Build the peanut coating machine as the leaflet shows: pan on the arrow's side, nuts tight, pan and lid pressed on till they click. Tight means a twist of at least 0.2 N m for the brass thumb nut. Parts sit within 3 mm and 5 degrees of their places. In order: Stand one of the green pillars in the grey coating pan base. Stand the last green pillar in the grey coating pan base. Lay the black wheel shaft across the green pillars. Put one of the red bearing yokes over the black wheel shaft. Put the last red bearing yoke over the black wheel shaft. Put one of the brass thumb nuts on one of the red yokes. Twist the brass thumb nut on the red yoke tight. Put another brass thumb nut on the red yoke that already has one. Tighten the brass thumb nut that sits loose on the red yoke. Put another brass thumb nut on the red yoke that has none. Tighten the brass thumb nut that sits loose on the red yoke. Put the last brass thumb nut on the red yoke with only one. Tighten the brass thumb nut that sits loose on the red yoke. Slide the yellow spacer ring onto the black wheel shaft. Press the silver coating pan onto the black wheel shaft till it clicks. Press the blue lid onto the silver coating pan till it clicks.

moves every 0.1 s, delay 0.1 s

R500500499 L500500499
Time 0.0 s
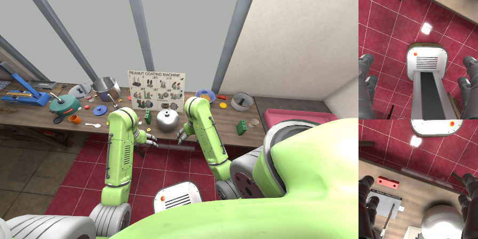C557 R519651320500600500404500472126t518426647i518574647m482574647r482426647e547615253 L453651307500600500596500528126t518574647i518426647m482426647r482574647e451615235

R498503505500501500500t500506500i500494500m500494500r500506500 L493499502501498500500
R496509514500503500500t500512500i500489500m500489500r500511500 L483498507502494500500
R501515525500506500500t500511500i500489500m500489500r500511500 L471497513503490501500
R512518534500508499500t500509499i500490499m500490499r500510499 L461497518503487501500
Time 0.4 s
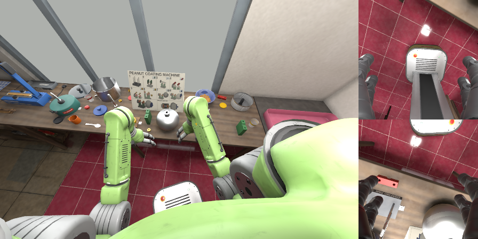C557 R518655325500600499403500477111t518437647i518563647m482563647r482437647e545618259 L446651310500600502594499535126t518574647i518426647m482426647r482574647e450616237

R525516536500508500500t500506500i500489500m500489500r500511500e495505522 L453497519504485501500
R537513532500507500500t500505500i500489500m500489500r500511500 L449496518505483502500
R545509527501506500500t500505500i500488500m500488500r500512500 L448495514506482502500
R549506522501506500500t500507500i500489500m500489500r500511500 L449494511506481502500e488502515
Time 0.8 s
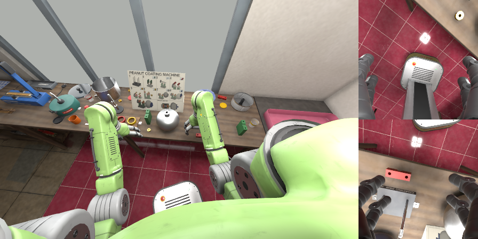C557 R532661338500600498401500487090t518445647i518550647m482550647r482450647e544620266 L426649317498600508583498556126t518574647i518426647m482426647r482574647e446618244

R552504518501505500500t500508500i500489500m500489500r500511500 L449495508506481502500e488498513
R553503515501505499500t500508500i500488500m500488500r500512500 L450496506506481503500e487498510
R553502513501504499500t500509500i500495500m500495500r500505500 L450496504506481503500e486502510
R553501511501504499500t500509500i500495500m500495500r500505500 L451495502506482502500
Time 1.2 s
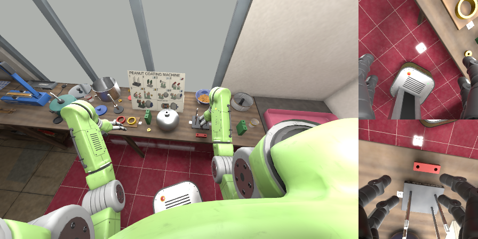C557 R553662346499600498400499494067t518455647i518537647m482537647r482463647e547620273 L405647321492599514565494576126t518574647i518426647m482426647r482574647e441617249

R554500510501504499500t500509500 L452495499505482502500
R555499508501504499500t500502500i500494499m500494499r500506499 L453494496505481502500
R555499506501504499500t500512498i500479495m500479495r500521495 L454495492506481502500
R555499504501503499500t500501500i500499500m500499500r500501500 L455495490506481503500
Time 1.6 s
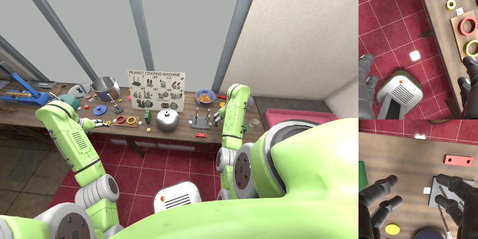C557 R575662349499600499400499499049t518464646i518529645m482529645r482471645e553618279 L385645320487597519543489590126t518574647i518426647m482426647r482574647e434618252

R555498503501503499500t500502500i500506501m500506501r500494501 L456495487505481503500
R554497502501503499500i500510502m500510502 L457495485505481502500
R553497502500503499500 L458496481505482502500
R551497501500503499500e523489514 L461496479505483502500
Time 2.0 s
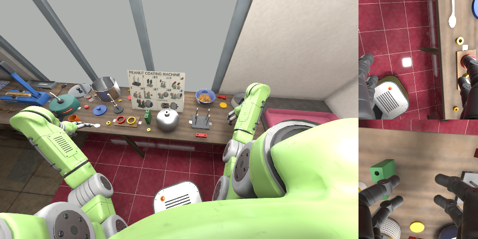C557 R597662351499600499400499503052t518466646i518533646m482533646r482466646e562616286 L366643314479596521518483597126t518574647i518426647m482426647r482574647e427619253

R544498500501502499500i500501500m500501500 L468496480505485502500
R533498500501502499500 L476496483504489502500
R520498499 L485498488502493501500
R509498499
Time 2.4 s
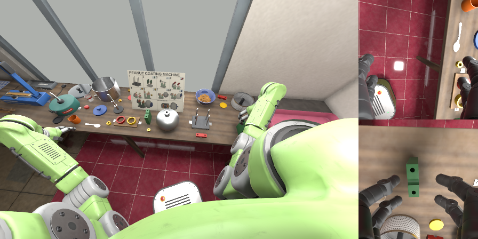C557 R612661351499600500400499506053t518466646i518534646m482534646r482465646e569613290 L355642308474594522502477597126t518574647i518426647m482426647r482574647e424620251

hold
hold
hold
hold
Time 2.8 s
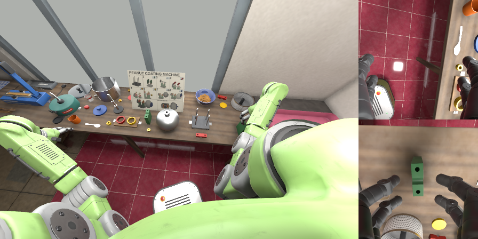C557 R612661351500600500400500506053t518466646i518534646m482534646r482465646e569613289 L355643308474594522501478597126t518574647i518426647m482426647r482574647e424620251

hold
R500499498 L500499498
hold
hold
R500501499
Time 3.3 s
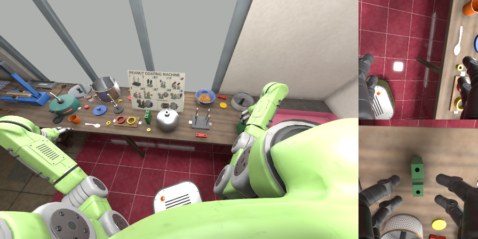C557 R612661351500600500400500506053t518466646i518534646m482534646r482465646e569613289 L355642308474594522501478597126t518574647i518426647m482426647r482574647e424620251

R500510501
R501519503
R501526503
R501528502
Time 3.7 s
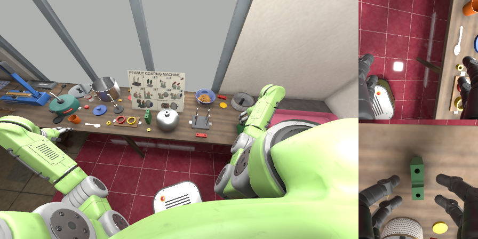C557 R613668352500600499400500506053t518466646i518534646m482534646r482465646e569616290 L355642308474594522501478597126t518574647i518426647m482426647r482574647e424620251

R501526501
R500521500
R500512499
hold
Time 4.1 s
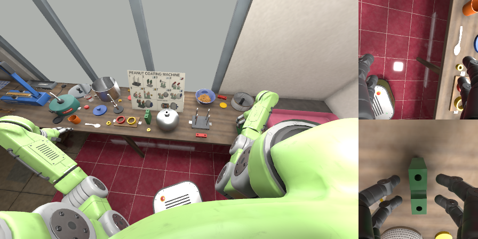C557 R613677353500600499400500506053t518466646i518534646m482534646r482465646e569620290 L355642308474594522501478597126t518574647i518426647m482426647r482574647e424620251

hold
hold
Rt500503500i500497500m500497500r500503500
Rt500505500i500495500m500495500r500505500
hold
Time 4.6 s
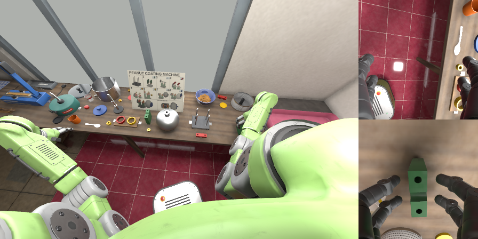C557 R613677353500600500400500506050t518467646i518533646m482533646r482467646e569620290 L355642308474594522501478597126t518574647i518426647m482426647r482574647e424620251

Rt500505500i500495500m500495500r500505500
Rt500505500i500495500m500495500r500505500
Rt500505500i500495500m500495500r500505500
Rt500505500i500495500m500495500r500505500
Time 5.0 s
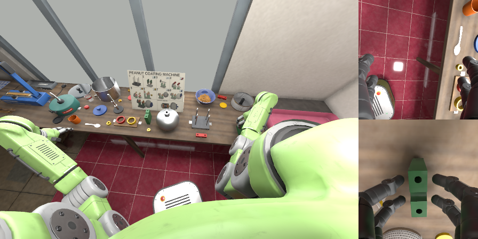C557 R613677353500600500400500506037t518474646i518527647m482527647r482473646e569620290 L355642308474594522501478597126t518574647i518426647m482426647r482574647e424620251

Rt500505500i500495500m500495500r500505500
Rt500505500i500495500m500495500r500505500
Rt500505500i500495500m500495500r500505500
Rt500505500i500495500m500495500r500505500
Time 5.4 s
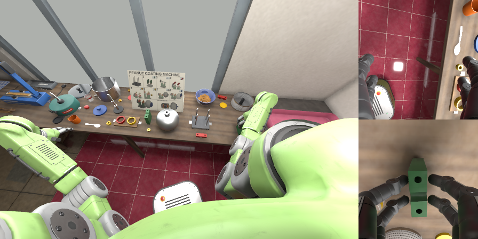C557 R613677353500600500400500506025t518480646i518521646m482521646r482479646e569620290 L355642308474594522501478597126t518574647i518426647m482426647r482574647e424620251

Rt500505500i500495500m500495500r500505500
Rt500499500i500499500m500501500r500505500
Rt500506497i500491497m500491497r500508497
Rt500518492i500475489m500475489r500523489
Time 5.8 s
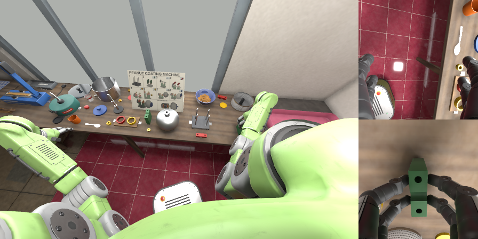C557 R613677353500600500400500506022t518481647i518519647m482520647r482482647e569620290 L355642308474594522501478597126t518574647i518426647m482426647r482574647e424620251

Rt500528486i500462478m500461478r500536479
R500498499t500530484i500459475m500459475r500539476
R500495499t500529484
R500491499
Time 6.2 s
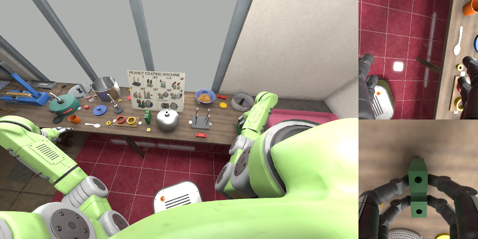C557 R613677353500600500400500506018t518484646i518517646m482517646r482484646e569620290 L355642308474594522501478597126t518574647i518426647m482426647r482574647e424620251

R500482499
R499475499
R500472499
R499475499
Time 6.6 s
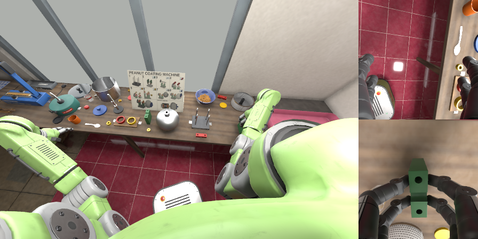C557 R613670353500600500400500506018t518484646i518517646m482517646r482484646e569617290 L355642308474594522501478597126t518574647i518426647m482426647r482574647e424620251

R500484499
R500494499500500500500
hold
hold
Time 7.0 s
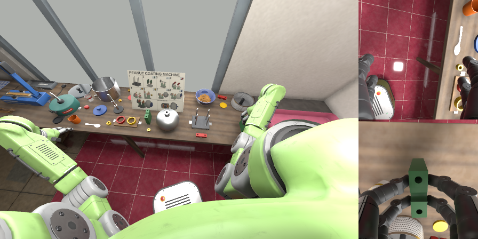C557 R613665353500600500400500506018t518484646i518517646m482517646r482484646e569615290 L355642308474594522501478597126t518574647i518426647m482426647r482574647e424620251

R490494501
R480489504
R469483507
R463479508500501500500
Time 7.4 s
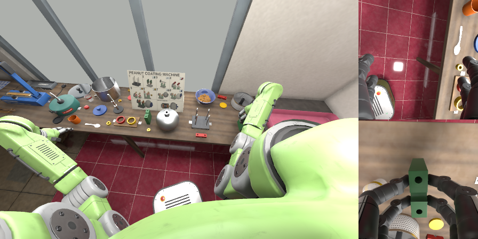C557 R605661355500600500400500506018t518484646i518517646m482517646r482484646e566615290 L355642308474594522501478597126t518574647i518426647m482426647r482574647e424620251

R458477510
R456477510500501501500
R456477510500501501500
R456476511
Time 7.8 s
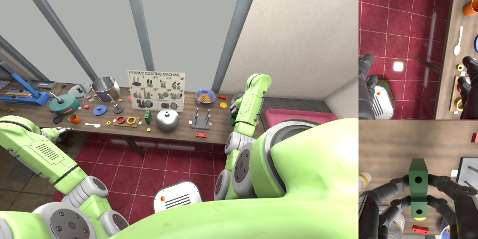C557 R588652359500600500400500508018t518484646i518517646m482517646r482484646e560611290 L355642308474594522501478597126t518574647i518426647m482426647r482574647e424620251

R456476511500501501500e485480505 Le500501501
R456476511500502501500e485479505 Le499502501
R456476510
R456477510
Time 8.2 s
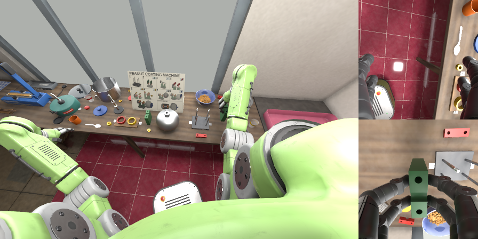C557 R570644364500600500400500510018t518484646i518517646m482517646r482484646e554606292 L355644308474594522501478597126t518574647i518426647m482426647r482574647e424622251

R458478510500501500500
R462483509
R474495506500501501500 L501499499
R486507502
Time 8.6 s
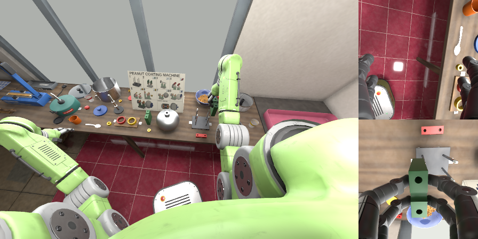C557 R554638368501600500401501511017t518484646i518517646m482517646r482484646e549602296 L355644308474594522501478597126t518574647i518426647m482426647r482574647e424622251

R496508500
hold
hold
R500499499
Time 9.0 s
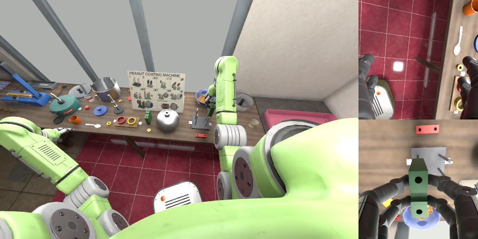C557 R553641369500600500401500511017t518484646i518517646m482517646r482484646e548603296 L355644308474594522501478597126t518574647i518426647m482426647r482574647e424622251

hold
R500500499
R501502499500499500500
R501505499
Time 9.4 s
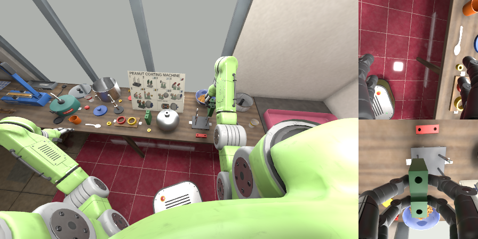C557 R553641369500600500401500511017t518484646i518517646m482517646r482484646e548604296 L355644308474594522501478597126t518574647i518426647m482426647r482574647e424622251

R501507499e500503500 Le500501501
R501509499e500504500
R500509499e500504500
R500509499e500505500
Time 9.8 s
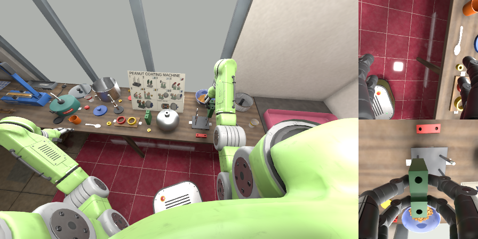C557 R553645369500600500401500510017t518484646i518517646m482517646r482484646e548605295 L355643308474594522501478597126t518574647i518426647m482426647r482574647e424622251

R500508499e500504499
hold
R500503498
hold
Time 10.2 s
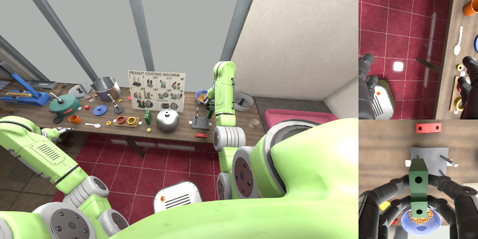C557 R553647369500600500401500510017t518484646i518517646m482517646r482484646e548606295 L355643308474594522501478597126t518574647i518426647m482426647r482574647e424622251

Rt500528486
R501499499
R501507499
R500517499
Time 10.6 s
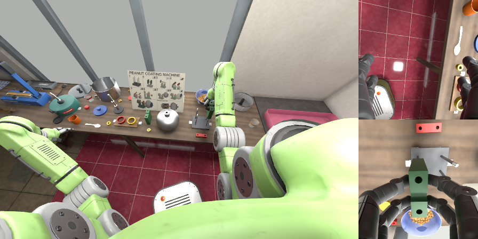C557 R553648369500600500401500510018t519484646i518517646m482517646r482484646e548607295 L355643308474594522501478597126t518574647i518426647m482426647r482574647e424622251

R500527498
R501531499
R501533499
R501533499
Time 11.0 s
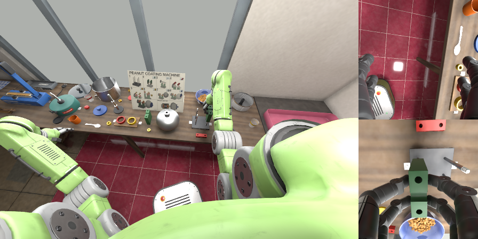C557 R553661369500600500401500510017t519484646i518517646m482517646r482484646e548615294 L355643308474594522501478597126t518574647i518426647m482426647r482574647e424622251

R500530498
R500526498
R500519499
R501513499
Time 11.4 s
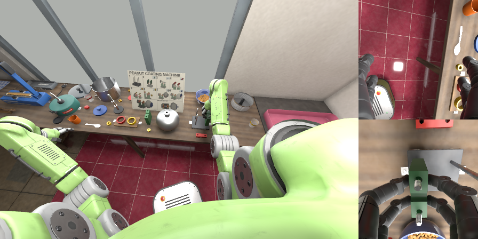C557 R553672369500600499401500510018t519484646i518517646m482517646r482484646e548621293 L355643307474594522501478597126t518574647i518426647m482426647r482574647e424622251

R501505499
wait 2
R500500499
Rt500522489i500468483m500468483r500530484
Rt500508497i500488496m500488496r500511496
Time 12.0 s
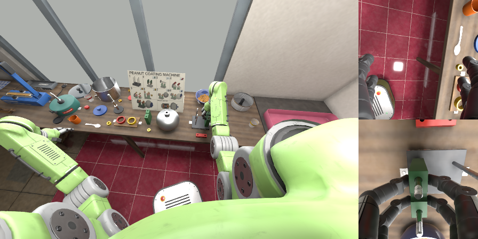C557 R553674369500600500401500510021t519482646i518519647m482519646r482482647e548621293 L355643308474594522501478597126t518574647i518426647m482426647r482574647e424622251

Rt500499500i500500501m500501500r500500501
Rt500499500i500501500r500499500
Rt500499500i500501500m500501500r500499500
Rt500499499i500502499m500502499r500499499
Rt500495500i500505500m500505500r500495500
Rt500487500i500512500m500511500r500487500
Rm500511500
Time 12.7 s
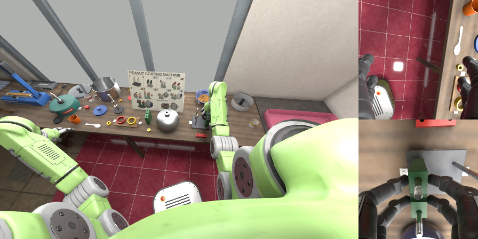C557 R553674369500600500401500510029t519478646i518523646m482522646r482479646e548622292 L355643308474594522501478597126t518574647i518426647m482426647r482574647e424622251

Rm500507500
Rr500497500
hold
R501498499
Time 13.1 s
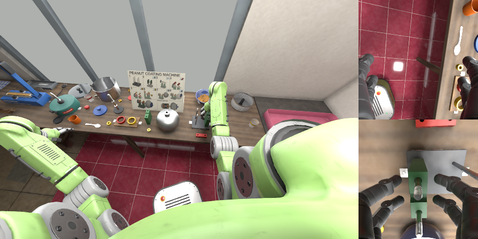C557 R553674369500600500401500510048t519468646i518532647m482531646r482469646e548622293 L355643308474594522501478597126t518574647i518426647m482426647r482574647e424622251

R501490499
R501480499
R500471499
R500467499
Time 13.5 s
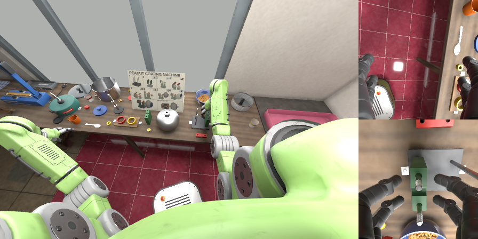C557 R553667369500600500401500510048t519468646i518532647m482531646r482469646e548619293 L355643308474594522501478597126t518574647i518426647m482426647r482574647e424622251

R500464499
R501463499
R501467499
R500475499
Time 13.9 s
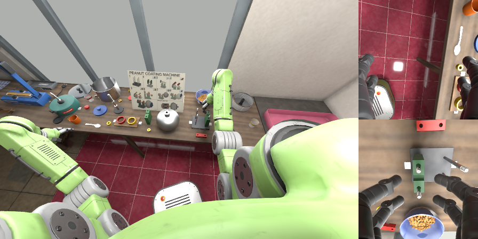C557 R554652369500600501401500510048t519468646i518532647m482531646r482469646e548611294 L355643308474594522501478597126t518574647i518426647m482426647r482574647e424622251

R500486499
hold
hold
hold
hold
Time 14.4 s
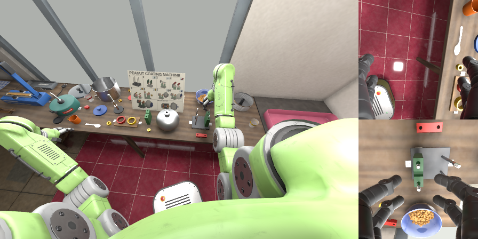C557 R553649369500600500401500510048t519468646i518532647m482531646r482469646e548609295 L355643308474594522501478597126t518574647i518426647m482426647r482574647e424622251

hold
B501507499
B504518498
B507531496
B509542495
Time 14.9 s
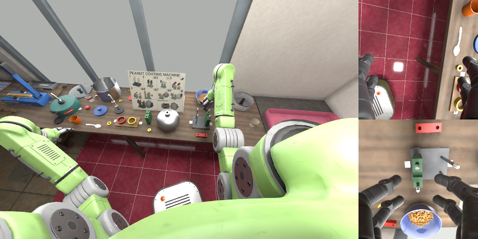C557 R552649369499600500401499510048t519468646i518532647m482531646r482469646e544609295 L354642308473594522501478597126t518574647i518426647m482426647r482574647e419622251

B511551494
B512557494
B513559494
B512558493
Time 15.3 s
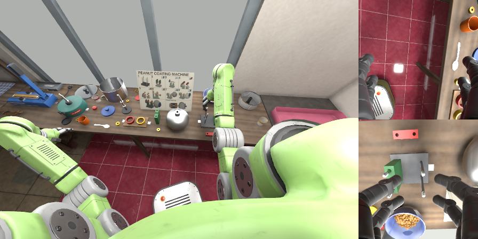C557 R553649369500600500401500510048t519468646i518532647m482531646r482469646e546609295 L355643308474594522501478597126t518574647i518426647m482426647r482574647e421622251

B511552494
B510545495
B508534496
B505523497
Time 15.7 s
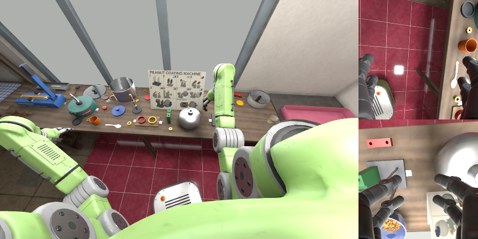C557 R554649369500600500401500510048t519468646i518532647m482531646r482469646e549609295 L356643308474594522501477597126t518574647i518426647m482426647r482574647e424622251

hold
hold
hold
hold
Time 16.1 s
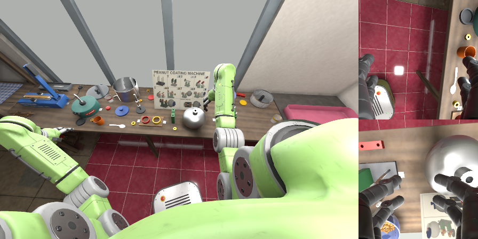C557 R554649369500600500401500510048t519468646i518532647m482531646r482469646e550609295 L356643308474594522501478597126t518574647i518426647m482426647r482574647e425622251

hold
hold
hold
hold
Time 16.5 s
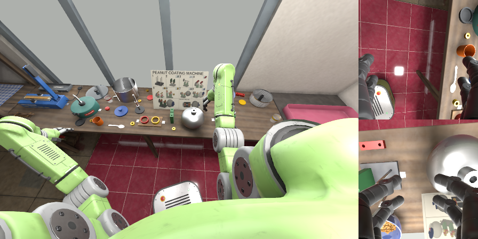C557 R553649369500600500401500510048t519468646i518532647m482531646r482469646e548609295 L355643308474594522501478597126t518574647i518426647m482426647r482574647e424622251

hold
hold
hold
R489497501t500497500i500502500m500503500r500497500
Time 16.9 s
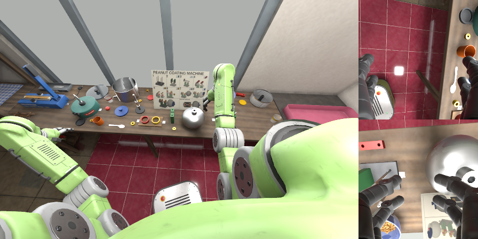C557 R553649369500600500401500510048t519468646i518532647m482531646r482469646e548609295 L355643308474594522501478597126t518574647i518426647m482426647r482574647e423622251

R475494503500499500500e491492504 Le500501501
R461493506i500502500e486492507
R453494507500498500500e483494510
R448498508e480498511
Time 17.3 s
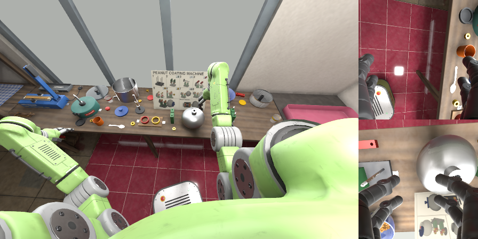C557 R542647371500600500400500509052t519466646i518534647m482534646r482466646e543606298 L355643308474594522501477597126t518574647i518426647m482426647r482574647e423623251

R446501508
R447507508501498501500
R447510508501498501500
R448514508501498501500
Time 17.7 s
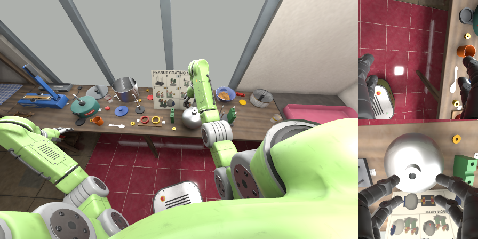C557 R520649375500600500400500507053t519465646i518534647m482534646r482466646e534607303 L355643308474594522501478597126t518574647i518426647m482426647r482574647e424622251

R449517508
R452520507501498501500
R457521506
R467519505
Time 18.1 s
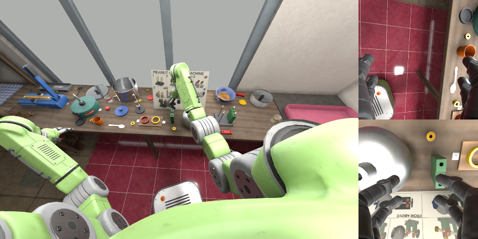C557 R499656378501600499400501504053t519465646i518534647m482534646r482466646e525609308 L355643307474594522501478597126t518574647i518426647m482426647r482574647e424622251

R477515503501499501500
R488508501
hold
hold
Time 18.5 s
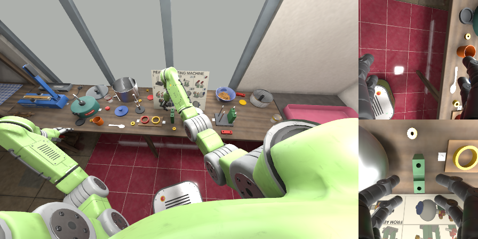C557 R490662380501600500400501503053t519465646i518534647m482534646r482466646e522610310 L355643307474594522501478597126t518574647i518426647m482426647r482574647e424622251

hold
hold
hold
R502500500
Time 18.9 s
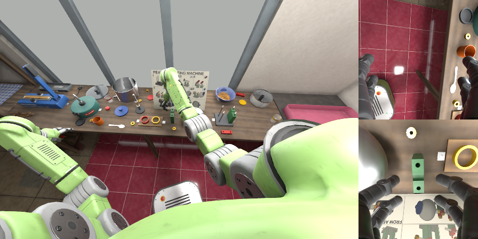C557 R490662380500600500400500503053t519465646i518534647m482534646r482466646e522610310 L355643307474594522501478597126t518574647i518426647m482426647r482574647e424622251

hold
hold
R502499499
hold
hold
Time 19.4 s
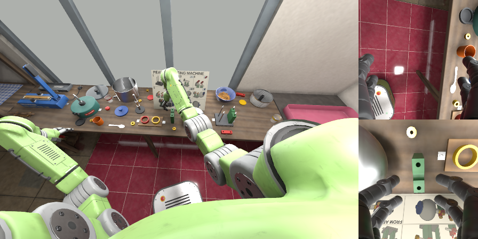C557 R490662380500600500400500503053t519465646i518534647m482534646r482466646e522610310 L355643307474594522501478597126t518574647i518426647m482426647r482574647e424622251

R501510498
R500521497
R500527496
R501527498
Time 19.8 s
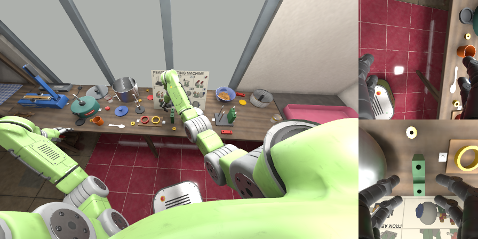C557 R490667380500600500400500503053t519465646i518534647m482534646r482466646e522613309 L355643307474594522501478597126t518574647i518426647m482426647r482574647e424622251

R501526498
R501521499
R501512499
hold
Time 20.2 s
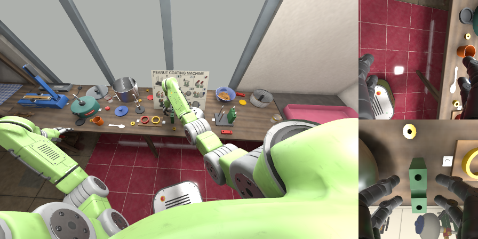C557 R490677379500600500400500503053t519465646i518534647m482534646r482466646e522617309 L355643307474594522501478597126t518574647i518426647m482426647r482574647e424622251

hold
hold
Rt500502500i500497500m500498500r500503500
Rt500504500i500495500m500496500r500505500
Rt500504500i500495500m500496500
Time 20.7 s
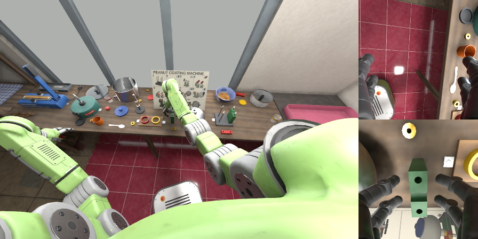C557 R490678379500600500400500503051t519466646i518533647m482533646r482467646e522617308 L355643307474594522501478597126t518574647i518426647m482426647r482574647e424622251

Rt500504500i500495500m500496500r500505500
Rt500504500i500495500m500496500r500505500
Rt500504500i500495500m500496500r500505500
Rt500504500i500495500m500496500r500505500
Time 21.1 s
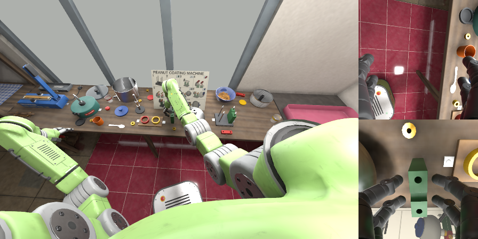C557 R490678379500600500400500503039t519472646i518527647m482528646r482473646e522617308 L355643307474594522501478597126t518574647i518426647m482426647r482574647e424622251

Rt500504500i500495500m500496500r500505500
Rt500504500i500495500m500496500r500505500
Rt500504500i500495500m500496500r500505500
Rt500504500i500495500m500496500r500505500
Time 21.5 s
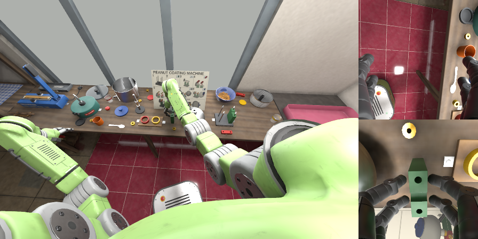C557 R490678379500600500400500503028t519477646i518521647m482523646r482479646e522617308 L355643307474594522501478597126t518574647i518426647m482426647r482574647e424622251

Rt500504500i500495500m500496500r500505500
Rt500504500i500499500m500496500r500505500
Rt500504501m500496501r500499500
Rt500504499i500491497m500494498r500508497
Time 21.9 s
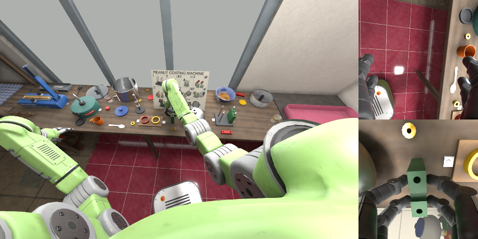C557 R490678379500600500400500503022t519481647i518519647m482520646r482482647e522617308 L355643307474594522501478597126t518574647i518426647m482426647r482574647e424622251

Rt500515493i500474488m500477490r500524489
Rt500525487i500461478m500464480r500538479
Rt500528484i500459474m500461476r500541474
R501498499t500527485m500462477r500540475
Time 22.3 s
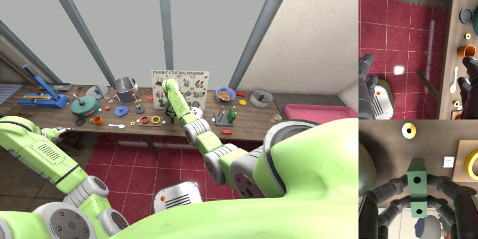C557 R490678379500600500400500503018t519483646i518516646m482518646r482484646e522617308 L355643307474594522501478597126t518574647i518426647m482426647r482574647e424622251

R501495499
R501491499t500526486
R501483499
R501475499
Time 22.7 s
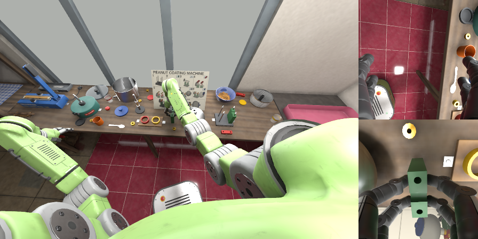C557 R490676379500600500400500503018t519483645i518517646m482518646r482484646e522616308 L355643307474594522501478597126t518574647i518426647m482426647r482574647e424622251

R501472499
R501475499
R501484499
hold
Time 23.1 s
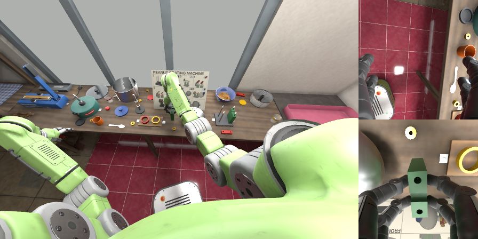C557 R490666379500600501400500503018t519483645i518517646m482518646r482484646e522613309 L355643307474594522501478597126t518574647i518426647m482426647r482574647e424622251

hold
hold
R508491504
R516482509
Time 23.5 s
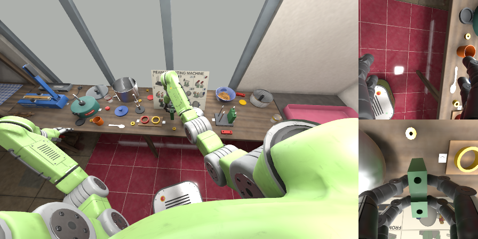C557 R491665379500600500400500503018t519483645i518517646m482518646r482484646e522612309 L355643307474594522501478597126t518574647i518426647m482426647r482574647e424622251

R524472515e508479513 Le499501501
R529468517
R535464518500501500500
R539467515
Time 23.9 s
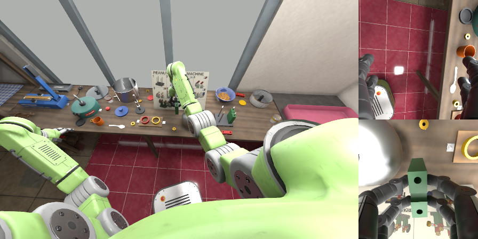C557 R502653386500600500400500504018t519483645i518517646m482518646r482484646e527605314 L355644307474594522501478597126t518574647i518426647m482426647r482574647e424623251

R542467514500501500500
R544469511500501500500
R546473507500501500500
R549475504500501500500
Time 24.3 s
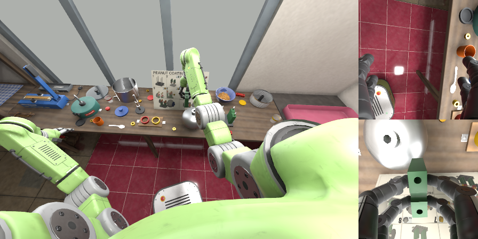C557 R520641391499600500400499505018t519483645i518517646m482518646r482484646e534597317 L355644307474594522501478597126t518574647i518426647m482426647r482574647e424623251

R550479501
R551482498500501500500
R552486494500502499500
R553489490
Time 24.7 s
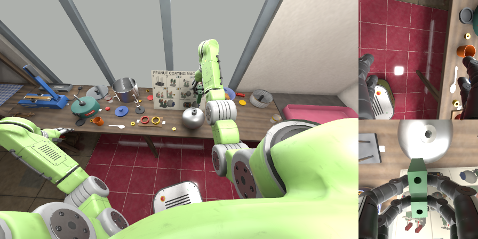C557 R541634391499600501400499507018t519483645i518517646m482518646r482484646e544593316 L355644307474594522501478597126t518574647i518426647m482426647r482574647e423623251

R552493487
R551497484500501500500
R550501481
R549504479
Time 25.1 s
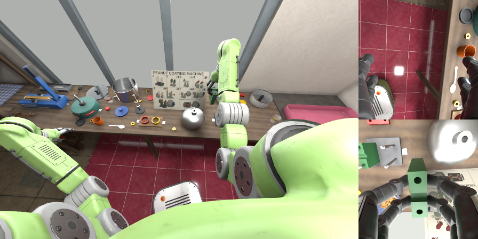C557 R562632385499600501400499508018t519483645i518517646m482518646r482484646e553593311 L355644307474594522501478597126t518574647i518426647m482426647r482574647e423623251

R545508478499501499500e517502485 Le499501501
R538511480e514503486
R525515486500501500500
R513517492
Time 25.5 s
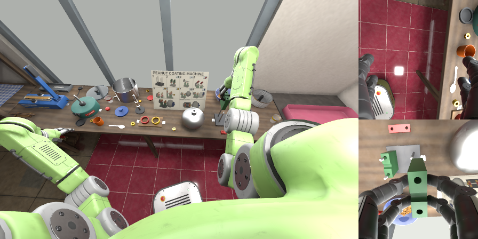C557 R578638378499600501400499509018t519483645i518517646m482518646r482484646e559596305 L355644308474594522501478597126t518574647i518426647m482426647r482574647e423624251

R504512496
hold
hold
Ri500459475m500461476r500539476
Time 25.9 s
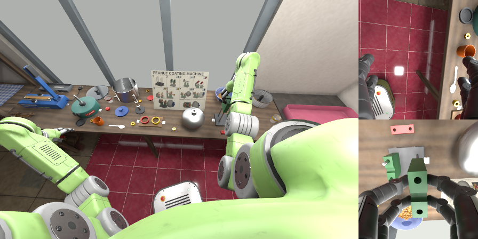C557 R579641377499600501400499509018t519483645i518517646m482518646r482484646e559598304 L355644307474594522501478597126t518574647i518426647m482426647r482574647e423624251

hold
hold
R499498498
hold
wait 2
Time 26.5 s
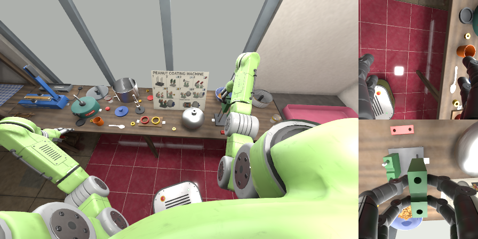C557 R578641377499600501400499509018t519483645i518517646m482518646r482484646e559598304 L355644307474594522501478597126t518574647i518426647m482426647r482574647e423624251

R500500499
R501501500
R501504500
R500507499
R500509498
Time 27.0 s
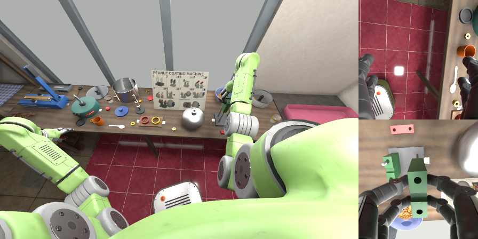C557 R579642377499600501400499509018t519483645i518517646m482518646r482484646e559599304 L355644308474594522501478597126t518574647i518426647m482426647r482574647e423624251

R500509498500500499500
R500509499
R500508499
hold
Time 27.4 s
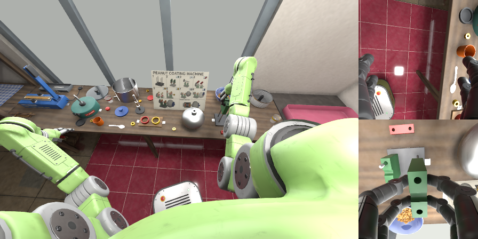C557 R579647377500600500400500509018t519483645i518517646m482518646r482484646e559602304 L355644308474594522501478597126t518574647i518426647m482426647r482574647e423624251

hold
hold
hold
R500508499
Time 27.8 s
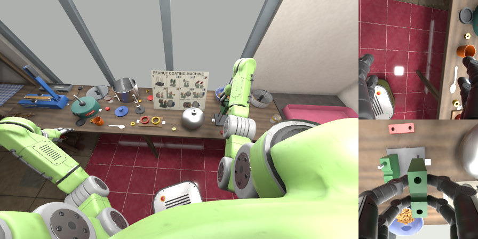C557 R579647377500600500400500509018t519483645i518517646m482518646r482484646e559602304 L355644307474594522501478597126t518574647i518426647m482426647r482574647e423624251

R499519499
R499527498
R500530499
R500533498
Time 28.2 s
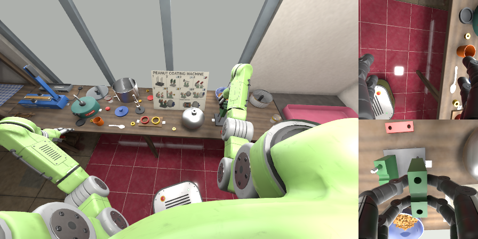C557 R579658377500600500400500509018t519483645i518516646m482518646r482484646e559608303 L355644308474594522501478597126t518574647i518426647m482426647r482574647e423624251

R500533498
R499530498
R499525499
R499519499
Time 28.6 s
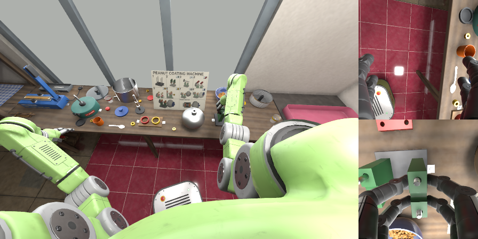C557 R578671377500600500400500509017t519483645i518516646m482517645r482484646e558615302 L355644308474594522501478597126t518574647i518426647m482426647r482574647e423624251

R499513499
R499506499
hold
hold
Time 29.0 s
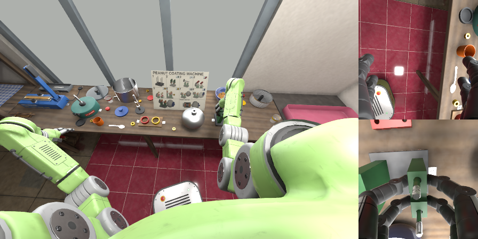C557 R578675377500600500400500509017t519483645i518516646m482517645r482484646e558616302 L355644308474594522501478597126t518574647i518426647m482426647r482574647e423624251

Rt500521490i500468483m500469484r500531484
Rt500507497i500488496m500489496r500511496
Rt500499500i500500501m500501500r500500501
Rt500499500i500501500r500499500
Rt500499500i500502500m500502500r500499500
Rt500499499i500502499m500502500r500499499
Rt500495500i500507500m500505500r500494499
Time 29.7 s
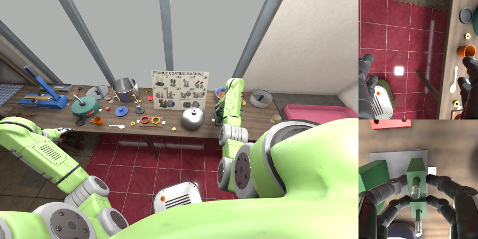C557 R578675377500600500400500509024t519479646i518519646m482520646r482480647e558616302 L355644308474594522501478597126t518574647i518426647m482426647r482574647e423624251

Rt500487500i500513500m500511500r500486499
Rt500489501m500510501r500488500
Rt500494501r500493501
hold
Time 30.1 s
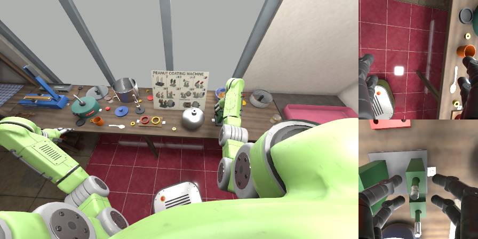C557 R578675377500600500400500509047t519468646i518531647m482530647r482469646e558616302 L355644308474594522501478597126t518574647i518426647m482426647r482574647e423624251

hold
R500498499m500501500
R500489499
R500479499
R501472499
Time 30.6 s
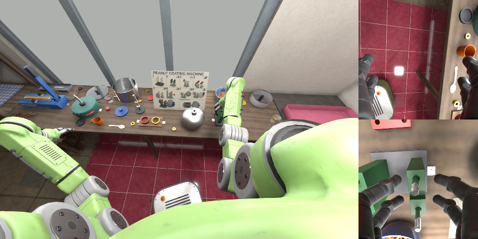C557 R578671377500600501400500509048t519468647i518532647m482531647r482468647e558615302 L355644308474594522501478597126t518574647i518426647m482426647r482574647e423624251

R501468499
R501463499
R500462499
R500467499
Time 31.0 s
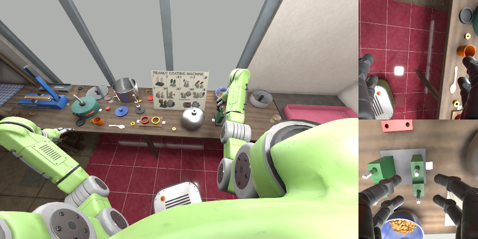C557 R578656377500600501400500509048t519468647i518532647m482531647r482468647e559609303 L355644308474594522501478597126t518574647i518426647m482426647r482574647e423624251

R500474499
R500486499
hold
R500500499
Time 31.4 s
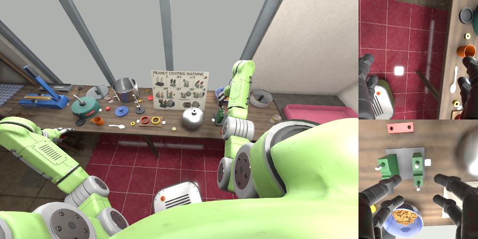C557 R578650377500600501400500509048t519468647i518532647m482531647r482468647e559605304 L355644308474594522501478597126t518574647i518426647m482426647r482574647e423624251

hold
B501501500
B505506500
B513515501
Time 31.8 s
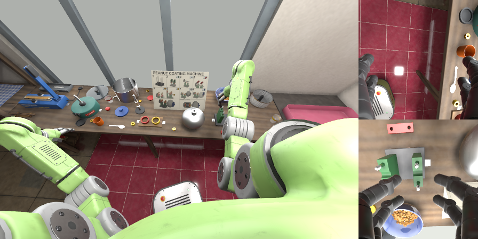C557 R578650377500600501400500509048t519468647i518532647m482531647r482468647e558605304 L355643308473594522501477597126t518574647i518426647m482426647r482574647e422624252

B522526501
B530536501
B537544501
B541548502
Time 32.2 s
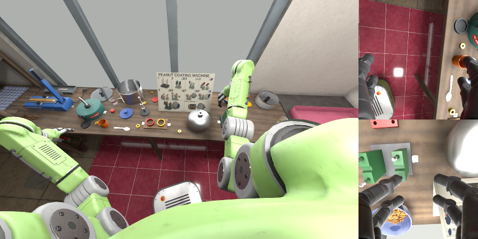C557 R577650377500600501400499509048t519468647i518532647m482531647r482468647e557605305 L354643308473594522501477597126t518574647i518426647m482426647r482574647e421624252

B541548502
B539546501
B535541501
B529534501
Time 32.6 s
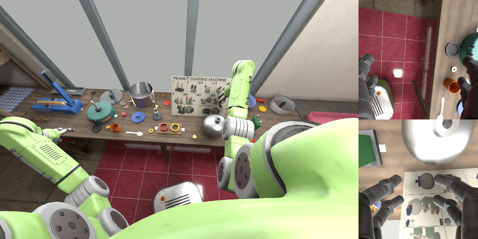C557 R579650376500600500400500509048t519468647i518532647m482531647r482468647e560605303 L356644307474594522501478597126t518574647i518426647m482426647r482574647e425624250

B521525501
B511514500
hold
hold
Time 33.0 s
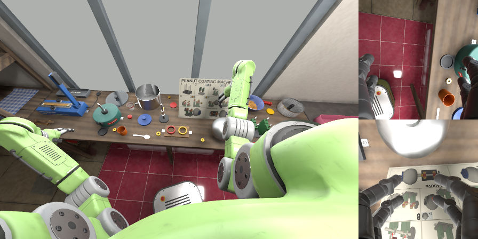C557 R580649376500600500400500509048t519468647i518532647m482531647r482468647e561605303 L357645307474594522501478597126t518574647i518426647m482426647r482574647e426624250

hold
hold
hold
hold
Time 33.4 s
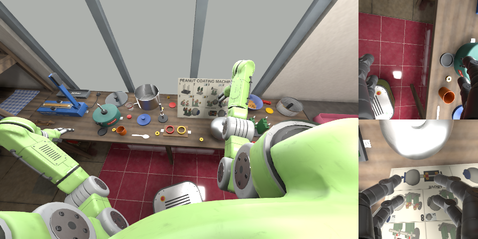C557 R578650377500600501400500509048t519468647i518532647m482531647r482468647e558605305 L355643308473594522501478597126t518574647i518426647m482426647r482574647e422624252

hold
hold
hold
hold
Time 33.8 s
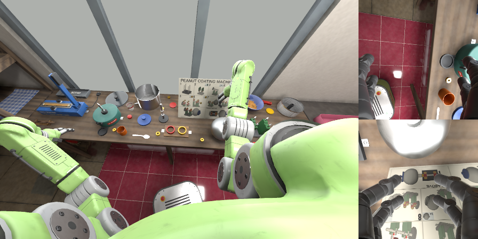C557 R578650377500600500400500509048t519468647i518532647m482531647r482468647e559605304 L355644307474594522501478597126t518574647i518426647m482426647r482574647e423624251

R495501498500497497500t500501500i500499500m500499500r500502500
R488502498499494493500t500505499i500494499m500493499r500507499
R481504497498491489500t500501500i500499500m500499500r500501500
R478504497498490487500
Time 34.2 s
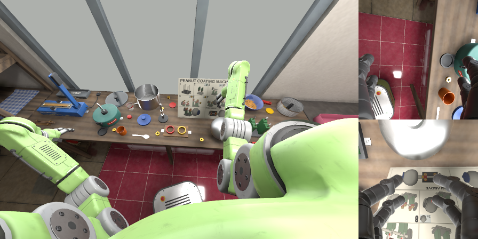C557 R574651376509600499400509502042t519471646i518528646m482528646r482472646e555606303 L355644308474594522501478597126t518574647i518426647m482426647r482574647e423624251

R476506496498489486500
R476506496498488485500
R476506495498487485500
R476506495498487485500
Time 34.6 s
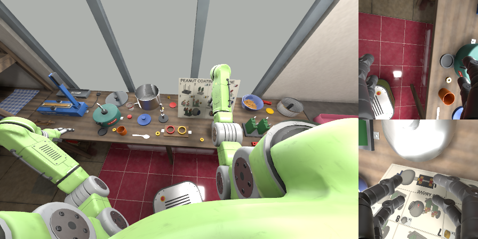C557 R565653375529596500406529484045t519469647i518530646m482530647r482470647e546608299 L355644308474594522501478597126t518574647i518426647m482426647r482574647e423624251

R477506496498487486500
R476507496498487486500
R476507496498487486500
R477507495498487486500
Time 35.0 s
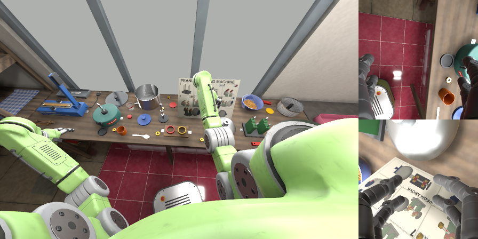C557 R556656374548587504418547466045t519469647i518530646m482530647r482470647e539611296 L355644308474594522501478597126t518574647i518426647m482426647r482574647e423624251

R478506495498487486500
R479506495499486486500
R479506495499486487500
R479507495499486487500
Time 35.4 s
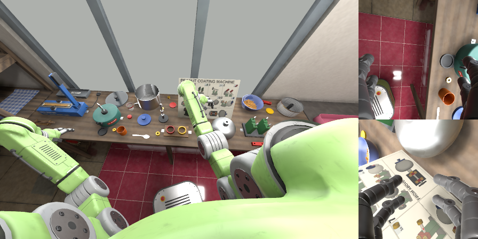C557 R547658373563576514437560451045t519469647i518530646m482530647r482470647e533614291 L355644308474594522501478597126t518574647i518426647m482426647r482574647e423624251

R479507495499486487500
R479507496499486487500
R479507495499486487500
R480506495499485487500
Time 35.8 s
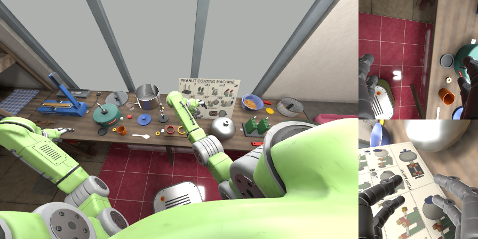C557 R538661372573564526461569439045t519469647i518530646m482530647r482470647e529617287 L355644308474594522501478597126t518574647i518426647m482426647r482574647e423624251

R480506495499485487500
R481507495500485487500e493505490
R481507495500485487500
R481506496500485487500
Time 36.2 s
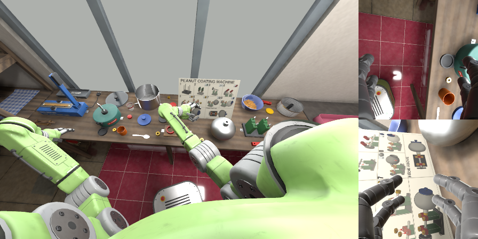C557 R529664371576550542489573433045t519469647i518530646m482530647r482470647e527620283 L355645308474594522501478597126t518574647i518426647m482426647r482574647e424624251

R481507495499485487500
R481506496499485488500
R482506495500485488500
R482506495500485488500
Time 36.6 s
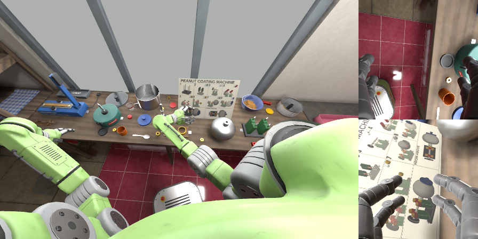C557 R521666370573536557517572433045t519469647i518530646m482530647r482470647e526623278 L355645308474594522501478597126t518574647i518426647m482426647r482574647e424624251

R482506495500485488500
R482506496500485488500
R483506496500485488500
R483506495500485488500
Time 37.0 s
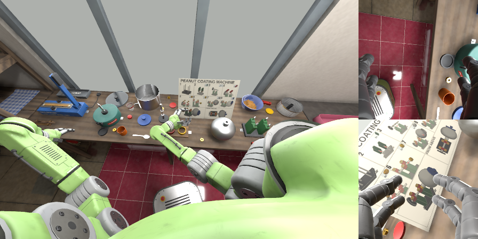C557 R513668368565524572543566439045t519469647i518530646m482530647r482470647e526626275 L355645308474594522501478597126t518574647i518426647m482426647r482574647e424624252

R483505496500484488500
R483506496500484488500
R483506496501485488500
R483505496501485488500
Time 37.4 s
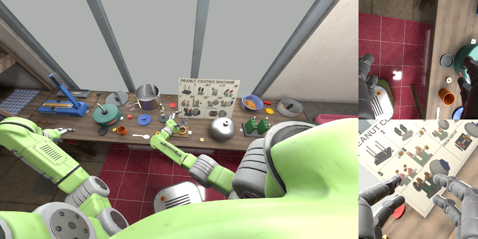C557 R505671367551514585567556451045t519469647i518530646m482530647r482470647e527629271 L355645308474594522501478597126t518574647i518426647m482426647r482574647e424624252

R483505496501484488500
R484506496500484488500
R484506496500484488500
R484505496501485488500
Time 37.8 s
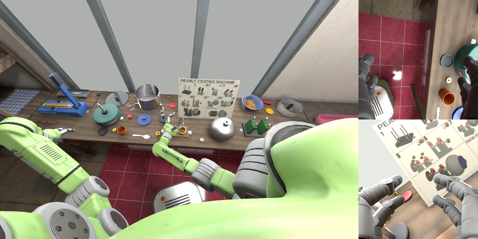C557 R496673366532506594585543468045t519469647i518530646m482530647r482470647e530631268 L355645308474594522501478597126t518574647i518426647m482426647r482574647e424624252

R484505496501485488500
R484505496501484488500
R484505496501484488500
R484505497501484488500
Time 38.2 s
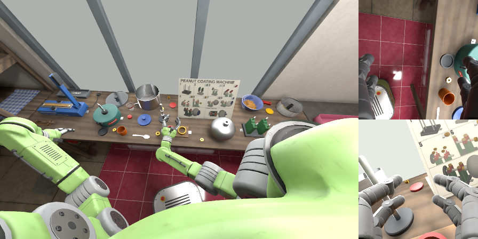C557 R489675365512501599596527488045t519469647i518530646m482530647r482470647e534632265 L355645308474594522501478597126t518574647i518426647m482426647r482574647e424624252

R484505497501484488500
R485505497502484488500e507499497 Le500501500
R485504497502485489500
R486504497501486489500
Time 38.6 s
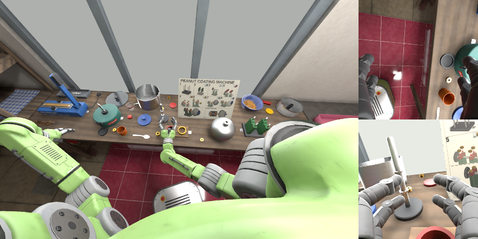C557 R481678364490499599599510510045t519469647i518530646m482530647r482470647e536633264 L355645308474594522501477597126t518574647i518426647m482426647r482574647e423625252

R488503498501488491500
R492502498501491494500
hold
R500500499500498499500
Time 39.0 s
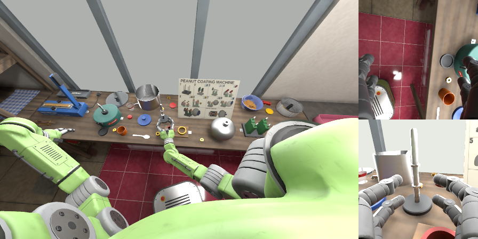C557 R477679364478500597597500522045t519469647i518530646m482530647r482470647e538633263 L355645308474594522501478597126t518574647i518426647m482426647r482574647e423625252

hold
R501499499500500500500
hold
hold
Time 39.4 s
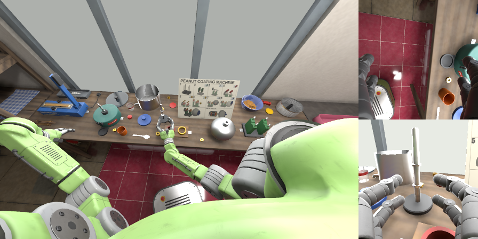C557 R476679364477500597597500523045t519469647i518530646m482530647r482470647e538633263 L355645308474594522501478597126t518574647i518426647m482426647r482574647e423625252

hold
hold
R501499500
R502499501
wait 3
R497500510
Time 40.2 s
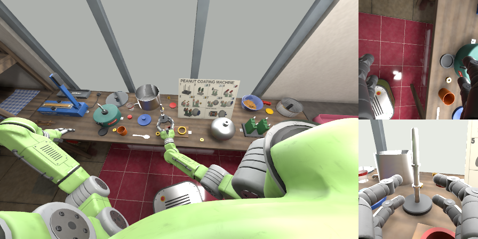C557 R477679364477500597597500523045t519469647i518530646m482530647r482470647e538633263 L355645308474594522501478597126t518574647i518426647m482426647r482574647e423625252

R493500520
R491499527
R492500527
R494499526
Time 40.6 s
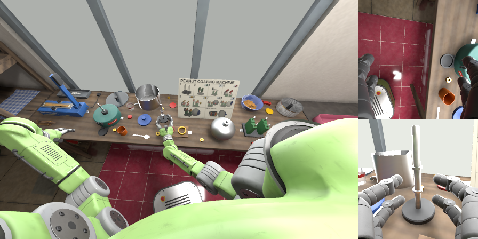C557 R474679373477499597597500523045t519469647i518530646m482530647r482470647e532634270 L355645308474594522501478597126t518574647i518426647m482426647r482574647e423625252

R496499521
R499500512
hold
hold
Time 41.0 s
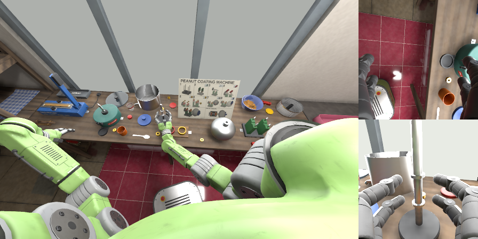C557 R472679380477500597597500523045t519469647i518530646m482530647r482470647e529633274 L355645308474594522501478597126t518574647i518426647m482426647r482574647e424625251

R501498499
Rt500503500i500497500m500497500r500503500
Rt500505500i500495500m500495500r500505500
Rt500505500m500495500r500505500
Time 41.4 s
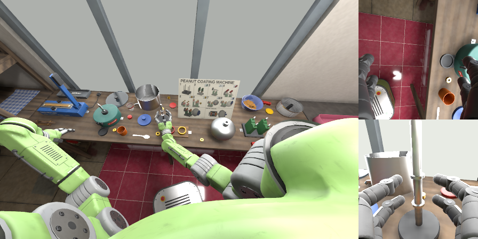C557 R472679380477500597597500523042t519471647i518529646m482529647r482471647e529633274 L355645308474594522501478597126t518574647i518426647m482426647r482574647e423625252

Rt500505500i500495500m500495500r500505500
Rt500505500i500495500m500495500r500505500
Rt500505500i500495500m500495500r500505500
Rt500505500i500495500m500495500r500505500
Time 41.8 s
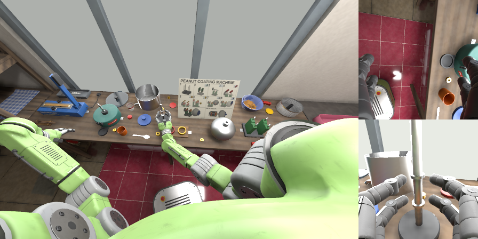C557 R472679380477500597597500523030t519478647i518523646m482523647r482477647e529633274 L355645308474594522501478597126t518574647i518426647m482426647r482574647e424625252

Rt500505500i500495500m500495500r500505500
Rt500505500i500495500m500495500r500505500
Rt500505500i500495500m500495500r500505500
Rt500501500i500495500m500495500r500505500
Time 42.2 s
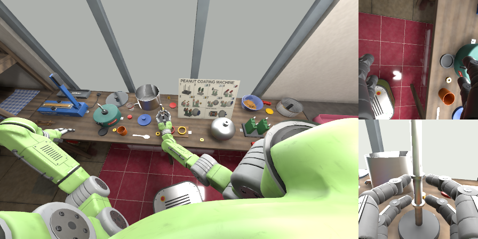C557 R472679380477500597597500523018t519483647i518517646m482517647r482483647e529633274 L355645308474594522501478597126t518574647i518426647m482426647r482574647e424625252

Ri500495500m500495500r500506500
Rt500506498i500494498m500494498r500506498
Rt500513495i500486493m500485493r500515493
Rt500516494i500482492m500483492r500519491
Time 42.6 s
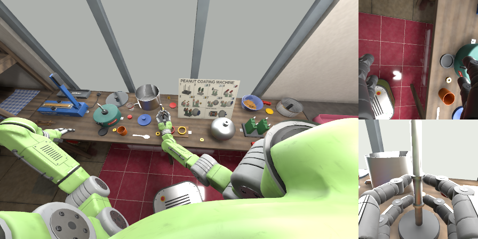C557 R472679380477500597597500523014t518485647i518514646m482513646r482486647e529633274 L355645308474594522501478597126t518574647i518426647m482426647r482574647e423625252

Rt500514494i500483492r500517492
Rm500484493r500517492
Ri500483492m500483492r500518492
Ri500482492m500482492
R501496499t501512494r500518491
R501491499t501513494i500481491m500482491r500519491
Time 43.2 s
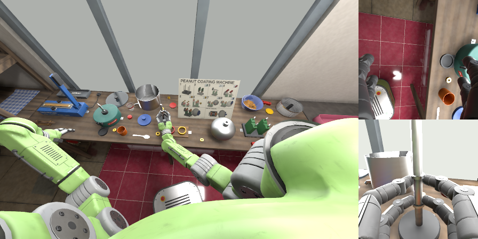C557 R472679380477500597597500523011t517487646i518513646m482512646r482487646e530633274 L355645308474594522501478597126t518574647i518426647m482426647r482574647e424625251

R501482499m500481491
R500473500t501515493i500478489m500479489r500521489
R501471499t501516492i500476488m500477488r500524488
R501473499
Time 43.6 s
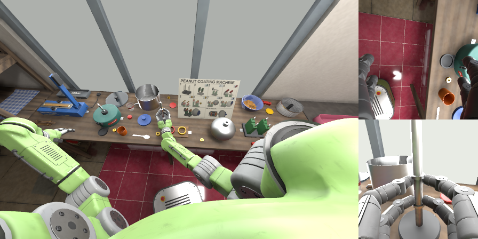C557 R472670380477500597597500523010t517487646i518513646m482512645r482488646e532630270 L355645308474594522501478597126t518574647i518426647m482426647r482574647e424625251

R501483499r500523488
hold
R501498500
hold
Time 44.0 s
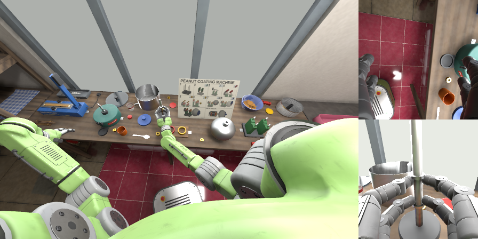C557 R472667380477500597597500523010t517488646i518513645m482512645r482488646e533629270 L355645308474594522501478597126t518574647i518426647m482426647r482574647e423625251

R502497500501500500500
R506493500503502497500
R511488500505503493500
R516483500508505490500
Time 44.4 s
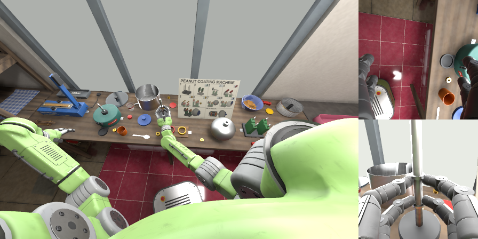C557 R474664380479498598598494521010t517488646i518513645m482512645r482488646e534629269 L355645308474594522501478597126t518574647i518426647m482426647r482574647e424625251

R520480500509506487500
R522477501510507486500
R524476501511507485500
R524476501512507485500
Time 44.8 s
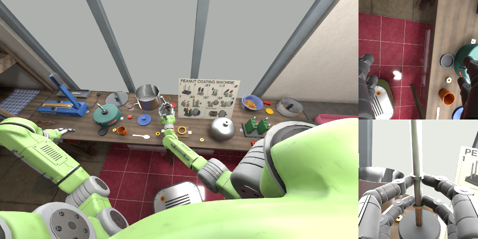C557 R483655381487488598596473510010t517488646i518513645m482512645r482488646e536628267 L355645308474594522501478597126t518574647i518426647m482426647r482574647e423625251

R523477501511507485500
R523476501511507485500
R523476501511507485500
R524477501511507485500
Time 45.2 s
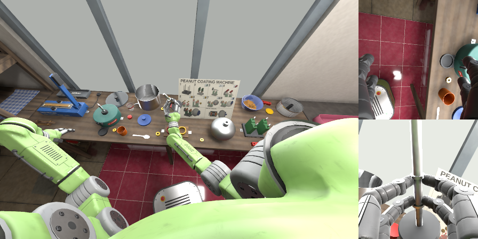C557 R492646381492476597588452495010t517488646i518513645m482512645r482488646e539628265 L355645308474594522501478597126t518574647i518426647m482426647r482574647e423625251

R524476502511507485500
R524477502511507485500
R523476501511507485500
R523476501511507485500
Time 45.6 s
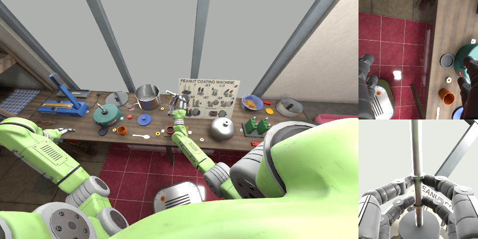C557 R501636382494463593574436479009t517488646i518513645m482512645r482488646e541628263 L355645308474594522501478597126t518574647i518426647m482426647r482574647e423625251

R524476501512507485500
R524476501512507485500
R524476502511507484500
R524476502511507485500
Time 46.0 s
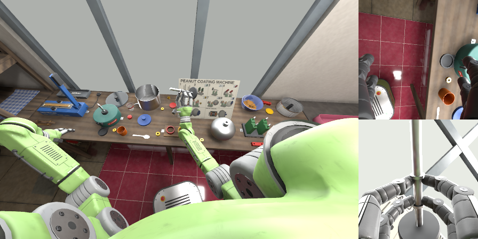C557 R511626383493450586555426462009t517488646i518512645m482512645r482488646e543629262 L355645308474594522501478597126t518574647i518426647m482426647r482574647e423625251

R524477502511507485500
R524476502511507485500
R524476501511508485500
R525475501511507485500
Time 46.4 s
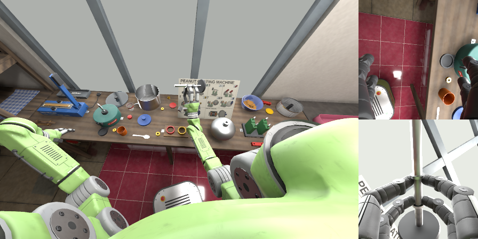C557 R520617384489439579534423446009t517487646i518512645m482512645r482488646e544630263 L355645308474594522501478597126t518574647i518426647m482426647r482574647e423625251

R525476502511507485500
R524475502511507485500
R524475501511507485500
R524476501511507485500
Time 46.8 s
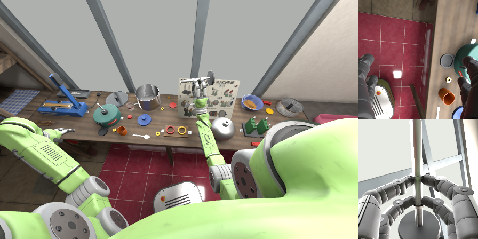C557 R530607384482431570511428432009t517488646i518512645m482512645r482488646e545630266 L355645308474594522501478597126t518574647i518426647m482426647r482574647e423625251

R524476502511507485500
R524475502511507485500
R525475501511507485500
R525476501511507484500
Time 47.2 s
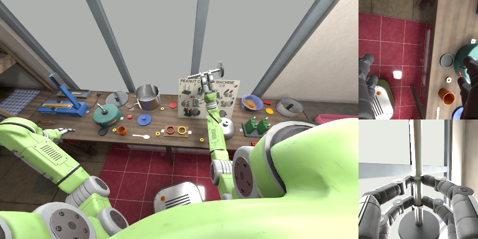C557 R539597385473426561489439422009t517488646i518512645m482512645r482488646e547630271 L355645308474594522501478597126t518574647i518426647m482426647r482574647e423625251

R524480500510507484500
R524486498508507484500
R525493496506508483500i499478489m499478489r499523489
R525502493504508482500
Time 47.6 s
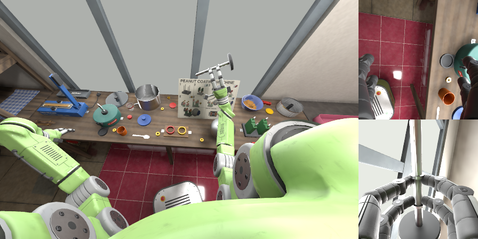C557 R549592384461427556468453418009t517488646i518512645m482512645r482488646e551629275 L355645308474594522501478597126t518574647i518426647m482426647r482574647e423625251

R524508491502508482500
R524512491501508482500
R524513491501508482500
R524513490501507481500
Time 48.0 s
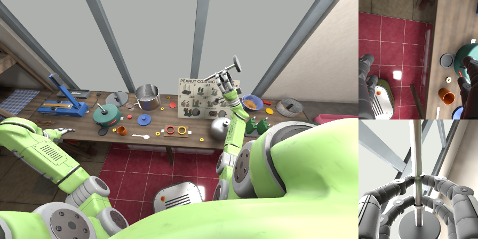C557 R559598381450438560448466422009t517488646i518512645m482512645r482488646e555630275 L355645308474594522501478597126t518574647i518426647m482426647r482574647e423625251

R523513490501507481500
R523513490501507482500
R523514490501508482500
R523512490502508482500
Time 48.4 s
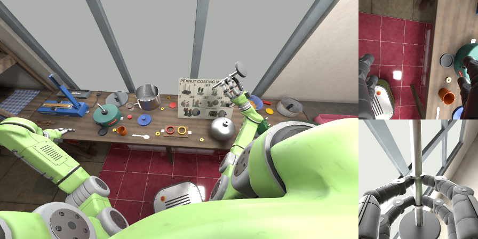C557 R568605377442452566433483428009t517488646i518512645m482512645r482488646e559631274 L355645308474594522501478597126t518574647i518426647m482426647r482574647e423625251

R523513490501508482500
R523513490501507482500
R523513491501507482500
R523513491501508482500t502516492i499478489m499478489r499523489
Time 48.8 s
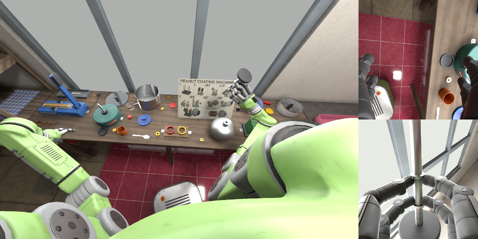C557 R578612374439467572423503436009t517488646i518512645m482512645r482488646e563631274 L355645308474594522501478597126t518574647i518426647m482426647r482574647e423625251

R522513490501508482500i499478489m499478489r499523489
R522513490501507482500i499478489m499478489r499523489
R522513490501507482500i499478489m499478489r499523489
R522513490501508482500i499478489m499478489r499523489
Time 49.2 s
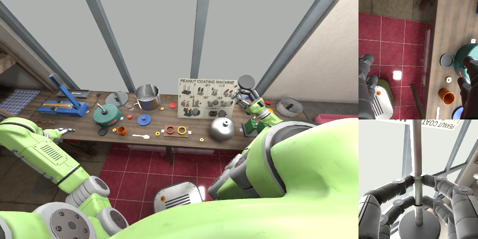C557 R587618370440482578420524445009t518488646i518512645m482512645r482488646e565631273 L355645308474594522501478597126t518574647i518426647m482426647r482574647e423625251

R522513490501508481500i499478489m499478489r499523489
R522514490501508482500i499478489m499478489r499522489
R522514490501507482500i499478489m499478489r499522489
R521513490500507482500i499478489m499478489r499522489
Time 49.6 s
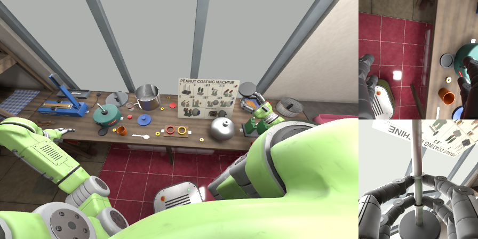C557 R597625367446496584424546454009t518488646i518512645m482512645r482488646e567632271 L355645308474594522501478597126t518574647i518426647m482426647r482574647e423625251

R521513490500508482500i499478489m499478489r499522489
R521514490501508482500i499478489m499478489r499522489
R522514490501508482500i499478489m499478489r499522489
R522514490501508482500i499478489m499477489r499522489
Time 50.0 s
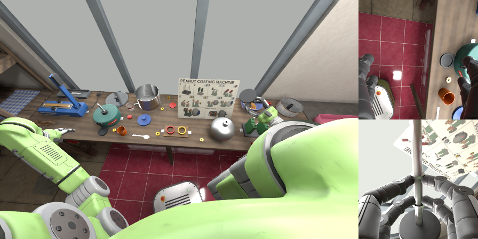C557 R606632363457508590434565462009t518488646i518512645m482512645r482488645e567633269 L355645308474594522501478597126t518574647i518426647m482426647r482574647e423625251

R521514490501508482500i499478489m499477489r499522489
R521514490501508482500i499478489m499477489r499522489
R521514490501508482500i499478489m499477489r499522489
R521514489501508482500i499478489m499477489r499522489
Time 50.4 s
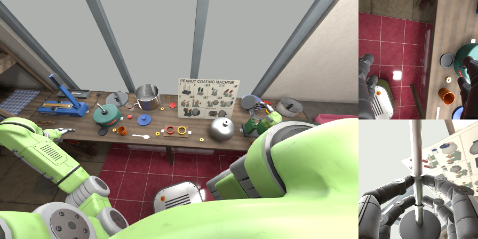C557 R616639360471517594450581470009t518488645i518512645m482512645r482488645e566634266 L355645308474594522501478597126t518574647i518426647m482426647r482574647e423625251

R521514489501508483500i499478489m499477489r499522489
R522514490501508482500i499478489m499477489r499522489
R521514491501507482500i499478488m499477488r499522489
R521515490501508482500i499478488m499477488r499522489
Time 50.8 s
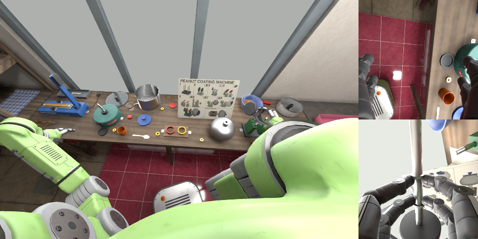C557 R625646356486522597470592475009t518488645i518512645m482512645r482488645e564636264 L355645308474594522501478597126t518574647i518426647m482426647r482574647e423625252

R521515490501508483500i499478488m499477488r499522489
R521514490501508483500i499478489m499477488r499522489
R519515491501507484500i499478489m499477488r499522489
R515520492500506487500i499478489m499477488r499522489
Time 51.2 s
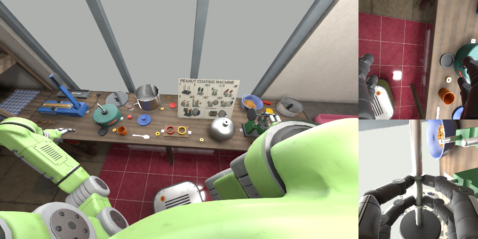C557 R635653353502522597492597478009t518488645i518512645m482512645r482489645e562638263 L355645308474594522501478597126t518574647i518426647m482426647r482574647e423625252

R510522494500504491500i499478489m499477488r499522489
R505516497i499478489m499477488r499521489
R501505498501501499500t501515493i499478489m499477488r499521489
R499499499i499478489m499477488r499521489
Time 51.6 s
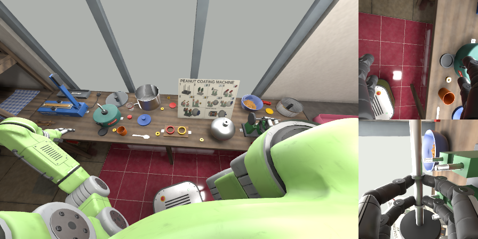C557 R638660352508522597499598478009t518488645i518512645m482512645r482489645e561639263 L355645308474594522501478597126t518574647i518426647m482426647r482574647e423625252

Ri499478489m499477488r499521489
Ri499478489m499477488r499521489
Ri499478489m499477488r499521489
R499498498i499478489m499476488r499521489
R498498498i499478489m499476488r499521489
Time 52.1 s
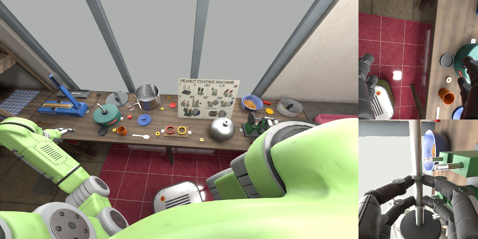C557 R638659352508521597499598479009t518488645i518512645m482512645r482489645e561639262 L355645308474594522501478597126t518574647i518426647m482426647r482574647e423625252

Ri499478489m499476488r499521489
Ri499478489m499476488r499521489
Ri499478489m499476488r499521489
Ri499478489m499476488r499521489
R500503499i499478489m499476488r499521489
R500513499i499478489m499476488r499521490
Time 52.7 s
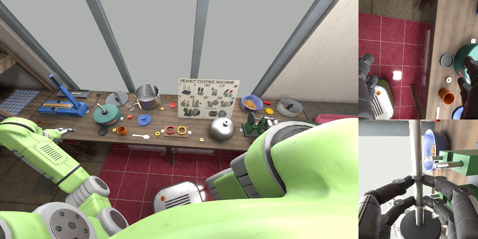C557 R637659351508521597499598479009t518488645i518512645m482512645r482489645e561639262 L355645308474594522501478597126t518574647i518426647m482426647r482574647e423625252

R500516499i499478489m499476488r499521490
Ri499478489m499476488r499521489
R500500498i499478489m499476488r499521489
Ri499478489m499476488r499521489
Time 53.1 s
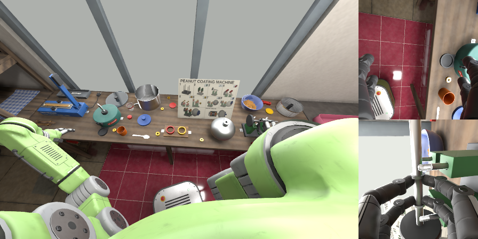C557 R637664352508521597499598479009t518488645i518512645m482512645r482489645e561640262 L355645308474594522501478597126t518574647i518426647m482426647r482574647e423625251

Ri499478489m499476488r499521490
R500500500500500501500i499478489m499476488r499521490
R502504501500500502500i499478489m499476488r499521490
R502507501500500503500i499478489m499476488r499521489
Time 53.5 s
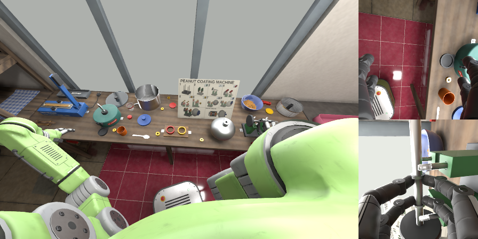C557 R637665352508522597498598478009t518488645i518512645m482512645r482489646e562640263 L355645308474594522501478597126t518574647i518426647m482426647r482574647e423625252

R501508500i499478489m499476488r499521489
R500508499i499478489m499476488r499521489
R500507499i499478489m499476488r499521490
R499507498500500500500i499478489m499476488r499521490
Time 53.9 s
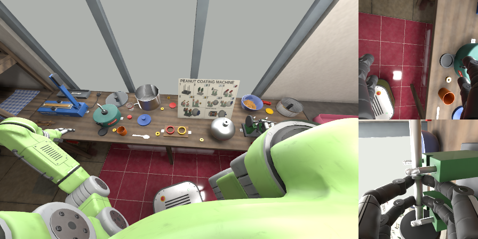C557 R638669352507522597496598478009t518488645i518512645m482512645r482489645e563640263 L355645308474594522501478597126t518574647i518426647m482426647r482574647e423625251

R499508498i499478489m499476488r499521490
R500505499i499478489m499476487r498521489
R500502499i499478489m499476487r498521489
Ri498478489m499476487r498521489
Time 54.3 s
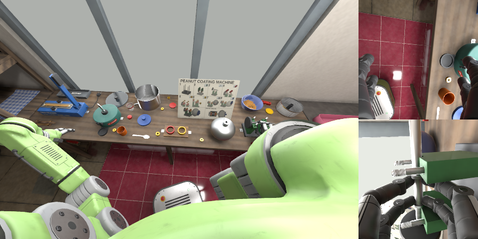C557 R638672352507522597497598478009t518488645i518512645m482512645r482489646e564640264 L355645308474594522501478597126t518574647i518426647m482426647r482574647e423625252

Ri498478489m498476488r498521490
Ri498478489m498476488r498521489
Rt501508497i499488495m499487495r499511495
Rt499500500i500499500m500499500r500501500
Rt500499500i500501500m500501500r500499500
Rt500498500i500501500m500501500r500499500
Rt501498500i500501500m500502500r500498500
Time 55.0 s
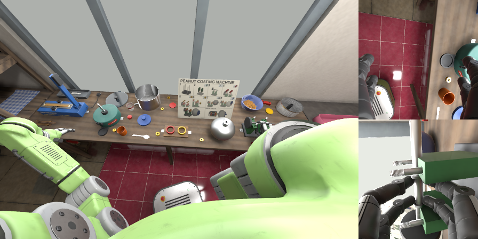C557 R638672352507522597496598478013t517486646i518515646m482514646r482487646e564640264 L355645308474594522501478597126t518574647i518426647m482426647r482574647e423625252

Rt501497500i500502500m500502500r500497500
Rt501491500i500509500m500509500r500489500
Rt501489500i500511500m500511500r500489500
Rt501493500m500510500
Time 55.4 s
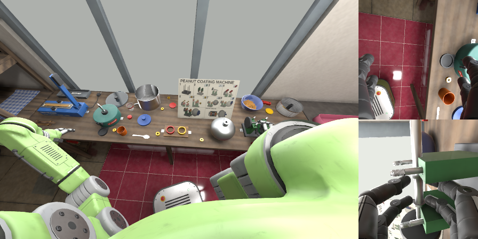C557 R638672352507522597496598478029t518477646i518522646m482522646r482478646e564640264 L355645308474594522501478597126t518574647i518426647m482426647r482574647e423625252

R500500499i500503500m500504500r500497500
R500499493
R499496482m500499500
R498492471
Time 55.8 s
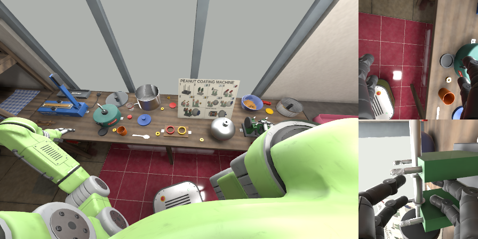C557 R638672349507522597496598478035t519475646i518526646m482526646r482475646e563640263 L355645308474594522501478597126t518574647i518426647m482426647r482574647e423625252

R498489464
R504489463501502500500
R516490465502506499500
R532493475504511499500
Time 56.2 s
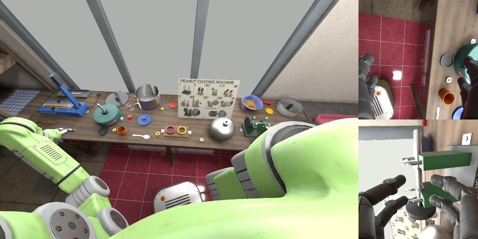C557 R640668335511521597496598479035t519475646i518525646m482526646r482475646e559641259 L355645308474594522501478597126t518574647i518426647m482426647r482574647e423625252

R546497489505516500500
R552502498505519500500
R553504499505520500500
R552504496504521500500
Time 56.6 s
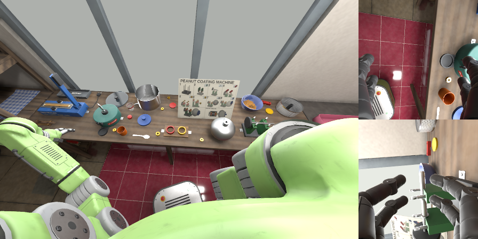C557 R660668332534514593493599488035t519475646i518525646m482526646r482475646e565640260 L355645308474594522501478597126t518574647i518426647m482426647r482574647e423625252

R550504493503521501500
R547505491503521502500
R545505489502521502500
R542507486501521502500
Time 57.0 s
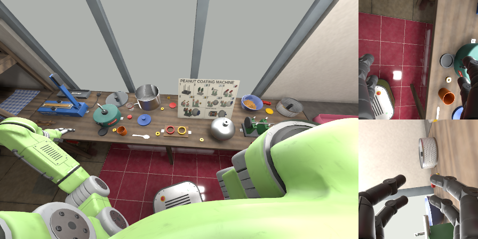C557 R681669328559511580488599495035t519475646i518525646m482526646r482475646e573639262 L355645308474594522501478597126t518574647i518426647m482426647r482574647e423625252

R540509484500522503500
R537510483499522504500
R534510482498521504500
R530510481497521504500
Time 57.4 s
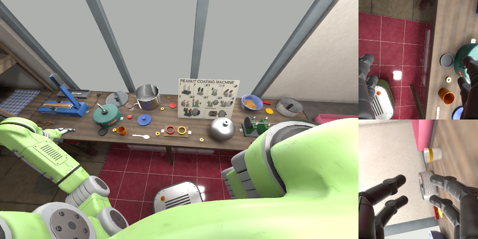C557 R697673321579515560483599498035t519475646i518525646m482526646r482475646e578638265 L355645308474594522501478597126t518574647i518426647m482426647r482574647e423625252

R526510481495521504500
R522510481494520505500
R518509482493519506500
R514507484492519506500
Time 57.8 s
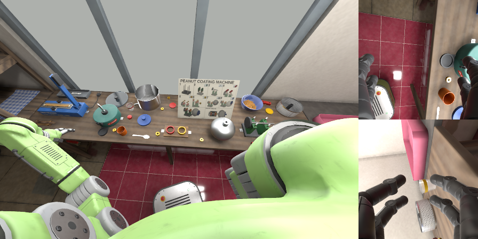C557 R707678312590524535476597496035t519475646i518525646m482526646r482475646e582635268 L355645308474594522501478597126t518574647i518426647m482426647r482574647e423625252

R508505486490518506500
R502501490490517507500
R495497494490516509500
R487493499491514512500
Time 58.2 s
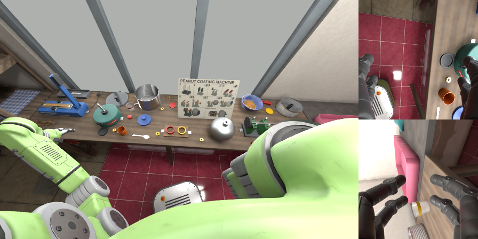C557 R709679307593536509465593491035t519475646i518525646m482526646r482475646e586624274 L355645308474594522501478597126t518574647i518426647m482426647r482574647e423625252

R477491505493513515500e494478513
R470492510498511517500
R465497514502509519500e487492507
R464500515504507520500e489496505
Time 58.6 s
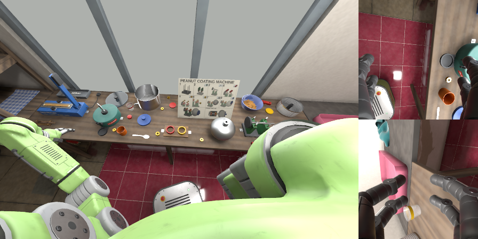C557 R698676310583555494444583494035t519475646i518525646m482525646r482475646e583616278 L355644308474594522501478597126t518574647i518426647m482426647r482574647e423624252

R462504516505505520500e490498504
R462504517506504520500
R461506517506504520500
R461507517506504520500e497492504
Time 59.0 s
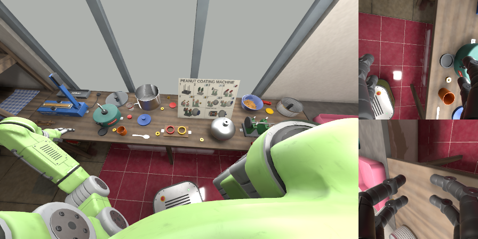C557 R682679317565576495424565505035t519475646i518525646m482525646r482475646e579614279 L355644308474594522501478597126t518574647i518426647m482426647r482574647e423624252

R459506516505503521500e498496504
R458504516505502521500e499492504 Le500501500
R457502516504501522500e500492504
R456501514503500522500e500494505
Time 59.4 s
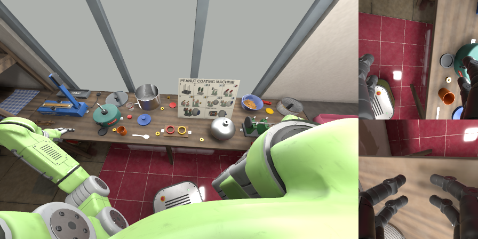C557 R665681324541591499409541511035t519475646i518525646m482525646r482475646e578612280 L355644308473594522501478597126t518574647i518426647m482426647r482574647e423625252

R456499513502498522500e501493505 Le500501500
R456497512501497521500e502494505
R457495510499497520500e502493506
R463494507499496518500e503493506 Le500500500
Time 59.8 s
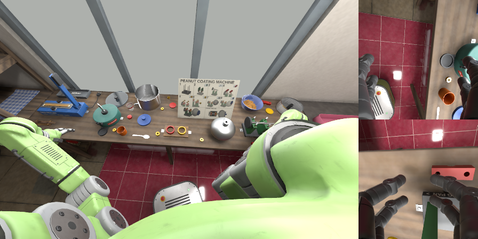C557 R646681329514599501401514509035t519475646i518525646m482525646r482475646e577610281 L355645308474594522501478597126t518574647i518426647m482426647r482574647e423625252

R472494505499497514500e504496505
R482497503499498510500e503500504
R491498501
hold
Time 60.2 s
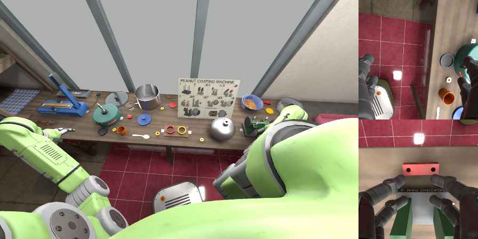C557 R638679331501600500400501506035t519475646i518525646m482525646r482475646e578609283 L355644308474594522501478597126t518574647i518426647m482426647r482574647e422625252

Re501500501 Le501496499
hold
hold
hold
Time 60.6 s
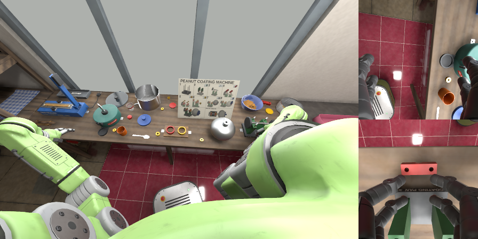C557 R638680331500600500400500506035t519475646i518525646m482525646r482475646e578609283 L355645308474594522501478597126t518574647i518426647m482426647r482574647e423625252

hold
R500499500t500496500i500504500m500504500r500496500
Rt500491500i500509500m500509500r500490500
R500499500501500500500t500486500i500514500m500514500r500485500
Rt500484500i500517500m500517500r500483500
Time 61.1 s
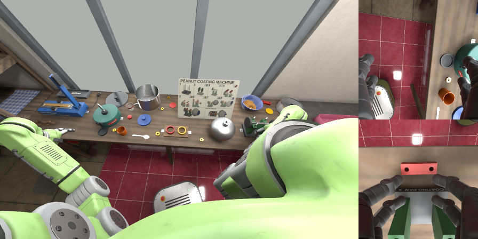C557 R638680331500600500400500506052t519466646i518533646m482533646r482467646e578609283 L355645308474594522501478597126t518574647i518426647m482426647r482574647e423625252

Rt500483500i500518500m500518500r500482500
Rt500484500i500517500m500517500r500483500
hold
hold
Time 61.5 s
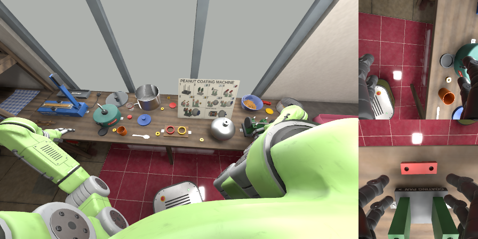C557 R638680331500600500400500506092t519446646i518553647m482553647r482446647e578609283 L355645308474594522501478597126t518574647i518426647m482426647r482574647e423625252

R499506499
R498517499
R498525499
R499528498
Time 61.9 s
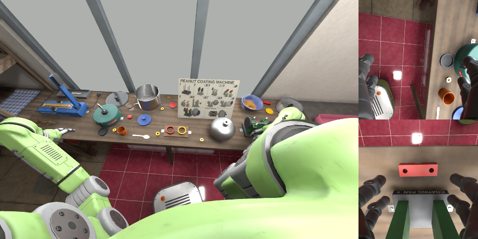C557 R638686331500600500400500506095t519445646i518555646m482555647r482445646e578612283 L355645308474594522501478597126t518574647i518426647m482426647r482574647e423625252

R500527498
R500524499
R500516499
hold
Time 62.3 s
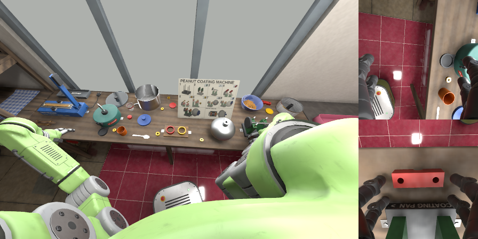C557 R637696331500600500400500506095t519445646i518555646m482555646r482445646e579615284 L355645308474594522501478597126t518574647i518426647m482426647r482574647e423625252

R500500499
hold
Rt500502500i500499500m500499500r500501500
Rt500511500i500493500m500494500r500507500
Rt500515500i500488500m500488500r500512500
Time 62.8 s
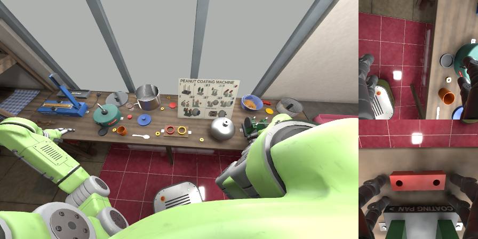C557 R637696331500600500400500506089t519448646i518553646m482554646r482446646e579615283 L355645308474594522501478597126t518574647i518426647m482426647r482574647e423625252

Rt500510500i500488500m500488500r500512500
Ri500495500m500495500r500505500
Rt500490500i500501500m500495500r500505500
Rt500499500i500489499m500490499r500510499
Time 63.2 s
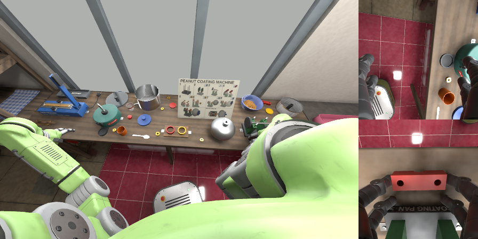C557 R637696331500600500400500506076t519455647i518546646m482543646r482457646e579615283 L355645308474594522501478597126t518574647i518426647m482426647r482574647e423625252

Rt500516499i500469495m500470495r500530495
Rt500533494i500453486m500456486r500543486
Rt500533493i500456486m500464486r500536486
Rt500525496i500466491m500490497r500510497
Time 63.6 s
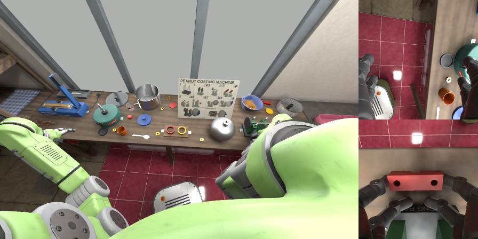C557 R637696331500600500400500506070t519454646i518540646m482506637r482494637e579615283 L355645308474594522501478597126t518574647i518426647m482426647r482574647e423625252

Rt499517498i500475495m500512506r500489506
Rt499512499i500482498m500517507r500483507
Rt500508500i500487499m500519506r500481506
Rt500506500i500491499m500515503r500485503
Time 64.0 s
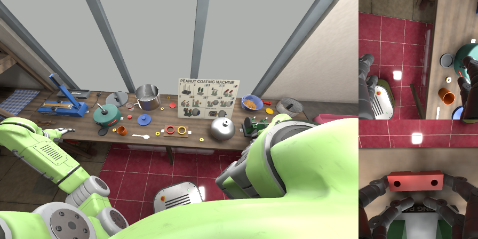C557 R637696331500600500400500506071t518454646i518540646m482521644r482479644e579615283 L355645308474594522501478597126t518574647i518426647m482426647r482574647e423625252

R499497499t500504500i500493500m500511502r500489502
R500494499t500503500i500495500m500509501r500491501
R500486499t500502500i500496500
R500478499t500505500i500492499m500501500r500499500
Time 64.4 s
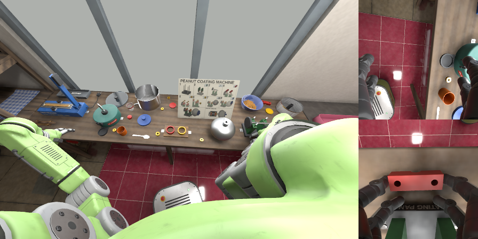C557 R637694331500600500400500506073t518453646i518541647m482533646r482467646e579615283 L355645308474594522501478597126t518574647i518426647m482426647r482574647e423625252

R499474499t500509500i500486498m500493499r500507499
R499474500t500514499i500480497m500486497r500514497
R500481499t500515499
Rt500516499i499479497m500491498r500509498
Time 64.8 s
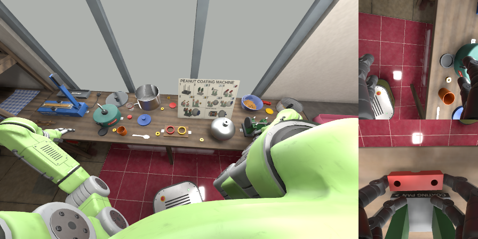C557 R637684331500600501400500506071t518454646i518540646m482522644r482478644e578611282 L355645308474594522501478597126t518574647i518426647m482426647r482574647e423625252

R500498499t500512499i499484498m500501501r500499501
Rt500510500i499487499m500506502r500494502
Rt500508500i499489499m500509502r500491502
Rt500506500i499491500m500508502r500492502
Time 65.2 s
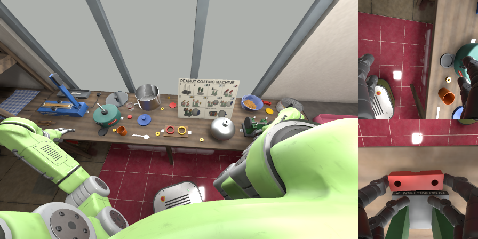C557 R637684331500600500400500506072t518454647i518541647m482525645r482475645e578611282 L355645308474594522501478597126t518574647i518426647m482426647r482574647e423625252

R500498498500501500500t500505500i499492499m500507501r500493501
R501493496500505500500i499493500m500505501r500495501
R502487493500509500500i499491499m500502500r500498500
R503481491500513500500t500509499i499486498m500496499r500504499
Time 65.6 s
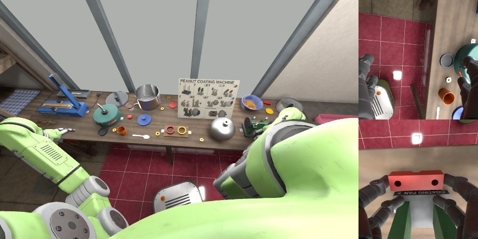C557 R638681330500600500401500512072t518454647i518542647m482532646r482468646e578610282 L355645308474594522501478597126t518574647i518426647m482426647r482574647e423625252

R503478490500517500500t500512499i499482497m500491498r500509498
R503477491500519501500i499482497m500491498r500509498
R502478493500519501500t500511499i499484498m500496499r500504499
R501479496500519500500t500509500i499487499m500502501r500498501e500495499
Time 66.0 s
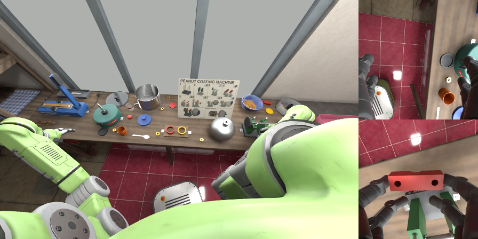C557 R639672327500600501407500537071t518454646i518541647m482523644r482477644e577606280 L355645308474594522501478597126t518574647i518426647m482426647r482574647e423625252

R501481497499519500500t500507500i499489499m500506501r500494501e500497500
R500482500499519501500t500506500i499491499m500507501r500493501e502496502
R500482503500519501500t500505500i499492499m500506501r500494501e503495503
R499483504500519500500i499493500
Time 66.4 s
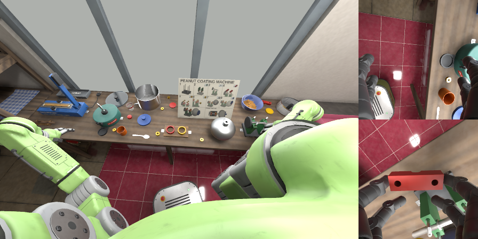C557 R639664327500600500421500562072t518454646i518541647m482530646r482470646e578604280 L355644308474594522501478597126t518574647i518426647m482426647r482574647e423624252

R499484506500519500500t500507500i499489499m500499500r500501500
R498485508500519500500t500510500i499484498m500494499r500506499e502494506
R497486510500519500500t500511500i499482498m500492499r500508499e503496507
R497488512500519500500i499483498e503496508
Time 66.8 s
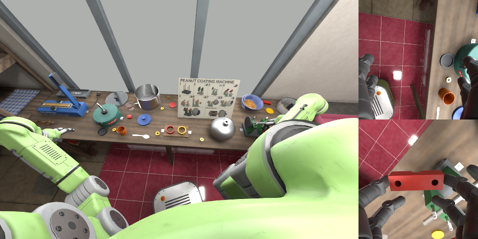C557 R638657330500600500441500581071t518454647i518541647m482526645r482474645e578600282 L355644308474594522501478597126t518574647i518426647m482426647r482574647e423624252

R497488514500519500500t500509500i498486499m500499500r500501500e503495509
R495490516500519501500t500508500i498489499m500504501r500496501e503494510
R495490518501519500500t500506500i498491499m500506501r500494501e503493510
R495491519501519500500t500505500i499492499m500506501r500494501e503494512
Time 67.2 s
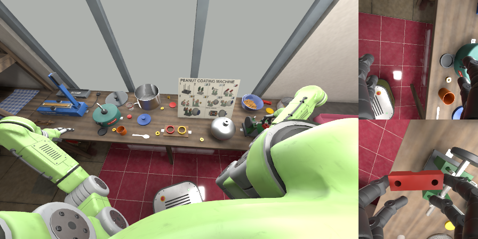C557 R637653337500600500466500594072t518454647i518541647m482527646r482473646e579598286 L355644308474594522501478597126t518574647i518426647m482426647r482574647e422624252

R494493521500519500500i499493499m500505500r500495500e503496513
R493494524500519500500i499492499r500497500e503496516
R492496527501519500500t500507500i499488499m500498500r500502500e503499517 Le499499501
R492499527501518500500t500511499i499483498m500492499r500508499e503500517 Le500498500
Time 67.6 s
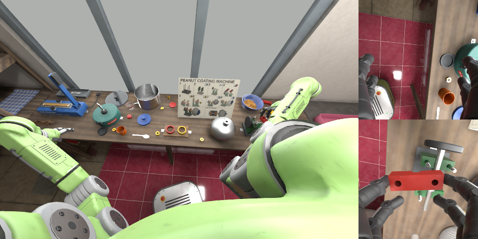C557 R634651348500600500493500600072t518454647i518542647m482531646r482469646e581596293 L355643308474594522501478597126t518574647i518426647m482426647r482574647e422624252

R493504524501515500500t500513499i499480497m500489498r500511498
R496512515501509500500i499482497m500493498r500507498
R498516506501504500500t500510500i499485499m500500499r500500499
R499511500t500508500i498488499m500505501r500495501
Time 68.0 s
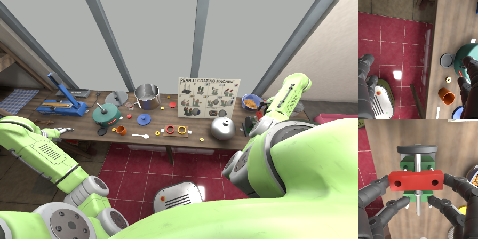C557 R633655355500600500508500600071t518454647i518541647m482523644r482478644e582597297 L355643308474594522501478597126t518574647i518426647m482426647r482574647e423623251

Rt500506500i498490499m500507502r500493502
Rt500505500i498491500m500507502r500493502
R499499499i499492500m500505501r500495501
Ri499492499
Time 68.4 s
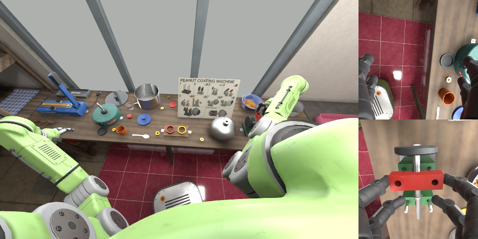C557 R633656355500600501508499600072t518454647i518542647m482530646r482470646e581598297 L355643308474594522501478597126t518574647i518426647m482426647r482574647e423623252

Rt500507500i499489499m500499500r500501500
Rt500510500i498484498m500494499r500506499
R500500499t500511499i498483497m500492498r500508498
Ri498484498m500495499r500505499
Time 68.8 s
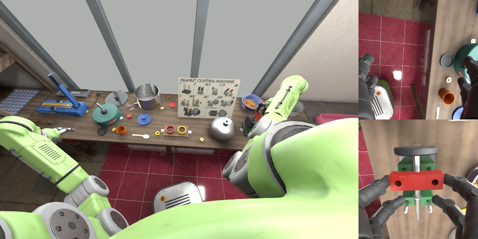C557 R632656355500600501508499600071t518454647i518541647m482526645r482474645e581598297 L355643308474594522501478597126t518574647i518426647m482426647r482574647e423623252

Rt500509499i498486498m500500499r500499500
Rt500507500i498489499m500504501r500496501
Rt500505500i498491499m500506501r500494501
R499499499500500499500i499492499m500506501r500494501
Rt500505500i499493500m500505501
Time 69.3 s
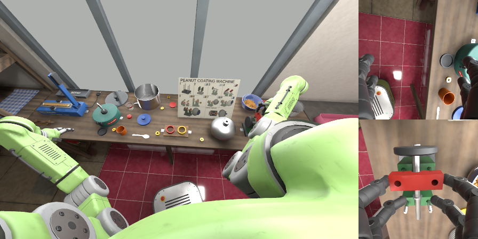C557 R633657355500600501508499600072t518454647i518541647m482529646r482471646e581598297 L355643308474594522501478597126t518574647i518426647m482426647r482574647e423623252

R498499499t500506500i499490499m500501500r500499500
Rt500510499i499485498m500494499r500506499
R499501499t500512499i499482497m500490498r500509498
R500505499i499481497r500508498
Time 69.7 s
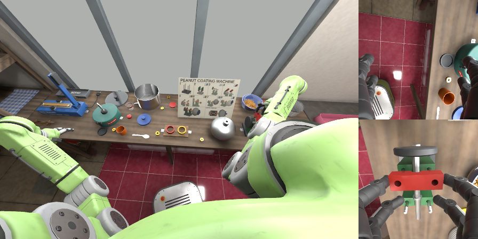C557 R632657355501600501508499600071t518454647i518541647m482528645r482472646e581598297 L355643308474594522501478597126t518574647i518426647m482426647r482574647e423623252

R500508499t500510500i498484499m500498500r500502500
R500509499t500508500i498487499m500504501r500497501
R500509498t500507500i498490499m500506501r500494501
R500509498t500506500i498491499m500506501r500494501
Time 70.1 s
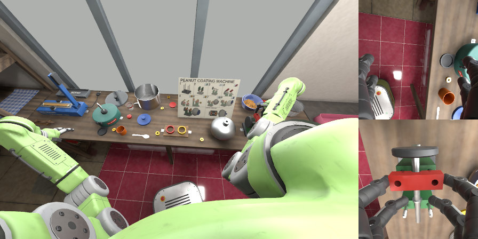C557 R632660355501600500508500600072t518454647i518541647m482525645r482475645e581600297 L355643308474594522501478597126t518574647i518426647m482426647r482574647e423623252

R499506499t500505500i499492499m500505501r500495501
R499503499i499492500
Rt500507500i499489499m500499500r500501500
Rt500509499i499486498m500496499r500504499
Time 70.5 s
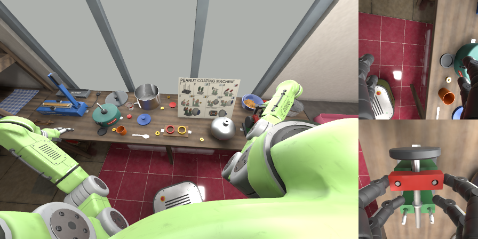C557 R632663355501600500508499600072t518454647i518542647m482531646r482469646e581601297 L355643308474594522501478597126t518574647i518426647m482426647r482574647e423623252

R500498499t500510500i498484498m500494499r500506499
Ri498485498
R500500499t500508500i498488499m500501500r500499500
R499503499t500506500i498490499m500504501r500496501
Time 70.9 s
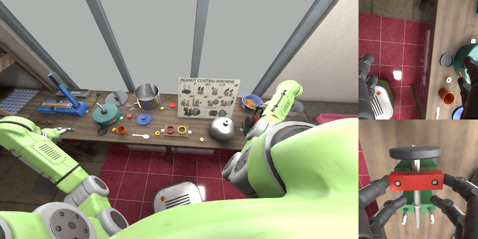C557 R632663355501600501508499600071t518454647i518541647m482526645r482474645e581601297 L355643308474594522501478597126t518574647i518426647m482426647r482574647e423623252

R499506499t500505500i498491500m500505501r500495501
R499508499i499492500m500505501r500495501
R499508499i499492499m500503500r500497500
R499505499t500507500i499489499m500499500r500501500
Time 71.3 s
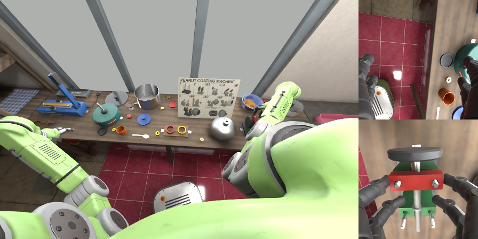C557 R632666355501600500508499600072t518454647i518542647m482531646r482469646e581603297 L355643308474594522501478597126t518574647i518426647m482426647r482574647e423623252

Rt500510500i499485498m500494499r500506499
Rt500512499i498482497m500491498r500509498
Ri498483497
Rt500507500i499489499m500499500r500501500
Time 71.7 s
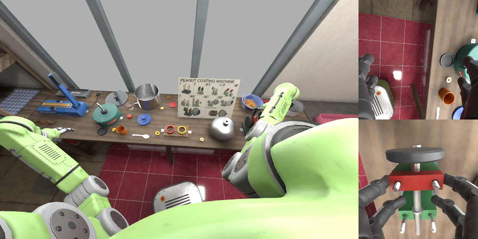C557 R632667355501600500508499600071t518454647i518541647m482525645r482475645e581603297 L355643308474594522501478597126t518574647i518426647m482426647r482574647e423623252

Rt500502500i500497500m500503501r500497501
Rt500499500i500501500m500505501r500495501
Rt500499500i500502500m500505501r500495501
Rt500498500i500502500m500505500r500495500
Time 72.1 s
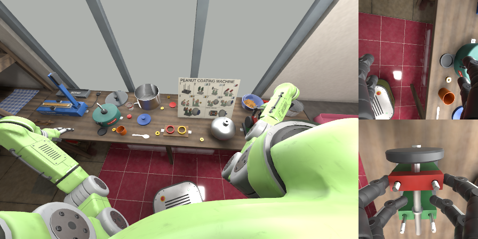C557 R632667355501600500508499600074t518453647i518543647m482527646r482473646e581603297 L355643308474594522501478597126t518574647i518426647m482426647r482574647e423623252

Rt500498500i500502500m500504500r500496500
Rt500494500i500506500m500509500r500491500
Rt500489500i500511500m500520501r500480501
Rt500491500m500521501r500479501
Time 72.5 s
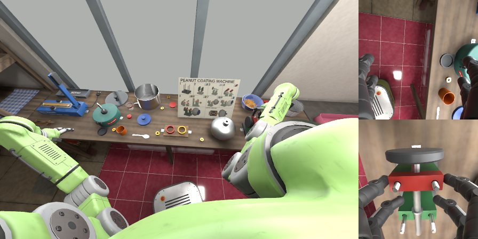C557 R632667355501600501508499600083t518448647i518547647m482535646r482465646e581603297 L355643308474594522501478597126t518574647i518426647m482426647r482574647e423623252

Rt500497500i500505500
Rt500502500m500507500r500493500
Rt500504500
R500496499
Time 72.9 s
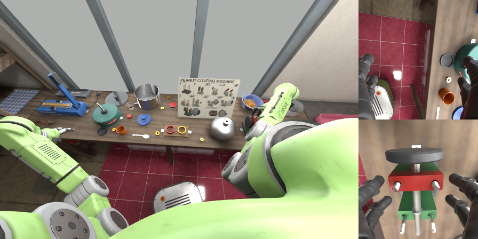C557 R632667355501600501508499600095t518443647i518554647m482553647r482447647e581603297 L355643308474594522501478597126t518574647i518426647m482426647r482574647e423623252

R500487498t500502500
R500476498
R499467498
R499464499
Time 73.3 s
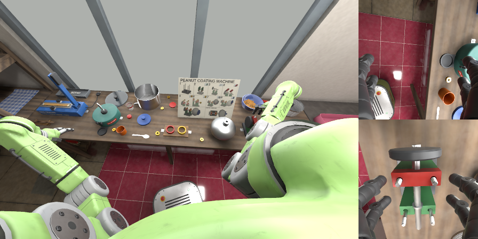C557 R632660355501600501508499600093t518445647i518554647m482553647r482447647e581599296 L355643308474594522501478597126t518574647i518426647m482426647r482574647e423623251

R499467499
R499475499
R500486499
hold
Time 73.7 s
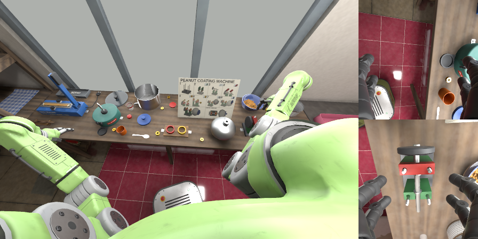C557 R632648355501600501508499600093t518445647i518554647m482553647r482447647e581594297 L355643308474594522501478597126t518574647i518426647m482426647r482574647e423623252

hold
hold
hold
B499496500
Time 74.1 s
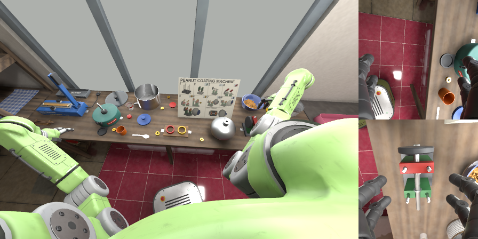C557 R632648355501600501508499600093t518445647i518554647m482553647r482447647e581593297 L355643308474594522501478597126t518574647i518426647m482426647r482574647e423623252

B498491500
B497484500
R503501499500500500500 B495477500
B493470500
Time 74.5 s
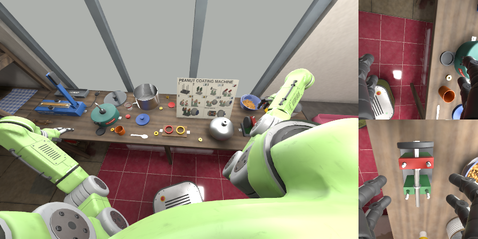C557 R633647355502600501508499600093t518445647i518554647m482553647r482447647e583593297 L356644308474594522501478597126t518574647i518426647m482426647r482574647e424623252

B492464500
B491459500
B490454501
B488449501
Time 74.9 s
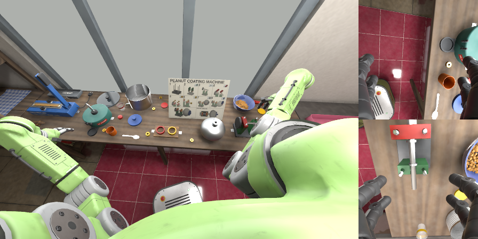C557 R632648355501600500508499600093t518445647i518554647m482553647r482447647e581594297 L355643308474594522501478597126t518574647i518426647m482426647r482574647e423623252

B488445500
B487441500
B486438500
B485436501
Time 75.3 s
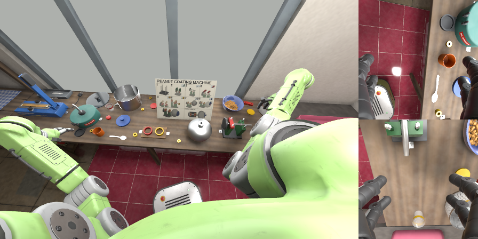C557 R632648355501600500508499600093t518445647i518554647m482553647r482447647e581594297 L355643308474594522501478597126t518574647i518426647m482426647r482574647e423623251

B485434500
B485433500
B485433500
B486434501
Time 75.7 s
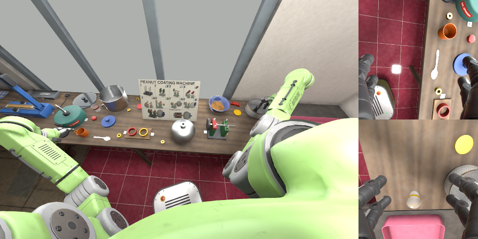C557 R632648355501600500508499600093t518445647i518554647m482553647r482447647e581594297 L355643308474594522501478597126t518574647i518426647m482426647r482574647e422623252

B486434501
B486436500
B486438500
B487442500
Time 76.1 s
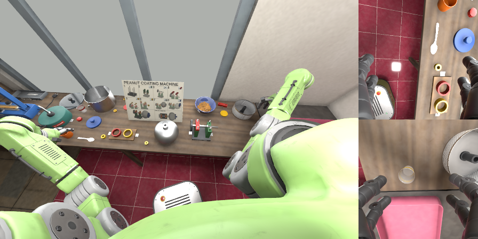C557 R632648355501600500508500600093t518445647i518554647m482553647r482447647e581593297 L355643308474594522501478597126t518574647i518426647m482426647r482574647e422623251

B488446501
B489450500
B489454500
R498498499 B491460500
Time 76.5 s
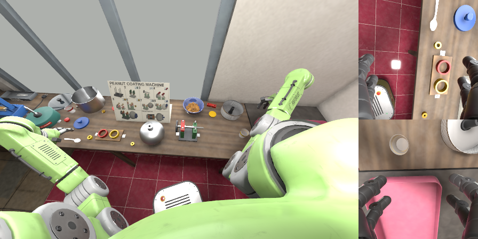C557 R631648355501600500508499600093t518445647i518554647m482553647r482447647e580593297 L355643308473594522501478597126t518574647i518426647m482426647r482574647e422623252

B492465501
B494471500
B495477500
B496484500
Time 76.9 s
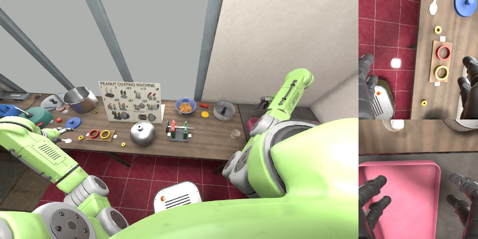C557 R631648355501600500508499600093t518445647i518554647m482553647r482447647e580593297 L354643308473594522501478597126t518574647i518426647m482426647r482574647e421623252

B498491500
hold
hold
hold
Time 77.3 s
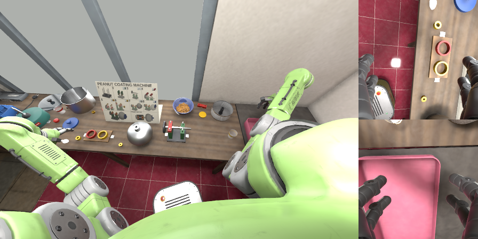C557 R631648355501600500508499600093t518445647i518554647m482553647r482447647e580593297 L355643308474594522501478597126t518574647i518426647m482426647r482574647e422623252

hold
hold
R493498507501497499500t500499500i500502500m500502500r500498500e496503503
R484495516502494498500e491508507 Le499500501
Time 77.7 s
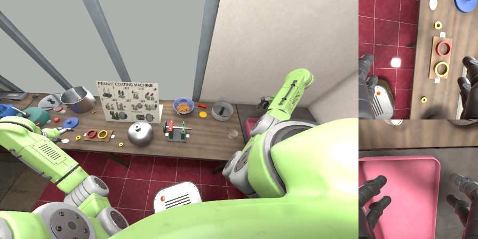C557 R631647356502600501506499600093t518445647i518554647m482554647r482446647e580594297 L355643308474594522501478597126t518574647i518426647m482426647r482574647e422623252

R474492525502490497500
R467491531502488496500
R462492535503486495500
R461495535504485495500
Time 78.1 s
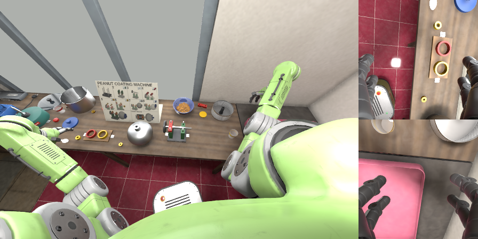C557 R619644369507600505490496599095t518445647i518555647m482555647r482445647e574595302 L355642308474594522501478597126t518574647i518426647m482426647r482574647e423623252

R461498534504484495500
R460499533504484495500
R460501532504483495500
R459505530505483494500
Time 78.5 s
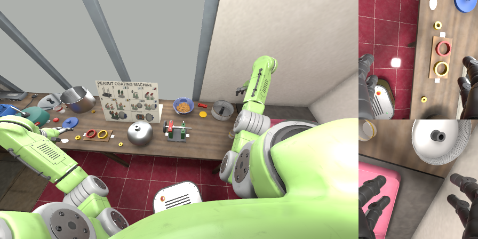C557 R602644384512599512466493594095t518445647i518555647m482555647r482445647e566597306 L355642308474594522501478597126t518574647i518426647m482426647r482574647e423623252

R460507528505483494500
R461510525504483494500
R462511523504483495500
R462514521505482495500
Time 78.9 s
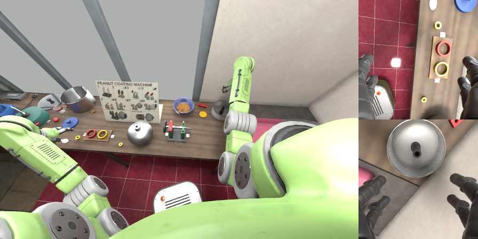C557 R586648395517596521444492582095t518445647i518555647m482555647r482445647e558602308 L355642308474594522501478597126t518574647i518426647m482426647r482574647e423623251

R463517518505482494500
R464520515505483494500
R465522513505483495500
R466524511505483495500
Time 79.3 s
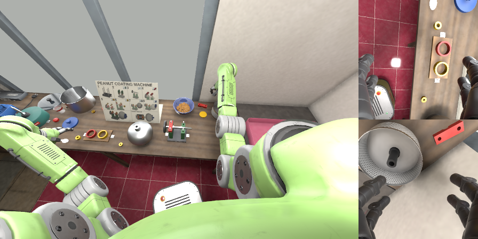C557 R571656403518593531424493565095t518445647i518555647m482555647r482445647e552608308 L355642307474594522501478597126t518574647i518426647m482426647r482574647e423623251

R466528509504483494500
R467530506504483494500
R470532502504483495500
R473533499504484495500
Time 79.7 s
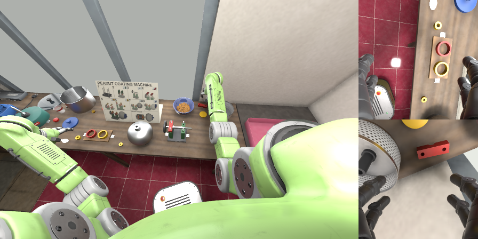C557 R558668407517590540410497544095t518445647i518555647m482555647r482445647e546616304 L355642307474594522501478597126t518574647i518426647m482426647r482574647e423623251

R479527498504487496500
R485519498503491497500
R492510498502495499500
hold
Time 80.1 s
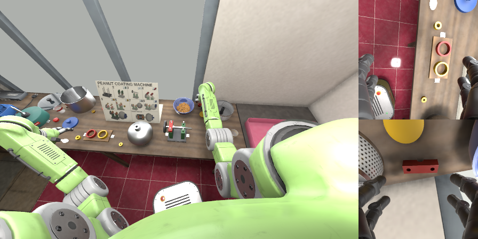C557 R551677407515588545405500531095t518445647i518555647m482555647r482445647e544621301 L355642308474594522501478597126t518574647i518426647m482426647r482574647e423623251

hold
hold
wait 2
R502499499
hold
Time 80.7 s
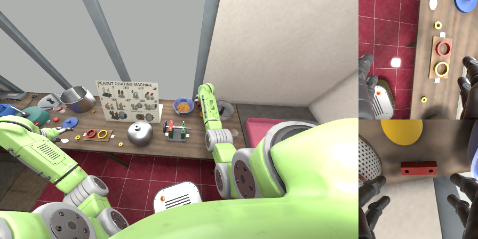C557 R551677407515588546405500531095t518445647i518555647m482555647r482445647e544621300 L355642308474594522501478597126t518574647i518426647m482426647r482574647e423623251

hold
hold
R502509505
R503519510500501500500
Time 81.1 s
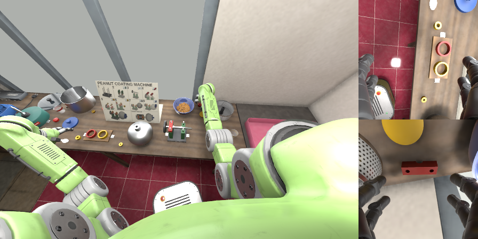C557 R551678407515588546405500531095t518445647i518555647m482555647r482445647e544621302 L355642308474594522501478597126t518574647i518426647m482426647r482574647e423623252

R503524513
R503525514
R503522512
R503518509
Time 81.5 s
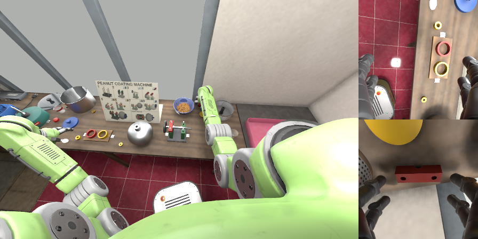C557 R552688413515588545405500532095t518445647i518555647m482555647r482445647e545620308 L355642307474594522501478597126t518574647i518426647m482426647r482574647e423623251

R502510504
R502503501
hold
hold
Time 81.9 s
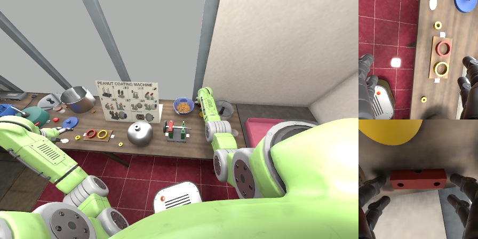C557 R553691415515588545405500532095t518445647i518555647m482555647r482445647e545619310 L355642307474594522501478597126t518574647i518426647m482426647r482574647e423623251

Rt500504500i500498500m500499500r500501500
Rt500509500i500492500m500493500r500507500
Rt500512500i500489500m500490500r500511500
Ri500489500m500489500r500511500
Rt500505500i500496500m500490500r500510500
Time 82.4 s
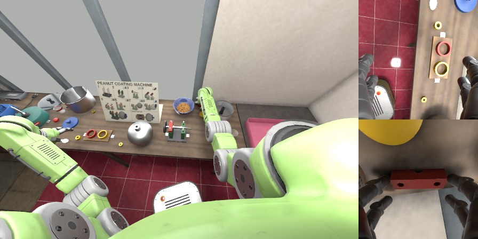C557 R553691415515588546405500532076t518455647i518547647m482548647r482453647e545619310 L355642307474594522501478597126t518574647i518426647m482426647r482574647e423623251

Rt500491500i500501500m500496500r500504500
Rt500494500i500499500m500500499r500500499
Rt500509499i500480498m500483497r500517497
Rt500526496i500463492m500465491r500535491
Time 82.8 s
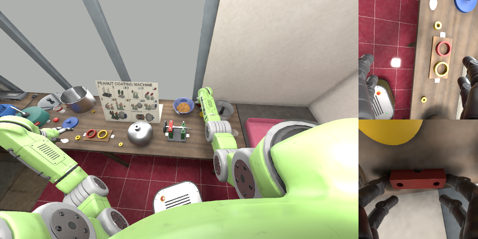C557 R553691415515588546405500532079t518450647i518545647m482542647r482459647e545619310 L355642307474594522501478597126t518574647i518426647m482426647r482574647e423623251

Rt500501500i500498500m500498501r500502501
Rt500512499i500483497m500495499r500505499
R500496499t500522497i500470493m500490497r500510497
R500491499t500516498i500478496m500490497r500510497
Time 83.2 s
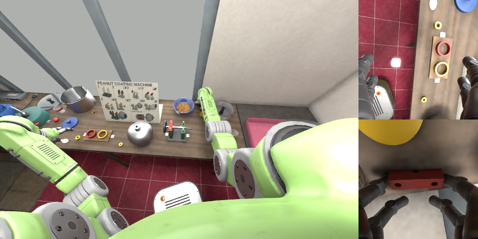C557 R553691414515588545405500532071t518454647i518541646m482524644r482476644e545619310 L355642307474594522501478597126t518574647i518426647m482426647r482574647e423623251

R500483499t500511500i500484498m500502501r500498501
R500476499t500507500i500488499m500512503r500488503
R500474499t500505500i500492499m500513503r500487503
R501475499t500504500i500494500m500511502r500489502
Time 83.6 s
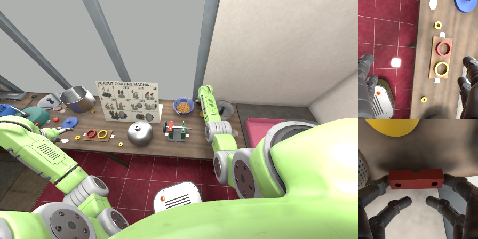C557 R553684415515588546405500532072t518454647i518541646m482524644r482477644e545618309 L355642307474594522501478597126t518574647i518426647m482426647r482574647e423623251

R501485499t500503500i500495500m500508501r500492501
Ri500496500
R500499499t500506500i500491499m500499500r500501500
Rt500510500i500485498m500492499r500508499
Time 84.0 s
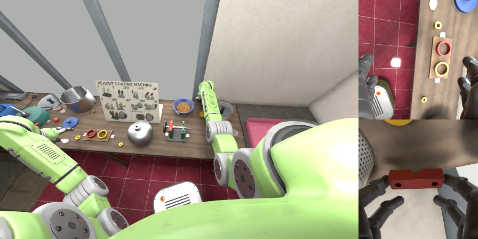C557 R553679415515588546405500532073t518453647i518542647m482533646r482468646e545617309 L355642308474594522501478597126t518574647i518426647m482426647r482574647e423623251

R500498498t500514499i500479497m500486497r500514497
R497494493500496500500t500513499i500480497m500489498r500511498
R493489486500491500500t500513499i500481498m500495499r500505499
R488484479500486500500t500511499i500486498m500503501r500497501
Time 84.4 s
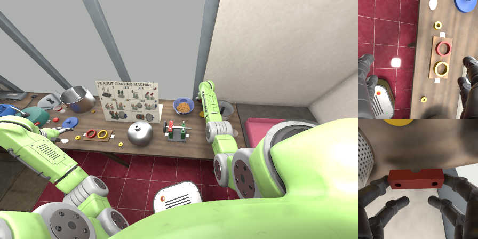C557 R552677413513588546404500528071t518454647i518541646m482520644r482480644e545618305 L355642307474594522501478597126t518574647i518426647m482426647r482574647e423623251

R486480475500483500500t500508500i500489499m500507502r500493502
R484478473500481500500t500507500i500490499m500508502r500492502
R483479472500480500500t500505500i500492500m500507502r500493502
R483481472499479500500i500493500m500505501r500495501
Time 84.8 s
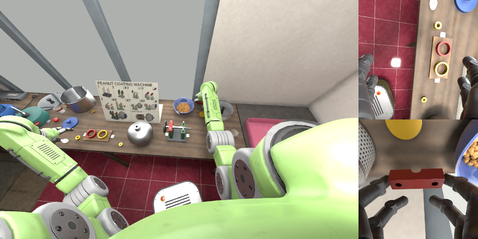C557 R545669403502587549400500504072t518454647i518541647m482527646r482473646e545621294 L355642308474594522501478597126t518574647i518426647m482426647r482574647e423623252

R483482472499479500500t500504500i500493500m500504501r500496501
R483482473499480501500m500502500r500498500
R483483473499480501500t500506500i500490499m500499499r500501499
R483484472500479501500t500508500i500487499m500495499r500505499
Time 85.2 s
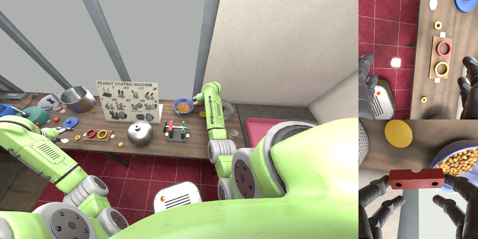C557 R537662392488588547403500475072t518454647i518542647m482531646r482469646e545621286 L355642308474594522501478597126t518574647i518426647m482426647r482574647e423623252

R483485472500479500500t500510499i500485498m500494498r500506498
R483486472499480500500m500495499r500505499
R483487473499480501500t500508500i500488499m500499500r500501500
R483488473499479501500t500506500i500490499m500503501r500497501
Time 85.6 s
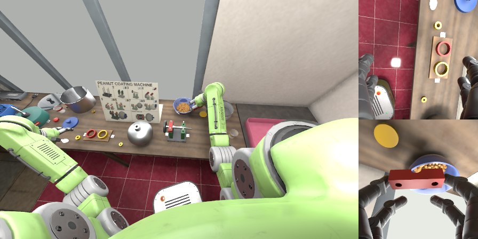C557 R530656381476588542414501449071t518455646i518542647m482525645r482475645e546621279 L355642308474594522501478597126t518574647i518426647m482426647r482574647e423623252

R483488473499479500500t500505500i500491499m500505501r500495501
R483489473499479500500t500505500i500493499m500505501r500495501
R483490472499480501500t500504500m500504501r500496501
R483491472499480501500t500505500i500492499m500501500r500499500
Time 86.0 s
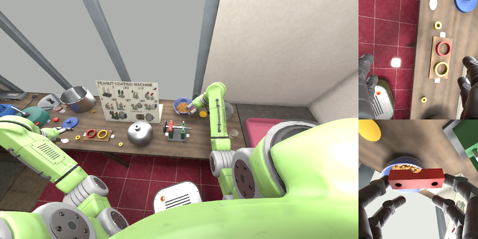C557 R522651369465588533432500426072t518454647i518542647m482530646r482470646e545620275 L355642308474594522501478597126t518574647i518426647m482426647r482574647e423623252

R482492472499479501500t500508500i500488499m500497499r500503499
R482493473500479500500t500509500i500486499m500494499r500506499
R482494473500479500500
R483495473499479500500i500487499m500498500r500502500
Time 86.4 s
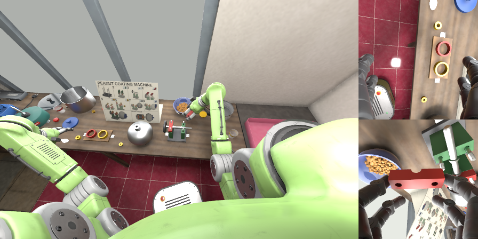C557 R514648358457588522456501410072t518454647i518542647m482527645r482473645e545618271 L355642308474594522501478597126t518574647i518426647m482426647r482574647e423623252

R483497472499479501500t500507500i500489499m500502500r500498500
R484499474499481501500t500506500i500491500m500504501r500496501
R485503477499483500500t500505500i500492500m500505501r500495501
R490512485499488500500i500493500
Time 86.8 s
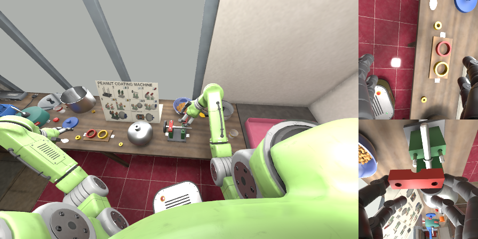C557 R507647347453588509482500402072t518454647i518542647m482529646r482472646e544617269 L355642308474594522501478597126t518574647i518426647m482426647r482574647e423623252

R495519492i500491499m500501500r500499500
R499514497t500508499i500488498m500497499r500503499
R501505498500499500500t500509500i500485498m500494499r500506499
Ri500486498
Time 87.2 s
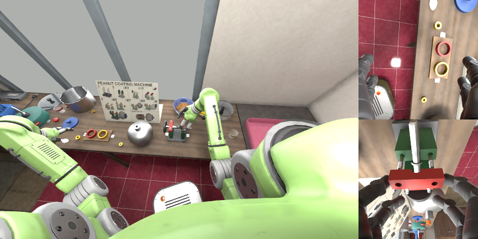C557 R505653344452588504490500401072t518454647i518541647m482529646r482471646e544619268 L355642308474594522501478597126t518574647i518426647m482426647r482574647e423623252

Ri500488499m500498500r500501500
Rt500506499i500491499m500503500r500497500
R502500499500500501500t500505500i500492500m500505501r500495501
R503501499i500493500m500505501r500495501
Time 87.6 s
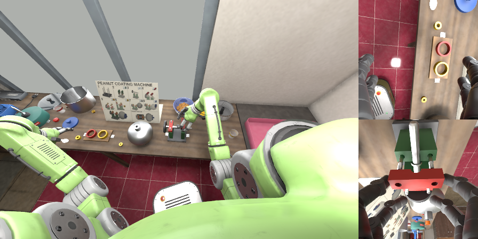C557 R505653344453588504491500400072t518454647i518541647m482527646r482473646e544619268 L355642308474594522501478597126t518574647i518426647m482426647r482574647e423623252

Rt500505500i500494500m500504501
R501501499t500506500i500491499m500500499r500500499
R501504499t500509500i500487499m500496499r500504499
R501507500t500510500i500484498m500493499r500507499
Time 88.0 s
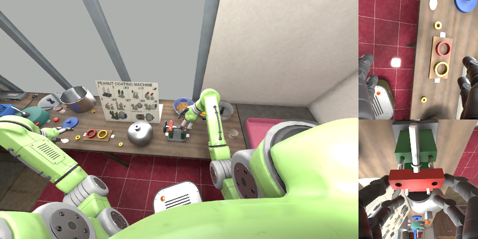C557 R506654344452588504491500400072t518454647i518542647m482530646r482470646e544620268 L355642308474594522501478597126t518574647i518426647m482426647r482574647e423623252

R501509500501500500500t500510499m500494499r500506499
R501509499t500509499i500486498m500498499r500502499
R501510498t500507500i500489499m500502501r500498501
R501509499t500506500i500491499m500505501r500495501
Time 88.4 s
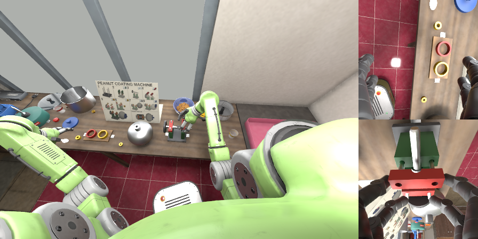C557 R506658344452588505491500400071t518454647i518542647m482525645r482476645e545622267 L355642308474594522501478597126t518574647i518426647m482426647r482574647e423623252

R501506499t500505500i500492499m500505501r500494501
Rt500505500i500493500m500505501
hold
Rt500507500i500489499m500499500r500501500
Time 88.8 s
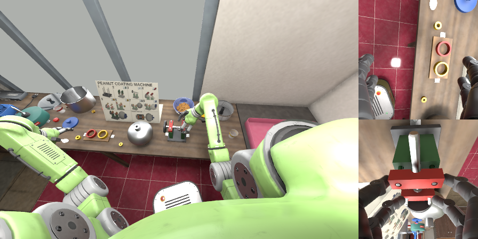C557 R506660344452588505491500400072t518454647i518542647m482531646r482470646e545622266 L355642308474594522501478597126t518574647i518426647m482426647r482574647e423623252

Rt500510499i500484498m500493498r500507499
R501503499t500511499i500483498m500492498r500508499
R501507499i500485498m500495499r500505499
R501509499t500508500i500488499m500501500r500499500
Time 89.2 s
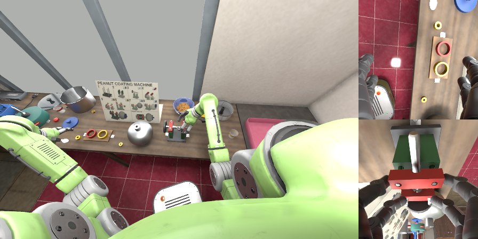C557 R506661344452588505491500400071t518454647i518541647m482525645r482476645e545623266 L355642308474594522501478597126t518574647i518426647m482426647r482574647e423623252

R501508499t500507500i500490499m500504501r500495501
R501505499t500506500i500492499m500506501r500494501
Rt500505500i500493499m500505501r500495501
Ri500494500m500504501r500496501
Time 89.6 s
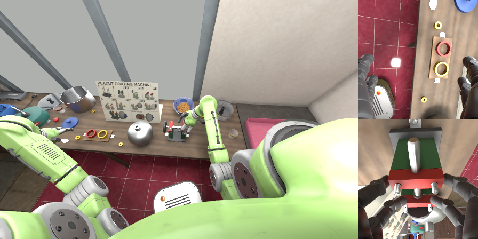C557 R506664344452588505491500400072t518454647i518542647m482529646r482471646e545624266 L355642308474594522501478597126t518574647i518426647m482426647r482574647e423623252

Rt500506500i500492499m500501500r500499500
Rm500499500r500502500 Lt500497500i500503500m500503500r500497500
Rt500502500i500497500r500501500 Lt500492500i500509500m500509500r500491500
Rt500499500i500501500m500501500 Lt500488500i500512500m500512500r500488500
Rt500498500i500501500r500498500 Lt500490500i500511500m500511500r500489500
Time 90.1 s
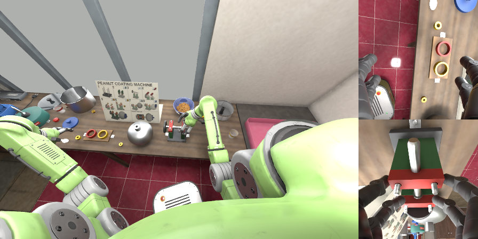C557 R506664344452588505491500400074t518453647i518542647m482530646r482470646e545624266 L355642308474594522501478597115t518566647i518435647m482435647r482565647e423623252

Rt500498500i500502500m500503500r500497500 Lt500492500i500511500m500511500r500489500
Rt500498500i500503500m500503500r500496500 Lt500494500i500511500m500511500r500489500
Rt500495500i500506500m500508500r500492500 Lt500495500i500511500m500511500r500489500
Rt500490500i500510500m500518500r500482500 Lt500494500i500511500m500511500r500489500
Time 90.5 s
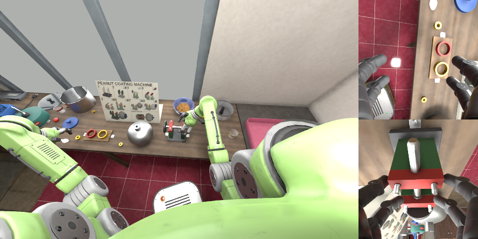C557 R506664344452588505491500400080t518450647i518546647m482534646r482466646e545624266 L355642308474594522501478597091t518556647i518449647m482449647r482551647e423623252

Rm500520500r500480500 Lt500493500i500511500m500511500r500489500
Rt500497500 Lt500492500i500511500m500511500r500489500
Rt500502500m500507500 Lt500491500i500512500m500512500r500488500
Rt500504500 Lt500491500i500511500m500511500r500489500
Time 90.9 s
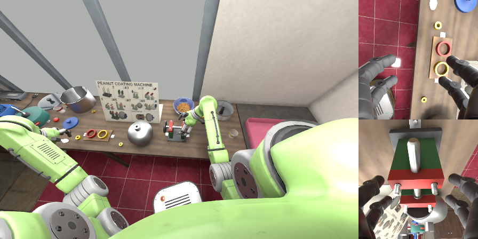C557 R506664344452588505491500400095t518443647i518553647m482553646r482447646e545624266 L355642308474594522501478597069t518546647i518462647m482462647r482538647e423623252

Lt500491500i500505500m500505500r500495500
Lt500490500i500504500m500504500r500496500
Lt500499499
Lt500492499i500515497m500515497r500485497
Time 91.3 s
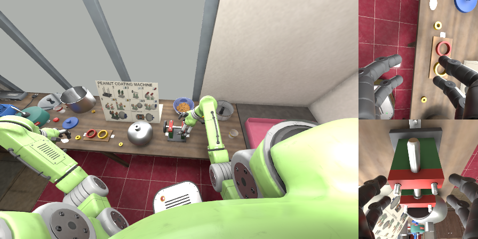C557 R506664344452588505491500400092t518446647i518554647m482554647r482446646e545624266 L355642308474594522501478597052t518536647i518468647m482468647r482532647e423623252

Lt500497500i500501500m500501500r500499500
Lt500495500i500498500m500498500r500502500
R502498499 L502500500
R506490499 L510505503499499499500
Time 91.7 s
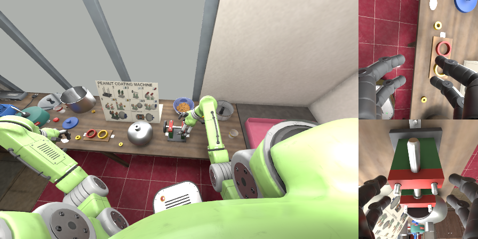C557 R506663344452588505491500400092t518446647i518554647m482554647r482446646e545624266 L355642308474594522501478597045t518531646i518471646m482471646r482529646e423623252

R511481499 L519512507498498497500t500499500
R513474499e501494505 L530519511497496495500e505502501
R514470500 L537524514496495494500
R517469508500502499500 L542526517496495494500
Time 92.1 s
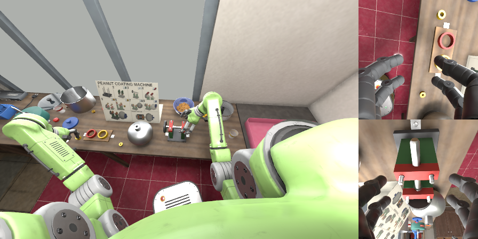C557 R510654344452588505490501400092t518446647i518554647m482554647r482446646e545621267 L366650312479596517495482598045t518531646i518470646m482470646r482530646e428624253

R520472518500505497500 L543528518496495493500
R524481529501508495500 L543528518496495493500
R529491536502510493500 L543528518495495492500
R534497538502512492500 L543528517495495492500
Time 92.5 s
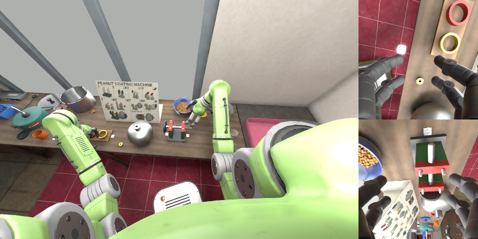C557 R520646355458590511481503402092t518446647i518554647m482554647r482446646e546616276 L384662320487599509486489599045t518530646i518470646m482470646r482530646e433627255

R537497535503513492500 L542527517496495493500
R540497531503513492500 L541527516497496493500
R543496528504514491500 L538524515497496493500
R545496524504514490500 L531519511497496495500
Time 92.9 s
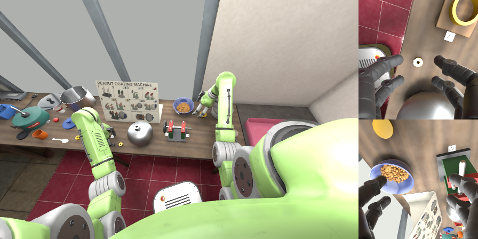C557 R537645369471594520464508407092t518446647i518554647m482554647r482446646e548615285 L401673326496600502479497598045t518530646i518470646m482470646r482530646e436630258

R546497520504514490500 L521513508498497496500
R548497515503514491500 L511507504
R549497510503515491500 L504502501
R551497505504515490500
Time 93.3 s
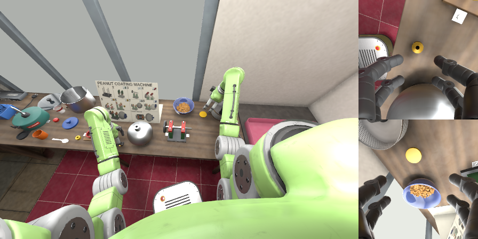C557 R557644376488595527447517417092t518446647i518554647m482554647r482446646e552614289 L407677329500600500476500597045t518530646i518470646m482470646r482530646e437631259

R551497501504514490500
R548497496503513491500
R543497492502511492500
R535498491502509494500
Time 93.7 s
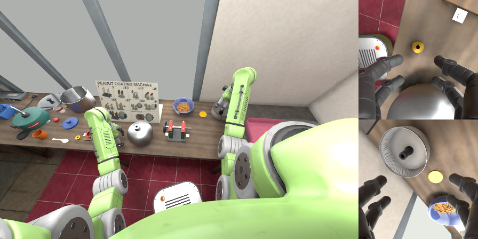C557 R577643376505595532436527428092t518446647i518554647m482554647r482446646e555616289 L407677329500600500477500597045t518530646i518470646m482470646r482530646e437631259

R525498492502507495500
R513499495
hold
R500500499
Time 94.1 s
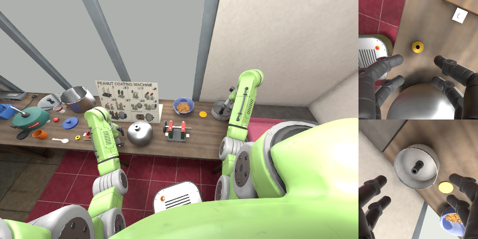C557 R584642374511594533433531433092t518446647i518554647m482554647r482446646e556617287 L407677329500600500477500597045t518530646i518470646m482470646r482530646e437631259

hold
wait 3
R499499498
hold
hold
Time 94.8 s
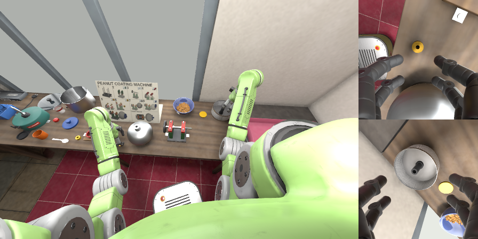C557 R584642374511594533433531433092t518446647i518554647m482554647r482446646e556617287 L407677329500600500477500597045t518530646i518470646m482470646r482530646e437631259

hold
L499510498
L498521498
L498528498
L498528499
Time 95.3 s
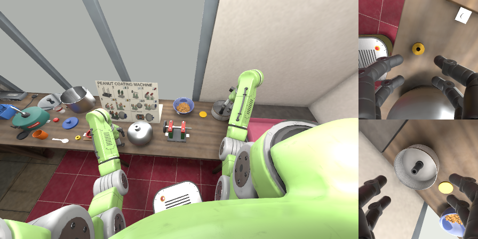C557 R584642374511594533433531433092t518446647i518554647m482554647r482446646e556617287 L407683328500600500477500597045t518530646i518470646m482470646r482530646e437633259

L499526499
L499521498
L500513498
L500504499
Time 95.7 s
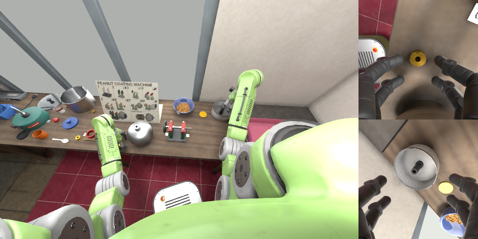C557 R584642374511594533433531433092t518446647i518554647m482554647r482446646e556617287 L406693328500600500477500597045t518530646i518470646m482470646r482530646e438635258

hold
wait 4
L499500499
hold
hold
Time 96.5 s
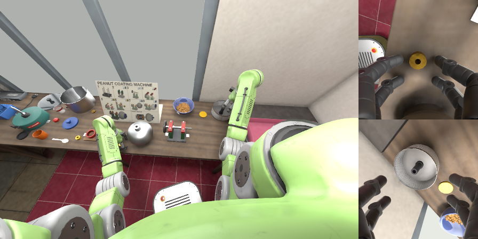C557 R584642374511594533433531433092t518446647i518554647m482554647r482446646e556617287 L406694328500600500477500597045t518530646i518470646m482470646r482530646e438635258

hold
L500499499t500495500i500505500m500505500r500495500
Lt500489500i500511500m500511500r500489500
Lt500488500i500512500m500512500r500488500
Lt500488500i500512500m500512500r500488500
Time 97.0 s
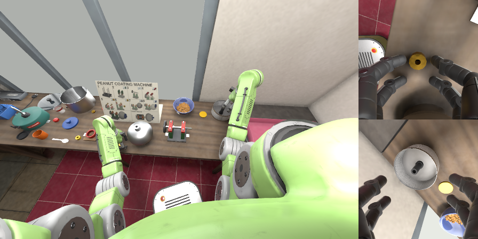C557 R584642374511594533433531433092t518446647i518554647m482554647r482446646e556617287 L406694328500600500477500597026t518521646i518479647m482479647r482521647e438635258

Lt500496499i500506498m500506498r500494498
Lt500488495i500519492m500518493r500482493
Lt500477488i500534481m500530483r500471483
Lt500472484i500539476m500532479r500468479
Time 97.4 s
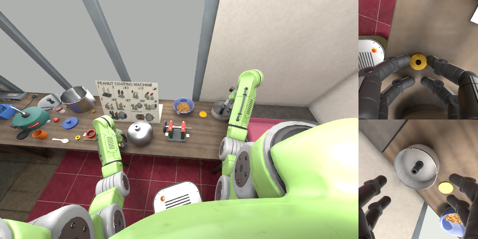C557 R584642374511594533433531433092t518446647i518554647m482554647r482446646e556617287 L406694328500600500477500597018t518517646i518483645m482495641r482506641e438635258

Li500538478m500525484r500475484
Lt500471485i500540477m500526484r500474484
hold
Lt500472486
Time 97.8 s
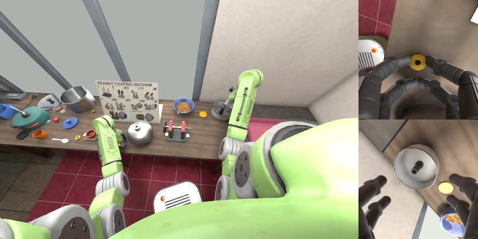C557 R584642374511594533433531433092t518446647i518554647m482554647r482446646e556617287 L406694328500600500477500597017t519516645i518482646m482495641r482505641e438635258

L500497499
L500494499
L500488499
L500480499
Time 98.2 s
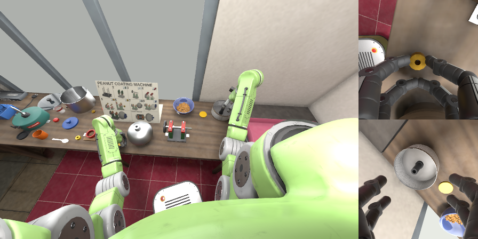C557 R584642374511594533433531433092t518446647i518554647m482554647r482446646e556617287 L406691328500600500476500597017t519516645i518482646m482495641r482505641e438635258

L500475499
L500474499
L500480499
L499489500
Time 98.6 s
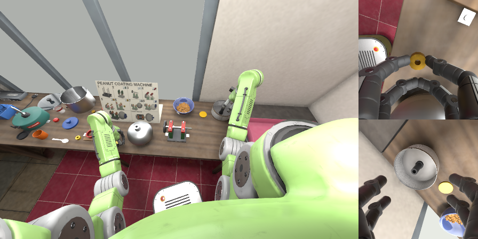C557 R584642374511594533433531433092t518446647i518554647m482554647r482446646e556617287 L406682328500600501477499597017t519516645i518482646m482495641r482505641e437633258

hold
hold
hold
L504488499
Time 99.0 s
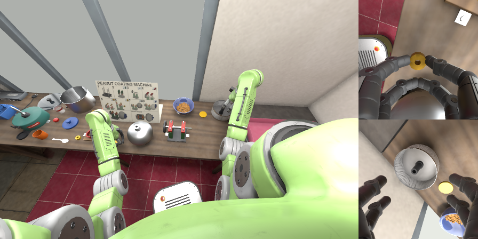C557 R584642374511594533433531433092t518446647i518554647m482554647r482446646e556617287 L406681328500600500477500597017t519516645i518482646m482495641r482505641e437632259

L507474500500499500500t500473486i500540477m500525484r500475484
L512460501500498500500
L516454501499498500500
L523451503499497500500
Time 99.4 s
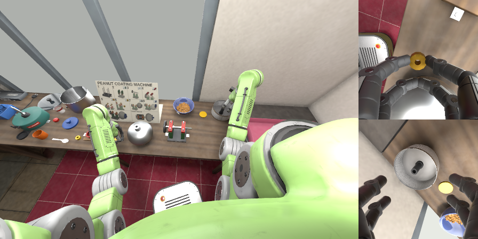C557 R584642374511594533433531433092t518446647i518554647m482554647r482446646e556617287 L411667329500600500474500597017t519516645i518482646m482495641r482505641e438627260

L529453505500497499500
L536457507500497499500
L540461508499497500500
L545467509499497500500
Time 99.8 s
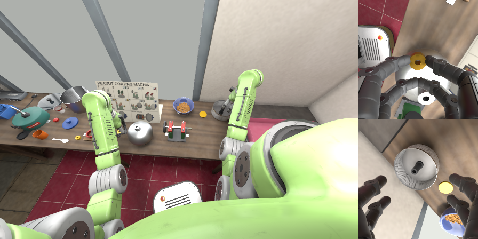C557 R584642374511594533433531433092t518446647i518554647m482554647r482446646e556617287 L425649332499600500470500595017t519516645i518482646m482495641r482505641e442615262

Re500501501 L548472509499497499500e515464503
L550478510500497499500
L552483511500497499500
L554490511500497499500
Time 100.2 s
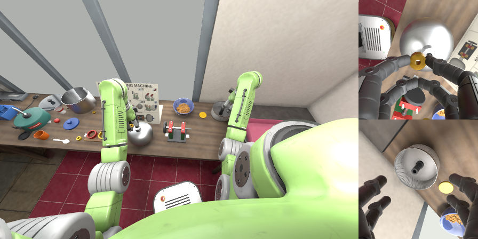C557 R584645374511594533433531433092t518446647i518554647m482554647r482446646e556620287 L445642336500600500466500594017t519516645i518483646m482495641r482505641e449606264

L554492512500497499500
Re500501501 L554497512e519495515
L554500512501498500500e520494515
Re500501501 L554503512501497499500e521494515
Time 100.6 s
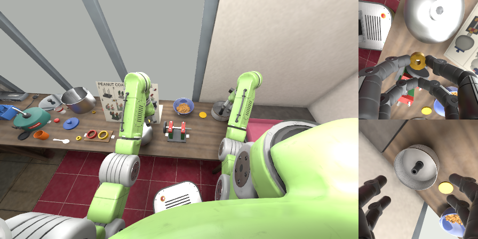C557 R584645374511594533433531433092t518446647i518554647m482554647r482446646e556620287 L468640341499600499463501593017t519516645i518483646m482495641r482505641e457603270

Re500501501 L554506512501497499500e522494516
L553509513501498499500e523495517
L553511513501498499500e524498517
L552514512501498499500
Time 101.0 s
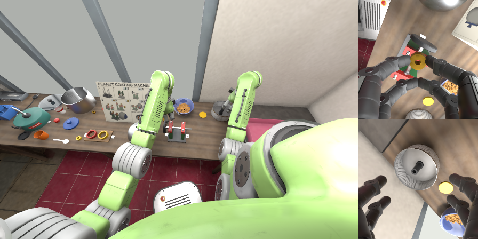C557 R584644374511594533433531433092t518446647i518554647m482554647r482446646e555620288 L491643347499600499459501591017t519516645i518483646m482495641r482505641e467600277

L550516512
L545517511502499499500
L537519509502498499500
L523521505
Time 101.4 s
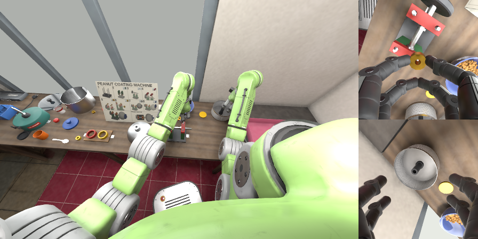C557 R584643373511594533433531433092t518446647i518554647m482554647r482446646e555619287 L510650351499600499457501590017t519516645i518483646m482495641r482505641e477601283

L509520502
L501514500
hold
hold
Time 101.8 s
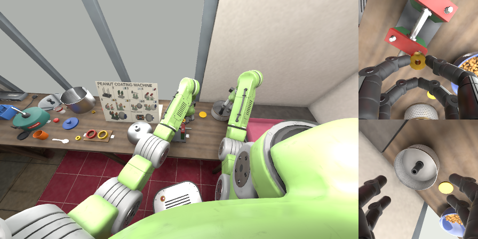C557 R584643373511594533433531433092t518446647i518554647m482554647r482446646e555619287 L513656352500600500457500590017t519516645i518483646m482495641r482505641e478604284

hold
L498500499
L497500499500499499500
L497500499
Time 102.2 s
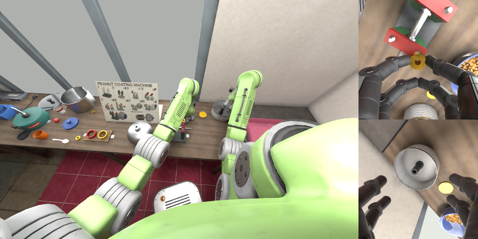C557 R584643374511594533433531433092t518446647i518554647m482554647r482446646e555619287 L512656352500600500456500590017t519516645i518483646m482495641r482505641e477604284

hold
L499502499
L500505499
L500507499i501540476
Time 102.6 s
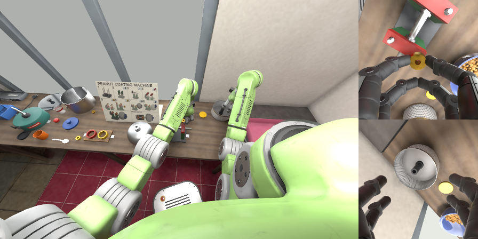C557 R584643374511594533433531433092t518446647i518554647m482554647r482446646e555619288 L512658353501600500456501590017t519516645i518483646m482495641r482505641e477605284

L499507498i501540476
L499507498i501540476
L499506498i501540476
L499503498i501540476
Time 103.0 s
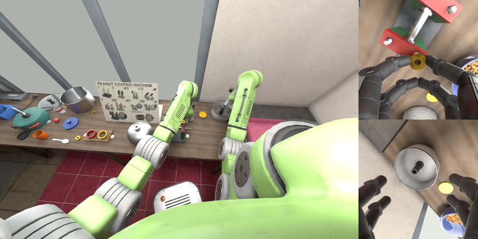C557 R584643373511594533433531433092t518446647i518554647m482554647r482446646e555619287 L512661353501600500456500590017t519516645i518483646m482495641r482505641e477607283

Li501540476
Li501540477
Li501539477
Lt500479490i501531484m500519489r500481489
Lt500493497i500511496m500507497r500493497
Lt500501500i500499500m500499500r500501500
Lt500501500
Lt500501500i500499500m500499500r500501500
R499499499 Lt500501500i500498500m500499500r500501500
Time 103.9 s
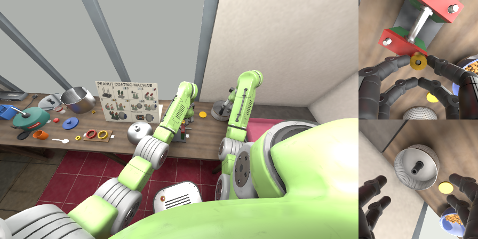C557 R584643373511594533433531433092t518446647i518554647m482554647r482446646e555619287 L512661352501600500456500590022t519519646i518481646m482493642r482507642e477607283

Lm500499500r500501500
Lt500501500
L498500498i500501500
L493500495
L487500493i500501500m500493502r500507502
L489500494i500499500m500490503r500510503
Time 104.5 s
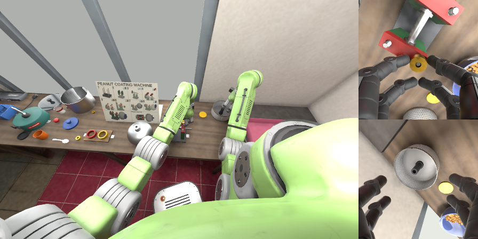C557 R584643374511594533433531433092t518446647i518554647m482554647r482446646e555619287 L510662351501600500456500590024t519520646i518480646m482492642r482508642e475608282

L495499497500500501500t500501500m500490503r500510503
L499499498m500493502r500507502
Lm500496502r500504502
Lt500498500i500502500m500500501r500500501
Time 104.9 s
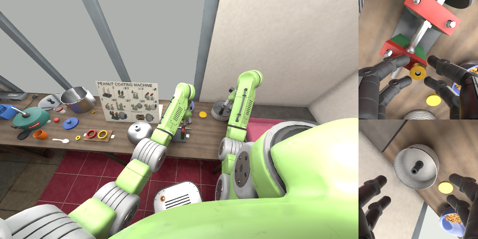C557 R584643374511594533433531433092t518446647i518554647m482554647r482446646e556619288 L509662351500600500456500590026t519521646i518479646m482481646r482519645e475609281

Lt500496501i500504501m500503501r500497501
L499499499m500504500r500496500
Lt500496500i500505500m500505500r500496500
Lt500494500i500506500m500505500r500495500
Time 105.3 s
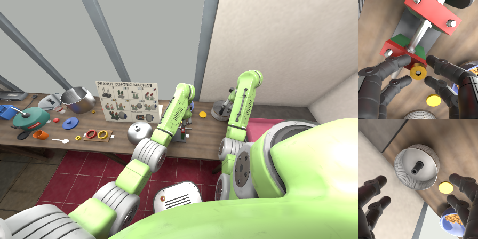C557 R584643374511594533433531433092t518446647i518554647m482554647r482446646e555619288 L509662351500600500456500590019t519517647i518482647m482483647r482517646e475608282

Li500506500m500505500
Lt500495500i500506500m500505500r500495500
Lt500495500i500506500m500505500r500495500
Lt500495500i500506500m500505500r500495500
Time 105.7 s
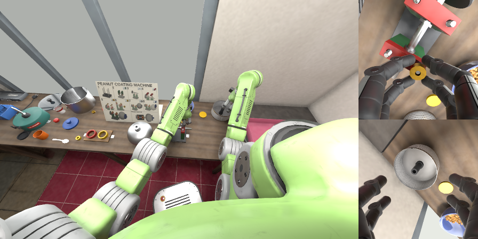C557 R584643374511594533433531433092t518446647i518554647m482554647r482446646e555619288 L509662351500600500456500590005t519511647i518489647m482489647r482512647e475608282

Lt500495500i500506500m500505500r500495500
Lt500496500i500502499m500505500r500495500
Lt500494498i500509496m500508497r500493497
L499499499500502500500t500487493i500521489m500519490r500482490
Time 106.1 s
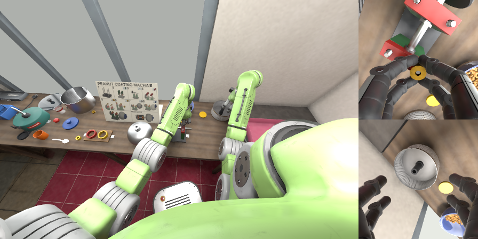C557 R584643374511594533433531433092t518446647i518554647m482554647r482446646e555619288 L509662351500600500456500590000t519506647i518492647m482493647r482507647e475608282

L499499499500511500500t500481489i500530483m500527483r500473484
L499499499500523499500t500479488i500532480m500530481r500471482
L499499499500537499500t500479488i500532480r500471482
L499499499501548500500i500533479m500529481r500470481
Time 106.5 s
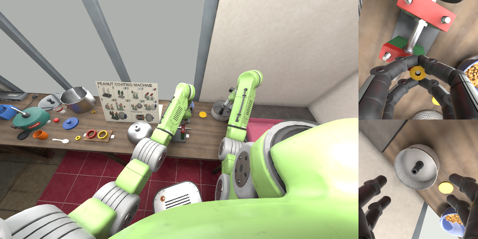C557 R584643374511594533433531433092t518446647i518554647m482554647r482446646e555619288 L509662351500600499477501597000t519504646i518494647m482496646r482506646e475607282

L500499499501554500500t500478486i500534477m500531479r500469479
L499499498500555500500t499475484i500538474m500534476r500465476
Re500501501 L499499498500555500500t499473482i500540470m500537472r500462472e500488501
Re501496501 L499499499500555500500t499473481i500541469m500538471
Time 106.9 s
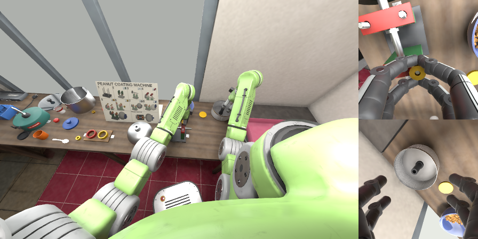C557 R584643374511594533433531433092t518446647i518554647m482554647r482446646e555620288 L509662351500600500551500586000t519504646i518494647m482496646r482505646e475604281

L499499499500555499500
L499498499500555499500
L499499499501555500500t500473482
L499499499501555500500e500498500
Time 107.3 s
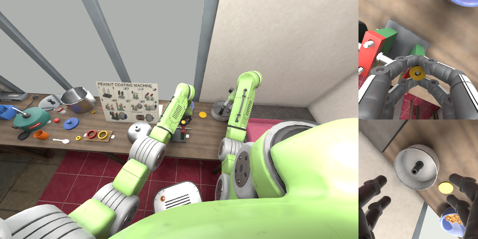C557 R584644374511594533433531433092t518446647i518554647m482554647r482446646e555620288 L509662351500600499597500525000t519503646i518494647m482496646r482505646e475601281

L499498499500556499500
L499498499500555499500e500500501
Re501496501 L499499499501555500500
L499499499501551500500e501498501
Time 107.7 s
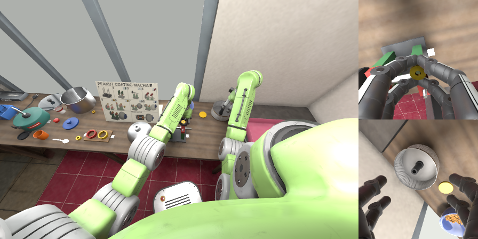C557 R584643374511594533433531433092t518446647i518554647m482554647r482446646e555619288 L509662351500600500585499448000t519503646i518494647m482496646r482505646e475600281

L499498499500533500500
L499498499500513500500
hold
hold
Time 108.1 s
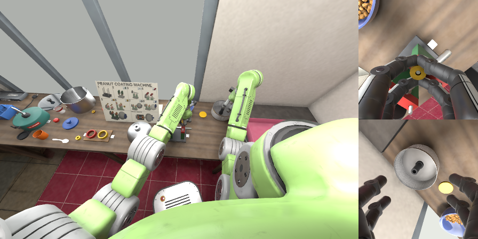C557 R584643374511594533433531433092t518446647i518554647m482554647r482446646e555619288 L509661351500600500559500419000t519503646i518494647m482496646r482505646e475599281

Li500540470m500537472
Lt499482489i500531480m500527482r500472482
Lt499499497i500509494m500506495r500493495
Lt499511501i500492500m500490501r500509501
L499499499t500511501i500489500m500488501r500510501
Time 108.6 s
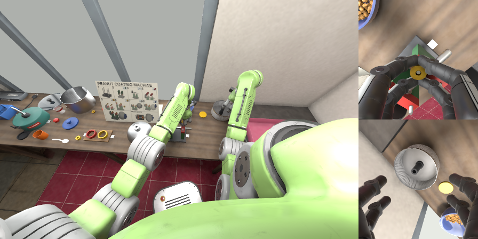C557 R584643374511594533433531433092t518446647i518554647m482554647r482446646e555619287 L509661351500600500559500419000t518508645i518494645m482494645r482507645e475599281

hold
Lr500506501
Lm500498500r500502500
L500500498500498500500
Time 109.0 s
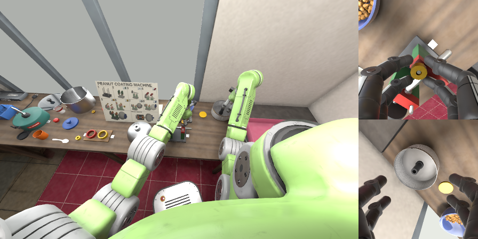C557 R584643374511594533433531433092t518446647i518554647m482554647r482446646e555619287 L509661351500600500559500419016t519516647i518484646m482484647r482516647e475599281

L500499499500489500500
L499499499500477500500
L499499499500462500500
L499500498500450500500
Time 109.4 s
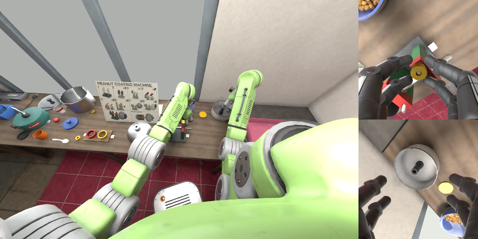C557 R584643374511594533433531433092t518446647i518554647m482554647r482446646e555619287 L509661351500600500581500442016t519516647i518484646m482484646r482516646e475600281

L499499498500445500500
L499499498500443500500
L499499499500443500500
L500500499500443500500
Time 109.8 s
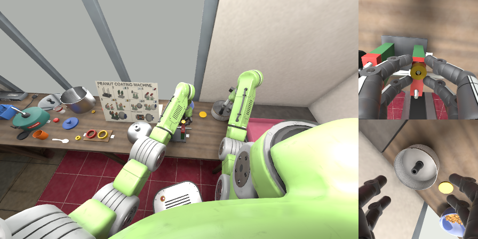C557 R584643374511594533433531433092t518446647i518554647m482554647r482446646e555619287 L509661351500600500598500518016t519516647i518484646m482484646r482516646e475604281

L500500498500443500500
L499499498500443500500
L499499499500443500500
L499499499500444500500
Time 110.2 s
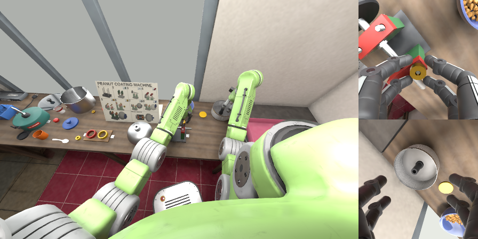C557 R584643374511594533433531433092t518446647i518554647m482554647r482446646e555619287 L509661351501600500554500584016t519516647i518484646m482484646r482516646e475608281

L499499499500443501500
L500499499500443500500
L500500498500443500500
L499500498500443500500
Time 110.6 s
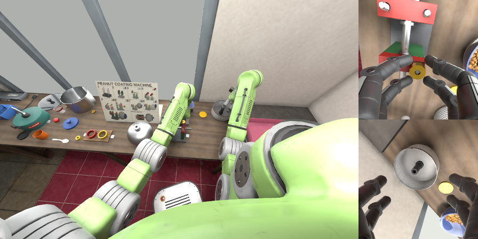C557 R584643374511594533433531433092t518446647i518554647m482554647r482446646e555619287 L509661351500600500475500597016t519516647i518484646m482484646r482516646e475611282

L499499498500443500500
L499499499500444500500
L499499499499443500500
L499499499499443500500
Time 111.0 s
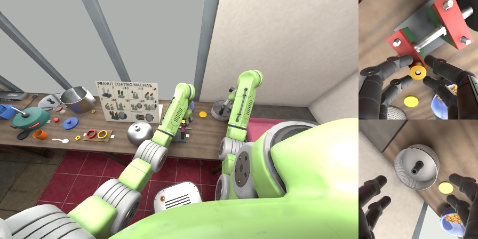C557 R584643374511594533433531433092t518446647i518554647m482554647r482446646e555619287 L509661351500600500413500549016t519516647i518484646m482484646r482516646e476614282

L499499499500443500500
L500500498500443500500
L500499499500444500500
L499499499500443500500
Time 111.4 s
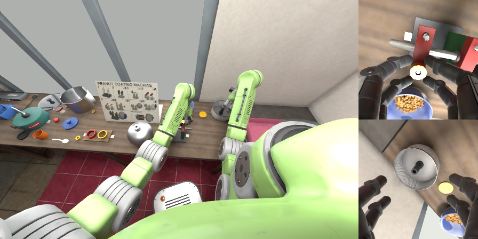C557 R584643374511594533433531433092t518446647i518554647m482554647r482446646e555619287 L509661351500600500405500469016t519516647i518484646m482484646r482516646e476616283

L499499498500443500500
L499499498500443500500
L499499498500444500500
L499499499500447500500
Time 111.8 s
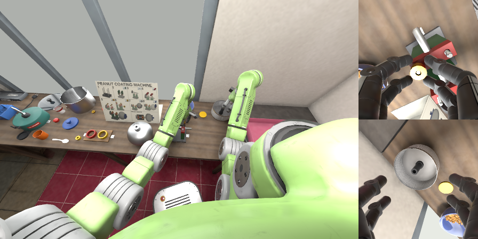C557 R584643374511594533433531433092t518446647i518554647m482554647r482446646e555619287 L509661351500600500457500410016t519516647i518484646m482484646r482516646e476618283

L499499499500466500500
L499499499500486500500
hold
hold
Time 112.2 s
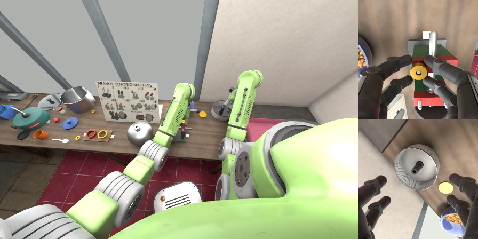C557 R584643374511594533433531433092t518446647i518554647m482554647r482446646e555619287 L509661351500600499487500401016t519516647i518484646m482484646r482516646e476619284

Lt500497500i500502500m500502500r500498500
Lt500495500i500504500m500505500r500495500
Lt500495500i500504500
Lt500495500i500505500m500505500r500495500
Lt500495500i500505500m500505500r500495500
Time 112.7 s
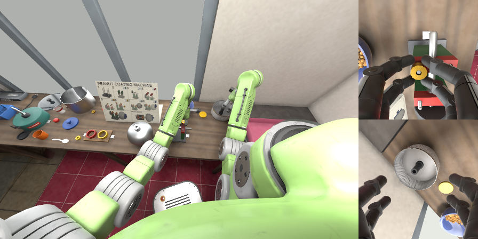C557 R584643374511594533433531433092t518446647i518554647m482554647r482446646e555619287 L509661351500600499486500401006t519510647i518488646m482488647r482511646e476619284

Lt500495500i500505500m500505500r500495500
L499499498500502500500t500495500i500505500m500505500r500495500
L499499499501511500500t500500499i500505500m500505500r500495500
L499499499501523500500t500490495i500513494m500513494r500487494
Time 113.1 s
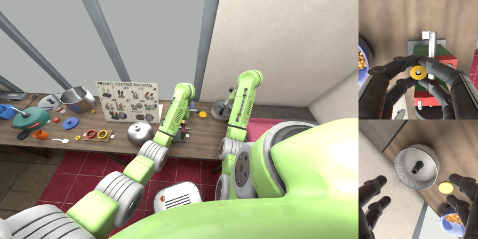C557 R584643374511594533433531433092t518446647i518554647m482554647r482446646e555619287 L509661351500600500480500402000t519507647i518492647m482493647r482507647e476619284

L499500499500538500500t500479489i500527484m500527484r500473484
L499499498500550500500t500474485i500533478m500534477r500466477
L499499498500555500500t499473483i500535474m500533475r500466475
L499499499500557500500t499473482i500536473m500536473r500463472
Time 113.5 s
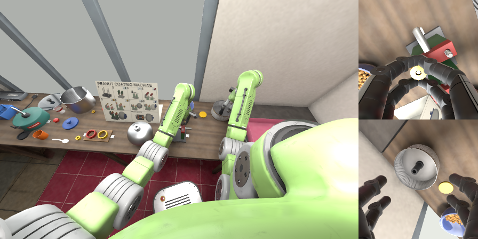C557 R584643374511594533433531433092t518446647i518554647m482554647r482446646e555619287 L509661351500600500425500434000t519503645i518496645m482497645r482504646e476618283

L499499499500557500500
L499499499500557500500m500536472
L499499499500557500500
Re500501501 L499499499500557500500i500537472r500462471e499490499
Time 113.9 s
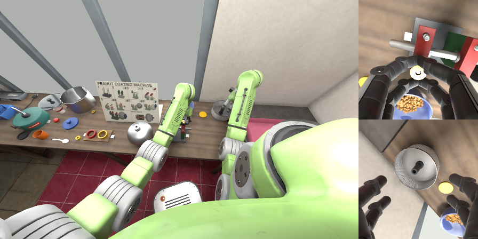C557 R584643374511594533433531433092t518446647i518554647m482554647r482446646e555619288 L509661351500600500401500510000t519502645i518495646m482496645r482505646e476616283

L499499499500556499500
L499499499500557499500
L499499499501557500500
L499499499501557500500
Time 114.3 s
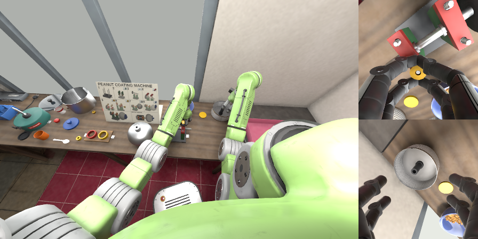C557 R584644374511594533433531433092t518446647i518554647m482554647r482446646e555620288 L509663351500600500439501579000t519502645i518495646m482496645r482505646e476614282

L499499499500557500500
L499499499500557500500
L499499499500557500500
L499499498501557499500
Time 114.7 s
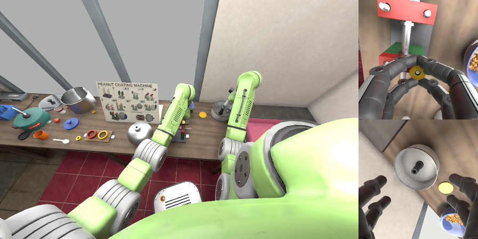C557 R584644374511594533433531433092t518446647i518554647m482554647r482446646e555620288 L509663351500600499516501599000t519502645i518493646m482496645r482505646e475611282

L499499498501556499500
L499499498500556500500
L499499499500557500500
L499499499500557500500
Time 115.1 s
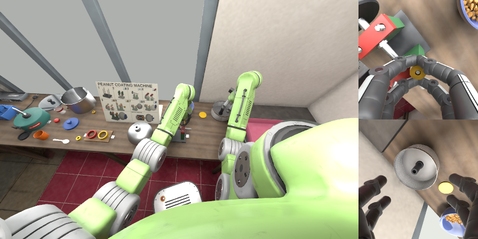C557 R584644374511594533433531433092t518446647i518554647m482554647r482446646e555620288 L509663351500600499583500556000t519502645i518493646m482496645r482505646e475608282

L499499499501557500500
L499499499501557499500
L499499499500557499500
L499499499500557500500
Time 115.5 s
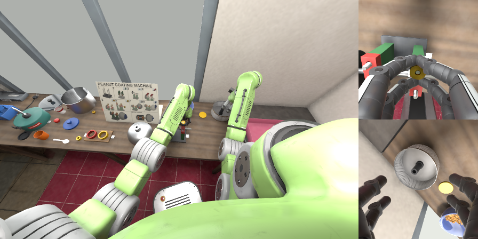C557 R584644374511594533433531433092t518446647i518554647m482554647r482446646e555620288 L509663351500600500597500478000t519502645i518493646m482496645r482505646e475605281

L499499499500557500500
L499499499500553500500
L499499499500534500500
L499499499501514500500
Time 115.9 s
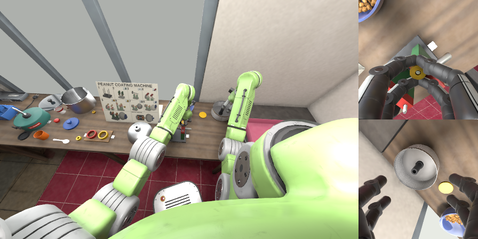C557 R584644374511594533433531433092t518446647i518554647m482554647r482446646e555620288 L509663351500600500561500421000t519502645i518493646m482496645r482505646e475602281

hold
Lt500479487i500533478m500531479r500468478
Lt500482489i500529482m500527483r500472482
Lt500489493i500521488m500519489r500480488
Lt499503498i500505496m500502497r500497496
Lt499512501i500492500m500489501r500509500
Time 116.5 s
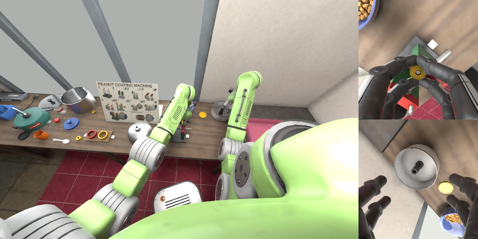C557 R584644374511594533433531433092t518446647i518554647m482554647r482446646e555620288 L509663351500600500559500419000t519504646i518493646m482496646r482506646e475602281

Lt499512501i500490501m500488501r500510501
hold
hold
hold
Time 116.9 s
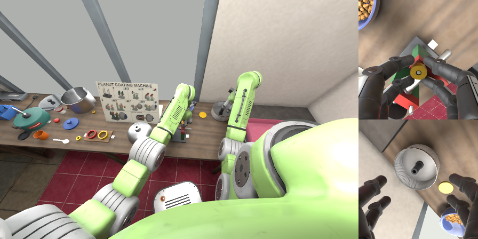C557 R584644374511594533433531433092t518446647i518554647m482554647r482446646e555620288 L509663351500600500559500419016t518516646i518484647m482484646r482516647e475602281

L499499499500498500500
L499499499500489500500
L499499499500477499500
L499499498500462499500
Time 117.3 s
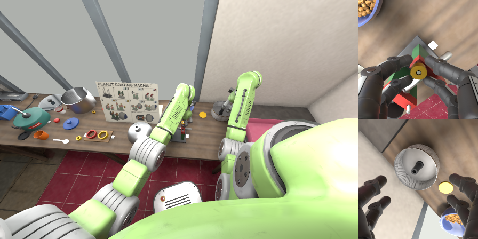C557 R584644374511594533433531433092t518446647i518554647m482554647r482446646e555620288 L509663351500600500571500430017t518517646i518484647m482484646r482516647e475603281

Re500501501 L499499498500450500500e501502502
L500500498500444500500
L500499499500443500500
L499499499500443500500
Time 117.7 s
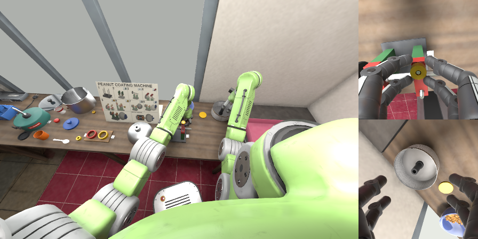C557 R584644374511594533433531433092t518446647i518554647m482554647r482446646e555621288 L509663351500600500600500498017t518517646i518484647m482484646r482516647e475605281

L499499499500443500500
L499500498500443500500
L499500498500443500500
L499499499500444500500
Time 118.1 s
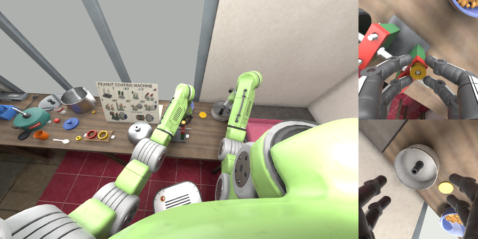C557 R584644374511594533433531433092t518446647i518554647m482554647r482446646e555621288 L509663351500600500570500572017t518517646i518484647m482484646r482516647e475609281

L500499499499444500500
L500499499500444500500
L499499499500443500500
L499500498500443500500
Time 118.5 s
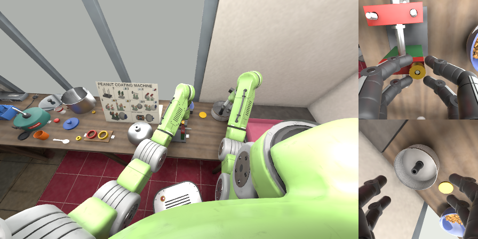C557 R584644374511594533433531433092t518446647i518554647m482554647r482446646e555621288 L509663351500600500496500600017t518517646i518484647m482484646r482516647e475612282

L499499499500443500500
L500499498500443500500
L499499499500443500500
L499499499499444500500
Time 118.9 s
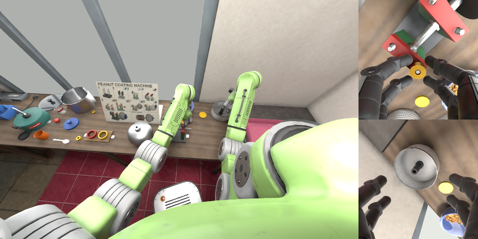C557 R584644374511594533433531433092t518446647i518554647m482554647r482446646e555621288 L509663351500600500424500565017t518517646i518484647m482484646r482516647e476615282

L499499499500444500500
L499499498500443500500
L500499498500443500500
L500499499500444500500
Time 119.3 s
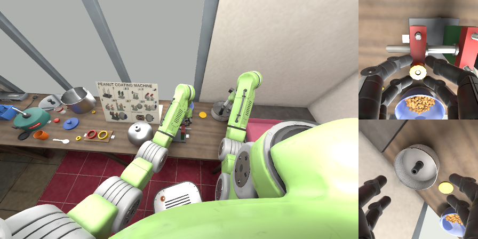C557 R584644374511594533433531433092t518446647i518554647m482554647r482446646e555621288 L509663351500600500401500489017t518517646i518484647m482484646r482516647e476617283

L499500499500444500500
L499499499500443500500
L499499499500443500500
L499499499500443500500
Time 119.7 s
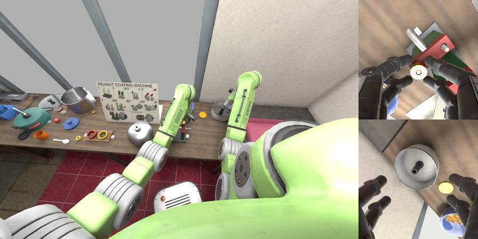C557 R584644374511594533433531433092t518446647i518554647m482554647r482446646e555621288 L509663351500600500439500420017t518517646i518484647m482484646r482516647e476618283

L499499498500447500500
L499499498500466500500
hold
hold
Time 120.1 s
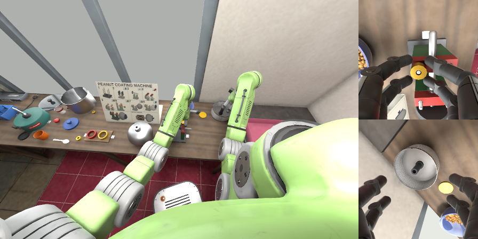C557 R584644374511594533433531433092t518446647i518554647m482554647r482446646e555621288 L509663351500600500486500401017t518517646i518484647m482484646r482516647e476619283

L499499498500500500500
hold
Lt500498500i500503500m500502500r500497500
Lt500496500i500505500m500505500r500494500
Lt500496500i500505500
Lt500496500i500506500m500505500r500494500
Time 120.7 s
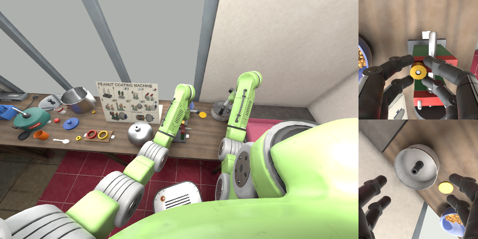C557 R584644374511594533433531433092t518446647i518554647m482554647r482446646e555621288 L509663351500600499486499401010t518513646i518488647m482487646r482512647e476619283

Lt500496500i500506500m500505500r500494500
Lt500496500i500506500m500505500r500494500
Lt500496500i500505499m500505500
Lt500495500i500501499m500505500r500498499
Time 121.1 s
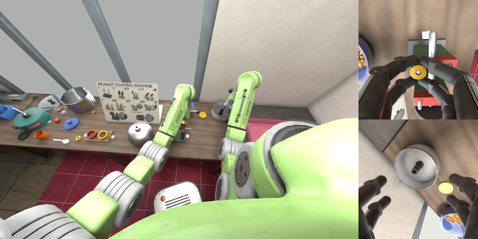C557 R584644374511594533433531433092t518446647i518554647m482554647r482446646e555621288 L509663351500600499486499401000t518509647i518493647m482492647r482507648e476619283

L499499499501502500500t500497500i500502499m500502500r500497499
L499499499501511500500t500490495i500517492m500516492r500482491
L499499499500523500500t500480487i500532480m500530480r500467479
L499499499500538500500t500472481i500542469m500540469r500458468
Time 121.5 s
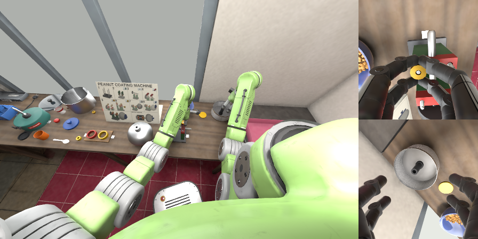C557 R584644374511594533433531433092t518446647i518554647m482554647r482446646e555621288 L509663351500600500471500404000t518505646i518495646m482495646r482505647e476619283

L499499499500550499500i500540470m500539471
L499499499500556499500t500474483m500538471r500460469
L499498499500557500500
L499498499501557500500
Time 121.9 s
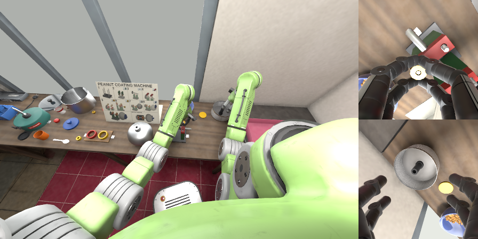C557 R584644374511594533433531433092t518446647i518554647m482554647r482446646e555621288 L509663351500600500413500451000t519505645i518496646m482495646r482504646e476618283

L499499499500556500500
L499498499500556500500
L499498499500557500500
L499499499501557500500
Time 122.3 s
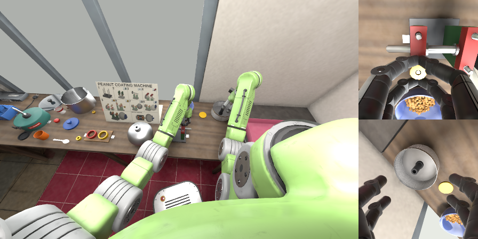C557 R584644374511594533433531433092t518446647i518554647m482554647r482446646e555621288 L509663351500600500404500530000t519505645i518496646m482495646r482504646e476616283

L499499499500557500500
L499499499500557500500
L499499499500557500500
L500499498500557499500
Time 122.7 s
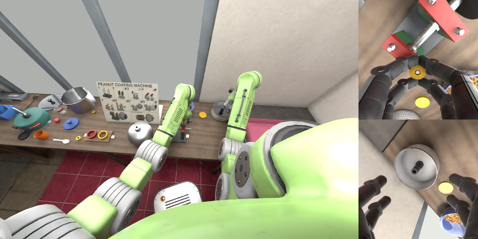C557 R584644374511594533433531433092t518446647i518554647m482554647r482446646e555621288 L509663351500600500456500590000t519504645i518497645m482495646r482504646e476614282

L500498498500557499500
L499498498501557500500
L499499499501557500500m500536473r500462471
L499499499500556500500
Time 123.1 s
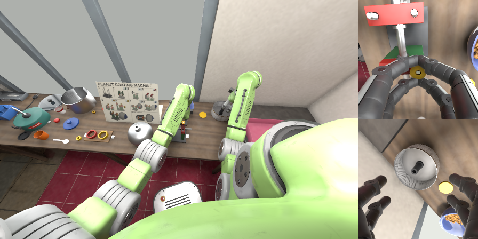C557 R584644374511594533433531433092t518446647i518554647m482554647r482446646e555621288 L509663351500600500536500593000t519503645i518496646m482497645r482503646e475611282

L499499499500556500500
L499499499500557499500r500462470
L499499499500557499500r500461469
L499499499501557500500i500540469
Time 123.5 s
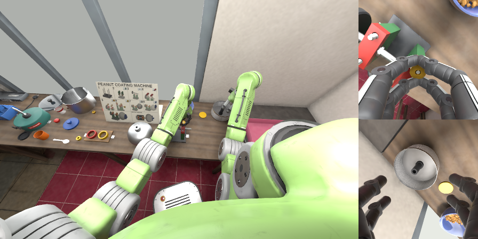C557 R584644374511594533433531433092t518446647i518554647m482554647r482446646e555621288 L509663351500600499592500538000t519504645i518495647m482497645r482504647e475608282

L499499499501557500500r500460468
L499499499500557500500r500460469
L499499499500557500500
L499499499500557499500r500460469
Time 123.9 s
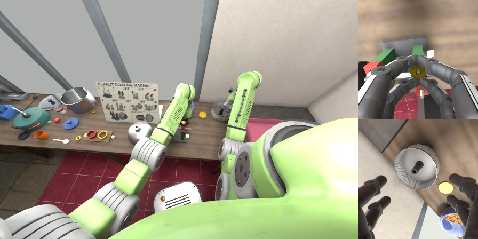C557 R584644374511594533433531433092t518446647i518554647m482554647r482446646e555621288 L509663351500600500591500458000t519504645i518495647m482498644r482505647e475605281

L499499499500553499500r500459468
L500499499500534500500
L500499499500514500500r500458467
Lt500477485i500538472m500532477r500461470
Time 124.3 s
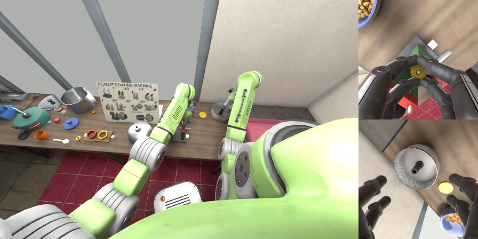C557 R584644374511594533433531433092t518446647i518554647m482554647r482446646e556621288 L509663351500600500559500419000t519504645i518495647m482498644r482506648e475603281

Lt500483490i500531480m500525484r500468478
Li500530481m500524485r500468479
Lt499489494i500521487m500516491r500476485
Lt499501499i500503496m500499499r500494494
Lt499510501i500490499m500486502r500509498
Lt500510501i500489500m500485503r500510499
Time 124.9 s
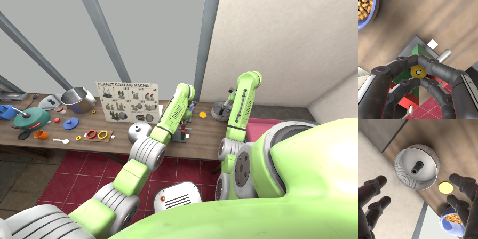C557 R584644374511594533433531433092t518446647i518554647m482554647r482446646e556621288 L509663351500600499559499419000t518507645i518494646m482498644r482506646e475603281

hold
Lr500505501
hold
L499500498500498500500
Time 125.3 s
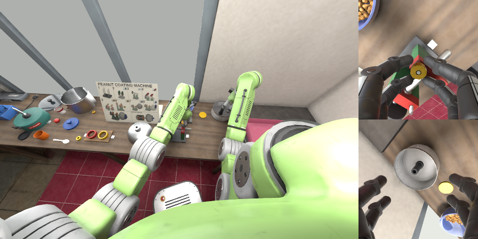C557 R584644374511594533433531433092t518446647i518554647m482554647r482446646e555621288 L509663351500600500559500419015t519516646i518484646m482484647r482516646e475603281

L499500498500489500500
L499499498500477500500
L499499499500462500500
L499499499500450500500
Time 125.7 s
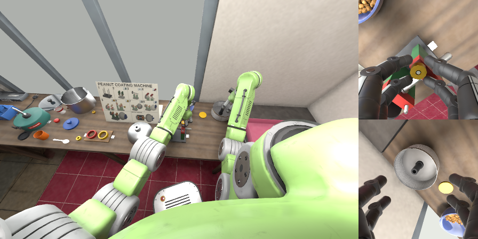C557 R584644374511594533433531433092t518446647i518554647m482554647r482446646e555621288 L509663351500600499575499434016t519516646i518484646m482484647r482516646e475604281

L499500499500444500500
L499499498500443500500
L500499498500443500500
L500499499500443501500
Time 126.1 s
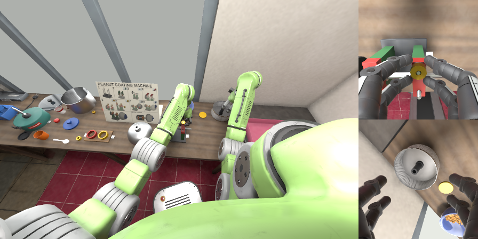C557 R584644374511594533433531433092t518446647i518554647m482554647r482446646e555621288 L509663351501600499600499508016t519516646i518484646m482484647r482516646e475608281

L499499499500443501500
L499499499500443500500
L499500498500443500500
L499499499500443500500
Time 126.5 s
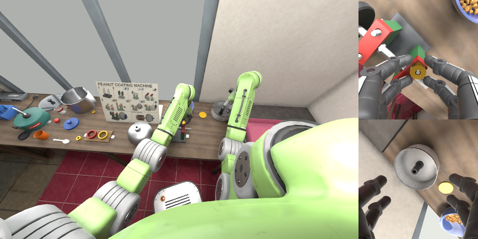C557 R584644374511594533433531433092t518446647i518554647m482554647r482446646e555621288 L509663351500600500562500578016t519516646i518484646m482484647r482516646e475611282

L500499499500444500500
L499499499500444500500
L500499498500443500500
L499499498500443500500
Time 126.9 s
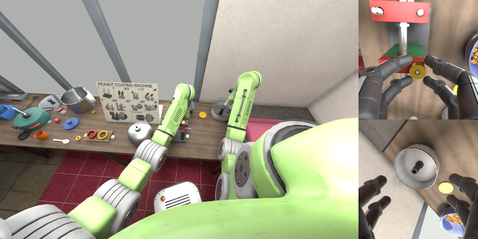C557 R584644374511594533433531433092t518446647i518554647m482554647r482446646e555621288 L509663351501600500486500599016t519516646i518484646m482484647r482516646e475614282

L500499499500443500500
L499499499500444500500
L499499499499443500500
L499500499499443500500
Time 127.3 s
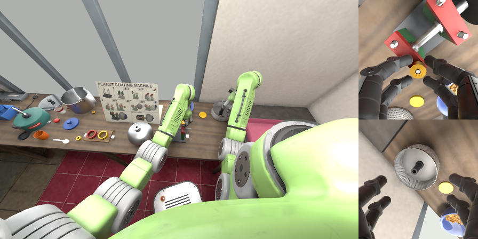C557 R584644374511594533433531433092t518446647i518554647m482554647r482446646e555621288 L509663351500600500418500558016t519516646i518484646m482484647r482516646e476616283

L499499499500443500500
L499499498500443500500
L500498498500443500500
L500499499500443500500
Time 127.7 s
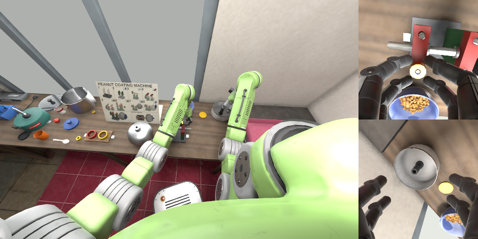C557 R584644374511594533433531433092t518446647i518554647m482554647r482446646e555621288 L509663351501600500402501479016t519516646i518484646m482484647r482516646e476618283

L499500499500444500500
L499499499500443500500
L499499498500443500500
L499499498500447500500
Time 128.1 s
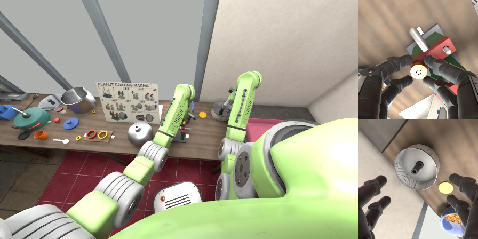C557 R584644374511594533433531433092t518446647i518554647m482554647r482446646e555621288 L509663351500600500449500414016t519516646i518484646m482484647r482516646e476620283

L499499498500466500500
hold
hold
hold
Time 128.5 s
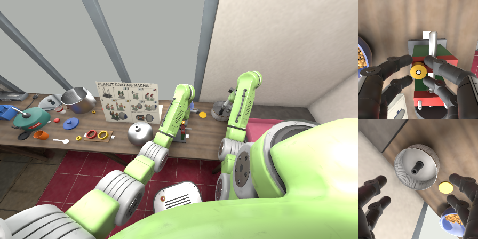C557 R584644374511594533433531433092t518446647i518554647m482554647r482446646e555621288 L509663351500600500486500401016t519516646i518484646m482484647r482516646e476620283

Lt500496500i500505500m500505500r500496500
L499499499500500500500
Lt500496500m500505500r500495500
Lt500496500i500505500m500505500r500495500
Lt500496500i500505500m500505500r500495500
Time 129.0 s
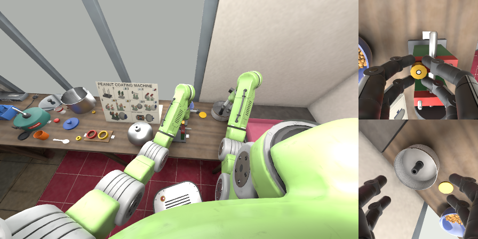C557 R584644374511594533433531433092t518446647i518554647m482554647r482446646e555621288 L509663351500600500486500401007t519511646i518488646m482489647r482512646e476620283

Lt500496500i500505500m500505500r500495500
Lt500496501i500505500m500505500r500495500
Lt500496501r500496500
L499499498500506500500t500491495i500515492m500516492r500485492
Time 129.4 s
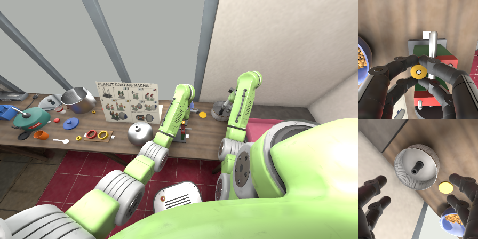C557 R584644374511594533433531433092t518446647i518554647m482554647r482446646e555621288 L509663351500600500486500401000t519507647i518493647m482493647r482507647e476620284

L499499499500517500500t500481488i500530481m500530481r500471481
L499499499500531500500t500477484i500535475m500534475r500466475
L499499499500544500500
L499499498500553500500t500480488i500531480m500531480r500469480
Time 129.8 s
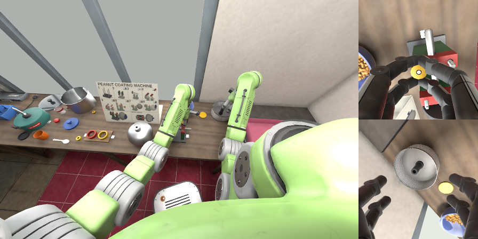C557 R584644374511594533433531433092t518446647i518554647m482554647r482446646e555621288 L509663351500600499456500410000t519504645i518495646m482496646r482505646e476619283

L499499498501556499500t500478486i500534476m500534476r500466477
L499499498500557499500t500476484i500538472m500537472r500463473
L499499499500557500500t500475483i500539471m500538471r500462472
L499499499500557500500
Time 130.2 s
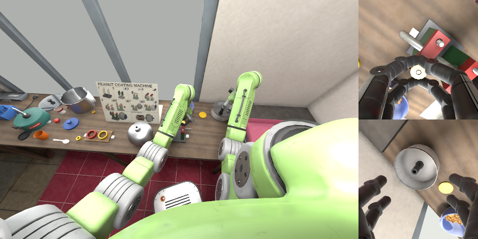C557 R584644374511594533433531433092t518446647i518554647m482554647r482446646e555621288 L509663351500600500405500469000t519504645i518495646m482496646r482505646e476618283

L499499499501557500500
L499499499501557500500
L499499499500557500500
L499499499500557500500
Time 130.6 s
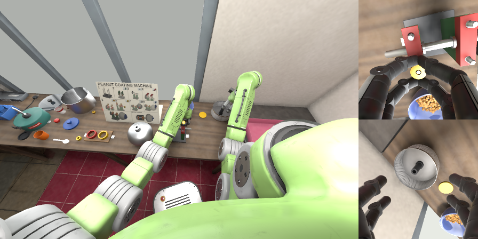C557 R584644374511594533433531433092t518446647i518554647m482554647r482446646e555621288 L509663351500600500413500549000t519504645i518495646m482496646r482505646e476616283

L499498499500556500500
L499498499500557500500
L499499499500557500500
L499499499501557499500
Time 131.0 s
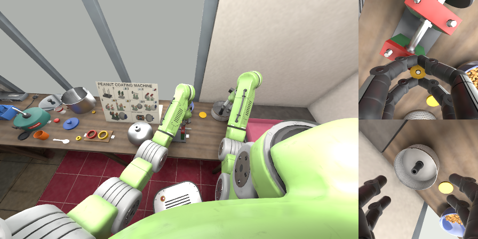C557 R584644374511594533433531433092t518446647i518554647m482554647r482446646e555621288 L509663351500600499476501597000t519504645i518495646m482496646r482505646e476614282

L499499499501557499500
L499499498500557500500
L499499498500557500500
L499499498500557500500
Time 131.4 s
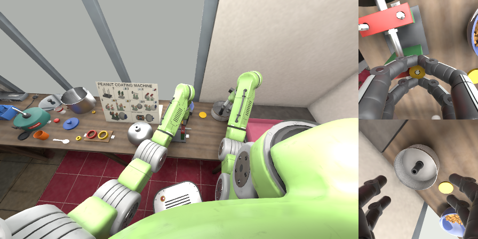C557 R584644374511594533433531433092t518446647i518554647m482554647r482446646e555621288 L509663351500600499554500584000t519504645i518495646m482496646r482505646e475611282

L499499499501557500500
L499499499501557500500
L499499499500556499500
L499499499500556499500
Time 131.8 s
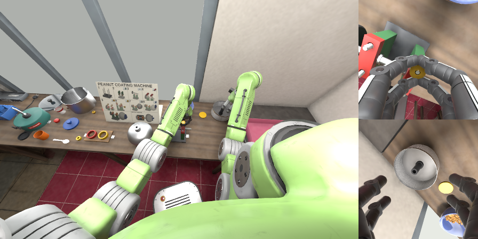C557 R584644374511594533433531433092t518446647i518554647m482554647r482446646e555621288 L509663351500600500598500518000t519504645i518495646m482496646r482505646e475609282

L499499499500557500500
L499499499501557500500
L499499499500557500500
L499499499500545500500
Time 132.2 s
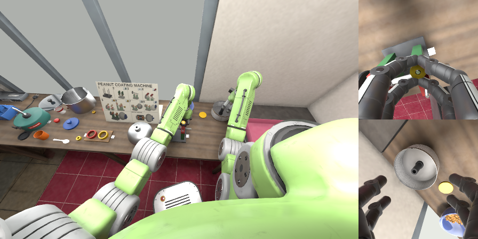C557 R584644374511594533433531433092t518446647i518554647m482554647r482446646e555621288 L509663351500600500581500441000t519504645i518495646m482496646r482505646e475605281

L499499499500524500500
hold
Lt499480488i500532479m500532479r500468479
Lt499483490i500529482m500528482r500472483
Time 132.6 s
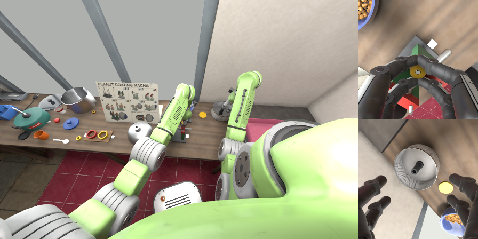C557 R584644374511594533433531433092t518446647i518554647m482554647r482446646e555621288 L509663351500600500559500419000t519504645i518495646m482496646r482505646e475604281

Lt499485492i500526485m500525485r500475485
Lt500495497i500512493m500511493r500488493
Lt500507500i500495499m500494499r500505499
Lt500511501i500489501m500488501r500510501
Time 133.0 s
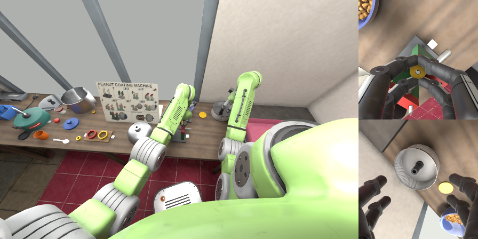C557 R584644374511594533433531433092t518446647i518554647m482554647r482446646e555621288 L509663351500600500559500419000t519506645i518495646m482495646r482506646e475604281

hold
Li500492501r500507501
hold
Li500499500
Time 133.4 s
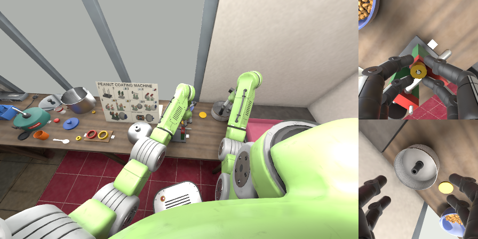C557 R584644374511594533433531433092t518446647i518554647m482554647r482446646e555621288 L509663351500600500559500419015t519516646i518484646m482484647r482515646e475604281

L499499499500494499500
L499499499500483500500
L499499499500469500500
L500499499500456500500
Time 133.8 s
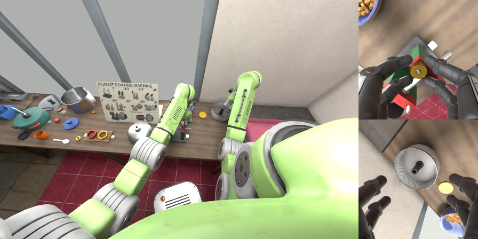C557 R584644374511594533433531433092t518446647i518554647m482554647r482446646e555621288 L509663351500600500571500430016t519516646i518484647m482484647r482516646e475605281

L500500498500448500500
L499499498500445500500
L499499498500445500500
L499499499500445500500
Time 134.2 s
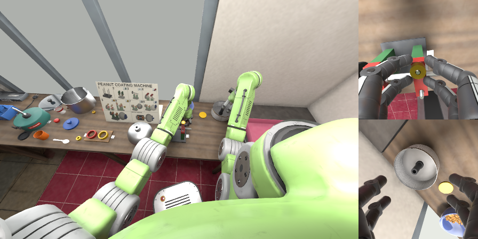C557 R584644374511594533433531433092t518446647i518554647m482554647r482446646e555621288 L509663351500600500600500496016t519516646i518484647m482484647r482516646e475609281

L500499499500444500500
L499499499500444501500
L499499499500445501500
L500499498500445500500
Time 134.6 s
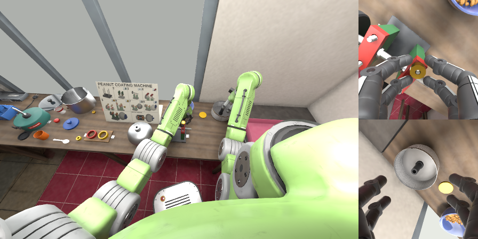C557 R584644374511594533433531433092t518446647i518554647m482554647r482446646e555621288 L509663351500600500572500569016t519516646i518484647m482484647r482516646e476612282

L500499499500444500500
L499500498500444500500
L499499499500444500500
L499499499500445500500
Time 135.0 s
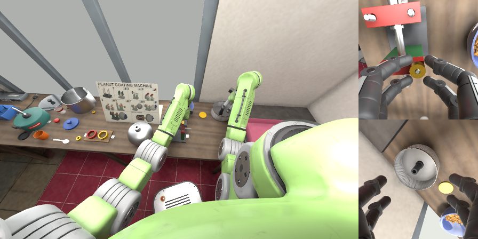C557 R584644374511594533433531433092t518446647i518554647m482554647r482446646e555621288 L509663351500600500501500600016t519516646i518484647m482484647r482516646e476614282

L499499499500445500500
L499500498500444500500
L499499498500444500500
L500499499500444500500
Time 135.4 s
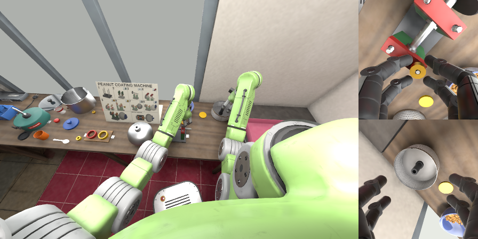C557 R584644374511594533433531433092t518446647i518554647m482554647r482446646e555621288 L509663351500600500429500570016t519516646i518484647m482484647r482516646e476617282

L499499499500445500500
L499499499500445500500
L499499498500445500500
L499499498500444500500
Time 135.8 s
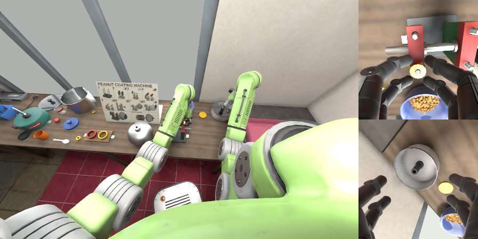C557 R584644374511594533433531433092t518446647i518554647m482554647r482446646e555621288 L509662351500600500400500498016t519516646i518484647m482484647r482516646e476618283

L499499499500444500500
L500499499500445500500
L499500499500444500500
L499499498500444500500
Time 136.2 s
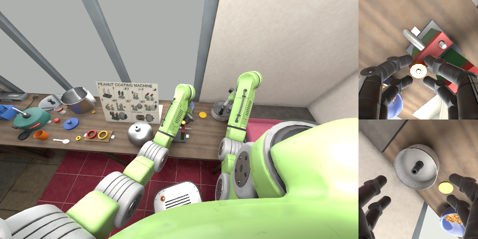C557 R584644374511594533433531433092t518446647i518554647m482554647r482446646e555621288 L509663351500600500432500427016t519516646i518484647m482484647r482516646e476620283

L499499498500445499500
L500499499500445499500
L499499499500456500500
L499499498500478500500
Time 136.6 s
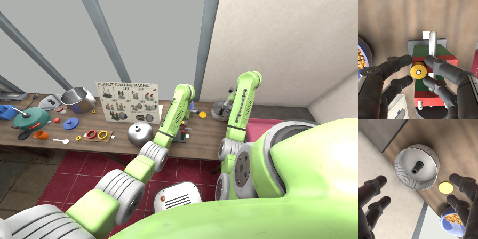C557 R584644374511594533433531433092t518446647i518554647m482554647r482446646e555621288 L509663351501600500504500400016t519516646i518484647m482484647r482516646e476620284

L500499498500494500500
hold
hold
Lt500495500i500505500m500505500r500496500
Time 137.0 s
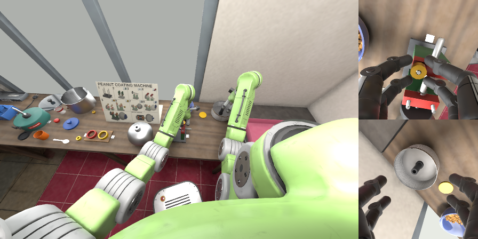C557 R584644374511594533433531433092t518446647i518554647m482554647r482446646e555621288 L509663351500600500515500401016t519516646i518484647m482484647r482516646e476620284

hold
Lt500495500i500505500m500506500r500496500
Lt500495500i500505500m500506500r500496500
Lt500495500i500505500m500506500r500496500
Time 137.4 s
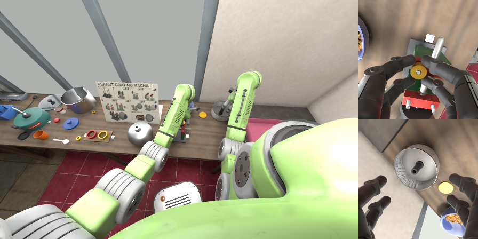C557 R584644374511594533433531433092t518446647i518554647m482554647r482446646e555621288 L509663351500600500515499401004t519510646i518489647m482490647r482512646e476620284

Lt500495500i500505500m500506500r500496500
Lt500496500i500505500r500496500
Lr500496500
L499499498500506500500t500499500i500503499m500503499r500499500
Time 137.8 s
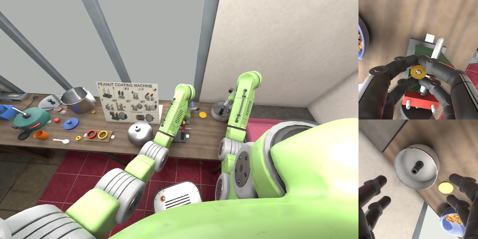C557 R584644374511594533433531433092t518446647i518554647m482554647r482446646e555621288 L509663351500600500515500401000t519506647i518493648m482494648r482508647e476620284

L499499499500516500500t500491496i500513494m500514494r500489495
L499499499501530500500t500482490i500526485m500526485r500476487
L499499499501543500500t500481489i500528483m500528483r500474485
L499499498500551500500t499481489i500529482m500527482r500473484
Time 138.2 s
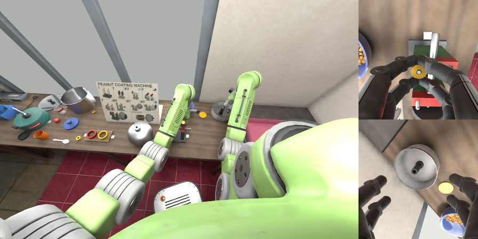C557 R584644374511594533433531433092t518446647i518554647m482554647r482446646e555621288 L509663351500600500475500403000t519504646i518494647m482497647r482507646e476620283

L499498498500553500500t499478487i500533478m500530479r500469480
L499499499500553500500t499476485i500536475m500534475r500466477
L499499499500554500500t500474482i500539471m500537471r500463473
L499499499500554500500t500473481i500541469m500538470r500461472
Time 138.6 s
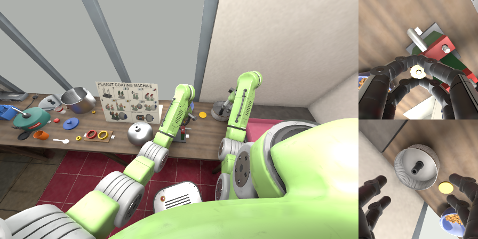C557 R584644374511594533433531433092t518446647i518554647m482554647r482446646e555621288 L509663351500600500415500447000t519503646i518494647m482497646r482507646e476619283

L499499499500554499500
L499498499500554500500t499473482
L499498499500554500500r500462472
L499499499501553500500
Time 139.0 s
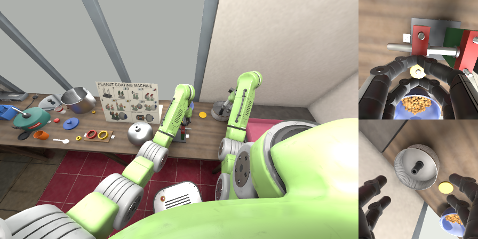C557 R584644374511594533433531433092t518446647i518554647m482554647r482446646e555621288 L509663351500600499402500522000t519503645i518494647m482497646r482507646e476618283

L499499499501554500500
L499499499500554500500
L499498499500554500500t499475483i500539470
L499499499500542500500i500540469m500536471
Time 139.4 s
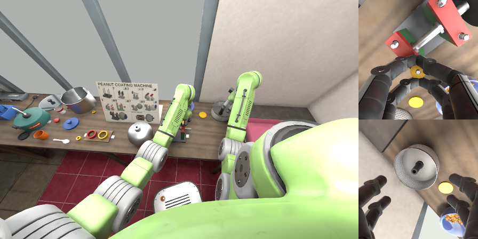C557 R584644374511594533433531433092t518446647i518554647m482554647r482446646e555621288 L509663351500600500445500584000t519501645i518494647m482499646r482505645e476616283

L500499498500522500500
Lt499477485i500538472m500534474r500466476
Lt499481489i500533478m500529480r500471482
Lt499479486i500537474m500533476r500467478
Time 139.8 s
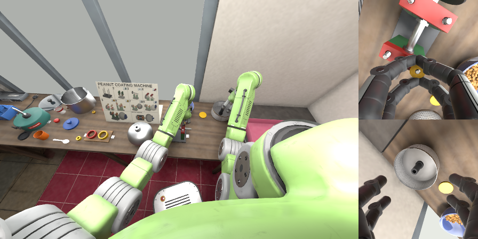C557 R584644374511594533433531433092t518446647i518554647m482554647r482446646e555621288 L509663351500600500462500593000t519501645i518493647m482498646r482507645e476615282

Lt499476484i500541470m500536472r500464474
Lt499475483i500542468m500538470r500462472
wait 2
Lt499479486i500538473m500533475r500466477
Lt499495494i500519487m500514489r500484490
Lt499514501i500494498m500490499r500507500
L499499498t499520502i500485499m500481501r500516501
Li500484501
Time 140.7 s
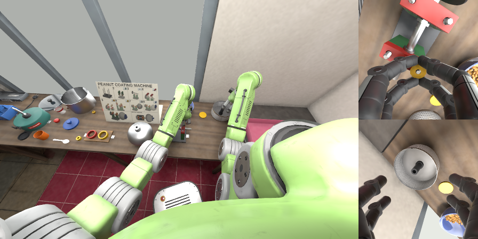C557 R584644374511594533433531433092t518446647i518554647m482554647r482446646e555621288 L509663351500600500462500593008t518513645i518489645m482490645r482512645e476615282

Lt500509501
hold
Lm500498500
L501500500
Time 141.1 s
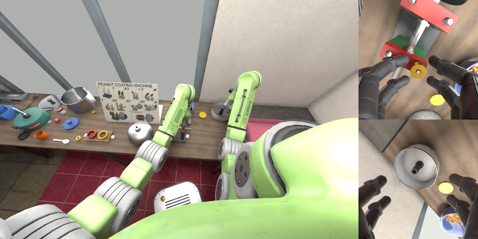C557 R584644374511594533433531433092t518446647i518554647m482554647r482446646e555621288 L509663351500600500462500593029t518522646i518478646m482478647r482522646e476615282

L506500501
L509499502
L509499503
L506499502
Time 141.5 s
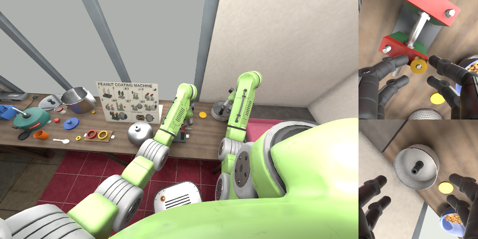C557 R584644374511594533433531433092t518446647i518554647m482554647r482446646e555621288 L512663352500600500462500592029t518522646i518478646m482478647r482523646e478614284

L503500500
hold
hold
hold
Lt500495500i500505500m500505500r500495500
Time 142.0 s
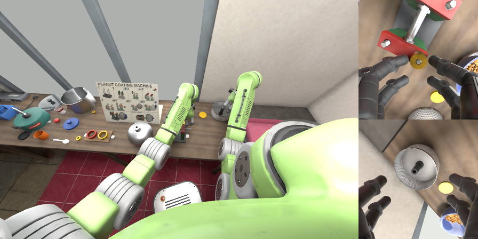C557 R584644374511594533433531433092t518446647i518554647m482554647r482446646e555621288 L513663352500600500462500593029t518522646i518478646m482478647r482523646e478614284

Lt500490500i500510500r500490500
Lt500496500i500505500m500505500r500495500
Lt500501500i500499500m500505500r500495500
L499499498500504500500i500500499m500505500r500497500
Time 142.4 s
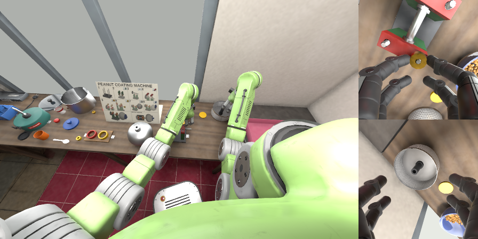C557 R584644374511594533433531433092t518446647i518554647m482554647r482446646e555621288 L513663352500600500462500593022t518519647i518481647m482483647r482516647e478613284

L500499497500510499500t500487495i500518493m500514494r500485494
L500499496500515499500t500475489i500533484m500527485r500471484
L500499496500517500500t500468483i500543474m500535476r500464475
L500499496500517500500m500528482r500472481
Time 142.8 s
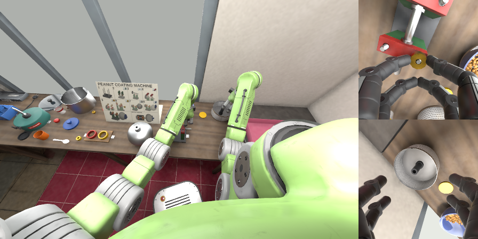C557 R584644374511594533433531433092t518446647i518554647m482554647r482446646e555621287 L513663352500600500480501598018t518516646i518483646m482494642r482504642e478614284

L500499496500517500500t500471484i500541476m500527483r500473482
L499499495500518500500t500472485i500540477m500526484r500474483
L499499495501518500500i500539478r500475484
L499499496501517500500
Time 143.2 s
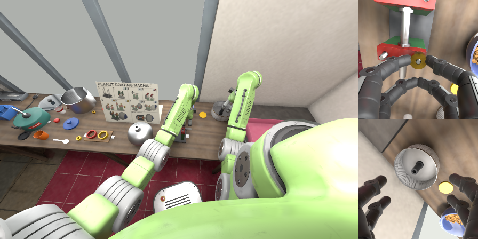C557 R584644373511594533433531433092t518446647i518554647m482554647r482446646e555621287 L513663350500600500505500600018t519516646i518483646m482494642r482504642e478614282

L499499496500517500500t500472486m500525485
L498498496500517500500
L498499496500517500500t499473486i500538478m500524485r500476484
L498499496500514500500r500476485
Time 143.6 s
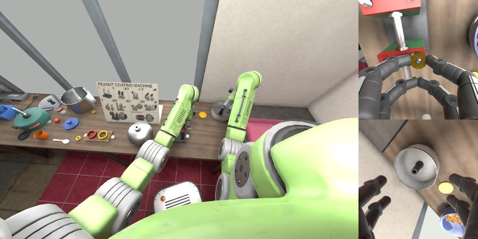C557 R584644374511594533433531433092t518446647i518554647m482554647r482446646e555621287 L513663349500600500529500596018t519516646i518483646m482494642r482504642e477614282

Li500538479
hold
hold
L499499497500506500500
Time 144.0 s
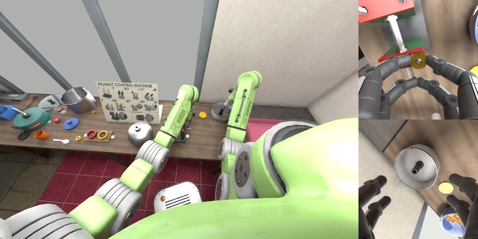C557 R584644373511594533433531433092t518446647i518554647m482554647r482446646e555621287 L513663349500600500534500594018t519517646i518483646m482494642r482504642e477614281

L498499497500512500500
L498499496500515500500
L498499496500516500500
L499499496500516500500
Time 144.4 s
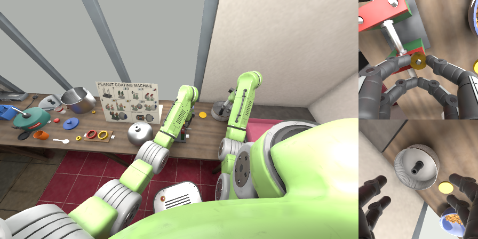C557 R584644373511594533433531433092t518446647i518554647m482554647r482446646e555621287 L512663349500600500552500586017t519516646i518483646m482494642r482504642e477613281

L500498495500514500500t499473487i501536480m500523486
L501498495500509500500
Lt499474487i501535480r500477486
L502499496i501534481m500522487r500478486
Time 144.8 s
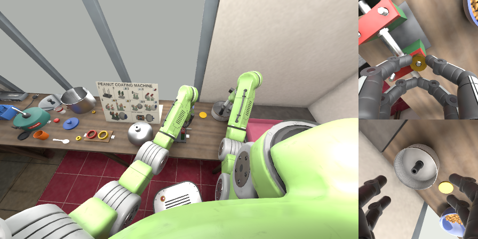C557 R584644373511594533433531433092t518446647i518554647m482554647r482446646e556621287 L512663348500600500563500578016t519516646i518484646m482494642r482504642e477613280

Lt499475488i501534482r500478487
L502499496500501499500i501533482m500521488r500479487
L501499496500505499500i501533482
L501499495500510500500t499476488i502533482
L500499495500513500500i502533482
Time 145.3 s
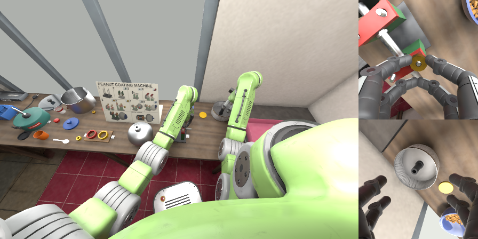C557 R584644373511594533433531433092t518446647i518554647m482554647r482446646e556621287 L512663348500600500568500574016t520516646i518484646m482494642r482504642e477613280

L501499495500512500500i502532482
L501499495500508499500i502532482
Li502533482
Li502532482
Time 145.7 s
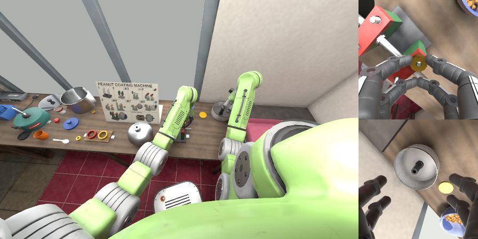C557 R584644373511594533433531433092t518446647i518554647m482554647r482446646e556621287 L511663348500600501576499566016t520516646i518484646m482494642r482504642e476613279

Li502532483
Lt498481492i502525488m500516491r500484491
Lt499493498i501509497m500506498r500494498
Lt500501500i500499500m500499500r500501500
Lt500501500m500499500
Lt500501499i500499499m500499499r500501499
Lt500501500i500499500m500498500r500502500
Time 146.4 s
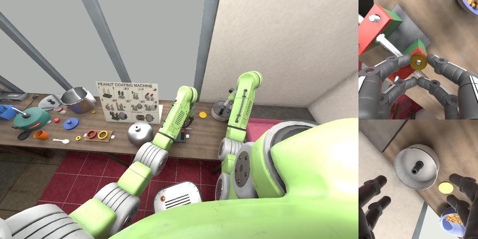C557 R584644373511594533433531433092t518446647i518554647m482554647r482446646e556621287 L511663347501600500576499565022t520519647i518482647m482492643r482506643e476613279

Lt500502499i500498500m500497500r500503500
L499499499t500502499i500498500
Lt500501500
Lt499500500m500494502r500507502
R500497498 L499497499m500492503r500509503
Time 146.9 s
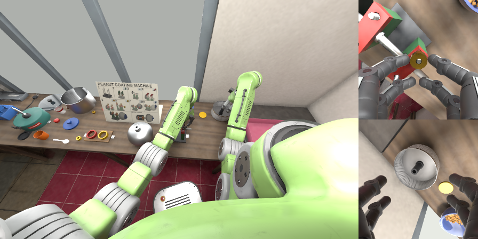C557 R584644374511594533433531433092t518446647i518554647m482554647r482446646e555621288 L512663347501600500576499565026t520521646i518479646m482488643r482510643e476613279

R500488498 L499488499t499500500m500492503r500509503
R499479499 L499476499r500506502
R499475499 L499467498m500497501r500504501
R499477499 L497465497
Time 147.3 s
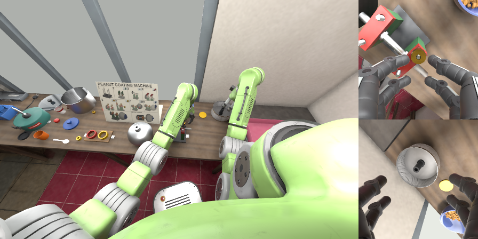C557 R584638374511594533433531433092t518446647i518554647m482554647r482446646e556617289 L511655347501600500576499565026t519521646i518479646m482481646r482519646e476610280

R499485499 L485468495500497501500m500498500
L470473492501493501500m500499500
L456485488502490501500
L448494485503489501500t499500500
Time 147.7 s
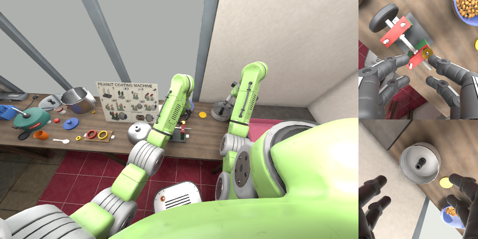C557 R584634374511594533433531433092t518446647i518554647m482554647r482446646e556615290 L501644345500600503570498571026t519521646i518479646m482479646r482520646e471606276

L445500484503488502500
L445500485503488502500
L445501485503488502500
L446501485502488502500
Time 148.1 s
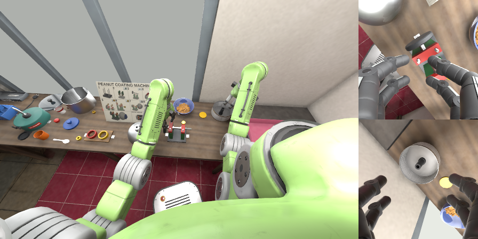C557 R584634374511594533433531433092t518446647i518554647m482554647r482446646e557615290 L479644339498600508557494582026t518521646i518479646m482479646r482520646e461611266

L446501485502487502500
L445500485503487502500
L445501485503488502500
L445501485503488502500
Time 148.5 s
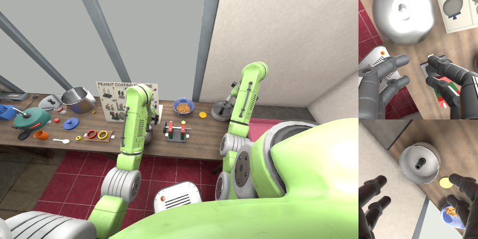C557 R584634374511594533433531433092t518446647i518554647m482554647r482446646e557615290 L457644334495599512542491590026t518521646i518479646m482479646r482520646e453614257

L444501485503487502500
L444500485503487502500
L445500485503488502500
L446501485503488502500
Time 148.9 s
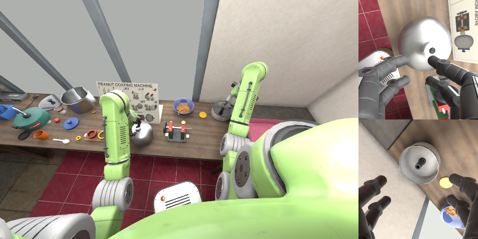C557 R584634374511594533433531433092t518446647i518554647m482554647r482446646e557615291 L434644329491598515526487596026t518521646i518479646m482479646r482520646e448617251

L445501484503488502500
L445500484503487501500
L445500485503487502500
L446500485503488502500
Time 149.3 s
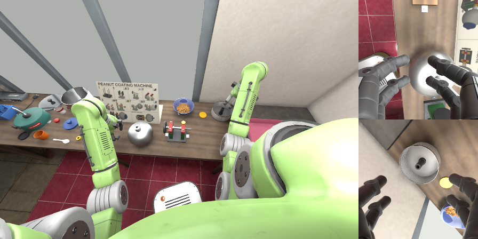C557 R584634374511594533433531433092t518446647i518554647m482554647r482446646e557615291 L411644323487598518509483598026t518521646i518479646m482479646r482520646e443619248

L447500485504488502500
L447500485504488502500
R500499498 L446500485504488502500
L446500485503488502500
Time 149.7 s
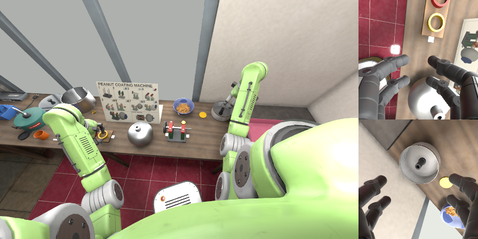C557 R584634374511594533433531433092t518446647i518554647m482554647r482446646e557615291 L389644318482596521492478597026t518521646i518479646m482479646r482520646e437621248

L446500485503488502500
L447500486503488502500
L449500486504488502500
L453499487504489502500
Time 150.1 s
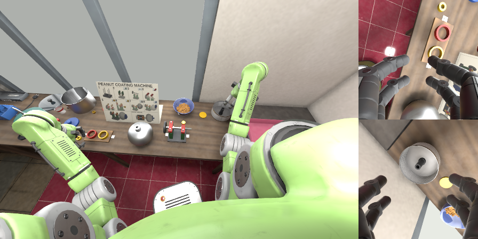C557 R584634374511594533433531433092t518446647i518554647m482554647r482446646e557615290 L367644312477595521476473593026t518521646i518479646m482479646r482520646e429622250

L462499489503491501500
L473499492502493501500
L486500496
L496500498
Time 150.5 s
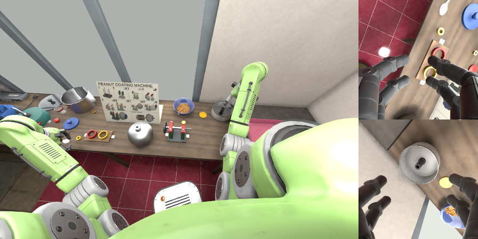C557 R584634374511594533433531433092t518446647i518554647m482554647r482446646e557615290 L355645309475594522467470590026t518521646i518479646m482479646r482520646e423621252

hold
L501499499
hold
hold
hold
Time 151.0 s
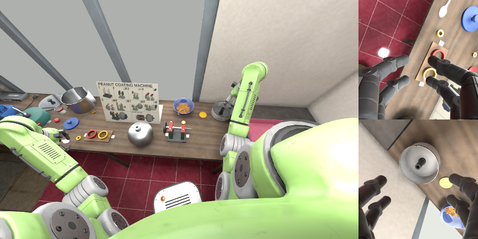C557 R584634374511594533433531433092t518446647i518554647m482554647r482446646e557615290 L355645309474594522467470590026t518521646i518479646m482479646r482520646e423621252

L501500500
Le504486498
L501499500
hold
hold
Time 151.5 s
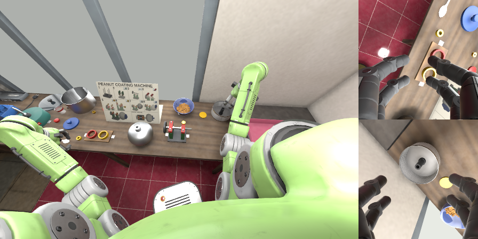C557 R584634374511594533433531433092t518446647i518554647m482554647r482446646e557615290 L355644309474594522468470590026t518521646i518479646m482479646r482520646e424621251

B500501500
B502506500
B505512500
B507519500
B509526500
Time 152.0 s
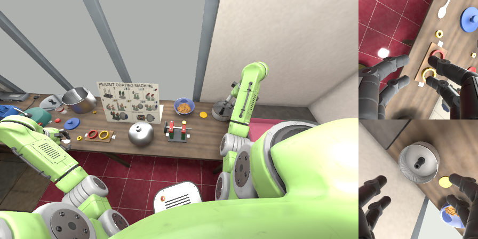C557 R584635374510594533433531433092t518446647i518554647m482554647r482446646e554615291 L354644310474594522468470590026t518521646i518479646m482479646r482520646e421621252

B511532500
B514538500
B516543500
B517548500
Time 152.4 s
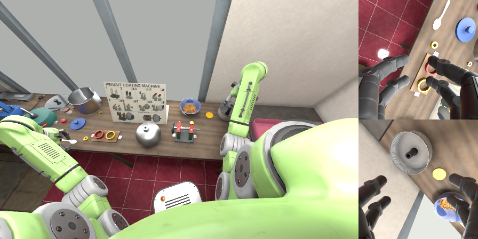C557 R584634374511594533433531433092t518446647i518554647m482554647r482446646e554615291 L354644310474594522467470590026t518521646i518479646m482479646r482520646e420621252

B519553500
B521557500
B522560500
B522564500
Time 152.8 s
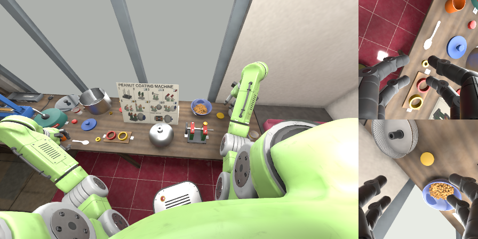C557 R584634374511594533433531433092t518446647i518554647m482554647r482446646e553615291 L355644310474594522468470590026t518521646i518479646m482479646r482520646e420621252

B524567500
B525568500
B525569500
B525571500
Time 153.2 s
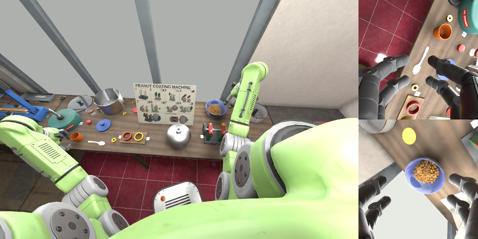C557 R584634374511594533433531433092t518446647i518554647m482554647r482446646e553615291 L355645310474594522467470590026t518521646i518479646m482479646r482520646e420621252

B525571500
B525569501
B525568501
B524566500
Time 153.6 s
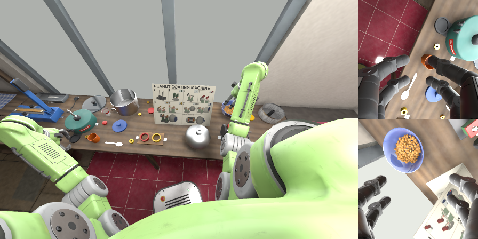C557 R584634374511594533433531433092t518446647i518554647m482554647r482446646e554615291 L355645309474594522467470590026t518521646i518479646m482479646r482520646e420621252

B523564499
B522561500
B521557500
B519553500
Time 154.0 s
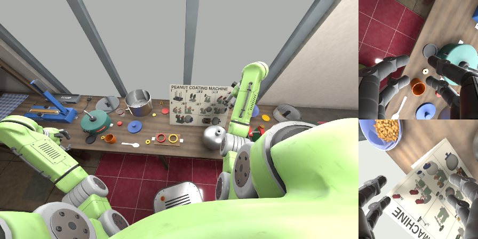C557 R584634374511594533433531433092t518446647i518554647m482554647r482446646e554615291 L355645309474594522467470590026t518521646i518479646m482479646r482520646e421621252

B517548500
B515543500
B513537500
B511532500
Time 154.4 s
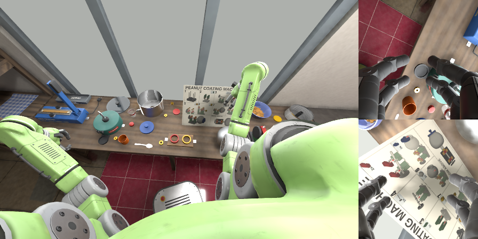C557 R585634374511594533433531433092t518446647i518554647m482554647r482446646e556615290 L355645309474594522467470590026t518521646i518479646m482479646r482520646e423621251

B509526500
B507519500
B505512500
B502506500
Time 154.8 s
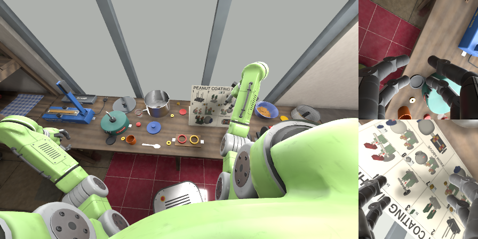C557 R585634374511594533433531433092t518446647i518554647m482554647r482446646e558615290 L355645309474594522467470590026t518521646i518479646m482479646r482520646e425621251

hold
hold
hold
hold
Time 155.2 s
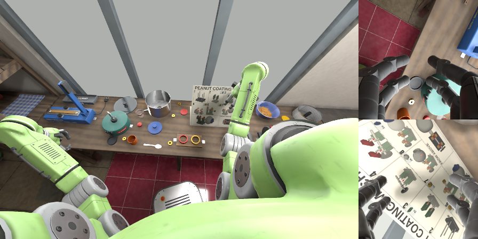C557 R584634374511594533433531433092t518446647i518554647m482554647r482446646e557615290 L355644309474594522468470590026t518521646i518479646m482479646r482520646e423621251

hold
R488500498500500501500t500502500i500498500m500498500r500502500
R477502497500499502500t500508500i500492500m500493500r500508500
R465503496500499503500t500512500i500488500m500488500r500513500
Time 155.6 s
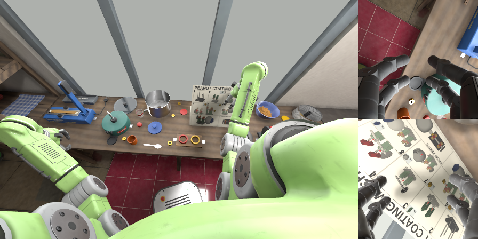C557 R581635373510594533433530433090t518447647i518553646m482553647r482447646e555615289 L355645309474594522467470590026t518521646i518479646m482479646r482520646e424621251

R456504495501499504500t500510500i500488500m500488500r500513500
R451506495501499505500t500506500i500488500m500488500r500512500
R449508496500498506500t500504500i500488500m500488500r500512500
R449509498500498506500t500504500i500495500m500494500r500505500
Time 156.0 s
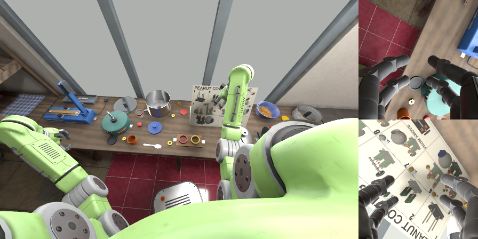C557 R563637372504594534432528432064t518459647i518538647m482539647r482463646e549617285 L355644309474594522467470590026t518521646i518479646m482479646r482520646e424621252

R449511498500498506500t500508500i500495500m500495500r500505500
R450513499500498507500t500503500i500496500m500496500r500504500
R451514499500498507500t500512498i500480496m500481496r500519496
R452516500501498507500t500504500i500498500m500498500r500501500
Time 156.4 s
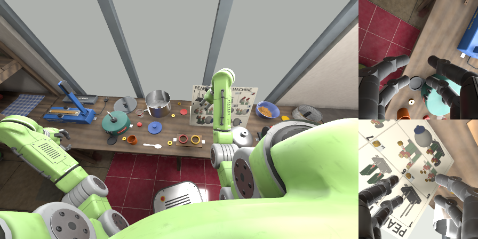C557 R541642372496594534432522430050t518465647i518531647m482531647r482470646e545619282 L355645309474594522467470590026t518521646i518479646m482479646r482520646e424621251

R452518501501498508500t500508498i500492498m500491498r500508498
R453520503501498508500t500499501i500508502m500507502r500492502
R455523504500497509500i500506501
R457527506501497509500
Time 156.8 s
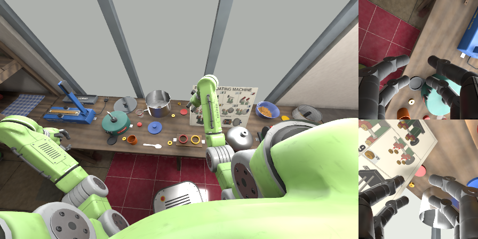C557 R521650373486593534432516429039t518471646i518526646m482526646r482474646e541622282 L355645310474594522467470590026t518521646i518479646m482479646r482520646e424621252

R459530507501497509500m500503500
R463533509501497510500
R467536512501497510500
R475538514501498510500
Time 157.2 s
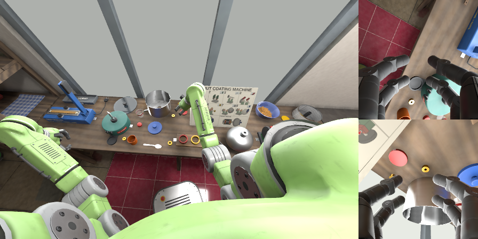C557 R504663377473590533433507426045t518470647i518530646m482530647r482470647e539626284 L355645309474594522467470590026t518521646i518479646m482479646r482520646e424621251

R483538514502498509500
R491532513502498507500
R496524510501499505500
R500512505501500503500
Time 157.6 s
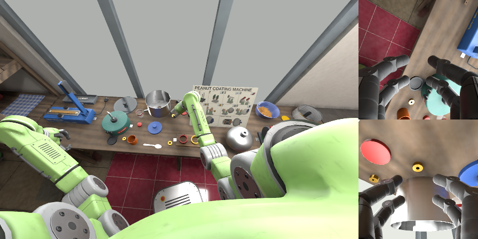C557 R496677382462587533435501424045t518470647i518530646m482530647r482470647e538629287 L355645309474594522467470590026t518521646i518479646m482479646r482520646e424621251

R502504501501500502500
hold
hold
hold
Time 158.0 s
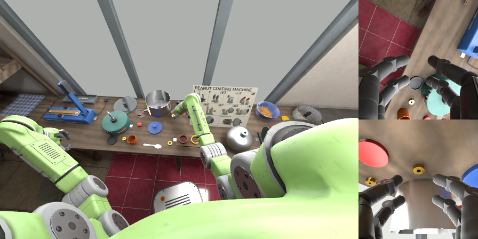C557 R496679383460585534435500424045t518470647i518530646m482530647r482470647e539630287 L355645309474594522467470590026t518521646i518479646m482479646r482520646e424621251

hold
hold
R502500500
hold
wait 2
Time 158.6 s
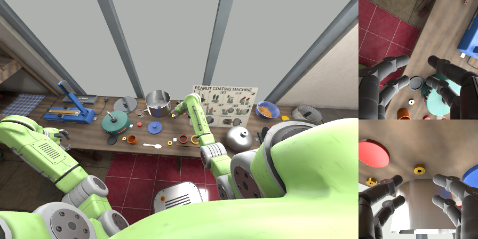C557 R496680384460585534435500424045t518470647i518530646m482530647r482470647e539630287 L355645309474594522467470590026t518521646i518479646m482479646r482520646e424621251

R495507503
R489516507
R486523509
R487523509
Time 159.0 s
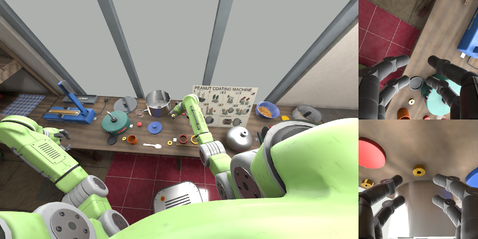C557 R492685386460585533435500424045t518470647i518530646m482530647r482470647e537630291 L355645309474594522467470590026t518521646i518479646m482479646r482520646e424621251

R489521508
R492517506
R495510503
hold
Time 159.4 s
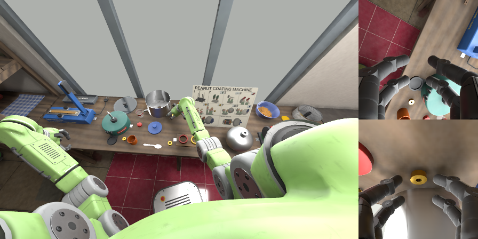C557 R489693389460585533435500424045t518470647i518530646m482530647r482470647e535630294 L355645309474594522467470590026t518521646i518479646m482479646r482520646e424621251

hold
R501500499
Rt500503500i500497500m500497500r500503500
Rt500509500i500492500m500492500r500509500
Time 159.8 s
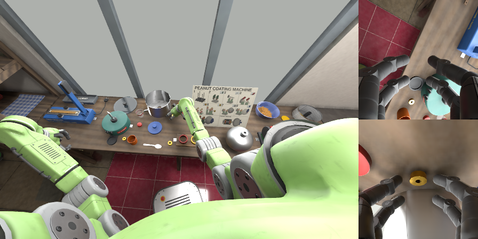C557 R488693389460585534435500424044t518470647i518530646m482530647r482470647e535630294 L355645309474594522467470590026t518521646i518479646m482479646r482520646e424621251

R501499499t500513500i500488500m500488500r500512500
Rt500513500i500488500m500488500r500512500
Rt500506500i500490500m500490500r500506500
Rt500500499i500501500m500495500r500506500
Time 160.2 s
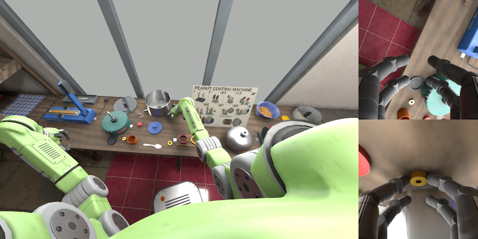C557 R489693389460585534435500424022t518482648i518520647m482517647r482483647e535630294 L355645309474594522467470590026t518521646i518479646m482479646r482520646e424621251

Rt500508497i500491497m500494498r500507497
Rt500519492i500476489m500481490r500521490
Rt500527487i500464481m500470482r500531482
Rt500527487i500461479m500474484r500526484
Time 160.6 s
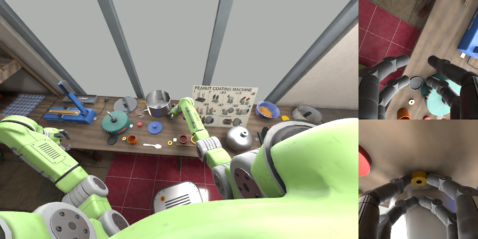C557 R489693389460585534435500424019t518485646i518519646m482506642r482495642e535630294 L355645309474594522467470590026t518521646i518479646m482479646r482520646e424621251

Rt500523489i500466482m500481489r500519489
R501496499t500508497i500488495m500487494r500513494
R501491499t500507497i500490496m500488495r500511495
R501483499t500494503i500507504m500506504r500494504
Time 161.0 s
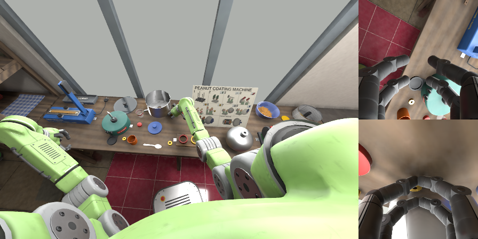C557 R489692389460585534435500424000t518495643i518506642m482506642r482495642e535630294 L355645309474594522467470590026t518521646i518479646m482479646r482520646e424621251

R500476499t500492503i500507504m500507504r500492504
R500474500t500493503
R500476500
R501484500r500498501
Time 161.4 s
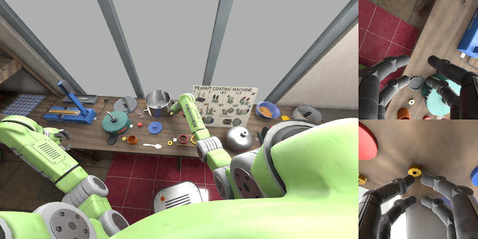C557 R488682389460585534435500424010t518487646i518512646m482512646r482488646e535628294 L355645309474594522467470590026t518521646i518479646m482479646r482520646e424621251

R501494499
hold
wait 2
Rt500497500i500504500m500504500r500497500
Rt500491500i500509500m500509500r500491500
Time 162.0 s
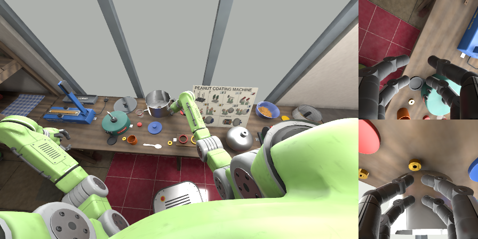C557 R488681389460585534435500424010t518487646i518513646m482513646r482487647e535628294 L355645309474594522467470590026t518521646i518479646m482479646r482520646e424621251

Rt500486500i500514500m500514500r500486500
Rt500486500i500514500m500514500r500486500
hold
Rr500495500
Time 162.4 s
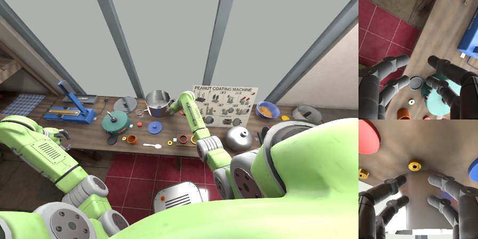C557 R488681389460585534435500424040t518471647i518527646m482527646r482473647e535628294 L355645309474594522467470590026t518521646i518479646m482479646r482520646e424621251

hold
hold
R502499498
R508498493
R514497488
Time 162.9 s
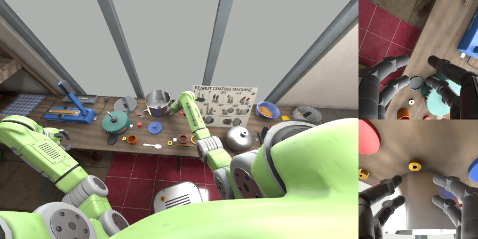C557 R490680388460585534435500424045t518469647i518530646m482530646r482470647e536628292 L355645309474594522467470590026t518521646i518479646m482479646r482520646e424621251

R516496486
R515496488
R510498493
R504499497
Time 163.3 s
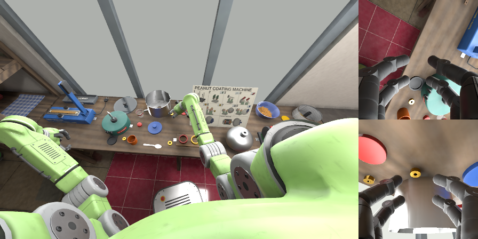C557 R495679384460585534435500424045t518469647i518530646m482530646r482470647e538630288 L355644309474594522467470590026t518521646i518479646m482479646r482520646e424621252

hold
hold
Rm500511500r500489500
Rm500517501r500483501
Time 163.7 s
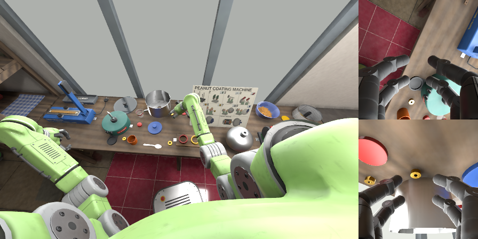C557 R495679384460585534435500424045t518469647i518530646m482532646r482468647e538630287 L355645309474594522467470590026t518521646i518479646m482479646r482520646e424621251

Rm500517500r500483500
Rm500516499r500483499
Rm500512500r500487499
Rm500509500r500490500
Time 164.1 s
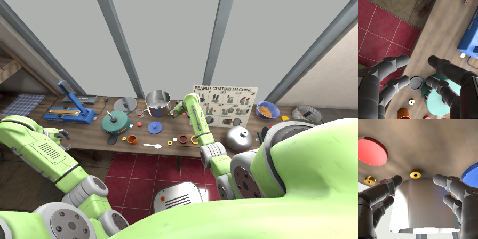C557 R495679384460585534435500424045t518469647i518530646m482553646r482446647e538630288 L355645309474594522467470590026t518521646i518479646m482479646r482520646e424621251

Rm500506500r500493500
Rm500506500r500494500
Rm500505500r500494500
Rm500505500r500495500
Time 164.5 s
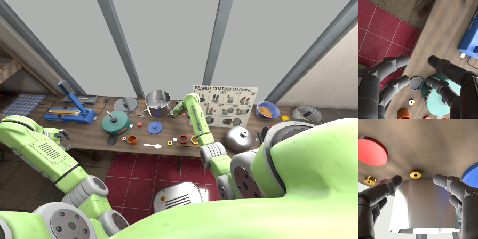C557 R495679384460585534435500424045t518469646i518530646m482561647r482437647e538630287 L355645309474594522467470590026t518521646i518479646m482479646r482520646e424621251

Rm500505500r500495500
Rm500505500r500495499
R500500500m500505500r500495499
R496505505501496500500m500505499r500495499
R491511511501493500500m500505500r500496500
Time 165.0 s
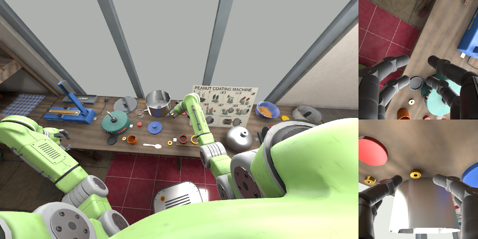C557 R494680385460585533437500422045t518469646i518530646m482568647r482430646e538630289 L355645309474594522467470590026t518521646i518479646m482479646r482520646e424621252

R487516516500490500500m500505499r500496499
R486518517500490500500m500505499r500496499
R487518514500492500500m500506499r500495499
R489516510m500505499
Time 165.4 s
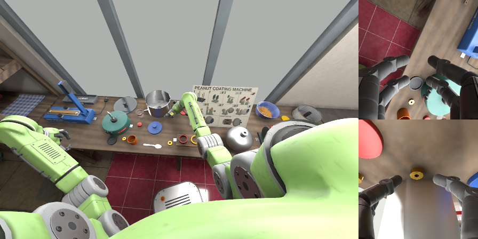C557 R488688391456585527448500415045t518469646i518530646m482575645r482424645e535627299 L355645309474594522467470590026t518521646i518479646m482479646r482520646e424621251

R491514506501498500500m500504499r500496499
R493513504
R496509502
hold
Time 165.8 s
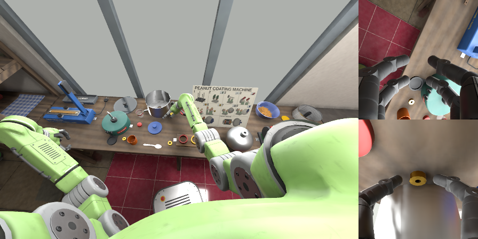C557 R485693394455585527449501414045t518469646i518530646m482579645r482421644e533626303 L355645309474594522467470590026t518521646i518479646m482479646r482520646e424621251

R501500499
Ri500501501
Rt500509500
Rt500516501i500491501
Rt500516500i500493502
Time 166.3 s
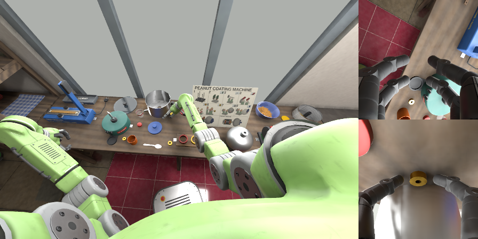C557 R485693394455585527449501414036t518478647i518529647m482579645r482421644e533626303 L355645309474594522467470590026t518521646i518479646m482479646r482520646e424621251

Ri500493502
Ri500493502
Ri500492502
Ri500491500
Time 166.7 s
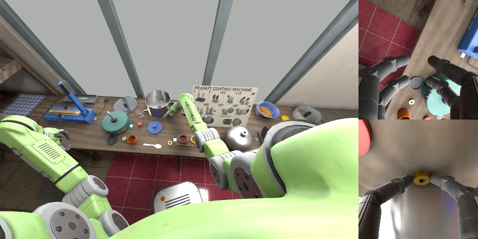C557 R485693394455585527449500414022t518486647i518524649m482579645r482421644e533626304 L355645310474594522467470590026t518521646i518479646m482479646r482520646e424621252

R501503500500500500500t501503498
R501503500t501505497i500492499
Rt501506497
Rt500506497
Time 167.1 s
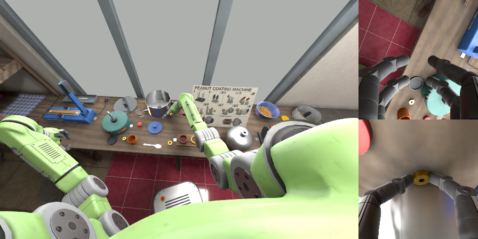C557 R485693394455585526449500414020t519488646i518524650m482579645r482421644e533625304 L355645310474594522467470590026t518521646i518479646m482479646r482520646e424621252

Rt499505498
Rt498505499
Rt498504500
R503501498t498503501
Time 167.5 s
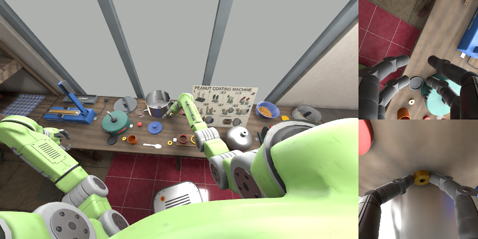C557 R485693394455585526449500414020t518488646i518524650m482579645r482421644e533625304 L355645310474594522467470590026t518521646i518479646m482479646r482520646e424621252

R506499496t500503501
R512499493t501502500
R517499489t503503499
R519499488t503503497i500492499
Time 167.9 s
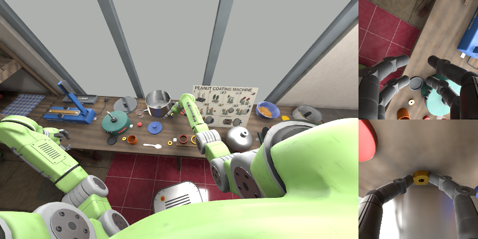C557 R489692391455585527449500414020t518487648i518523650m482579645r482421644e536627300 L355645309474594522467470590026t518521646i518479646m482479646r482520646e424620251

R518499489t503503495
R512499493t501504494i500492500
Rt499505495
Rt497506497i500492499
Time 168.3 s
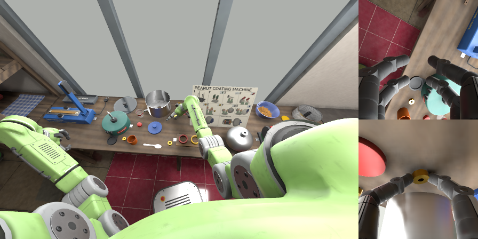C557 R494692388455585527449500414019t520487644i518522652m482579645r482421644e537629297 L355644309474594522467470590026t518521646i518479646m482479646r482520646e424621251

hold
Rt499493503i500484495m500492502r500507502
Rm500487502r500513502
Rm500485501r500516502
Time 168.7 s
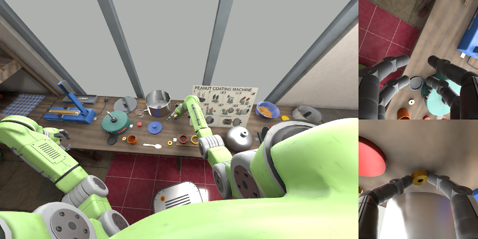C557 R494692388455585527449500414020t518480647i518516650m482572646r482428646e538629296 L355645309474594522467470590026t518521646i518479646m482479646r482520646e424621251

Rm500488500r500513500
Rt500502500m500488500r500512500
Rm500488500r500512500
Rm500488500r500512500
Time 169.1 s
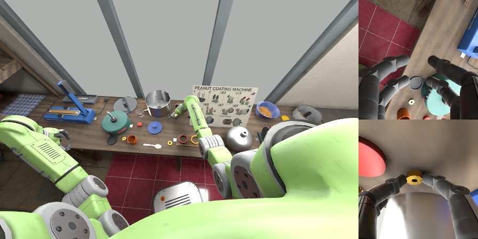C557 R494692388455585527449500414021t518476648i518513649m482555647r482445647e538629296 L355645309474594522467470590026t518521646i518479646m482479646r482520646e424621251

R501498499t500503499m500488500r500512500
R502491499m500488500r500512500
R503483498m500488500r500512500
R505475497m500488500r500512500
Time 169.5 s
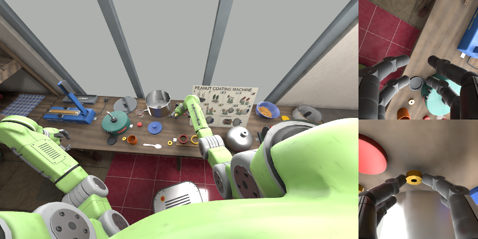C557 R494689388455585527449501414021t518476648i518512649m482541647r482459647e538629296 L355645309474594522467470590026t518521646i518479646m482479646r482520646e424621251

R505470496m500488500r500512500
R505471497m500488500r500512500
R504478498m500488500r500512500
R502488498m500488500r500512500
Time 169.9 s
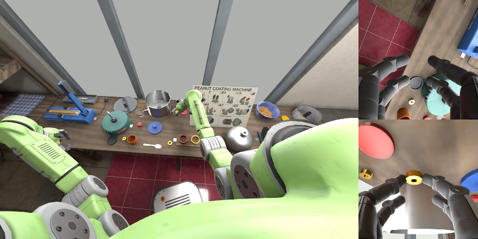C557 R496678387455585527449501414021t518476648i518512649m482526647r482474647e539627294 L355645309474594522467470590026t518521646i518479646m482479646r482520646e424621251

Rm500488500r500512500
Rt500507497i500487494m500495498r500505498
Rt500519492i500471484m500482491r500518491
R502499499t500530486i500458472m500470482r500530482
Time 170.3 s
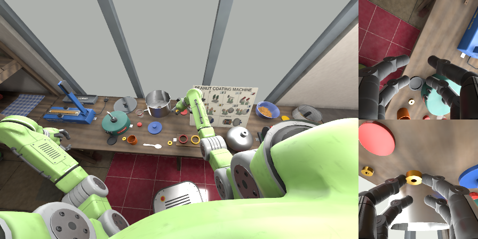C557 R496677387455585527449500414019t518477647i518511648m482513644r482487644e539627294 L355645309474594522467470590026t518521646i518479646m482479646r482520646e424621251

R509494495500501500500t500533484i500455468m500470482r500530482
R518487489500502501500m500479488r500520488
R527480483500503501500
R535476479500504500500
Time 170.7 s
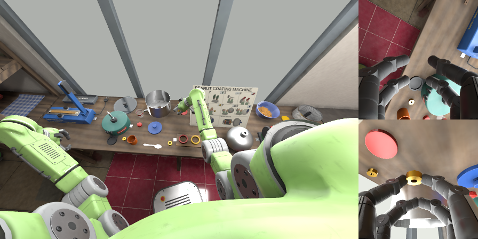C557 R502673383455585528447500415017t518478646i518511648m482505640r482495640e541628289 L355645309474594522467470590026t518521646i518479646m482479646r482520646e424621251

R540473477499505500500
R541472476499505501500
R542472476499505501500
R542472476499505500500
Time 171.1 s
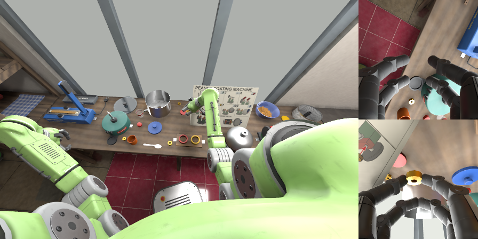C557 R519661374457585531441500420017t518478646i518511648m482505640r482495640e546627279 L355645309474594522467470590026t518521646i518479646m482479646r482520646e424621251

R543473477499506500500
R544474478499506500500
R546475479499506500500
R547476479499506500500e507494492
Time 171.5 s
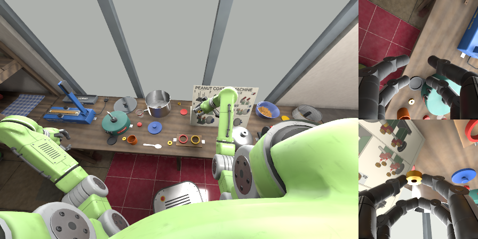C557 R537650365460585535434499425017t518478646i518511648m482505640r482495640e549624272 L355645310474594522467470590026t518521646i518479646m482479646r482520646e424621252

R547478480499506500500
R548478481499506500500
R548478481499506500500
R549479480499506500500
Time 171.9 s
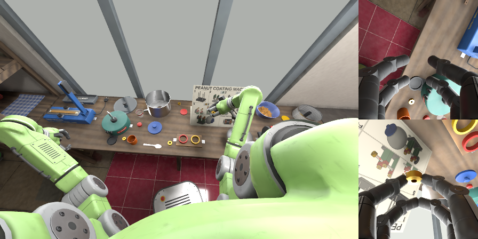C557 R556641357463585538427499431017t518478646i518511648m482505640r482495640e551621269 L355644310474594522467470590026t518521646i518479646m482479646r482520646e424620252

R549481481500506500500
R550482481500507500500
R550483481499507500500e514489503
R551484482499507500500e516491506
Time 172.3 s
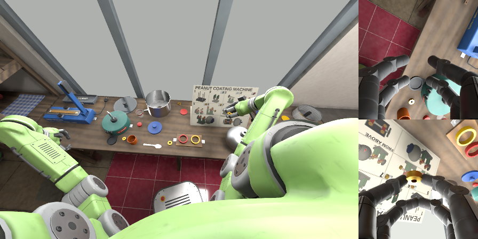C557 R576634349466584541421498438017t518478646i518511648m482505640r482495640e556615269 L355644310474594522467470590026t518521646i518479646m482479646r482520646e424620252

R551485482500508500500e519492505
R551487482500508500500e519490504 Le500500500
R552488482500508500500e521488504 Le500502500
R552489482500508500500
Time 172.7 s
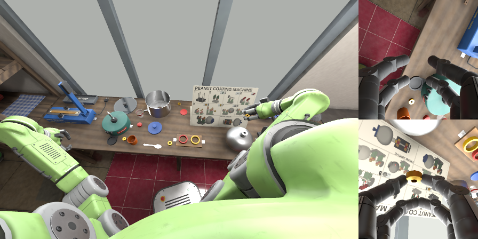C557 R597629342470584545415498447017t518478646i518511648m482505640r482495640e563612271 L355645310474594522467470590026t518521646i518479646m482479646r482520646e424621252

R552491482500508499500
R552492483500509499500
R552494484500509499500
R552497484500509499500
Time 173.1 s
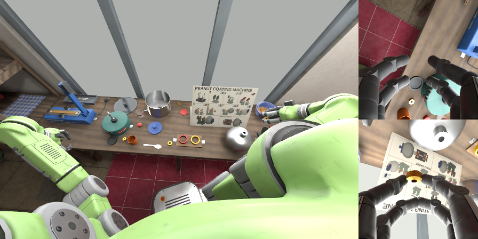C557 R619626336475584548409498458017t518478646i518511648m482505640r482495640e574607272 L355645310474594522467470590026t518521646i518479646m482479646r482520646e423622252

R552500484500510499500
R553502484500511499500e527495499 Le500501500
R552506485500511499500
R551510487500511498500
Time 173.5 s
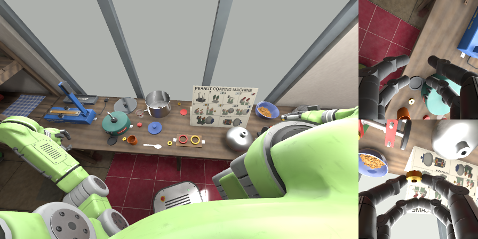C557 R641627329482584551404497471017t518478646i518511648m482505640r482495640e586605272 L355645310474594522467470590026t518521646i518479646m482479646r482520646e423622252

R550516490500512498500
R548522492500514498500
R542531498500514497500
R536537504500513497500
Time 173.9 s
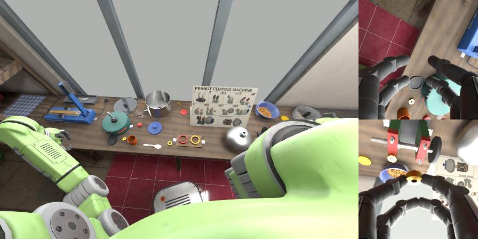C557 R660637327492585553401498488017t518478646i518511648m482505640r482495640e596609272 L355645310474594522467470590026t518521646i518479646m482479646r482520646e423622252

R527539507500512497500
R519537508500510497500
R510532505501506497500
R504525502501503498500
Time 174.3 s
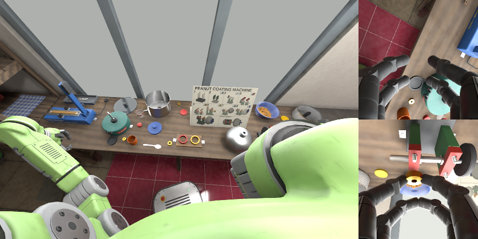C557 R670652330500585553400500500017t518478646i518511648m482505640r482495640e598615273 L355645310474594522467470590026t518521646i518479646m482479646r482520646e423622252

R500515500
R499505500500501499500
hold
hold
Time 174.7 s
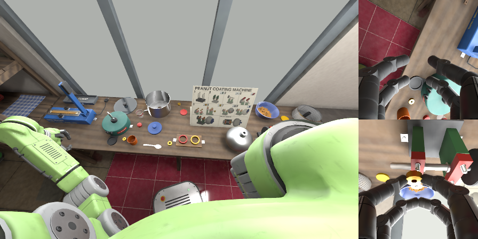C557 R670656330502584554400501501017t518478646i518511648m482505640r482495640e597617273 L355645310474594522467470590026t518521646i518479646m482479646r482520646e423622252

hold
R499499499
R498499498
hold
R499498498
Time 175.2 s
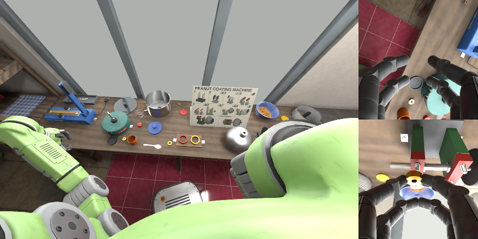C557 R669656330502584553400501501017t518478646i518511648m482505640r482495640e596617273 L355645310474594522467470590026t518521646i518479646m482479646r482520646e423622252

hold
hold
R498499500
R497500501501499501500
R497500501
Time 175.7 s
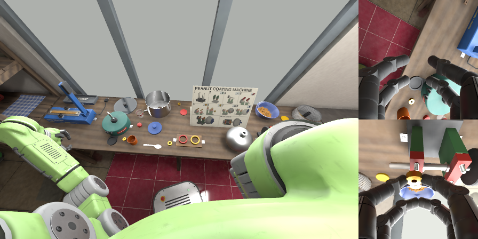C557 R669656330501584554400501501017t518478646i518511648m482505640r482495640e596617273 L355645310474594522467470590026t518521646i518479646m482479646r482520646e423622252

hold
R499502499
R499505498
R499506498
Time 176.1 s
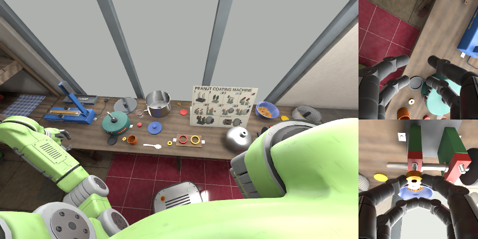C557 R669657331501584554400500500017t518478646i518511648m482505640r482495640e596617273 L355645310474594522467470590026t518521646i518479646m482479646r482520646e423622252

R500506499
R500507499
R499506499
R499503498
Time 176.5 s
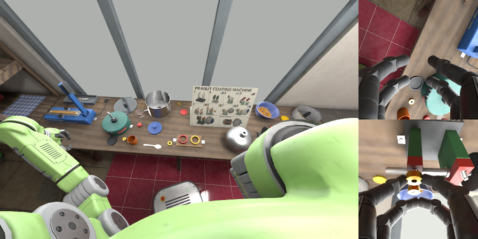C557 R669660331501584554400500501017t518478646i518511648m482505640r482495640e596618273 L355645310474594522467470590026t518521646i518479646m482479646r482520646e423622252

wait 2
Rt500524490i500464478m500485492r500515492
Rt500508498i500486495m500494498r500506498
Rt500499500i500501500m500501500r500499500
Rt500499500
Rt500499499i500501499m500501499r500499499
R500500499t500499500i500502500m500502500r500498500
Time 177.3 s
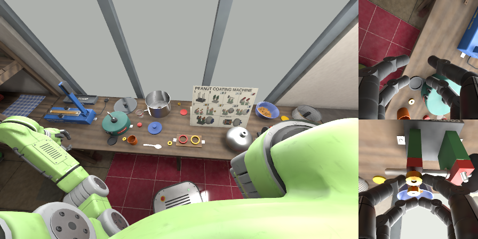C557 R669661330501584554400500501022t518475647i518513648m482507641r482493641e596619273 L355645310474594522467470590026t518521646i518479646m482479646r482520646e423622252

Rt500496500i500506500m500507502r500493502
Rt500495500i500511499m500512504r500489504
Rt500497500i500512498m500513504r500488504
Rt500501500i500508499m500510504r500490504
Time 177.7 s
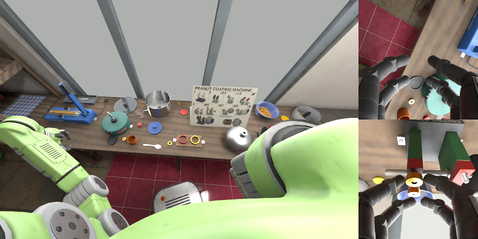C557 R669661330501584554400500501034t518471646i518520648m482516643r482485643e596619273 L355645310474594522467470590026t518521646i518479646m482479646r482520646e423622252

R499499499499500500500t500503500i500503499m500507502r500493502
R500500499497500500500t500504500
R500500499493500500500m500502501r500497501
R501500498489500500500t500501500
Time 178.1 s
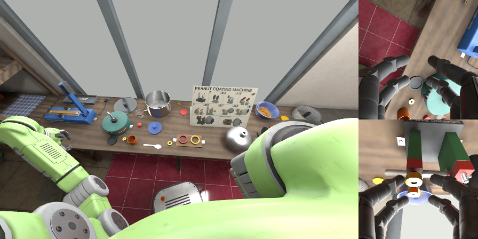C557 R669661331501586552400500501035t518474646i518525646m482524646r482476646e596618274 L355645310474594522467470590026t518521646i518479646m482479646r482520646e423622252

R501500498486500500500
R501501498484500500500
R501502497483500500500
R501502497483500500500
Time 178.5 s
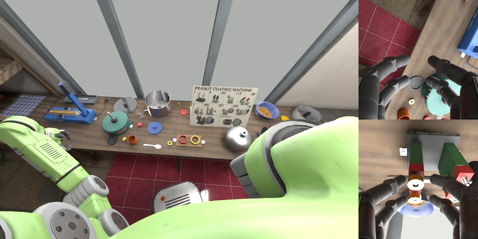C557 R669662330500594533400500500035t518475646i518525646m482525647r482475647e599613280 L355645310474594522467470590026t518521646i518479646m482479646r482520646e423622252

R501502498483500500500
R501501498484500500500
R500501498485500500500
R500500499489500499500
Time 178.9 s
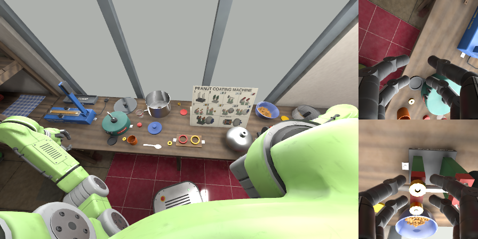C557 R670664328499599510400499500035t518475646i518525646m482525647r482475647e603607287 L355645310474594522467470590026t518521646i518479646m482479646r482520646e423622252

R500500498492500499500
hold
R500499498498500500500
hold
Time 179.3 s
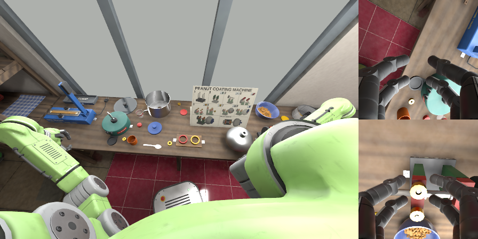C557 R670664328500600500400500500035t518475646i518525646m482525647r482475647e603605289 L355645309474594522467470590026t518521646i518479646m482479646r482520646e423622252

hold
Rt500502500i500498500m500497500r500503500
Rt500505500i500496500m500495500r500505500
Rm500495500r500505500
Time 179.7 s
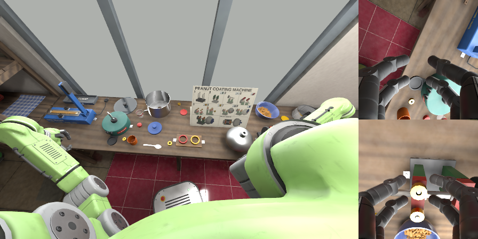C557 R670664328500600499400500500031t518477646i518523646m482522647r482477647e603605289 L355645310474594522467470590026t518521646i518479646m482479646r482520646e423622252

Rt500504500i500496500m500495500r500505500
Rt500504500i500496500m500496500r500505500
Rt500504500i500496500m500497500
Rt501500500i500500501r500501500
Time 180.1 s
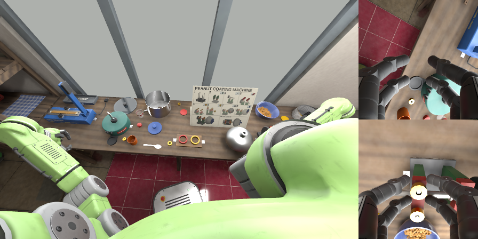C557 R670664328500600500400500500021t518483646i518519646m482517647r482483647e604605289 L355645310474594522467470590026t518521646i518479646m482479646r482520646e423622252

Rt500505498i500493498m500491497r500508497
Rt500501500i500498500m500499500r500501500
Rt500503500i500495499m500496499r500504499
R499499499500498500500t500499501i500501501m500504501r500497501
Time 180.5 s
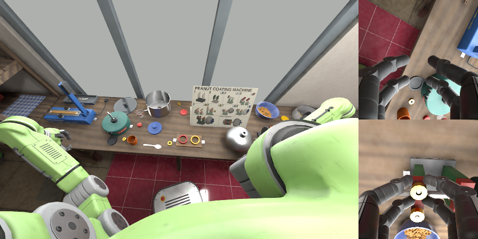C557 R670664328500600500400500500015t518485646i518515646m482513646r482486646e603605289 L355645310474594522467470590026t518521646i518479646m482479646r482520646e423622252

R499499499500489500500
R500499499501478500500r500497501
R500499499501469500500
R499499498500464500500
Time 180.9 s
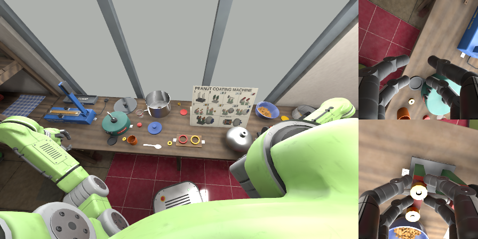C557 R670664328500600500404500473016t519484646i518516646m482516646r482484646e604606289 L355645310474594522467470590026t518521646i518479646m482479646r482520646e423622252

R499499498500461500500
R499499498500461500500
R500499499500461500500
R499499499500464500500
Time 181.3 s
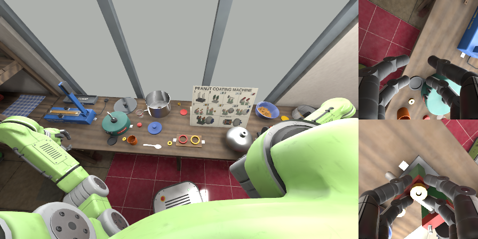C557 R670664328500600500433499426016t519484646i518516646m482516646r482484647e604607290 L355645310474594522467470590026t518521646i518479646m482479646r482520646e423622252

R499499499500477500500
R499499499501491500500
hold
hold
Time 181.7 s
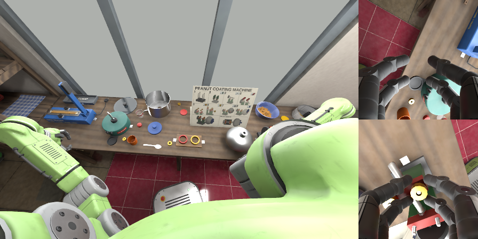C557 R670664328499600500450500414016t519484646i518516646m482516646r482484647e604608289 L355645310474594522467470590026t518521646i518479646m482479646r482520646e423622252

Rt500502500i500498500m500498500r500503500
Rt500504500i500495500m500496500r500505500
Rt500504500m500496500r500505500
Rt500504500i500495500m500496500r500505500
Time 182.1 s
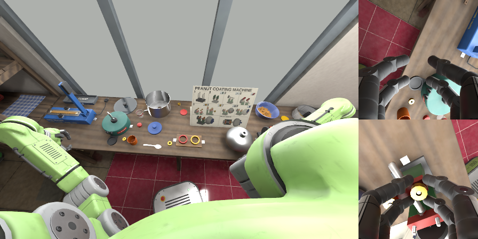C557 R670664328499600500449500414009t519488646i518512647m482513646r482488647e604608289 L355645310474594522467470590026t518521646i518479646m482479646r482520646e423622252

Rt500504500i500495500m500496500r500505500
Rt500504500i500495500m500496500r500505500
Rt500504500i500498500m500495500r500505500
Rt500504500i500500499m500495500r500504500
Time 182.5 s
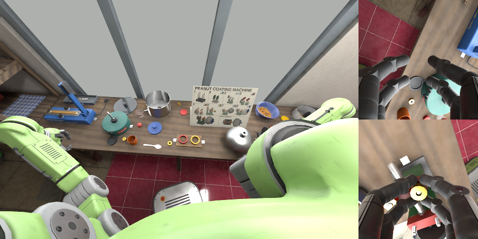C557 R670664328499600500449500414000t519493646i518509647m482509647r482493647e604608289 L355645310474594522467470590026t518521646i518479646m482479646r482520646e423622252

R500499499500502500500t500503500m500495500
R500499499500511500500t500505497i500489495m500491495r500510495
R499499499500523500500i500487495m500490494r500511494e500503500
R499499499500537499500t500507497i500486495m500488494r500513494
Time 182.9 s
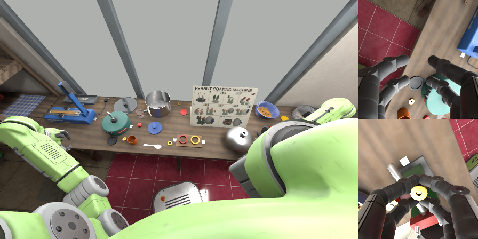C557 R670664328499600500436500423000t519494646i518506645m482507646r482495646e604607289 L355645310474594522467470590026t518521646i518479646m482479646r482520646e423622252

R500499498500549500500t500509496i500486495m500487494r500513494
R500499499500555500500t500510496i500486494m500485493r500514493
R499499499500556500500t500511495i500485493m500484493r500515493
R499499499500556500500i500484492m500483492r500516492
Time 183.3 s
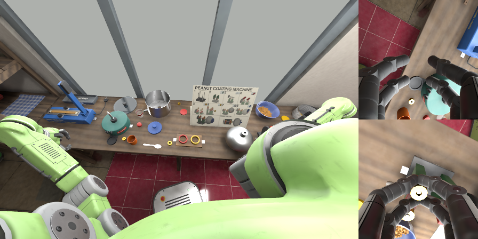C557 R670663328500600500401500486000t519494646i518505646m482507646r482496646e604605289 L355644310474594522467470590026t518521646i518479646m482479646r482520646e423621252

R500499499500556500500t500512494i500482491m500482491r500517491
R500499499500555500500t500513493i500481490m500480490r500519490
R499499499500555500500t500514493i500480489m500479489r500520489
R499499499500556500500t500515492i500479488m500478488r500521488
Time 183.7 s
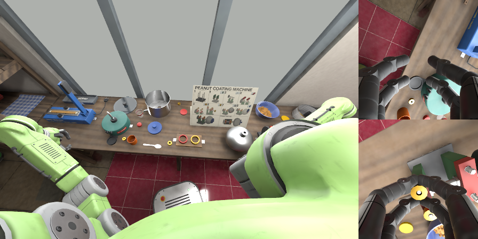C557 R670663328500600500421500561000t519494646i518505646m482507646r482497646e603602289 L355644310474594522467470590026t518521646i518479646m482479646r482520646e423621252

R499498500500556500500t500516492i500478488m500477488r500522487
R500498500500555500500t500516491i500477487m500476487r500523486
R500498499500556500500t500517491i500476486m500475486r500524486
R500498499500556500500t499518490i500475485m500474485r500525484
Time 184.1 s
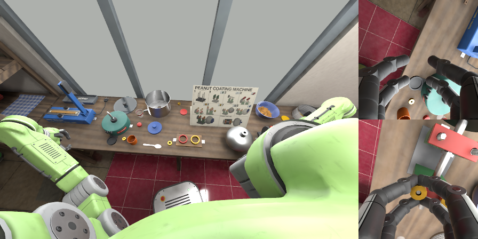C557 R670663328500600499489501599000t519495646i518505646m482507646r482496646e604598290 L355644310474594522467470590026t518521646i518479646m482479646r482520646e423621252

R500499499500556500500t499519489i500474484m500473484r500526483e500494500
R500498499500556499500t500520489i500473483m500472483r500528482e499502500 Le500498499
R500498499500555499500t500520488i500472482m500471482
R500499499501556500500t500521487i500471481m500470481r500529480e500499500
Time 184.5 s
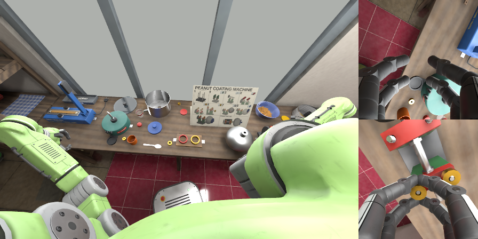C557 R670663328500600499564501577000t519495646i518504646m482506646r482497646e603597289 L355645310474594522467470590026t518521646i518479646m482479646r482520646e423621252

R500498499501555500500t500522487i500470480m500469480r500530479e500500500
R500498499500555500500i500469479m500468479r500531478
R500499499500556500500t500523486i500468478m500467478r500532478e500501501 Le500499500
R499499499500556500500t500524485i500467477m500466477r500533476
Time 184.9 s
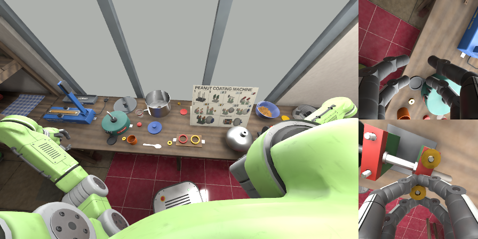C557 R670663328500600500600500508000t519495646i518504646m482506646r482497646e604596289 L355644310474594522468470590026t518521646i518479646m482479646r482520646e423621252

R499499499500556500500i500466476m500465476r500534476
R499498499500556500500t499524485i500467476m500464475r500535474
R498499500500556500500t499525484i500466475m500463474r500536473
R499499500500556499500t499526483i500465474m500462473r500536472
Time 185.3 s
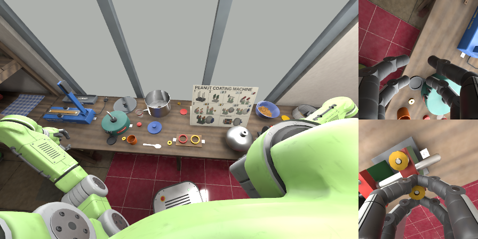C557 R670663327499600500575500434000t519497645i518502645m482507646r482497646e604593290 L355644310474594522467470590026t518521646i518479646m482479646r482520646e423620252

R499499500500556499500i500465473m500461471r500537471
R499498500500556500500
R500498500500552500500t500526482
R500499500500533500500
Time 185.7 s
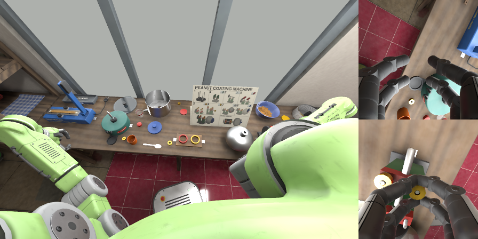C557 R670663327500600499507500400000t519496646i518503645m482506646r482497645e604589290 L355644310474594522467470590026t518521646i518479646m482479646r482520646e423620252

hold
R500498500501502500500
hold
hold
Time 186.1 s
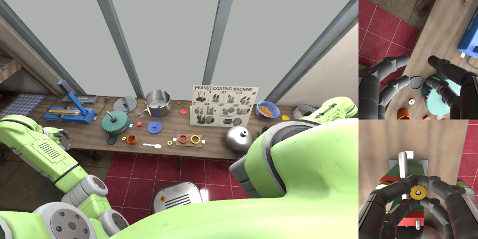C557 R670663328499600500495500400000t519495646i518504645m482506646r482497646e604589290 L355644310474594522467470590026t518521646i518479646m482479646r482520646e423620252

R500499499t499527482i500464473m500462472r500537472
Rt499519488i500473482m500471481r500527481
Rt499503497i500494496m500492495r500505495
Rt500491500i500510501m500508500r500489500
Rt500490501i500512502m500510501r500488501
Ri500511502
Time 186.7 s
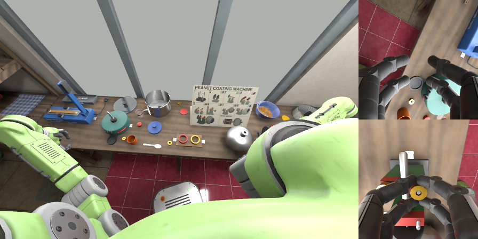C557 R670663328500600500495500400007t519488646i518510646m482511646r482490645e604589290 L355644310474594522467470590026t518521646i518479646m482479646r482520646e423620252

Rr500494501
hold
R499499499500498500500
R499499499500489500500e499511500 Le500499500
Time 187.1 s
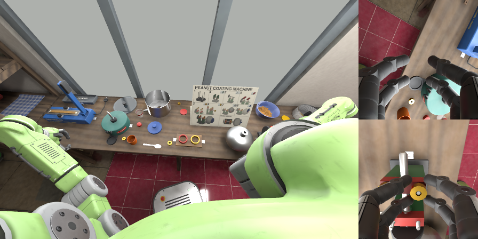C557 R670663328500600500496500400017t519484647i518516647m482516647r482484646e604589290 L355644310474594522467470590026t518521646i518479646m482479646r482520646e423620252

R499499499500477500500
R499500498500462500500
R499499499500451500500
R499499499500446500500
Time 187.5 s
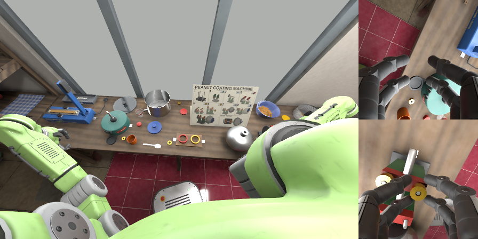C557 R670662328500600500544500410017t519484647i518516647m482516647r482484646e604593289 L355643310474594522468470590026t518521646i518479646m482479646r482520646e423619252

R499499499500445500500
R499499499500444500500
R499499498500444500500
R500499499501445500500
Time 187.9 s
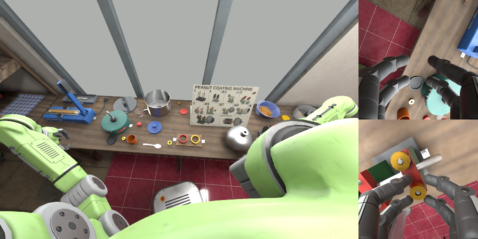C557 R670662328500600500595500469017t519484647i518516647m482516647r482484646e603596289 L355643310474594522467470590026t518521646i518479646m482479646r482520646e423619252

R500499499500445500500
R500499499500445500500
R499498499500444500500
R499499498500444500500
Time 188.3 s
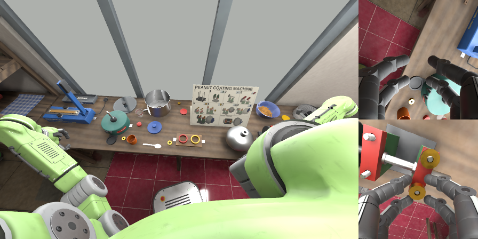C557 R670662328500600500589500546017t519484647i518517647m482516647r482484646e603599289 L355643310474594522467470590026t518521646i518479646m482479646r482520646e423619252

R499499499500444500500
R499499499500444500500
R500499499500445500500
R500499498500445501500
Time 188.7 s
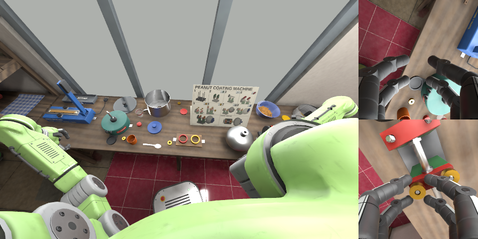C557 R670662328500600500528500596017t519484647i518517647m482516647r482484646e603602289 L355643310474594522467470590026t518521646i518479646m482479646r482520646e423619252

R499499499500444501500
R499499499500444500500
R499499499500444500500
R499499498500445500500
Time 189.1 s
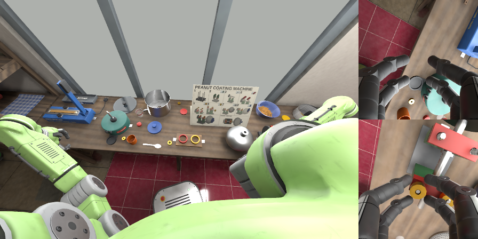C557 R670662328500600500451500587017t519484647i518517647m482516647r482484646e604604290 L355643310474594522467470590026t518521646i518479646m482479646r482520646e423619252

R499499499500445500500
R500499499501445500500
R500499499501444500500
R499499498500444500500
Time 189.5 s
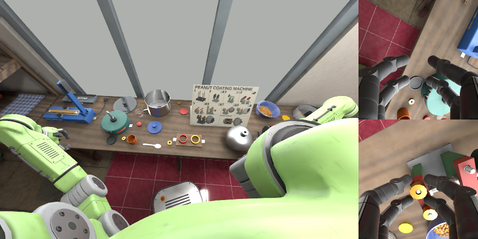C557 R670662328500600500403499525017t519484647i518517647m482516647r482484646e604606289 L355643310474594522467470590026t518521646i518479646m482479646r482520646e423619252

R499499499500444500500
R499499499500445500500
R499499499500445500500
R499498499501444500500
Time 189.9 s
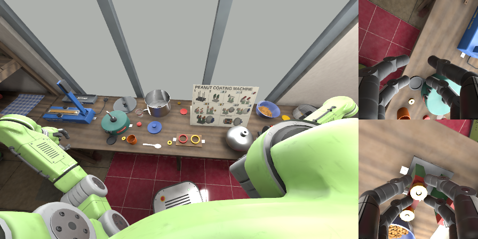C557 R670662328499600500414499449017t519484647i518517647m482516647r482484646e604607290 L355643310474594522467470590026t518521646i518479646m482479646r482520646e423619252

R499499499501448500500
R500499498500467499500
R500499499500487499500
hold
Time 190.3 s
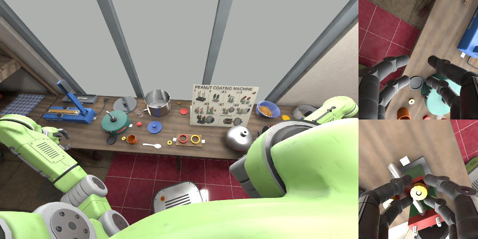C557 R670662328500600500450500414017t519484647i518517647m482516647r482484646e604609290 L355643310474594522467470590026t518521646i518479646m482479646r482520646e423619252

hold
Rt500503500i500497500m500497500r500502500
Rt500505500i500495500m500495500r500504500
R499499498t500505500i500495500m500495500r500504500
Rt500505500i500495500m500495500r500504500
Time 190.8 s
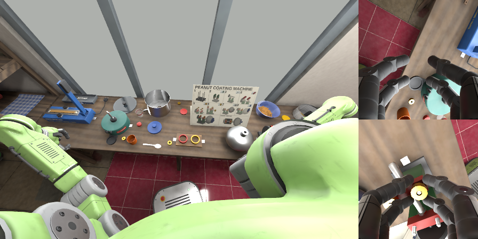C557 R670662328500600500450500414009t519488647i518513647m482512647r482487646e604609290 L355643310474594522467470590026t518521646i518479646m482479646r482520646e423619252

Rt500505500i500495500m500495500r500504500
Rt500505500i500495500m500495500r500504500
R499499499500502500500t500505500i500495500m500499500r500504500
R500499499500511500500i500495500r500505500
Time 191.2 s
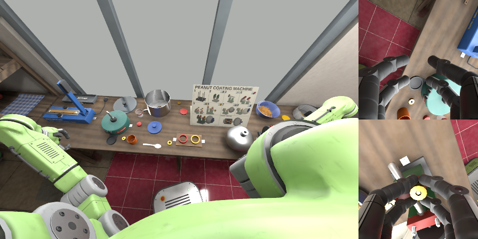C557 R670662328500600500449500414000t519494647i518508647m482509647r482491646e604609290 L355643310474594522467470590026t518521646i518479646m482479646r482520646e423619252

R500499499500523500500r500505500
R499499499500538500500t500507497i500491496m500489496r500507497
R499500499500549500500t500518490i500476485m500474486r500521487
R499499499500554500500t500526484i500464475m500464477r500531478
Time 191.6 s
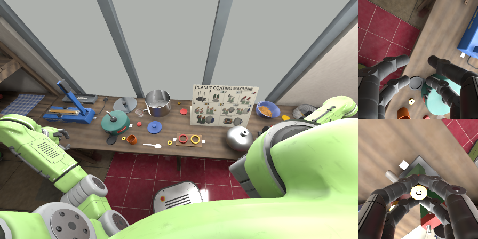C557 R670662328500600499414500449000t519495647i518506647m482506646r482495645e604607290 L355643310474594522467470590026t518521646i518479646m482479646r482520646e423619252

R500498499501556500500t500530479i500460469m500460470r500536472
R500498499500555500500m500461471r500535473
R499499499500555500500t500529480i500461470r500535474
R499498499500556500500
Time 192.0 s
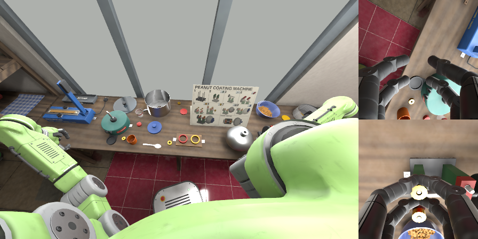C557 R670662328500600500403500525000t519496646i518505646m482505646r482496645e604605290 L355643310474594522467470590026t518521646i518479646m482479646r482520646e423619252

R499498499500556500500
R500498499500555500500
R499498499500556500500e499496500
R499498499500556500500
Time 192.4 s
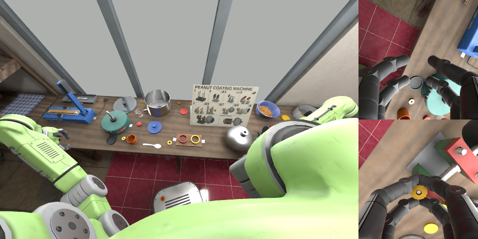C557 R670662328500600500451500587000t519496646i518505646m482505646r482496645e603602289 L355643310474594522467470590026t518521646i518479646m482479646r482520646e423619252

R500499499500556500500
R500499499500556500500
R500498499500556499500
R500498499500556499500
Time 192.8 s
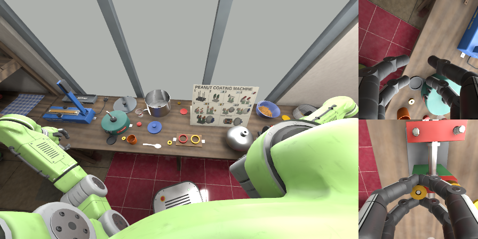C557 R670662328500600500529500596000t519496646i518505646m482505646r482496645e604599289 L355643310474594522467470590026t518521646i518479646m482479646r482520646e423619252

R500499499500555500500
R500499499500555500500e500494500
R499499499500556500500e500498500
R499499499500556500500e499500500
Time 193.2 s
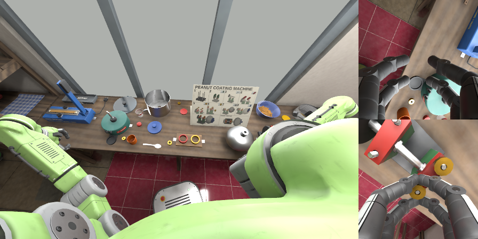C557 R670662328500600499589501546000t519496646i518505646m482505646r482496645e604596289 L355643310474594522467470590026t518521646i518479646m482479646r482520646e423619252

R499499499500556500500
R499499499500556499500e499502500 Le500499500
R499498499500555499500
R499499499500555500500e499503500 Le500499500
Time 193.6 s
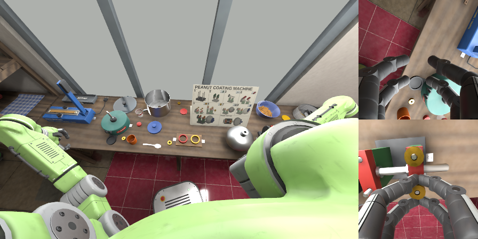C557 R670661328500600499595500469000t519496646i518505646m482505646r482496645e603596290 L355643310474594522467470590026t518521646i518479646m482479646r482520646e423619252

R499499499500556500500t499528481
R499499500500556500500
R499498500500556499500
R500498500500555499500
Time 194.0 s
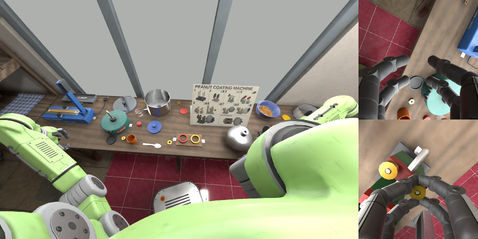C557 R670661328500600499544500410000t519496646i518505646m482505646r482496645e604593290 L355642310474594522467470590026t518521646i518479646m482479646r482520646e423618252

R500499500500552500500
R500498500501534500500
R500498500
hold
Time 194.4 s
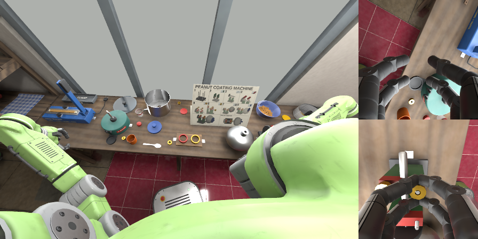C557 R670661328500600500495500400000t519496646i518505646m482505646r482496645e604590290 L355642310474594522467470590026t518521646i518479646m482479646r482520646e423618252

R500499500500500500500
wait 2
Rm500462472
Rt500519487i500471480m500472481r500525483
Rt500502496i500492494m500493495r500505496
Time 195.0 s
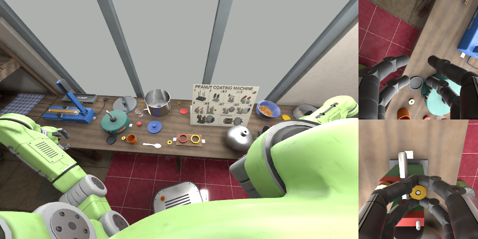C557 R670661328500600500494500400000t519496646i518505646m482505646r482496645e604590290 L355642310474594522467470590026t518521646i518479646m482479646r482520646e423618252

Rt500489500i500509499m500509500r500490501
Rt500489501i500511501m500510501r500488502
R500498499
Rm500506502
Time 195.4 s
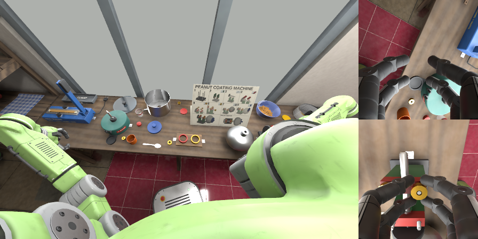C557 R670661328500600500495500400014t519485646i518514646m482514646r482486646e604590290 L355642310474594522467470590026t518521646i518479646m482479646r482520646e423618251

hold
R499499498500498500500m500501500
R499499498500489500500e499509500 Le500499500
R499499499500477500500
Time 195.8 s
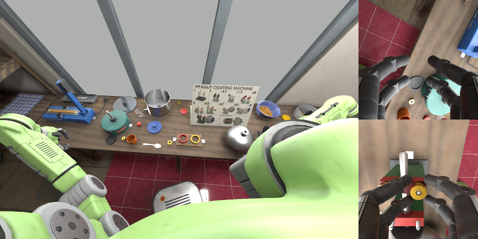C557 R670660328500600500501500400016t519484647i518516647m482516647r482484646e604591290 L355642310474594522467470590026t518521646i518479646m482479646r482520646e423618251

R499499499500462500500
R500499499500451500500
R499500499500445500500
R499499499501445500500
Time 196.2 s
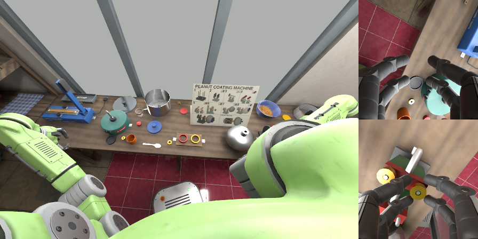C557 R670660328500600499561500421016t519484646i518516647m482516647r482484646e604594289 L355641310474594522468470590026t518521646i518479646m482479646r482520646e423617251

R499499499501444500500
R500499498500444500500
R500499499500445500500
R499499499500445500500
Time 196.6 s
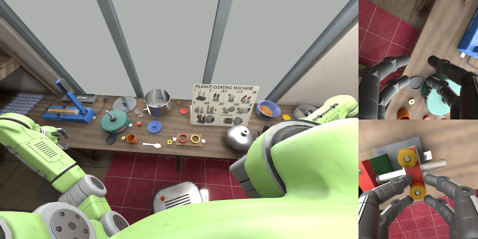C557 R670660328500600500599500488016t519484646i518516647m482516647r482484646e603597289 L355641310474594522467470590026t518521646i518479646m482479646r482520646e423617251

R499499499500444500500
R499499498500444500500
R500499499500444500500
R500499499500445500500
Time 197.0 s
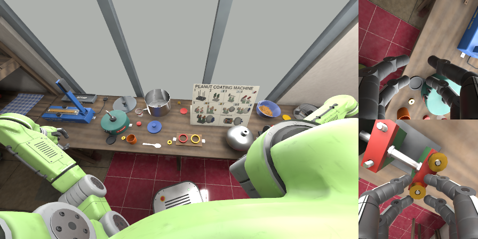C557 R670660328500600500577500563016t519484646i518516647m482516647r482484646e603600289 L355641310474594522467470590026t518521646i518479646m482479646r482520646e423617251

R499499499500445500500
R499499498500445500500
R499499498500444501500
R499499499500444500500
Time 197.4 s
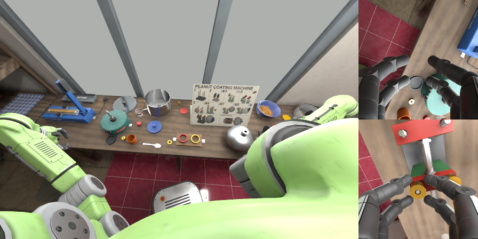C557 R670660328500600500509500600016t519484646i518516647m482516647r482484646e604602289 L355641310474594522467470590026t518521646i518479646m482479646r482520646e423617251

R500499499500444500500
R499499499500445500500
R499499499500445500500
R499499499500445500500
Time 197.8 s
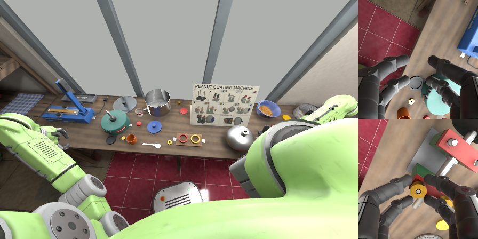C557 R670660328500600500435500576016t519484646i518516647m482516646r482484646e604605289 L355641310474594522467470590026t518521646i518479646m482479646r482520646e423617251

R500499499500445500500
R500499499500444500500
R499499498500444500500
R499499499500444500500
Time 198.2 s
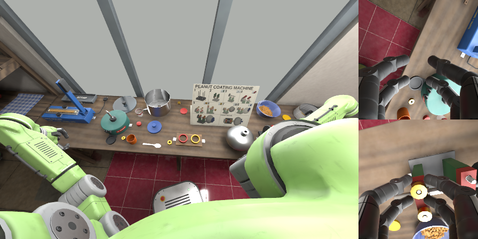C557 R670660328500600500400500506016t519484646i518516647m482516646r482484646e604606290 L355641310474594522467470590026t518521646i518479646m482479646r482520646e423617251

R499499499500444500500
R499499499500444500500
R499499499501445500500
R499499499501448500500
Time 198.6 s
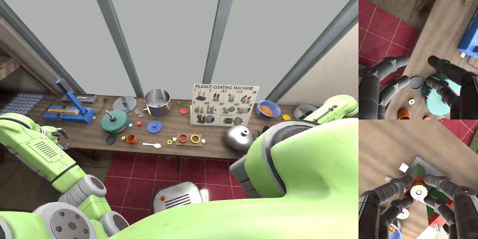C557 R670660328500600500426500432016t519484646i518516647m482516646r482484646e604608290 L355641310474594522467470590026t518521646i518479646m482479646r482520646e423617251

R500499498500467500500
R500498498500487500500
hold
hold
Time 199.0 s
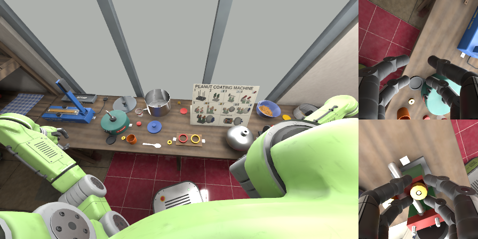C557 R670660328500600500450500414016t519484646i518516647m482516646r482484646e604609290 L355641310474594522467470590026t518521646i518479646m482479646r482520646e423617251

Rt500502500i500497500m500498500r500502500
Rt500505500i500495500m500495500r500504500
Ri500495500r500504500
Rt500505500i500495500m500495500r500505500
Rt500505500i500495500m500495500r500505500
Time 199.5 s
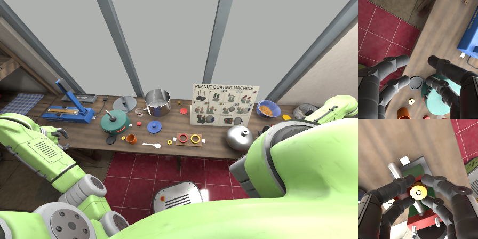C557 R670660328500600500449500414006t519489646i518511647m482511647r482488646e604609290 L355641310474594522467470590026t518521646i518479646m482479646r482520646e423617251

Rt500505500i500495500m500495500r500505500
Rt500505500i500494500m500495500r500505500
Rm500495500r500505500
R499499499500502500500t500506497i500490495m500490495r500509496
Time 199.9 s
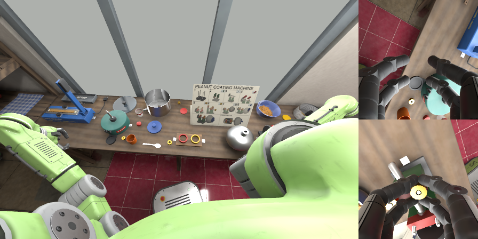C557 R670660328500600500449500414000t519494647i518507648m482507647r482493647e604609290 L355641310474594522467470590026t518521646i518479646m482479646r482520646e423617251

R500500499500511500500t500515491i500477486m500477486r500522487
R500500499500523500500t500517490i500475484m500476485r500523485
R500499499500538499500t500520489i500472483m500473483r500526484
R500498499500549499500t500522487i500469480m500469480r500529481
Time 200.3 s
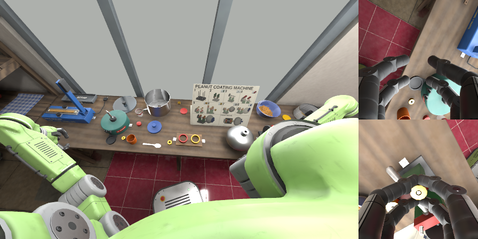C557 R670660328500600500425500434000t519495646i518505646m482506646r482496645e604608290 L355641310474594522467470590026t518521646i518479646m482479646r482520646e423617251

R499498499500554500500t500524485i500466476m500466477r500532478
R500498499500555500500t500527483i500463473m500463473r500535475
R500499499500556500500t499528482i500462471m500462472r500536473
R499498499500556500500
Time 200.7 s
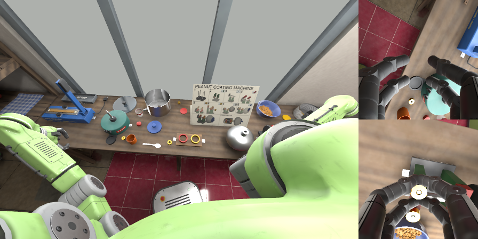C557 R670660328500600500400500506000t519496646i518505646m482505646r482496645e604605290 L355641310474594522468470590026t518521646i518479646m482479646r482520646e423617251

R499498499500556500500
R499499499500555500500
R499498499500556500500t500527482e498496500
R499498499500556500500
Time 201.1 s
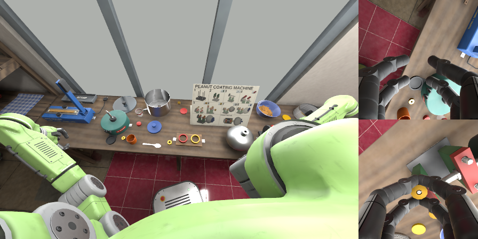C557 R670660328500600500435500576000t519496646i518505646m482505646r482496645e604603290 L355641310474594522467470590026t518521646i518479646m482479646r482520646e423617252

R499499500500555500500
R499499500500556499500
R500498499500556499500
R500498500501556500500
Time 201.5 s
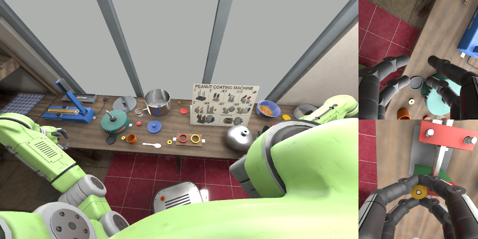C557 R670660328500600499509501600000t519496646i518505646m482505646r482496645e603600290 L355641310474594522467470590026t518521646i518479646m482479646r482520646e423617252

R500499499501556500500
R500499499500555500500e500494500
R499499498500555500500
R499499498500556500500
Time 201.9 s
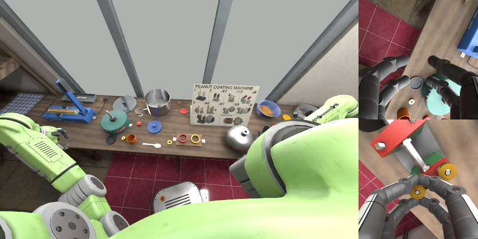C557 R670660328500600500578500563000t519496646i518505646m482505646r482496645e603597289 L355641310474594522468470590026t518521646i518479646m482479646r482520646e423617251

R499499499500556500500e500497500
R499499499500556500500
R499498499500555500500
R499498499500555500500
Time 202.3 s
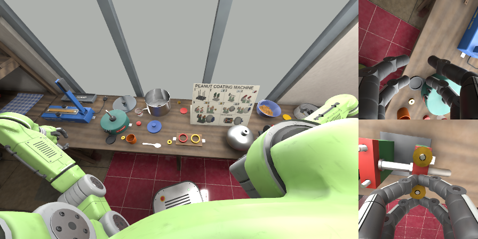C557 R670659328500600500599500488000t519496646i518505646m482505646r482496645e604593289 L355640310474594522467470590026t518521646i518479646m482479646r482520646e423617252

R499499499500555500500
R499499499500556499500
R499498500500556499500
R499498500500556500500
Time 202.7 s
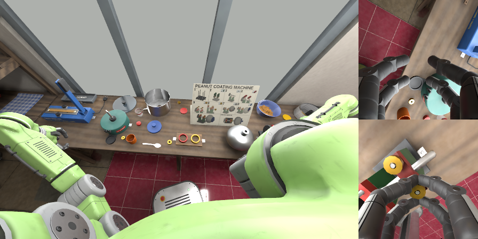C557 R670659328500600500561500421000t519496646i518505646m482505646r482496645e604589290 L355640310474594522467470590026t518521646i518479646m482479646r482520646e423617252

R500499500500556500500
R500499500500552500500
R500498500500534500500
hold
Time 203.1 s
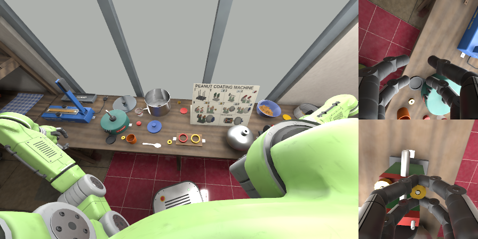C557 R670659328499600500497500400000t519496646i518505646m482505646r482496645e604588290 L355640310474594522467470590026t518521646i518479646m482479646r482520646e423617252

hold
Re497524499
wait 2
Rr500535474
Rt500518488i500471481m500472481r500526483
Rt500502497i500493495m500493495r500505496
Rt500489500i500509500m500509500r500490501
Rt500489501i500511501m500510501r500488502
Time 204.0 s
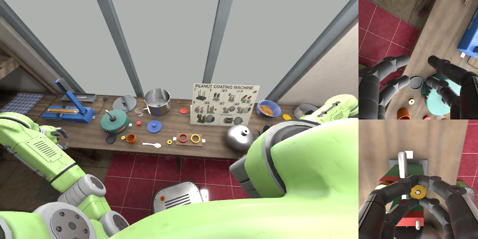C557 R670659328499600499495499400000t519494645i518506645m482507645r482495645e604588290 L355640310474594522467470590026t518521646i518479646m482479646r482520646e423617252

hold
Rm500506501
hold
R499499498500498499500m500501500
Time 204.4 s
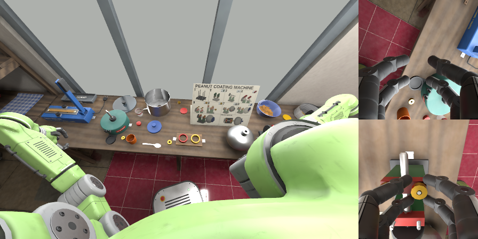C557 R670659328499600500495500400016t519484646i518516647m482516646r482485647e604588290 L355640310474594522468470590026t518521646i518479646m482479646r482520646e423617251

R499499498500489499500e498512499 Le500499500
R499500499500477500500
R499499499500462501500
R500498499501451500500
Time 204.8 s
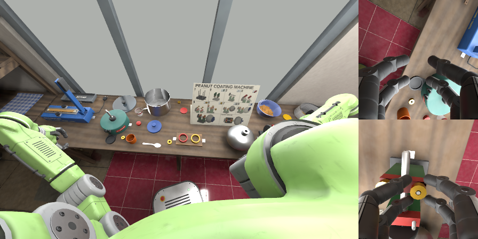C557 R670658328500600499518499402016t519484646i518516647m482517646r482484647e604590290 L355640310474594522467470590026t518521646i518479646m482479646r482520646e423615252

R499499499501446500500
R499500498500445500500
R499499499500445500500
R499499499500445500500
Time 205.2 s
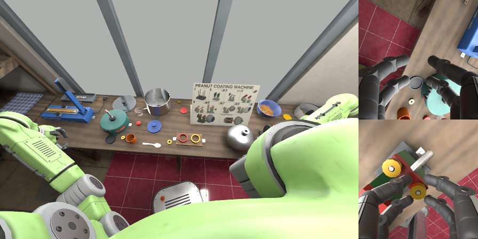C557 R670658327500600500581500442016t519484646i518516647m482517646r482484647e603594289 L355640310474594522467470590026t518521646i518479646m482479646r482520646e423616252

R500499499500444500500
R500499498500444500500
R500498499500444500500
R499499499500445500500
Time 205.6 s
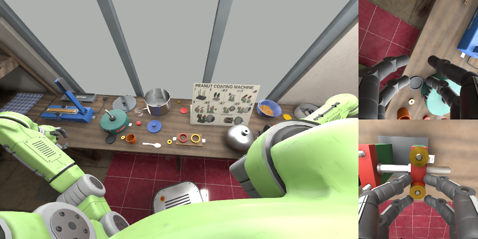C557 R670658327500600500598500519016t519484646i518516647m482517646r482484647e603597289 L355640310474594522467470590026t518521646i518479646m482479646r482520646e423616251

R499499499500445500500
R499499498500444500500
R499499499500444500500
R499499499500445501500
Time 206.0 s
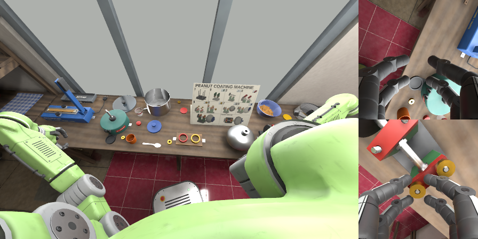C557 R670658328500600500555500584016t519484646i518516647m482517646r482484647e603600289 L355640310474594522467470590026t518521646i518479646m482479646r482520646e423616252

R500499499500445501500
R500499498500444500500
R499500499500444500500
R499499499500444500500
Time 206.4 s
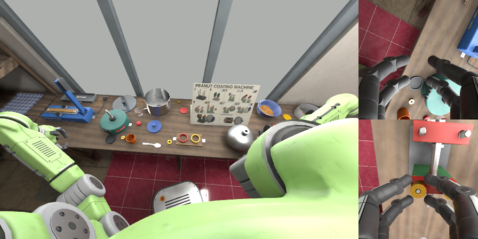C557 R670658328500600500479500598016t519484646i518516647m482517646r482484647e604602289 L355640310474594522467470590026t518521646i518479646m482479646r482520646e423616251

R499498499500445500500
R499499499500445500500
R499499499500444500500
R500499499501445500500
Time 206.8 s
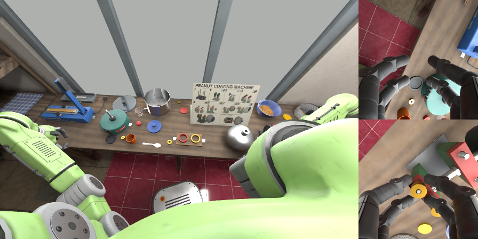C557 R670658328500600499415500553016t519484646i518516647m482516646r482484647e604605290 L355640310474594522467470590026t518521646i518479646m482479646r482520646e423616252

R500499498501445500500
R499499498500444500500
R499499499500444500500
R499499500500444500500
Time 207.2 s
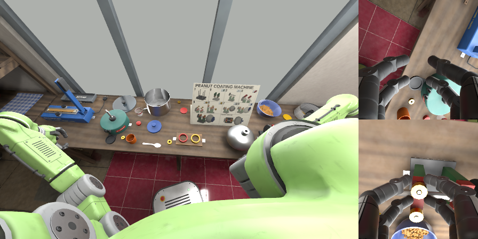C557 R670658328500600500403500476016t519484646i518516647m482516646r482483647e604606290 L355640310474594522467470590026t518521646i518479646m482479646r482520646e423616252

R499499499500445500500
R499499499500448500500
R499499498500466500500
hold
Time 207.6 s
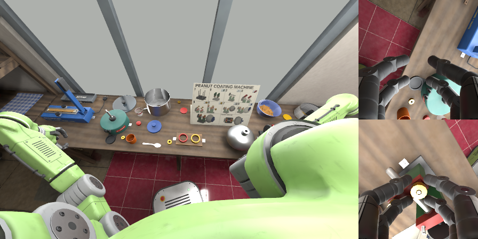C557 R670658328500600500446499416016t519484646i518516647m482516646r482484647e604608290 L355640310474594522467470590026t518521646i518479646m482479646r482520646e423616251

hold
hold
Rt500504500i500495500m500496500r500506500
hold
Rt500504500i500495500m500495500r500506500
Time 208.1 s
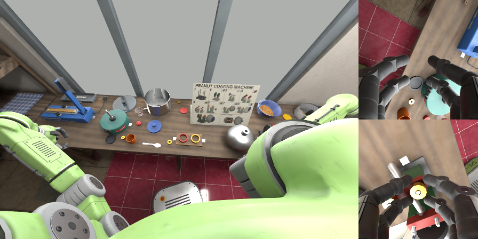C557 R670658327500600500449499414012t519486646i518514647m482515646r482486647e604608290 L355640310474594522467470590026t518521646i518479646m482479646r482520646e423616252

Rt500504500i500494499m500495500r500499499
Rt500504500i500495500m500495500r500497500
Rt500504500i500495500m500495500r500497500
Rt500504500i500496500m500495500
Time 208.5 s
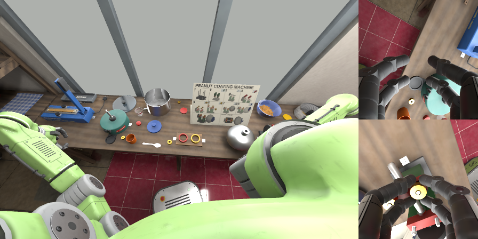C557 R670658327500600499449499414001t519491646i518508647m482509647r482487646e604608290 L355640310474594522467470590026t518521646i518479646m482479646r482520646e423616251

Rt500504500m500495500
R500499499501506500500t500503498i500494497m500495497r500506498
R500499500500516500500t500511494i500481490m500483490r500519492
R500499499500530500500t500519488i500471481m500472481r500529483
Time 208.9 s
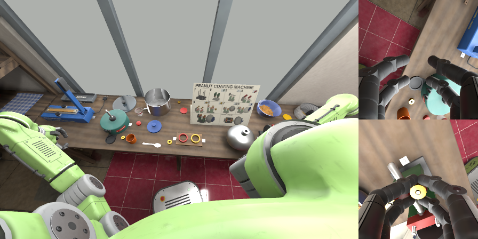C557 R670658327499600500444500417000t519493646i518506646m482506646r482490646e605608290 L355640310474594522467470590026t518521646i518479646m482479646r482520646e423616252

R500498499500543499500t500522487i500468478m500469479r500529482
R500499498500551499500t499524485i500465475m500467477r500530480
R499499499500554500500t499526483i500462472m500464474r500533478
R499498499500555500500
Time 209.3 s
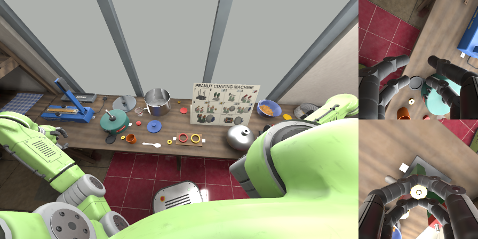C557 R670659327500600500406500465000t519494645i518504645m482504644r482494643e604606289 L355640310474594522468470590026t518521646i518479646m482479646r482520646e423616251

R499498499500555500500i500463472r500533477
R499499499500554500500
R499499499500554500500
R499498499500555500500
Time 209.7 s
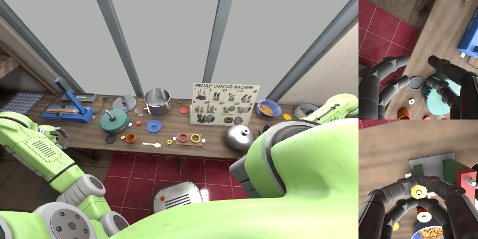C557 R670659328500600500409500541000t518494645i518504645m482503645r482494644e604603290 L355640310474594522467470590026t518521646i518479646m482479646r482520646e423616252

R500498499500555500500e499495500
R500499500500554500500
R500499500500554500500t500526483
R500498500500554499500
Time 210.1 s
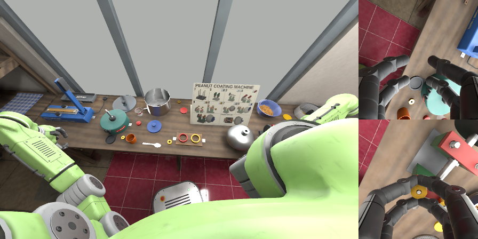C557 R670658328499600499465500594000t518494645i518504645m482503645r482494644e604600290 L355639310474594522467470590026t518521646i518479646m482479646r482520646e423615252

R500498499500555499500
R500499500501555500500
R500498500501554500500
R500498499500554500500e500493500
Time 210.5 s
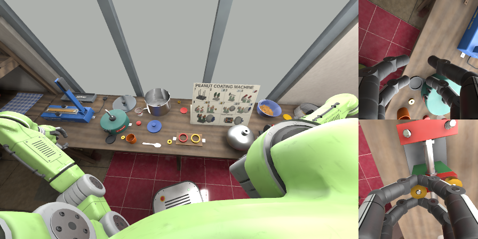C557 R670658328500600500541500591000t519494645i518504645m482503645r482494644e604596289 L355639310474594522467470590026t518521646i518479646m482479646r482520646e423615252

R500499499500554500500m500467475r500531478
R499499498500554500500m500466474e500498500
R499498498500554499500e499500500
R499498499500555499500e500500500
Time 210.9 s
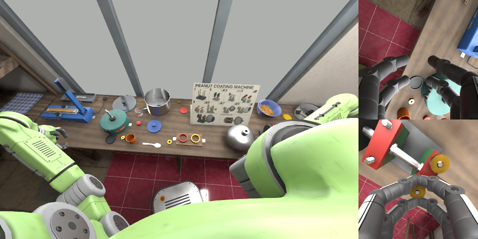C557 R670658328500600500593500536000t519496645i518502645m482502644r482496643e603595289 L355639310474594522467470590026t518521646i518479646m482479646r482520646e423615252

R499499499500555500500e500499500
R499499499500543500500
R499499499500522500500
Rt500522486i500467476m500468477r500528482
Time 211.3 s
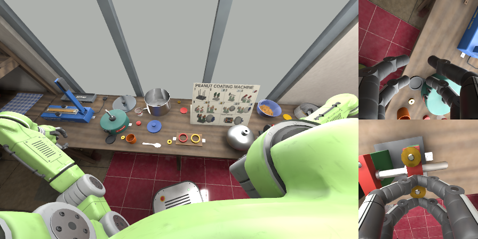C557 R670658328500600499595500470000t519496644i518502645m482503645r482496643e603594290 L355639310474594522467470590026t518521646i518479646m482479646r482520646e423615252

Rt500517491i500474483m500475484r500521488
hold
Rt500514492i500478485m500479486r500518490
Rt500502497i500493494m500494494r500504497
Rt499487501i500513500m500512500r500487503
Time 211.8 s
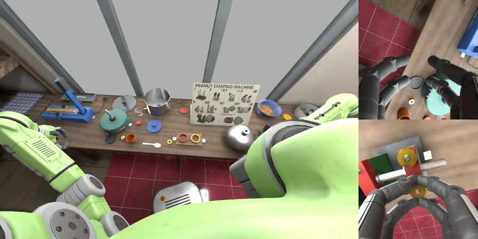C557 R670658328500600499595500469000t519495645i518502645m482503645r482496643e603594290 L355639310474594522467470590026t518521646i518479646m482479646r482520646e423615252

Rt499483502i500520502m500519502r500481504
R500498499i500519503m500520503r500480504
Rt500493501m500512502r500489502
Rm500504501r500496501
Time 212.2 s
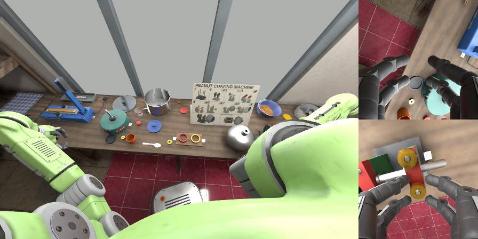C557 R670658328500600500595500469027t518478647i518521646m482522646r482478646e604594289 L355639310474594522467470590026t518521646i518479646m482479646r482520646e423615251

hold
R498499496r500501500
R496499492
R496499489
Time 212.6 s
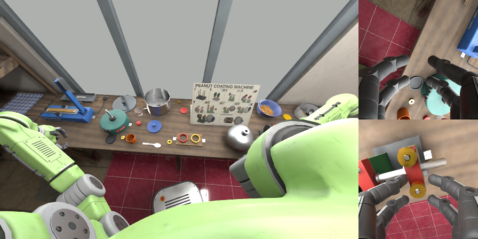C557 R670658326500600500595500469029t518478647i518523647m482523647r482477647e603595288 L355639310474594522467470590026t518521646i518479646m482479646r482520646e423615251

R496499489
R496499491
hold
hold
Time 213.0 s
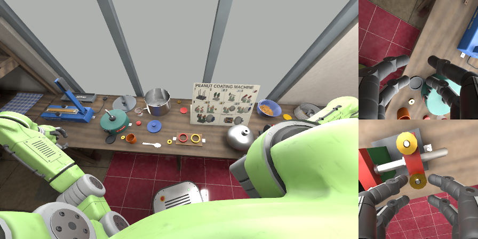C557 R669658323500600500595500469029t518478647i518523647m482523647r482477647e601596287 L355639310474594522467470590026t518521646i518479646m482479646r482520646e423615252

hold
Rt500505500i500495500m500494500r500505500
hold
Rt500505500i500495500m500494500r500505500
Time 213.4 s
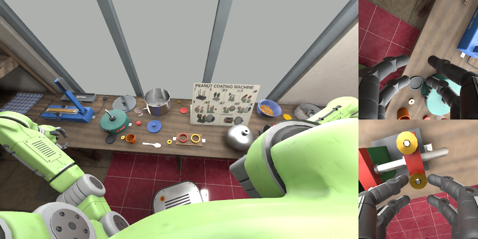C557 R669658323500600499595500469024t518481647i518520647m482519647r482481647e601596287 L355639310474594522468470590026t518521646i518479646m482479646r482520646e423615252

Rt500500499i500500499m500494500r500506500
R499499499500504500500t500502499i500498499m500498499r500501499
R498499499500511500500t500513495i500481493m500484493r500516493
R498499500501516500500t500524490i500467484m500471484r500529484
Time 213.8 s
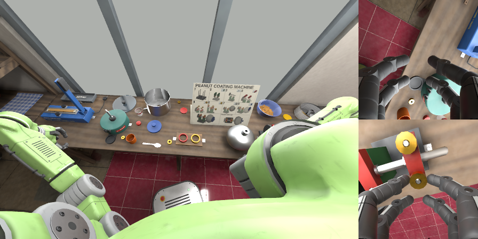C557 R668658323500600499593500463021t518482646i518519646m482511645r482487645e601596287 L355639310474594522467470590026t518521646i518479646m482479646r482520646e423615252

R497499500501517500500t500530484i500458475m500465477r500536477e498501500
R497498500500517500500m500472481r500528482
R497498500500517500500t501530484r500528482
R497498500500517500500t501529485i500460476m500473482r500527483
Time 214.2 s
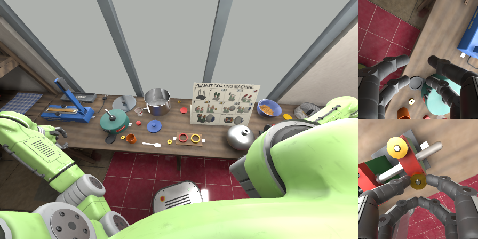C557 R667658324500600500581500441018t518484646i518517646m482505642r482495642e600595286 L355639310474594522467470590026t518521646i518479646m482479646r482520646e423615251

R497499499500517500500t501528485
R497498499500518500500
R497499500500518500500t501526487i500463479m500475484r500525485
R497499500500518500500
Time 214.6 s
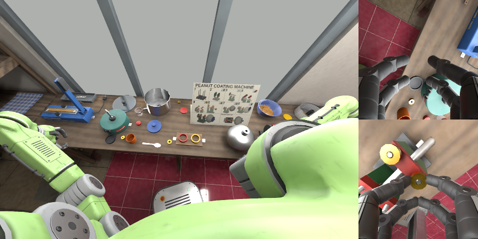C557 R667658325500600500564500423017t518484646i518517646m482505642r482495642e600594287 L355639309474594522467470590026t518521646i518479646m482479646r482520646e423615251

R497499500500517500500
R498499500500514500500
Ri500463480m500476485r500524485
hold
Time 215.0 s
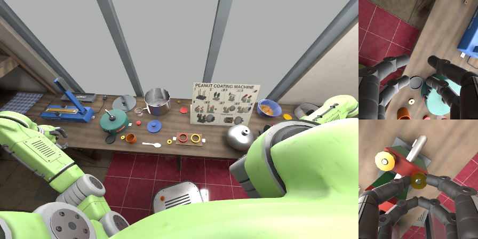C557 R666658325500600500549500413017t518484646i518517646m482505642r482495642e599593287 L355639310474594522467470590026t518521646i518479646m482479646r482520646e423615251

hold
R499499499500507500500e499502500
R498499500500512500500e499507501 Le500500501
R498499500500514500500
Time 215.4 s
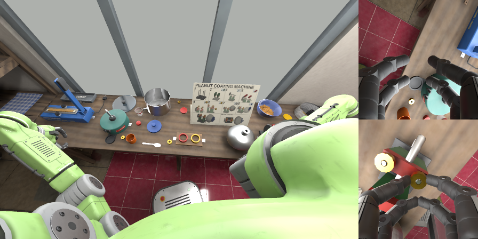C557 R666657326500600500542500409017t518484646i518517646m482505642r482495642e599593287 L355639310474594522467470590026t518521646i518479646m482479646r482520646e423615252

R499499500500513500500
R499499500500509500500
hold
hold
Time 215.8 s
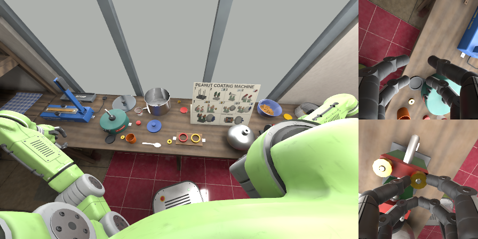C557 R666657326500600500532500405018t517484646i518518646m482505643r482495642e599593288 L355638310474594522467470590026t518521646i518479646m482479646r482520646e423614252

Rt501520491i500471487m500481490r500518490
Rt500507498i500490497m500493497r500507497
Rt500499500i500501500m500501500r500499500
Rt500499500i500501500r500499500
Rt501499500i500501500m500501500r500499500
Rt501498500i500501500m500501500r500498500
Rt500497500i500503500m500502500r500498500
Rt500497499i500503499
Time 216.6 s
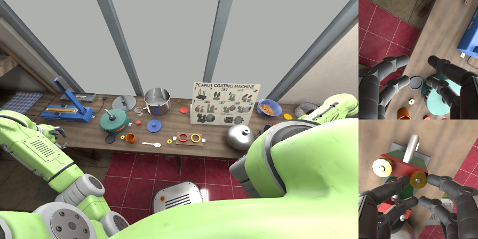C557 R666657326500600500531500405025t518481646i518521647m482508643r482491643e599593288 L355638310474594522467470590026t518521646i518479646m482479646r482520646e423614252

Ri500501500
Rt500498500i500498500
R499497499i500498500
R499487499t500500501
R499476498t500501500m500506501r500494501
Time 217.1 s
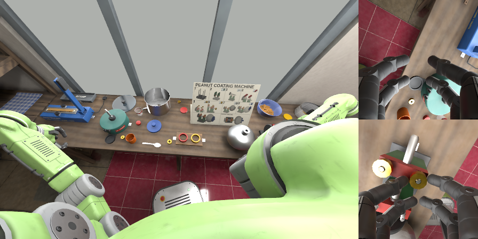C557 R666657326499600500531500405027t517478646i518521646m482509643r482491643e599592288 L355638310474594522467470590026t518521646i518479646m482479646r482520646e423614252

R500468498m500508502r500492502
R500465499t501501500m500509502r500491502
R500466499m500507502r500494502
R499472499r500496502
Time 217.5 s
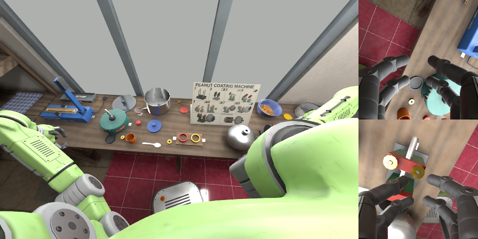C557 R666644326500600500531500405026t518479646i518521646m482517645r482483645e599585288 L355638310474594522467470590026t518521646i518479646m482479646r482520646e423614252

R499484499t500499500m500503501r500497501
Ri500501500
hold
hold
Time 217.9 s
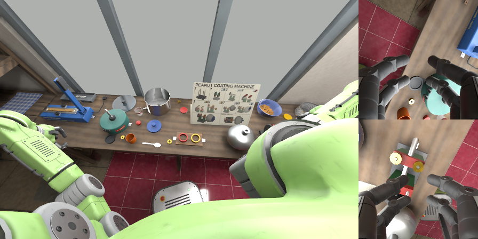C557 R666638326500600500531500405027t518479646i518521646m482520646r482479646e600582288 L355638310474594522467470590026t518521646i518479646m482479646r482520646e423614252

hold
R499504498e500506500 L499505498e500505500
R499512498e500515500 L499513498e500514500
R499520498e500522500 L499521499e500521500
R500521499e500522500 L499522500e500522501
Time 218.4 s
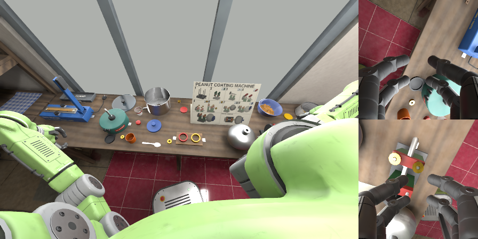C557 R666639326500600500531500405028t518478646i518522646m482521646r482479646e600584288 L355638309474594522467470590026t518521646i518479646m482479646r482520646e423616252

R500517499e500518500 L500518499e500518500
R500509499 L500510498e500511500
hold
hold
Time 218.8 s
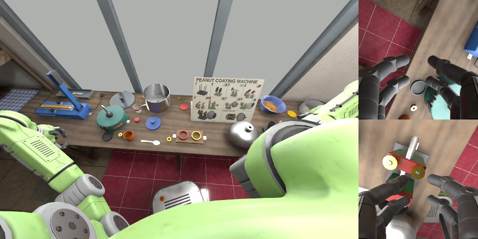C557 R666638326500600500531500405028t518478646i518522646m482521646r482479646e600582288 L355638309474594522467470590026t518521646i518479646m482479646r482520646e423614251

hold
hold
R494498503501496499500t500498500i500502500m500503500r500498500
R490496507501491499500t500493500i500507500m500508500r500492500e492511502 Le500499500
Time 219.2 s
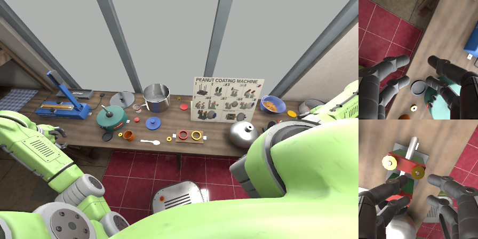C557 R666638326500600500531500405028t518478646i518522646m482521646r482479646e599583288 L355638309474594522467470590026t518521646i518479646m482479646r482520646e423614252

R485493511501486498500t500492500i500508500m500509500r500491500
R482492513501483498500
R480491514502481498500
R480491515502480499500 L499500499
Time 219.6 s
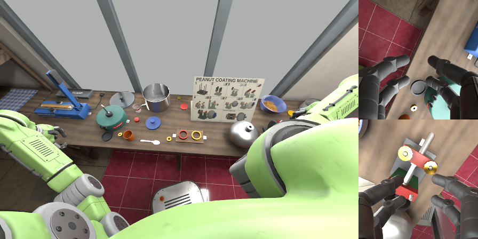C557 R660635332503600502550500414043t518470646i518529646m482529646r482470646e594586289 L355637309474594522467470590026t518521646i518479646m482479646r482520646e423613251

R480491515501480499500i500501500
R480491515501480498500
R480491515502480498500
R480491515502480499500
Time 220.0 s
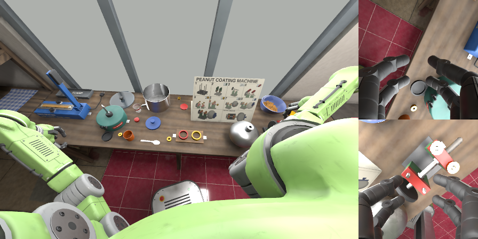C557 R652632338505600505573500432044t518470646i518530646m482530646r482470646e588587290 L355637310474594522467470590026t518521646i518479646m482479646r482520646e423613251

R480491516501480499500
R480492515501480499500
R480491515502480498500
R480491515502480498500
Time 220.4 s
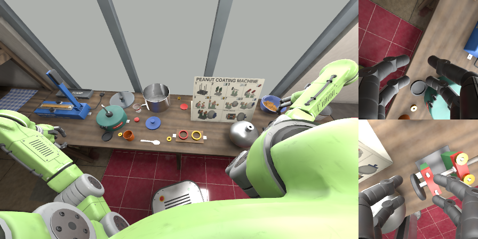C557 R644628345505600508590499456045t518470646i518530646m482530646r482470646e584587291 L355637309474594522467470590026t518521646i518479646m482479646r482520646e423613251

R480491515502480498500
R481491515502481499500
R481491515502481499500
R480491516501480498500
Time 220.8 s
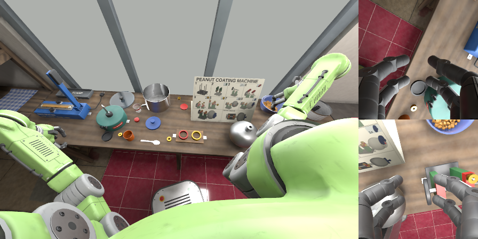C557 R636625353505599512598497483045t518470646i518530646m482530646r482470646e581587293 L355637309474594522467470590026t518521646i518479646m482479646r482520646e424613251

R480492515501480498500
R480491516502480498500
R481491515502480499500
R481491515502480499500
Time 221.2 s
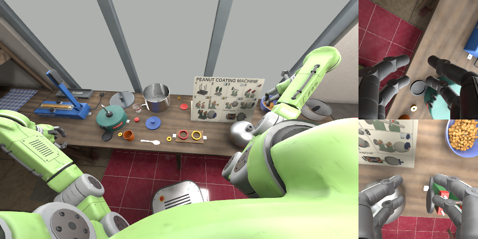C557 R627621360504599516599494512045t518470646i518530646m482530646r482470646e578587295 L355637309474594522467470590026t518521646i518479646m482479646r482520646e424613251

R480491515502480498500
R480491515502480498500
R480491515502480498500
R481491516501480498500
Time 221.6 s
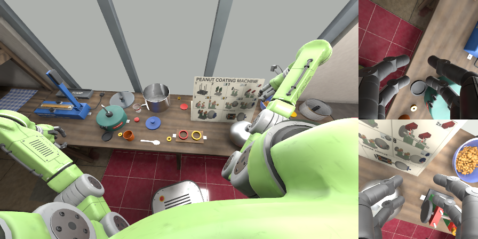C557 R619618367502598519591491539045t518470646i518530646m482530646r482470646e576586298 L355637309474594522467470590026t518521646i518479646m482479646r482520646e424613251

R481491516501480498500
R481491515502481499500
R481491515502481499500
R481491515502480498500
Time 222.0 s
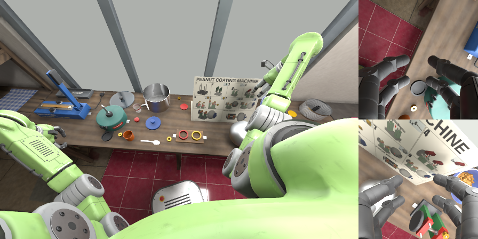C557 R612615374499598521576488563045t518470646i518530646m482530646r482470646e574584302 L355638309474594522467470590026t518521646i518479646m482479646r482520646e424613251

R480491515502480498500
R481491515502480498500
R480491516502480498500
R481491516502480498500
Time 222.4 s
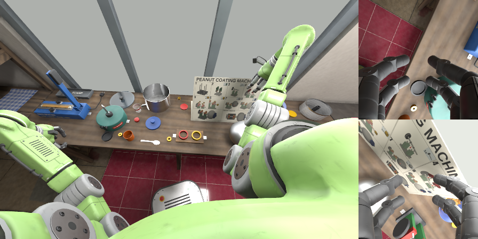C557 R604611381496597522554484582045t518470646i518530646m482530646r482470646e572582306 L355638309474594522467470590026t518521646i518479646m482479646r482520646e424613251

R481491515502480498500
R481491515502480499500
R481491515502481499500
R480490515502481498500
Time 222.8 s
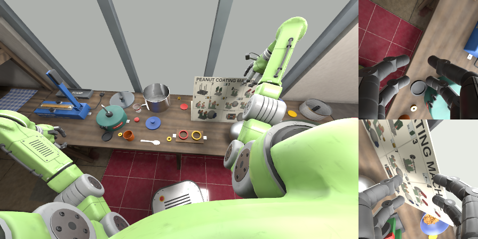C557 R596608388491597522528481594045t518470646i518530646m482530646r482470646e571579311 L355638309474594522467470590026t518521646i518479646m482479646r482520646e424613251

R479489515502480498500
R476486515502480498500
R469479514502481498500
R461472512502483497500
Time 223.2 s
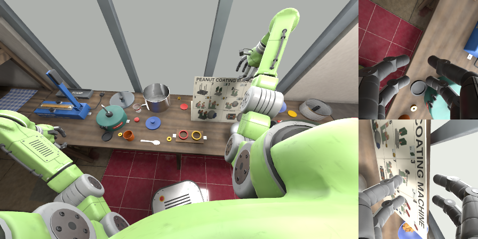C557 R586603395488597521500479598045t518470646i518530646m482530646r482470646e568574317 L355637309474594522467470590026t518521646i518479646m482479646r482520646e424613251

R457466509502486497500
R455464507502489497500e479478508
R453465506502490497500e478481510
R452469507502489497500e476481509 Le500500500
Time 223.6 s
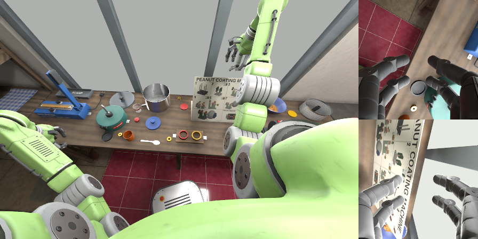C557 R568590399488597521480477595045t518470646i518530646m482530646r482470646e559566320 L355638309474594522467470590026t518521646i518479646m482479646r482520646e424614251

R450476508503488496500
R447481508503487496500
R445489508504485495500
R445496509505483493500
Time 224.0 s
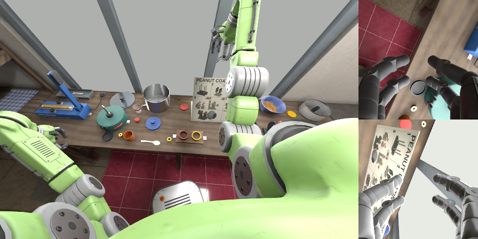C557 R547581403490597523462475589045t518470646i518530646m482530646r482470646e548561323 L355639309474594522467470590026t518521646i518479646m482479646r482520646e424614251

R448506508505483492500
R452513507505483492500e471517505
R457523506506482492500e474524501 Le499500501
R462530506506482492500
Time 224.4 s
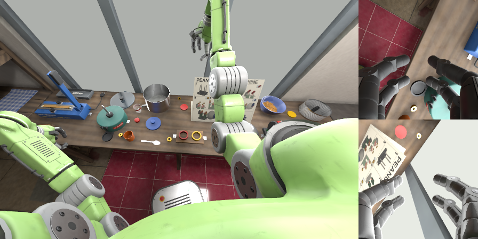C557 R526584407495596527438476575045t518470646i518530646m482530646r482470646e536567325 L355638309474594522467470590026t518521646i518479646m482479646r482520646e424614251

R467538505506483492500
R471544504506483492500
R475549503506484491500
R479552502506484491500
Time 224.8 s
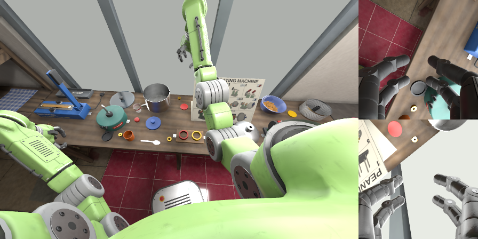C557 R512600410499594534419479555045t518470646i518530646m482530646r482470646e528584324 L355638309474594522467470590026t518521646i518479646m482479646r482520646e424613251

R482554502506485492500
R486555502506485492500
R490555501506486492500
R493556500506487493500
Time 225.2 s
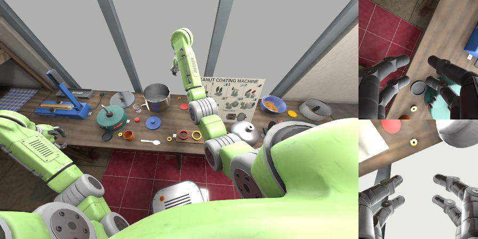C557 R505623412502591542407487534045t518470646i518530646m482530646r482470646e525602318 L355638309474594522467470590026t518521646i518479646m482479646r482520646e424613251

R495556500505488493500
R498557501505489494500
R499555501505490494500
R500552500504491495500
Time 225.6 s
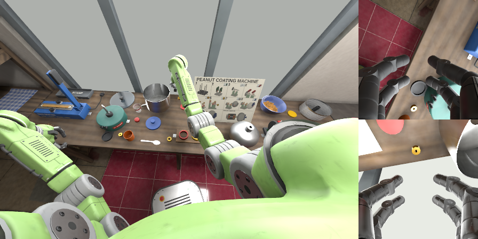C557 R503647413504588548402495517045t518470646i518530646m482530646r482470646e526616312 L355638309474594522467470590026t518521646i518479646m482479646r482520646e424613251

R499541500503492496500
R500530500503494497500
R501515500
hold
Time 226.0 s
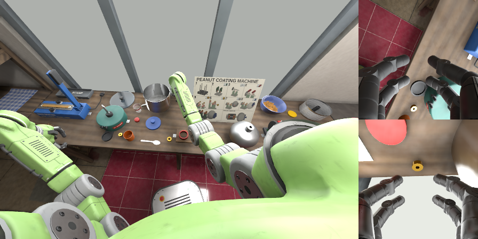C557 R502663413504585552400500507045t518470646i518530646m482530646r482470646e527621308 L355638309474594522467470590026t518521646i518479646m482479646r482520646e424613251

R501499499
hold
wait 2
R502499500
hold
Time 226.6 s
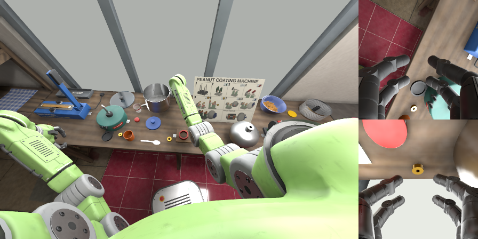C557 R502663413504585552400500507045t518470646i518530646m482530646r482470646e527621308 L355638309474594522467470590026t518521646i518479646m482479646r482520646e424613251

R502500499
hold
hold
hold
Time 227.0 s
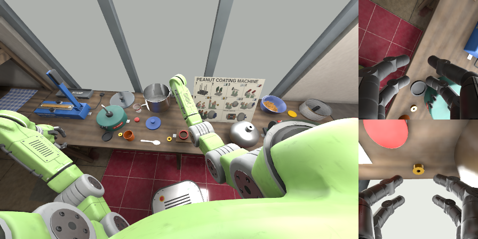C557 R503663413504585552400500507045t518470646i518530646m482530646r482470646e527621308 L355638309474594522467470590026t518521646i518479646m482479646r482520646e424613251

R501507506
R501516513
R502522516
R502523515
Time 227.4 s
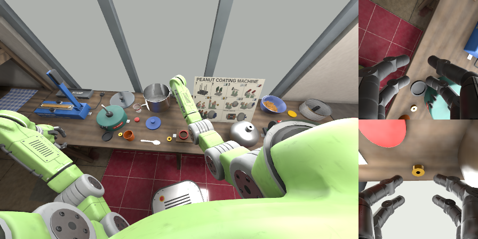C557 R503669418504585552400500507045t518470646i518530646m482530646r482470646e526619312 L355638309474594522467470590026t518521646i518479646m482479646r482520646e424613251

R502521513
R501517511
R501509506
R501503501
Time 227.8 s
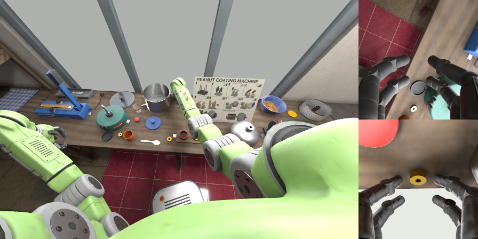C557 R503676422504585552400500507045t518470646i518530646m482530646r482470646e526616316 L355638309474594522467470590026t518521646i518479646m482479646r482520646e424613251

hold
hold
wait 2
Rt500505500i500495500m500495500r500505500
Rt500510500i500489500m500489500r500511500
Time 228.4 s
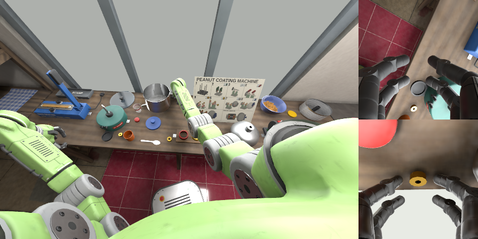C557 R503676422503585552400500507044t518470646i518530646m482530646r482470646e526616316 L355638309474594522467470590026t518521646i518479646m482479646r482520646e424613251

Rt500511500i500488500m500489500r500512500
Rt500511500i500488500m500489500r500512500
Rt500501499i500497499m500497499r500503499
Rt500505498i500492497m500492497r500507497
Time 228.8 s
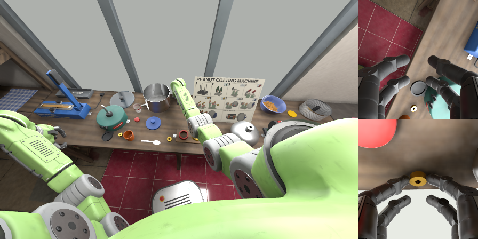C557 R503676422503585552400500507022t518482647i518519647m482518646r482483646e526616316 L355638309474594522467470590026t518521646i518479646m482479646r482520646e424613251

Rt500509496i500486494m500488495r500511495
Rt500505499i500493498m500495499r500505499
hold
hold
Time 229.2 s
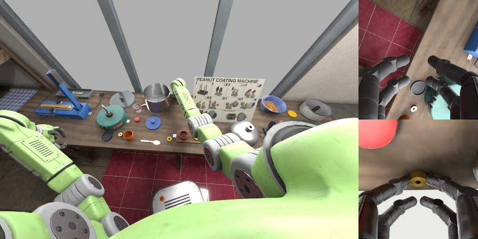C557 R503677422504585552400500507020t518482646i518518646m482510644r482490644e526616316 L355638309474594522467470590026t518521646i518479646m482479646r482520646e424613251

hold
Rt500506498i500492498m500499500r500501500
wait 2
R501497499
R501495499
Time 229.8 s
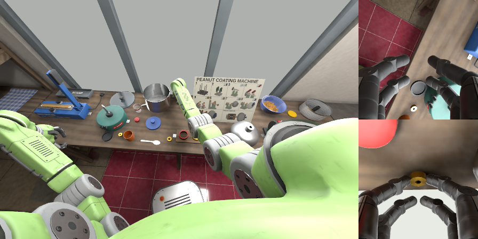C557 R503676422504585552400500507020t518483646i518518646m482510644r482490644e526616316 L355638309474594522467470590026t518521646i518479646m482479646r482520646e424613251

R501489496
R501483492
R500478484
R499475474t500507498i500490497m500498499r500502499
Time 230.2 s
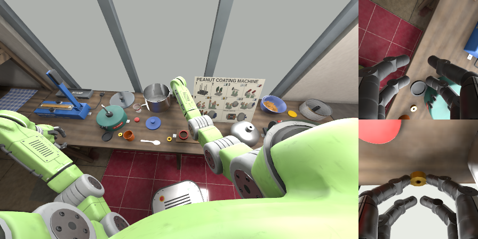C557 R503670419503585552400500507020t518483646i518518646m482510644r482490644e526618313 L355638309474594522467470590026t518521646i518479646m482479646r482520646e424613251

R498475465t500508497i500488496m500497498r500504498
R498477460t500510497i500487496m500495498r500505498
R498482463t500511496i500485495m500495498r500505498
R499487471t500512496i500483494m500494498r500506498
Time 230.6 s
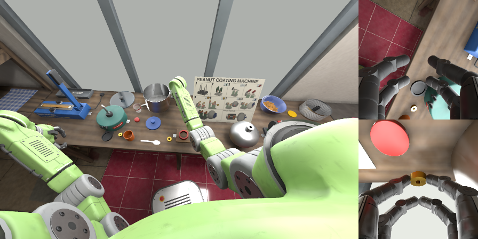C557 R502661405503585553400500507019t518483646i518518646m482507642r482493643e528625301 L355638309474594522467470590026t518521646i518479646m482479646r482520646e424613251

R499492482t500512495i500482493m500494497r500506497
R500496492
Rt500510496i500485494m500497498r500503498
R501500499t500506498i500490497m500502501r500498501
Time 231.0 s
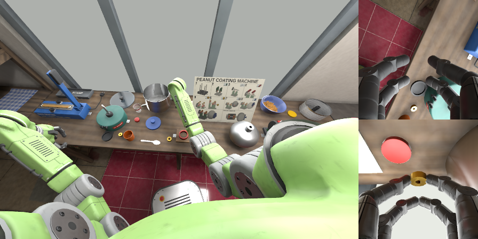C557 R502659400504585552400500507019t518484646i518518646m482506642r482494642e528626298 L355638309474594522467470590026t518521646i518479646m482479646r482520646e424613251

Rt500505499i500492498m500504502r500496502
R503494496t500509497i500487496m500499500r500501500
R508484492500499500500t500513495i500482493m500492497r500508497
R513473488500497500500r500508496
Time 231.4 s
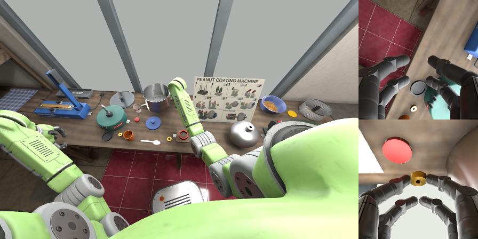C557 R503656398503585552400500506019t518483646i518518646m482507643r482493643e529626297 L355638309474594522467470590026t518521646i518479646m482479646r482520646e424613251

R518463483500497500500t500515494i500480492m500491496r500509496
R522457480500496500500t500516493i500477490m500489495r500511495
R525455479499496500500t500518492i500474488m500487493r500513493
R529457479499496500500t500520491i500472487m500485492r500515492
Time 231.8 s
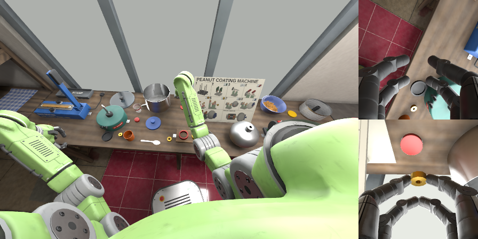C557 R511640391500585553400500500018t518484646i518518646m482506642r482494643e533625294 L355638309474594522467470590026t518521646i518479646m482479646r482520646e424613251

R532459478499496500500t500521490i500470485m500483490r500517490
R535462478499495500500t500523489i500467484m500481489r500519489
R538464478500495500500t500522489i500468484
R541468478500495499500m500482490r500518490
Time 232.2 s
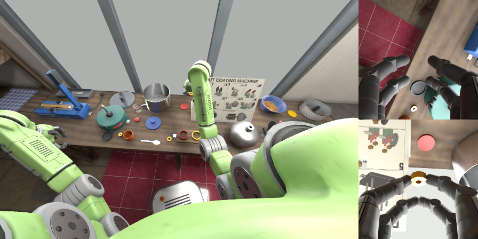C557 R524624382496585553400499494018t518484646i518518646m482505642r482495642e539621291 L355638309474594522467470590026t518521646i518479646m482479646r482520646e424613251

R543471477499495499500
R545474478499495500500t500521490i500469485
R547477478499495500500
R550480479499495500500
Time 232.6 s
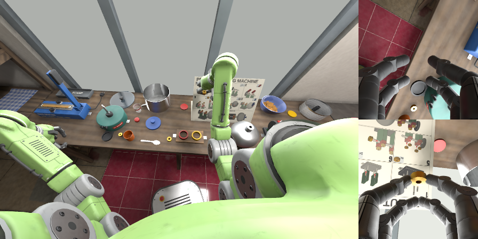C557 R542613373492585552401500486018t518484646i518518646m482505642r482495642e546616287 L355638309474594522467470590026t518521646i518479646m482479646r482520646e424613251

R551484479500495500500
R552488480500495500500
R552491481500495499500
R553494482499495499500
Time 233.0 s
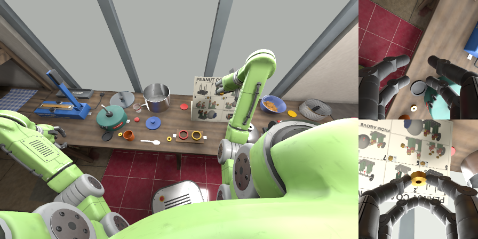C557 R563608365488585552402500479018t518484646i518518646m482505642r482495642e554611283 L355638310474594522467470590026t518521646i518479646m482479646r482520646e424613252

R553498482499495500500
R554501483500495500500
R554503484500496500500t501519492i500472488m500486493r500514493
R554506485500496499500t501516493i500476490m500489495r500511495
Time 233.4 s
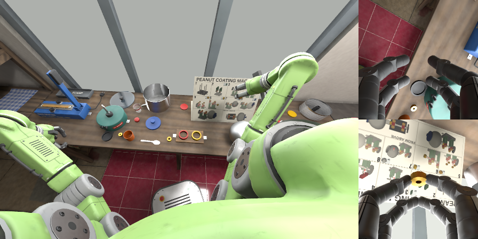C557 R585608358484585550404499472018t518484646i518518646m482505642r482495642e562607280 L355638310474594522467470590026t518521646i518479646m482479646r482520646e424613252

R553508486500496499500t500518492i500473488m500486493r500514493
R552511486500496499500t500520491i500470486m500484491r500517491
R553512487500497500500t500521490i500469485m500483490r500518490
R552514488500497500500m500483491r500517490
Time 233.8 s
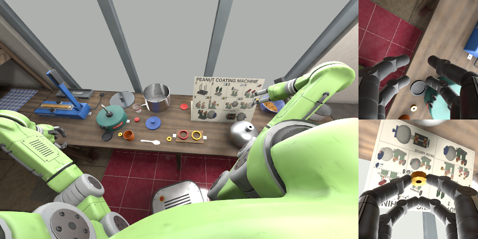C557 R606612353481585549406499466018t519484646i518518646m482505642r482495642e572605280 L355638310474594522467470590026t518521646i518479646m482479646r482520646e424613252

R552517488500497499500r500517491e526495500
R550519489501497499500e523491499 Le498503501
R549521490501497499500e525493500
R549523491500497499500t500520491i500470486m500484491r500516491
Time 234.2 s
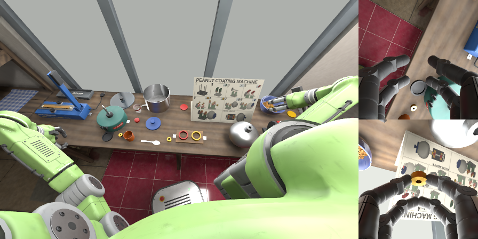C557 R627621348478584549408498460018t519484646i518518646m482505642r482495642e583602281 L355638310474594522467470590026t518521646i518479646m482479646r482520646e423615252

R549523492500497499500
R545524492500498499500
R539525493500499498500
R528524495501499498500
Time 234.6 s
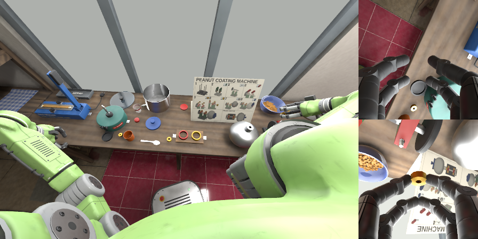C557 R646631345475585547410498456018t519484646i518518646m482505642r482495642e596602282 L355638310474594522467470590026t518521646i518479646m482479646r482520646e423615252

R514523497
R503518499
R499509500
Rt500514494i500478491m500492496r500508496
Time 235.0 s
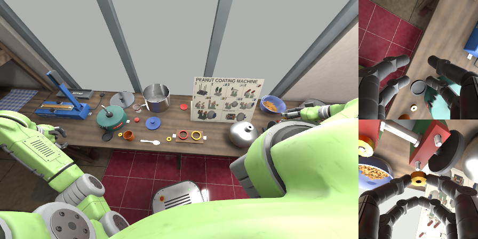C557 R650638345476584548410500456018t519484646i518518646m482505642r482495642e598606282 L355638310474594522467470590026t518521646i518479646m482479646r482520646e423615252

Rt500509497i500486495m500499500r500501500
hold
Ri501485495m500497499r500503499
Ri501486495m500497499
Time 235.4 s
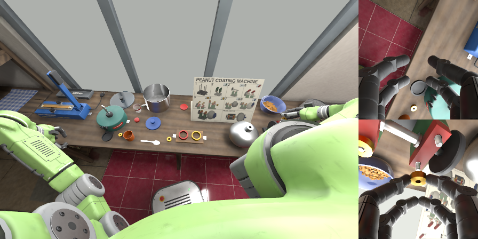C557 R650639345476585548410500456019t519483647i518518647m482507643r482493643e598606282 L355638310474594522467470590026t518521646i518479646m482479646r482520646e423615252

R498498498
hold
Ri501487495m500498499r500502499
R499499499
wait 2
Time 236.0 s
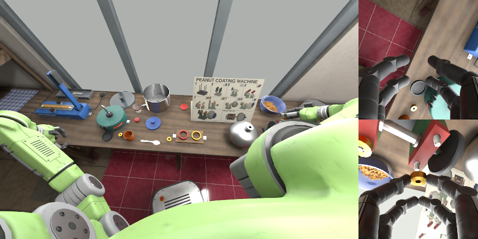C557 R650639345476585548410500456019t519483647i518518647m482507643r482493643e598606282 L355638310474594522467470590026t518521646i518479646m482479646r482520646e423615252

R500500498
R501500498501500501500i501487496
R501500498
Ri501487495
R499502498i501487495
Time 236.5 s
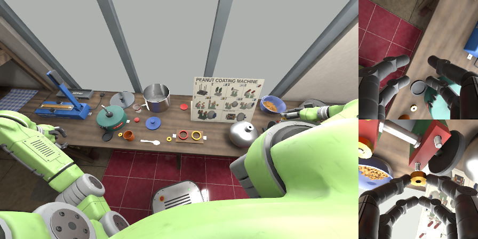C557 R650639344476584549410499456019t519484647i518518647m482507643r482493643e598606282 L355638310474594522467470590026t518521646i518479646m482479646r482520646e423615252

R499505499i501487495
R499506499i501487495
R500506499t499509496i502487495
R499508499t499510496i502485495m500497499r500503499
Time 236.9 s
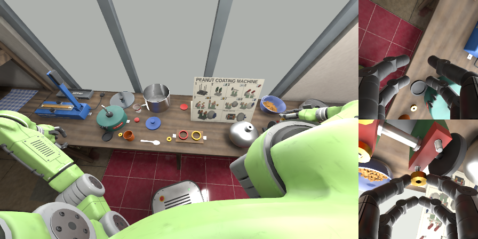C557 R650641344476584549410500456019t519484647i518518647m482507643r482493643e598607282 L355638310474594522467470590026t518521646i518479646m482479646r482520646e423615252

R499509499t500511495i502482493m500494497r500506497
Rt500515494i502477491m500489495r500511495
Rt501518492i501475489m500486493r500514493
Rt500521491i501472487m500484491r500516491
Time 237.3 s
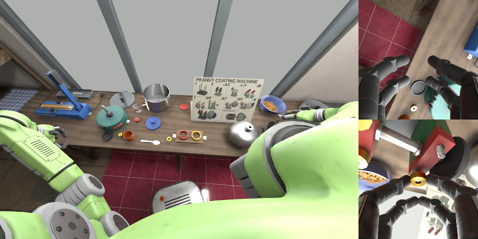C557 R650644344476584548410499456018t518484646i518518646m482506643r482494643e597608281 L355638310474594522468470590026t518521646i518479646m482479646r482520646e423615252

Rt500515494i501480492m500492496r500508496
Rt500512496i501485495m500494497r500506497
Rt500504498i500495498m500498499r500502499
Rt501500500i500501500m500501500r500499500
Rt500499500i500501500
Rt500499500i500502500m500501500r500499500
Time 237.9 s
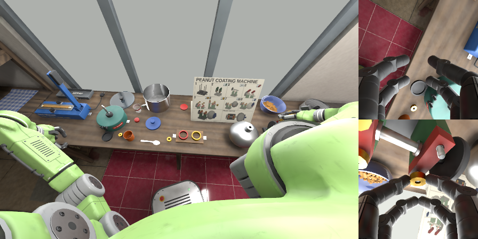C557 R650644344476584549410499456022t518481647i518519647m482507643r482493643e598608281 L355638310474594522467470590026t518521646i518479646m482479646r482520646e423615252

Rt500498500i500502500m500502500r500498500
Rt500497499i500503500m500503500r500497500
Ri500502500
Rt500500499i500501500m500507502r500492502
Rt500501500m500509502r500491502
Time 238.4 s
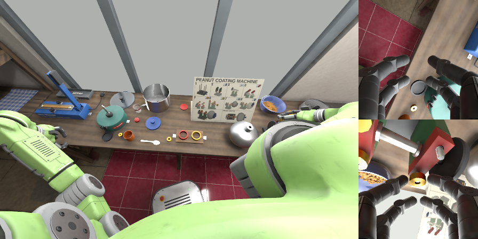C557 R650644344476584548410499456028t518478646i518522647m482511643r482489644e598608281 L355638310474594522467470590026t518521646i518479646m482479646r482520646e423615252

R500500499499500499500m500509503r500492503
R500500499497500498500r500494502
R499500499494500497500m500504501
R500499498490500495500
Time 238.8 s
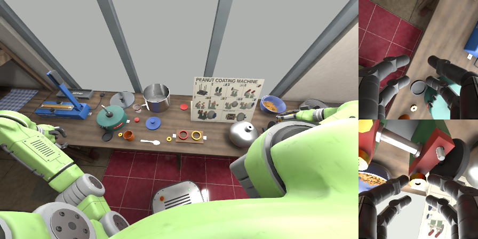C557 R650644344478587545410499456027t518479646i518522647m482520646r482480646e597608282 L355638310474594522467470590026t518521646i518479646m482479646r482520646e423615252

R500500498488500493500
R500501498486500493500
R499502497485500493500
R500501498485500492500
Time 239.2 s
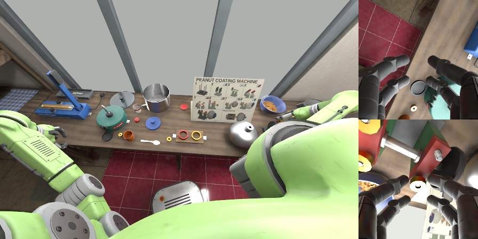C557 R651645343486595527410499456027t518479646i518522647m482521646r482479647e596606287 L355638310474594522467470590026t518521646i518479646m482479646r482520646e423615252

R500502498485500492500
R500501498486500492500
R500501498487500493500
R499500498489500495500
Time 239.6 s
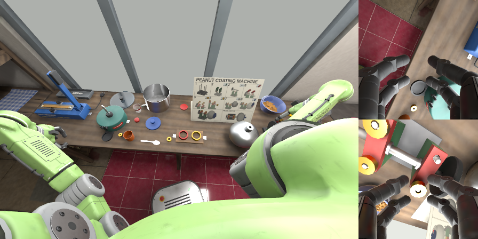C557 R651646342497600507410500456027t518479646i518522647m482521646r482479647e594605293 L355638310474594522467470590026t518521646i518479646m482479646r482520646e423615252

R499500498492500496500
hold
hold
hold
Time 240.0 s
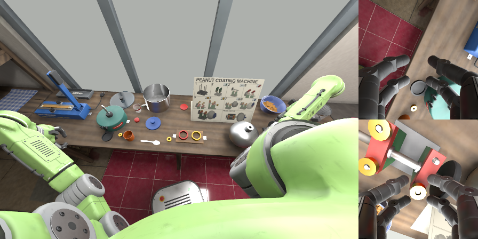C557 R651646342500600500410500456027t518479646i518522647m482521646r482479647e594604295 L355638309474594522467470590026t518521646i518479646m482479646r482520646e423615252

Rm500501501
hold
hold
R500500498
hold
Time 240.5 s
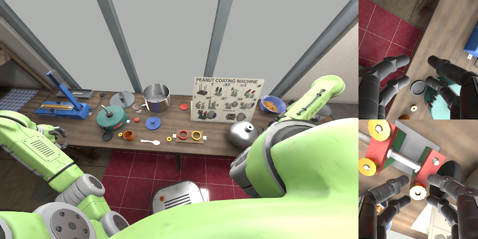C557 R651647342500600500410500456027t518479646i518522647m482520646r482479647e594604295 L355638309474594522467470590026t518521646i518479646m482479646r482520646e423615252

hold
R499500499m500502501
Rt500502500i500497500m500498500r500503500
Rt500504500i500495500m500495500r500505500
R499499500t500504500i500495500r500505500
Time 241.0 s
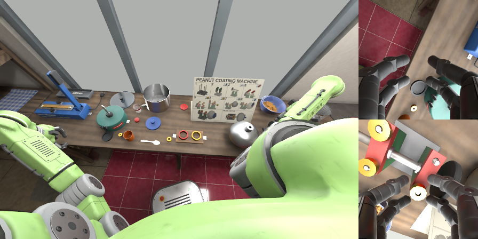C557 R651647342500600500410500456024t518480646i518520647m482519646r482481647e594604295 L355638309474594522467470590026t518521646i518479646m482479646r482520646e423615252

Rt500504500i500495500m500495500r500505500
R499498500500502500500t500504500i500495500m500495500r500505500
R499499499500511500500t500504500i500495500m500495500r500505500
R499499499500523500500t500504500i500495500m500495500r500505500
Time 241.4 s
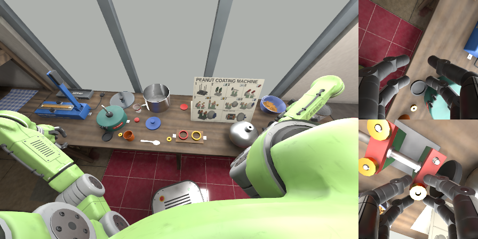C557 R651647342500600500409500458013t518486646i518514647m482513647r482487647e593604295 L355638309474594522467470590026t518521646i518479646m482479646r482520646e423615252

R499499498500539500500t500504500i500494500m500495500r500505500
R500498498500551500500t500504500i500494500m500495500r500505500
R500499499500556500500t500504500i500494500m500495500r500505500
R500499499500557500500t500504501m500496500r500504500e499493500
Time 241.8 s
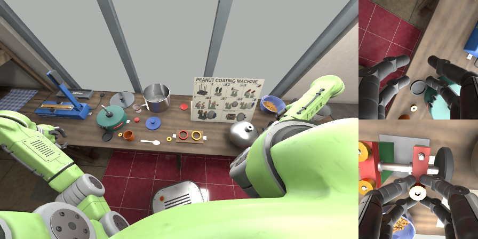C557 R651647342500600500401500516001t518491646i518508647m482508647r482493647e593600294 L355638309474594522467470590026t518521646i518479646m482479646r482520646e423615252

R500499499500558499500t500504501m500499500
R499499498500558500500t500505497i500491495m500490495r500509495
R499499498500558500500t500516490i500475485m500474485r500524486
R500499499500558500500t500527482i500462472m500460472r500537473
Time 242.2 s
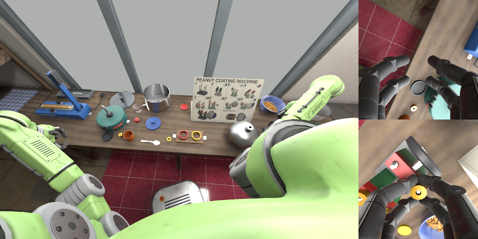C557 R651647342500600500446500584000t518493647i518505647m482507647r482495646e592597294 L355638309474594522467470590026t518521646i518479646m482479646r482520646e423615252

R499498499500557500500t500529482i500460470m500458469r500539470
R499498499500557500500e499493499
R499498498501558500500e499499500
R499498498500558499500e499501500
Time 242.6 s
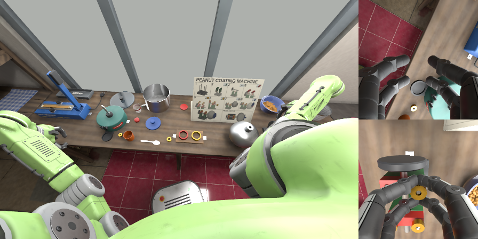C557 R651647342500600500525501597000t518495646i518504646m482505646r482496646e592594294 L355638309474594522467470590026t518521646i518479646m482479646r482520646e423615252

R500498499500557499500e500499500
R500498499500558500500i500461470e500499501
R500498498501558500500
R500498498500557500500e500500500 Le500499500
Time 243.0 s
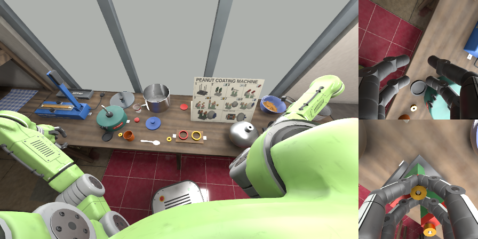C557 R651647342500600500588500547000t518495646i518504646m482505646r482496646e592593294 L355638309474594522467470590026t518521646i518479646m482479646r482520646e423615252

R499498498500558500500
R499498498500558500500e500502500 Le500499500
R500498498500557499500e500502500
R500498498500557499500e500501501
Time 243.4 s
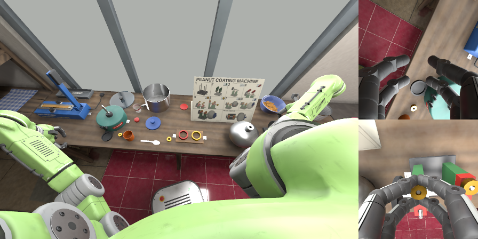C557 R651646342500600500594500467000t518495646i518504646m482505646r482496646e592592293 L355637309474594522468470590026t518521646i518479646m482479646r482520646e423614251

R499498498500558500500e500501501 Le500498500
R499498498500555500500
R499498498500535500500
hold
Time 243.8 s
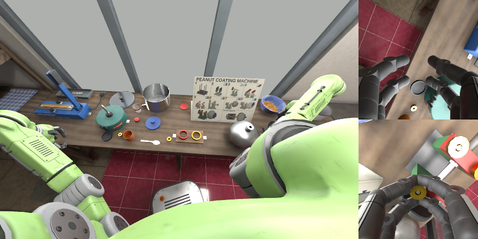C557 R651646342500600499544500410000t518495646i518504646m482505646r482496646e592592293 L355637309474594522468470590026t518521646i518479646m482479646r482520646e423613251

Rt500525484i500464474m500462473r500536474
Rt500523487i500467478m500465477r500533478
Rt500522487m500466478r500532479
Rt500515492i500477486m500475485r500523486
Rt500501498i500496496m500495495r500504496
R499499499t500491500i500510500m500509499r500490500
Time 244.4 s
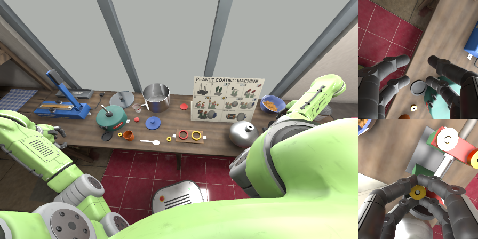C557 R651646342500600500540500408000t518494646i518504646m482506646r482495646e592591293 L355637309474594522467470590026t518521646i518479646m482479646r482520646e423613251

Rt500490501i500512501m500510500r500489501
hold
Rm500505501
Rt500499500
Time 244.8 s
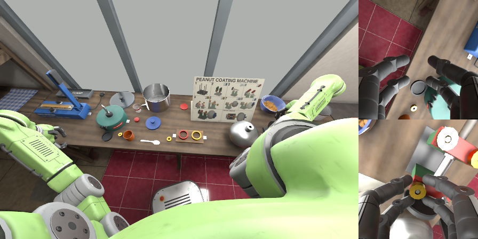C557 R651646342500600500540500408016t518484647i518516647m482515646r482485647e592592294 L355638310474594522467470590026t518521646i518479646m482479646r482520646e423613251

R500499499500499500500
R500499499500489500500r500499500
R499499499500477500500
R499499499501462500500
R499499498500451500500
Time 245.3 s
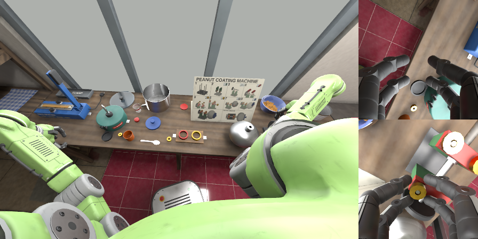C557 R651646342500600500559500420017t518484647i518516647m482516646r482484647e592593294 L355637309474594522467470590026t518521646i518479646m482479646r482520646e423613251

R500499498500446500500
R499499499500445500500
R499500498500445500500
R499500498500444500500
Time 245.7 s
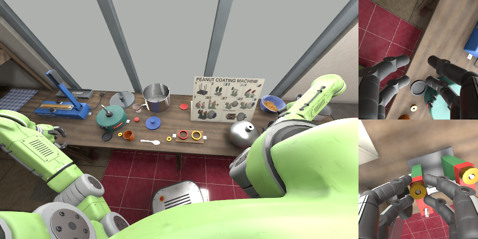C557 R651646342500600500599500484017t518484647i518516647m482516646r482485646e592596294 L355637309474594522467470590026t518521646i518479646m482479646r482520646e423613251

R499500499500445500500
R500499499500445500500
R500499499500445500500
R500499499500444500500
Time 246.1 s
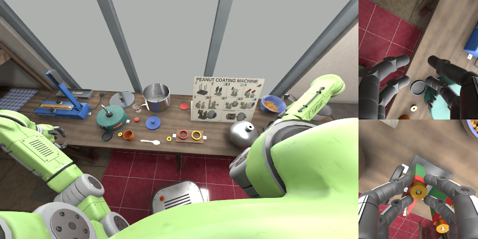C557 R651646342500600499581500559017t518484647i518516647m482516646r482484647e593599294 L355637309474594522467470590026t518521646i518479646m482479646r482520646e423613251

R499499499500444500500
R499498499500445500500
R499498499500445500500
R500499499500445500500
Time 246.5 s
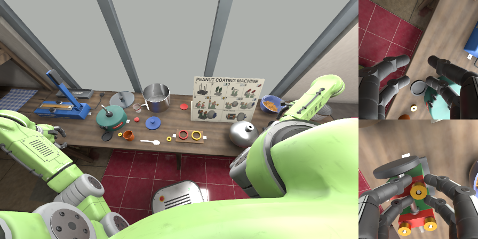C557 R651646342500600500514500599017t518484647i518516647m482516646r482484647e593603295 L355637309474594522467470590026t518521646i518479646m482479646r482520646e423613251

R500499499500445501500
R500499499500445500500
R499499498500445500500
R499499498500445500500e500502501
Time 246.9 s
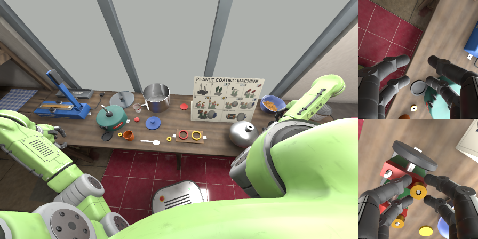C557 R651646342500600500439500579017t518484647i518516647m482516646r482484647e594605295 L355637309474594522467470590026t518521646i518479646m482479646r482520646e423613251

R499499499500445500500
R499499499500445500500e500501502
R499500499500445500500e500500500
R499500498500444500500e500499499
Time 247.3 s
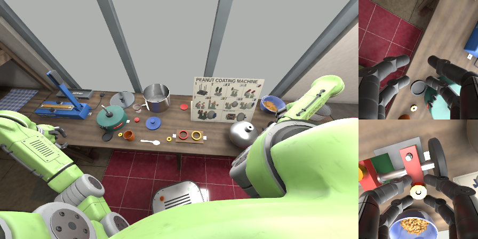C557 R651647342500600500401500512016t518484647i518516647m482516646r482484647e594606296 L355638309474594522467470590026t518521646i518479646m482479646r482520646e424614251

R499500498500444500500e498500499 Le499503501
R500499498500448499500
R500499499500467500500
R499498499500487500500
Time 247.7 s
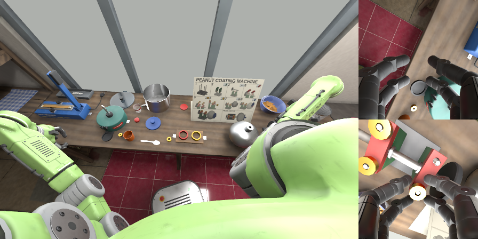C557 R651647342500600500419500441017t518484647i518516647m482516646r482484647e594606296 L355638310474594522468470590026t518521646i518479646m482479646r482520646e423614251

R499499499
hold
Rt500502500i500497500m500499501r500503500
Rt500505500i500495500m500496500r500505500
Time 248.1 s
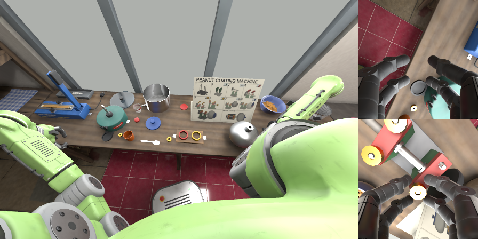C557 R651647342500600499422499437017t518484647i518516647m482515646r482484647e594606296 L355638309474594522467470590026t518521646i518479646m482479646r482520646e423614251

Rt500505500i500494500m500495500r500505500
Rt500505500i500494500m500495500r500506500
Rt500505500i500494500m500495500r500506500
Rt500505500i500494500m500495500r500506500
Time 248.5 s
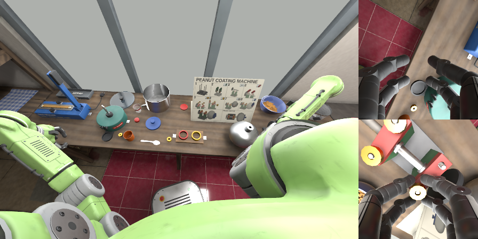C557 R651647342500600499422499437004t518490647i518510647m482510647r482490647e594607296 L355638309474594522467470590026t518521646i518479646m482479646r482520646e423614251

R499499499501501500500t500505500m500495500r500501500
R499499499501510500500t500504498i500493497m500494497r500508496
R499499498500522500500t500514493i500479489m500480490r500522489
R500499498500536500500t500522488i500469481m500470482r500532481
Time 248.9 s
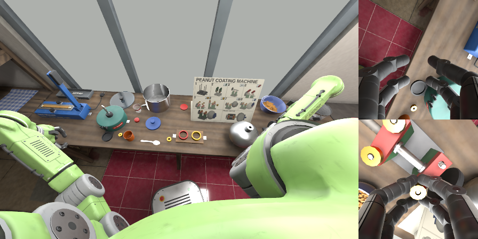C557 R651647342500600500416500445000t518493647i518506647m482506646r482493647e594606295 L355638309474594522467470590026t518521646i518479646m482479646r482520646e423614251

R500498499500548500500t500524486i500466477m500468479r500534478
R499498498500554500500t500526483i500464473m500465475r500536474
R499498498500555500500t500526482i500463471m500464473r500537472
R500498498500555500500
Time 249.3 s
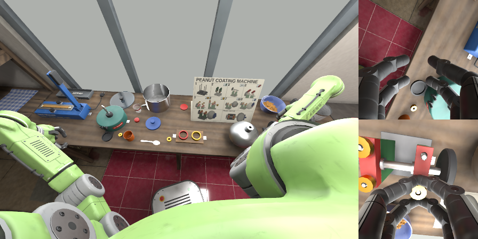C557 R651647342500600500401500510000t519496646i518502645m482503645r482498645e593602294 L355638309474594522467470590026t518521646i518479646m482479646r482520646e423614251

R500498498500555500500
R499498498500555500500
R499498498500556500500r500537471
R500499498500556500500i500464472m500463472
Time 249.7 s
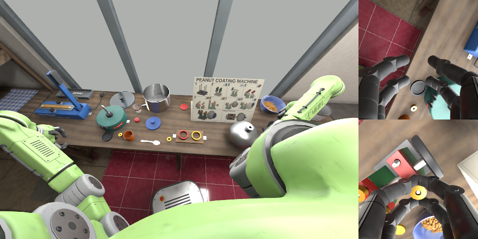C557 R651647342500600500437500578000t519496646i518502645m482504645r482498645e592598294 L355638309474594522467470590026t518521646i518479646m482479646r482520646e423614251

R499498498500556500500
R499498498500555500500
R499499499500555500500e499493500
R499499499500555500500e500498500
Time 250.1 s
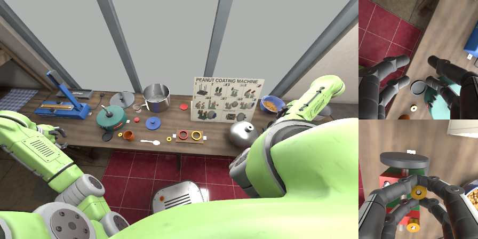C557 R651647342500600500512500599000t519495646i518502645m482505646r482497646e592593294 L355638309474594522467470590026t518521646i518479646m482479646r482520646e423614251

R499498498500555500500
R499498498500556500500e500500500 Le500499501
R500499499500556499500e500502500
R500499499500555499500e500501500
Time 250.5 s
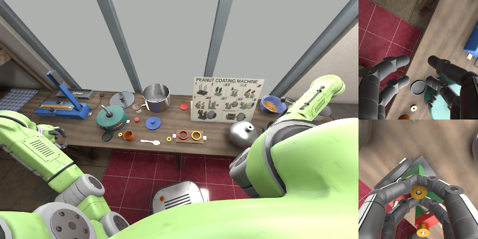C557 R651646342500600500580500560000t519495646i518501644m482505646r482496646e592593294 L355638309474594522467470590026t518521646i518479646m482479646r482520646e423614251

R499498498500555500500i500465473e500501500
R499499498501556500500e500501500
R500499498501556500500e500501500
R500499498500555500500e500498500
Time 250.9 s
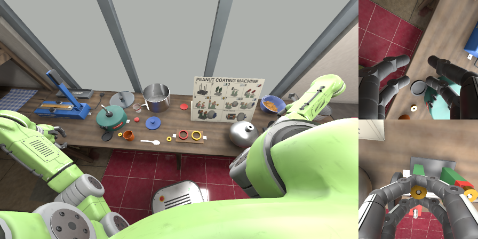C557 R651646342500600500599500485000t519494646i518501645m482505646r482496646e592593293 L355638309474594522467470590026t518521646i518479646m482479646r482520646e423614251

R499499498500555500500e500500501
R499499499500556500500e499499501
R499499499500553500500e500500501
R499499498500535500500
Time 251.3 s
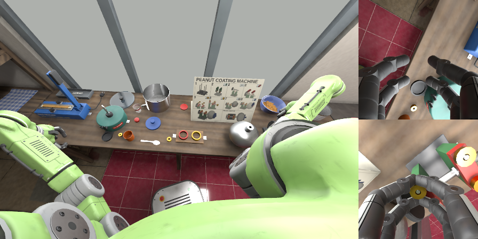C557 R651647342500600500559500419000t519493647i518501645m482505646r482496646e592593294 L355638309474594522467470590026t518521646i518479646m482479646r482520646e423614251

R499499498500515499500t500530480
Rt500529482i500467475m500464474r500536473
R499498499500500500500i500466475
Rt499530480i500465473m500462471r500538471
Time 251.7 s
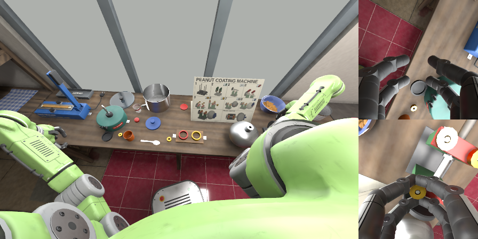C557 R651647342500600500539500408000t519493647i518501645m482505646r482496646e592593293 L355638309474594522467470590026t518521646i518479646m482479646r482520646e423614251

Rt499529482i500467475m500464474r500536473
Rt499523487i500474483m500471482r500529481
hold
hold
R499498499
hold
Rr500529482
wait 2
Rt500521488i500476485m500474484r500526483
Rt500511494i500489493m500486492r500513492
Rt500497499i500507500m500503499r500496499
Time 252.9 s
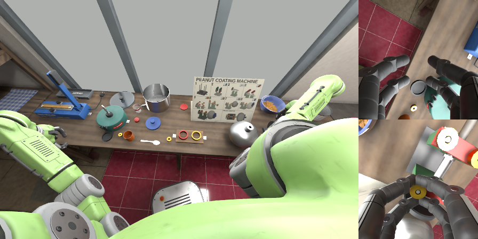C557 R651647342500600500540500408000t519492647i518502645m482506646r482496646e592592294 L355638309474594522467470590026t518521646i518479646m482479646r482520646e423614251

Rt500492500i500514502m500510501r500488501
Rm500510501r500489501
Ri500511502r500492501
Ri500505501
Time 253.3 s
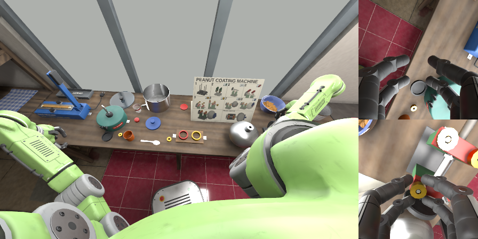C557 R651646342500600500540500408015t519485647i518515647m482515647r482485647e592592294 L355638309474594522467470590026t518521646i518479646m482479646r482520646e423614251

Ri500502500
R500499499500495500500
R500499499500485500500
R499498499500471500500e501508501 Le500499500
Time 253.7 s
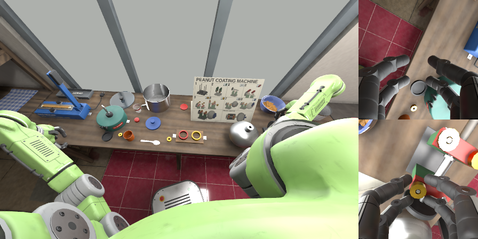C557 R651646342500600500548500412017t519484647i518517647m482516647r482484647e592593294 L355638309474594522467470590026t518521646i518479646m482479646r482520646e423614251

R499499498500457500500
R499499499500448500500
R500499499500445500500
R499499499500445500500
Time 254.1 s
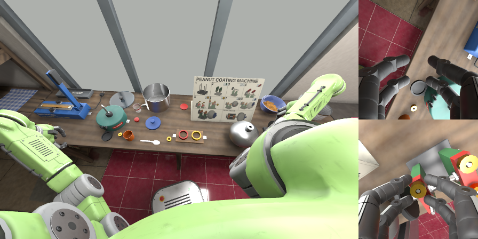C557 R651645342500600500593500463017t519484647i518517647m482516647r482484647e592596294 L355637309474594522467470590026t518521646i518479646m482479646r482520646e424613251

R499499498500444500500
R499499499500445500500
R500499499500445500500
R500499499500445500500
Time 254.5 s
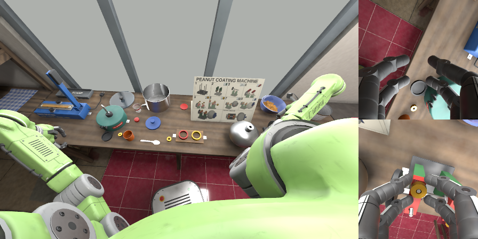C557 R651645342501600500592500540017t519484647i518517647m482516647r482484647e593599295 L355637309474594522467470590026t518521646i518479646m482479646r482520646e424613251

R499499499500444501500
R499499498500444500500
R500499499500445500500
R500499499500445500500
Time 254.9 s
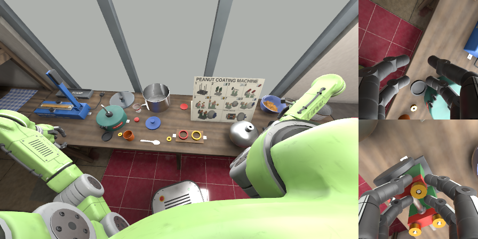C557 R651646342500600500535500594017t519484647i518517647m482516647r482484647e593602295 L355637309474594522467470590026t518521646i518479646m482479646r482520646e424613251

R500499499500444500500
R499500498500445500500
R499499499500445500500
R499498499500445500500e501500501
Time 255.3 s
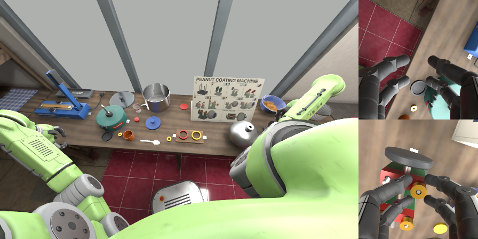C557 R651646342500600500457500590017t519484647i518517647m482516647r482484647e594605295 L355637309474594522467470590026t518521646i518479646m482479646r482520646e424613251

R500498499500445500500e500496500 Le499503501
R499499499500445500500
R499500498500445500500e500501501
R499499499500445500500
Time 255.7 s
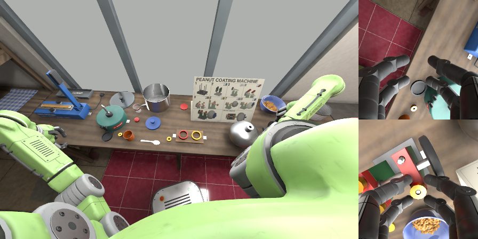C557 R651646342500600500406500533016t519484647i518516646m482516647r482484647e594605295 L355638309474594522467470590026t518521646i518479646m482479646r482520646e423614251

R499500498500444500500e500501500
R499499499500444499500e500500500
R499499499500445499500
R499499499500455500500
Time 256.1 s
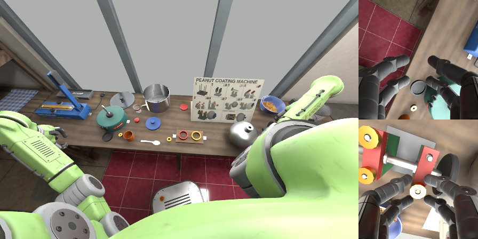C557 R651647342500600500410500456017t519484647i518517646m482516647r482484647e594607295 L355639309474594522467470590026t518521646i518479646m482479646r482520646e423615251

R500499499500475500500
hold
hold
hold
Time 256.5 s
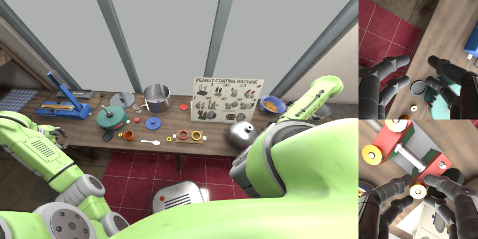C557 R651647342500600500422500437017t519484647i518517646m482516647r482484647e594607296 L355639309474594522467470590026t518521646i518479646m482479646r482520646e423615251

Rt500506500i500495500m500495500r500505500
hold
Rt500506500i500495500m500495500r500505500
Rt500506500i500495500m500495500r500505500
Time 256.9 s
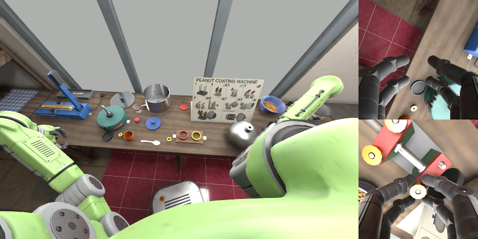C557 R651647342500600500422500437006t519490647i518512647m482512647r482488647e594607296 L355639309474594522467470590026t518521646i518479646m482479646r482520646e423615251

Rt500506500i500495500m500495500r500505500
Ri500495500m500495500r500505500
R499499498500505500500i500495500m500495500r500505500
R499499499500515500500t500508497i500490496m500491496r500510496
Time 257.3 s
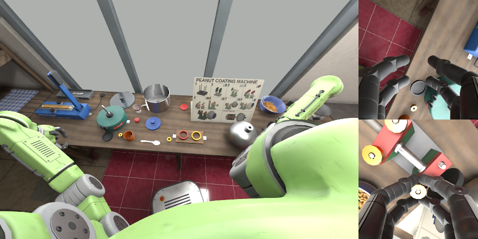C557 R651647342500600500420500439000t519494648i518508647m482507647r482493647e594607296 L355639309474594522467470590026t518521646i518479646m482479646r482520646e423615251

R499499499500529500500t500514493i500480490m500481490r500519490
R499499499500543500500t499518490i500478487m500478487r500522487
R499499498501552500500t499513492i500481490m500482490r500518490
R500498499501555500500t499518490i500475486m500475486r500524486
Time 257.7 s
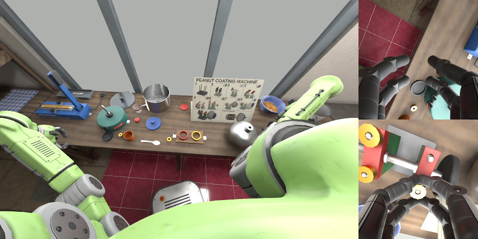C557 R651647342500600500400500490000t519496647i518506646m482506646r482495646e593605295 L355639309474594522467470590026t518521646i518479646m482479646r482520646e423615251

R500498499500555500500t500522486i500469480m500469480r500530480
R500498498500555500500t500525484i500466476m500466476r500534476
R499498498500555500500t500527482i500463473m500463473r500536473
R499498498500556500500t500528481i500461471m500461471r500537471
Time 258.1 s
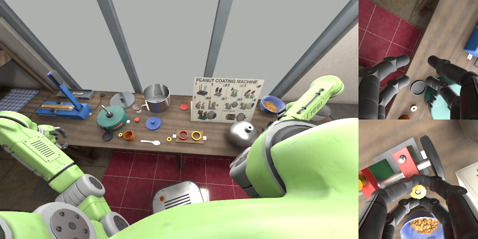C557 R651647342500600500423500564000t519497646i518506646m482505646r482496646e592600294 L355639309474594522467470590026t518521646i518479646m482479646r482520646e423615251

R499498498500556500500
R499498498500555500500
R499498498500555500500t499528481
R499498498500556500500
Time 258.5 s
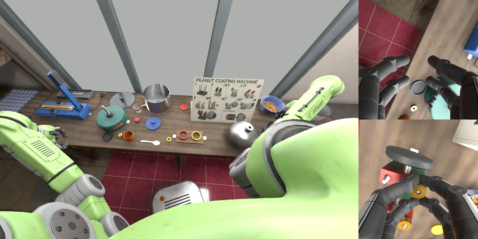C557 R651647342500600500492500600000t519497646i518506646m482505646r482496645e592595294 L355639309474594522467470590026t518521646i518479646m482479646r482520646e423615251

R499498498500556500500r500537472e499495500
R499498499500555500500
R499498499500555499500e500500500
R499498499500555499500e499501500
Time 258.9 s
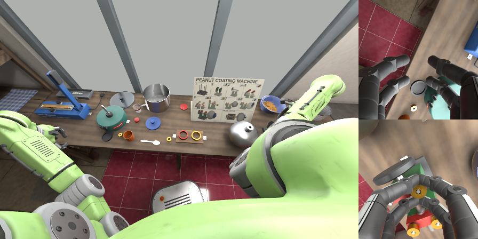C557 R651646342500600500566500575000t519497646i518506646m482505646r482496645e592592294 L355638309474594522467470590026t518521646i518479646m482479646r482520646e423614251

R499499498500555500500e500502500
R499499499501555500500e501502500 Le500499501
R499499498501556500500
R499498498500556500500
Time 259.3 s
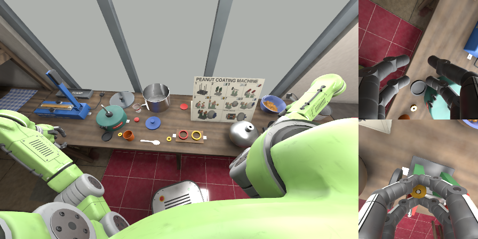C557 R651646342500600500600500505000t519497646i518506646m482505646r482496645e592592293 L355637309474594522467470590026t518521646i518479646m482479646r482520646e423614251

R499498498500556500500
R499499499500555500500
R499499498500555500500
R499498498500555500500
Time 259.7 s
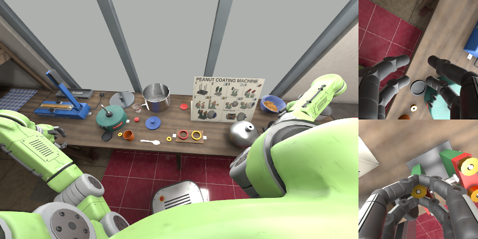C557 R651646342500600500574500432000t519497646i518506646m482505646r482496645e591587293 L355637309474594522467470590026t518521646i518479646m482479646r482520646e423614251

R499498499500546499500
R499498499500525499500
hold
Rt500523485i500467478m500467478r500532478
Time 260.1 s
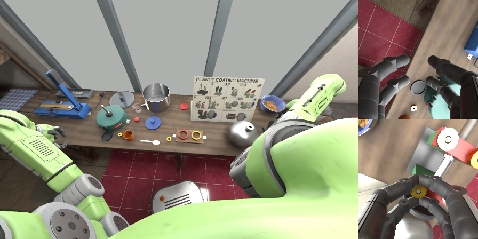C557 R651646342500600500540500408000t519497646i518506646m482505646r482496645e591586293 L355637309474594522467470590026t518521646i518479646m482479646r482520646e423614251

Rt500520488i500471482m500471482r500528483
Rt500518489i500473484m500473484r500525484
Rt500507495i500486492m500486492r500513493
Rt500494499i500503499m500503499r500496499
Rt500488500i500510500m500511500r500488500
R499499499i500510501m500510501r500489501
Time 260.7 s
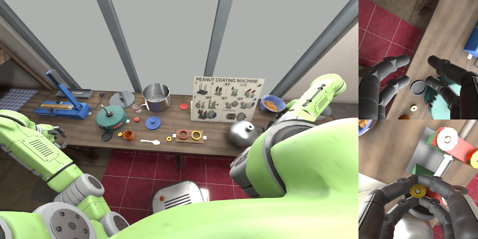C557 R651646342500600500540500408003t519490645i518509645m482509645r482492645e591586293 L355637309474594522467470590026t518521646i518479646m482479646r482520646e423614252

hold
hold
hold
R500499498500495500500e501506501 Le500499500
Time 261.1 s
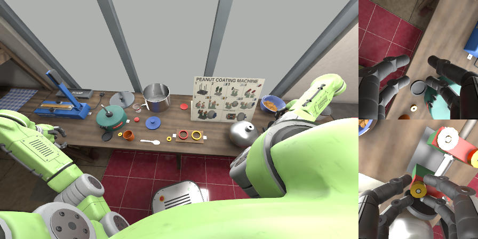C557 R651646342500600500540500408016t519484646i518516646m482516647r482484647e591586293 L355637309474594522467470590026t518521646i518479646m482479646r482520646e423614251

R500499498500485500500
R499499499500471500500
R499498499500457500500
R499499499500448500500
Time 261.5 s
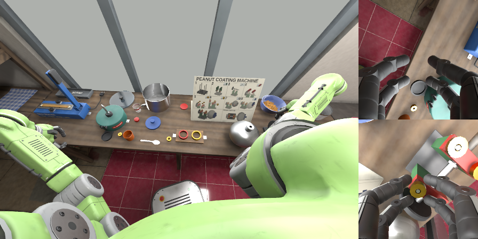C557 R651645342500600500572499430017t519484646i518516646m482516647r482484647e591588293 L355637309474594522467470590026t518521646i518479646m482479646r482520646e423613251

R500499499500445500500
R500499499500445500500
R499500498500445501500
R499500499500445501500
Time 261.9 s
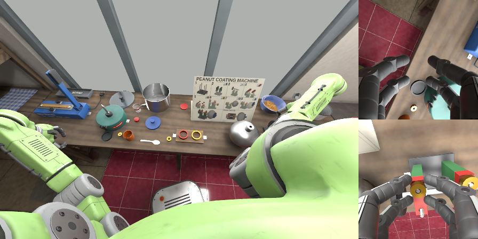C557 R651645342500600500600500501017t519484646i518516646m482516647r482484647e592592294 L355637309474594522467470590026t518521646i518479646m482479646r482520646e423613251

R500499499500445500500
R500498499500444500500
R499499498500445500500
R499499499500445500500
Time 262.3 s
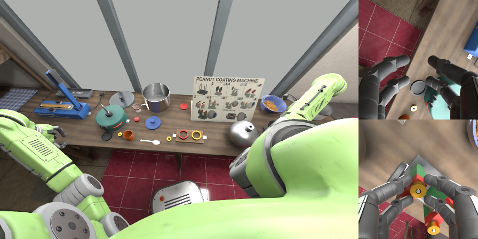C557 R651645342500600500569500573017t519484646i518516646m482516647r482484647e592595294 L355637309474594522467470590026t518521646i518479646m482479646r482520646e423613251

R499499499500445500500
R500499499500445500500
R499500498500445500500
R500499499500445500500
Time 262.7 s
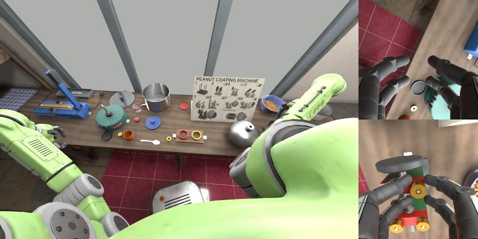C557 R651645342500600500496500600017t519484646i518516646m482516647r482484647e593599294 L355637309474594522467470590026t518521646i518479646m482479646r482520646e423613251

R499499499500445500500
R499499499500444500500
R499499499500444500500
R500498499500445500500
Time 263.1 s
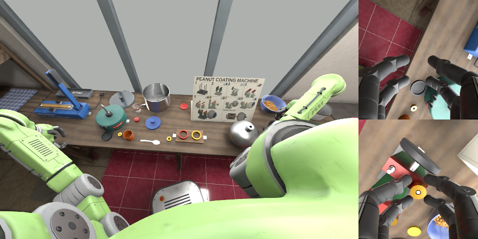C557 R651645342500600500426500567017t519484646i518516646m482516647r482484647e593602295 L355637309474594522467470590026t518521646i518479646m482479646r482520646e423613251

R500499499500445500500
R499500498500445500500
R499499498500444500500e500502501
R499499499500445500500
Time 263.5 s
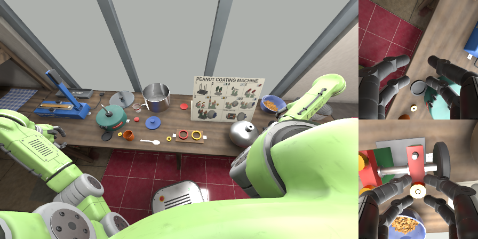C557 R651645342500600500400500494016t519484646i518516646m482516647r482484647e594605295 L355637309474594522467470590026t518521646i518479646m482479646r482520646e423613251

R500499499500445500500e501501501
R500499499500454500500
R499498499500475500500e499498500 Le500501500
R499499499
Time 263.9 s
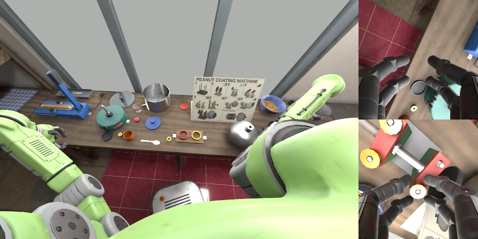C557 R651646342500600499422499437017t519484646i518516646m482516647r482484647e594605296 L355638309474594522467470590026t518521646i518479646m482479646r482520646e423614251

hold
hold
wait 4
Rt500504500i500495500m500495500r500505500
hold
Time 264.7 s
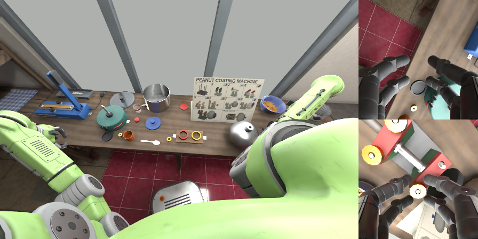C557 R651646342500600499422499437016t519484646i518516646m482516647r482484647e594605296 L355638309474594522467470590026t518521646i518479646m482479646r482520646e423614251

Rt500504500i500495500m500494500r500505500
Rt500504501i500495500m500494500r500505500
R500499499t500504501i500495500m500494500r500505500
Rt500505500i500495500m500494500r500505500
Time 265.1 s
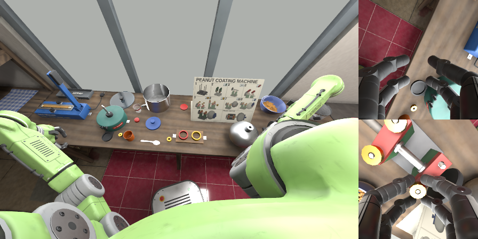C557 R651647342500600499422499437004t519490647i518510647m482509647r482490647e594605296 L355638309474594522467470590026t518521646i518479646m482479646r482520646e423614251

Rt500506500i500495500r500505500
Rt500506497i500491496m500490495r500509496
R499499498501505499500t499514491i500479487m500477486r500522487
R500500498501516499500t499521487i500469480m500468479r500531480
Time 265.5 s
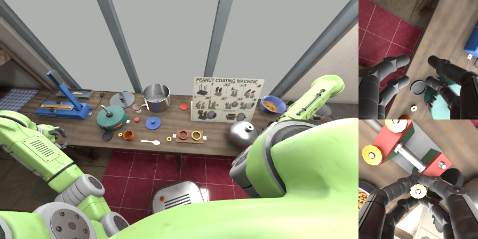C557 R651647342500600500422499438000t519494647i518506646m482506647r482494647e594606295 L355638309474594522467470590026t518521646i518479646m482479646r482520646e423614251

R500499499500529500500t500522488i500471482
R500498499500543500500t500523488i500470481m500467479r500531480
R500498499500552500500t500525485i500466477m500464475r500534476
R500499498500555500500t500527483i500463473m500461471r500537473
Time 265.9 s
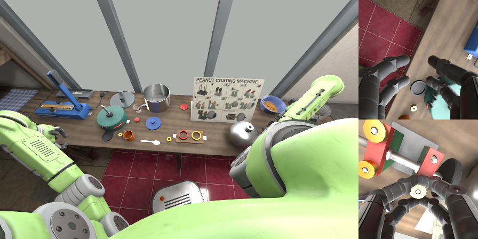C557 R651647342500600500402500481000t519495646i518505646m482505646r482496646e593603295 L355638309474594522467470590026t518521646i518479646m482479646r482520646e423614251

R499499498500555500500t500528481i500462471m500460469r500538471
R499498498500555500500m500460470
R500498498500556500500t499528482
R500499498500556500500
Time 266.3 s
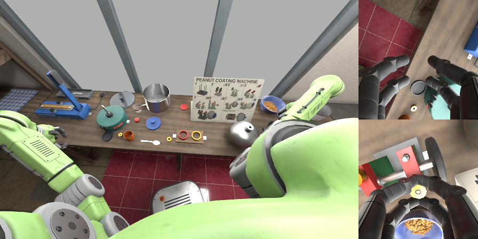C557 R651647342500600500417500556000t519496646i518505645m482505646r482496645e593598294 L355638309474594522467470590026t518521646i518479646m482479646r482520646e423614251

R499499498500555500500
R499499499501555500500e499494499
R499499499501556500500
R499498499500556500500
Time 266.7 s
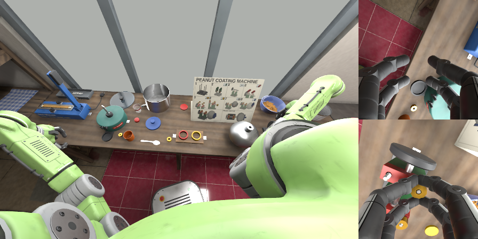C557 R651647342500600500483500598000t518496646i518505645m482505646r482496645e592595294 L355638309474594522467470590026t518521646i518479646m482479646r482520646e423614251

R500498499500555500500e500495501
R500499499500555500500e500501501
R500498499500555500500e500502500
R500498499500556500500e500500500
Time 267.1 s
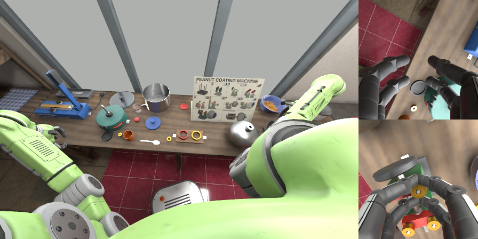C557 R651646342500600500558500581000t518496646i518505645m482505646r482496645e592593294 L355637309474594522467470590026t518521646i518479646m482479646r482520646e423613251

R500499499500556499500e499501500
R500499498500555499500e499501500
R499498498500555500500e500499500
R500498498500555500500e500499500
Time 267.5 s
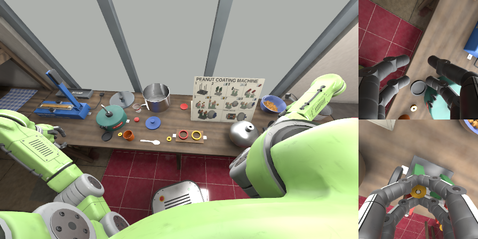C557 R651646342500600500599500515000t518496646i518505645m482505646r482496645e592593294 L355637309474594522467470590026t518521646i518479646m482479646r482520646e423613251

R500499498500555500500e500500500
R500499498501555500500e499500500
R499499498500556500500e500500500
R499499499500556500500
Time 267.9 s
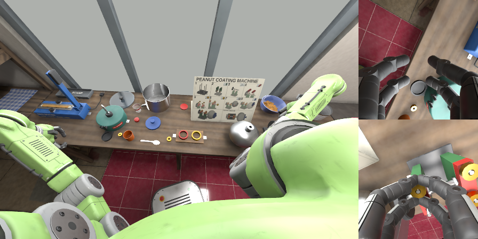C557 R651646342500600500580500440000t518496646i518505645m482505646r482496645e592593294 L355637309474594522467470590026t518521646i518479646m482479646r482520646e423614251

R499499499500546499500
R499498498500525499500e499498500
hold
Rt500525484i500465475m500463474r500535475
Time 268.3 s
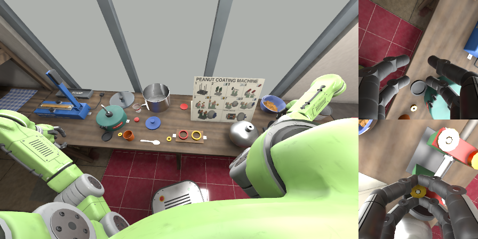C557 R651645342500600500539500408000t518496646i518505645m482505646r482496645e592591294 L355637309474594522467470590026t518521646i518479646m482479646r482520646e423613252

Rt500527482i500462472m500460470r500538472
Rt500525484i500464475m500463473r500535475
Rt500513492i500479487m500478486r500520487
Rt500496499i500501498m500501498r500498498
Rt500489501i500511501m500511500r500488501
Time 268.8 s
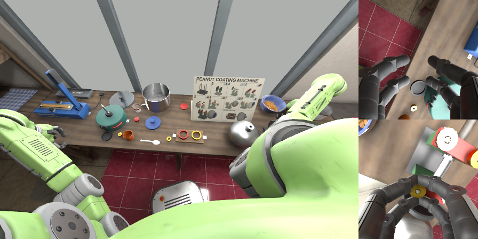C557 R651645342500600500540500408000t519494646i518505645m482506646r482495645e592591293 L355637309474594522467470590026t518521646i518479646m482479646r482520646e423613251

hold
Rt500493501i500509502r500491502
hold
hold
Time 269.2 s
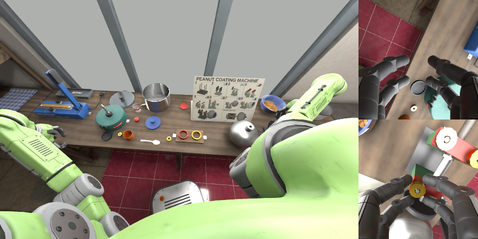C557 R651645342500600500540500408016t519484647i518515647m482516646r482484647e592591294 L355637310474594522467470590026t518521646i518479646m482479646r482520646e423613252

R500499499500495500500
R500499499500485500500
R499499499500471500500
R499499499500457500500
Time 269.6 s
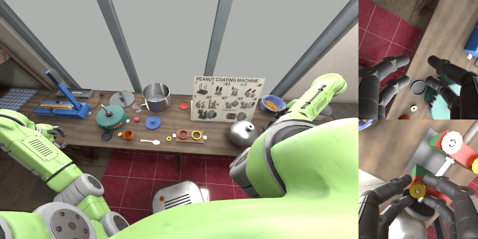C557 R651645342500600500558500419016t519484646i518516647m482516646r482484647e592592294 L355637309474594522467470590026t518521646i518479646m482479646r482520646e423613252

R499499499500448500500
R500499499500445500500
R500499499500445500500
R500500498500445500500
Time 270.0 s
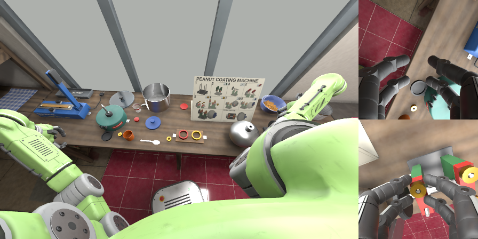C557 R651645342500600500598499482016t519484646i518516647m482516646r482484647e592595294 L355637309474594522467470590026t518521646i518479646m482479646r482520646e423613252

R499500498500444501500
R499499498500444500500
R499498499500444500500
R499499499500445500500
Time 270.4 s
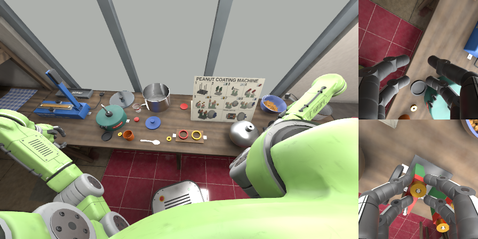C557 R651645342500600500581500558016t519484646i518516647m482516646r482484647e592599294 L355637309474594522467470590026t518521646i518479646m482479646r482520646e423613252

R500499499500445500500
R500499499500445500500
R500499499500444500500
R500499499500444500500
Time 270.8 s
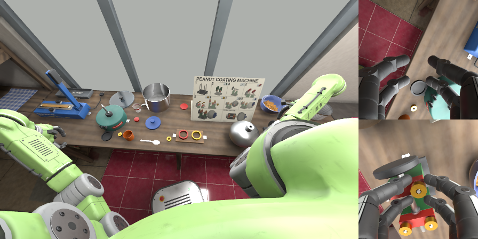C557 R651645342500600500515500599016t519484646i518516647m482516646r482484647e593602295 L355637309474594522467470590026t518521646i518479646m482479646r482520646e423613252

R499499499500445500500
R499498499500445500500
R499499499500444500500
R500499499500444500500e502501501
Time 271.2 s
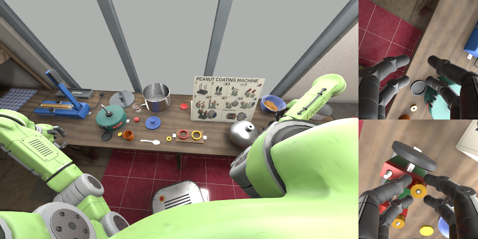C557 R651645342500600500439500579016t519484646i518516647m482516646r482484647e594605295 L355637309474594522467470590026t518521646i518479646m482479646r482520646e423613252

R500499499500445500500
R499499498500445500500e499498500 Le500500500
R499500498500445500500
R499499498500444500500
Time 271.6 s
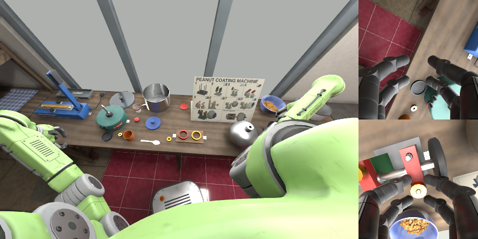C557 R651646342500600500401500512016t519484646i518516647m482516646r482484647e594606295 L355638309474594522468470590026t518521646i518479646m482479646r482520646e423614252

R499499499500444499500i500501500
R500499499500445499500
R500499499500445500500
R499499499500445500500
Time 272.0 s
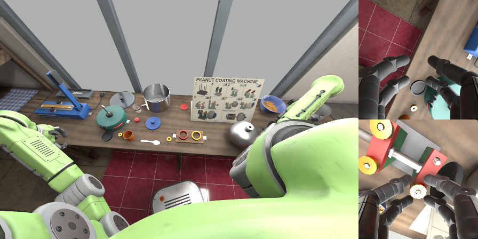C557 R651646342500600500422500438017t519484646i518516647m482516646r482484647e595608296 L355638309474594522467470590026t518521646i518479646m482479646r482520646e423614252

R499499499500444500500
R499499499500444500500m500501501
R499499499500455500500
R499499499500476500500
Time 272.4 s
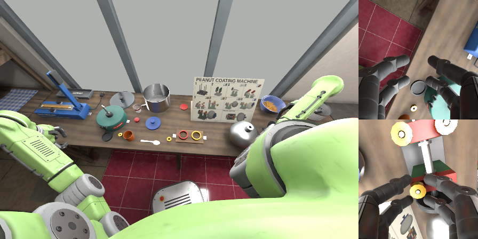C557 R651647342500600499486499401017t519484646i518516647m482516647r482484647e595611297 L355638309474594522467470590026t518521646i518479646m482479646r482520646e423614252

R499498499501492500500
hold
R500499498
hold
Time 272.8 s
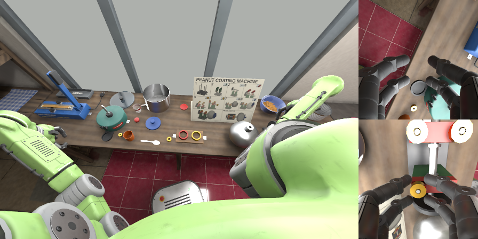C557 R651647342500600500493500400017t519484646i518516647m482516647r482484647e595611296 L355638309474594522467470590026t518521646i518479646m482479646r482520646e423614252

hold
Rt500505500i500495500m500494500r500505500
hold
Rt500505500i500495500m500494500r500505500
Rt500505500i500495500m500494499r500505500
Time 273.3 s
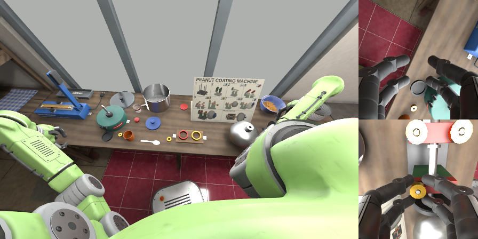C557 R651646342500600500493500400008t519489646i518512647m482511647r482488647e595611296 L355638309474594522467470590026t518521646i518479646m482479646r482520646e423614252

Rt500505500i500495500m500494499r500505500
Rt500505500i500495500m500494500r500505500
R499499499500505500500t500502500m500498500
R499499499500516500500t500506497i500490495m500490495r500511495
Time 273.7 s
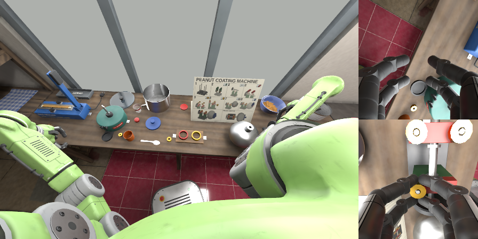C557 R651646342500600500491500400000t519493647i518508647m482507647r482492647e595611296 L355638309474594522467470590026t518521646i518479646m482479646r482520646e423614252

R499499499500528500500t500513492i500480488m500480488r500521488
R500499499500540500500t500516492i500478488m500477487r500523487
R500498499500547500500t500518491i500475486m500474485r500525485
R499498498500549500500t500520489i500472483m500471482r500529482
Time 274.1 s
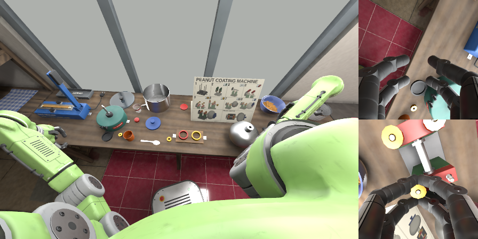C557 R651647342500600500442500419000t519495646i518505646m482505646r482495646e595609296 L355638309474594522467470590026t518521646i518479646m482479646r482520646e423614251

R500498498500549500500t499522487i500468479m500468479r500532479
R500498499500549500500t499525484i500465475m500465475r500535475
R500498499500550500500t500527482i500462472m500462471r500538472
R499498498500550499500
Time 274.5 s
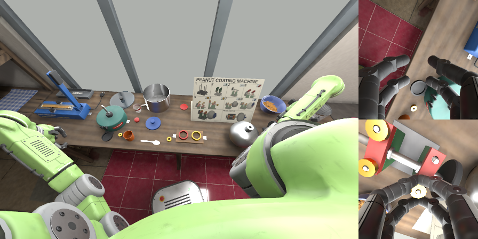C557 R651647342500600500403500476000t519496646i518505646m482505646r482495645e594605295 L355638309474594522467470590026t518521646i518479646m482479646r482520646e423614251

R499498498500550500500
R500498498500550500500
R500498498500549500500
R499498498500549500500
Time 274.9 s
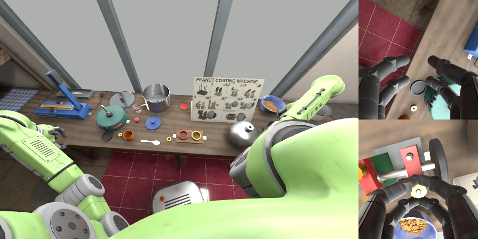C557 R651647342500600500411500546000t519496645i518505645m482503645r482497645e593602294 L355638309474594522467470590026t518521646i518479646m482479646r482520646e423614251

R499498499500550500500m500464473
R499499499500549500500r500536473
R499499498500540500500t499525483i500464473m500463472
R499499498500522500500
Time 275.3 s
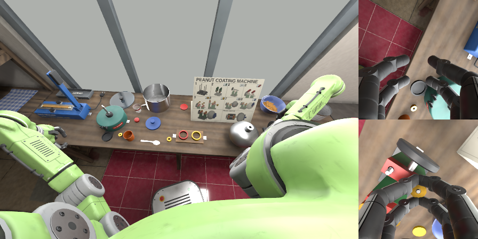C557 R651646342500600500458500591000t519497645i518503645m482504646r482496645e592598294 L355638309474594522467470590026t518521646i518479646m482479646r482520646e423614251

hold
Re499492499 Le500501501
Rt499522486i500468477m500466476r500532477
Rt499523485i500466475m500465475r500533476
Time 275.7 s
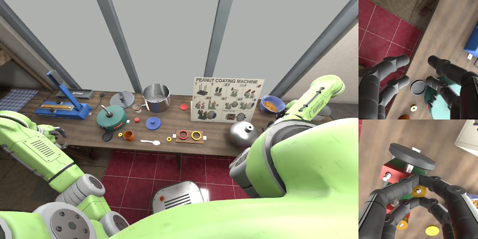C557 R651648342500600500464500593000t519497645i518504645m482504646r482497645e592596294 L355639309474594522467470590026t518521646i518479646m482479646r482520646e423616251

Ri500466476m500465475r500532477
Rt499520487i500469479m500469478r500529480
Rt499506495i500486491m500485490r500513491
Rt499488501i500508500m500507499r500490500
Rt499481502i500519502m500517501r500480502
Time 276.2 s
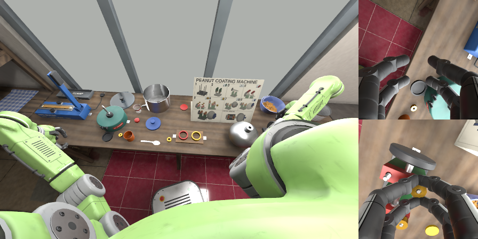C557 R651648342500600500464500593000t519495644i518503644m482505645r482497643e592596294 L355639309474594522467470590026t518521646i518479646m482479646r482520646e423616251

Rt500482503i500520503m500518502
Ri500515502m500514502r500487502
Rt500497500i500506500m500505500
Ri500501500
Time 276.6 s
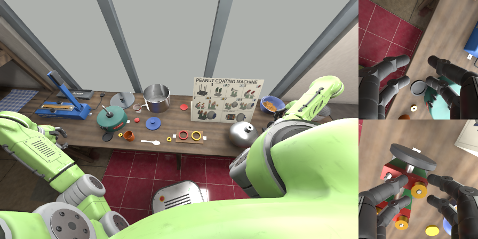C557 R651647342500600500464500593030t518477647i518523647m482523647r482478646e592596294 L355639309474594522467470590026t518521646i518479646m482479646r482520646e423616252

R502499500
R506499501
R509499502
R509499502
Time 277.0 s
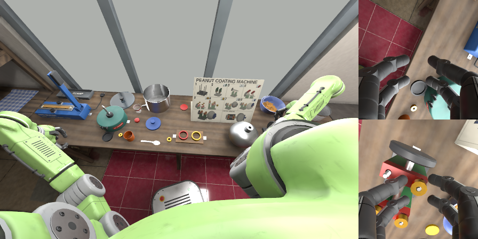C557 R653647343500600499464500593030t518477646i518522647m482522646r482478646e594595295 L355639309474594522467470590026t518521646i518479646m482479646r482520646e423616252

R507500502
hold
hold
hold
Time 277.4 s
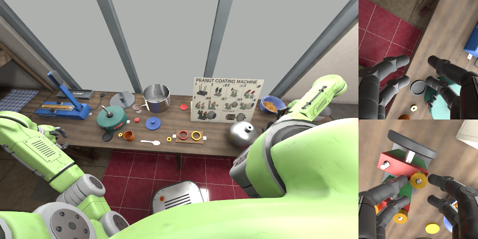C557 R655648343500600499464500593030t518477646i518522647m482522646r482478646e595594296 L355639309474594522467470590026t518521646i518479646m482479646r482520646e423616252

Rt500502500i500498500m500499500r500501500
Rt500507500i500495500m500493500r500507500
Rt500510500m500490500r500510500
Rt500505500i500499500m500496500r500504500
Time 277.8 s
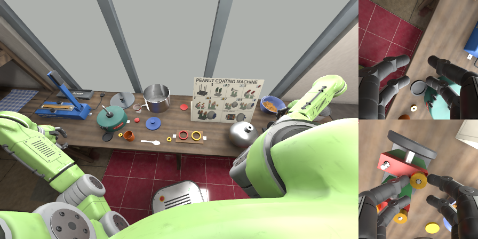C557 R655648343500600500464500593022t518482647i518520647m482517646r482483646e596595296 L355639309474594522467470590026t518521646i518479646m482479646r482520646e423616252

R500499499500501500500t500499500m500496500r500505500
R500499498500506500500t500510496i500484494m500488495r500512495
R500499497500513500500t500522490i500468485m500473486r500527486
R500499496501517500500t500531483i500458475m500465476r500535476
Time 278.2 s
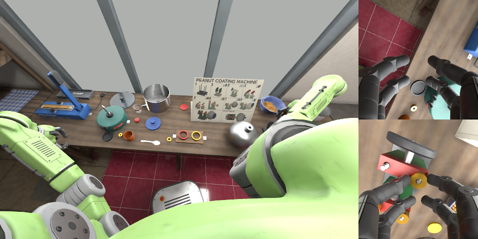C557 R655648343500600499472500596019t518484647i518519646m482506643r482494643e596594296 L355639309474594522467470590026t518521646i518479646m482479646r482520646e423616252

R500499496501517500500t500527486i500462479m500474484r500525484
R500498496500517499500t500521490i500471486m500483491r500517491
R500498496500517499500t500513495i500480492m500492497r500508497
R500498496500517500500t501512496i500482494m500494498r500506498
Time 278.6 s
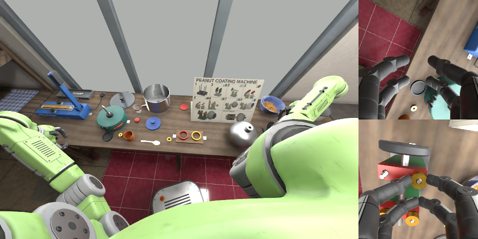C557 R656648342500600500497500600018t518484646i518518646m482505642r482495642e595593295 L355639309474594522467470590026t518521646i518479646m482479646r482520646e423616252

R500499496500517500500t501512495e500502499
R499499496500517500500i500483493m500494497r500506497e500505499
R499499496500518500500i500481493m500493497r500507497e499503499
R499499496500517500500t500511495i500483493m500494497r500506497e499500499
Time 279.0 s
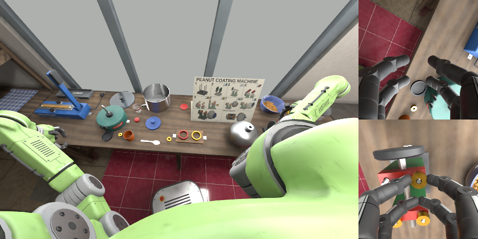C557 R655647341500600500522500598019t518484646i518519647m482506643r482494643e595593294 L355638309474594522468470590026t518521646i518479646m482479646r482520646e423615252

R499499496500516500500t500512495i500482493
R499499497500511500500t500514494i500479491m500491495r500509495
Rt500517492i500476489m500487493r500513493
Rt501519491i500472487m500484491r500516491
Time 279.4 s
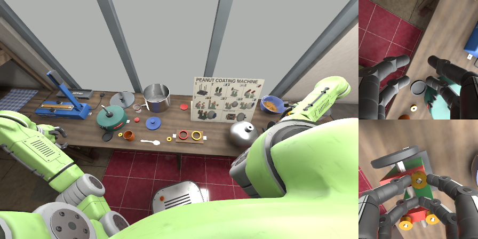C557 R655647340500600500537500593018t518484646i518518646m482506643r482494643e594593293 L355638309474594522467470590026t518521646i518479646m482479646r482520646e423615252

Rt501522489i500469484m500481489r500519489
R500498499500501500500t501524487i500465481m500478486r500522486
R499498498500507500500
R499498497501513500500m500478486
R498498496501517500500t500525487i500464480m500477486r500523486e499504498
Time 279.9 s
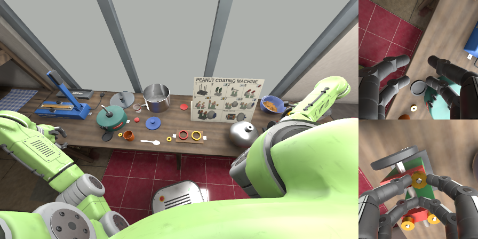C557 R655647340500600500545500589018t518485646i518518646m482505642r482495642e594593293 L355638309474594522467470590026t518521646i518479646m482479646r482520646e423615252

R498498496500518500500i500463480m500476485r500524485e499505499 Le501498500
R498498497500518500500i500463479
R498498497500518500500
R498498496500518500500
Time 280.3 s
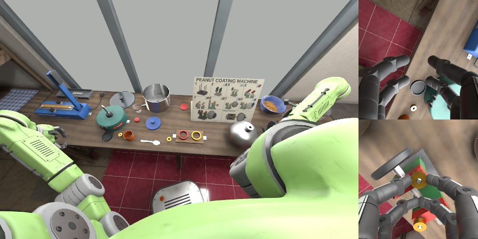C557 R654647339500600500566500575017t518485646i518518646m482505642r482495642e593594292 L355638309474594522467470590026t518521646i518479646m482479646r482520646e423614251

R498498496500517500500
R499498497500511500500
Ri500464480m500477486r500523486
hold
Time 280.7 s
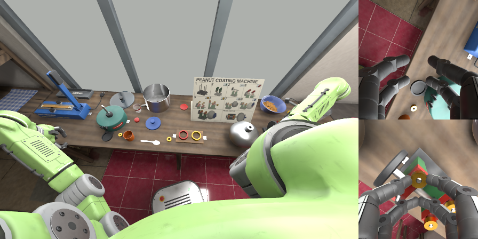C557 R654647338500600499577500564017t518485646i518518646m482505642r482495642e593593292 L355638309474594522467470590026t518521646i518479646m482479646r482520646e423614251

hold
Rt501514494i500479491m500486493r500513493
Rt500501500i500498500m500498500r500502500
Rt500499500i500501500m500501500r500499500
R499499499t500499500i500501500m500501500r500499500
Rt500499499i500501499m500501499r500499499
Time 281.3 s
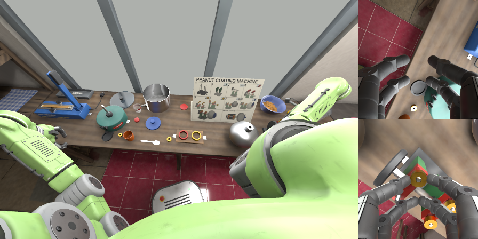C557 R654647338500600500577500564023t517482647i518520647m482507643r482493643e593593292 L355638309474594522467470590026t518521646i518479646m482479646r482520646e423615252

Rt500498499i500502499m500502499r500498499
Rt500495500i500505500m500509502r500491502
Rt501496500m500511503r500489503
Ri500501500m500511503r500489503
Rt501500500i500499500m500507502r500493502
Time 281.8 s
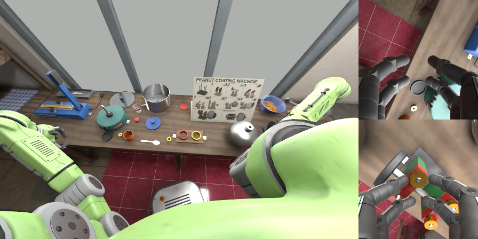C557 R654647338500600500577500564031t518478646i518524646m482516645r482484645e593593292 L355638309474594522467470590026t518521646i518479646m482479646r482520646e423614252

R500499499500499500500i500498500m500505501r500494501
R500500499500495500500r500494502
R500500499500490500500r500494502
R500499500501485500500r500494502
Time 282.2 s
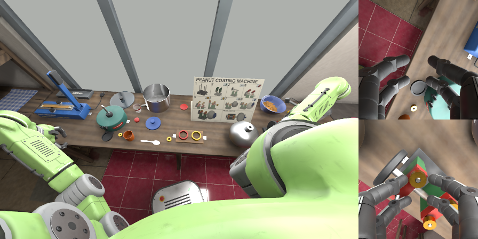C557 R654647339500600499574500567029t519478646i518523646m482522646r482480646e593593292 L355638309474594522467470590026t518521646i518479646m482479646r482520646e423615252

R501499500501482500500r500494501
R502499501500481500500r500495501
R502499501500481500500r500501500
R501498502500480500500
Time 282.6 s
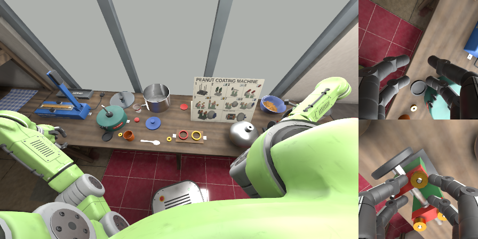C557 R655647339500600500554501584029t519478646i518522646m482522646r482474647e594593293 L355638310474594522467470590026t518521646i518479646m482479646r482520646e423614252

R500499502500480500500
R500499502500481500500
R500499502501481500500
R500498502501481500500
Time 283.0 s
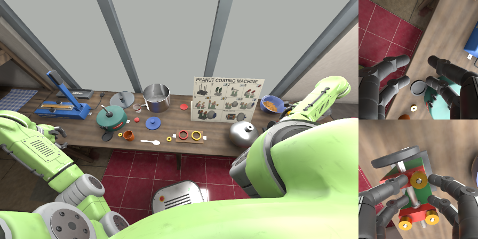C557 R655647340500600499529501596029t519478646i518522646m482522646r482477647e595594294 L355638309474594522467470590026t518521646i518479646m482479646r482520646e423614252

R500499501500480500500
R500499502500480499500
R500499502500481499500
R499499502500481500500
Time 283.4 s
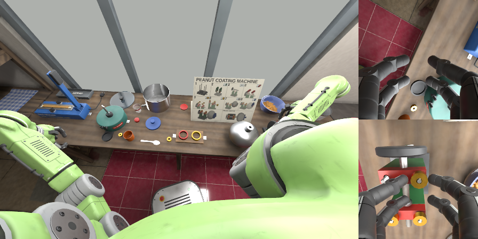C557 R656647342500600500500500600029t519478646i518522646m482522646r482477647e595595295 L355638309474594522467470590026t518521646i518479646m482479646r482520646e423615252

R499498502500481500500
R499499502500482500500e501506503 Le500499500
R499499501500484500500
R499499500500487500500
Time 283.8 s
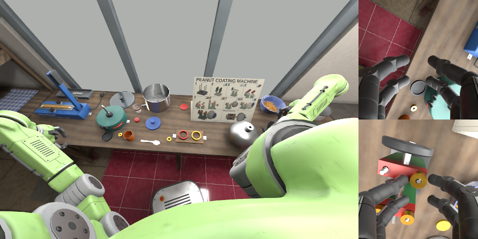C557 R656646343500600500474500597029t519478646i518522646m482522646r482477647e596596296 L355638309474594522468470590026t518521646i518479646m482479646r482520646e423614251

R499498500500492500500
hold
hold
hold
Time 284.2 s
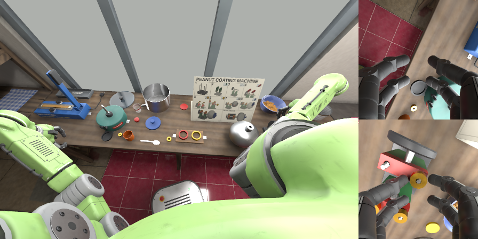C557 R655646343500600499464501593029t519478646i518522646m482522646r482477647e596596296 L355637309474594522467470590026t518521646i518479646m482479646r482520646e423614251

Rt500504500i500496500m500496500r500506499
Rt500509500i500490500m500490500
Rt500504500i500496500r500506499
Rt500499500i500501500m500496500r500505500
R500500498501503500500m500498500r500504500
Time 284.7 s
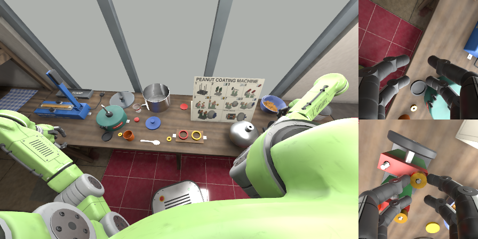C557 R655646343500600499465500593023t519482647i518520647m482514646r482483646e596596296 L355637309474594522467470590026t518521646i518479646m482479646r482520646e423614252

R500500497501510500500r500504501
R500499496500516500500t500509497i500486495m500489496r500510496
R500499496500519500500t500517494i500474490m500479490r500520490
R500499496500519500500t500523489i500465482m500471482r500528483
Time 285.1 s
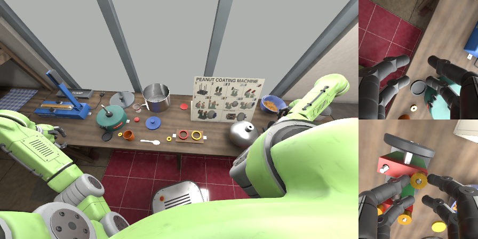C557 R655646343500600500480500598020t519483646i518519646m482508644r482491645e596596295 L355637309474594522467470590026t518521646i518479646m482479646r482520646e423614251

R500498496500519500500t500525488i500463480m500474483r500525484
R500498496500515500500t500526487i500463479m500474483r500526484
R500498497500508500500t500528485i500460476m500471481r500529481
hold
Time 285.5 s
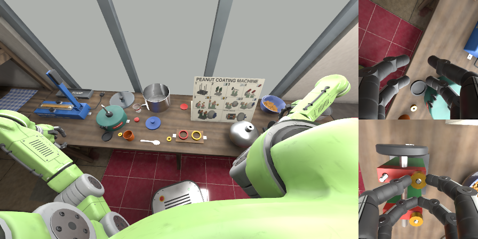C557 R656646341500600500503500600017t518485646i518518646m482504642r482494642e595595295 L355637309474594522467470590026t518521646i518479646m482479646r482520646e423614251

Rm500472481
Rt501527486i500460477r500528482
R499498498500504500500t501526486i500461478m500473482r500527483
R499498497500512500500
R499498496500518500500
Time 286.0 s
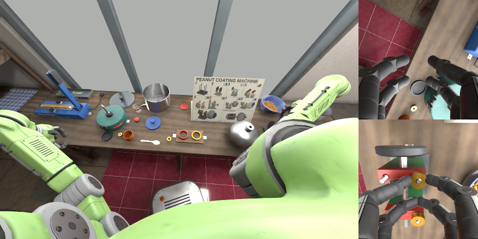C557 R655646341500600500508500600017t518485646i518517646m482504642r482494642e595594294 L355637309474594522467470590026t518521646i518479646m482479646r482520646e423614251

R499498495500520500500
R499498495500520500500
R498498495500521500500
R498498496500521500500i499462478
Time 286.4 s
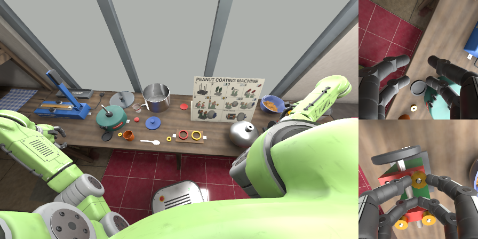C557 R655646340500600500535501594017t517485646i518518646m482504642r482494642e594593293 L355637309474594522467470590026t518521646i518479646m482479646r482520646e423614251

R498498496500521500500
R498498496500517500500
Ri499462478
R499499498500503500500i498461478
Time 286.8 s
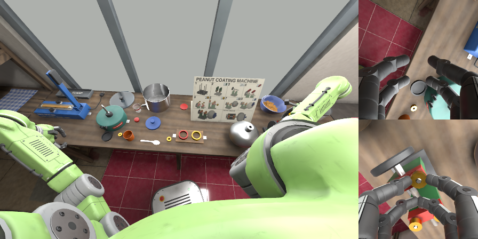C557 R655646339500600500557500582018t517484646i518518646m482504642r482494642e594592293 L355637309474594522467470590026t518521646i518479646m482479646r482520646e423614251

Ri498461478
Ri498461478
Rt501515494i499477490m500484492r500516492
Rt500501500i500497500m500498500r500502500
Rt500499500i500501500m500501500r500499500
Rt500499500i500501500
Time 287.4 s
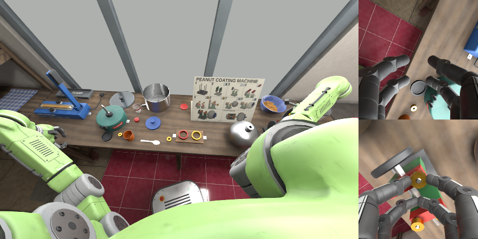C557 R655646339500600500557500582020t516483646i518519647m482505643r482493644e594592293 L355637309474594522467470590026t518521646i518479646m482479646r482520646e423614251

Rt500498499i500501499m500501499r500499499
Rt500498499i500501499m500502499r500498499
Rt500497500i500501500m500502500r500498500
Rt500499500i500501500
R500493499t500501500e500501500 Le500499500
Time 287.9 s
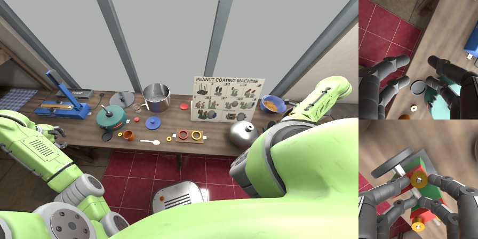C557 R655646339500600499558501582027t516480646i518522646m482507643r482490643e594592293 L355637309474594522467470590026t518521646i518479646m482479646r482520646e423614251

R500483499
R500472499t501501500m500504501r500496501
R499465499t501499501i500499500m500510502r500493502e501483502
R499464499t501498501m500511503r500492503e501484502
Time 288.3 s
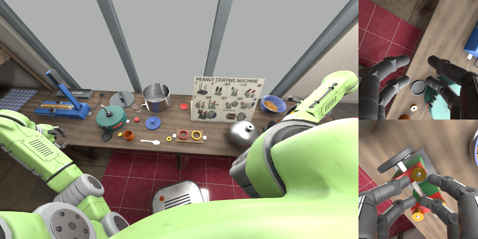C557 R655636339500600500558500582026t517481646i518522646m482511644r482487644e594588293 L355637309474594522467470590026t518521646i518479646m482479646r482520646e423613251

R499469499m500509502r500493502e502485502
R499477499500500500500t501499500
R499489498m500503501r500497501
hold
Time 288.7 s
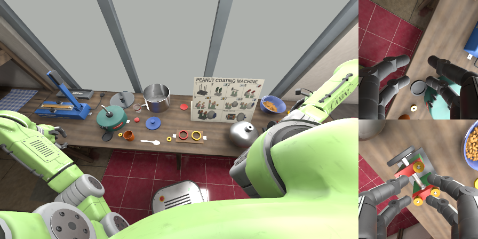C557 R655628339500600500558500582027t518479646i518521646m482520646r482480646e595584294 L355638310474594522467470590026t518521646i518479646m482479646r482520646e424614251

R500499499
hold
hold
B501503500
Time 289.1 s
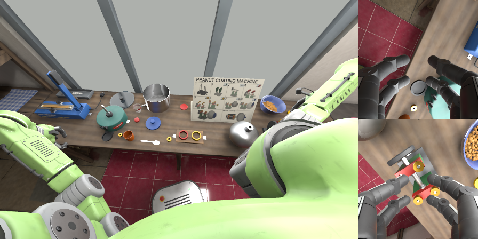C557 R655628339500600500558500582027t518479646i518521646m482521646r482479647e595583294 L355638309474594522467470590026t518521646i518479646m482479646r482520646e423614251

B505514500
B510529500
B514542501
B515548501
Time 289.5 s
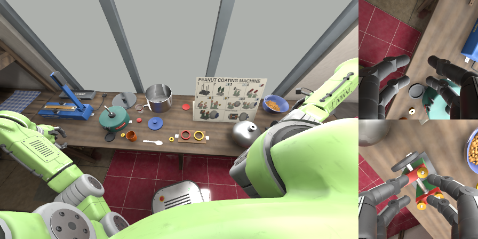C557 R653629339499600500558501582027t518479646i518521646m482521646r482479647e591583294 L353637309473594522468470590026t518521646i518479646m482479646r482520646e420614251

B515546501
B512535501
B506519501
hold
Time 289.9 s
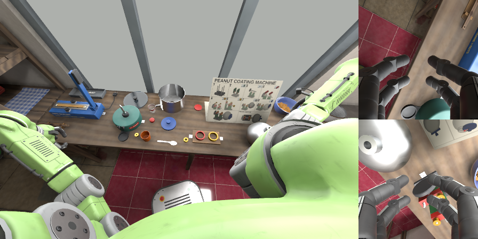C557 R657626339501600500558500582027t518479646i518521646m482521646r482479647e600583294 L357640309475594522467470590026t518521646i518479646m482479646r482520646e428614251

hold
hold
hold
hold
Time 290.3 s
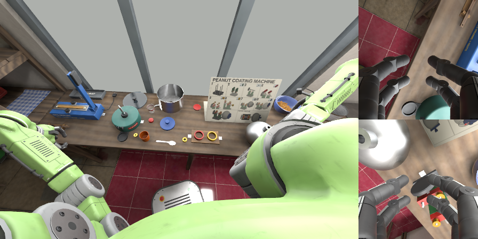C557 R654629339499600500558501582027t518479646i518521646m482521646r482479647e593584294 L354637309473594522468470590026t518521646i518479646m482479646r482520646e421614251

hold
hold
hold
hold
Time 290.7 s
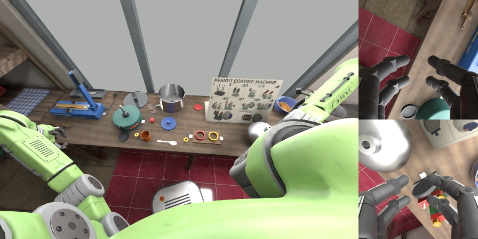C557 R655628339500600500558500582027t518479646i518521646m482521646r482479647e596583294 L355638309474594522467470590026t518521646i518479646m482479646r482520646e424614251

hold
R487501502500496500500t500495500i500504500m500505500r500495500
R472502505501491499500
R458503507501487499500i500504500
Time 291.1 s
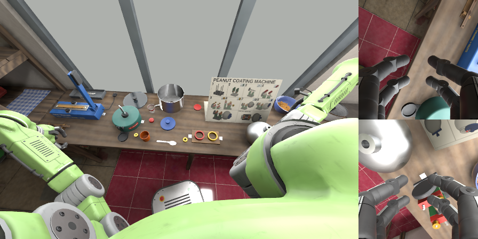C557 R650629340500600500553500585033t518475646i518524646m482524646r482476647e591585293 L354638309474594522468470590026t518521646i518479646m482479646r482520646e423614251

R451505508501484499500
R447507509501482499500
R445508510501481499500
R444507509501481500500e468519491 Le500499500
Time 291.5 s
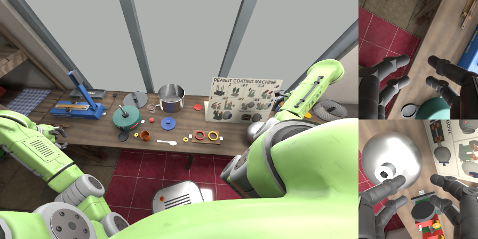C557 R629632345503600502531497595036t518474646i518526646m482526646r482474647e577592290 L355638309474594522467470590026t518521646i518479646m482479646r482520646e424614251

R444508508501481500500
R444508507501481500500
R444507506501480500500
R443508505501480500500
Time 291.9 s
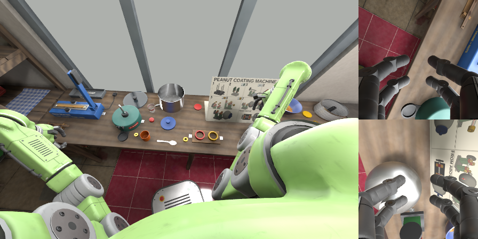C557 R606634348504600505504495600036t518474646i518526646m482526646r482474647e564599285 L355637309474594522467470590026t518521646i518479646m482479646r482520646e424612251

R444508505501480500500
R443509505501480500500
R444509504501480500500
R444509503501480500500
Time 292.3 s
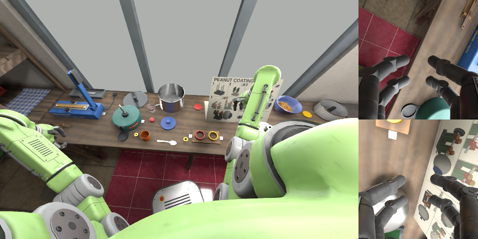C557 R583637351504600508476493597036t518474646i518526646m482526646r482474647e555606280 L355637310474594522467470590026t518521646i518479646m482479646r482520646e424612251

R444508502501480499500
R444508502501480499500
R444508501501480500500
R445509501501479500500
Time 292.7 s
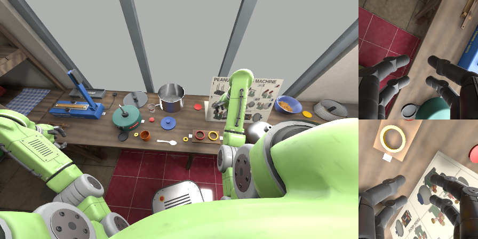C557 R560641352503599511449493586036t518474646i518526646m482526646r482474647e548610276 L355637310474594522467470590026t518521646i518479646m482479646r482520646e424612251

R446509500502479500500
R445508499502480500500
R445508498501480500500
R446508498501480500500
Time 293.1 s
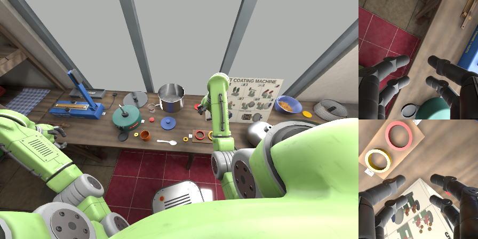C557 R537644352502599513427492567036t518474646i518526646m482526646r482474647e544613274 L355637310474594522467470590026t518521646i518479646m482479646r482520646e424612251

R447508498501480500500
R447508497502480499500
R447508496502480499500
R447508495502480500500
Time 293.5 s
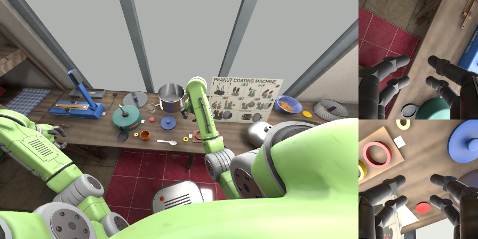C557 R514648352500599515410493544036t518474646i518526646m482526646r482474647e539616275 L355637310474594522467470590026t518521646i518479646m482479646r482520646e424612251

R447508494501480500500
R448508494501480500500
R448508494501480500500
R449507493502480500500
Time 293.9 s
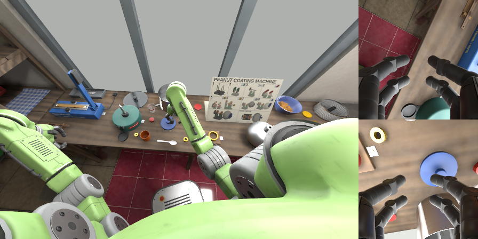C557 R492652350497599516402494516036t518474646i518526646m482526646r482474647e532617278 L355637310474594522467470590026t518521646i518479646m482479646r482520646e424612251

R449507492502480500500
R449507491502481500500
R449508491502481499500
R449508490502480499500
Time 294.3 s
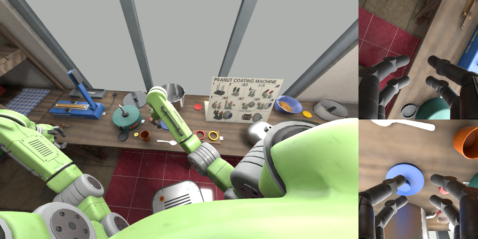C557 R470655346494598517401496488036t518474646i518526646m482526646r482474647e523618281 L355637309474594522467470590026t518521646i518479646m482479646r482520646e424613251

R450507489501480500500
R451507488501480500500
R451507487502480500500
R453507487502481500500
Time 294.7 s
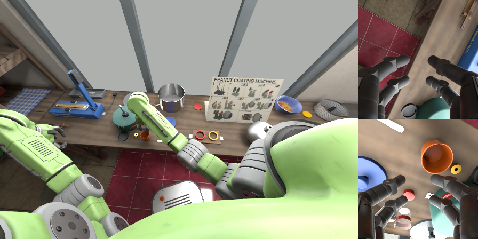C557 R449659342491598517408498460036t518474646i518526646m482526646r482474647e513617284 L355637309474594522467470590026t518521646i518479646m482479646r482520646e425612251

R456507487501482500500
R465505490501485500500
R475503493501489500500
R487501496501494501500
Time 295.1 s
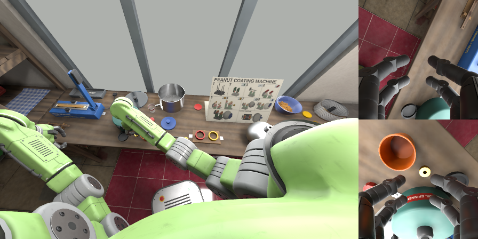C557 R434661338489598516419500442036t518474646i518526646m482526646r482474647e504614285 L355637309474594522467470590026t518521646i518479646m482479646r482520646e425613251

hold
hold
hold
hold
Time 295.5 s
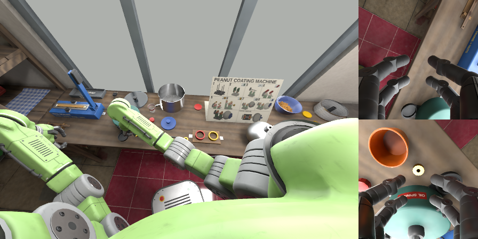C557 R432661337488598516420500440036t518474646i518526646m482526646r482474647e503614285 L355637309474594522467470590026t518521646i518479646m482479646r482520646e425612251

hold
R502500500
R502500501
hold
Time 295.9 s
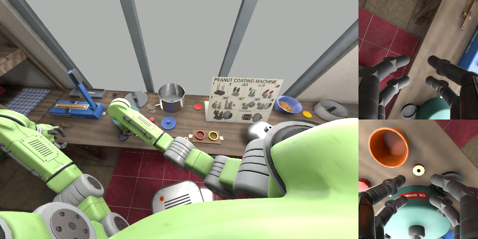C557 R433662338488598516420500440036t518474646i518526646m482526646r482474647e503614285 L355637309474594522467470590026t518521646i518479646m482479646r482520646e425612251

hold
hold
R499509501
R497520503
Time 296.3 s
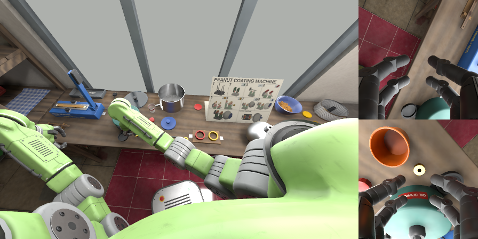C557 R432663338488598516420500440036t518474646i518526646m482526646r482474647e503615285 L355637309474594522467470590026t518521646i518479646m482479646r482520646e425612251

R496527505
R495527505
R497525504
R498520503
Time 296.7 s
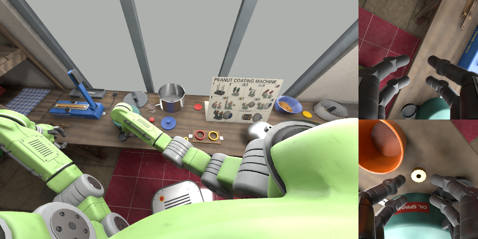C557 R430674340488598515420500440036t518474646i518526646m482526646r482474647e501617287 L355637309474594522467470590026t518521646i518479646m482479646r482520646e425612251

R500511501501501500500
hold
R501499499
hold
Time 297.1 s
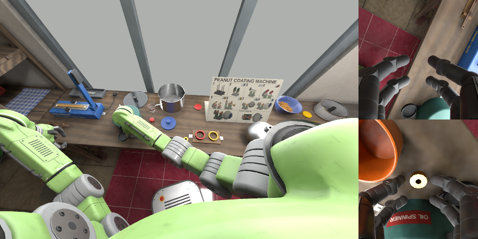C557 R430677341489598516419501441036t518474646i518526646m482526646r482474647e501617287 L355637309474594522467470590026t518521646i518479646m482479646r482520646e425612251

Rt500502500i500498500m500498500r500503500
Rt500508500i500492500m500492500r500509500
Rt500511500i500488500m500488500r500512500
Rt500501500i500498500m500498500r500503499
Rt500504498i500492497m500493497r500507497
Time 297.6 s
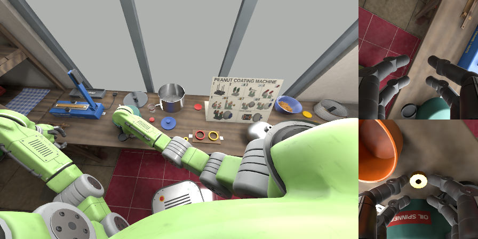C557 R430677341489598516419501441023t518481647i518520647m482518647r482483647e501617287 L355637309474594522467470590026t518521646i518479646m482479646r482520646e425612251

Rt500509496i500486494m500488495r500512495
Rt500512496i500483493m500484494r500516494
Rt500509497i500487496m500492497r500508497
Rt500506498i500492498m500502501r500499501
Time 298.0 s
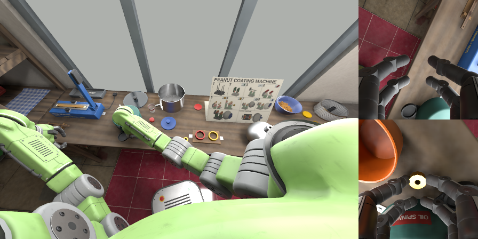C557 R430677341489598516419501441020t518482646i518518645m482507642r482494642e501617287 L355637309474594522467470590026t518521646i518479646m482479646r482520646e425612251

Rt500505499i500493499m500504502r500496502
Ri500493498
R501496499
R501493499
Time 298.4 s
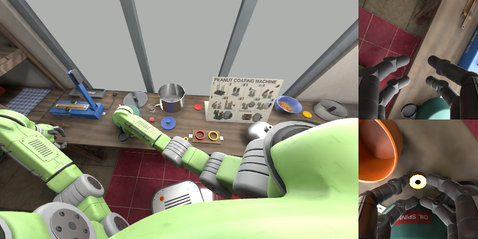C557 R430677341489598516419501441021t518482646i518519646m482510644r482491644e501617287 L355637309474594522467470590026t518521646i518479646m482479646r482520646e425612251

R501487499
R501481500
R501472500
R501467499
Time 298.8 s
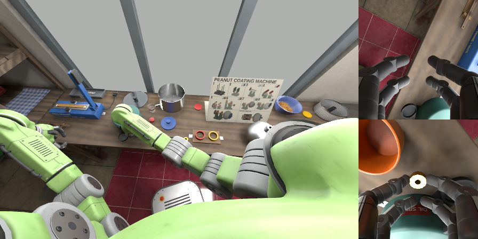C557 R430671341488598517419500441021t518482646i518519646m482510644r482490644e501615287 L355637309474594522467470590026t518521646i518479646m482479646r482520646e425612251

R501469499i500491497r500501500
R501477499t500507497i500489496m500498499r500503499
R501487500t500506498i500492497m500499500r500501500
Rt500505498i500493498m500501500r500499500
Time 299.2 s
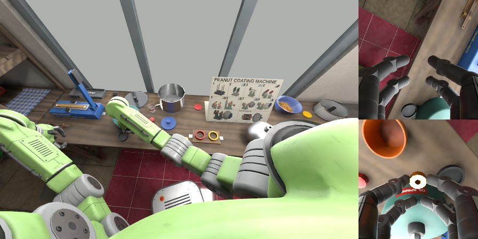C557 R430660341488598517419500441021t518482646i518518646m482510644r482492644e500611288 L355637309474594522467470590026t518521646i518479646m482479646r482520646e425612251

hold
hold
R513496501500502500500t500506498i500490497m500498500r500501500
R526493504500505500500t500511496i500484494m500492497r500508497
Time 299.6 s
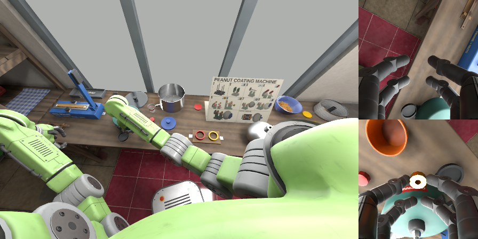C557 R430660341489598516419501441021t518482646i518519646m482511644r482490644e501612287 L355637309474594522467470590026t518521646i518479646m482479646r482520646e425612251

R539491507499508500500t500515494i500479491m500487494r500513494
R547489509499510500500t500518492i500475488m500485492r500515492
R552488510500511500500t500520491i500471486m500483491r500517491
R553488510500511500500t500522489i500468483m500480488r500520488
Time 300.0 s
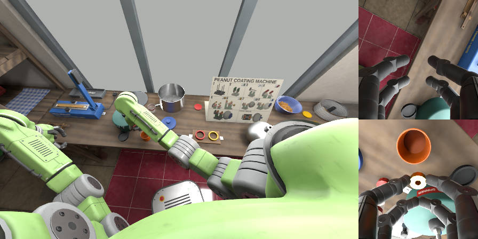C557 R446656344490598517413500451018t518483646i518517646m482506642r482495642e512614285 L355637309474594522467470590026t518521646i518479646m482479646r482520646e425612251

R554488509499511499500t500525487i500465480m500477485r500523485
R554489508499512499500t500527486i500462478m500474483r500526483
R555490507500512499500t500517491i500476486m500473483e525503492
R556491506500512499500t500515493i500479489m500476486r500524486e524504493
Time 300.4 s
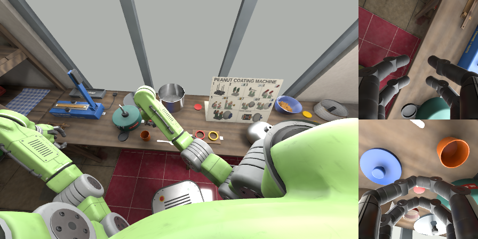C557 R468651348493598519406499466000t518493642i518503640m482506642r482496642e523616282 L355637309474594522467470590026t518521646i518479646m482479646r482520646e424612251

R556491505499512499500t500492505i500510506m500508505r500492505e523503493
R556491505499511499500t500500501i500497501m500495500r500504500e522500493
R556491504499511499500t500495504i500509505m500507504r500492504
R555491503500512499500t500497502i500507503
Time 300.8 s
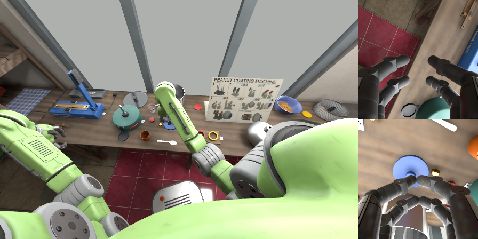C557 R490648350496598519402499481000t518491644i518505644m482507644r482494644e533617278 L355638309474594522467470590026t518521646i518479646m482479646r482520646e424613251

R556492502500512499500
R556492502500511499500
R557492502499511499500t500499500
R556492501499512500500i500501500
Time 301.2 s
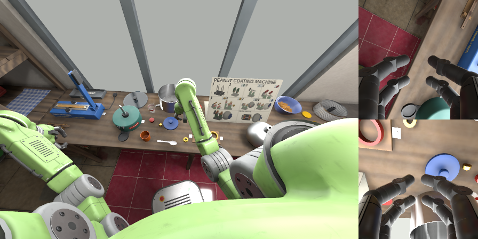C557 R513645351499598520400499497009t518487647i518512647m482513647r482487647e540616274 L355638309474594522467470590026t518521646i518479646m482479646r482520646e424613251

R556493500500512500500
R556493500500512499500e510503497
R556493499500511499500e509504500
R556493499500511499500e509501500
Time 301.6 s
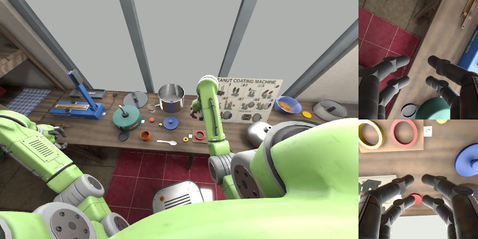C557 R536641351502598519401499514011t518487647i518513647m482513647r482487647e544615272 L355637310474594522467470590026t518521646i518479646m482479646r482520646e424613251

R556493498500511499500e509498501
R556494497500511499500e509498503
R556495496500511499500e510498505
R556495496500512499500
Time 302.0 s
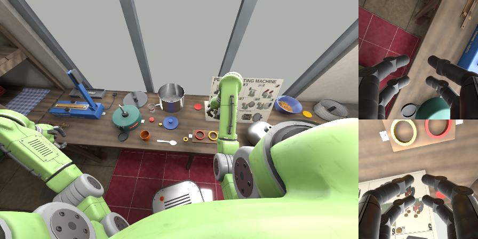C557 R559638351504598519404499529011t518487647i518513647m482513647r482487647e548614272 L355637310474594522467470590026t518521646i518479646m482479646r482520646e424612251

R555495495500512499500
R555495495500511499500
R555495494500511499500
R556495494500511499500
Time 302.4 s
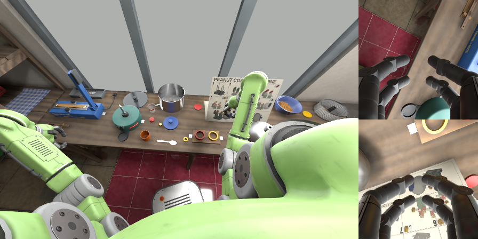C557 R582636349507598517410499544011t518487647i518513647m482513647r482487647e554612275 L355637310474594522467470590026t518521646i518479646m482479646r482520646e424612251

R556496493500511499500
R555496493500511499500
R555496492500511499500
R555496492500511499500
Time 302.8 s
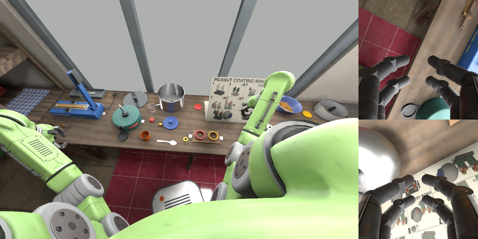C557 R604635346510598516418499557011t518487647i518513647m482513647r482487647e562610280 L355637310474594522467470590026t518521646i518479646m482479646r482520646e424612251

R554497491500511499500
R555497490500510498500e525493510
R555497490501510498500e528492508
R555497490501511499500
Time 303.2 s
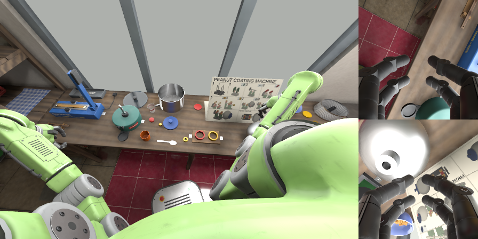C557 R627634342512598513427500569011t518487647i518513647m482513647r482487647e573606284 L355637310474594522467470590026t518521646i518479646m482479646r482520646e424613251

R554498489500511499500
R554498488500511498500
R554498487500510498500
R553498486501510498500
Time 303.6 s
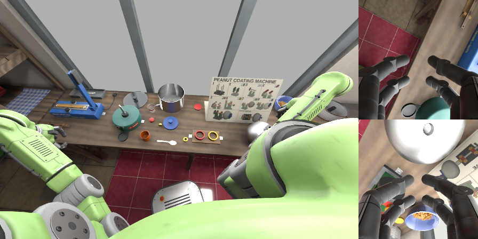C557 R650634337515598511439500579011t518487647i518513647m482513647r482487647e587602287 L355637310474594522467470590026t518521646i518479646m482479646r482520646e424613251

R553499486501510499500
R552500486501510499500
R548501487500509498500
R541505489500508498500
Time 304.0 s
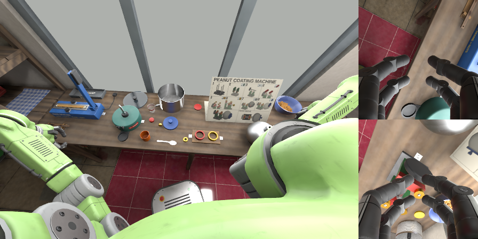C557 R671634331515598509451499587011t518487647i518513647m482513647r482487647e600596288 L355637310474594522467470590026t518521646i518479646m482479646r482520646e424613251

R526512493500505498500
R512517496501503498500
R502513499
hold
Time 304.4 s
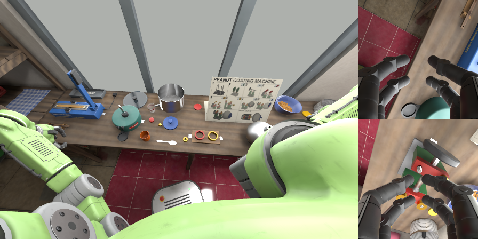C557 R681639329517598508457500590011t518487647i518513647m482513647r482487647e604596288 L354637310474594522468470590026t518521646i518479646m482479646r482520646e423613251

R499499500
hold
hold
hold
hold
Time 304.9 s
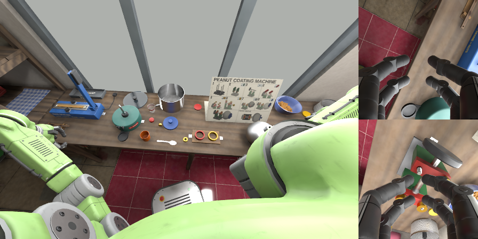C557 R681640329518598508457500590011t518487647i518513647m482513647r482487647e604597288 L355637310474594522467470590026t518521646i518479646m482479646r482520646e423613251

R498498498
hold
hold
hold
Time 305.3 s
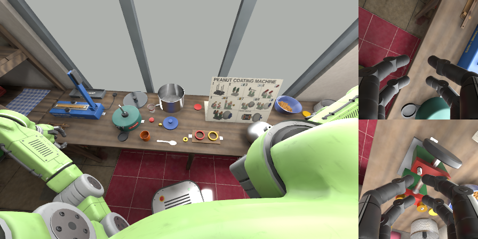C557 R681640329518598508457500590011t518487647i518513647m482513647r482487647e604597288 L355637310474594522467470590026t518521646i518479646m482479646r482520646e424613251

Rt500498500i500503500m500503500r500497500
Rt500492500i500508500m500508500r500491500
R499499499t500487500i500513500m500513500r500486500
Rt500486500i500514500m500514500r500485500
hold
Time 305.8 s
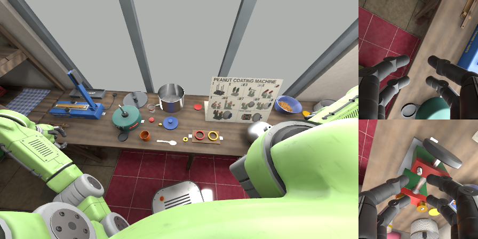C557 R681640329518598508457500590035t518474647i518525647m482525647r482475647e604597288 L355637310474594522467470590026t518521646i518479646m482479646r482520646e423613251

Ri500506500m500506500
hold
hold
R497499499500499500500
R488497503499496500500
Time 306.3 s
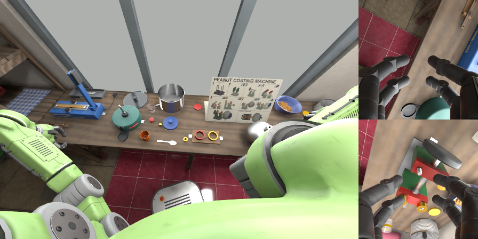C557 R681640329518598508457500590045t518470647i518530647m482530647r482469647e603597288 L355637310474594522467470590026t518521646i518479646m482479646r482520646e423613251

R475495507499492500500
R462493512499488500500
R452493514499485500500
R447492515498483500500
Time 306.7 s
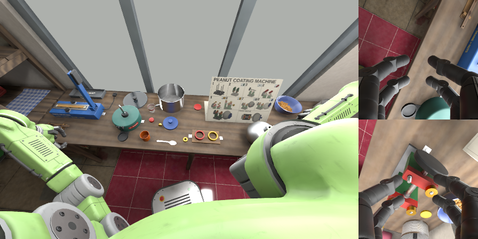C557 R669638333517598509445502584045t518470647i518530647m482530647r482469647e594601288 L354637310474594522467470590026t518521646i518479646m482479646r482520646e423613251

R446492515498482500500e470511501
R445493515498481501500e472510501
R445494515498481501500e472507499
R445495514498481501500
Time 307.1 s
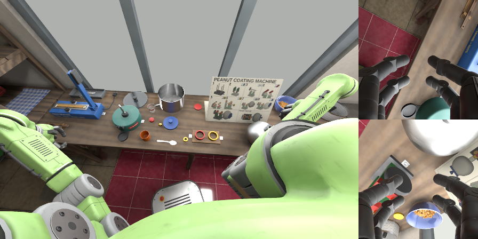C557 R647635340516598511426504567045t518470647i518530647m482530647r482469647e582606288 L355637310474594522467470590026t518521646i518479646m482479646r482520646e424612251

R444497513497481501500
R443498512497480501500
R443498512498480501500
R444499511498480501500
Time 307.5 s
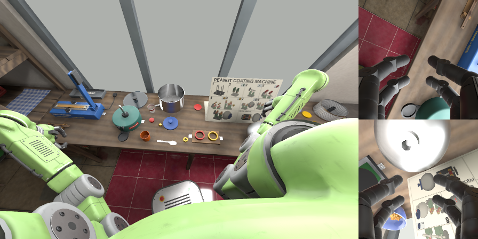C557 R624634345513598512410507544045t518470647i518530647m482530647r482469647e569608285 L355638310474594522467470590026t518521646i518479646m482479646r482520646e424613251

R444499510498480501500
R443500510498480501500
R443501509498480501500
R443502508497480500500
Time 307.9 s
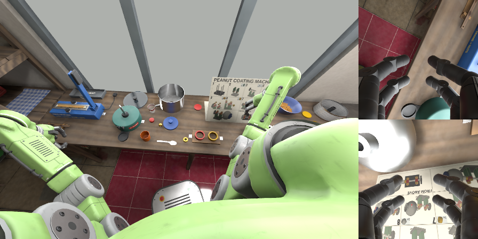C557 R600634350510599513402508517045t518470647i518530647m482530647r482469647e559608282 L355638310474594522467470590026t518521646i518479646m482479646r482520646e424613251

R443503508497480501500
R443504507498480501500
R443505507498480501500e485504498
R444505506498480501500
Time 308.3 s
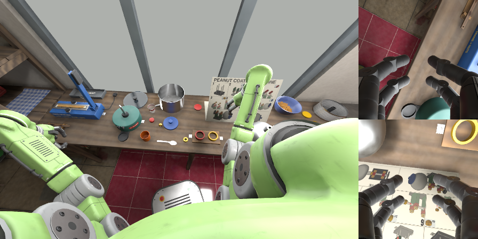C557 R577636354507599512401509488045t518470647i518530647m482530647r482469647e552609280 L355638310474594522467470590026t518521646i518479646m482479646r482520646e424613251

R444506505498479501500
R445506504498479500500
R445508503498480500500
R445508502498480501500
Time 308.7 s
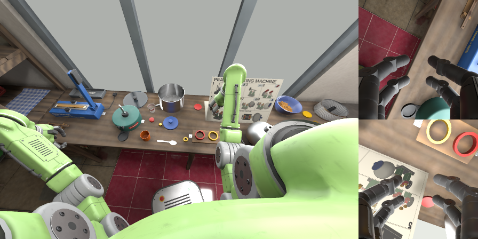C557 R554638356505599510409509459045t518470647i518530647m482530647r482469647e546609281 L355637310474594522467470590026t518521646i518479646m482479646r482520646e424612251

R445509502498480501500
R446510501498480501500
R446511501498480501500
R446511500498480500500
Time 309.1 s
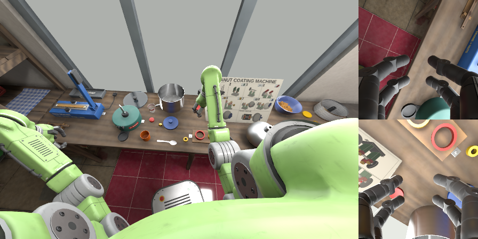C557 R531642357502600508424507435045t518470647i518530647m482530647r482469647e540610283 L355637309474594522467470590026t518521646i518479646m482479646r482520646e424612251

R447511499498480500500
R447512498498480501500e483501509
R447513497498480501500e482498508
R448514496499480501500e481499508
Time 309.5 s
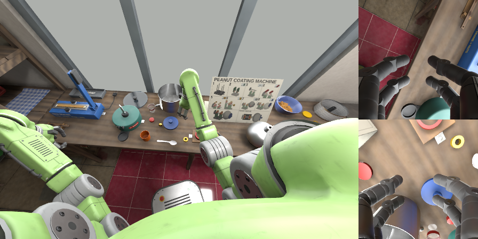C557 R508647357501600505446505416045t518470647i518530647m482530647r482469647e533611287 L355637309474594522467470590026t518521646i518479646m482479646r482520646e424612251

R448516495499480501500
R449517494499480501500
R449517493499481500500
R451518492498481500500
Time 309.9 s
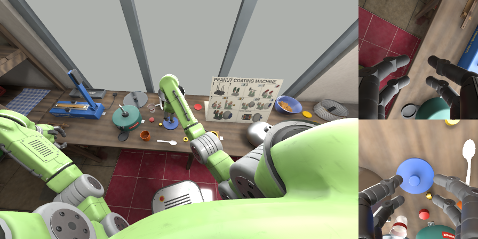C557 R486654355500600502472502404045t518470647i518530647m482530647r482469647e524612291 L355637309474594522467470590026t518521646i518479646m482479646r482520646e424613251

R454517493498482501500
R464514494499485501500
R474510495500490501500
R487505497500495501500
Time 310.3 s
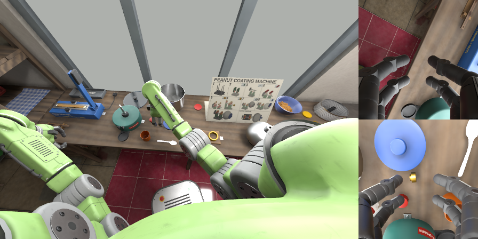C557 R469661352501600500496500400045t518470647i518530647m482530647r482469647e515612293 L355638309474594522467470590026t518521646i518479646m482479646r482520646e425613251

hold
hold
hold
hold
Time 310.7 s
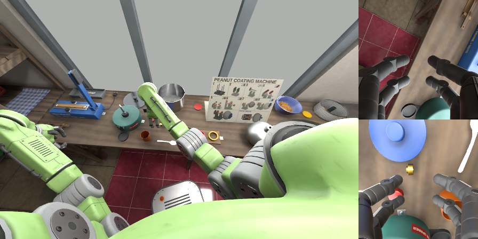C557 R466662352500600499499499400045t518470647i518530647m482530647r482469647e515612294 L355637309474594522467470590026t518521646i518479646m482479646r482520646e425613251

hold
hold
R502500500
hold
hold
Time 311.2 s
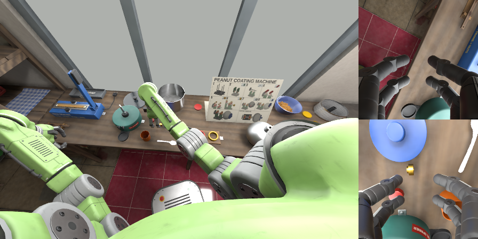C557 R466662352500600500498500400045t518470647i518530647m482530647r482469647e515613294 L355637309474594522467470590026t518521646i518479646m482479646r482520646e425613251

hold
R502502501500499504500t500502500i500499500m500499500r500502500
R502505504500499507500t500508498i500488497m500488497r500512497
R503508506500500511500t500502500i500498500m500497500r500503500
R502509508501500514500t500505499i500493499m500493499r500508499
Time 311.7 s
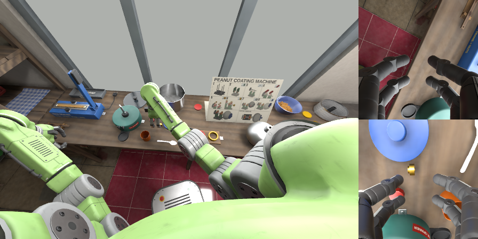C557 R466663354494600500499499400035t518475646i518525645m482525646r482475646e518615294 L355638309474594522467470590026t518521646i518479646m482479646r482520646e425613251

R502511508501499514500t500514496i500481494m500481494r500519494
R502511508501499513500t500500501i500501501m500501501r500499501
R502513506500500511500t500495502m500507502
R502514503500500508500r500488503
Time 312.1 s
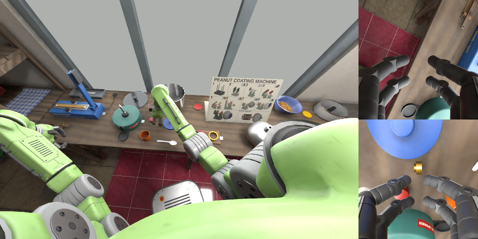C557 R466668357475597500500500400023t518480645i518518645m482518645r482483645e523621293 L355637309474594522467470590026t518521646i518479646m482479646r482520646e424613251

R501515501
R501514501
R501509502
R501502504
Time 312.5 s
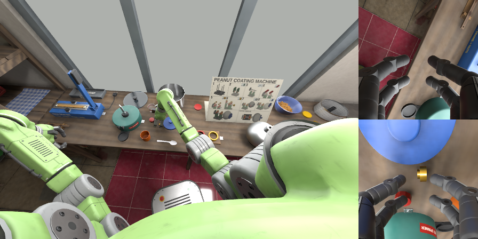C557 R466674358471596500500500400035t518475647i518525647m482525647r482474647e524623292 L355637309474594522467470590026t518521646i518479646m482479646r482520646e424613251

R501497505
R501496506
R501496506
R501496507
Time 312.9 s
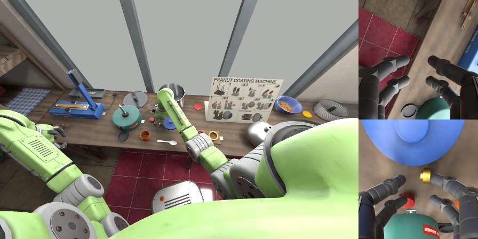C557 R466674360471596500500500400035t518475647i518526647m482525647r482474647e524622294 L355637309474594522467470590026t518521646i518479646m482479646r482520646e424613251

R501496507
R501498506
R501499506
R501500506
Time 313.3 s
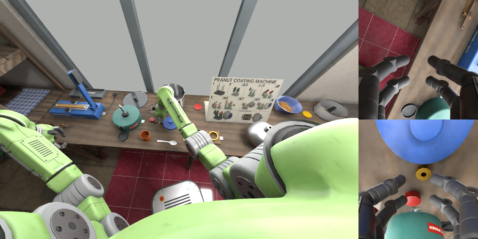C557 R466673363471596500500500400035t518475647i518526647m482525647r482474647e523621297 L355637309474594522467470590026t518521646i518479646m482479646r482520646e424613251

R501499506
R502498505
R505494497
R507489490
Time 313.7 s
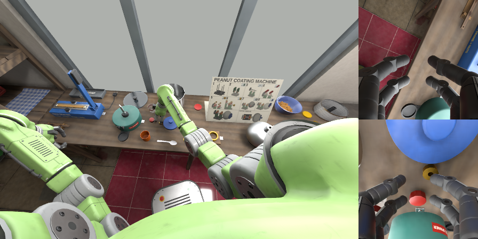C557 R466673366471596500500500400035t518475647i518526647m482525647r482474647e523620298 L355637309474594522467470590026t518521646i518479646m482479646r482520646e425613251

R508486486
R508487486
R505492491
hold
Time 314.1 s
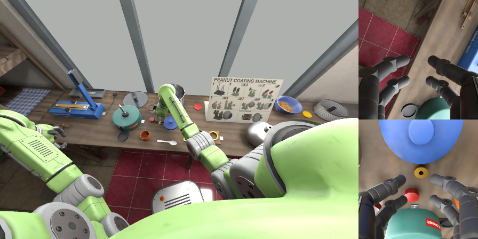C557 R469668361470596501500501400035t518475647i518526647m482526647r482474647e525621294 L355637309474594522467470590026t518521646i518479646m482479646r482520646e424613251

hold
hold
R500505499
R498511499
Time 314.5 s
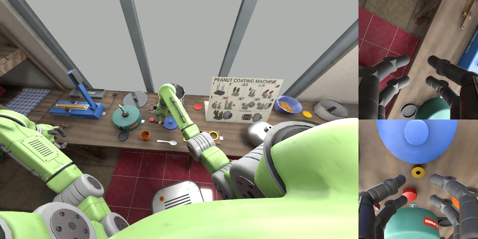C557 R469668360471596500500500400035t518475647i518526647m482526647r482474647e525621294 L355638309474594522467470590026t518521646i518479646m482479646r482520646e424613251

R496516499
R495516500
R496516499
R497512499
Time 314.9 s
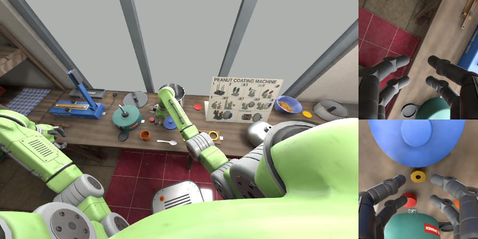C557 R467674361471596500500500400035t518475647i518526647m482526647r482474647e524622294 L355637309474594522467470590026t518521646i518479646m482479646r482520646e424613251

R499507499
hold
hold
hold
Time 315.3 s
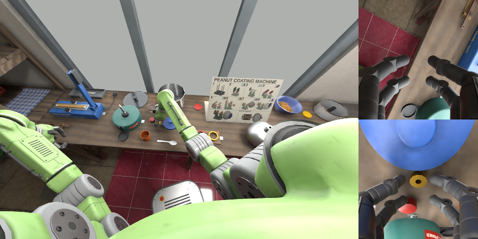C557 R466677361471596500500500400035t518475647i518525647m482526647r482474647e524623294 L355637309474594522467470590026t518521646i518479646m482479646r482520646e424613251

Rt500503500i500497500m500497500r500503500
Rt500509500i500492500m500492500r500508500
Rt500512500i500488500m500488500r500512500
R501500500t500503499i500495499m500496499r500504499
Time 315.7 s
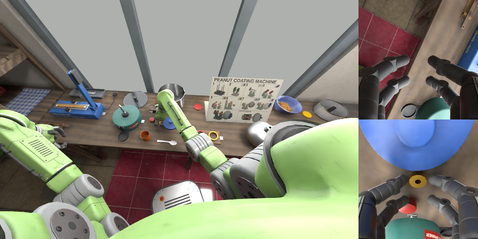C557 R466677361471596500500500400022t518482647i518520647m482519647r482481647e524623294 L355637309474594522467470590026t518521646i518479646m482479646r482520646e424613251

Rt500508497i500488496m500488496r500511496
Rt500514494i500479491m500482492r500518492
Rt500512496i500483494m500486495r500514495
Rt500507498i500490497m500499500r500501500
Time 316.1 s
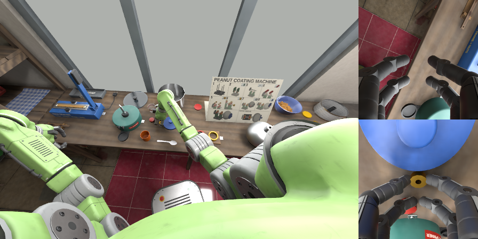C557 R466677361471596500500500400019t518484646i518518646m482506642r482494642e524623294 L355638309474594522467470590026t518521646i518479646m482479646r482520646e424613251

Rm500503501
hold
Rt500507497m500501500
R501497499
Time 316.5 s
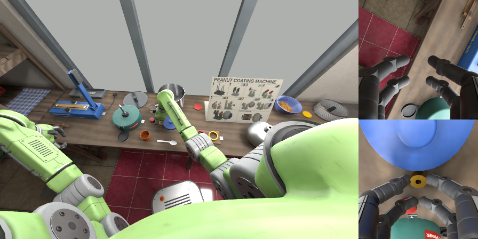C557 R466677361471596500500500400019t518483647i518518646m482508643r482492643e524623294 L355637309474594522467470590026t518521646i518479646m482479646r482520646e424613251

R501494499
R501488500
R501483500
R501476500
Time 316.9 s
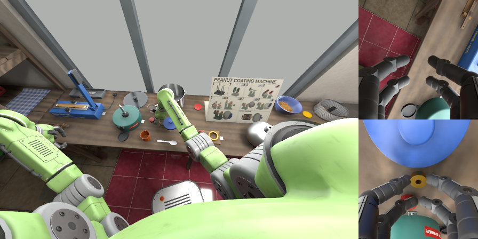C557 R466673361471596500500500400019t518483646i518518646m482508643r482492643e524622294 L355637309474594522467470590026t518521646i518479646m482479646r482520646e424613251

R501473499
R500474499
R501480499
R501488500
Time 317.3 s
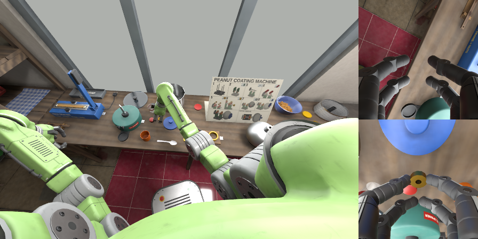C557 R466663361470596500500500400019t518483646i518518646m482508643r482492643e523618295 L355637309474594522467470590026t518521646i518479646m482479646r482520646e424613251

hold
hold
R501499499
hold
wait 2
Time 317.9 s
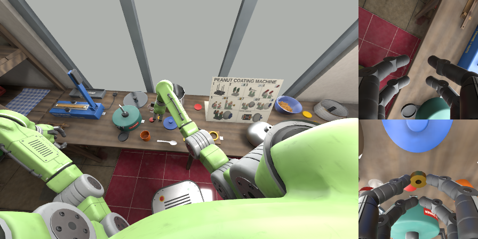C557 R466662361471596500500500400019t518483646i518518646m482508643r482492643e523618295 L355637309474594522467470590026t518521646i518479646m482479646r482520646e424613251

R501499498
hold
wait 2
R513497499500502500500
R527494499500504500500
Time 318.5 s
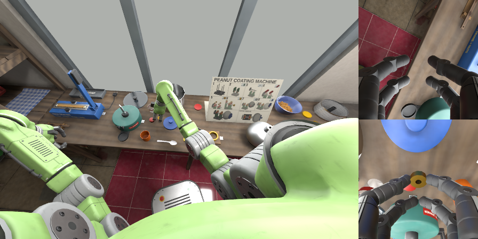C557 R466662360471596500500500400019t518483646i518518646m482508643r482492643e524618294 L355637309474594522467470590026t518521646i518479646m482479646r482520646e424613251

R541492498500506500500
R550490498500508500500t500508497i500487495m500497499r500502499
R555489498499509500500t500510496i500484494m500495498r500504498e523505487
R557488498499509500500t500512495i500482493m500493497r500506497
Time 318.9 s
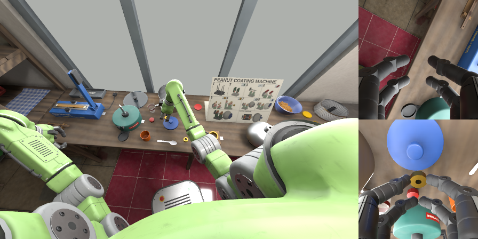C557 R483658360470595503490501400019t518483646i518518646m482507643r482493642e533620289 L355637309474594522467470590026t518521646i518479646m482479646r482520646e424613251

R557489498499509500500t500514494i500480492m500492496r500508496
R556489497500510500500t500515493i500478490m500490495r500510495
R556489497500510499500t500516493i500477490m500490495r500510495
R557489496499510499500
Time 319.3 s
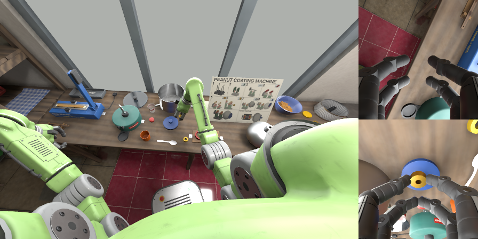C557 R506654359470595508476500403018t518484646i518518646m482505642r482494642e541620282 L355637309474594522467470590026t518521646i518479646m482479646r482520646e424612251

R558489496499510499500
R558490496499510499500
R557491496500510499500
R557491495500511500500
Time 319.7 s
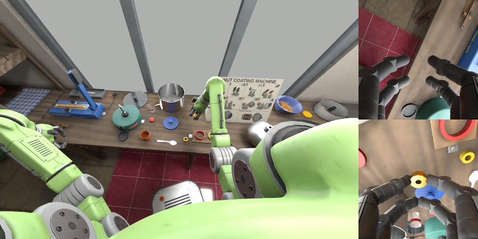C557 R530649358472595511463500407018t518484646i518518646m482505642r482494642e547617278 L355637309474594522467470590026t518521646i518479646m482479646r482520646e424612251

R557490494500511500500
R557490494499511499500
R556491494499511499500
R556491494500511499500
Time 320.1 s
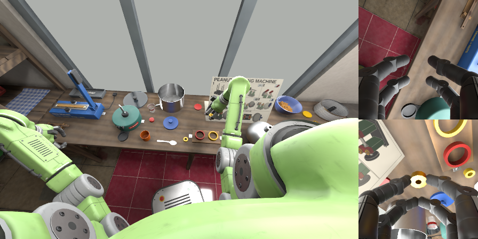C557 R553646356474595515449499414018t518484646i518518646m482505642r482494642e552614277 L355637310474594522467470590026t518521646i518479646m482479646r482520646e424612251

R557491494500512499500
R557491493500512499500
R556491493500512499500
R556491492500512499500e519494507
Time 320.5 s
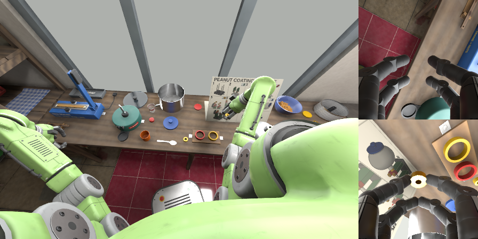C557 R576642353477595519435499424018t518484646i518518646m482505642r482494642e558611278 L355637310474594522467470590026t518521646i518479646m482479646r482520646e424612251

R556491492500513499500e521494507
R556492491500513499500e523494507
R556492491500513499500e524493507
R556492491500513499500e526493508
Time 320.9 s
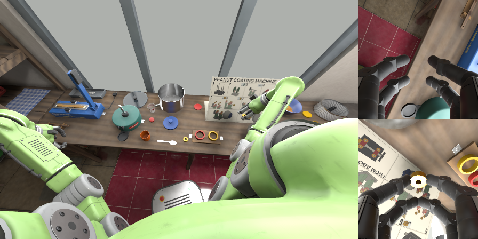C557 R599639350481595523423499437018t518484646i518518646m482505642r482494642e567608281 L355637310474594522467470590026t518521646i518479646m482479646r482520646e424612251

R556492490500513499500e527491506
R555493490500514499500e528490505
R555493489500515499500
R555493488500515499500
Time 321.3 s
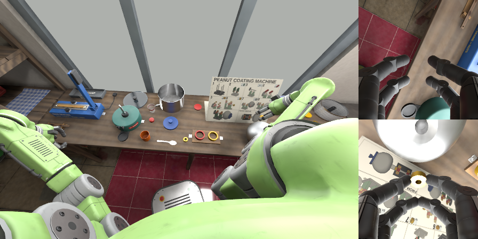C557 R623637346485595526412499453018t518484646i518518646m482505642r482494642e579604283 L355637310474594522467470590026t518521646i518479646m482479646r482520646e424613251

R555493488500514499500
R555494487500515499500
R555495486500516499500
R554495486501516498500
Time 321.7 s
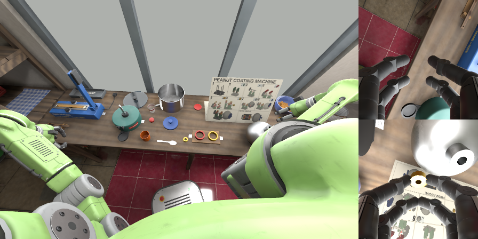C557 R646634341490596528404498472018t518484646i518518646m482505642r482494642e592599285 L355637310474594522467470590026t518521646i518479646m482479646r482520646e424613251

R554496485501517498500
R553497483500517498500
R548500483500516499500
R541504485500515499500
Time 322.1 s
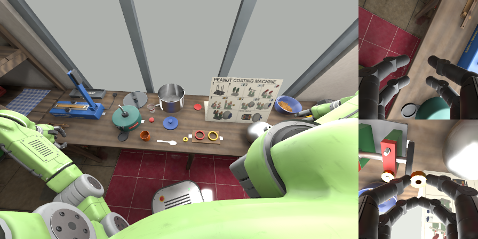C557 R668634334497596529400498495018t518484646i518518646m482505642r482494642e605594284 L355637310474594522467470590026t518521646i518479646m482479646r482520646e423613251

R527512490500510498500
R513516495500505498500
R503512498
R499504500
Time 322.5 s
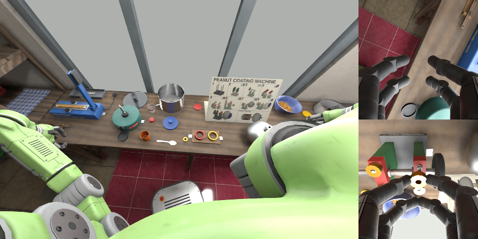C557 R678639331501596529400499507018t518484646i518518646m482505642r482494642e608595283 L354637310474594522467470590026t518521646i518479646m482479646r482520646e423613251

Rt500510497i500484494m500497499r500503499
Rt500505498i500490496m500503501r500497501
Rt500506498
hold
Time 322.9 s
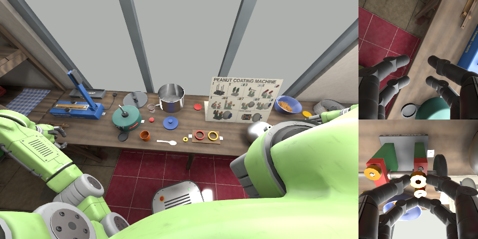C557 R678639331502596529400500507019t518483646i518518646m482507642r482492642e608596283 L355637310474594522467470590026t518521646i518479646m482479646r482520646e424613251

R499499499i500490497
R498499499
hold
hold
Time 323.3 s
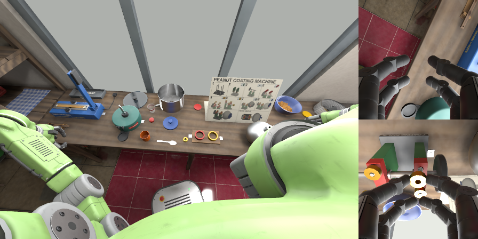C557 R678640331502596529400500507020t518483646i518518646m482508643r482491643e607596283 L355637310474594522467470590026t518521646i518479646m482479646r482520646e423613251

R499499499
hold
R498499499
R497498499501501499500
R497498499
hold
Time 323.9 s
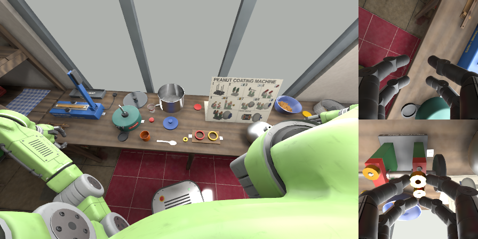C557 R677640331503596529400500508020t518483646i518518646m482508643r482491643e606597283 L355637310474594522467470590026t518521646i518479646m482479646r482520646e423613251

R499500499
R499504498
R499506498
R499507499
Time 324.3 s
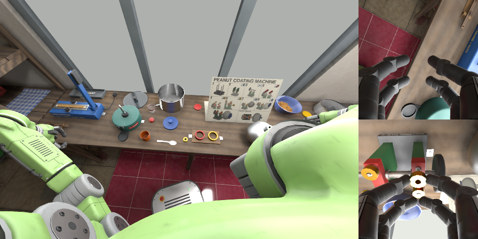C557 R677641331503596530400500508020t518483646i518518646m482508643r482491643e606598283 L355637310474594522467470590026t518521646i518479646m482479646r482520646e423613251

R499506499
R499506499
R499505499
hold
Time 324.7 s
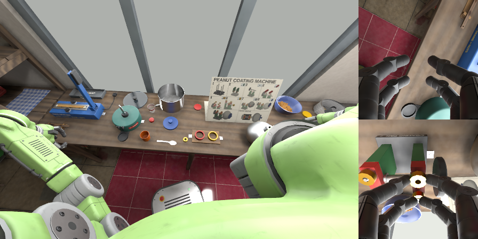C557 R677644331503595530400500508020t518483646i518518646m482508643r482491643e606599282 L355637310474594522467470590026t518521646i518479646m482479646r482520646e423613251

Rt500508497i500489496m500499500r500501500
Rt500510496i500487495m500496499r500504499
Rt500508497i500489496m500499500r500501500
Rt500504498i500495498
Rt500499500i500500501m500501500r500499500
Ri500501500m500502500r500498500
Rt500499500i500502500m500503500r500497500
Rt500498500i500502500m500504500r500496500
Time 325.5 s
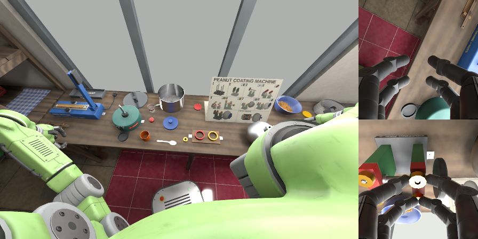C557 R677644331503596529400500508022t518481646i518519646m482508643r482491643e606599283 L355637310474594522467470590026t518521646i518479646m482479646r482520646e424613251

R500499498i500502500
Ri500501500
Rm500506502r500495502
R499499499499500500500m500507503r500494503
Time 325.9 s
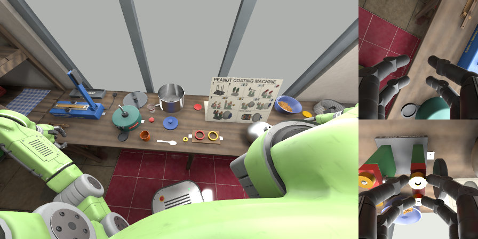C557 R677644331503596529400500508026t518479646i518520646m482512643r482488643e606599282 L355637310474594522467470590026t518521646i518479646m482479646r482520646e423613251

R499499498496500500500m500507503r500493503
R499500497492500501500i500501500m500505502r500495502
R499501496488500501500
R500501495486500501500
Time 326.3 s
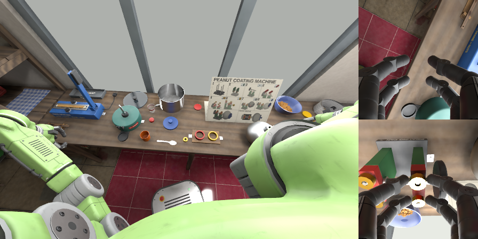C557 R677645330502598522400500508026t518479646i518521646m482519646r482480646e607596285 L355637310474594522467470590026t518521646i518479646m482479646r482520646e424613251

R499501495486500501500m500501500
R499500495488500501500r500499500
R499500496491500500500
R499500496494500500500
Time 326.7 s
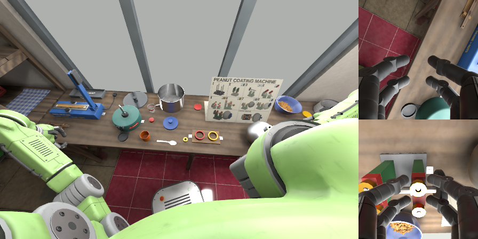C557 R677645328500600504400500508027t518479646i518521646m482520646r482479646e609591290 L355637310474594522467470590026t518521646i518479646m482479646r482520646e423613251

Rm500502501
R499500499m500503501
hold
Rm500503501
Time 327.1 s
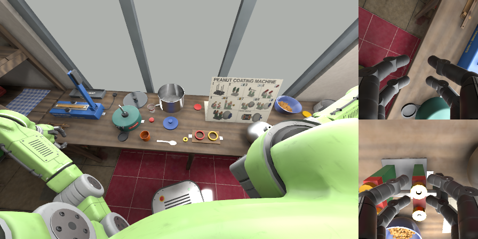C557 R677646328500600500400500508027t518479646i518521646m482520646r482479646e609591291 L355637310474594522467470590026t518521646i518479646m482479646r482520646e423613251

Rt500501500i500499500m500501501r500501500
Rt500505500i500496500m500497500r500504500
Rm500496500
R500500499t500505500i500496500m500496500r500504500
R500500499t500505500i500496500m500496500r500504500
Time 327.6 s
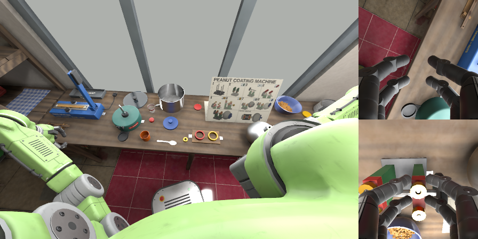C557 R677646328500600500400500508018t518484646i518518646m482516646r482483646e610591291 L355637310474594522467470590026t518521646i518479646m482479646r482520646e424613251

Rt500505500i500496500m500496500r500504500
Rt500505500i500496500m500496500r500504500
Rt500505500i500496500m500496500r500504500
Rt500505500i500496500m500496500r500504500
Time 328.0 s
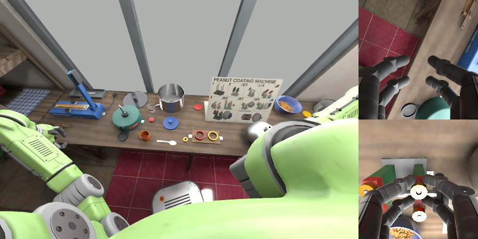C557 R677646328500600500400500508007t518491646i518513646m482511646r482487646e609591291 L355637310474594522468470590026t518521646i518479646m482479646r482520646e423613251

Rt500505500i500496500m500496500r500504500
Rt500499500i500496500m500496500r500504500
Ri500496500m500496500r500504500
Rt500499500i500495500m500496500r500504500
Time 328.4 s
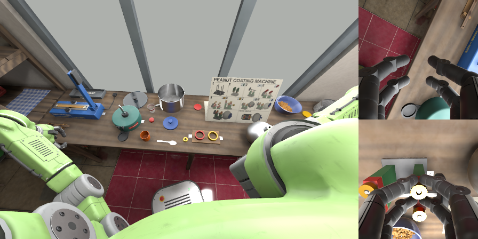C557 R677646328500600500400500508002t518492647i518509647m482508647r482492646e609591291 L355637310474594522467470590026t518521646i518479646m482479646r482520646e423613251

Rt500503499i500497499m500497499r500503499
R500499499500501500500t500512495i500485493m500485493r500514493
R500499499500509500500t500515493i500480489m500480489r500519490
R500499499501520500500t500516492i500477488m500477487r500522488
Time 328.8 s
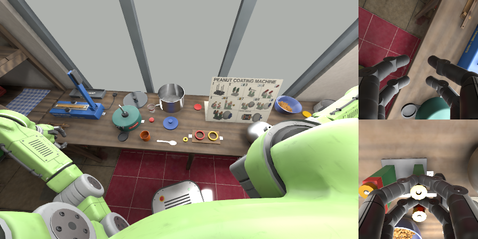C557 R677646328500600500401500512000t519495646i518506646m482505646r482494646e610590291 L355637310474594522467470590026t518521646i518479646m482479646r482520646e423613251

R499499500501535500500t500518490i500474484m500474483r500526484
R499498500500548500500t500520488i500471481m500470480r500529481
R499498500500555500500t500523486i500467478m500469479r500530480
R500498500500556500500t500523485i500467476m500465475r500533476e499497500
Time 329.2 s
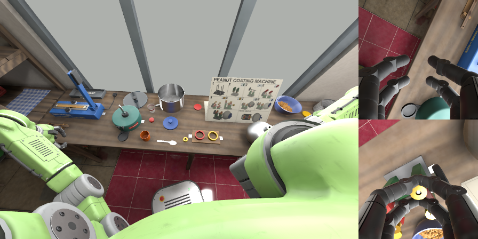C557 R677646328500600500427500568000t519497645i518503644m482504645r482496645e609587291 L355637310474594522467470590026t518521646i518479646m482479646r482520646e424613251

R500498499500556500500t499525483i500466475m500463473r500535474
R500498499500556500500m500463472
R500498500500557500500
R500499500500557500500
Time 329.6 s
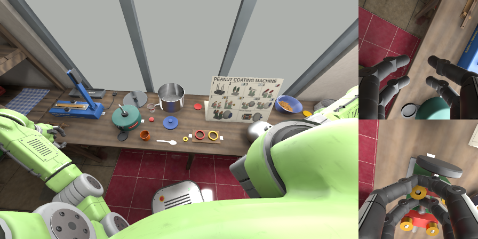C557 R677645328500600500499500600000t519496646i518503644m482503645r482497644e609583291 L355636310474594522468470590026t518521646i518479646m482479646r482520646e423612251

R500499499500556500500t499527482
R500499499500556500500
R500499499500556500500
R499499499500557500500
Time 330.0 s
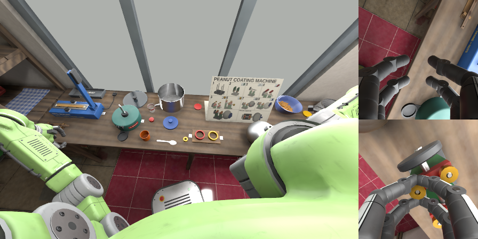C557 R677645328500600500571500570000t519494646i518503644m482505646r482497644e610579291 L355636310474594522467470590026t518521646i518479646m482479646r482520646e423612252

R499499499500556500500
R499499499500556500500m500462471
R499499499500556499500
R499499499500557499500
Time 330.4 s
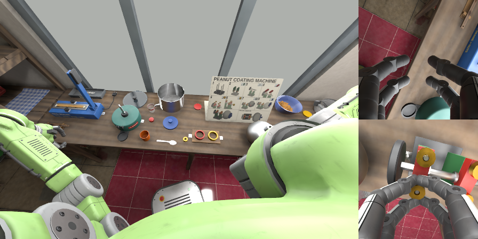C557 R677645328500600500600500497000t519494646i518503644m482506646r482497644e609579291 L354636310474594522467470590026t518521646i518479646m482479646r482520646e423612252

R499499499500557500500
R499499500501557500500
R499499500501556500500
R499499500500556500500
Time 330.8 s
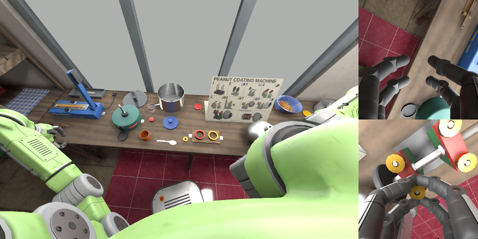C557 R677645328500600500566500425000t519494646i518503644m482506646r482497644e609579291 L355636310474594522467470590026t518521646i518479646m482479646r482520646e423612252

R499499500500556500500
R499499500500555500500
R500499500500538500500
R500499500500517500500
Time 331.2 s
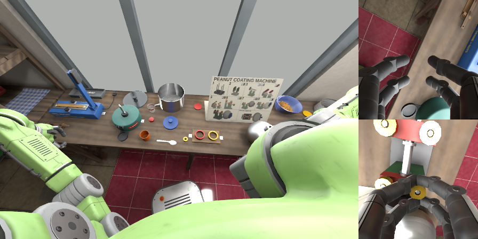C557 R677645328500600500501500400000t519495646i518503644m482506646r482497644e609579291 L355636310474594522467470590026t518521646i518479646m482479646r482520646e423612252

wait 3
Rt500522486i500472481m500468478r500528481
Rt500506495i500491494m500487492r500509494
Rt500492499i500509501m500506499r500490501
Rt500490500i500513502m500509500r500487502
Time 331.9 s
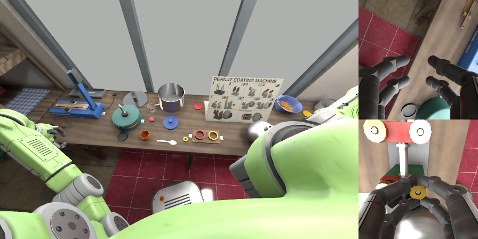C557 R677645328500600500498500400000t519493646i518504644m482507646r482496644e609579291 L355636310474594522467470590026t518521646i518479646m482479646r482520646e423612252

Rt500492501i500512503
Ri500508502m500507501r500492502
Ri500503501m500503501r500497501
Rm500501500
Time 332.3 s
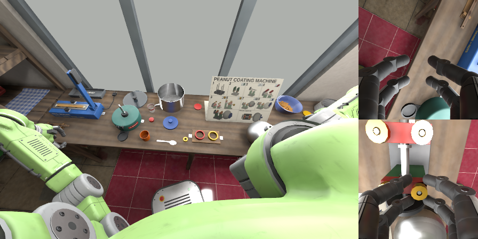C557 R677645328500600500498500400016t519484646i518516646m482516646r482484646e609579291 L355636309474594522467470590026t518521646i518479646m482479646r482520646e423612251

R499499499500491500500e499510500 Le500499500
R499499499500480500500
R499499499500465500500
R500497499501452499500
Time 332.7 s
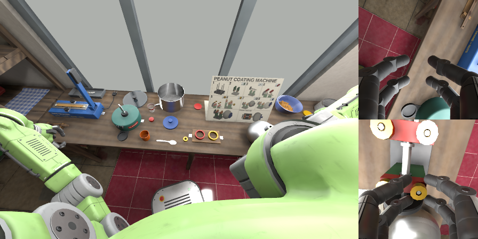C557 R677644328500600500517500401017t519484646i518516647m482516646r482484647e609582291 L355636310474594522467470590026t518521646i518479646m482479646r482520646e423611251

R499499499501445500500
R499499499500444500500
R499500499500444500500
R499499499500444500500
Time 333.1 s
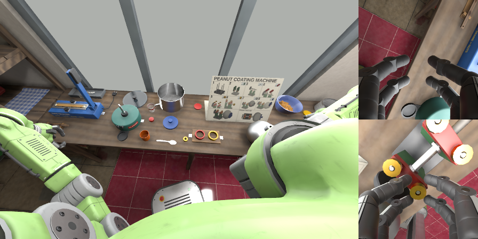C557 R677644328500600500581500442017t519484646i518516647m482516646r482484647e609585291 L355636310474594522467470590026t518521646i518479646m482479646r482520646e423611251

R499499498500444500500
R500499498500444500500
R500499499500444500500
R500499499500444500500
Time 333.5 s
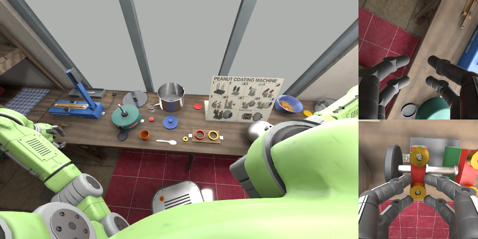C557 R677644328500600500598500519017t519484646i518516647m482516646r482484647e610588291 L355636310474594522467470590026t518521646i518479646m482479646r482520646e423611251

R499499499501444500500
R499499499501443500500
R499499499500443500500
R499499499500444500500
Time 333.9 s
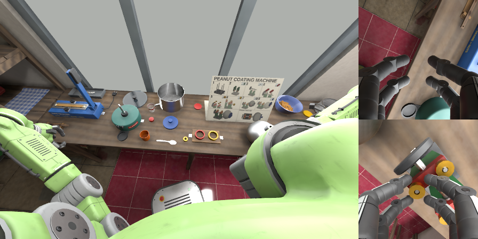C557 R677644328500600500554500584017t519484646i518516647m482516646r482484647e610592291 L355636310474594522467470590026t518521646i518479646m482479646r482520646e423611251

R499499499500444500500
R499499498500444499500
R499498499500444499500
R499499499500444500500
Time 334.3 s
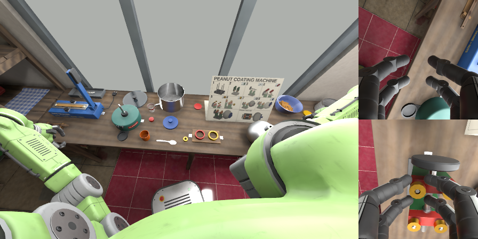C557 R677644328500600500477500597017t519484646i518516647m482516646r482484647e610595291 L355636310474594522467470590026t518521646i518479646m482479646r482520646e423611251

R500499499500444500500
R499500498500444500500
R499499499500444500500
R499498499500445500500
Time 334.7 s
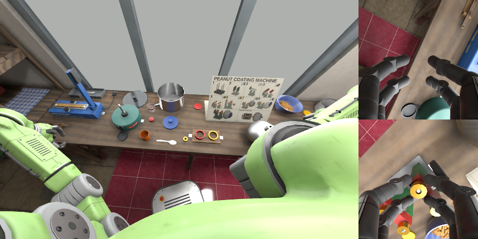C557 R677644328500600500414500551017t519484646i518516646m482516646r482484647e610596291 L355636310474594522467470590026t518521646i518479646m482479646r482520646e423611251

R499498499500462500500
R499499499500483500500
hold
hold
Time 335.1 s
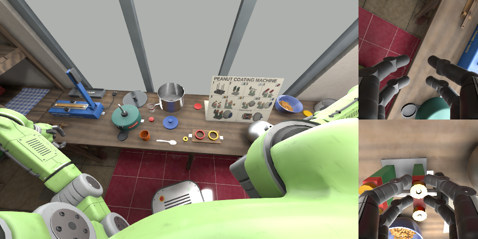C557 R677644328499600500400499508017t519484646i518516647m482516646r482484647e611597292 L355636310474594522467470590026t518521646i518479646m482479646r482520646e423611251

hold
Rm500501501
Rt500504500i500496500m500497500r500504500
Ri500495500m500496500r500505500
Rt500504500i500495500m500495500r500505500
Rt500504500i500495500m500496500r500505500
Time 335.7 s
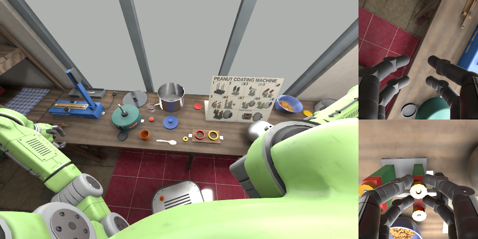C557 R677644328499600500400499508010t519487646i518513647m482513646r482487647e611597292 L355636310474594522467470590026t518521646i518479646m482479646r482520646e423611251

Rt500504500i500495500m500495500r500505500
Rt500504500i500495500m500495500r500505500
Rt500504500i500499500m500495500r500505500
Rt500502499i500495498m500497499r500504498
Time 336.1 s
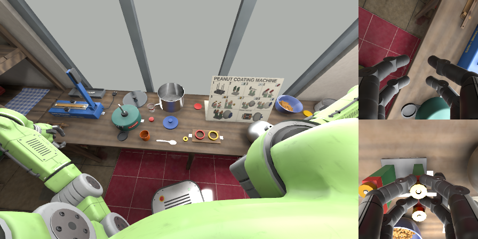C557 R677644328499600500400500508002t519491647i518509647m482508647r482493647e611597292 L355636310474594522467470590026t518521646i518479646m482479646r482520646e423611251

Rt500509495i500484492m500486493r500515492
Rt499512493i500478489m500481489r500519489
R500498499500504499500t499513494i500478489m500479489r500521489
R500498499500514499500t500515492i500475486m500476486r500524486
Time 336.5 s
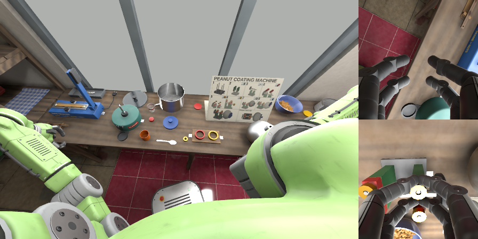C557 R677644328500600500401500510000t519495645i518505646m482506646r482495646e611597292 L355636310474594522467470590026t518521646i518479646m482479646r482520646e423611251

R500498499501528500500t500518491i500472483m500472483r500528483
R500498499501542500500t500520488i500469479m500469479r500531479
R500498500500552500500t500523486i500466476m500466476r500534476
R499499500500556500500t500525483i500463472m500464473r500535473
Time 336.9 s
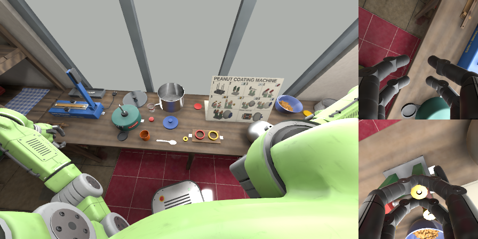C557 R677644328500600500420500560000t519495645i518505645m482504645r482498645e610595292 L355636310474594522467470590026t518521646i518479646m482479646r482520646e423611252

R499499500500557500500
R500498500500557500500t499524484
R500498500500557500500e500493500
R500498500501557500500r500534474
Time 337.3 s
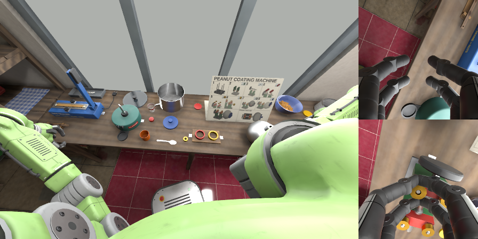C557 R677644328500600500488500599000t519497644i518503645m482505645r482498644e610592291 L355636310474594522468470590026t518521646i518479646m482479646r482520646e424611252

R500498500501557500500
R500498499500557500500i500465473
R500499499500557500500
R500499499500556500500e499493500
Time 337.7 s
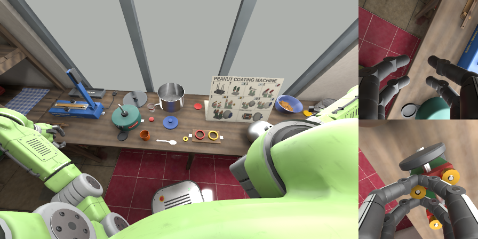C557 R677644328500600500564500577000t519495645i518504645m482504645r482499644e610588291 L355636310474594522467470590026t518521646i518479646m482479646r482520646e423611251

R499499499500556500500
R499499499500556500500e498497500
R499498499500557500500e498499500
R499498499500557500500e499501500
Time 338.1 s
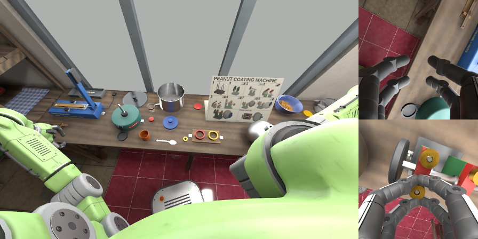C557 R677644328500600500600500507000t519496645i518505645m482506646r482498644e609586291 L355635310474594522467470590026t518521646i518479646m482479646r482520646e423611252

R499499499500556500500
R499499500500556500500
R499499500500556499500
R499499500500557499500m500461471
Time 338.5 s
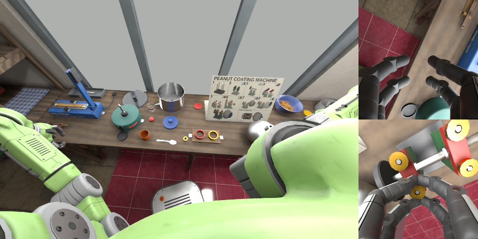C557 R677644328500600500574500432000t519496645i518505645m482506646r482500643e609583291 L355635310474594522467470590026t518521646i518479646m482479646r482520646e423611252

R499498500501557500500
R500498500501557500500
R500498500500548500500
R500498500500527500500r500532476
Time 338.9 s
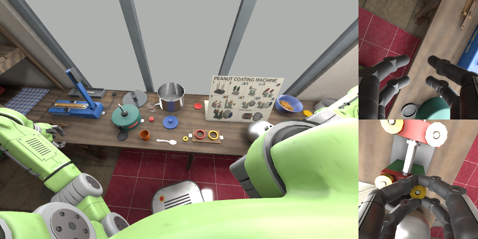C557 R677644328500600500506500400000t519496645i518505645m482507647r482500643e609579291 L355635310474594522467470590026t518521646i518479646m482479646r482520646e423611252

hold
Rm500460470e499526500
Re499526500
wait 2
Rt500523486i500465475m500462472r500530478
Rt500512492i500478486m500475484r500517489
Rt500497500i500500498m500496496r500496500
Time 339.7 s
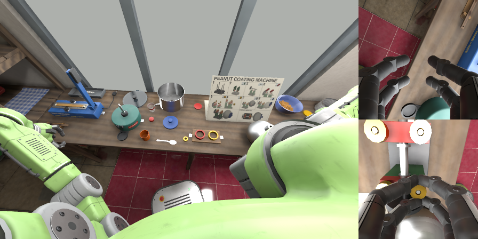C557 R677644328499600500498500400000t519495645i518505645m482508647r482500643e609579291 L355635310474594522467470590026t518521646i518479646m482479646r482520646e423611252

Rt499489502i500511501m500507499r500484503
Rm500507500r500485504
Ri500509502
Rr500494502
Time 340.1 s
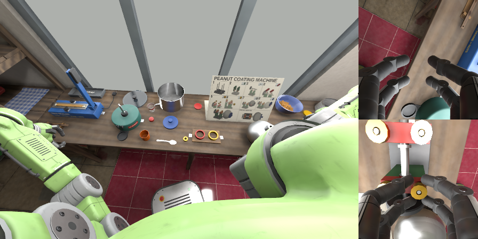C557 R677644328500600500498500400014t518485647i518514646m482515646r482486646e609578291 L355635310474594522467470590026t518521646i518479646m482479646r482520646e423611251

Rt500499500r500498500
R499499499500496500500m500501500e499507500 Le500499500
R499499499500486500500
R499500498500473500500
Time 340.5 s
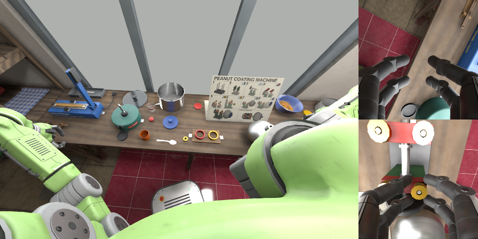C557 R677643328500600500506500400016t518484647i518516647m482516647r482484646e609580291 L355634310474594522467470590026t518521646i518479646m482479646r482520646e423610251

R499499498500458499500
R499499498500448500500
R499498499500444500500
R499500499500444500500
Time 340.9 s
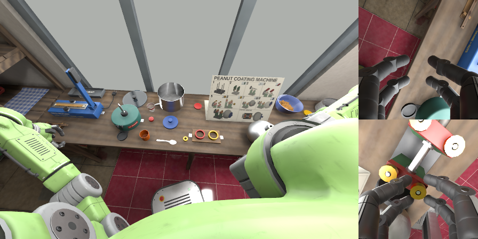C557 R677643328500600500568500427016t518484647i518516647m482516647r482484646e609583291 L355635310474594522467470590026t518521646i518479646m482479646r482520646e423610251

R499499499500444500500
R499499499500444500500
R499499499500444500500
R500499499501444500500
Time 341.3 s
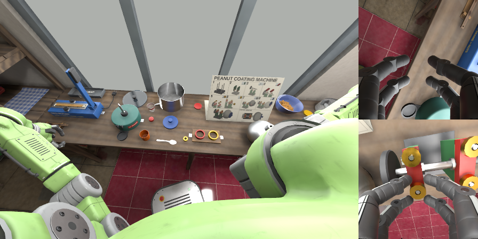C557 R677643328500600500600500498016t518484647i518516647m482516647r482484646e609587291 L355635310474594522467470590026t518521646i518479646m482479646r482520646e423610251

R500499499501443500500
R500499498500444500500
R499499499500444500500
R499499499500444500500
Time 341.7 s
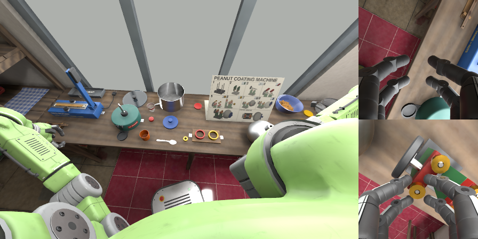C557 R677643328500600500570500571016t518484647i518516647m482516647r482484646e610590291 L355635310474594522467470590026t518521646i518479646m482479646r482520646e423610251

R499499499500444500500
R499499499500444500500
R499499498500444500500
R499499498500444500500
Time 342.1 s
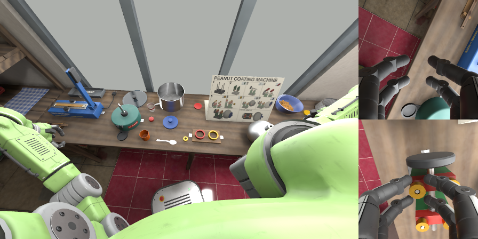C557 R677643328500600500497500600016t518484647i518516647m482516647r482484646e610593291 L355635310474594522467470590026t518521646i518479646m482479646r482520646e423610251

R500498499500444500500
R500499499500444500500
R499499499500444500500
R498500499500444500500
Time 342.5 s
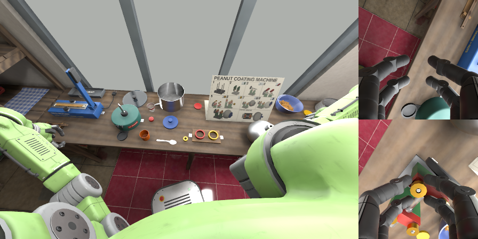C557 R677643328499600500425500567016t518484647i518516647m482516647r482484646e611595292 L355635310474594522467470590026t518521646i518479646m482479646r482520646e423610251

R499499499501444499500
R500498499501452500500
R499499498500473500500
hold
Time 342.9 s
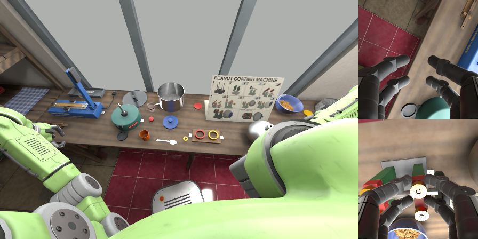C557 R677643328500600500400500509016t518484647i518516647m482516647r482484646e611596292 L355635310474594522467470590026t518521646i518479646m482479646r482520646e423610251

R499499499500499500500
hold
Re501511501
hold
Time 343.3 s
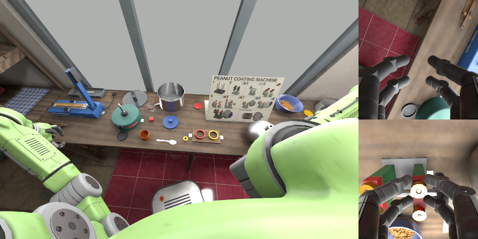C557 R677643328499600500400499508016t518484647i518516647m482516646r482484646e611597292 L355635310474594522467470590026t518521646i518479646m482479646r482520646e423610251

Re500510501
Rm500501500e500508500
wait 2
Rt500504500i500495500m500496500r500503500
Rt500505500r500504500
Rt500505500i500494500m500496500
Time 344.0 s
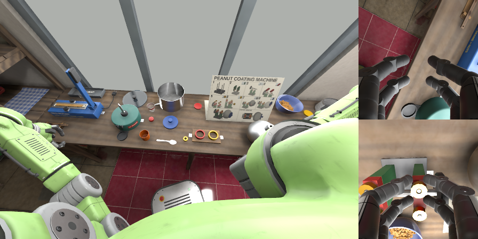C557 R677643328499600500400499508010t518487647i518513647m482513646r482486646e611597292 L355635310474594522467470590026t518521646i518479646m482479646r482520646e423610251

Rt500505500i500494500m500495500r500504500
Rt500505500i500494499r500504500
Rt500505500i500499499m500495500r500504500
R499499499500504499500t501500500m500495500r500504500
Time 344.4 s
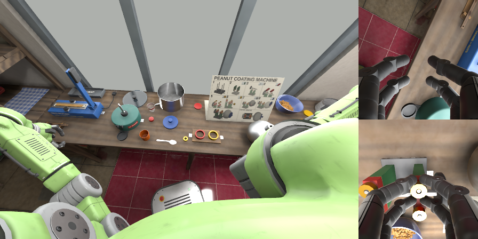C557 R677643328499600500400499508002t518492647i518510647m482508647r482490646e611597292 L355635310474594522467470590026t518521646i518479646m482479646r482520646e423610251

R499499499500514499500r500504500
R499499499500528500500m500497500r500504501
R499499499500542500500t500510496i500488495m500489494r500510495
R499499499500551500500t499520490i500474486m500475485r500524485
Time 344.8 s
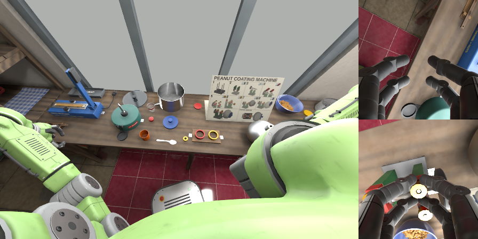C557 R677643328500600500410500544000t519493646i518508646m482506647r482493647e610596292 L355635310474594522467470590026t518521646i518479646m482479646r482520646e423610251

R499499499501555500500t499527483i500464475m500463472r500536473
R500498499501556500500t499527482i500464474m500462471r500537472
R500498499500557500500t500527482r500536473
R500498500500557500500m500463472e500493500
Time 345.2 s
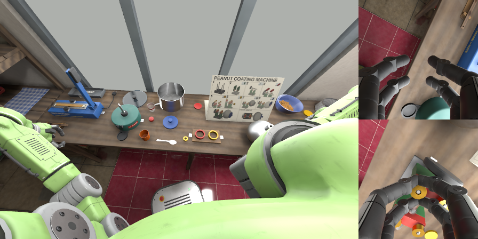C557 R677643328500600500469500595000t519497645i518503644m482504645r482495645e610593291 L355635310474594522467470590026t518521646i518479646m482479646r482520646e423610252

R500498500500556500500
R500498499501556500500i500467476
R500498499501556500500
R500498499500557500500
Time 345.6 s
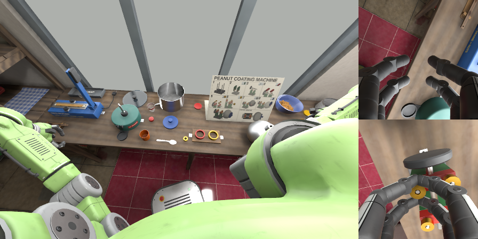C557 R677643328500600500547500588000t519495646i518503644m482504645r482495645e610590291 L355635310474594522467470590026t518521646i518479646m482479646r482520646e423610251

R500498499500557500500e500492500
R499499499500556500500
R499499499500556500500
R499499499500556500500e498496500
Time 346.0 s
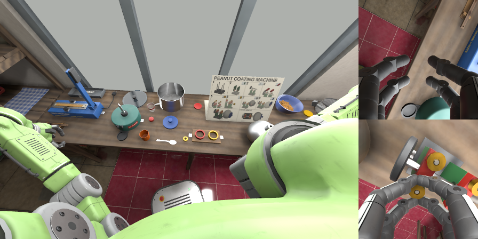C557 R677643328500600500596500527000t519495646i518504644m482504645r482495645e609586291 L354635310474594522468470590026t518521646i518479646m482479646r482520646e423610251

R498498499500556500500
R498499499500556500500
R499498500500556500500
R499498500500557500500
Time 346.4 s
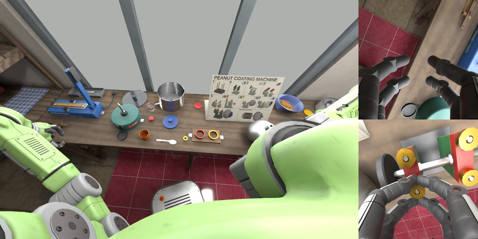C557 R677643328499600500586500448000t519495646i518504644m482504645r482495645e609582291 L354634310474594522467470590026t518521646i518479646m482479646r482520646e423610252

R499498500500556499500
R499499500500556499500
R499499500501556500500
R500498501501549500500
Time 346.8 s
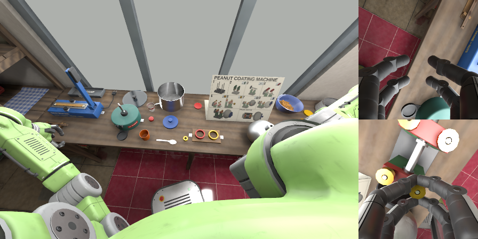C557 R677643328500600500522500403000t519495646i518504644m482504645r482495645e609578291 L355634310474594522467470590026t518521646i518479646m482479646r482520646e423610252

R500498500500528500500
R500498500
hold
hold
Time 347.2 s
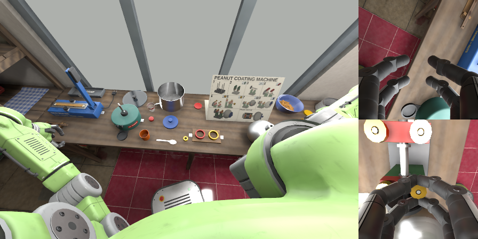C557 R677643328500600500498500400000t519495646i518504644m482504645r482495645e609578291 L355634310474594522467470590026t518521646i518479646m482479646r482520646e423610252

Rt499526483i500468477m500465474r500534475
Rt499514491i500481489m500478486r500521487
Rt500498498i500501499m500500497r500500498
Rt500490501i500512503m500511501r500489502
Rt500491501i500512503m500511502
Ri500511503r500492502
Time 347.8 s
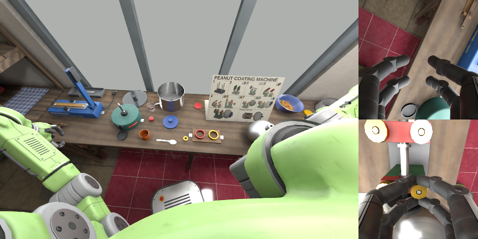C557 R677642328500600500498500400005t519488646i518509645m482509645r482490646e609578291 L355634310474594522467470590026t518521646i518479646m482479646r482520646e423610251

Rm500506501
Rt500499500i500502500m500502500
R499499499500496500500e500507500 Le500499500
R499499499500486500500
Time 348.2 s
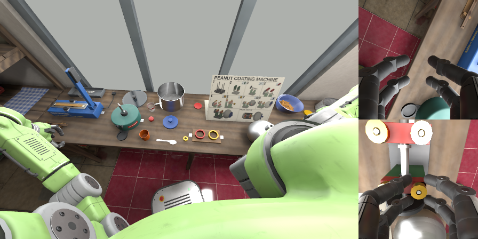C557 R677642328500600500498500400017t519484646i518517647m482517647r482484647e609579291 L355634310474594522467470590026t518521646i518479646m482479646r482520646e423610251

R499500499500472500500
R499499499500458500500
R499500499500449500500
R499499498501444500500
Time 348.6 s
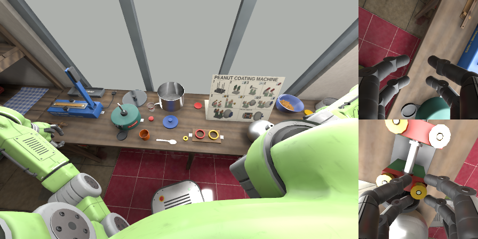C557 R677642328500600500543500410017t519484646i518517647m482517647r482484647e609582291 L355633310474594522467470590026t518521646i518479646m482479646r482520646e423609251

R499500498501443500500r500499500
R499499499500444500500
R500499499500444499500
R499499499500444500500
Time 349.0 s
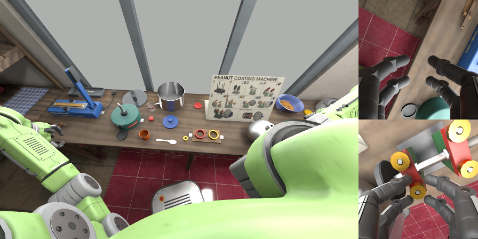C557 R677642328500600500595500468017t519484646i518517647m482517647r482484647e609586291 L355633310474594522467470590026t518521646i518479646m482479646r482520646e423609251

R499499498500444500500
R500498499500444500500
R500499499500444500500
R499499499500444500500
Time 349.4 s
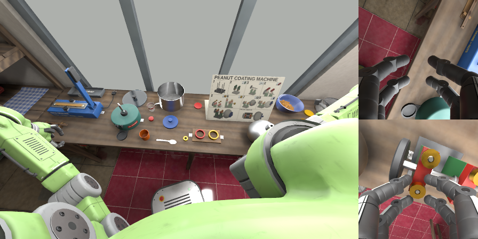C557 R677642328500600500588500547017t519484646i518517647m482517647r482484647e610589291 L355633310474594522467470590026t518521646i518479646m482479646r482520646e423609251

R499499499500443500500
R499499499500443500500
R499499499500444500500
R499499498500444500500
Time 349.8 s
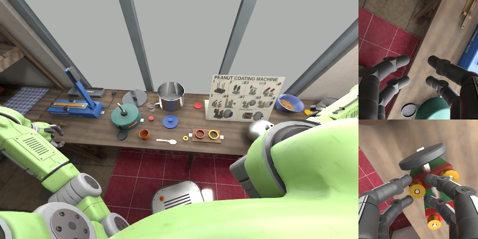C557 R677642328500600500526500596017t519484646i518517647m482517647r482484647e610592291 L355633310474594522467470590026t518521646i518479646m482479646r482520646e423609251

R500499499500444500500
R500499499500444500500
R499499499500444500500
R499499498500444500500
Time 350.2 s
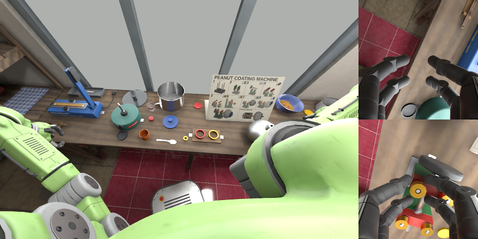C557 R677642328500600500449500586017t519484646i518516646m482517647r482484647e610594292 L355633310474594522467470590026t518521646i518479646m482479646r482520646e423609251

R499500498500444500500
R499499499500444500500
R499498499500452500500
R499498499500472500500
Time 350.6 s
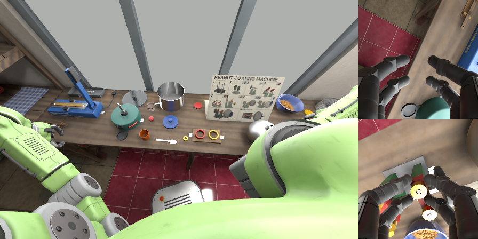C557 R677642328500600500403500523017t519484646i518516646m482517647r482484647e611596292 L355633310474594522467470590026t518521646i518479646m482479646r482520646e423609251

Re501512501
hold
hold
Re500508500
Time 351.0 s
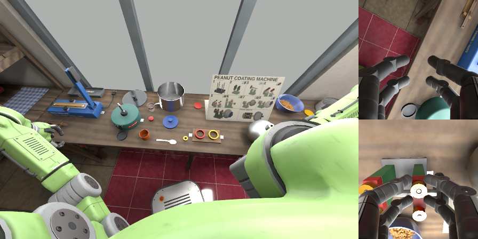C557 R677642328499600500400499508017t519484646i518516646m482516646r482484647e611597292 L355633310474594522467470590026t518521646i518479646m482479646r482520646e423609251

Re500508500
Re500508500
Re500509500
R499500498
Re500510500
hold
R499499499
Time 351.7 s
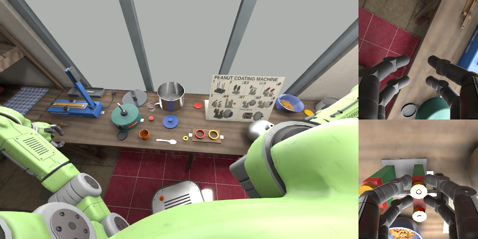C557 R677642328499600500400499509017t519484646i518516646m482516646r482484647e611598292 L355633310474594522467470590026t518521646i518479646m482479646r482520646e423609251

Rt500501500i500499500m500499500r500502500
Rt500505500i500495500m500496500r500506500
Rm500496500
Rt500505500i500495500m500496500r500506500
Rt500505500i500495500m500495500r500506500
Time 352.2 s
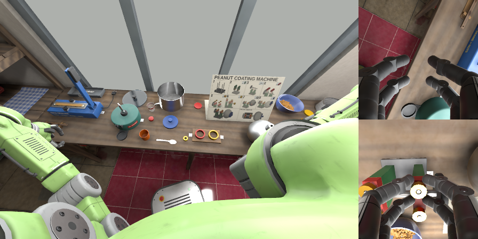C557 R677642328499600500400499509008t519488646i518512647m482512646r482489647e611598292 L355633310474594522467470590026t518521646i518479646m482479646r482520646e423609251

Rt500505500i500495500r500506500
Rt500505500i500495500m500495500r500505500
Rt500504500i500495500m500495500
Rt500507496i500488494m500489494r500513493
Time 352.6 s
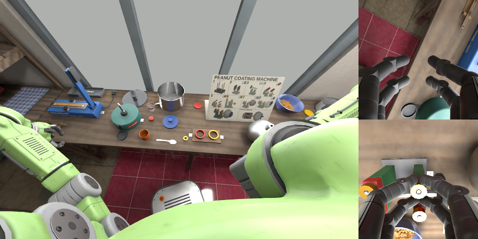C557 R677642328500600500400500509000t519494647i518508647m482508647r482494648e611598292 L355633310474594522467470590026t518521646i518479646m482479646r482520646e423609251

Rt500518489i500473483m500474484r500528482
Rt500528481i500460470m500461471r500540469
R499498499501509499500t500528482i500460471r500540470
R499498499501520499500i500461471
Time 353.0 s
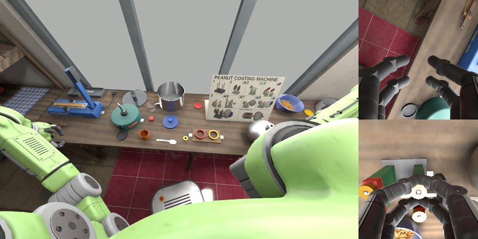C557 R677642328500600500400500510000t519497645i518506646m482505645r482495646e611598292 L355633310474594522467470590026t518521646i518479646m482479646r482520646e423609251

R499498499500535500500
R499498499500547501500r500540470
R500499499500555500500m500465474r500538471
R499499499500556500500
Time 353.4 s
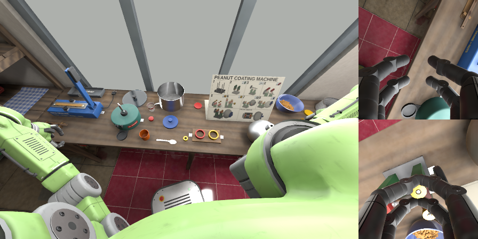C557 R677642328500600500420500560000t519499644i518504645m482503644r482497646e611596292 L354633310474594522467470590026t518521646i518479646m482479646r482520646e423609251

R499499499500556500500t499524484r500539470
R500499499500556500500
R500499499500556500500
R499499499500557500500
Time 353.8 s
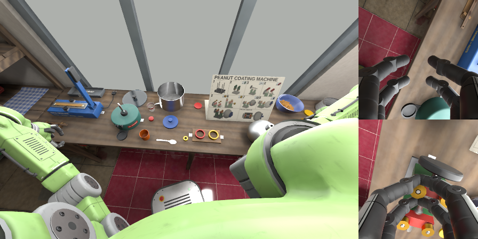C557 R677642328500600500489500599000t519498644i518506646m482504644r482495647e610593291 L355633310474594522467470590026t518521646i518479646m482479646r482520646e423609251

R499499499501556500500r500540469
R500499498500556500500
R499499498500557500500i500460470
R499498498500557500500
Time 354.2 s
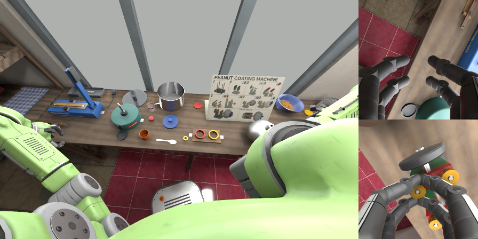C557 R677642328500600500564500577000t519498645i518507647m482504645r482495647e610589291 L355633310474594522468470590026t518521646i518479646m482479646r482520646e423609251

R499499499500556500500
R499499499500556500500
R499498499500556499500
R499499499500557499500
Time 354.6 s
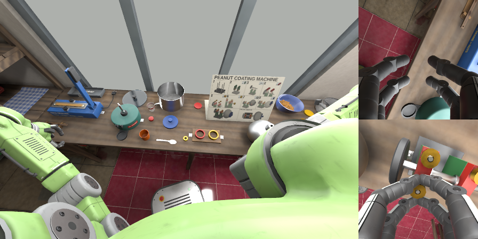C557 R677642328500600500600500507000t519498645i518507647m482504645r482495647e609584291 L355633310474594522467470590026t518521646i518479646m482479646r482520646e423609251

R499499499500556500500
R499498499501556500500
R499498499501556500500
R499499499500557500500
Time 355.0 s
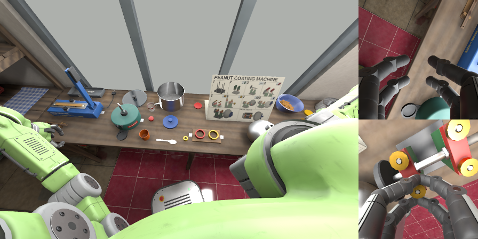C557 R677642327500600500573500432000t519498645i518507647m482504645r482495647e609578291 L355633310474594522467470590026t518521646i518479646m482479646r482520646e423609251

R499499499500556500500
R499499500500555500500
R500499500500538500500
R500499499500517500500
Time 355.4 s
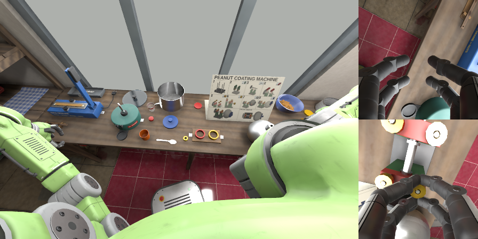C557 R677642328500600500505500400000t519498645i518507647m482504645r482495647e609578291 L355633310474594522467470590026t518521646i518479646m482479646r482520646e423609252

hold
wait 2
Rt499519488i500466477m500471481r500533477
Rt499503497i500486491m500490494r500513491
Rt499489501i500505499m500508501r500493499
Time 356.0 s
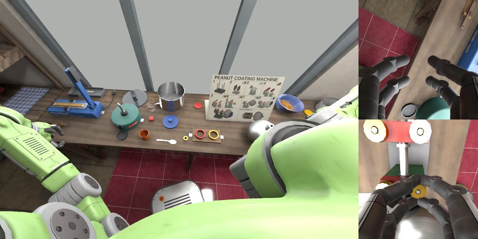C557 R677642328500600500498500400000t519498645i518507647m482504645r482495647e609578291 L355633310474594522467470590026t518521646i518479646m482479646r482520646e423609251

Rt499487502i500509500m500512502r500489500
hold
Rm500508502
Ri500503500
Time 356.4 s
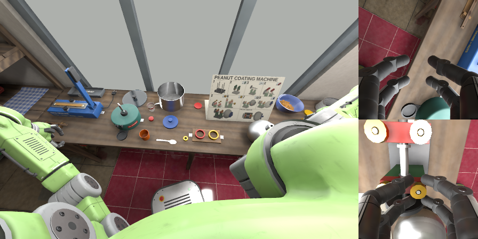C557 R677642328500600500498500400014t518485647i518514647m482515646r482485647e609578291 L355633310474594522468470590026t518521646i518479646m482479646r482520646e423609251

R499499499500499500500m500501500
R499499499500491500500e500510501 Le500499500
R499498499500480500500
R499499499500465500500
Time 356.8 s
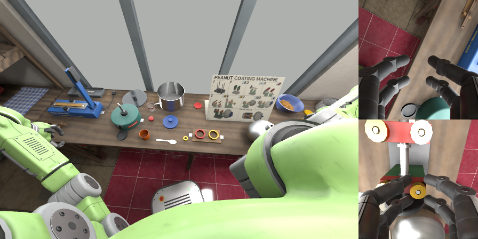C557 R677641328500600500506500400017t518484647i518516647m482516647r482484647e609580291 L355633310474594522467470590026t518521646i518479646m482479646r482520646e423608251

R500498499500453499500
R499500499500446500500
R499499499500444500500
R499500499500444500500r500499500
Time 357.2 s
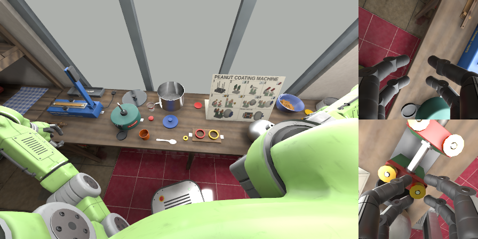C557 R677641328500600500567500426017t518484647i518516647m482516647r482484647e609583291 L355633310474594522467470590026t518521646i518479646m482479646r482520646e423608251

R499499498500445500500
R499499499500445500500
R499499499501444500500
R499499499501444500500
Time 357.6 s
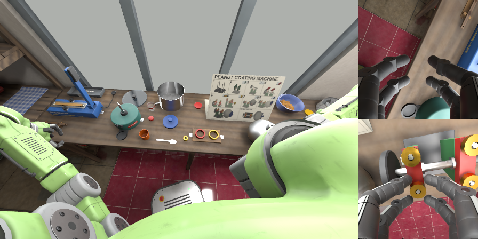C557 R677641328500600500600500497017t518484647i518516647m482516647r482484647e609587291 L355633310474594522467470590026t518521646i518479646m482479646r482520646e423608251

R500499498500445500500
R500498498500445500500
R499498499500444500500
R499499499500444500500
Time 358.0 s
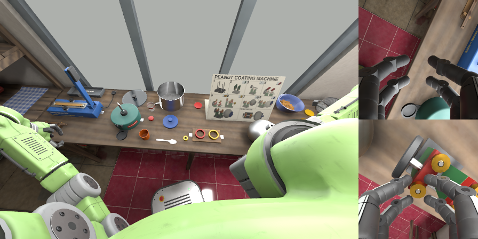C557 R677641328500600500572500569017t518484647i518516647m482516647r482484647e610590291 L355633310474594522467470590026t518521646i518479646m482479646r482520646e423608251

R499500499500444500500
R499499499500444500500
R499499499500444500500
R500499499500445500500
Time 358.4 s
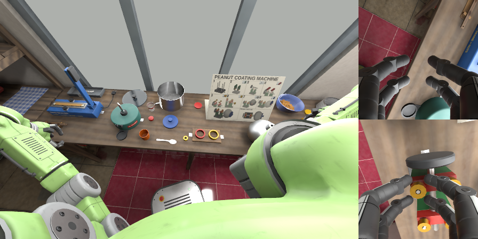C557 R677641328500600500500500600017t518484647i518516647m482516647r482484647e610593291 L355633310474594522467470590026t518521646i518479646m482479646r482520646e423608251

R500499499500445500500
R499498498500445499500
R498499498500444500500
R499500499500444500500
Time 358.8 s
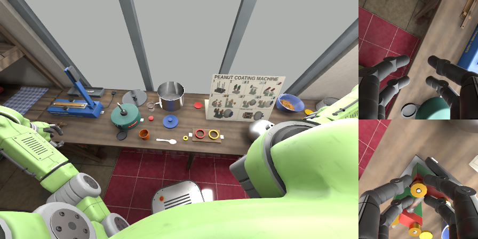C557 R677641327500600500428500570016t518484647i518516646m482516647r482484647e610595291 L355633310474594522467470590026t518521646i518479646m482479646r482520646e423608251

R500499499500444500500
R499499499500445500500
R499498499501445500500
R499499499500444500500
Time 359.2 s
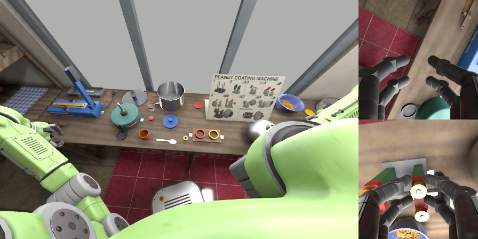C557 R677641328500600500400499497016t518484647i518516646m482515646r482484647e611597292 L355633310474594522467470590026t518521646i518479646m482479646r482520646e423608251

R499499499500444499500
R499499499500444499500
R499499499500446500500
R500499499500463500500
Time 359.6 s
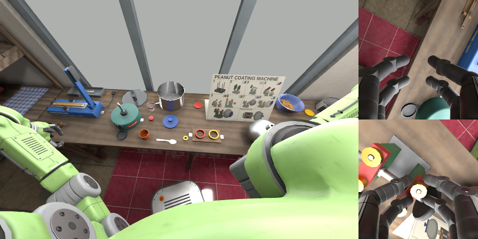C557 R677641328500600500432500426016t518484647i518516646m482516646r482484647e611598292 L355633310474594522467470590026t518521646i518479646m482479646r482520646e423608251

R500499499501483500500
R499499498
hold
hold
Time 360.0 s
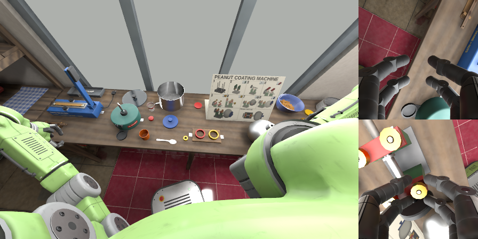C557 R677641328500600500452500412016t518484647i518516646m482516647r482484647e611599292 L355633310474594522467470590026t518521646i518479646m482479646r482520646e423608251

Rt500502500i500499500m500499500r500502500
Rt500506500i500496500m500495500r500505500
Rr500505500
Rt500506500i500495500m500495500r500505500
Rt500506500i500495500m500495500r500505500
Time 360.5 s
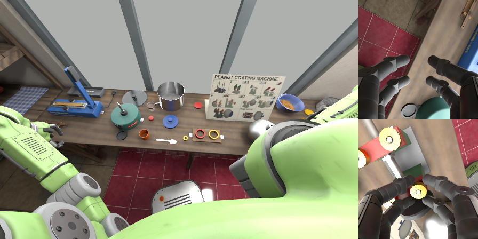C557 R677641328500600500452500412008t518490647i518513646m482512647r482488647e611599292 L355633310474594522467470590026t518521646i518479646m482479646r482520646e423608251

Rt500506500i500495500m500495500r500505500
R499499499500501500500i500495500m500495500r500506500
R499499499500509500500t500501500i500495500m500495500
R499499499500520500500t500505497i500495497m500494497r500506497
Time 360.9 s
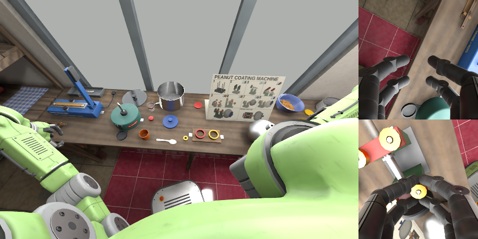C557 R677641328500600500451500413000t518494648i518508647m482508647r482493647e611598292 L355633310474594522467470590026t518521646i518479646m482479646r482520646e423608251

R499499498500535500500t500517491i500479488m500479488r500521488
R499499499500547500500t500526484i500466477m500465476r500534476
R499499499500554500500t500523486i500470481m500468480r500531480
R499498499500556500500t500525484i500467478m500465476r500533477
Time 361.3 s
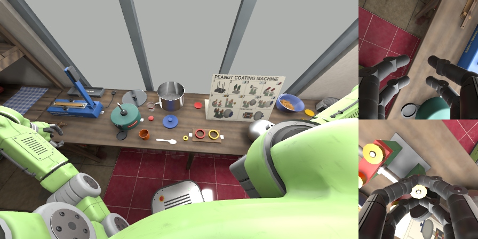C557 R677641328500600500413500451000t518496646i518506645m482506646r482496645e611597292 L354632310474594522468470590026t518521646i518479646m482479646r482520646e423608251

R499498499500556500500t500527482i500464475m500462473r500536474
R499498499500556500500t500529481i500463473m500461471r500537472
R499498499500555500500
R500498499500556500500
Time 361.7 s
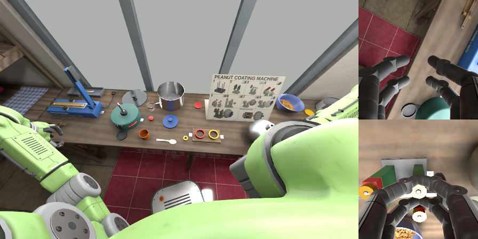C557 R677641328500600500404500529000t519496646i518505645m482506646r482497645e610594291 L354633310474594522467470590026t518521646i518479646m482479646r482520646e423608251

R500499499500556500500
R499499499500556500500
R499499499501556500500
R499499499500555500500
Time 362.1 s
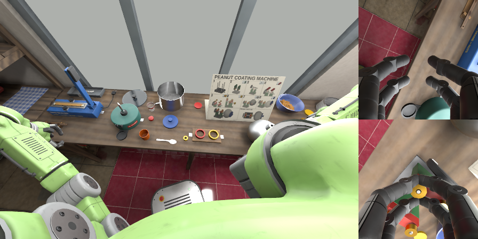C557 R677641328500600500454500589000t519496646i518506645m482506646r482496645e610590291 L355633310474594522467470590026t518521646i518479646m482479646r482520646e423608251

R499498499500555500500
R500498499500556500500
R500499499501556500500
R500498499500555500500
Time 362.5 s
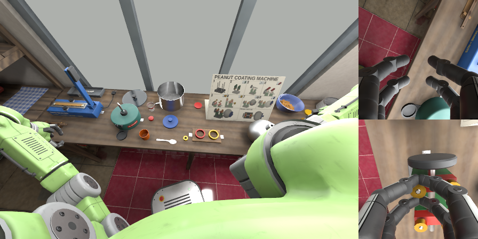C557 R677641328500600500532500595000t519496646i518506645m482506646r482496645e609586291 L355633310474594522467470590026t518521646i518479646m482479646r482520646e423608251

R499499498500555500500
R499499498500554500500
R499499498500538500500
R499498499500517500500
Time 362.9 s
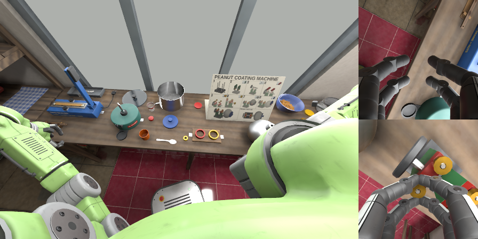C557 R677641328500600500589500546000t519497646i518506645m482506646r482497645e609581291 L355633310474594522467470590026t518521646i518479646m482479646r482520646e423608251

Rt500527482i500464474m500463473r500535474e500522500
Rt500521487i500471482m500470481r500528482e500523500
Ri500472483m500471482e500523500
Ri500471482m500470481
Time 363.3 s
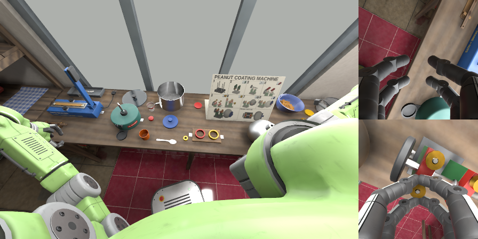C557 R677641328500600500592500540000t519496646i518506645m482506646r482496645e609580291 L354633310474594522467470590026t518521646i518479646m482479646r482520646e423608251

Rt500523486i500470481m500469480r500529481
Rm500468479r500530480
R499498499i500469480
Rt499524485i500468479m500467478r500531479
Rr500532478
Ri500467478m500466477
Rt500522486i500469480m500468479r500530480
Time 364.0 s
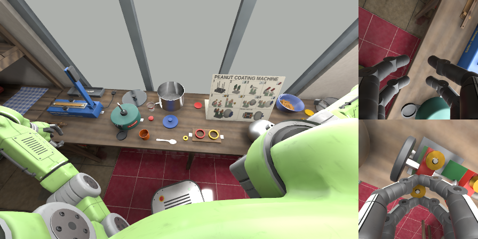C557 R677641328500600500592500540000t518496646i518506645m482506646r482496645e609580291 L354633310474594522467470590026t518521646i518479646m482479646r482520646e423608251

Rt500509493i500484490m500483489r500515490
Rt500491499i500505499m500505498r500493499
Rt500482500i500517501m500516500r500482501
Rt500484501m500516502
Rm500512502r500486502
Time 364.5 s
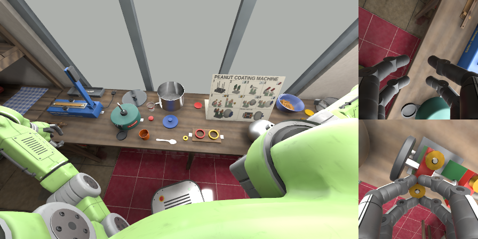C557 R677641328500600500592500540015t518483646i518514645m482514645r482486645e609580291 L354633310474594522467470590026t518521646i518479646m482479646r482520646e423608251

Rr500494501
Rt500497501r500498500
R500499497t500497501
R501499493t500497501
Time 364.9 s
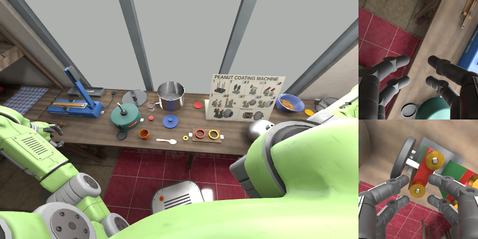C557 R677641328500600500592500540027t518479646i518522646m482522647r482478647e609580291 L354633310474594522467470590026t518521646i518479646m482479646r482520646e423608251

R502500490t500497501
R502500489
R502499491t500501500
R501499494
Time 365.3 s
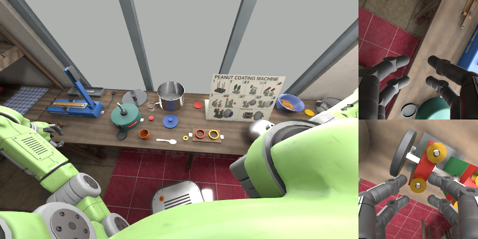C557 R678641324500600500592500540031t518476647i518522646m482522647r482478646e609581289 L355633310474594522467470590026t518521646i518479646m482479646r482520646e423608251

hold
hold
hold
Rt500505500i500496500m500496500r500504500
Rt500506500i500490500m500495500r500510500
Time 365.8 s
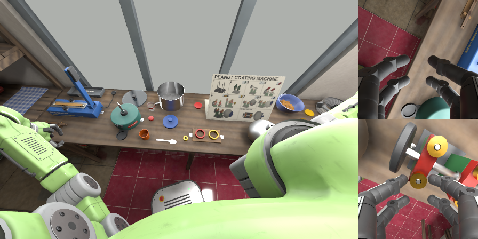C557 R678641324500600500592500540029t518478647i518522646m482522647r482478646e609581289 L355633310474594522467470590026t518521646i518479646m482479646r482520646e423608251

Rt500506500i500496500m500495500r500505500
Rt500501500i500501500m500495500r500505500
R499499499500503500500m500495500r500503500
R498499499500509500500t500506498i500493498m500496498r500505498
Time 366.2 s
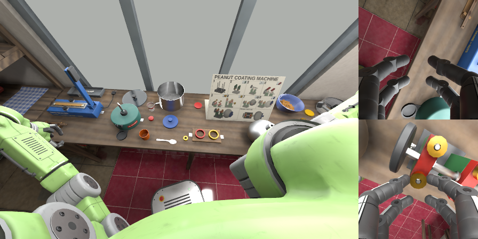C557 R678641324500600500592500540023t518482647i518520647m482516647r482485647e609581289 L355633310474594522467470590026t518521646i518479646m482479646r482520646e423608251

R498499498500514500500t500517493i500476491m500481491r500520491
R497499498500517500500t500527487i500463481m500469482r500532481
R497499498500518500500t500530484i500460477m500469481r500530480
R497498498500517499500t500529485i500462478m500474484r500525484
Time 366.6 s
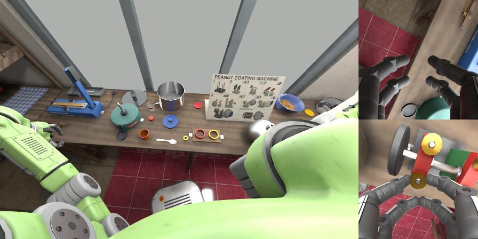C557 R677641323500600500598501520018t518484647i518517646m482506642r482496642e609580288 L355633310474594522467470590026t518521646i518479646m482479646r482520646e423608251

R497498499501517499500t500527486i500464480m500477486r500523486
R497498499501517500500t500526487i500465481m500478487r500522487
R497498499500517500500t500525488i500466482m500479488r500521488
R497498499500517500500i500467483m500480489r500520488
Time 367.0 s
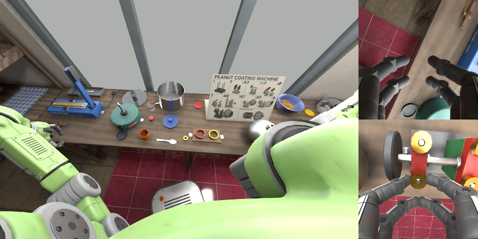C557 R676641323500600500600500495018t518484647i518517646m482506642r482496642e607579288 L355633310474594522467470590026t518521646i518479646m482479646r482520646e423608251

R496498499500517500500t500524488
R496498499500517500500t501524489i500468484m500481490r500519489
R497498499500515500500
R498498499501509500500
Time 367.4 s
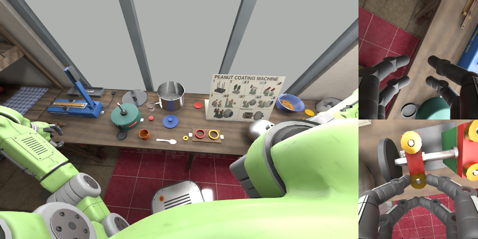C557 R675641323500600500596500471018t518484647i518517646m482506643r482496642e606580288 L354632309474594522468470590026t518521646i518479646m482479646r482520646e423608251

Rt500523490i500469485m500482490r500518490
Rt500522490
Ri500470485m500483491r500517491
R499499499500502500500t500521490i500471486m500484491r500516491
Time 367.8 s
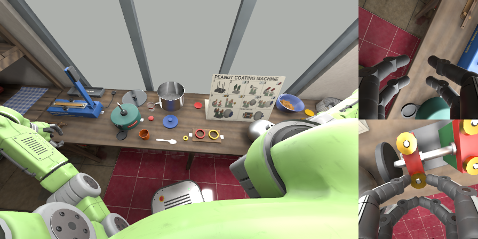C557 R675641324500600500594500467018t519484647i518518647m482506643r482495642e606580288 L355633310474594522467470590026t518521646i518479646m482479646r482520646e423608251

R498499499500509500500t500520491i500472487m500485492r500515492
R497498500500515500500
R497498500500517500500
R497499500500518500500
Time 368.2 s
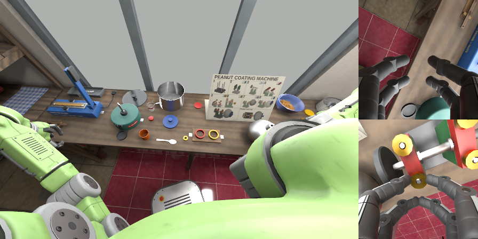C557 R674641324500600500587500451018t518484647i518518647m482506643r482495643e606580288 L355633310474594522467470590026t518521646i518479646m482479646r482520646e423608251

R497499500500518500500
R497499500500518500500
R497499500500517500500
R497499500500515500500
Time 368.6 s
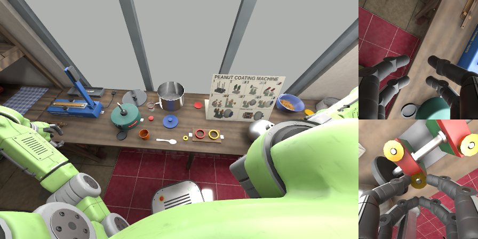C557 R673641325500600500572500431018t518484647i518518647m482506643r482495643e605580288 L355633310474594522467470590026t518521646i518479646m482479646r482520646e423608251

hold
R498498499500503500500
Re500524500
hold
R499499498t500512495i500482493m500491496r500509496
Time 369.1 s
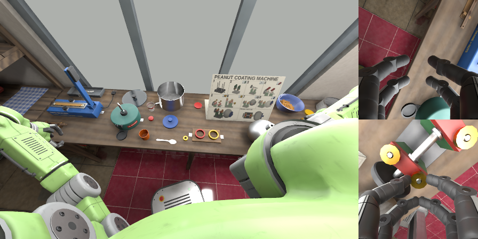C557 R673641325500600500567500426021t518483647i518519647m482507643r482494643e605580288 L354633309474594522467470590026t518521646i518479646m482479646r482520646e423608251

Rt500502499i500497499m500498499r500502499
Rt500499500i500501500m500501500r500499500
Rt500499500i500501500m500501500r500499500
Rt500499500i500501500m500502500r500498500
Rt500498500i500502500m500502500r500498500
Rt500495499i500505499m500509501r500490501
Rm500511502r500488502
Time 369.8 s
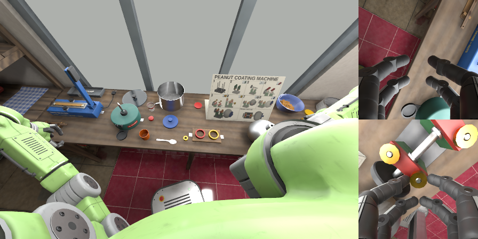C557 R673641325500600500567500426027t518479647i518522647m482511643r482490643e605580288 L355633310474594522467470590026t518521646i518479646m482479646r482520646e423608251

Rt501498500i500501500m500510503r500489503
Ri500499500m500507502r500493502
R499498499501499500500i500498500r500496501
R500498499501495500500
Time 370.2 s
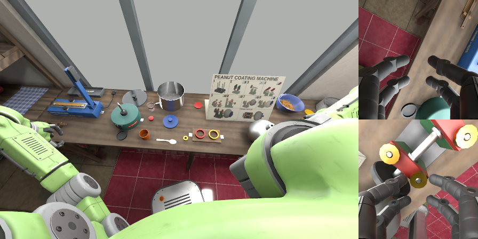C557 R673641325500600500567500426031t519477647i518523647m482521646r482480646e605580288 L355633310474594522467470590026t518521646i518479646m482479646r482520646e423608251

R501499498500490500500r500498501
R501499497500485499500
R501499497500482499500r500499500
R502499497500481500500
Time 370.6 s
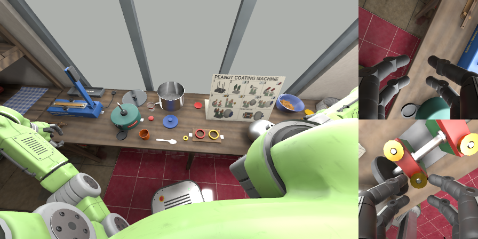C557 R674641324500600500580500440030t519477647i518523646m482522646r482478647e605582288 L355633310474594522467470590026t518521646i518479646m482479646r482520646e423608251

R502499497500481500500
R502499497500481500500
R502499497500480500500
R502498498500481500500
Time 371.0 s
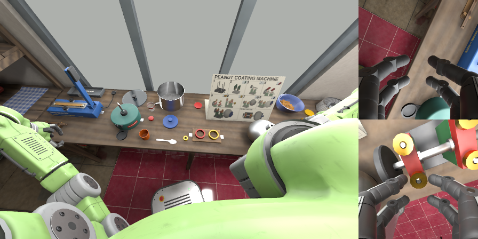C557 R675641324500600500594500465030t519477647i518523646m482522646r482477646e606582288 L355633310474594522467470590026t518521646i518479646m482479646r482520646e423608251

R502499498500481500500
R502499498500481500500
R503499499500480500500
R503499499500480500500
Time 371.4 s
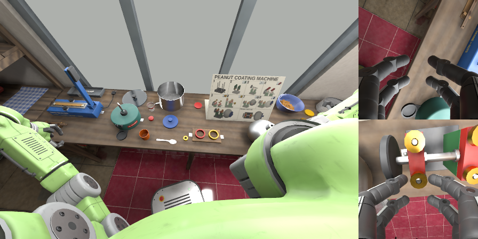C557 R676641323500600500600500492030t519477647i518523646m482522646r482477646e608583288 L355633310474594522467470590026t518521646i518479646m482479646r482520646e423608251

R502499499500481500500
R502499499501481500500
R502498499501481500500
R502499499500482500500
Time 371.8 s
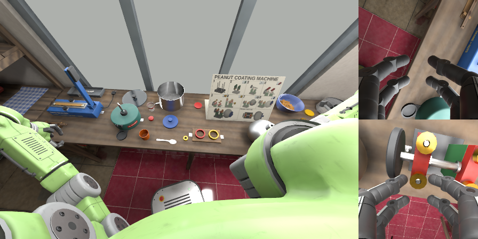C557 R677641323499600500598500520030t519477647i518523646m482522646r482477646e609584288 L355633310474594522467470590026t518521646i518479646m482479646r482520646e423608251

R502498500500484499500
R501499500500487500500
R500499499500491500500
R500499499
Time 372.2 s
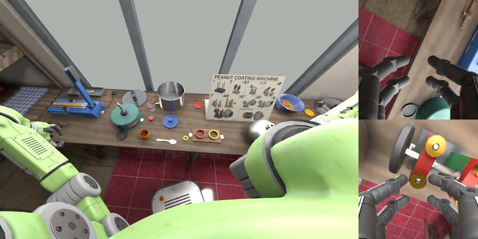C557 R678641324500600500592500539030t519477647i518523646m482522646r482477646e610584289 L355633310474594522467470590026t518521646i518479646m482479646r482520646e423608251

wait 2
Rt500503499i500499500m500499500r500501500
Rt500506499i500493500m500494500r500507500
Rt500505500i500490500m500491500r500510500
Rt500504500i500495500m500496500r500505500
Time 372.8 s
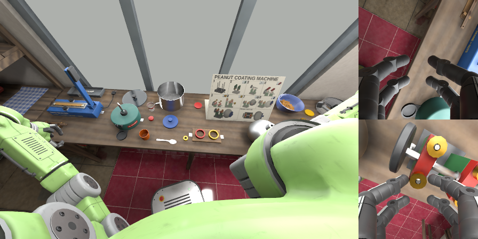C557 R678641324500600500592500539023t519481646i518520647m482519646r482481647e610584289 L355633310474594522467470590026t518521646i518479646m482479646r482520646e423608251

Rt500499500i500501499m500496500r500505500
R498499498500506500500t500509497i500486495m500489496r500511496
R497499498500514500500t500520491i500470486m500474487r500526487
R496499498500519500500t500529485i500458475m500465477r500535476
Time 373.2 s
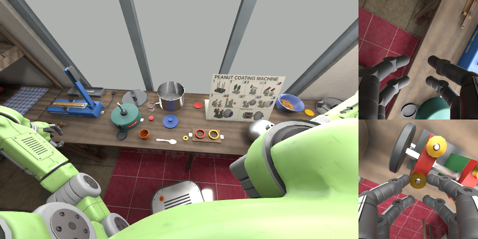C557 R678641324500600500594500534020t519483646i518518647m482509644r482492644e609584289 L355633310474594522467470590026t518521646i518479646m482479646r482520646e423608251

R496499498501520500500t500528485i500459475m500472481r500528480
R496498498501520500500t500528485r500528482
R496498498500520500500i500460476m500473483r500527482
R496498498500520500500
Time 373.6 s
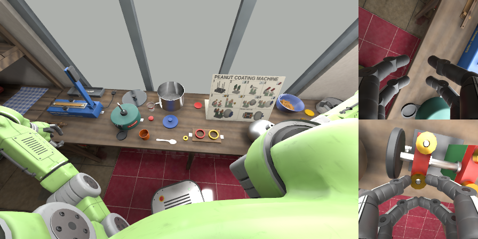C557 R677641323500600500600500506017t518484646i518517646m482505642r482495642e608583288 L354633310474594522467470590026t518521646i518479646m482479646r482520646e423608251

R496498499500519500500
R497498499500514500500
hold
Rt502527486i499460477m500474483r500526483
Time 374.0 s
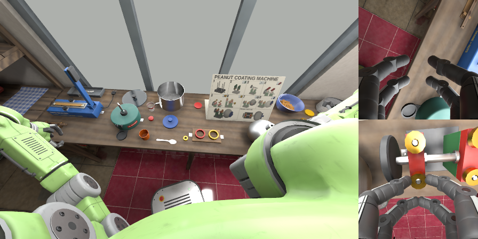C557 R676641323500600500599500484017t517484646i518517646m482505642r482495642e607582288 L354633309474594522467470590026t518521646i518479646m482479646r482520646e423608251

hold
hold
R498499498500507500500i499461477
R497499499500514500500
R496499499500519500500i499461478m500474484
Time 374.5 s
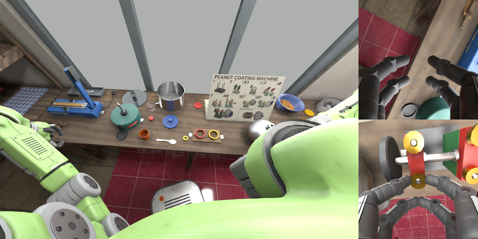C557 R675641323500600500598500479017t518484646i518517646m482505642r482495642e607581288 L354633310474594522467470590026t518521646i518479646m482479646r482520646e423608251

R496498500500520500500i499461478
R496499500500520500500i499461478
R496499500501520500500t501526487i498461478r500526484
R497499499501514500500i498461478
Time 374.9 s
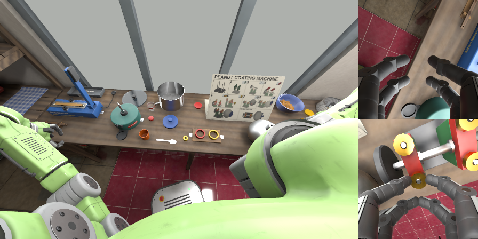C557 R674641324500600500589500454018t517484646i518518646m482505642r482495642e606580288 L354633310474594522467470590026t518521646i518479646m482479646r482520646e423608251

Ri498460477m500475484
Ri498461478r500525484
Rt502526487i498461478m500475485
Rt502522490i498466483m500479488r500522487
Rt501510497i499485495m500491496r500510496
Rt500499500i500500501m500499500r500500501
Ri500501500m500501500r500499500
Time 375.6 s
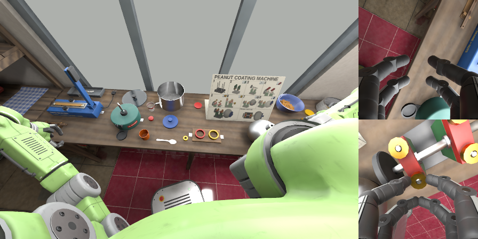C557 R674641324500600501584500446020t517483646i518518647m482506643r482495643e605580288 L354633309474594522467470590026t518521646i518479646m482479646r482520646e423608251

Rt500499499i500501499m500501499r500499499
Rt500498499i500501499m500501499r500499499
Rt500497500i500502500m500502500r500498500
Ri500502500m500502500r500498500
R499498499t500500501
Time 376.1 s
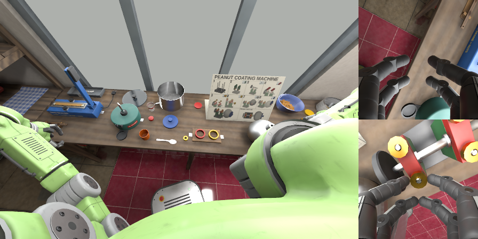C557 R674641324500600500584500446027t517479646i518522647m482509643r482491643e606580288 L355633310474594522467470590026t518521646i518479646m482479646r482520646e423608251

R499489499t501501500i500499499m500507501r500492501
R499478499t501500500m500509502r500490502
R500468499i500499500m500509503r500491503
R500465499t501499500m500506502r500494502
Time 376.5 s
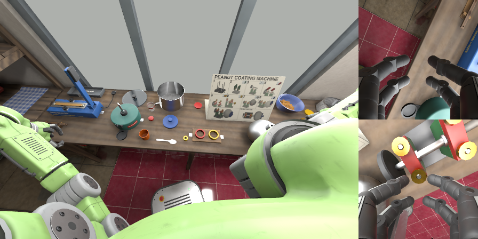C557 R674634324500600500584500446027t518479646i518521646m482517645r482483645e606577288 L355633310474594522467470590026t518521646i518479646m482479646r482520646e423608251

R499466499m500504502
R499471499
R499482498
R500492498r500499500
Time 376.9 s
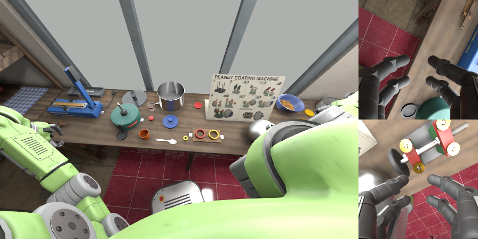C557 R674622324500600501584500446027t518479646i518522647m482521647r482480646e606572288 L355633310474594522467470590026t518521646i518479646m482479646r482520646e423608251

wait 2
R499499499
hold
R499498499 L499499499
R499493499e500496501 L499493499e500493500
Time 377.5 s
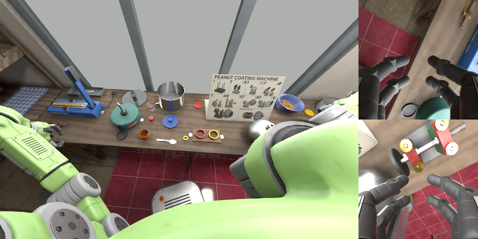C557 R674622324500600500584500446027t518479646i518522647m482521647r482479646e607572288 L355633310474594522467470590026t518521646i518479646m482479646r482520646e423608251

R499484499e500488501 L500485499e500485500
R499476499e500479501 L500477498e500479500
R500473498e500475501 L499475498e499477501
R500473498e500475501 L499474498e499476501
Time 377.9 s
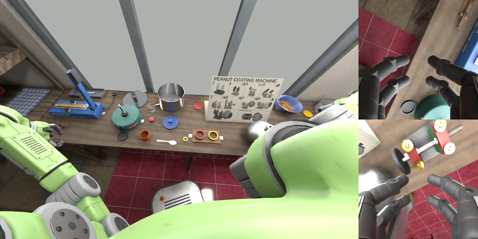C557 R674621324500600500584500446027t518479646i518522647m482521647r482479646e607570288 L355631309474594522468470590026t518521646i518479646m482479646r482520646e423606251

R499475498e500476501 L499476499e500476501
R499476499e500477501 L499477499e500476500
R499478499e500478501 L499478499e500477500
R499482499e500482501 L500483499e501481499
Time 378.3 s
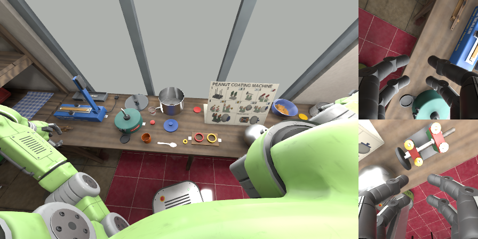C557 R674621324500600500584500446027t518479646i518522647m482521647r482479646e607570288 L354631310474594522468470590026t518521646i518479646m482479646r482520646e423606252

R499490498e500490500 L500491499e501489499
hold
hold
hold
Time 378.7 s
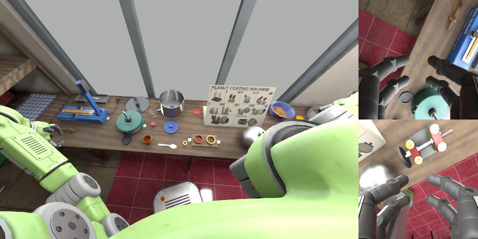C557 R674622324500600500584500446027t518479646i518522647m482521647r482479646e607572288 L355632310474594522467470590026t518521646i518479646m482479646r482520646e423607251

hold
R489502502499497499500t500498500i500502500m500503500r500498500
R477505506498493499500t500492500i500507500m500508500r500492500
R463510510497489499500t500489501i500511500m500512500r500488501
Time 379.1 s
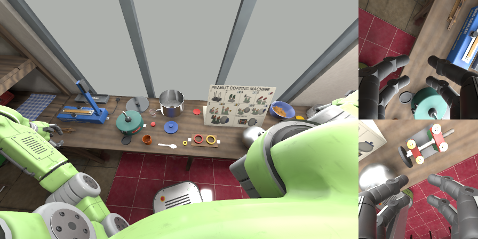C557 R670623325501600499586499450032t518476646i518524647m482524647r482477646e603574289 L355632310474594522468470590026t518521646i518479646m482479646r482520646e423607251

R455512513497486499500t500491500
R450514515496485499500r500494500
R450514514496484498500
R449515513496483499500
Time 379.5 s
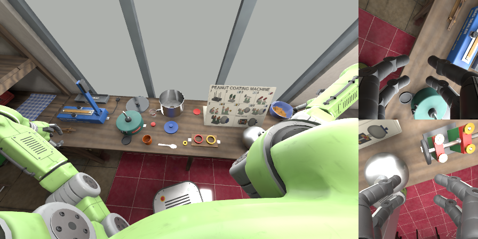C557 R651629331505600495595494469050t518467646i518532647m482533647r482467647e588582289 L355632310474594522467470590026t518521646i518479646m482479646r482520646e424607251

R448516511495483499500
R448516510495483499500
R448517509495483499500
R448516508496483499500
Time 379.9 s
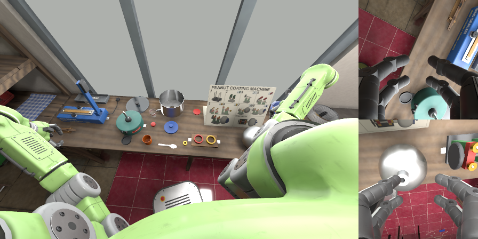C557 R630635336510599490599489493050t518467646i518533647m482533647r482467647e573590287 L355632310474594522467470590026t518521646i518479646m482479646r482520646e424607251

R448517508496483499500
R447517507495482499500
R447518505495482499500
R448518504495482499500
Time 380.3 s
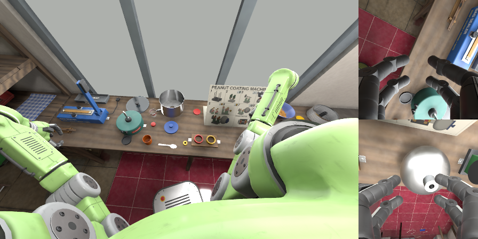C557 R609642339516598487597487519050t518467646i518533647m482533647r482467647e561601283 L355632310474594522467470590026t518521646i518479646m482479646r482520646e424607251

R448518503495482499500
R447517503495482499500
R447518502495482499500
R448518501495482499500
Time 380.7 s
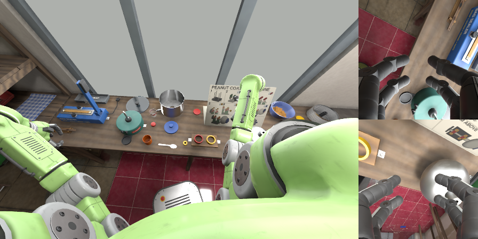C557 R587649341522596486589486544050t518467646i518533647m482533647r482467647e552607278 L355632310474594522467470590026t518521646i518479646m482479646r482520646e424607251

R448518499495482499500
R448518498496482499500
R448518497496482499500
R449518496495482499500
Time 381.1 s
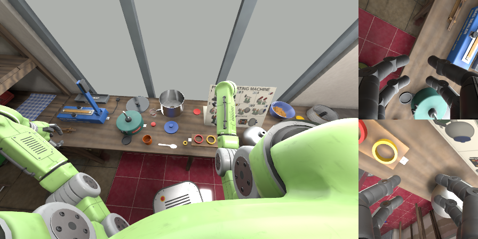C557 R566657341529595486574487566050t518467646i518533647m482533647r482467647e546610274 L355632310474594522467470590026t518521646i518479646m482479646r482520646e424607251

R449518495495482499500
R450518494495481499500
R450518492496481499500
R451518491496482499500
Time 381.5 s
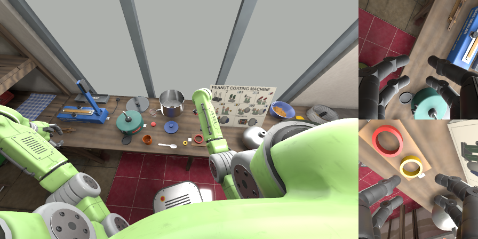C557 R545664339535593488553490584050t518467646i518533647m482533647r482467647e542612272 L355632310474594522467470590026t518521646i518479646m482479646r482520646e424607251

R451518489495482499500
R452517488495482499500
R452518487495482499500
R454517486496483499500
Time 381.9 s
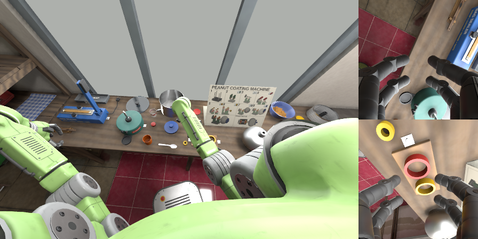C557 R525671335541591492529496596050t518467646i518533647m482533647r482467647e537614272 L355632310474594522467470590026t518521646i518479646m482479646r482520646e424607251

R458515486496484499500
R467512488497487499500
R476509491498490500500
R488505495
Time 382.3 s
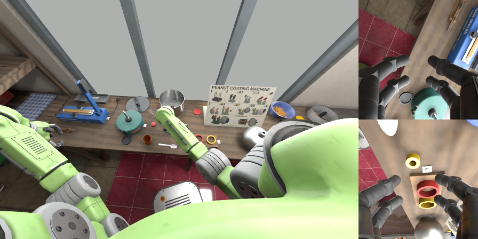C557 R510677330544590496510499600050t518467646i518533647m482533647r482467647e532615273 L355632310474594522467470590026t518521646i518479646m482479646r482520646e424607251

hold
hold
hold
L501499499
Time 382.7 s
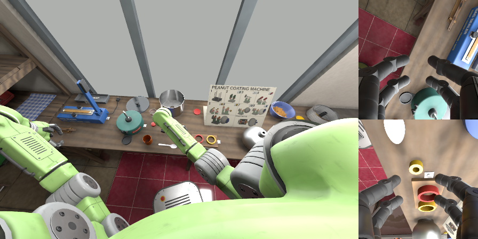C557 R509677330544590496509500600050t518467646i518533647m482533647r482467647e531615273 L355632310474594522467470590026t518521646i518479646m482479646r482520646e424607251

hold
R502500500
R503500500
hold
hold
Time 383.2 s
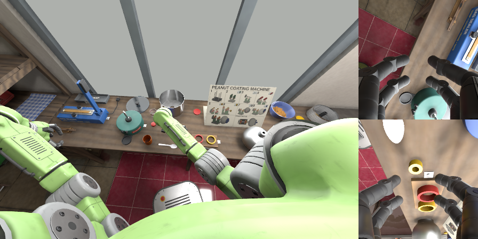C557 R510677330544590496509500600050t518467646i518533647m482533647r482467647e532615273 L355632310474594522467470590026t518521646i518479646m482479646r482520646e424607251

R501500499
R501501499
R504508498
R508516496499499500500
R511523495
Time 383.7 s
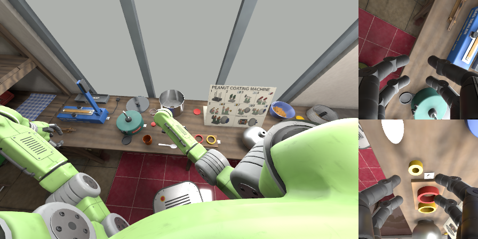C557 R511681329544590496508500600050t518467646i518533647m482533647r482467647e533617273 L355632310474594522467470590026t518521646i518479646m482479646r482520646e424607251

R512525495
R512523496
R511520497
R507512499
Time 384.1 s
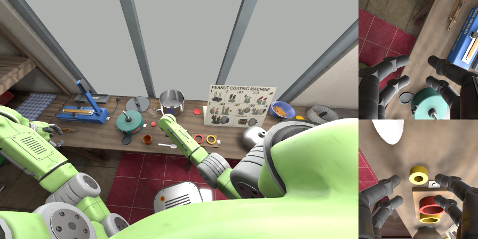C557 R515690328544590496508501600050t518467646i518533647m482533647r482467647e535621271 L355632310474594522467470590026t518521646i518479646m482479646r482520646e424607251

R503505499
R501501499i500501500e502511497
hold
Ri500501500
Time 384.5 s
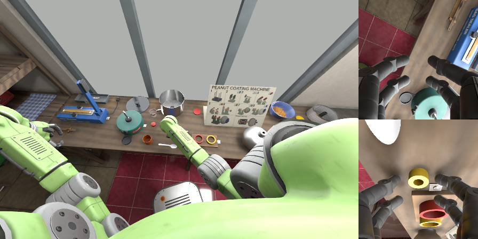C557 R516692328544590496508500600050t518467646i518532646m482533647r482467647e535623270 L355632310474594522467470590026t518521646i518479646m482479646r482520646e424607252

Rt500501500i500499500m500498500r500502500e501505499
Rt500507500i500493500m500493500r500507500
Rt500512500i500488500m500488500r500512500
Rt500512500m500488500r500512500
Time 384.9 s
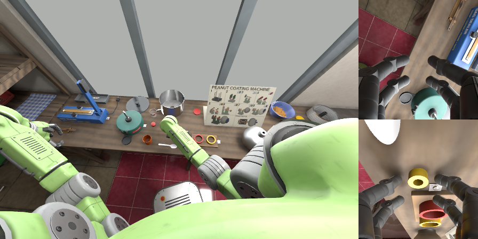C557 R516692328544590496508500600039t518474646i518528646m482527647r482473647e535624270 L355632310474594522467470590026t518521646i518479646m482479646r482520646e424607251

Rt500511500i500488500m500489500r500511500
Rt500504499i500494499m500493498r500506498
Rt500511496i500482494m500484494r500516494
Rt500518492i500471487m500475488r500525488
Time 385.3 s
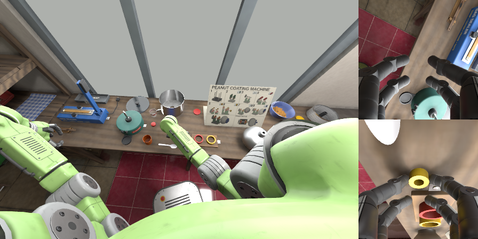C557 R516692328544590496508500600025t518481646i518521646m482514645r482486644e535624270 L355632310474594522467470590026t518521646i518479646m482479646r482520646e424607251

Rt500521490i500469485m500475487r500525487
Rt500519493i500474490m500488495r500512495
Rt500512496i500484495m500498500r500502500
Rt500511497i500485496r500501501
Rm500498500
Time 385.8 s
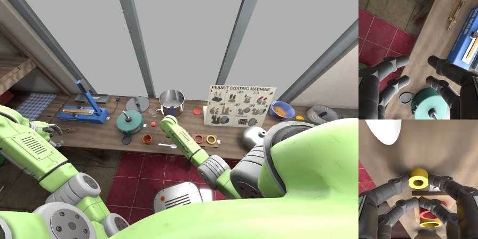C557 R516692328544590496508501600024t518481647i518520646m482506643r482493643e535624270 L355632310474594522467470590026t518521646i518479646m482479646r482520646e424607252

R501498500t500512496i500484495m500497499r500503499
R501495500t500513495i500482494m500495498r500505498
R501488499t500509497i500488496m500501500r500499500
R501482499t500508497i500489497
R501472499m500502501r500498501
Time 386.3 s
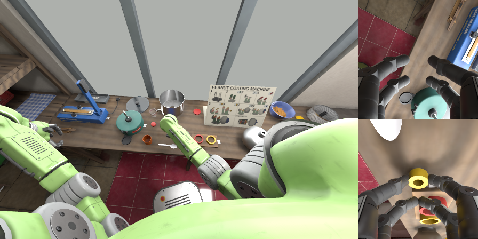C557 R516687328544590496508501600024t518481647i518521646m482507643r482492643e536622270 L355632310474594522467470590026t518521646i518479646m482479646r482520646e424607251

R501464500
R501459500i500488496e500483500
R501459500t500510497i500486496m500497499r500503499e499482501 Le500500500
R501465500t500512496i500484495m500495498r500505498
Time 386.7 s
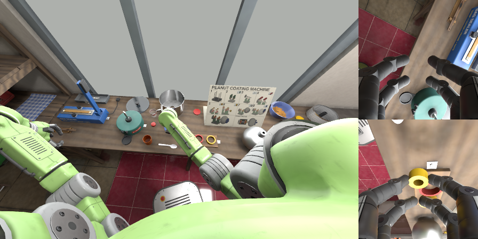C557 R516673328543590497508500600024t518481647i518521647m482508643r482492643e536616269 L355633310474594522467470590026t518521646i518479646m482479646r482520646e424608251

R501474499t500513495i500482494m500494497r500506497e499489502
R501485499t500511495i500483494m500497498r500503498
R501494500500500500500t500511496i500484495r500502499
Rt500510497i500486496m500499500r500501500
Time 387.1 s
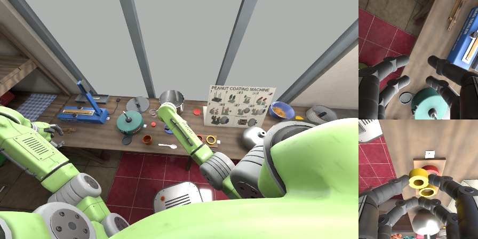C557 R516665328543590496508500600024t518482646i518521647m482506642r482493642e536613269 L355633310474594522467470590026t518521646i518479646m482479646r482520646e424609251

Rt500507498i500490497m500503501r500497501
R502499500
R508497505502503501500m500503501r500497501
R516495513504507502500
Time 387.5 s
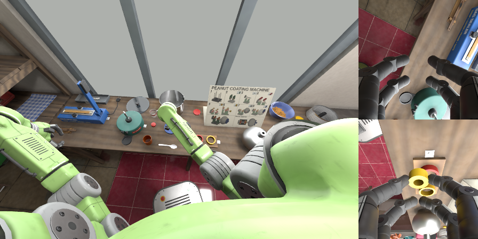C557 R517665329543590497509499600024t518481647i518521647m482509643r482490643e536614269 L355633310474594522467470590026t518521646i518479646m482479646r482520646e424609251

R526494522506511503500
R533492529507514504500
R539490531509516504500i499489496m500499499r500502499
R541489529510516504500t501509497i499486496m500496499r500504499
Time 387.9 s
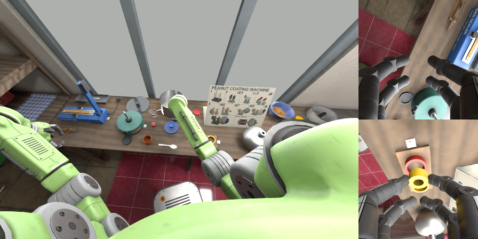C557 R529662340538593497528491596024t518481647i518521647m482510644r482490644e538615273 L355633310474594522467470590026t518521646i518479646m482479646r482520646e424609251

R543489526510516505500t501511496i499484495m500494498r500506498e508508508
R543489524510516505500t500513495i499482494m500493497r500507497
R543489521510517504500i499481493m500494497r500506497
R544488520510517504500t500514495i499481493m500494497
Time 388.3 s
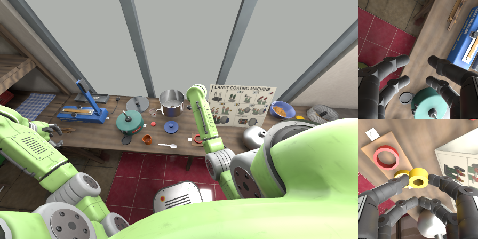C557 R546657351531595502551482584023t518481647i518520647m482506642r482494642e542615276 L355631310474594522467470590026t518521646i518479646m482479646r482520646e424608252

R545490517510516504500t500513495i499482493m500495498
R545489515510516504500m500496498r500504498
R546490512510517504500
R547489511510517504500t500512495i499483494
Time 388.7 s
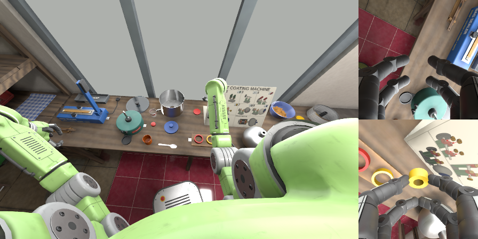C557 R565653357526596508571476566023t518482647i518520646m482506642r482494642e546615279 L355632309474594522467470590026t518521646i518479646m482479646r482520646e424608251

R547489508510516504500
R547489506510516505500
R547490503510517505500t500513495i499482493
R548490502509517504500i499481493m500495498r500505498
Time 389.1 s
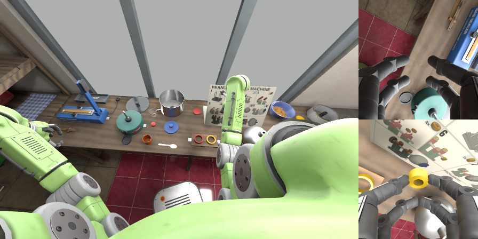C557 R584649360521597515586474544023t518482647i518520646m482506642r482493642e552614281 L355632309474594522467470590026t518521646i518479646m482479646r482520646e424608251

R549489499509517504500
R550489497510517504500
R549490494510516504500
R547490491509515503500
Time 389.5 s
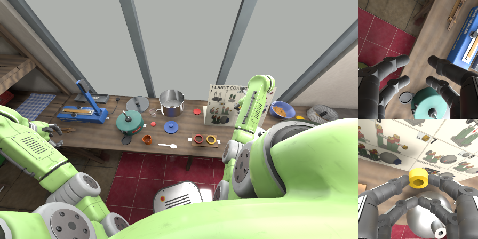C557 R605644360519595523595476519023t518482647i518520646m482506642r482494642e559613282 L355632309474594522467470590026t518521646i518479646m482479646r482520646e424608251

R539492491507513503500
R529494493505510502500t500512495i499483494m500497498r500503498
R516497496503505501500t500511496i499485495m500499499r500501499
R506498498t500507498i499491498m500504502r500496502
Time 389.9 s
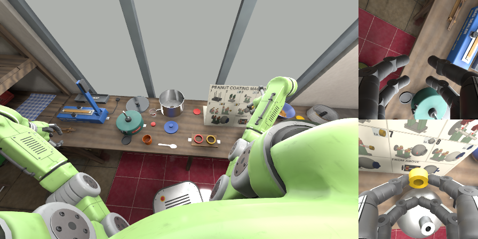C557 R617642358519594527598479503023t518481647i518520646m482506642r482493642e564612282 L355632310474594522467470590026t518521646i518479646m482479646r482520646e423608252

hold
Ri499490497m500502501r500498501
hold
Ri499490497
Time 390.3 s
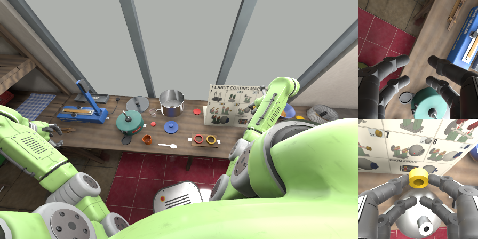C557 R618642357520594528598479503024t518481647i518521647m482509644r482490644e564612282 L355632310474594522467470590026t518521646i518479646m482479646r482520646e424608252

R500499498
R499499498
hold
hold
hold
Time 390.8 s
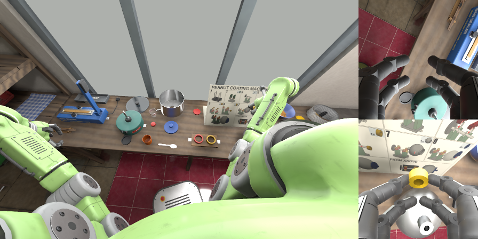C557 R617642357520594528598479503024t518481647i518521647m482509644r482490644e564612282 L355632310474594522467470590026t518521646i518479646m482479646r482520646e424608252

hold
B499496499
B498490497
B497483495
B496477493
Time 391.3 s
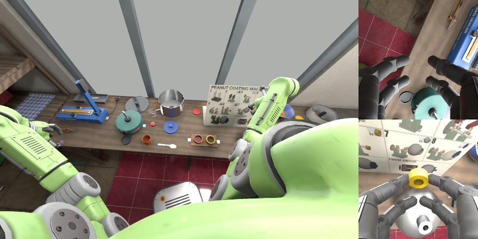C557 R618641357520594528598478503024t518481647i518521647m482509644r482490644e566612282 L355632310474594522467470590026t518521646i518479646m482479646r482520646e426608252

B495471491
B494466488
B493461487
B492456486
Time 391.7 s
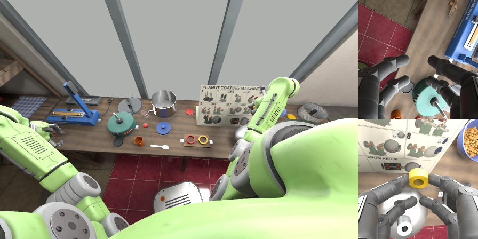C557 R617642357520594528598479503024t518481647i518521647m482509644r482490644e566612281 L355632310474594522467470590026t518521646i518479646m482479646r482520646e426608252

B491451485
B490446483
B489442481
B489439480
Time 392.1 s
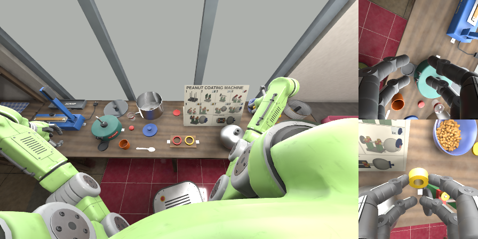C557 R618641357520594528598478503024t518481647i518521647m482509644r482490644e568612281 L355632309474594522467470590026t518521646i518479646m482479646r482520646e428608252

B488437479
B488434479
B487433478
B487431478
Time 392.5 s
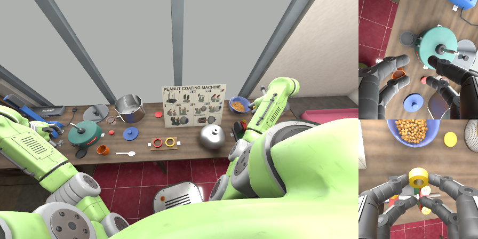C557 R617642357520594528598479503024t518481647i518521647m482509644r482490644e568612281 L355632309474594522467470590026t518521646i518479646m482479646r482520646e427608252

B486430477
B487430478
B487431477
B487432478
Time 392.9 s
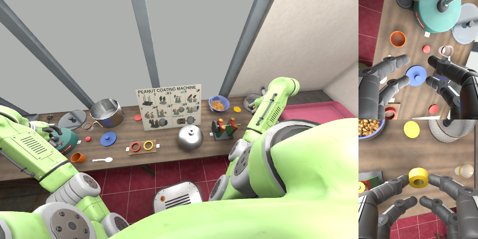C557 R617642357520594528598479503024t518481647i518521647m482509644r482490644e568612281 L355632309474594522467470590026t518521646i518479646m482479646r482520646e427608253

B487434479
B488435480
B489439480
B489441480
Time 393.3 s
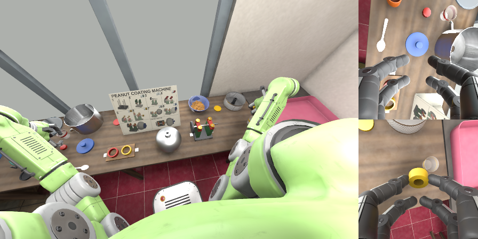C557 R617642357520594528598479503024t518481647i518521647m482509644r482490644e567612281 L355631309474594522467470590026t518521646i518479646m482479646r482520646e427608252

B490445482
B490448484
B491454485
B492459486
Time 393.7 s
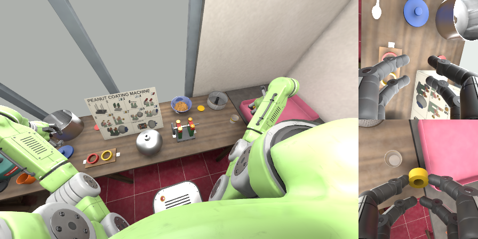C557 R617642357519594527598479503024t518481647i518521647m482509644r482490644e566612281 L355631309474594522468470590026t518521646i518479646m482479646r482520646e425608252

B494464488
B495469490
B496475492
B497481494
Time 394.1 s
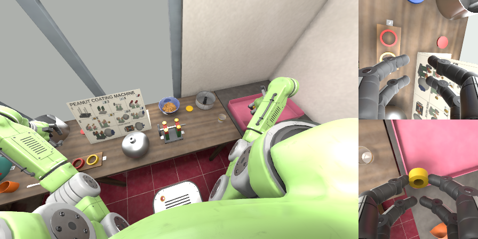C557 R617642357519594528598479503024t518481647i518521647m482509644r482490644e564612282 L354631310474594522467470590026t518521646i518479646m482479646r482520646e424608252

B498487496
B499493498
hold
hold
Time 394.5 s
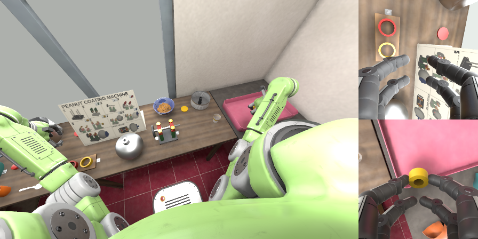C557 R617642357519594528598479503024t518481647i518521647m482509644r482490644e562612281 L354631309474594522468470590026t518521646i518479646m482479646r482520646e422608251

hold
hold
Rt500506498i499490497m500501501r500499501
Ri499490497
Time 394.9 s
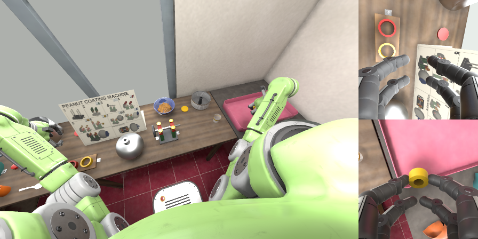C557 R617642357520594528598479503024t518481647i518521647m482509644r482490644e564612282 L355632310474594522467470590026t518521646i518479646m482479646r482520646e424608252

Ri499490497m500501500r500499500
Ri499490497
Ri499491497
Ri499490497
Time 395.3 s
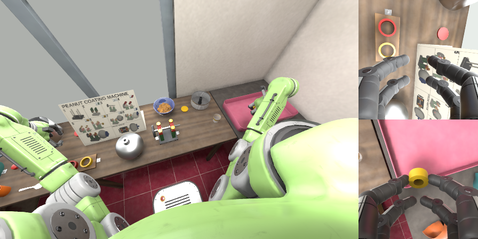C557 R617642357520594528598479503024t518481647i518521647m482510644r482490644e563612282 L355632310474594522467470590026t518521646i518479646m482479646r482520646e423608252

R498500499500499500500t500507498i499490497m500499500
R493502498501496502500i499489497r500501500
R486504498502492504500t500507497i499489496
R478506498503488507500i499489497
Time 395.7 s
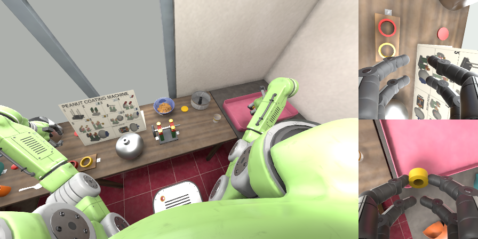C557 R615642357517594529598480507024t518481647i518521647m482509644r482490644e563612280 L355632309474594522467470590026t518521646i518479646m482479646r482520646e424608251

R473507498503485508500i499490497
R470508497504484509500t500508497i499489496m500499499r500501499
R469509497504483510500t500511497i499485495m500496498r500504498
R469509498504483510500t500513496i499482494m500493497r500507497
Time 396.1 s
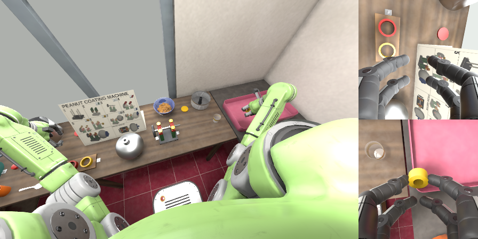C557 R603646357500593536596490526024t518481647i518520647m482509643r482491643e560614276 L355632310474594522467470590026t518521646i518479646m482479646r482520646e424608252

R469509498504482510500t500515494i499479492m500491496r500509496
R469509498504482510500t500516494i499478491m500491496r500509496
R469510498503483510500i499477491
R469509499504483510500t500514494i499479492m500493497r500507497
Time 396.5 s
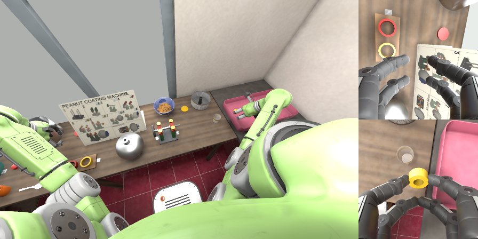C557 R590650357478590538587500549023t518482647i518520646m482506642r482494642e559615274 L355632310474594522467470590026t518521646i518479646m482479646r482520646e424608252

R469509498504483510500t500513495i499480493m500495498r500505498
R469510498504483509500t500512495i499482493m500496498r500504498
R469509499504483509500i499482493
R469509499504482510500t501510497i498485495m500499500r500501500
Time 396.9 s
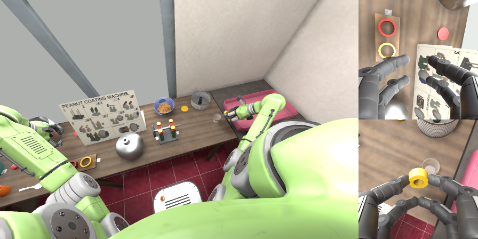C557 R576654356458584535572507569023t518482647i518520647m482506642r482493642e558616273 L355632310474594522467470590026t518521646i518479646m482479646r482520646e424608252

R470509499504483510500t501509497i498487496m500501500r500499500e502505506
R470510498504483510500t500508497i498488496e501505507
R469509499504483509500t500507497i498490497m500503501r500497501e501504508
R469509499503483509500t500509497i498488496m500501500r500500501e501503509 Le500499500
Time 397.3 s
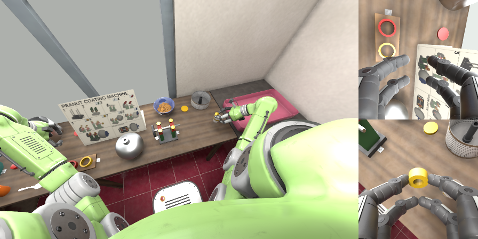C557 R562657356440575527551511585024t519481647i518520647m482507643r482492643e558616276 L355631310474594522467470590026t518521646i518479646m482479646r482520646e423607252

R469510499503483509500t500507497i499491497m500502501r500498501
R469509499504483510500t500508497i499490497m500500501r500500499
R468509499504483510500i499489496r500500499
R469509499504483509500i499489496m500499499
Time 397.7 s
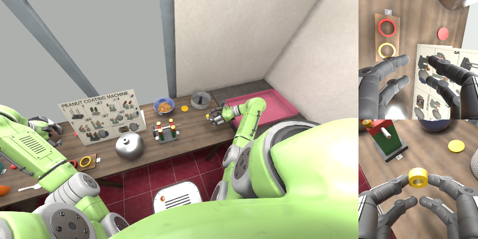C557 R549660356425565513527512595024t519481647i518520647m482509644r482491643e559617280 L355631310474594522467470590026t518521646i518479646m482479646r482520646e424607252

R469510499504483509500t500509497i499488496m500498499r500501500
R468509500504483509500i499488496m500499499
R468509499504483509500i499488496
R468509499504483509500t500510496i499486495m500498499r500502499
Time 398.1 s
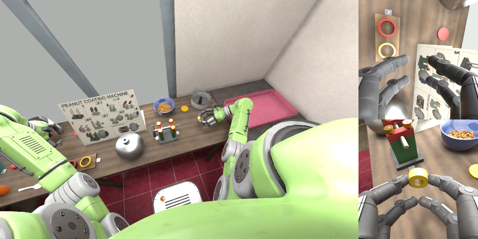C557 R535664355416555497501508600024t519481647i518520646m482507643r482492643e558618288 L355631310474594522467470590026t518521646i518479646m482479646r482520646e424607252

R469510499504484509500t500510497i499487496
R469510499504486508500i499487496
R471511498503488507500i499486496
R475512496502492504500t500511496i499484495m500497499r500504499
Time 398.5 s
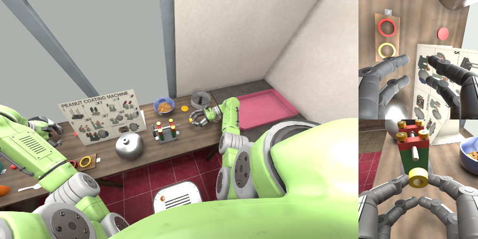C557 R522668355413545480478502598024t519481647i518520646m482507643r482492642e556619297 L355631309474594522467470590026t518521646i518479646m482479646r482520646e424607251

R481511495501497502500t500513495i499482493m500495497r500505498
R490507496t500514495i499481493m500494497r500506498
Rt500508497i499488496m500501501r500499501
Rt500507497i499490497m500503501r500497501
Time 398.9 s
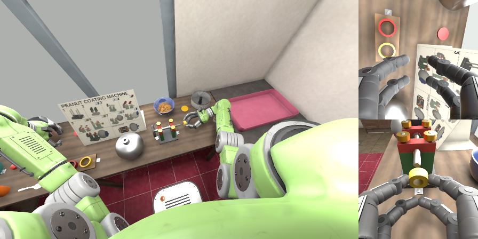C557 R515672354413542476473500596023t519482647i518520646m482506642r482493642e555621297 L355631309474594522467470590026t518521646i518479646m482479646r482520646e424607251

R501499499i499490497m500503501r500497501
R499499499t500507498
R494499496501500498500t500508498i499489497m500499500r500501500
R490500493t500510497i499488496m500498499r500502499
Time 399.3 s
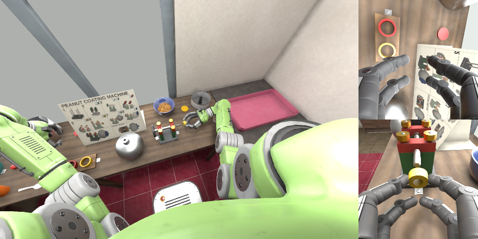C557 R514672353413543476474500596024t519481647i518520646m482509643r482491643e554621296 L355631309474594522467470590026t518521646i518479646m482479646r482520646e424607251

R489500493501500499500i499488496
R489499495t500509497i499488496m500499500
R490499497i499489496r500499500
R491499497
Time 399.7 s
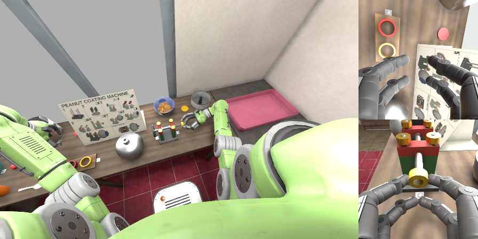C557 R510672352414545477474499596024t519481647i518520646m482507643r482492643e552622293 L355631309474594522467470590026t518521646i518479646m482479646r482520646e424607252

R491500496t500508497i499489497m500501500r500499501
R491500496i499490497
hold
hold
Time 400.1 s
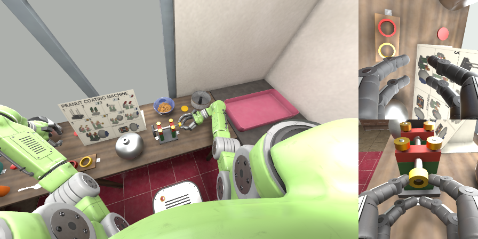C557 R506672350413544477474499596024t519481647i518521647m482508643r482491644e550623291 L355631309474594522467470590026t518521646i518479646m482479646r482520646e424607251

R500499499
hold
R499500499i500488496
R494500497
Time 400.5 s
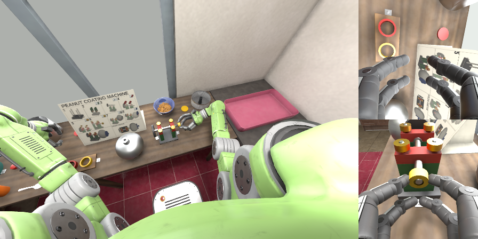C557 R506672350413544477474499596024t519482647i518521647m482508643r482491644e550623291 L355631309474594522467470590026t518521646i518479646m482479646r482520646e424607251

R488499495
R484499495
R486500495
R492500497
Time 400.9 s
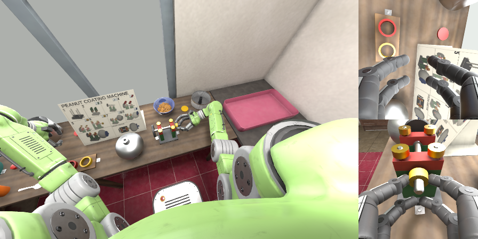C557 R500672349414544477474499596024t519481647i518521646m482508643r482491644e548624289 L355631309474594522467470590026t518521646i518479646m482479646r482520646e424607252

hold
R500499499t500509497i500487496m500498500r500502499
Rt500508497i500488496m500499500r500501499
Rt500506498i500492498
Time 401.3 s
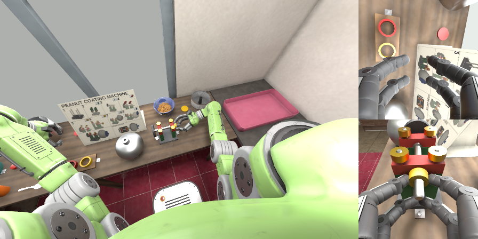C557 R499672349413544477474499596024t519481647i518521646m482507643r482492643e548624289 L355631309474594522467470590026t518521646i518479646m482479646r482520646e424607251

Rt500502500i500497500m500501500r500499501
Rt500499500i500501500r500498501
Rt500498500i500502500m500503500r500498501
Rt500496500i500503500m500503500r500497500
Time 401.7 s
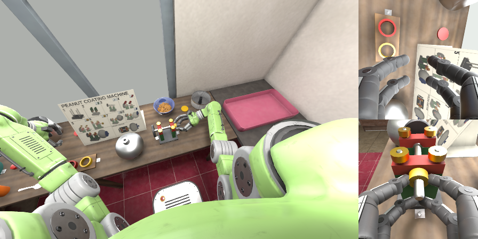C557 R500672349413544477474499596024t519481646i518521647m482509643r482491644e548624289 L355631309474594522467470590026t518521646i518479646m482479646r482520646e424607251

Rt500496500i500503500m500504500r500496500
Rt500492500i500506500m500510501r500490501
Rt500487500i500510500m500516503r500484502
Rt500487500i500509500m500515503r500485502
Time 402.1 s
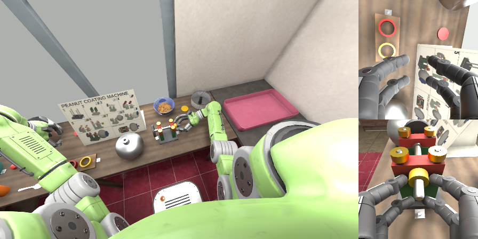C557 R499672349413544477474499596039t519473646i518527647m482518644r482481645e548624289 L355631309474594522467470590026t518521646i518479646m482479646r482520646e424607251

Rt500490500m500511502r500489502
Rt500496500i500504500m500506501
Rt500503500i500503500
Rt500505500m500502500
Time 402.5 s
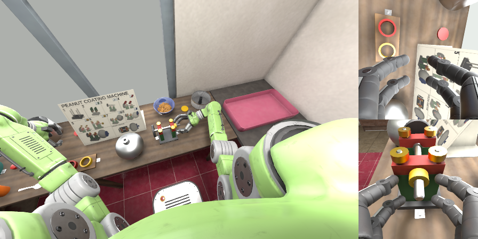C557 R499672349413544477474499596053t519465646i518533647m482529646r482471647e548624289 L355631309474594522467470590026t518521646i518479646m482479646r482520646e424607251

Rt500505500r500499500
Rt500502500i500498500
Rt500504500i500493499m500494499r500506499
R503500500t500509498i500484497m500485497r500515496
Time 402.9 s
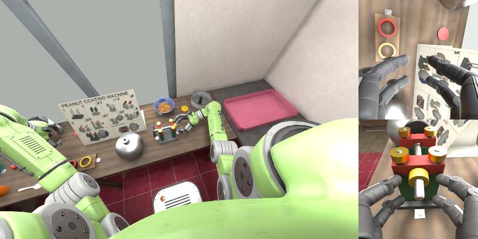C557 R499672349413544477474499596047t519469646i518532646m482529646r482471646e548624289 L355631309474594522467470590026t518521646i518479646m482479646r482520646e424607251

R513498503t500513497i500480495m500481495r500520495
R523495505t500497501i500503501m500506501r500494501
R528487506i500511503r500487503e509494508
R527477506t500492502i500512503e509490507
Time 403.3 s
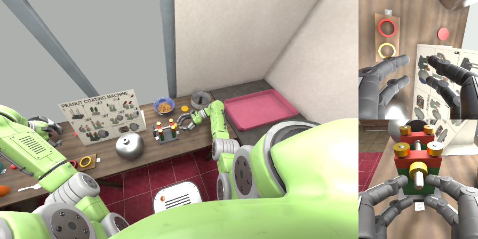C557 R507670351413544477474499597038t519472646i518526646m482525646r482476646e551622291 L355631309474594522467470590026t518521646i518479646m482479646r482520646e424607251

R522463505e507483505 Le500499500
R515453504
R508449501
R502451499
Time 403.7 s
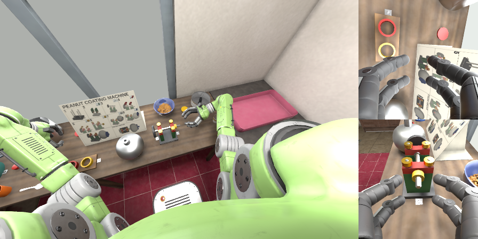C557 R514654353413545477474499597045t519470647i518530647m482530646r482470646e553616292 L355633309474594522467470590026t518521646i518479646m482479646r482520646e424609251

R500459499
R500471499
R500485499
hold
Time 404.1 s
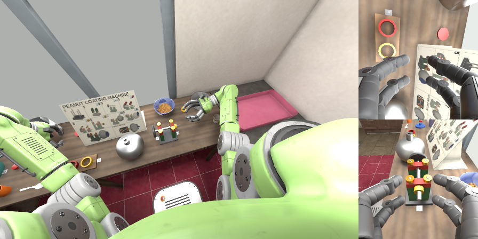C557 R514642353414545477474499597045t519470647i518530647m482530646r482470646e553609291 L355633309474594522467470590026t518521646i518479646m482479646r482520646e424609252

hold
R500499499500500500500
hold
hold
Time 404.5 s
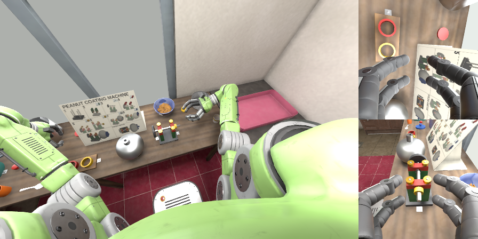C557 R514641353414545477474499597045t519470647i518530647m482530646r482470646e553609291 L355633309474594522467470590026t518521646i518479646m482479646r482520646e424609251

B498505500
B496513500
B492522499
R497498496 B489530499
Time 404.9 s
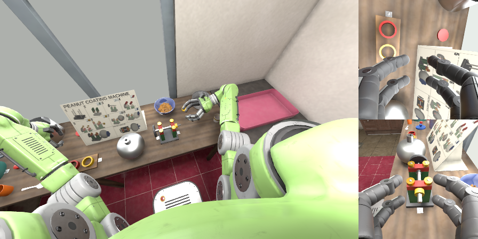C557 R513642352413544477474500597045t519470647i518530647m482530646r482470646e551609290 L354632309474594522468470590026t518521646i518479646m482479646r482520646e422608250

B486538499
B484545500
R498499498 B482551499
B480557499
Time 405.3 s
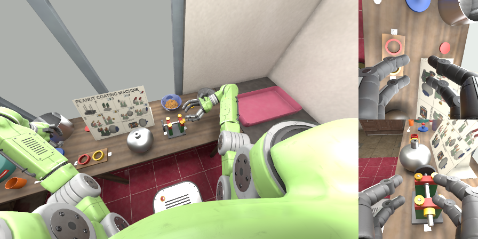C557 R514642352414545477474499597045t519470647i518530647m482530646r482470646e552609291 L355632309474594522467470590026t518521646i518479646m482479646r482520646e423609251

B479561499
B478563499
B477565498
B476567498
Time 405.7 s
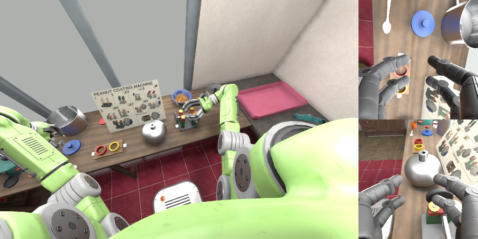C557 R514642352414545477474499597045t519470647i518530647m482530646r482470646e553609291 L355633309474594522467470590026t518521646i518479646m482479646r482520646e424609251

B476567499
B477564499
B478562499
B480558499
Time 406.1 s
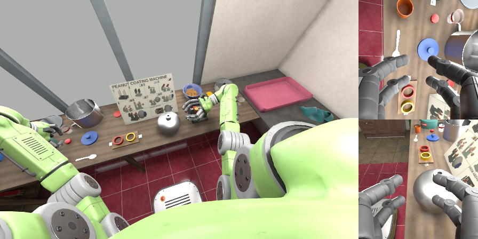C557 R514641353414545477474499597045t519470647i518530647m482530646r482470646e553609292 L355633310474594522467470590026t518521646i518479646m482479646r482520646e424609252

B481553499
B483547499
B486540499
B489532499
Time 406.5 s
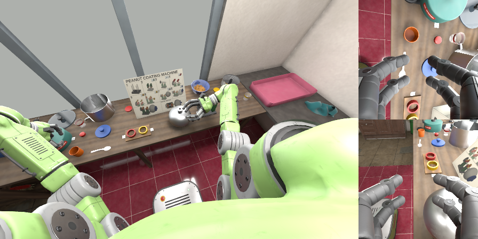C557 R514641353414545477474499597045t519470647i518530647m482530646r482470646e554609292 L355633310474594522467470590026t518521646i518479646m482479646r482520646e425609252

B491524500
B494516500
hold
hold
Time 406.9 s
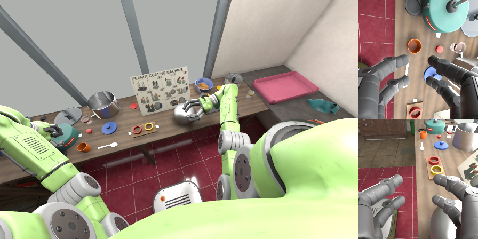C557 R515641353414545477474499597045t519470647i518530647m482530646r482470646e554609293 L356633310474594522467470590026t518521646i518479646m482479646r482520646e425609252

hold
R505502504500503502500t500495500i500505500m500505500r500495500 B500500500
R507504506500507504500t500490500i500510500m500511500r500489500
R510507510500510507500i500510500
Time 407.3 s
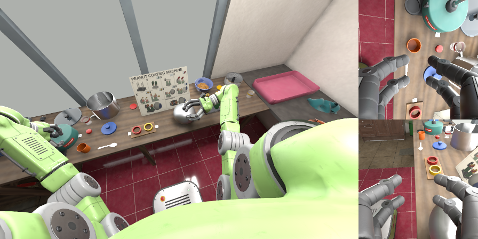C557 R515643354411542481478499598054t519465647i518535647m482534646r482466647e553610291 L355632309474594522467470590026t518521646i518479646m482479646r482520646e423609251

R512509513501512509500t500494500
R514511517501514510500
R516512518500515510500i500501500
R516512519500515510500
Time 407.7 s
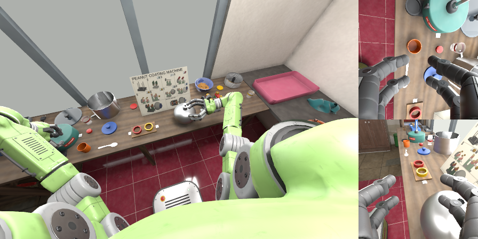C557 R521647362405530498497497600066t519459647i518541647m482541646r482460646e557617291 L355633309474594522467470590026t518521646i518479646m482479646r482520646e424609251

R516512518501516510500
R515512517501516510500
R515512517501515510500
R514511517500515510500
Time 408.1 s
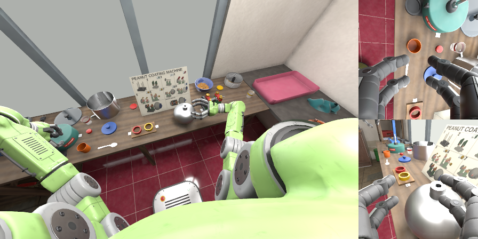C557 R527652370403515518518497598066t519459647i518541647m482541646r482459646e559622290 L355633309474594522467470590026t518521646i518479646m482479646r482520646e424609251

R513510515500514508500
R511508512500511507500
R508506508500508505500
R504503504500505503500
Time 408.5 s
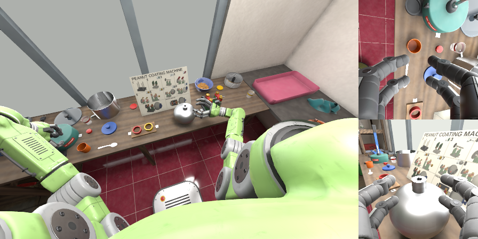C557 R531655376406506533533500594066t519459647i518541647m482541646r482459646e561625289 L355633309474594522467470590026t518521646i518479646m482479646r482520646e424609251

hold
hold
hold
hold
R491501500
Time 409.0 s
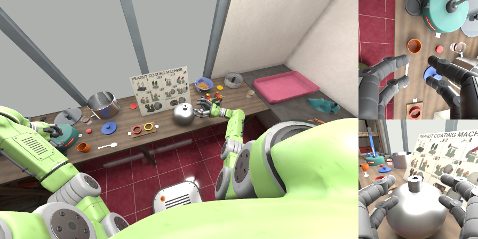C557 R532655377406505535535501594066t519459647i518541647m482541646r482459646e561625289 L355633309474594522467470590026t518521646i518479646m482479646r482520646e424609251

R481503501
R475505503501500500500
R473505504
R474505506
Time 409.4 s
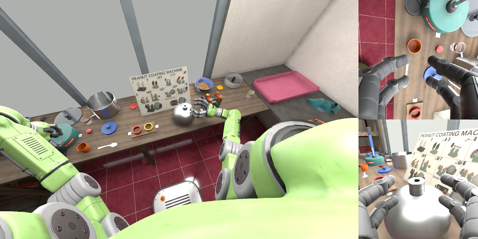C557 R524657378406505535535500594066t519459647i518541647m482541646r482459646e557626288 L355633309474594522467470590026t518521646i518479646m482479646r482520646e424609251

R476505506
R480505506
R484504505
R491502502
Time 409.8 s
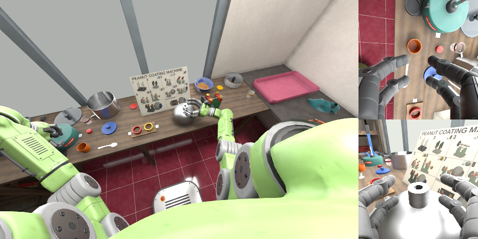C557 R514659381406505535535500594066t519459647i518541647m482541646r482459646e555627290 L355633309474594522467470590026t518521646i518479646m482479646r482520646e424609251

hold
hold
hold
R500499499
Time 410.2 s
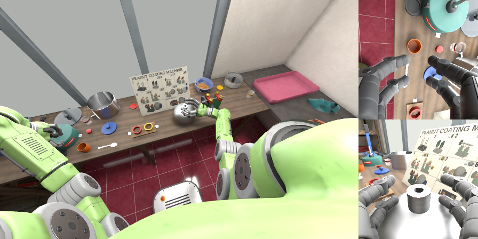C557 R513660381406505535535500594066t519459647i518541647m482541646r482459646e554627290 L355633309474594522467470590026t518521646i518479646m482479646r482520646e424609251

Rt500503500i500497500m500497500r500503500
Rt500505500i500495500m500495500r500505500
Rt500505500i500495500m500495500r500505500
Rt500505500i500495500m500495500r500505500
Rt500505500i500495500m500495500r500505500
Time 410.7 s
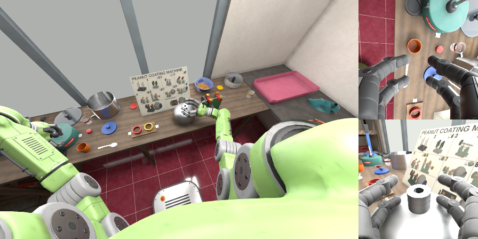C557 R513660381406505535535500594056t519464647i518536647m482536646r482464647e554627290 L355633309474594522467470590026t518521646i518479646m482479646r482520646e424609251

Rt500505500i500495500m500495500r500505500
Rt500505500i500495500m500495500r500505500
Rt500506500i500495500m500495500r500505500
Rt500506500i500495500m500495500r500505500
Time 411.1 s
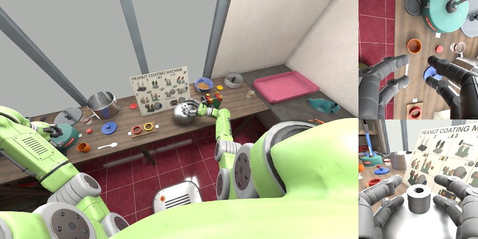C557 R513660381406505535535500594043t519471647i518530647m482530646r482470647e554627290 L355633309474594522467470590026t518521646i518479646m482479646r482520646e424609251

Rt500506500i500495500m500495500r500505500
Rt500506500i500495500m500495500r500505500
Rt500506500i500495500m500495500r500505500
Rt500506500i500495500m500495500r500505500
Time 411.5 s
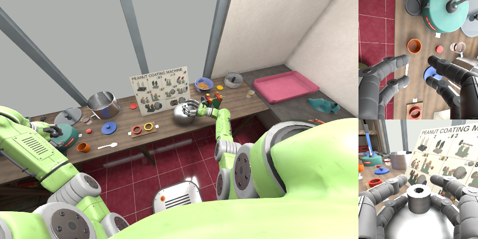C557 R513660381406505535535500594030t519479647i518524647m482525647r482476647e554627290 L355633309474594522467470590026t518521646i518479646m482479646r482520646e424609251

Rt500506500i500495500m500501500r500505500
Rt500506500i500495500m500501500r500500499
Rt500506500i500495500r500499500
Rt500506500i500495500
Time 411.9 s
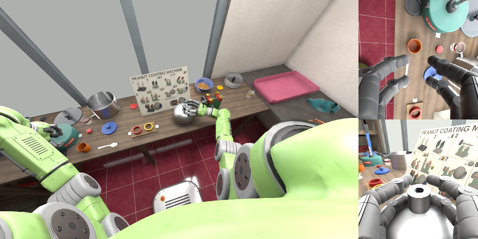C557 R513660381406505535535500594016t519487647i518518647m482525647r482476647e554627290 L355633309474594522467470590026t518521646i518479646m482479646r482520646e424609251

Rt500506500i500495500
Rt500506500i500495500
Rt500505500i500495500r500501500
Ri500495500
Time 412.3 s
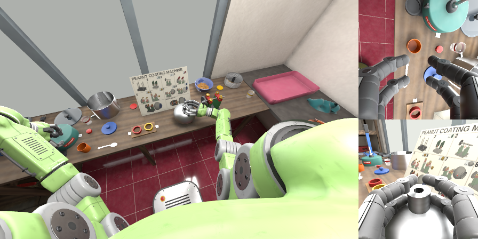C557 R513660381406505535535500594003t519494647i518513647m482525647r482476647e554627290 L355633309474594522467470590026t518521646i518479646m482479646r482520646e424609251

Ri500494500
Ri500494500
Ri500494500
Rt500508496i500489495m500489497r500512497
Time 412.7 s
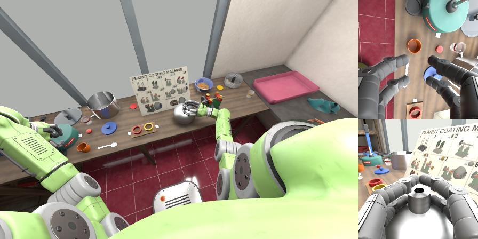C557 R513660381406505535535500594000t519494647i518507648m482525647r482476647e554627290 L355633309474594522467470590026t518521646i518479646m482479646r482520646e424609251

Rt500518490i500476485m500474490r500527489
Rt500527482i500465473m500462480r500539479
Rt500529481i500463471m500460478r500541477
Rt500528481i500463472r500539478
hold
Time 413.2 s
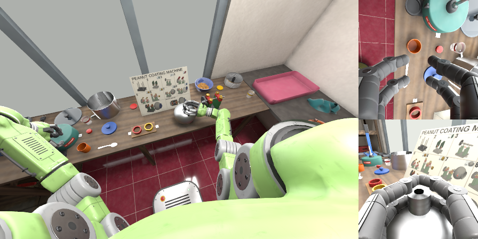C557 R512660381406505535535500594000t519497646i518506646m482522645r482480645e554627290 L355633309474594522467470590026t518521646i518479646m482479646r482520646e424609251

Rm500461479
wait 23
R501499499
R501496499
R501491499
R501482500
R501476499
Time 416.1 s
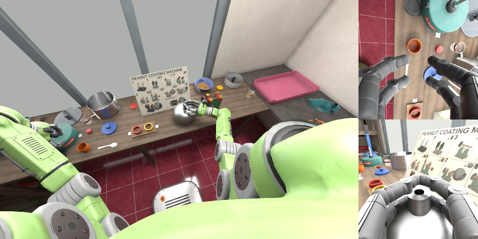C557 R513657381407505535535500594000t519497646i518506646m482522645r482480645e554627288 L355633309474594522467470590026t518521646i518479646m482479646r482520646e424609251

R500472499
R500475498
R500483499
hold
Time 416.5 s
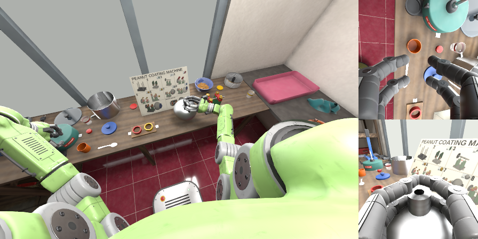C557 R513647381407505535535500594000t519497646i518506646m482522645r482480645e553625286 L355633309474594522467470590026t518521646i518479646m482479646r482520646e424609251

hold
hold
Rt500515491i500477486
Rt500486500i500507499
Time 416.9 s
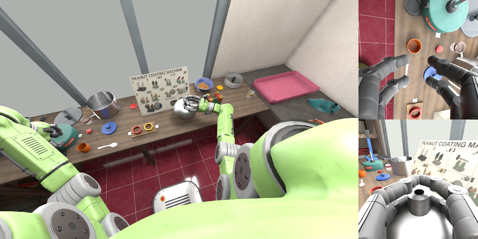C557 R513647381406505535535500594000t519497646i518506646m482522645r482480645e553625286 L355633309474594522467470590026t518521646i518479646m482479646r482520646e424609251

Rt500479504i500513503
Rt500473506i500517505
Rt500473503i500517504
Rt500472501i500517503
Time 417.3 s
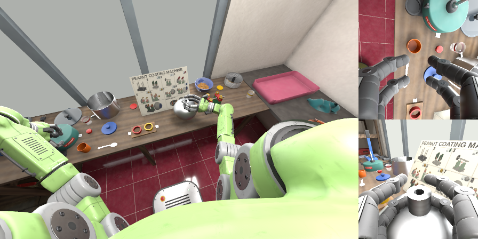C557 R513647381406505535535500594038t519468651i518522649m482522645r482480645e553625286 L355633309474594522467470590026t518521646i518479646m482479646r482520646e424609251

Rt500472498i500518502
Rt500472495i500518501
Rt500473493i500518500
Rt500476491i500518498
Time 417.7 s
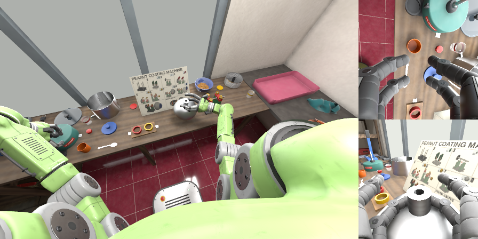C557 R513647381406505535535500594096t519432646i518543651m482522645r482480645e553625286 L355633309474594522467470590026t518521646i518479646m482479646r482520646e424609251

Rt500483493i500518498
Rt500488494i500518496
hold
hold
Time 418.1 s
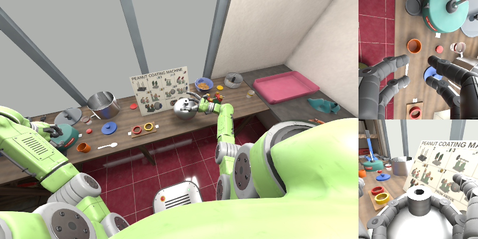C557 R513647381406505535535500594126t519413638i518564648m482522645r482480645e553625286 L355633309474594522467470590026t518521646i518479646m482479646r482520646e424609251

hold
R501498498
hold
hold
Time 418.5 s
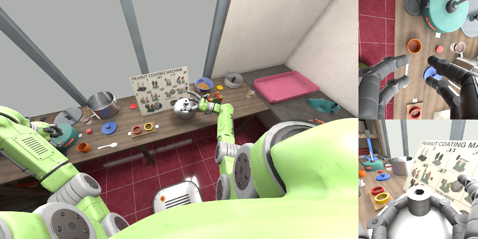C557 R513647381406505535535500594126t519412638i518566647m482522645r482480645e553625286 L355633309474594522467470590026t518521646i518479646m482479646r482520646e424609251

hold
Rt500508507i500508498
Rt500501503i500516494
Rt500493497i500517493
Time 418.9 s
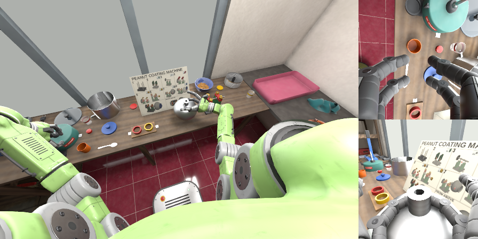C557 R513647381406505535535500594126t519416642i518574645m482522645r482480645e553625286 L355633309474594522467470590026t518521646i518479646m482479646r482520646e424609251

Rt500485491i500517492
Rt500487490i500512493
Rt500491492i500510494
Rt500496496i500507495
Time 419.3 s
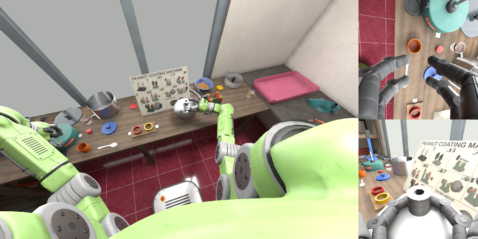C557 R513647381406505535535500594126t519400631i518591636m482522645r482480645e553625286 L355633309474594522467470590026t518521646i518479646m482479646r482520646e424609251

Ri500505497
hold
hold
R506489495501501497500
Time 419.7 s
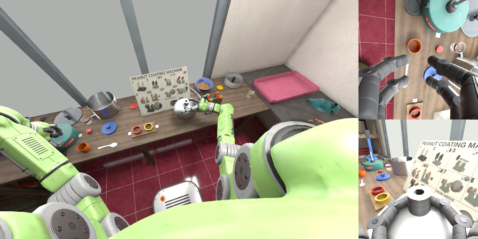C557 R513647381406505535535500594126t519398629i518596633m482522645r482480645e553625286 L355633309474594522467470590026t518521646i518479646m482479646r482520646e424609251

R513478489502503494500
R520466483503505491500
R525460480504506489500
R529457480505506486500
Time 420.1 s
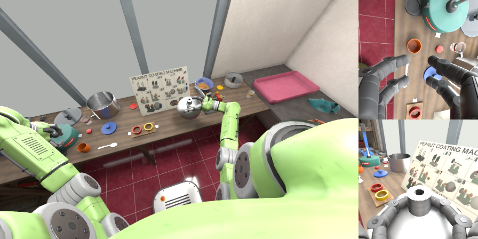C557 R520636375410515542541492591126t519398629i518596633m482522645r482480645e552623276 L355633309474594522467470590026t518521646i518479646m482479646r482520646e424609251

R532460483505506484500
R534466488505507484500
R535474493506507483500
R535481497506507483500e503498498 Le500499500
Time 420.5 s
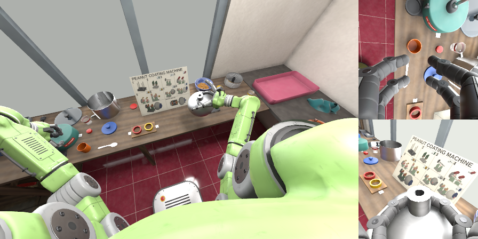C557 R534622371420531552546475585126t519398629i518596633m482522645r482480645e552618270 L355633310474594522467470590026t518521646i518479646m482479646r482520646e424609252

R535486500506506482500
R535491503506506482500
R535495505506506482500
R535500508506506482500
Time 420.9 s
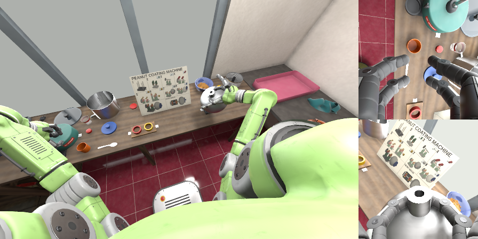C557 R549618372435545562545457578126t519398629i518596633m482521645r482480645e554617271 L355632310474594522467470590026t518521646i518479646m482479646r482520646e424608251

R535504510506506482500
R535507513506505481500
R534511516506505481500
R534515519506505481500
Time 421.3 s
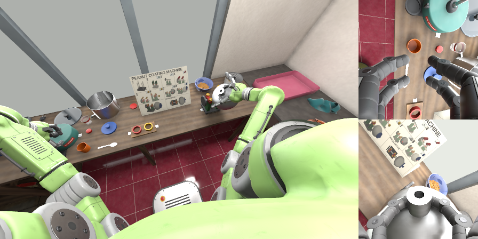C557 R564622378453554570536440571126t519398629i518596633m482521645r482480645e556618274 L355632310474594522467470590026t518521646i518479646m482479646r482520646e424608251

R534519520506505481500
R533522522505505481500
R532525524505505481500
R530528527506505480500
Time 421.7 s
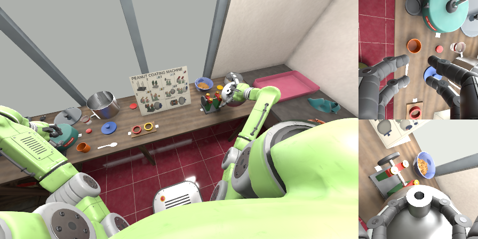C557 R578631388472559576523427565126t519398629i518596633m482521645r482480645e559621278 L355632309474594522467470590026t518521646i518479646m482479646r482520646e424608251

R529531528506504480500
R527533530505504481500
R525535531504504482500
R522538531504503482500
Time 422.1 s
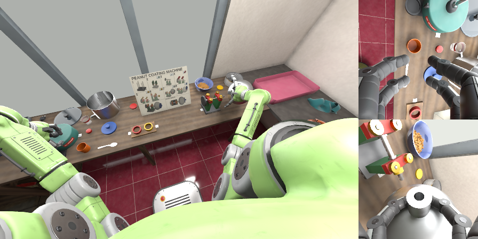C557 R590645401491559580506420559126t519398629i518596633m482521645r482480645e560625284 L355632309474594522467470590026t518521646i518479646m482479646r482520646e424608251

R519539531504503483500
R516539530504503485500
R514536529504502486500
R511529522503502488500
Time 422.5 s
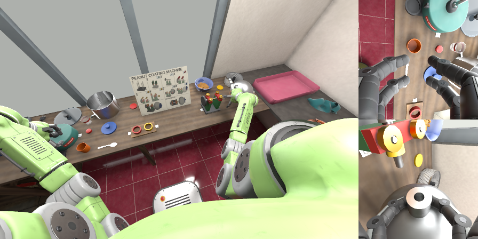C557 R598661414505555583490417556126t519398629i518596633m482521645r482480645e562628291 L355632309474594522467470590026t518521646i518479646m482479646r482520646e424608251

R508520516502502491500
R504510508
hold
hold
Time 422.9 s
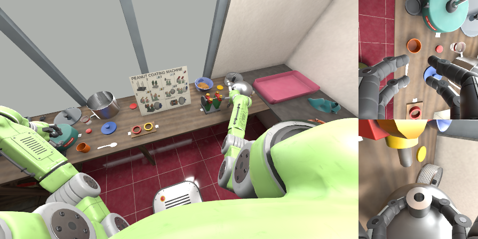C557 R601667418510554584485418555126t519398629i518596633m482521645r482480645e563628295 L355632309474594522467470590026t518521646i518479646m482479646r482520646e424608251

hold
hold
R499499499500500498500
R499493499
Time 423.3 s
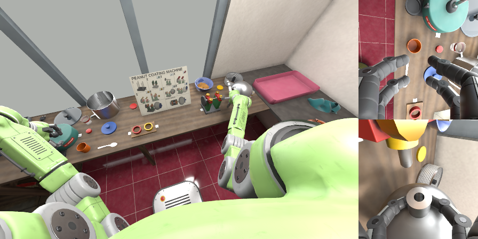C557 R601667418511554584485418555126t519398629i518596633m482521645r482480645e563628295 L355632309474594522467470590026t518521646i518479646m482479646r482520646e424608251

R499482498
R500469498
R500458499
R500451499
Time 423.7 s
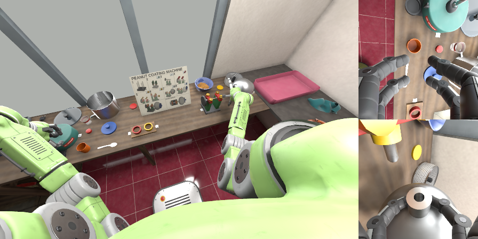C557 R601656418511553584484418555126t519398629i518596633m482521645r482480645e563626295 L355632309474594522467470590026t518521646i518479646m482479646r482520646e424608251

R499451499
R499458499
R500466500
R500478499
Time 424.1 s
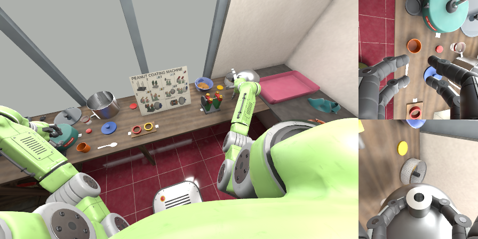C557 R601640418511554584484418555126t519398629i518596633m482521645r482480645e563621296 L355632309474594522467470590026t518521646i518479646m482479646r482520646e424608251

hold
hold
hold
hold
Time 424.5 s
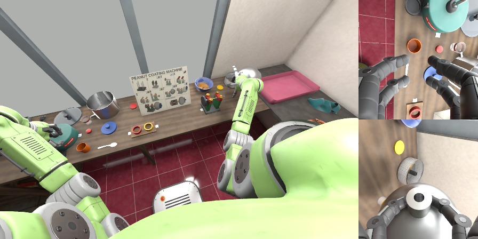C557 R601637418511554584484418555126t519398629i518596633m482521645r482480645e563621297 L355632309474594522467470590026t518521646i518479646m482479646r482520646e424608251

hold
B505502500
B515505499
B526507499
B536509499
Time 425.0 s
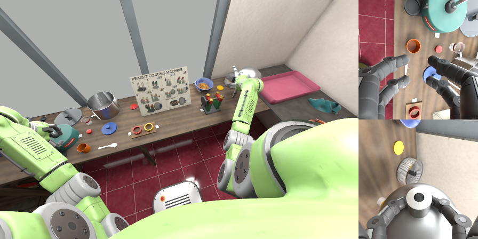C557 R600637419511553584485417554126t519398629i518596633m482521645r482480645e561621301 L354631310474594522468469590026t518521646i518479646m482479646r482520646e421608255

B544512499
B549514499
B552514499
B552514499
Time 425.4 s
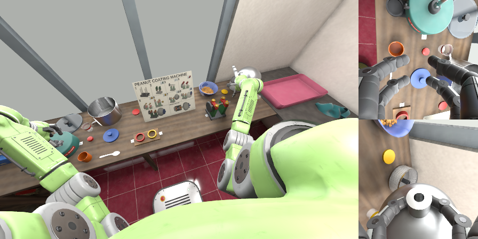C557 R601638418511554584484418555126t519398629i518596633m482521645r482480645e562620299 L355632309474594522467470590026t518521646i518479646m482479646r482520646e422608253

R501496496 B551514499
B546513499
B541511499
B532509499
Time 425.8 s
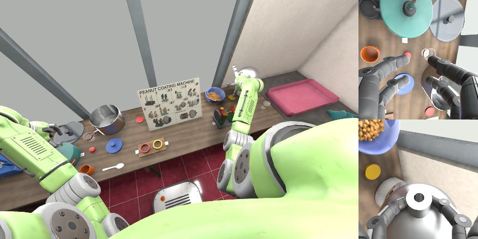C557 R601637418511554584484418555126t519398629i518596633m482521645r482480645e563620298 L355632309474594522467470590026t518521646i518479646m482479646r482520646e423608252

B522506499
R502497496501500500500 B511503499
hold
hold
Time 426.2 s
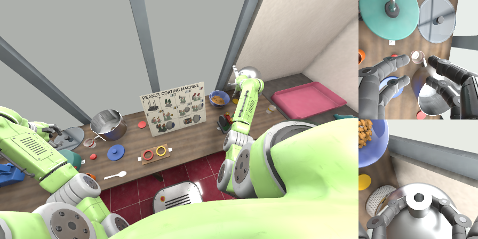C557 R601637417511553584484418555126t519398629i518596633m482521645r482480645e565621294 L355632308474594522467470590026t518521646i518479646m482479646r482520646e425607249

hold
hold
hold
hold
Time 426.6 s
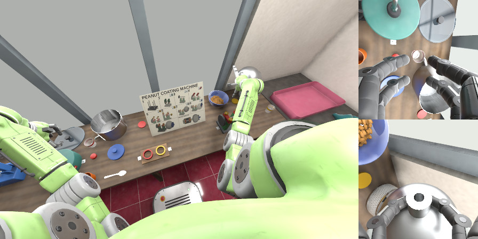C557 R601637419511553584485417554126t519398629i518596633m482521645r482480645e563621297 L355631310474594522468470590026t518521646i518479646m482479646r482520646e423608252

hold
hold
hold
hold
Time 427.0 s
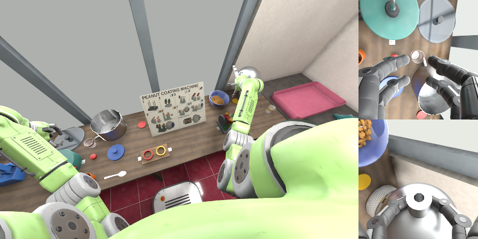C557 R601637418511553584485418554126t519398629i518596633m482521645r482480645e564621296 L355632309474594522467470590026t518521646i518479646m482479646r482520646e424608251

R502501495496500498500
R504504491492500496500
R507507485488500495500
R509509481485500494500
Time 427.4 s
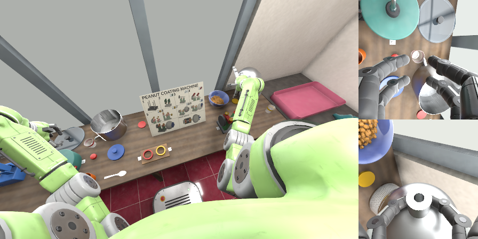C557 R602639416512559580482422560126t519398629i518596633m482521645r482480645e564619297 L355632309474594522467470590026t518521646i518479646m482479646r482520646e424608251

R511510479483500494500
R511510479483500493500
R512511479482500493500
R511511479482500493500
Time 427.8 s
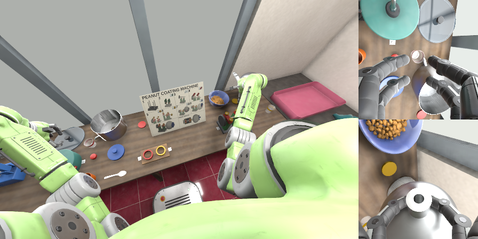C557 R607645407518575564477440577126t519398629i518596633m482520645r482480645e565616299 L355632309474594522467470590026t518521646i518479646m482479646r482520646e424608251

R511510480482500493500
R510512479482501493500
R510511480482501493500
R510511479482500493500
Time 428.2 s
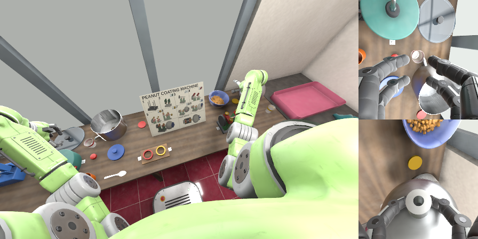C557 R612650398525587542473464589126t519398629i518596633m482520645r482480645e566612303 L355632309474594522467470590026t518521646i518479646m482479646r482520646e424608251

R511511479482500493500
R511512479482500493500
R511511480482500493500
R510512480482500493500
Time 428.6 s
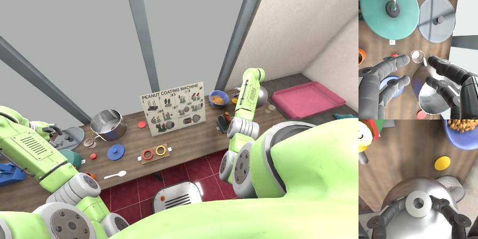C557 R616656390533593519470492595126t519398629i518596633m482520645r482481645e567608308 L355632309474594522467470590026t518521646i518479646m482479646r482520646e424608251

R510512480483500493500
R510512479483500493500
R510512479483500493500
R510514479482500494500t500501501i500503498
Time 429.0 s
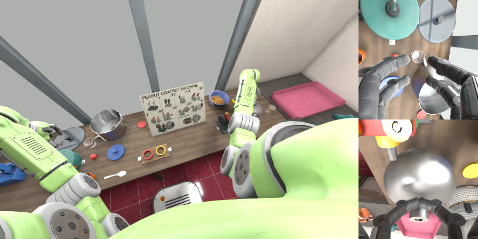C557 R621661381542591495471518594126t519398629i518596633m482506639r482496639e567606312 L355632309474594522467470590026t518521646i518479646m482479646r482520646e424608251

R510514481483501495500
R510512482484501495500i500503498
R508510485487500495500t500499500i500503499
R505511486490500497500
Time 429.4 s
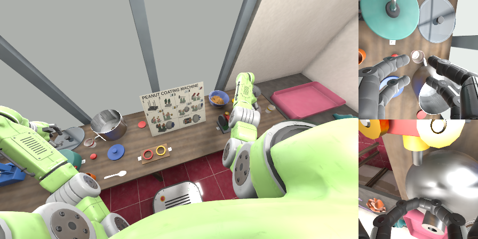C557 R626665374548584475474541587126t519399630i518601630m482505639r482496639e569603318 L355632309474594522467470590026t518521646i518479646m482479646r482520646e424608251

R504512489494500499500
R504512492496500500500i500496504
Ri500492507
R503511494497501501500i500490508
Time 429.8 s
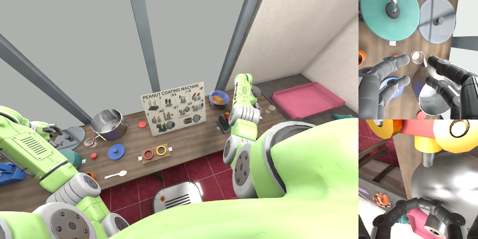C557 R627665373551581472474546585126t519398629i518604628m482505639r482495639e570604319 L355632309474594522467470590026t518521646i518479646m482479646r482520646e425608252

Ri500493505
R503510494i500494505
R502503495498501500500
R500495496
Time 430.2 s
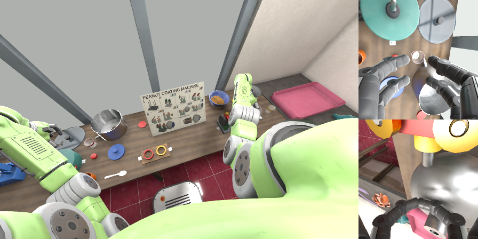C557 R627665373551581472474546585126t519398629i518604628m482504639r482495639e569604318 L355632309474594522467470590026t518521646i518479646m482479646r482520646e425608251

R498485499499500500500
R496475501500500500500i500498502
R494469501
R494467500i500502498
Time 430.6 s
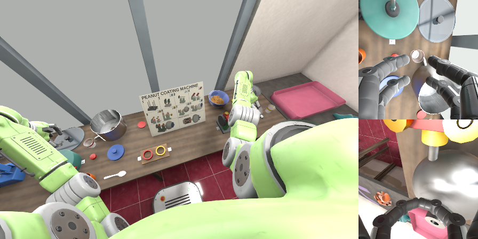C557 R625659372551581472474546585126t519398629i518599632m482505639r482495639e566601317 L355632309474594522468470590026t518521646i518479646m482479646r482520646e423608251

R495470500
R496478500
R498488499
hold
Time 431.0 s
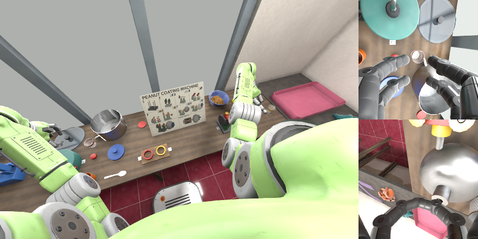C557 R623648373551581471474546585126t519398629i518600631m482505639r482495639e567598318 L355632309474594522467470590026t518521646i518479646m482479646r482520646e424608251

hold
hold
R501498498503503503500t500520513i500471516m500497499r500504498
R502496498506505506500t500537517i500465516m500536508r500464507
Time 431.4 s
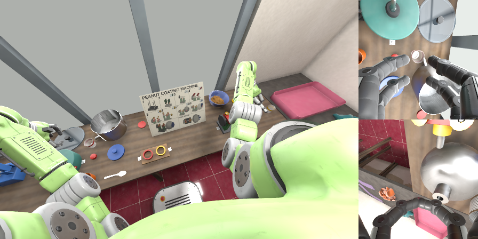C557 R623648373551581471474546585126t519398630i518600631m482505639r482495639e567597317 L355632309474594522467470590026t518521646i518479646m482479646r482520646e424608251

R503495497509507508500t500536513i500467511r500464507
R504495496510509510500t500524505i500481503
R505494495512511512500t500516501i500486501
R504494496512511512500t500515500i500486501
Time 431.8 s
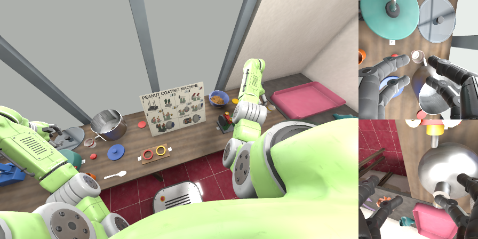C557 R624646372537590477480532593107t519439647i518562646m482539647r482462646e572594315 L355632309474594522467470590026t518521646i518479646m482479646r482520646e424608251

R504495496512511512500t500516500i500487500
R503496495512510512500t500508500i500488500
R504496495513510513500t500504500i500490500
R504496495513511513500i500495500
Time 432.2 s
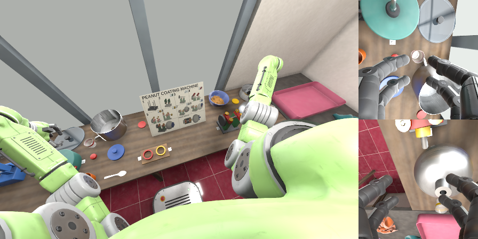C557 R625645371519598490491512599075t519455647i518546647m482541647r482460646e577592310 L355632309474594522467470590026t518521646i518479646m482479646r482520646e424608251

R504497495512511512500t500503500i500497500
R504498495512510512500i500496500m500496500r500504500e512502487
R504499495512510512500t500507499i500489499m500489498r500511499e511504486
R504499496512511512500t500502500i500498500m500498500r500501500e510504486
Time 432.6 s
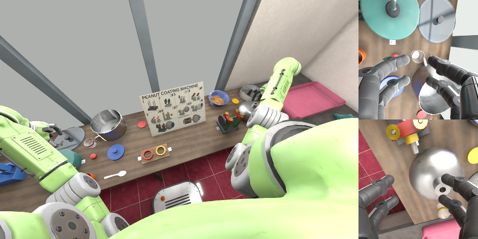C557 R626644370501600506505494600067t519458647i518540647m482539647r482461646e581592304 L355631309474594522467470590026t518521646i518479646m482479646r482520646e423607251

R503499496512511512500i500503500m500504500r500496500
R503499495512510513500
R503500495513510513500t500499500i500503500m500504500
R504500495513511512500
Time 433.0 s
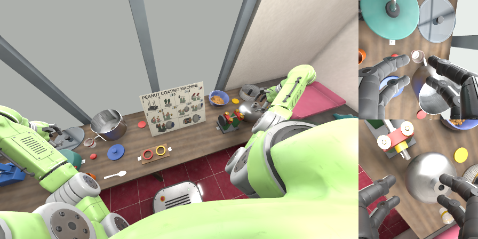C557 R627644370486596524523479595065t519460647i518540646m482540646r482460646e585594297 L355632309474594522467470590026t518521646i518479646m482479646r482520646e424607251

R503501495512511512500
R503501495512510512500
R503502495512510512500
R503503495513511512500
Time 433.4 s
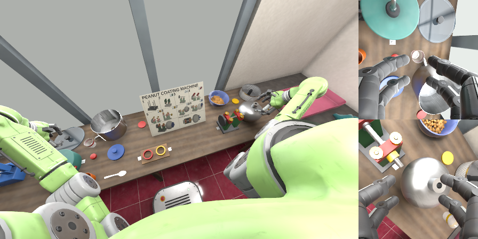C557 R629644369476587544542469585066t519459647i518541646m482541646r482460646e586597290 L355632309474594522467470590026t518521646i518479646m482479646r482520646e423608251

R503503495513511512500
R503503495512510512500
R502503495512510512500
R502504495513511512500
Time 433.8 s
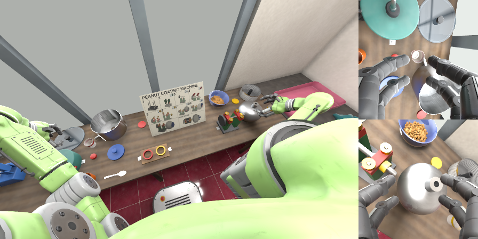C557 R630645368470573562560464572066t519459647i518541646m482541646r482460646e585602284 L355632310474594522467470590026t518521646i518479646m482479646r482520646e423608252

R502505495513511512500
R502505496513511512500
R502505496512511512500
R503505496512510512500
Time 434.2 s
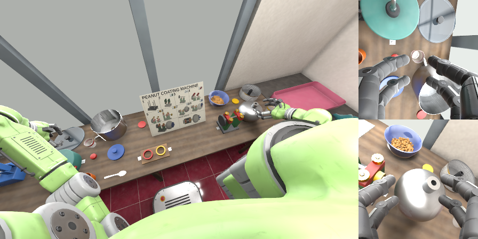C557 R631647367470555578576464554066t519459647i518541646m482541646r482460646e583608278 L355632310474594522467470590026t518521646i518479646m482479646r482520646e423608252

R502506496513510512500
R502507495513511512500
R501507496512511512500
R502507496513511512500
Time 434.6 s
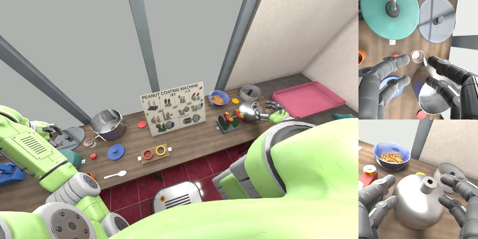C557 R632649366475535590589470536066t519459647i518541646m482541646r482460646e580614274 L355632310474594522467470590026t518521646i518479646m482479646r482520646e423608252

R502507496513511512500
R501508496512511512500
R501508496512511511500
R501510496513510511500
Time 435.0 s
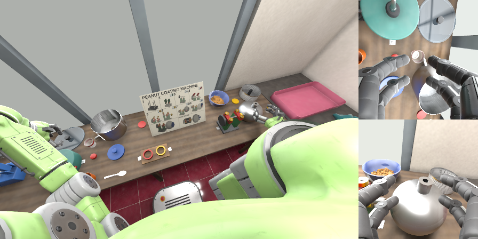C557 R633652365486516598597482517066t519459647i518541646m482541646r482460646e575620271 L355632310474594522467470590026t518521646i518479646m482479646r482520646e423608252

R501510497513510511500
R502508498512510511500
R501506498509508509500
R500504498507506506500
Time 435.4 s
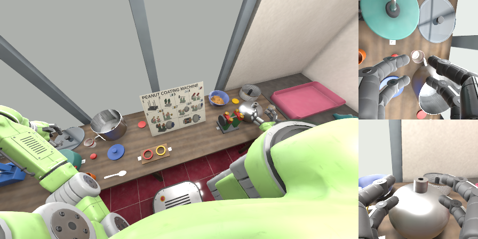C557 R634655364499497600600496501066t519459647i518541646m482541646r482460646e572625270 L355632310474594522467470590026t518521646i518479646m482479646r482520646e423608252

R500502498504503503500
hold
hold
hold
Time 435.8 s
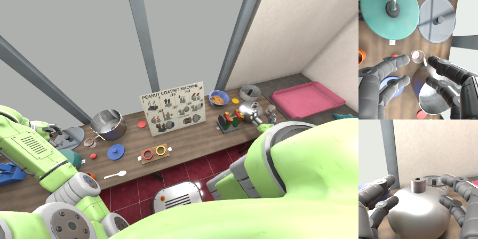C557 R634656364503493600600500497066t519459647i518541646m482541646r482460646e572626270 L355632310474594522467470590026t518521646i518479646m482479646r482520646e424608252

R500501508
R500502518
R501502525
R500503528
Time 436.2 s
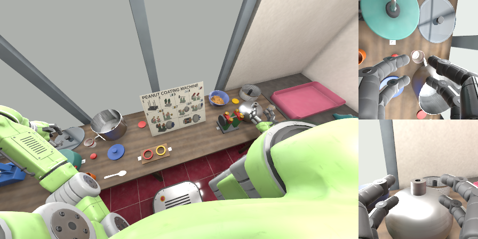C557 R635657371503492600600500497066t519459647i518541646m482541646r482460646e574626273 L355632310474594522467470590026t518521646i518479646m482479646r482520646e424608252

R500502527
R501502524
R501502521
R500501517
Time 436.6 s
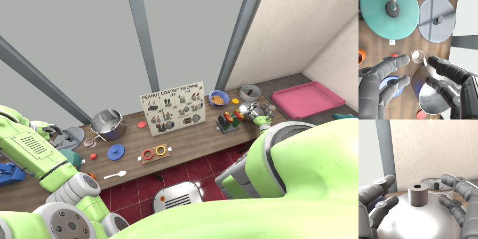C557 R635658381503492600600500497066t519459647i518541646m482541646r482460646e578625280 L355632310474594522467470590026t518521646i518479646m482479646r482520646e423608251

R500500509
R499500503
hold
hold
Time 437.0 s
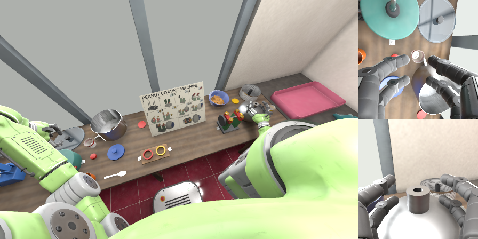C557 R635659384503493600600500497066t519459647i518541646m482541646r482460646e579625282 L355632310474594522467470590026t518521646i518479646m482479646r482520646e424608251

Rt500503500i500497500m500497500r500503500
Rt500505500i500495500m500495500r500505500
Rt500505500i500495500m500495500
Rt500505500i500495500m500495500r500505500
Rt500505500i500495500m500495500r500505500
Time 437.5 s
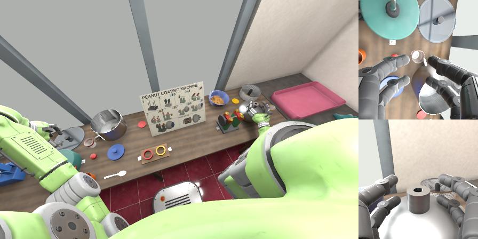C557 R635659384503493600600500497057t519464647i518536646m482536646r482464646e579625281 L355632310474594522467470590026t518521646i518479646m482479646r482520646e423608251

Rt500505500i500495500m500495500r500505500
Rt500505500i500495500m500495500r500505500
Rt500505500i500495500m500495500r500505500
Rt500505500i500495500m500495500r500504500
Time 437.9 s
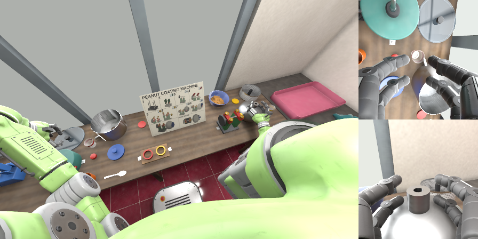C557 R635659384503493600600500497045t519470647i518531647m482531647r482470646e579625281 L355632310474594522467470590026t518521646i518479646m482479646r482520646e423608251

Rt500505500i500495500m500495500r500504500
Rt500505500i500495500m500495500r500504500
Rt500505500i500495500m500495500r500504500
Rt500505500i500495500m500495500r500504500
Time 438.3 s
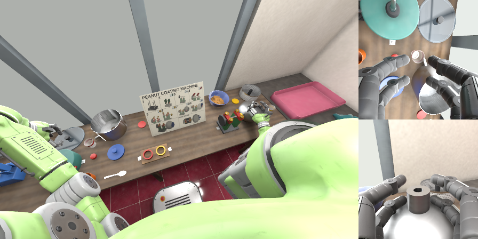C557 R635659384503493600600500497033t519477647i518525647m482525647r482475646e579625281 L355632310474594522467470590026t518521646i518479646m482479646r482520646e423608251

Rt500505500i500495500m500499500r500504500
Rt500505500i500495500r500501500
Rt500505500i500495500r500499500
Rt500505500i500495500
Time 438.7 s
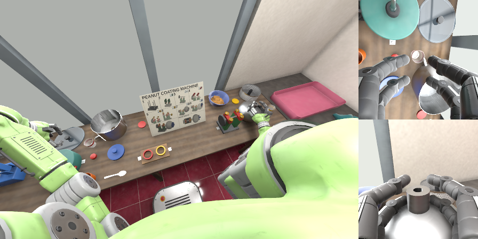C557 R635659384503493600600500497020t519483647i518519647m482524647r482476647e579625281 L355632310474594522467470590026t518521646i518479646m482479646r482520646e423608252

Rt500505500i500495500
Rt500505500i500495500
Rt500505500i500495500
Rt500505500i500495500
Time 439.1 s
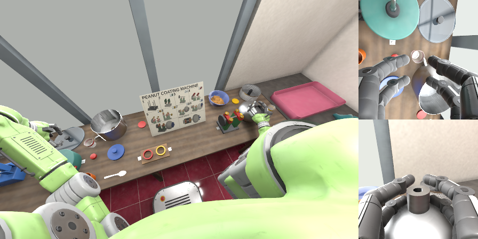C557 R635659384503493600600500497008t519490647i518513647m482524647r482475647e579625281 L355632310474594522467470590026t518521646i518479646m482479646r482520646e423608251

Rt500505500i500495500
Rt500504500i500495500
Ri500495500
Rt500503498i500495497m500494498r500506498
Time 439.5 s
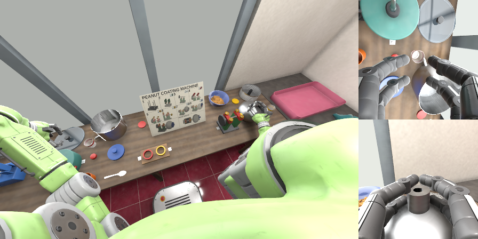C557 R635659384503493600600500497000t519494647i518508647m482524647r482476646e579625281 L355632310474594522467470590026t518521646i518479646m482479646r482520646e423608251

Rt500512493i500482490m500480493r500519494
Rt500522487i500470480m500467485r500533486
Rt500527481i500463472m500459477r500540478
Rt500526482i500463473
hold
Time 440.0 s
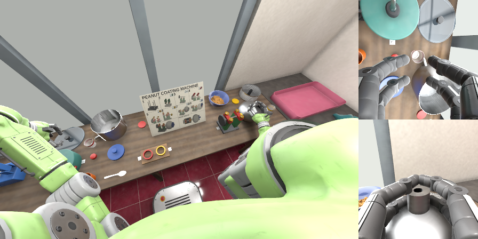C557 R635659384503493600600500497000t519497645i518506645m482521646r482479645e579625281 L355632310474594522467470590026t518521646i518479646m482479646r482520646e423608251

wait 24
R500498498
R500496498
R500491499
R500482499m500460478e496493497 Le500501500
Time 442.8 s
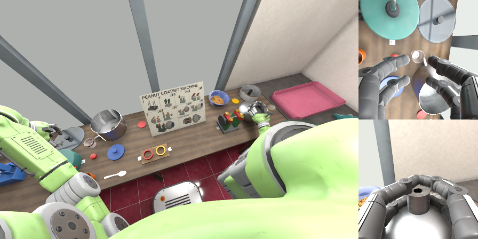C557 R635658384503493600600500497000t519497645i518506645m482521646r482479645e579625281 L355632309474594522467470590026t518521646i518479646m482479646r482520646e423607251

R500474499
R500471499500500500500r500539479
R499475499
R499483499
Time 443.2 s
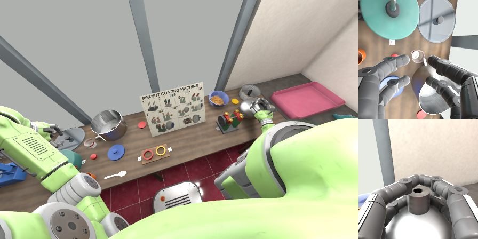C557 R635649384503493600600500497000t519497645i518506645m482521646r482479645e576623279 L355633310474594522467470590026t518521646i518479646m482479646r482520646e423609251

hold
hold
hold
Rt499508495i500481490
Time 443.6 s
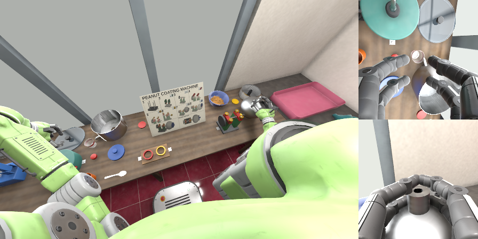C557 R635647384503493600600500497000t519497645i518506645m482521646r482479645e576623279 L355633310474594522467470590026t518521646i518479646m482479646r482520646e423609251

Rt499484501i500508500
Rt500477505i500515504
Rt500473506i500517505
Rt500473503i500517504
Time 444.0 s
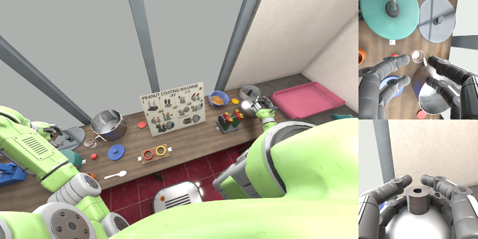C557 R635647384503493600600500497028t518475650i518518648m482521646r482479645e576623279 L355633310474594522467470590026t518521646i518479646m482479646r482520646e423609251

Rt500472500i500517503
Rt500472498i500518502
Rt500472495i500518501
Rt500473492i500518500
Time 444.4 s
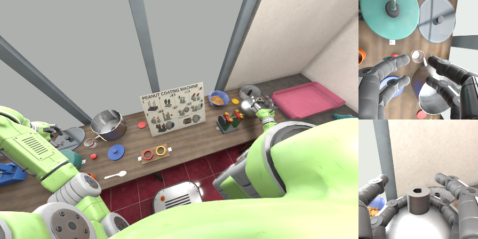C557 R635647384503493600600500497084t518439648i518538651m482521646r482479645e576623279 L355633309474594522467470590026t518521646i518479646m482479646r482520646e423609251

Rt500476491i500518499
Rt500483493i500518498
Rt500488495i500518497
hold
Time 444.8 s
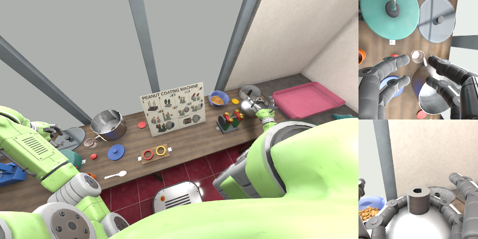C557 R635647384503493600600500497126t518413639i518561650m482521646r482479645e576623279 L355633309474594522467470590026t518521646i518479646m482479646r482520646e423609251

hold
hold
hold
R499498499
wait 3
Rt500502502i500514495
Rt500495497i500517493
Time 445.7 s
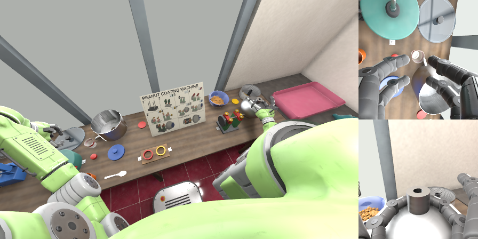C557 R635647384503493600600500497126t518410638i518568648m482521646r482479645e576623279 L355633309474594522467470590026t518521646i518479646m482479646r482520646e423609251

Rt500491494i500517492
Rt500490493i500516491
Rt500493494i500515490
Rt500496497i500512492
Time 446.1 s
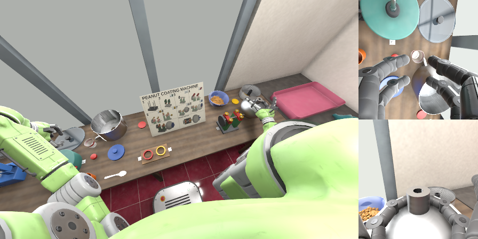C557 R635647384503493600600500497126t518400632i518590638m482521646r482479645e576623279 L355633309474594522467470590026t518521646i518479646m482479646r482520646e423609251

Ri500509494
Rt500501500
hold
hold
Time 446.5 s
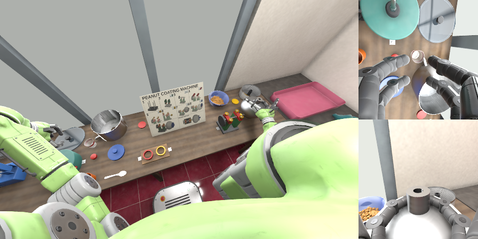C557 R635647384503493600600500497126t518399630i518601631m482521646r482479645e576623279 L355633309474594522467470590026t518521646i518479646m482479646r482520646e423609251

R504497500499499496500
R508496501498498491500
R512495502497497487500
R514495503496496484500
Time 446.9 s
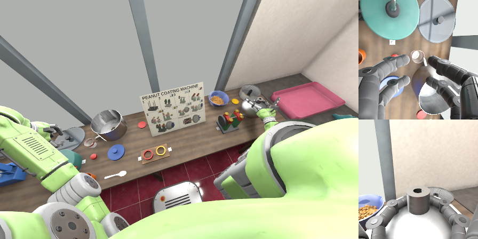C557 R637647385501495600600492499126t518399630i518601631m482521646r482479645e579621280 L355633310474594522467470590026t518521646i518479646m482479646r482520646e423609251

R515495503495496482500
R513496502495496482500
R510498501495495482500
R507498501495495481500
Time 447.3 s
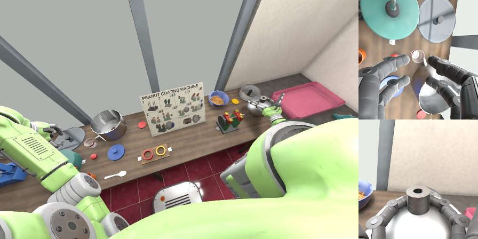C557 R642646386494502600594468506126t518399630i518601631m482521646r482479645e586618283 L355633309474594522468470590026t518521646i518479646m482479646r482520646e423609251

R505499500494496481500
R504500499494496481500
R503502497495496481500
R502503497495495481500
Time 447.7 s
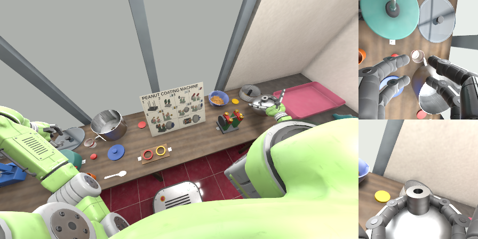C557 R645647387489513599582445516126t518399630i518601631m482521646r482479645e589616285 L355633309474594522467470590026t518521646i518479646m482479646r482520646e423609251

R499504496495495482500
R498503496495495482500
R496505495495496481500
R495505495495496481500
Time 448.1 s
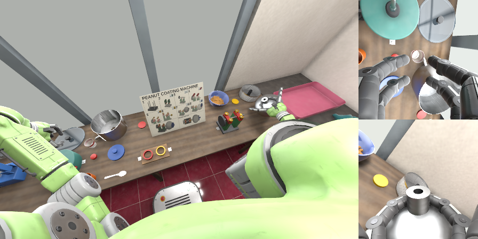C557 R644650385487523596563427526126t518399630i518601631m482521646r482479645e589616284 L355633309474594522468470590026t518521646i518479646m482479646r482520646e423609251

R492507494494496481500
R492507493494495481500
R490508492495495481500
R489509491495495481500
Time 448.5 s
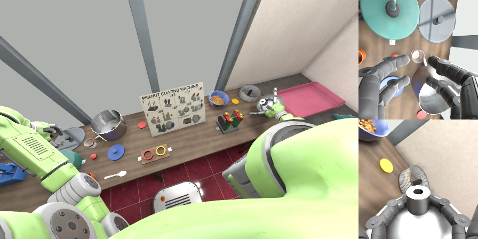C557 R642654383489534593540416536126t518399630i518601631m482521646r482478645e585619282 L355633309474594522467470590026t518521646i518479646m482479646r482520646e423609251

R486511490494495481500
R485511490494495482500
R482512489494496482500
R480512488494496482500
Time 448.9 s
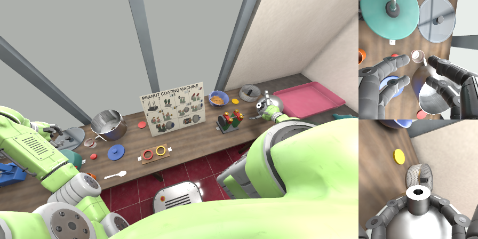C557 R636659380493544589515412545126t518399630i518601631m482521646r482478645e577623279 L355633309474594522467470590026t518521646i518479646m482479646r482520646e423609251

R478513487494496482500
R478513488495496483500
R481511489496496486500
R486507492497497490500
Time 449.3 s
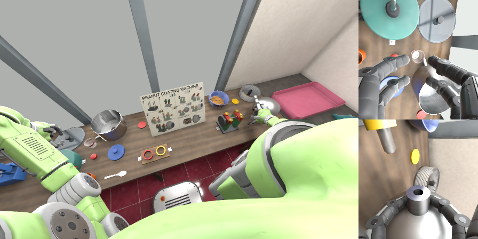C557 R628666375500553585490415553126t518399630i518601631m482521646r482478645e567627273 L355633310474594522467470590026t518521646i518479646m482479646r482520646e423609251

R493503495498499495500
R497501498
hold
hold
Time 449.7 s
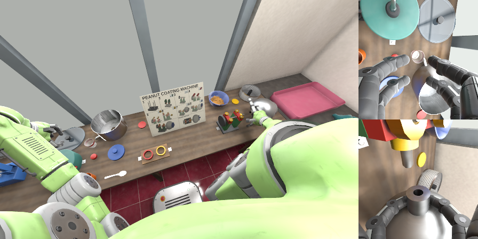C557 R625667374502555583485418555126t518399630i518601631m482521646r482478645e565628272 L355633310474594522467470590026t518521646i518479646m482479646r482520646e423609252

hold
hold
R494502496500497500500
R488505494500494501500
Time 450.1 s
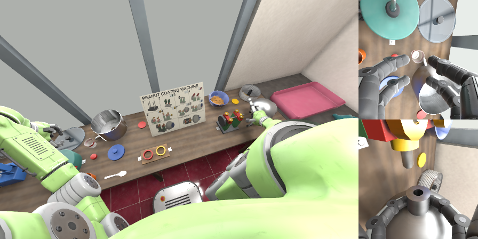C557 R625667374501555584485418554126t518399630i518601631m482521646r482479645e565628272 L355633310474594522467470590026t518521646i518479646m482479646r482520646e423609251

R485507493500494501500
R487506494500494501500
R492504495
hold
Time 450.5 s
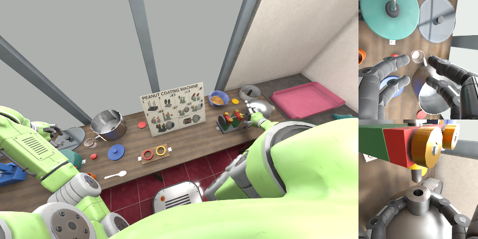C557 R619671371493555583482417553126t518399630i518601631m482521646r482478645e564629271 L355633310474594522467470590026t518521646i518479646m482479646r482520646e423609251

hold
R500498499
hold
R497499500
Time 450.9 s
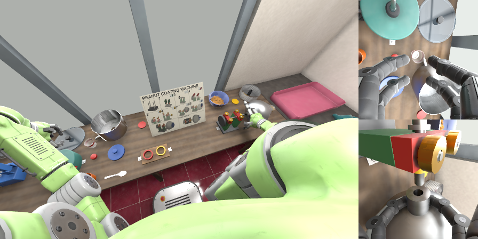C557 R619671371492555583482417553126t518399630i518601631m482521646r482479645e564629271 L355633310474594522467470590026t518521646i518479646m482479646r482520646e423609251

R496499500500499500500
hold
R498498499
R496499498
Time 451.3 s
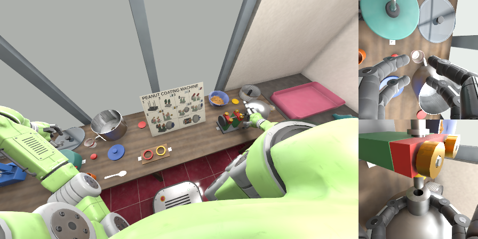C557 R618671372491556583482417554126t518399630i518601631m482521646r482478645e564629271 L355633310474594522467470590026t518521646i518479646m482479646r482520646e423609251

R493498497
R492498496
R492499496
R492498497
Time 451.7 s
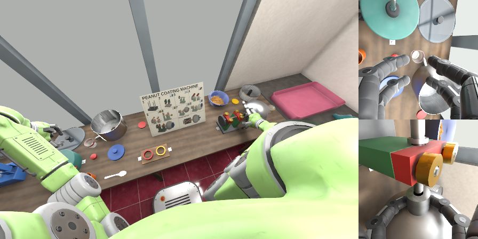C557 R615671371491556583482418554126t518399630i518601631m482521646r482479645e562629270 L355633310474594522467470590026t518521646i518479646m482479646r482520646e423609251

R492499496
R495499497
hold
hold
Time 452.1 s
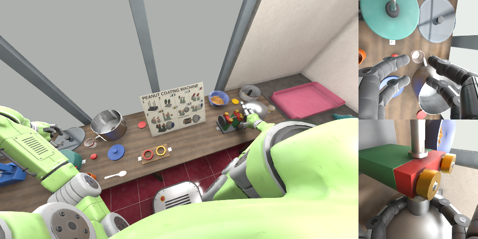C557 R613671370491556583482418554126t518399630i518601631m482521646r482479645e560629268 L355633310474594522467470590026t518521646i518479646m482479646r482520646e424609251

hold
hold
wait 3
R497499497
R494499496
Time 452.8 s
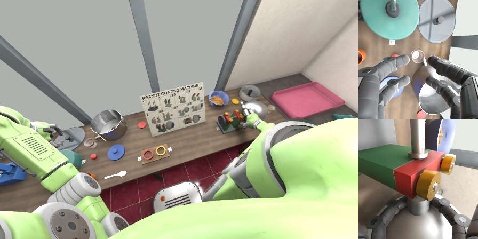C557 R613671370491556583482417553126t518399630i518601631m482521646r482479645e560629268 L355633310474594522467470590026t518521646i518479646m482479646r482520646e424609251

R492499496
R492499496
R492498496
R493498496
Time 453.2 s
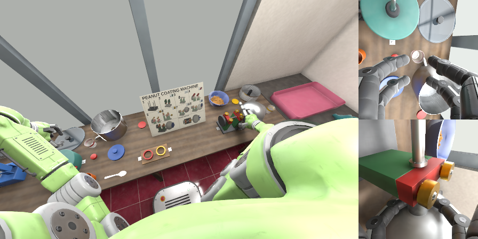C557 R610671369492556583482418554126t518399630i518601631m482521646r482479645e557630266 L355633309474594522467470590026t518521646i518479646m482479646r482520646e424609251

R494499496
hold
hold
hold
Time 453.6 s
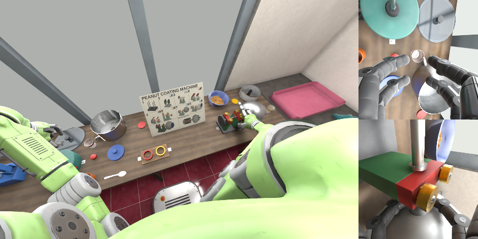C557 R609671369492555583482417553126t518399630i518601631m482521646r482479646e556630266 L354632309474594522468470590026t518521646i518479646m482479646r482520646e423609251

R498499497
R501499498
R503499499
R505499500
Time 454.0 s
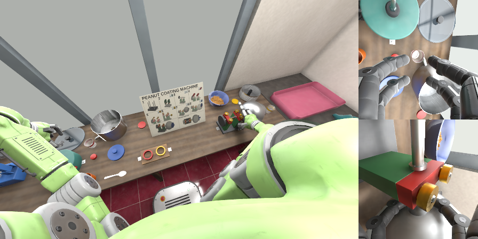C557 R610671369491555583482417553126t518399630i518601631m482521646r482479646e557630267 L355633309474594522467470590026t518521646i518479646m482479646r482520646e423609251

R505499500
hold
hold
R500499498
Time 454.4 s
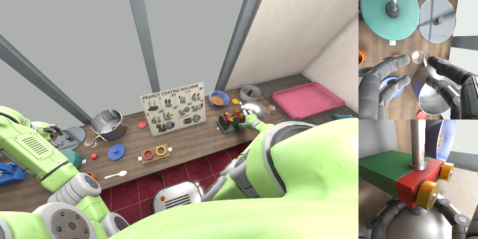C557 R611671370491556583482418553126t518399630i518601631m482521646r482479646e559630267 L355633310474594522467470590026t518521646i518479646m482479646r482520646e424609252

R498499497
hold
hold
hold
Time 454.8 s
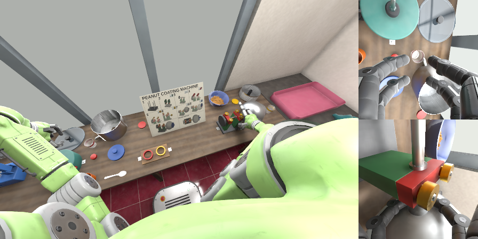C557 R610671369491555583482417553126t518399630i518601631m482521646r482479646e557630267 L355633309474594522467470590026t518521646i518479646m482479646r482520646e423609251

Rt500501502i500501499m500480492r500519493
Rm500513502r500487502
Rt500501501m500514502r500486502
Rt500500499i500502498m500516502r500484502
Rm500513500r500487500
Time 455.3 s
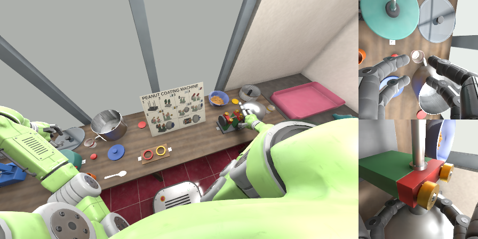C557 R610671369492555583481417553126t518400632i518600631m482531648r482468647e557630267 L355633310474594522467470590026t518521646i518479646m482479646r482520646e424609252

R500500500t500500499m500511499r500488499
Rt500501500i500503497r500492498
Rt500501501m500504499r500496499
Rt500502501r500499500
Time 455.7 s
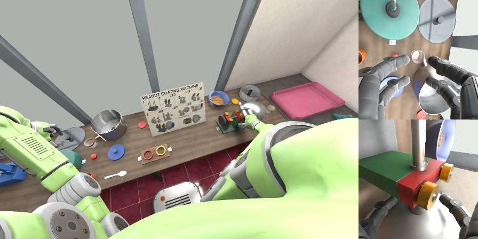C557 R610671369492555583481418553126t518401631i518601631m482544647r482456646e557630267 L355633310474594522467470590026t518521646i518479646m482479646r482520646e424609252

Rt500502501
Rt500501501
hold
R500499498
R502494492
R505489484
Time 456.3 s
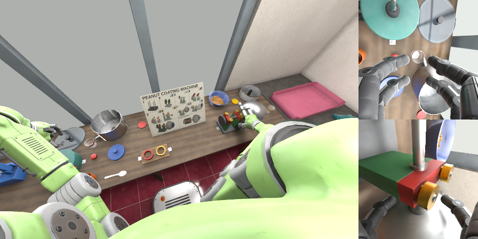C557 R610670368492555583481417553126t518402632i518601631m482544647r482455647e557630266 L355633310474594522467470590026t518521646i518479646m482479646r482520646e424609252

R507484478
R507481477
R507475478
R506469480
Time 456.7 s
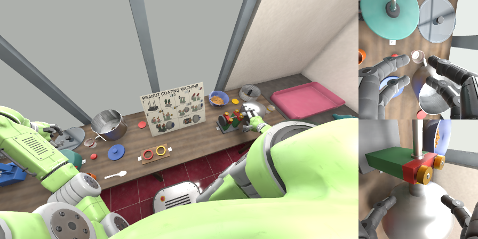C557 R613663359492555583481417553126t518402632i518601631m482544647r482455647e555628263 L355633310474594522467470590026t518521646i518479646m482479646r482520646e424609252

R506465482
R505464483
R504470486
R503478490
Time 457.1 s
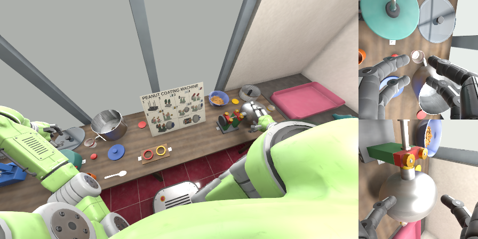C557 R615649353492555583481418553126t518402632i518601631m482544647r482455647e554624262 L355633310474594522467470590026t518521646i518479646m482479646r482520646e424609252

R502488495
R501495498
hold
hold
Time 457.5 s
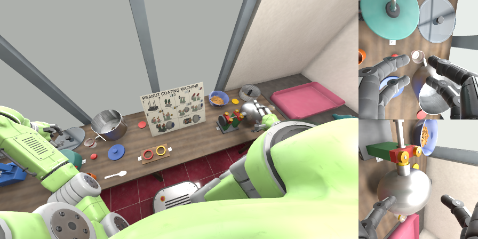C557 R615646352492555583481417553126t518402632i518601631m482544647r482455647e555624262 L355633310474594522467470590026t518521646i518479646m482479646r482520646e424609252

hold
R491497501501496499500t500516510i500475514m500497500r500503500
R481495503502492497500t500533514i500465515m500492500r500508500
R471493505503487495500t500533512i500466512m500489500r500511500
R464491507504484494500t500522505i500481503m500495500r500505500
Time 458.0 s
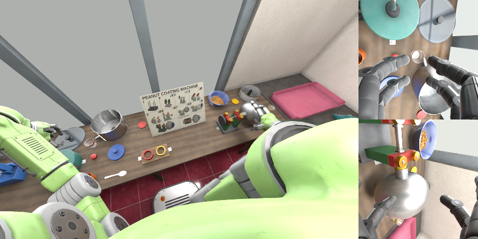C557 R610645353487554583475417550126t518426644i518574645m482540647r482460647e553624261 L355633310474594522467470590026t518521646i518479646m482479646r482520646e423609252

R460490509505482493500t500511501i500487501m500495500r500505500
R458489509505481493500t500508500i500487500
R458489509505481494500t500509500i500487500
R459489509505481494500t500512500i500488500
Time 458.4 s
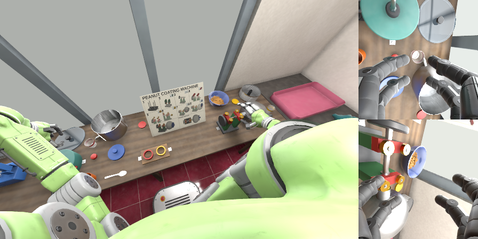C557 R593641356472551581456418537094t518444647i518554646m482534647r482466647e550624260 L355633310474594522467470590026t518521646i518479646m482479646r482520646e424609252

R459489509505481493500t500514500i500488500
R459489509505481493500t500513500i500488500
R458489510505481493500t500511500i500488500
R458489510505481494500t500503499i500495500m500495499r500506499
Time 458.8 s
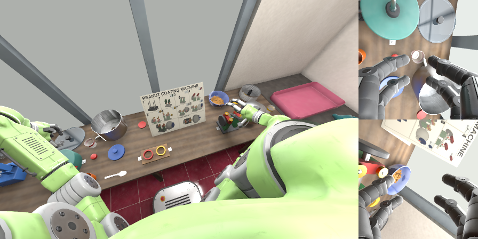C557 R575636361456550575440422517063t518461647i518540646m482533647r482466647e550624261 L355633310474594522467470590026t518521646i518479646m482479646r482520646e424609252

R459488509504481494500t500512497i500482496m500481495r500520495
R459488509504481493500t500503500i500497500m500501500r500499500
R459489510505481493500
R459489510505481494500
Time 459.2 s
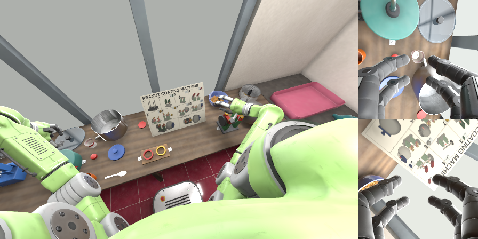C557 R557632365443551564431428495045t518469646i518529645m482526645r482474645e551623265 L355633310474594522467470590026t518521646i518479646m482479646r482520646e424609252

R459489509505482494500
R458489509505482493500
R458489509505482493500
R459488510505481493500
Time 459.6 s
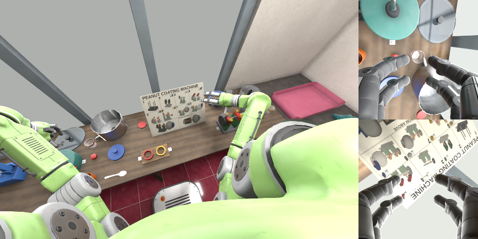C557 R539628369433553551428436472050t518467647i518533646m482533646r482467647e552621272 L355633310474594522467470590026t518521646i518479646m482479646r482520646e424609252

R459488510504481493500
R459489510504482494500
R458488510505482494500
R458488509505482493500
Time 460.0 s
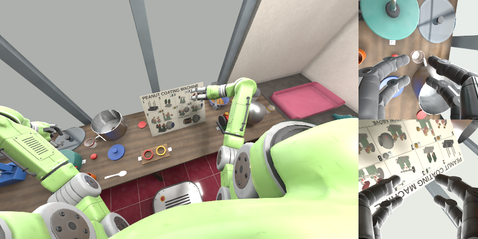C557 R521624373426557536433445449050t518467647i518533646m482533646r482467647e551617283 L355633310474594522467470590026t518521646i518479646m482479646r482520646e424609251

R458488509505482493500
R458489509505482493500
R456491506505483493500
R453496501505484493500
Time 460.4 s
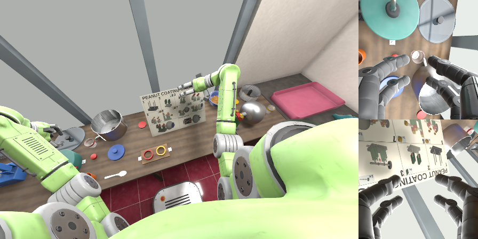C557 R503619377425563520444456429050t518467647i518533646m482533646r482467647e546611296 L355633309474594522467470590026t518521646i518479646m482479646r482520646e424609251

R453506490504488493500
R455515479504492494500
R456521472504495495500
R457524469504497495500
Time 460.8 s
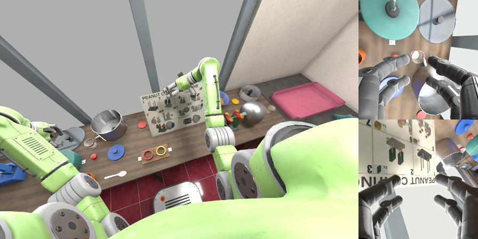C557 R484623372429570512453466419050t518467647i518533646m482533646r482467647e539613294 L355633309474594522467470590026t518521646i518479646m482479646r482520646e424609251

R458524469503497495500
R459524470503496495500
R459524471503496495500
R458525471503497495500
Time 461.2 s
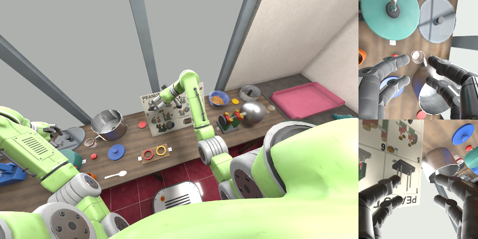C557 R466634360434575512454473415050t518467647i518533646m482533646r482467647e533619286 L355633309474594522467470590026t518521646i518479646m482479646r482520646e424609252

R458524471504497495500
R458524470504497495500
R459524470503496496500
R459524470503496496500
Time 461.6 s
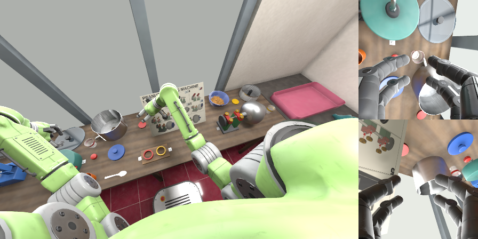C557 R448645348440579513457481412050t518467647i518533646m482533646r482467647e527623281 L355633309474594522467470590026t518521646i518479646m482479646r482520646e424609251

R459525471503497495500
R458524471503497495500
R458524471503497495500
R459523471504497496500
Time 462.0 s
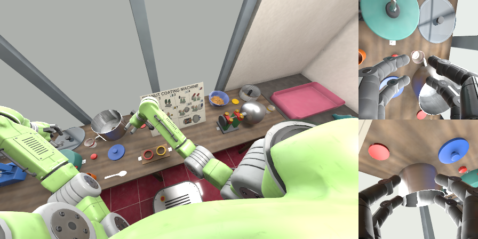C557 R430655336445583513460488409050t518467647i518533646m482533646r482467647e519624279 L355633309474594522467470590026t518521646i518479646m482479646r482520646e424609251

R459523470504496496500
R459523470503496495500
R460523472503497495500
R462522474503497496500
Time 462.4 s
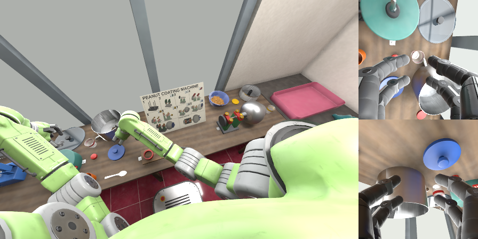C557 R413666324451586514464495407050t518467647i518533646m482533646r482467647e508623277 L355633310474594522467470590026t518521646i518479646m482479646r482520646e424609252

R470517479502498497500
R479511484502499498500
R490505491
hold
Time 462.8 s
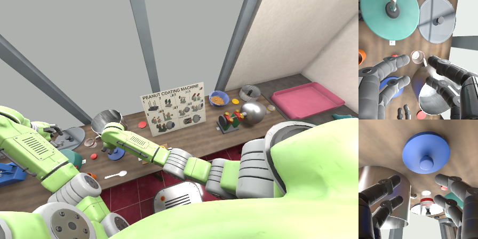C557 R401673316455588516467500406050t518467647i518533646m482533646r482467647e501621276 L355633310474594522467470590026t518521646i518479646m482479646r482520646e425609252

R502499500
hold
hold
hold
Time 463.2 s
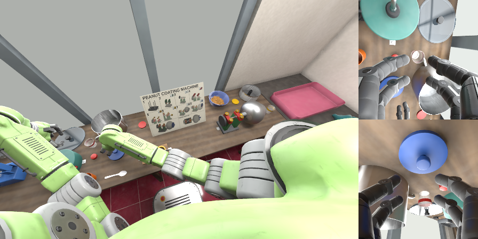C557 R401673316455588516467500406050t518467647i518533646m482533646r482467647e500621276 L355633310474594522467470590026t518521646i518479646m482479646r482520646e424609252

R501500500
R502500501
hold
hold
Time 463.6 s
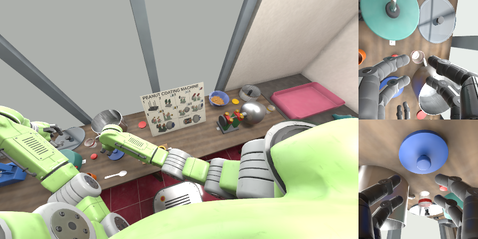C557 R401673317455588516467500406050t518467647i518533646m482533646r482467647e501621276 L355633310474594522467470590026t518521646i518479646m482479646r482520646e425609252

hold
R498508496500499500500
R495518493
R493524493
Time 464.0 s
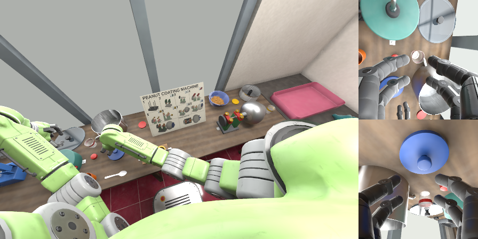C557 R400676316455588516467500405050t518467647i518533646m482533646r482467647e499621276 L355633310474594522467470590026t518521646i518479646m482479646r482520646e424609252

R491523496
R491522499
R492518500
R496510500
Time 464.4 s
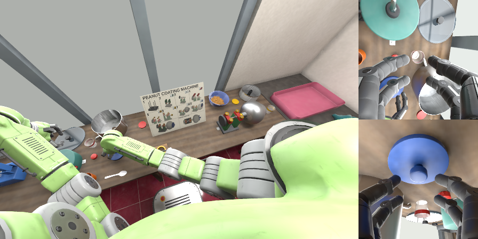C557 R396685315455588516467500405050t518467647i518533646m482533646r482467647e495620277 L355633310474594522467470590026t518521646i518479646m482479646r482520646e425609252

hold
hold
hold
hold
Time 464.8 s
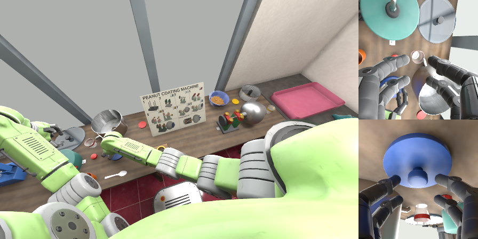C557 R395687315455588516467500405050t518467647i518533646m482533646r482467647e495620277 L355633310474594522467470590026t518521646i518479646m482479646r482520646e425609252

Rt500503500i500497500m500497500r500503500
Rt500509500i500492500m500492500r500508500
Rt500512500i500488500m500488500r500512500
Rt500512500i500488500m500488500r500512500
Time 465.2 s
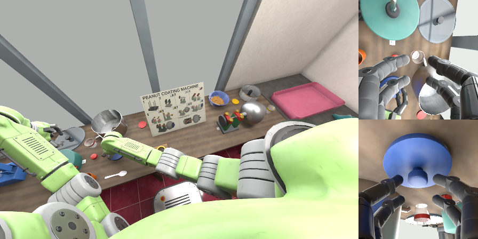C557 R395687315455588516467500405035t518475647i518526647m482526646r482474647e495620277 L355633310474594522467470590026t518521646i518479646m482479646r482520646e425609252

Rt500501500i500499500m500498500r500502500
Rt500509497i500488496m500488496r500512496
Rt500520491i500473488m500474488r500526488
Rt500530485i500460477m500462478r500539478
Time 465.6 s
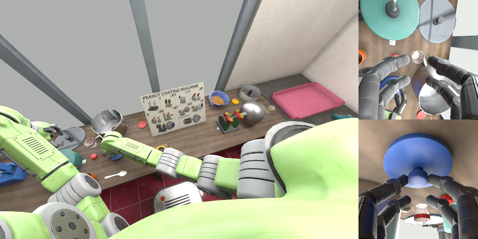C557 R395687315455588516467500405023t518481646i518520646m482510642r482489643e495620277 L355633310474594522467470590026t518521646i518479646m482479646r482520646e425609252

Rt500529485i500460477m500471483r500529483
Ri500459477m500477487r500523487
Rt500528486i500460478m500478488
Rt500527487i500461479r500522488
Rt500526487i500463480m500480488r500521488
R501496500t500525488i500464481m500481489r500519488
R501492500t500524489i500465483m500482490r500518490
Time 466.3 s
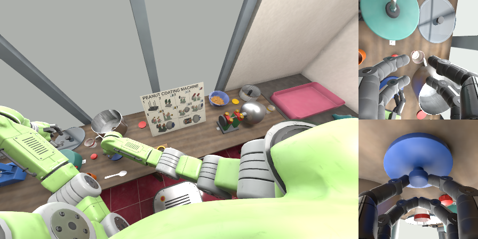C557 R395687315455588516467500405022t518482646i518520646m482505641r482495641e495620277 L355633310474594522467470590026t518521646i518479646m482479646r482520646e425609252

R501484499
R501477499i500466483m500483490r500517490
R501468499t500523490i500466484m500483491r500517491
R502463499t500522490i500467484m500484491r500516491
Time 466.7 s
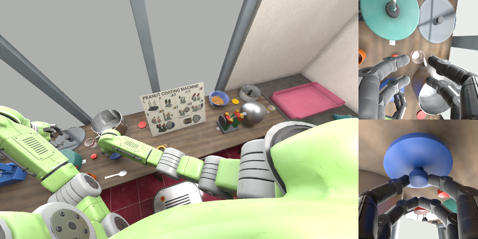C557 R395678315455588516467500405022t518482646i518520646m482505641r482495641e496619276 L355633310474594522467470590026t518521646i518479646m482479646r482520646e425609251

R501466499
R501474500t500522491i500468485m500485492r500515492
R501485500
hold
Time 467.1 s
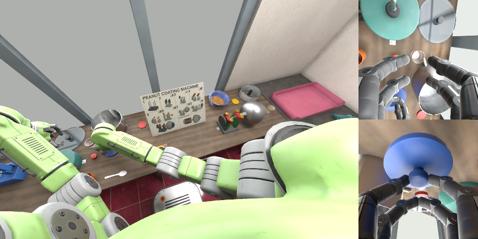C557 R395667315455588516467500405022t518482646i518520646m482505641r482495641e496617277 L355633310474594522467470590026t518521646i518479646m482479646r482520646e425609252

R501498499t500521491i500470486m500486493r500514493
Rt500520491i500471487m500488494r500513493
Rt500519492i500472488m500489494r500511494
Rt500518493i500473489m500490495r500510495 B500496500
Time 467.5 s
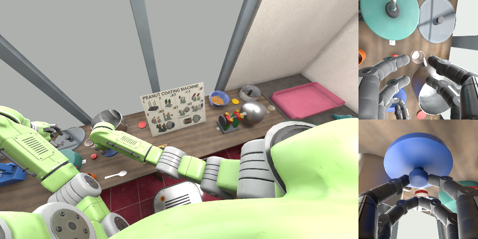C557 R395667315455588516467500405022t518482646i518520646m482506641r482495642e496616277 L355633310474594522467470590026t518521646i518479646m482479646r482520646e425609251

B499490500
Ri500474489 B498482500
B498474500
Rt500517493i500475490m500491496r500509496 B497466501
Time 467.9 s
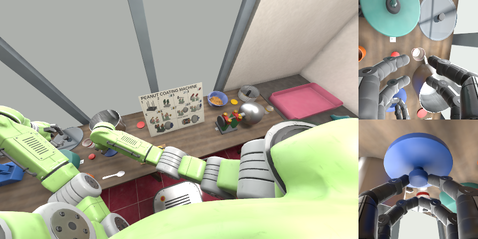C557 R397667315455588516467500405023t518482646i518520646m482506641r482495642e498617277 L356633310474594522467470590026t518521646i518479646m482479646r482520646e427609252

Ri500476490m500492496r500508496 B496459501
Rt500516493 B496453500
Ri500477491m500493497 B496447500
B495443501
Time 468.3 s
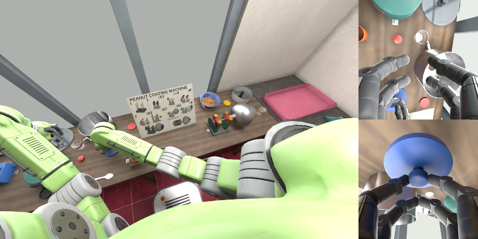C557 R396667315455588516467500405023t518482646i518520646m482506642r482494642e496617277 L356633310474594522467470590026t518521646i518479646m482479646r482520646e425609252

B494438501
B494434501
B494430501
B494427501
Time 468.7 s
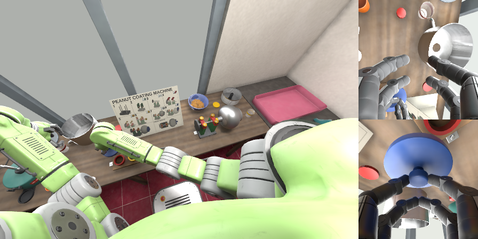C557 R396667315455588516467500405023t518482646i518520646m482506642r482494642e497616277 L356633310474594522467470590026t518521646i518479646m482479646r482520646e425609252

B493425501
B493425501
B493425501
B494426500
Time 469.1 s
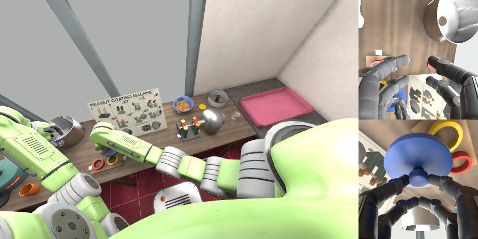C557 R395667315455588516467500405023t518482646i518520646m482506642r482494642e495616276 L355633310474594522467470590026t518521646i518479646m482479646r482520646e424609251

B494428500
B494430501
B494433501
B494437501
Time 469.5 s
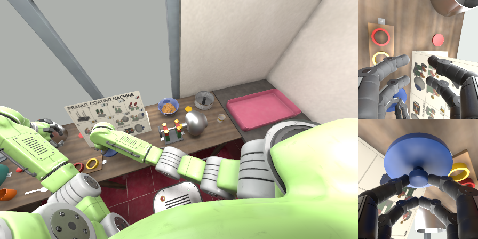C557 R395667315455588516467500405023t518482646i518520646m482506642r482494642e495616276 L355633309474594522467470590026t518521646i518479646m482479646r482520646e424609251

B494442500
B495447501
B496453501
B497459501
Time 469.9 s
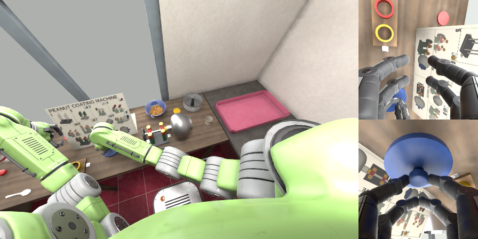C557 R395667315454588516467500405023t518482646i518520646m482506642r482494642e494616277 L355632309474594522467470590026t518521646i518479646m482479646r482520646e423609252

B497466500
B498473500
R500500499 B498481500
B499489500
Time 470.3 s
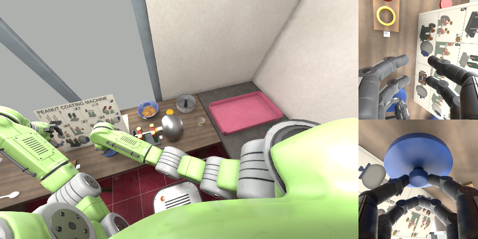C557 R395667315454588516467500405023t518482646i518520646m482506642r482494642e494616276 L355632309474594522468470590026t518521646i518479646m482479646r482520646e423609251

hold
hold
hold
hold
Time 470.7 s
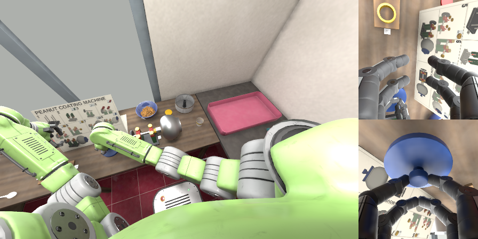C557 R395667315455588516467500405023t518482646i518520646m482506642r482494642e496616277 L355633310474594522467470590026t518521646i518479646m482479646r482520646e425609252

hold
hold
hold
hold
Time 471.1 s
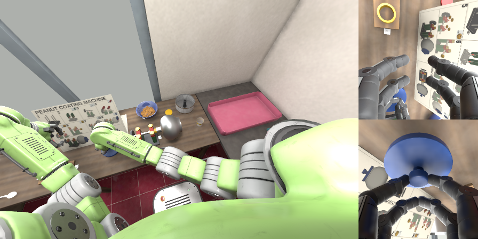C557 R395667315455588516467500405023t518482646i518520646m482506642r482494642e495616277 L355633310474594522467470590026t518521646i518479646m482479646r482520646e424609251

hold
R505490506497503500500
R512479514495507499500
R518468523492510498500
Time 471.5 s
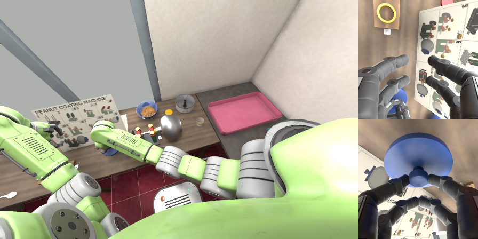C557 R398663318456588515463497407023t518482646i518520646m482506642r482494642e497615278 L355633310474594522467470590026t518521646i518479646m482479646r482520646e425609252

R522462528489512498500
R523457531488513498500
R523457532488514498500
R524457532487515497500 L501499499
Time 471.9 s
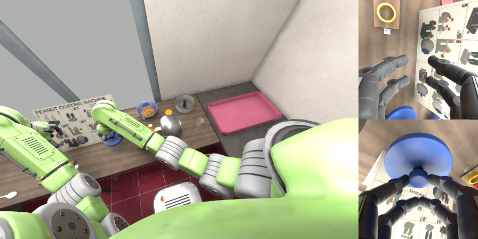C557 R406647330460591508447484417023t518482646i518520646m482506642r482494642e496606286 L355633310474594522467470590026t518521646i518479646m482479646r482520646e424609251

R526459531487515497500
R527462529487515498500
R529466527487516498500
R529468526486516498500
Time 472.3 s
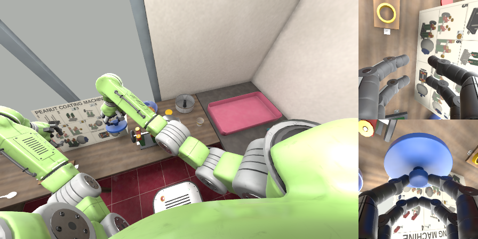C557 R417632342463593500430472435023t518482646i518520646m482506642r482494642e498594295 L355633309474594522467470590026t518521646i518479646m482479646r482520646e425609251

R529471524486515498500
R529473522487515498500
R530475521487515498500e509478520
R530477520487515498500e509485521
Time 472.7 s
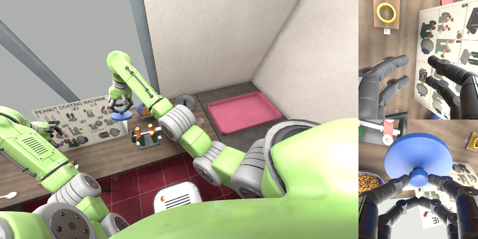C557 R428621351464593490417463458023t518482646i518520646m482506642r482494642e502584303 L355633309474594522467470590026t518521646i518479646m482479646r482520646e425609251

R531480518487515499500e511489521
R531482517487515499500e513490520
R531483516486515499500e514487517 Le499500501
R532486514486515499500e515489516
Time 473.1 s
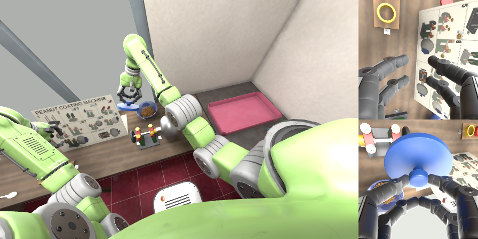C557 R440614358462590480410459485023t518482646i518520646m482506642r482494642e508580310 L355633309474594522467470590026t518521646i518479646m482479646r482520646e424609251

R532487513487515500500e516492514 Le499501501
R532491511487515500500e517498514
R533493510487515500500e518500513
R533497509486515500500e519502511
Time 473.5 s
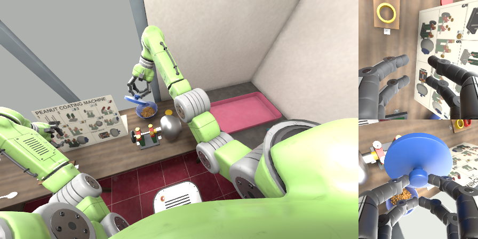C557 R453610363456586473410458513023t518482646i518520646m482506642r482494642e515579315 L355633309474594522467470590026t518521646i518479646m482479646r482520646e424610251

R534499508486515500500e520499508 Le499501501
R535502506486515500500e521503507
R535504505487515501500e522508505
R536509504487515501500e523511503
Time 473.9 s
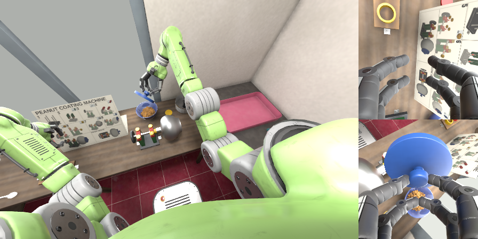C557 R467610366449579467416463540023t518482646i518520646m482506642r482494642e524581317 L355633309474594522467470590026t518521646i518479646m482479646r482520646e424610251

R536511503487514502500e523510501
R537516501486514502500e524514499
R538520499486514502500e524516496
R539524497486515502500
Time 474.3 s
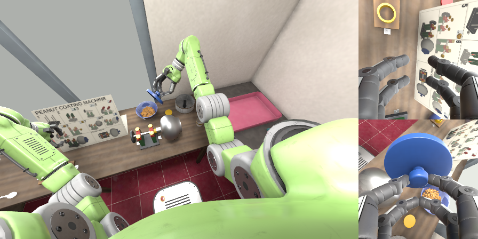C557 R481616367439571464428471563023t518482646i518520646m482506642r482494642e534586315 L355633309474594522467470590026t518521646i518479646m482479646r482520646e424610251

R540528496487515502500
R540534494487514503500
R540538492487514503500
R538542491488513503500
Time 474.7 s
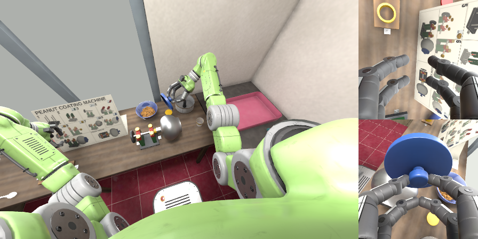C557 R497630365429562466445482582023t518482646i518520646m482506642r482494642e544595309 L355633309474594522467470590026t518521646i518479646m482479646r482520646e424610251

R536545490489512503500
R533547489491511503500e517531487 Le499499501
R531548488492510503500
R530549487492509503500
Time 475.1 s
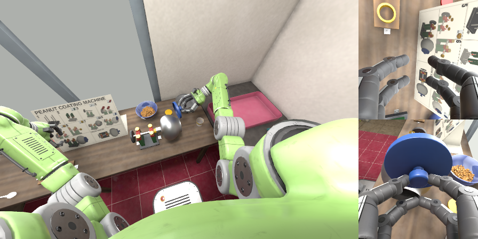C557 R511648361421554470460492591023t518482646i518520646m482506642r482494642e551606304 L355632309474594522467470590026t518521646i518479646m482479646r482520646e424608251

R528546488493509503500
R522544489494508502500
R514539491496506501500
R505532494
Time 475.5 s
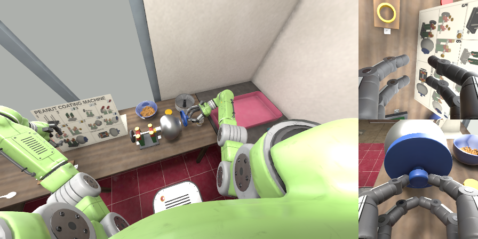C557 R520666357416548474471499596023t518482646i518520646m482506642r482494642e556615301 L355632309474594522467470590026t518521646i518479646m482479646r482520646e423608251

R499525496
R497513498500501499500
R499505498
R500499499
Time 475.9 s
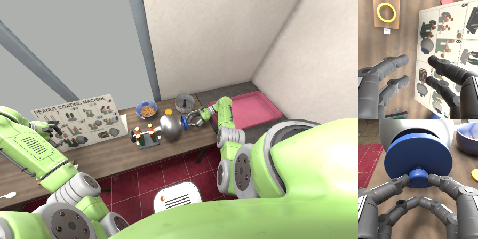C557 R519673356416548475472500596023t518482646i518520646m482506642r482494642e556618301 L355632309474594522467470590026t518521646i518479646m482479646r482520646e424608251

hold
hold
hold
R494499497500500502500
R488499494500500503500
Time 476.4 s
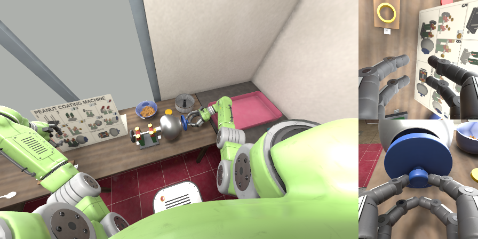C557 R519673357416548475472500596023t518482646i518520646m482506642r482494642e556618300 L355632309474594522467470590026t518521646i518479646m482479646r482520646e424608251

R488499494
R491498495
R493499496
R494499497
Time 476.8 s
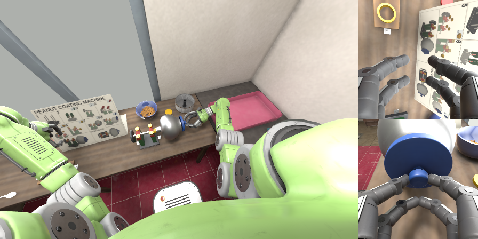C557 R515673355415546475472499596023t518482646i518520646m482506642r482494642e554619298 L355632309474594522467470590026t518521646i518479646m482479646r482520646e424608252

R494500498
R494499498
hold
hold
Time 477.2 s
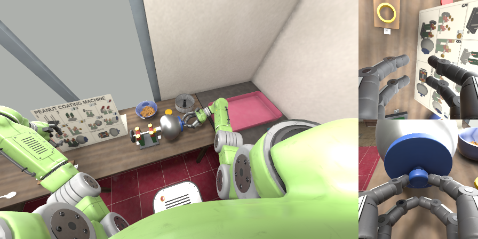C557 R512673354415546475472499596023t518482646i518520646m482506642r482494642e553620297 L355632309474594522467470590026t518521646i518479646m482479646r482520646e424608251

Rt500515494i500476490m500492496r500507496
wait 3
R500499498t500516494i500475490m500492496r500509496
hold
hold
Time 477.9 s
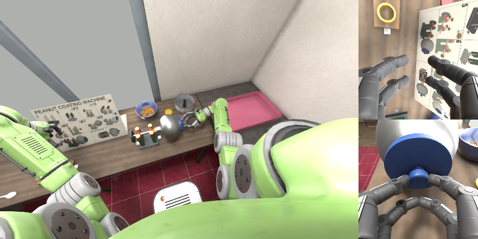C557 R512673354415546475472499596023t518482646i518520646m482506642r482494642e553620297 L355632309474594522467470590026t518521646i518479646m482479646r482520646e424608251

hold
R497500498
R495500497i500476490m500493496r500507496
R493499497
R492499497t500515494i500477491m500493497r500507497
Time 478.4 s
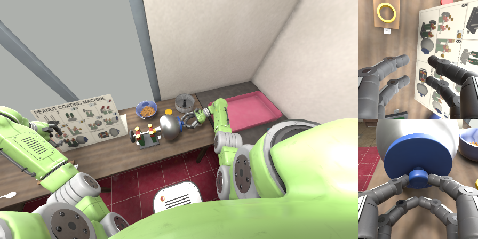C557 R511673353415546475472499596023t518482646i518520646m482506641r482494642e552620296 L355632309474594522467470590026t518521646i518479646m482479646r482520646e423608251

Rt501516494
Rt501517493i500475490m500491496r500509496
hold
hold
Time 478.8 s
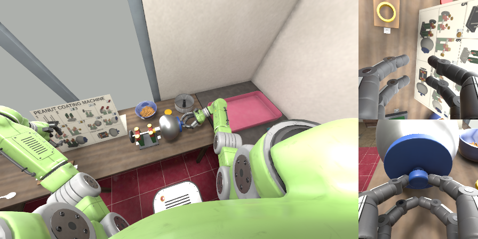C557 R510673353414545475472499596022t518482646i518520646m482506642r482494642e551620296 L355632309474594522468470590026t518521646i518479646m482479646r482520646e423608251

R497499498
R501499499
R503499500
R505499501
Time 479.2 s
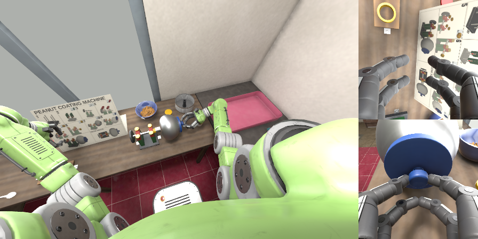C557 R511673353414546475472499596023t518482646i518520646m482506642r482494642e552620297 L355632309474594522467470590026t518521646i518479646m482479646r482520646e423608251

R505499501
hold
hold
R500499499t500516494i500476490m500493497r500508497
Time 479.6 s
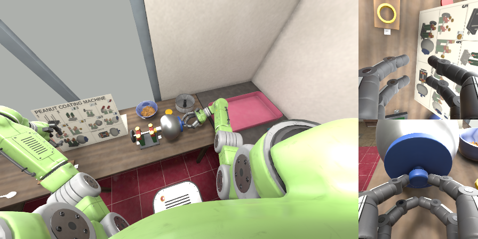C557 R512673354415546475472499596023t519482646i518520646m482506642r482494642e553620297 L355632309474594522467470590026t518521646i518479646m482479646r482520646e424608252

R497499498
R497499498
R498499498t500515494i500477490r500507496
Ri500478491m500494497r500506497
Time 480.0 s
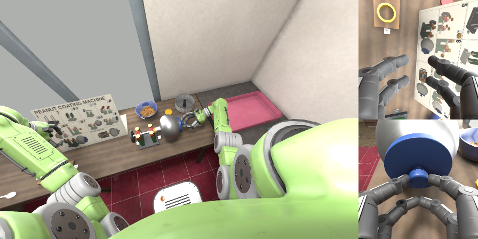C557 R511673354415546475472499596023t519482646i518520646m482506642r482494642e552620297 L355632309474594522467470590026t518521646i518479646m482479646r482520646e423608251

Rt500514495
Rt500511496i500483494m500496498r500504498
Rt500504499i500494498m500498499r500502499
Rt500499500i500501500m500501500r500499500
Rt500499500i500501500m500501500r500499500
Rt500498500i500501500m500502500r500498500
Rt500498500i500502500m500502500r500498500
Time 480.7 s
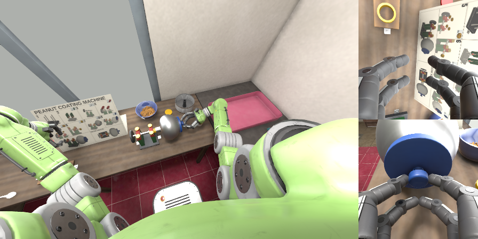C557 R511673354415546475472499596027t518479647i518522647m482508642r482493642e552620297 L355632309474594522467470590026t518521646i518479646m482479646r482520646e423608251

Rt500495500i500505500m500508501r500492501
Rt500490500i500511500m500518503r500482503
Rt500490500i500511500m500520504r500479504
Ri500506500m500516503r500484503
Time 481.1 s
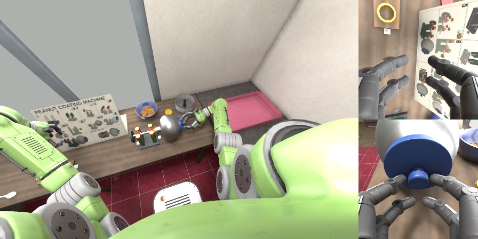C557 R511673354415546475472499596042t518471647i518529647m482520644r482481644e553620297 L355632309474594522467470590026t518521646i518479646m482479646r482520646e424608252

Rm500509501r500490501
hold
R502499499m500503500
R508495501
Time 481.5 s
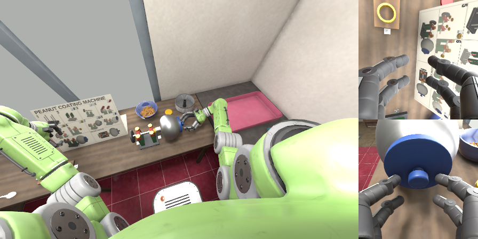C557 R511673354415546475472499596050t518467647i518533647m482532646r482468646e553620297 L355632309474594522467470590026t518521646i518479646m482479646r482520646e424608252

R516490504
R522486506
R523484506
R522477506
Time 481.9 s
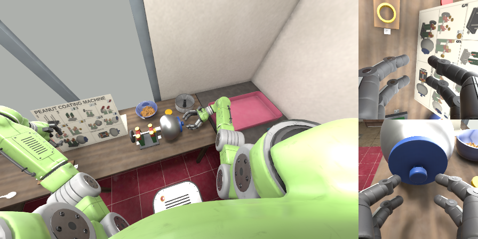C557 R518669355415546476472499596050t518467647i518533647m482533646r482467646e556616299 L355632309474594522467470590026t518521646i518479646m482479646r482520646e424608252

R519473504
R516475503e507486506
R511481502e505492504
R506489501e503497503
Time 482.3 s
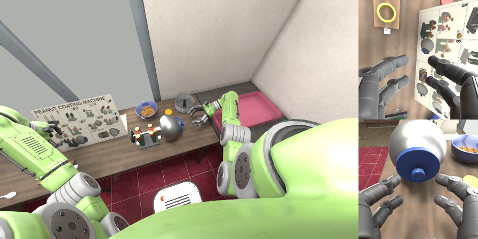C557 R525659358415546476472499596050t518467647i518533647m482533646r482467646e558610301 L355632309474594522467470590026t518521646i518479646m482479646r482520646e424608251

Re501499503
hold
hold
hold
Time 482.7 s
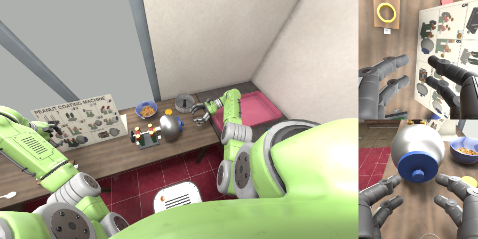C557 R526658358415546475472499596050t518467647i518533647m482533646r482467646e559610301 L355632309474594522467470590026t518521646i518479646m482479646r482520646e424609251

hold
hold
hold
hold
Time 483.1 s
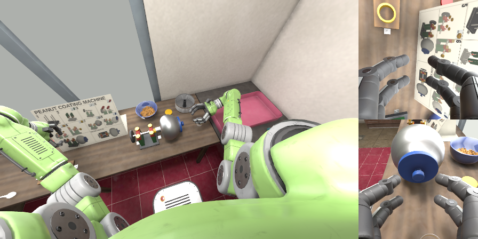C557 R526658358415546475472499596050t518467647i518533647m482533646r482467646e559610301 L355632309474594522467470590026t518521646i518479646m482479646r482520646e424609251

hold
hold
hold
hold
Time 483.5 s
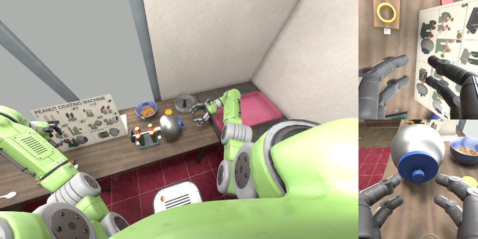C557 R526658358415546475472499596050t518467647i518533647m482533646r482467646e559610301 L355632309474594522467470590026t518521646i518479646m482479646r482520646e424609251

done
